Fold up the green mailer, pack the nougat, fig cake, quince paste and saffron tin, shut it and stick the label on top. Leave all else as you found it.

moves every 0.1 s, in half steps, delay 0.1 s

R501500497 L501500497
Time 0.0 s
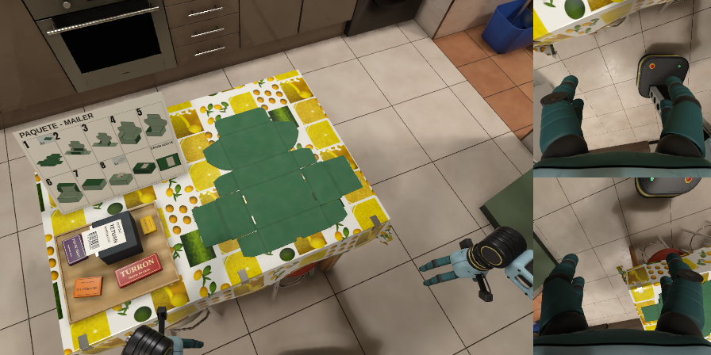C562 R627736309500600500400500491112t519434631i519566631m481566631r481434631e664676243 L452741261500600500600500509112t519566631i519434631m481434631r481566631e428720198

B502498501
B508493505
B516486510
R505502504 L505498504 B525479515
B532473519
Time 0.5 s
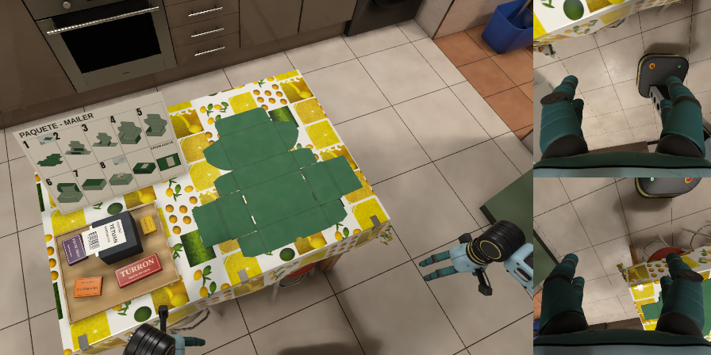C562 R628736315500600500401500489112t519434631i519566631m481566631r481434631e665676248 L453741263500600500599500511112t519566631i519434631m481434631r481566631e430720199

B539467524
B545462527
B550458530
B553456532
B554455533
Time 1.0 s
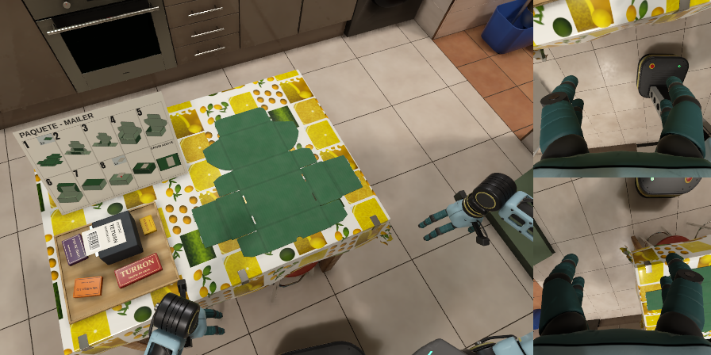C562 R633736345500600500402500480112t519434631i519566631m481566631r481434631e676676279 L464741278500600500598500520112t519566631i519434631m481434631r481566631e445720211

B555454533
B555454533
B553456532
B549459530
B544463527
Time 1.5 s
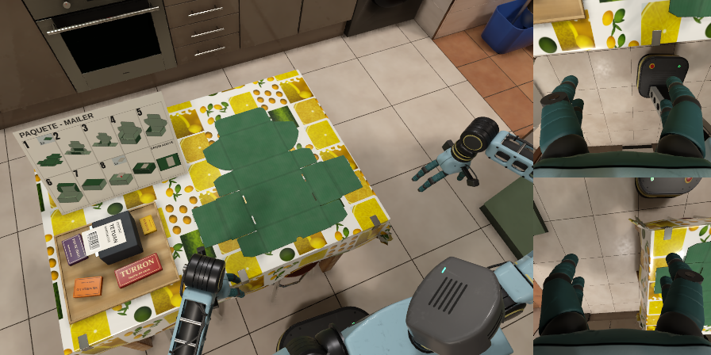C562 R635737384500600500405500469112t519434631i519566631m481566631r481434631e685676323 L475741298500600500595500531112t519566631i519434631m481434631r481566631e464720228

B538468523
B531474519
B523480514
B515487509
B507494504
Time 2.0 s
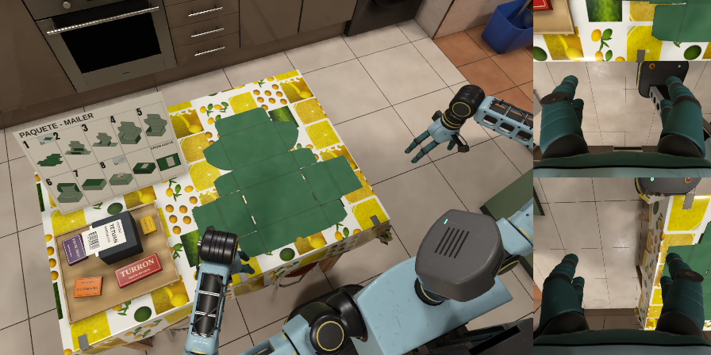C562 R634737407500600500407500462112t519434631i519566631m481566631r481434631e689676352 L481741310500600500592500538112t519566631i519434631m481434631r481566631e476720240

hold
hold
hold
hold
hold
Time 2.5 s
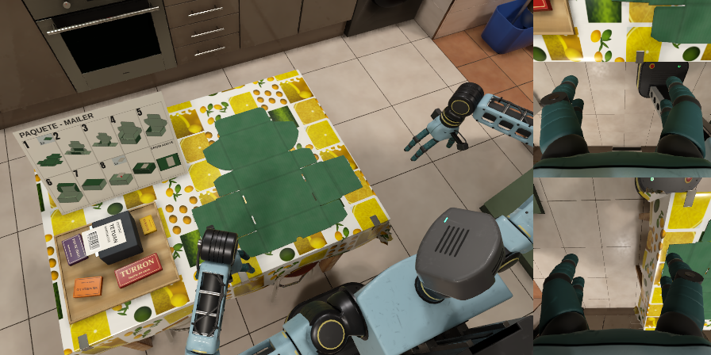C562 R634736408500600500408500462112t519434631i519566631m481566631r481434631e689676355 L481741310500600500592500538112t519566631i519434631m481434631r481566631e477720242

hold
hold
hold
R502492499e498492501 L502492499e498492501
R502478499e498478501 L502478499e498478501
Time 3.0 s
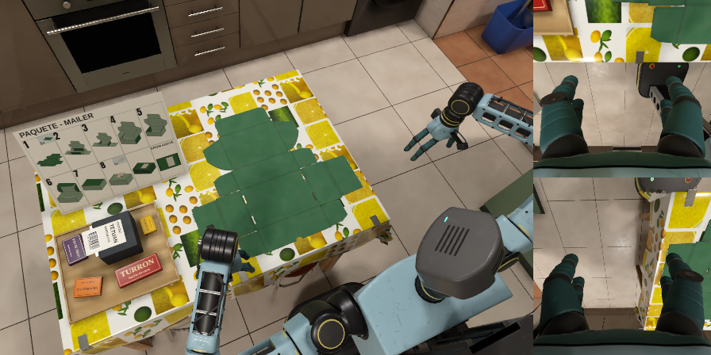C562 R634736408500600500408500462112t519434631i519566631m481566631r481434631e689676355 L481741310500600500592500538112t519566631i519434631m481434631r481566631e477720242

R502460499e498462501 L502460499e499462503
R501444497e498450501 L501444497e497450504
R501434497e497444499 L501434497e497444506
R501438497e497446499 L502438499e497444504
R502446499e498450501 L502446499e497448504
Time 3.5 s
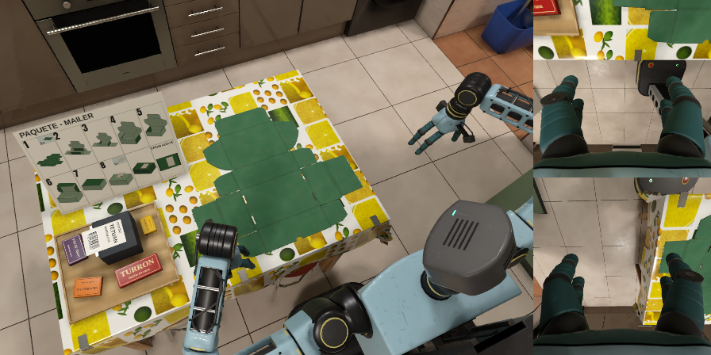C562 R634726408500600500408500462112t519434631i519566631m481566631r481434631e688668355 L481731310500600500592500538112t519566631i519434631m481434631r481566631e476712243

R502452499e499452503 L502452499e500452500
R502450499e499450503 L502450499e500450500
R502450499e500448500 L501450497e500448500
R501452497e500448500 L501452497e502448499
R501462497e499452503 L501460497e503452496
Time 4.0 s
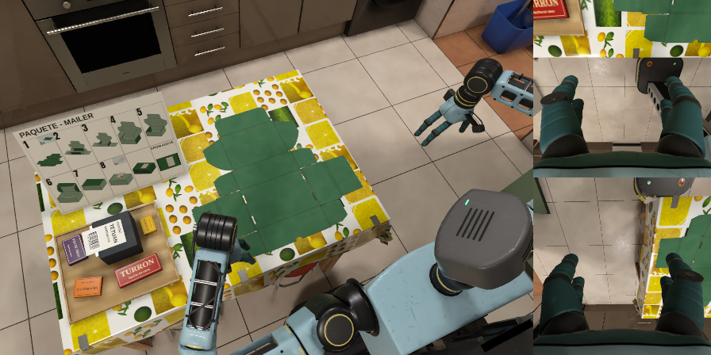C562 R634715408500600500408500462112t519434631i519566631m481566631r481434631e688657355 L481720310500600500592500538112t519566631i519434631m481434631r481566631e476701243

Re501468502 Le503466496
R502490499 L502490499
R502498499
hold
hold
hold
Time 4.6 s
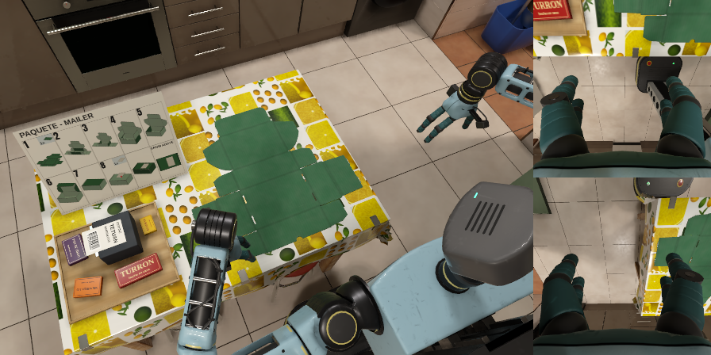C562 R634711408500600500408500462112t519434631i519566631m481566631r481434631e688651355 L481716310500600500592500538112t519566631i519434631m481434631r481566631e477695242

L501500497
L497504499500504500500
L492510502503508501500
L484518504504512500500e504516498
L479526507505518502500e504522495
L474536510505524502500e504530498
L470544512508530502500e506532499
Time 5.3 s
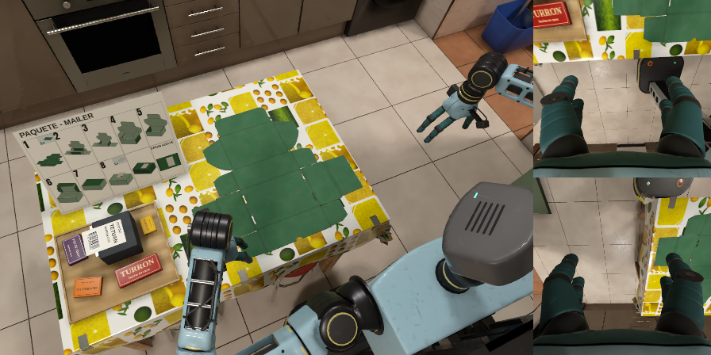C562 R634711408500600500408500462112t519434631i519566631m481566631r481434631e688651355 L478719311500600501595499533112t519566631i519434631m481434631r481566631e477697241

L467554516509536504500e507540496
L469562522509542504500e507548501
L470572528510550506500e507554505
L477580538511558508500e509560511
L484590545512566509500e510566518
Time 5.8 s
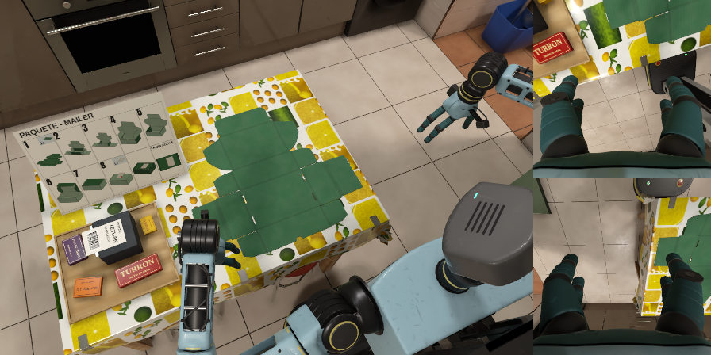C562 R634711408500600500408500462112t519434631i519566631m481566631r481434631e689651355 L471731316500600507600500505112t519566631i519434631m481434631r481566631e478705242

L493592558511574512500e509570529
L505594571511582517500e508572539
L519590585512590518500e507572551
L535586597513596523500e508570560
L548578608513604527500e509564570
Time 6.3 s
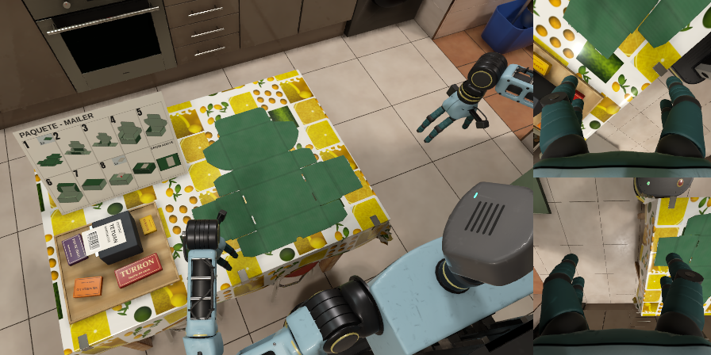C562 R634711408500600500408500462112t519434631i519566631m481566631r481434631e688651355 L470751329497599515587510452112t519566631i519434631m481434631r481566631e480719248

L562568617512608534500e508556578
L572554622512612539500e507546583
L581540622512614543500e506536586
L586528619512614546500e504526587
L589518613510610552500e503514585
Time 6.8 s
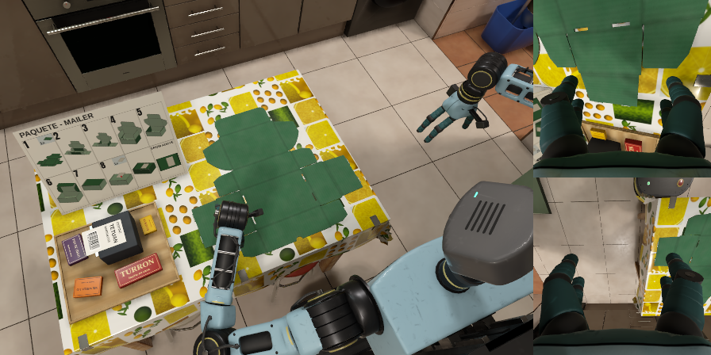C562 R634711408500600500408500462112t519434631i519566631m481566631r481434631e689651355 L482766354490596526522528406112t519566631i519434631m481434631r481566631e481730265

L589508604509606554500e501504581
L585500592509598554500e501496577
L578496580508590552500e501492568
L571494566507582551500e502488561
R501498497 L562492555505572547500e502486554
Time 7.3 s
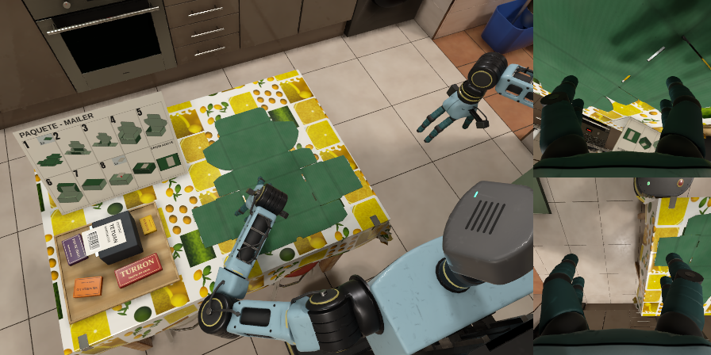C562 R634711408500600500408500462112t519434631i519566631m481566631r481434631e689651355 L500768377480588543441524423112t519566631i519434631m481434631r481566631e482732283

L551492543504560541500e502486545
L541492532504546532500e501488536
L529494523502532524500e500490525
L518494513501520515500
hold
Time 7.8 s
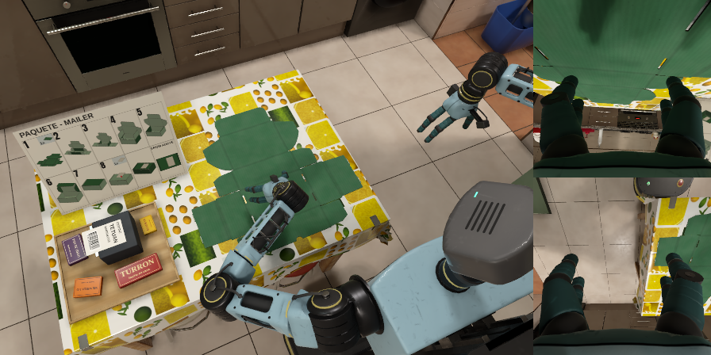C562 R634711408500600500408500462112t519434631i519566631m481566631r481434631e689651355 L511766387476580555410503456112t519566631i519434631m481434631r481566631e482729293

L502498499501504502500
hold
hold
hold
hold
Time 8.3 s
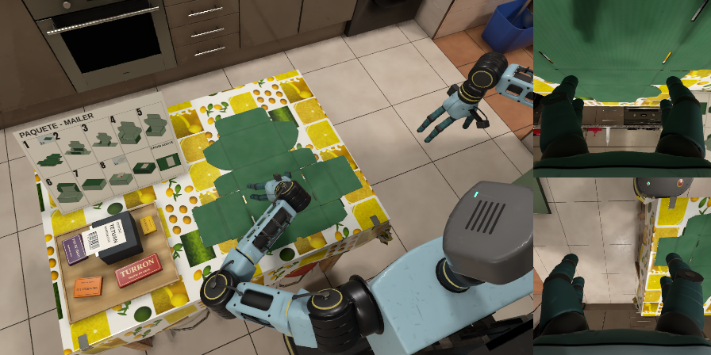C562 R634711408500600500408500462112t519434631i519566631m481566631r481434631e689651355 L512766388476579556408500461112t519566631i519434631m481434631r481566631e482729294

hold
hold
L501498497
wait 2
R502498499501502502500
R507496508501512506500
R516492521501532515500
R531488540501558527500e536536494
R548488558499586539500e552558490
R566494573494610551500e562580489
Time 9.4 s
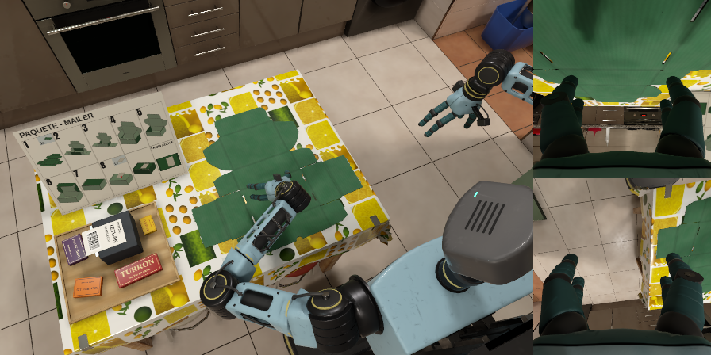C562 R636710412492600501403493477112t519434631i519566631m481566631r481434631e692654354 L512766387476579556408500461112t519566631i519434631m481434631r481566631e482729293

R579506585485630563500e564600488
R587526591470646574500e560622490
R589552595451654582500e548642496
R578584592432656588500 L499498498
R554616589414652593500e509670511
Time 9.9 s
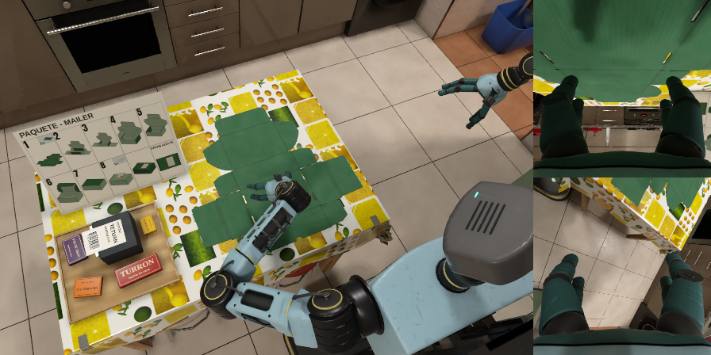C562 R651713430452587514440456567112t519434631i519566631m481566631r481434631e705676352 L512766387476579556408500461112t519566631i519434631m481434631r481566631e482729293

R518644582399642594500e482676521
R472662573386626592500e454672532
R424670560379608587500e429656541
R382664547376590582500
R349648533379572571500
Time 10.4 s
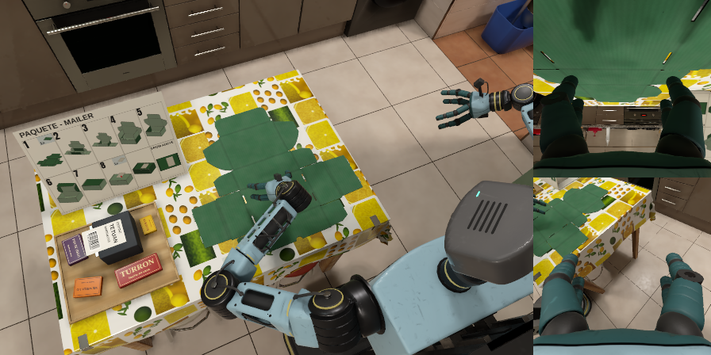C562 R653742448421556525545523586112t519434631i519566631m481566631r481434631e700712357 L512766388476579556408500461112t519566631i519434631m481434631r481566631e482728293

R332624519387556560500
R332598506401540548500
R345574496416530537500
R370552492435520527500
R403532490452514517500
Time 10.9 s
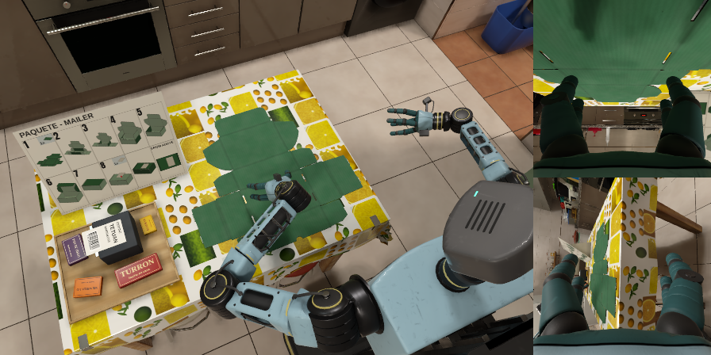C562 R619768453410537522541590516112t519434631i519566631m481566631r481434631e679731366 L512766388476579556408500461112t519566631i519434631m481434631r481566631e482728293

R442516493473508508500
hold
R494500497
hold
hold
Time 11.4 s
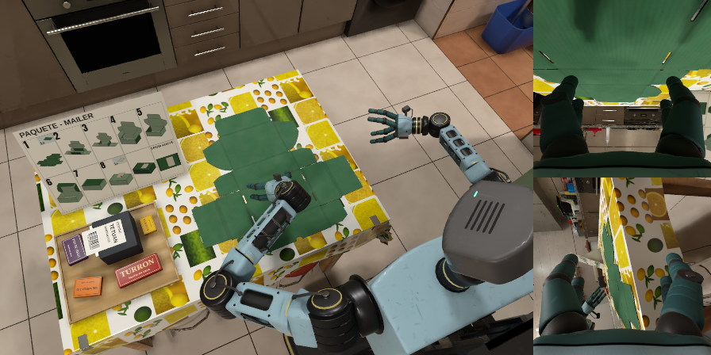C562 R606772452408534519534594492112t519434631i519566631m481566631r481434631e671734368 L512766387476579556408500461112t519566631i519434631m481434631r481566631e482728293

hold
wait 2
R500496496
hold
hold
R501498497
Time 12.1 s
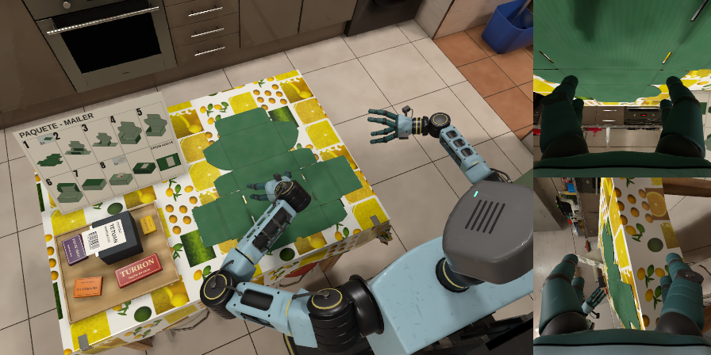C562 R606772452408535520534594493112t519434631i519566631m481566631r481434631e672734368 L512766387476579556408500461112t519566631i519434631m481434631r481566631e482728293

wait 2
L501522497
L500546500
L502564499
L499566498
L501548497
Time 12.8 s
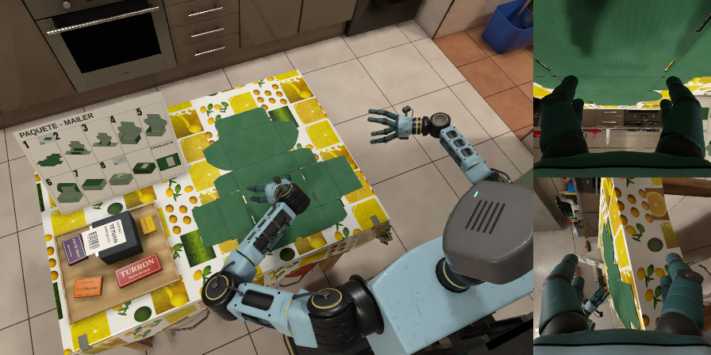C562 R607772452408535519534594493112t519434631i519566631m481566631r481434631e672734368 L512772388476579556408500461112t519566631i519434631m481434631r481566631e483730293

L501530497
L501516497
L501512497
L501510497
L501510497
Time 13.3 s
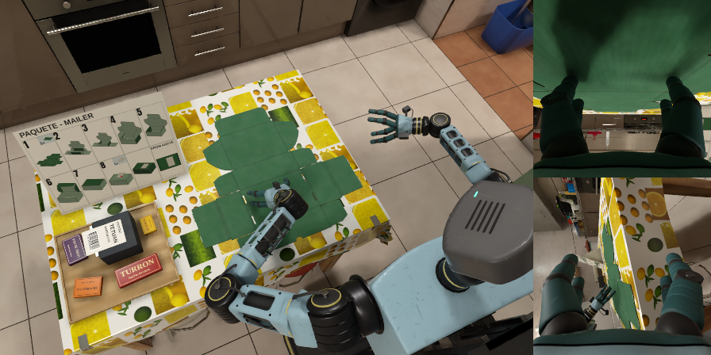C562 R607772452408535519534594493112t519434631i519566631m481566631r481434631e672734368 L512780388476579556408500461112t519566631i519434631m481434631r481566631e484733292

hold
hold
hold
L507506496
L516508496
L528508494
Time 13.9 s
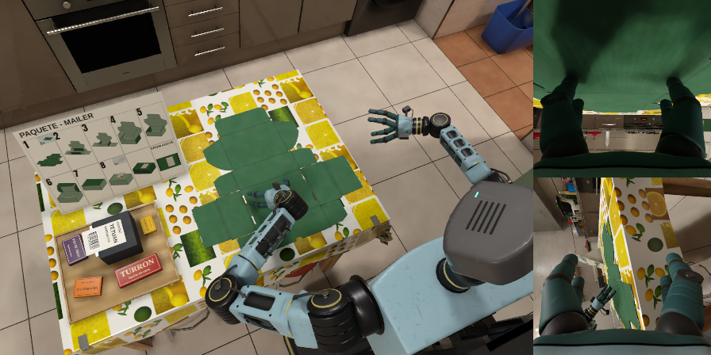C562 R607772452408534519534594493112t519434631i519566631m481566631r481434631e672734368 L512780388476579557408500460112t518567631i519434631m481434631r481566631e485733292

L539506492t501498501
L544506489
L547506490
L546506488t502497501
L545506491t502497501
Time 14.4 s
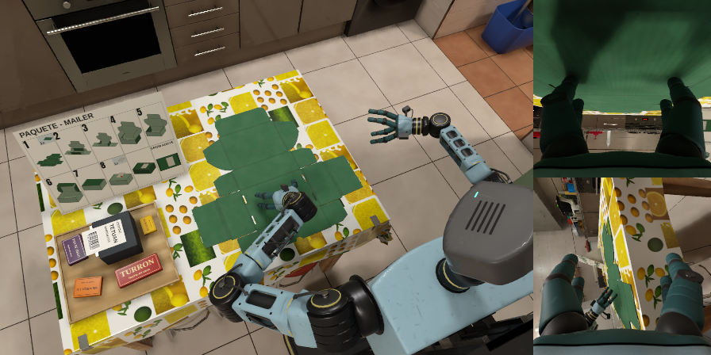C562 R606772452408535519534594493112t519434631i519566631m481566631r481434631e672734368 L519780386476579557408501460112t518568631i519434631m481434631r481566631e487735294

L541506491t502496501i500499500
L533504493
hold
Lt501496502
hold
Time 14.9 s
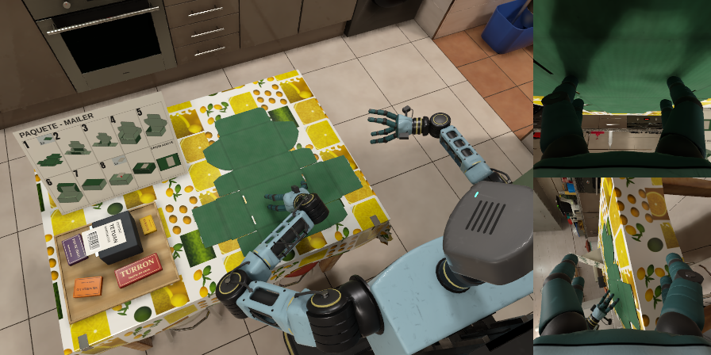C562 R607772452408535520534594493112t519434631i519566631m481566631r481434631e672734368 L527780385476579557408500461112t519567631i519434631m481434631r481566631e490738296

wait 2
Lt500501499i500498499m500498499r500502499
Lt500509496i500491496m500491496r500509496
Lt500519489i500481489m500481489r500519489
L501504497t500524485i500475484m500476485r500524485
Lt500519486i500479485m500480485r500520485
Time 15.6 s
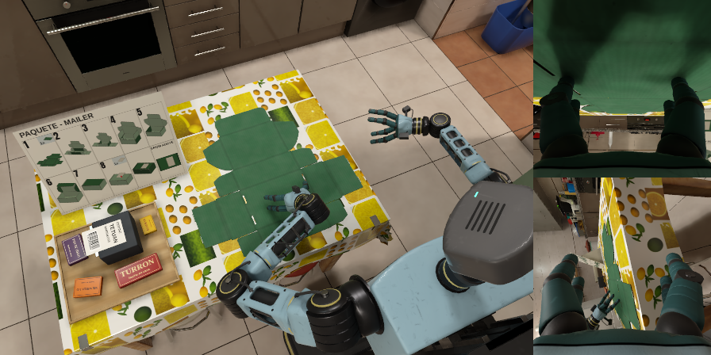C562 R607772452408534519534594493112t519434631i519566631m481566631r481434631e672734368 L527781385476579556408500461112t519576627i519426628m481426627r481574627e490738296

hold
hold
hold
hold
L483500507
L467502516
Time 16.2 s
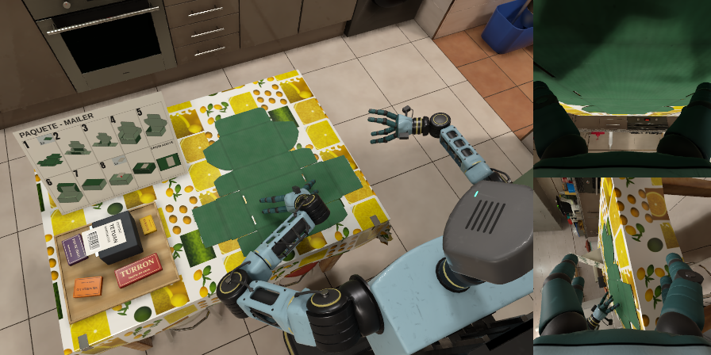C562 R607772452408535519534594493112t519434631i519566631m481566631r481434631e672734368 L527781385476579556408500461112t519594613i519406613m481406613r481591616e491738296

L456502524
L454502525
L456502524
L457502521
L472504515
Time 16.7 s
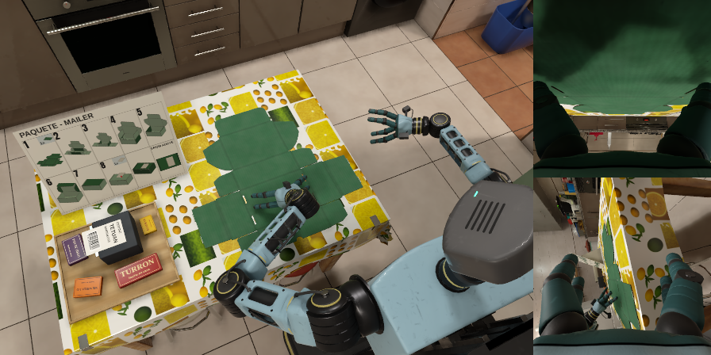C562 R606772452408535519534594493112t519434631i519566631m481566631r481434631e672734368 L519781390476579556408500461112t519595613i519406613m481406613r481591616e489736296

L485506506
L496510500
L499510498
L501512497
L501510497
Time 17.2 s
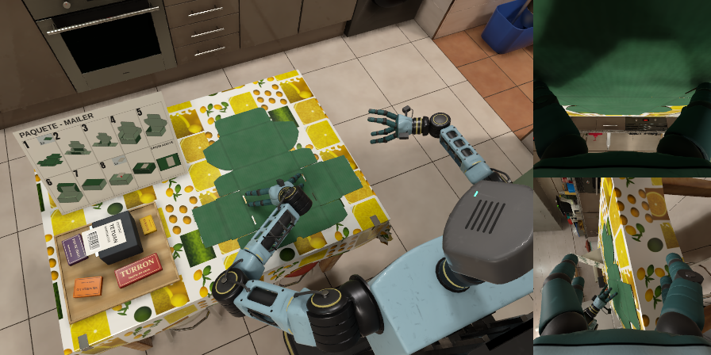C562 R607772452408534519534594493112t519434631i519566631m481566631r481434631e672734368 L516783392476579556408500461112t519595613i519406613m481406613r481591616e488735296

L501508497
hold
L505504497i500501500
L511504496
L519504494t501499501
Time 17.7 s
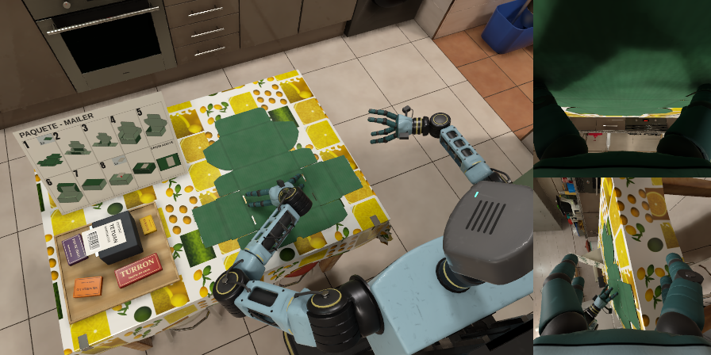C562 R607772452408534519534594493112t519434631i519566631m481566631r481434631e672734368 L516784392476579556408500461112t518595612i519405612m481406613r481591616e489736296

L524504494
L527506492t501498502
L530506493i500497497
L527506492t501497502i500496496
L522506495
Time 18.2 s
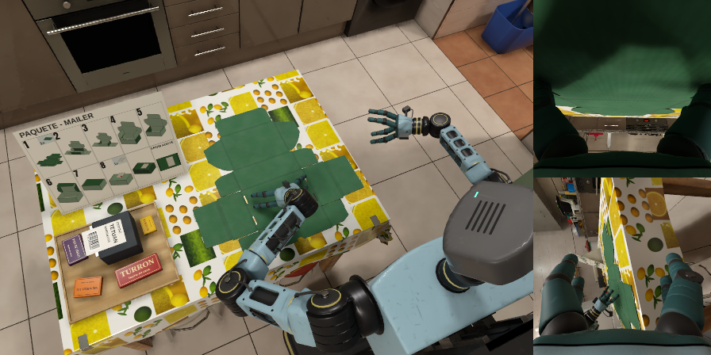C562 R606772452408534519534594493112t519434631i519566631m481566631r481434631e672734368 L521784391477579557408501460112t518596612i519408615m481406613r481591616e490737297

L513506495i500495496
Lt501500500i500495495
Li500496496
Lt502501499
Lt502501499i500501500
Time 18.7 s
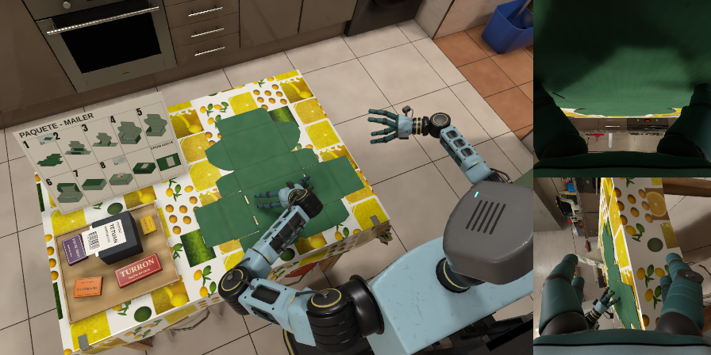C562 R607772452408534519534594493112t519434631i519566631m481566631r481434631e672734368 L523784391475579556408499461112t518593614i519403610m481406613r481591616e491738298

hold
L501506497t502501499i500502502
L499510498t502501499
L497512499i500500499
L499514498
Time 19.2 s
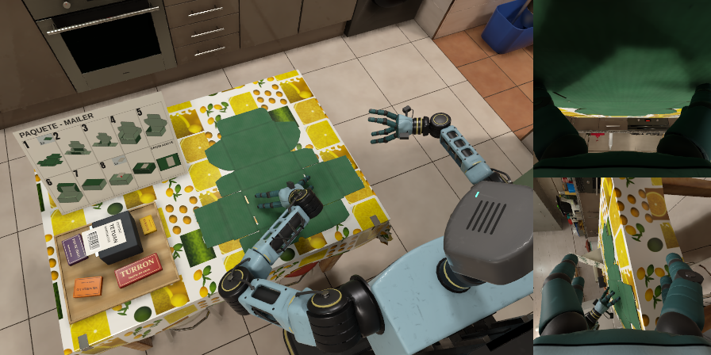C562 R607772452408534520534594493112t519434631i519566631m481566631r481434631e672734368 L524784391476579556408500461112t518594613i519404611m481406613r481591616e491738298

L503514496i500501500
L507514496
L515514494t503500500
L523514492
L530514493
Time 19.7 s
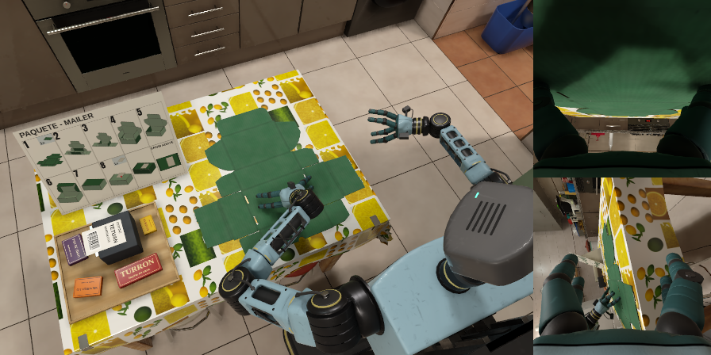C562 R606772452408534519534594493112t519434631i519566631m481566631r481434631e672734368 L525784391477579557408501461112t518596611i519408614m481406613r481591616e492738298

L532514492t503498502i500497497
L528516494i500496496
L522514495t503496504
L513514495i500496496
Lt502494505
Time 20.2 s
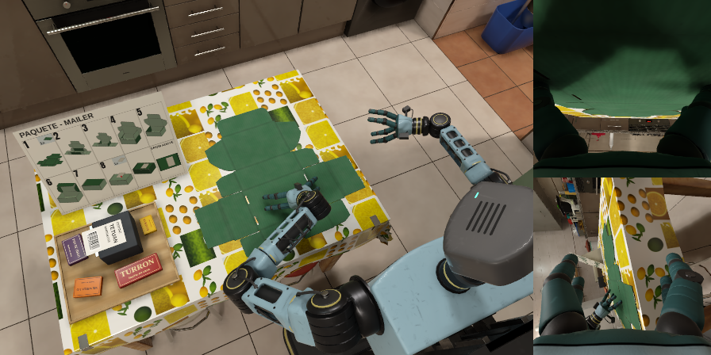C562 R606772452408534519534594493112t519434631i519566631m481566631r481434631e672734368 L530784390477579557408502461112t519598609i519407614m481406613r481591616e494740299

hold
Lt502493506
Li500497497
R497498499 L504512498t501491507i500506504m500507505r500493504
R491484496500500496500 L504498500t500486509i500514509m500513508r500487508
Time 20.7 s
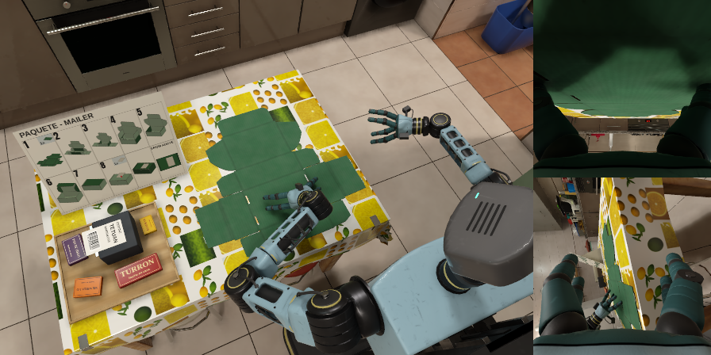C562 R606772451408534520534594493112t519434631i519566631m481566631r481434631e672734368 L530784389476579556408500460112t519595613i519404611m481406613r481590616e495740300

R482464492497500490500 L502482499t500486509i500514509m500512507r500487508e493492504
R470438487497500481500 L487462501502500499500t501487509i500513509m500511507r500488508e481482503
R455420481495500475500 L469448501501500497500t501488508i500513508m500511507r500488508
R443418475495500471500 L445446503501500493500t500489507i500512508m500511507r500489507
R433432470494498469500 L428460506497502490500t500490505i500513507m500512507r500494503
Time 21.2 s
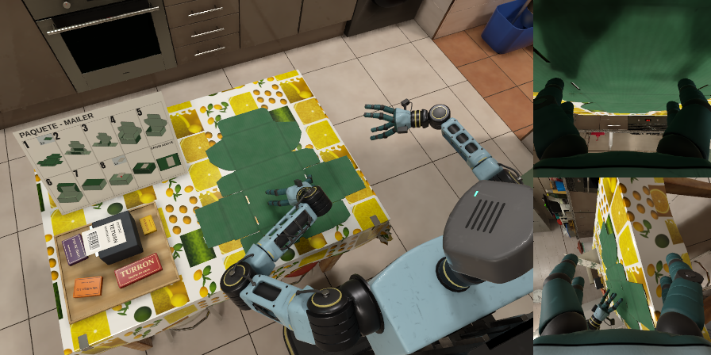C562 R601762450413545519544589490112t519434631i519566631m481566631r481434631e677731368 L528778390477580556408501460112t519576625i519422624m481423625r481572628e493738300

R422462470493498470500 L414474506496502489500t500494503i500508504m500506503r500495502
R410490470493500470500 L409482509496500489500t500496503i500505503m500505503
R401510470494500472500 L407486510496500489500t500497502i500503502m500503502
R399516471495500471500 L406486511496500489500
R399516471495500471500 L406484508496502489500t500493502i500509503m500510503r500490503
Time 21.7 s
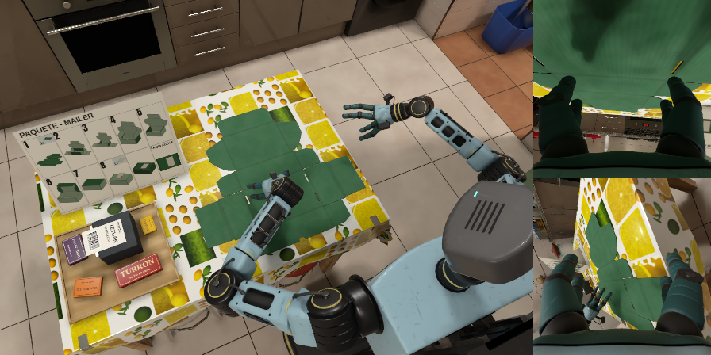C562 R583757444425565515563576486112t519434631i519566631m481566631r481434631e674724374 L510773392484583553408507461112t518567631i519432630m481433631r481566631e484731295

R400514468494500469500 L408484507496500489500t500499500i500502501m500501500r500500501
R400512468494500469500 L407486505496500489500t500501500r500502500
R401514470495500471500 L410490506496500489500
R412528473497500474500 L413498507496500489500
R430546477497500479500 L423510506497500490500i500499500
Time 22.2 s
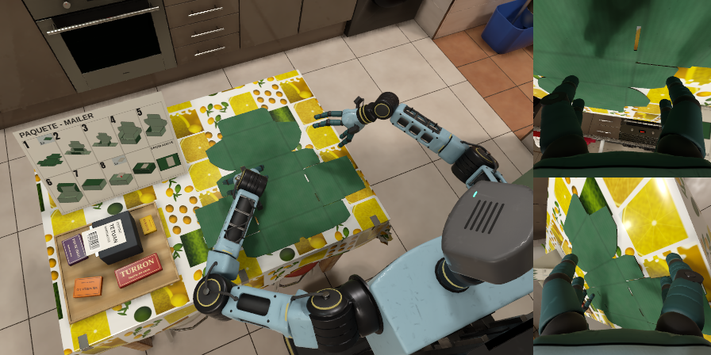C562 R561762438442580512579560483112t519434631i519566631m481566631r481434631e655722381 L490770394492586551409514461112t518566631i519435631m481435631r481566632e479725291

R456554483e441500501 L447526504496500493500
R481552490499500494500 L473534501
R497538495 L493530499500500500500
R503526496 L502520499
R504514498 L504514498
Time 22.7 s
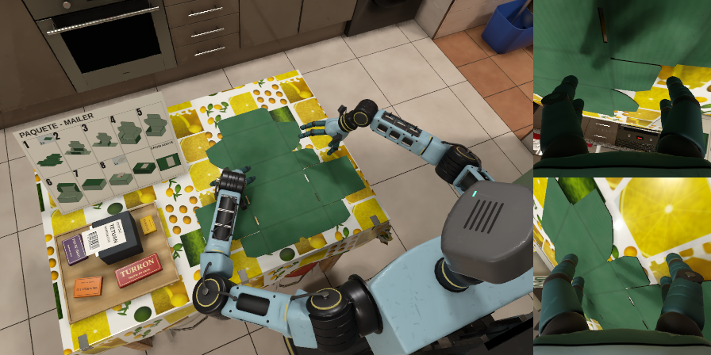C562 R554772435448585511583553483112t519434631i519566631m481566631r481434631e643722382 L481776395496587549410518461112t518566631i519434631m481434631r481566631e479724291

R502510499 L504512498
R502510499 L502512499
R501510497 L502510499
hold
hold
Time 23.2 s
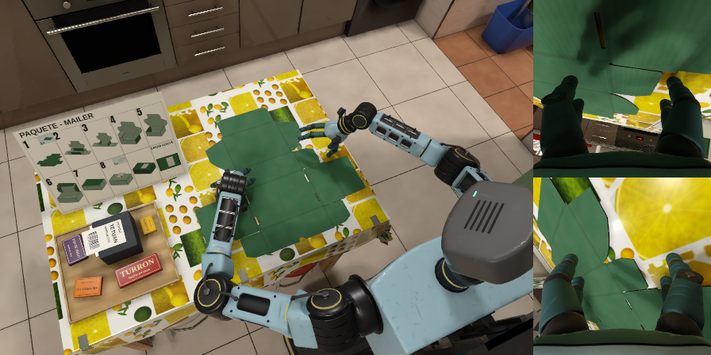C562 R554774435448585511583553483112t519434631i519566631m481566631r481434631e642723381 L481778395495587549410517461112t518566631i519434631m481434631r481566631e479725291

L502502499
hold
Lt501499500
hold
R506502494 L508502498
R511502491 L514502497
R521502488 L527502494
R531502490 L533502493t501498501
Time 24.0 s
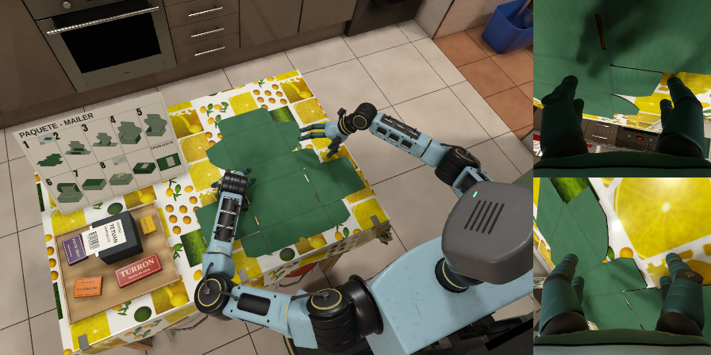C562 R554774435448585511583553483112t519434631i519565631m481565631r481434631e643723381 L482779395495587549409517461112t518567630i519434631m481434631r481566631e480726291

R538500490i500501499m500502499 L537502493
R542500493i500502499 L537502493t501497501
R542500493m500503499 L539502492
R541500491i500501500m500503499 L539502492
R541500491 L539502492t501496502
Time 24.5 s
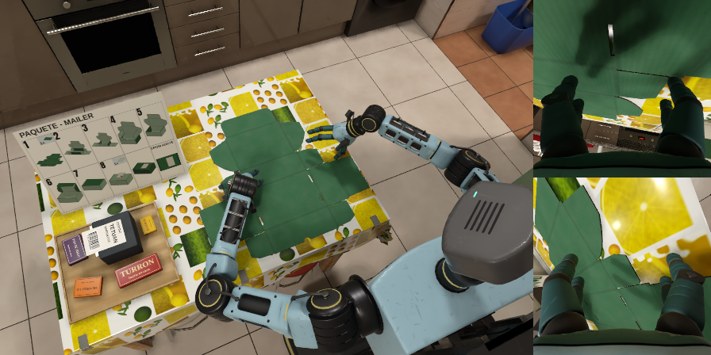C562 R561774433448585511583553483112t519434631i519566631m481565631r481434631e651725380 L489779394495587549409516461112t518567630i519434631m481434631r481566631e480727291

R539500492 L537502493
R533502493i500499500 L536502494t502496502
R527502494 L529502495
Lt502496502
hold
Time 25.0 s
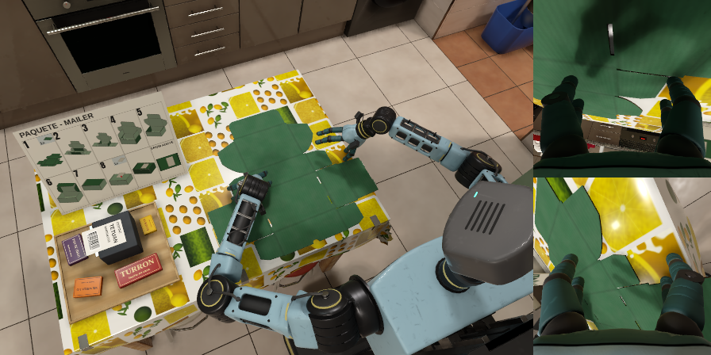C562 R569774431448585511583553483112t519434631i519566631m481566631r481434631e659725379 L496779392494587549409516461112t519567631i519434631m481434631r481566631e481728291

Rm500503499
R502500499 L504504498t501495501
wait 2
R508502498 L512502498
R517502498m500503498 L521502497
R531502494 L534502495
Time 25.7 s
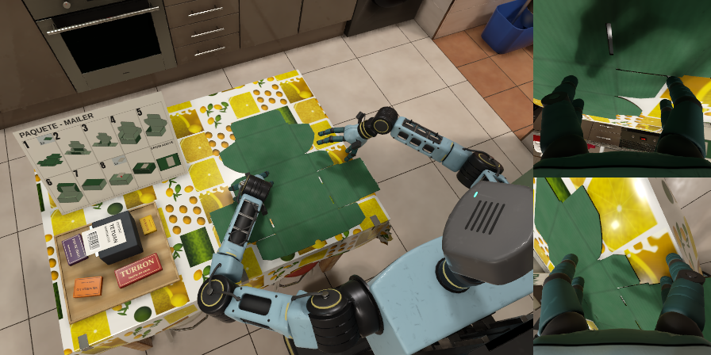C562 R570774431448585511583553483112t519434631i519566631m481566631r481434631e660725379 L497779392494587549409516461112t519566631i519434631m481434631r481566631e481728291

R539500492m500504498 L542502493
R546500493 L547504490
R548500492m500504499e541490491 L549504489t500497502
R548500492 L552504490
R548502492 L552504492
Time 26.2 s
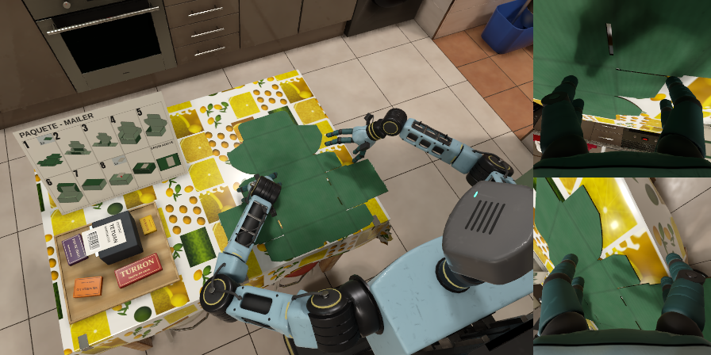C562 R578774430448585511583553483112t519434631i519566631m481566631r481434631e667725377 L504779391494587549409516461112t519566631i519434631m481434631r481566631e482730292

R547504495m500499500 L551504493
R547504495m500497501 L551504493
R547504495 L550502491t502496501
R547506495 L551502488t502495501
R547504495 L551502488
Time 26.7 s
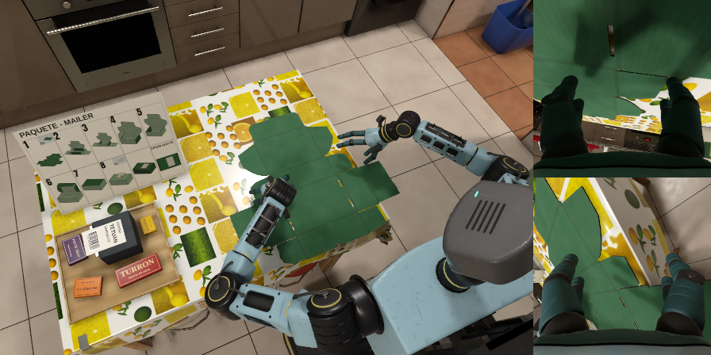C562 R588775429448585511583553483112t519434631i519566631m481567631r481434631e676723374 L515779390494587549409516461112t518566631i519434631m481434631r481566631e485732294

R546500493 L551502488
R548498492 L551502488
R547498490 L549502489t501498501
R547502490 L552504490
R545500491 L550504491
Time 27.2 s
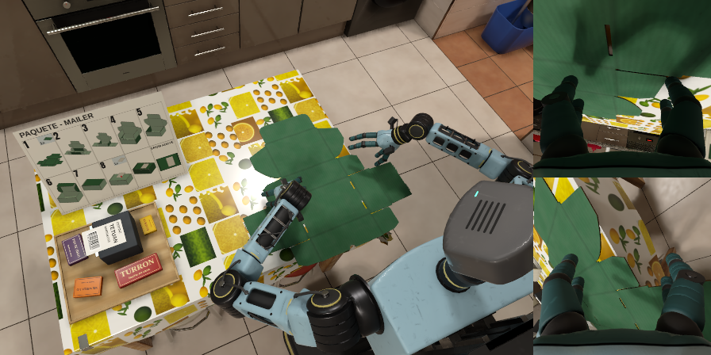C562 R598776428448585511583553483112t519434631i519566631m481566631r481434631e684720370 L525778387495587549409516461112t519565631i519434631m481434631r481566631e488735295

R539500492 L545504491
R531498494 L533504493t502497501
R518500495 L520504496
L510504497
hold
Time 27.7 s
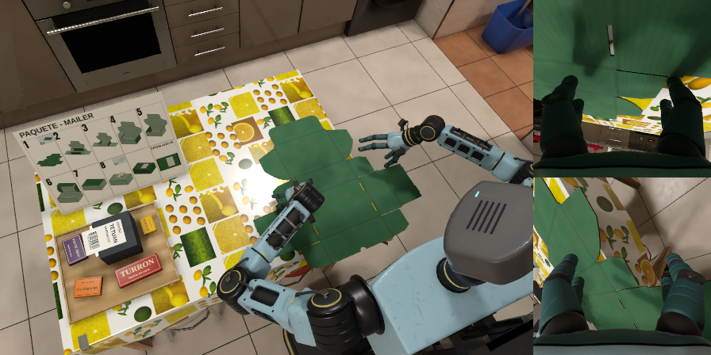C562 R606776426448585511583553483112t519434631i519566631m481566631r481434631e689718367 L533779386494587549409516461112t519567631i519434631m481434631r481566631e491737298

hold
R506496511501500506500t500506500i500493500m500493500r500506500 L501490497
R511492524503500514500t500512500i500487500m500487500r500512500 L501476497t502496502
R519488542506502524500t500512500i500488500m500488500r500512500 L512462498503500501500t501496502
R520488553507502530500t500511500i500488500m500489500r500511500 L529458495506500506500t499500500
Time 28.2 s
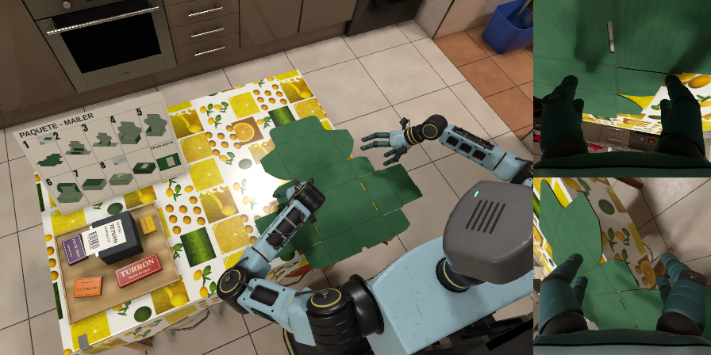C562 R607775429444582511580557483098t519443631i519557631m481558631r481442632e689718367 L533777386495587549409517461112t520564632i519434631m481434631r481566631e491737298

R510496556508500535500t500511500i500488500m500489500r500511500 L553470489506498511500t499502499
R498510554508500539500t500511500i500488500m500488500r500511500 L568486483506498515500t499503499
R482520546508500539500t500511500i500488500m500489500r500511500 L576498481506498515500t499502499
R475528541508502539500t500511500i500488500m500489500r500511500 L578502480507500517500e546518538
R471528539510502538500t500504500i500495500m500490500r500511500 L578502480507500517500e549516539
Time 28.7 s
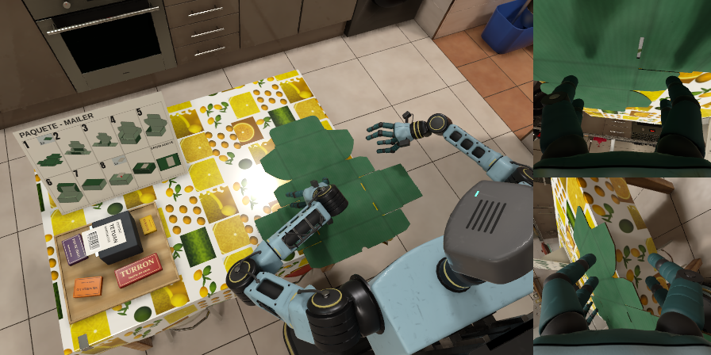C562 R607776441424564515562577487064t519460631i519540631m481542631r481458632e686724366 L546772384487584552408510461112t519566631i519434631m481434631r481566631e496739303

R468530538510502538500t500505500i500495500m500495500r500504500 L577502478507500517500
R468530541510502538500m500496500r500504500 L573510478506498515500
R464530538509500536500t500509498i500487498m500489498r500511498 L566522479505498513500
R455528527506500527500t500501500i500498500m500498500r500502500 L545532487
R449522515504500516500t500499500i500501500 L522534490503500505500
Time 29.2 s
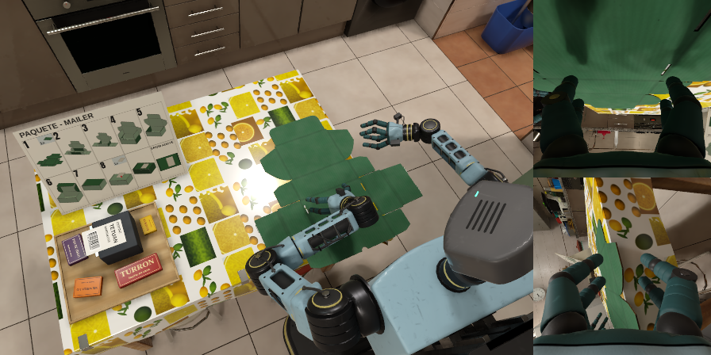C562 R601782450410539518538592492044t519469631i519529631m481530631r481470631e670735368 L561774380477579556408501460112t518566631i519434631m481434631r481566631e508743311

R449512503r500497500 L504528495
R456504499 L500520496
R462502498 L499512498
R465500499 L501510497
R465498499 L499510498
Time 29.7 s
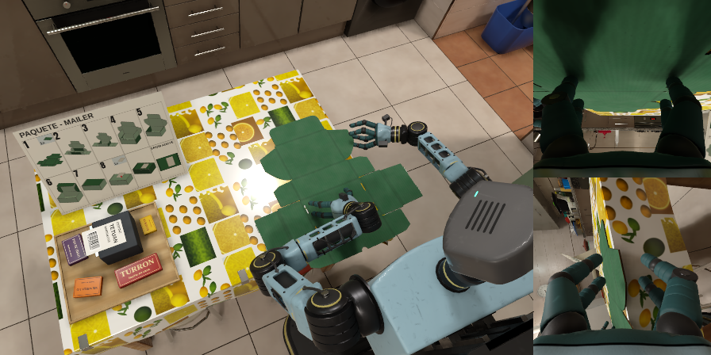C562 R591785451408534519533594493049t519467631i519532631m481532631r481467631e658736372 L563780379475578557408500460112t518566631i519434631m481434631r481566631e510744310

R467498498 L498510496
R477500496
hold
Lt501500500
Li500501500
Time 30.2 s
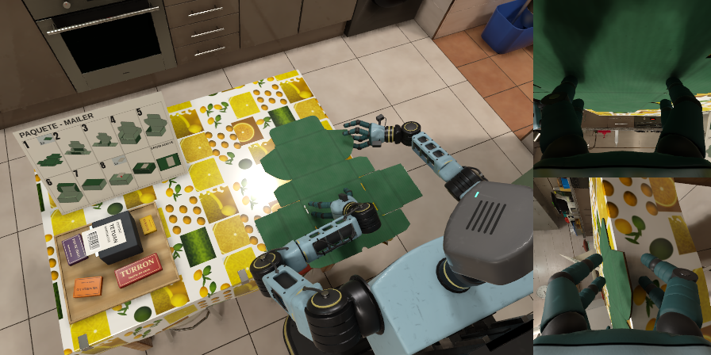C562 R586785451408534519534594493049t519467631i519532631m481533631r481467631e654736372 L563780379476578557408501460112t518566631i519434631m481434631r481566631e510745310

hold
R499496498 Lt502500500
R499488498504500503500
R500478496510498506500
R502468495516494509500
R500462491521490513500 Lt502500501
R496460489524488514500 Li500501501
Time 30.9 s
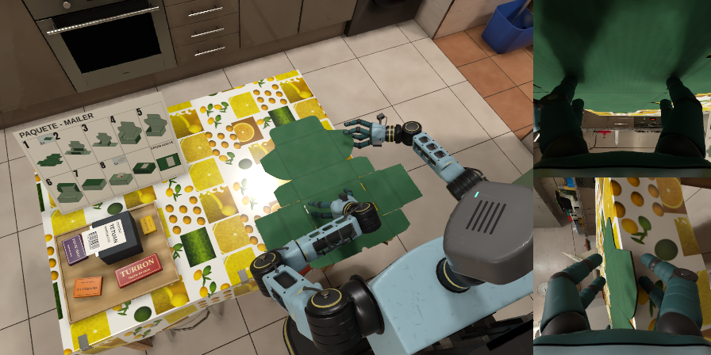C562 R586782451407531519531595498049t519467631i519532631m481533631r481467631e656737371 L563780379476578557408500460112t518566631i519434631m481434631r481566631e510745310

R490462485525488516500
R485464481525488516500 Li500501501
R481464478525488516500e503504496
R479464475524488514500e503504496
R481464474526488513500e503504496 Lt503500499
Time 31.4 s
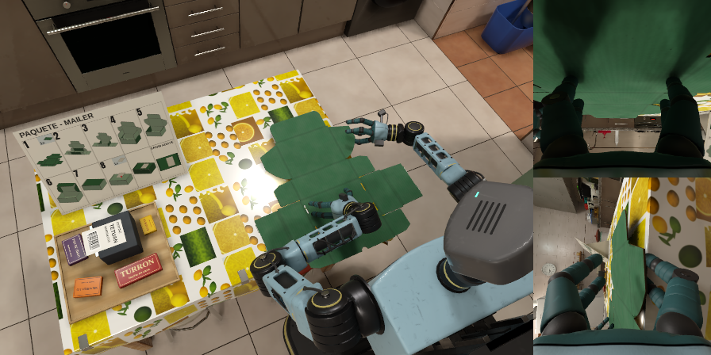C562 R584774448403517515520596517051t519467631i519534631m481533631r481467631e657738370 L563780379476578557408500460112t518566632i519434631m481434631r481566631e510745310

R479462475526486513500e495506496
R481462474526486513500i500498500e494506497 Li500501500
R487462475526486513500
R494464476526486513500 Lt502499500
R501464477527486512500i500497500m500498499
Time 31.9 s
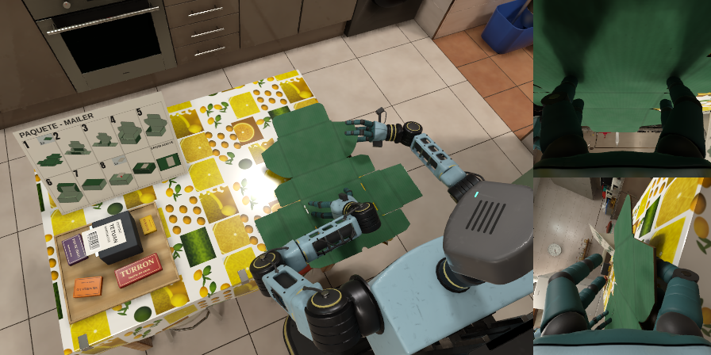C562 R581766443401506508509593537051t519467631i519534631m481534631r481467631e657739369 L563780379476578557408500461112t519566631i519434631m481434631r481566631e510745310

R503466476527486512500
R507466476526488511500
R508468477526488511500i500497500 Li500502501
R509472479523488508500i500496500m500497500 Lt502499501
R506478483517490506500
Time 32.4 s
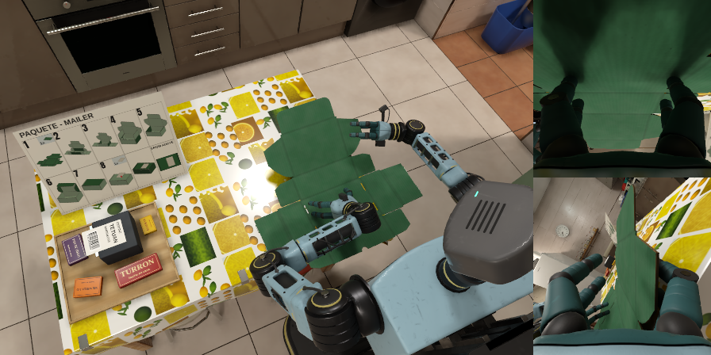C562 R582759438400497499497584555051t519467631i519534631m481534631r481467631e658740368 L563780379476578557408500461112t519566630i519433631m481434631r481566631e510745310

R503486489509494504500
hold
Ri500497499
hold
hold
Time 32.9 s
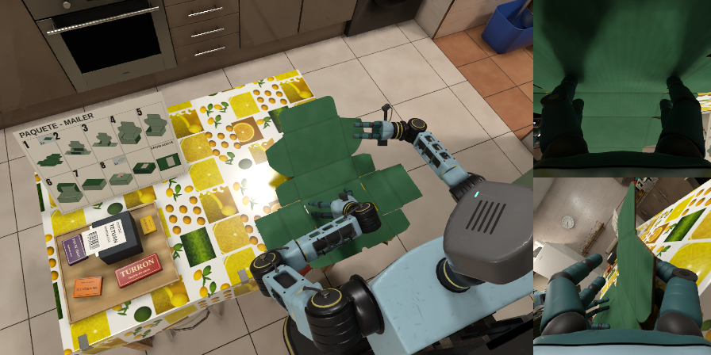C562 R583756436400494494492579561049t519467631i519532631m481533631r481467631e658739368 L563780379476578557408500461112t519566631i519434631m481434631r481566631e510745310

R501492493505496502500 Li500503501
R503486485514494504500i500498500
R507476476522490506500
R510472469529488507500 Lt501498501
R513468465533484509500i500498500
R514468463534484508500
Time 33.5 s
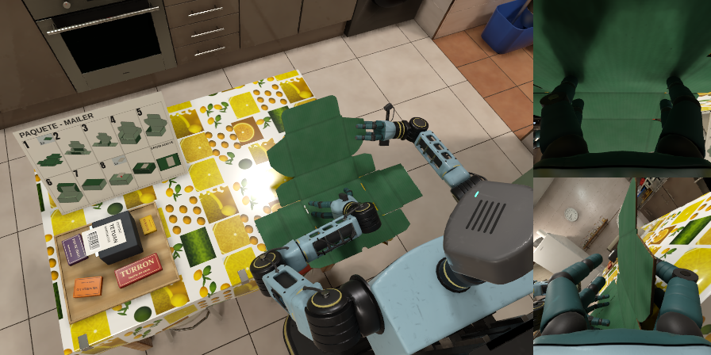C562 R584753433401492489487572568050t519467631i519533631m481533631r481467631e659740368 L563780379476578557408500461112t519566631i519434631m481434631r481566631e510745310

R515468462534484508500
R518470458534484508500i500498500
R518472458536484508500 Lt502498500
R517476456535484506500e525496495
R516480455535484506500m500498501
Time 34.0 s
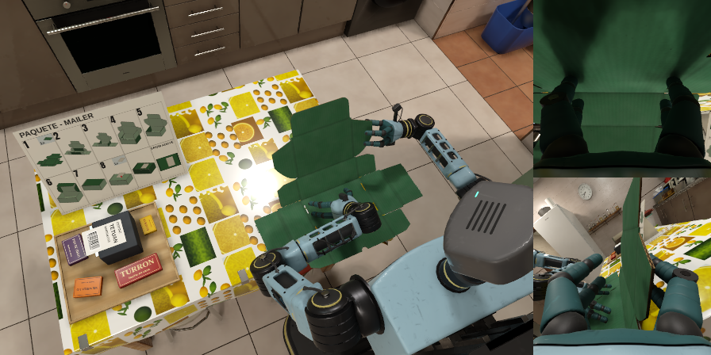C562 R588747425403491476475551582050t519467631i519533631m481533631r481467631e663740366 L563780379475578557408500460112t518566631i519434631m481434631r481566631e510745310

R518482454534484504500
R519484451536486503500
R518486449536486503500m500499500 Lt502498501
R519490448537490505500
R518492446536492508500i500499500
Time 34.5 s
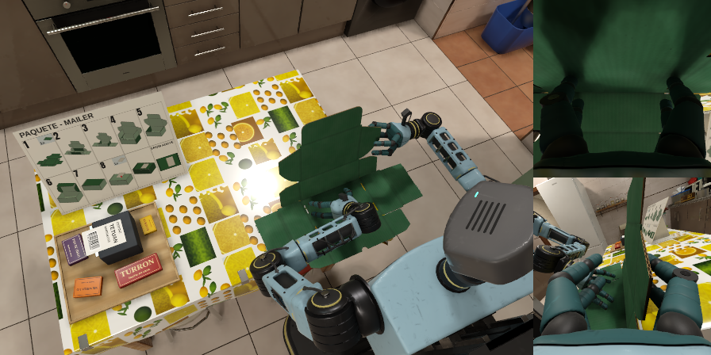C562 R592744415407497465465527590050t519467631i519533631m481533632r481467631e670740363 L563780379476578557408500461112t519566631i519434631m481434631r481566631e510745310

R520496445535494510500
R520498445535496513500m500499499 Lt502498501i500504502
R520502445535498515500
R519506444535498517500
R521510443535498517500
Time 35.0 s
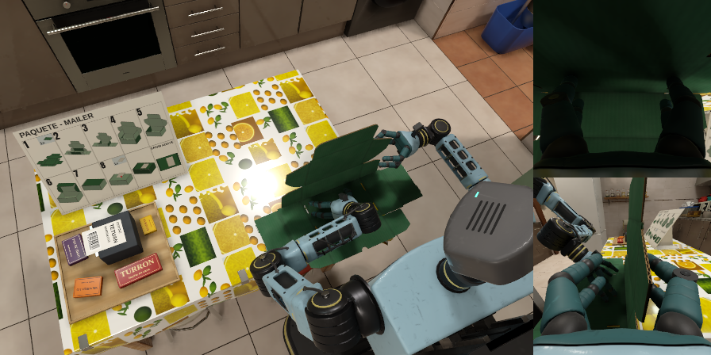C562 R596743404408501461461499592050t519467631i519533631m481533631r481467631e678742355 L563780379476578557408500461112t519566631i519434631m481434631r481566631e510745310

R520512445534498516500e528506455
R518512454529498511500
R515510465523498508500
R509506479513498507500 Lt502497501
hold
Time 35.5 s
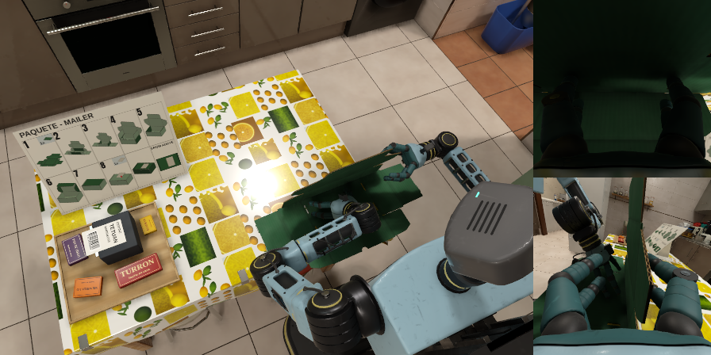C562 R601745393408500461462474589050t519467631i519533631m481533631r481467631e684743346 L563780379476578557408500461112t519566631i519434631m481434631r481566631e510744310

hold
Li500505501
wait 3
R498500496 Li500505502
R496500497
hold
hold
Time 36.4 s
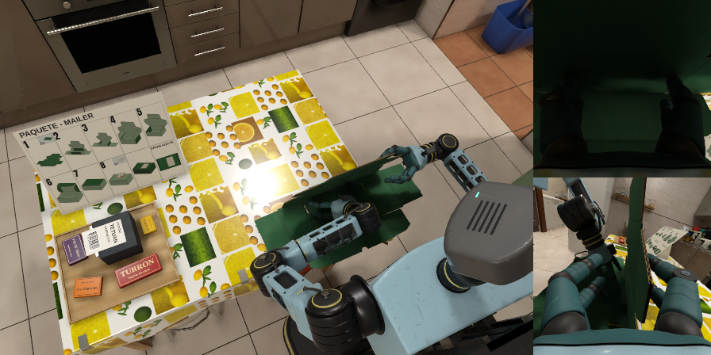C562 R601746392408499460462471588050t519467631i519533631m481533631r481467631e684744345 L563780379475578557408500460112t519566631i519433631m481434631r481566631e510744310

hold
R496496505496500497500t500494500i500505500m500506500r500494500 Lt502497502i500506503
R492494514490500494500t500482500i500520500m500520500r500482500
R486490528482500492500t500481500i500525499m500524499r500481500
R482488537475500488500i500523498m500515500
R480488543472500486500i500515498m500506500 Lt502497501
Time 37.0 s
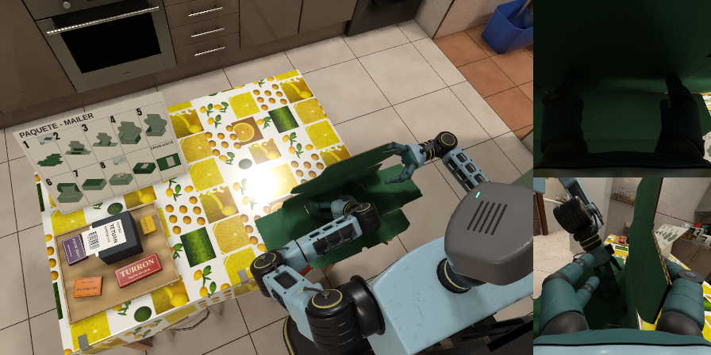C562 R600745395408500460462476589081t519452631i519549631m481548631r481454631e682743347 L563780379475578557408500460112t519566632i519434631m481434631r481566631e510744310

R480488543472502486500i500508498r500497500
R484490536475502488500i500503499m500499500 Lt502497500
R486494528482502492500i500499500
R491496516488502495500i500496501
Ri500494501 Li500506502
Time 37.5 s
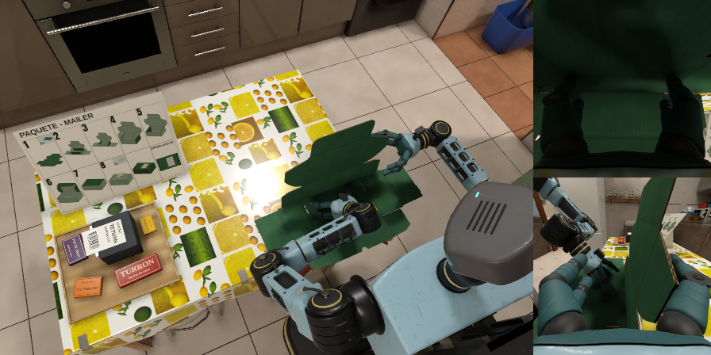C562 R596743403408500460460497592100t519447631i519563629m481553631r481447631e678742355 L563780379476578557408500461112t519566631i519434631m481434631r481566631e510744310

Ri500493501
Ri500493501
Ri500494501
Rt500494500i500502501m500506500r500494500 Li500506501
R496498505496500497500t500487500i500512501m500513500r500487500
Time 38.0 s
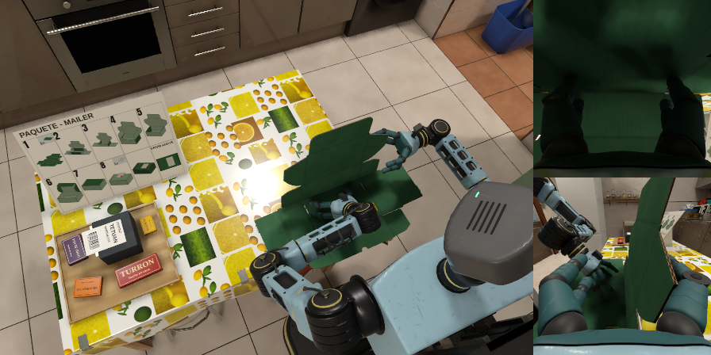C562 R596743405408500461461500592092t519447631i519555630m481553631r481447631e677742356 L563780379476578557408500461112t519566631i519434631m481434631r481566631e510744310

R493498513491500496500i500514500
R487498523484500493500i500511499
R484500529479500491500i500506499 Lt501497502
R483502532476500490500 Li500507503
R483502532476502490500i500500501
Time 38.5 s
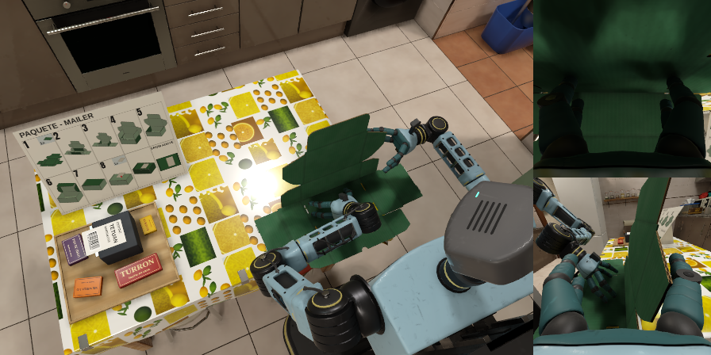C562 R595743408408499461461509592112t519434631i519570630m481566631r481434631e674741359 L563780379475578557408500460112t519566631i519434630m481434631r481566631e510744310

R485504527478504494500i500498501 Lt502496501
R487502518485506497500i500497501 Lt502496501
R492502511490504499500i500496501
Ri500497500
Ri500497500 Li500507503
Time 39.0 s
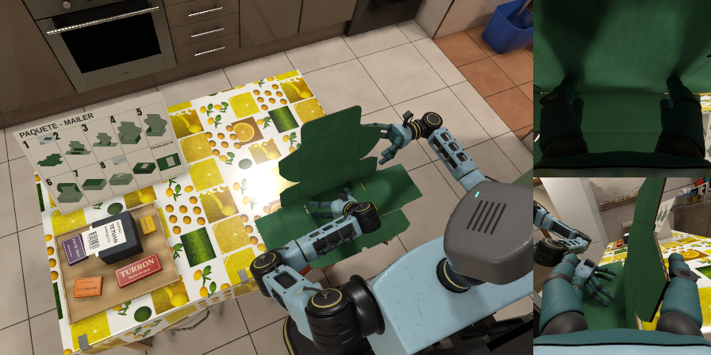C562 R592743414407497463463524590112t519434631i519568631m481566631r481434631e670740363 L563780379475578557408500460112t518566631i519434631m481434631r481566631e510744310

hold
hold
R500500504497502499500
R504502511493504499500
R508504518488504500500
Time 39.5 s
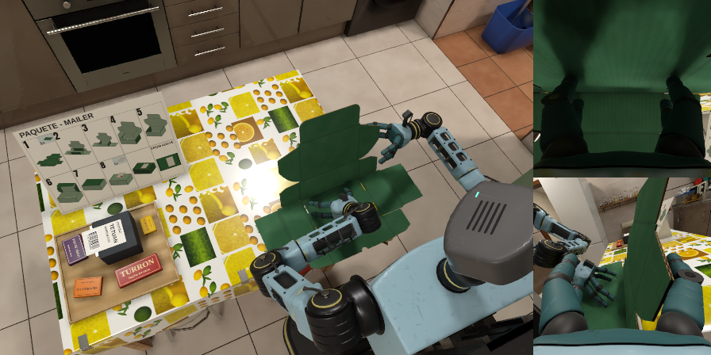C562 R592744415407497463464525590112t519434631i519566631m481566631r481434631e670740363 L563780379476578557408500461112t518566631i519434631m481434631r481566631e510744310

R513508525484506500500
R515508528481508499500
R516510530480508497500
R512506525483506498500
R509504520487504498500
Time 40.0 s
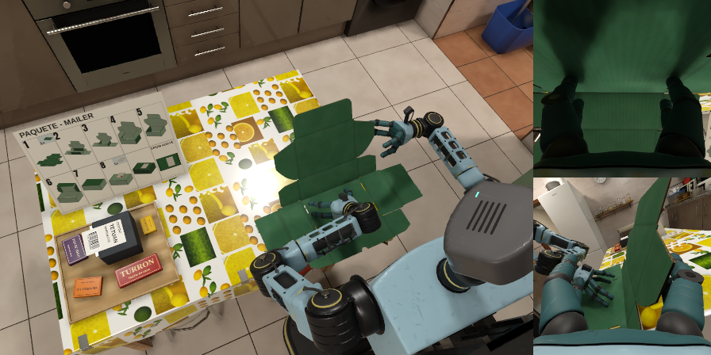C562 R595745421405493468468537587112t519434631i519566631m481566631r481434631e668739365 L563780379476578557408500461112t519566631i519434631m481434631r481566631e510744310

hold
R502500504497502499500 Li500508502
hold
R499500498
Li500508503
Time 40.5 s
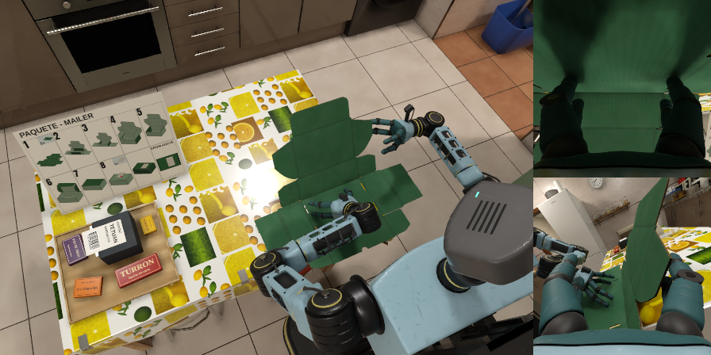C562 R596746423405492470470541586112t519434631i519566631m481566631r481434631e667738366 L563780379476578557408500460112t519566631i519434631m481434631r481566631e510744310

R497500499
R496502505495502498500
R492506511487506498500
R488512520479510495500 Lt502496502
R485518527472512495500
R484522529469514494500
R483524528467514493500
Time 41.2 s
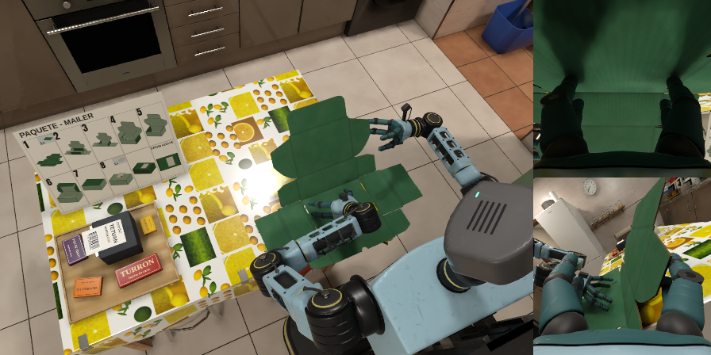C562 R595748426404491475474550582112t519434631i519566631m481566631r481434631e665738367 L563780379476578557408500461112t519566631i519434631m481434631r481566631e510744310

R482524526467514493500
R482524526468514492500
R485522522473514492500
R489518517480512493500
R494510510488508495500
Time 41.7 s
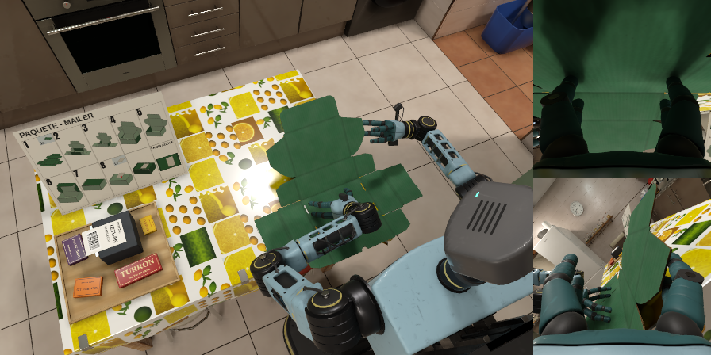C562 R591753433401491487484570570112t519434631i519566631m481566631r481434631e662739368 L563780379475578557408500460112t519566631i519434631m481434631r481566631e510744310

R497504504 Lt502495501
hold
hold
R497500499500500500500t500506500i500494500m500494500r500506500 L493488492t501492500i500510501m500506500r500494499
Rt500512500i500488500m500488500r500512500 L488468486498502501500t500487500i500513500m500512500r500488499
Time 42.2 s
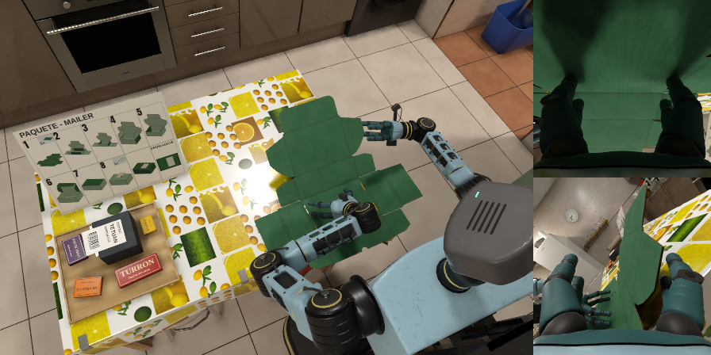C562 R590755434401493491488574566112t519434631i519566631m481566631r481434631e662739368 L563780379476578557408500461112t519566631i519434631m481434631r481566631e510744310

R494500501t500512500i500489500m500488500r500512500 L475454480496512502500i500512500m500511500
R493500499497500499500t500511500i500489500m500489500r500511500 L467454473494524501500t499494501i500508501m500511502r500490502
R493500499t500511500i500489500m500489500r500511500 L460470472490534503500t500479501i500531500m500532500r500468501
R493500499497500499500t500511500i500489500m500489500r500511500 L456486474489540504500t500494501i500507501m500508501r500491501
R494502501t500511500i500489500m500489500r500511500 L457496476487542505500t500488500i500519499m500519499r500480499
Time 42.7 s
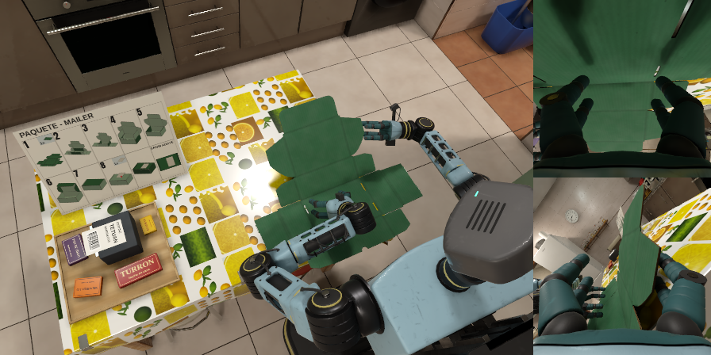C562 R589755435401492491488575565083t519451631i519550632m481550631r481450631e660739368 L558773375481580557404498471078t519548632i519454633m481454633r481547633e502741307

R494504501497500499500t500504500i500496500m500496500r500509500 L457498476487544505500t500512498i500485498m500485498r500515498
Rt500504500i500496500m500496500r500504500 L457498476489544504500
R495502498497500499500t500500499i500500499m500500499r500500499 L457500476489544504500
R494502501t500509499i500487499m500487499r500512499 L457500476489542504500
R494502501497500499500t500501500i500497500m500497500r500502500 L458500477487542505500t500501500
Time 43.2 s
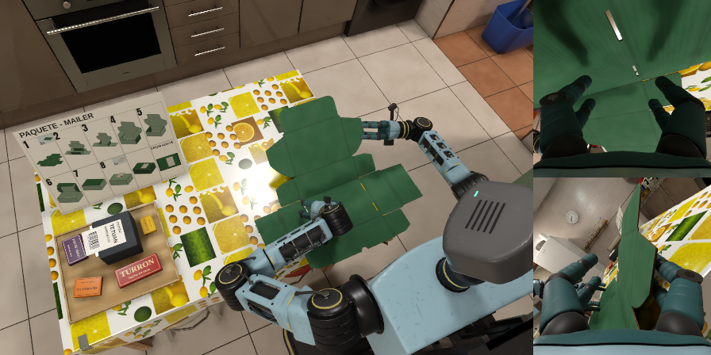C562 R588756436401493491488576564064t519461631i519541631m481541631r481460631e659738369 L549773370497585553400493504086t519552631i519450632m481450632r481550632e488733299

R494502501t500509499i500486498m500486498r500514498 L458498477487542505500
R496502500t500497500i500502500m500503500r500496500 L456498478489542504500m500499500
R494502501497502499500 L458498477489542504500
R493502499 L458500477489542504500
R493502499497500499500 L459500479487542505500
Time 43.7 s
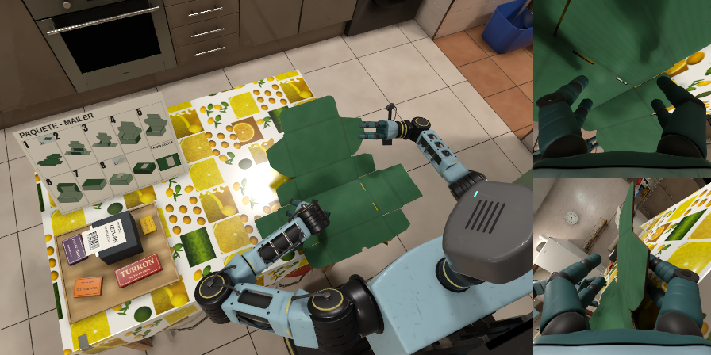C562 R587757437401493491489577563054t519464631i519535631m481535631r481465631e657738370 L540773366509589544407492536089t519553631i519448631m481447631r481553631e478724290

R493502499i500502500 L459500479487544505500
R493500499497500499500 L459498479489544504500
R493500499 L461498478489544504500
R495500498497500499500 L460498477489542504500
R496500500 L460500477487542505500
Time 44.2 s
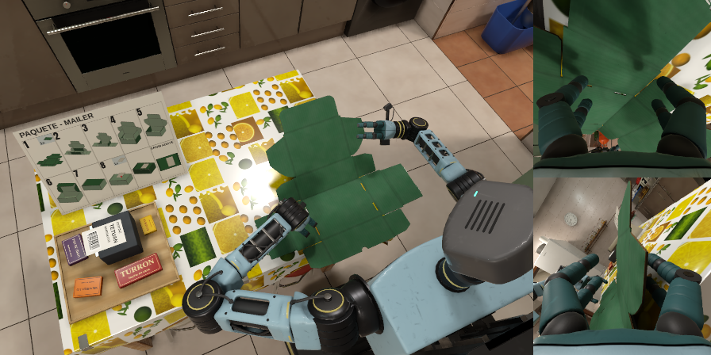C562 R585757437401493491489578561059t519462631i519538631m481538631r481462631e656737371 L532773361518593531424493565089t519553631i519448631m481447631r481553631e473716284

R496500500497500499500 L458500477488542507500
R496502500 L459502479488542507500
R496502500 L459508479489542504500
R494502501498500501500 L464516481489540504500
R494502501 L473532485492530502500
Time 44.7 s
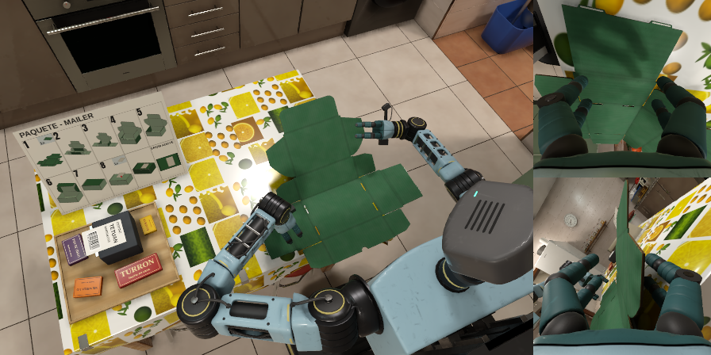C562 R584758437401493491489579560059t519462631i519538631m481538631r481462631e654737371 L523773356522596516448497585089t519553631i519448631m481447631r481553631e472712281

R494502501496500500500 L484544491495518503500
R496502500 L494540494
R496500500 L501526497
R495500498497500499500 L503514496
R495500498 L501510497
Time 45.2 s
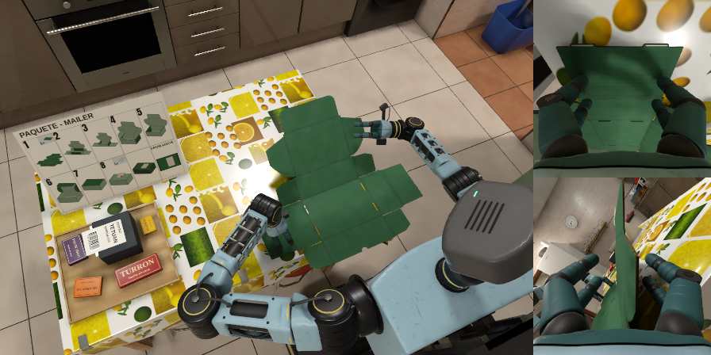C562 R583759438401493491489581558059t519462631i519538631m481538631r481462631e652736373 L519781354523597509461501592089t519553631i519448631m481447631r481553631e472713282

R496500500 L499510498
R497500499 L499512498
hold
hold
hold
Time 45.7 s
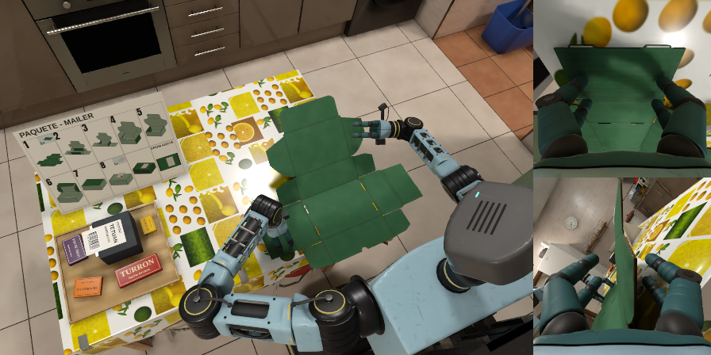C562 R582759438401493491489581557059t519462631i519538631m481538631r481462631e650735373 L519781354522597509461500592090t518553631i519447631m481447631r481553631e472714282

Rt500512500i500488500m500488500r500512500 Lt500500501
hold
Rt500512500i500488500m500488500r500512500
Rt500512500i500488500m500488500r500512500
Rt500511500i500488500m500488500r500512500 Li500500501
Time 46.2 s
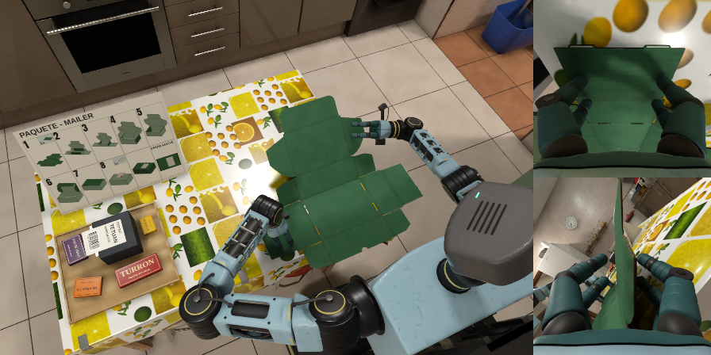C562 R582759438401493491489581557035t519475631i519526631m481526631r481474631e650735373 L519781354522597510460500592090t518553631i519447631m481447631r481553631e472714282

Rt500504499i500493498m500493498r500507498 Lt501500500
Rt500513495i500479492m500479492r500521492
Rt500504499i500493498m500493498r500507498
Rt500513495i500481492m500481492r500519492
Rt500519490i500473483m500473483r500527483
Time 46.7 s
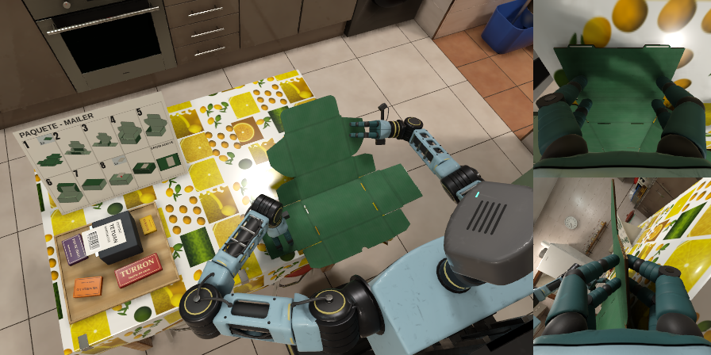C562 R582759438401493491489581557003t519489628i519508627m481509628r481491628e650735373 L519781354522597509461500592090t519553631i519447631m481447631r481553631e472714282

R500496496503500501500t500516492i500477486m500476485r500525485
R502490492508498502500t500509497i500486493m500485492r500516492 Lt501501500
R505480484516494505500t500502500i500495498m500493497r500507497
R510470476526490506500t500496502i500504502m500502501r500498501
R512464468533486509500t500495502i500505502m500504502r500496502e527504494
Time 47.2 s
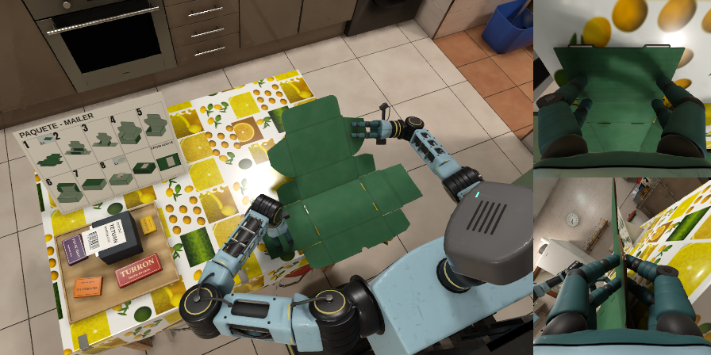C562 R583757437401492489487578562000t519491628i519506627m481507628r481493628e651736373 L519781354522597509461500592090t519553631i519447631m481447631r481553631e472714282

R514462463535486510500i500506502m500505502r500495502e531504494 Le498498501
R515464460537484509500t500499501i500503501m500502501r500498501 Li500501500
R516466459536486508500t500497501i500505502m500505502r500495502 Lt500501500
R518470458536486508500t500498501
R519472455536486508500m500504502
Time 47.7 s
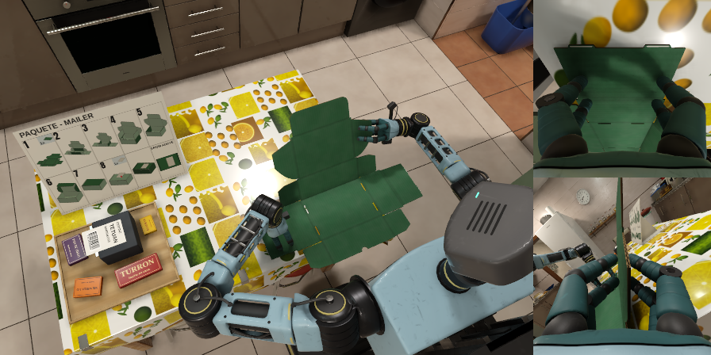C562 R586750429403491477476558578011t519486631i519513630m481513630r481487630e658737371 L519781354522597509461500592090t519553631i519447631m481447631r481553631e472713282

R518474454538486507500m500501501
R520476453538486507500
R520478453539488504500m500499499 Li500501501
R520482453539488504500
R519484451539490504500
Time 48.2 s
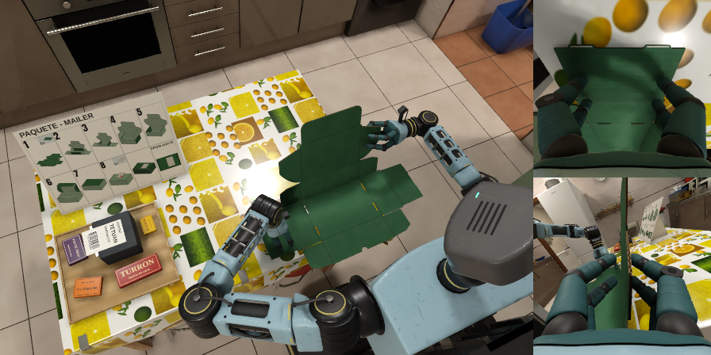C562 R590745419406495466466533588014t519485631i519516631m481516631r481485631e666738367 L519781354522597509461500592090t518553631i519447631m481447631r481553631e472713282

R520488450538490507500i500499500
R521490447537494509500
R520494445537496514500m500499500
R521498443536498516500
R522502445536498516500
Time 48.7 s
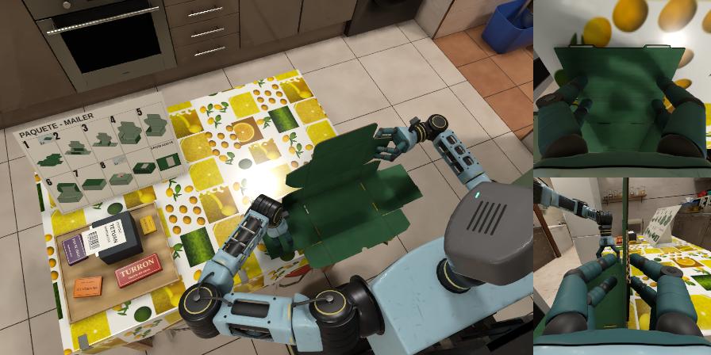C562 R595743408408501461461504592014t519485631i519516631m481516631r481485631e674740360 L519781354522597509461500592090t518553631i519447631m481447631r481553631e472713282

R524504444536498516500
R521508443536498516500m500498500e534508454 Li500501501
R521514443535498517500
R519516444534498516500i500498500
R520520445535498515500
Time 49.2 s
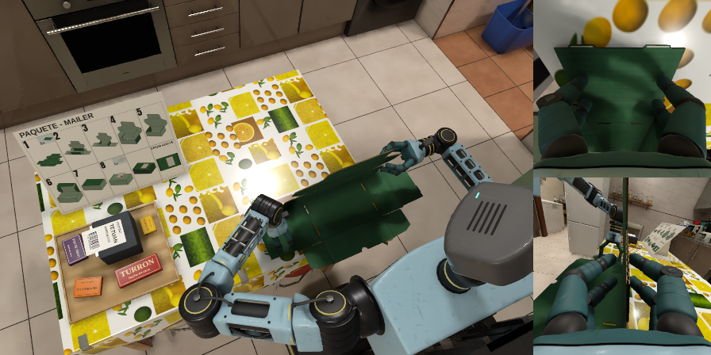C562 R600744396408500461463474589014t519485631i519515631m481515631r481485631e682743349 L519781354522597509461500592090t518553631i519447631m481447631r481553631e472713283

R520524445535498515500i500499500
R519528448538500515500m500498499
R520530450537500514500 Lt501500500
R520532453538502511500
R522532453537502509500
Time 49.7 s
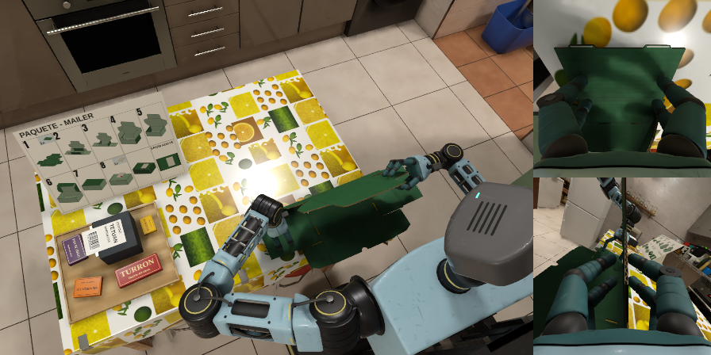C562 R605750385408501462467447578013t519485631i519515631m481515631r481485631e686745338 L519781354522597509461500592090t519553631i519447631m481447631r481553631e472713283

R522530461535502506500i500501500
R519524469530500504500
R513518479520500503500 Lt501500501
hold
hold
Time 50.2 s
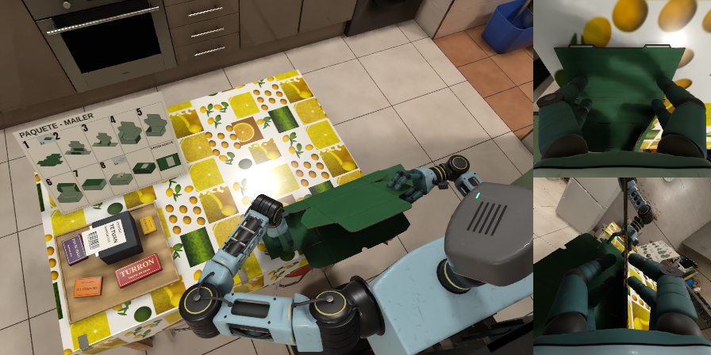C562 R609756378407505464471430565014t519485631i519516631m481515631r481485631e689745328 L519781354522597509461500592090t519553631i519447631m481447631r481553631e472713283

hold
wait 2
R501504493504500500500 Li500501500
R505510488512500500500
R510520481519500501500
R515526478526500502500
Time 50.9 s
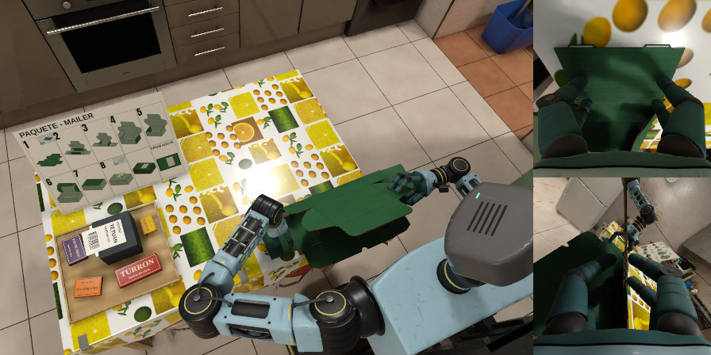C562 R610757376407506464471427562014t519485631i519516631m481515631r481485631e689745326 L519781354522597510461500592090t519553632i519447631m481447631r481553631e472713282

R516534475529502502500e509496467 Lt500500499
R516536475529502502500
R513536474529502502500i500499500
R513538474529502502500m500495498
R514540476531504503500m500494498
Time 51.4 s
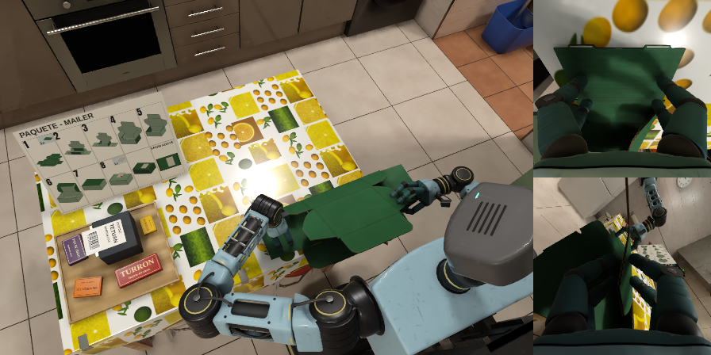C562 R613764372406512467474415545015t519485631i519516632m481518632r481485631e690745320 L519781354522597509461500592090t518553630i519447631m481447631r481553631e472713283

R515542478531504503500i500498499m500493498 Lt501500501
R514544481530504504500
R514546483529504502500m500492497 Li500502501
R512546484529504502500i500501500m500491497
R510544485529504502500i500501500m500491497
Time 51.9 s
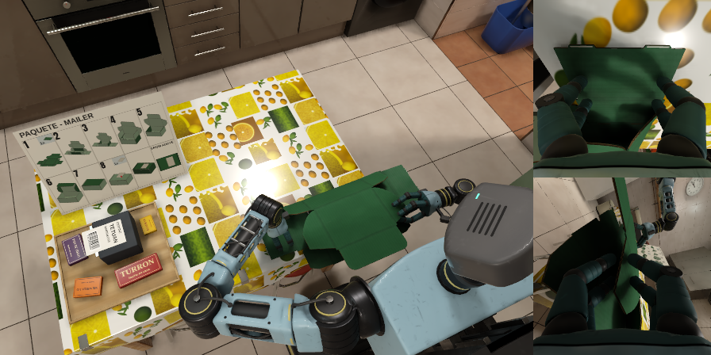C562 R616774368405515474478406525013t519485631i519515631m481518632r481485631e689745312 L519781354522597509461500592090t518553631i519447631m481447631r481553631e472713283

R507540487524504503500m500491497
R504532491517504502500
R502520495510502501500m500492498
Rr500496501
Rr500495501
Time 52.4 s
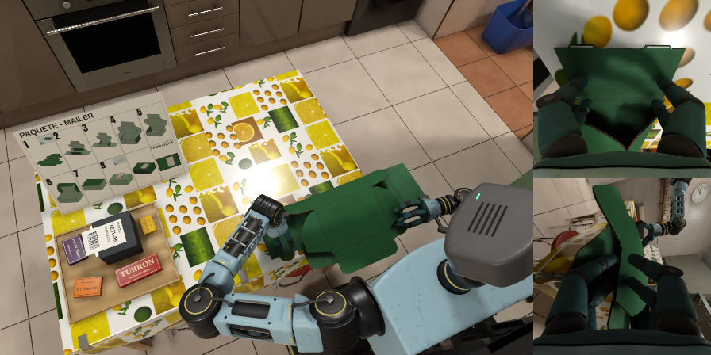C562 R618780366404517479480403511014t519485631i519515631m481513630r481488630e687746307 L519781354522597509461500592090t518553631i519447631m481447631r481553631e472713283

R498504501m500495499r500494501
Rt500499500r500493501
Li500501501
Rm500496498r500492501
Rm500496499r500492502
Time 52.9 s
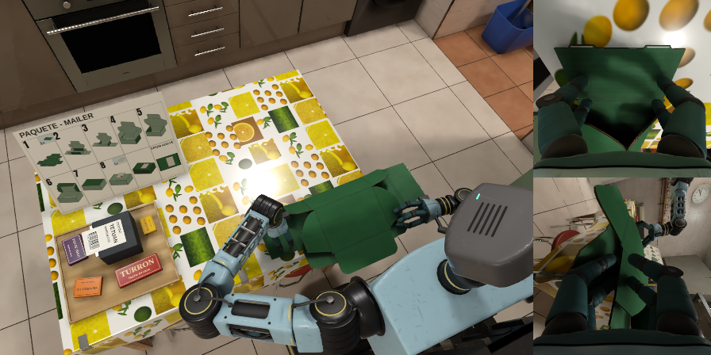C562 R618780366404517479480403510014t519485631i519515631m481514631r481487630e687746307 L519781354522597509461500592090t518553631i519447631m481447631r481553631e472713283

Lt502499500
Rm500496499r500492502
Rm500496499
Li500502501
Lt501499501
Rm500497498r500492501
hold
Rm500497499 Lt500499500
hold
Rr500492502
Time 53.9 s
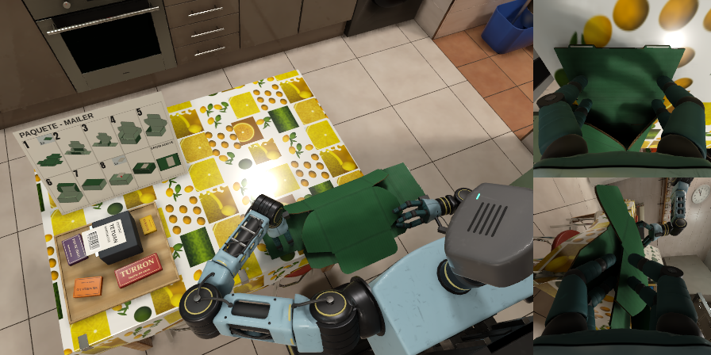C562 R618780366404517479480403510015t519485631i519515631m481515631r481485631e687746307 L519781354522597509461500592090t519553631i519447631m481447631r481553631e472713283

hold
Lt500498501
hold
R496500500496500500500
R491484505485498497500
R488466511473496497500m500497500
R482448517465494494500m500498500 Lt501498500
R481442520463494495500r500498501
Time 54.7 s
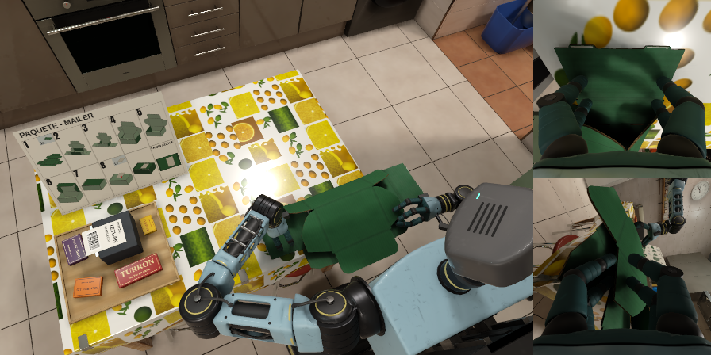C562 R617777367404517476478404519015t519485631i519515631m481513631r481479632e687746309 L519781354522597509460500592090t518553631i519447631m481447631r481553631e472713283

R480440522460494494500r500501500
R479442523461496496500m500500499r500505499
R478446526460496497500t500501500m500501500r500506498 Li500503500
R477450524461496496500
R483466519r500503499
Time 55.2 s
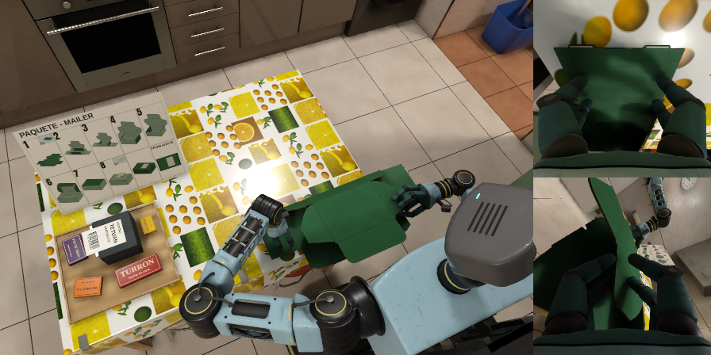C562 R614765371406512468474414544015t519484631i519515631m481515631r481483631e690745317 L519781354522597509461500592090t519553631i519447631m481447631r481553631e472713283

R490482510486498499500 Lt500498501
hold
Rt500502500
R497498499
Rt500495500i500506500m500505500r500494500 Li500503501
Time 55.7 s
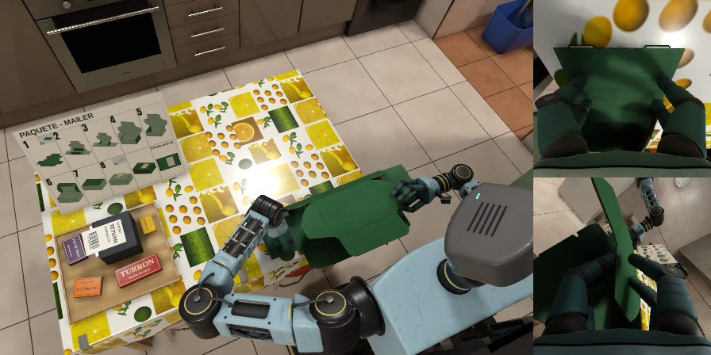C562 R612762373407510466473418551014t519485631i519515631m481516631r481484631e690745321 L519781354522597510460500592090t519553631i519447631m481447631r481553631e472713282

R496492505495500498500t500480499i500518500m500519499r500482500
R493484513487500498500t500468499i500529500m500535498r500471500
R489474522476500497500t500464500i500536500m500548495r500464500e504494532 Lt500498500i500504501
R487468530469498497500t500467500i500534500m500544495r500466500e502494540
R485464535464498497500i500525499m500522499r500475499 Li500504502
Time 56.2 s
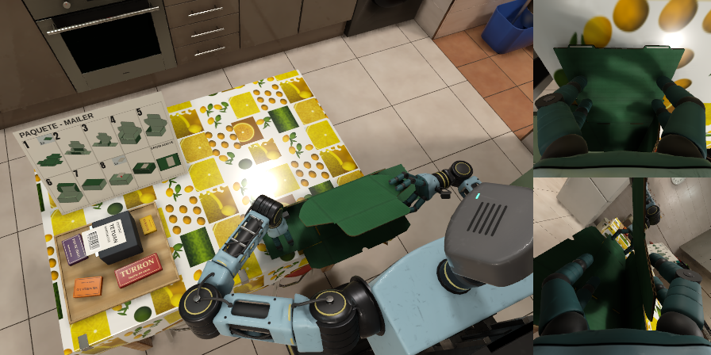C562 R611759375407508465472423558082t519449632i519547632m481555630r481453632e690745324 L519781354522597510460500592090t519553631i519446631m481447631r481553631e472713282

R485464540463498495500m500505501
R485466540465498494500m500496502r500495499
R485470540466498492500m500496502
R486472542466498492500
R486472544465498490500 Lt500498501i500505501
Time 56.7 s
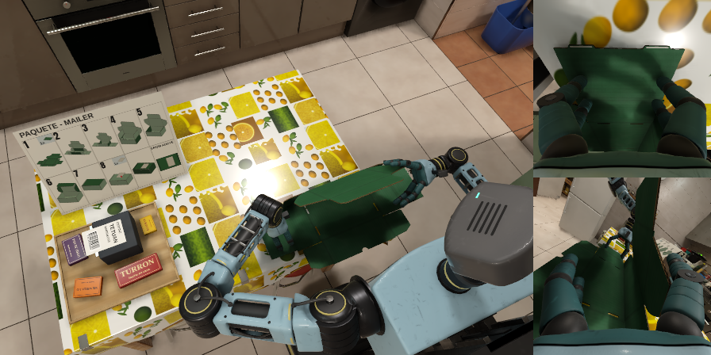C562 R608751384408502461467443575112t519434631i519567631m481567630r481434631e688744334 L519781354522597509460500592090t519553631i519446631m481447631r481553631e472713283

R487472546466500489500
R488472548467500486500
R489474550467500486500
R487478551467500486500 Lt500498501
R484482550467502486500
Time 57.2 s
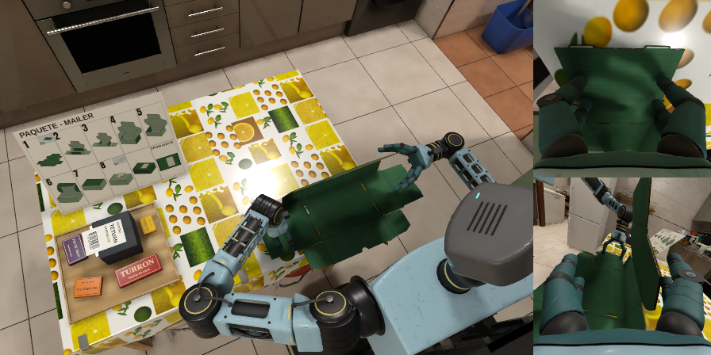C562 R606746395408500460462467587112t519434631i519567631m481566631r481434631e685742345 L519781354522597509460500592090t519553631i519447631m481447631r481553631e472713283

R484486550469502485500
R485488543473502488500
R486492533478502489500 Li500505500
R492494518
R495498507
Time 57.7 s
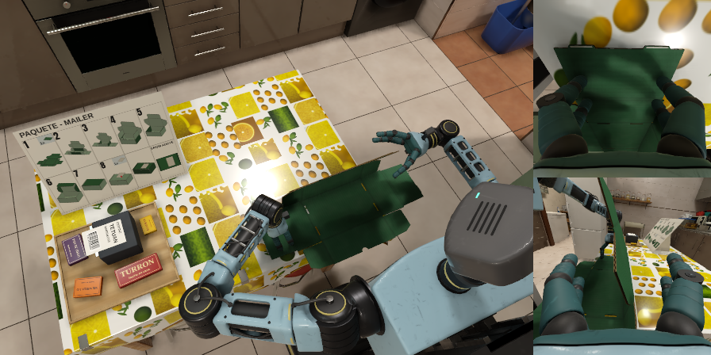C562 R603743404408500460461490591112t519434631i519567631m481566631r481434631e681740354 L519781354521597510460500592090t518553631i519446631m481447631r481553631e472713282

Li500506501
Lt500498500
R499500498500500500500
Rt500505500i500494500m500495500r500505500
R496500497503500501500
R491502496508500502500t500504500i500495500m500495500r500505500
R485504494515500506500t500504500i500495500m500496500r500505500 Li500506502
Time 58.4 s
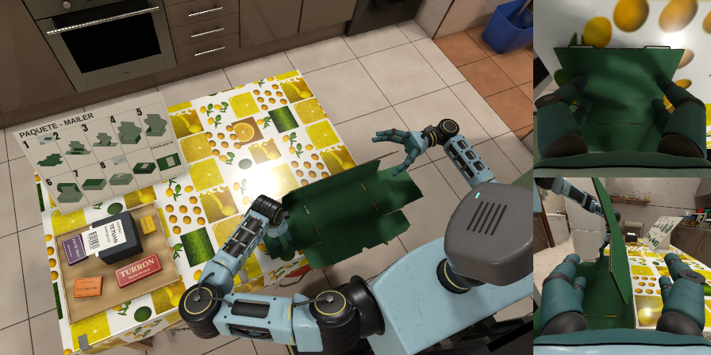C562 R603743405408500461461491592108t519438631i519562631m481562631r481438631e680740355 L519781354522597510460500592090t518553631i519446631m481447631r481553631e472713282

R483506494518500508500t500504500i500495500m500495500r500505500
R481506494521500509500t500504500i500495500m500496500r500504500 Li500507502
R480506493521500509500t500504500i500495500m500496500r500504500
R480506493523500508500t500504500i500495500m500496500r500504500
R480506493521500509500t500504500i500495500m500496500r500504500
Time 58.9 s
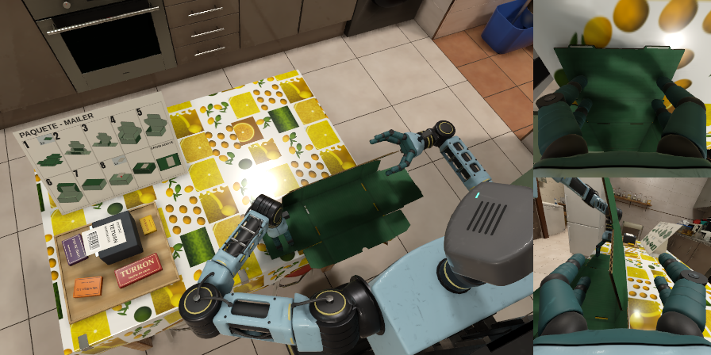C562 R600744404408500461462477590095t519444632i519555631m481556631r481445631e678742355 L519781354522597509460500592090t518553631i519447631m481447631r481553631e472713282

R483504494518500508500t500503500i500495500m500496500r500504500
R486504496515500506500t500504500i500495500m500496500r500504500
Ri500495500m500496500r500504500 Lt501498501
Rt500504500i500495500m500496500r500504500
Rt500504500i500495500m500496500r500504500
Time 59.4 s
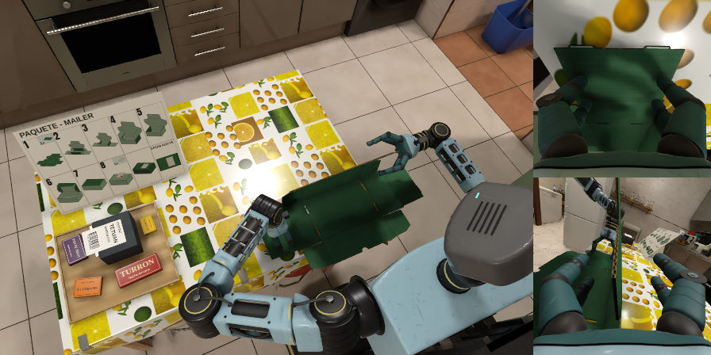C562 R597745403408500461463464586082t519450632i519548631m481550631r481450631e676744354 L519781354522597509460500592090t518553631i519447631m481447631r481553631e472713283

Ri500495500m500496500r500504500
Rt500504500i500495500m500496500r500504500
Rt500504500i500495500m500496500r500504500
Rt500504500i500495500m500496500r500505500
Rt500504500i500495500m500496500r500505500
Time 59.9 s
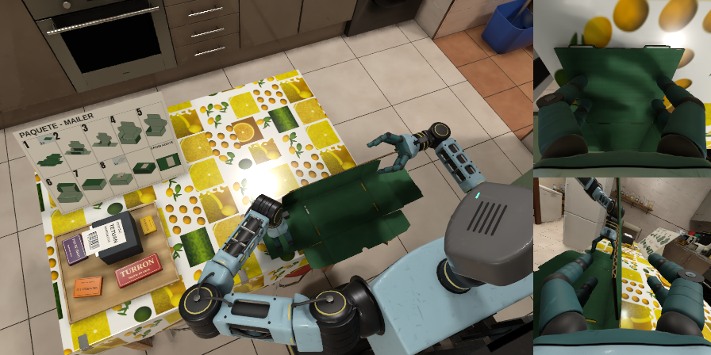C562 R597745403408500461463464586070t519455632i519541631m481545631r481456631e676744354 L519781354522597509461500592090t519553631i519447631m481447631r481553631e472713282

R497498499497500499500t500504500i500495500m500496500r500505500 Li500507501
R496496502491500496500t500504500i500495500m500495500r500505500
R496492505482500492500t500504500i500495500m500495500r500505500e505490509
R495492507475500488500t500504500i500495500m500495500r500505500e505488513
R495492507471500489500t500505500i500495500m500495500r500505500 Lt500497500
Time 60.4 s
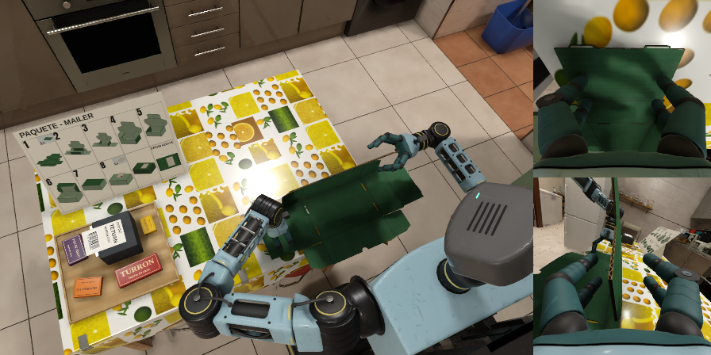C562 R597745403408500461463469587057t519461632i519534631m481539631r481463631e676743355 L519781354522597509461500592090t519553631i519447631m481447631r481553631e472713282

R493494508470500487500t500505500i500495500m500495500r500505500
R492496511470500487500t500505500i500495500m500495500r500505500
R492498514470500487500t500505500i500495500m500495500r500505500 Lt500497501
R491498516470500487500t500505500i500495500m500495500r500505500
R490498519470500487500t500506500i500495500m500495500r500505500 Li500508502
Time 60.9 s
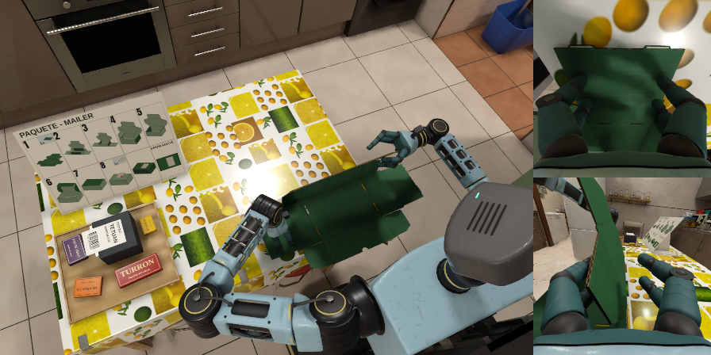C562 R595744406408500460461492592043t519469632i519527631m481532631r481469631e676741358 L519781354522597509460500592090t519553631i519447631m481447631r481553631e472713283

R488498520470500487500t500506500i500495500m500495500r500506500
R488500520470502487500t500506500i500495500m500494500r500506500
R490502519472502486500t500506500i500495500m500494500r500506500
R490504519472500486500t500506500i500495500m500494500r500506500
R490506519469500485500t500506500i500495500m500494500r500506500
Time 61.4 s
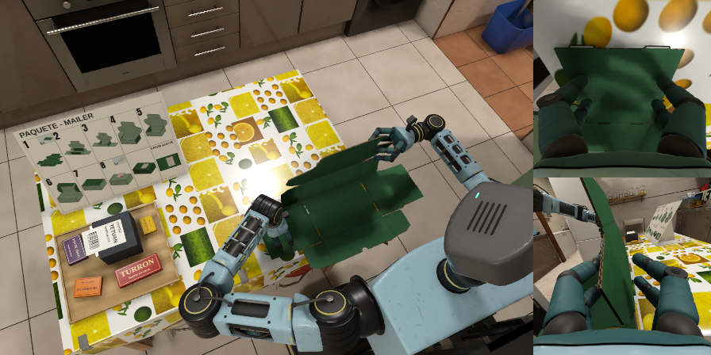C562 R593744410408499461461517591026t519478632i519520631m481524631r481477631e673740362 L519781354522597509460500592090t518553631i519447631m481447631r481553631e472713282

R490506519469500485500t500506500i500495500m500494500r500506500
R489508517470502487500t500506500i500495500m500494500r500506500 Li500508501
R489508517472500486500t500506500i500495500m500494500r500506500
R492510514475500488500t500501500i500496500m500499500r500506500
R494508510481500490500t500512494i500485493m500482492r500515493
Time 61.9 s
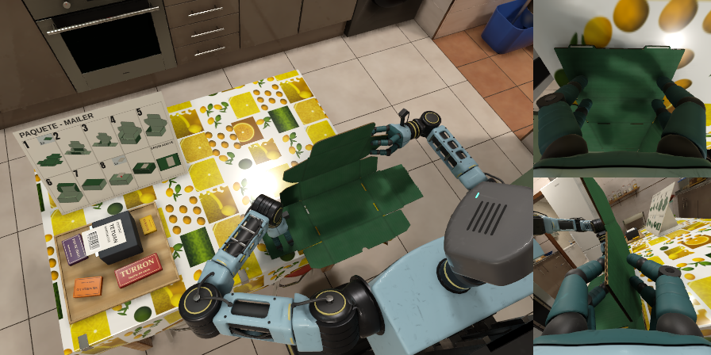C562 R592745415408499461464541584012t519485632i519513631m481518632r481486631e669738365 L519781354522597509460500592090t518553631i519447631m481447631r481553631e472713282

R496506505487502493500t500522488i500472482m500466481r500528482
Rt500527484i500468476m500459473r500532476
Rt500526484i500473479m500462473r500524481 Lt501497501
Rt500526484i500472478m500461472r500524481
Rt500526484
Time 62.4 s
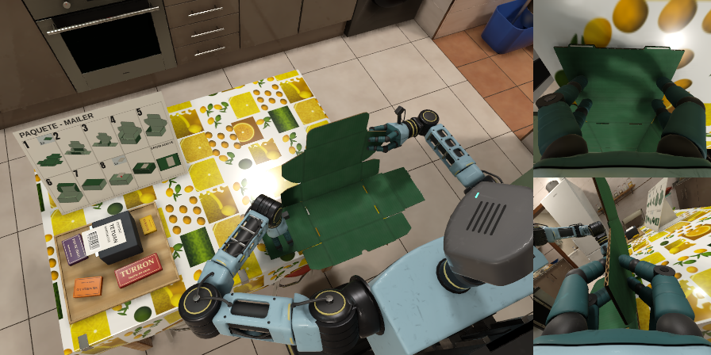C562 R591746416408500461466549580000t519489629i519502626m481513630r481500625e668737367 L519781354522597509461500592090t518553631i519447631m481447631r481553631e472713282

Rr500525480 Lt502497501
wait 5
Li500509502
hold
Lt502498500
hold
R500502496500498500500
R501500493504498503500
R502500487509498504500
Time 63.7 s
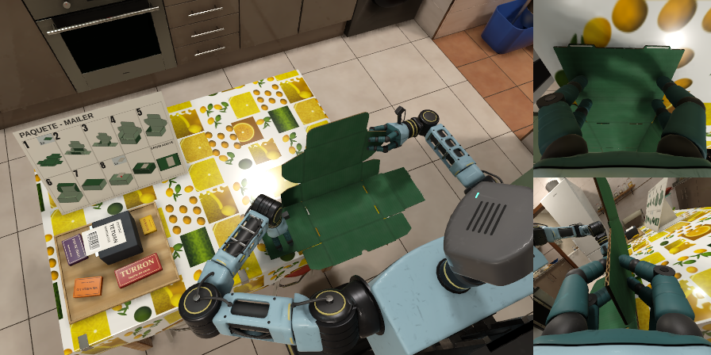C562 R591746416408500461466549580000t519489629i519502626m481513630r481500625e668737367 L519781354522597509462500592090t519553631i519447631m481447631r481553631e472713283

R506498481516500505500
R506498478520500507500
R508498477523500508500 Lt501498500
R508500477524500510500
R508500477524498510500e521502484 Lt500498501i500509501
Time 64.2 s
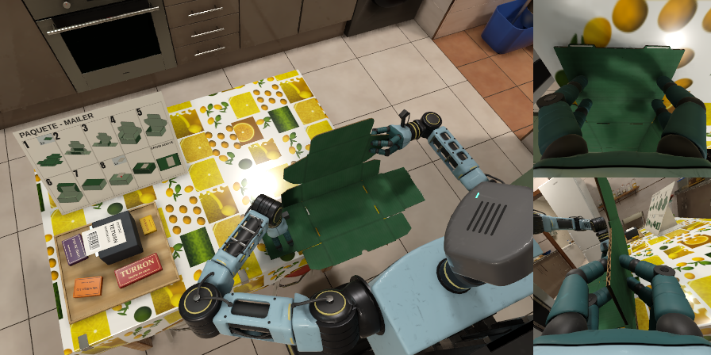C562 R592745413408500461464536586000t519490629i519502626m481512630r481499626e671739364 L519781354522597509462500592090t519553631i519447631m481447631r481553631e472713283

R506500478521498509500
R506502481517498506500
R504502486514500504500
hold
hold
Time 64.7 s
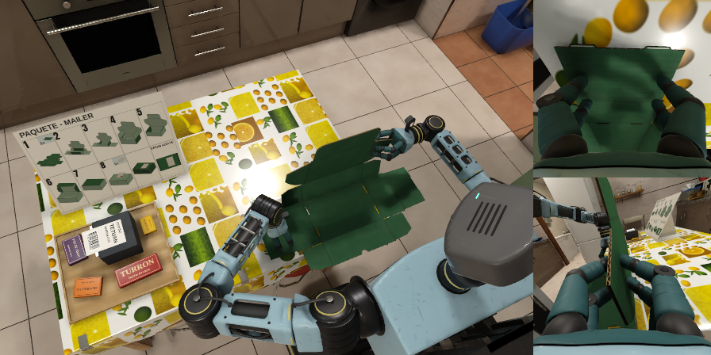C562 R594745409408501461462521590000t519490629i519502627m481512630r481499626e674739361 L519781354522597509461500592090t519553631i519447631m481447631r481553631e472713282

Rt500525485r500526478
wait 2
L499490498t500489500i500514500m500511500r500490500
L502470499499496498500t500488500i500513500m500512500r500488500
L514456504499486498500t500488500i500512500m500512500r500489500
L524452507496474502500t500496500i500505500m500505500r500496500
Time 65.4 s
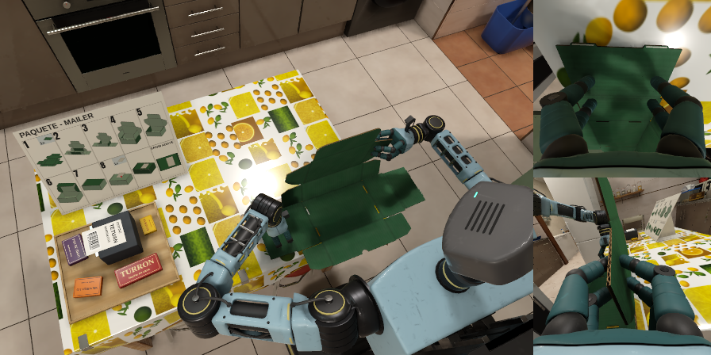C562 R593745410408501461462521590000t519490629i519502627m481512630r481499626e674739361 L519779354522597509460500592069t519543631i519458631m481456631r481544631e472713282

R501502493 L535466510495464503500t500496500i500503500m500505500r500495500
L535482515495458503500t500493499i500510499m500510499r500490499
L538494515494456501500t500480497i500529494m500529495r500470495
L538498515492456502500t500501500i500499500m500499500r500499500
L538498515492456502500t500506501m500492501r500508501
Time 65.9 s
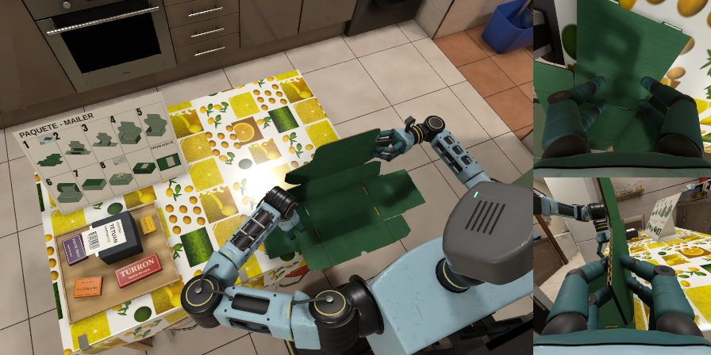C562 R594745409408501461462521590000t519490629i519502627m481512629r481499626e675739361 L526773357517598511436503577036t519528630i519476629m481475630r481525630e473714287

L539500517493456504500
L539498517495456503500r500507500
L538498515495456503500
L538496515495456503500
L538498515492456502500
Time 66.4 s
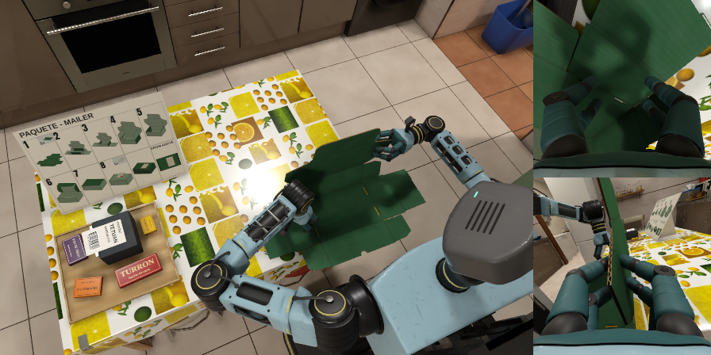C562 R594745409408501461462521590000t519490629i519502627m481512629r481499626e675739361 L534773361512599510414505551059t519538631i519463631m481462631r481538631e477718296

L538496515492456502500
L538496515492456502500
L536496516495456503500e530508545
Rt499525486m500463473r500527477 L535496515495458503500
L535496515495458503500
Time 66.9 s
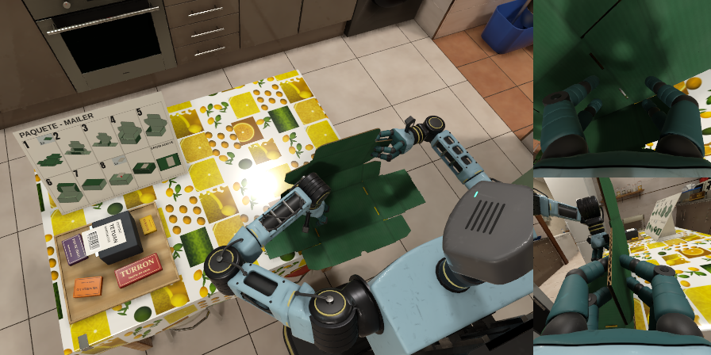C562 R594745409408501461462521590000t519490629i519502627m481512629r481499626e675739361 L542773365506599508402505520059t519538631i519462631m481462631r481538631e483721306

L537496514493458504500
L538496515493456504500
L538494515493456504500
L536494516494456501500
L537498518494458501500
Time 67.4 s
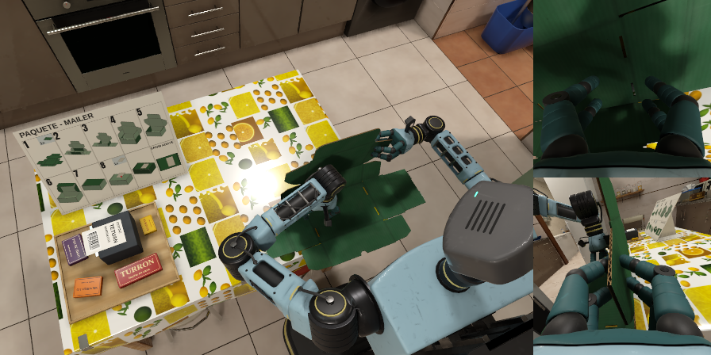C562 R594745409408501461462521590000t518490629i519502627m481512630r481499626e675739361 L550772368502600503401502487059t519538631i519462631m481462631r481538631e491723315

L538514527495462503500
L540532535496468502500
L535546538498478501500
L526550531
L515540519
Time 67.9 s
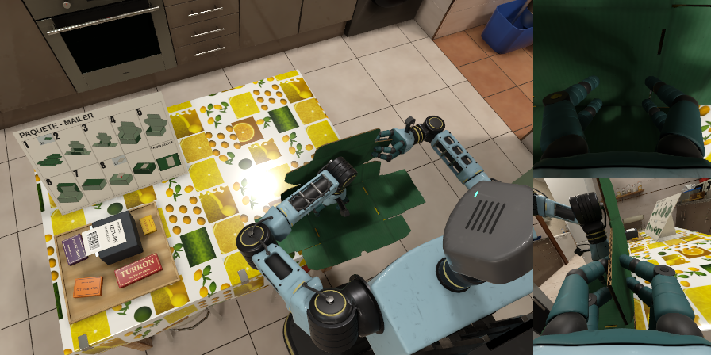C562 R594745409408501461462521590000t518490629i519502627m481512630r481499626e675739361 L558777375500600499407500463059t519538631i519462631m481462631r481538631e502726323

L506526506
L500516500
L499512498
L499512498
L499512498
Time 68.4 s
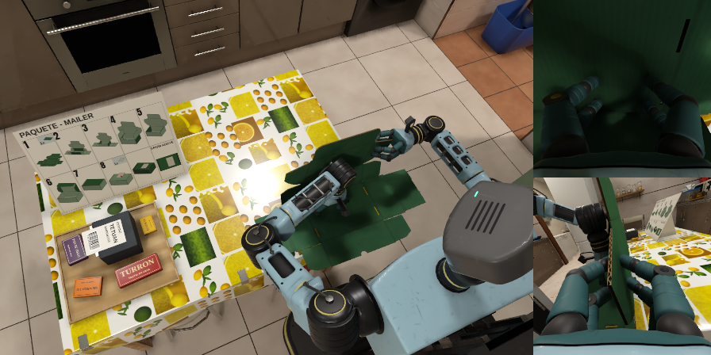C562 R594745409408501461462521590000t518490629i519502627m481512630r481499626e675739361 L560782377500600500407500463059t519538631i519462631m481462631r481538631e505728323

Rt500524486r500528476
L496510497
hold
Lm500499500
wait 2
R499500503494500497500
R497500506488500495500 Lt500501500
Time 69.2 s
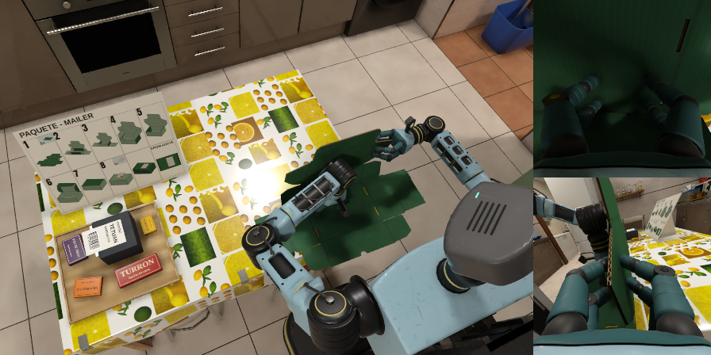C562 R594745409408501461462521590000t518490629i519502627m481512630r481499626e675739361 L560782377500600500407500463059t519538631i519462631m481462631r481538631e505728323

R495500512480500493500
R494500515474500489500
R494500517470500487500
R492500518468500488500 Lr500501500
R494502517468500488500 Lr500501501
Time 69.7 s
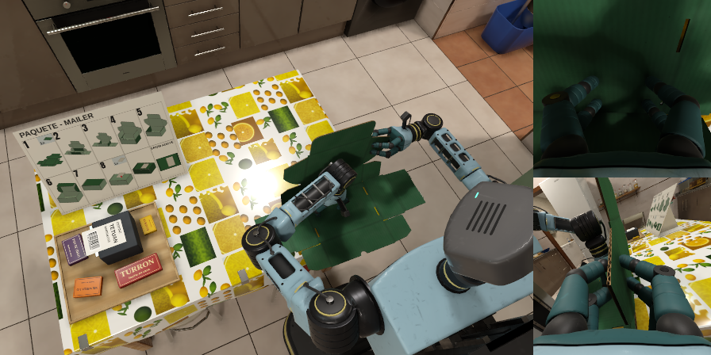C562 R592745412408500461464537585000t518490629i519502627m481512630r481499626e672739363 L560782377500600500407500463060t519538631i519462631m481462631r481538631e505728323

R494504517468500488500
R495506516468500488500 Lt500501501
R495506516467500486500 Lr500502501
R495508516467500486500 Li500500501
R494508515467500486500 Lt500502500
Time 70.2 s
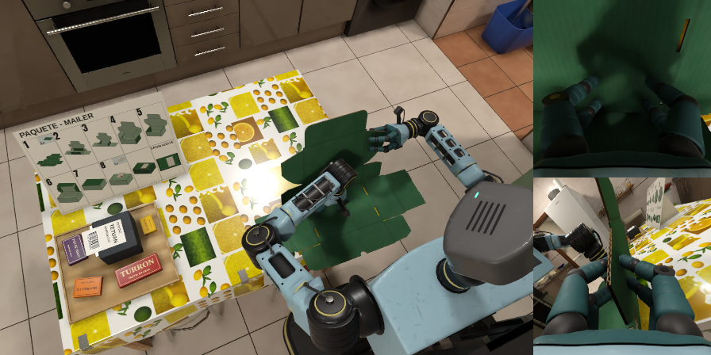C562 R591746416408499461468558574000t518490629i519502627m481512630r481499626e669737367 L560782377500600500407500463060t519538631i519462631m481462631r481537631e505728323

R494510515468500488500
R494512515468500488500
R494512515468500488500
R494514515470500487500 Lt500499500
R494512510473500488500
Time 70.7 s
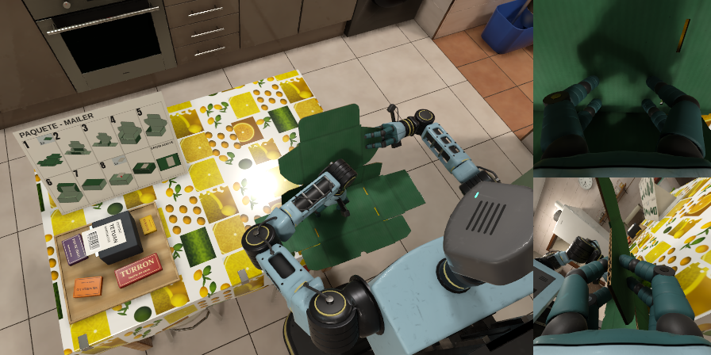C562 R590748420408498461473576559000t518490629i519502627m481512630r481499626e664736370 L560782377500600500407500463061t519539631i519462631m481461631r481538631e505728323

R497510506479500491500
R497506504487500493500 Lr500503500
Rt501524487r500528475 Lt500499500i500499500
hold
hold
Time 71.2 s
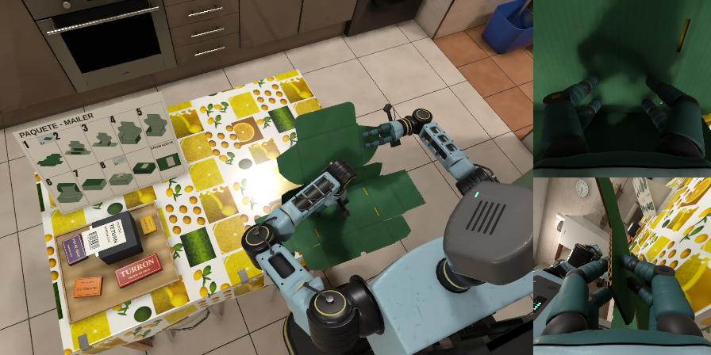C562 R589750422408498461477584550000t519490629i519502627m481512630r481499626e662735372 L560782377500600500407500463060t519539631i519462631m481461631r481538631e505728323

Lt500499500
Lm500501500
hold
Lt500498500
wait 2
R502496492504500503500
R506494485512502505500 Lr500504500
R509488479523502508500
R509484475531500510500
R510484472534500511500
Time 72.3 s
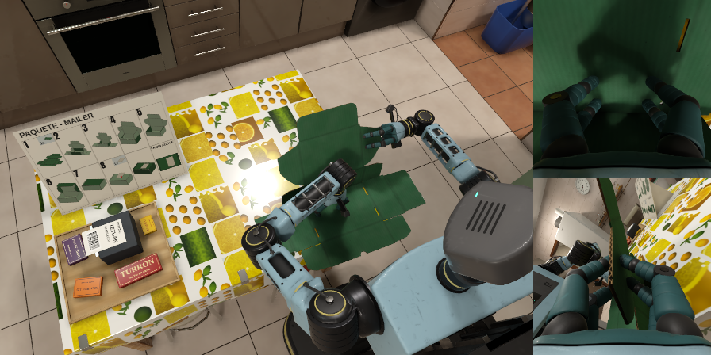C562 R590749420407498462475578557000t519490629i519502627m481512630r481499626e664736370 L560782377500600500407500463060t519538631i519462631m481461631r481538631e505728323

R510484472535498513500e532504483 L499510498
R510486469535498515500e531504481
R510488469537498514500
R510490469537500514500r500529474 Lr500502500
R510490472535500515500 Lt500497500m500501500
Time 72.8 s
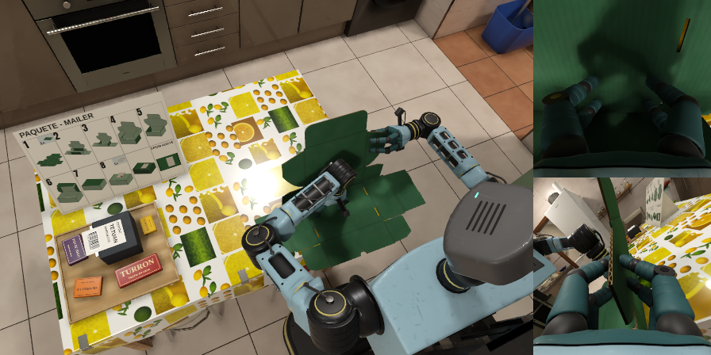C562 R592745414408499462468557575000t519490629i519503627m481512630r481499626e671737365 L560782377500600500407500463060t519539631i519462631m481462631r481539631e505728323

R509494475530498513500 Lr500501500
R507496480524498510500 Lm500502500
R504498486
R501500493507500501500 Lr500500501
hold
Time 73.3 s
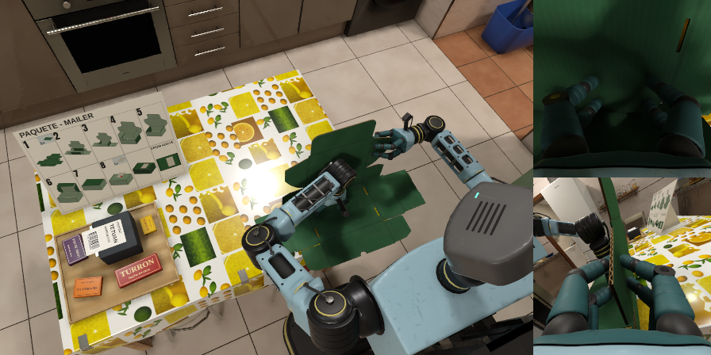C562 R594744409408500461464540584000t519490629i519503627m481512630r481499626e675739361 L560782377500600500407500463060t519538631i519462631m481462631r481539631e505728323

Lt499497501
Lr500499501
R500500500t500518491i500477483m500470481r500523481
R508502502t500506497i500491495m500489495r500509494
R517502506500500500500t500499500i500501500m500501500r500499500 Lr500499500
R526502511t500497500i500503500m500503500r500497500 Lt500499500
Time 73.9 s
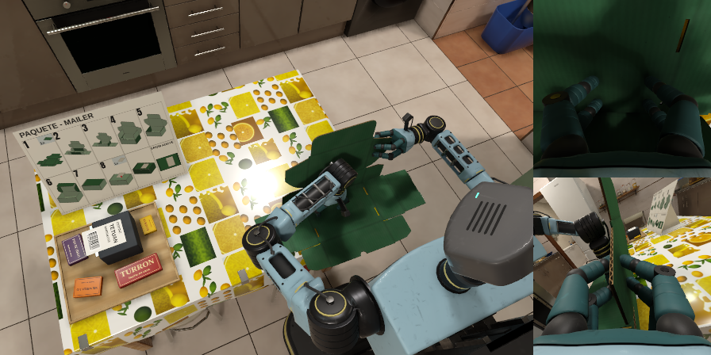C562 R594744409408500461464540585000t519490630i519503627m481512630r481498626e675739361 L560782377500600500407500463059t518537632i519462631m481463631r481539632e505728324

R530500513t500496500i500505500m500505500r500496500 Lm500500501
R530498513t500482500i500522502m500518500r500477503 Lt500501500i500501500
R524498510t500471501i500535503m500529501r500464504 Lr500499500
R515498506t500464501i500542503m500536501r500457504 Lm500498500
Rt500468501i500540501m500535500r500460502
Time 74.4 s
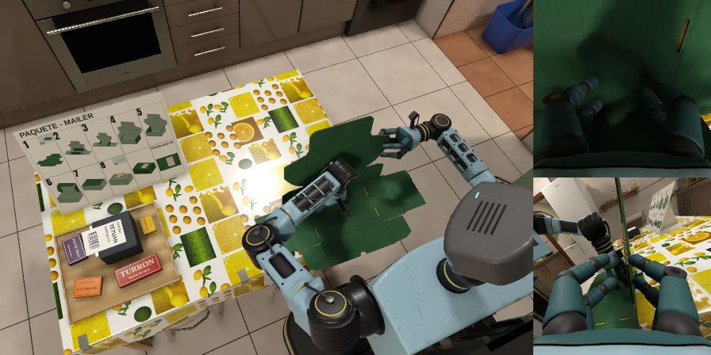C562 R600744412408500461465540585035t519471631i519523630m481528631r481478630e676738362 L560782377500600500407500463059t518537631i519462631m481464631r481539631e505728323

Rt500479500m500523499r500472500 Lt500501500m500497500
R499500498t500489499
hold
Rm500502500 Lm500496500r500498500
R514500504 Lt500502500
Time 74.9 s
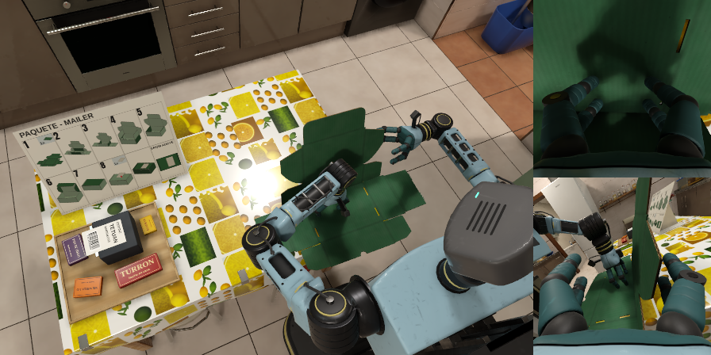C562 R601744412408500461465540585108t519438631i519562631m481562631r481438631e677737362 L560782377500600500407500463059t518537631i519462631m481464631r481539631e505728323

R531500510
R561502512502504499500
R584508507504508500500 Lt501502500r500497499
R575510500
hold
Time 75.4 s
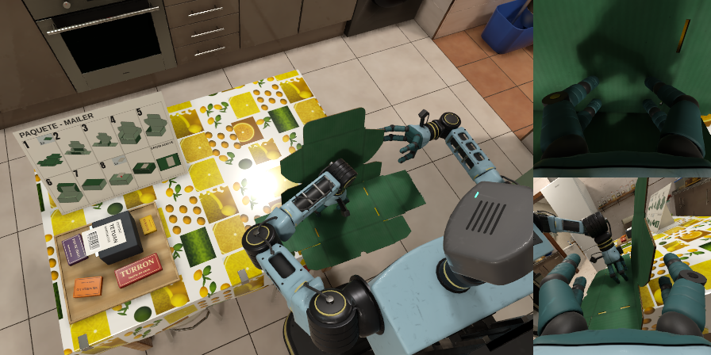C562 R609745414407500463466539586109t519438631i519562631m481563631r481437631e680736361 L560782377500600500407500463059t518537631i519462631m481461631r481539631e505728323

Lt500502500r500500501
R499498498 Lr500501501
hold
R501500497t500502500i500498500m500498500r500502500 Lt500502501r500502501
R518508474504510500500t500506500i500495500m500495500r500505500 Lm500499501
R542520443509520500500i500495500e576490419 Li500500501
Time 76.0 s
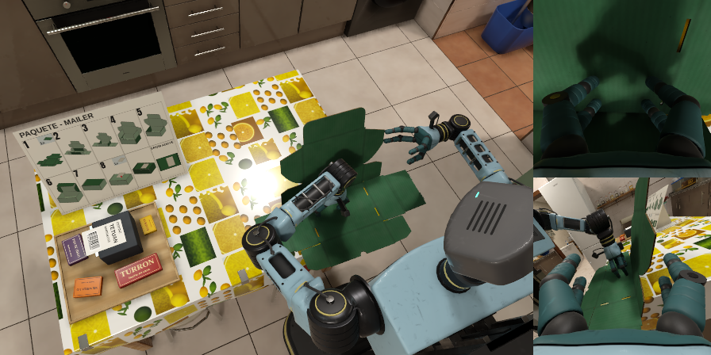C562 R615746414406501465468538587108t519438631i519562631m481563631r481438631e682735359 L560782377500600500407500463060t519538631i519462631m481461631r481537631e505728323

R559530413515528499500t500505500i500495500m500495500r500504500e594494375 Lr500503501
R566534400518532499500t500505500i500495500m500495500r500504500e582496354 Lr500503500
R565538398519532501500t500505500i500495500m500495500r500504500
R564538396517532502500t500505500i500495500m500496500r500504500 Li500499500r500503500
R556542394516530500500t500505500i500495500m500496500r500504500
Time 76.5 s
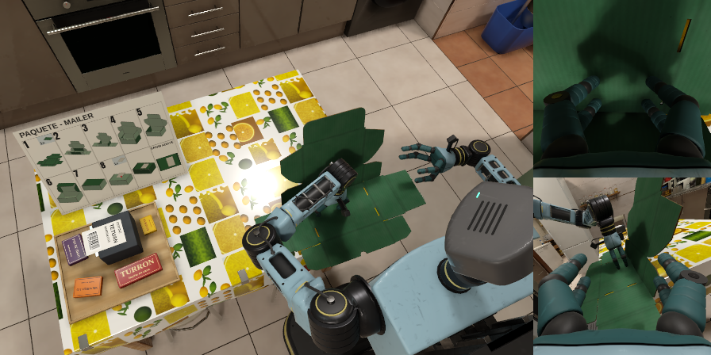C562 R626752398401504484486529595091t519447631i519554631m481555631r481445631e698734335 L560782377500600500407500463060t519538631i519463631m481461632r481538631e505728323

R542546390514530501500t500506500i500495500m500496500r500504500 Li500499500m500500499r500501500
R525552388514528501500t500506500i500495500m500495500r500504500
R511554387514528501500t500505500i500495500m500495500r500504500e448506348 Lm500501500
R502556387513526499500t500505500i500495500m500495500r500504500e434502356 Lt500501500i500499500
R496558386513526499500t500505500i500495500m500495500r500504500e412502361
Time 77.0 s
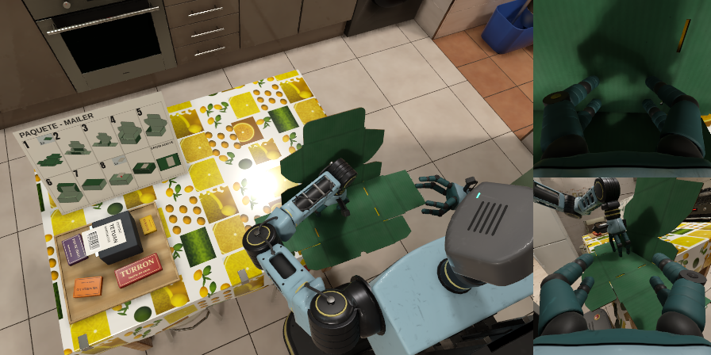C562 R635762376400504508509518598076t519455631i519547631m481549631r481450631e697734300 L560782377500600500407500463060t519538631i519462631m481461631r481539631e505728324

R495558387513526499500t500505500i500495500m500495500r500504500e404494375
R493560387514526501500t500505500i500495500m500495500r500504500e388494388 Lm500501500r500501500
R483568398513524499500t500505500i500495500m500495500r500504500e390496412 Li500499500r500501500
R469578410512522500500t500505500i500495500m500495500r500504500e400500439 Lr500501500
R453586423511518499500t500505500i500495500m500495500r500504500 Lr500500501
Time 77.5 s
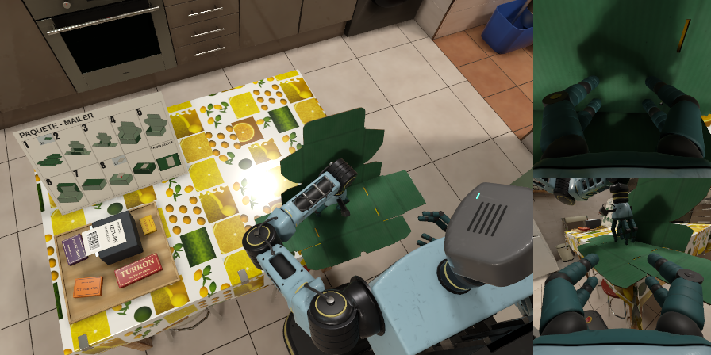C562 R634775352404502529529507595061t519463631i519540631m481542631r481456631e676733273 L560782377500600500407500463060t519538631i519462631m481461631r481538631e505728324

R442590432509518500500t500505500i500495500m500495500r500504500 Lm500502500r500500501
R424580446509514500500t500505500i500495500m500495500r500504500 Lr500500501
R407566464504510500500t500505500i500495500m500495500r500505500e448514497 Lr500501500
R393544493504506498500t500505500i500495500m500495500e456516504 Lm500502500r500500499
R390526515t500505500i500495500m500495500r500505500 Lm500502500
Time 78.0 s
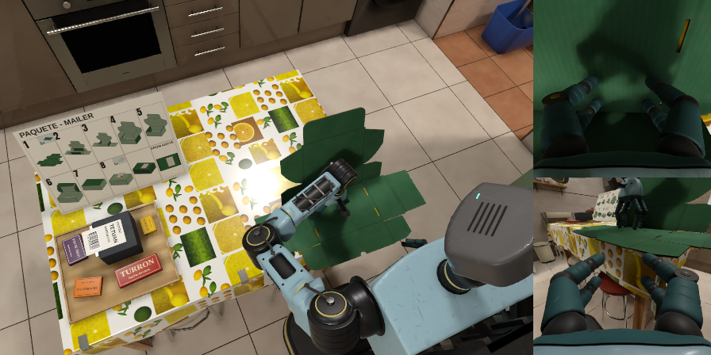C562 R621793339409499541541500591047t519471631i519533631m481535631r481461631e659735268 L560782377500600500407500463060t519538631i519462631m481461631r481538631e505728324

R401514527t500505500i500495500m500495500r500505500e472518511
R418506529t500505500i500495500m500495500r500505500e492516514
R448502522t500505500i500495500m500495500r500505500e506512511
R475500512t500505500i500495500m500495500r500505500 Lr500500501
Rt500505500i500495500m500494500r500505500 Lm500503500
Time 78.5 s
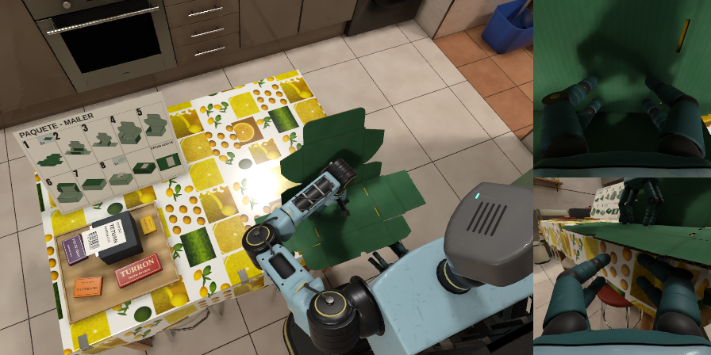C562 R601796343409499542542499591032t519478631i519527631m481528631r481468631e654739271 L560782377500600500407500463060t519538631i519462631m481461631r481538630e505728324

Rt500505500i500495500m500494500r500506500
Rt500505500i500495500m500494500r500506500
Rt500505500i500495500m500494500r500506500
Rt500505500i500495500m500494500r500506500 Li500500501
Rt500505500i500495500m500494500r500506500
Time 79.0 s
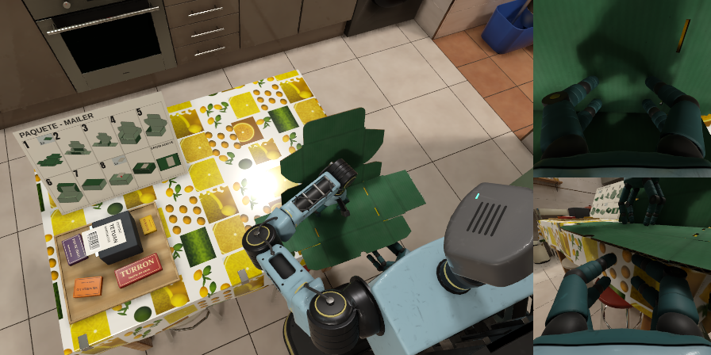C562 R600796344409500542542500591017t519486631i519519631m481520631r481476631e655739271 L560782377500600500407500463060t519538631i519462631m481462631r481538631e505728324

R499500503t500505500i500495500m500494500r500506500
Rt500505500i500495500m500494500r500506500 Lm500501500
Rt500505500i500495500m500494500r500506500 Lm500499500
R500500500i500495500m500494500r500506500 Lm500498500
Ri500495500m500494500r500506500
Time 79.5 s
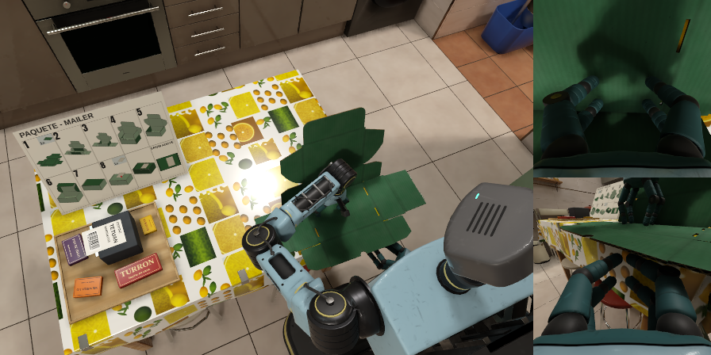C562 R600796344409500542542500591002t519494631i519512631m481511631r481484631e655739271 L560782377500600500407500463060t519538631i519462631m481464631r481538631e505728324

Ri500495500m500495500r500506500 Lt500502500
R500498500i500494500r500506500
R497490499r500506500 Lt500502501
R496480497500498500500t500506497i500491496m500492496r500508496
R496466497t500513493i500480489m500480489r500519490
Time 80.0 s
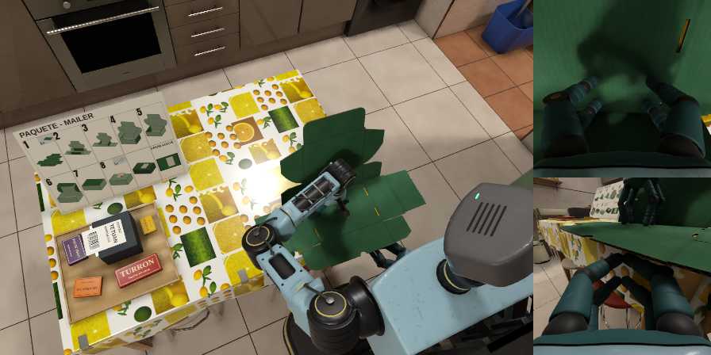C562 R600796344409500542542500591000t519494632i519508632m481506632r481492632e655739271 L560782377500600500407500463060t519538631i519462631m481462631r481538631e505728323

R496456497500496500500t500521488i500469479m500469479r500529480
R496452500500496500500t500529479i500459464m500460464r500539466
R496450505500496500500m500460465 Li500501500
R495450512500496500500m500461465 Lt500501500
R494452517499494498500t499527481
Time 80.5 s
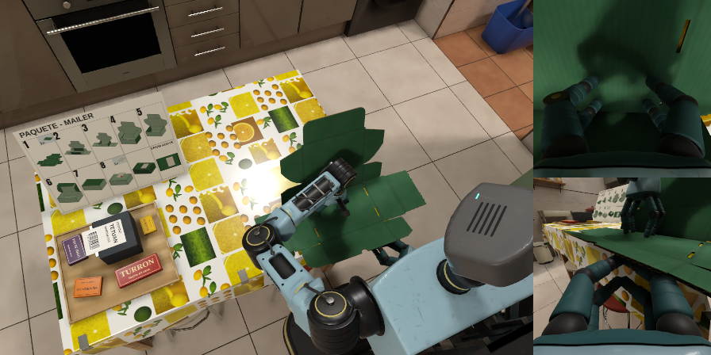C562 R600788344408501540540500592000t519497630i519506631m481503631r481494630e656735267 L560782377500600500407500463060t518539632i519462631m481462631r481538631e505728324

R492456523498492496500
R489458526500490496500
R488460532499488494500t500527481
R485462535499486494500
R485466535497482490500i500460465
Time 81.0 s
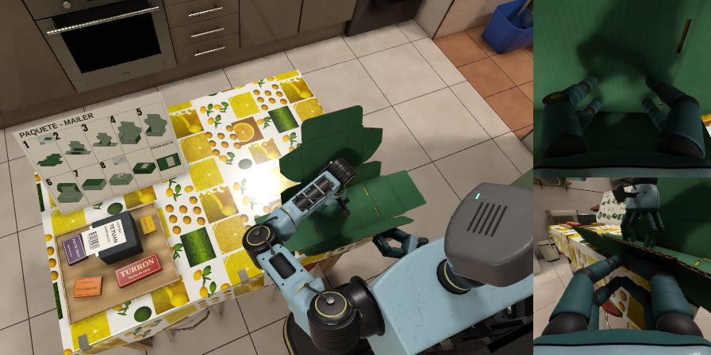C562 R598778349406504534534500594000t518497630i519506631m481503631r481494630e661734268 L560782377500600499407500463061t519539631i519462631m481462631r481538631e505728324

R486472533498482488500 L498512496
R489478526496480484500 Lt500501500
R491484521497480481500
R493486520497480481500 Li500501500
R493486520498480480500
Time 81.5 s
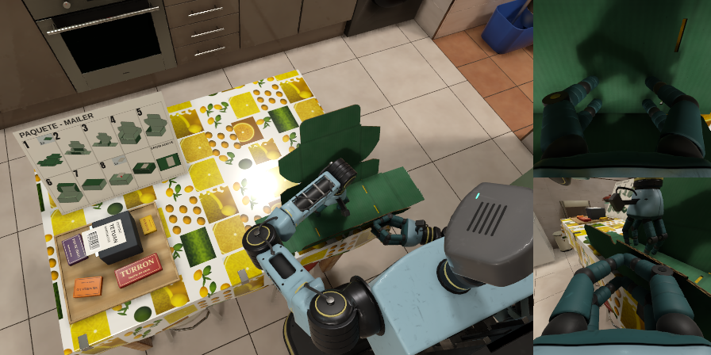C562 R596773355403514521521500598000t519497630i519506631m481503631r481494630e670739276 L560782377500600500407500463060t518538631i519462631m481462631r481538631e505728324

R494486522498480480500
R492490523497480479500
R492494523497482479500
R491496521500482479500
R492496518499484482500
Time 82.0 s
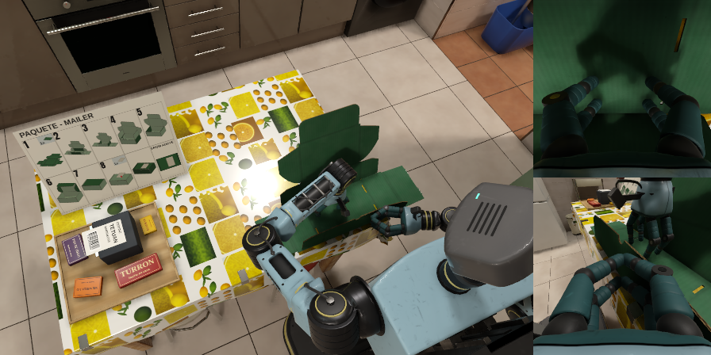C562 R595771359404528506506500600000t519497630i519506631m481503631r481494630e678743287 L559782377500600500407500463060t518538631i519462631m481462631r481539631e505728324

R492498514499488487500 Lr500498499
R492500507501492493500
hold
R497500499 Lr500499500
Lt501501500r500500501
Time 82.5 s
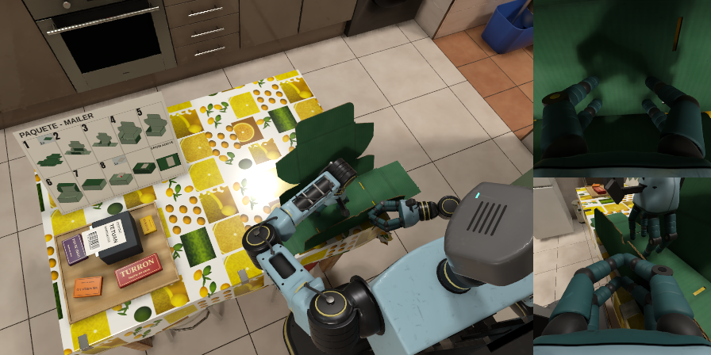C562 R594770361407537499499500600000t519497630i519506631m481503631r481494630e681746295 L559782377500600500407500463060t518538631i519462631m481462631r481538630e505728324

hold
R497500499500500500500
R498498501499502498500 L497510499
R501498502501504497500 L496510502t500501501m500499501r500501501
R502496504500508496500 L492512507
R502496504502510495500 L490512510i500501501
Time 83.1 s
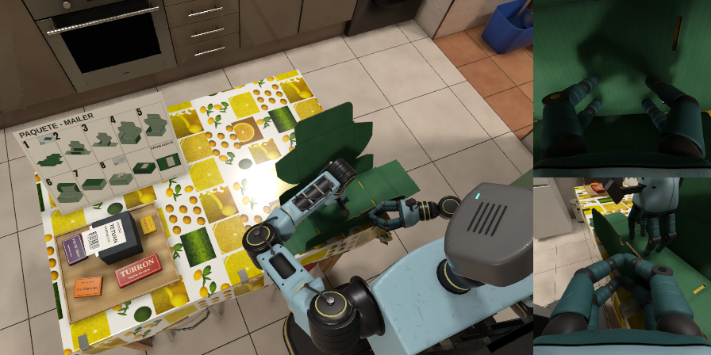C562 R594770362407538500501500600000t519497630i519506631m481503631r481494630e681746295 L559782378500600500407500463060t519538631i519462631m481462631r481538631e505728324

R503496505501510493500 L490514515r500501500
R503496505499510494500 L491514516
R501496506499510494500 L492514514m500499500
R501498506 L491516512
Lt499501500m500498500
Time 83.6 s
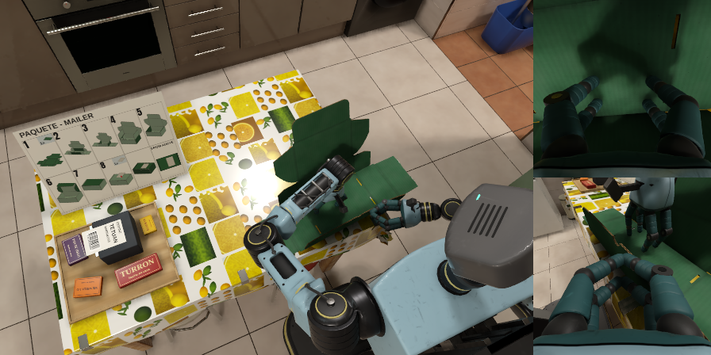C562 R595769363409542507508500600000t519497630i519506631m481503631r481494630e681744292 L558782380500600500407500463060t519538631i519462631m481463631r481539631e506728325

hold
Li500500499
Lt499501500
Lm500498500
R497500504499500498500
R496500505500498496500 Lm500498500
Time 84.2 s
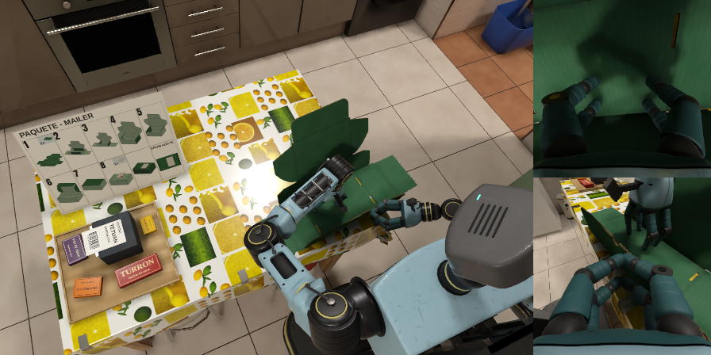C562 R595769363410542508509500600000t519497630i519506631m481503631r481494630e681744292 L558782380500600500407500463060t519538631i519462631m481462631r481538631e506728325

R493498508500496491500
R492496514499492485500 Li500500501
R490494519498488480500
R489494522499488478500 Lm500497501r500499500
R487496523499486478500
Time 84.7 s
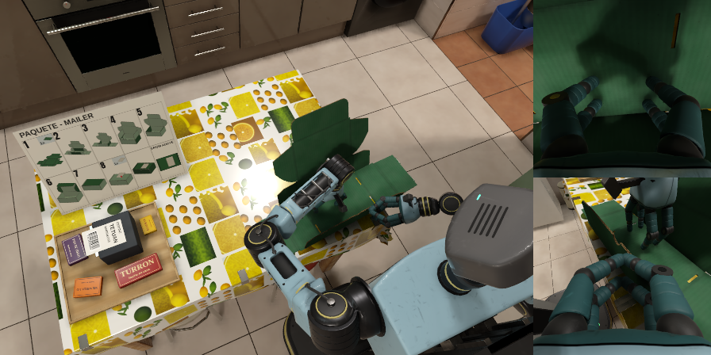C562 R594768365414550503504500600000t519497630i519506631m481503631r481494630e682746298 L558782381500600500407500463060t519539631i519462631m481462631r481538631e506728325

R486496524499488478500 Lt499500501
R487500526499486478500 L496514502
R485502527501486477500
R484506529502484478500
R483510528503484480500
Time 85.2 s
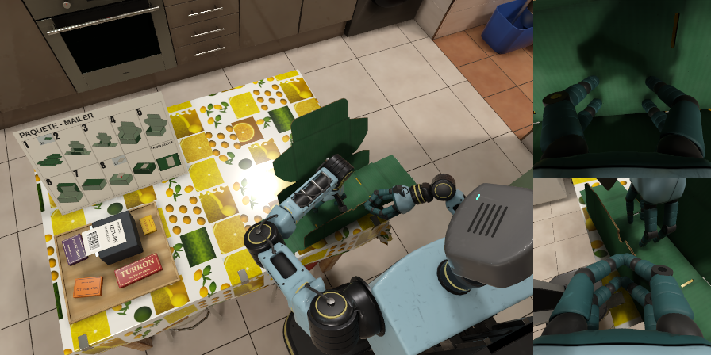C562 R592769369423564495494500600000t519497630i519506631m481503631r481494630e683750314 L558782381500600500407500462060t518538631i519462631m481462631r481538631e506727325

R483512528502482483500
R485514527503480485500 Lt499500500
R487512526501480486500
R487512521502482487500
R491508516502486492500 Li500499500r500501500
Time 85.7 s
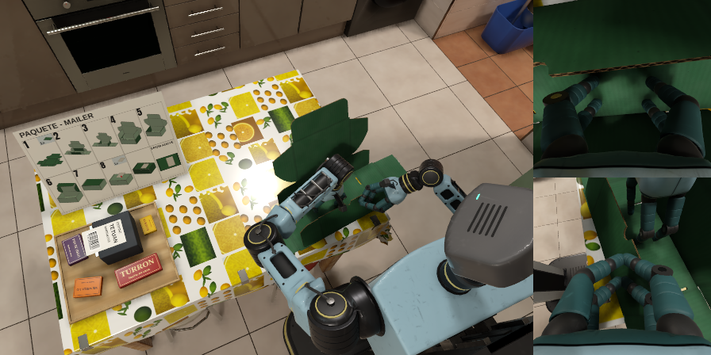C562 R589771375433573487481500598000t519497630i519506631m481503630r481494631e679752330 L558782381500600500407500462060t518538631i519462631m481462631r481538631e506727325

R494506510m500462466
hold
hold
R497500506
R496500509499500503500
R496498514 Lt500500501r500501501
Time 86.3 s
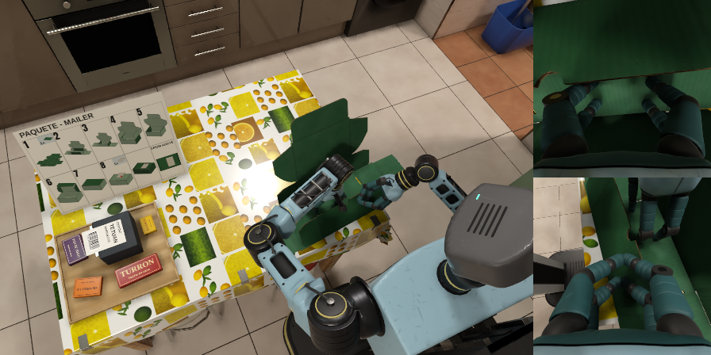C562 R589772376436575484476500597000t519497630i519506631m481502630r481493631e677752335 L558782381500600500407500462060t518538631i519462631m481462631r481538631e506727325

R495496516498500505500
R493496520
R491500521501496502500
R490506519501492497500 Lr500501500
R489510517502490495500 Lr500501500
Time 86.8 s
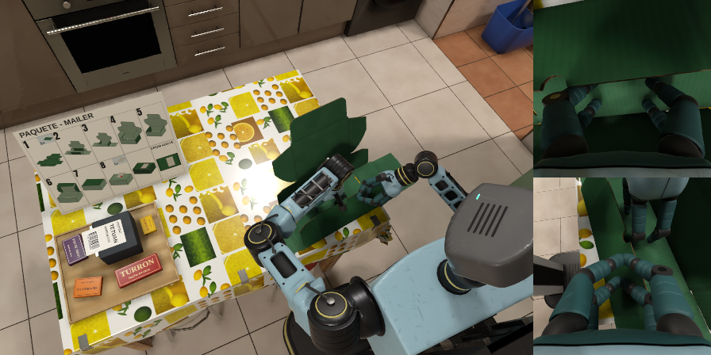C562 R588771379434573483475500597000t519497630i519506631m481502630r481493631e676752337 L558782381500600500407500462060t518538631i519462631m481461631r481538631e506727325

R490510515502490495500 Li500500501m500499500
R491510512503492496500m500464468r500541466
R493508508503494496500m500466470
Rm500470474r500544464 Lt500501500
Rm500471474r500545463 Li500501500
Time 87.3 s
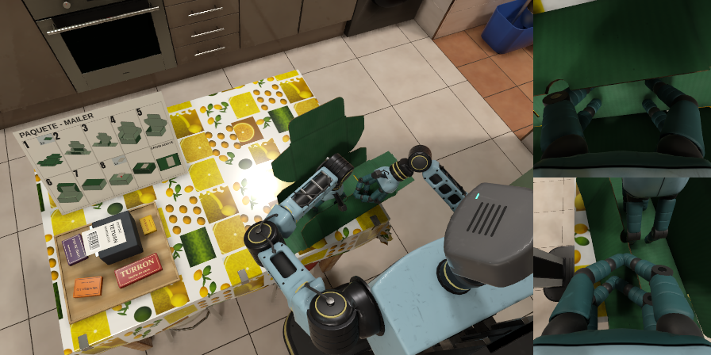C562 R587772382438576480469500595000t519497630i519506631m481495626r481489633e673751342 L558782381500600500407500463060t518538631i519461631m481461631r481539631e506727325

hold
hold
Lm500500501
Lm500501500
Lr500499500
Lt501500500
hold
hold
Lr500499500
Li500502500
hold
hold
Lm500502500r500498500
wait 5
Li500502501
Lt500501501
Li500503501m500503501
Lr500497501
Lm500502500
Lr500499500
Lr500500499
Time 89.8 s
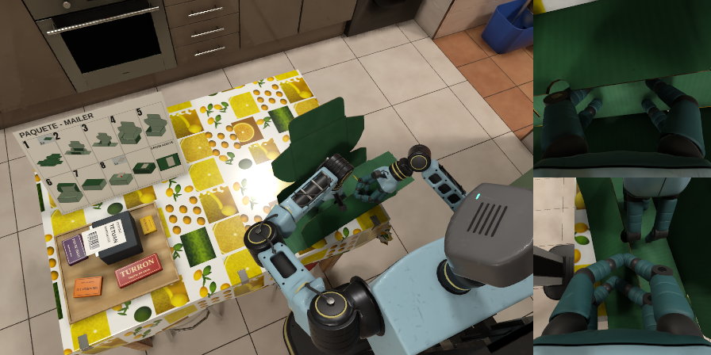C562 R587772382439577480469500595000t519497630i519506631m481495626r481489632e673751343 L558782381500600500407500463060t519538631i519462632m481463631r481537631e506727325

Li500502500m500501500r500500499
Lm500499500r500501500
hold
Lt499500500m500498500
Lt499500500
Lt500499500m500498500
Lt501500500m500498500
hold
Li500503500m500498500
Lm500498500
Lm500498500
Lt500500501
Lm500498500
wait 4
Lr500500501
hold
hold
hold
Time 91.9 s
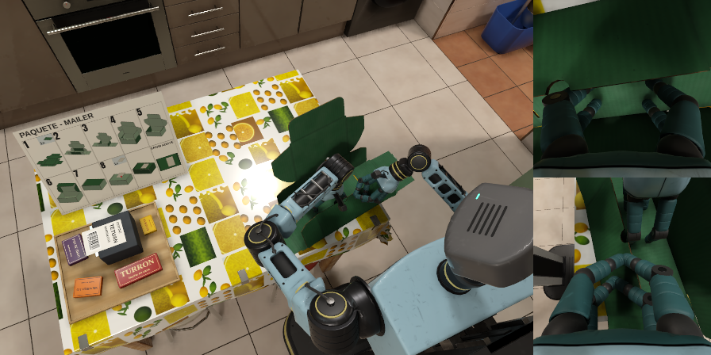C562 R587772382439577480469500595000t519497630i519506631m481495626r481489632e673751343 L558782381500600500407500463060t519538631i519462631m481461631r481538631e506727325

Lm500500501
Lm500501500
hold
Li500503500
hold
Lt500500499m500501500
Lr500499499
hold
Lm500501500r500499500
Lm500502500
Lt500500501
hold
Li500503501
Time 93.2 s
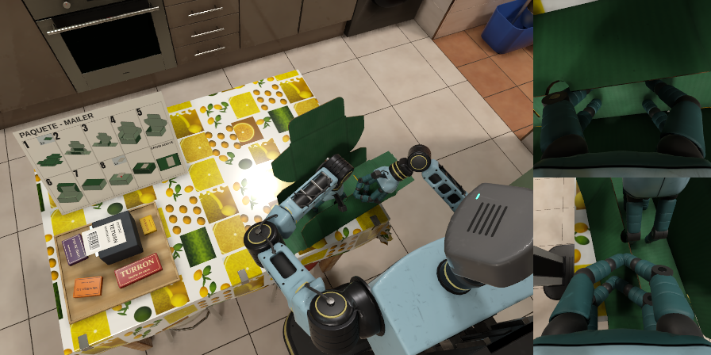C562 R587772382439577480469500595000t519497630i519506631m481495626r481489632e673751343 L558782381500600501407500463060t519538631i519462631m481461631r481538631e506727325

Lt500500501r500499501
hold
hold
Lm500499500
Lm500499500
hold
hold
Lr500499500
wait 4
Li500503500
hold
hold
hold
Lt500501500
hold
hold
Lr500498500
hold
hold
hold
R502502499498506505500
R504498495498512508500
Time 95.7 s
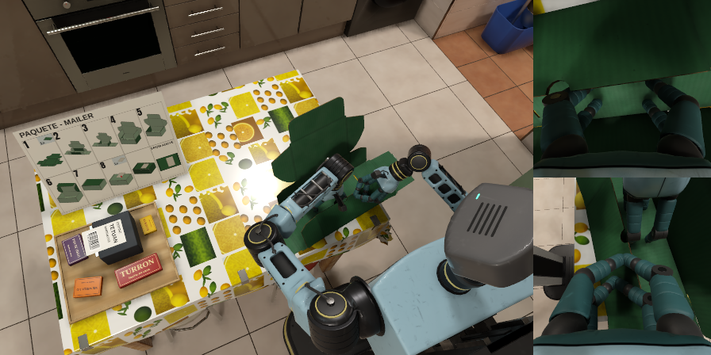C562 R587772382439577480469500595000t519497630i519506631m481495626r481489632e673751343 L558782381500600500407500463060t519538631i519462631m481462631r481538631e506727325

R510492490496520514500 Lm500499501
R512488484496524518500 Lt500501501r500498501
R518488474496528523500m500470473
R522488470496528525500
R526494468497526527500
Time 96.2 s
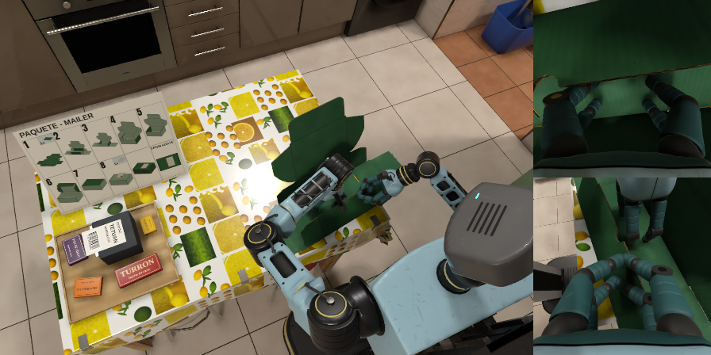C562 R589770380430570487482500598000t519497630i519506631m481496626r481489632e677752333 L558782381500600500407500463059t519538631i519463631m481462631r481538631e506727325

R528500471496522530500 Li500501500
R528506473497520531500 Lr500498500
R528510476498520533500 Lt500501500
R527512478499520532500e492484395
R527514478501520531500 Lm500498500
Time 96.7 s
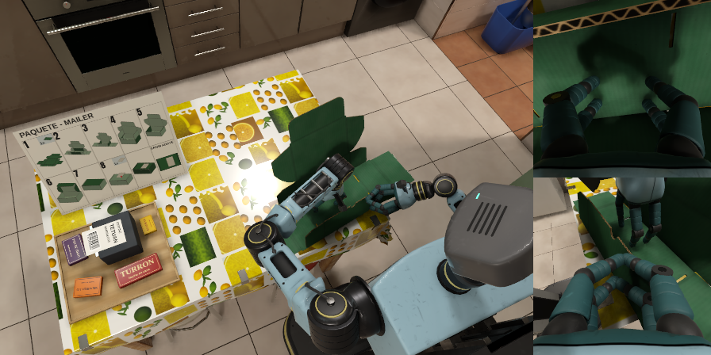C562 R594769374415553499499500600000t519497630i519506631m481496626r481489632e682750311 L558782381500600500407500463059t519538631i519463631m481462631r481538631e506727325

R529514475501518531500
R534518470503518530500
R539524467504520528500 Li500500501r500498500
R542530468505520525500
R534532474503518521500
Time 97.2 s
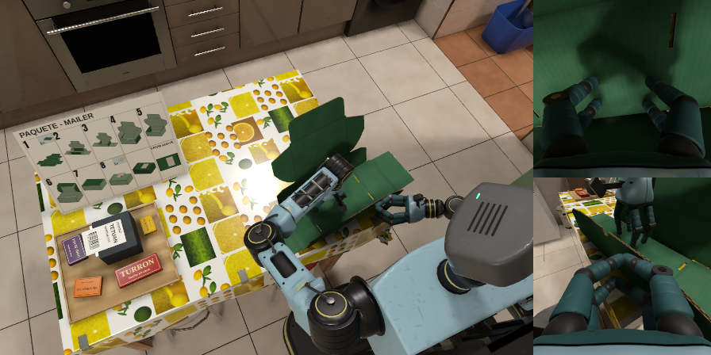C562 R601772368406531512513500599000t519497630i519506631m481496626r481489632e678745291 L558782381500600500407500463059t519538631i519463631m481462631r481538631e506727325

R524530482501512515500
R513520491500508509500
hold
Lt500502500
Lm500499500
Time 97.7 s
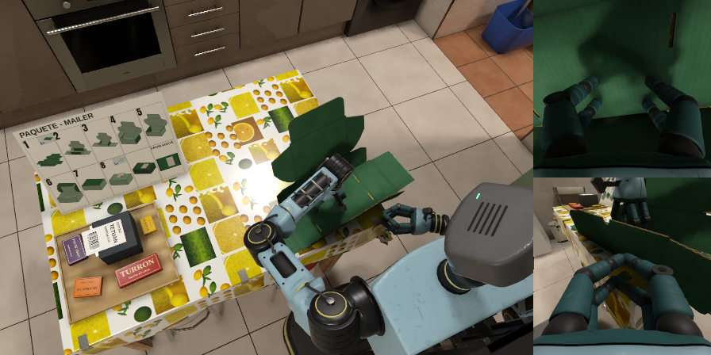C562 R606777365405521522522500597000t519497630i519506631m481496626r481489632e673742282 L558782381500600500407500463059t519538631i519463631m481462631r481538631e506727325

Li500499500
R501500502
R506500506
R514498513500502500500
R523498521499504498500 Lr500499500
R533498530501506497500
R540498535501508497500 Lm500500499
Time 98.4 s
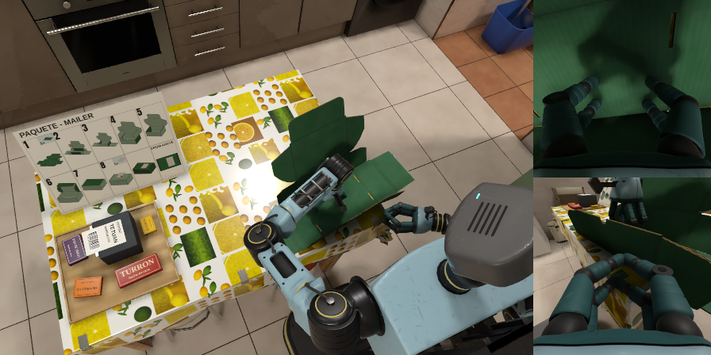C562 R608777366405521523523500597000t519497630i519506631m481496626r481489632e674742283 L558782381500600500407500463059t519538631i519463631m481461631r481538631e506727325

R539500538501508497500 Lm500500499
R534500541499508498500 Lt500502501i500498500m500501500
R526500547499508498500
R518500549 Lm500500501
R512498551 Li500498501
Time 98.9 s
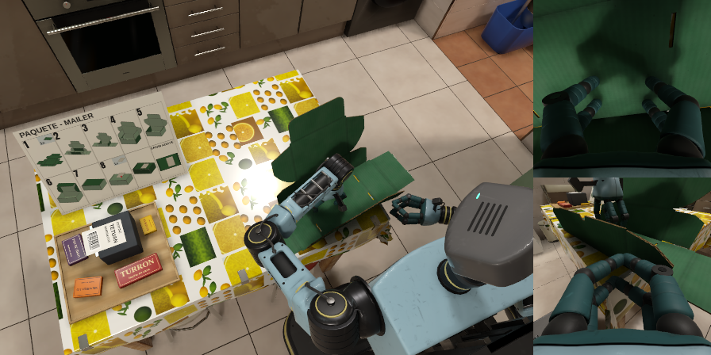C562 R616777375406522528528500596000t519497630i519506631m481496626r481489632e676744287 L558782381500600500407500463059t519538631i519463631m481462631r481538631e506727325

R501498552499494498500
R489498551500486496500
R479498546500478496500 Lr500501500
R476500536500472496500
R474500528501470497500 Li500497500
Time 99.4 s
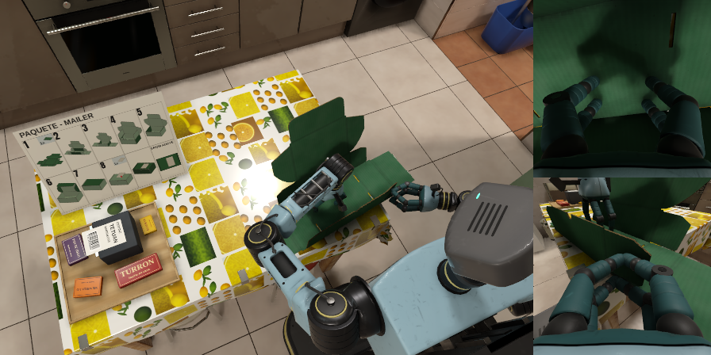C562 R617777386405524522523500597000t519497630i519506631m481496626r481489632e679749300 L558782381500600500407500463059t519538631i519463631m481462631r481537631e506727325

R474500523501468497500 Lt500502500
R472498520499468498500
R472498515498468496500
R472500511498468496500 Li500496501
R468502508501466497500t500526482i500461467m500472475r500543466
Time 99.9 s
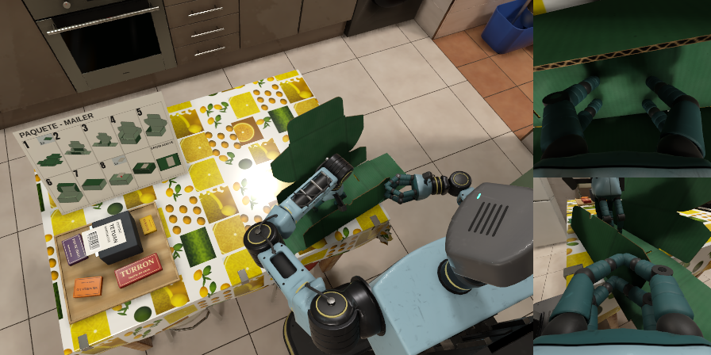C562 R612776390403525499499500600000t519497630i519506631m481495626r481489632e681751318 L558782381501600501407501463059t519539631i519463631m481463631r481538631e506727325

R467502507502466499500i500461467m500471475r500544465 Li500495501
R463504504500466500500t500527481i500460465m500471474r500545463 Lt500499500m500497501
R456504499500468500500 Li500494501m500495501
R450504493500466500500 Lt500498500i500493501
R443502483500468500500 Lt500498500i500491501m500492501
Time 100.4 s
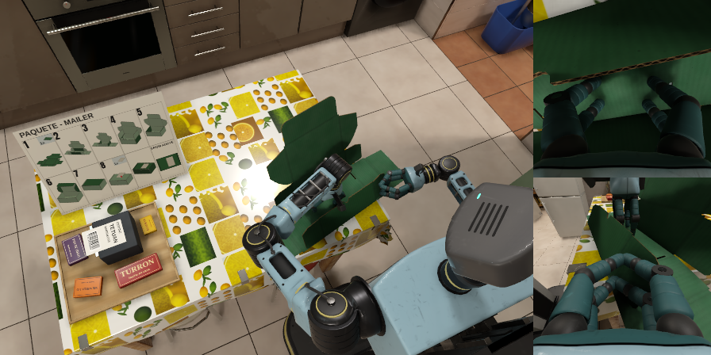C562 R607776391407526476475500597000t519497630i519506631m481495626r481489632e679751332 L557782382502600502408502462059t519540631i519465631m481467631r481538631e505727324

R446502477498468501500 Lm500492501
R456500474498476501500 Lt500497501m500493501
R466500475499482503500
R476502481 Lt500496500m500492500r500498500
R483502489 Lt500494500r500499500
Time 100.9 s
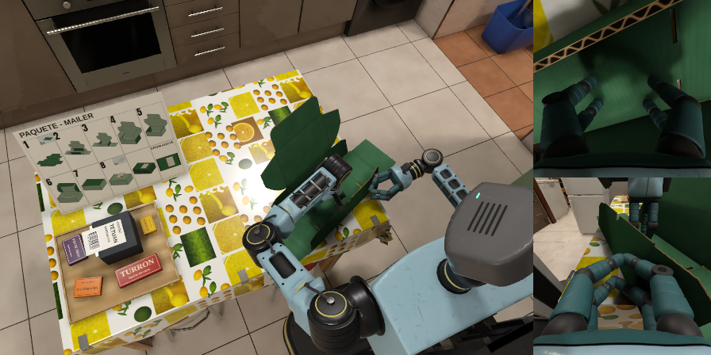C562 R599776387413526459457500590000t519497630i519506631m481495626r481489632e674752340 L557782381501600501407501462064t519541631i519461631m481464631r481539631e505727324

hold
R488502495500496500500 Lt500494500m500493500
Li500496501
Lt500494500m500497501
R491502496 Lt500494500
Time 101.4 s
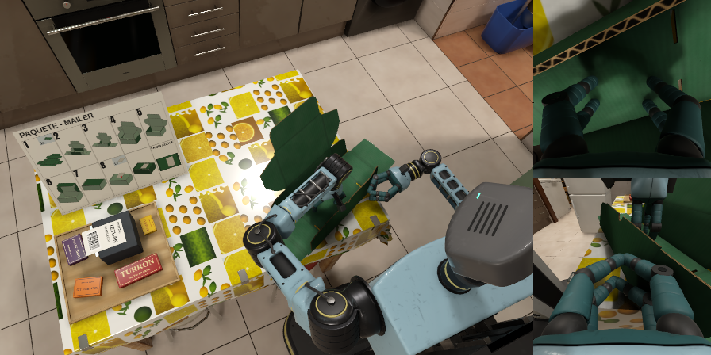C562 R598777386413527458457500590000t519497630i519506631m481495626r481489632e674752340 L557782381501600500407501463062t519539631i519461631m481458631r481539631e505727324

R501500493502502504500 Lm500500501
R513500491507510508500 Li500496501m500501501
R530498488513520511500m500470473 Lm500502500
R544498489517528514500 Lm500503500r500499501
R549498494524530514500 Li500498500m500504500
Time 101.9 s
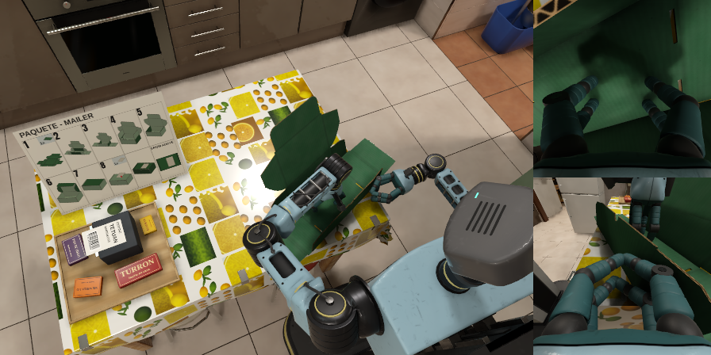C562 R600776385409525466464494593000t519497630i519506631m481496626r481489632e676752335 L557782381501600500407501463060t519537631i519461632m481457632r481538631e506727325

R547498502528530514500 Lm500505500
R542498511534528511500 Lt500497500
R537500518535526510500 Lm500505499
R531502524536524508500 Lt500498500i500498500m500505499
R524504528534524508500 Lm500505499
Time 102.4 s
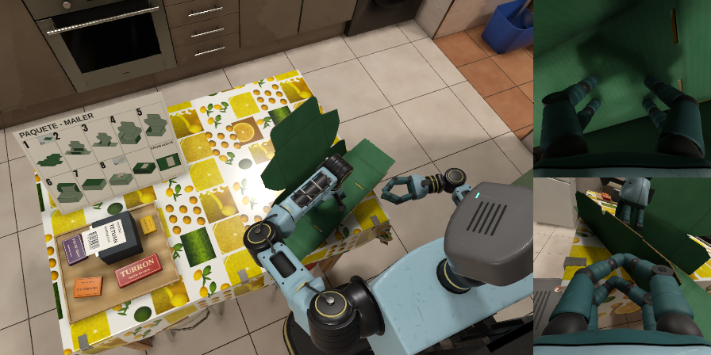C562 R610776387403521492486469594000t519497630i519506631m481496626r481489632e680752320 L557782381500600500407500463059t519537631i519461631m481461631r481539631e506727325

R516504530529520507500 Lm500501500
R507502530523516505500 Lt499499501i500499501m500499501
R501502522
hold
Lt500499500m500498500r500498500
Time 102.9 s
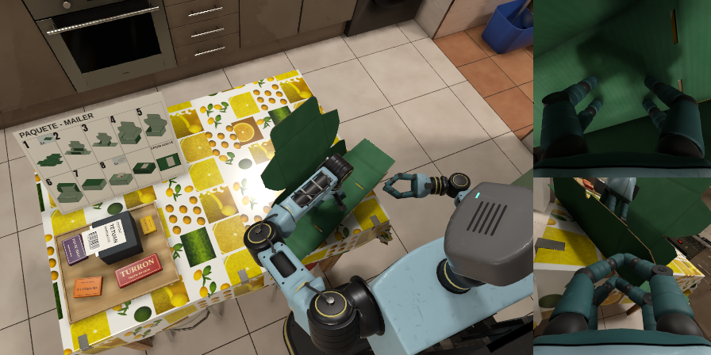C562 R613777394402517507498453588000t519497630i519506631m481496626r481489632e677753316 L557782381500600500407500463059t518537631i519461631m481463631r481539631e506727325

hold
Lt500499500i500499500
Rm500471474r500544464 Lt500500501m500498500
Rt500519488i500468477m500479484r500536475 Lt500501500m500498500
Rt500504497i500488492m500499498r500517491
Rt500492501i500504499m500514504r500501498 Lr500497500
Rt500492501i500506500m500515505r500499499
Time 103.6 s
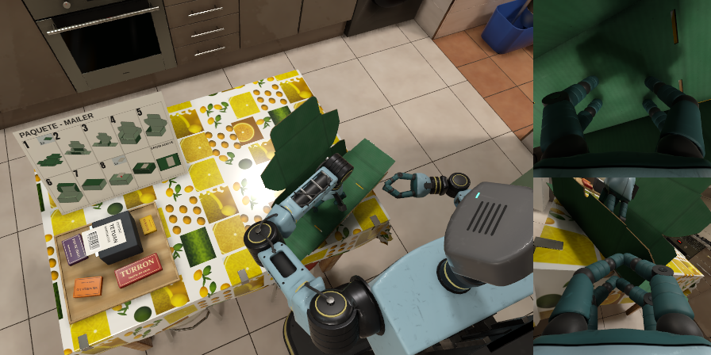C562 R613777394402517508498453588000t519496630i519507631m481498627r481489632e676753316 L557782381500600500407500463059t518537631i519462631m481463631r481539631e506727325

Rm500512504r500499499 Li500500501
hold
hold
Lm500498500
R497498504502498499500 Lt500501500r500496500
R494498510503496501500 Lm500501500
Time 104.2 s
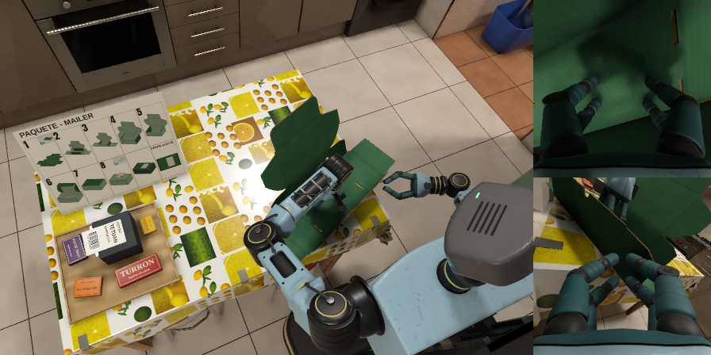C562 R613777394402517508498453588007t519488631i519512631m481512631r481488631e676753316 L558782381500600500407500463059t518537631i519462631m481461631r481539631e506727325

R490500519503492501500 Lm500501500
R487502526503488501500 Lt501502501
R486500528502482499500
R485498527502478499500 Lr500495500
R484498525502474499500
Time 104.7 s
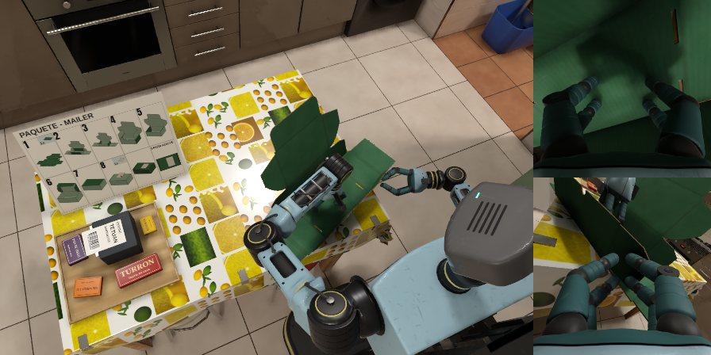C562 R611777398401517501492451587008t519488631i519512631m481511631r481488631e675754323 L558782381500600500407500463059t519538631i519462631m481461631r481538631e506727325

R482500521502474499500
R478500519501472497500m500502501 Li500499500r500498500
R477500517499472498500
R474498514499472498500 Lr500499500
R473498513500474500500m500502501
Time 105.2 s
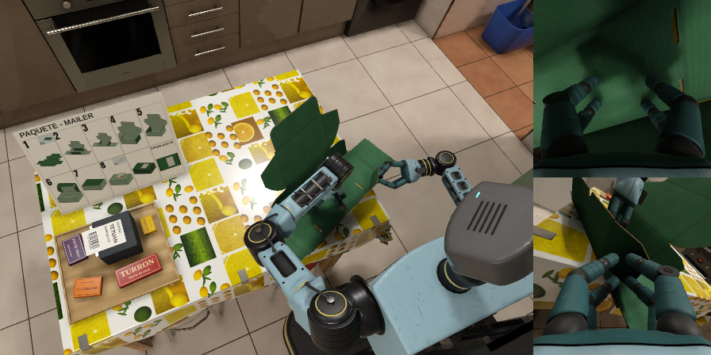C562 R607777402403517481475451583007t519488631i519512631m481511631r481488631e672752339 L558782381500600500407500463060t519538631i519462631m481461631r481536631e506727325

R476498511502478499500m500502501 Lr500500501
R482498508502482499500m500502500 Lm500501500
R489498504m500502500 Lr500501500
Lt500501500r500501500
Lr500502500
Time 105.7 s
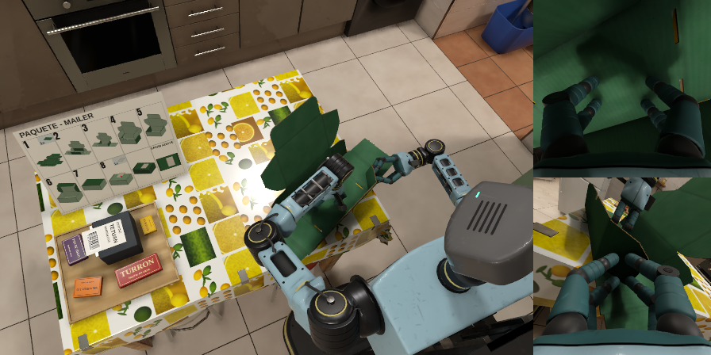C562 R603777404408517466462451578007t519488631i519511631m481512631r481488631e667750350 L558782381500600500407500463060t519538631i519462631m481461631r481536631e506727325

hold
Li500498501
Ri500502500 Lm500501501r500502501
Lr500503501
hold
R496498497i500502501
Lr500504500
Li500497500m500501500
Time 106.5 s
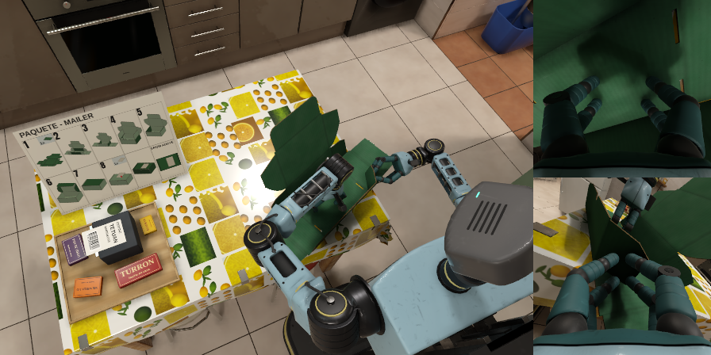C562 R603777404408517466462451578007t519488631i519512631m481513631r481488631e667750350 L558782381500600501407500463060t519538631i519463631m481462631r481536631e506727325

Rm500499500
Lr500505501
Lt500500501
R495500498499498498500
R487500498496494497500
R478498498494486494500 Li500496500r500505500
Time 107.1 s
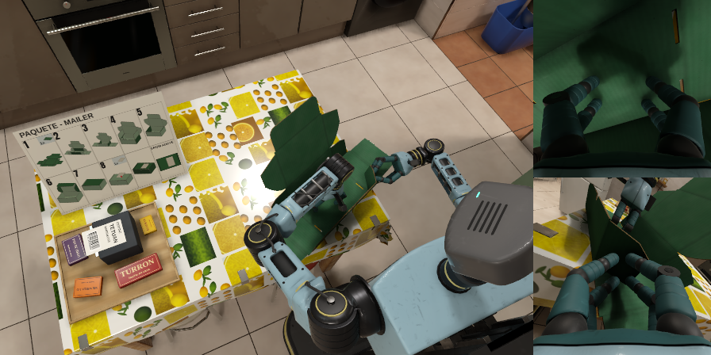C562 R603777404408517465461451578008t519488631i519512631m481512631r481488631e667750350 L558782381500600500407500463060t519539631i519463631m481462631r481537631e506727325

R471498498492480493500 Lr500505500
R469498497488478491500i500501501
R468498495484480488500 Lt500499500
R468498492482482485500
R471498489481488483500 Li500500501m500502500
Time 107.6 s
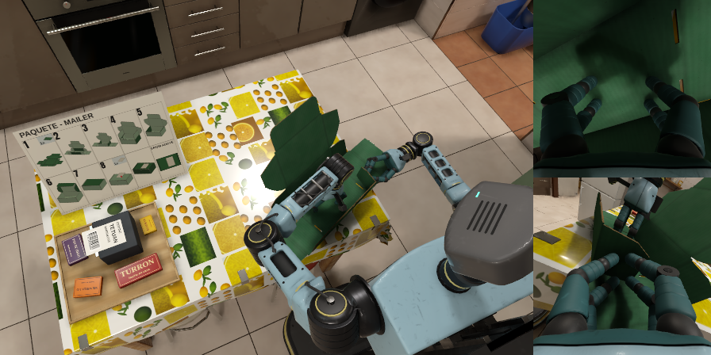C562 R597776404415519451448460576007t519488631i519512631m481512631r481488631e661747358 L558782381500600500407500463062t519538631i519460631m481462631r481541631e506727325

R473498485480490481500 Lr500500499
R475500484479492479500i500500499 Lr500499500
R474498482479492479500i500499499 Li500501501
R475498480479492479500t499499500 Lr500498500
R475498475481494478500t499499501 Li500502500r500497500
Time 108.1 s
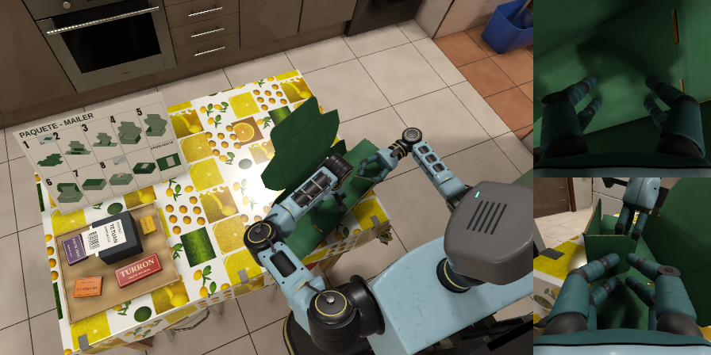C562 R592776400422522442438480576007t519489631i519512631m481512631r481488631e657745362 L558782381500600500407500463062t518538631i519460631m481462631r481541631e506727325

R476498472483494477500t499498501
R478500473485494481500 Li500503500r500496500
R484500479489494483500
R490500485492496490500t501499500 Li500504500r500496500
Lr500496500
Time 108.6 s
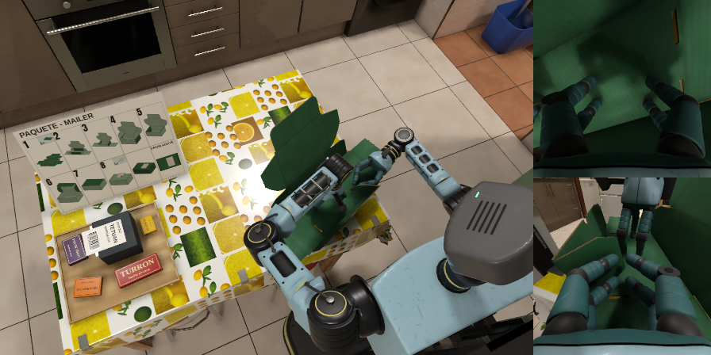C562 R588776396428526435433498574008t518488631i519512631m481512631r481488631e654746362 L558782381500600500407500463062t518538631i519460631m481462631r481539631e506727325

R497500495
Li500505500
hold
Li500506500r500497500
Rr500499500
Li500506500
Rr500498501 Li500506500
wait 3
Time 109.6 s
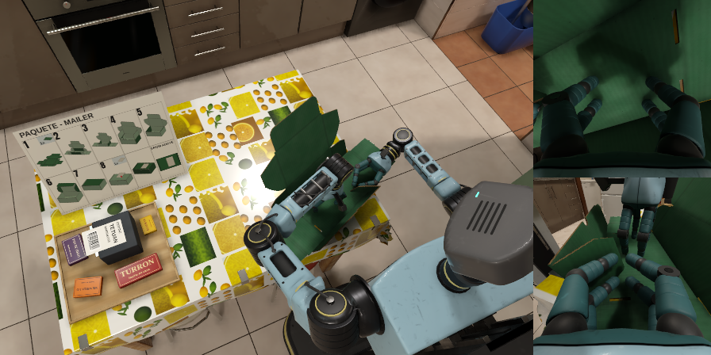C562 R587776395429526435433499574009t519487631i519512631m481512631r481488631e654746362 L558782381500600500407500463060t518538631i519462631m481462631r481538631e506727325

hold
Rt500501500 Lt501499500
Rr500498501
hold
Lr500498501
hold
R502500504499502498500t500492500i500508500m500508500r500489500
R509500513499504498500r500487500
R523498529501506497500r500487500 Li500506501
R535498542502510499500r500490500 Lt500498501
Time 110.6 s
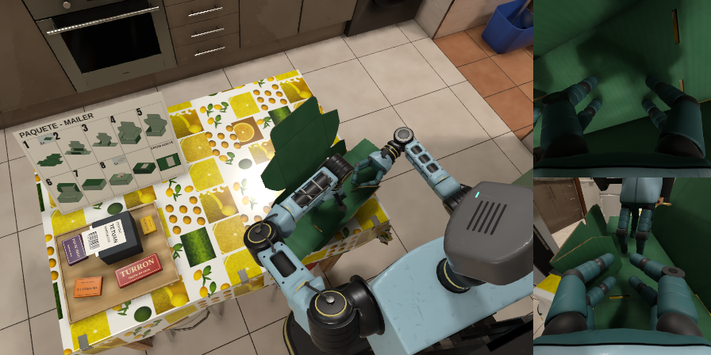C562 R588776396428526436434500575021t519482631i519518631m481518631r481481631e654746362 L558782381500600501407500463060t519538631i519462631m481462631r481538631e506727325

R541496553501514497500r500493500
R538496557499518494500r500498500 Li500506500m500499500
R527494558497522490500t500499500r500504500 Lt499499500m500499500r500499500
R515494556494528485500r500506500
R504492553491532484500
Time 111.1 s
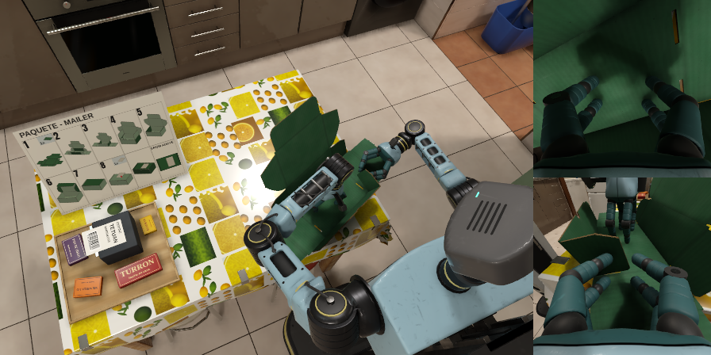C562 R596776408422528445443503582024t519480631i519520631m481520631r481476631e656742366 L558782381500600500407500463060t519538631i519462631m481463631r481538631e506727325

R497494549490532482500
R495494549489532481500 Lm500499500
R496494550489534481500
R490494549488534482500
R480496550487534484500
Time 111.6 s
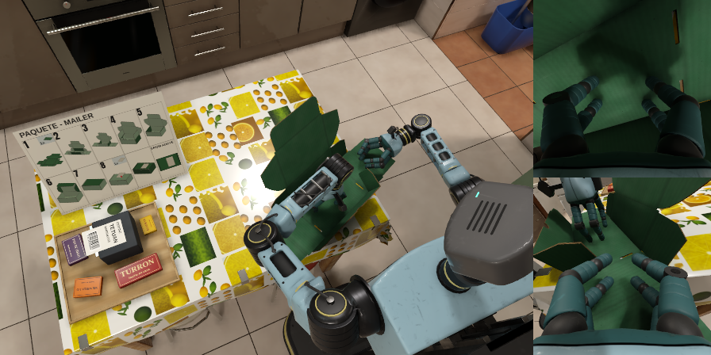C562 R596775420415536462465517592024t519480631i519520631m481520631r481480631e657740368 L558782381500600500407500463060t519538631i519462631m481463631r481538631e506727325

R467498548484534488500 Lr500499501
R458500548484534488500 Lm500498500
R452502545485534490500 Lr500500501
R448502542485532490500
R442502527489526492500 Lm500501500
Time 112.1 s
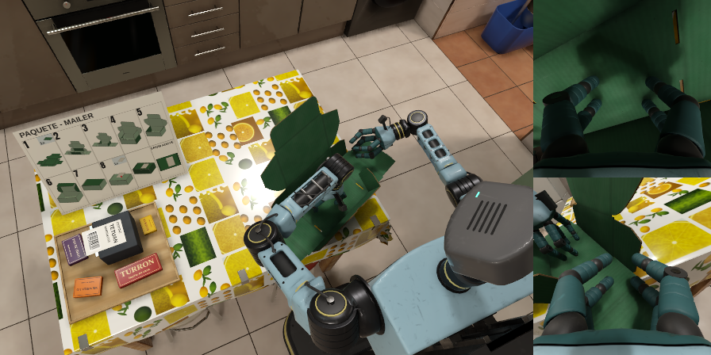C562 R588775431411540479491530595024t519480631i519520631m481520631r481480631e654739369 L558782381500600500407500463060t518538631i519462631m481461631r481538631e506727325

R436502503 Lm500501500
R438502484498508496500e490514490 Li500505500
R449502473
R470500475500500500500
R490498478500496500500
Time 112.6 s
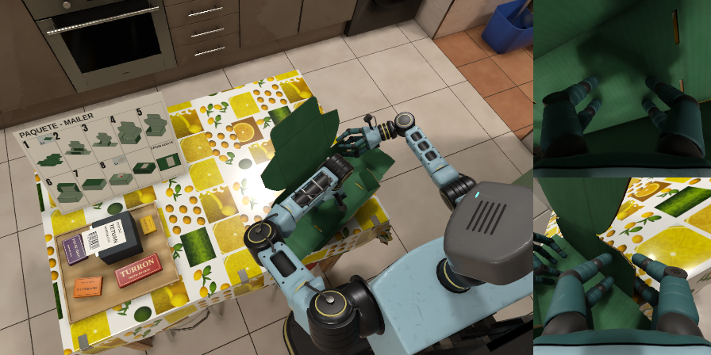C562 R576775431411542485501534594024t519480631i519520631m481520631r481480631e651741368 L558782381500600500407500463060t518538631i519462631m481462631r481538631e506727325

R507498480500492500500
R518496479500488500500 Lr500501500
R524498478501486502500 Lt500498500r500501500
R527498474499482503500
R528500473499480503500
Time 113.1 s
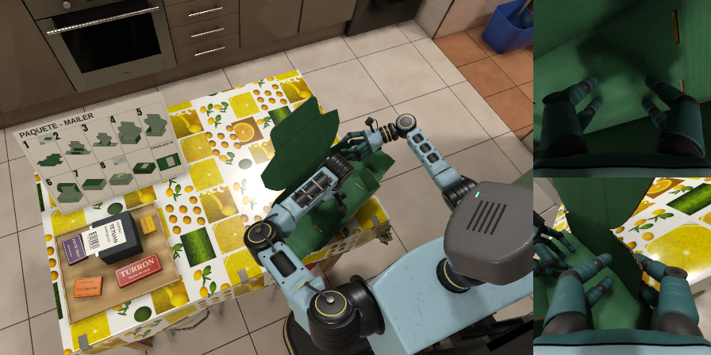C562 R579775426412542479494534594024t519480631i519520631m481521631r481480631e653742367 L558782381500600500407500463060t518538631i519462631m481462631r481538631e506727325

R528500471500478504500
R525500470503476505500
R519498469504474507500m500497499
R512496468507474508500
R509496467508474510500m500496499
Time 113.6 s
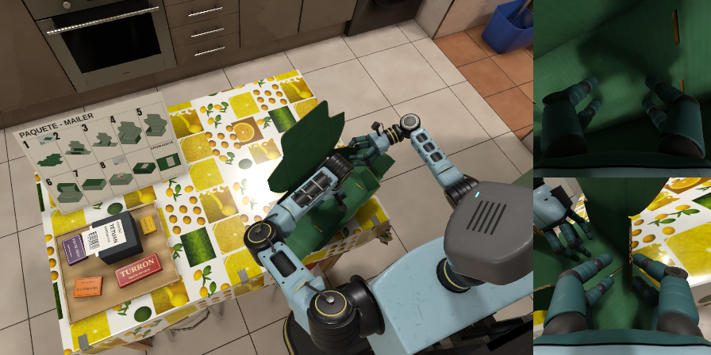C562 R584775420415539465477532592025t519480631i519521631m481522631r481480631e654741367 L558782381500600500407500463060t518538631i519462631m481462631r481538631e506727325

R504496466509474511500i500499500
R498496467509474511500
R494494469509478511500i500497500m500499500
R494496476507482508500m500501500
R497496481506488506500i500496499 Li500504500
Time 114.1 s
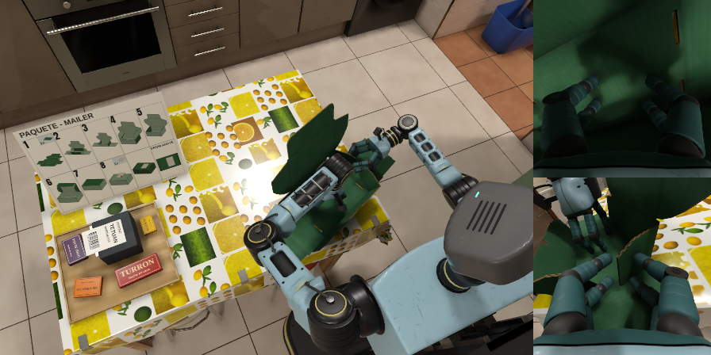C562 R585774413419535453459523588026t519480631i519522632m481519631r481480631e653741368 L558782381500600500407500463060t518538631i519462631m481462631r481538631e506727325

hold
R499500494501496502500i500496499
Ri500496499 Lt500498501
Rr500497501
R498500496
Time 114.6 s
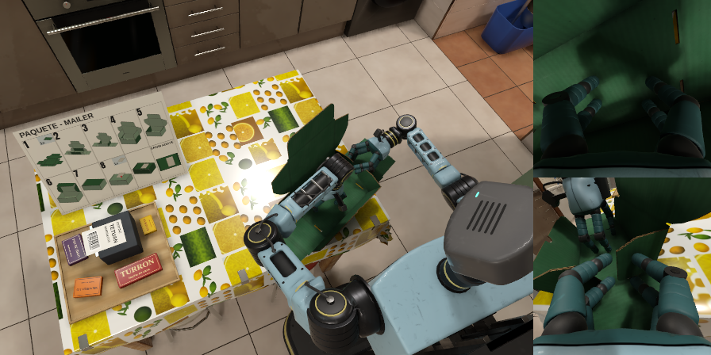C562 R585773412420534450454521586024t519480631i519520631m481520631r481482631e652740368 L558782381500600500407500463060t518538631i519462631m481462631r481538631e506727325

R495498496r500496501
R492498493499498498500 Lm500501501
R485496490498494496500
R478494485495492496500r500496501 Lt501498500
R472492483495492496500
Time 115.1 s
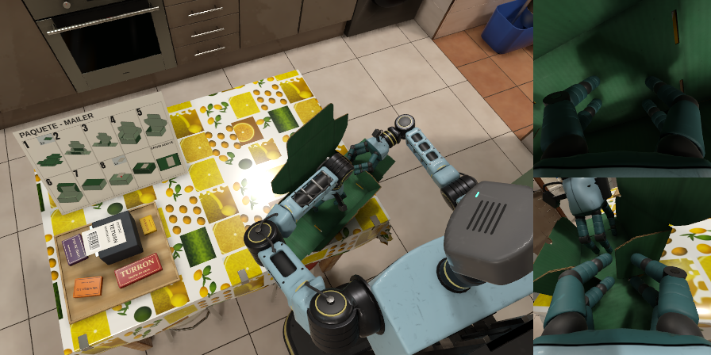C562 R584773411422534448453522585023t519480631i519519631m481520631r481481631e652740368 L558782381500600500407500463058t518538631i519464631m481462631r481538631e506727325

R469492485493492495500i500499500
R470492487492494493500 Li500501500
R469494490491494491500r500501500 Lm500501500
R467494491491496491500i500501500
R467496493492496493500
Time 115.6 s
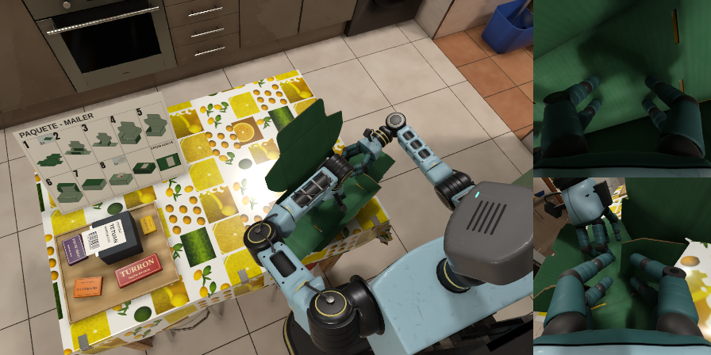C562 R578772408426534442450529581022t519480631i519518631m481520631r481478632e647739370 L558782381500600500407500463058t519538631i519464631m481462631r481538631e506727325

R468498492493498495500i500502500 Li500500501
R474498494495498496500 Lt500499500
R481500494495500496500 Li500499501m500502500
Ri500502501r500501500
hold
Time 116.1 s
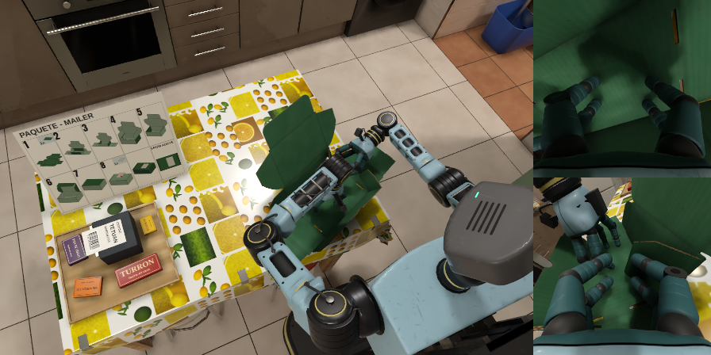C562 R572771407428534439449535579023t519480631i519519630m481520631r481479632e641737372 L558782381500600500407500463058t519537631i519464631m481462631r481538631e506727325

Ri500502501
Li500498500
hold
Lt500500501
hold
Li500497501r500502501
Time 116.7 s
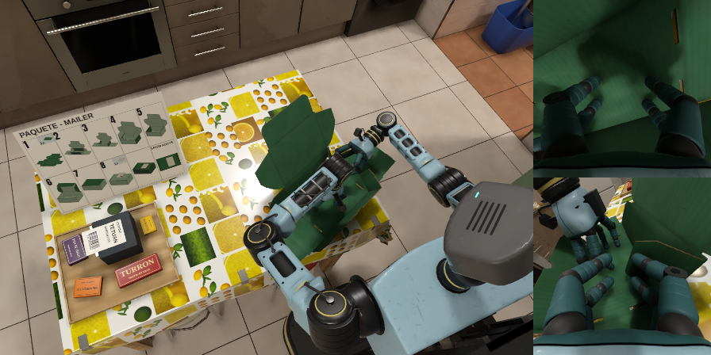C562 R572771407428534439450536579024t519480631i519520631m481520631r481480631e641736372 L558782381500600500407500463058t519537631i519463631m481462631r481538631e506727325

hold
hold
Lt500501500
Li500496500r500502500
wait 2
R505494504507496501500i500502500 Li500495501
R512490509514492501500
R521482518526484502500 Li500494501m500500501
R529478523533480502500
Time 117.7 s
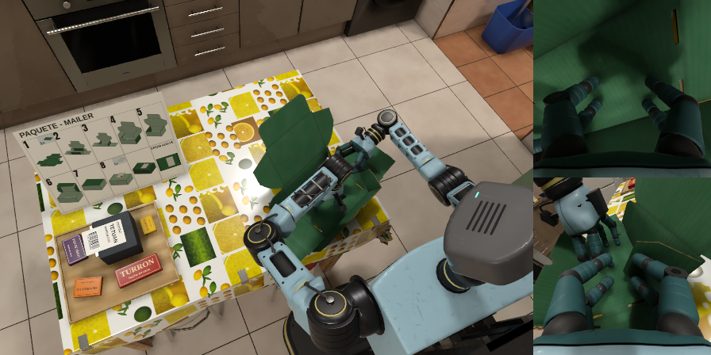C562 R573770408430537439447531579025t519480631i519521631m481520631r481480631e641736373 L558782381500600500407500463058t519538631i519463631m481463631r481538631e506727325

R532476526538476502500 Lt500502500
R532476526538476502500i500500501 Li500494500
R532474526539476501500 Li500494500
R529474523539476501500i500499500
R523474517538476499500 Lm500499500
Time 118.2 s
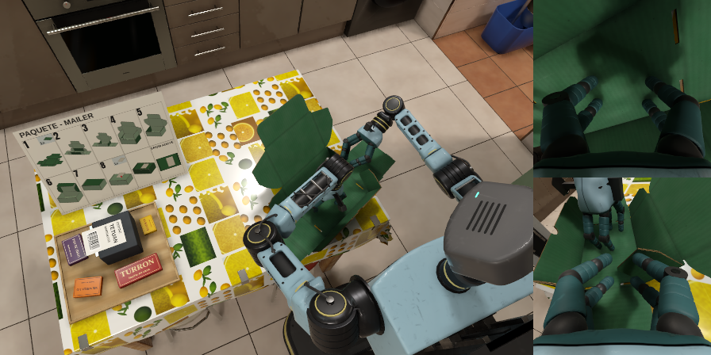C562 R580766414440553440434509575026t519480631i519521632m481520631r481480631e644731376 L558782381500600501407500463062t519538631i519460631m481463631r481538631e506727325

R514474508538474498500
R507474501538474495500 Li500499500
R503474496539474492500
R500476496539476492500 Li500501500m500498500
R501474497537476493500e521484509 Lt499502501
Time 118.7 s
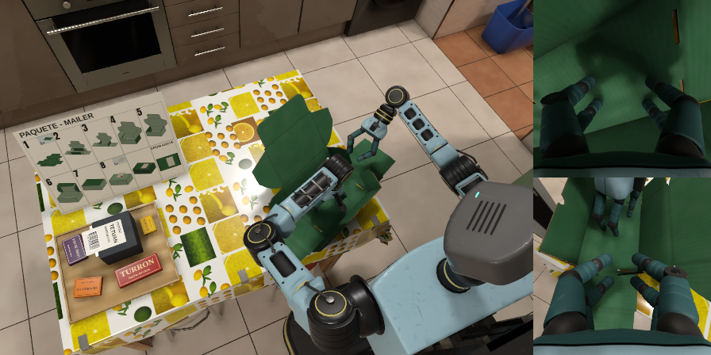C562 R584761415452571448421491560025t519480631i519520631m481520631r481480631e647729378 L558782381500600501407500463063t519538631i519459631m481463631r481538631e506727325

R501476497537476493500e527478512 Li500502500
R503476496536476491500e526476513
R502480495535474492500 Li500503500r500501500
R497482495533470493500 Lm500497500
R494488494528466496500 Li500504500
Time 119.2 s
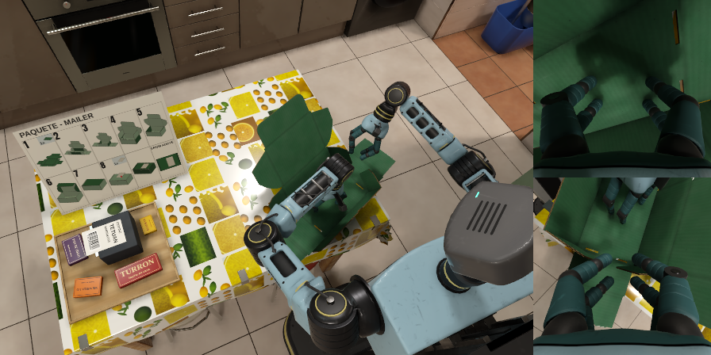C562 R584756415465586463411481541025t519480631i519520631m481520631r481480631e653725380 L558782381500600500407500463063t518538631i519459631m481463631r481539631e506727325

R493494495523462496500e492480511
R493496495520460496500e494474515 Li500505500
R493498495520458496500e492474514 Lt500501500
R492500493519458497500 Lr500500501
R492500493519458497500 Li500505501m500497501
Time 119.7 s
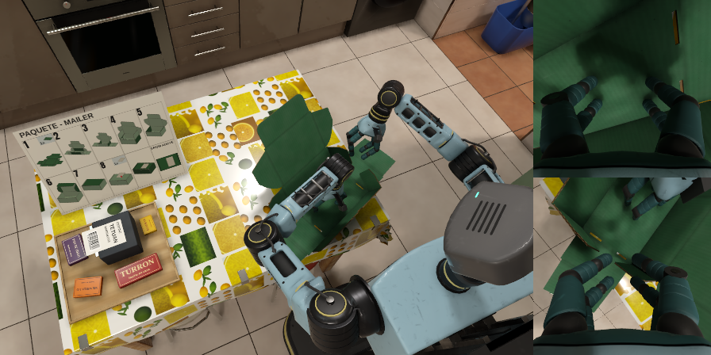C562 R584755414478593471403479509025t519480631i519520631m481520631r481480631e652721382 L558782381500600500407500463062t518538631i519460631m481463631r481539631e506727325

R492500493518458495500 Lt501501501m500496501
R493498495519458494500 Li500506501r500499500
R493498495519458494500e493482508
R493500492519458497500e501478511 Li500506500
R494500494519460497500e503478510 Lm500498500
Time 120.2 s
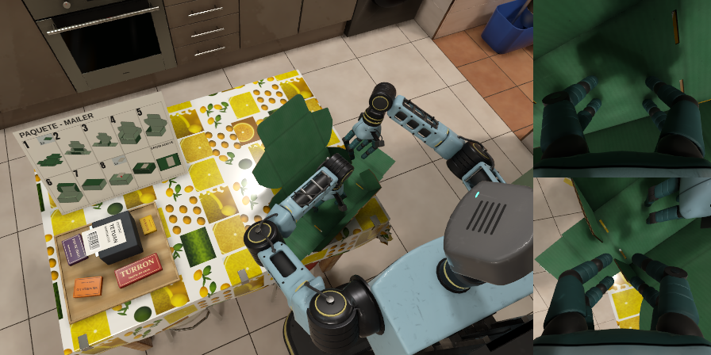C562 R582755414489597479404484476025t519480631i519520631m481520631r481480631e650719383 L558782381500600500407500463062t519538631i519460632m481461631r481539631e506727325

R493500492519460497500 Li500507500
R493498492519460497500 Lr500499500
R493498492519458497500 Lt500501500m500499500
R493498492519458497500
R494500494518460495500
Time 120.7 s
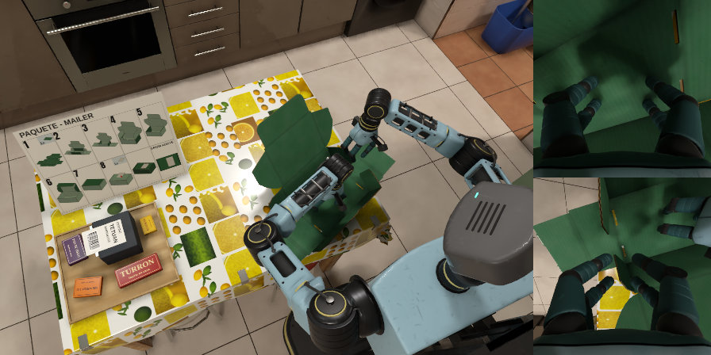C562 R581755413496599491416492446025t519480631i519520631m481520631r481480631e650715385 L558782381500600500407500463061t519538631i519461631m481461631r481539631e506727325

R494500494516466496500 Li500506499r500498500
R494500494511472496500
hold
Lm500501500
Lm500501500
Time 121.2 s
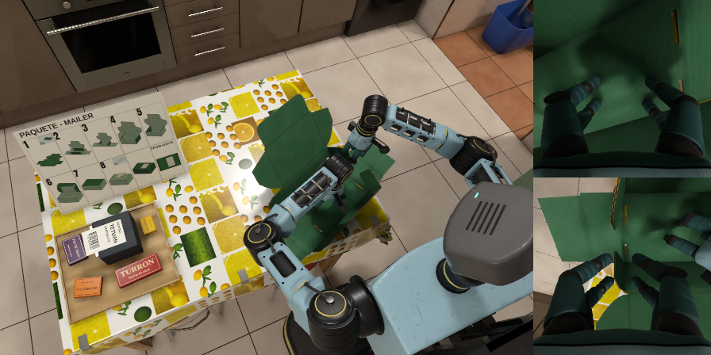C562 R581755412500600500430500429025t519480631i519520631m481520631r481480631e650715385 L558782381500600500407500463055t519538631i519466630m481460631r481538631e506727325

Li500500501
Li500499500
Rt500494500i500506500m500506501r500494500 Li500498501
R499504503t500487500i500513500m500513501r500487500 Li500497501m500502500
R501510506m500512500
R501518511 Li500496501
R502526512 Li500495501
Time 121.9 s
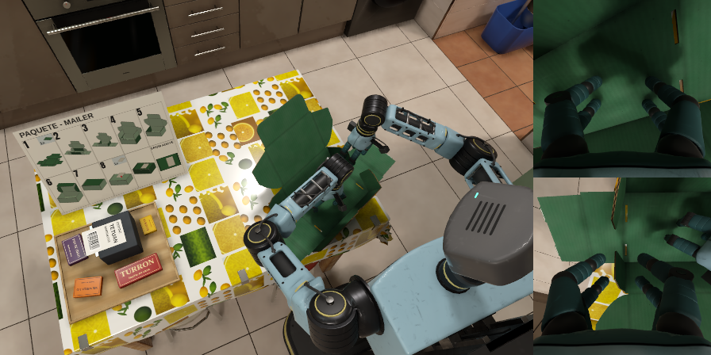C562 R581756412500600499430500429045t519469631i519530631m481529632r481470632e650715385 L558782381500600500407500463055t519538631i519466631m481461631r481538631e506727325

R501532511i500501500m500502500 Li500494501m500503501
R501534506 Li500493501
R501536502503500501500
R501534502 Lt501502501i500492501
R500530500
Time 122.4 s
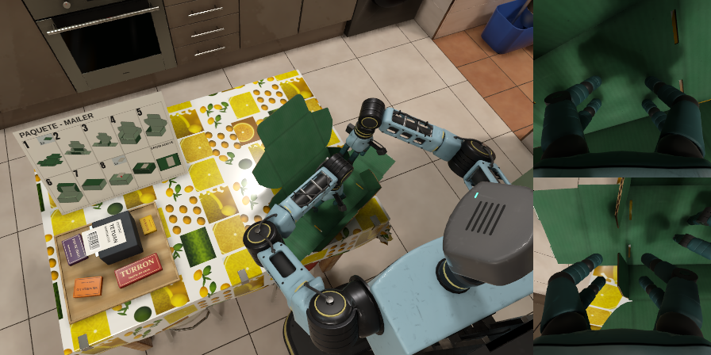C562 R581763414500600499430500429050t519467631i519533631m481533631r481467631e650717384 L558782381500600500407500463056t519537631i519465631m481461631r481538631e506727325

R498524501 Li500492500m500503500
Lt500503500i500492500
Lm500503500r500501500
hold
Li500497500
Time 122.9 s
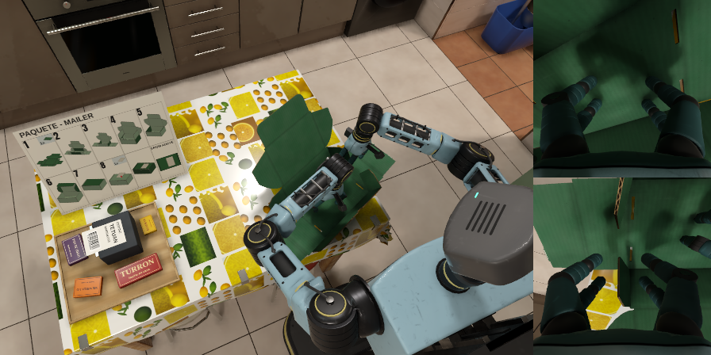C562 R581767415500600500430500429050t519467631i519533631m481533631r481467631e650718383 L558782381500600500407500463063t519538631i519459631m481462631r481538631e506727325

Li500498500
Rm500493500r500507500
Rm500492502r500509502 Li500499500
Rm500484497r500517497
Rm500483496r500517496 Li500500501
Rm500483495r500517495 Li500501500
Rm500486497r500514496
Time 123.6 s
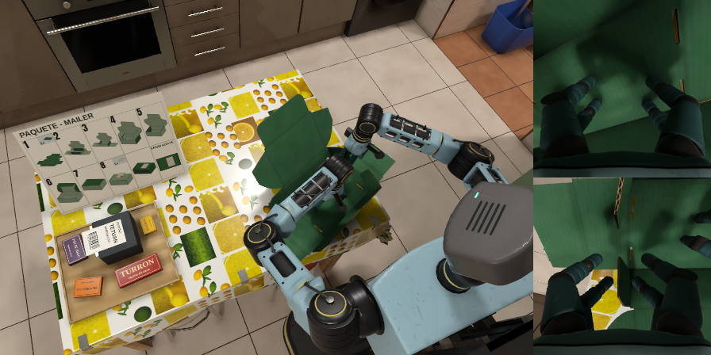C562 R581767415500600500430500429050t519467631i519533631m481519630r481482630e650718383 L558782381500600500407500463063t519538631i519459631m481462631r481538631e506727325

Rm500488497r500513496 Li500502500r500501501
Rm500488497r500511496 Lt500501501
Rm500487495r500513495 Li500503500m500502500
Rr500513494
hold
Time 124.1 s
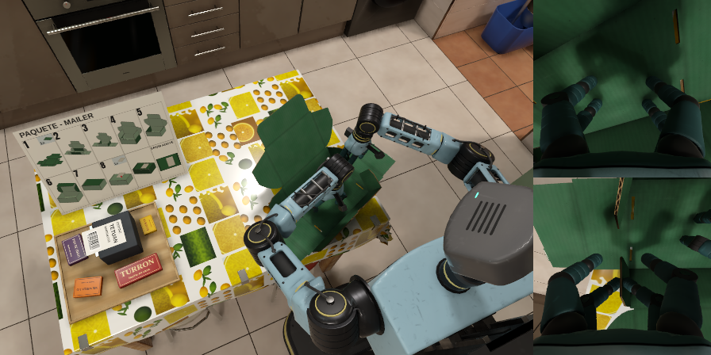C562 R581767415500600500430500429050t519467631i519533631m481507628r481493628e650718383 L558782381500600500407500463063t519539631i519459631m481462631r481538631e506727325

Li500504500
hold
Li500505500
Lr500501500
R503502496
R505504493 Li500504500m500501500
R509506488 Lt499500500
R511508487 Li500504500
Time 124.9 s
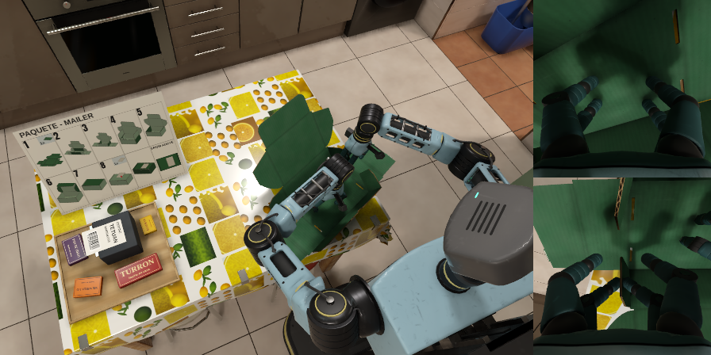C562 R582767414500600500430500429050t519467631i519533631m481507628r481493628e651719383 L558782381500600500407500463061t519539631i519462631m481462631r481538631e506727325

R513508486
R513510486
R513512486 Lt500499500
R510512485
R510512485
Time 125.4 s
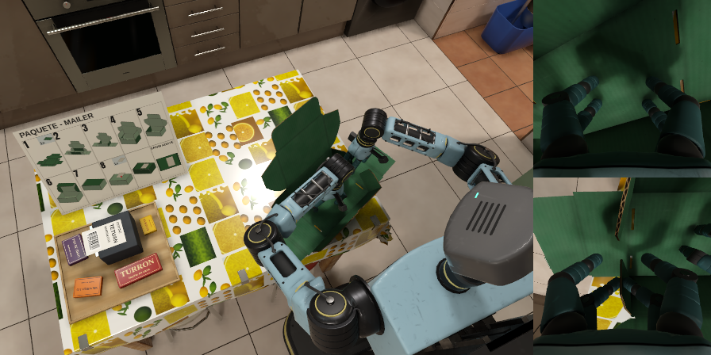C562 R584769412500600501430500429050t519467631i519533631m481507628r481493628e655720382 L558782381500600500407500463061t518539631i519462631m481462631r481538631e506727325

R511512487
R511514487
R509514488
R509514491
R507510492
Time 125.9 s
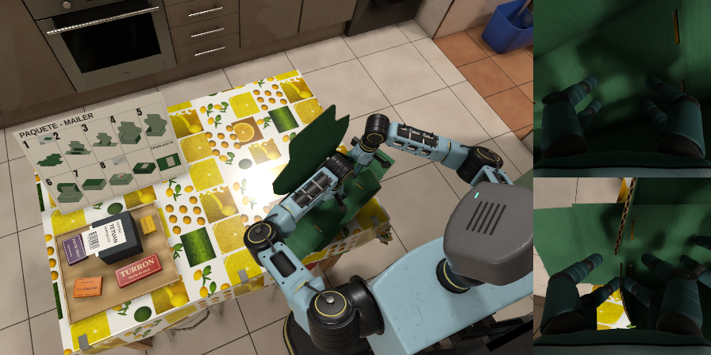C562 R587772409500600500430500429050t519467631i519533631m481507628r481493628e658721381 L558782381500600500407500463061t518539631i519462631m481462631r481538631e506727325

Li500505501
hold
Lm500501501
hold
Lm500499500
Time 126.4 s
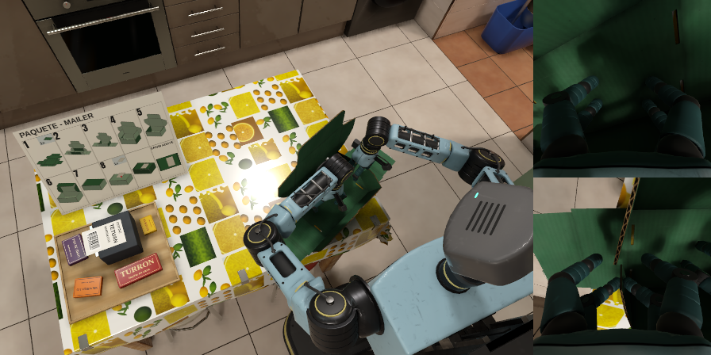C562 R588773408500600500430500429050t519467631i519533631m481507628r481493628e659722381 L558782381500600500407501463061t518538631i519462631m481463631r481538631e506727325

L496512497i500505500
L500500496498496501500t500499501
L502484495498492501500
L508458493500486500500t501499501
L512432493503484501500i500501500
L518420490501480502500t500500499i500497500r500499500
L521420488500478500500
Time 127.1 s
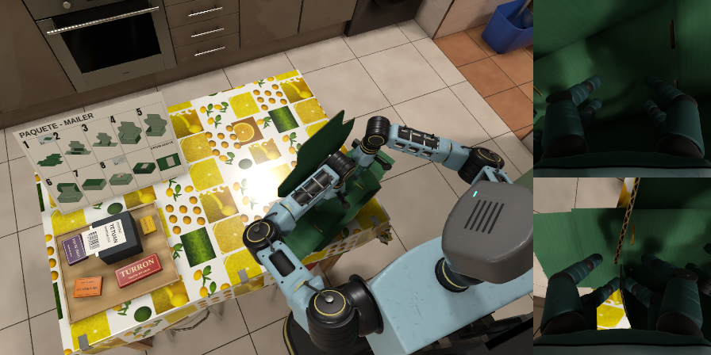C562 R588773408500600500430500429050t519467631i519533631m481507628r481493628e659722381 L559777381500600500410500457055t519537632i519466631m481462631r481539631e506726326

L533432482500472500500e511476519
L546444472500468500500t500501500e511468524
L558456464498464501500e511458528
L562462459497464499500e512454530
L564472455499472498500i500499500e517460527
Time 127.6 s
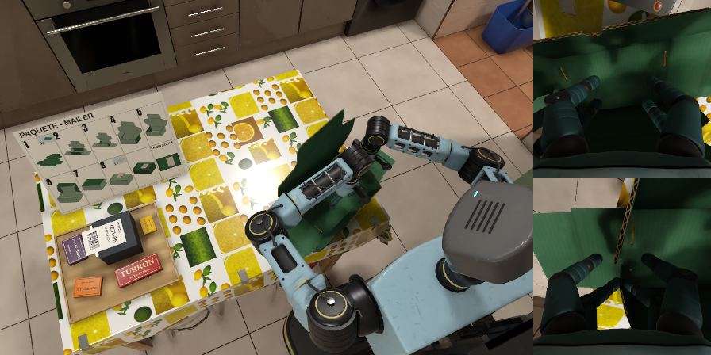C562 R588773408500600500430500429050t519467631i519533631m481507628r481493628e659722381 L567762376500600501421500439059t519538631i519463631m481462631r481538631e507721330

L567482452499482498500e526478522
L569492451e535494517
L570496452e537492518
L569500451e538486520
L567506452e537490518
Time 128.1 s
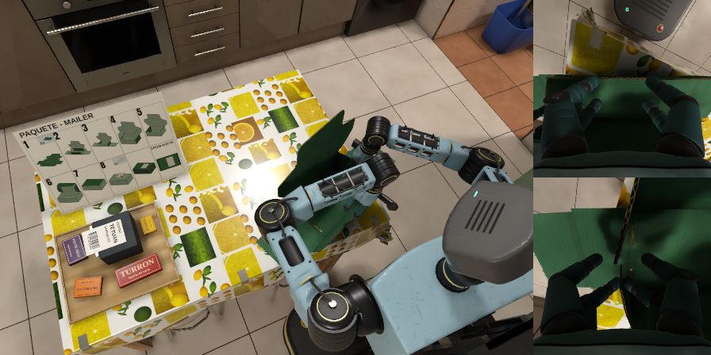C562 R588773408500600500430500429050t519467631i519533631m481507628r481493628e659721381 L581759367500600500430500429060t519538631i519462631m481462631r481538631e513715335

L549530461
L529552475
R499500498 L511560487
L502550492
L497532499
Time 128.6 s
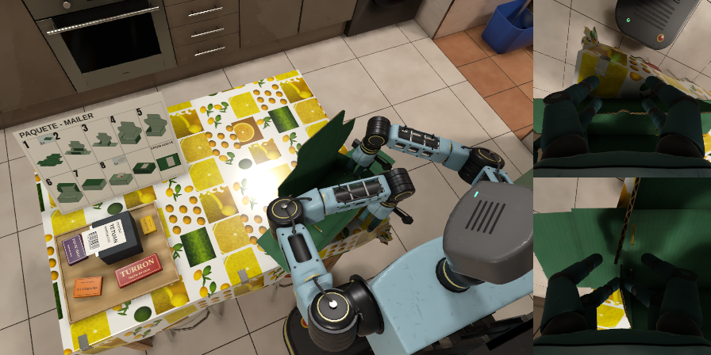C562 R588773408500600500430500429050t519467631i519533631m481507628r481493628e659722381 L591766360500600500430500429060t519538631i519462631m481462631r481538631e519717336

L493516504
L489504509
L488500511
L484500513
L484500513
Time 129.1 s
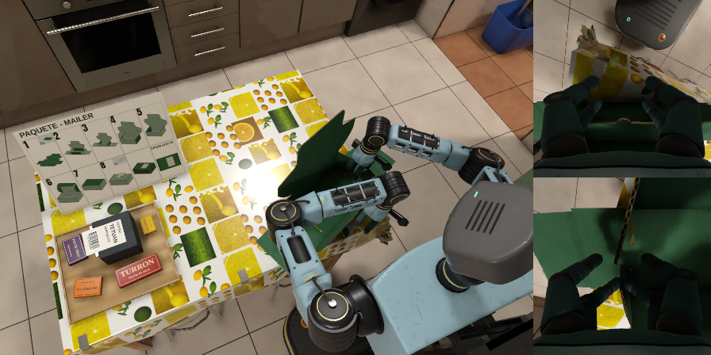C562 R588773408500600500430500429050t519467631i519533631m481507628r481493628e659722381 L590770361500600500430500429060t519538631i519462631m481462631r481538631e518718335

L483498511
L483498511
L483498514
L483498514
L485498510
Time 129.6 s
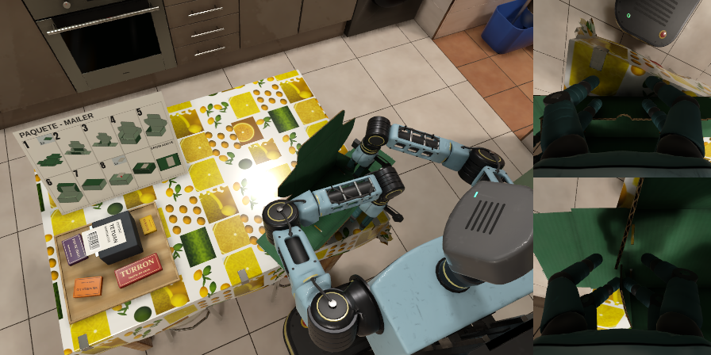C562 R588773408500600500430500429050t519467631i519533631m481507628r481493628e659722381 L586770364500600500430500429060t519538631i519462631m481462631r481538631e516718335

L489498509
hold
hold
hold
hold
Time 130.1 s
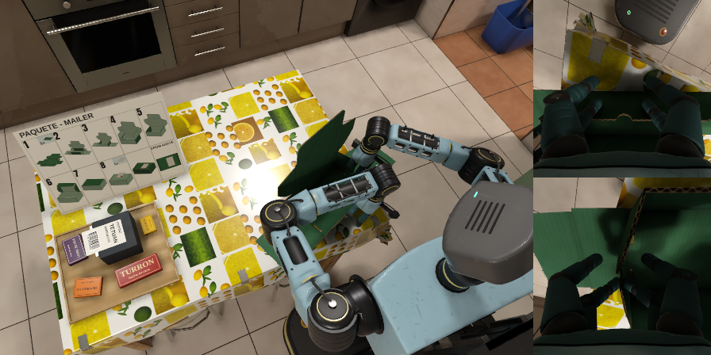C562 R588773408500600500430500429050t519467631i519533631m481507628r481493628e659722381 L584770366500600500430500429060t519538631i519462631m481462631r481538631e515717335

Rt500517500i500488500
Rt500520499i500484497
Rt500520498i500484497
Rt500520496i500485496
Ri500487498
Ri500488498
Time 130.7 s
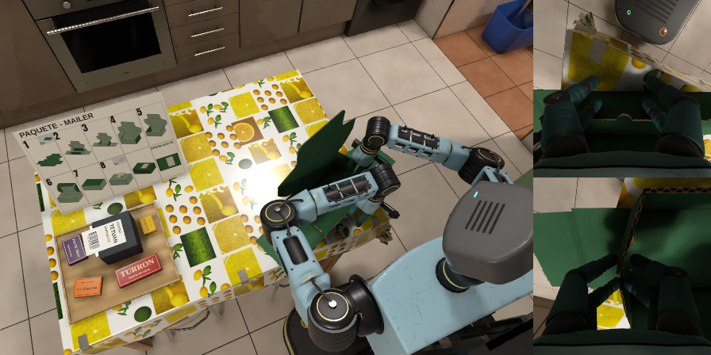C562 R588773408500600500430500429009t519491629i519516629m481507628r481493628e659722381 L584770366500600500430500429060t519538631i519462631m481462631r481538631e515717335

Rt500506498i500488497
Rt499509496i500487495
hold
Rt500506497
Rt500508496
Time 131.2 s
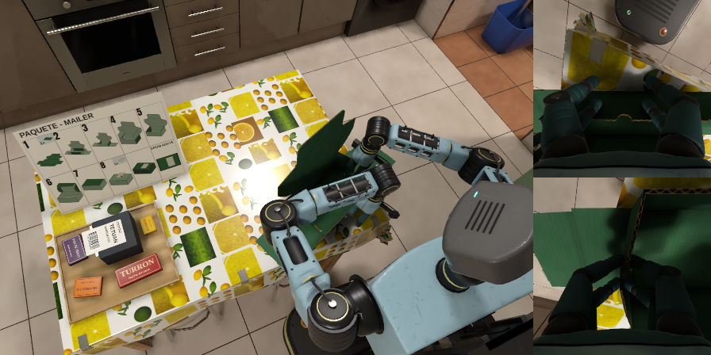C562 R588773408500600500430500429000t519496629i519511629m481507628r481493628e659722381 L584770366500600500430500429060t519538631i519462631m481462631r481538631e515717335

Rt500511494
Rt500514492
Rt500516490
Rt500518488 Le504512495
Le508526489
L498496496t500507500i500492500m500492500r500507500e509532488
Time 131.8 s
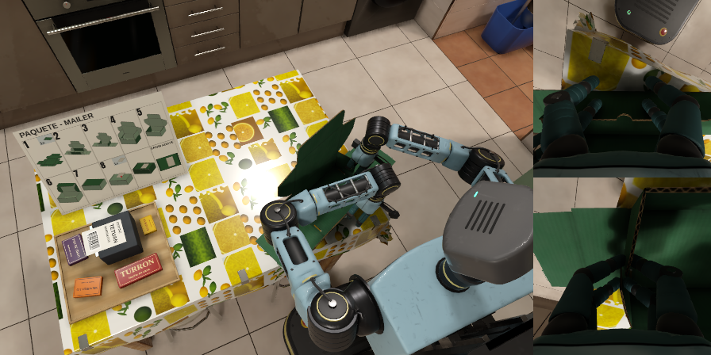C562 R588773408500600500430500429000t519499627i519513630m481507628r481493628e659722381 L584769366500600500430500429060t519538631i519462631m481462631r481538631e515718335

L499484489500498500500t500519500i500480500m500478499r500519500e502514495
R501502497 L498470480500494500500t500526499i500470498m500464495r500530498e494496501
L488450470500488500500t500535490i500464490m500460488r500536490e479476503
L473440463500482500500t500538481i500461481m500462481r500540481e462462501
R498502496 L444450465502476499500e439468485
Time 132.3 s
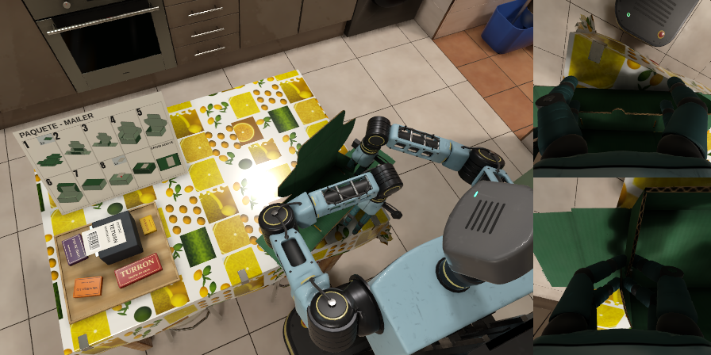C562 R588773408500600500430500429000t519500627i519514630m481507628r481493628e659722381 L583764363500600500433500426112t519573626i519428627m481424625r481571627e514720333

L421468473502472499500i500483488m500487490e424480469
R494502494 L407482480501470497500t500505496
R494500494 L404488482501470497500m500499499
R493500492 L403492481501468497500
R493502492 L401496477503468496500
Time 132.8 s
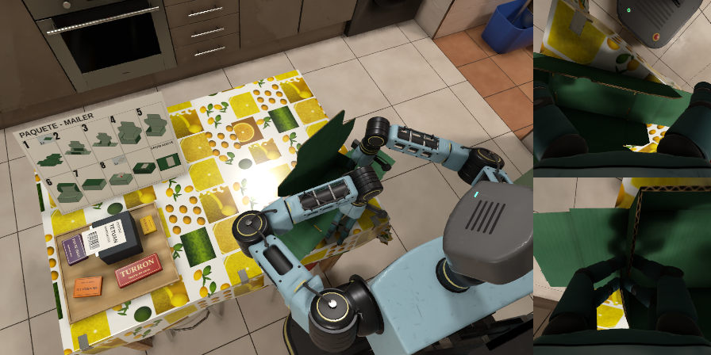C562 R587773407500600500430500429000t519501627i519514630m481507628r481493628e659722381 L567757358502600503450503414112t519593614i519406613m481406613r481594613e499716327

R493502492 L401502470503464494500
R492502490 L405508461503462489500
R492502490 L410510456507460487500
R492502490 L414512456506460485500
R492502490 L414514456508460486500
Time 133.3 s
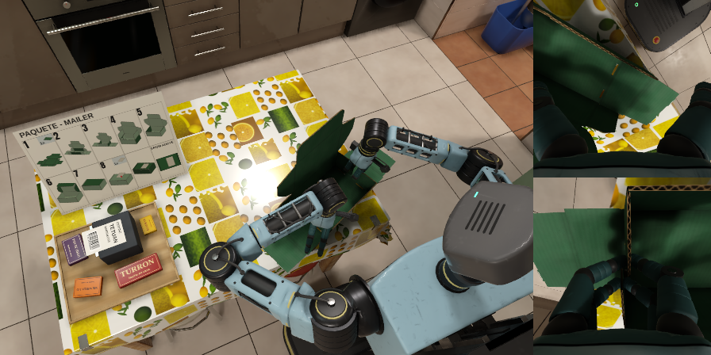C562 R586773406500600500430500429000t518501627i519514630m481507628r481493628e658722381 L546758351509599508475510404112t519593614i519405613m481406613r481594613e481716307

R493502492 L420516458507460484500
R493504492 L434520468509464479500
R494504494 L452522479510468472500
R494504494 L466524489510470469500
R494504494 L473522492512470468500
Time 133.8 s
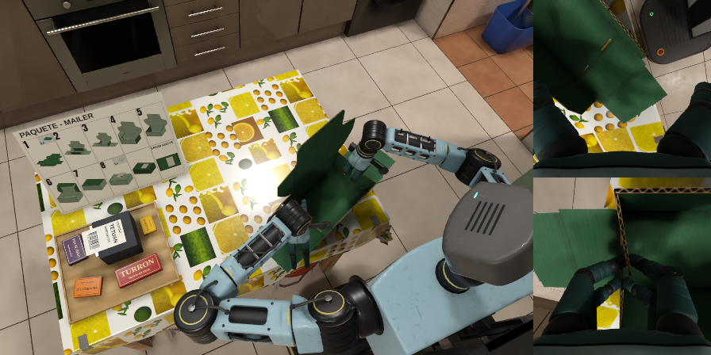C562 R584773404500600500430500429000t518501627i519514630m481507628r481493628e657722381 L532762344521596518505517402112t519593614i519405613m481406613r481594613e471710279

R493506492 L476524490512470468500
R493506492 L476524490514472467500
R493506492 L476524490514472467500
L476524493514472467500
L476524493514472467500
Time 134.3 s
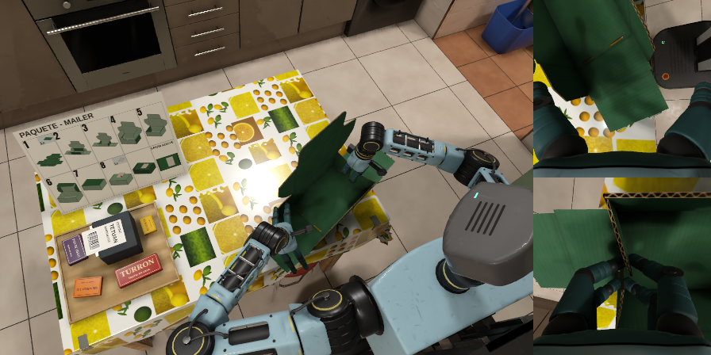C562 R583774403500600500430500429000t518501626i519514630m481507628r481493628e656723381 L527767343538587533531522407112t519593614i519405613m481406613r481594613e470702261

R499504498 L476524493514472467500
L482522496513474465500
L490520499514478463500
L497516504513484461500
L501512506515486460500
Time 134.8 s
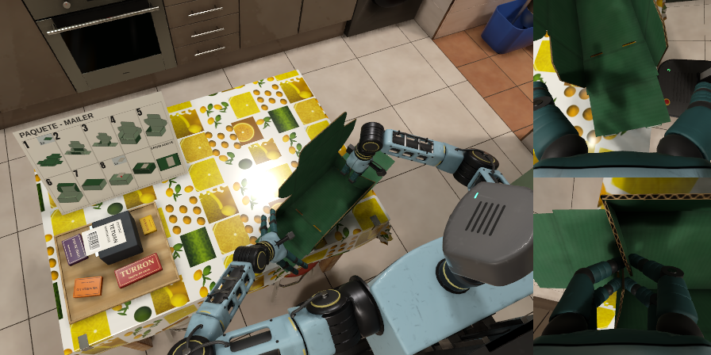C562 R583774403500600500430500429000t518501626i519514630m481507628r481493628e656723381 L523772342551571549553519417112t519593614i519405613m481406613r481594613e472695253

L507512508515488460500
L508510510515488462500
L509508509512490468500
L507504508510492476500e502522504
Re497504499 L508502507508494482500e508536489
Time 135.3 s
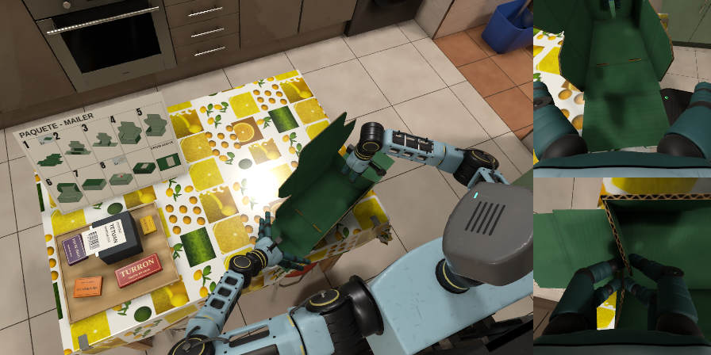C562 R583774403500600500430500429000t518501626i519514630m481507628r481493628e656723381 L525774344563550559564510424112t519593614i519405613m481406613r481594613e472699254

L507500505509496484500e513544479
L504502503508494482500e521554468
Re498494501 L501508502509490475500e534574458
L501512506512488468500e545588457
L513512516511490474500e546590472
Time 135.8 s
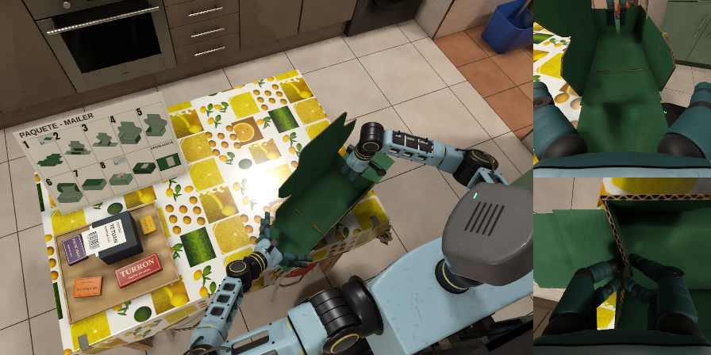C562 R583774403500600500430500429000t518501626i519515630m481507628r481493628e656723381 L526774346567537565568505427112t519593614i519405613m481406613r481594613e475708250

L524512523508494482500e541580487
L523508521504496491500
hold
hold
hold
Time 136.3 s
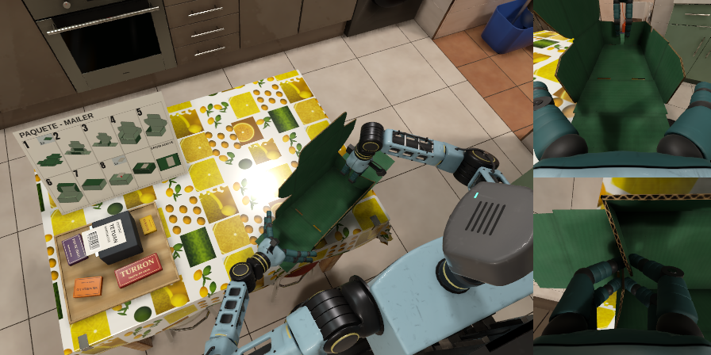C562 R583774403500600500430500429000t518501626i519515630m481507628r481493628e656723381 L529776349568526569571500430112t519593614i519405613m481406613r481594613e482722247

hold
hold
hold
L503500501
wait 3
L506500503
L508502507
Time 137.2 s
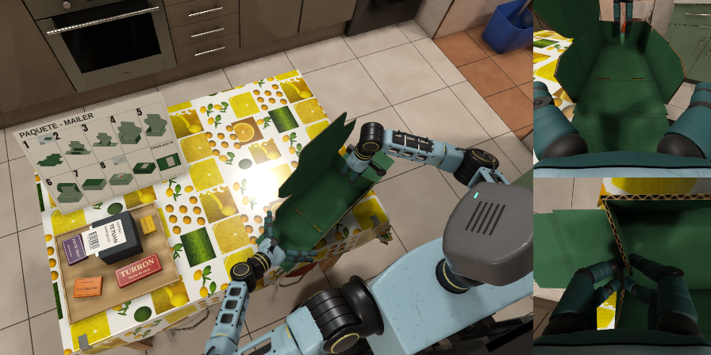C562 R583774403500600500430500429000t518501626i519515630m481507628r481493628e656723381 L529776350568526569571500430112t519593614i519405613m481406613r481594613e482723247

L510504510e509520504
L509506511e511522503
L509506513e514524504
L509506511e510520506
L507504508e507514505
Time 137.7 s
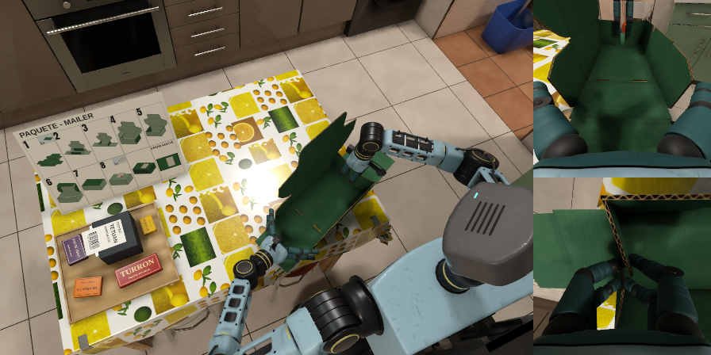C562 R583774403500600500430500429000t518501626i519515630m481507628r481493628e656723381 L531778352568526569571500430112t519593614i519405613m481406613r481594613e484726248

Le504508503
L503500501
hold
hold
L503500501t500493505i500507505m500507505r500494505
L504500503t500487509i500514509m500513509r500487509e505508502
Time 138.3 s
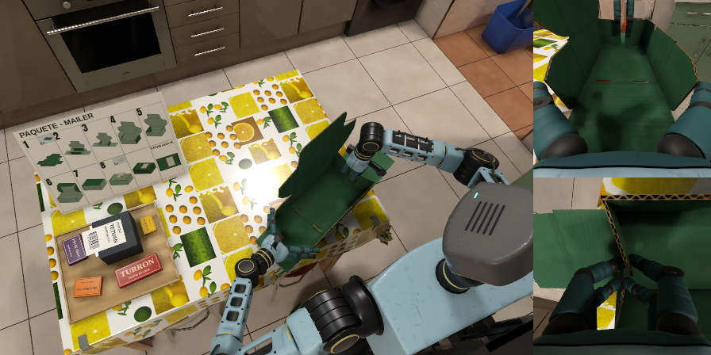C562 R583774403500600500430500429000t518501626i519515630m481507628r481493628e656723381 L532778353568526569571500430112t519593614i519405613m481406613r481594613e485728248

L505500504t500487508m500513508e509512500
Lt500502498i500499499m500513508r500489506e511512499
L505500504m500511508r500490506
L505500504m500512508r500491506
L506500503t500501499i500499500m500502501r500492505
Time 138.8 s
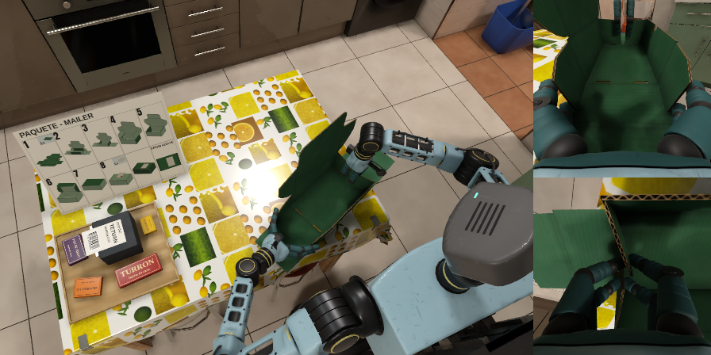C562 R583774403500600500430500429000t518501626i519515630m481507628r481493628e656723381 L532778353568526569571500430112t519586619i519414618m481422624r481579623e486730248

L506500503t500489507i500517510m500517506r500482507
L506500503t500477512i500536516m500537508r500463509
L505498504t500468513i500550515m500553506r500449505
L505498504t500474508i500544508m500546501r500456501
L505498504t500462504i500551498m500546489r500454490
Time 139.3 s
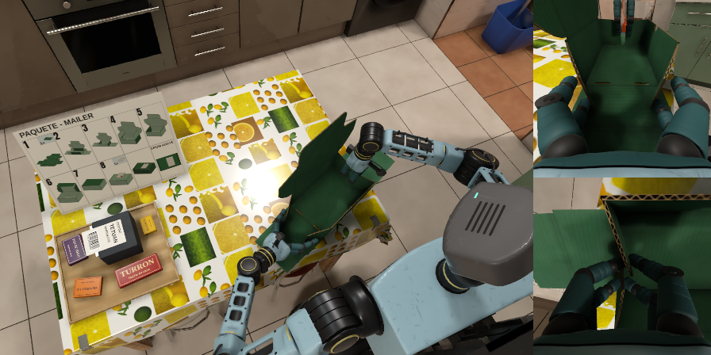C562 R583774403500600500430500429000t518501626i519515630m481507628r481493628e656722381 L533778354568526569571500430107t519565630i519442632m481453634r481548634e487730248

Lt500466497i500540489m500534484r500465485
Lt500468492i500529487m500522487
Lt500502497i500480498m500472504r500526504
L502500499t500513500i500473504m500470507
Lt500518502
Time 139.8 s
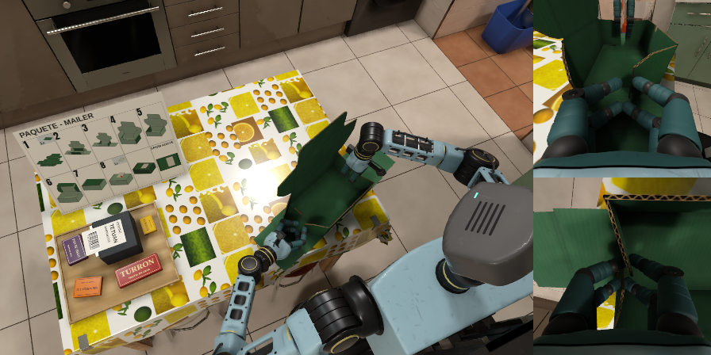C562 R583774403500600500430500429000t518501626i519515630m481507628r481493628e656722381 L534778355568526569571500430017t519522629i519489626m481492625r481509626e487731249

Lt500511500i500490501
Lt500506500
Li500499500
Lt500500501
Lt499498501
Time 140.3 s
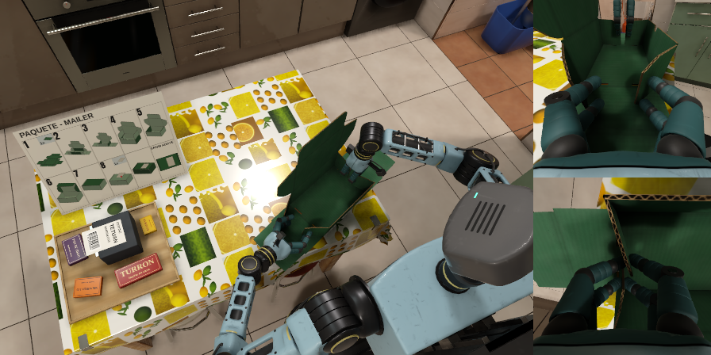C562 R583774403500600500430500429000t518501626i519515630m481507628r481493628e656722381 L534778355568526569571500430060t519541630i519465631m481465631r481534631e487731249

L499498498t499496501
L489498492500502500500t500496500
R501506497 L478498485t500495500
L469500481500504500500
R501508497 L468500479500504500500t500496500
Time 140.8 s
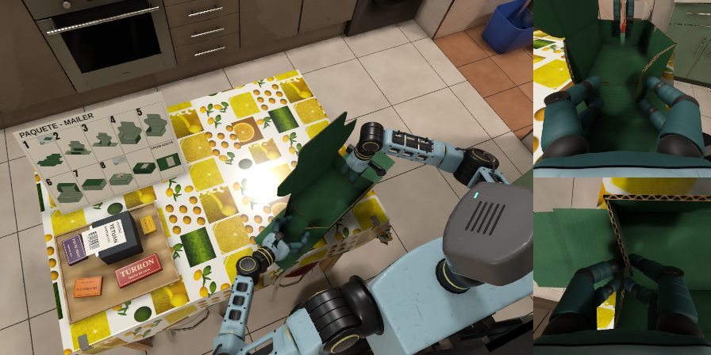C562 R583774403500600500430500429000t518501626i519515630m481507628r481493628e656723381 L532778354568526568571500429056t518538631i519465631m481465631r481534631e486730248

L476500486
L489500492t500499500
Rt501498501
Rt502497502 Lt500501500
Rt503497503
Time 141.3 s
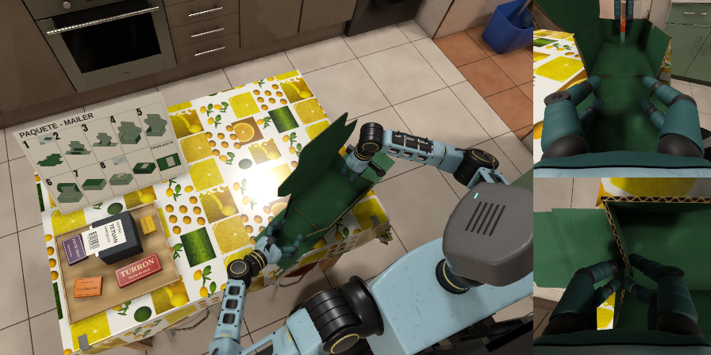C562 R582774403500600500430500429000t518501626i519515630m481507628r481493628e655723381 L527778351570526567569500428053t518534631i519465631m481465631r481534631e486728247

Ri500488495 Lt500505500i500496500m500496500r500505500
Rt502507497i500491496m500488494r500513493 L503498501t500516500i500484500m500484500r500517500
Rt500513493i500493497 L504498503t500527500i500472500m500472500r500528500
Ri499493497m500487494 L506500503
L507500505t501514499i500483499
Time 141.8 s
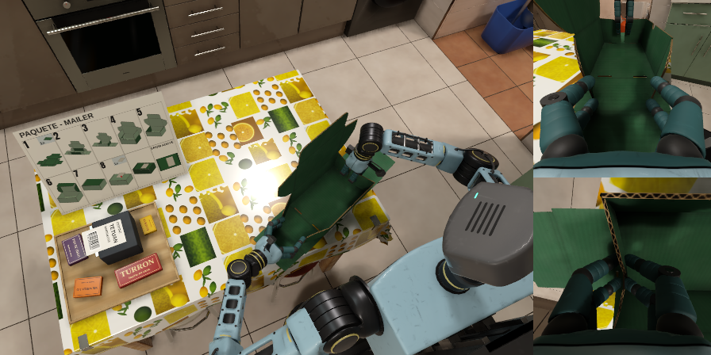C562 R582774403500600500430500429000t520495630i519510629m481507628r481493628e655723381 L527778351569526567570500428082t518550632i519452632m481452632r481549632e486728247

L512500509t501507499i500489498
L516498512
L520498516t500501500
L521498518i500499500m500502501r500498501
L519500517t500493502i500511503m500510503r500489503
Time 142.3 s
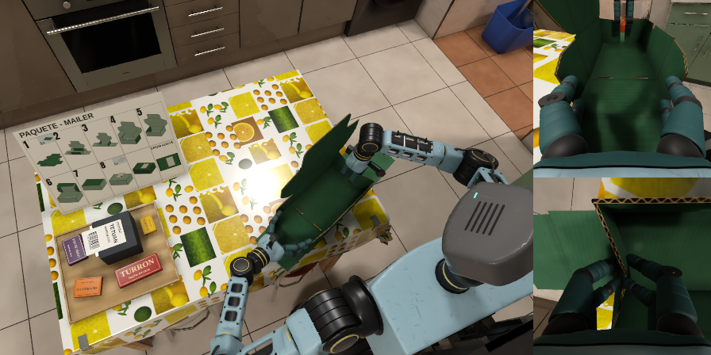C562 R582775403500600500430500429000t520497629i519512629m481507628r481493628e655723381 L530778353570526567569500428112t519565631i519434631m481436631r481565631e486730248

L519502517t500487503i500521505m500519504r500480504
L520502516t500484503i500527504m500525503r500473504
L519500514t500505498i500494498m500493498r500507498
L512498509
Li500483496m500483496
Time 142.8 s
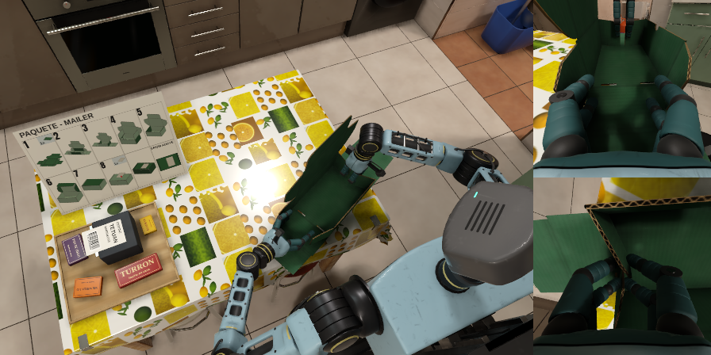C562 R583775403500600500430500429000t519497629i519512629m481507628r481493628e655723381 L534779357570526567569500428083t519553634i519454635m481454635r481546635e487732251

L503498501
Li500494498
Li500495498
hold
hold
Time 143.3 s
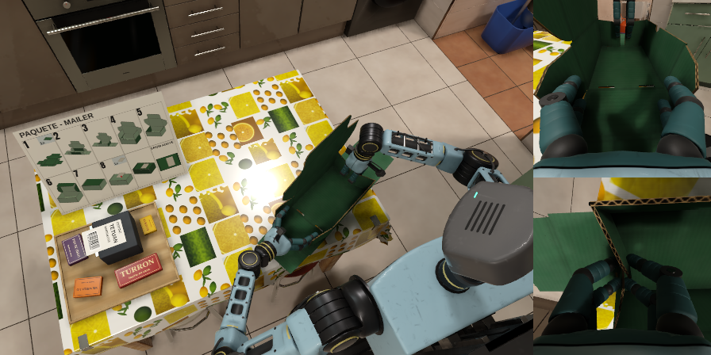C562 R582775403500600500430500429000t519497629i519512629m481507628r481493628e655723381 L534778358570526567569500428109t519563631i519438631m481437631r481562631e487733252

L494500489i500497499
L488498479500498500500
L483498468500496500500
L482496467500496500500i500499500
L482498467500496500500i500501501
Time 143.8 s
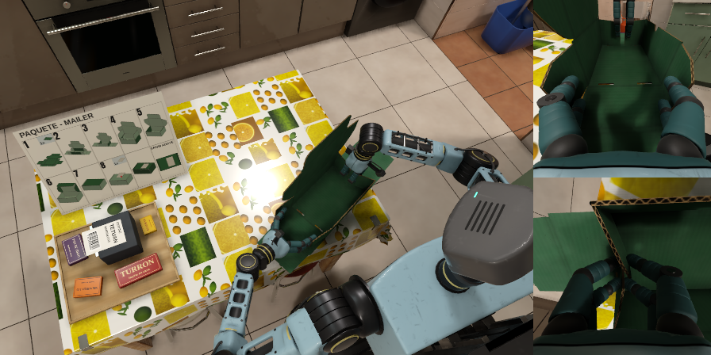C562 R582775403500600500430500429000t519497629i519512629m481507628r481493628e655723381 L533778355569526568570500429112t519563631i519435630m481437631r481562631e487731249

L483498468500496500500i500502501
L483498468500496500500e510488469
L484498470500496500500
L488500479
hold
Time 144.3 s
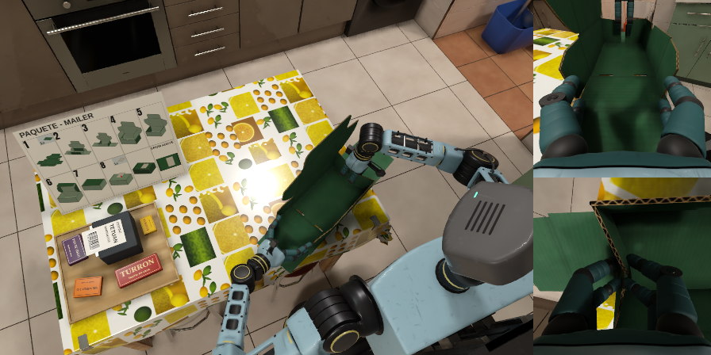C562 R582775403500600500430500429000t519497629i519512629m481507628r481493628e655723381 L528778348567526570572500431111t519563631i519436631m481437631r481563631e488727243

hold
hold
L499498503t500506498i500495498m500494498r500506498
R504500498 L498500508t500518491i500483491m500482491r500518491
L493500513t500530482i500470482m500470482r500530482
R502498499 L494500515r500526484
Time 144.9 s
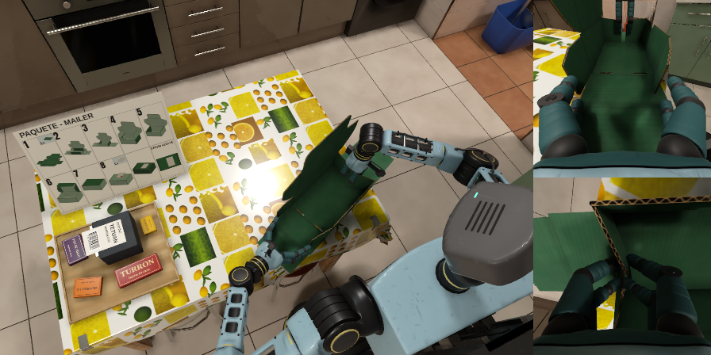C562 R582775403500600500430500429000t519497629i519512629m481507628r481493628e655723381 L527778348566526570573500431112t519570628i519431629m481431629r481569629e488727242

L501498515m500484489
L512496518
L520498519
L520498519
L521498518
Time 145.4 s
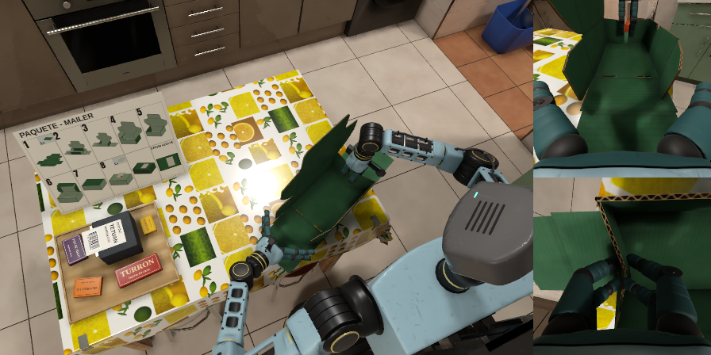C562 R583774403500600500430500429000t519497629i519512629m481507628r481493628e655723381 L528778352566526570573500431112t519594613i519406613m481406613r481595613e488729245

L521498518
L521498518
L520500519
L514500513
hold
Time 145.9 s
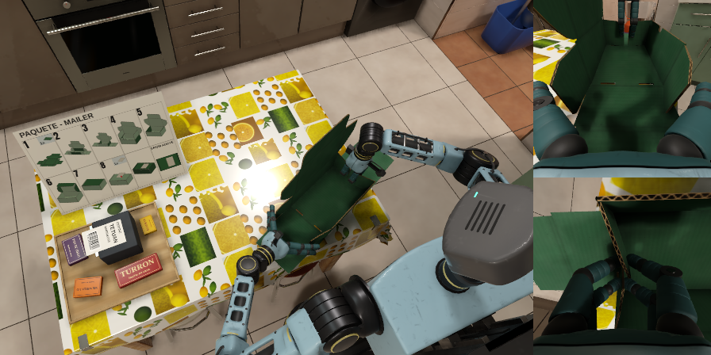C562 R583774403500600500430500429000t519497629i519512629m481507628r481493628e655723381 L532778356566526570573500431112t519594613i519406613m481405613r481595613e488732248

hold
hold
L504500498t500493505i500506505m500507505r500493505
L506500499t500487509i500513509m500514509r500486509
L508500498t500487509i500512508
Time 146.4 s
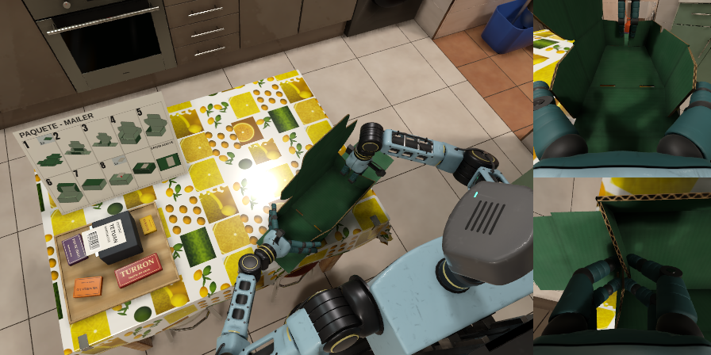C562 R583774403500600500430500429000t519497629i519512629m481507628r481493628e655723381 L533778357566526570573500431112t519590616i519408615m481409616r481591616e488732249

L508498498t500488507i500511506m500512507r500489506
L508500498t500490506i500510506m500512508r500489507
L509500500t500487508i500510506m500512508r500489507
L511500499t500488506i500513508m500512507r500488507
L511498499t500501499i500500499m500513505r500488505
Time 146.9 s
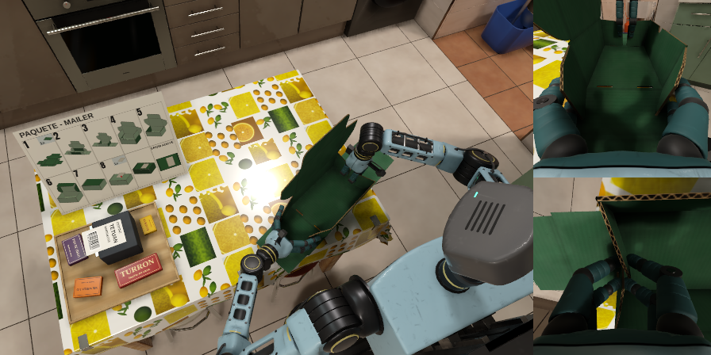C562 R583774403500600500430500429000t519497629i519512629m481507628r481493628e655723381 L535778357566526570573500431112t519571629i519425626m481428628r481573627e489733249

Li500497498m500512503r500488503
Lm500507501r500490501
Lt500485506i500521508m500520505r500485505
Lt500470509i500543511m500541504r500465505
Lt500474507i500539508m500536503r500470504
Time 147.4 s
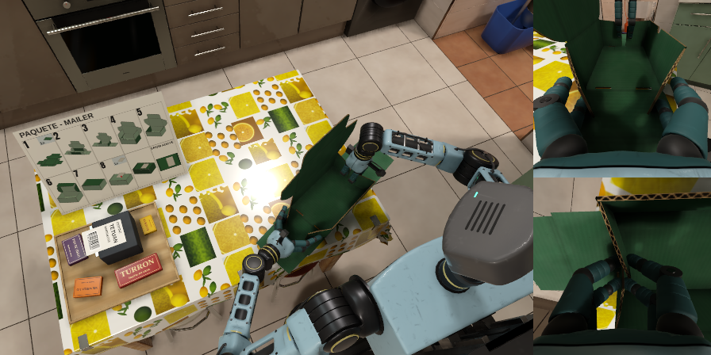C562 R583774403500600500430500429000t519497629i519512629m481507628r481493628e655723381 L536778357566526570573500431112t519565631i519434630m481444633r481556633e489733249

Lt500482503i500526504m500524498r500480501
Lt500492499i500507500m500506496r500496498
Lt500489496i500506496m500503495r500498495
Lt500495496i500500496m500496497r500504496
Lt500494497i500503496m500498498r500501497
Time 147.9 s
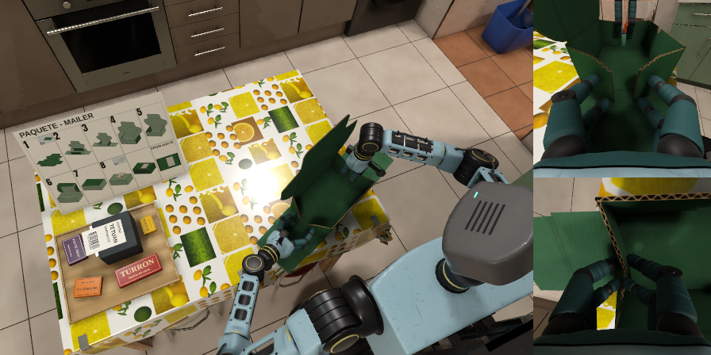C562 R583774403500600500430500429000t519497629i519512629m481507628r481493628e655723381 L536778356566526570573500431061t519540633i519463634m481474631r481531633e489733249

Lt500491499i500508497m500504499r500496498
hold
Lt500492499i500508499m500506499r500494499
Lm500504500
Lt500496500
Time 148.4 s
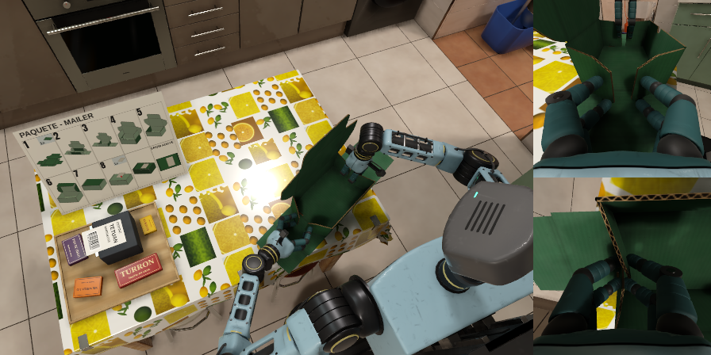C562 R583774403500600500430500429000t519497629i519512629m481507628r481493628e655723381 L536778356566526570573500431047t519531630i519468631m481477630r481528630e489733249

Lm500501501
Lr500500501
Lt500499500i500502500m500499500
Li500501500m500499500r500501500
L504500503t499500500m500497500r500502500
L506500503t500502500i500500501m500493501r500504500
L507500505t500503500i500499500m500491500r500505500
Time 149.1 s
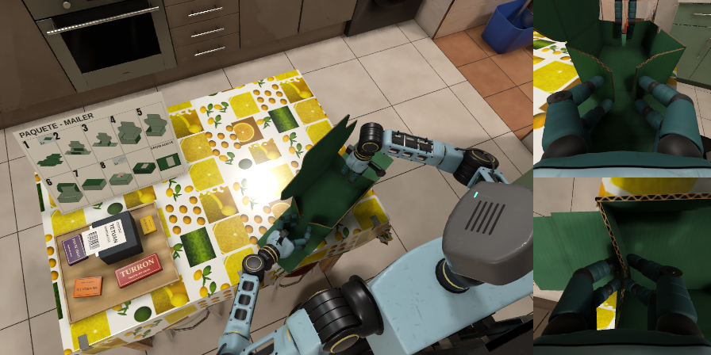C562 R583774403500600500430500429000t519497629i519512629m481507628r481493628e655723381 L536778357566526570573500431044t519529631i519469631m481478630r481527631e489733249

L509500504m500492500
L509500504i500499500m500495500
L511498503
L510498506
L510498506
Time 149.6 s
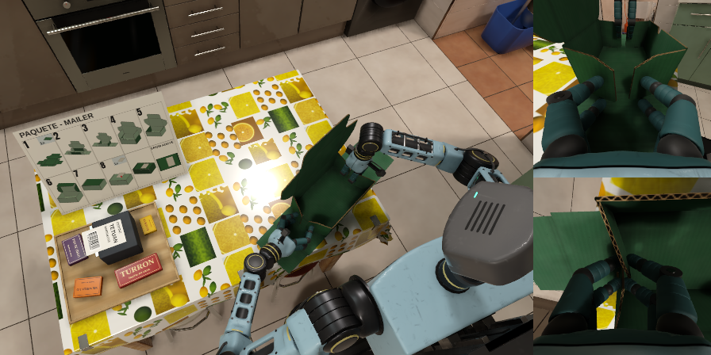C562 R583774403500600500430500429000t519497629i519512629m481507628r481493628e655723381 L537778357566526570573500431048t519532631i519468631m481469631r481532631e489734249

L511500508
L515500510t500501501
L516500512
L517498514
L517498514
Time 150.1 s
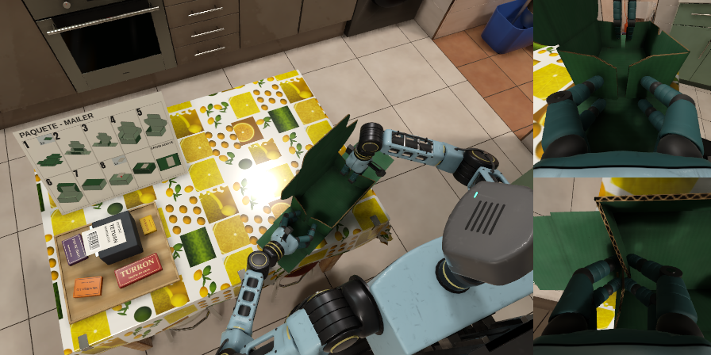C562 R583774403500600500430500429000t519497629i519512629m481507628r481493628e655723381 L539778359566526570573500431048t518532631i519468631m481468631r481532631e489735251

L517498514
L518498515
L516498516
L516500516e495506521
L515500515
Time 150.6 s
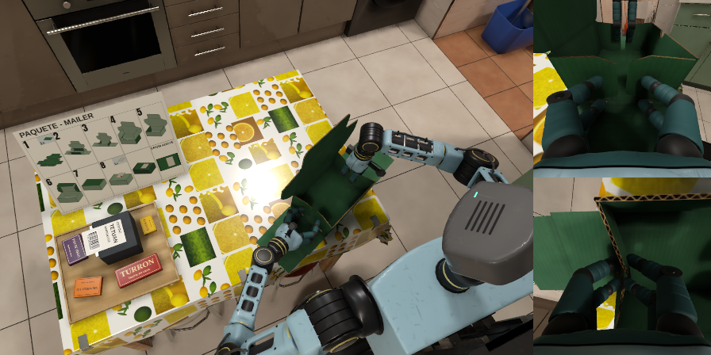C562 R583774403500600500430500429000t519497629i519512629m481507628r481493628e655723381 L542778363566526570573500431048t518533632i519468631m481468631r481532631e489737254

L517500514
L517498514t500500499
L517498514
L517498514
L512498509
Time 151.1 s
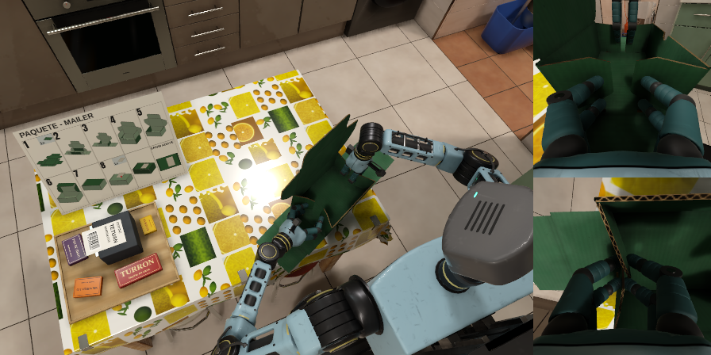C562 R583774403500600500430500429000t519497629i519512629m481507628r481493628e655723381 L546778366566526570573500431048t518532631i519468631m481468631r481532631e489738258

hold
L503500501
hold
Lt501500501i500499501
hold
L504500500
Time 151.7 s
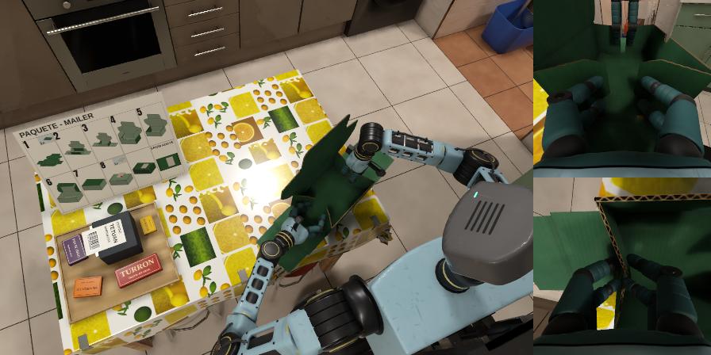C562 R583774403500600500430500429000t519497629i519512629m481507628r481493628e655723381 L547778367566526570573500431048t519532631i519468631m481468631r481532631e489739260

L506500503
L510500506i500499500
L510500506t499501500
L510500506
L510500506
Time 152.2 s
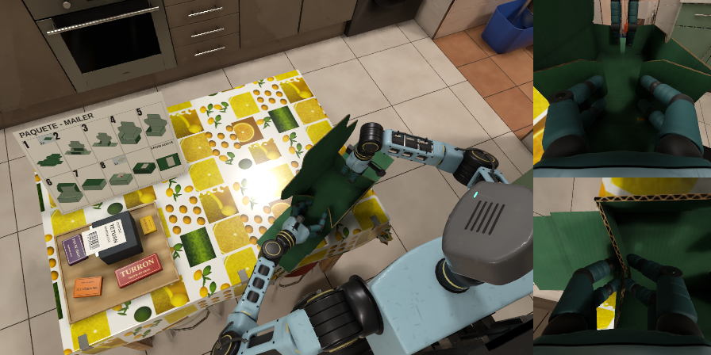C562 R583774403500600500430500429000t519497629i519512629m481507628r481493628e655723381 L548778368566526570573500431048t519532631i519468632m481468631r481532631e489739261

L507500505
Li500499499
hold
L502498499
hold
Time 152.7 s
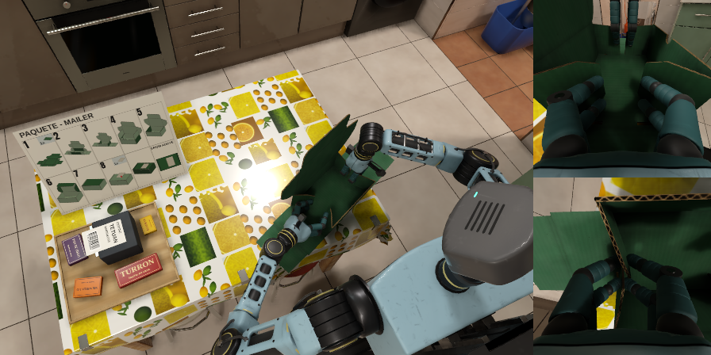C562 R583774403500600500430500429000t519497629i519512629m481507628r481493628e655723381 L549778369566526570573500431048t518532631i519468631m481468631r481532631e489740262

hold
Lt500500499
hold
hold
Lt500501500
hold
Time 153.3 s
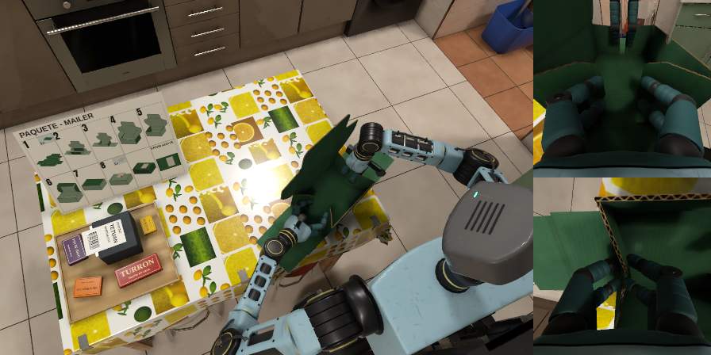C562 R583774403500600500430500429000t519497629i519512629m481507628r481493628e655723381 L549778369566526570573500431047t518531630i519468631m481468631r481532631e489740262

Li500499501
Lt500501501
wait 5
Lt501501500
hold
hold
Lt500501500
hold
hold
hold
Lt499501500
hold
hold
hold
Li500500499
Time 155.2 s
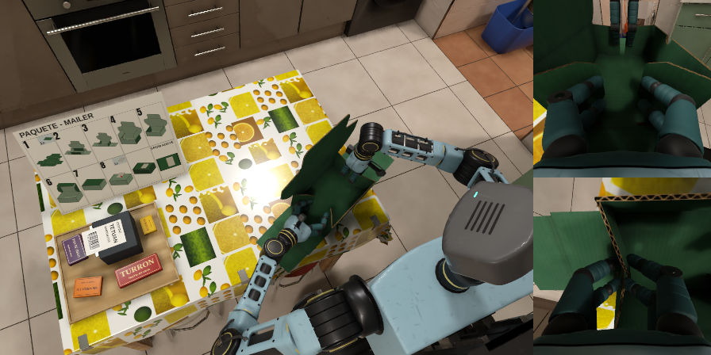C562 R583774403500600500430500429000t519497629i519512629m481507628r481493628e655723381 L549778369566526570573500431048t518532631i519468631m481468631r481532631e489740262

hold
hold
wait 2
Li500499501
L499500498t500496500i500504501m500504500r500496500
L489498488t500488500i500511500m500512500r500488500
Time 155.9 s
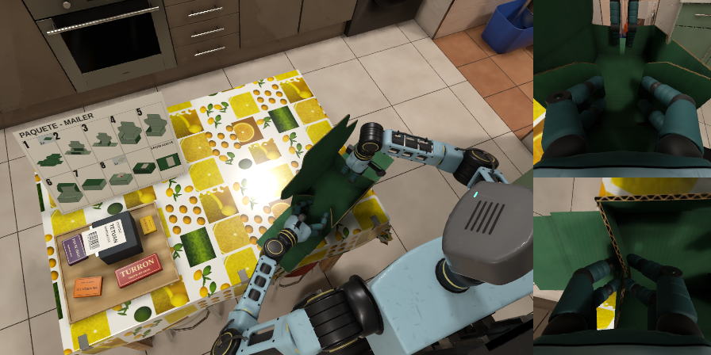C562 R583774403500600500430500429000t519497629i519512629m481507628r481493628e655723381 L549778369566526570573500431048t518532631i519468630m481468631r481532631e489740262

L477494474501502502500t500488500i500512500
L457488455504502503500t500488500i500512500m500512500r500489500
L441484443505504504500t500490500i500511500m500511500r500489500
L438484436509504509500t500495500i500504500m500505500r500496500
L443486433514506513500t500496500i500505500m500505500r500496500e496458438
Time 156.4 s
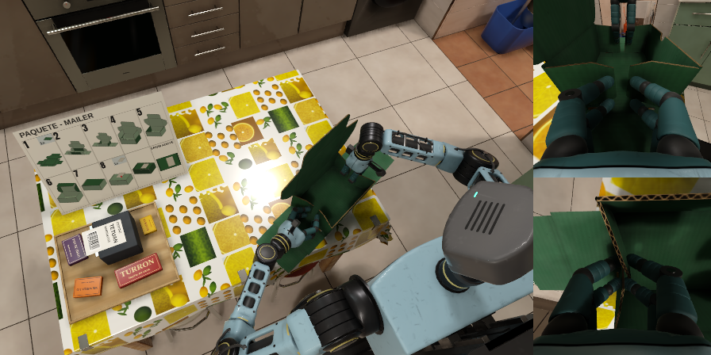C562 R583774403500600500430500429000t519497629i519512629m481507628r481493628e655723381 L543777363567526570572502431017t518516631i519483631m481483631r481518631e488736255

L455488436522508520500t500496498i500506498m500506498r500495498
L467488440528510526500t500485493i500522489m500522489r500478490
L476488445532510528500t500498499i500503499m500504499r500497499
L480488447534512529500t500493497i500511495m500512495r500489495
L481486449534512529500t500502501i500498501m500499501r500501501
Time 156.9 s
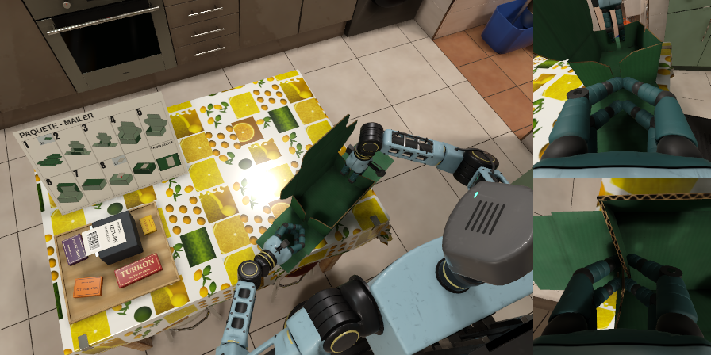C562 R583774403500600500430500429000t519497629i519512629m481507628r481493628e655723381 L533774350567525570566523428000t518507628i519495628m481495628r481507628e489728242

L479488450535512531500t500505502i500494503m500493503r500504503
L479488450533510532500m500493503e530486456
L479488450533510530500e531488458
L479490450533510530500r500502501e535490460
L478492448534512529500e541494462
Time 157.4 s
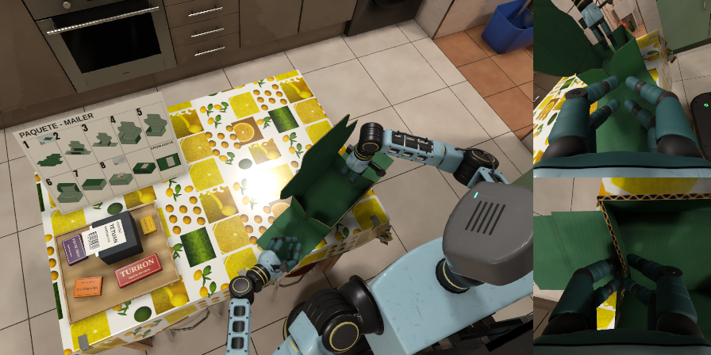C562 R583774403500600500430500429000t519497629i519512629m481507628r481493628e655723381 L528771339567523570552554433007t518512630i519489630m481489631r481511631e495725231

L480496447535512531500
L483500448535510531500e554506466
L488508449533510532500e565518469
L491514450533510530500
L492520452533510530500
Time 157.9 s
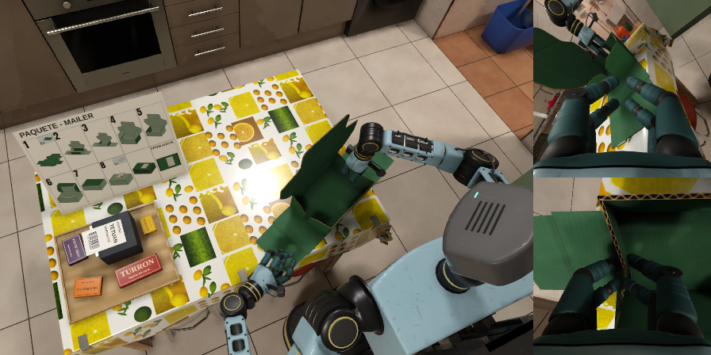C562 R583774403500600500430500429000t519497629i519512629m481507628r481493628e655723381 L523770328568521571532579447008t518512631i519489631m481488631r481512631e506725223

L492522452533510530500
L492524452533508532500
L492524452533508532500
L492526452533508532500
L494532455533510530500
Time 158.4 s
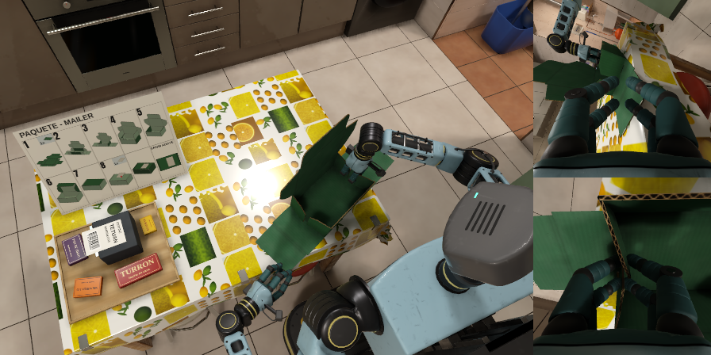C562 R583774403500600500430500429000t519497629i519512629m481507628r481493628e655723381 L521775318568519571509594467008t518512631i519489631m481488631r481512631e517728220

L499552469527508524500e515524510
L504574486519506517500
L511590503511504512500
L516590512508502510500
L522570520504502507500
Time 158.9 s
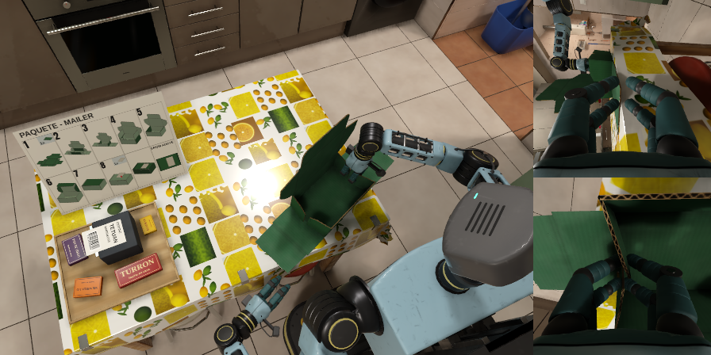C562 R583774403500600500430500429000t519497629i519512629m481507628r481493628e655723381 L521787312569516571491599486008t518512631i519488631m481488631r481512631e521734223

L527544524
L522520520
L513508511
hold
hold
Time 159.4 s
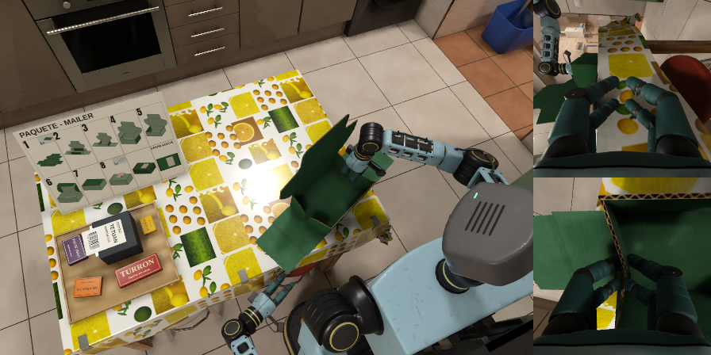C562 R583774403500600500430500429000t520497629i519512629m481507628r481493628e655723381 L525797316569517571489599488008t518512631i519488631m481488631r481512631e522741228

hold
L505500504
L509504509
L514504513
L514506513
L515506515
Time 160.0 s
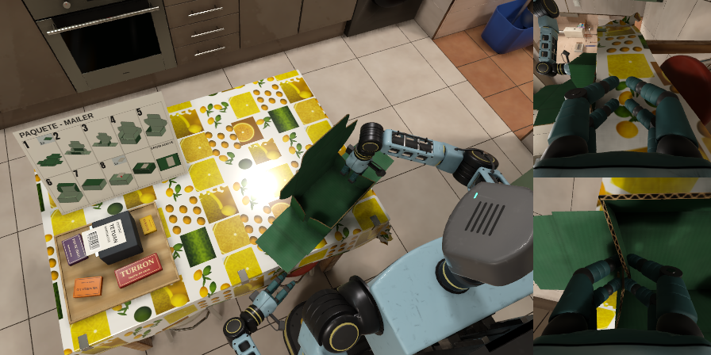C562 R583774403500600500430500429000t520497629i519512629m481507628r481493628e655723381 L526798318569517570488599487008t518512631i519488631m481488631r481512631e522741229

L512504514
L510498510
L507490505
L504486503
L502486499
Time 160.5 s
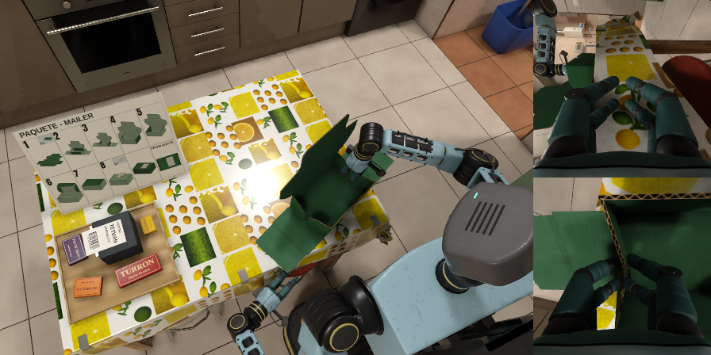C562 R583774403500600500430500429000t520497629i519512629m481507628r481493628e655723381 L529798320569517571488599487008t518512631i519488631m481488631r481512631e523742230

L500486500e493490495
L500486500
L500484500
L502484499
L502480499
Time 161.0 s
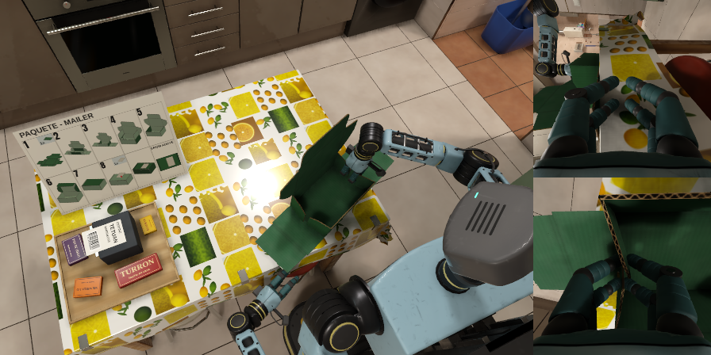C562 R583774403500600500430500429000t520497629i519512629m481507628r481493628e655723381 L529795321569517571488598487008t518512631i519488631m481488631r481512631e522740229

L503478501
L503478501
L504476503
L504476503
L505474502
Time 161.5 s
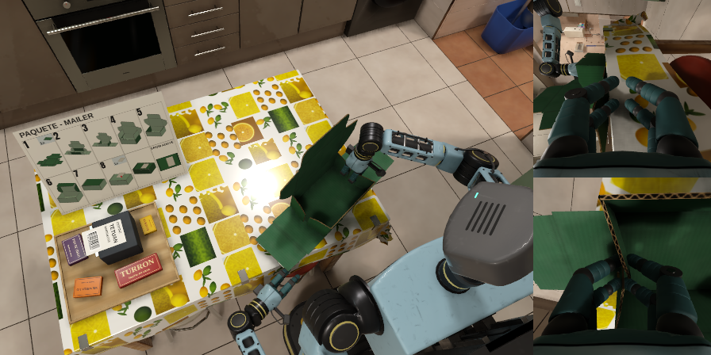C562 R583774403500600500430500429000t520497629i519512629m481507628r481493628e655723381 L529791321569517571488598487008t518512631i519488631m481488631r481512631e522739227

L505474502
L505474504
L507472505
L507470505
L508468507m500499500
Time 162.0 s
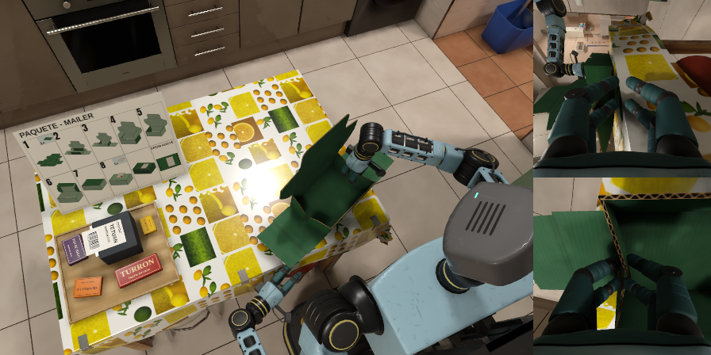C562 R583774403500600500430500429000t520498629i519512629m481507628r481493628e655723381 L530785322569517571488598487008t518512631i519488631m481488631r481512631e523737225

L509466509
L512466509
L512468509e492490493
L508478507
Lm500499501
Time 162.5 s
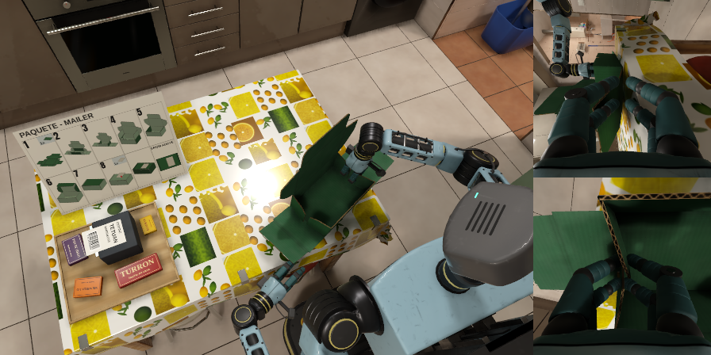C562 R583774403500600500430500429000t520497629i519512629m481507628r481493628e655723381 L531778324569517571488598487008t518512631i519488631m481488631r481512631e523734223

hold
hold
L506492503
L511484508m500499500
L515476510
L516472512
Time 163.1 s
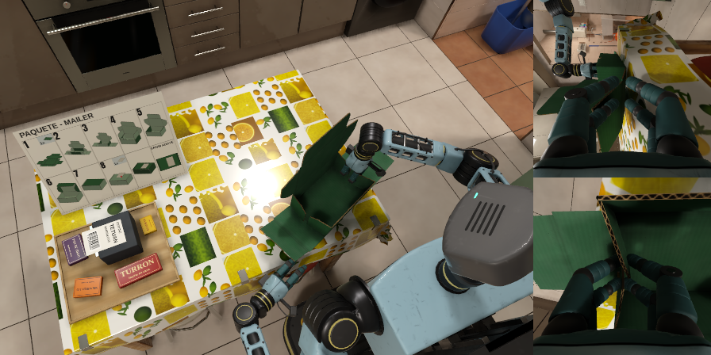C562 R583774403500600500430500429000t520497629i519512629m481507628r481493628e655723381 L532776325569517571488599487008t518512631i519488631m481488631r481512631e522733222

L517472514
L518472515
L518472515
L518472515
L518472515
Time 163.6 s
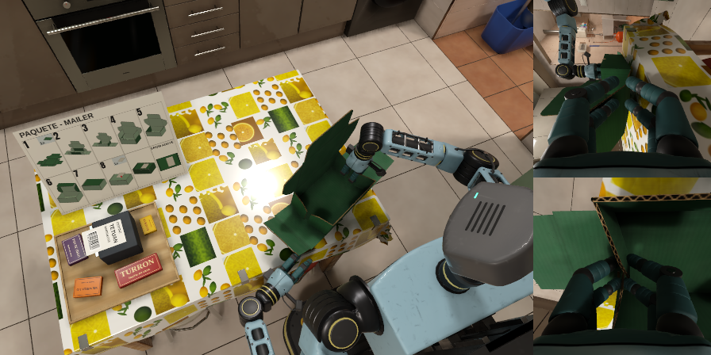C562 R583774403500600500430500429000t520497629i519512629m481507628r481493628e655723381 L536770328569517571488598487008t518512631i519488631m481488631r481512631e521733222

L518474515
L518474515m500497501
L519476514
L520476516
L520478519m500495502
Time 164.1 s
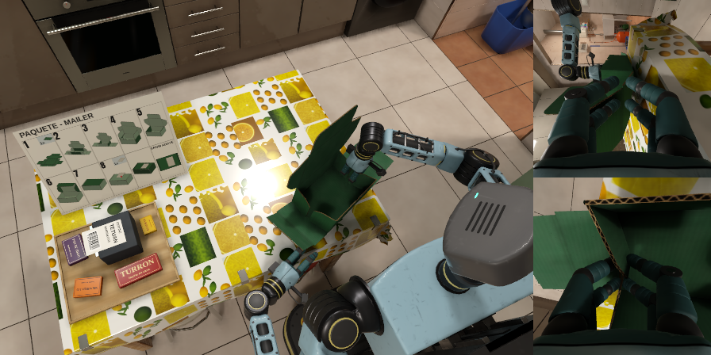C562 R583774403500600501430500429000t520497629i519512629m481506628r481492628e656723381 L539765331569517571488598487008t518512631i519488631m481490630r481512631e521732222

L520480519
L517484518m500494502
L511488512
hold
hold
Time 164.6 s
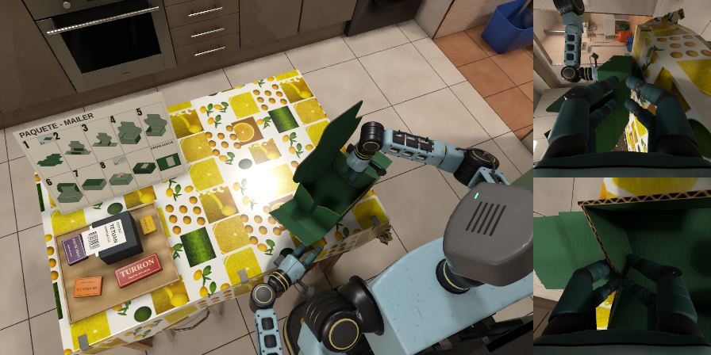C562 R583774403500600500430500429000t520496629i519512629m481505628r481491628e656722381 L543761335569517571488599487008t518512631i519488631m481488631r481512631e519733223

hold
L497504495
L492510490e496494497
L486518483
L479522479
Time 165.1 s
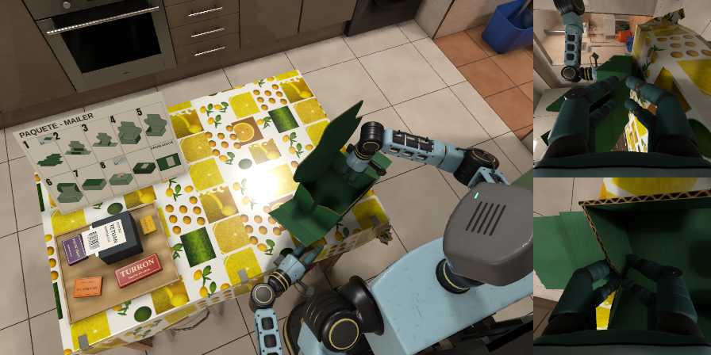C562 R583774403500600500430500429000t519496629i519512629m481505628r481491628e655723381 L542761334569517571489599487008t518512631i519488631m481487631r481512631e519733223

R501506497 L477524474
L477526474
L479526475m500500501
L479528478m500501500
L481528478
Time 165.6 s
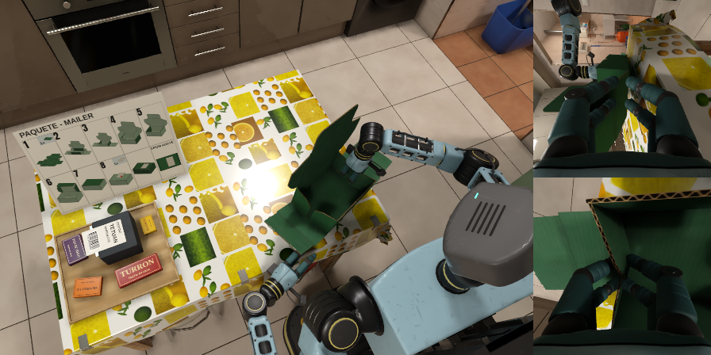C562 R583774403500600500430500429000t519497629i519512629m481506628r481491628e655723381 L537767329569517571489599487008t518512631i519488631m481485632r481512631e521732221

L479532479m500501499
L482534480m500501499
L482534480m500501499
L483534482m500501499
L483534482
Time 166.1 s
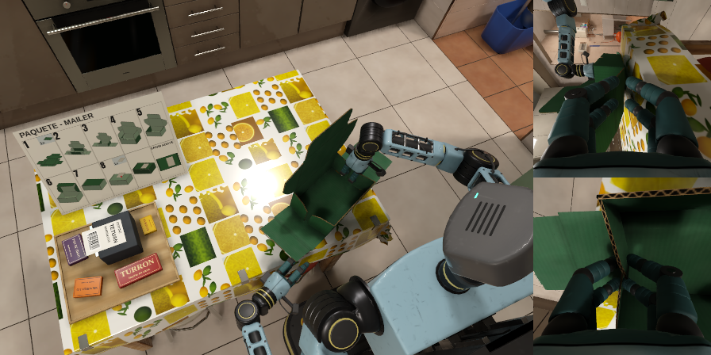C562 R583774403500600500430500429000t519498629i519512629m481506628r481492628e655723381 L533773325569517571489599488008t518512631i519488631m481487631r481512631e522733222

L484534484
L487534484
L487534484
L487536484
L484534484m500500501e490506508
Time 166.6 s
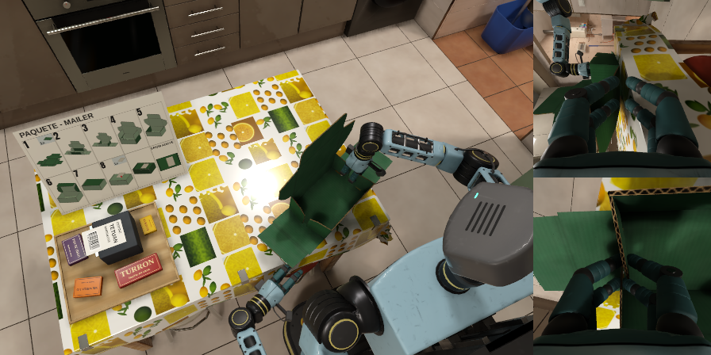C562 R582774403500600500430500429000t520498628i519512629m481506628r481492628e655723381 L529781321569517571489599488008t518512631i519488631m481488631r481512631e523735223

L483530482
L479518478
L475506475
L478488476
L482476480
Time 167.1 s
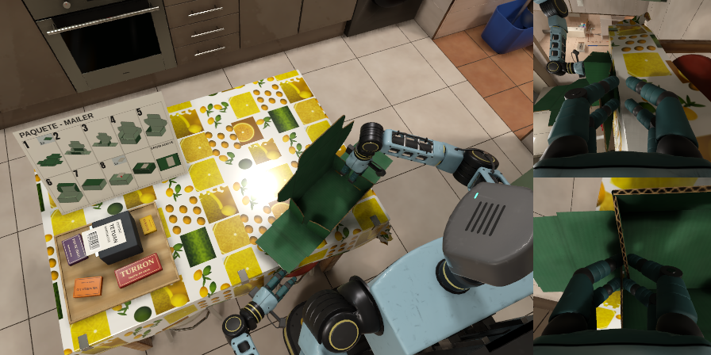C562 R582774403500600500430500429000t520498628i519512629m481506628r481492628e655723381 L525786317569517571489599488008t518512631i519488631m481488631r481512631e521736224

L491470487
L496474493
L500484496
hold
hold
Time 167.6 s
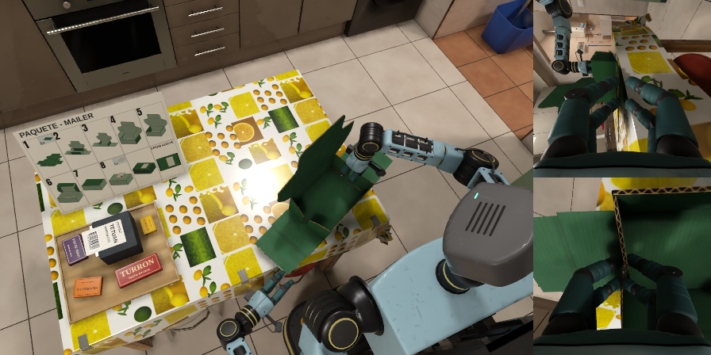C562 R583774403500600500430500429000t520498628i519512629m481506628r481492628e655723381 L522782315569517571488598487008t518512631i519488631m481488631r481512631e521732222

hold
L504498503t500506500i500493500m500493499r500507500
L508496507t500509500i500490500m500490499r500509500
L511496512501498502500i500492500m500492500
L516498516
L519500517
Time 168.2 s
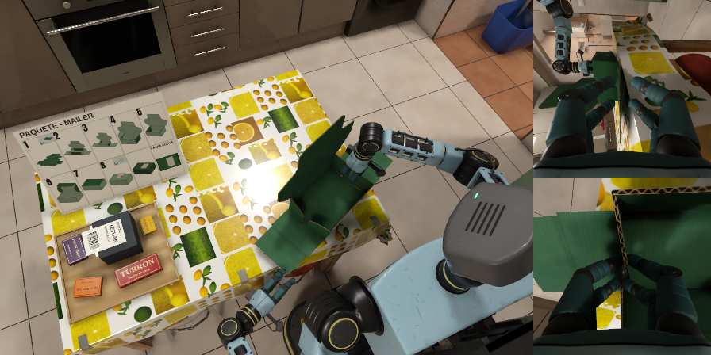C562 R582774403500600500430500429000t520498628i519512629m481506628r481492628e655723381 L523781315569517571488598487023t518520631i519481631m481481631r481519631e521732222

L520502519
L520504519
L520504519
L518502515
L516502512
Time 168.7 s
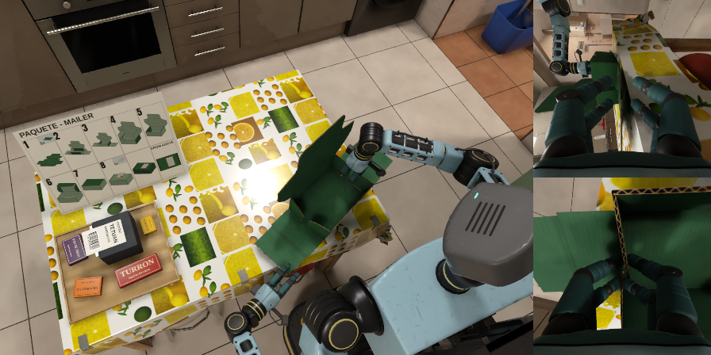C562 R583774403500600500430500429000t520498628i519512629m481506628r481492628e655723381 L527782320568517571488598488026t518521631i519479631m481480631r481521631e523734223

hold
hold
hold
hold
Lt500496500i500505500m500505500r500495500
hold
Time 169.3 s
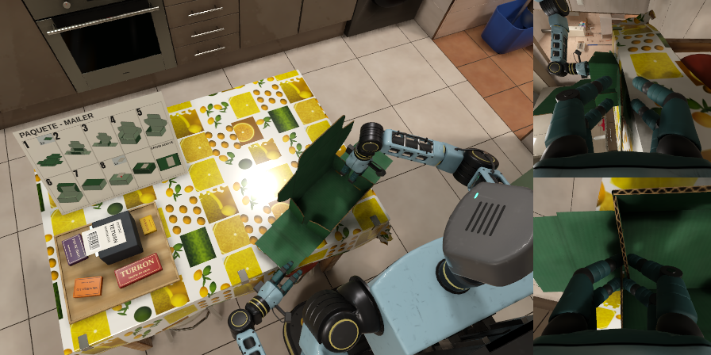C562 R583774403500600500430500429000t520498628i519512629m481506628r481492628e655723381 L529782321568517571488598488026t518521631i519479631m481480631r481521631e523735223

Lm500505500r500495500
Lt500496501i500505500m500505500r500495500
Li500505500m500505500r500495500
Lt500496500i500505500m500505500r500495500
Lt500494500i500505500m500505500r500495500
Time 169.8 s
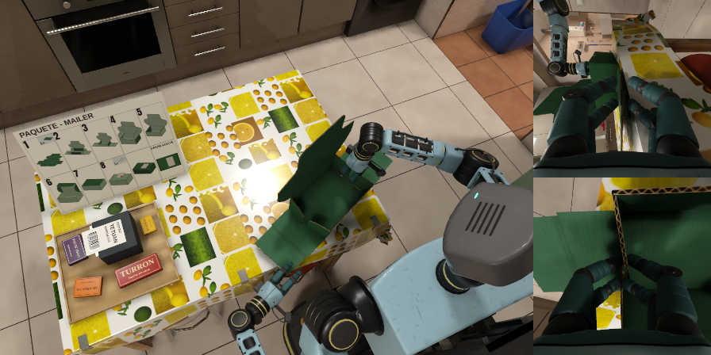C562 R583774403500600500430500429000t520498628i519512629m481506628r481492628e655723381 L529782321568517571488598488012t518515631i519487631m481487631r481513631e523735223

Lt500494500i500505500m500505500r500495500
Lt500495500i500505500m500505500r500495500
Lt500494500i500505500m500505500r500495500
Lt500497499i500503499m500505498r500495498
Lt500489494i500516491m500518490r500482490
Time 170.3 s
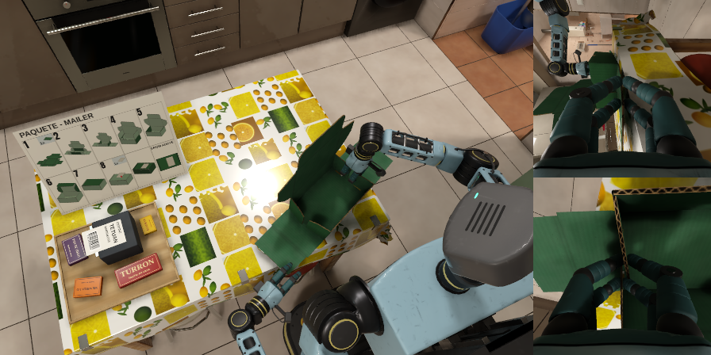C562 R583774403500600500430500429000t520498628i519512629m481506628r481492628e655723381 L529782321568517571488598488000t518507632i519493631m481492632r481508632e523735223

Lt500480487i500530479m500532478r500468478
Lt501474481i500538468m500540466r500460466
hold
Lt500476483
L502494499
R502502499 L503484501e494490494
L504474503e492484490
R502500499 L507466505498500501500
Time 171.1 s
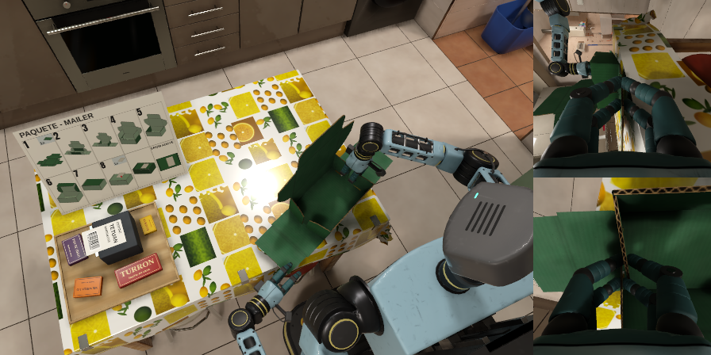C562 R583774403500600500430500429000t520498628i519513629m481506628r481492628e655723381 L529781322568517571488598488000t518504629i519495630m481494631r481506631e523735223

L510462506495500503500
L512462509494500506500
L513462511492502507500
L513464511493506508500
R501500497 L510466510493510508500
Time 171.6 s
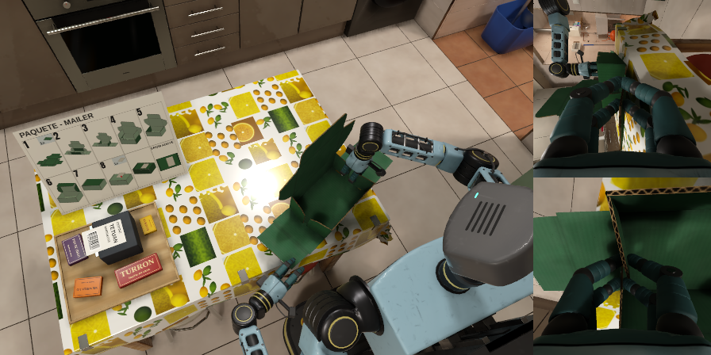C562 R583774403500600500430500429000t520498628i519513629m481506628r481492628e655722381 L531773323567523570484597483000t518504629i519495630m481494631r481506630e521730220

L509470509493514508500
L507472508493516508500r500462468
L507476508493518508500
L507478508493518508500
L508480510493518508500
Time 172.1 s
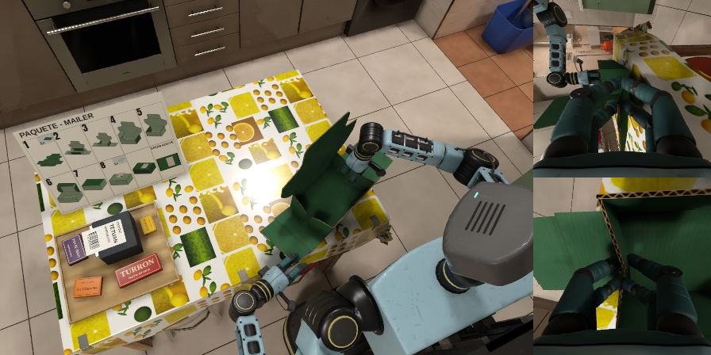C562 R583774403500600500430500429000t520498628i519513630m481506628r481492628e655722381 L532767325573532561476595479000t518504629i519495630m481494631r481506630e513727221

L508480510495518507500
L510480510495518507500
L510480510495518507500e446490527
L509480511494518510500e446488530
L508484510496516509500m500540466
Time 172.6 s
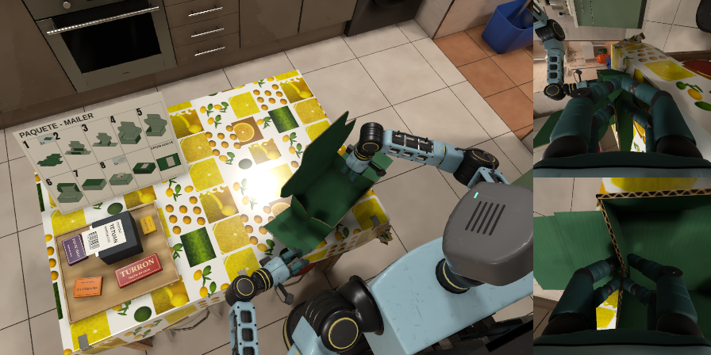C562 R582774403500600501430500429000t520498629i519513630m481506628r481492628e655722381 L533763327577539550467592478000t518504629i519495630m481493631r481505630e503725225

L506490506
hold
hold
hold
L509496509499506503500
L514494513498510505500
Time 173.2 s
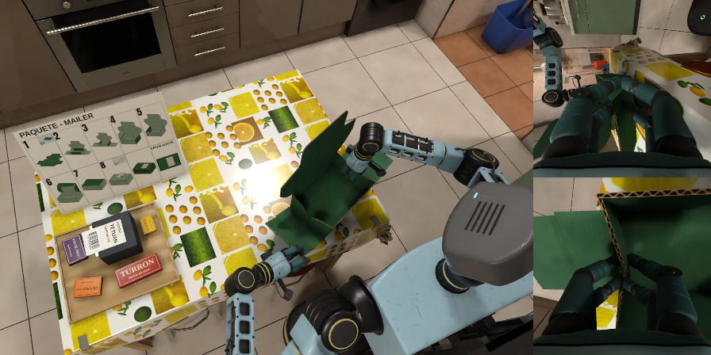C562 R583774403500600501430500429000t520498629i519513630m481506628r481492628e656723381 L534762328578543545463590478000t518504629i519495630m481493631r481505630e498723228

L515490515496512509500
L513488511496512509500m500540465
L512484509494512510500
L515484510496514509500
L516484512496516509500
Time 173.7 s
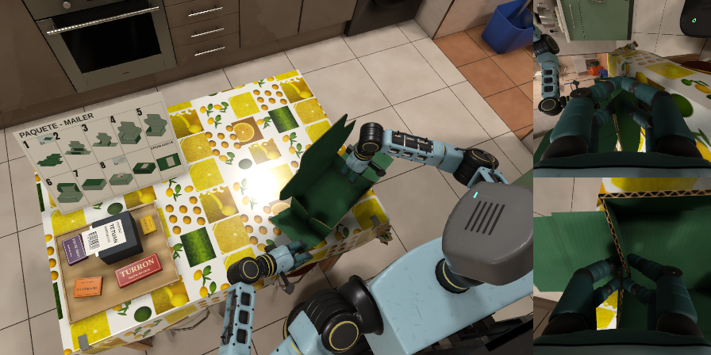C562 R583774403500600500430500429000t520498629i519513630m481506628r481492628e655723381 L536760330579549538456587479000t518504629i519495630m481493631r481505629e491722233

L514484513496518509500
L511484512497518511500
L510484510497518511500e456472549
Le469478535
L505494502
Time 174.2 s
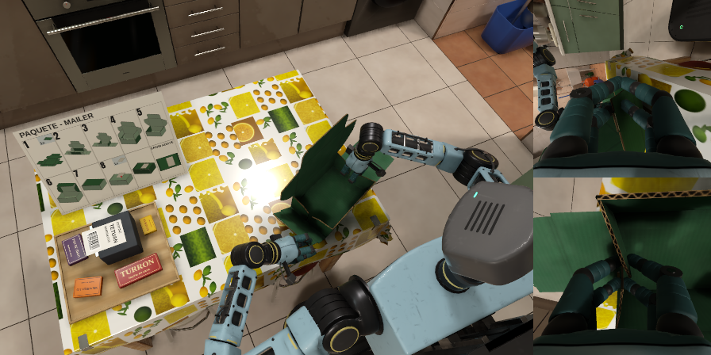C562 R583774403500600500430500429000t520498629i519513630m481506628r481492628e655723381 L538757333578556527447583481000t518504629i519495630m481492632r481505629e482718243

hold
hold
hold
Lt501508502i500504496m500508494r500497497
Li500489502m500488502r500511502
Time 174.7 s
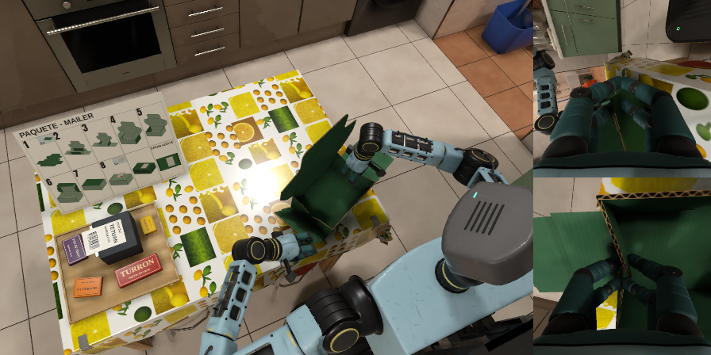C562 R583774403500600500430500429000t520498629i519513630m481506628r481492628e656723381 L539756333578557525445582482000t518504629i519495630m481492632r481505629e480716245

Li500482505m500482504r500511501
Lt500503501i500482505m500482504r500512502
Li500482504m500481503r500510502
Li500481502m500481501r500504502
Li500481501m500481500r500495501
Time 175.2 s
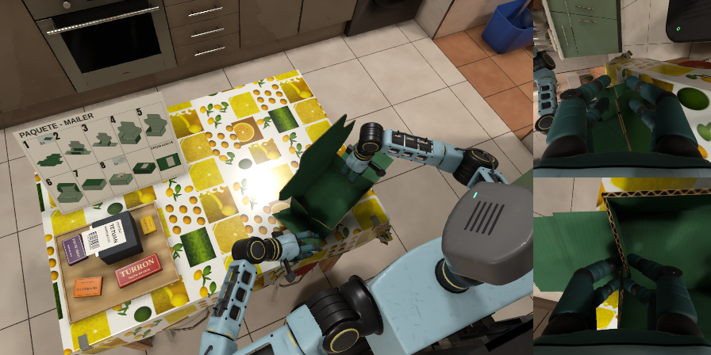C562 R582774403500600500430500429000t520498628i519513630m481506628r481492628e655723381 L539756333578557525446582483021t519512631i519475635m481470636r481520632e480716245

Li500483499m500484498r500489499
Li500485498m500486497
Li500486497m500487497
Li500486497r500496499
hold
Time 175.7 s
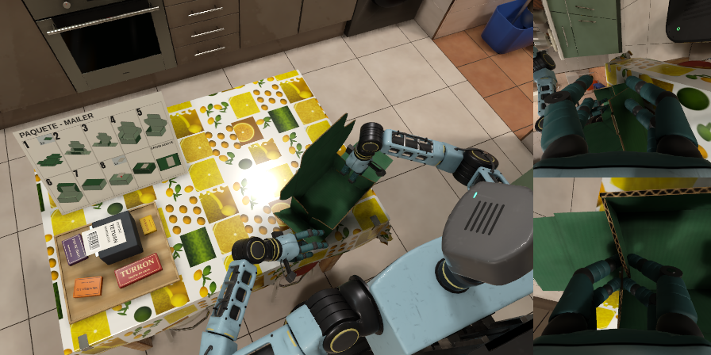C562 R582774403500600500430500429000t520498628i519513630m481506628r481492628e655723381 L539756333578557525446582483045t519512631i519451633m481447633r481511632e480716245

hold
L504494500501496497500
L510490501502492492500
L515484503506484485500
L519480506508480482500
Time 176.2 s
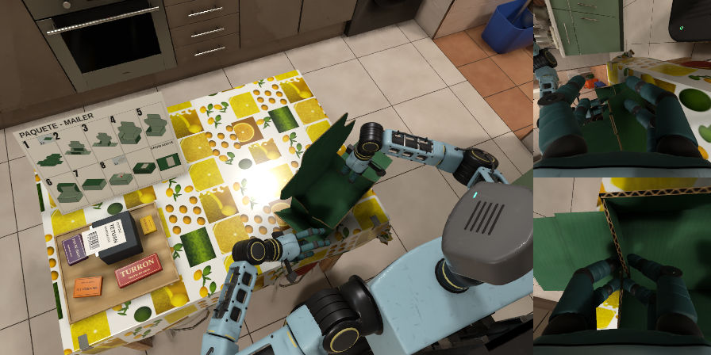C562 R582774403500600500430500429000t520498628i519513630m481506628r481492628e655723381 L540755333579555527448584482053t519512631i519443632m481444633r481511631e481717244

L517482511510476481500
R502500499500500500500 L516484516512476480500
L513488520511476478500
L514488522511476478500
L512490525512476480500
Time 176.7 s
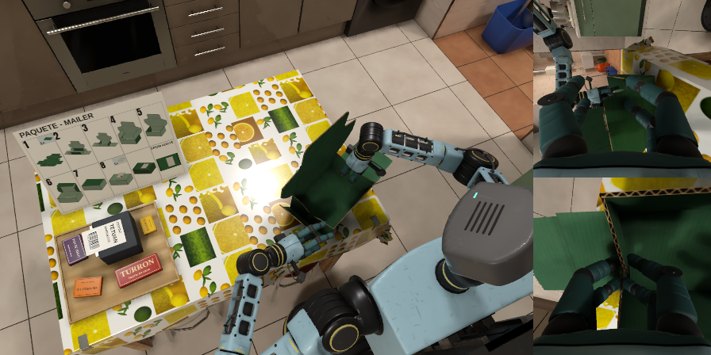C562 R582774403500600500430500429000t520498628i519513630m481506628r481492628e655723381 L543751337580540545465592481053t519512631i519443632m481444633r481510631e489723237

L508492527513478482500
L504494532515478482500
L502494533514480483500
L503494535514480483500
L502494533514482483500
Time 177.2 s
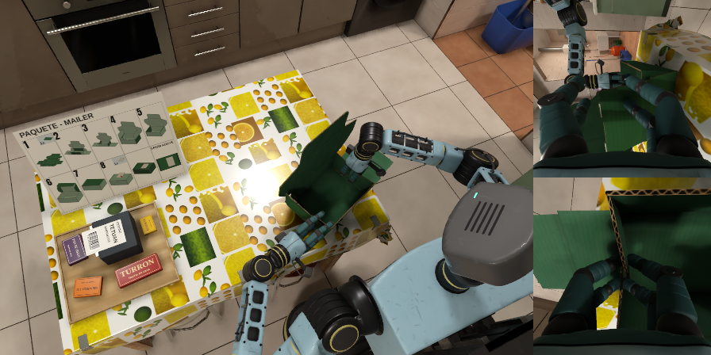C562 R583774403500600500430500429000t520498628i519513630m481506628r481492628e655723381 L544750344576524560481597485053t519512631i519443632m481444633r481510631e497731234

L503494535513484486500
L501496536513486486500
L500496537512488489500
L499498535512490489500
L497504531510492490500e522528520
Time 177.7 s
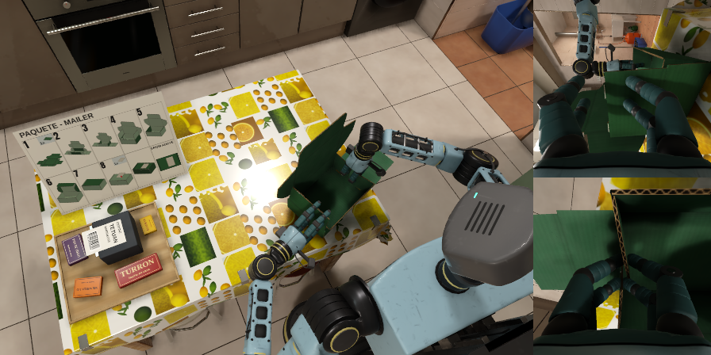C562 R583774403500600500430500429000t520498628i519513630m481506628r481492628e655723381 L544748352571510570493600493053t519512631i519443632m481444633r481510631e504739237

L497510527509492491500e522526520
L495520523508494493500
L493526520504498495500
L492528518504500498500t499501500
L491530516504500498500t499502500
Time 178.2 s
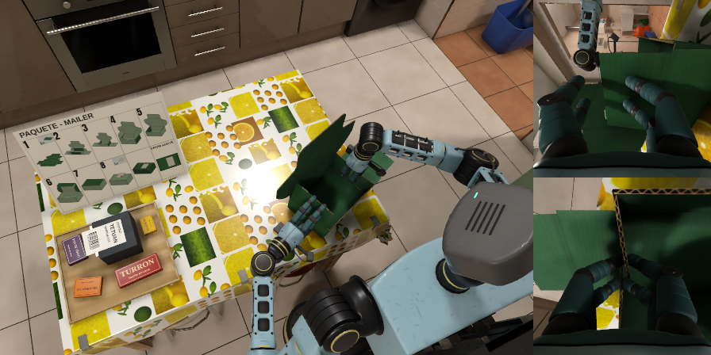C562 R583774403500600500430500429000t520498628i519513630m481506628r481492628e655723381 L542752358568501573499600499053t519512631i519443632m481444633r481509631e509745241

L494532510
L497534504t500503501
L499536498t501504502
L501536497t501505503
L501532497t501506503
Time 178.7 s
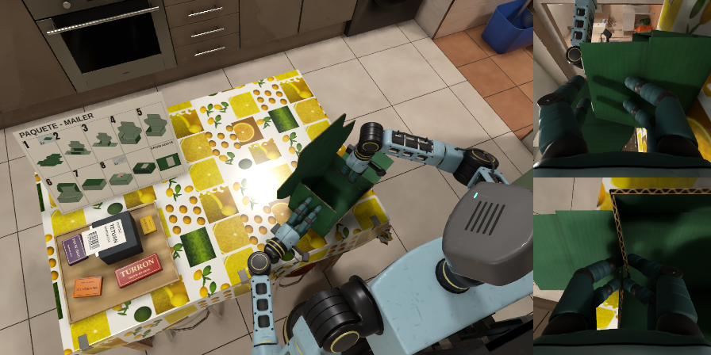C562 R583774403500600500430500429000t520498628i519513630m481506628r481492628e655723381 L541759359569500573500600500052t519511631i519443632m481444633r481509631e512748244

L502524499t501507503
hold
L504506498t500508501
Lt499509501
Lt498510500
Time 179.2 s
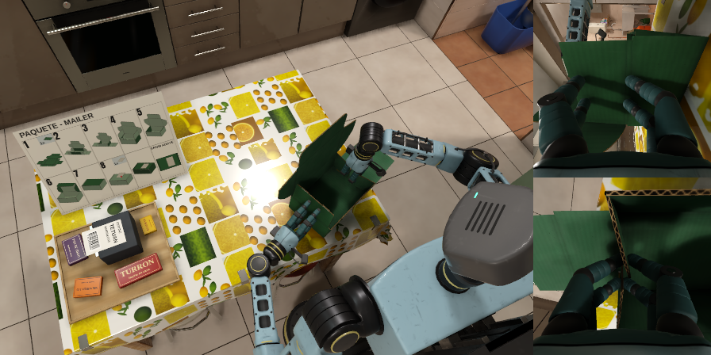C562 R583774403500600500430500429000t520498628i519513630m481506628r481492628e655723381 L541763359568500573500600500055t519514632i519443632m481444633r481509631e514749245

Lt498503499
Lt498497498
L500498500496500502500t500490498
L501496502492500507500t500490498
L499494503486500512500t500493499
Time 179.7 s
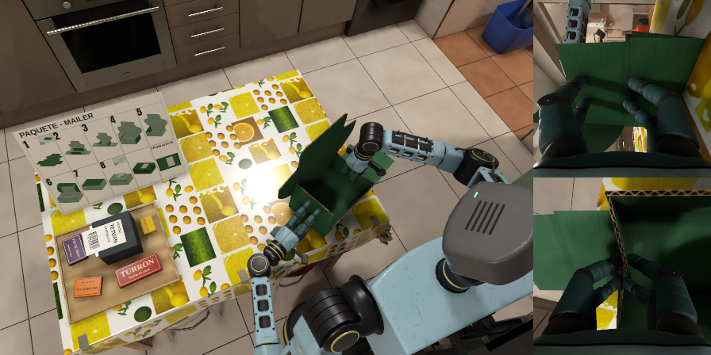C562 R583774403500600500430500429000t520498628i519513630m481506628r481492628e655723381 L541763359568501573499600499054t517513630i519443632m481444633r481509631e514749244

L500494504483502519500t500496499
L499494503479502521500t500497499e430464506
L499494503478502521500t500497499i500500499
L499494503478502521500
L500494504478502521500i500500499
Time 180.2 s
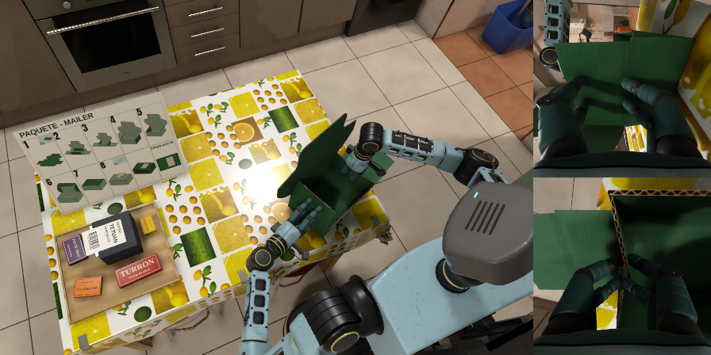C562 R583774403500600500430500429000t520498628i519513630m481506628r481492628e655723381 L540762360568521571486598485047t517506628i519443631m481444632r481509631e503743245

L502496504478502521500m500501499
L504498503478502521500m500502500
L505500502478502521500i500500501m500503500
L505500502478500521500
L505500502478500521500i500501502m500504501
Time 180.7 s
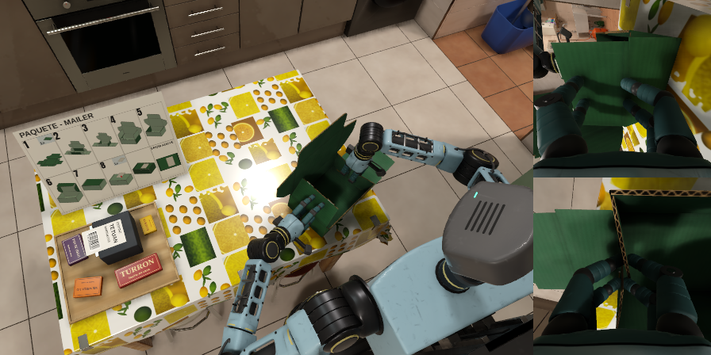C562 R583774403500600500430500429000t520498628i519513630m481506628r481492628e655723381 L541762361564542564471591470048t517506628i519442631m481443632r481509631e490735250

L504502503478500521500i500503502m500504502
L504502503478500521500i500504502
L505502504479500523500i500506501m500504502
L505502504477500524500i500506500m500503502
L505502504476500522500i500502499m500502501
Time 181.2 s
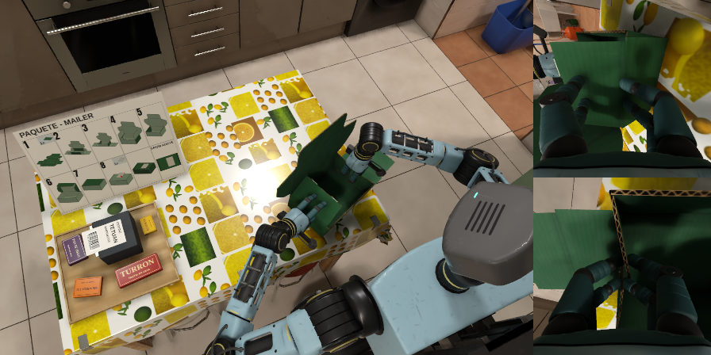C562 R583774403500600500430500429000t520498628i519513630m481506628r481492628e655723381 L541763361555561556457579456044t517504627i519444632m481445633r481509631e486734257

L505504504476500522500i500500498m500501500
L505508504478500521500
L506510503479500523500i500497500m500500498
L506512503478500521500m500499498
L506514503476500522500m500501498
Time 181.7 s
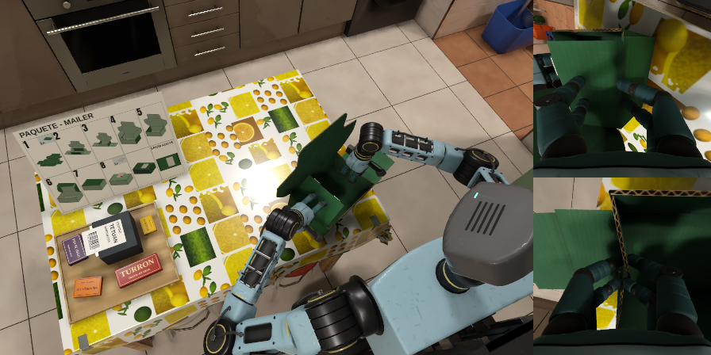C562 R583774403500600500430500429000t520498628i519513630m481506628r481492628e655723381 L541764362544578545445563444041t517500625i519443631m481442632r481509631e485737268

L507516505476500522500m500504500
L510516506477500524500i500500501m500506502
L510518506477500524500i500502501m500507503
L510522506477500524500
L510526506476500522500i500504500m500501502
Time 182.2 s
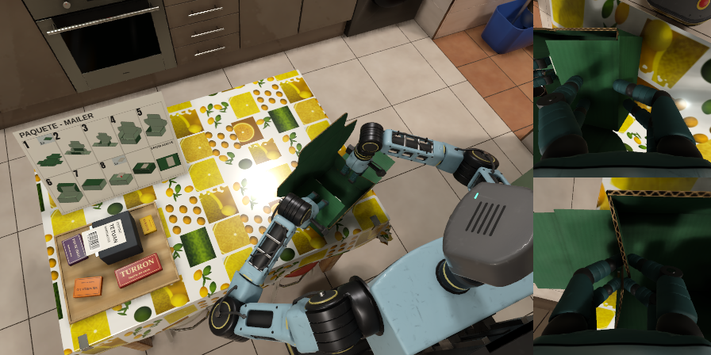C562 R583774403500600500430500429000t520498628i519513630m481506628r481492628e655723381 L541765362530590531437543436039t518496622i519441631m481444632r481509631e487739281

L510530506477500524500i500504499
L513534507477500524500
L513536507477500524500m500504501
L511540508475500525500m500506501
L511544508475500525500i500499501m500507501e525498557
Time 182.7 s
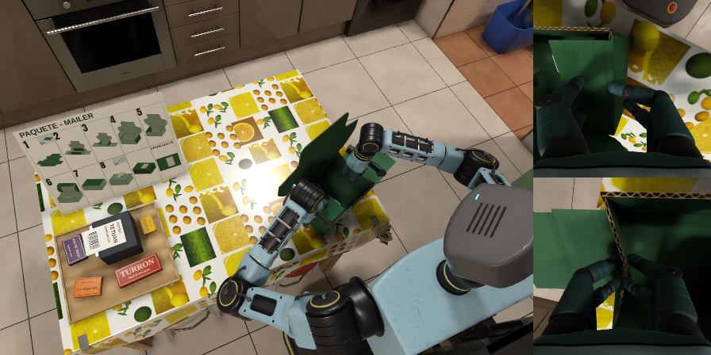C562 R583774403500600500430500429000t520498628i519513630m481506628r481492628e655723381 L541767362516597515432523431030t518491616i519444630m481441632r481509631e491739294

L511548508476498527500e519490556
R502502504 L502502504501500497500i500499502m500507501e499502494
L501502502507500492500m500510502
Li500501502m500512502
L500510500i500501500m500512502
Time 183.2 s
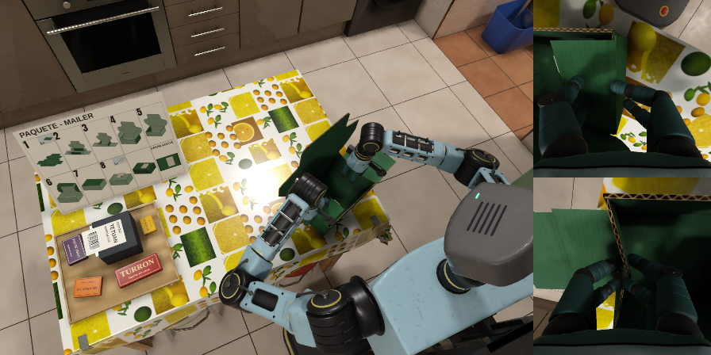C562 R583774403500600500430500429000t520498628i519513630m481506628r481492628e655723381 L542765362515598512431519430036t518494621i519442632m481445632r481509631e492738298

Li500500499m500509501
L498512501m500504501
L499508503500502504500
L497504504502502504500
L500502504504504503500e495492503
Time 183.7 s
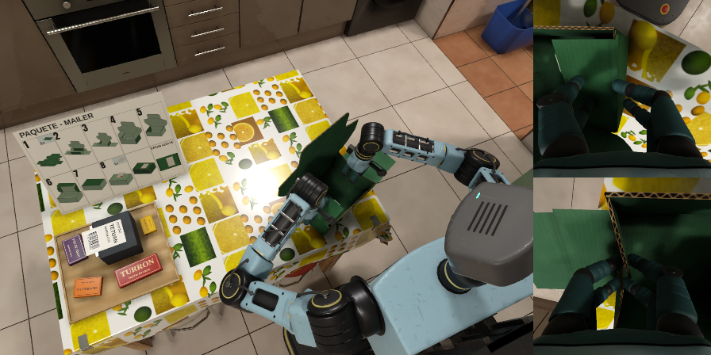C562 R583774403500600500430500429000t520498628i519513630m481506628r481492628e656723381 L542765363514598513430519431037t518496622i519443631m481449633r481509631e492738298

L499500503m500490498e492490502
Lm500485496
Lm500482495
Lm500486495
Lm500499500
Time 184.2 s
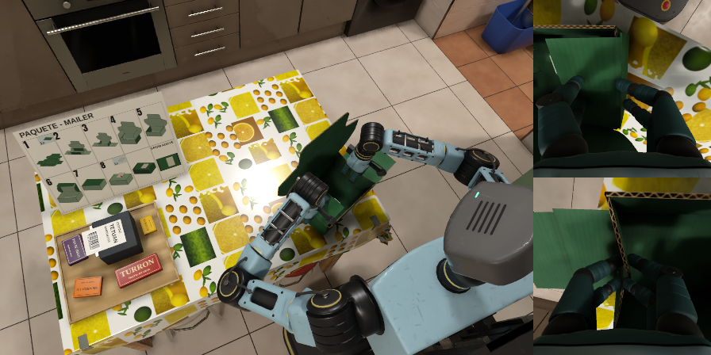C562 R583774403500600500430500429000t520498628i519513630m481506628r481492628e656722381 L541764363513598514430519432041t518499625i519443631m481435630r481509631e491737299

Lm500508503
Lt500515507m500511503r500505500
Lt500527508m500508502
Lt500531509
Lt499532508m500504501
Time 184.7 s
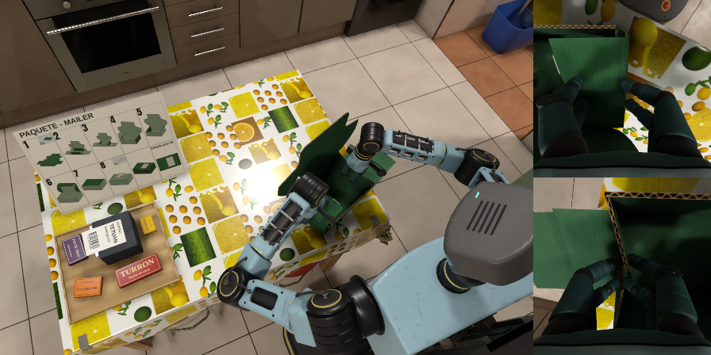C562 R583774403500600500430500429000t520498628i519513630m481506628r481492628e656722381 L541763363513598514430519432049t518508627i519443631m481442632r481513631e491737299

Lt499532505m500505502
Lt499533502m500505502r500495499
Lt499528500m500503502r500484496
L505512502
hold
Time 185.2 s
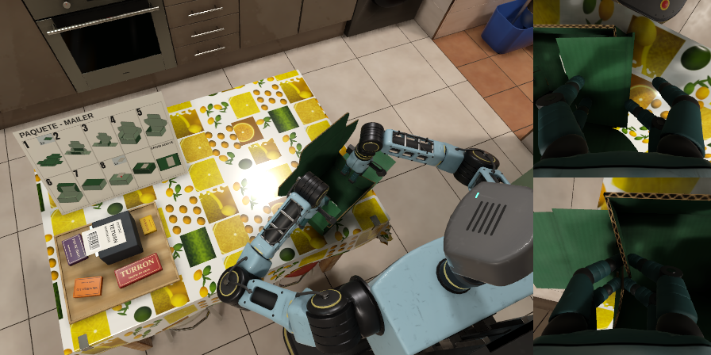C562 R583774403500600500430500429000t520498628i519513630m481506628r481492628e656722381 L541763363512598514430518431092t517550633i519443631m481446633r481509629e491737299

hold
Lt501470500m500498498r500514505
Lm500495497r500517506
Lm500494496r500517506
Lm500494496r500517505
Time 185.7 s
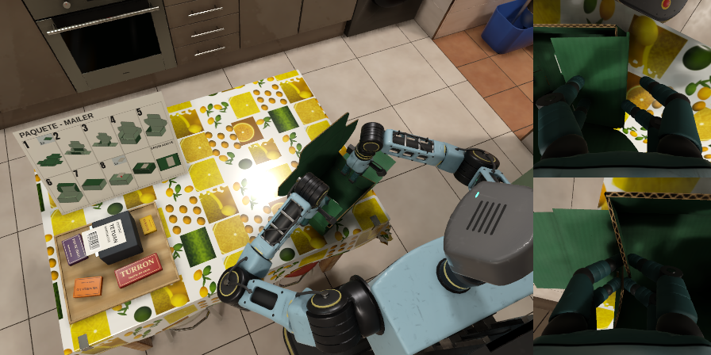C562 R583774403500600500430500429000t520498628i519513630m481506628r481492628e656722381 L541763364512598515430519432068t517527633i519443631m481443632r481507628e491737299

Lm500498498r500512504
L503508501t500502500m500501501r500502501
L504506503500502496500t500504500m500504502r500497499
L505504504502502495500m500506502
L505502504m500508501
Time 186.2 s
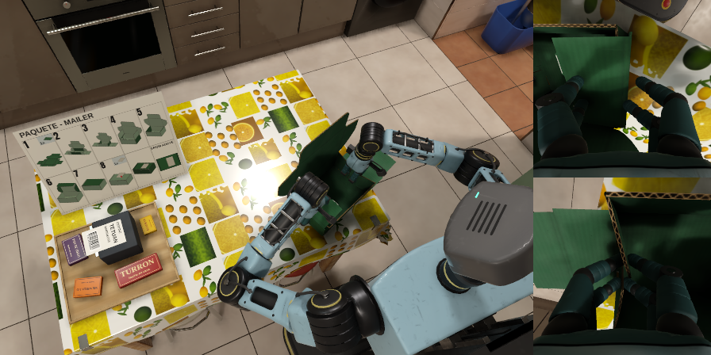C562 R583774403500600500430500429000t520498628i519513630m481506628r481492628e656722381 L541763364513598515430520432068t518526632i519442631m481442631r481508628e491737299

L505500504502500495500m500507501
L504500503502500495500m500506500
L504506503m500505500r500501501
L503512501503502496500
L503518501503502496500m500504500
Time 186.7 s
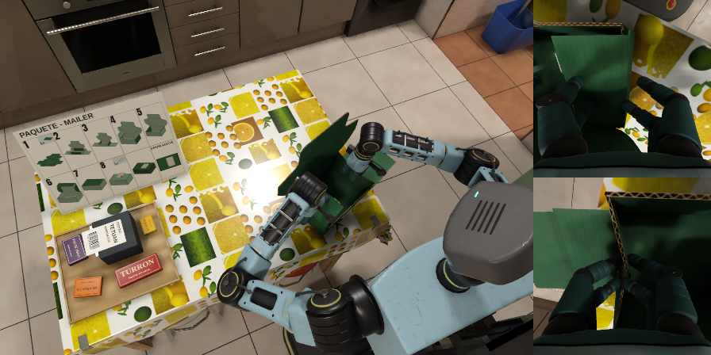C562 R583774403500600500430500429000t520498628i519513630m481506628r481492628e656722381 L542763365515597517430523432069t518527632i519442631m481449631r481507627e491737298

L505520502503502496500
L505522502503502496500i500502500m500502501r500505503
L506522503503502496500r500506504
L506522503i500502500r500507505
Li500502500r500505504
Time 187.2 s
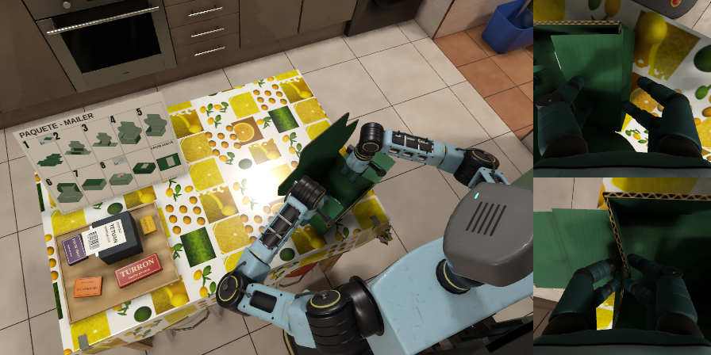C562 R583774403500600500430500429000t520498628i519513630m481506628r481492628e656722381 L542766365517597519431526433068t518527632i519444631m481450632r481508628e491738296

Li500504500r500502502
L503500496499500498500i500507500r500500501
Li500509500r500498500
Li500510500r500497499
L502502499i500509500m500500501
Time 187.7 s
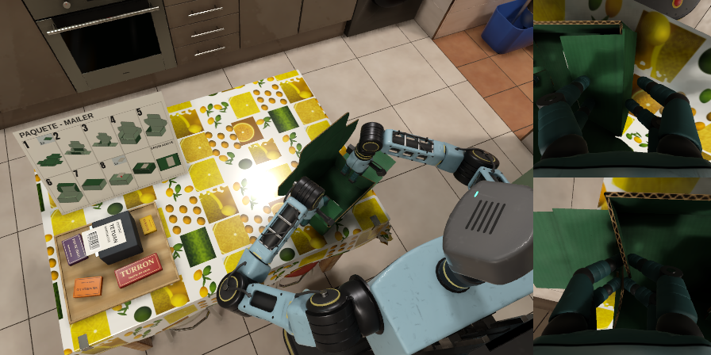C562 R583774403500600500430500429000t520498628i519513630m481506628r481492628e656722381 L542767366518597519431526433060t518527632i519451631m481451632r481512631e491738296

L502504499498502501500i500508500m500500501r500496498
L502508499496502505500i500508500m500499500r500496498
L504510498492502507500i500508500r500495497
L505514497489500509500
L505518497489500509500i500508500m500502499r500495497
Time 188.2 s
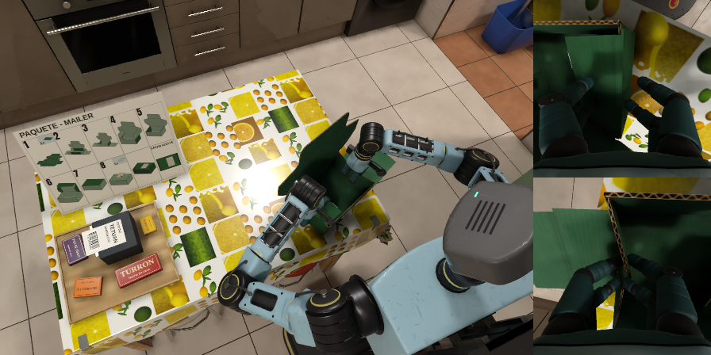C562 R583774403500600500430500429000t520498628i519513630m481506628r481492628e656722381 L542768366516597516430523432055t518527632i519456631m481450632r481510629e492738297

L505520497488502511500m500505499r500495498
L505520497490502510500m500507499
L504520500490502510500i500505501m500508500
L504520500490502510500m500509500r500495499
L504520503490502510500m500510500
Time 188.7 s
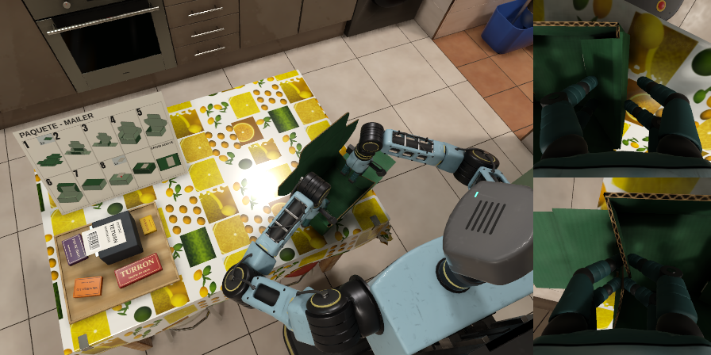C562 R583774403500600500430500429000t520498628i519513630m481506628r481492628e656722381 L543772365509599508429512431051t518527632i519461631m481458631r481509628e494738301

L504520503491502512500i500503501m500509500
L503520501490500510500m500508500r500494498e507490526
L503516501491500509500i500500501m500507499e502486524
L503512501492500507500i500498499m500507499r500493497e498484522
Li500498499r500492497
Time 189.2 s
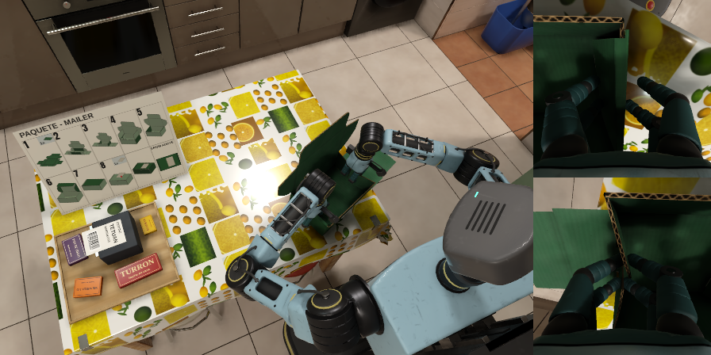C562 R583774403500600500430500429000t520498628i519513630m481506628r481492628e656722381 L543776365501600501428502431048t518527632i519463632m481466631r481510629e496737306

Li500501499m500505500
Li500505500r500492497
hold
Lr500491497
hold
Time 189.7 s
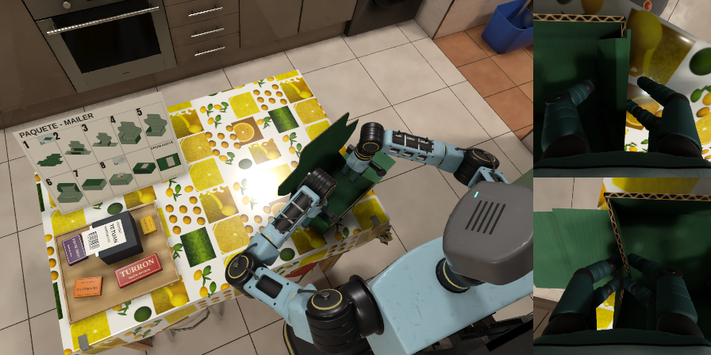C562 R583774403500600500430500429000t520498628i519513630m481506628r481492628e656722381 L543776365500600500428500431045t518527632i519466631m481469631r481510629e496736307

hold
Lr500491496
Lm500502501
Lt501491499i500505500m500501501r500501502
Lm500501500r500504502
Lt501492499i500505500m500500499r500504502
Lt500493500i500500499r500503501
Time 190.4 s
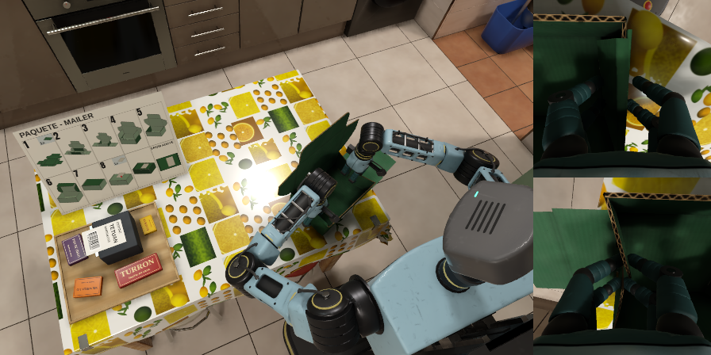C562 R583774403500600500430500429000t520498628i519513630m481506628r481492628e656722381 L543776365500600500428500431035t518520632i519469631m481468631r481512630e496736307

L499500498t500494500i500499500
Lt500494499
Lt500493499
Lt500497499i500502499m500502500r500498499
Lt500487494i500523494m500522495r500480491
Lt500478487i500540484m500539486r500466479
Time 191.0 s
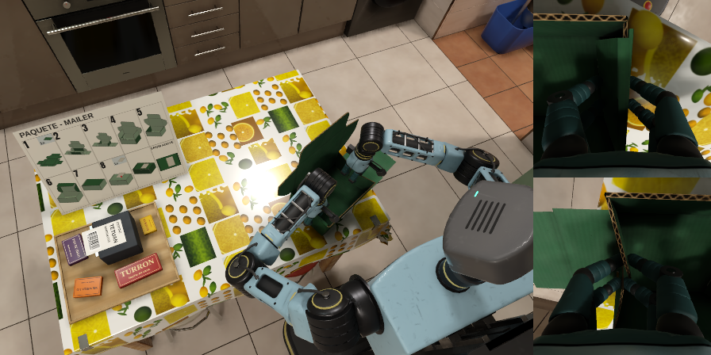C562 R583774403500600500430500429000t520498628i519513630m481506628r481492628e656722381 L543776365501600500428500431028t518512631i519467631m481467631r481514631e496736307

Lt500473482i500544477m500544478r500462471
Li500538480m500538481
Lt500478487i500530483r500468475
hold
Lt500479487
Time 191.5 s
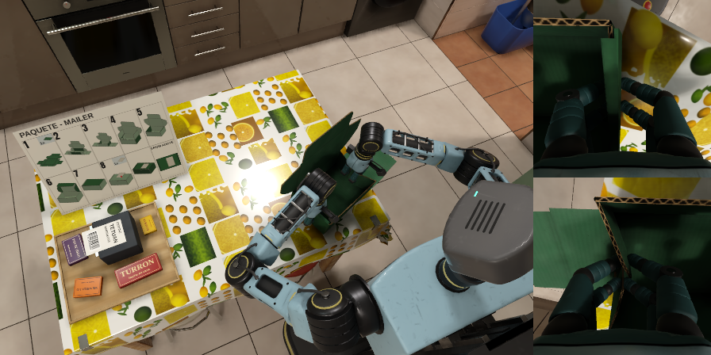C562 R583774403500600500430500429000t520498628i519513630m481506628r481492628e656722381 L543777365500600500428500431003t518503627i519484627m481484628r481503627e496736307

hold
hold
L503502501
L503504501
L504506498
L504506498
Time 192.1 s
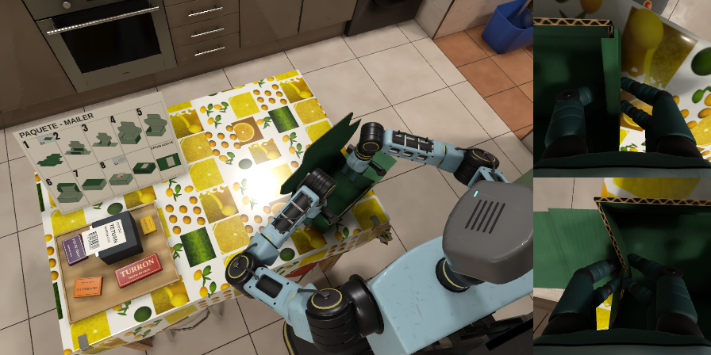C562 R583774403500600500430500429000t520498628i519513630m481506628r481492628e656722381 L543777365500600499428500431003t518503627i519484628m481483628r481502627e496736307

L504508498
L504510498
L504512498
L504514498t500480487i500531482m500531482
hold
Lt500479486i500533480m500532481
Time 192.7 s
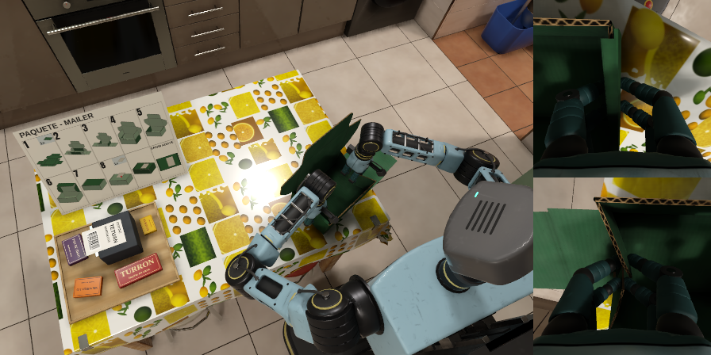C562 R583774403500600500430500429000t520498628i519513630m481506628r481492628e656722381 L543778365501600500428501431002t518503627i519484628m481483628r481502627e496736307

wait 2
L503510501t500486492i500523489m500522489r500478485
L504508503t500497498i500506498m500506498r500494497
L505504504t500501500i500498500m500498500r500501500
L506502506t500503500i500496500m500496500r500503500
L506498506500502500500t500508501i500493501m500493501r500509501
L506494506t500527502i500478502m500478502r500527502
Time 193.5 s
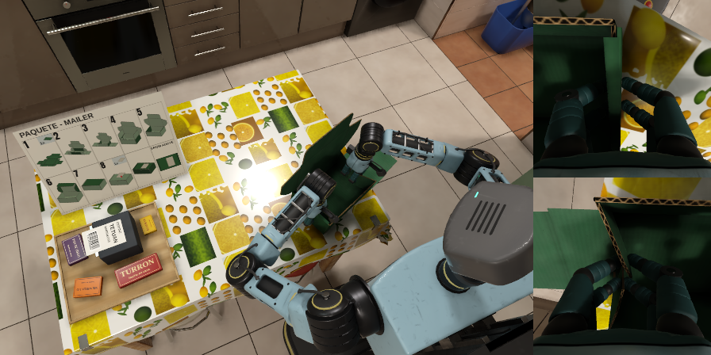C562 R583774403500600500430500429000t520498628i519513630m481506628r481492628e656723381 L543778366501600500428500431008t518506628i519482628m481481628r481506628e496737307

Lt500531501i500483502m500483502r500531501
L502496499t500522501i500491502m500491502r500525501
Lt500506501i500500501m500501501r500508501
Lt500497501r500499501
Lm500502500
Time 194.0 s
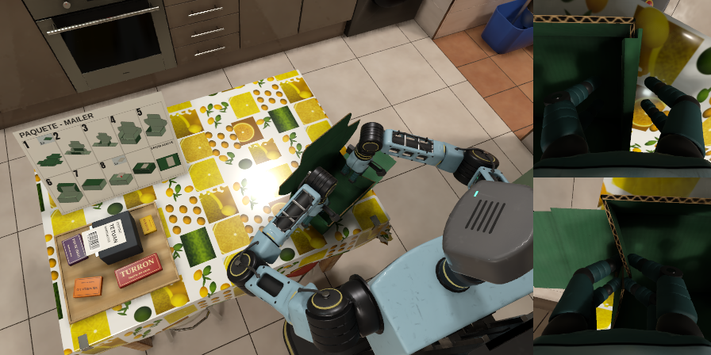C562 R583774403500600500430500429000t520499628i519513630m481506628r481492628e656722381 L544777367501600500427500431055t518537630i519465631m481465631r481537630e497736308

hold
hold
L499500498
L498500496
hold
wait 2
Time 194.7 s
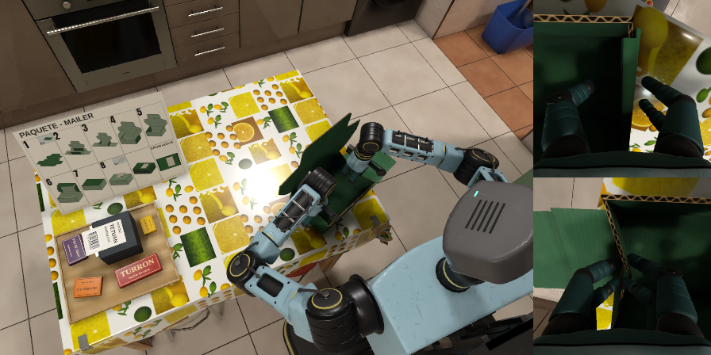C562 R583774403500600500430500429000t520499628i519513630m481506628r481492628e656722381 L544777367501600500427500431050t518533631i519467631m481467631r481533631e497736308

Rt500506497i500491497m500491496r500511495 L497498499
Rt500502499i500497499m500497499r500504499 L496498500501500502500
R503496501t500499500i500501500m500501500r500499500 L496496500
R506492503t500497500i500503500m500503500r500497500 L495498498
R507476505t500495500i500505500m500505500r500495500 L495498498
R507458505t500476501i500517500m500519501r500480501
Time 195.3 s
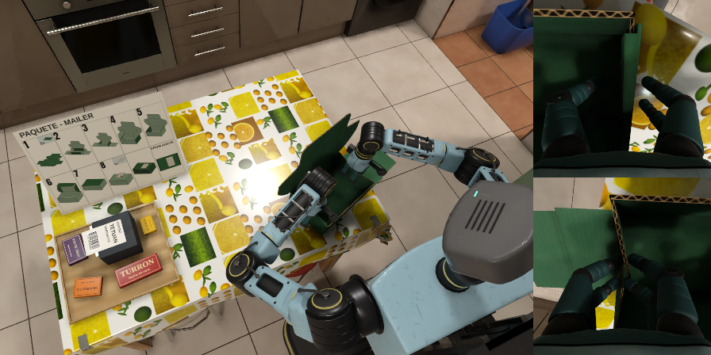C562 R584774404500600500430500429004t519496628i519516630m481509629r481489629e656722381 L543777367500600500427500431050t518533631i519467631m481467631r481533631e496736308

R506446503t499473502i500520501m500522502r500476502 L499498498
R507442501i500513501m500518502
R505442502i500505500m500510501r500492501
R505448502t500496501m500505500
R503464501
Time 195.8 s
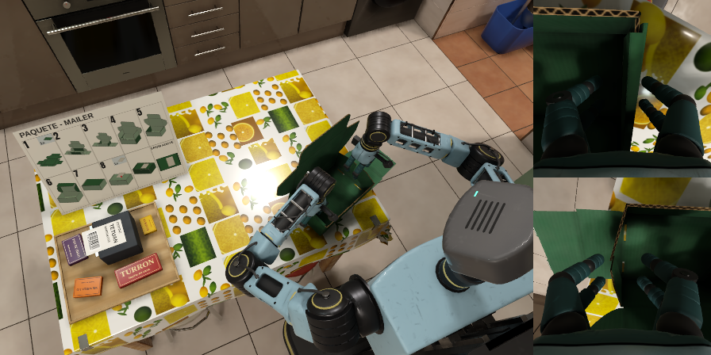C562 R585762405500600500430500429048t518469630i519533631m481531631r481467631e657719382 L542777367500600500427500431050t518533631i519467631m481467631r481533631e496736308

R502480499
Rm500501500
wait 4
R502500499
hold
hold
R512500498496502505500 L496498493t500495500i500505500m500505500r500495500
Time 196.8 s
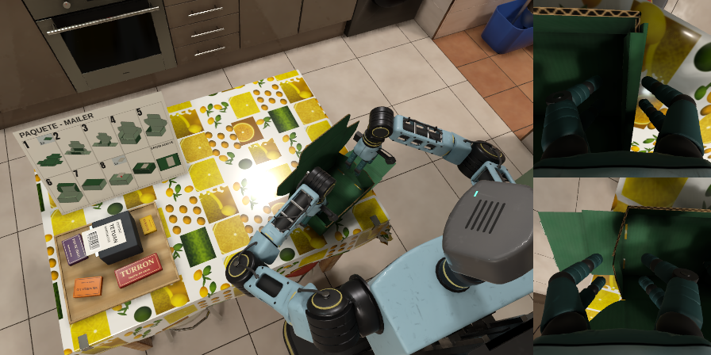C562 R585759405500600500430500429050t519467631i519533631m481533631r481467631e657717383 L542777367500600500427500431050t518533631i519467631m481467631r481533631e496736308

R526502497491506512500 L492498490
R545502498484510520500 L492498490t500495500i500505500m500505500r500495500
R557500503480514527500 Lt500495500i500505500m500505500r500495500
R564502504477516529500 Lt500495500i500505500m500505500r500495500
R565504503473518531500 Lt500495500i500505500m500505500r500495500
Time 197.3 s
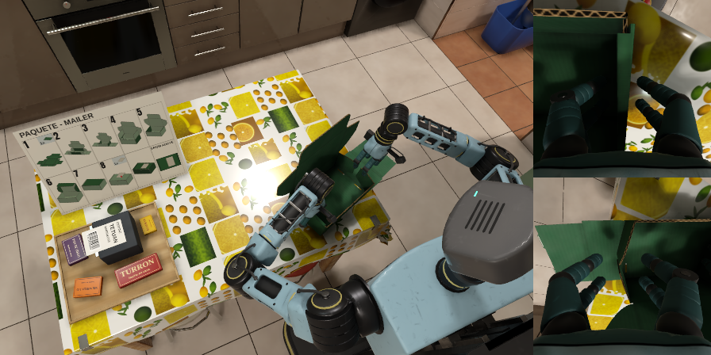C562 R592759405488599491426485434050t519467631i519533631m481533631r481467631e666718380 L541777366500600500427500431037t518526631i519473631m481473631r481527631e495736307

R565506503473518531500 Lt500495500i500505500m500505500r500495500
R565506503474518532500 Lt500495500i500505500m500505500r500495500
R565506503476518531500 L495500498500502500500t500495500i500505500m500505500r500495500
R564508504474516532500 L487500498500506500500t500495500i500505500m500505500r500495500
R557514505475514534500 L477500496500510500500t500495500i500505500m500505500r500495500
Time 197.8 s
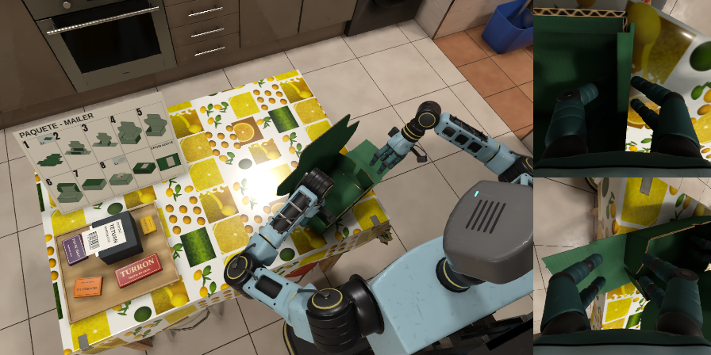C562 R606761405463590477426456450050t519467631i519533631m481533631r481467631e684717371 L541777366500600500427500432021t518518631i519480631m481481631r481520631e495736306

R551524506476512536500 L472498495500514500500t500495500i500505500m500504500r500495500
R545532507479510537500 L469498494500516500500t500495500i500505500m500505500r500495500
R541536507480508538500 L467498493501516502500t500495500i500505500m500505500r500495500
R536538508482508537500 L468498495501516502500t500495500i500505500m500505500r500495500
R536538508482508537500 L468498495500516500500t500495500i500503500m500505500r500495500
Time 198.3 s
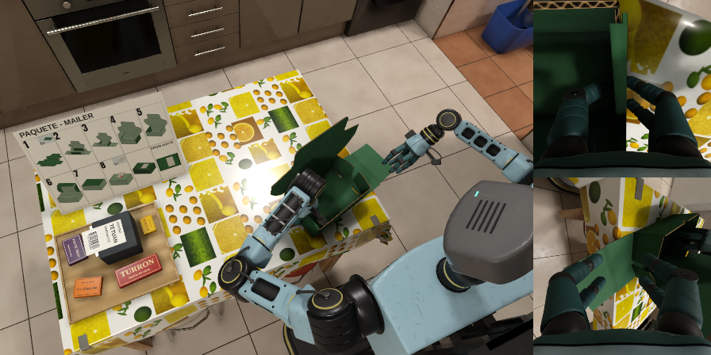C562 R616766407438571467438429465050t519467631i519533631m481533631r481467631e693717363 L535776365500600500420500440008t518511631i519486631m481487631r481513631e491734304

R536540508482508537500 L469498497500516500500t500501500i500500499m500499500r500497500
R536540508480508538500 L468500495500516500500t500489494i500519491m500517492r500483492
R537542505480510538500e477538496 L470500496500516500500t500479487i500535478m500532479r500469479
R534542504479508537500 L470500496500516500500t500472481i500542468m500541468r500460467
R523550501482508537500 L470498496500516500500r500461468
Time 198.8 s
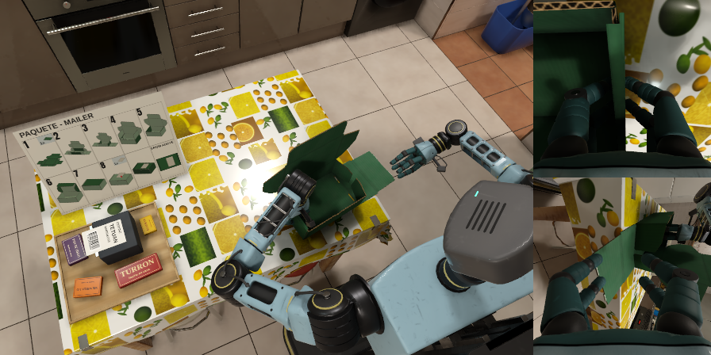C562 R624775409419544463460410480050t519467631i519533631m481533631r481467631e691724360 L528776365500600500413500450003t518507630i519488631m481490630r481509630e488732301

R508556498484504536500 L470500496500514500500t500474483m500539469r500462469
R495556491485502531500 L475500496500512500500
R487548489488500525500 L480500497500510500500
R487530489
hold
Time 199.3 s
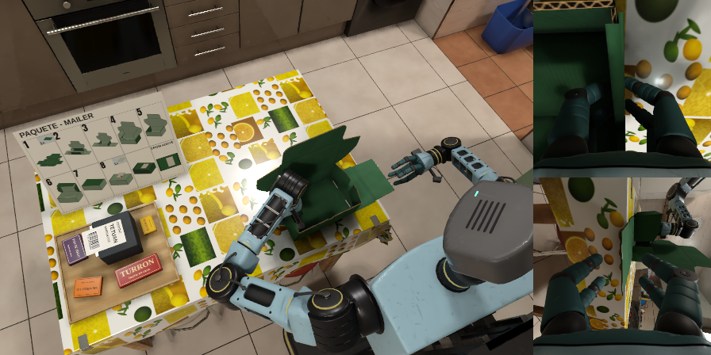C562 R625785408410518461483402492050t519467631i519533631m481533631r481467631e678735363 L523777364500600500409500458002t518507630i519489631m481490630r481509630e485730298

R496502497500500500500
hold
hold
hold
hold
hold
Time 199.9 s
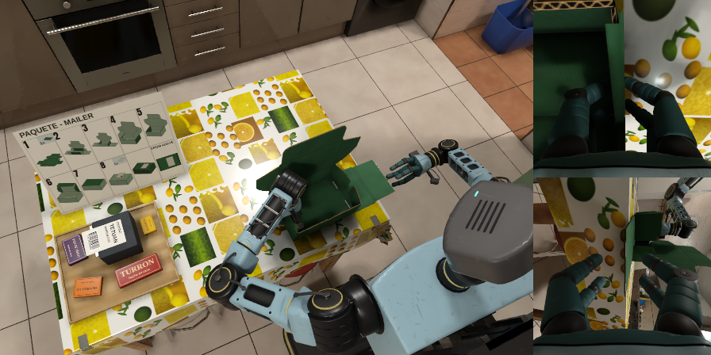C562 R624786408410517461484402493050t519467631i519533631m481533631r481467631e675736364 L523777364500600500409500459002t518507630i519489631m481490630r481509630e485730298

hold
R498496496
hold
hold
R501498497
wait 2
R497498499 Lt500486493i500524488m500523488r500478488
R496498500 L501496497t500499500i500499500m500499500r500499500
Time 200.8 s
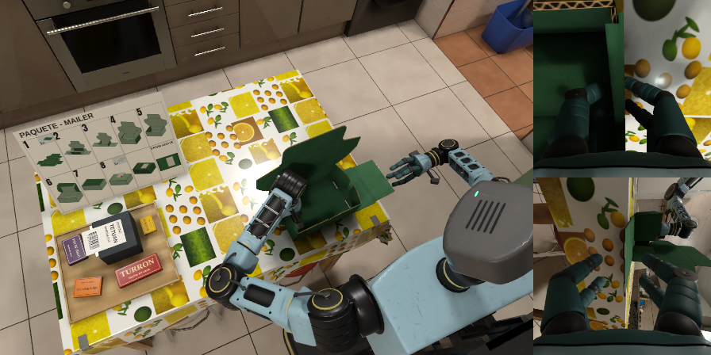C562 R624786408409517461484402493050t519467631i519533631m481533631r481467631e675736364 L523777364500600500409500459002t518507630i519489631m481490630r481509630e485730298

R491498500500498500500 L500482496t500502500i500498500m500498500r500502500
R489498501 L498466496t500504500i500496500m500496500r500504500
R488498502500496500500 L497442495t500512500i500491500m500491500r500511500
R488498502 L498424496t500524500i500478499m500478499r500523499e487468518
R487498501500496500500 L513416502t500520501i500483500m500482500r500519500e486452533
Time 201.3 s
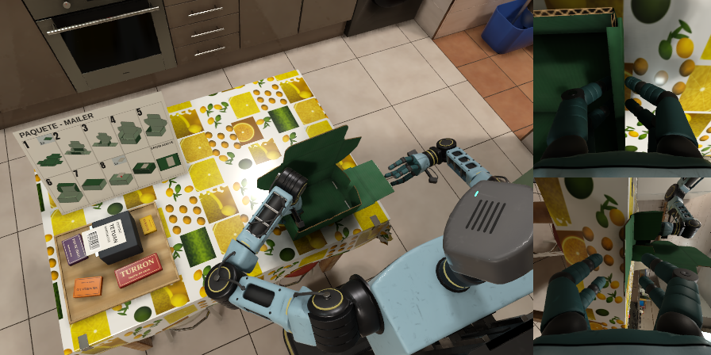C562 R622786409410517460484402493050t519467631i519533631m481533631r481467631e673736365 L523772364500600501409500459014t518513630i519483631m481484631r481514631e484728299

R487498501 L527424512i500490500e490444549
R488498502 L552450524m500496500e507450562
R488498502500498500500 L568476533e525468571
R487498501 L580494538500498500500e540480572
R486498499500496500500 L583500539500498500500e544482572
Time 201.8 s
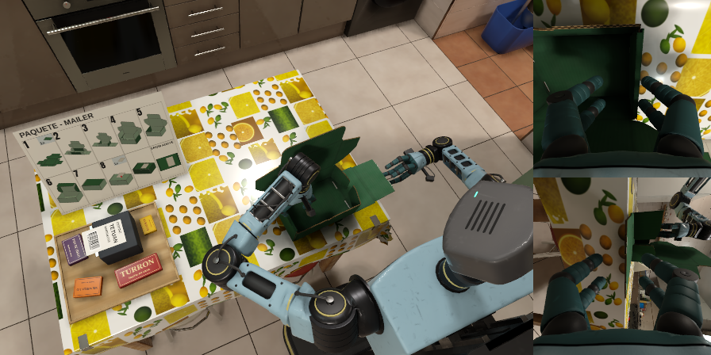C562 R620786410411517458485401492050t519467631i519533631m481533631r481467631e670736367 L530758368499600500409500459049t518533631i519467631m481467631r481532631e484719309

R486496499 L583502539e551484568
R486496499 L583504539502498499500e556492565
R486496496 L584504541
R485498494 L584502541502498499500
R487498493502498499500 L584498541502498499500
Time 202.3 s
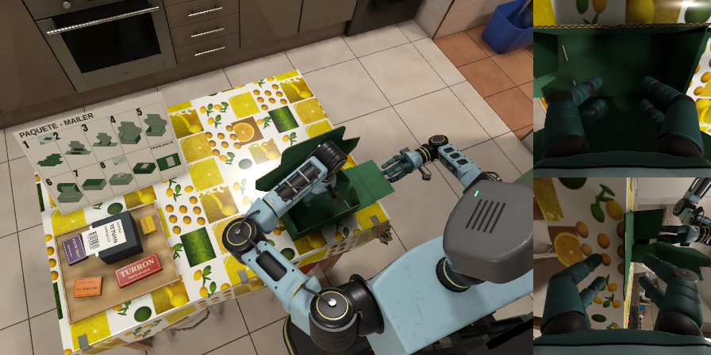C562 R617786410412517457485401492050t519467631i519533631m481533631r481467631e667736368 L548759377499600500409499458049t518533631i519467631m481467631r481533631e495716323

R487498493 L584498541
R486498492 L584500541502498499500
R486498492500500500500 L586502540
R486498492 L584506541502498499500
R488498491 L579514541
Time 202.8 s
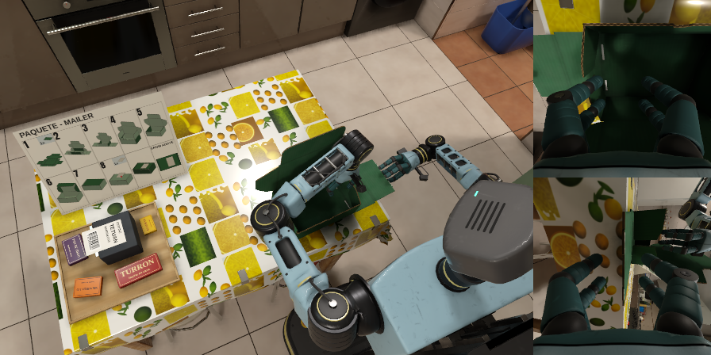C562 R614786409412518456484402492050t519467631i519533631m481533631r481467631e668737367 L567759386499600499410499456049t518533631i519467631m481467631r481533631e512715334

R486498492 L559538529
R486498492 L536562516
R489498492 L515570506
R492498493 L503558501
L498536496
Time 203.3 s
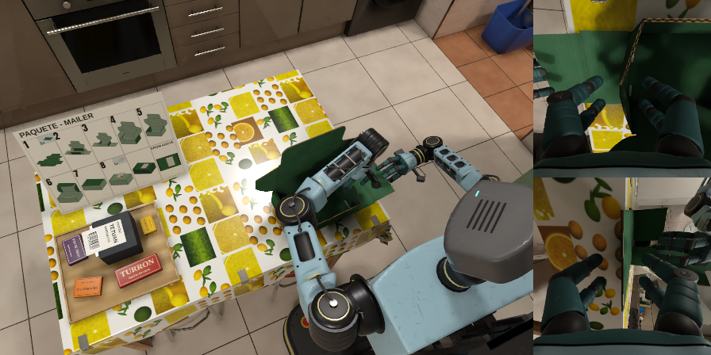C562 R611786408412518456485402492050t519467631i519533631m481533631r481467631e669737366 L579768392499600499410499456050t518533631i519467631m481467631r481533631e525716338

R497498495 L498516496
hold
hold
hold
R501496497t500505500i500495500m500495500r500505500 Lt500495500i500505500m500505500r500495500
R501494497
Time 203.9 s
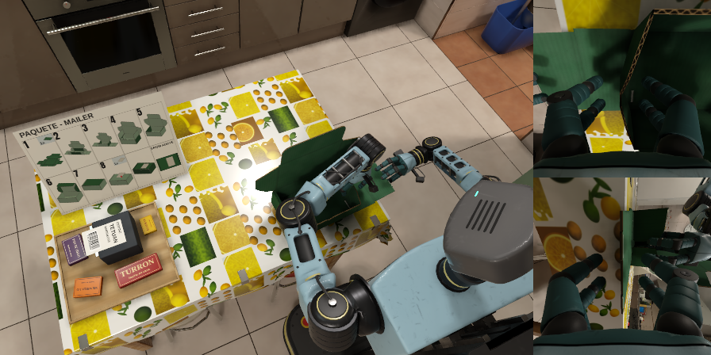C562 R611786407412517456485402492050t519467631i519533631m481533631r481467631e669738366 L579773392499600500410499456050t518533631i519467631m481467631r481533631e525719337

Rt500505500i500495500m500495500r500505500 Lt500495500i500505500m500505500r500495500
Rt500506500i500495500m500495500r500505500 Lt500495500i500506500m500505500r500495500
Rt500506500i500495500m500495500r500505500 Lt500495500i500506500m500505500r500495500
Rt500506500i500495500m500495500r500505500 L498498496t500495500i500506500m500505500r500495500
Rt500506500i500495500m500495500r500505500 L490498494t500495500i500506500m500505500r500495500
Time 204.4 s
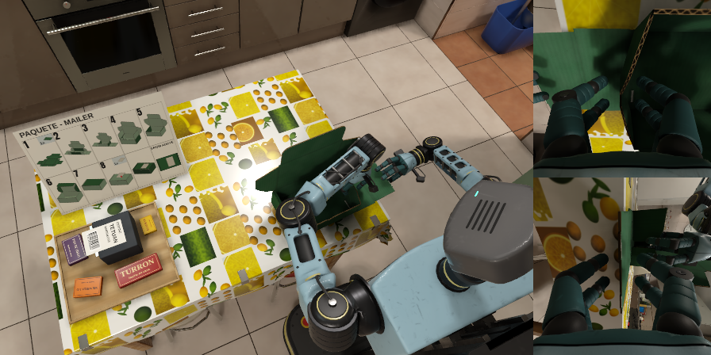C562 R611786407412518456484402492034t519476631i519526631m481526631r481474631e670738366 L579773392499600500410499456034t518525631i519475631m481474631r481526631e525719337

Rt500506500i500495500m500495500r500505500 L483498489t500495500i500506500m500505500r500495500
Rt500506500i500495500m500495500r500505500 L476500486t500495500i500506500m500504500r500495500
R498496496t500506500i500495500m500495500r500505500 L475500484t500495500i500506500m500504500r500495500
R498490496501500497500t500506500i500495500m500495500r500505500 Lt500495500i500506500m500504500r500495500
R500480496503500496500t500506500i500495500m500495500r500505500 L492498493t500495500i500506500m500504500r500495500
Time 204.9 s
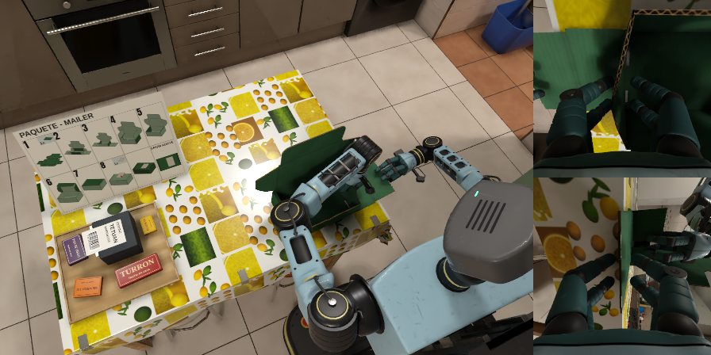C562 R611785407412517456485402492018t519485631i519519631m481519631r481481631e670738366 L575773390499600500410500456018t518517631i519483631m481480631r481519631e521719336

R498468496505500493500t500506500i500495500m500495500r500505500 Lt500495500i500506500m500505500r500495500
R497458495506500490500t500506500i500495500m500495500r500505500e547478490 L498498496t500495500i500506500m500505500r500495500
R494452494505500488500t500506499i500495500m500495500r500505500 Lt500495500i500506499m500505500r500495500
R491450491505500488500i500495500m500495500r500505500 Lt500495500i500506499m500505500r500495500
R487452489505500488500t500501500i500495500m500495500r500505500 Lt500495500m500505500r500495500
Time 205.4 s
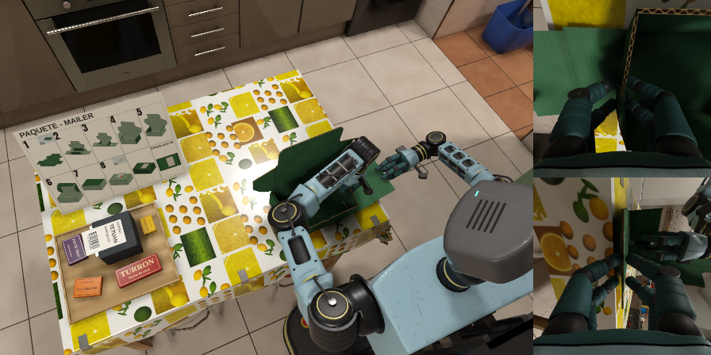C562 R610779407413524457479403489002t519493632i519512631m481512631r481489631e678734364 L574773390499600500410499456002t518510631i519491632m481487631r481511631e520720335

R484452488508500489500i500501500m500500499r500505500 Lt500500499i500501500m500505500r500495500
R482454487506500490500t500507497i500492497m500492497r500508497 Lm500505500r500496500
R480454488506500490500t500518490i500475486m500476486r500523486 Lt500492497i500510496m500508497r500493497
R479456487505500488500t500527482i500462472m500463473r500535473 Lt500480491i500526485m500523486r500477486
R479456487507500487500t500528479i500460466m500460467r500537468 Lt500472483i500538471m500536472r500464471
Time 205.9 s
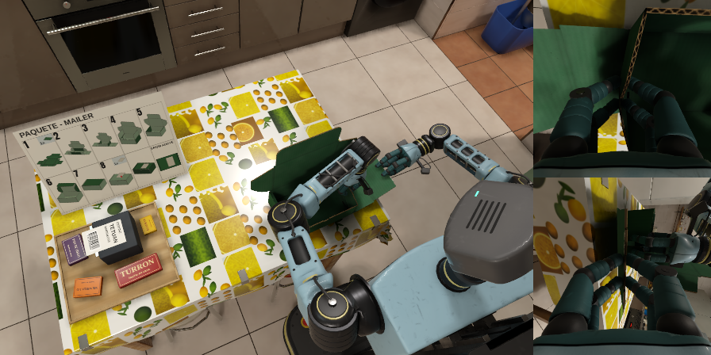C562 R607770405416534458470406485000t519495631i519509631m481508631r481494631e686729362 L574773390499600500410499456000t518508631i519492632m481491632r481507632e520720335

R478458485507500487500t500527480i500460467m500461468r500536470 Lt500471480i500542464m500538468r500461466
R474458487505500488500t500527481
R472460486505500488500t500526482 Lm500537469r500462467
R468462483507500487500
R467464482507500487500e504478511 Lm500537470
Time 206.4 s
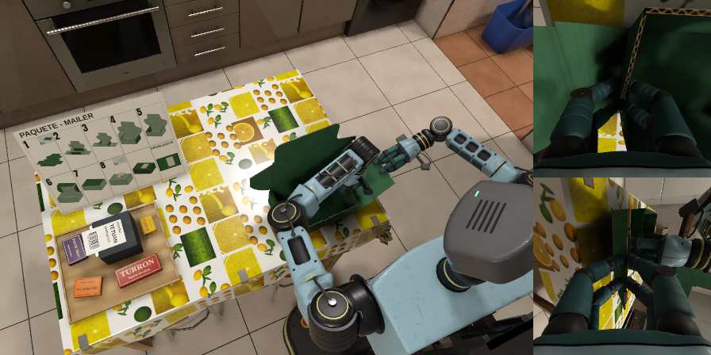C562 R603761403420544460460410480000t519497630i519509631m481508630r481496629e689724362 L574773390499600500410499456000t518506630i519493631m481493630r481506630e520720335

R464466481507500487500
R463466479507500487500
R463470479508500489500t500525483i500459466m500460467r500534472
R467476482506500490500
R472484483505500493500
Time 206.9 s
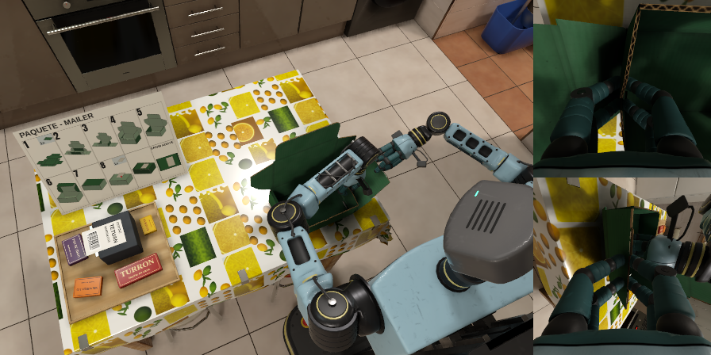C562 R596754400425555463451417476000t519498629i519510631m481509631r481496629e690720365 L574773390499600500410499456000t518506631i519494631m481493630r481506630e520720335

R481490490
R489496492t500524484i500459465m500459466r500533474
hold
hold
hold
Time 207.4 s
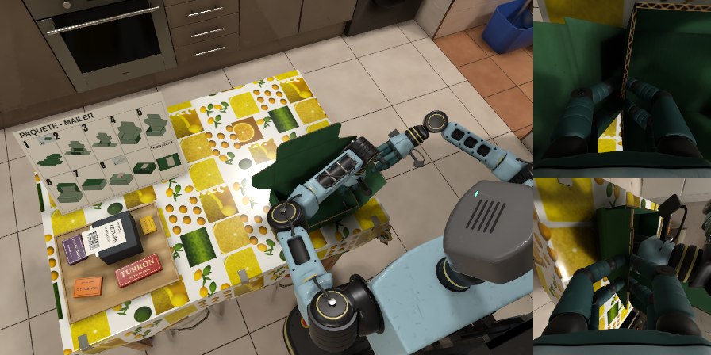C562 R593752399427559465447419474000t519498629i519510631m481509631r481497629e689719366 L574773390499600500410499456000t518506630i519494631m481493630r481506630e520720335

R502508499500500500500t500513493i500475486m500476486r500519489 Lt500485492i500524486m500521488r500478487
R509514500t500499500i500499500m500499500r500499500 Lt500499500i500499500m500501500r500501500
R514520504500502500500t500498500i500502500m500502500r500498500 Lt500502500i500498500m500498500r500502500
R515522503t500496500i500503499m500503499r500496500 L502492499t500504500i500496500m500496500r500503500
R511516503t500488501i500509499m500509499r500489501 L499482498t500510499i500489499m500489499r500509499
R504508500t500473501i500522498m500523498r500472501 L496470497t500510499m500490500r500510499
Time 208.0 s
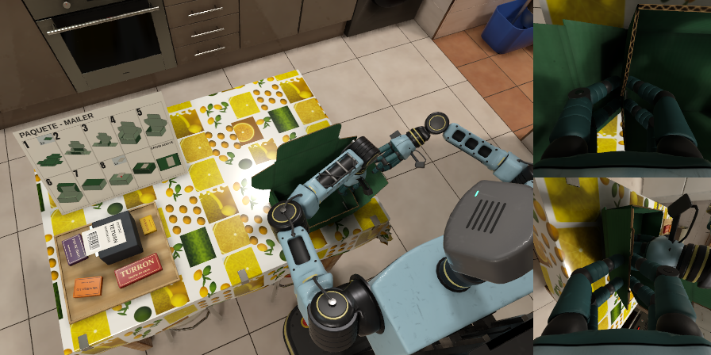C562 R595755399427559465447419474003t519494629i519513632m481513631r481493629e690719365 L574773390499600500410499456004t519510631i519490632m481490630r481510631e520720335

Rt500469501i500522500m500523500r500468501 L488452495t500507500i500493500m500494501r500508500e484476504
Rt500480501m500516500r500471499 L479440491500502500500t500502500r500503500
Rt500492500i500507500r500479498 L462450480
Rt500499500r500496500 L445472471
Rr500505501 L433494466
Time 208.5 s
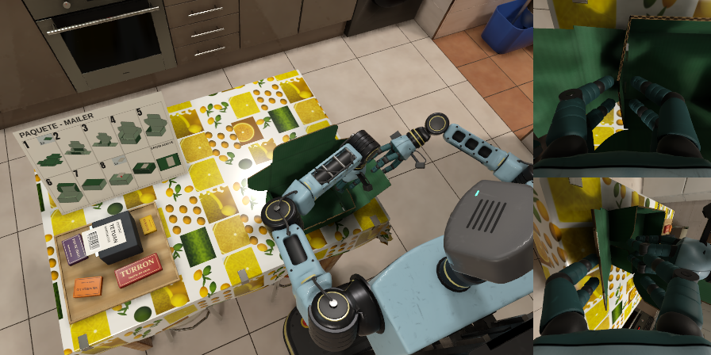C562 R596755400427559465447419474056t519463631i519536631m481535631r481456630e690720365 L570763388499600501410500457021t519518631i519482631m481482631r481518631e516716336

Rt500501500r500508501 L431510465
Rr500506501 L432522467
L433532466
L433536466
L435538465
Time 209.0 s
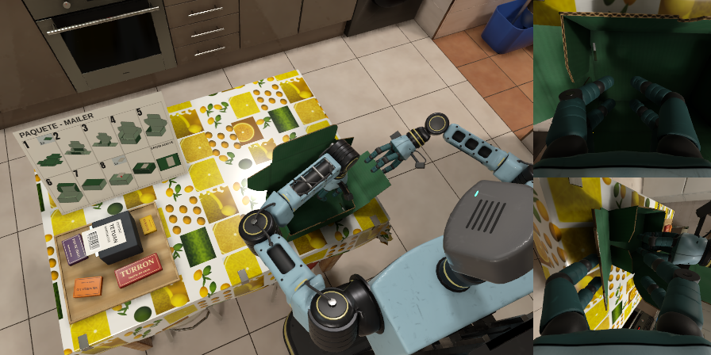C562 R596755400427559465447419474056t519464631i519536631m481536631r481463631e690720365 L556766381499600501410500457021t519518631i519482631m481482631r481518631e503718328

L435538465
L436538467
L437542468
L443544472
L459546479
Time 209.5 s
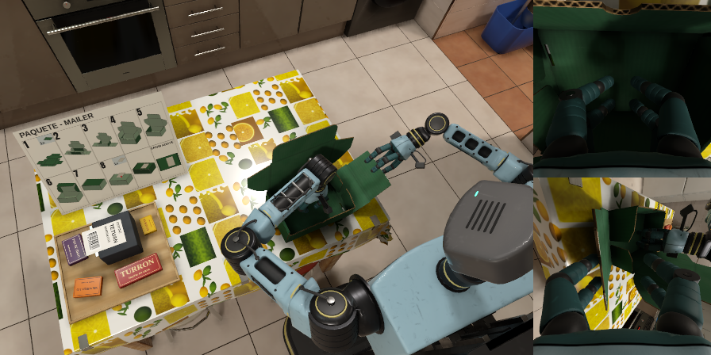C562 R596755400427559465447419474056t519464631i519536631m481536631r481463631e690720365 L542775375499600500410500457021t519518631i519482631m481482631r481518631e492721318

L477542487
L492532493
L499522498
L501514497
L499512498m500499500
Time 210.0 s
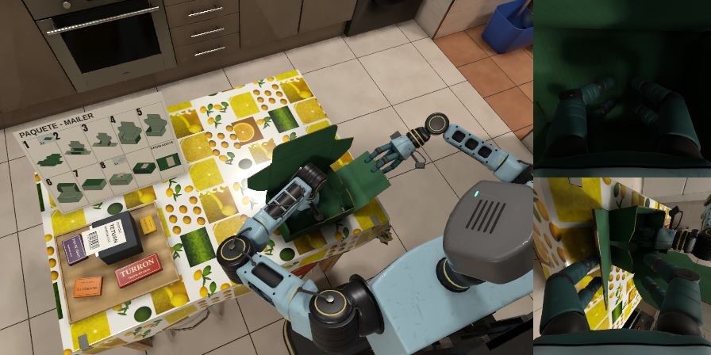C562 R596755400427559465447419474056t519464631i519536631m481536631r481463631e690720365 L538782373499600500410500457020t519518631i519482631m481483631r481518631e490724313

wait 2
L499510498500500500500t500500501m500498501
Lm500497501
Lr500500501
hold
Lm500497501
Li500499501
R497500499 Lm500496501
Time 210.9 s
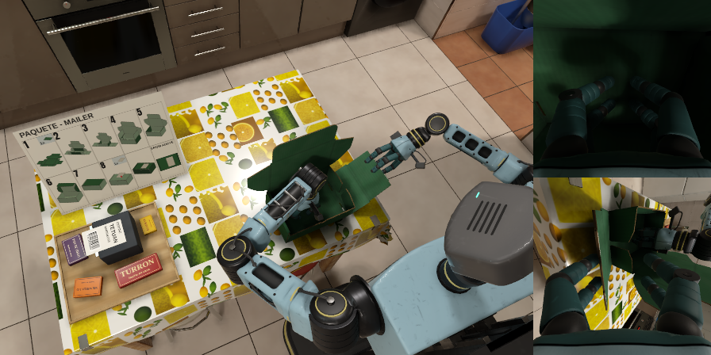C562 R596755399427559465447419474056t519464631i519536631m481536631r481463631e690720365 L538782373500600500410500457019t519518631i519482631m481482631r481518631e490724313

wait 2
R494494497498500501500 L498510496501500497500i500498501
R486490492497502504500 L498510496503500494500
R476482486496502509500 L498510496506500490500
R470478478495502512500 L496508497507500487500
R467472477493500516500 L496508497507500484500i500500499m500501500
R465470478492500518500 L497508499508500482500i500501499m500502499r500501500
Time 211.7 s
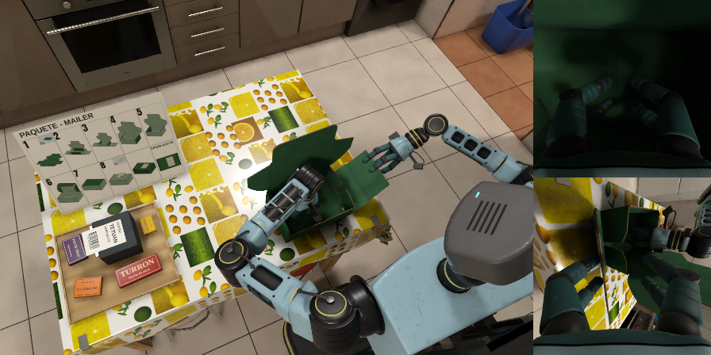C562 R592753398424555465450417476056t519464631i519536631m481536631r481463631e689721365 L538782373504600502410504457020t519517631i519481632m481480632r481517631e489724311

R463468482489500522500 L497508499508500482500
R461470483488500525500 L497508499508500482500t500502501
R462472485488500527500 L499508498507500484500m500501500
R461478483487500530500 L501510497507500487500
R461484483484500534500 L502510499t500502501r500501501
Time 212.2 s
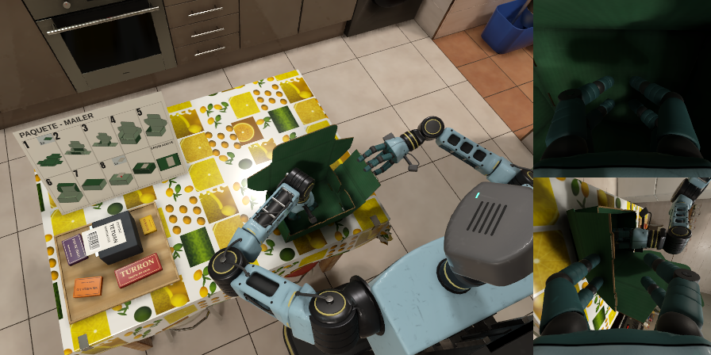C562 R584746393417540461464408483056t519464631i519536631m481536631r481463631e687724364 L537782373515599507411517457019t519517631i519482631m481481631r481518630e485724306

R460490481483500535500r500501500 Lt500503501
R460498481482500537500e471548484 Lr500502501
R457506480484500536500r500501500e465550483 Le498498501
R464512484485502531500
R472512486488502525500
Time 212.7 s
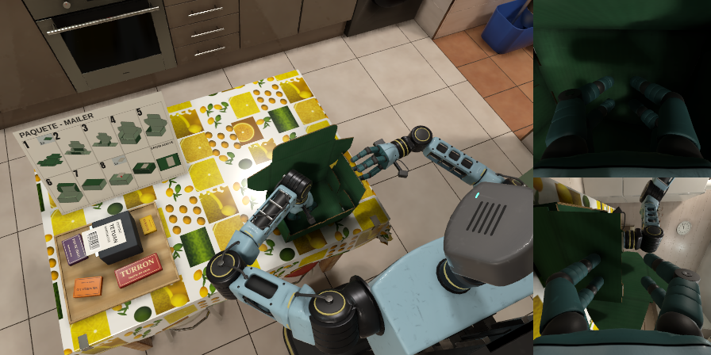C562 R576744390410512458489401494056t519464631i519536631m481536631r481464631e681734362 L537781373518598509412520458020t519518631i519482631m481482631r481518631e484724305

R484508491 Lt499503502r500502502
R493504495497500506500
Rr500499500
hold
R497500499
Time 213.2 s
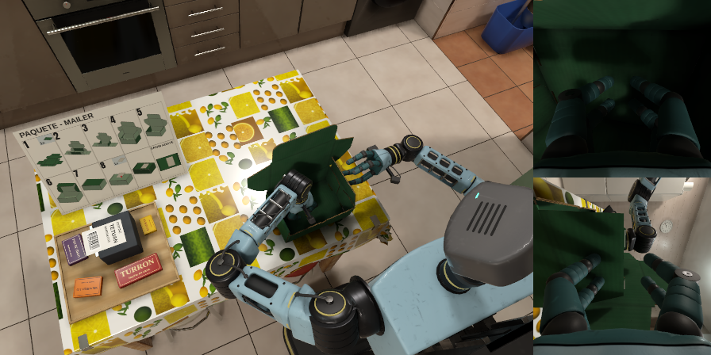C562 R572745388409500458500400500055t519464631i519536631m481536631r481465631e677739359 L537781373518598509412520457020t519518631i519482631m481482631r481518631e484724305

R497502499t500499500r500498500 L502512499
R500508500 L502510499
R504518503 L502506499
R509530504499500503500t500499501
R512540505r500498500
R511546503500500500500
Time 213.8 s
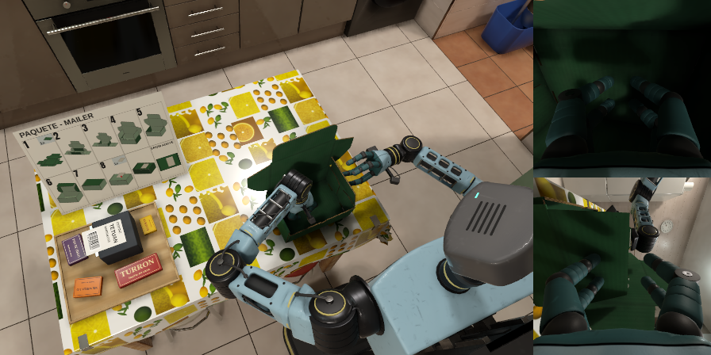C562 R573748388409500458500400500056t519464631i519536631m481536631r481464631e677740359 L537781373518598509412520457020t518518632i519482631m481482631r481518632e484724305

R507548501502500495500r500500501 Lr500501500
R502544499506500485500r500501500 Lt500503500
R495538496511500478500r500501500
R490534494514500472500
R489532492516500466500t500497500e512472521
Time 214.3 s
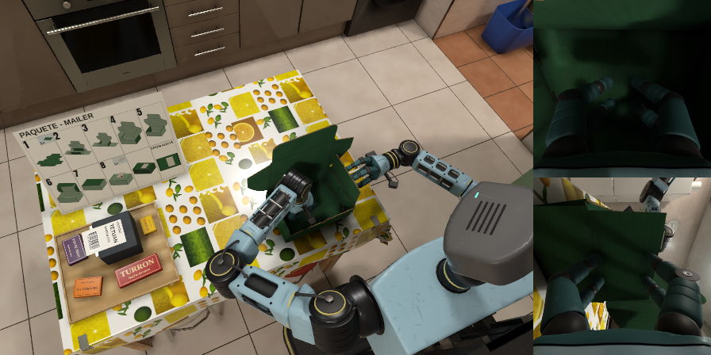C562 R574757389410506458495400497054t519466632i519536631m481536631r481465631e676741358 L537781373518598509412520457020t518518631i519482631m481482631r481519631e484724305

R489522492516500464500t500500499
R489514492518500463500 Lt500502501
R488508495519500464500
R487504493517500465500m500499500 Lr500500501
R487504493516500464500
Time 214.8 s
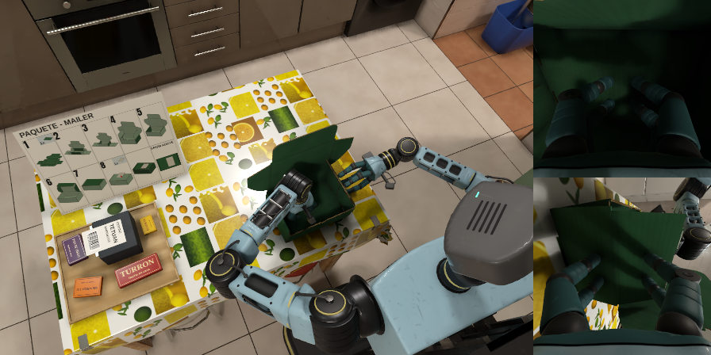C562 R572763388415533460470406485057t519464631i519537631m481537631r481464631e678734363 L537781373518598509412520457020t518518631i519482631m481482631r481519631e484723305

R486504492516500464500i500498500m500498500
R487506493516500464500
R487506493516500464500
R487506493516500464500i500498500m500498500
R487506493518500463500
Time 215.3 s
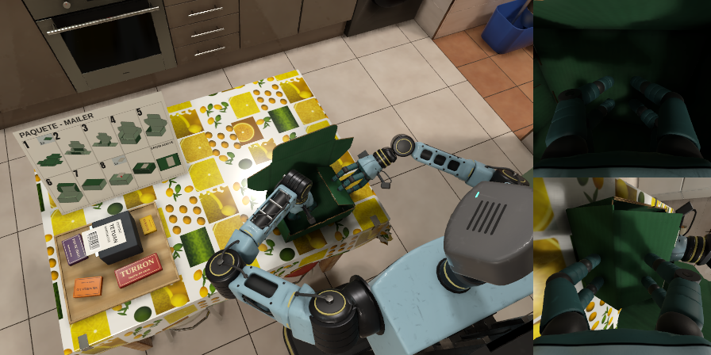C562 R570764387427559466447419475056t519464631i519537631m481537631r481464631e677729369 L537781373518598509412520457020t518518631i519482631m481482631r481518631e484723305

R487508493519500464500i500498500
R487510493517500465500
R488510495516500464500
R490512494516500464500
R490512494516500464500i500501500 Lr500500499
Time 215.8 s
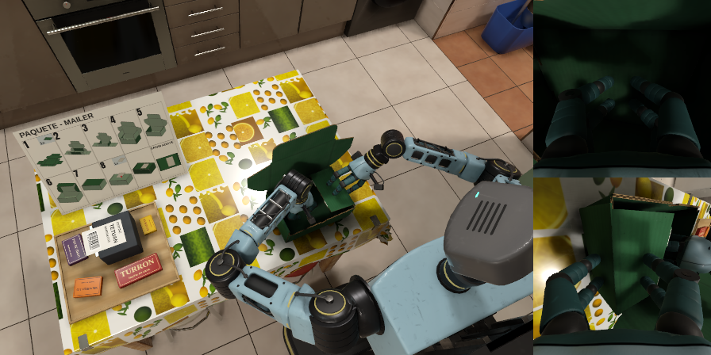C562 R568766386445580475428440466054t519464631i519535631m481535631r481464631e670725375 L537781373518598509412520457020t519518631i519482631m481482631r481518631e484723305

R489512492516500464500e444484526 Lr500500499
R490514494516500464500m500501500e439482527 Lr500501500
R491516496518500463500m500501501 Lr500500501
R491518496517500465500i500501500
R493518495517500465500
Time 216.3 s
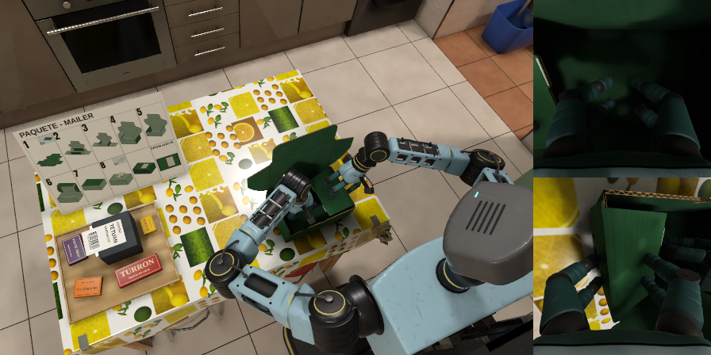C562 R566769385469594485415465461055t519464631i519536631m481536631r481464631e658722380 L537781373518598509412520458020t519518631i519482631m481482631r481518631e484724305

R493520495516500464500
R494520497516500464500
R494518497515500469500i500500501
R496514497513500477500m500499500
R499508498508500486500
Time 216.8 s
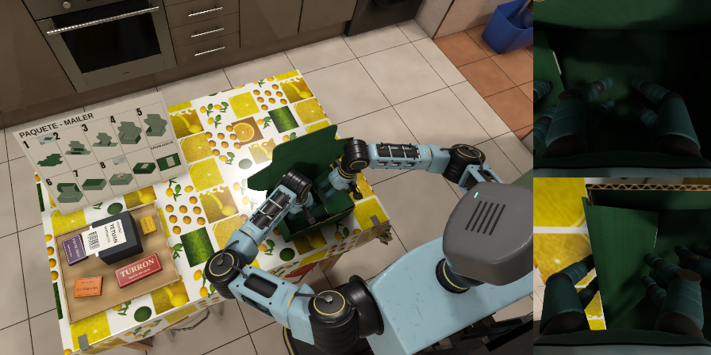C562 R565774385494600497409493458056t519464631i519537631m481537632r481464631e644720383 L537781373518598509412520457020t519518631i519482631m481482631r481518631e484724305

Rm500499499 Lr500501500
Ri500499500
hold
hold
R512504505t500511500i500500499r500511500
R521508509t500506500i500491499m500490499r500510499
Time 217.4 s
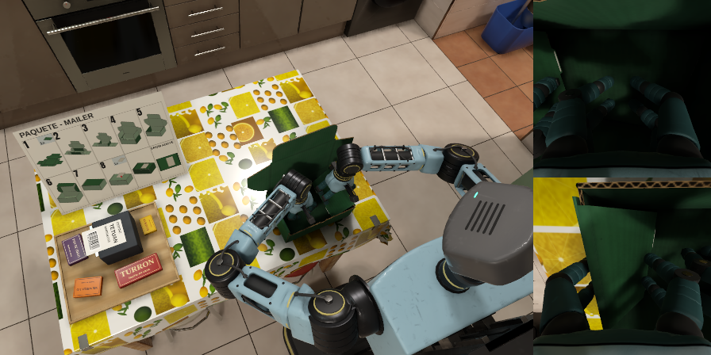C562 R565774385500600500409500458056t519464631i519537631m481536631r481464631e641720383 L537781373518598509412520458020t519518631i519482631m481482631r481518631e484724305

R522508511i500489499r500508499
R517506506t500504499i500487499m500487499r500507499
R511504503t500505499i500489499m500489499r500506499
Rt500506499i500491498m500491499r500506499 Lr500501501
R503500501t500505500i500492499m500492499r500506499 Lt500504501
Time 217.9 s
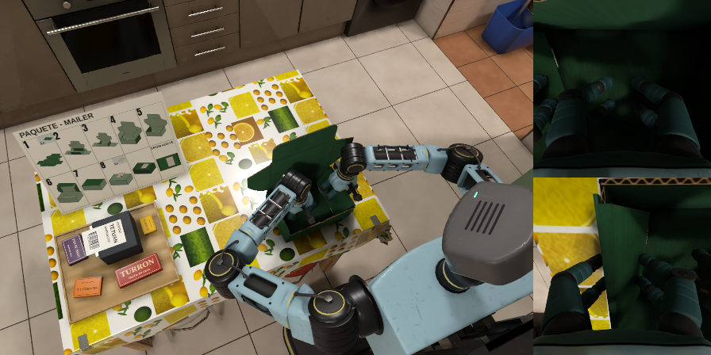C562 R568776386500600500409500458038t519473630i519528631m481527630r481476630e644720383 L537781373518598509412520458020t519518631i519482631m481482631r481518631e484724305

Rt500504500i500493499m500492499r500505499
Rt500504500i500493499m500492499r500504500
Rt500502501i500503501m500503501r500496502
R508500502t500502501i500504501m500504501
R514502504t500503501
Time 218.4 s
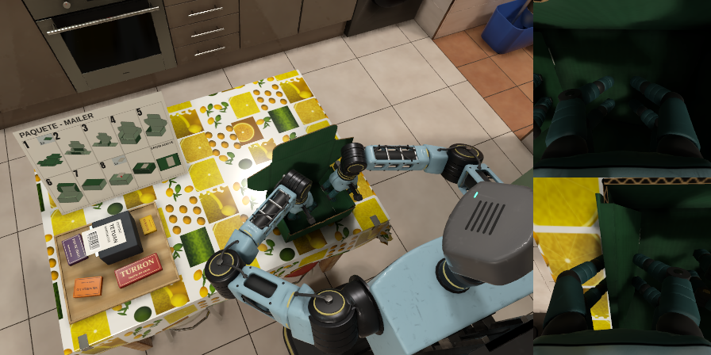C562 R568776387500600500409500458026t519479630i519522630m481522630r481479630e644720383 L537781373518598509412520457020t519518631i519482631m481482631r481518631e484724305

R514504504t500504500
Rt500505500
Rt500505500
Rt500505500
Rt500505500
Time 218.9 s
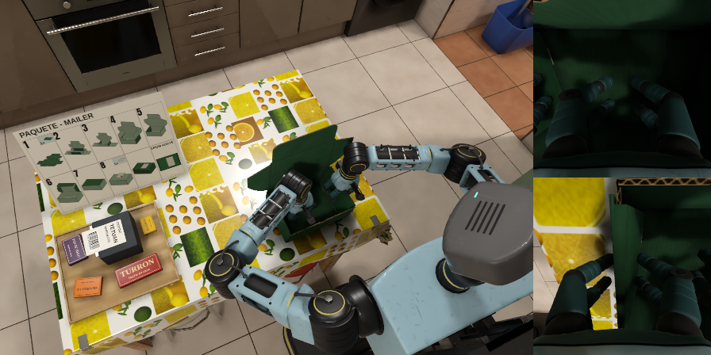C562 R570776387500600500409500458025t519485631i519527631m481527631r481476631e646720383 L537781373518598509412520457020t519518631i519482631m481482631r481518631e484724305

Rt500501500r500501500
Rt500509495i500483495m500482495r500518494
Rt500504499i500492499m500492499r500508498
Rt500505500i500493502m500493502r500508501
Rt500508500i500495502m500495502r500506501
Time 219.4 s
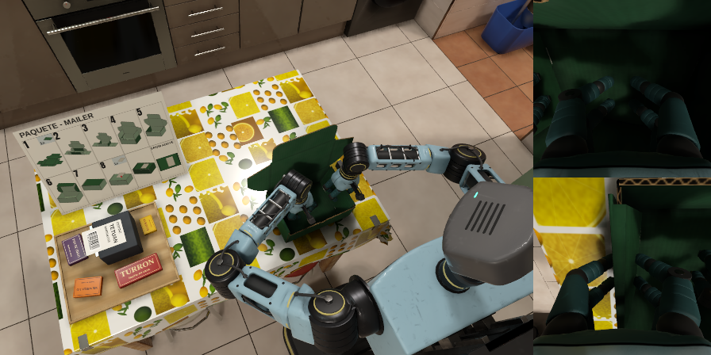C562 R570776387500600500409500458019t519488631i519524630m481523631r481486629e646720383 L537781373518598509412520457020t519518631i519482631m481482631r481518631e484724305

Rt499511499r500506501
Rt499513498i500494500m500494500r500507501
Rt499514495m500493499r500508500
Rt500513492r500509500
hold
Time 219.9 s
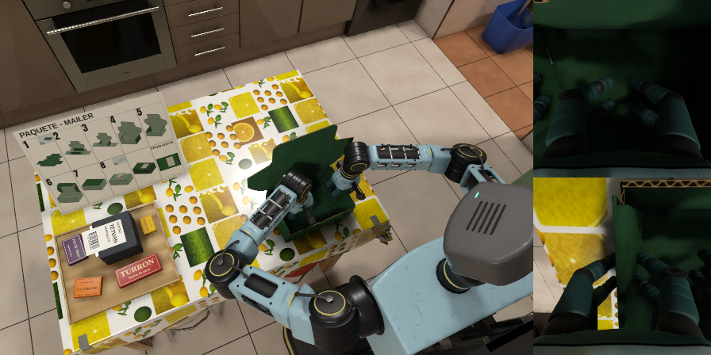C562 R571776387500600500409500458019t518490634i519526634m481525634r481489632e646720383 L537781373518598509412520457020t519518631i519482631m481482631r481518631e484724305

hold
Rt500500499r500499498
Rt501500499r500493499
Rt501500498r500493499
Rt501504497r500494498 Lt500503501
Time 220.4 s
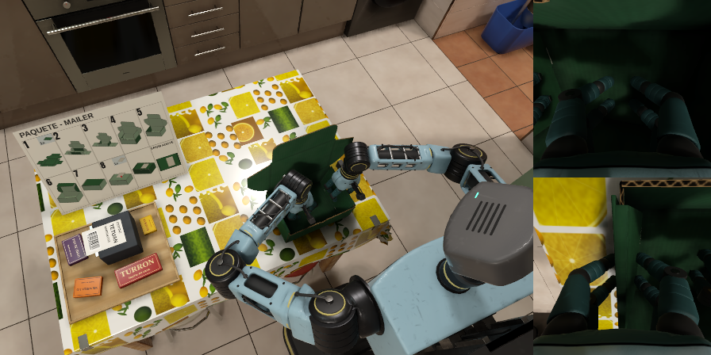C562 R570776387499600500409500458020t519488632i519525634m481524634r481487633e646720383 L537781373518598509412520457020t519518631i519482631m481482631r481518631e484724305

Rt500507496r500503497
Rt499501500i500493498m500494498r500509499
Rt499500500r500506500
R503504501i500492498m500493498r500500499
Rt500512495i500476491m500477491r500515492
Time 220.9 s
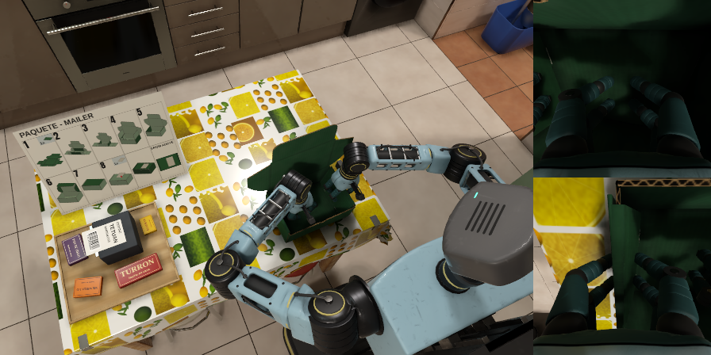C562 R570776387499600500409500458021t518486631i519523633m481523633r481486632e646720383 L537781373518598509412520457020t519518631i519482631m481482631r481518631e484724305

Rt500523488i500461479m500462480r500532480
Rt500530481i500451467m500452468r500541469
Ri500455469m500455470
Rt500524484i500466476m500466476r500535472 Lr500502500
hold
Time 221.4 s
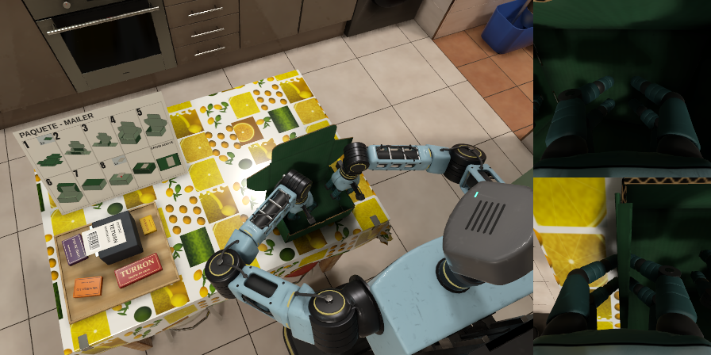C562 R570777387500600500409500458002t518492628i519511629m481511629r481492629e646720383 L537781373518598509412520457021t519519631i519482631m481482631r481518631e484724305

hold
R501500497
R501502497
R499506498 Lr500501501
R499510498
R501512497 Lt500502501
R501514497i500466477m500466477
hold
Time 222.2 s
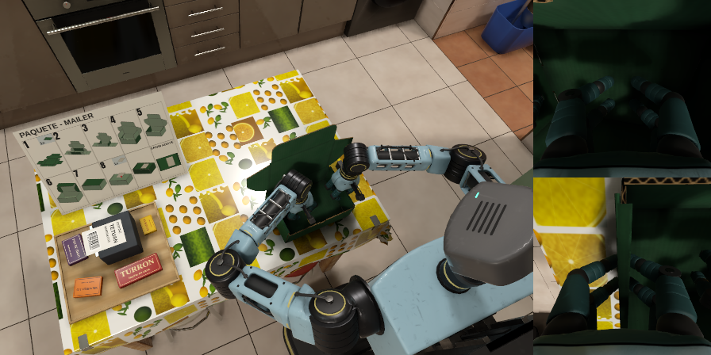C562 R570777387500600501409500458002t518492628i519511629m481511629r481492629e646720383 L537781373518598509412520458021t519519631i519482631m481482631r481518631e484724305

hold
R499510498 L502490499499500503500
R499506498t500523486i500463473m500464474r500535473 L501470497497500506500
R499502498 L501440497493500513500t500501501
R501500497 L498416496492500518500t500498499r500499499
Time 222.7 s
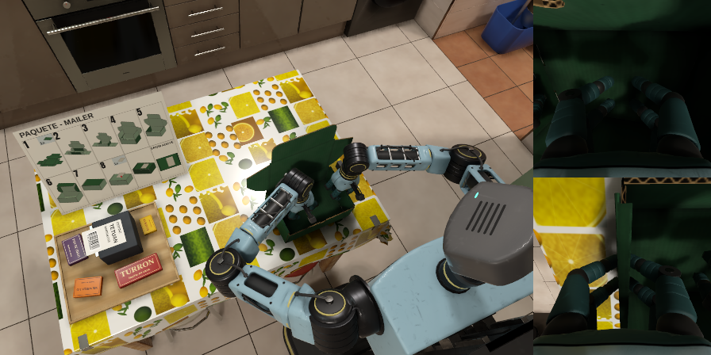C562 R570777387500600500409500458002t518492628i519511629m481511629r481492629e646720383 L537779372516598508411518458022t519520632i519482631m481482631r481519632e484723306

R501498497 L499404498491500521500
L495402496491502521500
L475416488492500518500
R501500497 L451436477492500514500
L427460467
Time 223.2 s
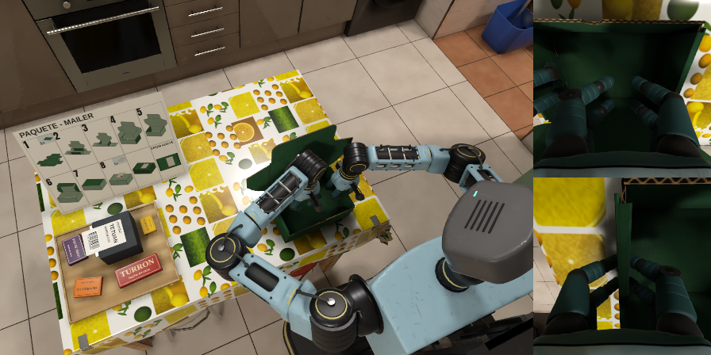C562 R570777387500600500409500458002t518492628i519511629m481511629r481492629e646720383 L534760371502600502410503457020t519518631i519482631m481482631r481518631e485716312

L415476462
L409488459498498501500
L409492459
L409496459
L413496461
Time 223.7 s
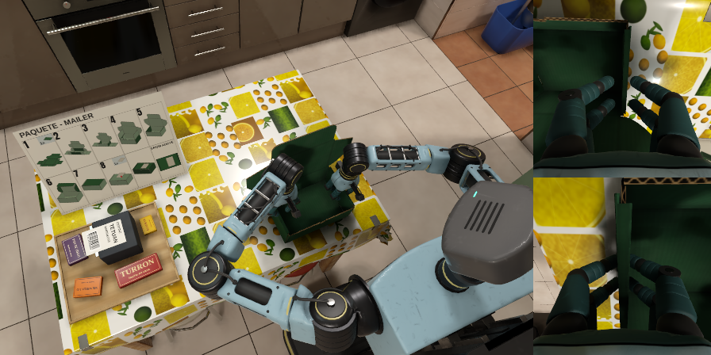C562 R570777387500600500409500458002t518492628i519511629m481511629r481492629e646720383 L516756363500600500410500456020t519518631i519482631m481482631r481518631e476711300

L426498465499498503500
L443498472
L468498483
hold
L499498498500500500500
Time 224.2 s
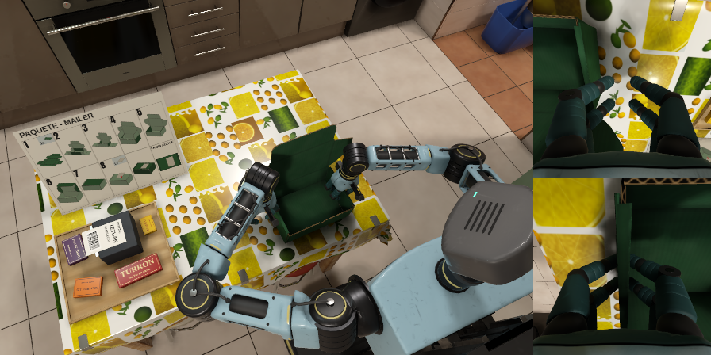C562 R570777387500600500409500458002t518492628i519511629m481511629r481492629e646720383 L502755358500600500410500455020t519518631i519482631m481482631r481518631e472708288

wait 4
R504500498
hold
L504498500
R504500498
Rt500524485
hold
hold
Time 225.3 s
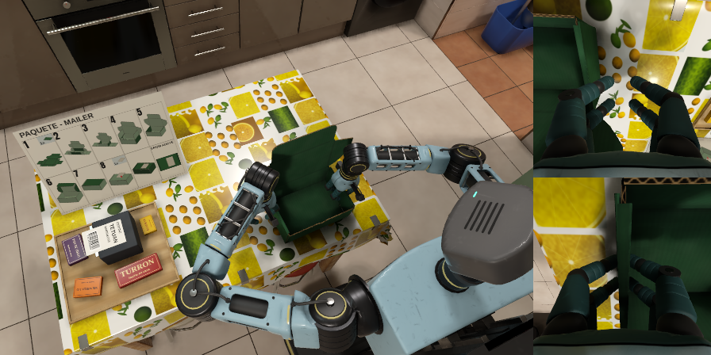C562 R570777387500600500409500458002t518492628i519511629m481511629r481492629e646720383 L502755358500600500410500455020t519518631i519482631m481482631r481518631e472708288

R504500500
hold
R505500502 B500501500
R505500502 B500503500
R507500501 B500504500
R508500502 L499500498 B500504500
R510500501 B500504500
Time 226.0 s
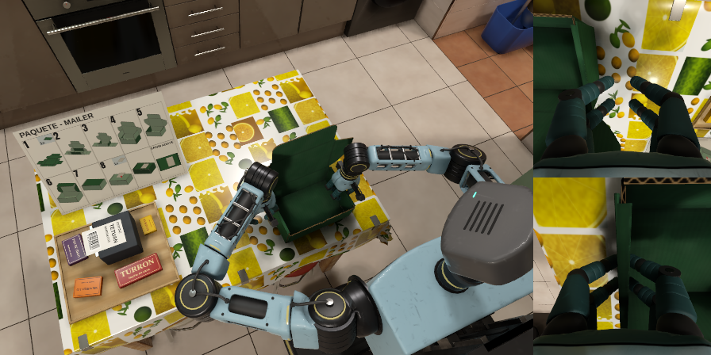C562 R570777387500600500409500458002t518492628i519511629m481511629r481492629e646720382 L502755357500600500410500455020t519518631i519482631m481482631r481518631e471708288

R514500504 B500505500
R514500504 B500506500
R516500505 B500506500
R516500505 B500507500
R519500506 B500508501
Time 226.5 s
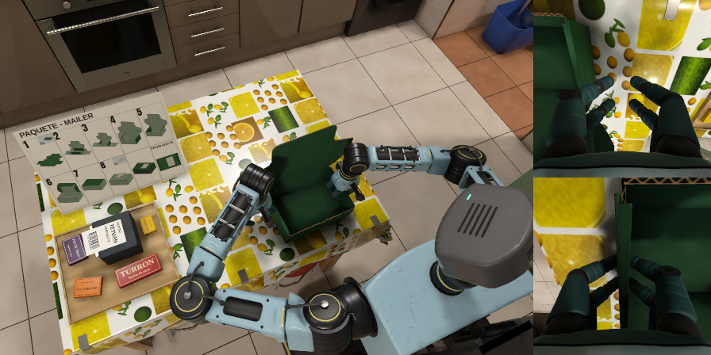C562 R570777387500600500409500458002t518492628i519511629m481511629r481492629e646720381 L499755356500600500410500455020t519518631i519482631m481482631r481518631e468708287

R520500507 B500509500
R520500507 B500509500
R523500508 B500510500
R525500509 B500511500
R525500509 B500511500
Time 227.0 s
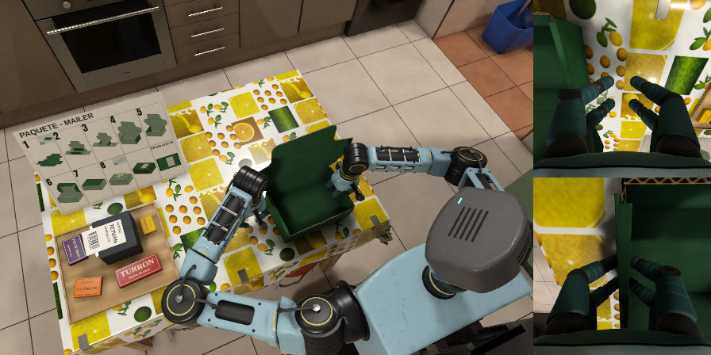C562 R570777387500600500409500458002t518492628i519511629m481511629r481492629e646720379 L495755355500600500411500455020t519518631i519482631m481482631r481518631e464708285

R525500509 B500511500
R528500510 B500512500
R531500510 B500513500
R531500510 B500514500
R531500510 B500514500
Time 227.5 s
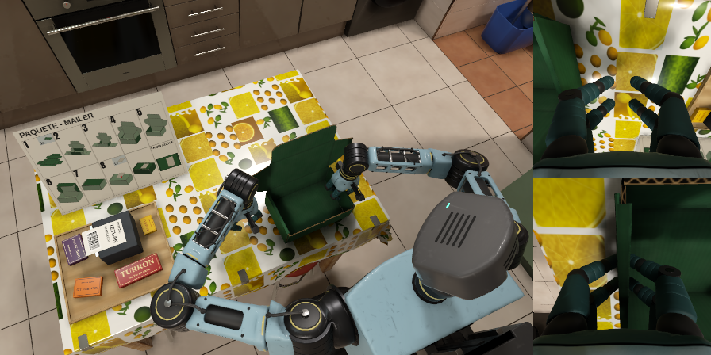C562 R570777387500600500409500458002t518492628i519511629m481511629r481492629e646719377 L489755352500600500411500455020t519518631i519482631m481482631r481518631e459708282

R532500512 B500514500
R533500514 B500515500
R535500513 B500516500
R535500513 B500516500
R535500513 B500516501
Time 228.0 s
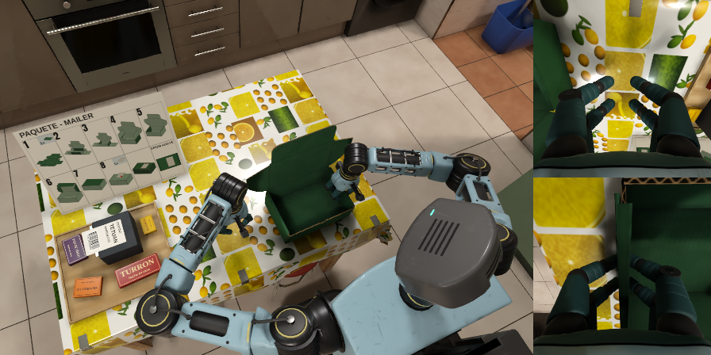C562 R570777387500600500409500458002t518492628i519511629m481511629r481492629e645718373 L483755349500600500410500455020t519518631i519482631m481482631r481518631e452708280

R537500514 B500516501
R538500515 B500517500
R538500515 B500517500
R540500515 B500518500
R540500515 B500518500
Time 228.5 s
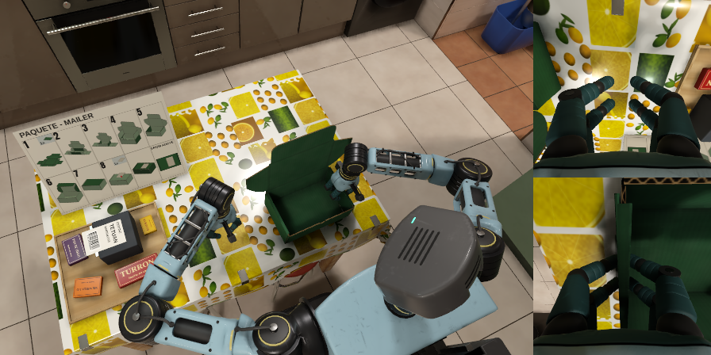C562 R570777387500600500409500458002t518492628i519511629m481511629r481492629e644716368 L475755346500600500411500455020t519518631i519482631m481482631r481518631e444708276

R540500515 B500518500
R540500515e526484493 B500518500
R541500516 B500518500
R541500516 B500518500
R541500516 B500518500
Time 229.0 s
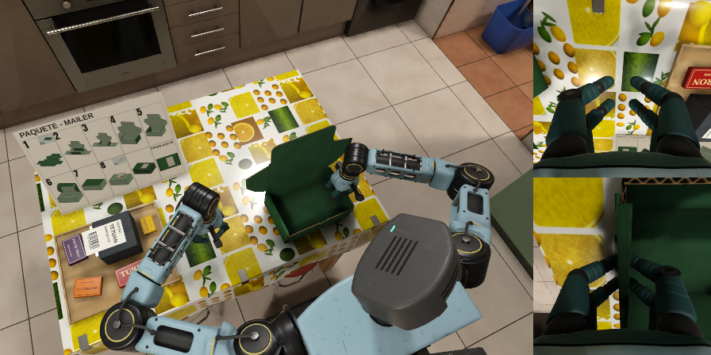C562 R570777387500600500409500458002t518492628i519511629m481511629r481492629e642713362 L466755342500600500411500455020t519518631i519482631m481482631r481518631e435708273

R543500515 B500519500
R543500515 B500519500
R543500515 B500519500
R541500516 B500519500
R541500516 B500519500
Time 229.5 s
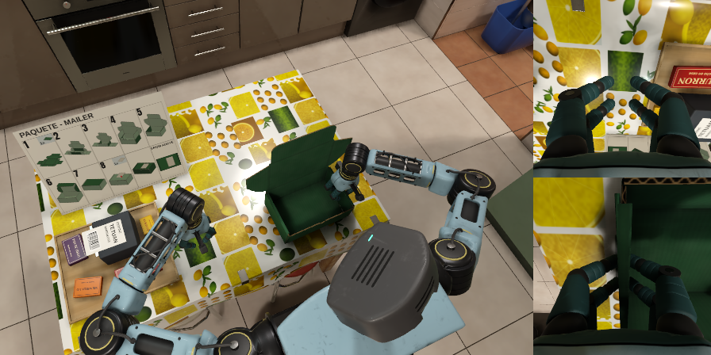C562 R570777387500600500409500458002t518492628i519511629m481511629r481492629e639711355 L457755339500600500411500455020t519518631i519482631m481482631r481518631e426708269

R541500516 B500518500
R541500516 B500518500
R543500515 B500518500
R543500515 B500519500
R540500515 B500518501
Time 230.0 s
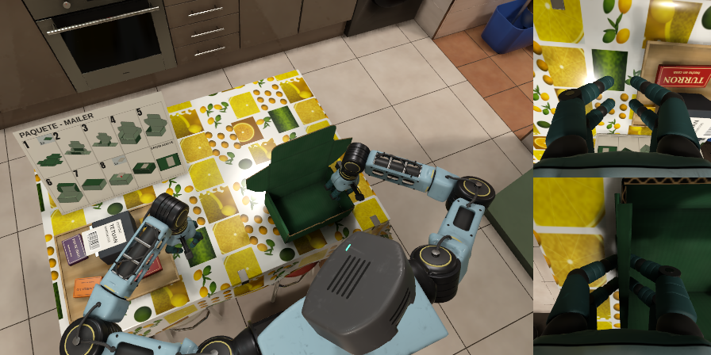C562 R570777387500600500409500458002t518492628i519511629m481511629r481492629e635708349 L449755335500600500411500455020t519518631i519482631m481482631r481518631e418708265

R540500515 B500518501
R537500514 B500517500
R538500515 B500518500
R538500515 B500517500
R537500514 B500517500
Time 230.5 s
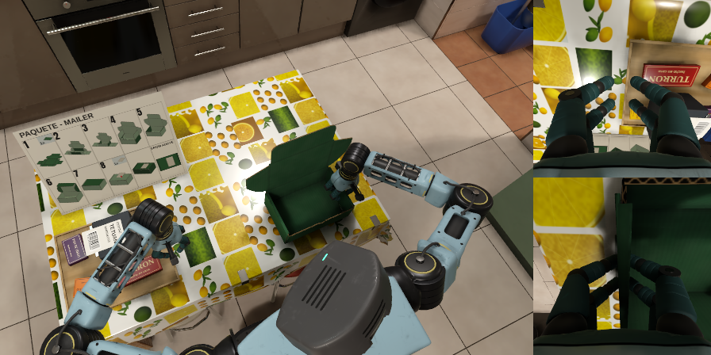C562 R570777387500600500409500458002t518492628i519511629m481511629r481492629e630706343 L440755332500600500411500455020t519518631i519482631m481482631r481518631e409708262

R535500513 B500516500
R536500512 B500516500
R535500513 B500515500
R535500513 B500515500
R534500511 B500515500
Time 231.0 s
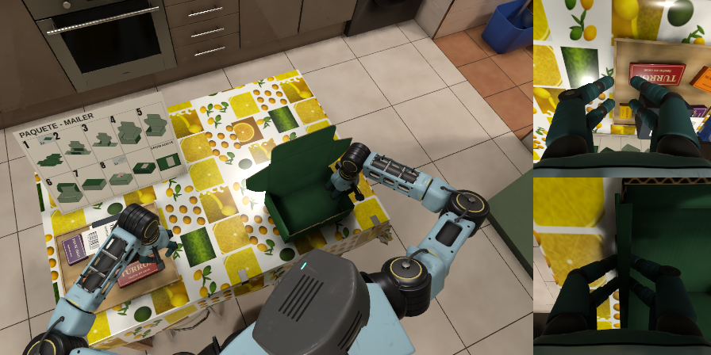C562 R570777387500600500409500458002t518492628i519511629m481511629r481492629e626705337 L432755328500600500411500455020t519518631i519482631m481482631r481518631e402708258

R532500512 B500514500
R531500510 B500514500
R529500511 B500513500
R528500510 B500513500
R526500511 B500512500
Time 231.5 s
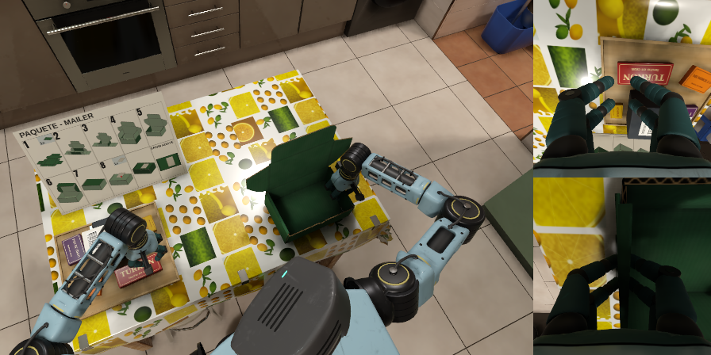C562 R570777387500600500409500458002t518492628i519511629m481511629r481492629e621703332 L426755325500600500411500455020t519518631i519482631m481482631r481518631e395708256

R525500509 B500511500
R524500510 B500511500
R523500508 B500510500
R523500508 B500510500
R520500507 B500509500
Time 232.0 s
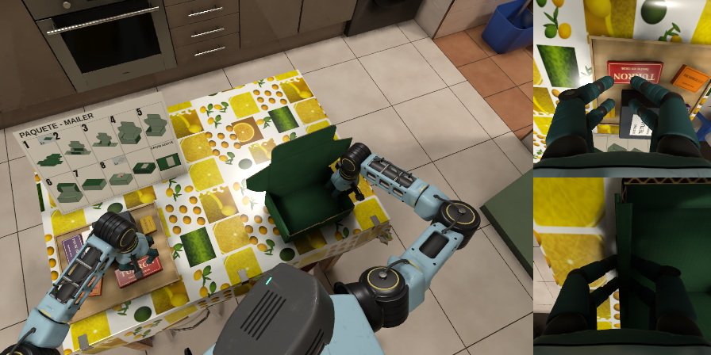C562 R570777387500600500409500458002t518492628i519511629m481511629r481492629e617702329 L420755323500600500411500455020t519518631i519482631m481482631r481518631e389708253

R520500507 B500508500
R516500505 B500507500
R516500505 B500507500
R514500504 B500506500
R513500502 B500505500
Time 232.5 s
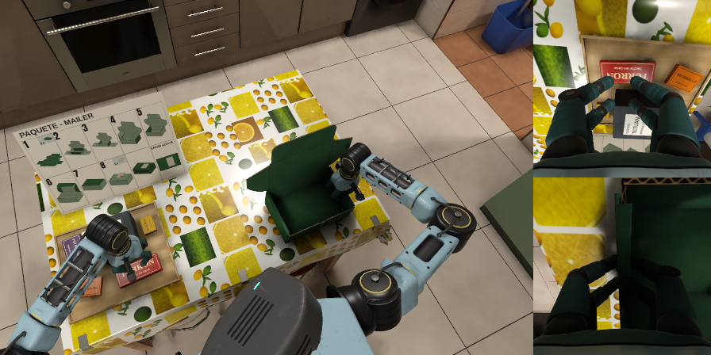C562 R570777387500600500409500458002t518492628i519511629m481511629r481492629e613702327 L417755322500600500411500455020t519518631i519482631m481482631r481518631e386708252

R511500503 B500505500
R511500503 B500504500
R508500502 B500503500
R507500501 B500502500
B500502500
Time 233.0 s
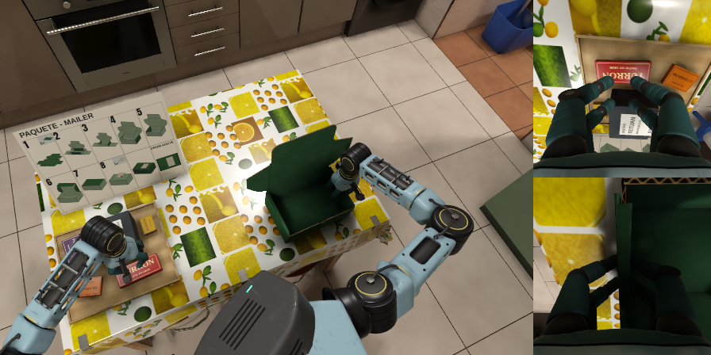C562 R570777387500600500409500458002t518492628i519511629m481511629r481492629e612702326 L414755321500600500411500455020t519518631i519482631m481482631r481518631e384708251

hold
R502500499
hold
hold
R489498492 L499506498t500511500i500489500m500489500r500511500
R474498487 L500514500t500523500i500477500m500477500r500523500
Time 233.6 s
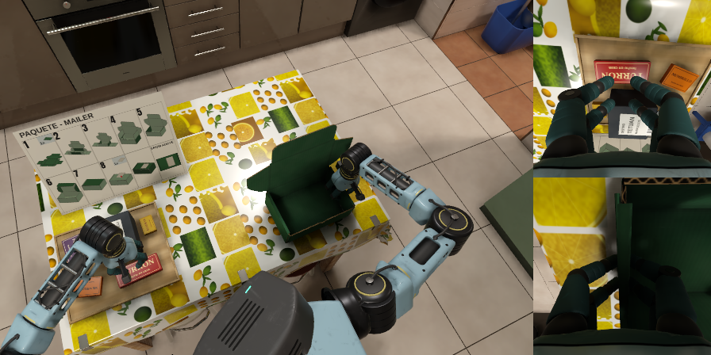C562 R570777387500600500409500458002t518492628i519511629m481511629r481492629e611702325 L414755321500600500411500455021t519519631i519481631m481482631r481518631e383708251

R453498476 L500524500t500532500i500467500m500467500r500533500
R436498471500502500500 L498530501t500536500i500462500m500462500r500538500
R426496465 L497534499t500535494i500461493m500461493r500540493
R422496465 L496536500t500530489i500468489m500468489r500533489
R423496465 L498536501
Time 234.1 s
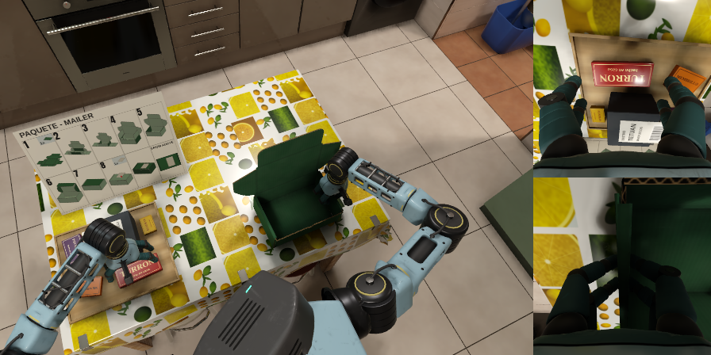C562 R559776382500600500409500458002t518492628i519511629m481511629r481492629e610703327 L414761321500600500411500455112t518568629i519433629m481433630r481567629e384709251

R424500466 L498536501r500510494
R426500465 L498538501
R425502464500502500500 L497538499
R425500464 L497538499m500499499
R423498465 L499538498
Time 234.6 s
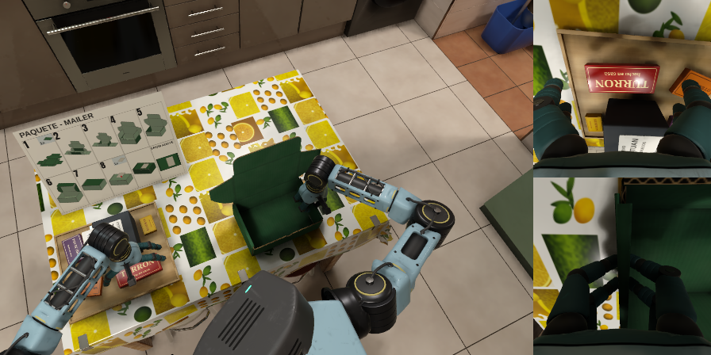C562 R543777375500600501409501459002t518492628i519511629m481511629r481492629e605707331 L413769322500600500411500455112t518582621i519419622m481419622r481581622e384712251

R423498465 L501538497
R425498464 L503538496
R427498463499502503500e457516526 L503538496
R430498463 L501536497
R439500468 L500532500
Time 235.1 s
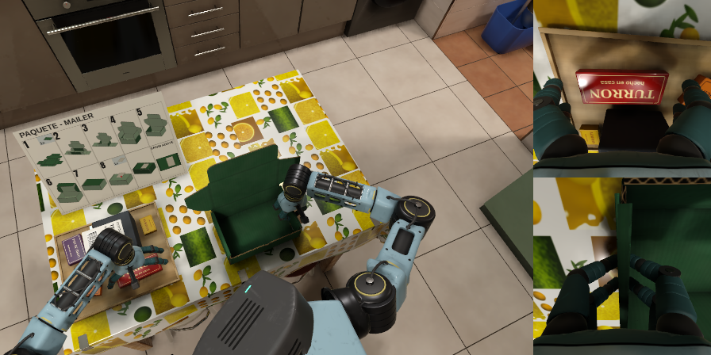C562 R526776368500600500408500460002t518492628i519511629m481511629r481492629e597712336 L413778322500600500411500455112t518582621i519419622m481419621r481581621e385715251

R453500473500500500500 L500524500
R472500483 L500514500
hold
hold
hold
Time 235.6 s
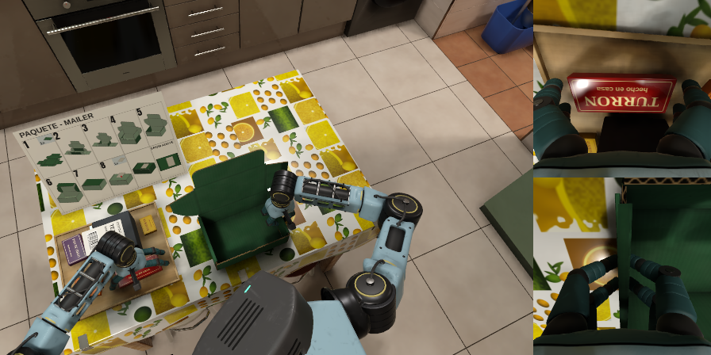C562 R518777364500600500408500460002t518492628i519511629m481511629r481492629e591714339 L413782322500600500411500455112t518582621i519419622m481419621r481581621e386716251

Rt500519489i500470481m500471482r500528481 L504500498t500494504i500506504m500506505r500495504
Rt500507497i500489495m500489495r500510495 L504502498t500488508i500512508m500512508r500488507
Rt500499500i500501500m500501500r500499500 Lt500488508m500512508r500487508
Rt500497500i500503500m500503500r500497500 Lt500496502i500506503m500507503r500492504
Rt500495500i500504500m500504500r500495500 Lt500487504i500520506m500521506r500479507
Rt500480501i500518500m500518501r500480501 Lt500473507i500541508m500542508r500458508
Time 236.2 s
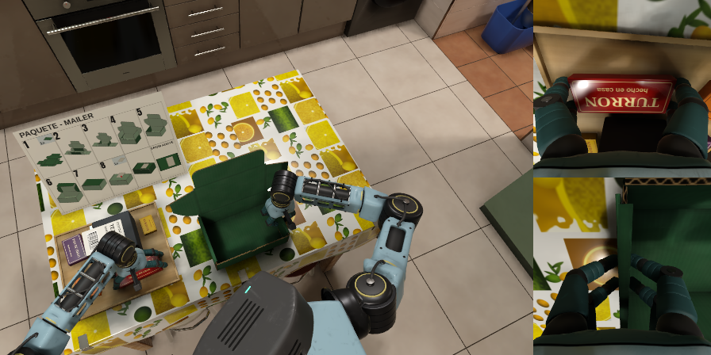C562 R518777364500600500408500460008t518489629i519514630m481514629r481489629e591714339 L413782322499600500411500455112t518574627i519427627m481426627r481574627e386717251

Rt500478502i500522501m500523501r500478502 L501502497t500465507i500553506m500554506r500446506
Ri500515501m500515501r500483501
Rt500493501 Li500552505
Lm500553505
L502504499499500498500
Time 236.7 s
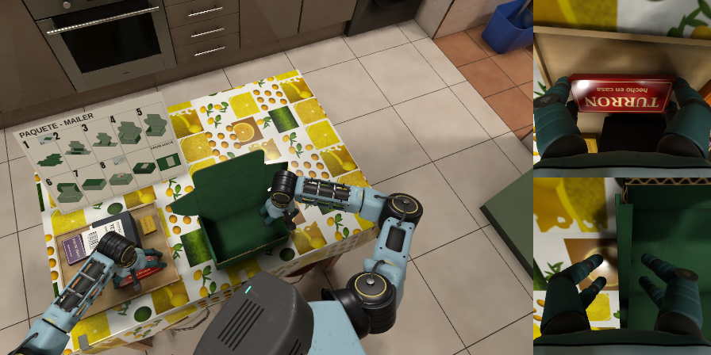C562 R518777364500600500408500460050t518467631i519533631m481533631r481468631e591714339 L413782322499600500411500455112t518571627i519428627m481428627r481571628e386716251

hold
hold
R500478500 L503486496
R500454500 L503466496
R503418501500502500500 L503436496
R508396498498504501500 L503412496
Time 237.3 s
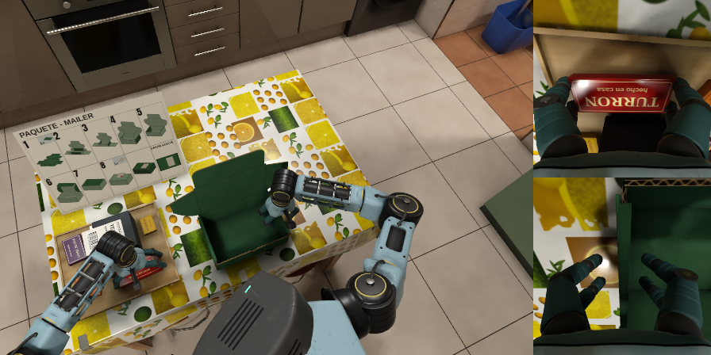C562 R518774364500600500408500460050t518467631i519533631m481533631r481467631e591713340 L414780322500600500411500455112t518571627i519429627m481428627r481571628e386716251

R518398504491510509500 L503398496
R527418512485516518500 L505398497
R534444516477522524500 L521410505500502500500
R536458516476526527500 L542426511e504482537
R538466515474526528500 L568454520
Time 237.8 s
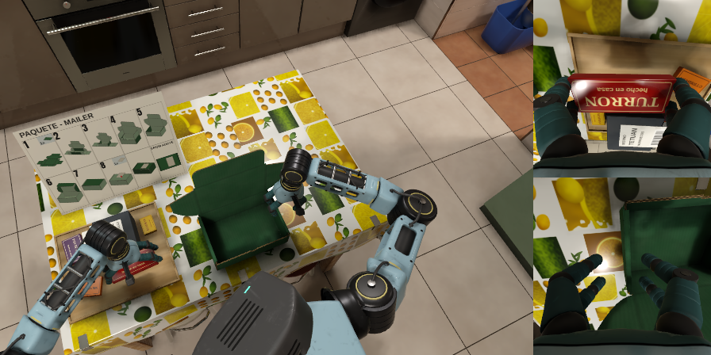C562 R522755365491599494406490468050t518467631i519533631m481533631r481467631e596707338 L415761321500600500411500455112t518571627i519429627m481428627r481571628e384710251

R538468515474526528500 L586476523
R537468514474526528500 L597492527500502500500
R537466514476526527500 L600496527
R536466512477526529500 L601498529t500466507i500552505m500553505r500449505
R536466512477526529500 L597498531500502500500
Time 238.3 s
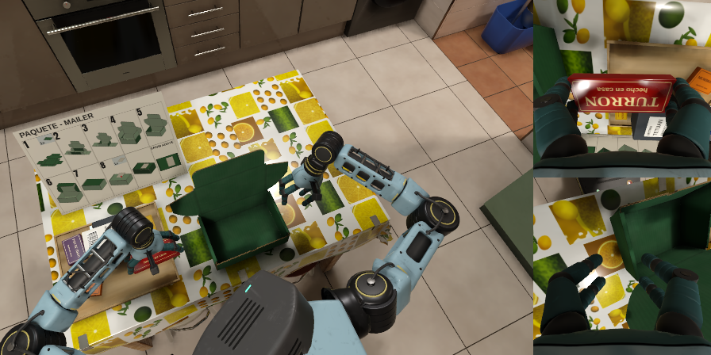C562 R529748368468593479406466492050t518467631i519533631m481533631r481467631e606703331 L432755327500600500410500456112t518571627i519429627m481429627r481571628e389712265

R537468514476526527500 L597498531
R535468515476528527500 L596498529502504499500
R534468516476526527500 L598500528
R529466516474526528500 L597500527e555490566
R519468517471524523500 L597498527501502497500e557478567
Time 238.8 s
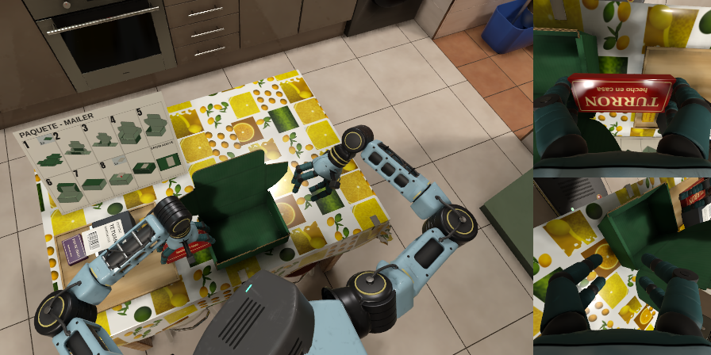C562 R536741372445579473416448517050t518467631i519533631m481533631r481467631e612699325 L453755334499600500409499458112t518571627i519429627m481429627r481571628e400715281

R506470519467520518500 L597496527e562476564
R493476520462518514500 L597494527502502499500
R485478522458516511500 L597494527502502499500
R482478521457514510500 L597494527r500451506
R483476523459514509500 L596494525502502499500
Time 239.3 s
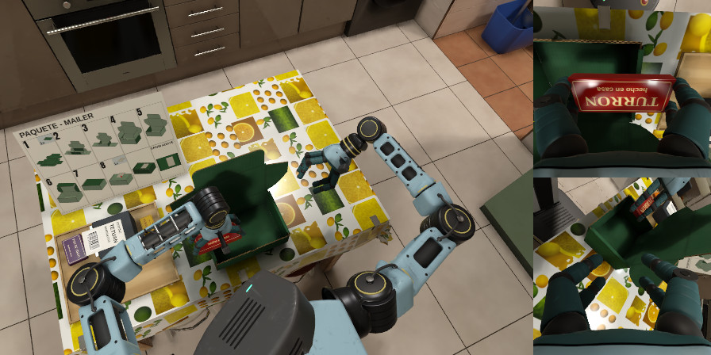C562 R538734376430562465429445544050t518467631i519533631m481533631r481467631e610701327 L475755340499600500409499459112t518571627i519429627m481429627r481571628e415712294

R483474523459514509500 L589508524502502499500
R481474524459514509500 L576526522
R480474522459514509500 L551554513
R481478524459514509500 L523578505
R481478524459516509500 L506594499
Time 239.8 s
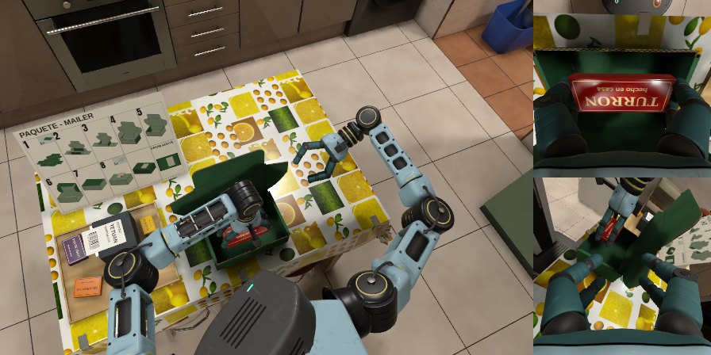C562 R534729382422544455438458566050t518467631i519533631m481533631r481467631e602706334 L493759345499600499408499460112t518571627i519429627m481429627r481571628e431712301

R482478521459516509500 L499598498
R482476521460516511500e470508521 L499586498
R484476520458514511500e471506518 L501570497502502499500
R482476521458514511500e472508515 L501548497
R481478520457514510500e473516513 L498532496
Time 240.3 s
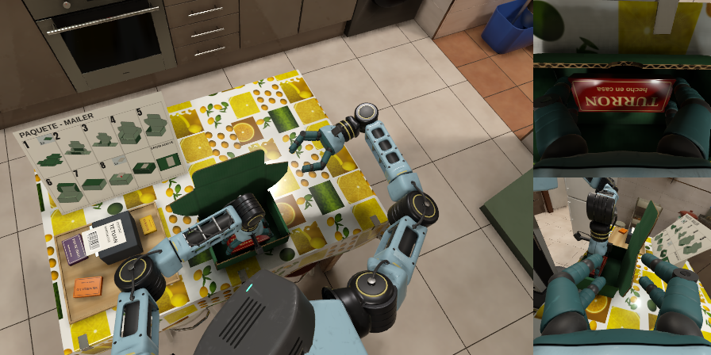C562 R530723387415524453448477583050t518467631i519533631m481533631r481467631e595708339 L494778346500600500408499460112t518571627i519429627m481429627r481571628e434720299

R481476520459516509500e475522509 L496520497
R483478519459514509500e476526506 L495514496
R485480518465512508500e479524503
R487486514473510506500e483520502
R490490508484506504500e489512501
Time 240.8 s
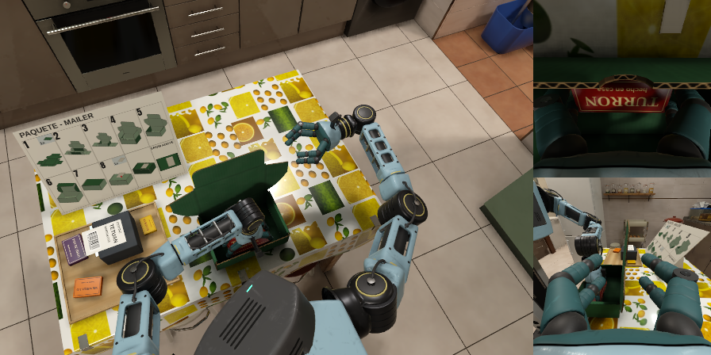C562 R527718392409504458458501591050t518467631i519533631m481533631r481467631e590712340 L494782345499600501408500461112t518571627i519429627m481429627r481571628e434722298

Re494504501
Lt500465507m500554505r500452506
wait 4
R498498496
R495496496
hold
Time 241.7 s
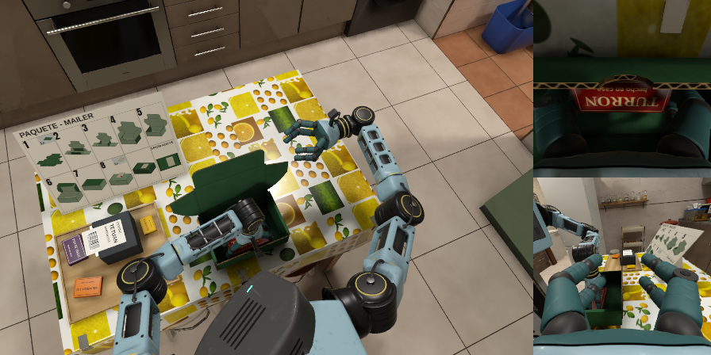C562 R526717394408500460460507591050t518467631i519533631m481533631r481467631e590713340 L494782345499600501408500461112t518571627i519429627m481429627r481571628e434722298

R497498495
hold
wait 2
L498502496t500483505i500526507m500527507r500477506
L498498496t500499500i500499500m500499500r500499500
L498484496t500502499i500498499m500498499r500502499
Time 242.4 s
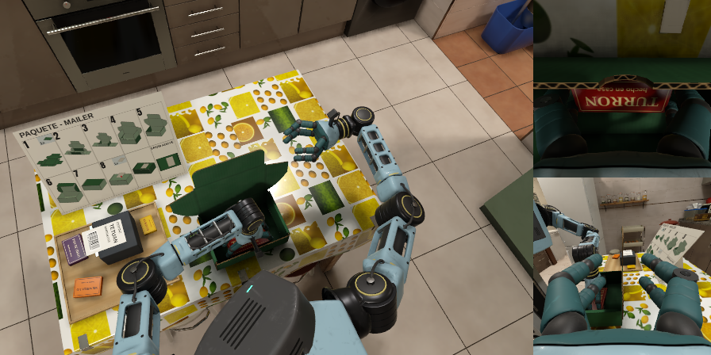C562 R525717393408500460460507591050t518467631i519533631m481533631r481467631e590713340 L494782345499600501408500461112t518571627i519429627m481428627r481571627e434722298

L498462496t500503498i500497498m500497498r500503498
L498430496
L498404496t500503499i500497498m500497498r500504498
L495390496t500503499i500496498m500496498r500504498
L487390493500504500500t500503499i500496498r500504498
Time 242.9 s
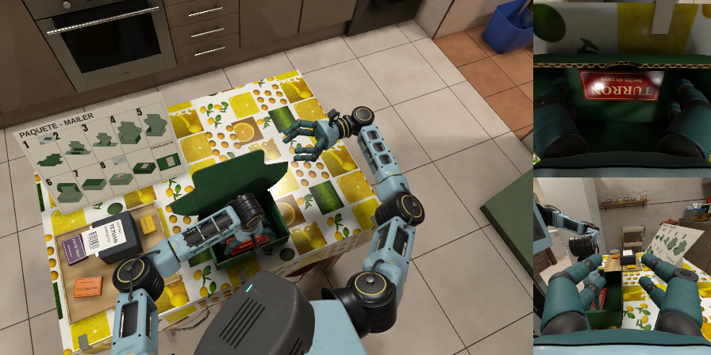C562 R525717394408500460460507591050t518467631i519533631m481533631r481467631e590713340 L494773345500600501408500461112t518575625i519425625m481425625r481575625e433719299

L459412484498514501500t500503498m500497498r500503498
L428438473498524501500
L404466466498532501500i500499499
L391484464498536501500
L388492463498538501500
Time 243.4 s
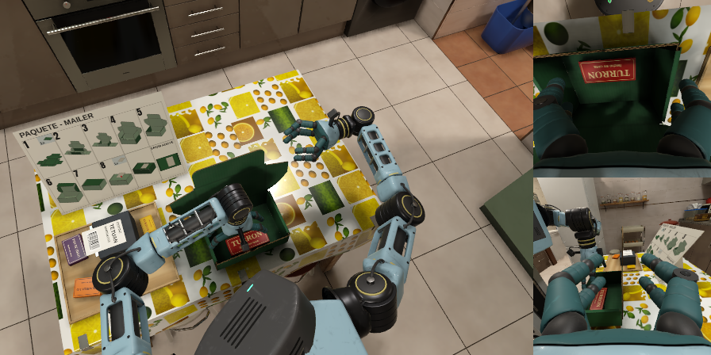C562 R525717394408500460460507591050t518467631i519533631m481533631r481467631e590713340 L484755342500600501404500471112t518579623i519421623m481421623r481579623e422713298

L390494462498538501500
L389492461498536501500
L387494461498536501500
L385492461498538501500
L385494461498538501500
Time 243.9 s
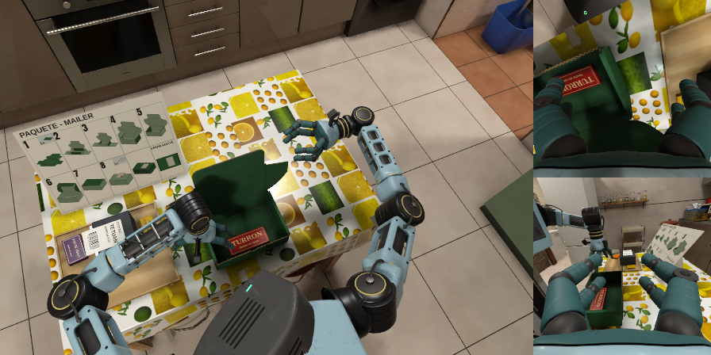C562 R525717394408500460460507591050t518467631i519533631m481533631r481467631e590713340 L461754335500600501400500499112t518579623i519421623m481421623r481579623e403712285

L386496467498538501500
L386498476498538501500
L381500488498538501500e456476433
L379498496498538501500
L380498502501536502500
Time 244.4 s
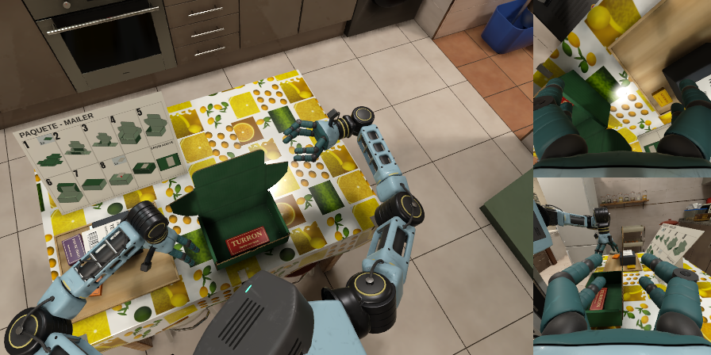C562 R525717393408500460460507591050t518467631i519533631m481533631r481467631e590713340 L436753329501600500404501527112t518579623i519421623m481421623r481579623e390709268

L384500505501536502500
L385500506501536502500
L383500507499538503500
L381498508499538503500
L381500508501538502500
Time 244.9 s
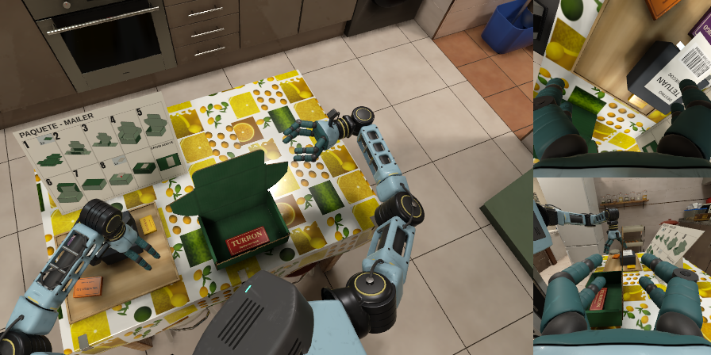C562 R525717393408500460460507591050t518467631i519533631m481533631r481467631e590713340 L411753330501600500415501553112t518579623i519421623m481421623r481579623e384705258

L385500506501536502500
L389502506501536502500
L390506508501536502500
L389512511501536502500
L391524514502534504500
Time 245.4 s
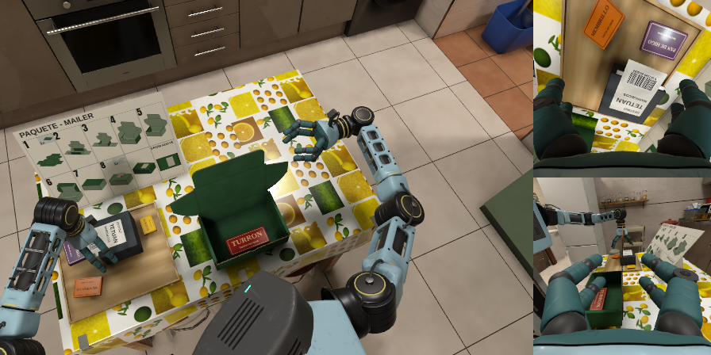C562 R525717393408500460460507592050t518467631i519533631m481533631r481467631e590713340 L386753332501600499433501574112t518579623i519421623m481421623r481579623e383703256

L397532516502532504500
L413534516502526504500
L433528516501520502500
R501498497 L460518511502512504500
hold
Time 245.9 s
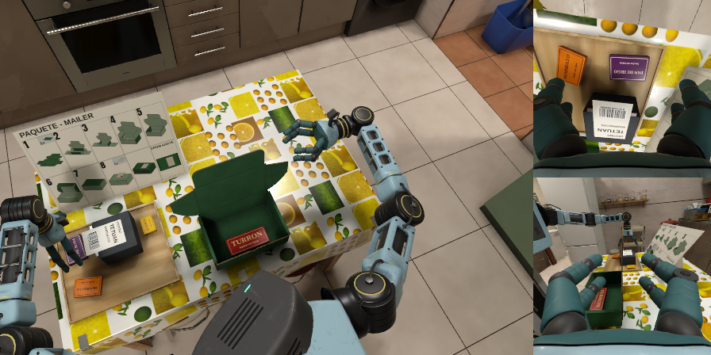C562 R525717393408500460460507592050t518467631i519533631m481533631r481467631e590713340 L365759336501600500452501587112t518579623i519421623m481421623r481579623e386704262

hold
hold
L502510499t500496503i500506504m500505504r500495504
L503520501500500500500t500490507i500512507m500511507r500489507
L503538501t500490507i500512507m500512507r500488507e506506511
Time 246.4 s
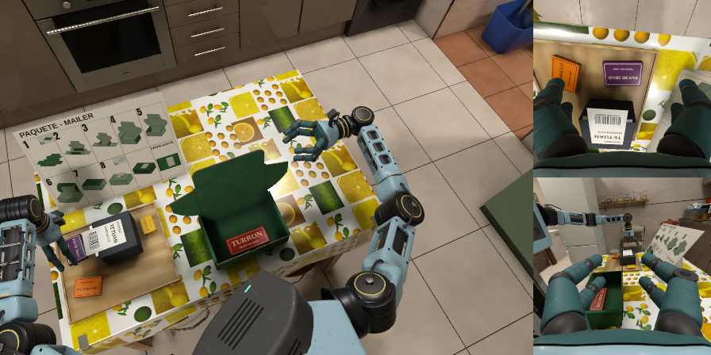C562 R525717393408500460460507591050t518467631i519533631m481533631r481467631e590713340 L363761337500600500454500589112t518578623i519422623m481421623r481578623e386704263

L502548499t500489505i500511505m500512505r500488505
L501556497t500487503i500510503m500511503r500489503
L503560496t500489501i500508501m500509501
L502560499t500494501i500507501m500507501r500494501
L501560497t500497500i500506500m500506500r500495500
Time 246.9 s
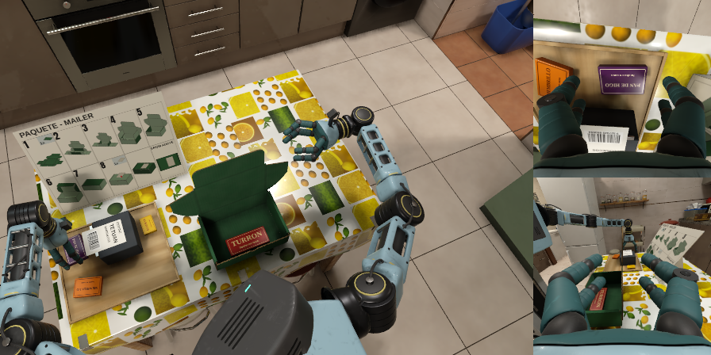C562 R525717393408500460460507591050t518467631i519533631m481533631r481467631e590713340 L363771337500600500454500589105t518559631i519438631m481438631r481562631e387707265

L501550497t500496501i500506502m500506502r500494502
L501538497t500486502i500521503m500521503r500479503
L501522497t500496500i500507501m500508501r500493501
Lt500489500i500519500m500519500r500482500
Lt500508498i500491497m500491497r500508497
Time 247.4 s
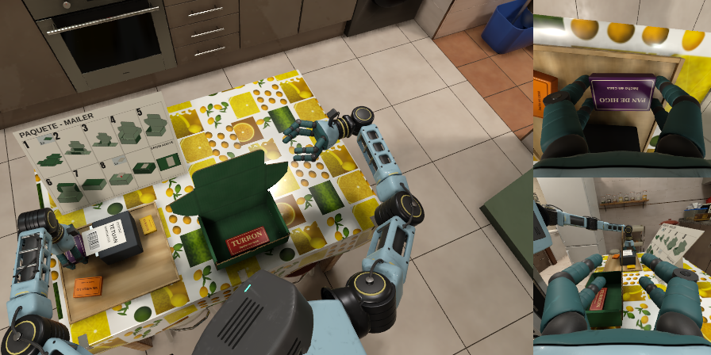C562 R525717393408500460460507591050t518467631i519533631m481533631r481467631e590713340 L363781337500600500454500589081t519549633i519452633m481452633r481549633e389711266

Lt500509498i500489497m500488497r500509497
Lt500510498i500487497m500487497r500510497
Lt500495500i500503499m500504499r500497499
Lt500487501i500513501m500513501r500487501
Lt500486501r500487501
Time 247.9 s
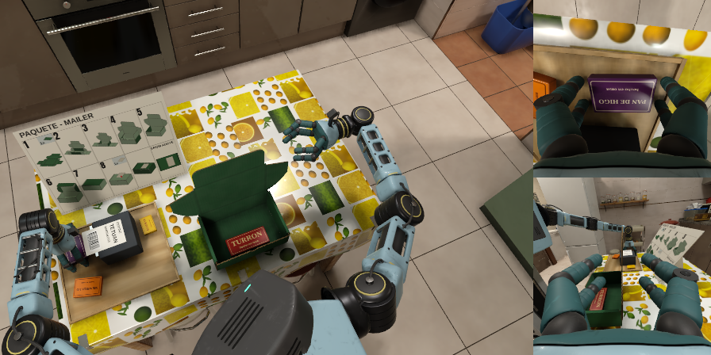C562 R525717394408500460460507591050t518467631i519533631m481533631r481467631e590713340 L363782337500600500454500589097t519557630i519443630m481443630r481556630e389711266

Lt500487501i500520501m500520501r500479501
Lt500476498i500538495m500538495r500462495
Lt500465495i500554486m500554486r500447486
hold
Lm500553485
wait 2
L501480497
L499456498
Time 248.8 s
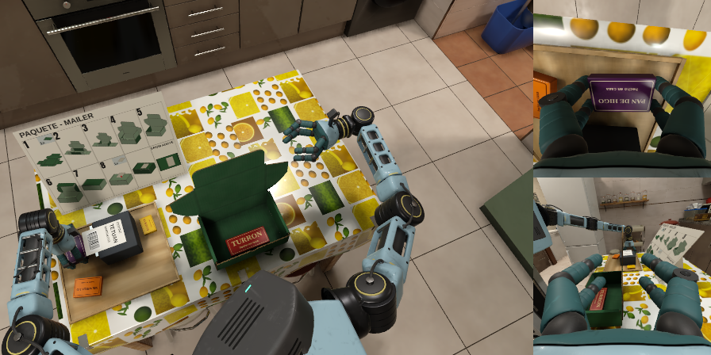C562 R525717393408500460460507591050t518467631i519533631m481533631r481467631e590713340 L363782337500600500454500589077t519546631i519453631m481453631r481546631e389711266

L500422500
L501398497
L504386498
L509386495500496500500
L536408491499486498500
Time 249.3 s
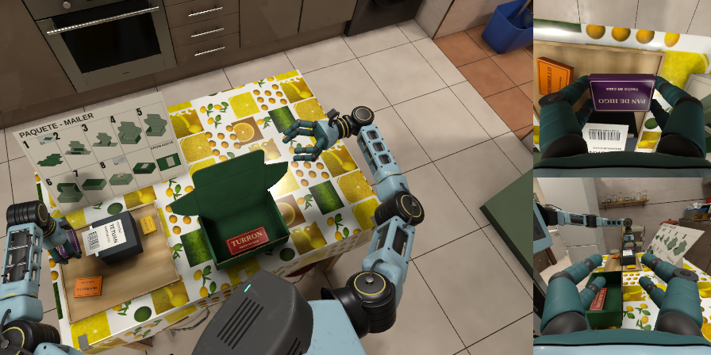C562 R525717393408500460460507591050t518467631i519533631m481533631r481467631e590713340 L363766337500600500454499589077t519546631i519453631m481453631r481546631e387706263

L567432486499474498500e487478475
L597462481499464498500
L611480478499458498500
L616490479499456498500
L614494483499456498500
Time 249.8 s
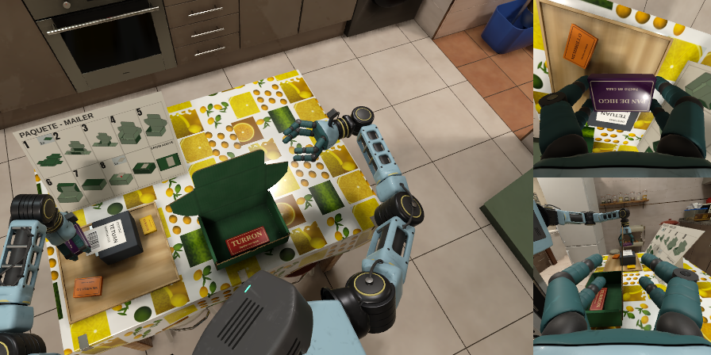C562 R525717393408500460460507591050t518467631i519533631m481533631r481467631e590714340 L377752335499600501438499578077t519546631i519453631m481453631r481546631e384702257

L610500488498456496500
L605502488498454496500
L605502488498454496500
L606500490499454498500
L607500491499456498500
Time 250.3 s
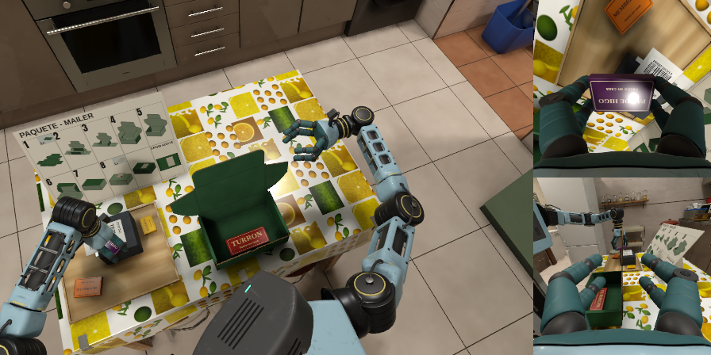C562 R525717394408500460460507591050t518467631i519533631m481533631r481467631e590714340 L400752332499600500416499554077t519546631i519453631m481453631r481546631e384704257

L608500489499454498500e513508532
L607502491499454498500
L605502492501454497500
L607502496501456497500
L608502502501456497500
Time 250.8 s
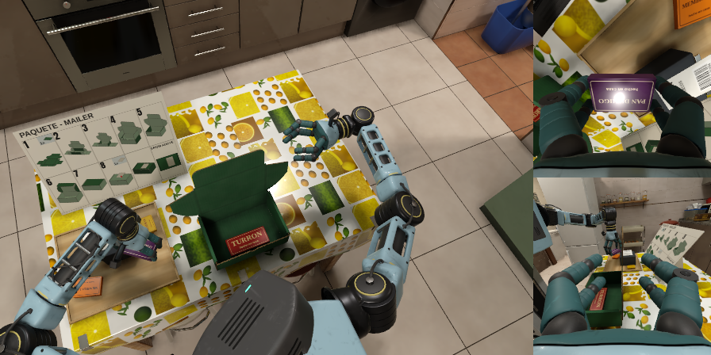C562 R525717393408500460460507591050t518467631i519533631m481533631r481467631e590713340 L423752330499600500402499522077t519546631i519453631m481453631r481546631e387706263

L609502515499460498500
L608504530499462498500
L606504540499466498500
L606502547502466499500
L607500549502466499500
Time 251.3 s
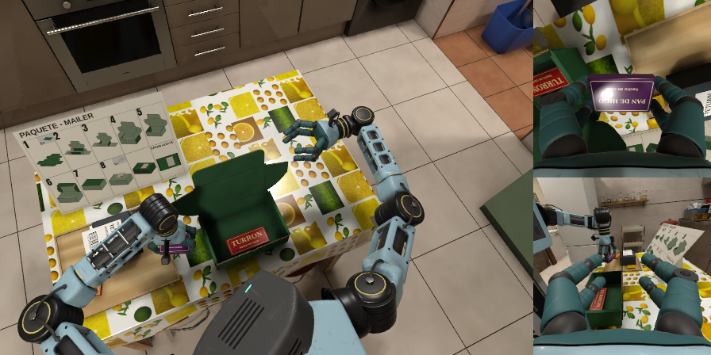C562 R525717394408500460460507591050t518467631i519533631m481533631r481467631e590713340 L446753334500600499400500492077t519546631i519453631m481453631r481546631e396710278

L608498548502468499500
L608500548502468499500e587496571
L607504549502470499500
L603514551504476500500
L599526551507484501500
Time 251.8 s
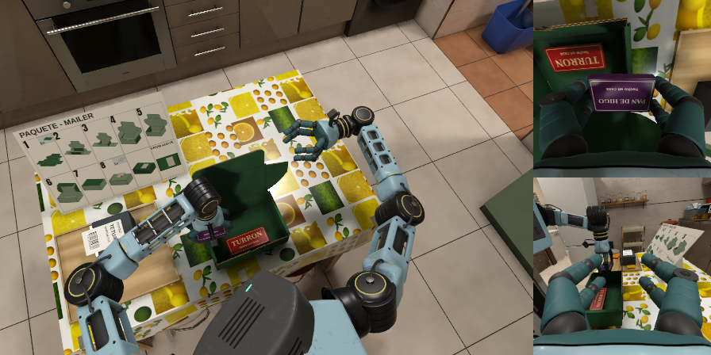C562 R525717394408500460460507591050t518467631i519533631m481533631r481467631e590713340 L470754345500600499405499468077t519546631i519453631m481453631r481546631e414711294

L590546551510492501500
L574562548
L549586539507500501500
L524598528
L503594514
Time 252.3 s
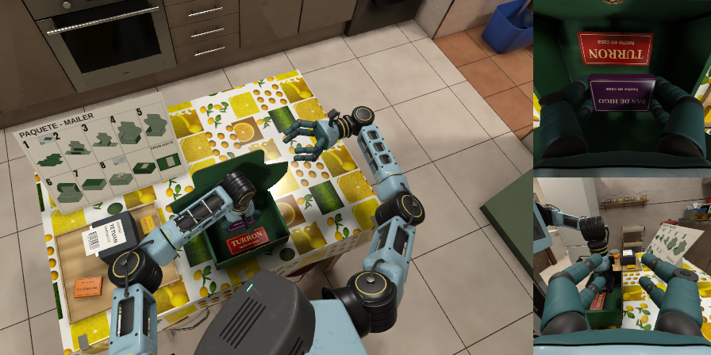C562 R525717394408500460460507591050t518467631i519533631m481533631r481467631e590713340 L488765356498600502408499460077t519546631i519453631m481453631r481546631e434713302

L495576507
L492552502
L494534501
L496520500
L497510499
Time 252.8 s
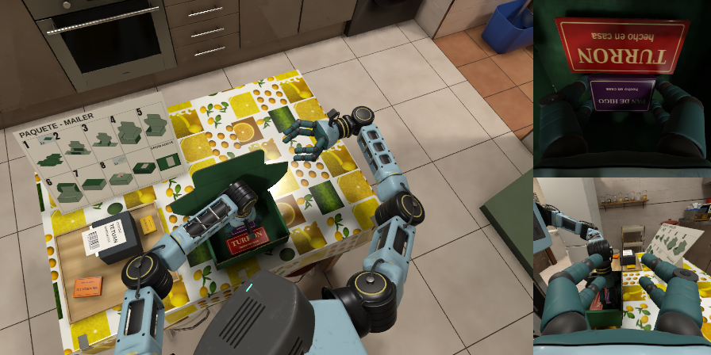C562 R525717394408500460460507591050t518467631i519533631m481533631r481467631e590713340 L489780359498600503408500461077t519546631i519453631m481453631r481546631e438719300

hold
hold
L498500496
hold
hold
L499498498
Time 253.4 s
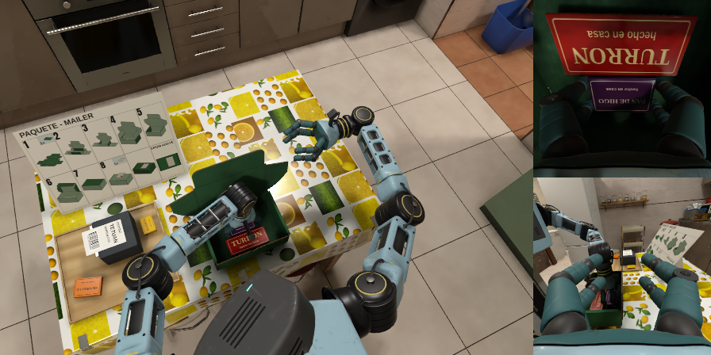C562 R525717394408500460460507591050t518467631i519533631m481533631r481467631e590713340 L488782359498600504408500461077t519546631i519453631m481453631r481546631e438719300

hold
Lt500483499i500528497m500528497r500472497
L499496498t500501500i500501500m500501500r500501500
L498484496t500502500i500498500m500498500r500502500
L500468496t500504500i500496500m500496500r500504500
L501442493t500507500i500493500m500493500r500506500
L501416490t500507500i500493500m500493500r500507500e486464512
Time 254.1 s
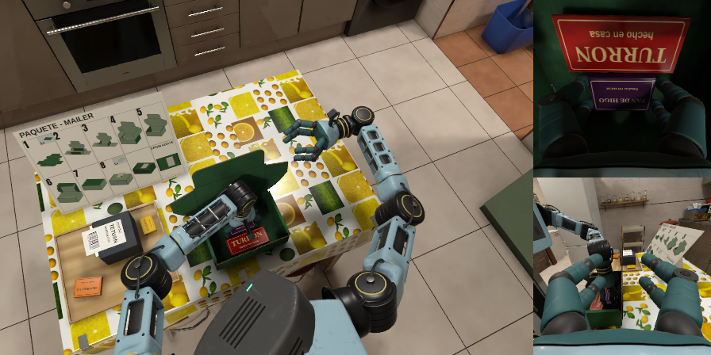C562 R525717394408500460460507591050t518467631i519533631m481533631r481467631e590713340 L488779359499600504408500461084t519550631i519450631m481450631r481550631e437719300

L499396487500498500500t500504500i500496500m500496500r500504500
L497388481i500499500
L477402471497492499500
L447428458497486499500
L418458447497480499500
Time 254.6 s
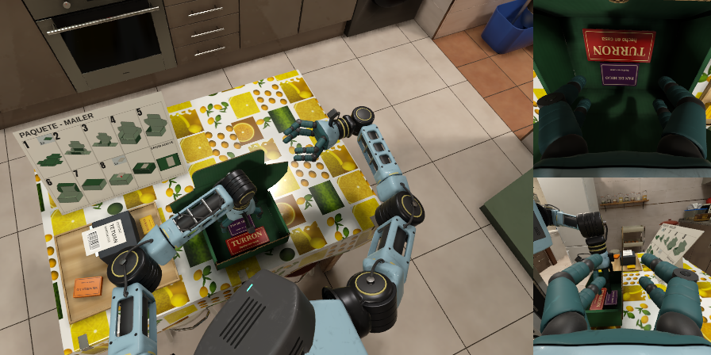C562 R525717394408500460460507591050t518467631i519533631m481533631r481467631e590713340 L487758355499600504409501459094t519555631i519445631m481445631r481555631e432711302

L398480440497476499500
L395492437495474498500
L394496435495474498500e408508441
L396498436495474498500e412504436
L395498437495474498500
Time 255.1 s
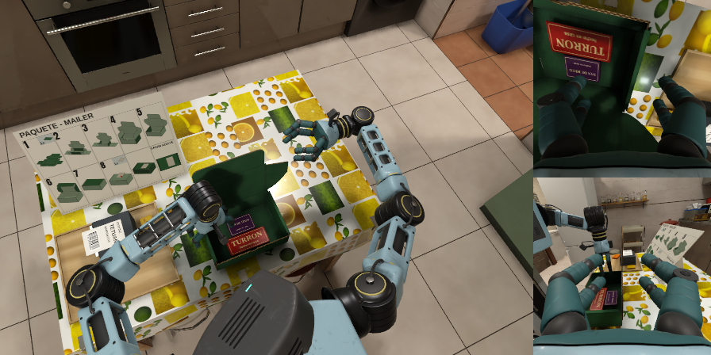C562 R525717394408500460460507591050t518467631i519533631m481533631r481467631e590713340 L466754343500600503418501443094t519555631i519445631m481445631r481555631e412713292

L392500441495470498500
L388502445495464498500
L389504447496458500500
L389502447496456502500
L390500449498454501500
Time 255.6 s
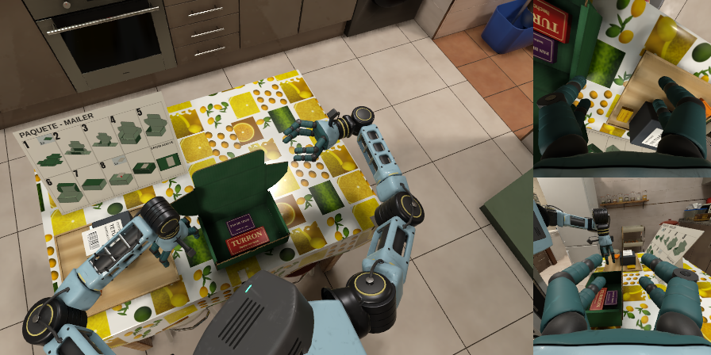C562 R525717394408500460460507591050t518467631i519533631m481533631r481467631e590713340 L443754331501600501434501424094t519555631i519445631m481445631r481555631e395713275

L389500452498454501500
L388504454498454501500
L388506459498454501500
L388506459498454501500
L390504458498454501500
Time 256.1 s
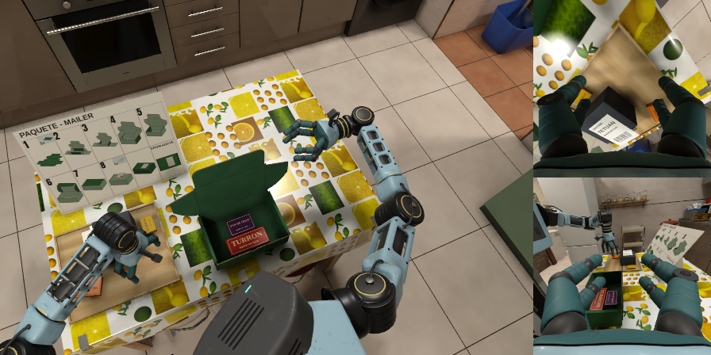C562 R525717393408500460460507591050t518467631i519533631m481533631r481467631e590713340 L419755322500600500464501407094t519555631i519445631m481445631r481555631e385711256

L389502456500456500500e483468423
L390504453500458500500e487466427
L391508455501462502500
L393512454498466501500
L397522458498470501500
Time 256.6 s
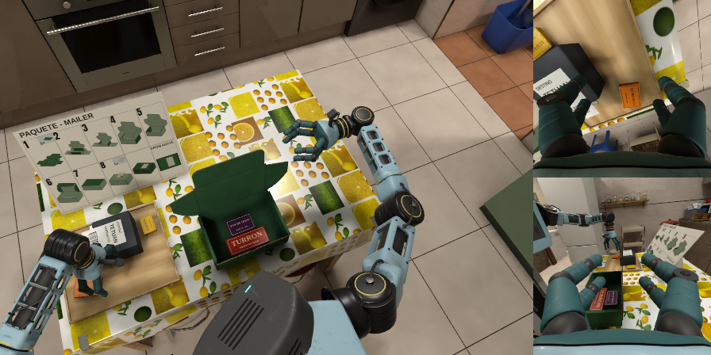C562 R525717393408500460460507591050t518467631i519533631m481533631r481467631e590713340 L395756313501600501495501400094t519555631i519445631m481445631r481555631e381704239

L406538465498474501500
L426564474501482502500
L456590486501490502500
L481596494501496502500
L496586500
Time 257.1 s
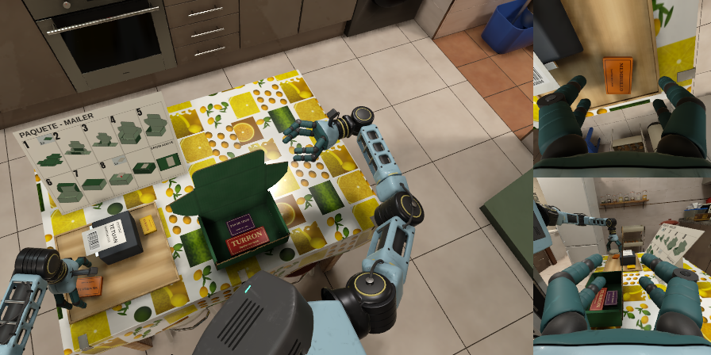C562 R525717393408500460460507591050t518467631i519533631m481533631r481467631e590713340 L378768307501600500510500400094t519555631i519445631m481445631r481555631e381703231

L501566502
L502550499
L502532499
hold
L502506499
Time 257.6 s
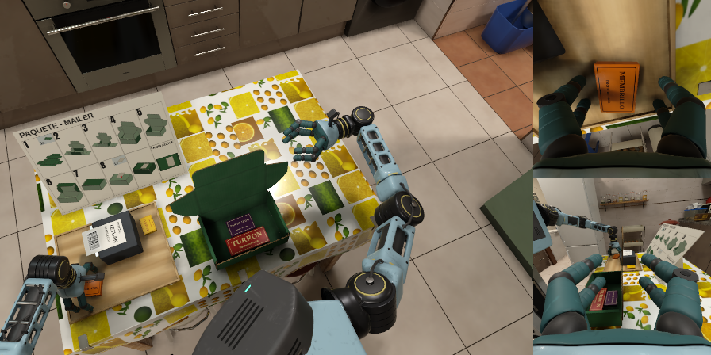C562 R525717393408500460460507591050t518467631i519533631m481533631r481467631e590713340 L378781307500600500510500401094t519555631i519445631m481445631r481555631e382707233

hold
hold
hold
L499500503t500488500i500511500m500511500r500489500
L499500507
Lt500488500i500511500m500511500r500489500
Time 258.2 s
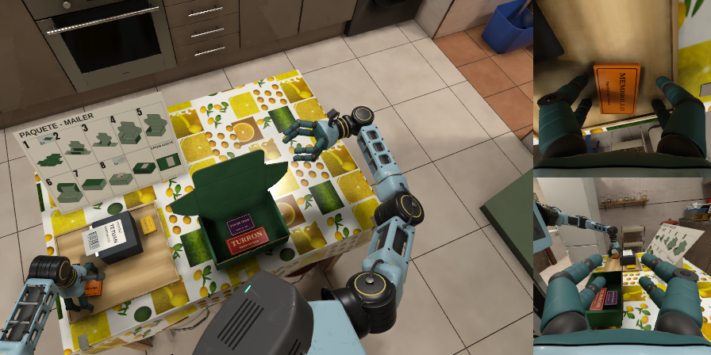C562 R525717393408500460460507591050t518467631i519533631m481533631r481467631e590713340 L378782308500600500510500401083t519549631i519450632m481450632r481550632e382707233

Lt500488500i500511500m500511500r500489500
Lt500488500i500511500m500511500r500489500
Lt500488500i500511500m500511500r500489500
Lt500495500i500511500m500511500r500489500
Lt500496500i500505500m500505500r500495500
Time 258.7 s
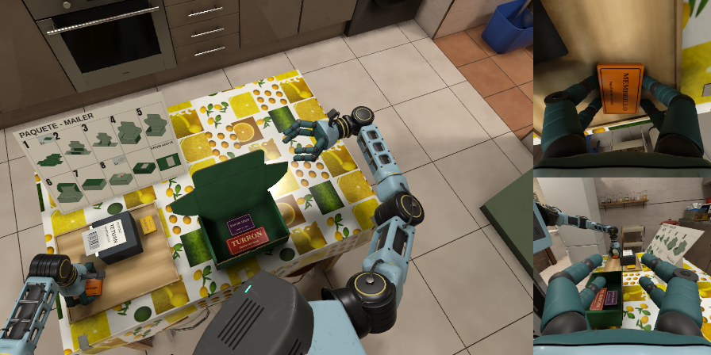C562 R525717393408500460460507591050t518467631i519533631m481533631r481467631e590713340 L378781309500600500510500401052t519532631i519464632m481464631r481534632e382708234

Lt500499500i500501500m500501500
Lt500487497i500519496m500519496r500481495
Lt500475491i500537487m500537487r500464486
L499498498t500467486i500549477m500549477r500453476
L501480497r500455477
L500458496t500470488r500456478
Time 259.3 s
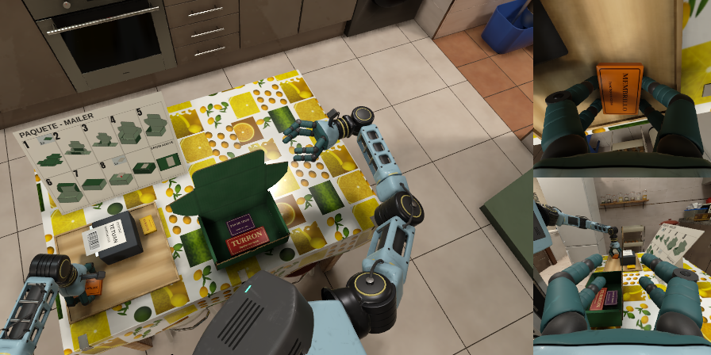C562 R525717393408500460460507591050t518467631i519533631m481533631r481467631e590713340 L378782309500600500510500401047t519529630i519466631m481466631r481530631e382708234

L501424493
L502398492
L508384493500502500500
L520386498500506500500
L552416512499518498500
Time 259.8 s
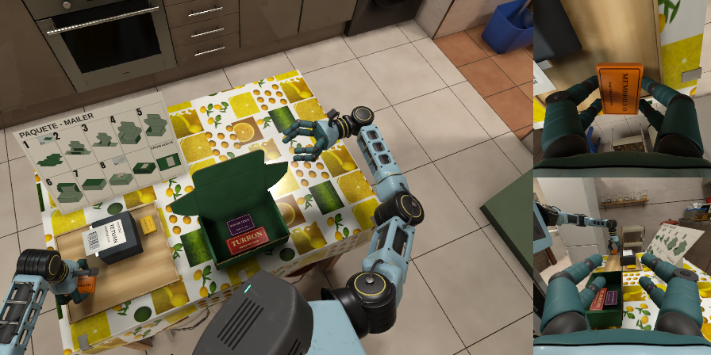C562 R525717393408500460460507591050t518467631i519533631m481533631r481467631e590713340 L378766308500600501510501400047t519529630i519466631m481466631r481529631e381703231

L582450525497530499500e497504536
L608476534497540499500
L615488539500542500500
L618492540500544500500
L615494544502544499500
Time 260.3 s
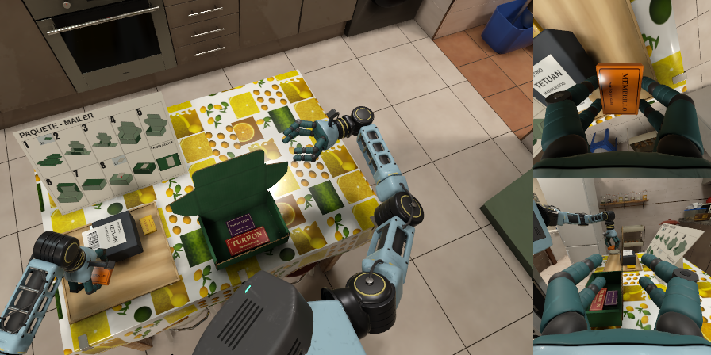C562 R525717394408500460460507591050t518467631i519533631m481533631r481467631e590713340 L395755313500600500489500401047t519529630i519466631m481466631r481529631e381703237

L613494543500544500500
L611496544499544498500
L611498544500546500500
L611500544502546499500
L611498544502546499500
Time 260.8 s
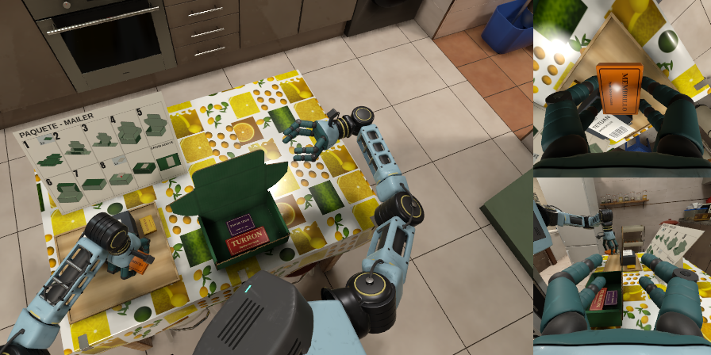C562 R525717394408500460460507591050t518467631i519533631m481533631r481467631e590713340 L419754323499600500457499410047t519529630i519466631m481466631r481529631e385710255

L611496544501546497500e546510591
L611498544501546497500
L614500545502544499500
L614502545502542499500
L614500545502538499500
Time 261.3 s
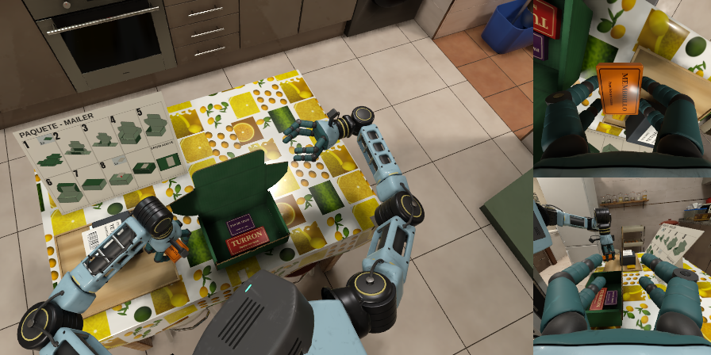C562 R525717394408500460460507591050t518467631i519533631m481533631r481467631e590713340 L443754333500600500429500430047t519529630i519466631m481466631r481529631e395713275

L609500545502532499500
L607502546502528499500
L606502547502524499500
L604506548502524499500
L598518544502522499500
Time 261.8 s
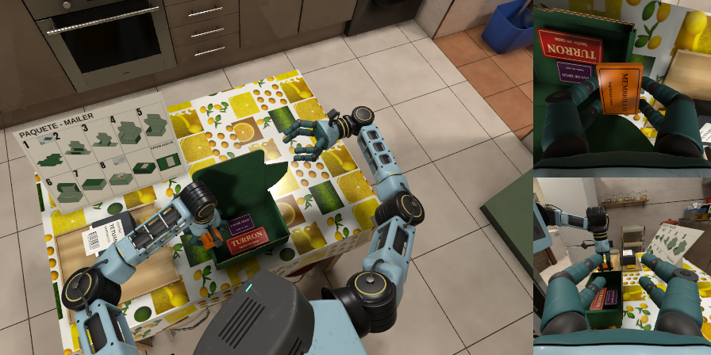C562 R525717394408500460460507591050t518467631i519533631m481533631r481467631e590713340 L468755343499600499414499449047t519529630i519466631m481466631r481529631e413713292

L587540539504518498500
L559570525504512498500
L529594511
L507592501e511532491
L499578498e505526493
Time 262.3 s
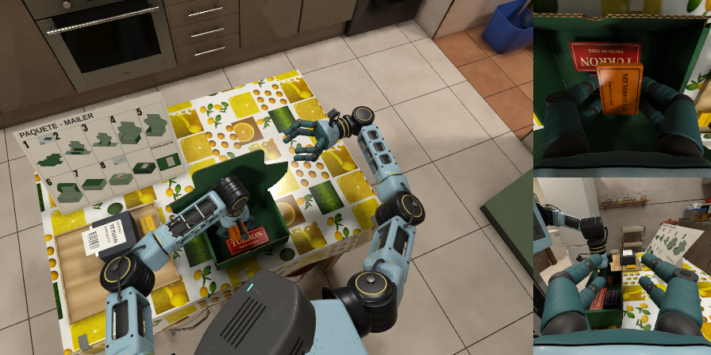C562 R525717394408500460460507591050t518467631i519533631m481533631r481467631e590713340 L484765351499600499408499461047t519529630i519466631m481466631r481529631e428715299

L496554497
L496536497
L498520496
L498514496
hold
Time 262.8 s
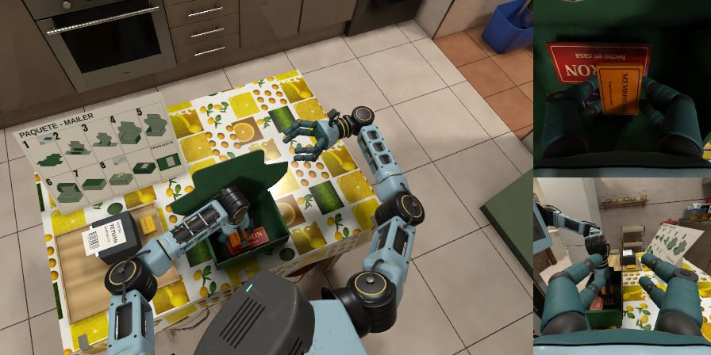C562 R525717394408500460460507591050t518467631i519533631m481533631r481467631e590713340 L484777351500600500408500460047t519529630i519466631m481466631r481529631e429719298

hold
hold
L499498498t500484496i500527493m500527493r500476493
L497494499t500501500i500501500m500501500r500501500
L498478496t500502500i500498500m500498500r500502500
L498458496t500503500i500496500m500496500r500504500
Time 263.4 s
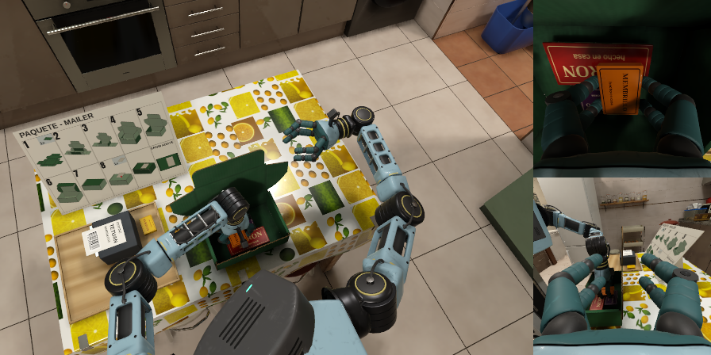C562 R525717394408500460460507591050t518467631i519533631m481533631r481467631e590713340 L484778351500600500408500460050t519531630i519464631m481465631r481531631e429720297

L500428496t500511500i500490500m500490500r500511500
L497404495t500514501i500489500m500489500r500512500
L486394487498494501500t500509501i500495500m500495500r500508500
L468402479498488501500i500500499
L440434469498478501500m500502500
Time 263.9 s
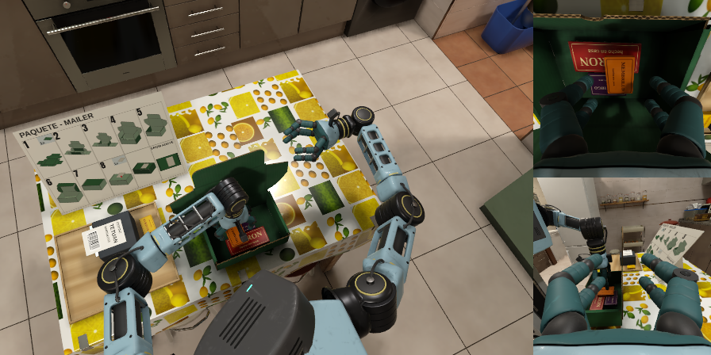C562 R525717394408500460460507591050t518467631i519533631m481533631r481467631e590713340 L483761350500600501409500459073t519544631i519455631m481455631r481542631e427715299

L414466460500470500500t500499500
L396490452499462498500i500501500e412506448
L387498448497460499500
L387500448497460499500
L387500453498460501500
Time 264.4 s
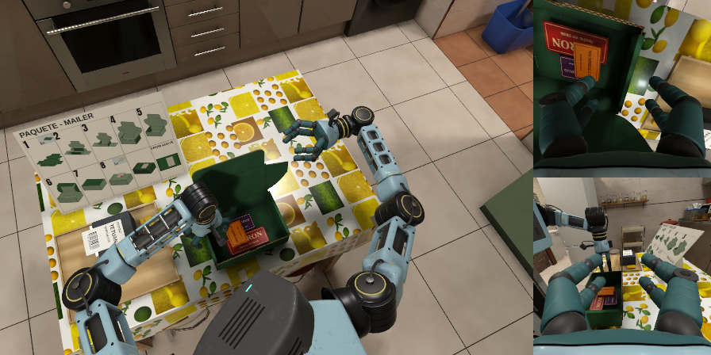C562 R525717394408500460460507591050t518467631i519533631m481533631r481467631e590713340 L464754341501600501421501438070t519543631i519457631m481457631r481543631e411714291

L389500456498458501500
L386500462498456501500
L388500475498456501500
L390500490498454501500
L394500502498454501500
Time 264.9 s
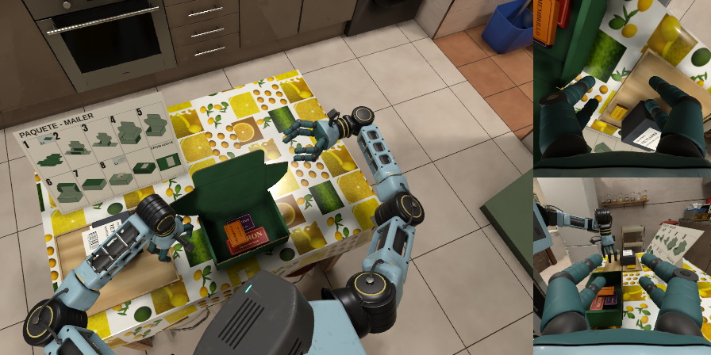C562 R525717393408500460460507591050t518467631i519533631m481533631r481467631e590713340 L440754334501600501444501417070t519543631i519457631m481457631r481543631e395714275

L399502508498454501500
L414504522498454501500
L431506536500454500500
L446508548501454502500
L455508555501454502500
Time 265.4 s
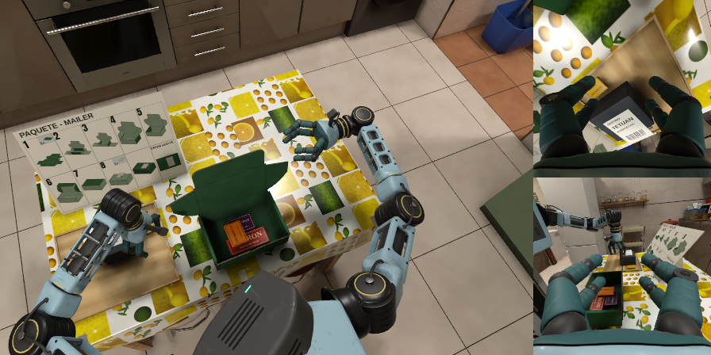C562 R525717393408500460460507591050t518467631i519533631m481533631r481467631e590713340 L421755338501600500476500403070t519543631i519457631m481457631r481543631e391713269

L460510556501456502500e521492539
L467508557501456502500
L478508551501454502500
L491506546501454502500
L502508540503454501500
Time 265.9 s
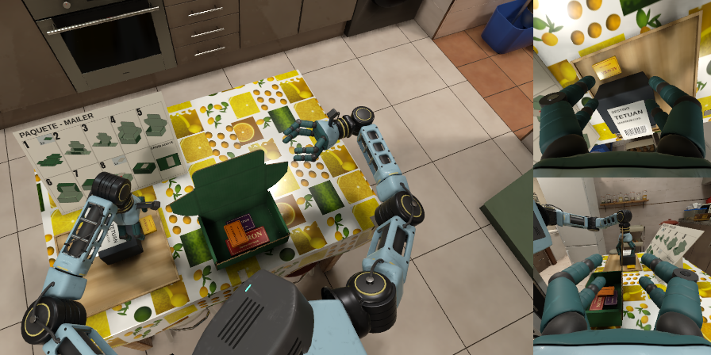C562 R525717394408500460460507592050t518467631i519533631m481533631r481467631e590713340 L413757350501600499510499401070t519543631i519457631m481457631r481543631e395712276

L505508538503456501500
L506506531504462503500
L505504522501472502500
L504502511501484502500
hold
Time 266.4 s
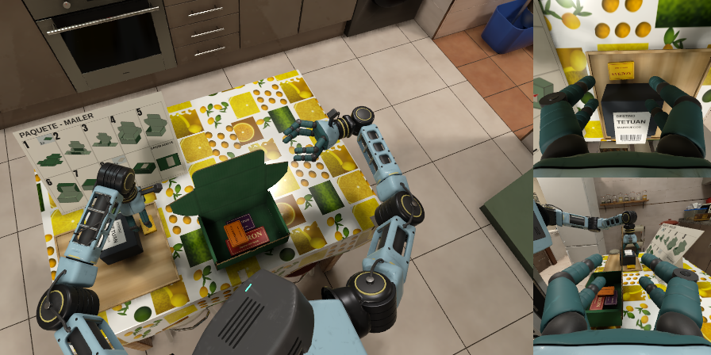C562 R525717394408500460460507591050t518467631i519533631m481533631r481467631e590713340 L414759358500600499538499407070t519543631i519457631m481457631r481543631e401712282

hold
hold
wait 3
L496498497
hold
hold
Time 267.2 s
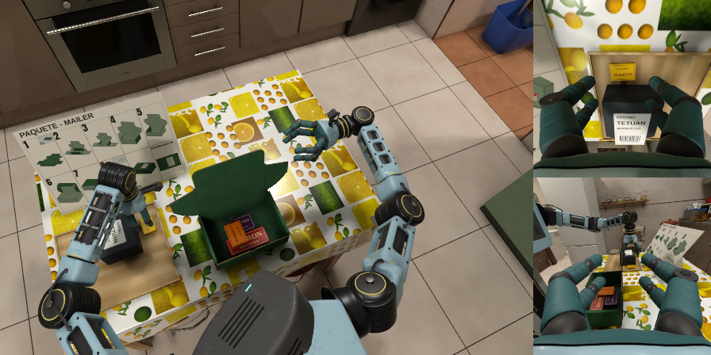C562 R525717394408500460460507591050t518467631i519533631m481533631r481467631e590713340 L414759358500600500539500408070t519543631i519457631m481457631r481543631e401712283

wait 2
Lt500504501i500496501m500497501r500504501
Lt500511501i500489501m500489501r500511501
Lt500517501i500482501m500482501r500518501
Lt500517499i500481499m500481499r500519499
Lt500512499
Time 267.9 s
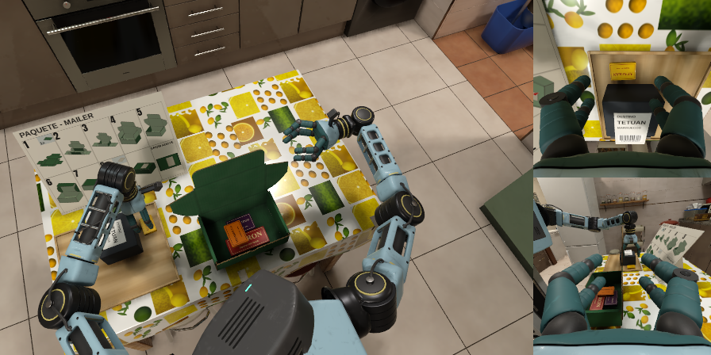C562 R525717394408500460460507591050t518467631i519533631m481533631r481467631e590713340 L414759358500600500539500408090t519554633i519447632m481447633r481553632e401712283

Lt500506499i500493499r500507499
hold
hold
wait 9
L500510496t500494500i500506500m500505500r500494500
L502520495502498499500t500488500i500512500m500511500r500488500
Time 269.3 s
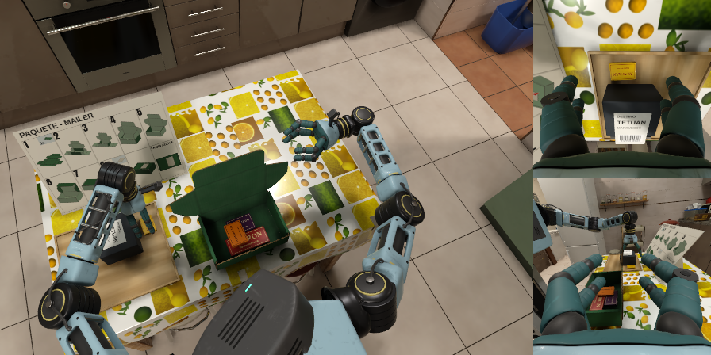C562 R525717394408500460460507591050t518467631i519533631m481533631r481467631e590713340 L414759358500600500539500408112t518565631i519434631m481435631r481566631e401712283

L503534494i500512500m500511500r500488500
L504542495t500490499i500511499m500510499r500489499
L503548496500498500500t500498500i500505501m500504501r500495501
L501550497t500485501i500522501m500522501r500478501
L500550496t500496501i500506501m500505501r500494501
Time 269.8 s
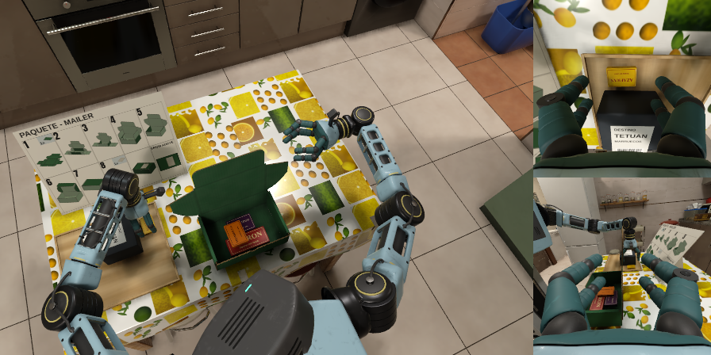C562 R525717394408500460460507591050t518467631i519533631m481533631r481467631e590713340 L415767358500600500540500408086t519551631i519449632m481448632r481551632e402715282

L502550495t500484500i500523499m500523499r500477499
L501550497t500505499i500492499m500493498r500508499
L501550497
L501542497i500487499r500513499
L501532497
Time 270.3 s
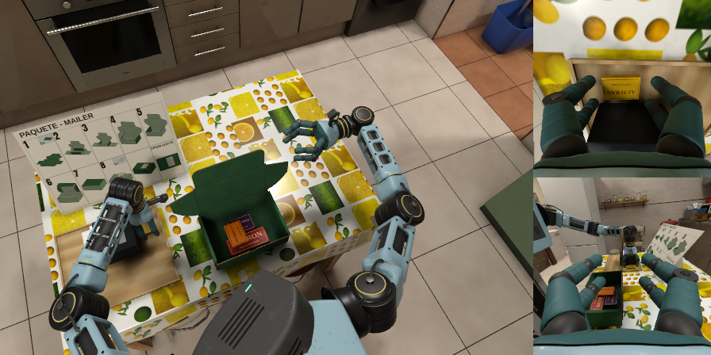C562 R525717394408500460460507591050t518467631i519533631m481533631r481467631e590713340 L415778358500600500540499409076t519547632i519455632m481455632r481545632e404719282

L499518498
L499508498
hold
hold
hold
L497498499t500489500i500511500m500512500r500489500
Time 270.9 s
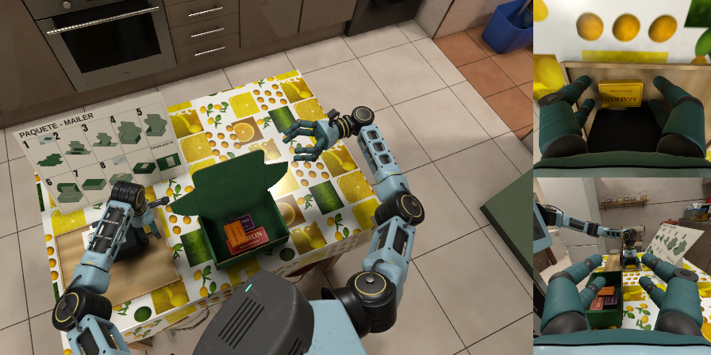C562 R525717394408500460460507591050t518467631i519533631m481533631r481467631e590713340 L415782358500600500540500409081t519549631i519451631m481451631r481548632e405721282

hold
Lt500489500i500511500m500512500r500490500
L499500498t500499500m500501500
Lt500492499i500513499m500513499r500487499
L499500498t500480496i500530493m500530493r500470493
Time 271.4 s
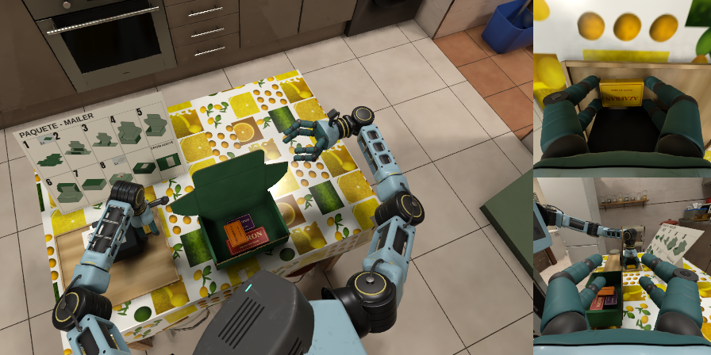C562 R525717394408500460460507591050t518467631i519533631m481533631r481467631e590713340 L415781358500600500540500409059t519537631i519462631m481463631r481538632e405721282

Lt500469490i500544483m500545482r500456483
Lt500468489i500545480m500546479r500454480
Lt500472491i500541483m500542482r500459483
L499500498500498500500t500476493i500538486m500539485r500463486
Lt500478495i500535489m500536488r500466489
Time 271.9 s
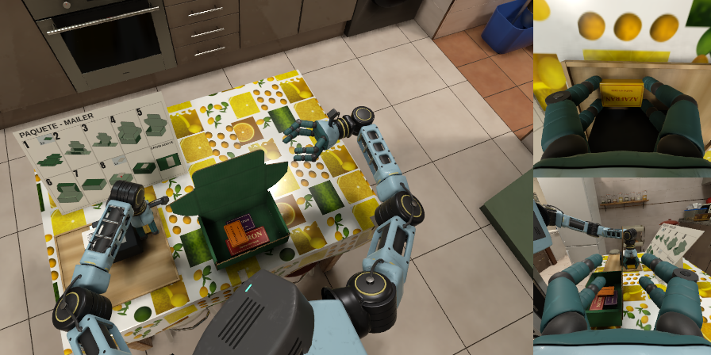C562 R525717394408500460460507591050t518467631i519533631m481533631r481467631e590713340 L415782358500600500540500409051t519533630i519466631m481466631r481534631e405721282

Lt500479495i500533490m500534489r500468490
L499498498t500480496i500531491m500532490r500470491
L499482498t500481496i500530491
L501462497m500531491r500471492e490482503
L501432497
L502412495
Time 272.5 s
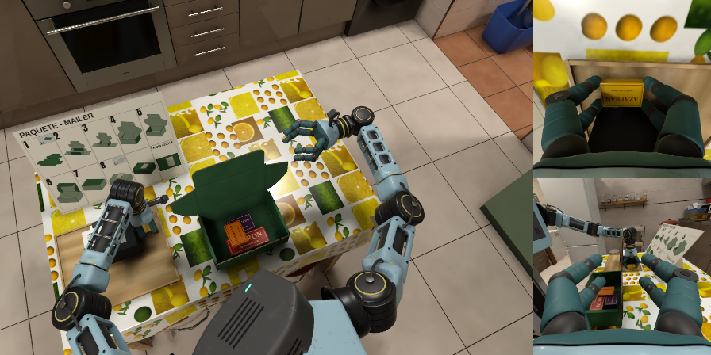C562 R525717394408500460460507591050t518467631i519533631m481533631r481467631e590713340 L415779358500600500541500409052t519534630i519466631m481466631r481534631e404720282

L496400493
L490402485
L478416464
L472434440
L487458418
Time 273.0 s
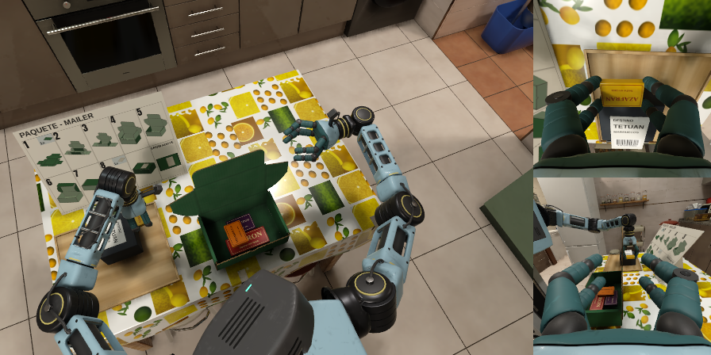C562 R525717394408500460460507591050t518467631i519533631m481533631r481467631e590713340 L414760356500600501541501409052t519534630i519466631m481466631r481534631e399713281

L510478406
L532490400e462504432
L543494403
L560496422497502499500
L578500443
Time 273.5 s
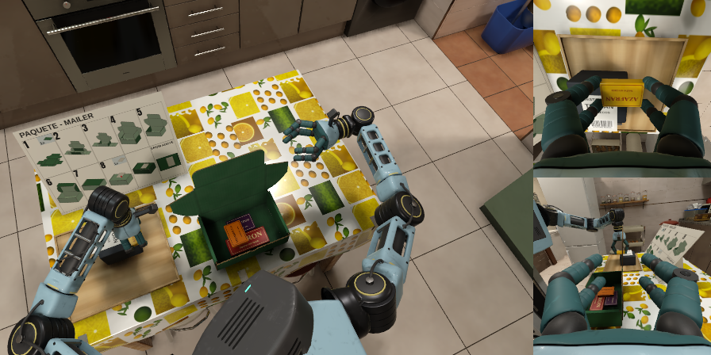C562 R525717393408500460460507591050t518467631i519533631m481533631r481467631e590713340 L416754338499600501541501409051t519534630i519466631m481466631r481534631e390713266

L594502464
L604502477e518506533
L604500486499502498500e521498546
L603500491499502498500t500482496i500529491r500472492e526494552
L600500507e535490563
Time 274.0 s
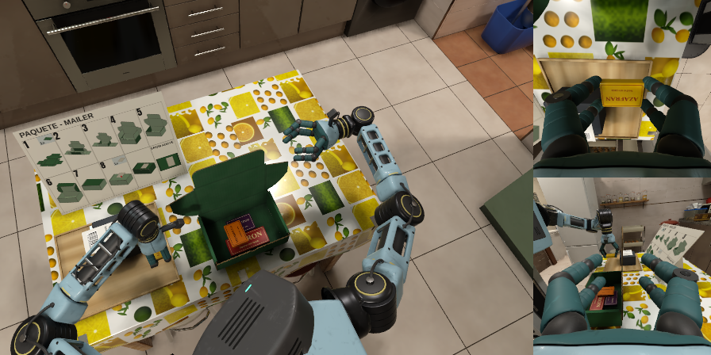C562 R525717394408500460460507591050t518467631i519533631m481533631r481467631e590713340 L435754330499600501540501408051t519534630i519466631m481466631r481534631e392715268

L599502523m500530491e547488572
L597500536
L597498540
L597498543
L595498544
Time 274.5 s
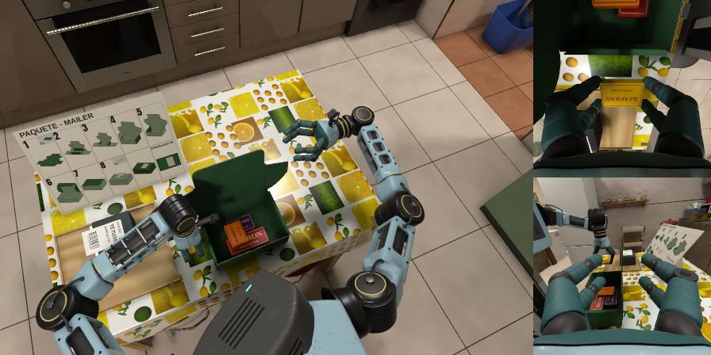C562 R525717394408500460460507591050t518467631i519533631m481533631r481467631e590713340 L456754334499600500540500408051t519534630i519466631m481466631r481534631e402713283

L595498544
L594498542
L594498542
L594500542
L595502544
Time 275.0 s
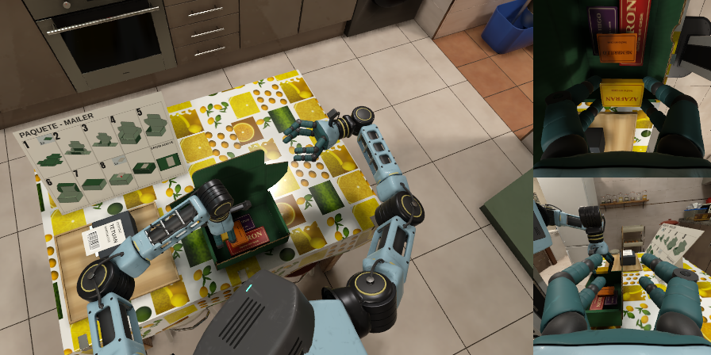C562 R525717394408500460460507591050t518467631i519533631m481533631r481467631e590713340 L477754344500600499540499408051t519534630i519466631m481466631r481534631e419713296

L592508543e594482535
L582530542e590490526
L568554536
L542580523
L520590512
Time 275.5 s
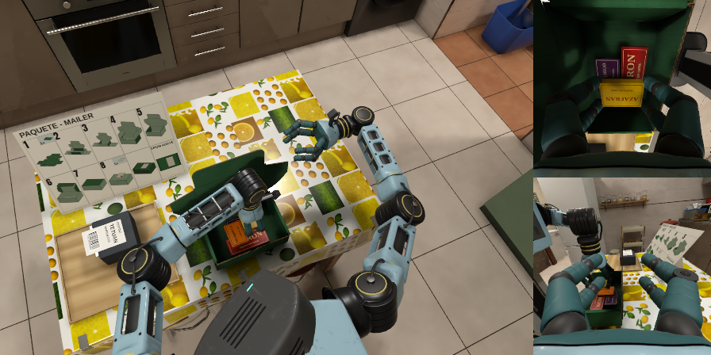C562 R525717394408500460460507591050t518467631i519533631m481533631r481467631e590713340 L496759353499600499540499408051t519534630i519466631m481466631r481534631e439711303

L502584504
L498568501
L497548499
L499532498
L498520496
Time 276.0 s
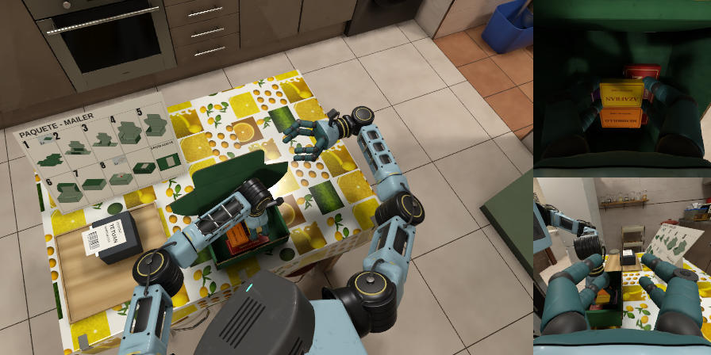C562 R525717394408500460460507591050t518467631i519533631m481533631r481467631e590713340 L499775355500600500540500408051t519534630i519466631m481466631r481534631e444717302

L496512497
hold
hold
hold
L498498496t500488498i500520496m500520495r500481496
L498494496t500497500i500505500m500505500r500496500
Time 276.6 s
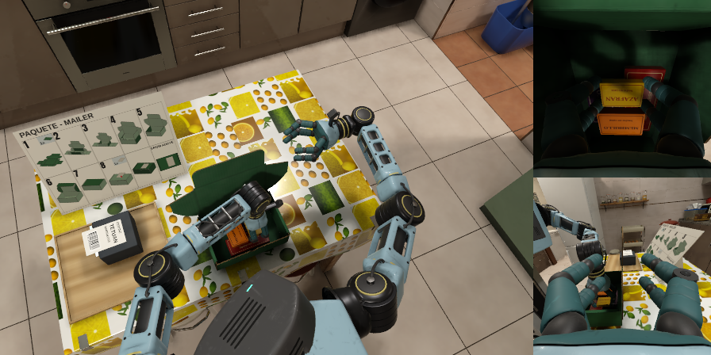C562 R525717394408500460460507591050t518467631i519533631m481533631r481467631e590713340 L499778355500600500540500408051t519534630i519466631m481466631r481534631e444718301

L498480496t500502500i500498500m500498500r500502500
L497462495t500503500i500497500m500497500r500503500
L499436494t500506500i500494500m500494500r500506500
L500414496t500506500i500494500m500494500r500506500e492462514
L499400494t500504501i500496500m500496500r500504500
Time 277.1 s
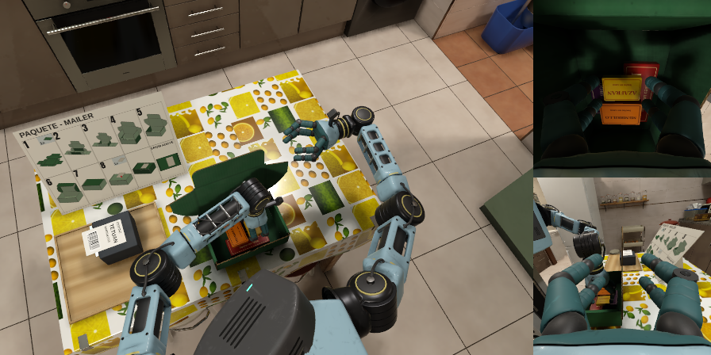C562 R525717394408500460460507591050t518467631i519533631m481533631r481467631e590713340 L498771355500600500540500408062t519539631i519461631m481461631r481539631e443716302

L493400492500500496500i500499500
L475412484505500484500
L453428476511498474500t500499500
L433442470515498465500
L425452468515498460500
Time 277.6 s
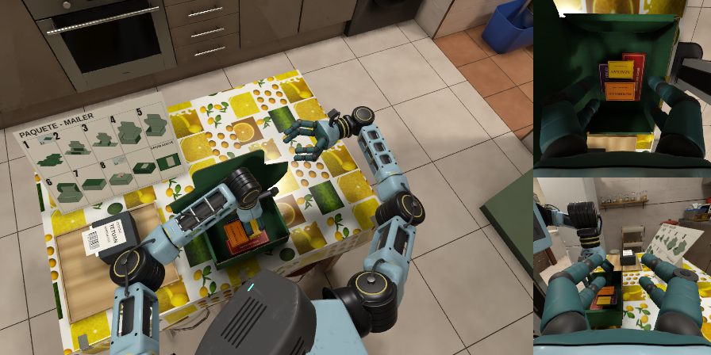C562 R525717394408500460460507591050t518467631i519533631m481533631r481467631e590713340 L494752353510599505540500408066t519541631i519459631m481459631r481541631e434711302

L425456471515500460500
L423458472515500460500
L423460472515500460500e405526418
L422460470515498457500e411526410
L424462469515498457500e421524406
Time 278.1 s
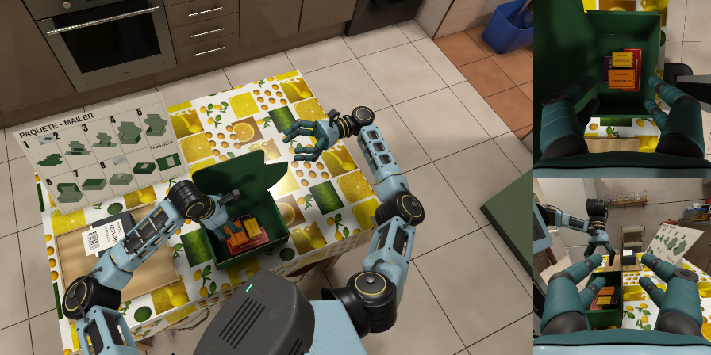C562 R525717394408500460460507591050t518467631i519533631m481533631r481467631e590713340 L479742347539591517540499408066t519541631i519459631m481459631r481541631e409718288

L425462468515498457500
L430462472515500457500
L433462478515500457500
L440462490515500457500
L445462500516498459500
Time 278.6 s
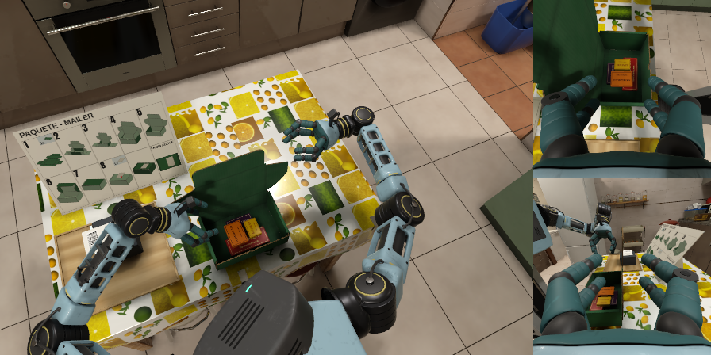C562 R525717394408500460460507591050t518467631i519533631m481533631r481467631e590713340 L464733342564572527541497409066t519541631i519459631m481459631r481541631e395723267

L450462509516498459500
R498498496 L452462513516498459500
R490498494 L455462513515500457500
R480496488 L456462515515498457500
R464496481e498518492 L458464519517498456500
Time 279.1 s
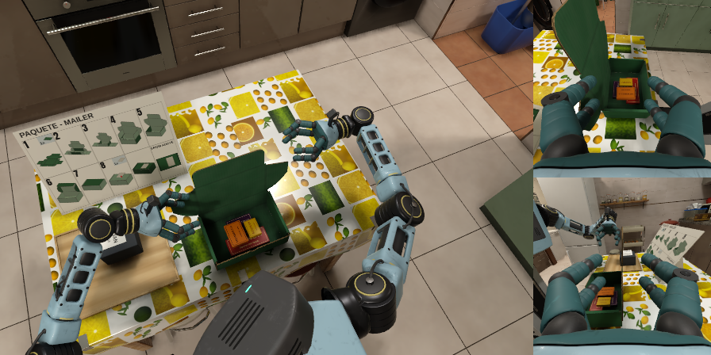C562 R524717393408500460460507591050t518467631i519533631m481533631r481467631e590714340 L454724344582546534540495408066t519541631i519459631m481459631r481541631e392727256

R452498474e499526489 L461468524518498458500
R443500472e491532489 L469476540518498458500
R442500473e486532492 L479484557516498459500
R443500475e482532492 L500490571515498462500
R444500474e482532492 L520492574514498467500
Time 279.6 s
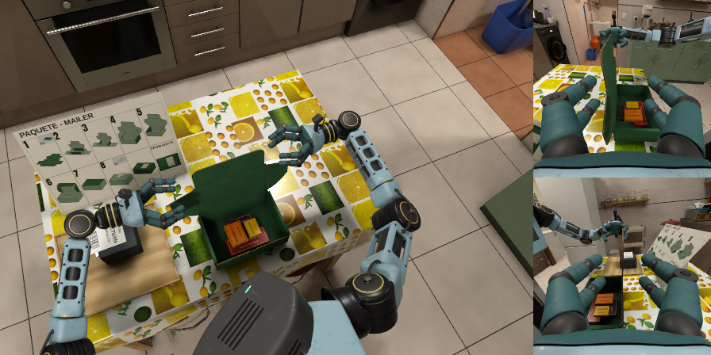C562 R513717388408500460460507591050t518467631i519533631m481533631r481467631e589718338 L447718353591514538539494408066t519541631i519459631m481459631r481541631e397733257

R445500471501500502500e480532493 L550494566510498476500
R445498471e481526494 L573494554
R453498476 L576496538
R464496481 L563498527
R480496488 L538498515
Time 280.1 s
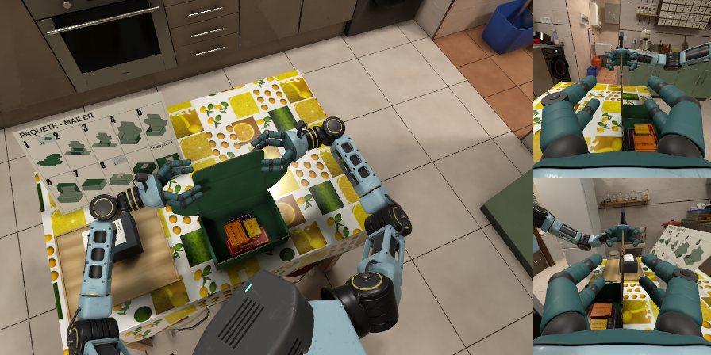C562 R502717383408499460460506591050t518467631i519533631m481533631r481467631e586724337 L459717365592499539539494408066t519541631i519459631m481459631r481541631e408737269

hold
hold
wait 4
R501500497502500499500
hold
hold
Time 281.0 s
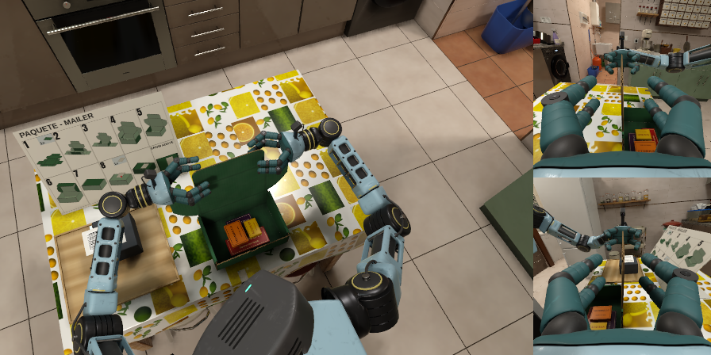C562 R500717383408500460460506592050t518467631i519533631m481533631r481467631e585725337 L462717367592500539539494408066t519541631i519459631m481459631r481541631e410737271

hold
Rt500505500i500495500m500495500r500505500 Lt500495500i500505500m500505500r500495500
hold
Rt500505500i500495500m500495500 Lt500495500m500505500r500495500
Rt500505500i500495500m500495500r500504500 Lt500495500i500505500m500505500r500495500
Rt500505500i500495500m500495500r500504500 Lt500495500i500505500m500505500r500495500
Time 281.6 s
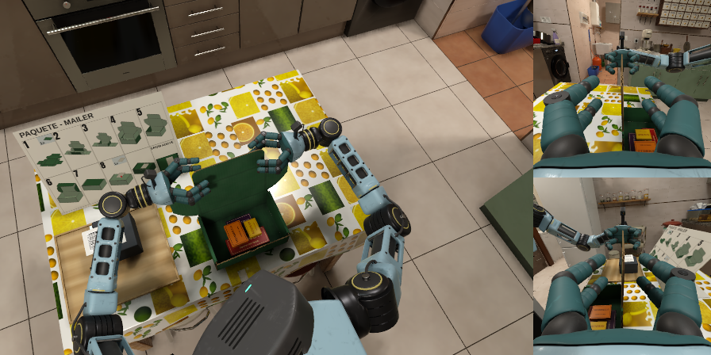C562 R500717383408500460460506592041t518472631i519529631m481529631r481471631e586725337 L462717367592500539539494408057t519536631i519463631m481463631r481537631e410737271

Rt500505500i500495500m500495500r500504500 Lt500495500i500505500m500505500r500495500
Rt500505500i500495500m500495500r500504500 Lt500495500i500505500m500505500r500495500
Rt500505500i500495500m500496500r500504500 Lt500495500i500505500m500505500r500495500
Rt500505500i500495500m500496500r500504500 Lt500495500i500505500m500505500r500495500
Rt500505500i500495500m500496500r500504500 Lt500495500i500506500m500505500r500495500
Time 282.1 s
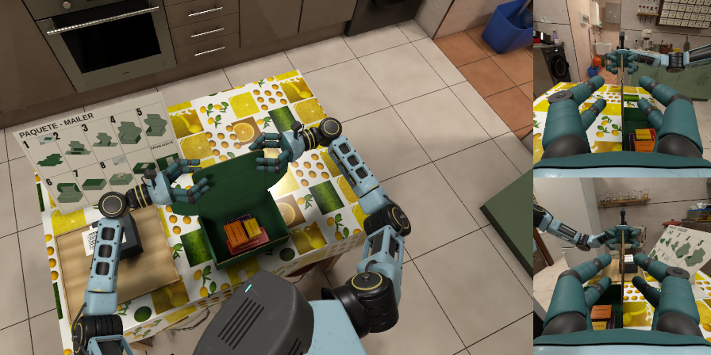C562 R500717383408500460460506592026t518479631i519522631m481522631r481477631e586725337 L462717367592500539539494408043t519529631i519470631m481470631r481530631e410737271

Rt500505500i500495500m500496500r500504500 Lt500494500i500506500m500505500r500495500
Rt500505500i500495500m500496500r500504500 Lt500494500i500506500m500506500r500495500
Rt500505500i500495500m500496500r500504500 Lt500494500i500506500m500506500r500495500
Rt500505500i500495500m500496500r500504500 Lt500494500i500506500m500506500r500495500
Rt500505500i500495500m500496500r500504500 Lt500494500i500506500m500506500r500495500
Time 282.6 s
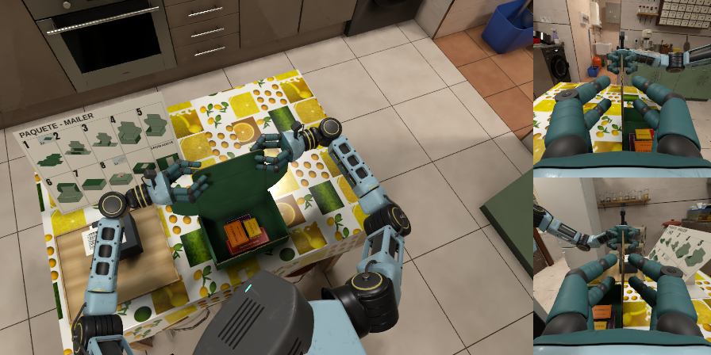C562 R500717383408500460460506592011t518487631i519515631m481516631r481482631e586725337 L462717367592500539539494408026t519520631i519478631m481477631r481523631e410737271

Rt500505500i500495500m500496500r500504500 Lt500494500i500506500m500506500r500495500
Rt500505500i500495500m500496500r500504500 Lt500494500i500506500m500506500r500495500
Rt500504500i500495500m500496500r500504500 Lt500494500i500506500m500506500r500495500
Rt501500500i500500499m500496501r500504501 Lt500494500i500506500m500506500r500495500
R499498498i500500499m500496500r500504500 Lt500494500i500506500m500506500r500495500
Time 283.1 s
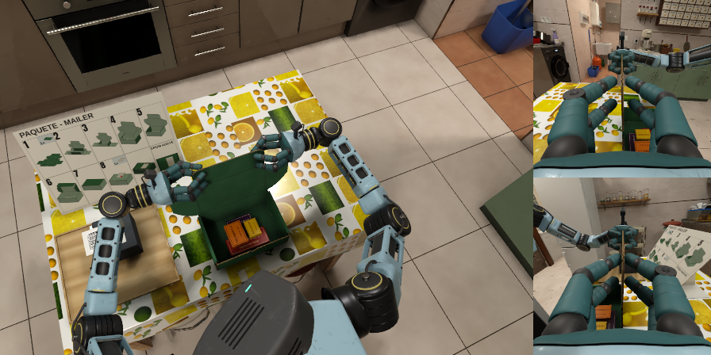C562 R500717383408500460460506592000t518493632i519509632m481511631r481488631e586725337 L462717367592500539539494408008t519510631i519486631m481486631r481516631e410737271

Rt500500499m500495500r500504500 Lt500497500i500506500m500506500r500495500
Rm500500499r500505500 Lt500500499i500506500m500506500r500495500
Rt500502499m500499499r500501500 Li500501499m500505500r500495500
Rt500513494i500483492m500482491r500516491 Lm500501499r500495500
Rt500523487i500468480m500467479r500531479 Lt500493497i500511495m500509495r500492496
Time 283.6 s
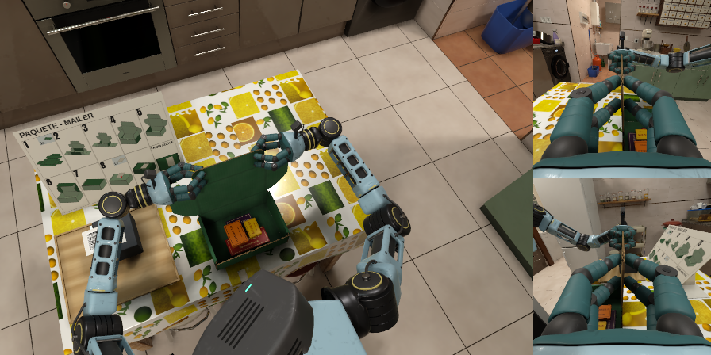C562 R500717383408500460460506592001t518493631i519510631m481509631r481492632e585725337 L462717367592500539539494408001t519508631i519492632m481493632r481510631e410737271

Rt500528480i500460468m500459466r500539467 Lt500482491i500528484m500526484r500476486
Lt500474483i500540470m500538470r500464472
Rt500527481i500462469m500461467 Lt500472481i500542465m500541466r500461468
Lm500540466
R502500495506500503500 L500500491506500503500r500462468
R504500491516500507500 L500502488516500507500
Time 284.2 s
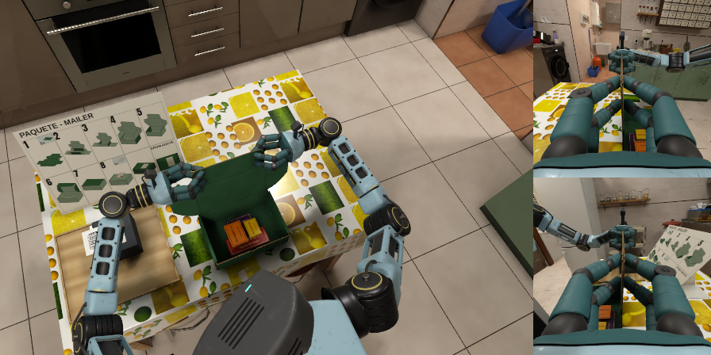C562 R500717383408500460460506592000t519495630i519507630m481506630r481494630e585725337 L463717367592500539539494408000t519506630i519494631m481495631r481507630e410737271

R506500485526500511500 L502502483527500512500
R506500483534500516500 L504502482535500515500
R508502482539500517500 L505504479539500517500
R508504482542500518500 L503506480542500518500
R508504482542500518500 L503508480543500520500
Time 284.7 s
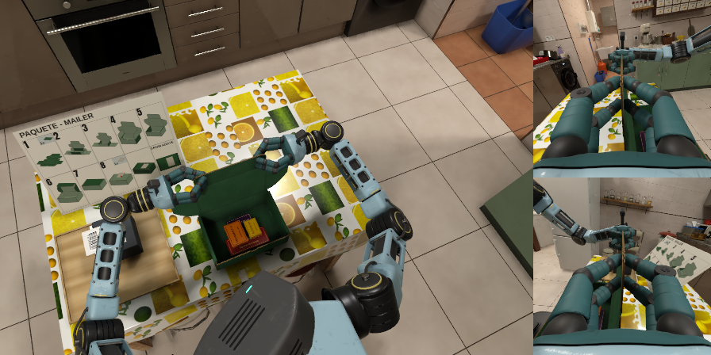C562 R501717380408500460461482590000t519495630i519508630m481506630r481494630e587727335 L464717364592500540539517410000t519506630i519494631m481495631r481507631e410739269

R508506482542500518500 L504508482543500520500
R506508483543500520500 L504510482543500520500
R506508483543500520500 L502512483543500520500
R506510483542500518500 L502514483543500520500
R506510483542498518500e508510489 L502514483543500520500
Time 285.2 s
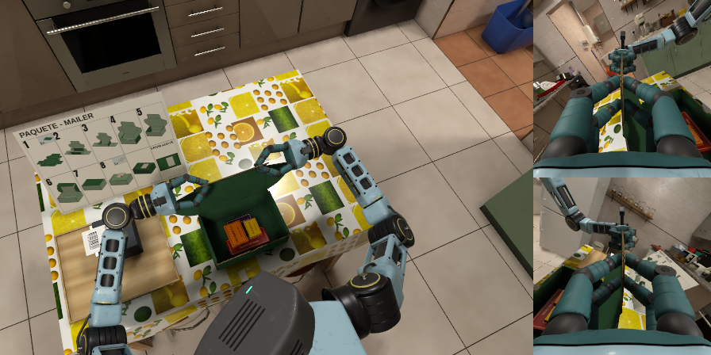C562 R503718376408500461466450580000t519496630i519508630m481506630r481494630e589730332 L465718360592500540535550421000t519506630i519494631m481495631r481507631e412742266

R507512484542498518500e506508490 L502516483542500518500e503510485
R507512484542498518500 L500516484542500518500
R507512484542500518500 L501518486542500518500
R507514487542500518500 L499518487543500520500
R507516487542500518500 L499518487543500520500
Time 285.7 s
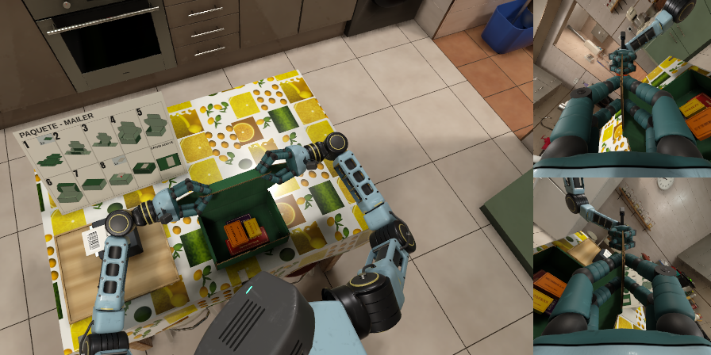C562 R504721373408500461475424559000t519495630i519508630m481506630r481494630e590732329 L467720357592499540526576441000t519506630i519494631m481495631r481507630e413745263

R505516488542498518500t500526482i500462468 L498518488541500521500
R505516488542498518500 L499520489540500519500t500473482r500461466
R506516490542500518500 L499520489542500518500
R505516493542500518500 L498520492542500518500
R505518493542500518500 L498522492543500520500
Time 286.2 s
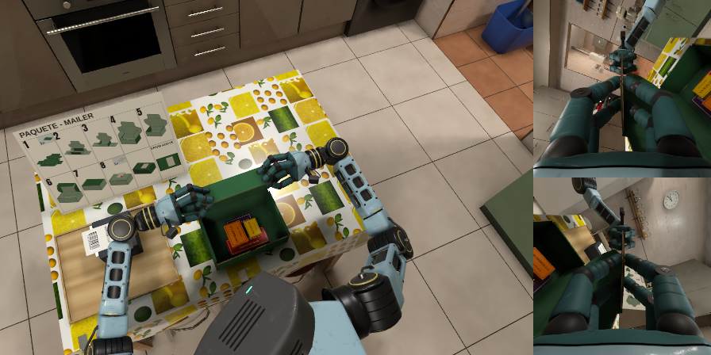C562 R505724371408500461487406532000t519495630i519508630m481506630r481494630e589736326 L468724355592499540515593468000t519506630i519494631m481495631r481507630e415747261

R504518495542498518500 L498522492541500521500
R504518495542500518500e494510494 L496522493543500520500
R503518496542500518500 L495520496542500518500
R503516496541500516500 L495520496540500519500
R503514496535500513500 L495516498534498516500
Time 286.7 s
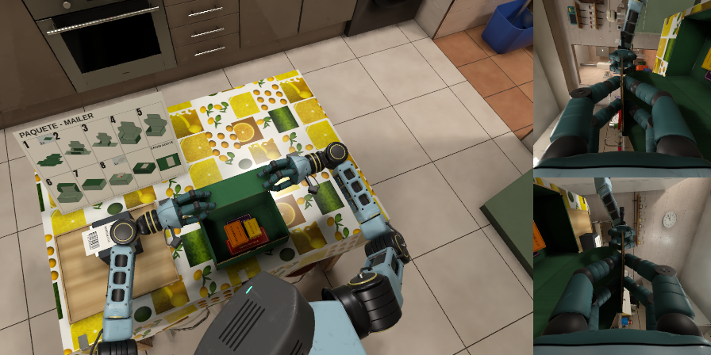C562 R505728370408500461500400501000t519495630i519507630m481506630r481494630e588739323 L468728354592499539501600499000t519506630i519494631m481495631r481507630e418749259

R503512496526500511500 L495512498527498512500
R504508498516500507500 L495508498
L495504498507500505500
hold
R502500499
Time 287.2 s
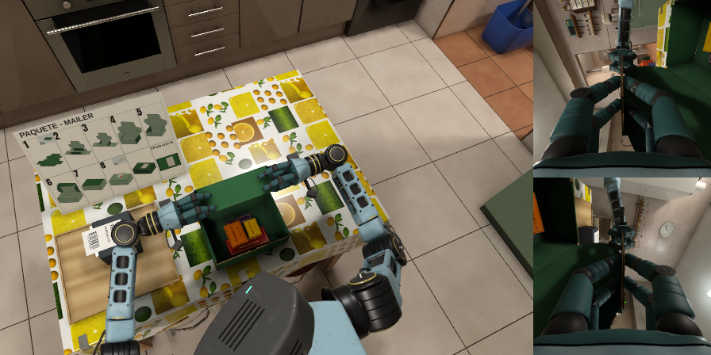C562 R505730370408499461507401486000t519495630i519508630m481506630r481494630e586741322 L468730354592500539494599514000t519506630i519494631m481495631r481507630e420750258

hold
R502500499499498498500t500520488i500468477m500468477r500531477 Lt500479488i500533477m500532477r500468477
R504498498494498497500t500507497i500488494m500488494r500512494 L495498498494498497500t500493497i500513494m500512494r500488494
R504494500484498493500t500499500i500501500m500501500r500499500 L492494498485498494500t500501500i500499500m500499500r500501500
R504488500475500488500t500497500i500503500m500503500r500497500 L492488498475500488500t500503500i500497500m500497500r500503500
R507484501466500484500t500495500i500504500m500504500r500495500 L490484499467500486500t500505500i500496500m500496500r500505500
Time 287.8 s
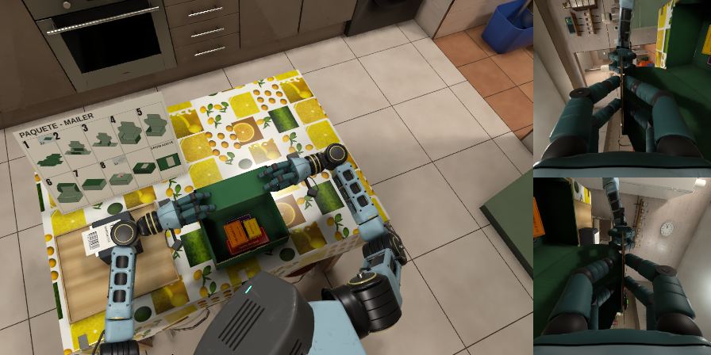C562 R506730370408500460504401491000t519494631i519510631m481508631r481492631e587740323 L468729354592500540496600509000t519507631i519491632m481492632r481509631e419750258

R507482501461500483500t500482500i500517499m500517499r500482500 L491482496461500483500t500517500i500484499m500482499r500517500
R507484501458500482500t500475500i500528498m500526499r500476500 L493482495461500483500t500524501i500473498m500471498r500523500
R510484506459500484500t500480500i500528498m500520500r500481500 L488482495460500481500i500473496m500478499
R513482511461500483500i500515499m500511500r500489500e510478515 L481482499460500481500i500479496m500489500
R513482516461500483500i500500501e510476518 L476482502460500481500i500496499m500498500
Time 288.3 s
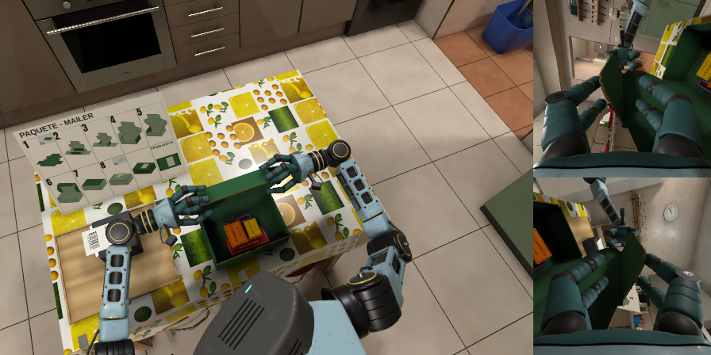C562 R508726371408500460492402520053t519469631i519538630m481531631r481470631e589738324 L466726354592500540509598480051t519531631i519464630m481467631r481530631e416749259

R514482517461500483500i500494501 L473482501461500483500i500505501
R517484518461500483500 L472482499461500483500i500508502e474484503
R522484520461500483500 L469482497461500483500
R525482520461500483500 L466482496461500483500
R527482524459500484500 L463482495461500483500
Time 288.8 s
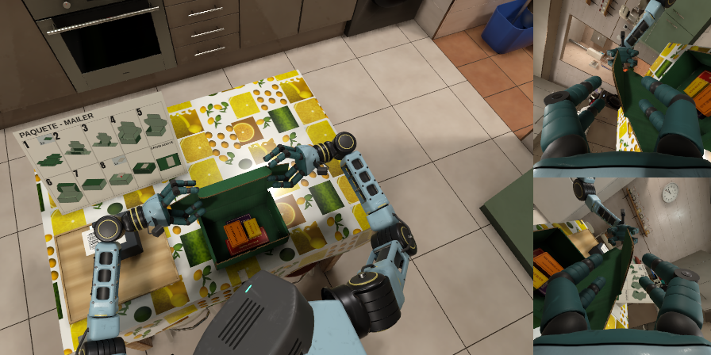C562 R511723376408500460479414547051t519467631i519534631m481533631r481467631e591733327 L460722354592500540521585452051t519533631i519466631m481467631r481533631e412746259

R527480524461500483500 L463484495461500483500
R524484523461500483500 L464488497461500483500
R518488520460500481500 L468492499461500483500
R513494520460500481500 L473496501460500481500
R512498521461500483500 L476500502460500481500
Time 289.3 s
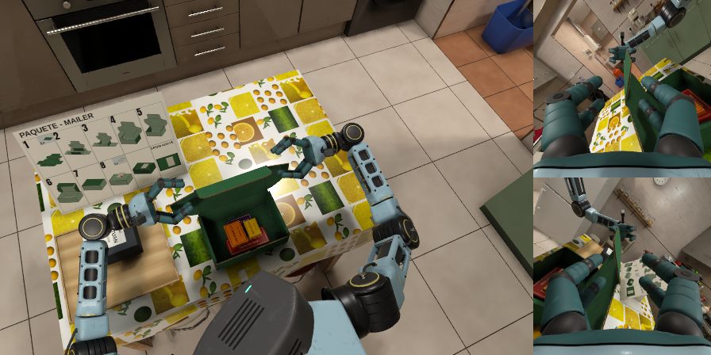C562 R517719381408500460469436570050t519467631i519534631m481533631r481467631e592729331 L452719354592500540530564429050t519533631i519467631m481467631r481533631e407742259

R512500521461500483500 L477500504461500483500
R511500519461502483500 L477500504461500483500
R511500519461502483500 L478500505461500483500
R511500517461500483500e494480515 L477500504461500483500
R511498517461500483500 L477500504461500483500
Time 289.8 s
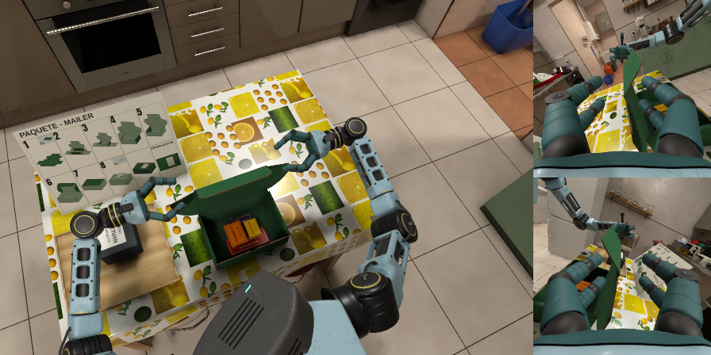C562 R519720386408500460463464586050t519467631i519534631m481533631r481467631e590726334 L447720355592500539537535414050t519533631i519467631m481467631r481533631e405740260

R509498513466500484500 L480498502467500486500
R506500511475500488500 L487498501475500488500
R503498505485500494500 L493498499485498494500
R501500502494500497500
hold
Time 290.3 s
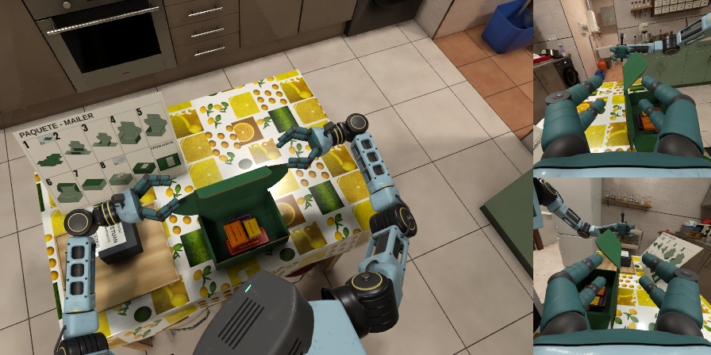C562 R521720389408499460460486591050t519467631i519534631m481533631r481467631e589723336 L444720356592500540539514409050t519533631i519467631m481467631r481533631e403738261

L499500498500500500500
hold
hold
R500504496496504497500 L499506498496498497500
R500514496491506496500 L498514496491496496500
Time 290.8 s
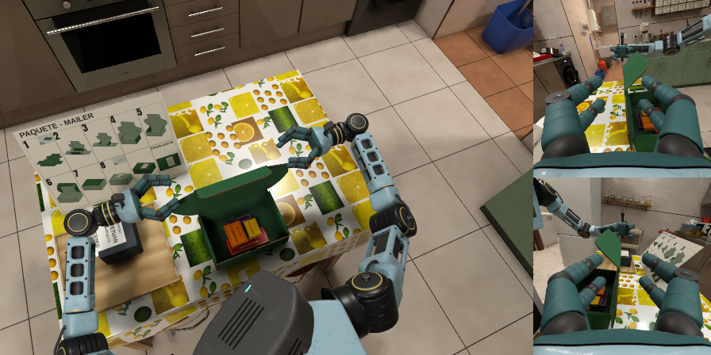C562 R521720389408500460460486591050t519467631i519534631m481533631r481467631e589722337 L444720356592500540539513409050t519533631i519467631m481467631r481533631e403738260

R500524496483510494500 L500524496484490493500
R502534495480512493500 L502534495479488491500
R500542496477516492500 L502546495478484489500
R502552495479518491500 L502556495479482491500e502516462
R501568493485522494500e516532464 L502566492487478493500e507520455
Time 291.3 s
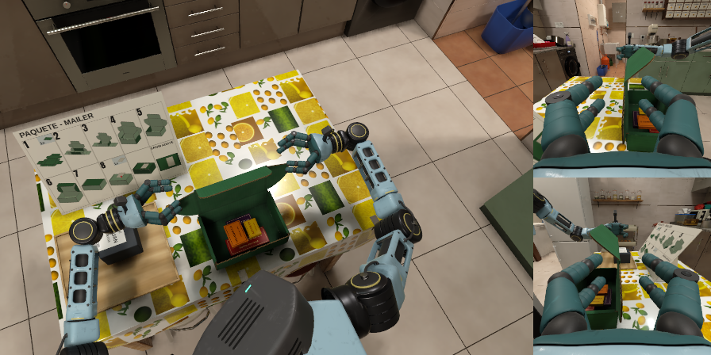C562 R521726389405500468468501595050t519467631i519534631m481533631r481467631e592725333 L444727356588500547547499412050t519533631i519467631m481467631r481533631e403740256

R502578492493524495500e518536458 L502574492494476497500e511524453
R501572490499522498500 L504570491497480499500e518524458
R502556492501516497500 L502556492498484501500
R501532493502510499500 L502532495
R500516496
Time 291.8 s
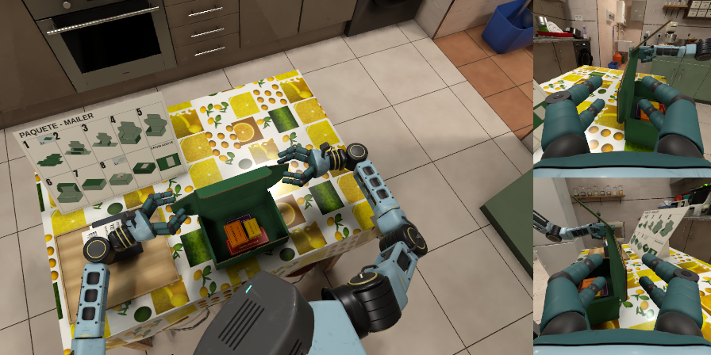C562 R521741388402501483483506598050t519467631i519534631m481533631r481467631e596731325 L444741355580501559559494420050t519533631i519467631m481467631r481533631e406745247

L501504497501498502500
hold
hold
Rt500505500i500495500m500495500r500505500 Lt500495499i500505500m500505500r500495500
hold
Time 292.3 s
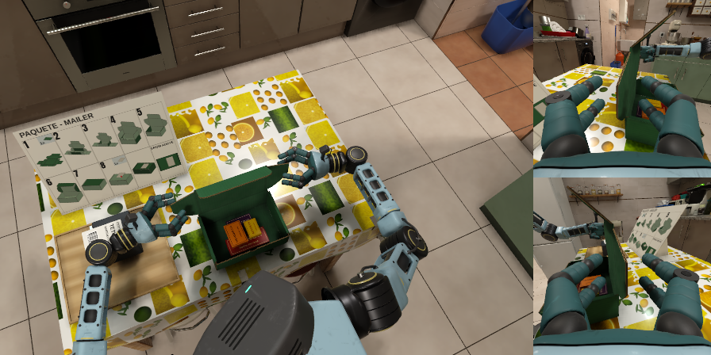C562 R521742388401501484484505599050t519467631i519533631m481533631r481467631e597731324 L444742355580502561561495421050t519533631i519467631m481467631r481533631e406745245

Rt500505500i500495500m500495500r500505500 Lt500495500i500505500m500505500r500495500
Rt500504500i500495500m500495500r500505500 Lt500496500i500505500m500505500r500495500
Rt500504500i500495500m500495500r500505500 Lt500496500i500505500m500505500r500495500
Rt500504500i500495500m500495500r500505500 Lt500496500i500505500m500505500r500495500
Rt500504500i500495500m500495500r500505500 Lt500496500i500505500m500505500r500495500
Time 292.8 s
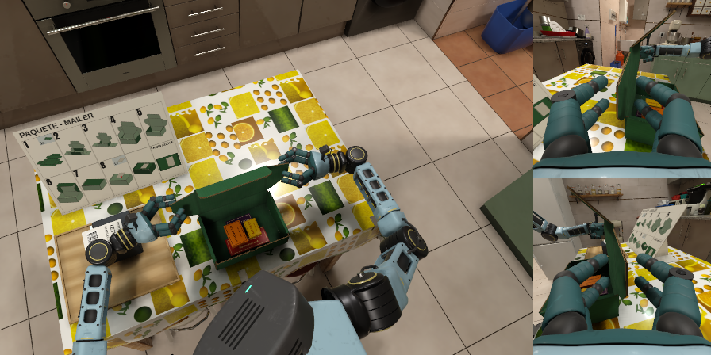C562 R521742388401501484484505599035t519475631i519526631m481525631r481475631e597731324 L444742355580502561561495421035t519525631i519474631m481474631r481526631e406745245

Rt500504500i500495500m500495500r500505500 Lt500496500i500504500m500505500r500495500
Rt500504500i500495500m500495500r500505500 Lt500496500i500504500m500504500r500496500
Rt500504500i500495500m500495500r500505500 Lt500496500i500504500m500504500r500496500
Rt500504500i500496500m500495500r500505500 Lt500496500i500504500m500504500r500496500
Rt500504500i500496500m500495500r500505500 Lt500496500i500504500m500504500r500496500
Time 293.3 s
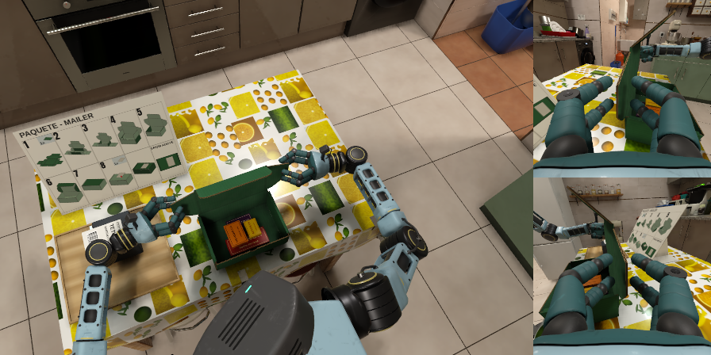C562 R521742388401501484484505599022t519481631i519519631m481518631r481482631e597731324 L444742355580502561561495421022t519519631i519481631m481481631r481519631e406745245

Rt500504500i500496500m500495500r500505500 Lt500496500i500504500m500504500r500496500
Rt500504500i500496500m500495500r500505500 Lt500496500i500504500m500504500r500496500
Rt500504500i500496500m500495500r500505500 Lt500496500i500504500m500504500r500496500
Rt500504500i500496500m500495500r500505500 Lt500496500i500504500m500504500r500496500
Rt500504500i500496500m500495500r500505500 Lt500496500i500504500m500504500r500496500
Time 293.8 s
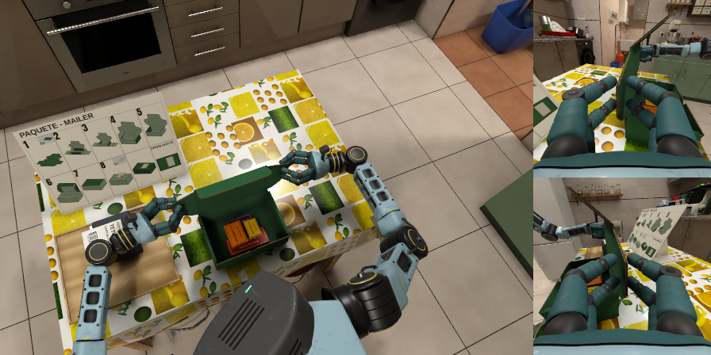C562 R521742388401501484484505599010t519487631i519513631m481511631r481489631e597731324 L444742355580502561561495421010t519513631i519486631m481486631r481513631e406745245

Rt500504500i500496500m500495500r500505500 Lt500496500i500504500m500504500r500496500
Rt500504500i500496500m500499500r500502500 Lt500496500i500499500m500504500r500496500
Rt500504500i500496500m500500499r500500499 Lt500496500m500505500r500496500
Rt500499500i500495500m500500499r500499499 Lt500496500m500499500r500496500
Rt500510495i500484492m500481491r500518491 Lt499500500i500500501m500501500
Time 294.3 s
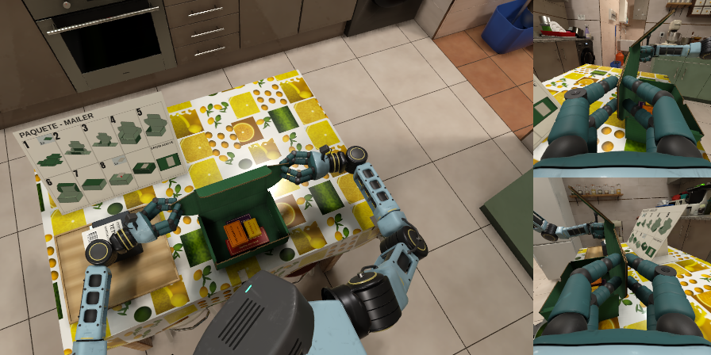C562 R521742388401501484484505599001t519492631i519509631m481510631r481492631e597731324 L444742355580502561561495421003t519507631i519488631m481490632r481508631e406745245

Rt500520488i500470480m500467479r500533479 Lt500490495i500517493m500518491r500485492
Rt500528481i500462467m500460467r500541466 Lt500480487i500532480m500535477r500471479
Rm500461468r500540467 Lt500473480i500539469m500541466r500463467
Lt500475482i500537471m500540468r500464469
hold
Rt500525484 Lt500476484m500540467
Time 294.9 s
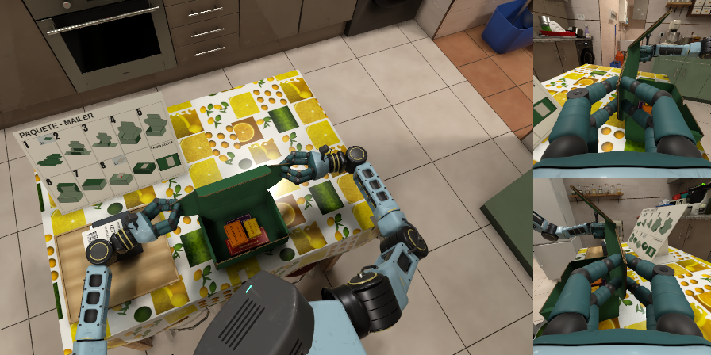C562 R521742388401502484484505599000t519494629i519506630m481506630r481494630e596731324 L444742355580502560560495420000t519504629i519492630m481492631r481504629e406745246

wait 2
R501498497500506500500 L498500496499494498500
R502498495500510500500e510510481 L500500496500488500500
R502496492500518500500e519516464 L501500493500480500500
R506496490502524499500e527516453 L503500489500476500500
R505496488502530499500 L502500487500472500500
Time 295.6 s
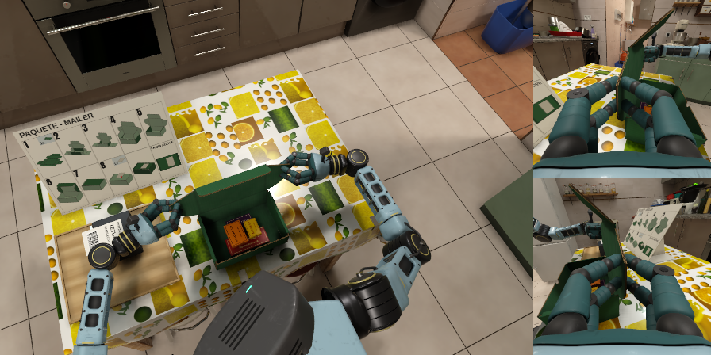C562 R521742387401502490490506599000t519494629i519506630m481506630r481494630e598732321 L445742355575502566566494425000t519504629i519492630m481492631r481504629e407746243

R505498488502530499500 L504498486498470501500
R506498485503532501500e526514440 L506498485499468503500
R505498484503530501500e521516438 L507500484499468503500
R506496481502532499500 L509500484501468502500
R505498479500530500500i500462467m500460467r500539468 L510500481500470500500i500538470m500540466r500465471
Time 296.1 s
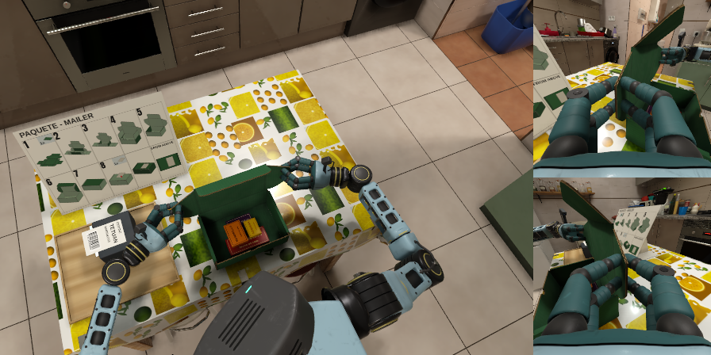C562 R521742385401503512512505599000t519494629i519506631m481507630r481494630e605735309 L446742353559504581581495441000t519504629i519491630m481492631r481504629e406745233

R504496475500530500500 L513500479498470501500e474472469
R502496471500528500500 L520498475500474500500e495492471
R499496469502526499500 L530496476502478499500e544530469
R495498466502524499500 L531496478502478499500t500478485i500538469m500541465e597562465
R491496466502522499500t500524485i500461466m500459465r500538469 L530496484498476501500e626570467
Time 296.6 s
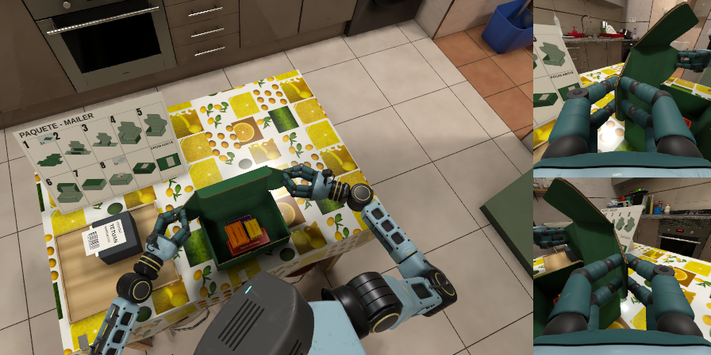C562 R522741380406505533533504594000t519495629i519507631m481507631r481495630e610735296 L450741349543503590590496458000t519503628i519491630m481491631r481503629e405744226

R486496467500522500500 L526498486498476501500e635562471
R483496468501520502500 L528498489498478501500e627548478
R480498468501518502500 L529500491500480500500
R476498470502514499500 L534500495500482500500
R475498471502514499500 L533500498500484500500
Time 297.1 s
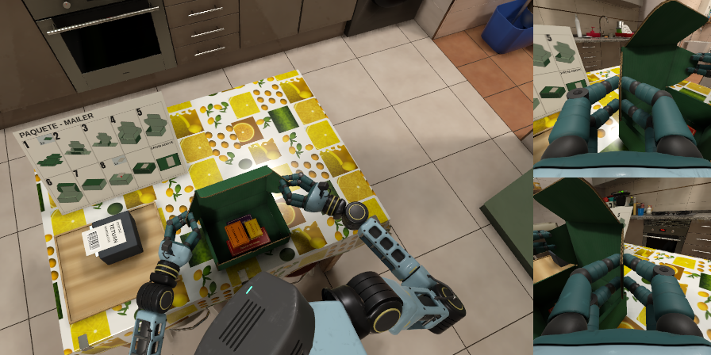C562 R520741375412504548548504588000t519494629i519506630m481506630r481494630e612733287 L455741347527504596596497473000t519504629i519492630m481492631r481504629e431756220

R471498472502514499500t500525484i500463467m500461467r500539468 L534498500500484500500
R472498474500514500500 L533500502500484500500
R469498476500514500500t500526483i500464469m500462469r500540466 L533500507499484498500i500536471m500539467
R468498479500514500500 L533500509499486498500
R470498482500512500500 L528498510500488500500
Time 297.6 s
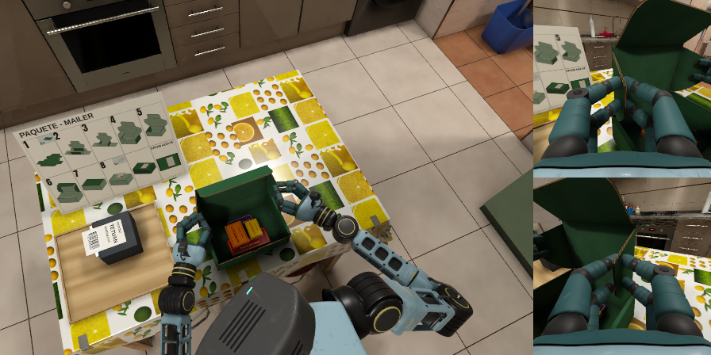C562 R515741370419505558558503581000t519492631i519505629m481505629r481493631e614730286 L461741347514505599599497486000t519505629i519493629m481493630r481505630e454757218

R474498487500508500500 L523498508500490500500t500475484i500534474m500538469r500463468
R481498490t500527482i500465471m500463470
Lt500473483i500533476m500537471r500461466
hold
hold
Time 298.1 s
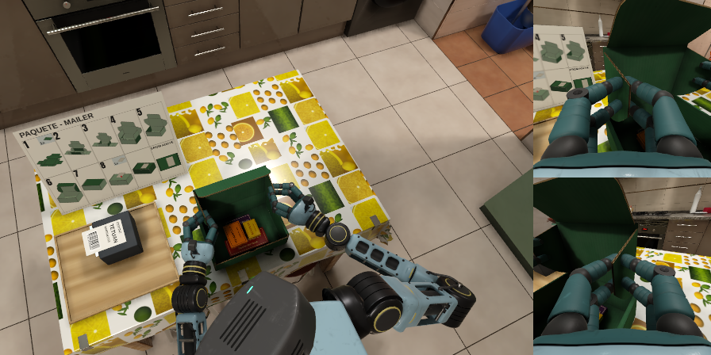C562 R512741369423505564564503577000t519492631i519505629m481505629r481493632e616727290 L464741348507506600600498494000t519507630i519494628m481494629r481506631e467755219

hold
R497498495501490502500t500523486i500471479m500469478r500535474 L501500497501508497500t500478486i500527482m500531478r500466474
R503498496501484502500t500509496i500488494m500487494r500515493 L493500492501514497500t500491496i500511495m500513494r500485493
R512498498501476502500t500499500i500501500m500501500r500499500 L483500486501522497500t500501500i500499500m500499500r500501500
R520498503500472500500t500497500i500503500m500503500r500497500 L473498480502528499500t500503500i500497500m500497500r500503500
R525496504498470501500t500496499i500505500m500505500r500496499 L467500477502532499500t500504499i500495500m500496500r500504499
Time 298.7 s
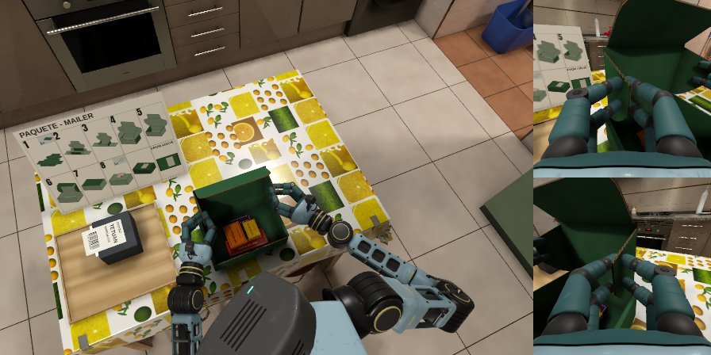C562 R513741369419505559559503581000t519491631i519506629m481506629r481491632e615730287 L463741347512505599599497488000t519508631i519493628m481492629r481508632e460757218

R528496505498470501500t500488499i500515501m500515500r500486498 L465500478502532499500t500514500i500485502m500486501r500515499
R529498507499470503500t500489500i500518501m500517501r500487499 L469498481501532497500i500483502m500484501r500513499
R530500509499470503500i500513502m500514501r500491500 L471496484501530497500t500508501i500488502m500485501
R528500510499470503500i500504501m500505501r500497500 L473496485501532497500t500502500i500496501m500495500r500503500
R528498510499470503500m500499501 L480496488502532499500i500502501m500501500
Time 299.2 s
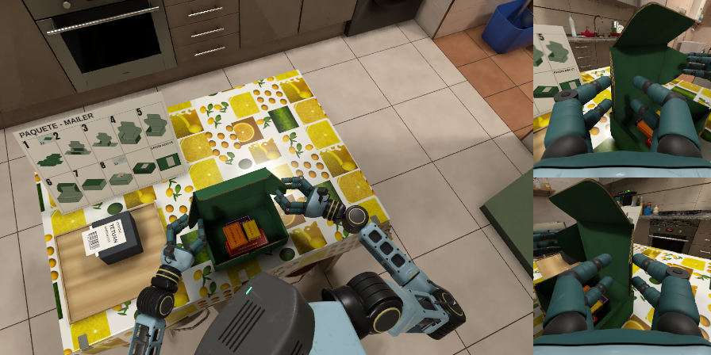C562 R519741370408504540540504592028t519478631i519523630m481523631r481478631e611735284 L457741343534504594594496466029t519522631i519477630m481476631r481521631e425753217

R525498509501472502500i500498500 L483498489502530499500i500502500m500504500e298330563
R523498508500476500500m500498500 L474502489500522500500i500502500e330314573
R523500505500476500500 L463504486499520498500
R525498504498476501500 L463502482499522498500
R527498503499472503500 L471498480500528500500
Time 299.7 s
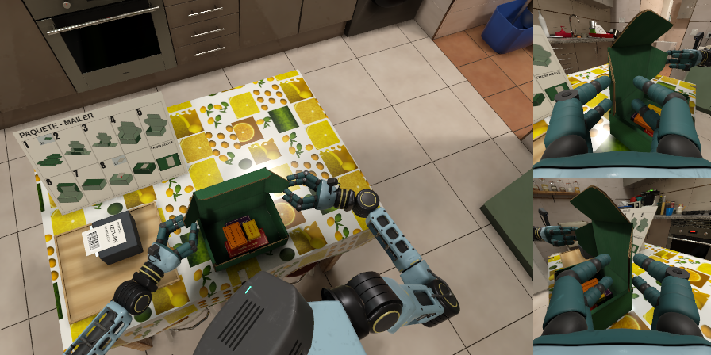C562 R525741372402503521521505598028t519478631i519522631m481522631r481478631e611735291 L452741341552503585585495448028t519522631i519478631m481478631r481522631e387722229

R527498503499472503500e498488547 L480500477500532500500
R524500507501470502500 L481500483500532500500
R517498518500472500500 L479500495499532498500
R508496532500470500500 L477500513499532498500
R498494547498472501500 L472500529499532498500
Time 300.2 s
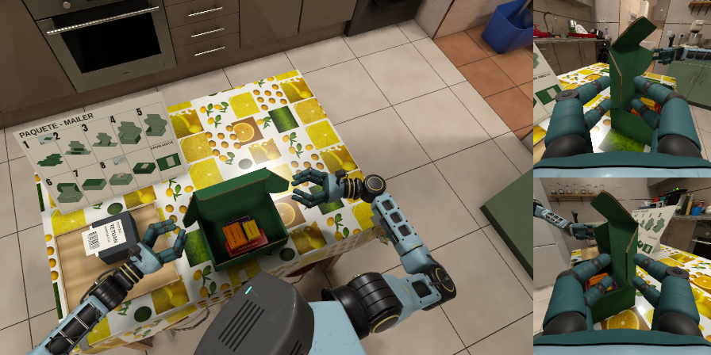C562 R530741373400502499499505600028t519478631i519522631m481522631r481478631e609733301 L446740338568502573573495432028t519522631i519478631m481478631r481522631e382707233

R490494553500472500500 L474498540500532500500
R482494551500472500500 L478496544500532500500
R476494543500472500500 L488496545500530500500
R468496533500472500500 L498496547502530499500e514500588
R457496526500472500500 L507496551502526499500
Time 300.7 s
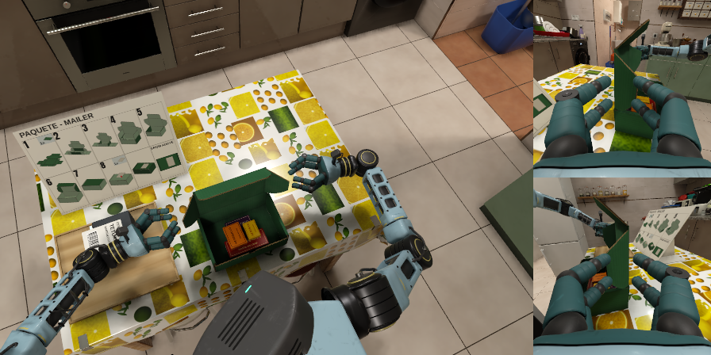C562 R528740383403501477478506597028t519478631i519522631m481522631r481478631e598733321 L441740345583501555555494417028t519522631i519478631m481478631r481522631e382706247

R441494521500476500500 L521496559502522499500
R434494518500482500500 L529498562500516500500
R439496513500490500500 L529498553500512500500
R454498507502494499500 L523498538
R474498503
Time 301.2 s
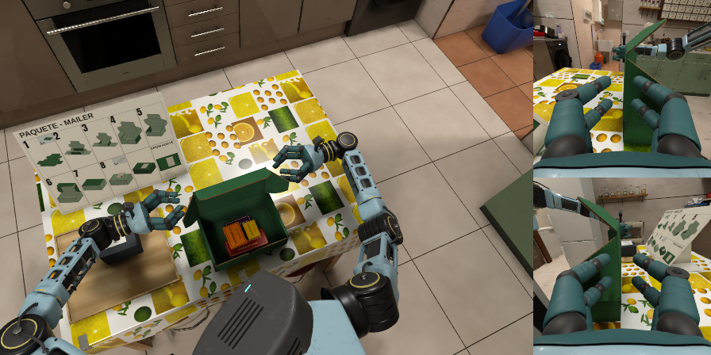C562 R517740388408500461461506592028t519478631i519522631m481522631r481478631e582732334 L445740358591500540540494409028t519522631i519478631m481478631r481522631e388707266

hold
hold
hold
R501498493 L503500496
R500498488 L506500494
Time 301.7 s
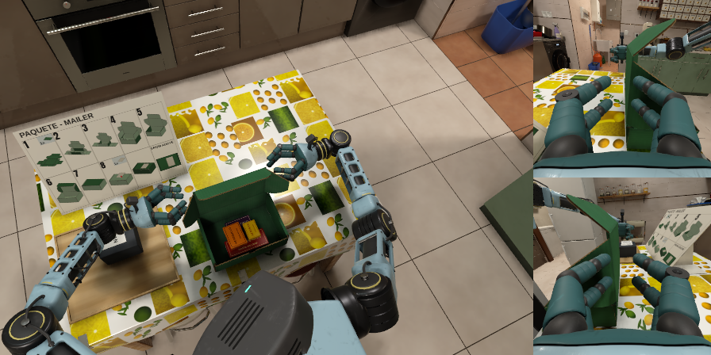C562 R513740389408500460460506592028t519478631i519522631m481522631r481478631e579731336 L447740360592500540540494408028t519522631i519478631m481478631r481522631e389708268

R501498481 L512500489500502500500
R500498475 L515498485
R499498473 L518498483
R496498472501498502500 L519498485502504499500
R492498477499496503500 L521498488502506499500
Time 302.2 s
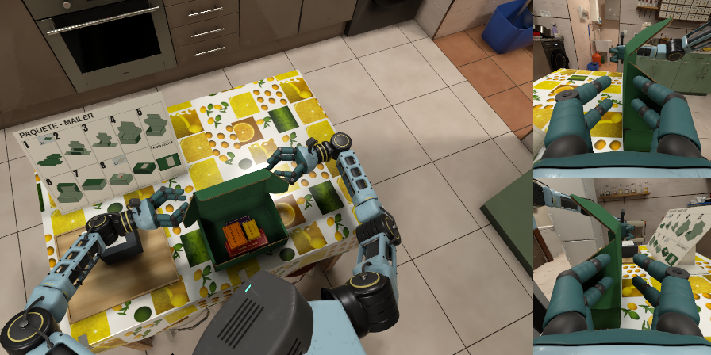C562 R513739385408501461461506592028t519478631i519522631m481522631r481478631e582733333 L449740358592500539539494408028t519522631i519478631m481478631r481522631e389708267

R488496479499492503500 L521498493502508499500r500501500
R486498483498492501500 L521498497500508500500
R486498483500490500500 L521496500500508500500r500502501
R485498485500492500500r500498501 L521496500500508500500
R485498485500490500500 L519496501500508500500r500503501
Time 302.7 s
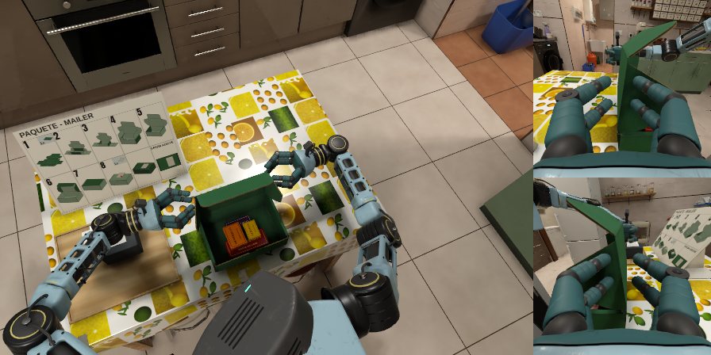C562 R511739382410500456456506590028t519478631i519522631m481522631r481480630e582734332 L453740357594500534534494406028t519522631i519478631m481478631r481521630e390708269

R486498487r500497501 L517498502502508499500
R487498489500494500500 L514498501
Rt500500501r500497501 L512498500500504500500r500501500
Rr500499500 Lr500499500
Rr500501500 L504498500500500500500
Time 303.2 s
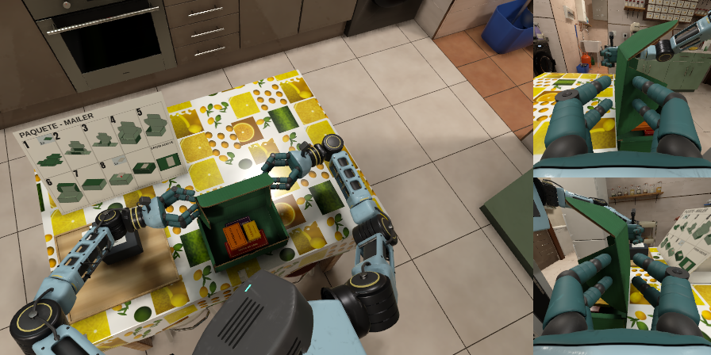C562 R509739380413499451451506587028t519478631i519522631m481522631r481477631e580734333 L456739358596499529529494405027t519521631i519478631m481478631r481523631e391708272

Lt500502501
hold
L504498498
R496496493506500503500e501494502 L504498495506500503500
R499496489512500505500 L507498492513500507500
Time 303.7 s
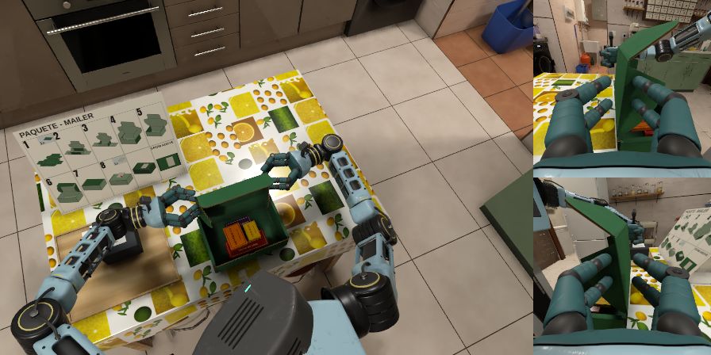C562 R509739380413499451451506587027t519479631i519522631m481522631r481478631e580734333 L456739358596499529529494404027t519522631i519478631m481478631r481522631e392709272

R499496487523498508500 L507498487521502509500
R502498483529498511500t500499500 L507498484527502512500
R504500477532496512500 L510500481531506515500
R505502472535492513500 L512502475532508517500
R509504470534490511500 L514504472532510517500
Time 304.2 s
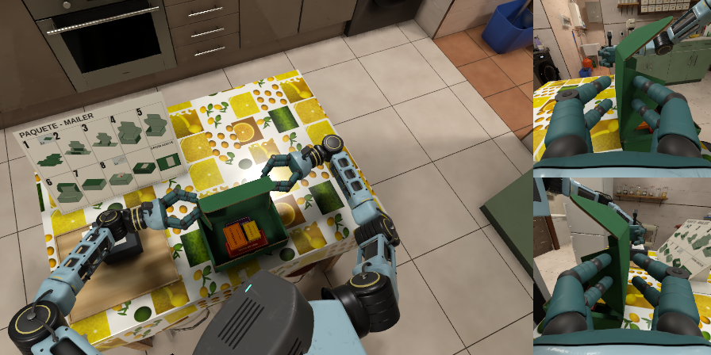C562 R510739377413501450450489586028t519478631i519522631m481522631r481478631e581734332 L457739355596501527527511404028t519522631i519478631m481478631r481522631e391708271

R509506467534488511500 L515504469532510517500
R509506467534488511500 L515506469532512517500t500499500r500501500
R509508467535488510500 L515508469530514518500
R510510469534488508500 L516510471528514519500
R509512470534486508500 L517512472528512519500
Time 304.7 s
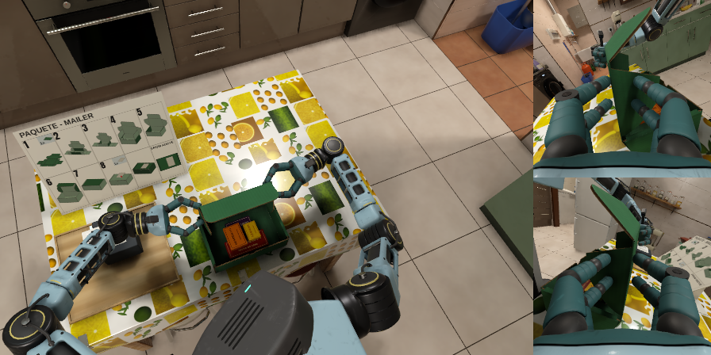C562 R512741371417508444445464576028t519478631i519522631m481522631r481478631e584735330 L460741349598508521517536408028t519522631i519478631m481478631r481521631e390708269

R509514470533486507500 L515514473529512520500r500501500
R508516468533488507500 L515514473529512520500
R507516471533488507500 L515516473528512521500
R508518473535490506500 L516518475528512521500t500500499
R506520474535490506500 L514520476528510521500
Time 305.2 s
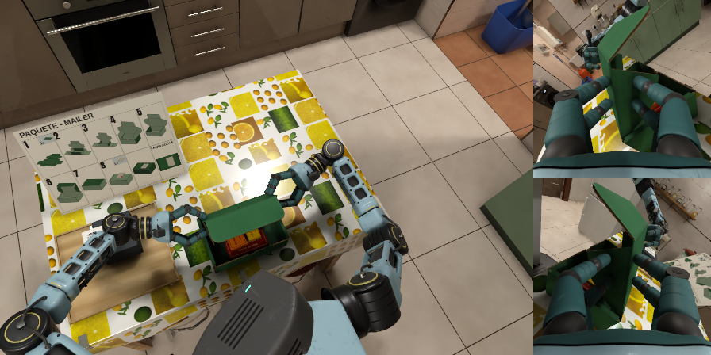C562 R514744365422518440442444559028t519478631i519522631m481522631r481478631e587736327 L463744344597518514502556417028t519522631i519477631m481478631r481522631e388706267

R506522474535490506500 L513520479529510523500
R504524475536490508500 L513522479530508522500i500502500r500499500
R505524477535492506500 L512522480529508520500m500501500
R505522479531494506500e522498486 L511520483526506518500t500495499i500509498m500508498r500492498
R503516485523496504500r500501499 L508516486519504514500r500491498
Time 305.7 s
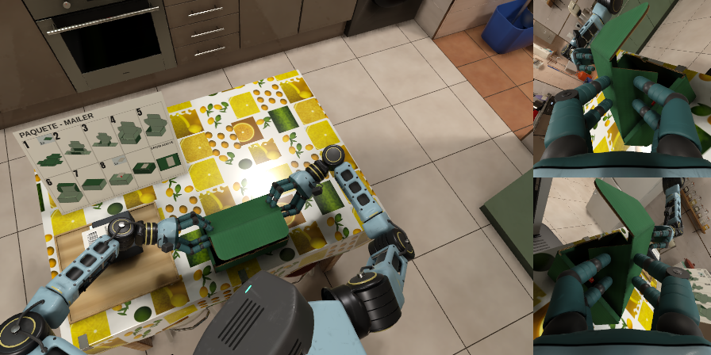C562 R515749360425531441441428537029t519478631i519523631m481522631r481477631e591737324 L466749339594531513486572432029t519522631i519477631m481478631r481523631e387705265

R501510490514498504500 Lm500507498
R500504496t500501500 Li500507498
hold
Li500506498m500502499r500496499
Rr500502500 Lt500501500i500503499m500501500r500498499
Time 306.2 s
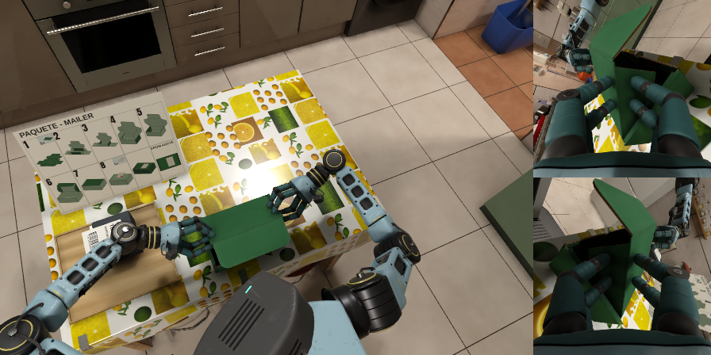C562 R516752358425535444442423528029t519477631i519522631m481522631r481477631e593736322 L466751338592535514480576438022t519518630i519480631m481484630r481519630e387704264

R501498497499500498500t500494500i500506500m500506500r500495500 L501500497501502502500t500502501i500501500m500498501r500499500
R506490503500504496500t500481499i500519500m500517500r500482500 L499498498498506508500r500501500
R514480508500508488500t500479499r500479500 L498498501493512516500t500502501i500501500m500498501
R524466514500514479500t500483499i500511500r500481500 L498496501491518521500i500500499m500498500r500502500
R529456516499518473500t500496500r500493500 L499496503490520524500m500498500r500501501
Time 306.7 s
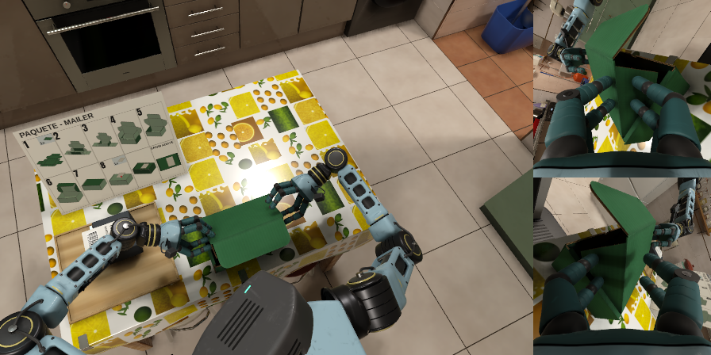C562 R517750359425538446440426530062t519459631i519538631m481536631r481461631e594735322 L466751338591541510474573438025t519521631i519480631m481482631r481520630e387703266

R524458510499520469500t500503500r500501500 L499494503491520525500r500501501
R514466497500522466500t500505501r500504500 L498494501491518525500i500501500r500499500
R506474490500524466500r500504500 L497494499494514517500t500501500i500499501m500497501r500501500
R504476486500524466500t500502500
R504478486500524466500 L499498498499502503500
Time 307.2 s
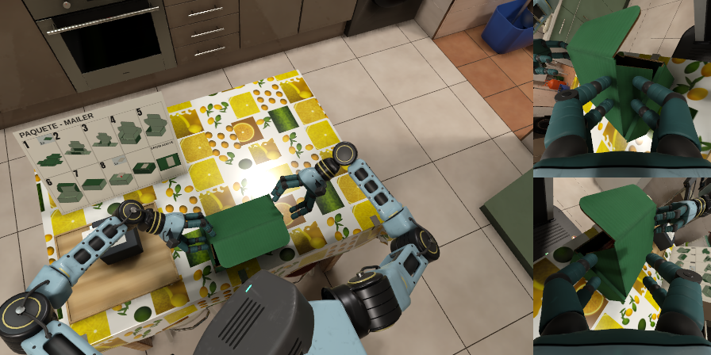C562 R521743360429556457430442541063t519460631i519539631m481539631r481460631e602727322 L465751338584555495454564438027t519522631i519478631m481479631r481521631e390696274

R502478487499524464500 Lm500499500
R502478487499524464500 L501500497
R501478490499524464500
R501478490500522466500
R500478488499522464500
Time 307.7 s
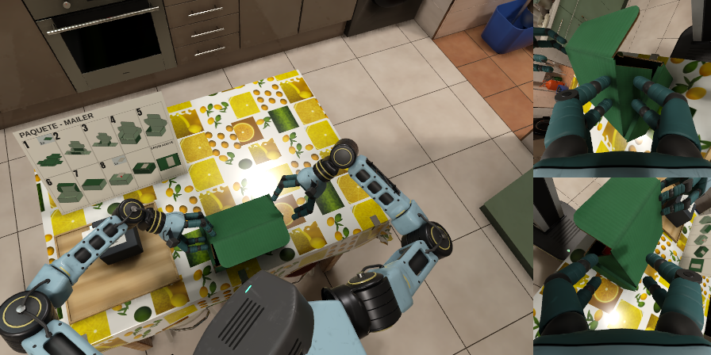C562 R522739358440574469425463555062t519461631i519539631m481539631r481461631e606720323 L465751338583555495454563438028t519522631i519477631m481478631r481522631e391696274

R500480488500524463500
R497482486500524463500
R487488480500524466500 Li500501500
R474494473500522466500
R463500470499524464500
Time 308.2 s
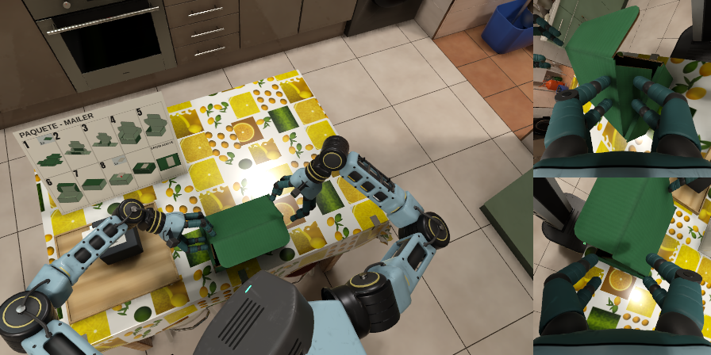C562 R521736356457588477429483568062t519461631i519539631m481539631r481461631e604716328 L465751338583555495454563438028t519522631i519477631m481478631r481522631e391696274

R460500469499524464500e440502549
R460500469499524464500e440490549
R462500468500524466500e440480549
R460500469500524466500e435478547 Li500502500
R460502469501524465500e429476546
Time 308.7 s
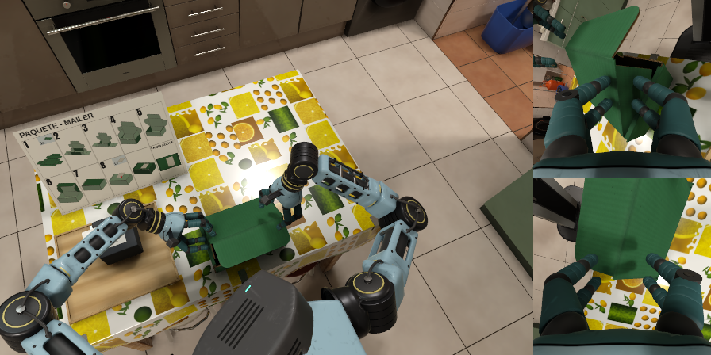C562 R513736350479596482440502580062t519461631i519539631m481539631r481461631e592715338 L465751338583555495454563438029t519522631i519477631m481478631r481522631e391696274

R460502469500522463500e426472543
R460504469500522466500e425470539
R453514469500520470500e427468533
R447524470499516478500e430468527
R449528473500512484500e443470520
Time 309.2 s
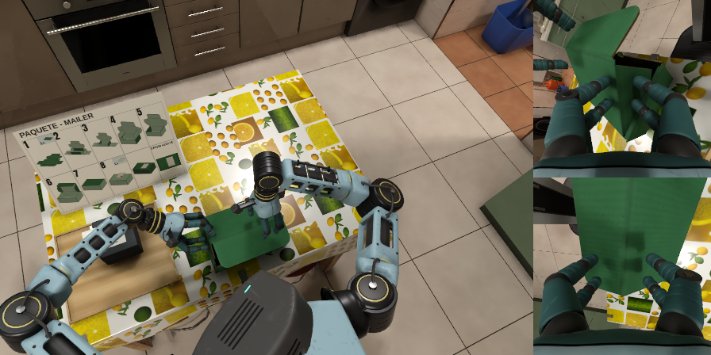C562 R504738344501599484457515589062t519461631i519539631m481539631r481461631e577709347 L465751338583555495454563438028t519522631i519477631m481478631r481522631e391696274

R462524480500508488500e458474514
R477514487e477482508
R492506493 Li500503499
hold
hold
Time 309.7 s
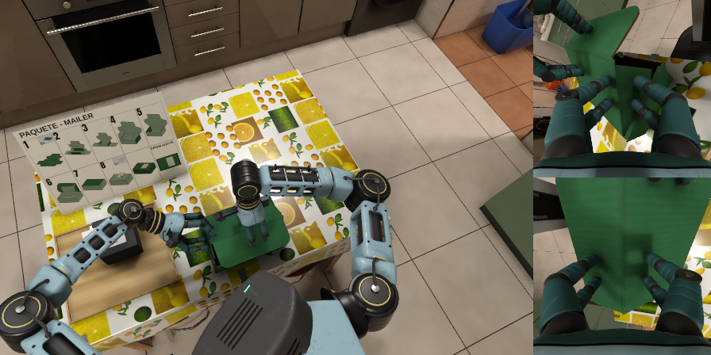C562 R497742341508598484462518591062t519461631i519539631m481539631r481461631e568704350 L465751338583555495454563438028t519522631i519477631m481478631r481522631e391696274

hold
hold
R500504500t500488500i500512500m500512500r500489500
R500510500501500502500r500488500e504494500 L503500496
R500516500506500503500r500490500e509490500 L503500496503500501500
R501520502512500505500e513488499 L502502495
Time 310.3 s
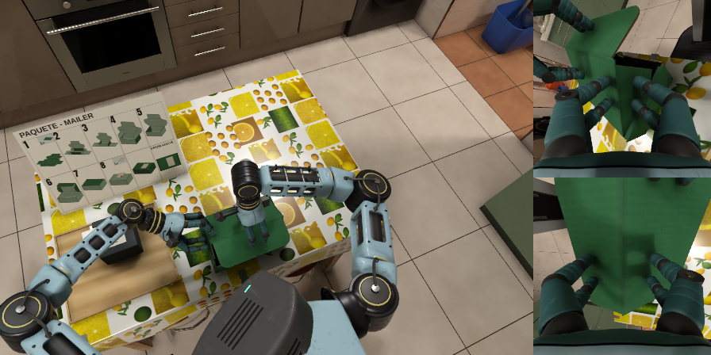C562 R497743341507598483462518591078t519452631i519547631m481546631r481454631e568704350 L465751338583555495454563438028t519522631i519478631m481478631r481522631e391696274

R499524503518500508500e515494499 L502502495504500503500
R499524503521500509500r500499500 L503502496
R498526505522500511500 L503502496504500503500
R498524508522500511500
R497524511519500510500 L501502497503500501500i500499500
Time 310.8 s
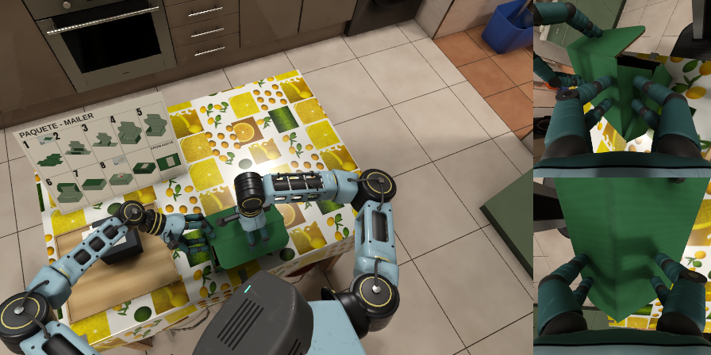C562 R497748342502600495461505592086t519448631i519551631m481550631r481448631e571703350 L466751337583556496453564439027t519522631i519479631m481478631r481522631e390695274

R495522512517500506500t500501501 L502502499503500501500
R493522516512500505500 L502502499504500503500
R492520518t500502501 L502502499504500503500
R494518517504500503500r500503501
R495512512504500503500t500504500i500495500m500494500r500507501 L501500497503500501500
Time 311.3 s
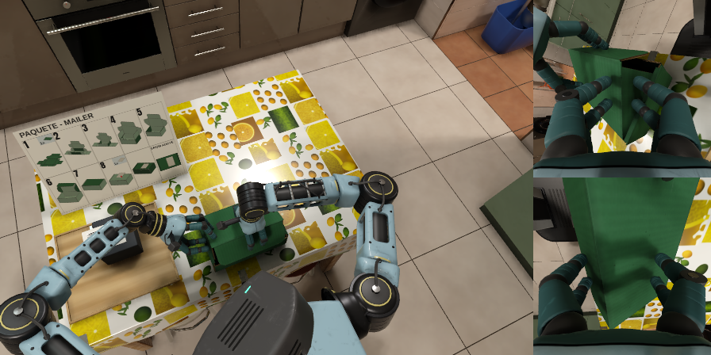C562 R495753345497600506461493592087t519447631i519551631m481550631r481447631e573704349 L466752337582557497452565441027t519522631i519479631m481478631r481522631e390695273

Rt500506501i500490501m500490501r500510501 L501500497
R499502503
Rt500506500i500492500m500492500r500509500
Ri500494500m500493500
Rt500503500i500496500m500495500r500506500
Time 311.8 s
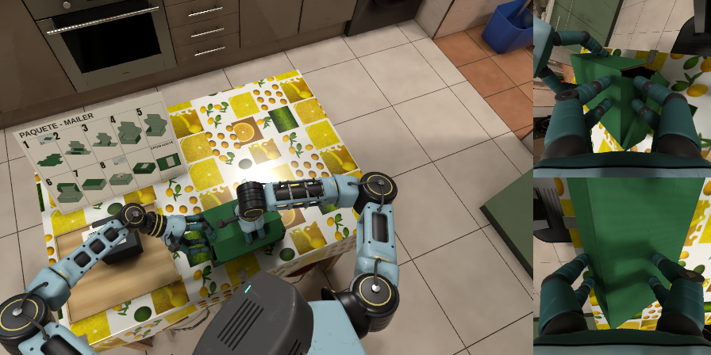C562 R495754347496600508461492592078t519451632i519546632m481546631r481452631e573705349 L466752337582558498452566442027t519522631i519478631m481478631r481522631e390695273

Rt500501500i500498500m500497500r500503500
Rt500499500i500499500m500499500r500501500
Ri500501500r500500501
Rm500500501 L504498498
Ri500501500m500501500r500501500
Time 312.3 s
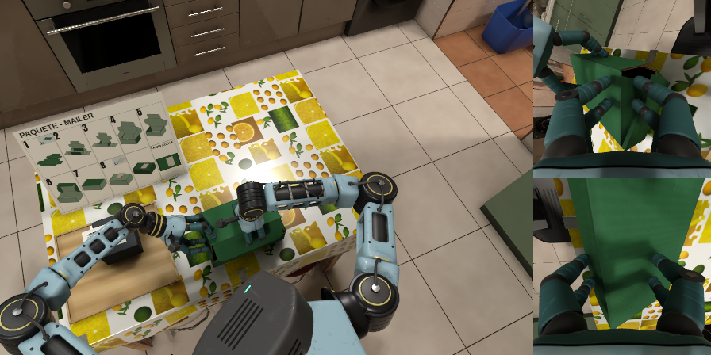C562 R495754347496600508461491592079t519451631i519546631m481546631r481451631e573705349 L466752337582558498452566441027t519522631i519478631m481478631r481522631e390695273

Rt500500501i500501500r500501500
Ri500501500
Rm500501500r500501500
Rt500501500r500501500
Ri500501500 L496494502
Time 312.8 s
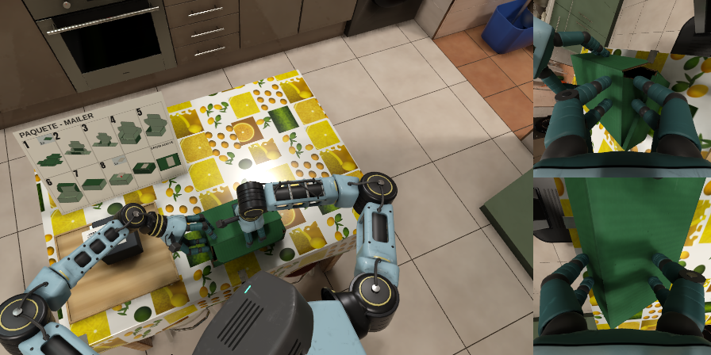C562 R495754347496600507461492592082t519449632i519547631m481547631r481450631e573705349 L466752337582558498452566442027t519522631i519478631m481478631r481522631e390695273

L491482505504500503500
L484470516507500508500
Rt500501500 L480466529512502514500
L480472547517502518500
Rr500501500 L485486561518502520500
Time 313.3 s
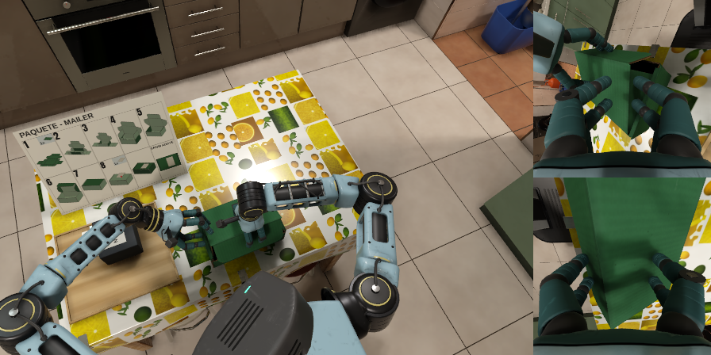C562 R495754347497600507461492592083t519449631i519548631m481548631r481449631e573705349 L463748340579562500449566445027t519522631i519478631m481478631r481522631e390693273

L493498570519500522500
L498506574519500522500
L502508574521500522500
L501512572521500522500
L506520570521498521500
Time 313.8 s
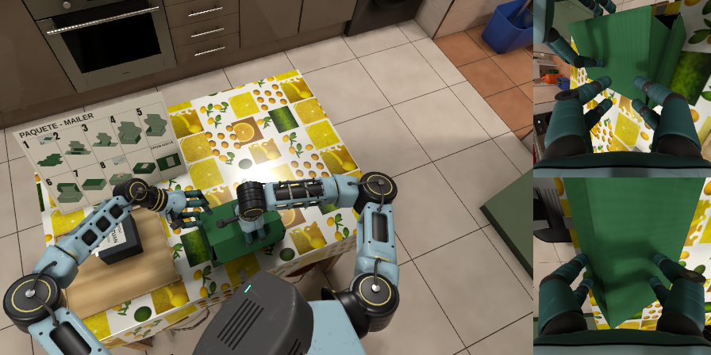C562 R495754347497600507461492592083t519448631i519548631m481548631r481449631e573705349 L461748356568572509438564455027t519522631i519478631m481478631r481522631e396689281

L515530565518498520500
L523538558516498516500
L524544555516500516500
L525546554515500515500
L527544554515500515500
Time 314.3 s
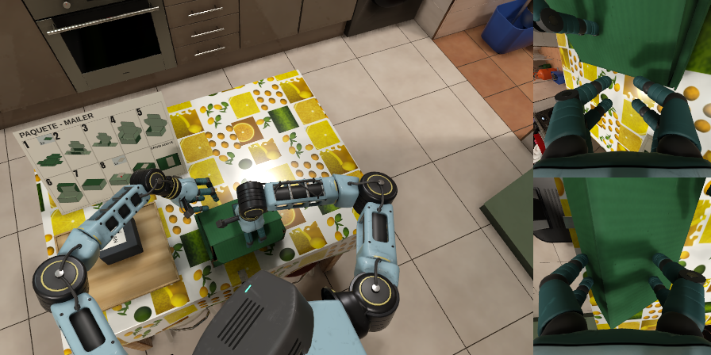C562 R495754347496600507461492592083t519448631i519548631m481548631r481449631e573705349 L465755370559579518430561462027t519522631i519478631m481478631r481522631e405690291

L532548546512498514500
L536552537510498510500
L539558524
L541560516
L540554506
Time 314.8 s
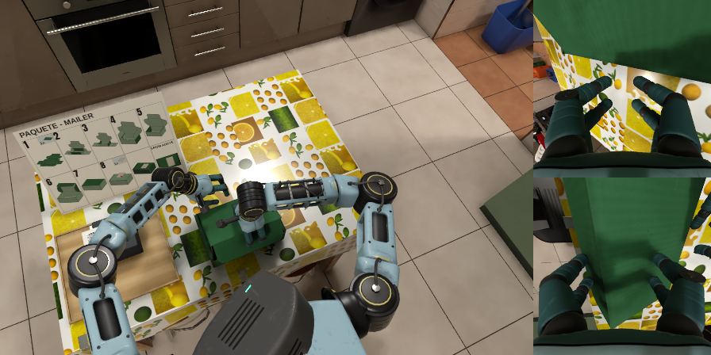C562 R495754347496600507461492592083t519448631i519548631m481548631r481449631e573705349 L472766379553582523426558466027t519522631i519478631m481478631r481522631e416696298

L534542495
L524526489
L512514489
hold
hold
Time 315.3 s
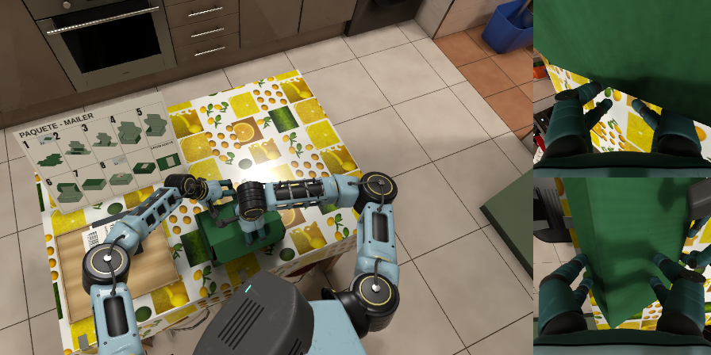C562 R495754347496600507461492592083t519448631i519548631m481548631r481449631e573705349 L477774379553582524426558466027t519522631i519478631m481478631r481522631e421700300

hold
R499498498502498499500
R497494499500494500500
R496490502
R497486506
R496488509499498498500
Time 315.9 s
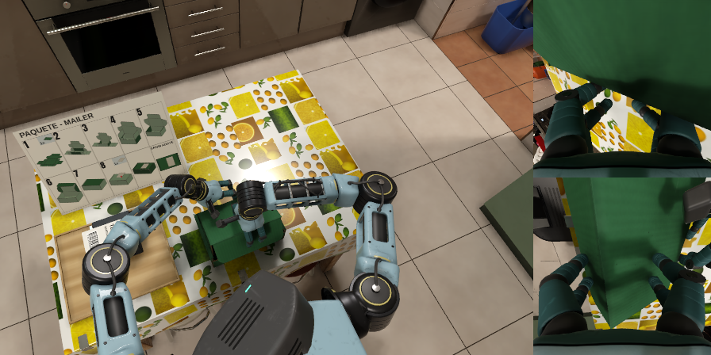C562 R494753347496600507459492591083t519448631i519548631m481548631r481448631e572705349 L477774379553582524426558466027t519522631i519478631m481478631r481522631e420700300

R495494512
R492502514499500498500
R492506514497500499500
R492506511
R494504510
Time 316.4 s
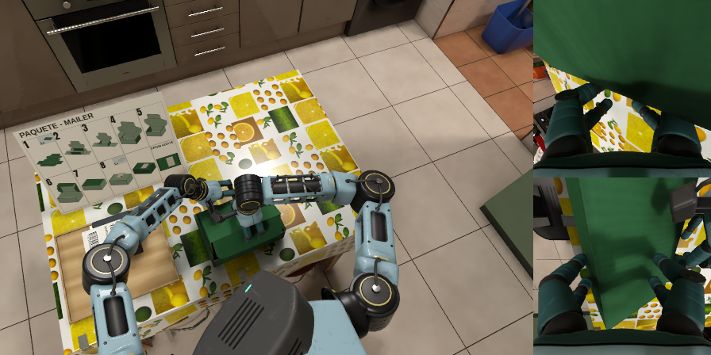C562 R493753350498600505459494591084t519447631i519548631m481548631r481447630e571704350 L477774379553582524426558466028t519522631i519478631m481478631r481522631e421700300

R496502505500500500500
hold
hold
R497504504
R495506507
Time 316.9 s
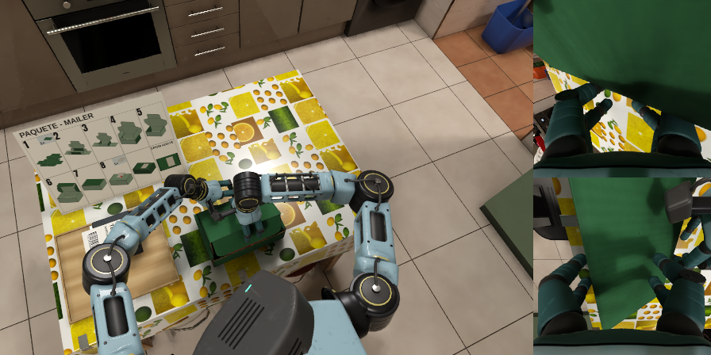C562 R493753351498600504458495591085t519447631i519548631m481548631r481447630e570704350 L477774379553582524426558466028t519522631i519478631m481478631r481522631e421700300

R494506510
R496506509 Lt499499500
hold
hold
hold
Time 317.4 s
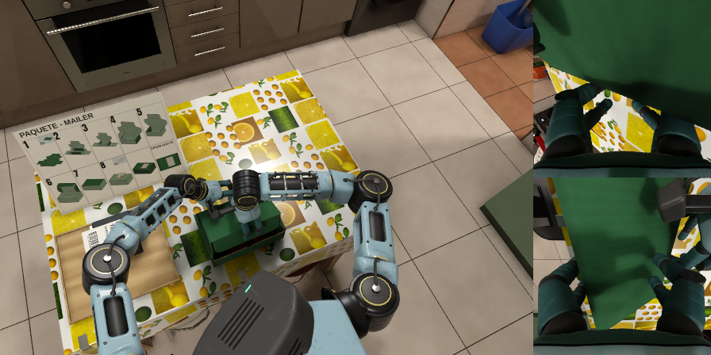C562 R492754353498600504458495591085t519447631i519548631m481548631r481447630e570705350 L477774379553582524426558466027t518522631i519478631m481478631r481522631e421700300

R500506500
R501508497500500500500 Lt501500500
R502514495 Li500499501
R502516492503500501500
R503518489505500502500
R503516489508500502500
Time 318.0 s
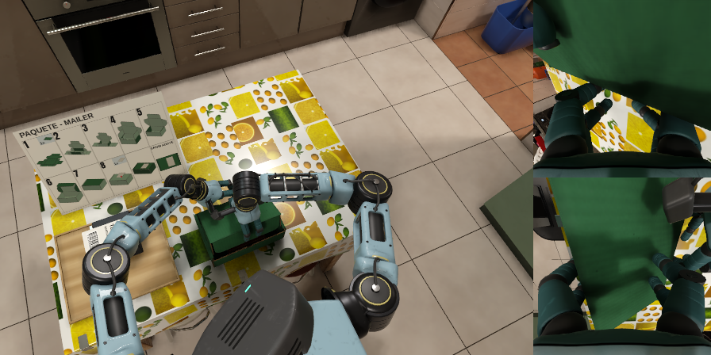C562 R492756352498600504459496591085t519447631i519548631m481548631r481447630e570706350 L477774379553582524426558466028t519522631i519478631m481478631r481522631e421700300

R503516489508500502500
R502514492506500503500m500498500r500505501 Li500501499
Rt500504500i500496500m500496500r500506501
Rm500494500r500507501
Rr500506501
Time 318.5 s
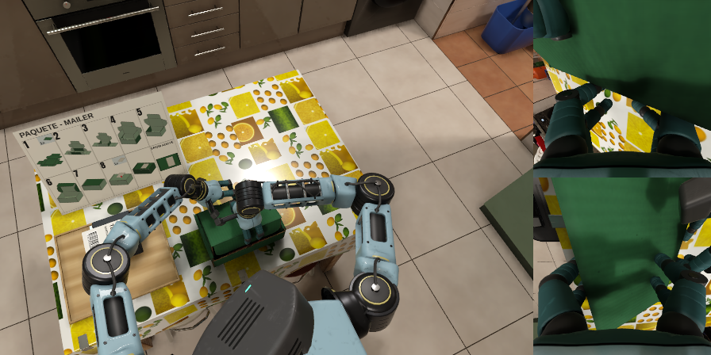C562 R493758351495599510459489590086t519448631i519550631m481550631r481448631e572707349 L477774379553582524426558466027t519522631i519478631m481478631r481522631e421700300

Rm500496501r500505501 Lt500501500
Ri500497501r500504501
R502504495t500501501i500498501m500498501r500502501
R506502485t500501500i500499500m500499500r500501500
R510500476t500499500i500501500m500501500r500499500
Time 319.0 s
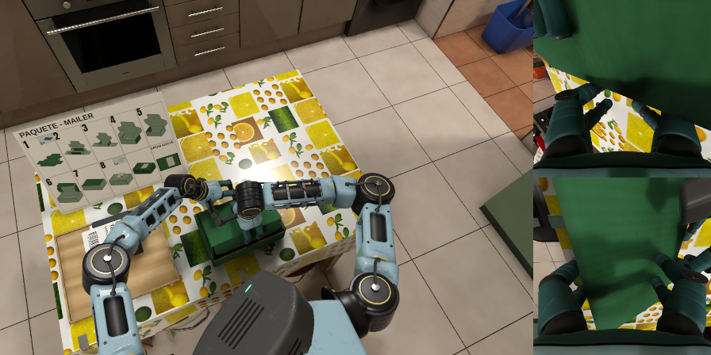C562 R493758351495599510459489590086t519448631i519550631m481550631r481448631e572707349 L477774379553582524426558466028t519522631i519478631m481478631r481522631e421700300

R514496467t500497500i500502500m500502500r500497500
R515494462496500497500t500495500i500503500m500502500r500495500 L501498497
R515498462t500490500i500510500m500510500r500490500 Lt500499500
R514500467t500493500i500511500m500511500r500492500
R509502479t500496500m500509500e504496500
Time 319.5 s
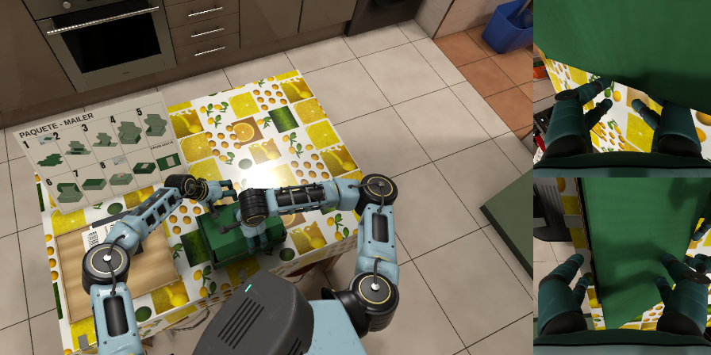C562 R496757344496600509459490591105t519440631i519561630m481560630r481440631e574707349 L477774379553582524426558466028t519522631i519478631m481478631r481522631e420700300

Ri500504501r500499500
Ri500500501m500501501
Ri500497502m500498502
R499502498i500496502m500497502
Ri500495502m500496502
R501504497i500494501m500495501
R503506496i500493501m500494501
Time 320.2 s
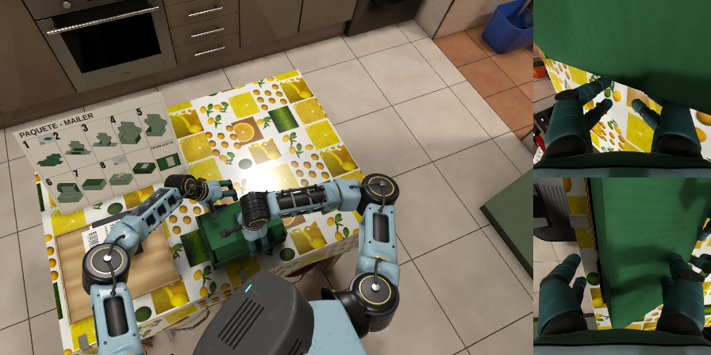C562 R497758343496600509459490591112t519438631i519567631m481567631r481438631e574706348 L477774379553582524426558466027t519522631i519478631m481478631r481522631e421700300

R503510494m500494501
R504514491i500492502m500493501
R506516490i500491503m500492502
R504516491i500491503m500492502
R504516491
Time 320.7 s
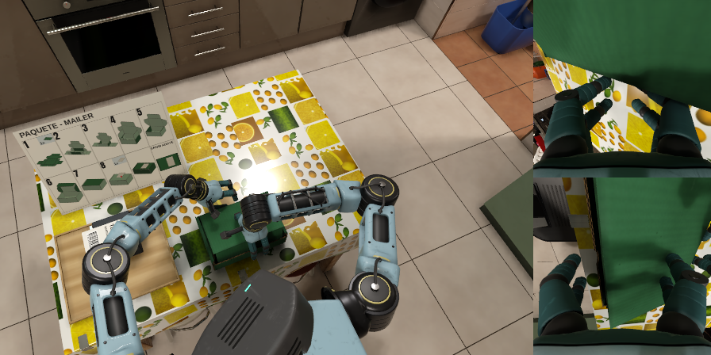C562 R497759342496600509459490591110t519438631i519564630m481564630r481438631e575707348 L477774379553582524426558466027t519522631i519478631m481478631r481522631e421700300

R502518492i500492502m500493502
R503516494i500492502
R502512495
Ri500493502
hold
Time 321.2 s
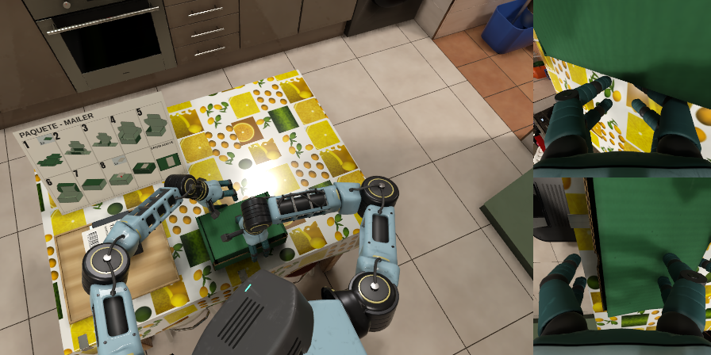C562 R497762341496600509459490591108t519438631i519562631m481562631r481438631e575708348 L477774379553582524426558466027t519522631i519478631m481478631r481522631e421700300

hold
R502508495
R502514495i500495502
R502518495
R502516495m500497501
Ri500496501
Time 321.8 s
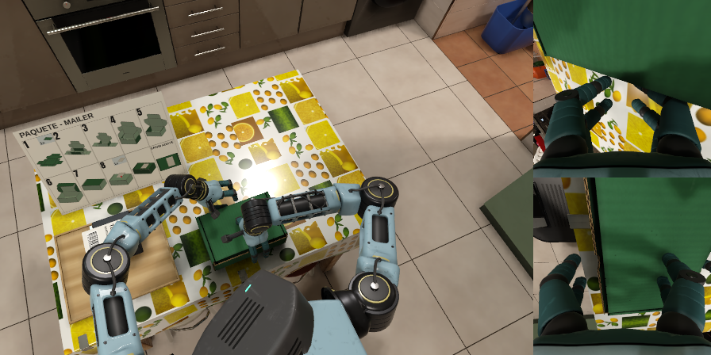C562 R497764341496600509459490591107t519438631i519561632m481560631r481438631e575709348 L477774379553582524426558466027t519522631i519478631m481478631r481522631e421700300

hold
Rm500497501
R501506497
Rm500497501
R501504497 L499496498t500506500i500493500m500494500r500506500
R501494497m500498501 L491484496502500499500t500511500i500488500m500489500r500511500
R501480497i500496501 L477468492503498496500t500510500
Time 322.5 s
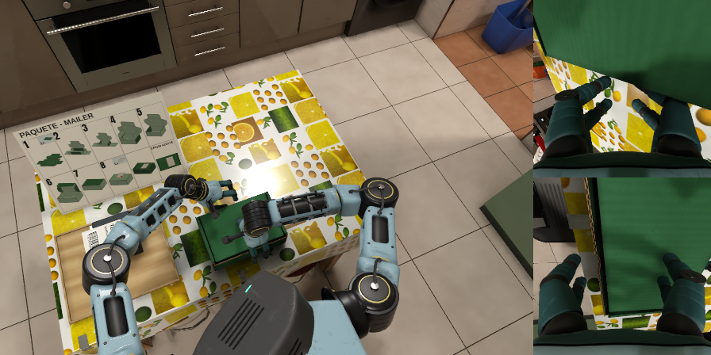C562 R498764341496599510459489591108t519438631i519562631m481561631r481438631e575709347 L477774379553582524426558466030t519523631i519477631m481477631r481523631e421700300

R504460498497500499500i500496501 L461442487503496494500i500494500
R505444502496502502500i500499500m500500501 L447424483504496491500
R510438510496504505500i500503499m500502499 L435420477505496488500
R516440521493506508500 L423428472505496488500
R522448531492510511500i500503499 L415442467505496488500
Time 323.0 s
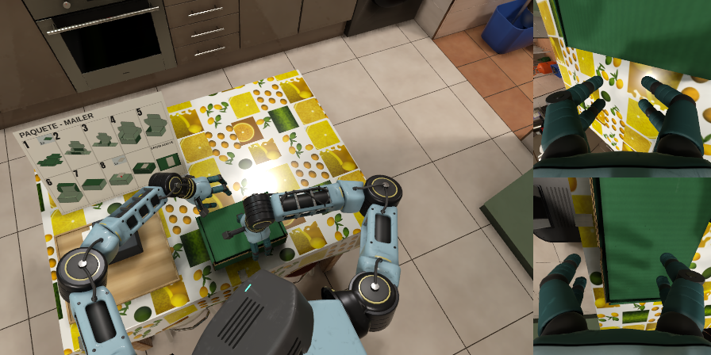C562 R499756341495600507460491591105t519438631i519559632m481560632r481438631e577706348 L469762377556579527429562466049t519533631i519468631m481467631r481533631e410694295

R527454537490512515500 L410458461504494491500
R530464543490514515500 L408468457504494491500
R531468544489514517500i500501500 L404474455504494491500
R531472544489514517500 L402480454504494491500
R532472546489512517500 L399484453504494491500
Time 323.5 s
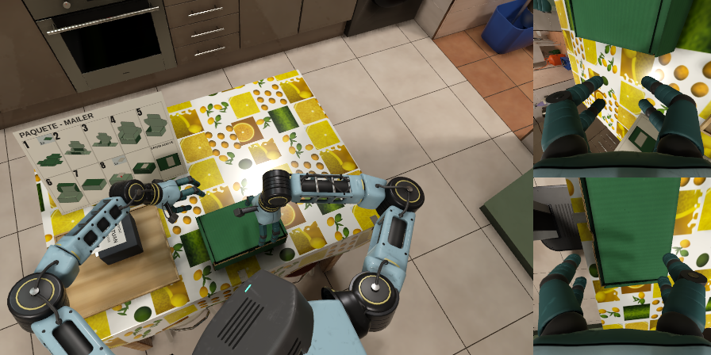C562 R504747349485599501469494595107t519438631i519562631m481562631r481438631e588702344 L450752369560573533436568465049t519533631i519467631m481467631r481533631e395691280

R534472545488512516500 L401484452504494491500
R533474543490512515500 L401482452504494491500
R527476537492512514500 L401480452504494491500
R521482530494510510500 L400482450504494491500
R511488517497506506500 L401486449504494491500
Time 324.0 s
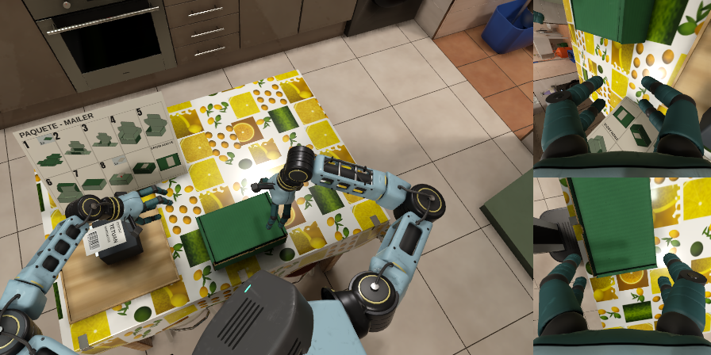C562 R510741359472596495478499598108t519438631i519562631m481562631r481438631e598700339 L429748360563568539442574465049t519533631i519467631m481467631r481533631e385693264

L401490449505494493500
L403496448505494493500
L403502448505494493500
L405506447505494493500
L403508448505492493500
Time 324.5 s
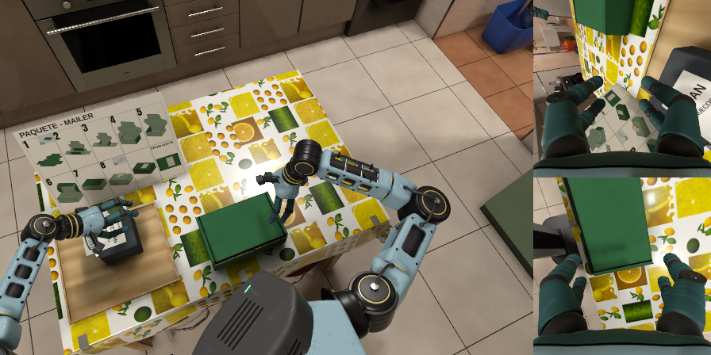C562 R512739361469595494481500598108t519438631i519562631m481562631r481438631e599700338 L407746349565562544449578465049t519533631i519467631m481467631r481533631e381695250

L403510448503492494500e496504472
L405512447505492493500e497504479
L408518448505494493500
L409528452507496492500
L419548460509498491500
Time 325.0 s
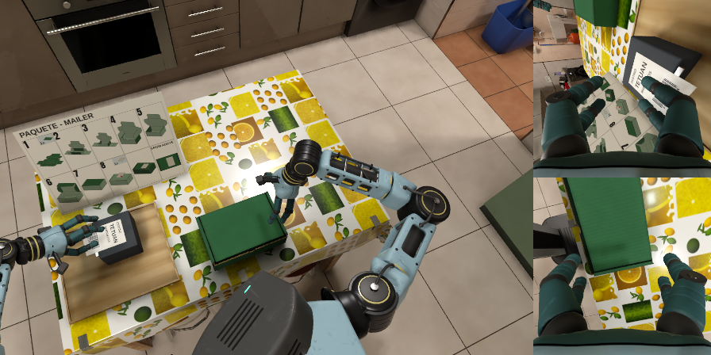C562 R512739361470595494481500598108t519438631i519562631m481562631r481438631e599700338 L386749338565556550455583465049t519533631i519467631m481467631r481533631e380696243

L432566471509500488500
L453570480508502489500
L475560488507502492500
L493538495504502495500
hold
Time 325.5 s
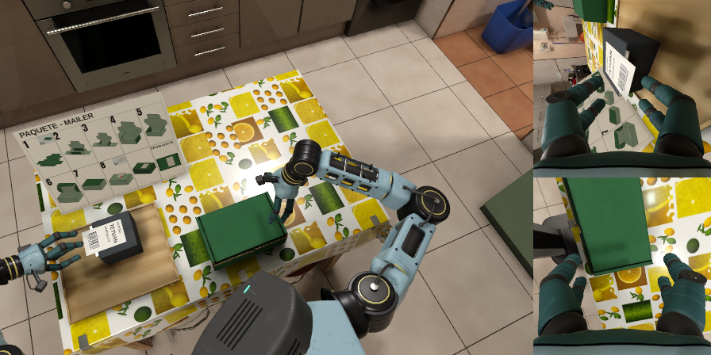C562 R511739361470595494481500598108t519438631i519562631m481562631r481438631e599700338 L372761332570548553462588471049t519533631i519467631m481467631r481533631e383705251

hold
hold
hold
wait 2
R504500498
hold
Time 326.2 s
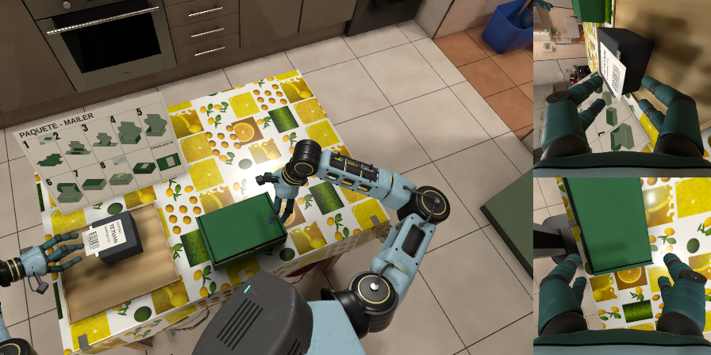C562 R512739361470595494481500598108t519438631i519562631m481562631r481438631e599700338 L372763332571547553463589472049t519533631i519467631m481467631r481533631e384707253

hold
hold
R502500499 L505500502
L509502504502502499500
L515506510
L521508513503504496500
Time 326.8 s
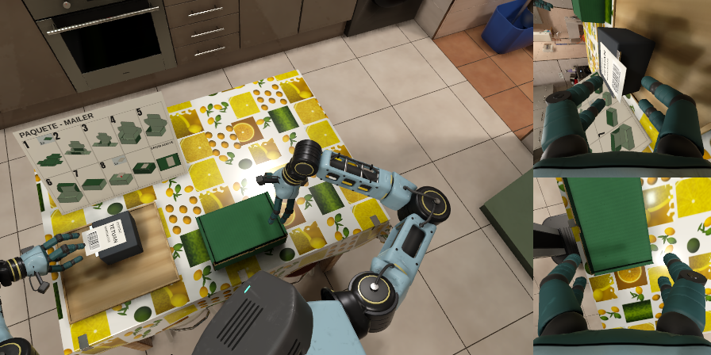C562 R512739361470595494481500598108t519438631i519562631m481562631r481438631e599700338 L372764333571546553463589472049t519533631i519467631m481467631r481533631e384707254

L525510516503504496500
L525510516504504495500
L521508513
L516504509503502496500
L511502503
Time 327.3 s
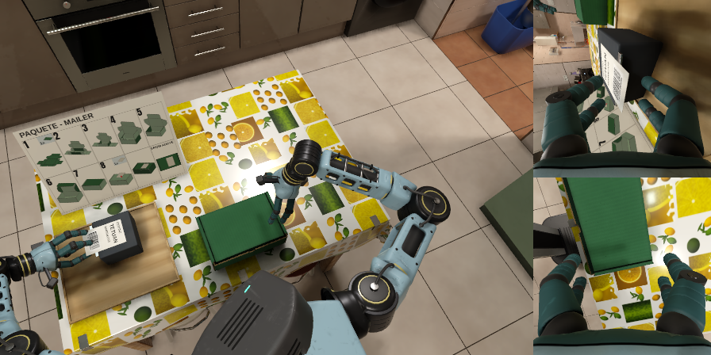C562 R512740361470595494481500598108t519438631i519562631m481562631r481438631e599700338 L377766336574543552465590475049t519533631i519467631m481467631r481533631e386710257

hold
hold
hold
Lt500495500i500505500m500505500r500495500
hold
Lt500495500i500505500m500505500r500495500
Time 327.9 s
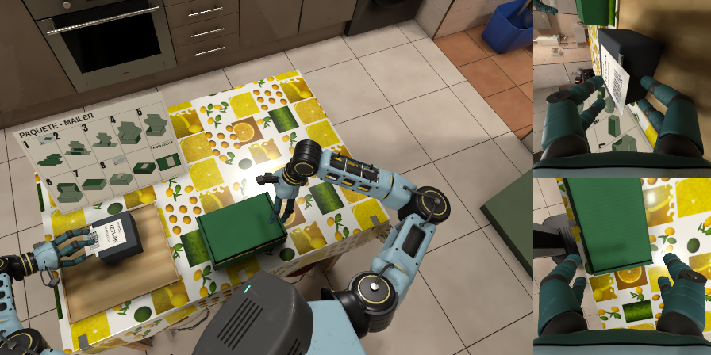C562 R512740361470595494481500598108t519438631i519562631m481562631r481438631e599700338 L378766337574542552466591475045t519530631i519469631m481469631r481531631e386711258

Lt500495500i500505500m500505500r500495500
Lt500495500i500505500m500505500r500495500
Lt500495500i500505500m500505500r500495500
Lt500495500i500505500m500505500r500495500
Lt500495500i500504500m500505500r500495500
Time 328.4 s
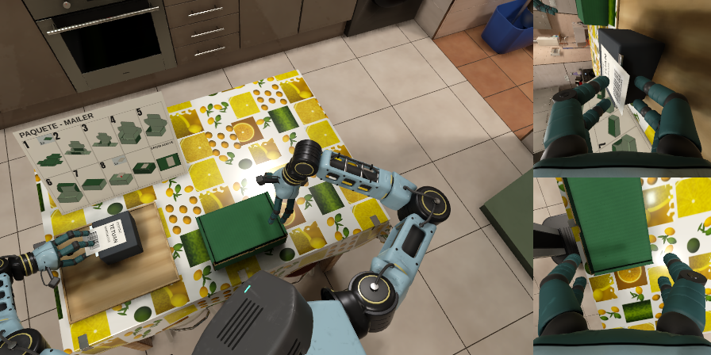C562 R512740361470595494481500598108t519438631i519562631m481562631r481438631e599700338 L378766337574542552466591475030t519523631i519476631m481476631r481524631e386711258

Lt500495500i500504500m500505500r500496500
Lt500495500i500504500m500505500r500495500
Lt500495500i500504500m500505500r500496500
Lt500495500i500504500m500505500r500496500
Lt500495500i500504500m500505500r500496500
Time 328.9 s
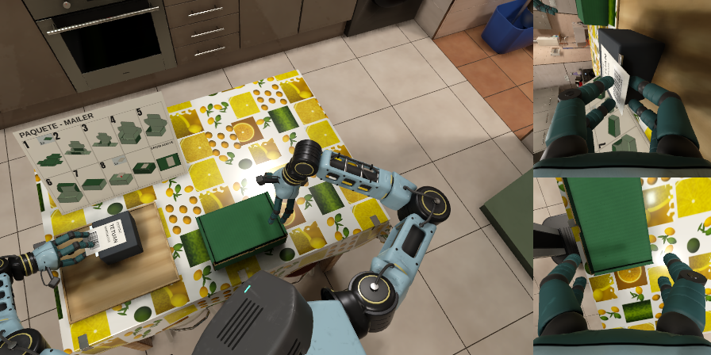C562 R512740361470595494481500598108t519438631i519562631m481562631r481438631e599700338 L378766337574542552466591475016t519515631i519482631m481483631r481517631e386711258

Lt500495500i500504500m500505500r500496500
Lt500495500i500504500m500505500r500496500
Lt500495500i500504500m500505500r500496500
Lt500495500i500504500m500505500r500496500
Lt500496500i500504500m500505500r500496500
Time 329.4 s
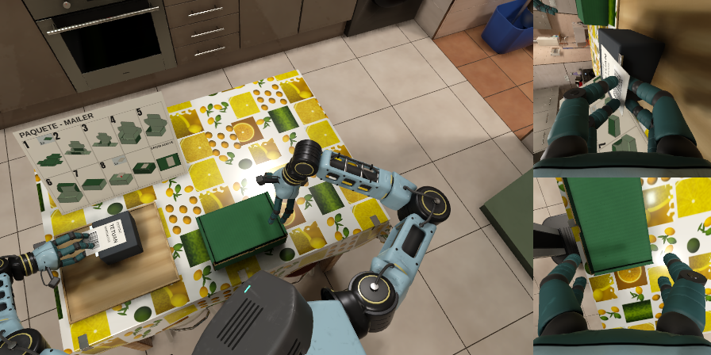C562 R512740361470595494481500598108t519438631i519562631m481562631r481438631e599700338 L378766337574542552466591475003t519507631i519488631m481490631r481512631e386711258

Li500504500m500501500r500496500
Lt500500499i500499500m500500499r500496500
Lt500500499r500496500
Lt500496498i500505498m500507497r500497498
Lt500492497i500512496m500513495r500491496
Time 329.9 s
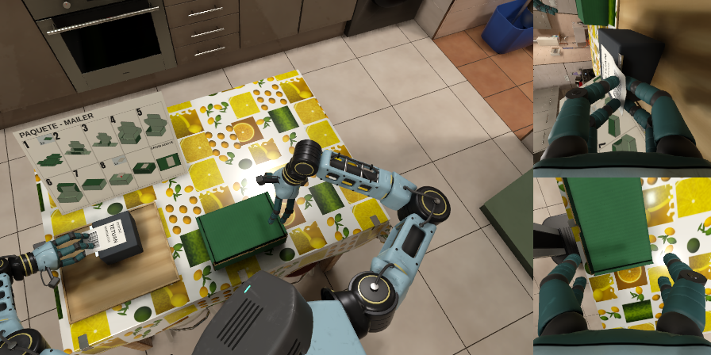C562 R512740361470595494481500598108t519438631i519562631m481562631r481438631e599700338 L378766337574542552466591475001t519506631i519489631m481490631r481507631e386711258

Lt500488495i500517493m500519492r500486493
L502496499r500487493
L504490498
L506484499i500515493
L508474502
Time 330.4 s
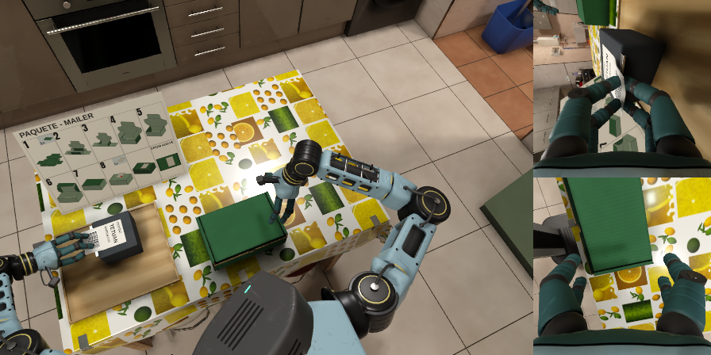C562 R512740361470595494481500598108t519438631i519562631m481562631r481438631e599700338 L378765337574542552466591476000t519504631i519492631m481493631r481505630e386710258

L511470503498500501500
L515462506i500512494m500516492
L517460506499500503500t500486493i500508496m500515492r500488494
L518460504499500503500
L516458505497498504500
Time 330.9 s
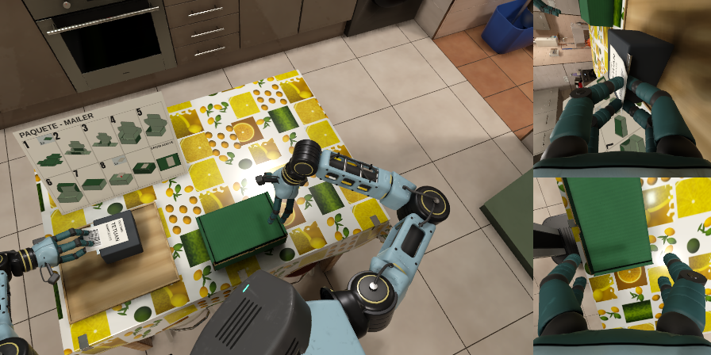C562 R512740361470595494481500598108t519438631i519562631m481562631r481438631e599700338 L380760338574544552464590475000t519508632i519496629m481494631r481506630e384706254

L515458503
L514466501496500502500t500486493
L511476503i500510495
L509490504499500503500i500511495
L505494502498500501500
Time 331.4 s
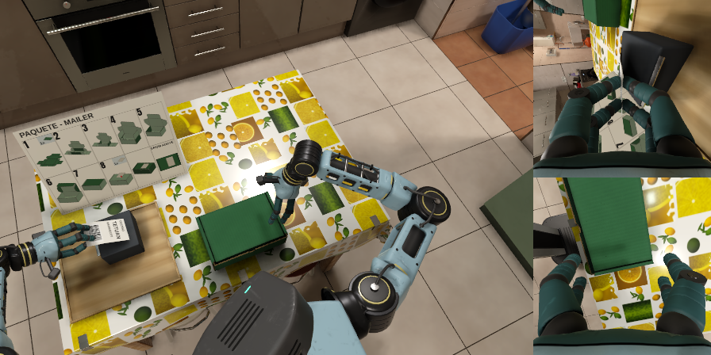C562 R512740361470595494481500598108t519438631i519562631m481562631r481438631e599700338 L383753339572546551462589473000t519504631i519493630m481494631r481506630e382702250

L504498500
hold
hold
hold
Rt500512500i500488500m500488500r500512500 L510486497504498500500
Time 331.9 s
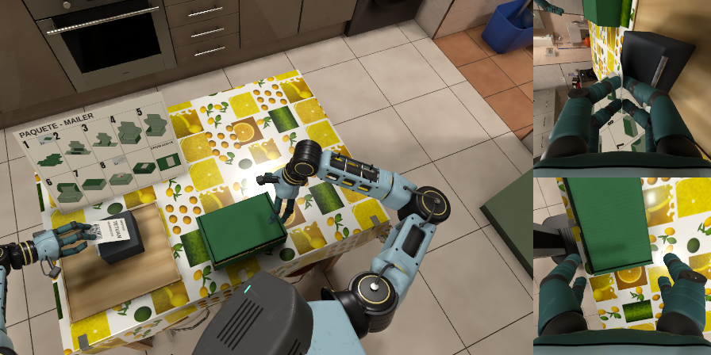C562 R512740361470595494481500598108t519438631i519562631m481562631r481438631e599700338 L383753339572547551462588473000t519504631i519493630m481494631r481506630e382702250

L520470498509494500500
Rt500512500i500489500m500488500r500511500 L539452504515488499500
Rt500511500i500489500m500489500r500511500 L555442509517482498500
Rt500512500i500489500m500488500r500511500 L571448513515476499500
Rt500512500i500489500m500488500r500511500 L581460519512472498500
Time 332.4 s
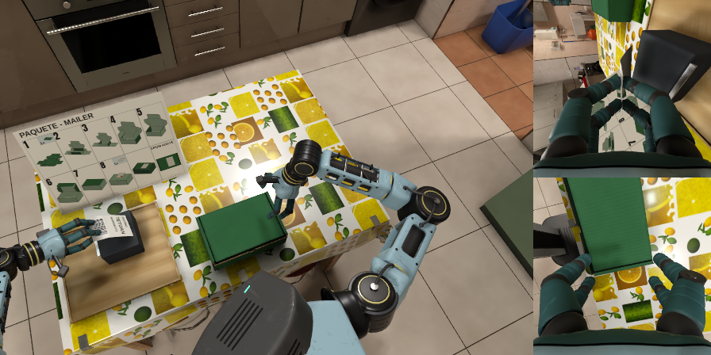C562 R512740361470595494481500598075t519455631i519547631m481546631r481453631e599700338 L390745341568542560464591477000t519504631i519493630m481494631r481506630e381699242

Rt500512500i500489500m500489500r500511500 L589474524508468498500
Rt500512500i500489500m500488500r500511500 L591484528505468497500
Rt500512500i500488500m500488500r500512500 L593488529504468498500
Rt500512500i500488500m500488500r500512500 L593492529503466496500
Rt500513500i500487500m500487500r500513500 L593494529501466497500
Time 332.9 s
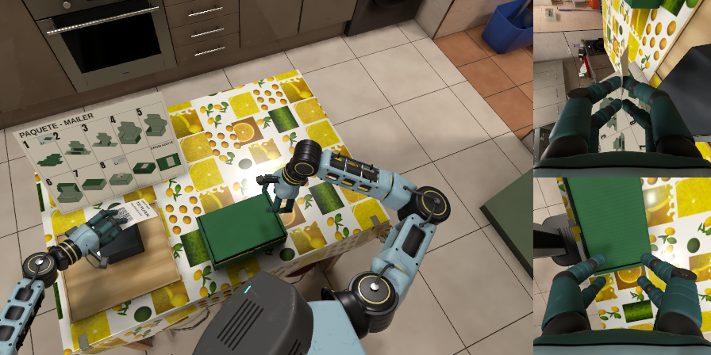C562 R512740361470595494481500598040t519474631i519530632m481529631r481470631e599700338 L408741347553538576471592473000t519504631i519493630m481494631r481506630e381697232

Rt500512500i500487500m500487500r500513500 L596494529503466496500
Rt500506500i500487500m500489500r500513500e498502501 L595492528504468498500e498428567
Rt500504500i500494500m500494500r500506500e500494500 L590490523504468498500e505408588
Rt500502499i500498499m500498499r500502499 L581494519501466502500e514412600
Rt500501500i500497500m500498500r500502500 L581500519499464503500e520444608
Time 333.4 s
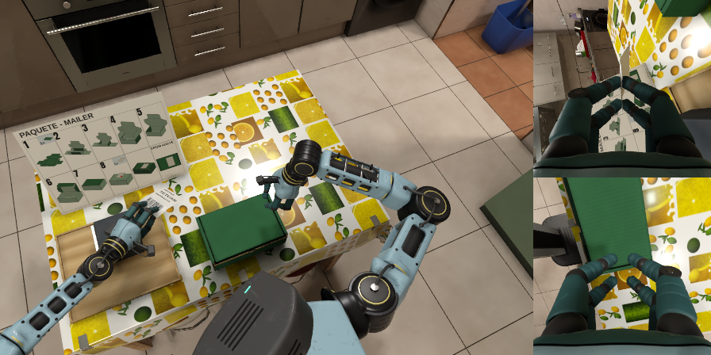C562 R512740361470595494481500598011t519487631i519515632m481514631r481485632e599700338 L428739353534536587481593469000t519504631i519493630m481494630r481506630e380688241

Ri500497500r500503500 L588500522499464503500e528474617
L595502523498462501500e534504623
Rm500499500 L598502524498462501500t500487493i500511496e544524626
L599500523500462500500e558528630
L589498520500468500500e564524616
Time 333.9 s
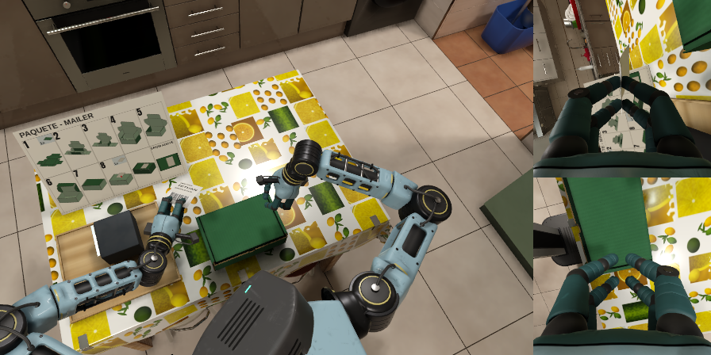C562 R512740361470595494481500598008t519488631i519512631m481512631r481488631e599699338 L446740359508537593488593464000t519503631i519492630m481495630r481506630e386682265

L572496515502474499500e561516594
L546498509501484497500
hold
Li500513494
L501498497500500500500
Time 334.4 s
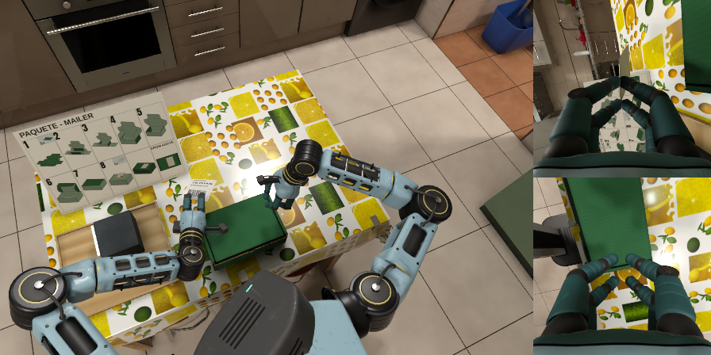C562 R512740361470595494481500598008t519488631i519512631m481512631r481488631e599699338 L457740362494537593495593463000t519503630i519492631m481495630r481506630e397686283

hold
hold
hold
B498496503
B494488510
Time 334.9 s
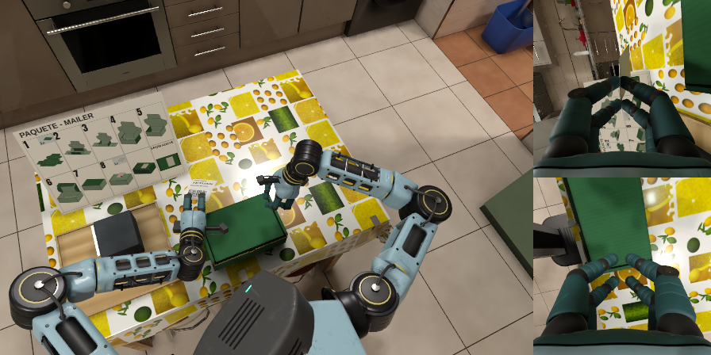C562 R512740361470595494481500598008t519488631i519512631m481512631r481488631e599699338 L457739362494537593494593463000t519503630i519492631m481495630r481506630e398686283

B489476520
B483464529
B479454537
B476446543
B474441547
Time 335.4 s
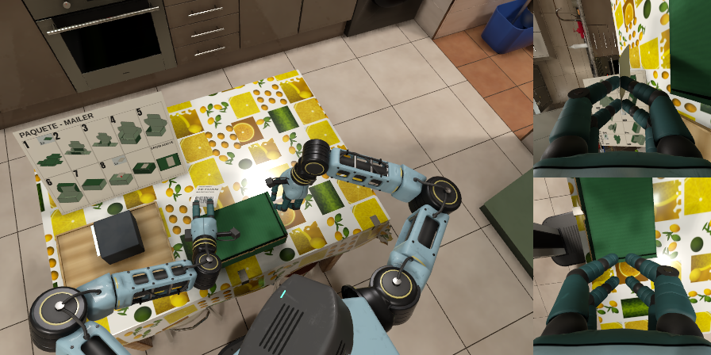C562 R519739360470595492472499596008t519488631i519512631m481512631r481488631e607699344 L465739355486537592498593463000t519503630i519492631m481495630r481506630e410686274

B472438549
B472438549
B474440548
Lr500489495 B476445544
B479453538
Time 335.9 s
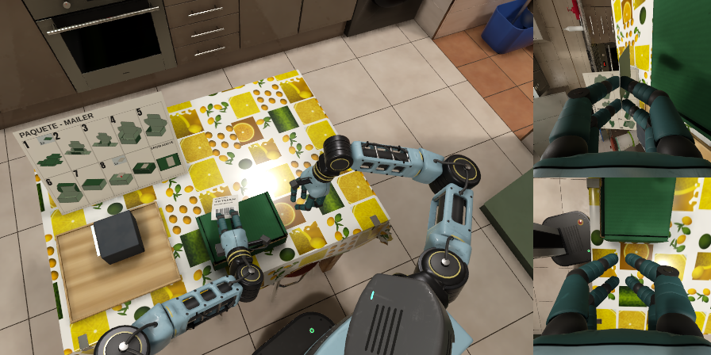C562 R533739361472595487456499590008t519488631i519512631m481512631r481488631e622699360 L481739347470537588504593463000t519503630i519492631m481495630r481506630e440686257

B483462530
B488473522
B493485512
hold
hold
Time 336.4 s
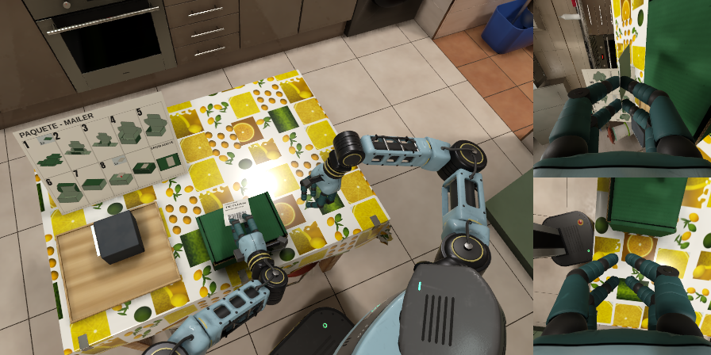C562 R540740363473595484448500586008t519488631i519512631m481512631r481488631e629699370 L489739344463537585507593463000t519503630i519492631m481495630r481506630e458686250

hold
hold
hold
hold
hold
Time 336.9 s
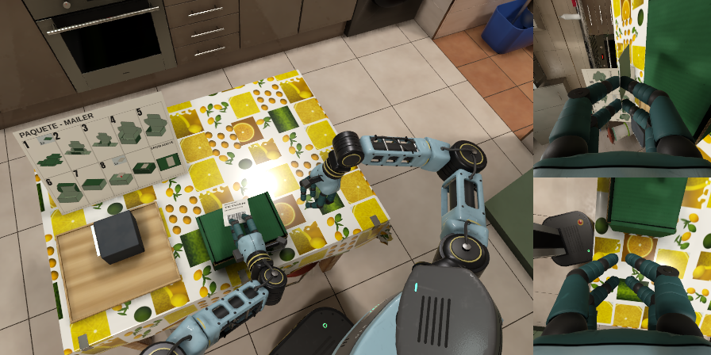C562 R540740363473595484448500586008t519488631i519512631m481512631r481488631e630699370 L488739344463537585507593463000t519503630i519492631m481495630r481506630e458686250

hold
R487498501501502497500 L505502497500498500500
R471498505503502496500 L512506500500494500500
R446498509505504493500 L518512504500488500500
R428500514508506489500 L523516508500484500500
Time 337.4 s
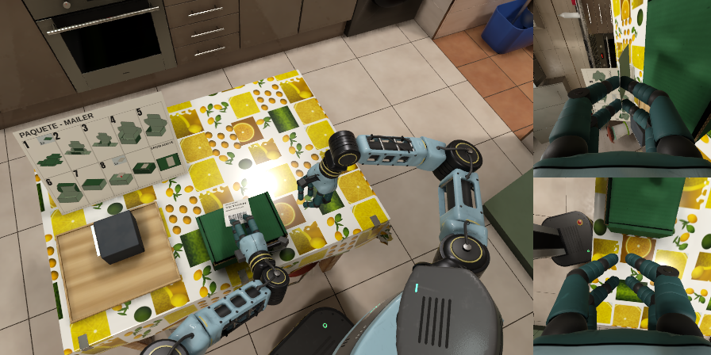C562 R537739363475596485449500586008t519488631i519512631m481512631r481488631e627699371 L489740344461537585508593463000t519503630i519492631m481495630r481506630e459686251

R417500516507506487500 L525520509500482500500
R415498515508506486500 L527518508501482502500
R415496515508506486500 L527518508501482502500
R415496512509508488500 L529518507502484499500
R414498509509508488500 L524516507502486499500
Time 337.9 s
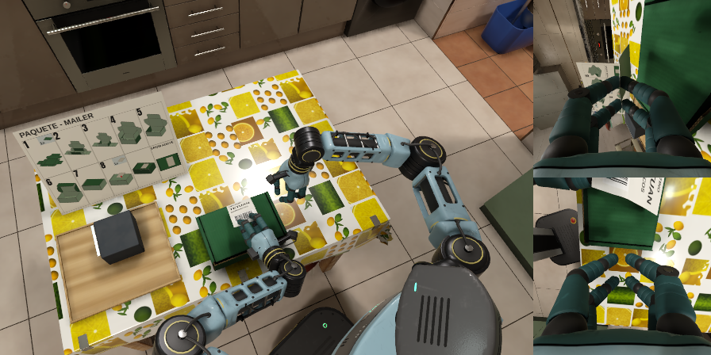C562 R519740368484598490453501588008t519488631i519512631m481512631r481488631e605700373 L494744347450537579512593465000t519503630i519492631m481495630r481506630e464692262

R412502503509508488500 L520514503500488500500e525516532
R412506494509506488500 L512516500e516510521
R412510485509506488500 L505522497e509510511
R415518478509506488500e393486451 L503526496e505514504
R421524477509506488500 L502526495
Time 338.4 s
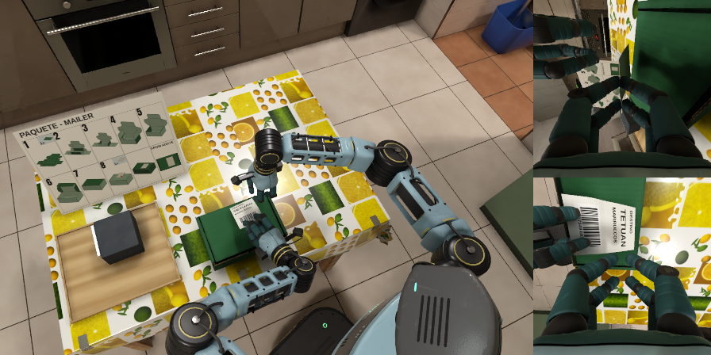C562 R501741368494600496457502590008t519488631i519512631m481512631r481488631e582697368 L497749347445537575515593465000t519502630i519492631m481495630r481506630e469696269

R438542479509506491500 L502522492496500497500
R459558479 L506522485494500497500
R480560484 L507520484491500496500
R494550489503502501500 L510518485491500496500
R499530494 L508512489
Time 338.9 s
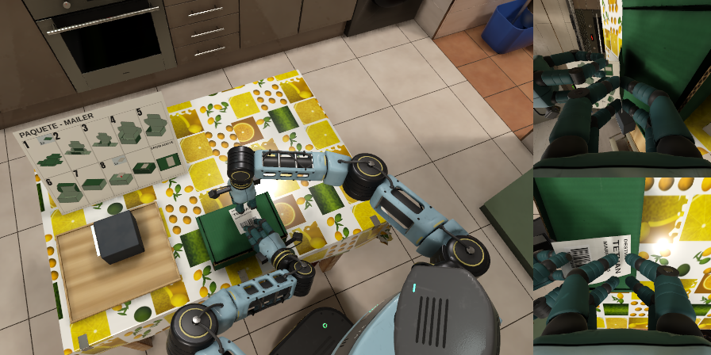C562 R490751364500600499460501592008t519488631i519512631m481512631r481488631e566698358 L498754345446540574516591462000t519502630i519492631m481495630r481506630e469698269

L505506493496500497500i500514493m500513493
L501502497
hold
hold
R504512498
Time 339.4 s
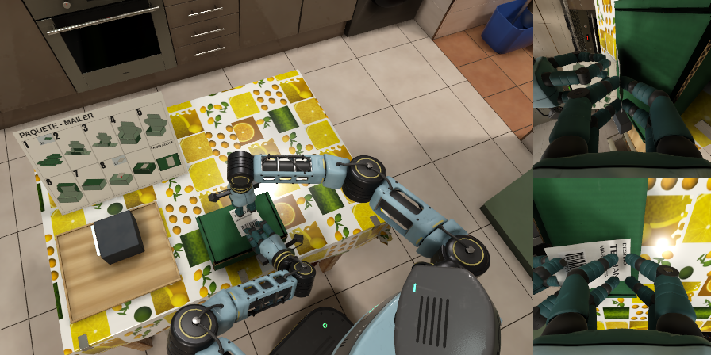C562 R489754363500600500461500592008t519488631i519512631m481512631r481488631e566700358 L498755344447543573518590460000t519502630i519492630m481495630r481506630e469699268

R505524497 L500498500
R507534496 L500500500
R507534496 L498500501
R504528495 L499500503
R503520496
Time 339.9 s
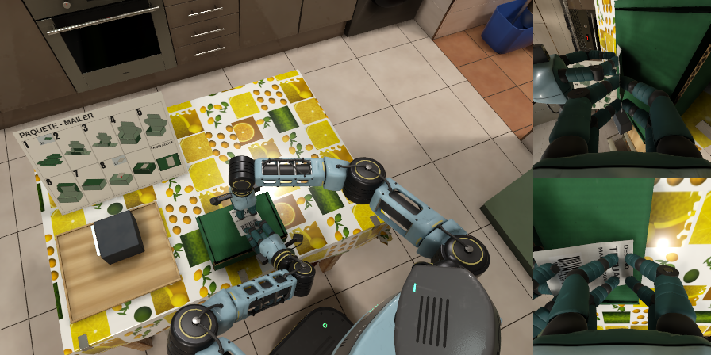C562 R490760363500600500461500592008t519488631i519512631m481512631r481488631e567703358 L498755345447543573518590460000t519502630i519492630m481495630r481506630e469699268

R501514497
R501512497 L500498500
R502512499 Lt500488493r500490496
hold
Rm500502501
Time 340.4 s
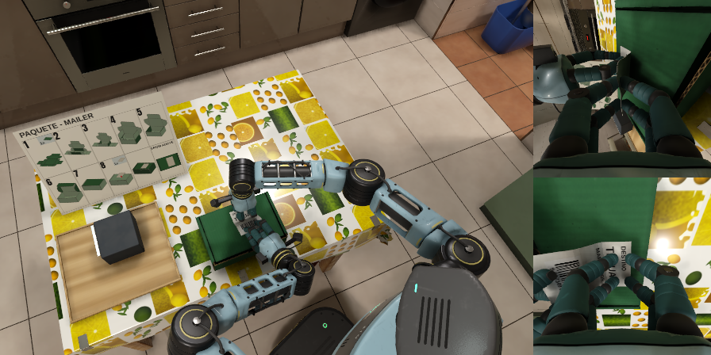C562 R490762363500600500461499592008t519488631i519512631m481511631r481488631e567704358 L498755345446543573517590460000t519503630i519492630m481494630r481505630e469699268

hold
hold
Lt500494497i500507497m500507497r500495498
Rm500503501 Lt500501500i500501500m500501500r500501500
Ri500501500 Lt500502500i500498500m500498500r500502500
Rt500500499r500500499 Lt500504500i500496500m500496500r500504500
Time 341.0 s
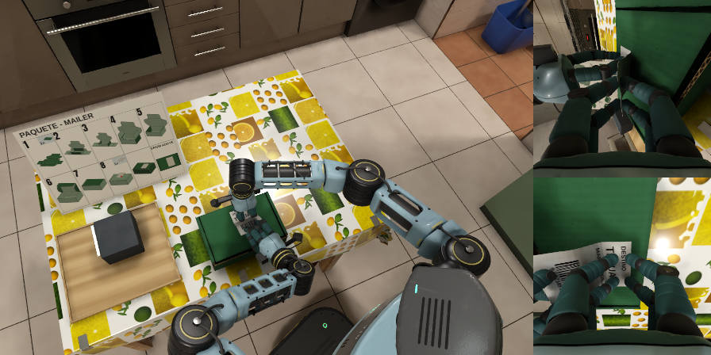C562 R490762363500600500461499592008t519488631i519512631m481511631r481488631e567704358 L498755345446543573518590460000t519504630i519492631m481493631r481506630e469699268

L500500500t500511500i500490500m500490500r500510500
Lt500513500i500492500m500492500r500512500
Ri500501500m500504502 Lt500512500i500497500r500511500
R503508496 Lt499508500r500508501
Rt500500501r500500501 L503500494t500503500i500501500m500501500r500503501
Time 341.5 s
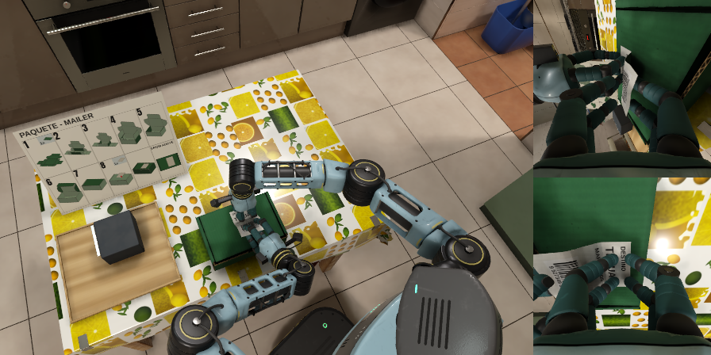C562 R490762363500600501461499592007t519488630i519511630m481510630r481488630e567704358 L498755345447543573518590460018t519517631i519483631m481485631r481517630e469699268

Rt500500501i500499500m500502501r500501500 L506500483t500494499i500506498m500508498r500492499
Rt500506498i500490496m500491497r500510496 L511498474t500488497i500512495m500514495r500485495e499496498
Rt500511495i500482492m500483492r500517492 L512498468t500488496i500514494m500515493r500483493
Ri500485493m500486493r500514493 L515494465t500492497i500510496m500510495r500486494
Rt500504499i500493497m500492497r500508497 L514492463t500499500i500501500m500501500r500495498
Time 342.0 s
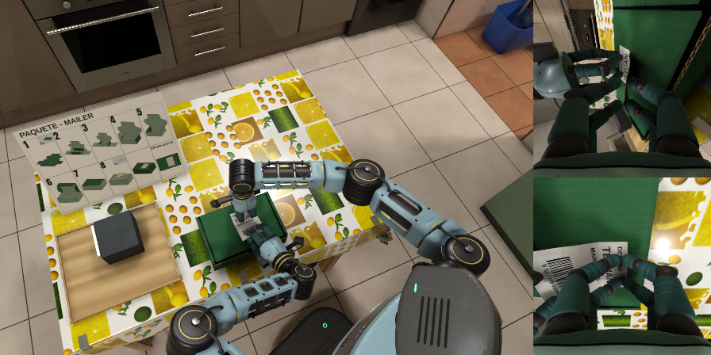C562 R490762363500600500461500592000t519493629i519505628m481506629r481494628e567704358 L499755342447543573518590460001t519511628i519494627m481495627r481511629e469699268

Rt500495503i500507503m500506503r500494503 L514490463t500502502i500495503m500497502r500500501
L512490464t500503503i500494503m500496503r500503502
Rt500495502 L501490468500502500500t500503502m500497502
Rt500495502i500505502m500506502r500496502 L481488474500504500500t500500501i500498501r500501501e477480471
Ri500506502m500507502r500496501 L454484475499508498500i500499501r500501501e460462444
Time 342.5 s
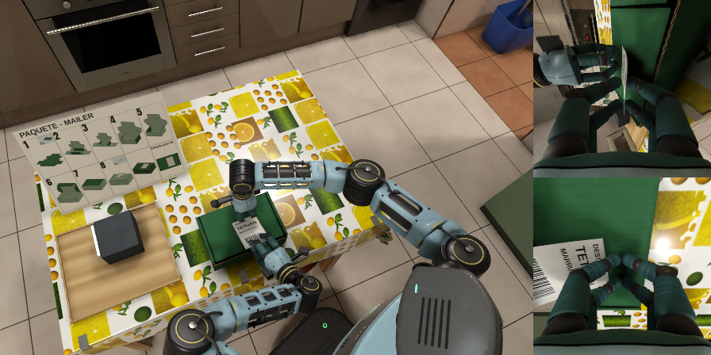C562 R490762363500600500461500592001t519491630i519508629m481507629r481491630e567704358 L502753334447543573518590460005t519512630i519491629m481493629r481511629e467699266

Rt500495502m500508503r500495502 L429476471500512496500i500499501m500499501e446450411
Ri500506503m500508503r500495502 L412474464500514496500e441446380
Rt500495502i500506503m500508503r500495502 L405474461501516493500t500501500i500499501m500499501e447450358
Ri500506503 L403476464499516494500m500499500e459474342
Rt500496501i500506502m500508502 L400478473499516494500i500499500m500499500e474498336
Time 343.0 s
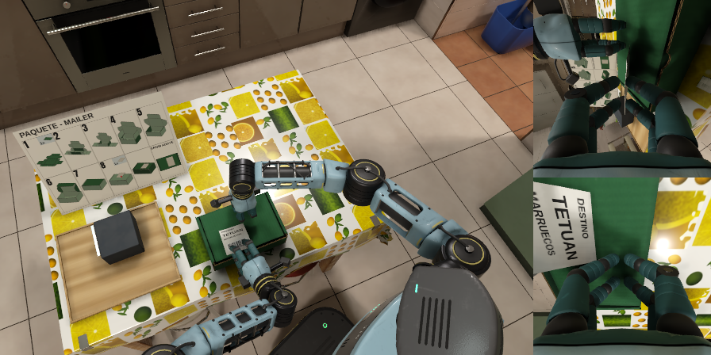C562 R490762363500600500461500592006t519488631i519510630m481510630r481488631e567704358 L487749328455544578516589458006t519512631i519489630m481491630r481512630e457689246

Ri500506502 L397478479500514496500r500501500e490510346
Ri500507502m500507502e496500497 L395480483502514495500i500499500
L397482486502512495500e511506387
L397482486500512496500
Rt500499500 L408486487501512497500
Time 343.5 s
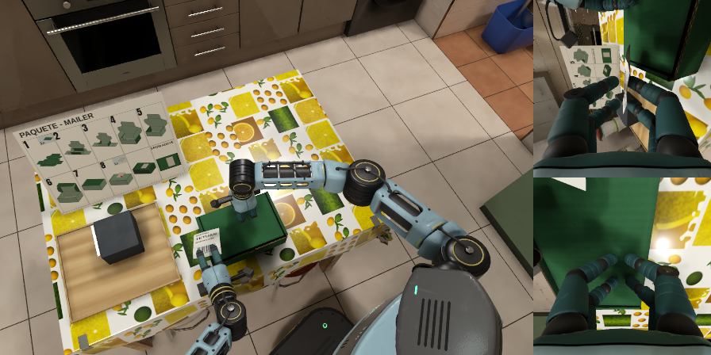C562 R490762362500600500461500592010t519486632i519512631m481513631r481487632e567704358 L465744323466546582516589457008t519512631i519488630m481490630r481513630e454688215

Rm500506502 L424484490501510497500
Rt500501500 L450488496
Rt500501500r500499500 L474494498
Ri500507502m500505502 L491496500500502500500
Rt500501500
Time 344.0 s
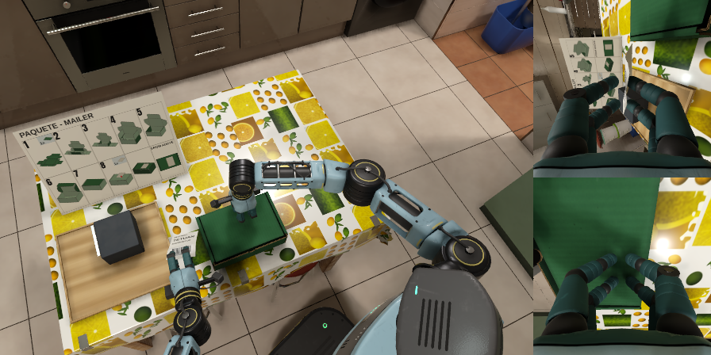C562 R490762362500600500461500592010t519486632i519512631m481513631r481487632e567704358 L450742321472547584515588456008t519512631i519488630m481490630r481513630e456688205

Rt500502500m500505503r500501500 L501500502
Rm500504503
R502502504t500502499i500506502 L510500506501498502500
R500492504i500505502 L520498512502496504500
R499474507i500504502m500505502 L539494522504492507500
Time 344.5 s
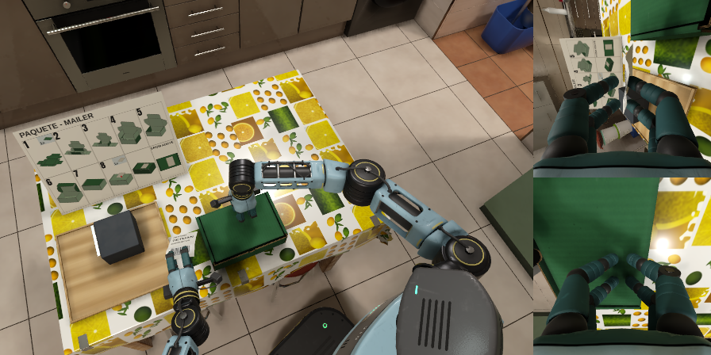C562 R490762362500600501461499592010t519488631i519514631m481512632r481487631e567704358 L450742321472547584515588456008t519512631i519488630m481490630r481513630e456689204

R499452510i500501501 L560492531505488509500
R499436514i500496499m500499499 L577488535506486511500
R495432521t500499500i500495498m500496498 L585488538507486512500e486504599
R494440522 L584490541507486512500
R493452520 L583494543505486509500
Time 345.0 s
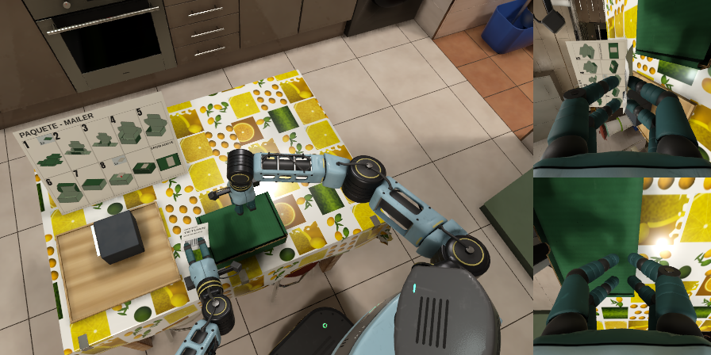C562 R489752365500600500461500592010t519488631i519514632m481515633r481487631e566699358 L461740327463542583513591460008t519512631i519488630m481490630r481513630e454690216

R496468514 L582500542504486507500e507518620
R498482508 L582502542502486504500e515520619
L581506540504486503500e524520619
L582506542503486501500
L582510542503486501500
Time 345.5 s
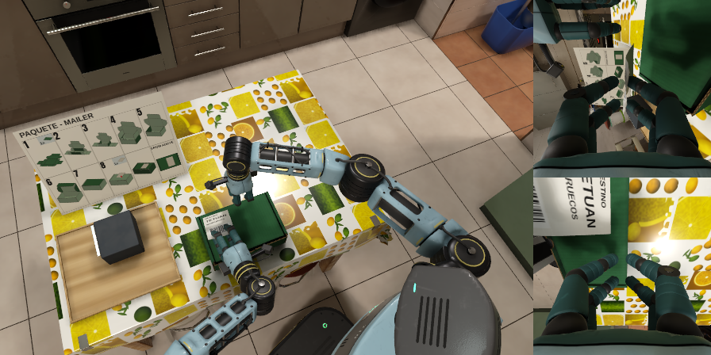C562 R488746368500600500461500592009t519488631i519513631m481513632r481487631e563696356 L479740337452538579512592464008t519512631i519488630m481490630r481513630e455693241

L580514542501488502500
L570520537500492500500e546530584
L557522525500496500500e538524561
L538524515e528518539
L522526506
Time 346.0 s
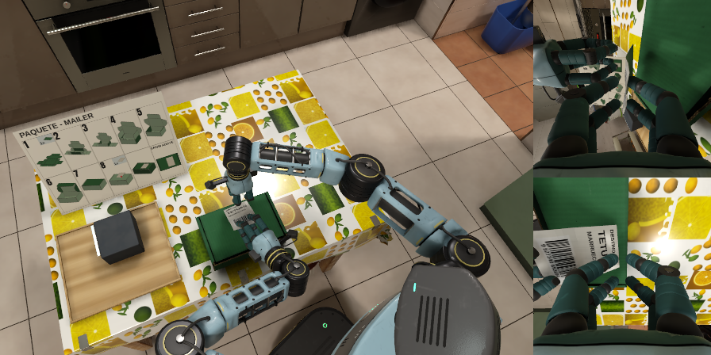C562 R488746368500600500461500592009t519488631i519513631m481513631r481487631e563696356 L494744345446537575515593466008t519512631i519488630m481490630r481513630e465699262

L508526502
L504526498497500499500
L502526495494500497500
L504526491490500494500
L505524488487500493500
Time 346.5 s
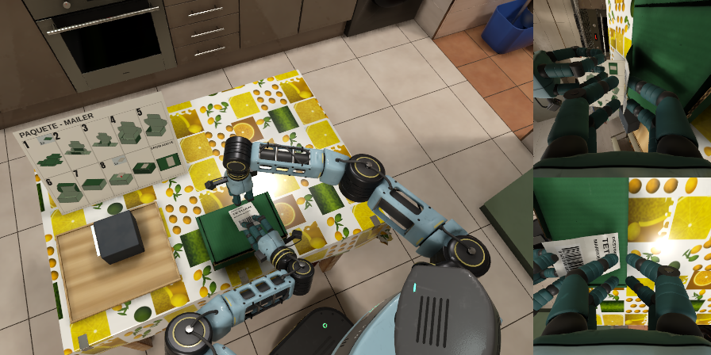C562 R488746368500600500461500592009t519488631i519513631m481513632r481487631e563696356 L497750346446538575515592464008t519512631i519488630m481490630r481513630e467703265

R504498498 L505524488484500493500
L504522491482500492500
L503522494480500493500
L503516496483500494500
Le501494502
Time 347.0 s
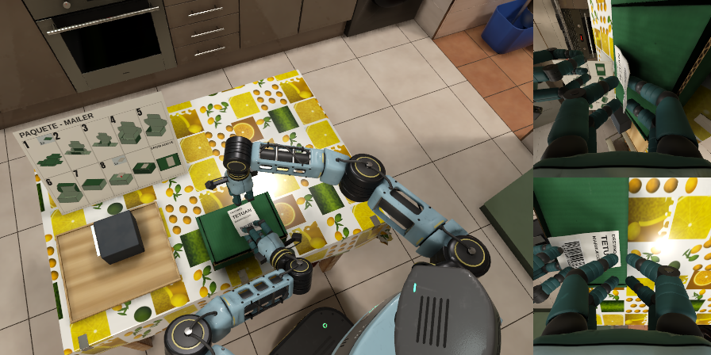C562 R488746368500600500461500592009t519488631i519513631m481513631r481487631e564696356 L497755344448549570520586454008t519512631i519488630m481490630r481513630e467704264

hold
hold
hold
hold
R495506498t500488501i500512500m500512500r500488500
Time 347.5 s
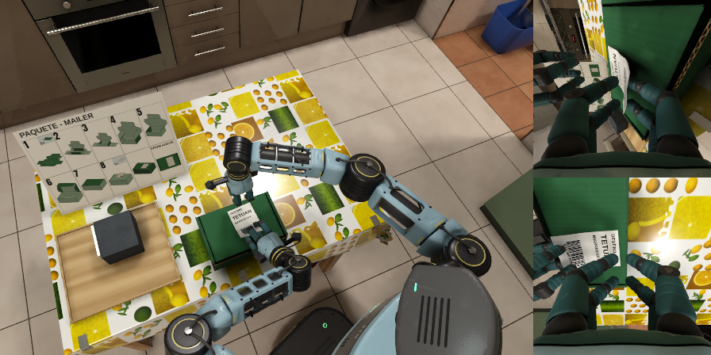C562 R488746368500600500461500592009t519488631i519513631m481513631r481487631e564695356 L498757344449553567522584450008t519512631i519488630m481490630r481513630e467703264

R489514497t500476501i500524500m500524500r500476500
R489524497t500467500i500534500m500534500r500466500
R494530497t500464499i500538499m500538499r500462499
R499534498t500471500i500533499m500533499r500467499
R502534499 L502500499
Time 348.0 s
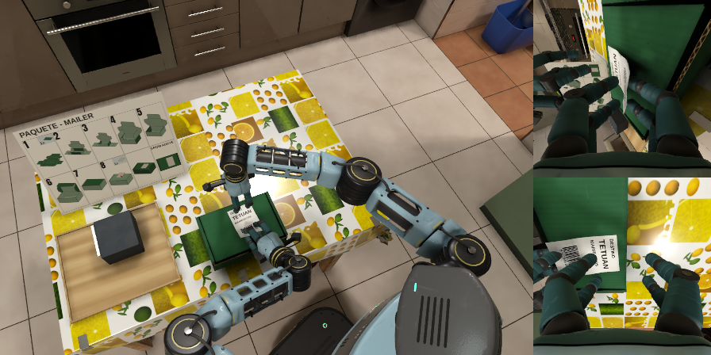C562 R486749368500600500461500592075t519453632i519544632m481544633r481456633e561697354 L498757344449553567522584450008t519512631i519488630m481490630r481513630e467703264

R504534498t500491499
R503534496m500504499
R501532497
R502528499
R500526500
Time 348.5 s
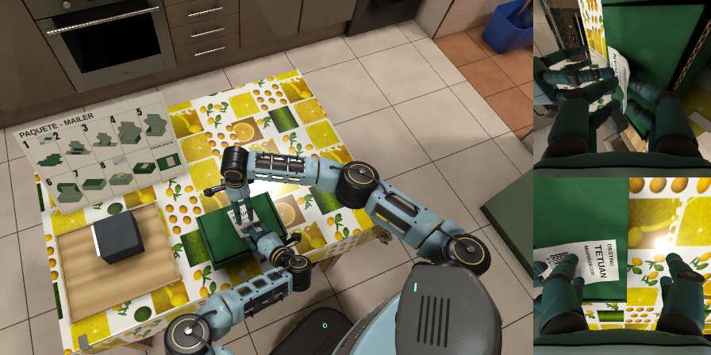C562 R486757368500600500461500592112t519434631i519566631m481566631r481434631e561700353 L498757344449553567522584450008t519512631i519488630m481490630r481513630e467703264

R502524499
R501520497
R501516497
R502516499
R504514500
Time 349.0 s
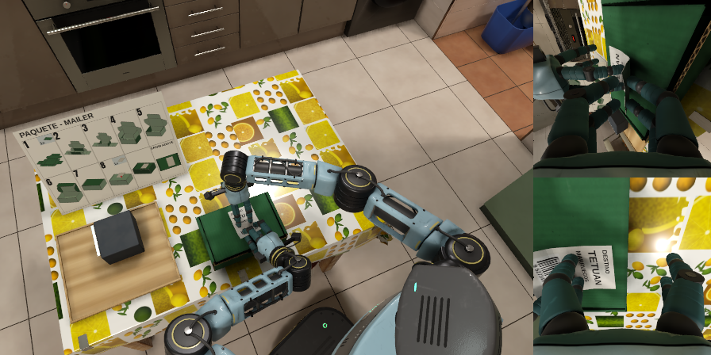C562 R485762368500600500461500592112t519434631i519566631m481566631r481434631e560703352 L497757344449553567522584450009t519513631i519488630m481490630r481513630e467704264

R504514500
Rt500502501
R502510499r500503501
R502510499
Rt500504502r500504502
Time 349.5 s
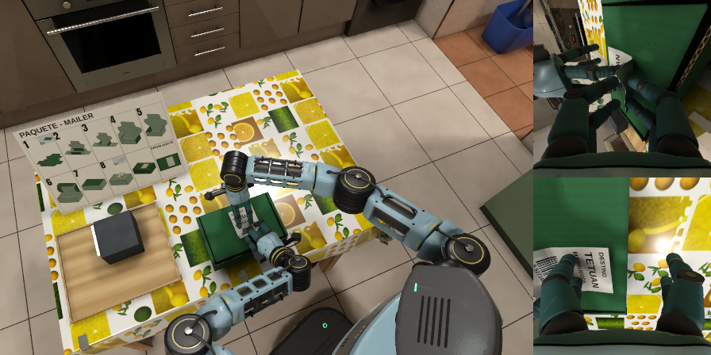C562 R486763368500600498461502592112t519432630i519566631m481566631r481432630e560703352 L497757344449553567522584450010t519515631i519488630m481490630r481515631e467704264

Rr500505502
hold
Rr500505502
Rt500505501r500506502 L503498494
L504498491
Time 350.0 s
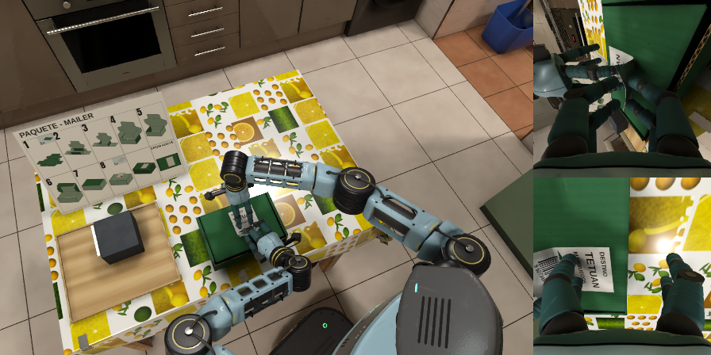C562 R486763368500600498461502592112t519432631i519566631m481566631r481432630e560703351 L498757344449553567522584450011t519515632i519488630m481490630r481513631e467704264

Rt499505502r500506503 L507500487
L507498487
Rr500507503 L509498484
L510496481
Rt500506502 L512496480
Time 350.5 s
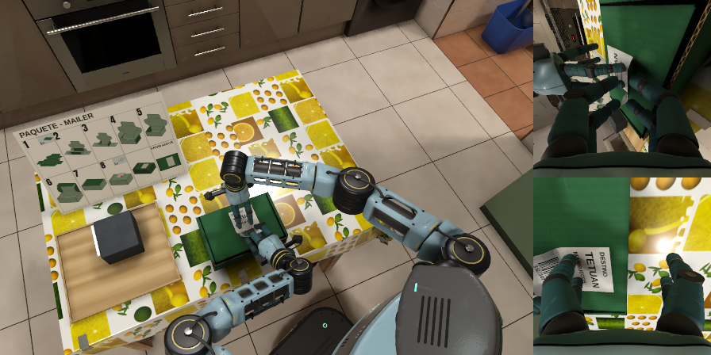C562 R486763368501600498461503592112t518433631i519566631m481566631r481432631e560703351 L498757342449553567522584450012t519516632i519488630m481490630r481513631e467704264

Rr500509503 L511496478
Rt500507503 L513496477
Rt500508503r500511504 L513496477
L511496483t500499499i500496501m500494501r500503501
Rr500512504 L508496489t500499498
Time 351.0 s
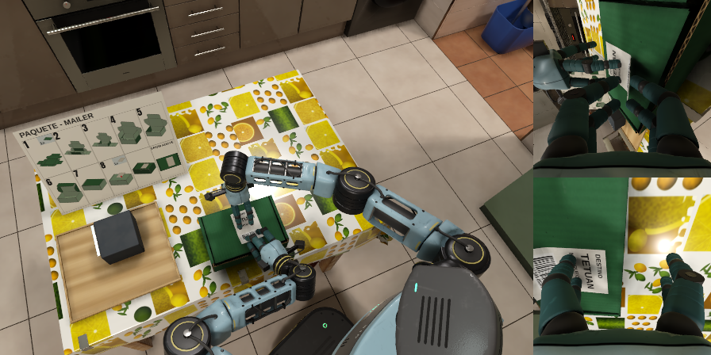C562 R486764368501600497461503592112t518431630i519566631m481566631r481431630e560703351 L500757338448553567522584450013t519517633i519488630m481490630r481513631e466705263

Rt501509503
Rr500513504 Lt499496497r500501500
Rt501509503 Li500499500
Rt501509503r500513504 Lt499495498
L505500493
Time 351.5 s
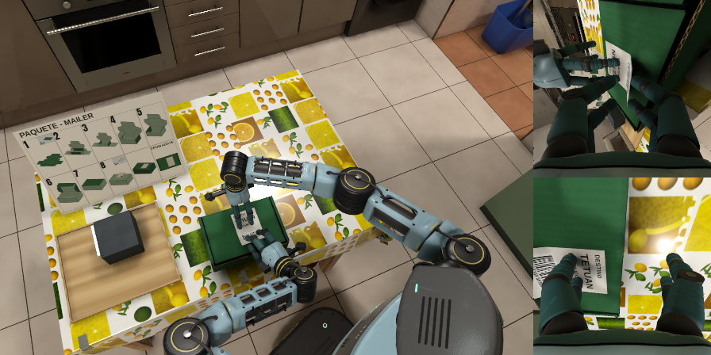C562 R486763368501600497461503592112t519433631i519566631m481566631r481433630e560703351 L500757337448553567522584450018t518518631i519484631m481485631r481516631e466705263

Rt500509503r500512504 L508502489t500496498
Rr500512504 L508504486t500498499e497496499
Rr500511504 L505504488t501501501
Rt500507503 L505504488
Rr500510504 L507502487t500502501
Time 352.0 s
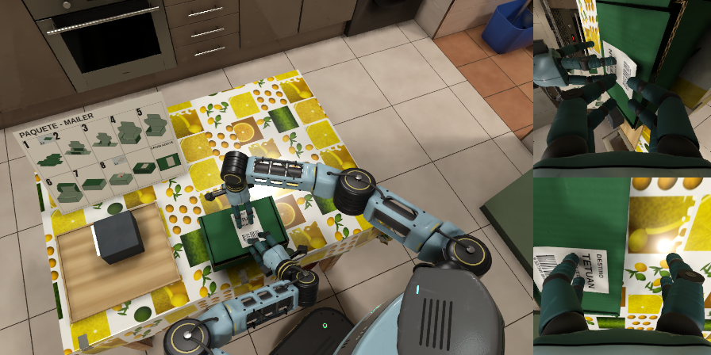C562 R486763367501600498461503592112t519435631i519566631m481566631r481435631e560703351 L501757335449553568522584450014t518514630i519484631m481484631r481516631e466705263

Rt500506503
L504500495
Rt500506502
hold
Rr500509503
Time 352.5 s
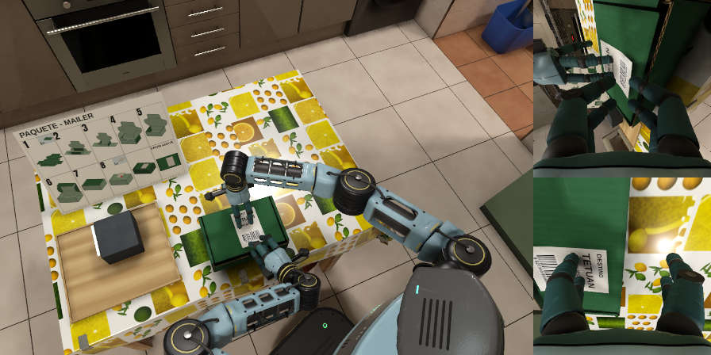C562 R486763368501600497461503592112t519435632i519566631m481566631r481435632e560703351 L502758333449553567522584450016t518516631i519484631m481484631r481516631e466705263

Rt500505501
hold
L499500503
Rt500504502r500509503
hold
hold
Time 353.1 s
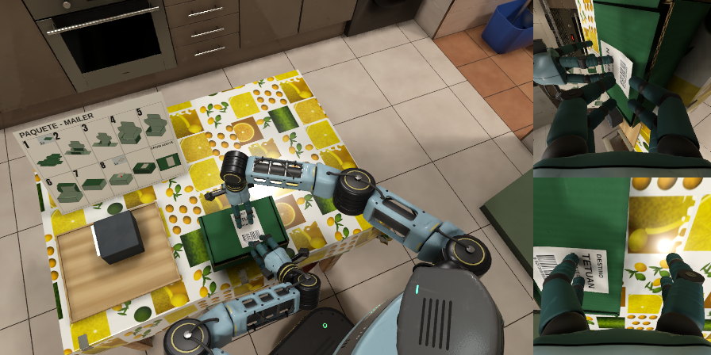C562 R486763368501600497461503592112t519435631i519566631m481566631r481435632e559703351 L502758333449553567522584450016t518516631i519484631m481484631r481516631e466705263

Rt500504501
hold
Rr500508502
R499502503 L499496498
R499486503 L499488494
R513480495e524490528 L495474487
R537480480504506503500t500502501 L491460480500502500500
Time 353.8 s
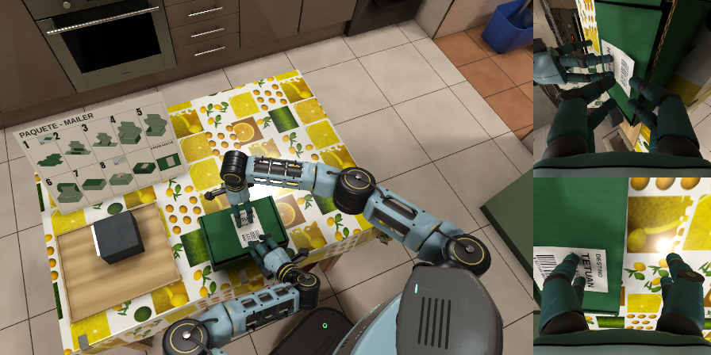C562 R486762368501600499461502592112t519437632i519566631m481566631r481438632e560703351 L502757333449553567522584450016t518516631i519484631m481484631r481516631e466705262

R551492472503506501500t500498499r500497499 L481454474503502501500
R540504478t500496499r500494498 L471458472504504503500e468466454
R521516488500502500500r500493498 L458468473504506503500e465466441
R506524494 L447478474504506503500e465468432
R501522497 L444482474503506501500e467472424
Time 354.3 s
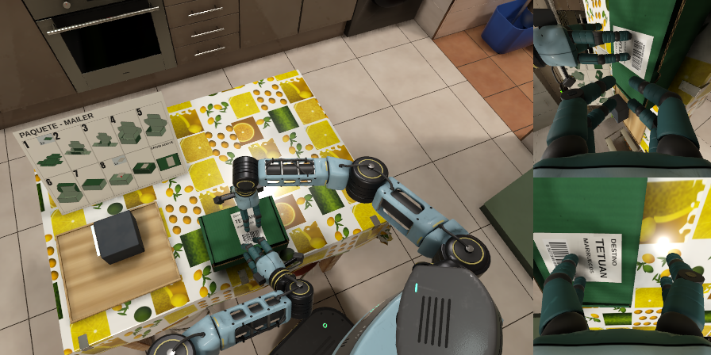C562 R492762365500600500464500593112t519434631i519566631m481566631r481436632e569704359 L496748328451552570519585451016t518516631i519484631m481484631r481516631e460699255

L445482475503506501500
Rr500499500 L447482474503506501500
Rt500501500 L445484475504508503500
R501502497 L451486477
R503486496 L460488481503506501500
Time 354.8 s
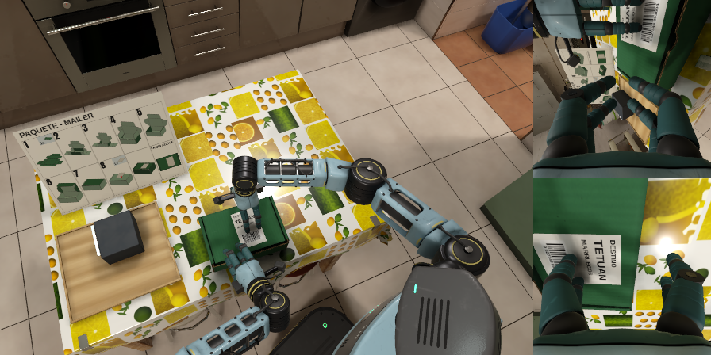C562 R492763364500600498464502593112t518433631i519566631m481566631r481434631e568705359 L484745323454550574516586452016t518516631i519484631m481484631r481516631e454694237

R496478484 L474490487e497488458
R483482461t500501500 Le498490480
R478494453 L498496496501500502500
R485508465
R494516485t500499500
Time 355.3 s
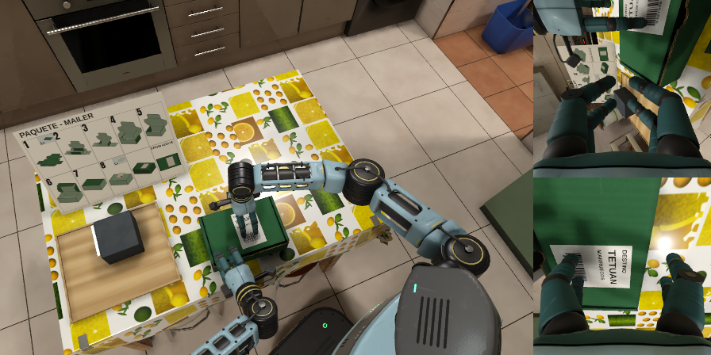C562 R489761359500600500464500593112t518435631i519566631m481566631r481433631e567704358 L480743321456549575515587453016t518516631i519484631m481484631r481516631e453692228

R501520497
R504518500
R504512500r500501500
hold
hold
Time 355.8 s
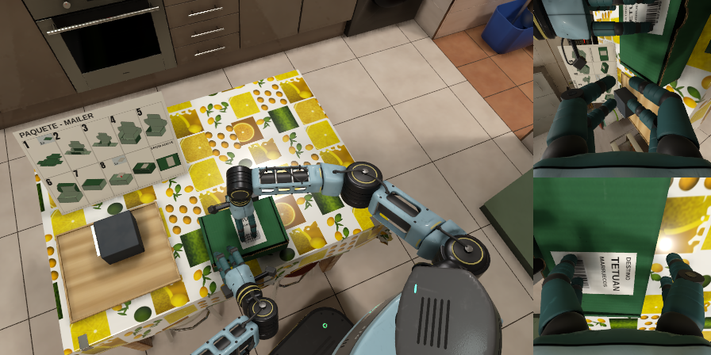C562 R489763358500600499464501593112t519433631i519566631m481566631r481433631e566705356 L480743321455549575515587453016t518516631i519484631m481484631r481516631e453692228

R502500499t500501501r500502501
R502486499
R502472499t500502501
R502464499r500502501
R502468499t500500499r500501500
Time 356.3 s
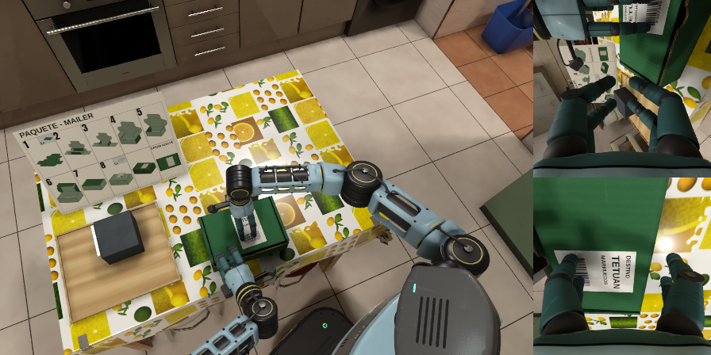C562 R489761358500600499464501593112t519435632i519566631m481566631r481434631e566704357 L479743321455549575515587453016t518516631i519484631m481484631r481516631e453692228

Rt500499499r500499499
hold
Rr500499500
hold
hold
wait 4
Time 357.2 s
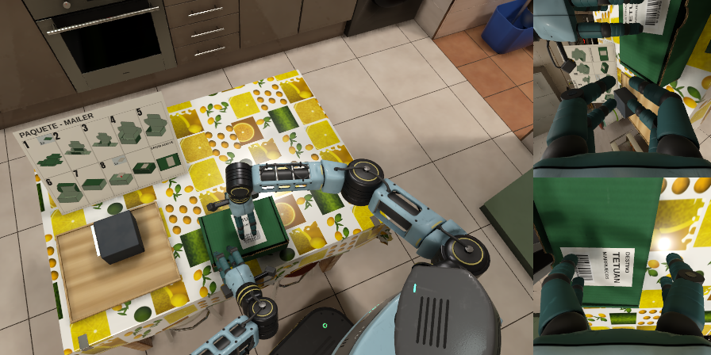C562 R489758358500600500464500593112t519434631i519566631m481566631r481434631e566703357 L480743321455549575515587453016t518516631i519484631m481484631r481516631e453692228

R503498496t500513500i500488500m500488500r500512500 L490494499501502497500t500512500i500488500m500488500r500512500
R505498493 L473490497502504495500t500522500i500478500m500478500r500522500
R508500489t500512500i500489500m500489500r500511500 L450484496502506492500
R508502486503500501500t500504500i500496500m500496500r500504500 L433480494504508491500
R509502484t500503500i500496500m500496500r500503499 L423476492504508491500
R509502484i500496500m500496500r500503500 L419476490504508491500
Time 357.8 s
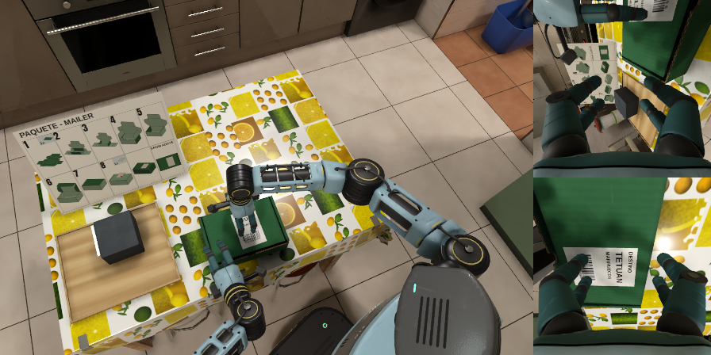C562 R489758356500600501464499593089t519448631i519554631m481554631r481446632e566703358 L472741320460550577517587453057t518537631i519464631m481465631r481536631e454691218

R511502483501500502500t500501500i500501500m500500499r500500499 L419478490504506491500
R511502483t500507501i500490501m500490501r500509501e505496504 L419480490m500499500e516490446
R511500483503500501500t500501500i500499500m500499500r500502500 L418484488
R508500482t500505500i500491500m500491501r500509501 L419484485
R509500484503500501500t500497499i500503499m500503499r500498499 L419486485
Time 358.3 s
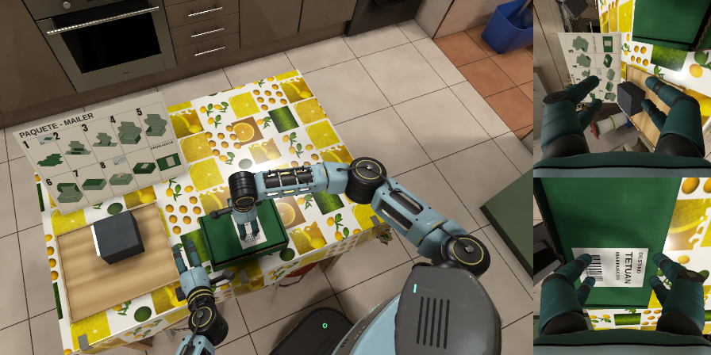C562 R491759353499600502464497593078t519453632i519548632m481547632r481452632e568703359 L454737318466550580520587454060t518538631i519462631m481463631r481537631e457689203

R509500484 L422486486
R508498486 L432488489
R506500490i500502500m500502500 L449490489
Rr500499500 L471494493
R503500496
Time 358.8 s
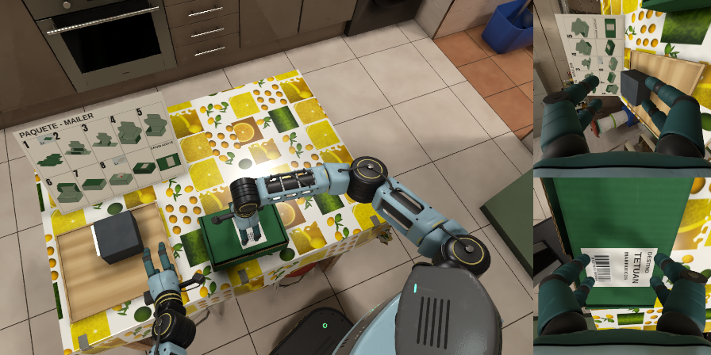C562 R492759349498600504464496593083t519450631i519550631m481550631r481450631e569703359 L438735316466550580520587454060t518538631i519462631m481462631r481537631e459688198

R504498498
hold
L503498501
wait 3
R503498501
hold
hold
R503508501
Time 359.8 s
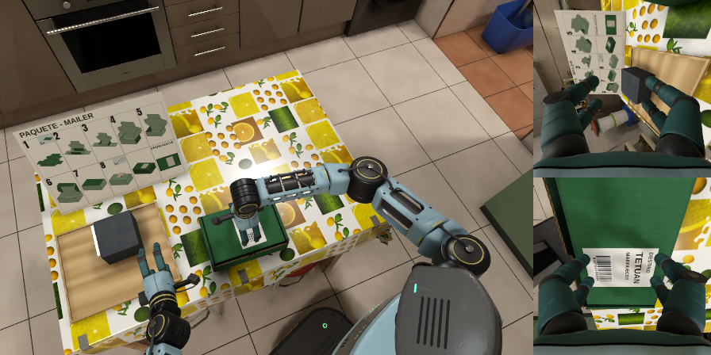C562 R492759349499600503464496593084t519450631i519550631m481550631r481450631e569703359 L436734315466550580520587454060t518538631i519462631m481462631r481537631e459688197

R502516499
R502522499
R502520499
R504518498
R504516500
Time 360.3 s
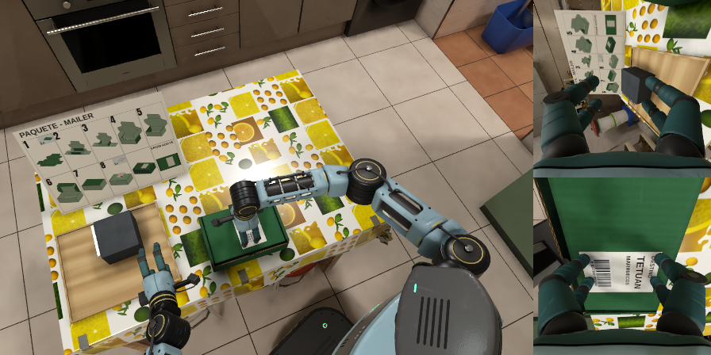C562 R492762349499600503464496593084t519450631i519550631m481550631r481450631e569705359 L436734315466550580520587454060t518538631i519462631m481462631r481537631e459688197

hold
hold
Rt500499501
hold
Ri500499500
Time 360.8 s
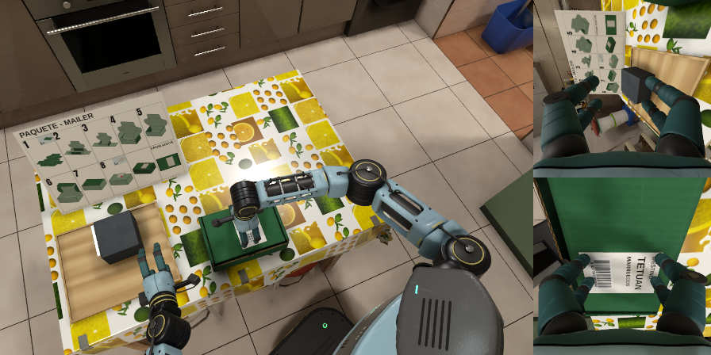C562 R492762349499600503464497593084t519450631i519551631m481550631r481450631e568705359 L436734315466550580520587454060t518538631i519462631m481462631r481537631e459688198

R504510500r500500501
R504498498t500499500
R507488501
R526484506
R543486513503500501500
R541498512
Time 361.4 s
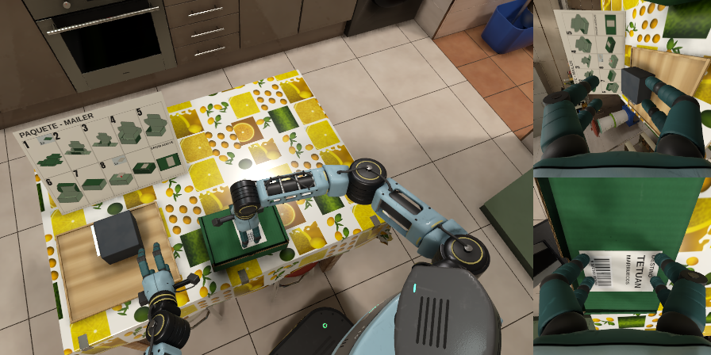C562 R493761349499600503464497593084t519450631i519550631m481550631r481450632e570705360 L436735316466550579520587454060t518538631i519462631m481462631r481537631e459688198

R525512509
R509520504
R503520501r500500499
hold
Rt500501500
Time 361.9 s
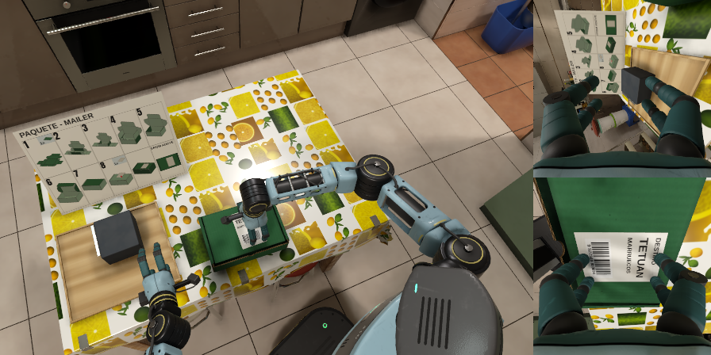C562 R498762351499600503464496593084t519449631i519550631m481550631r481449631e574706362 L436734315466550580520587454060t518538631i519462631m481462631r481537631e459688197

R503512501
R503510501
R503498501
R503488505r500500501
R495482523505500502500
R486482542509500504500
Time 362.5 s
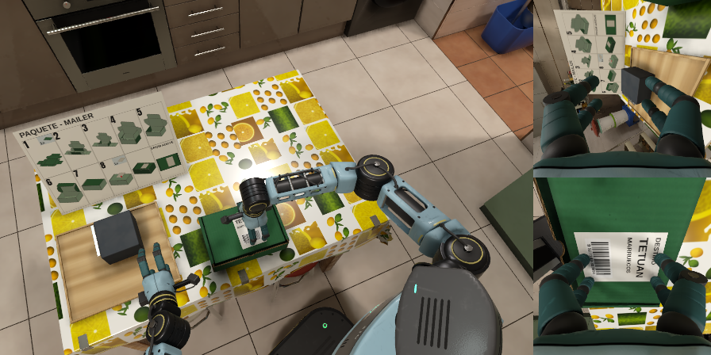C562 R498762351499600503464496593084t518450631i519550631m481550631r481450631e574706362 L436735316466550579520587454060t518538631i519462631m481462631r481537631e459688198

R486494537
R494508522
R498518505
R503518501
R504514498
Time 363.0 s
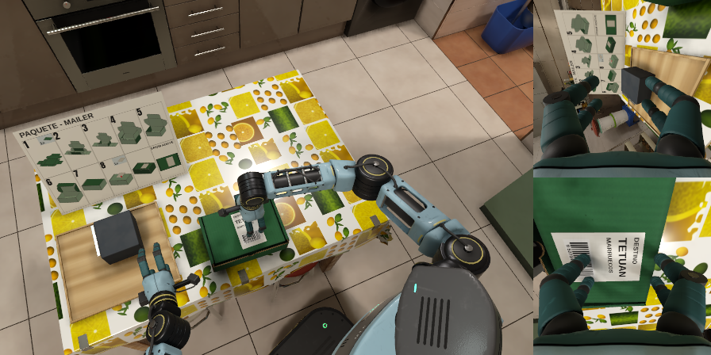C562 R495762357497600507464493593083t518450631i519550631m481550631r481449631e573705362 L436734315465550580520587454060t518538631i519462631m481462631r481537631e459688197

R504510498t500499500e501498502
R503500501 Le499496503
R497488504
R475484512
R452484517
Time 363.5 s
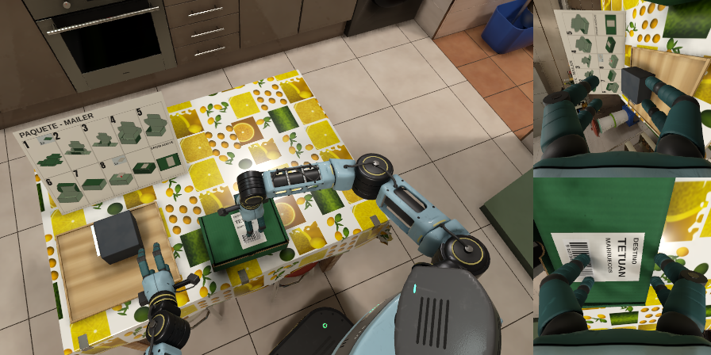C562 R495761358498600506464493593084t519450631i519550631m481550631r481450631e573704362 L436735316466550579520587454060t518538631i519462631m481462631r481537631e459688198

R456498515
R474510507
R493516504
R503518501
hold
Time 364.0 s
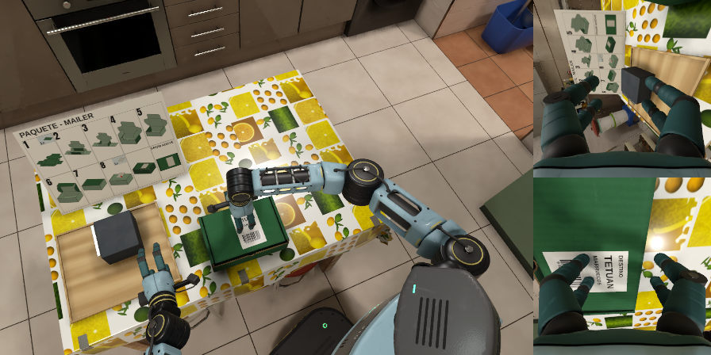C562 R488761360497600507464493593084t519450631i519550631m481550631r481449631e566703357 L436734315465550580520587454060t518538631i519462631m481462631r481537631e459688198

R504510500r500501500
R503498501
R506486506
R519482526
R531484547
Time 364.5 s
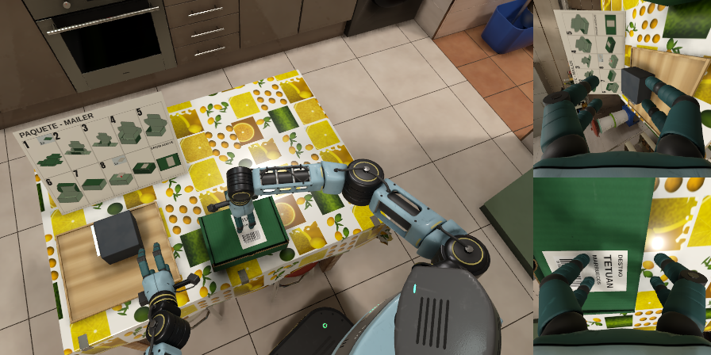C562 R488761360498600506464493593084t519450631i519550631m481550631r481450631e566703357 L436735316466550579520587454060t518538631i519462631m481462631r481537631e459688198

R529498544
R519512526
R506520506
R502520499
hold
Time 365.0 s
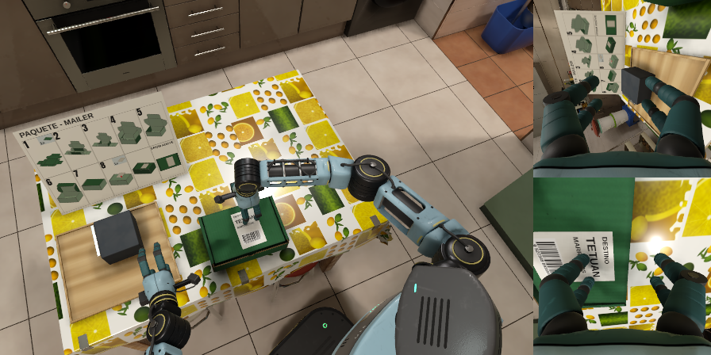C562 R492761367497600507464493593084t518449631i519550631m481550631r481450631e570703360 L436734315466550580520587454060t518538631i519462631m481462631r481537631e459688198

R504510498
R502498499r500499500
R497486499
R475482500
R455484502
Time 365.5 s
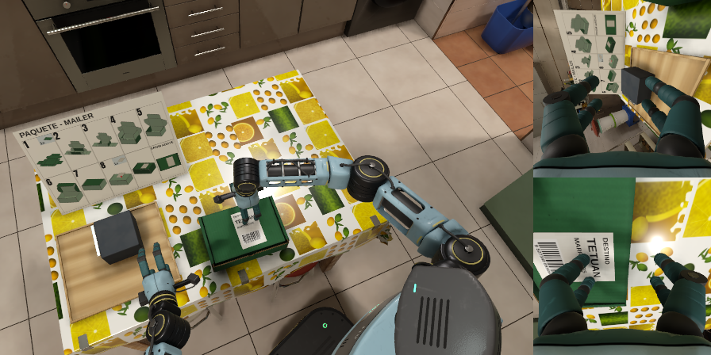C562 R491761367497600506464493593084t518450631i519550631m481550631r481450631e570703360 L436735316466550579520587454060t518538631i519462631m481462631r481537631e459688198

R460496502
R476508502
R494516501
R501518502
R502514499
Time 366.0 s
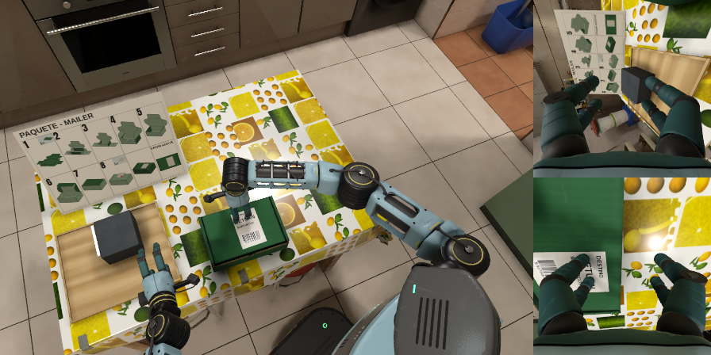C562 R485761367497600507464493593084t518450631i519550631m481550631r481450631e563702355 L436734315466550579520587454060t518538631i519462631m481462631r481537631e459688198

R504508498t500501500
R502496499
R502484499
R502482499
hold
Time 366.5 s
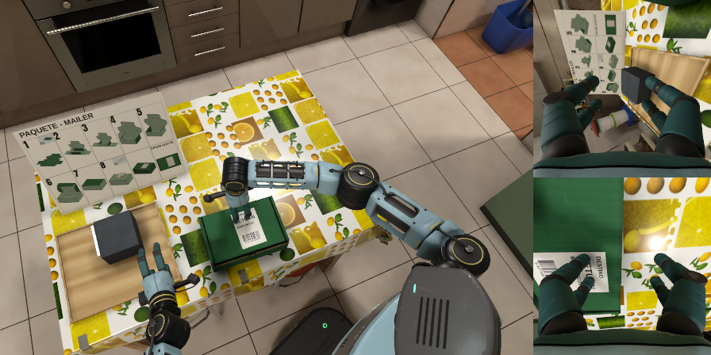C562 R485760367497600507464493593083t518450631i519550631m481550631r481450631e563703354 L436735316466550579520587454060t518538631i519462631m481462631r481537631e459688198

hold
R504496500
hold
hold
R508478498t500494500i500506500m500506500r500494500
R517454493t500492500i500508500m500508500r500492500e513476516
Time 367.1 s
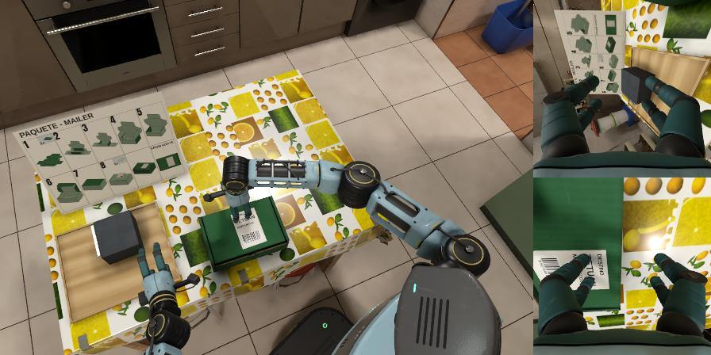C562 R485759367497600507464492593084t518450631i519550631m481550631r481450631e563702355 L436734315466550580520587454060t518538631i519462631m481462631r481537631e459688198

R535428490499498503500t500493500
R558418489497496504500
R585426492492492507500
R605442497490490508500
R620458498489490509500
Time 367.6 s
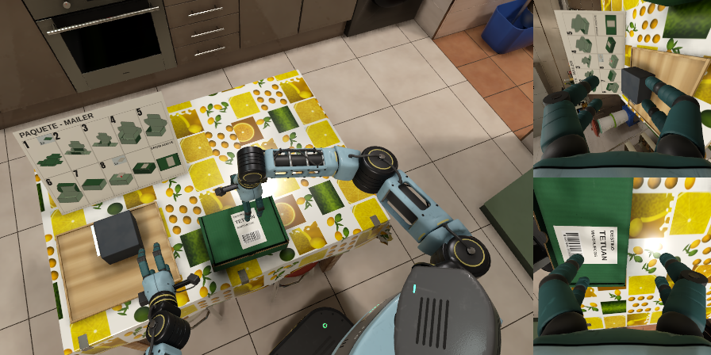C562 R495745365493600506461492592099t518442631i519558631m481558631r481442631e573697363 L436734315466550580520587454060t518538631i519462631m481462631r481537631e459688197

R625464500489488509500
R625466500486488508500e631498535
R624466498486488508500
R624466498486488508500
R624466498489488509500
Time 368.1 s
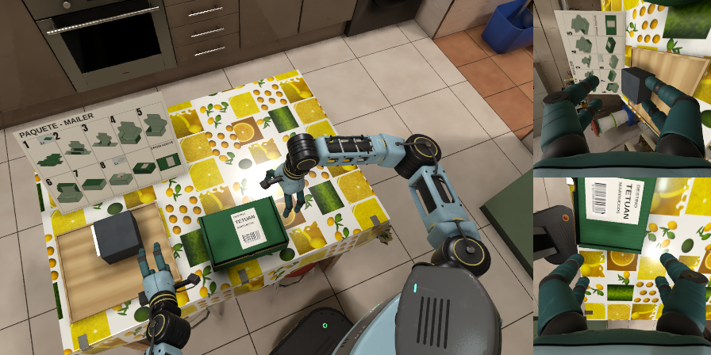C562 R521737365485599497454496589100t518442631i519558631m481558631r481442631e601697373 L436734315466550580520587454060t518538631i519462631m481462631r481537631e459688197

R624466498489486509500
R620466498488488507500
R604472498488490507500
R581480499491492505500
R549488498
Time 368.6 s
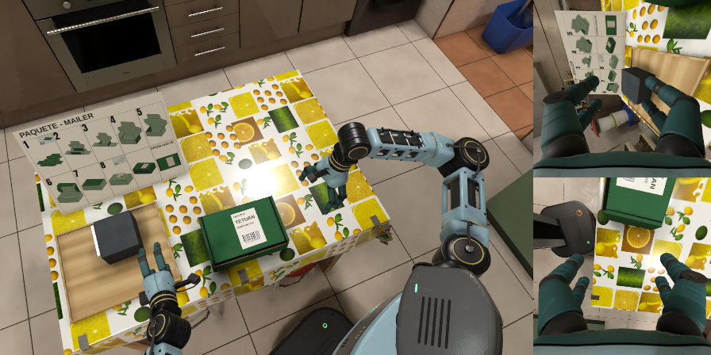C562 R545730364478597488447498585100t518442631i519558631m481558631r481442631e629695370 L437734316466550580520587454060t518538631i519462631m481462631r481537631e459688198

R522494499496496500500
hold
hold
R502500499
hold
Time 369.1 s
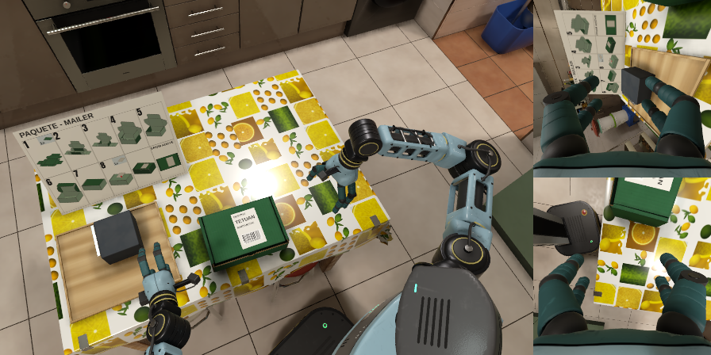C562 R549729364478596486445500584100t518442631i519558631m481558631r481442631e636695368 L436734316466550579520587454060t518538631i519462631m481462631r481537631e459688198

hold
hold
hold
hold
hold
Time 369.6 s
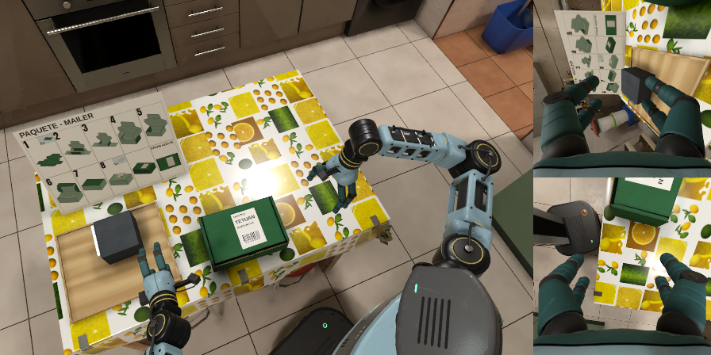C562 R549729364478597486445500584100t518442631i519558631m481558631r481442631e636695368 L436734316465550579520587454060t518538631i519462631m481462631r481537631e459688198

hold
hold
hold
hold
hold
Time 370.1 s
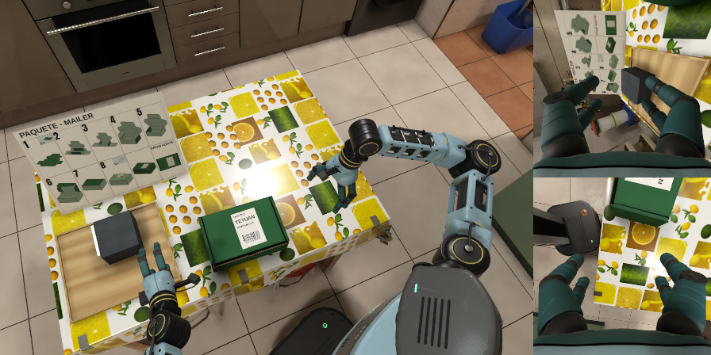C562 R549729364478597486445500584100t518442631i519558631m481558631r481442631e636695368 L436734316465550579520587454060t518538631i519462631m481462631r481537631e459688198

done
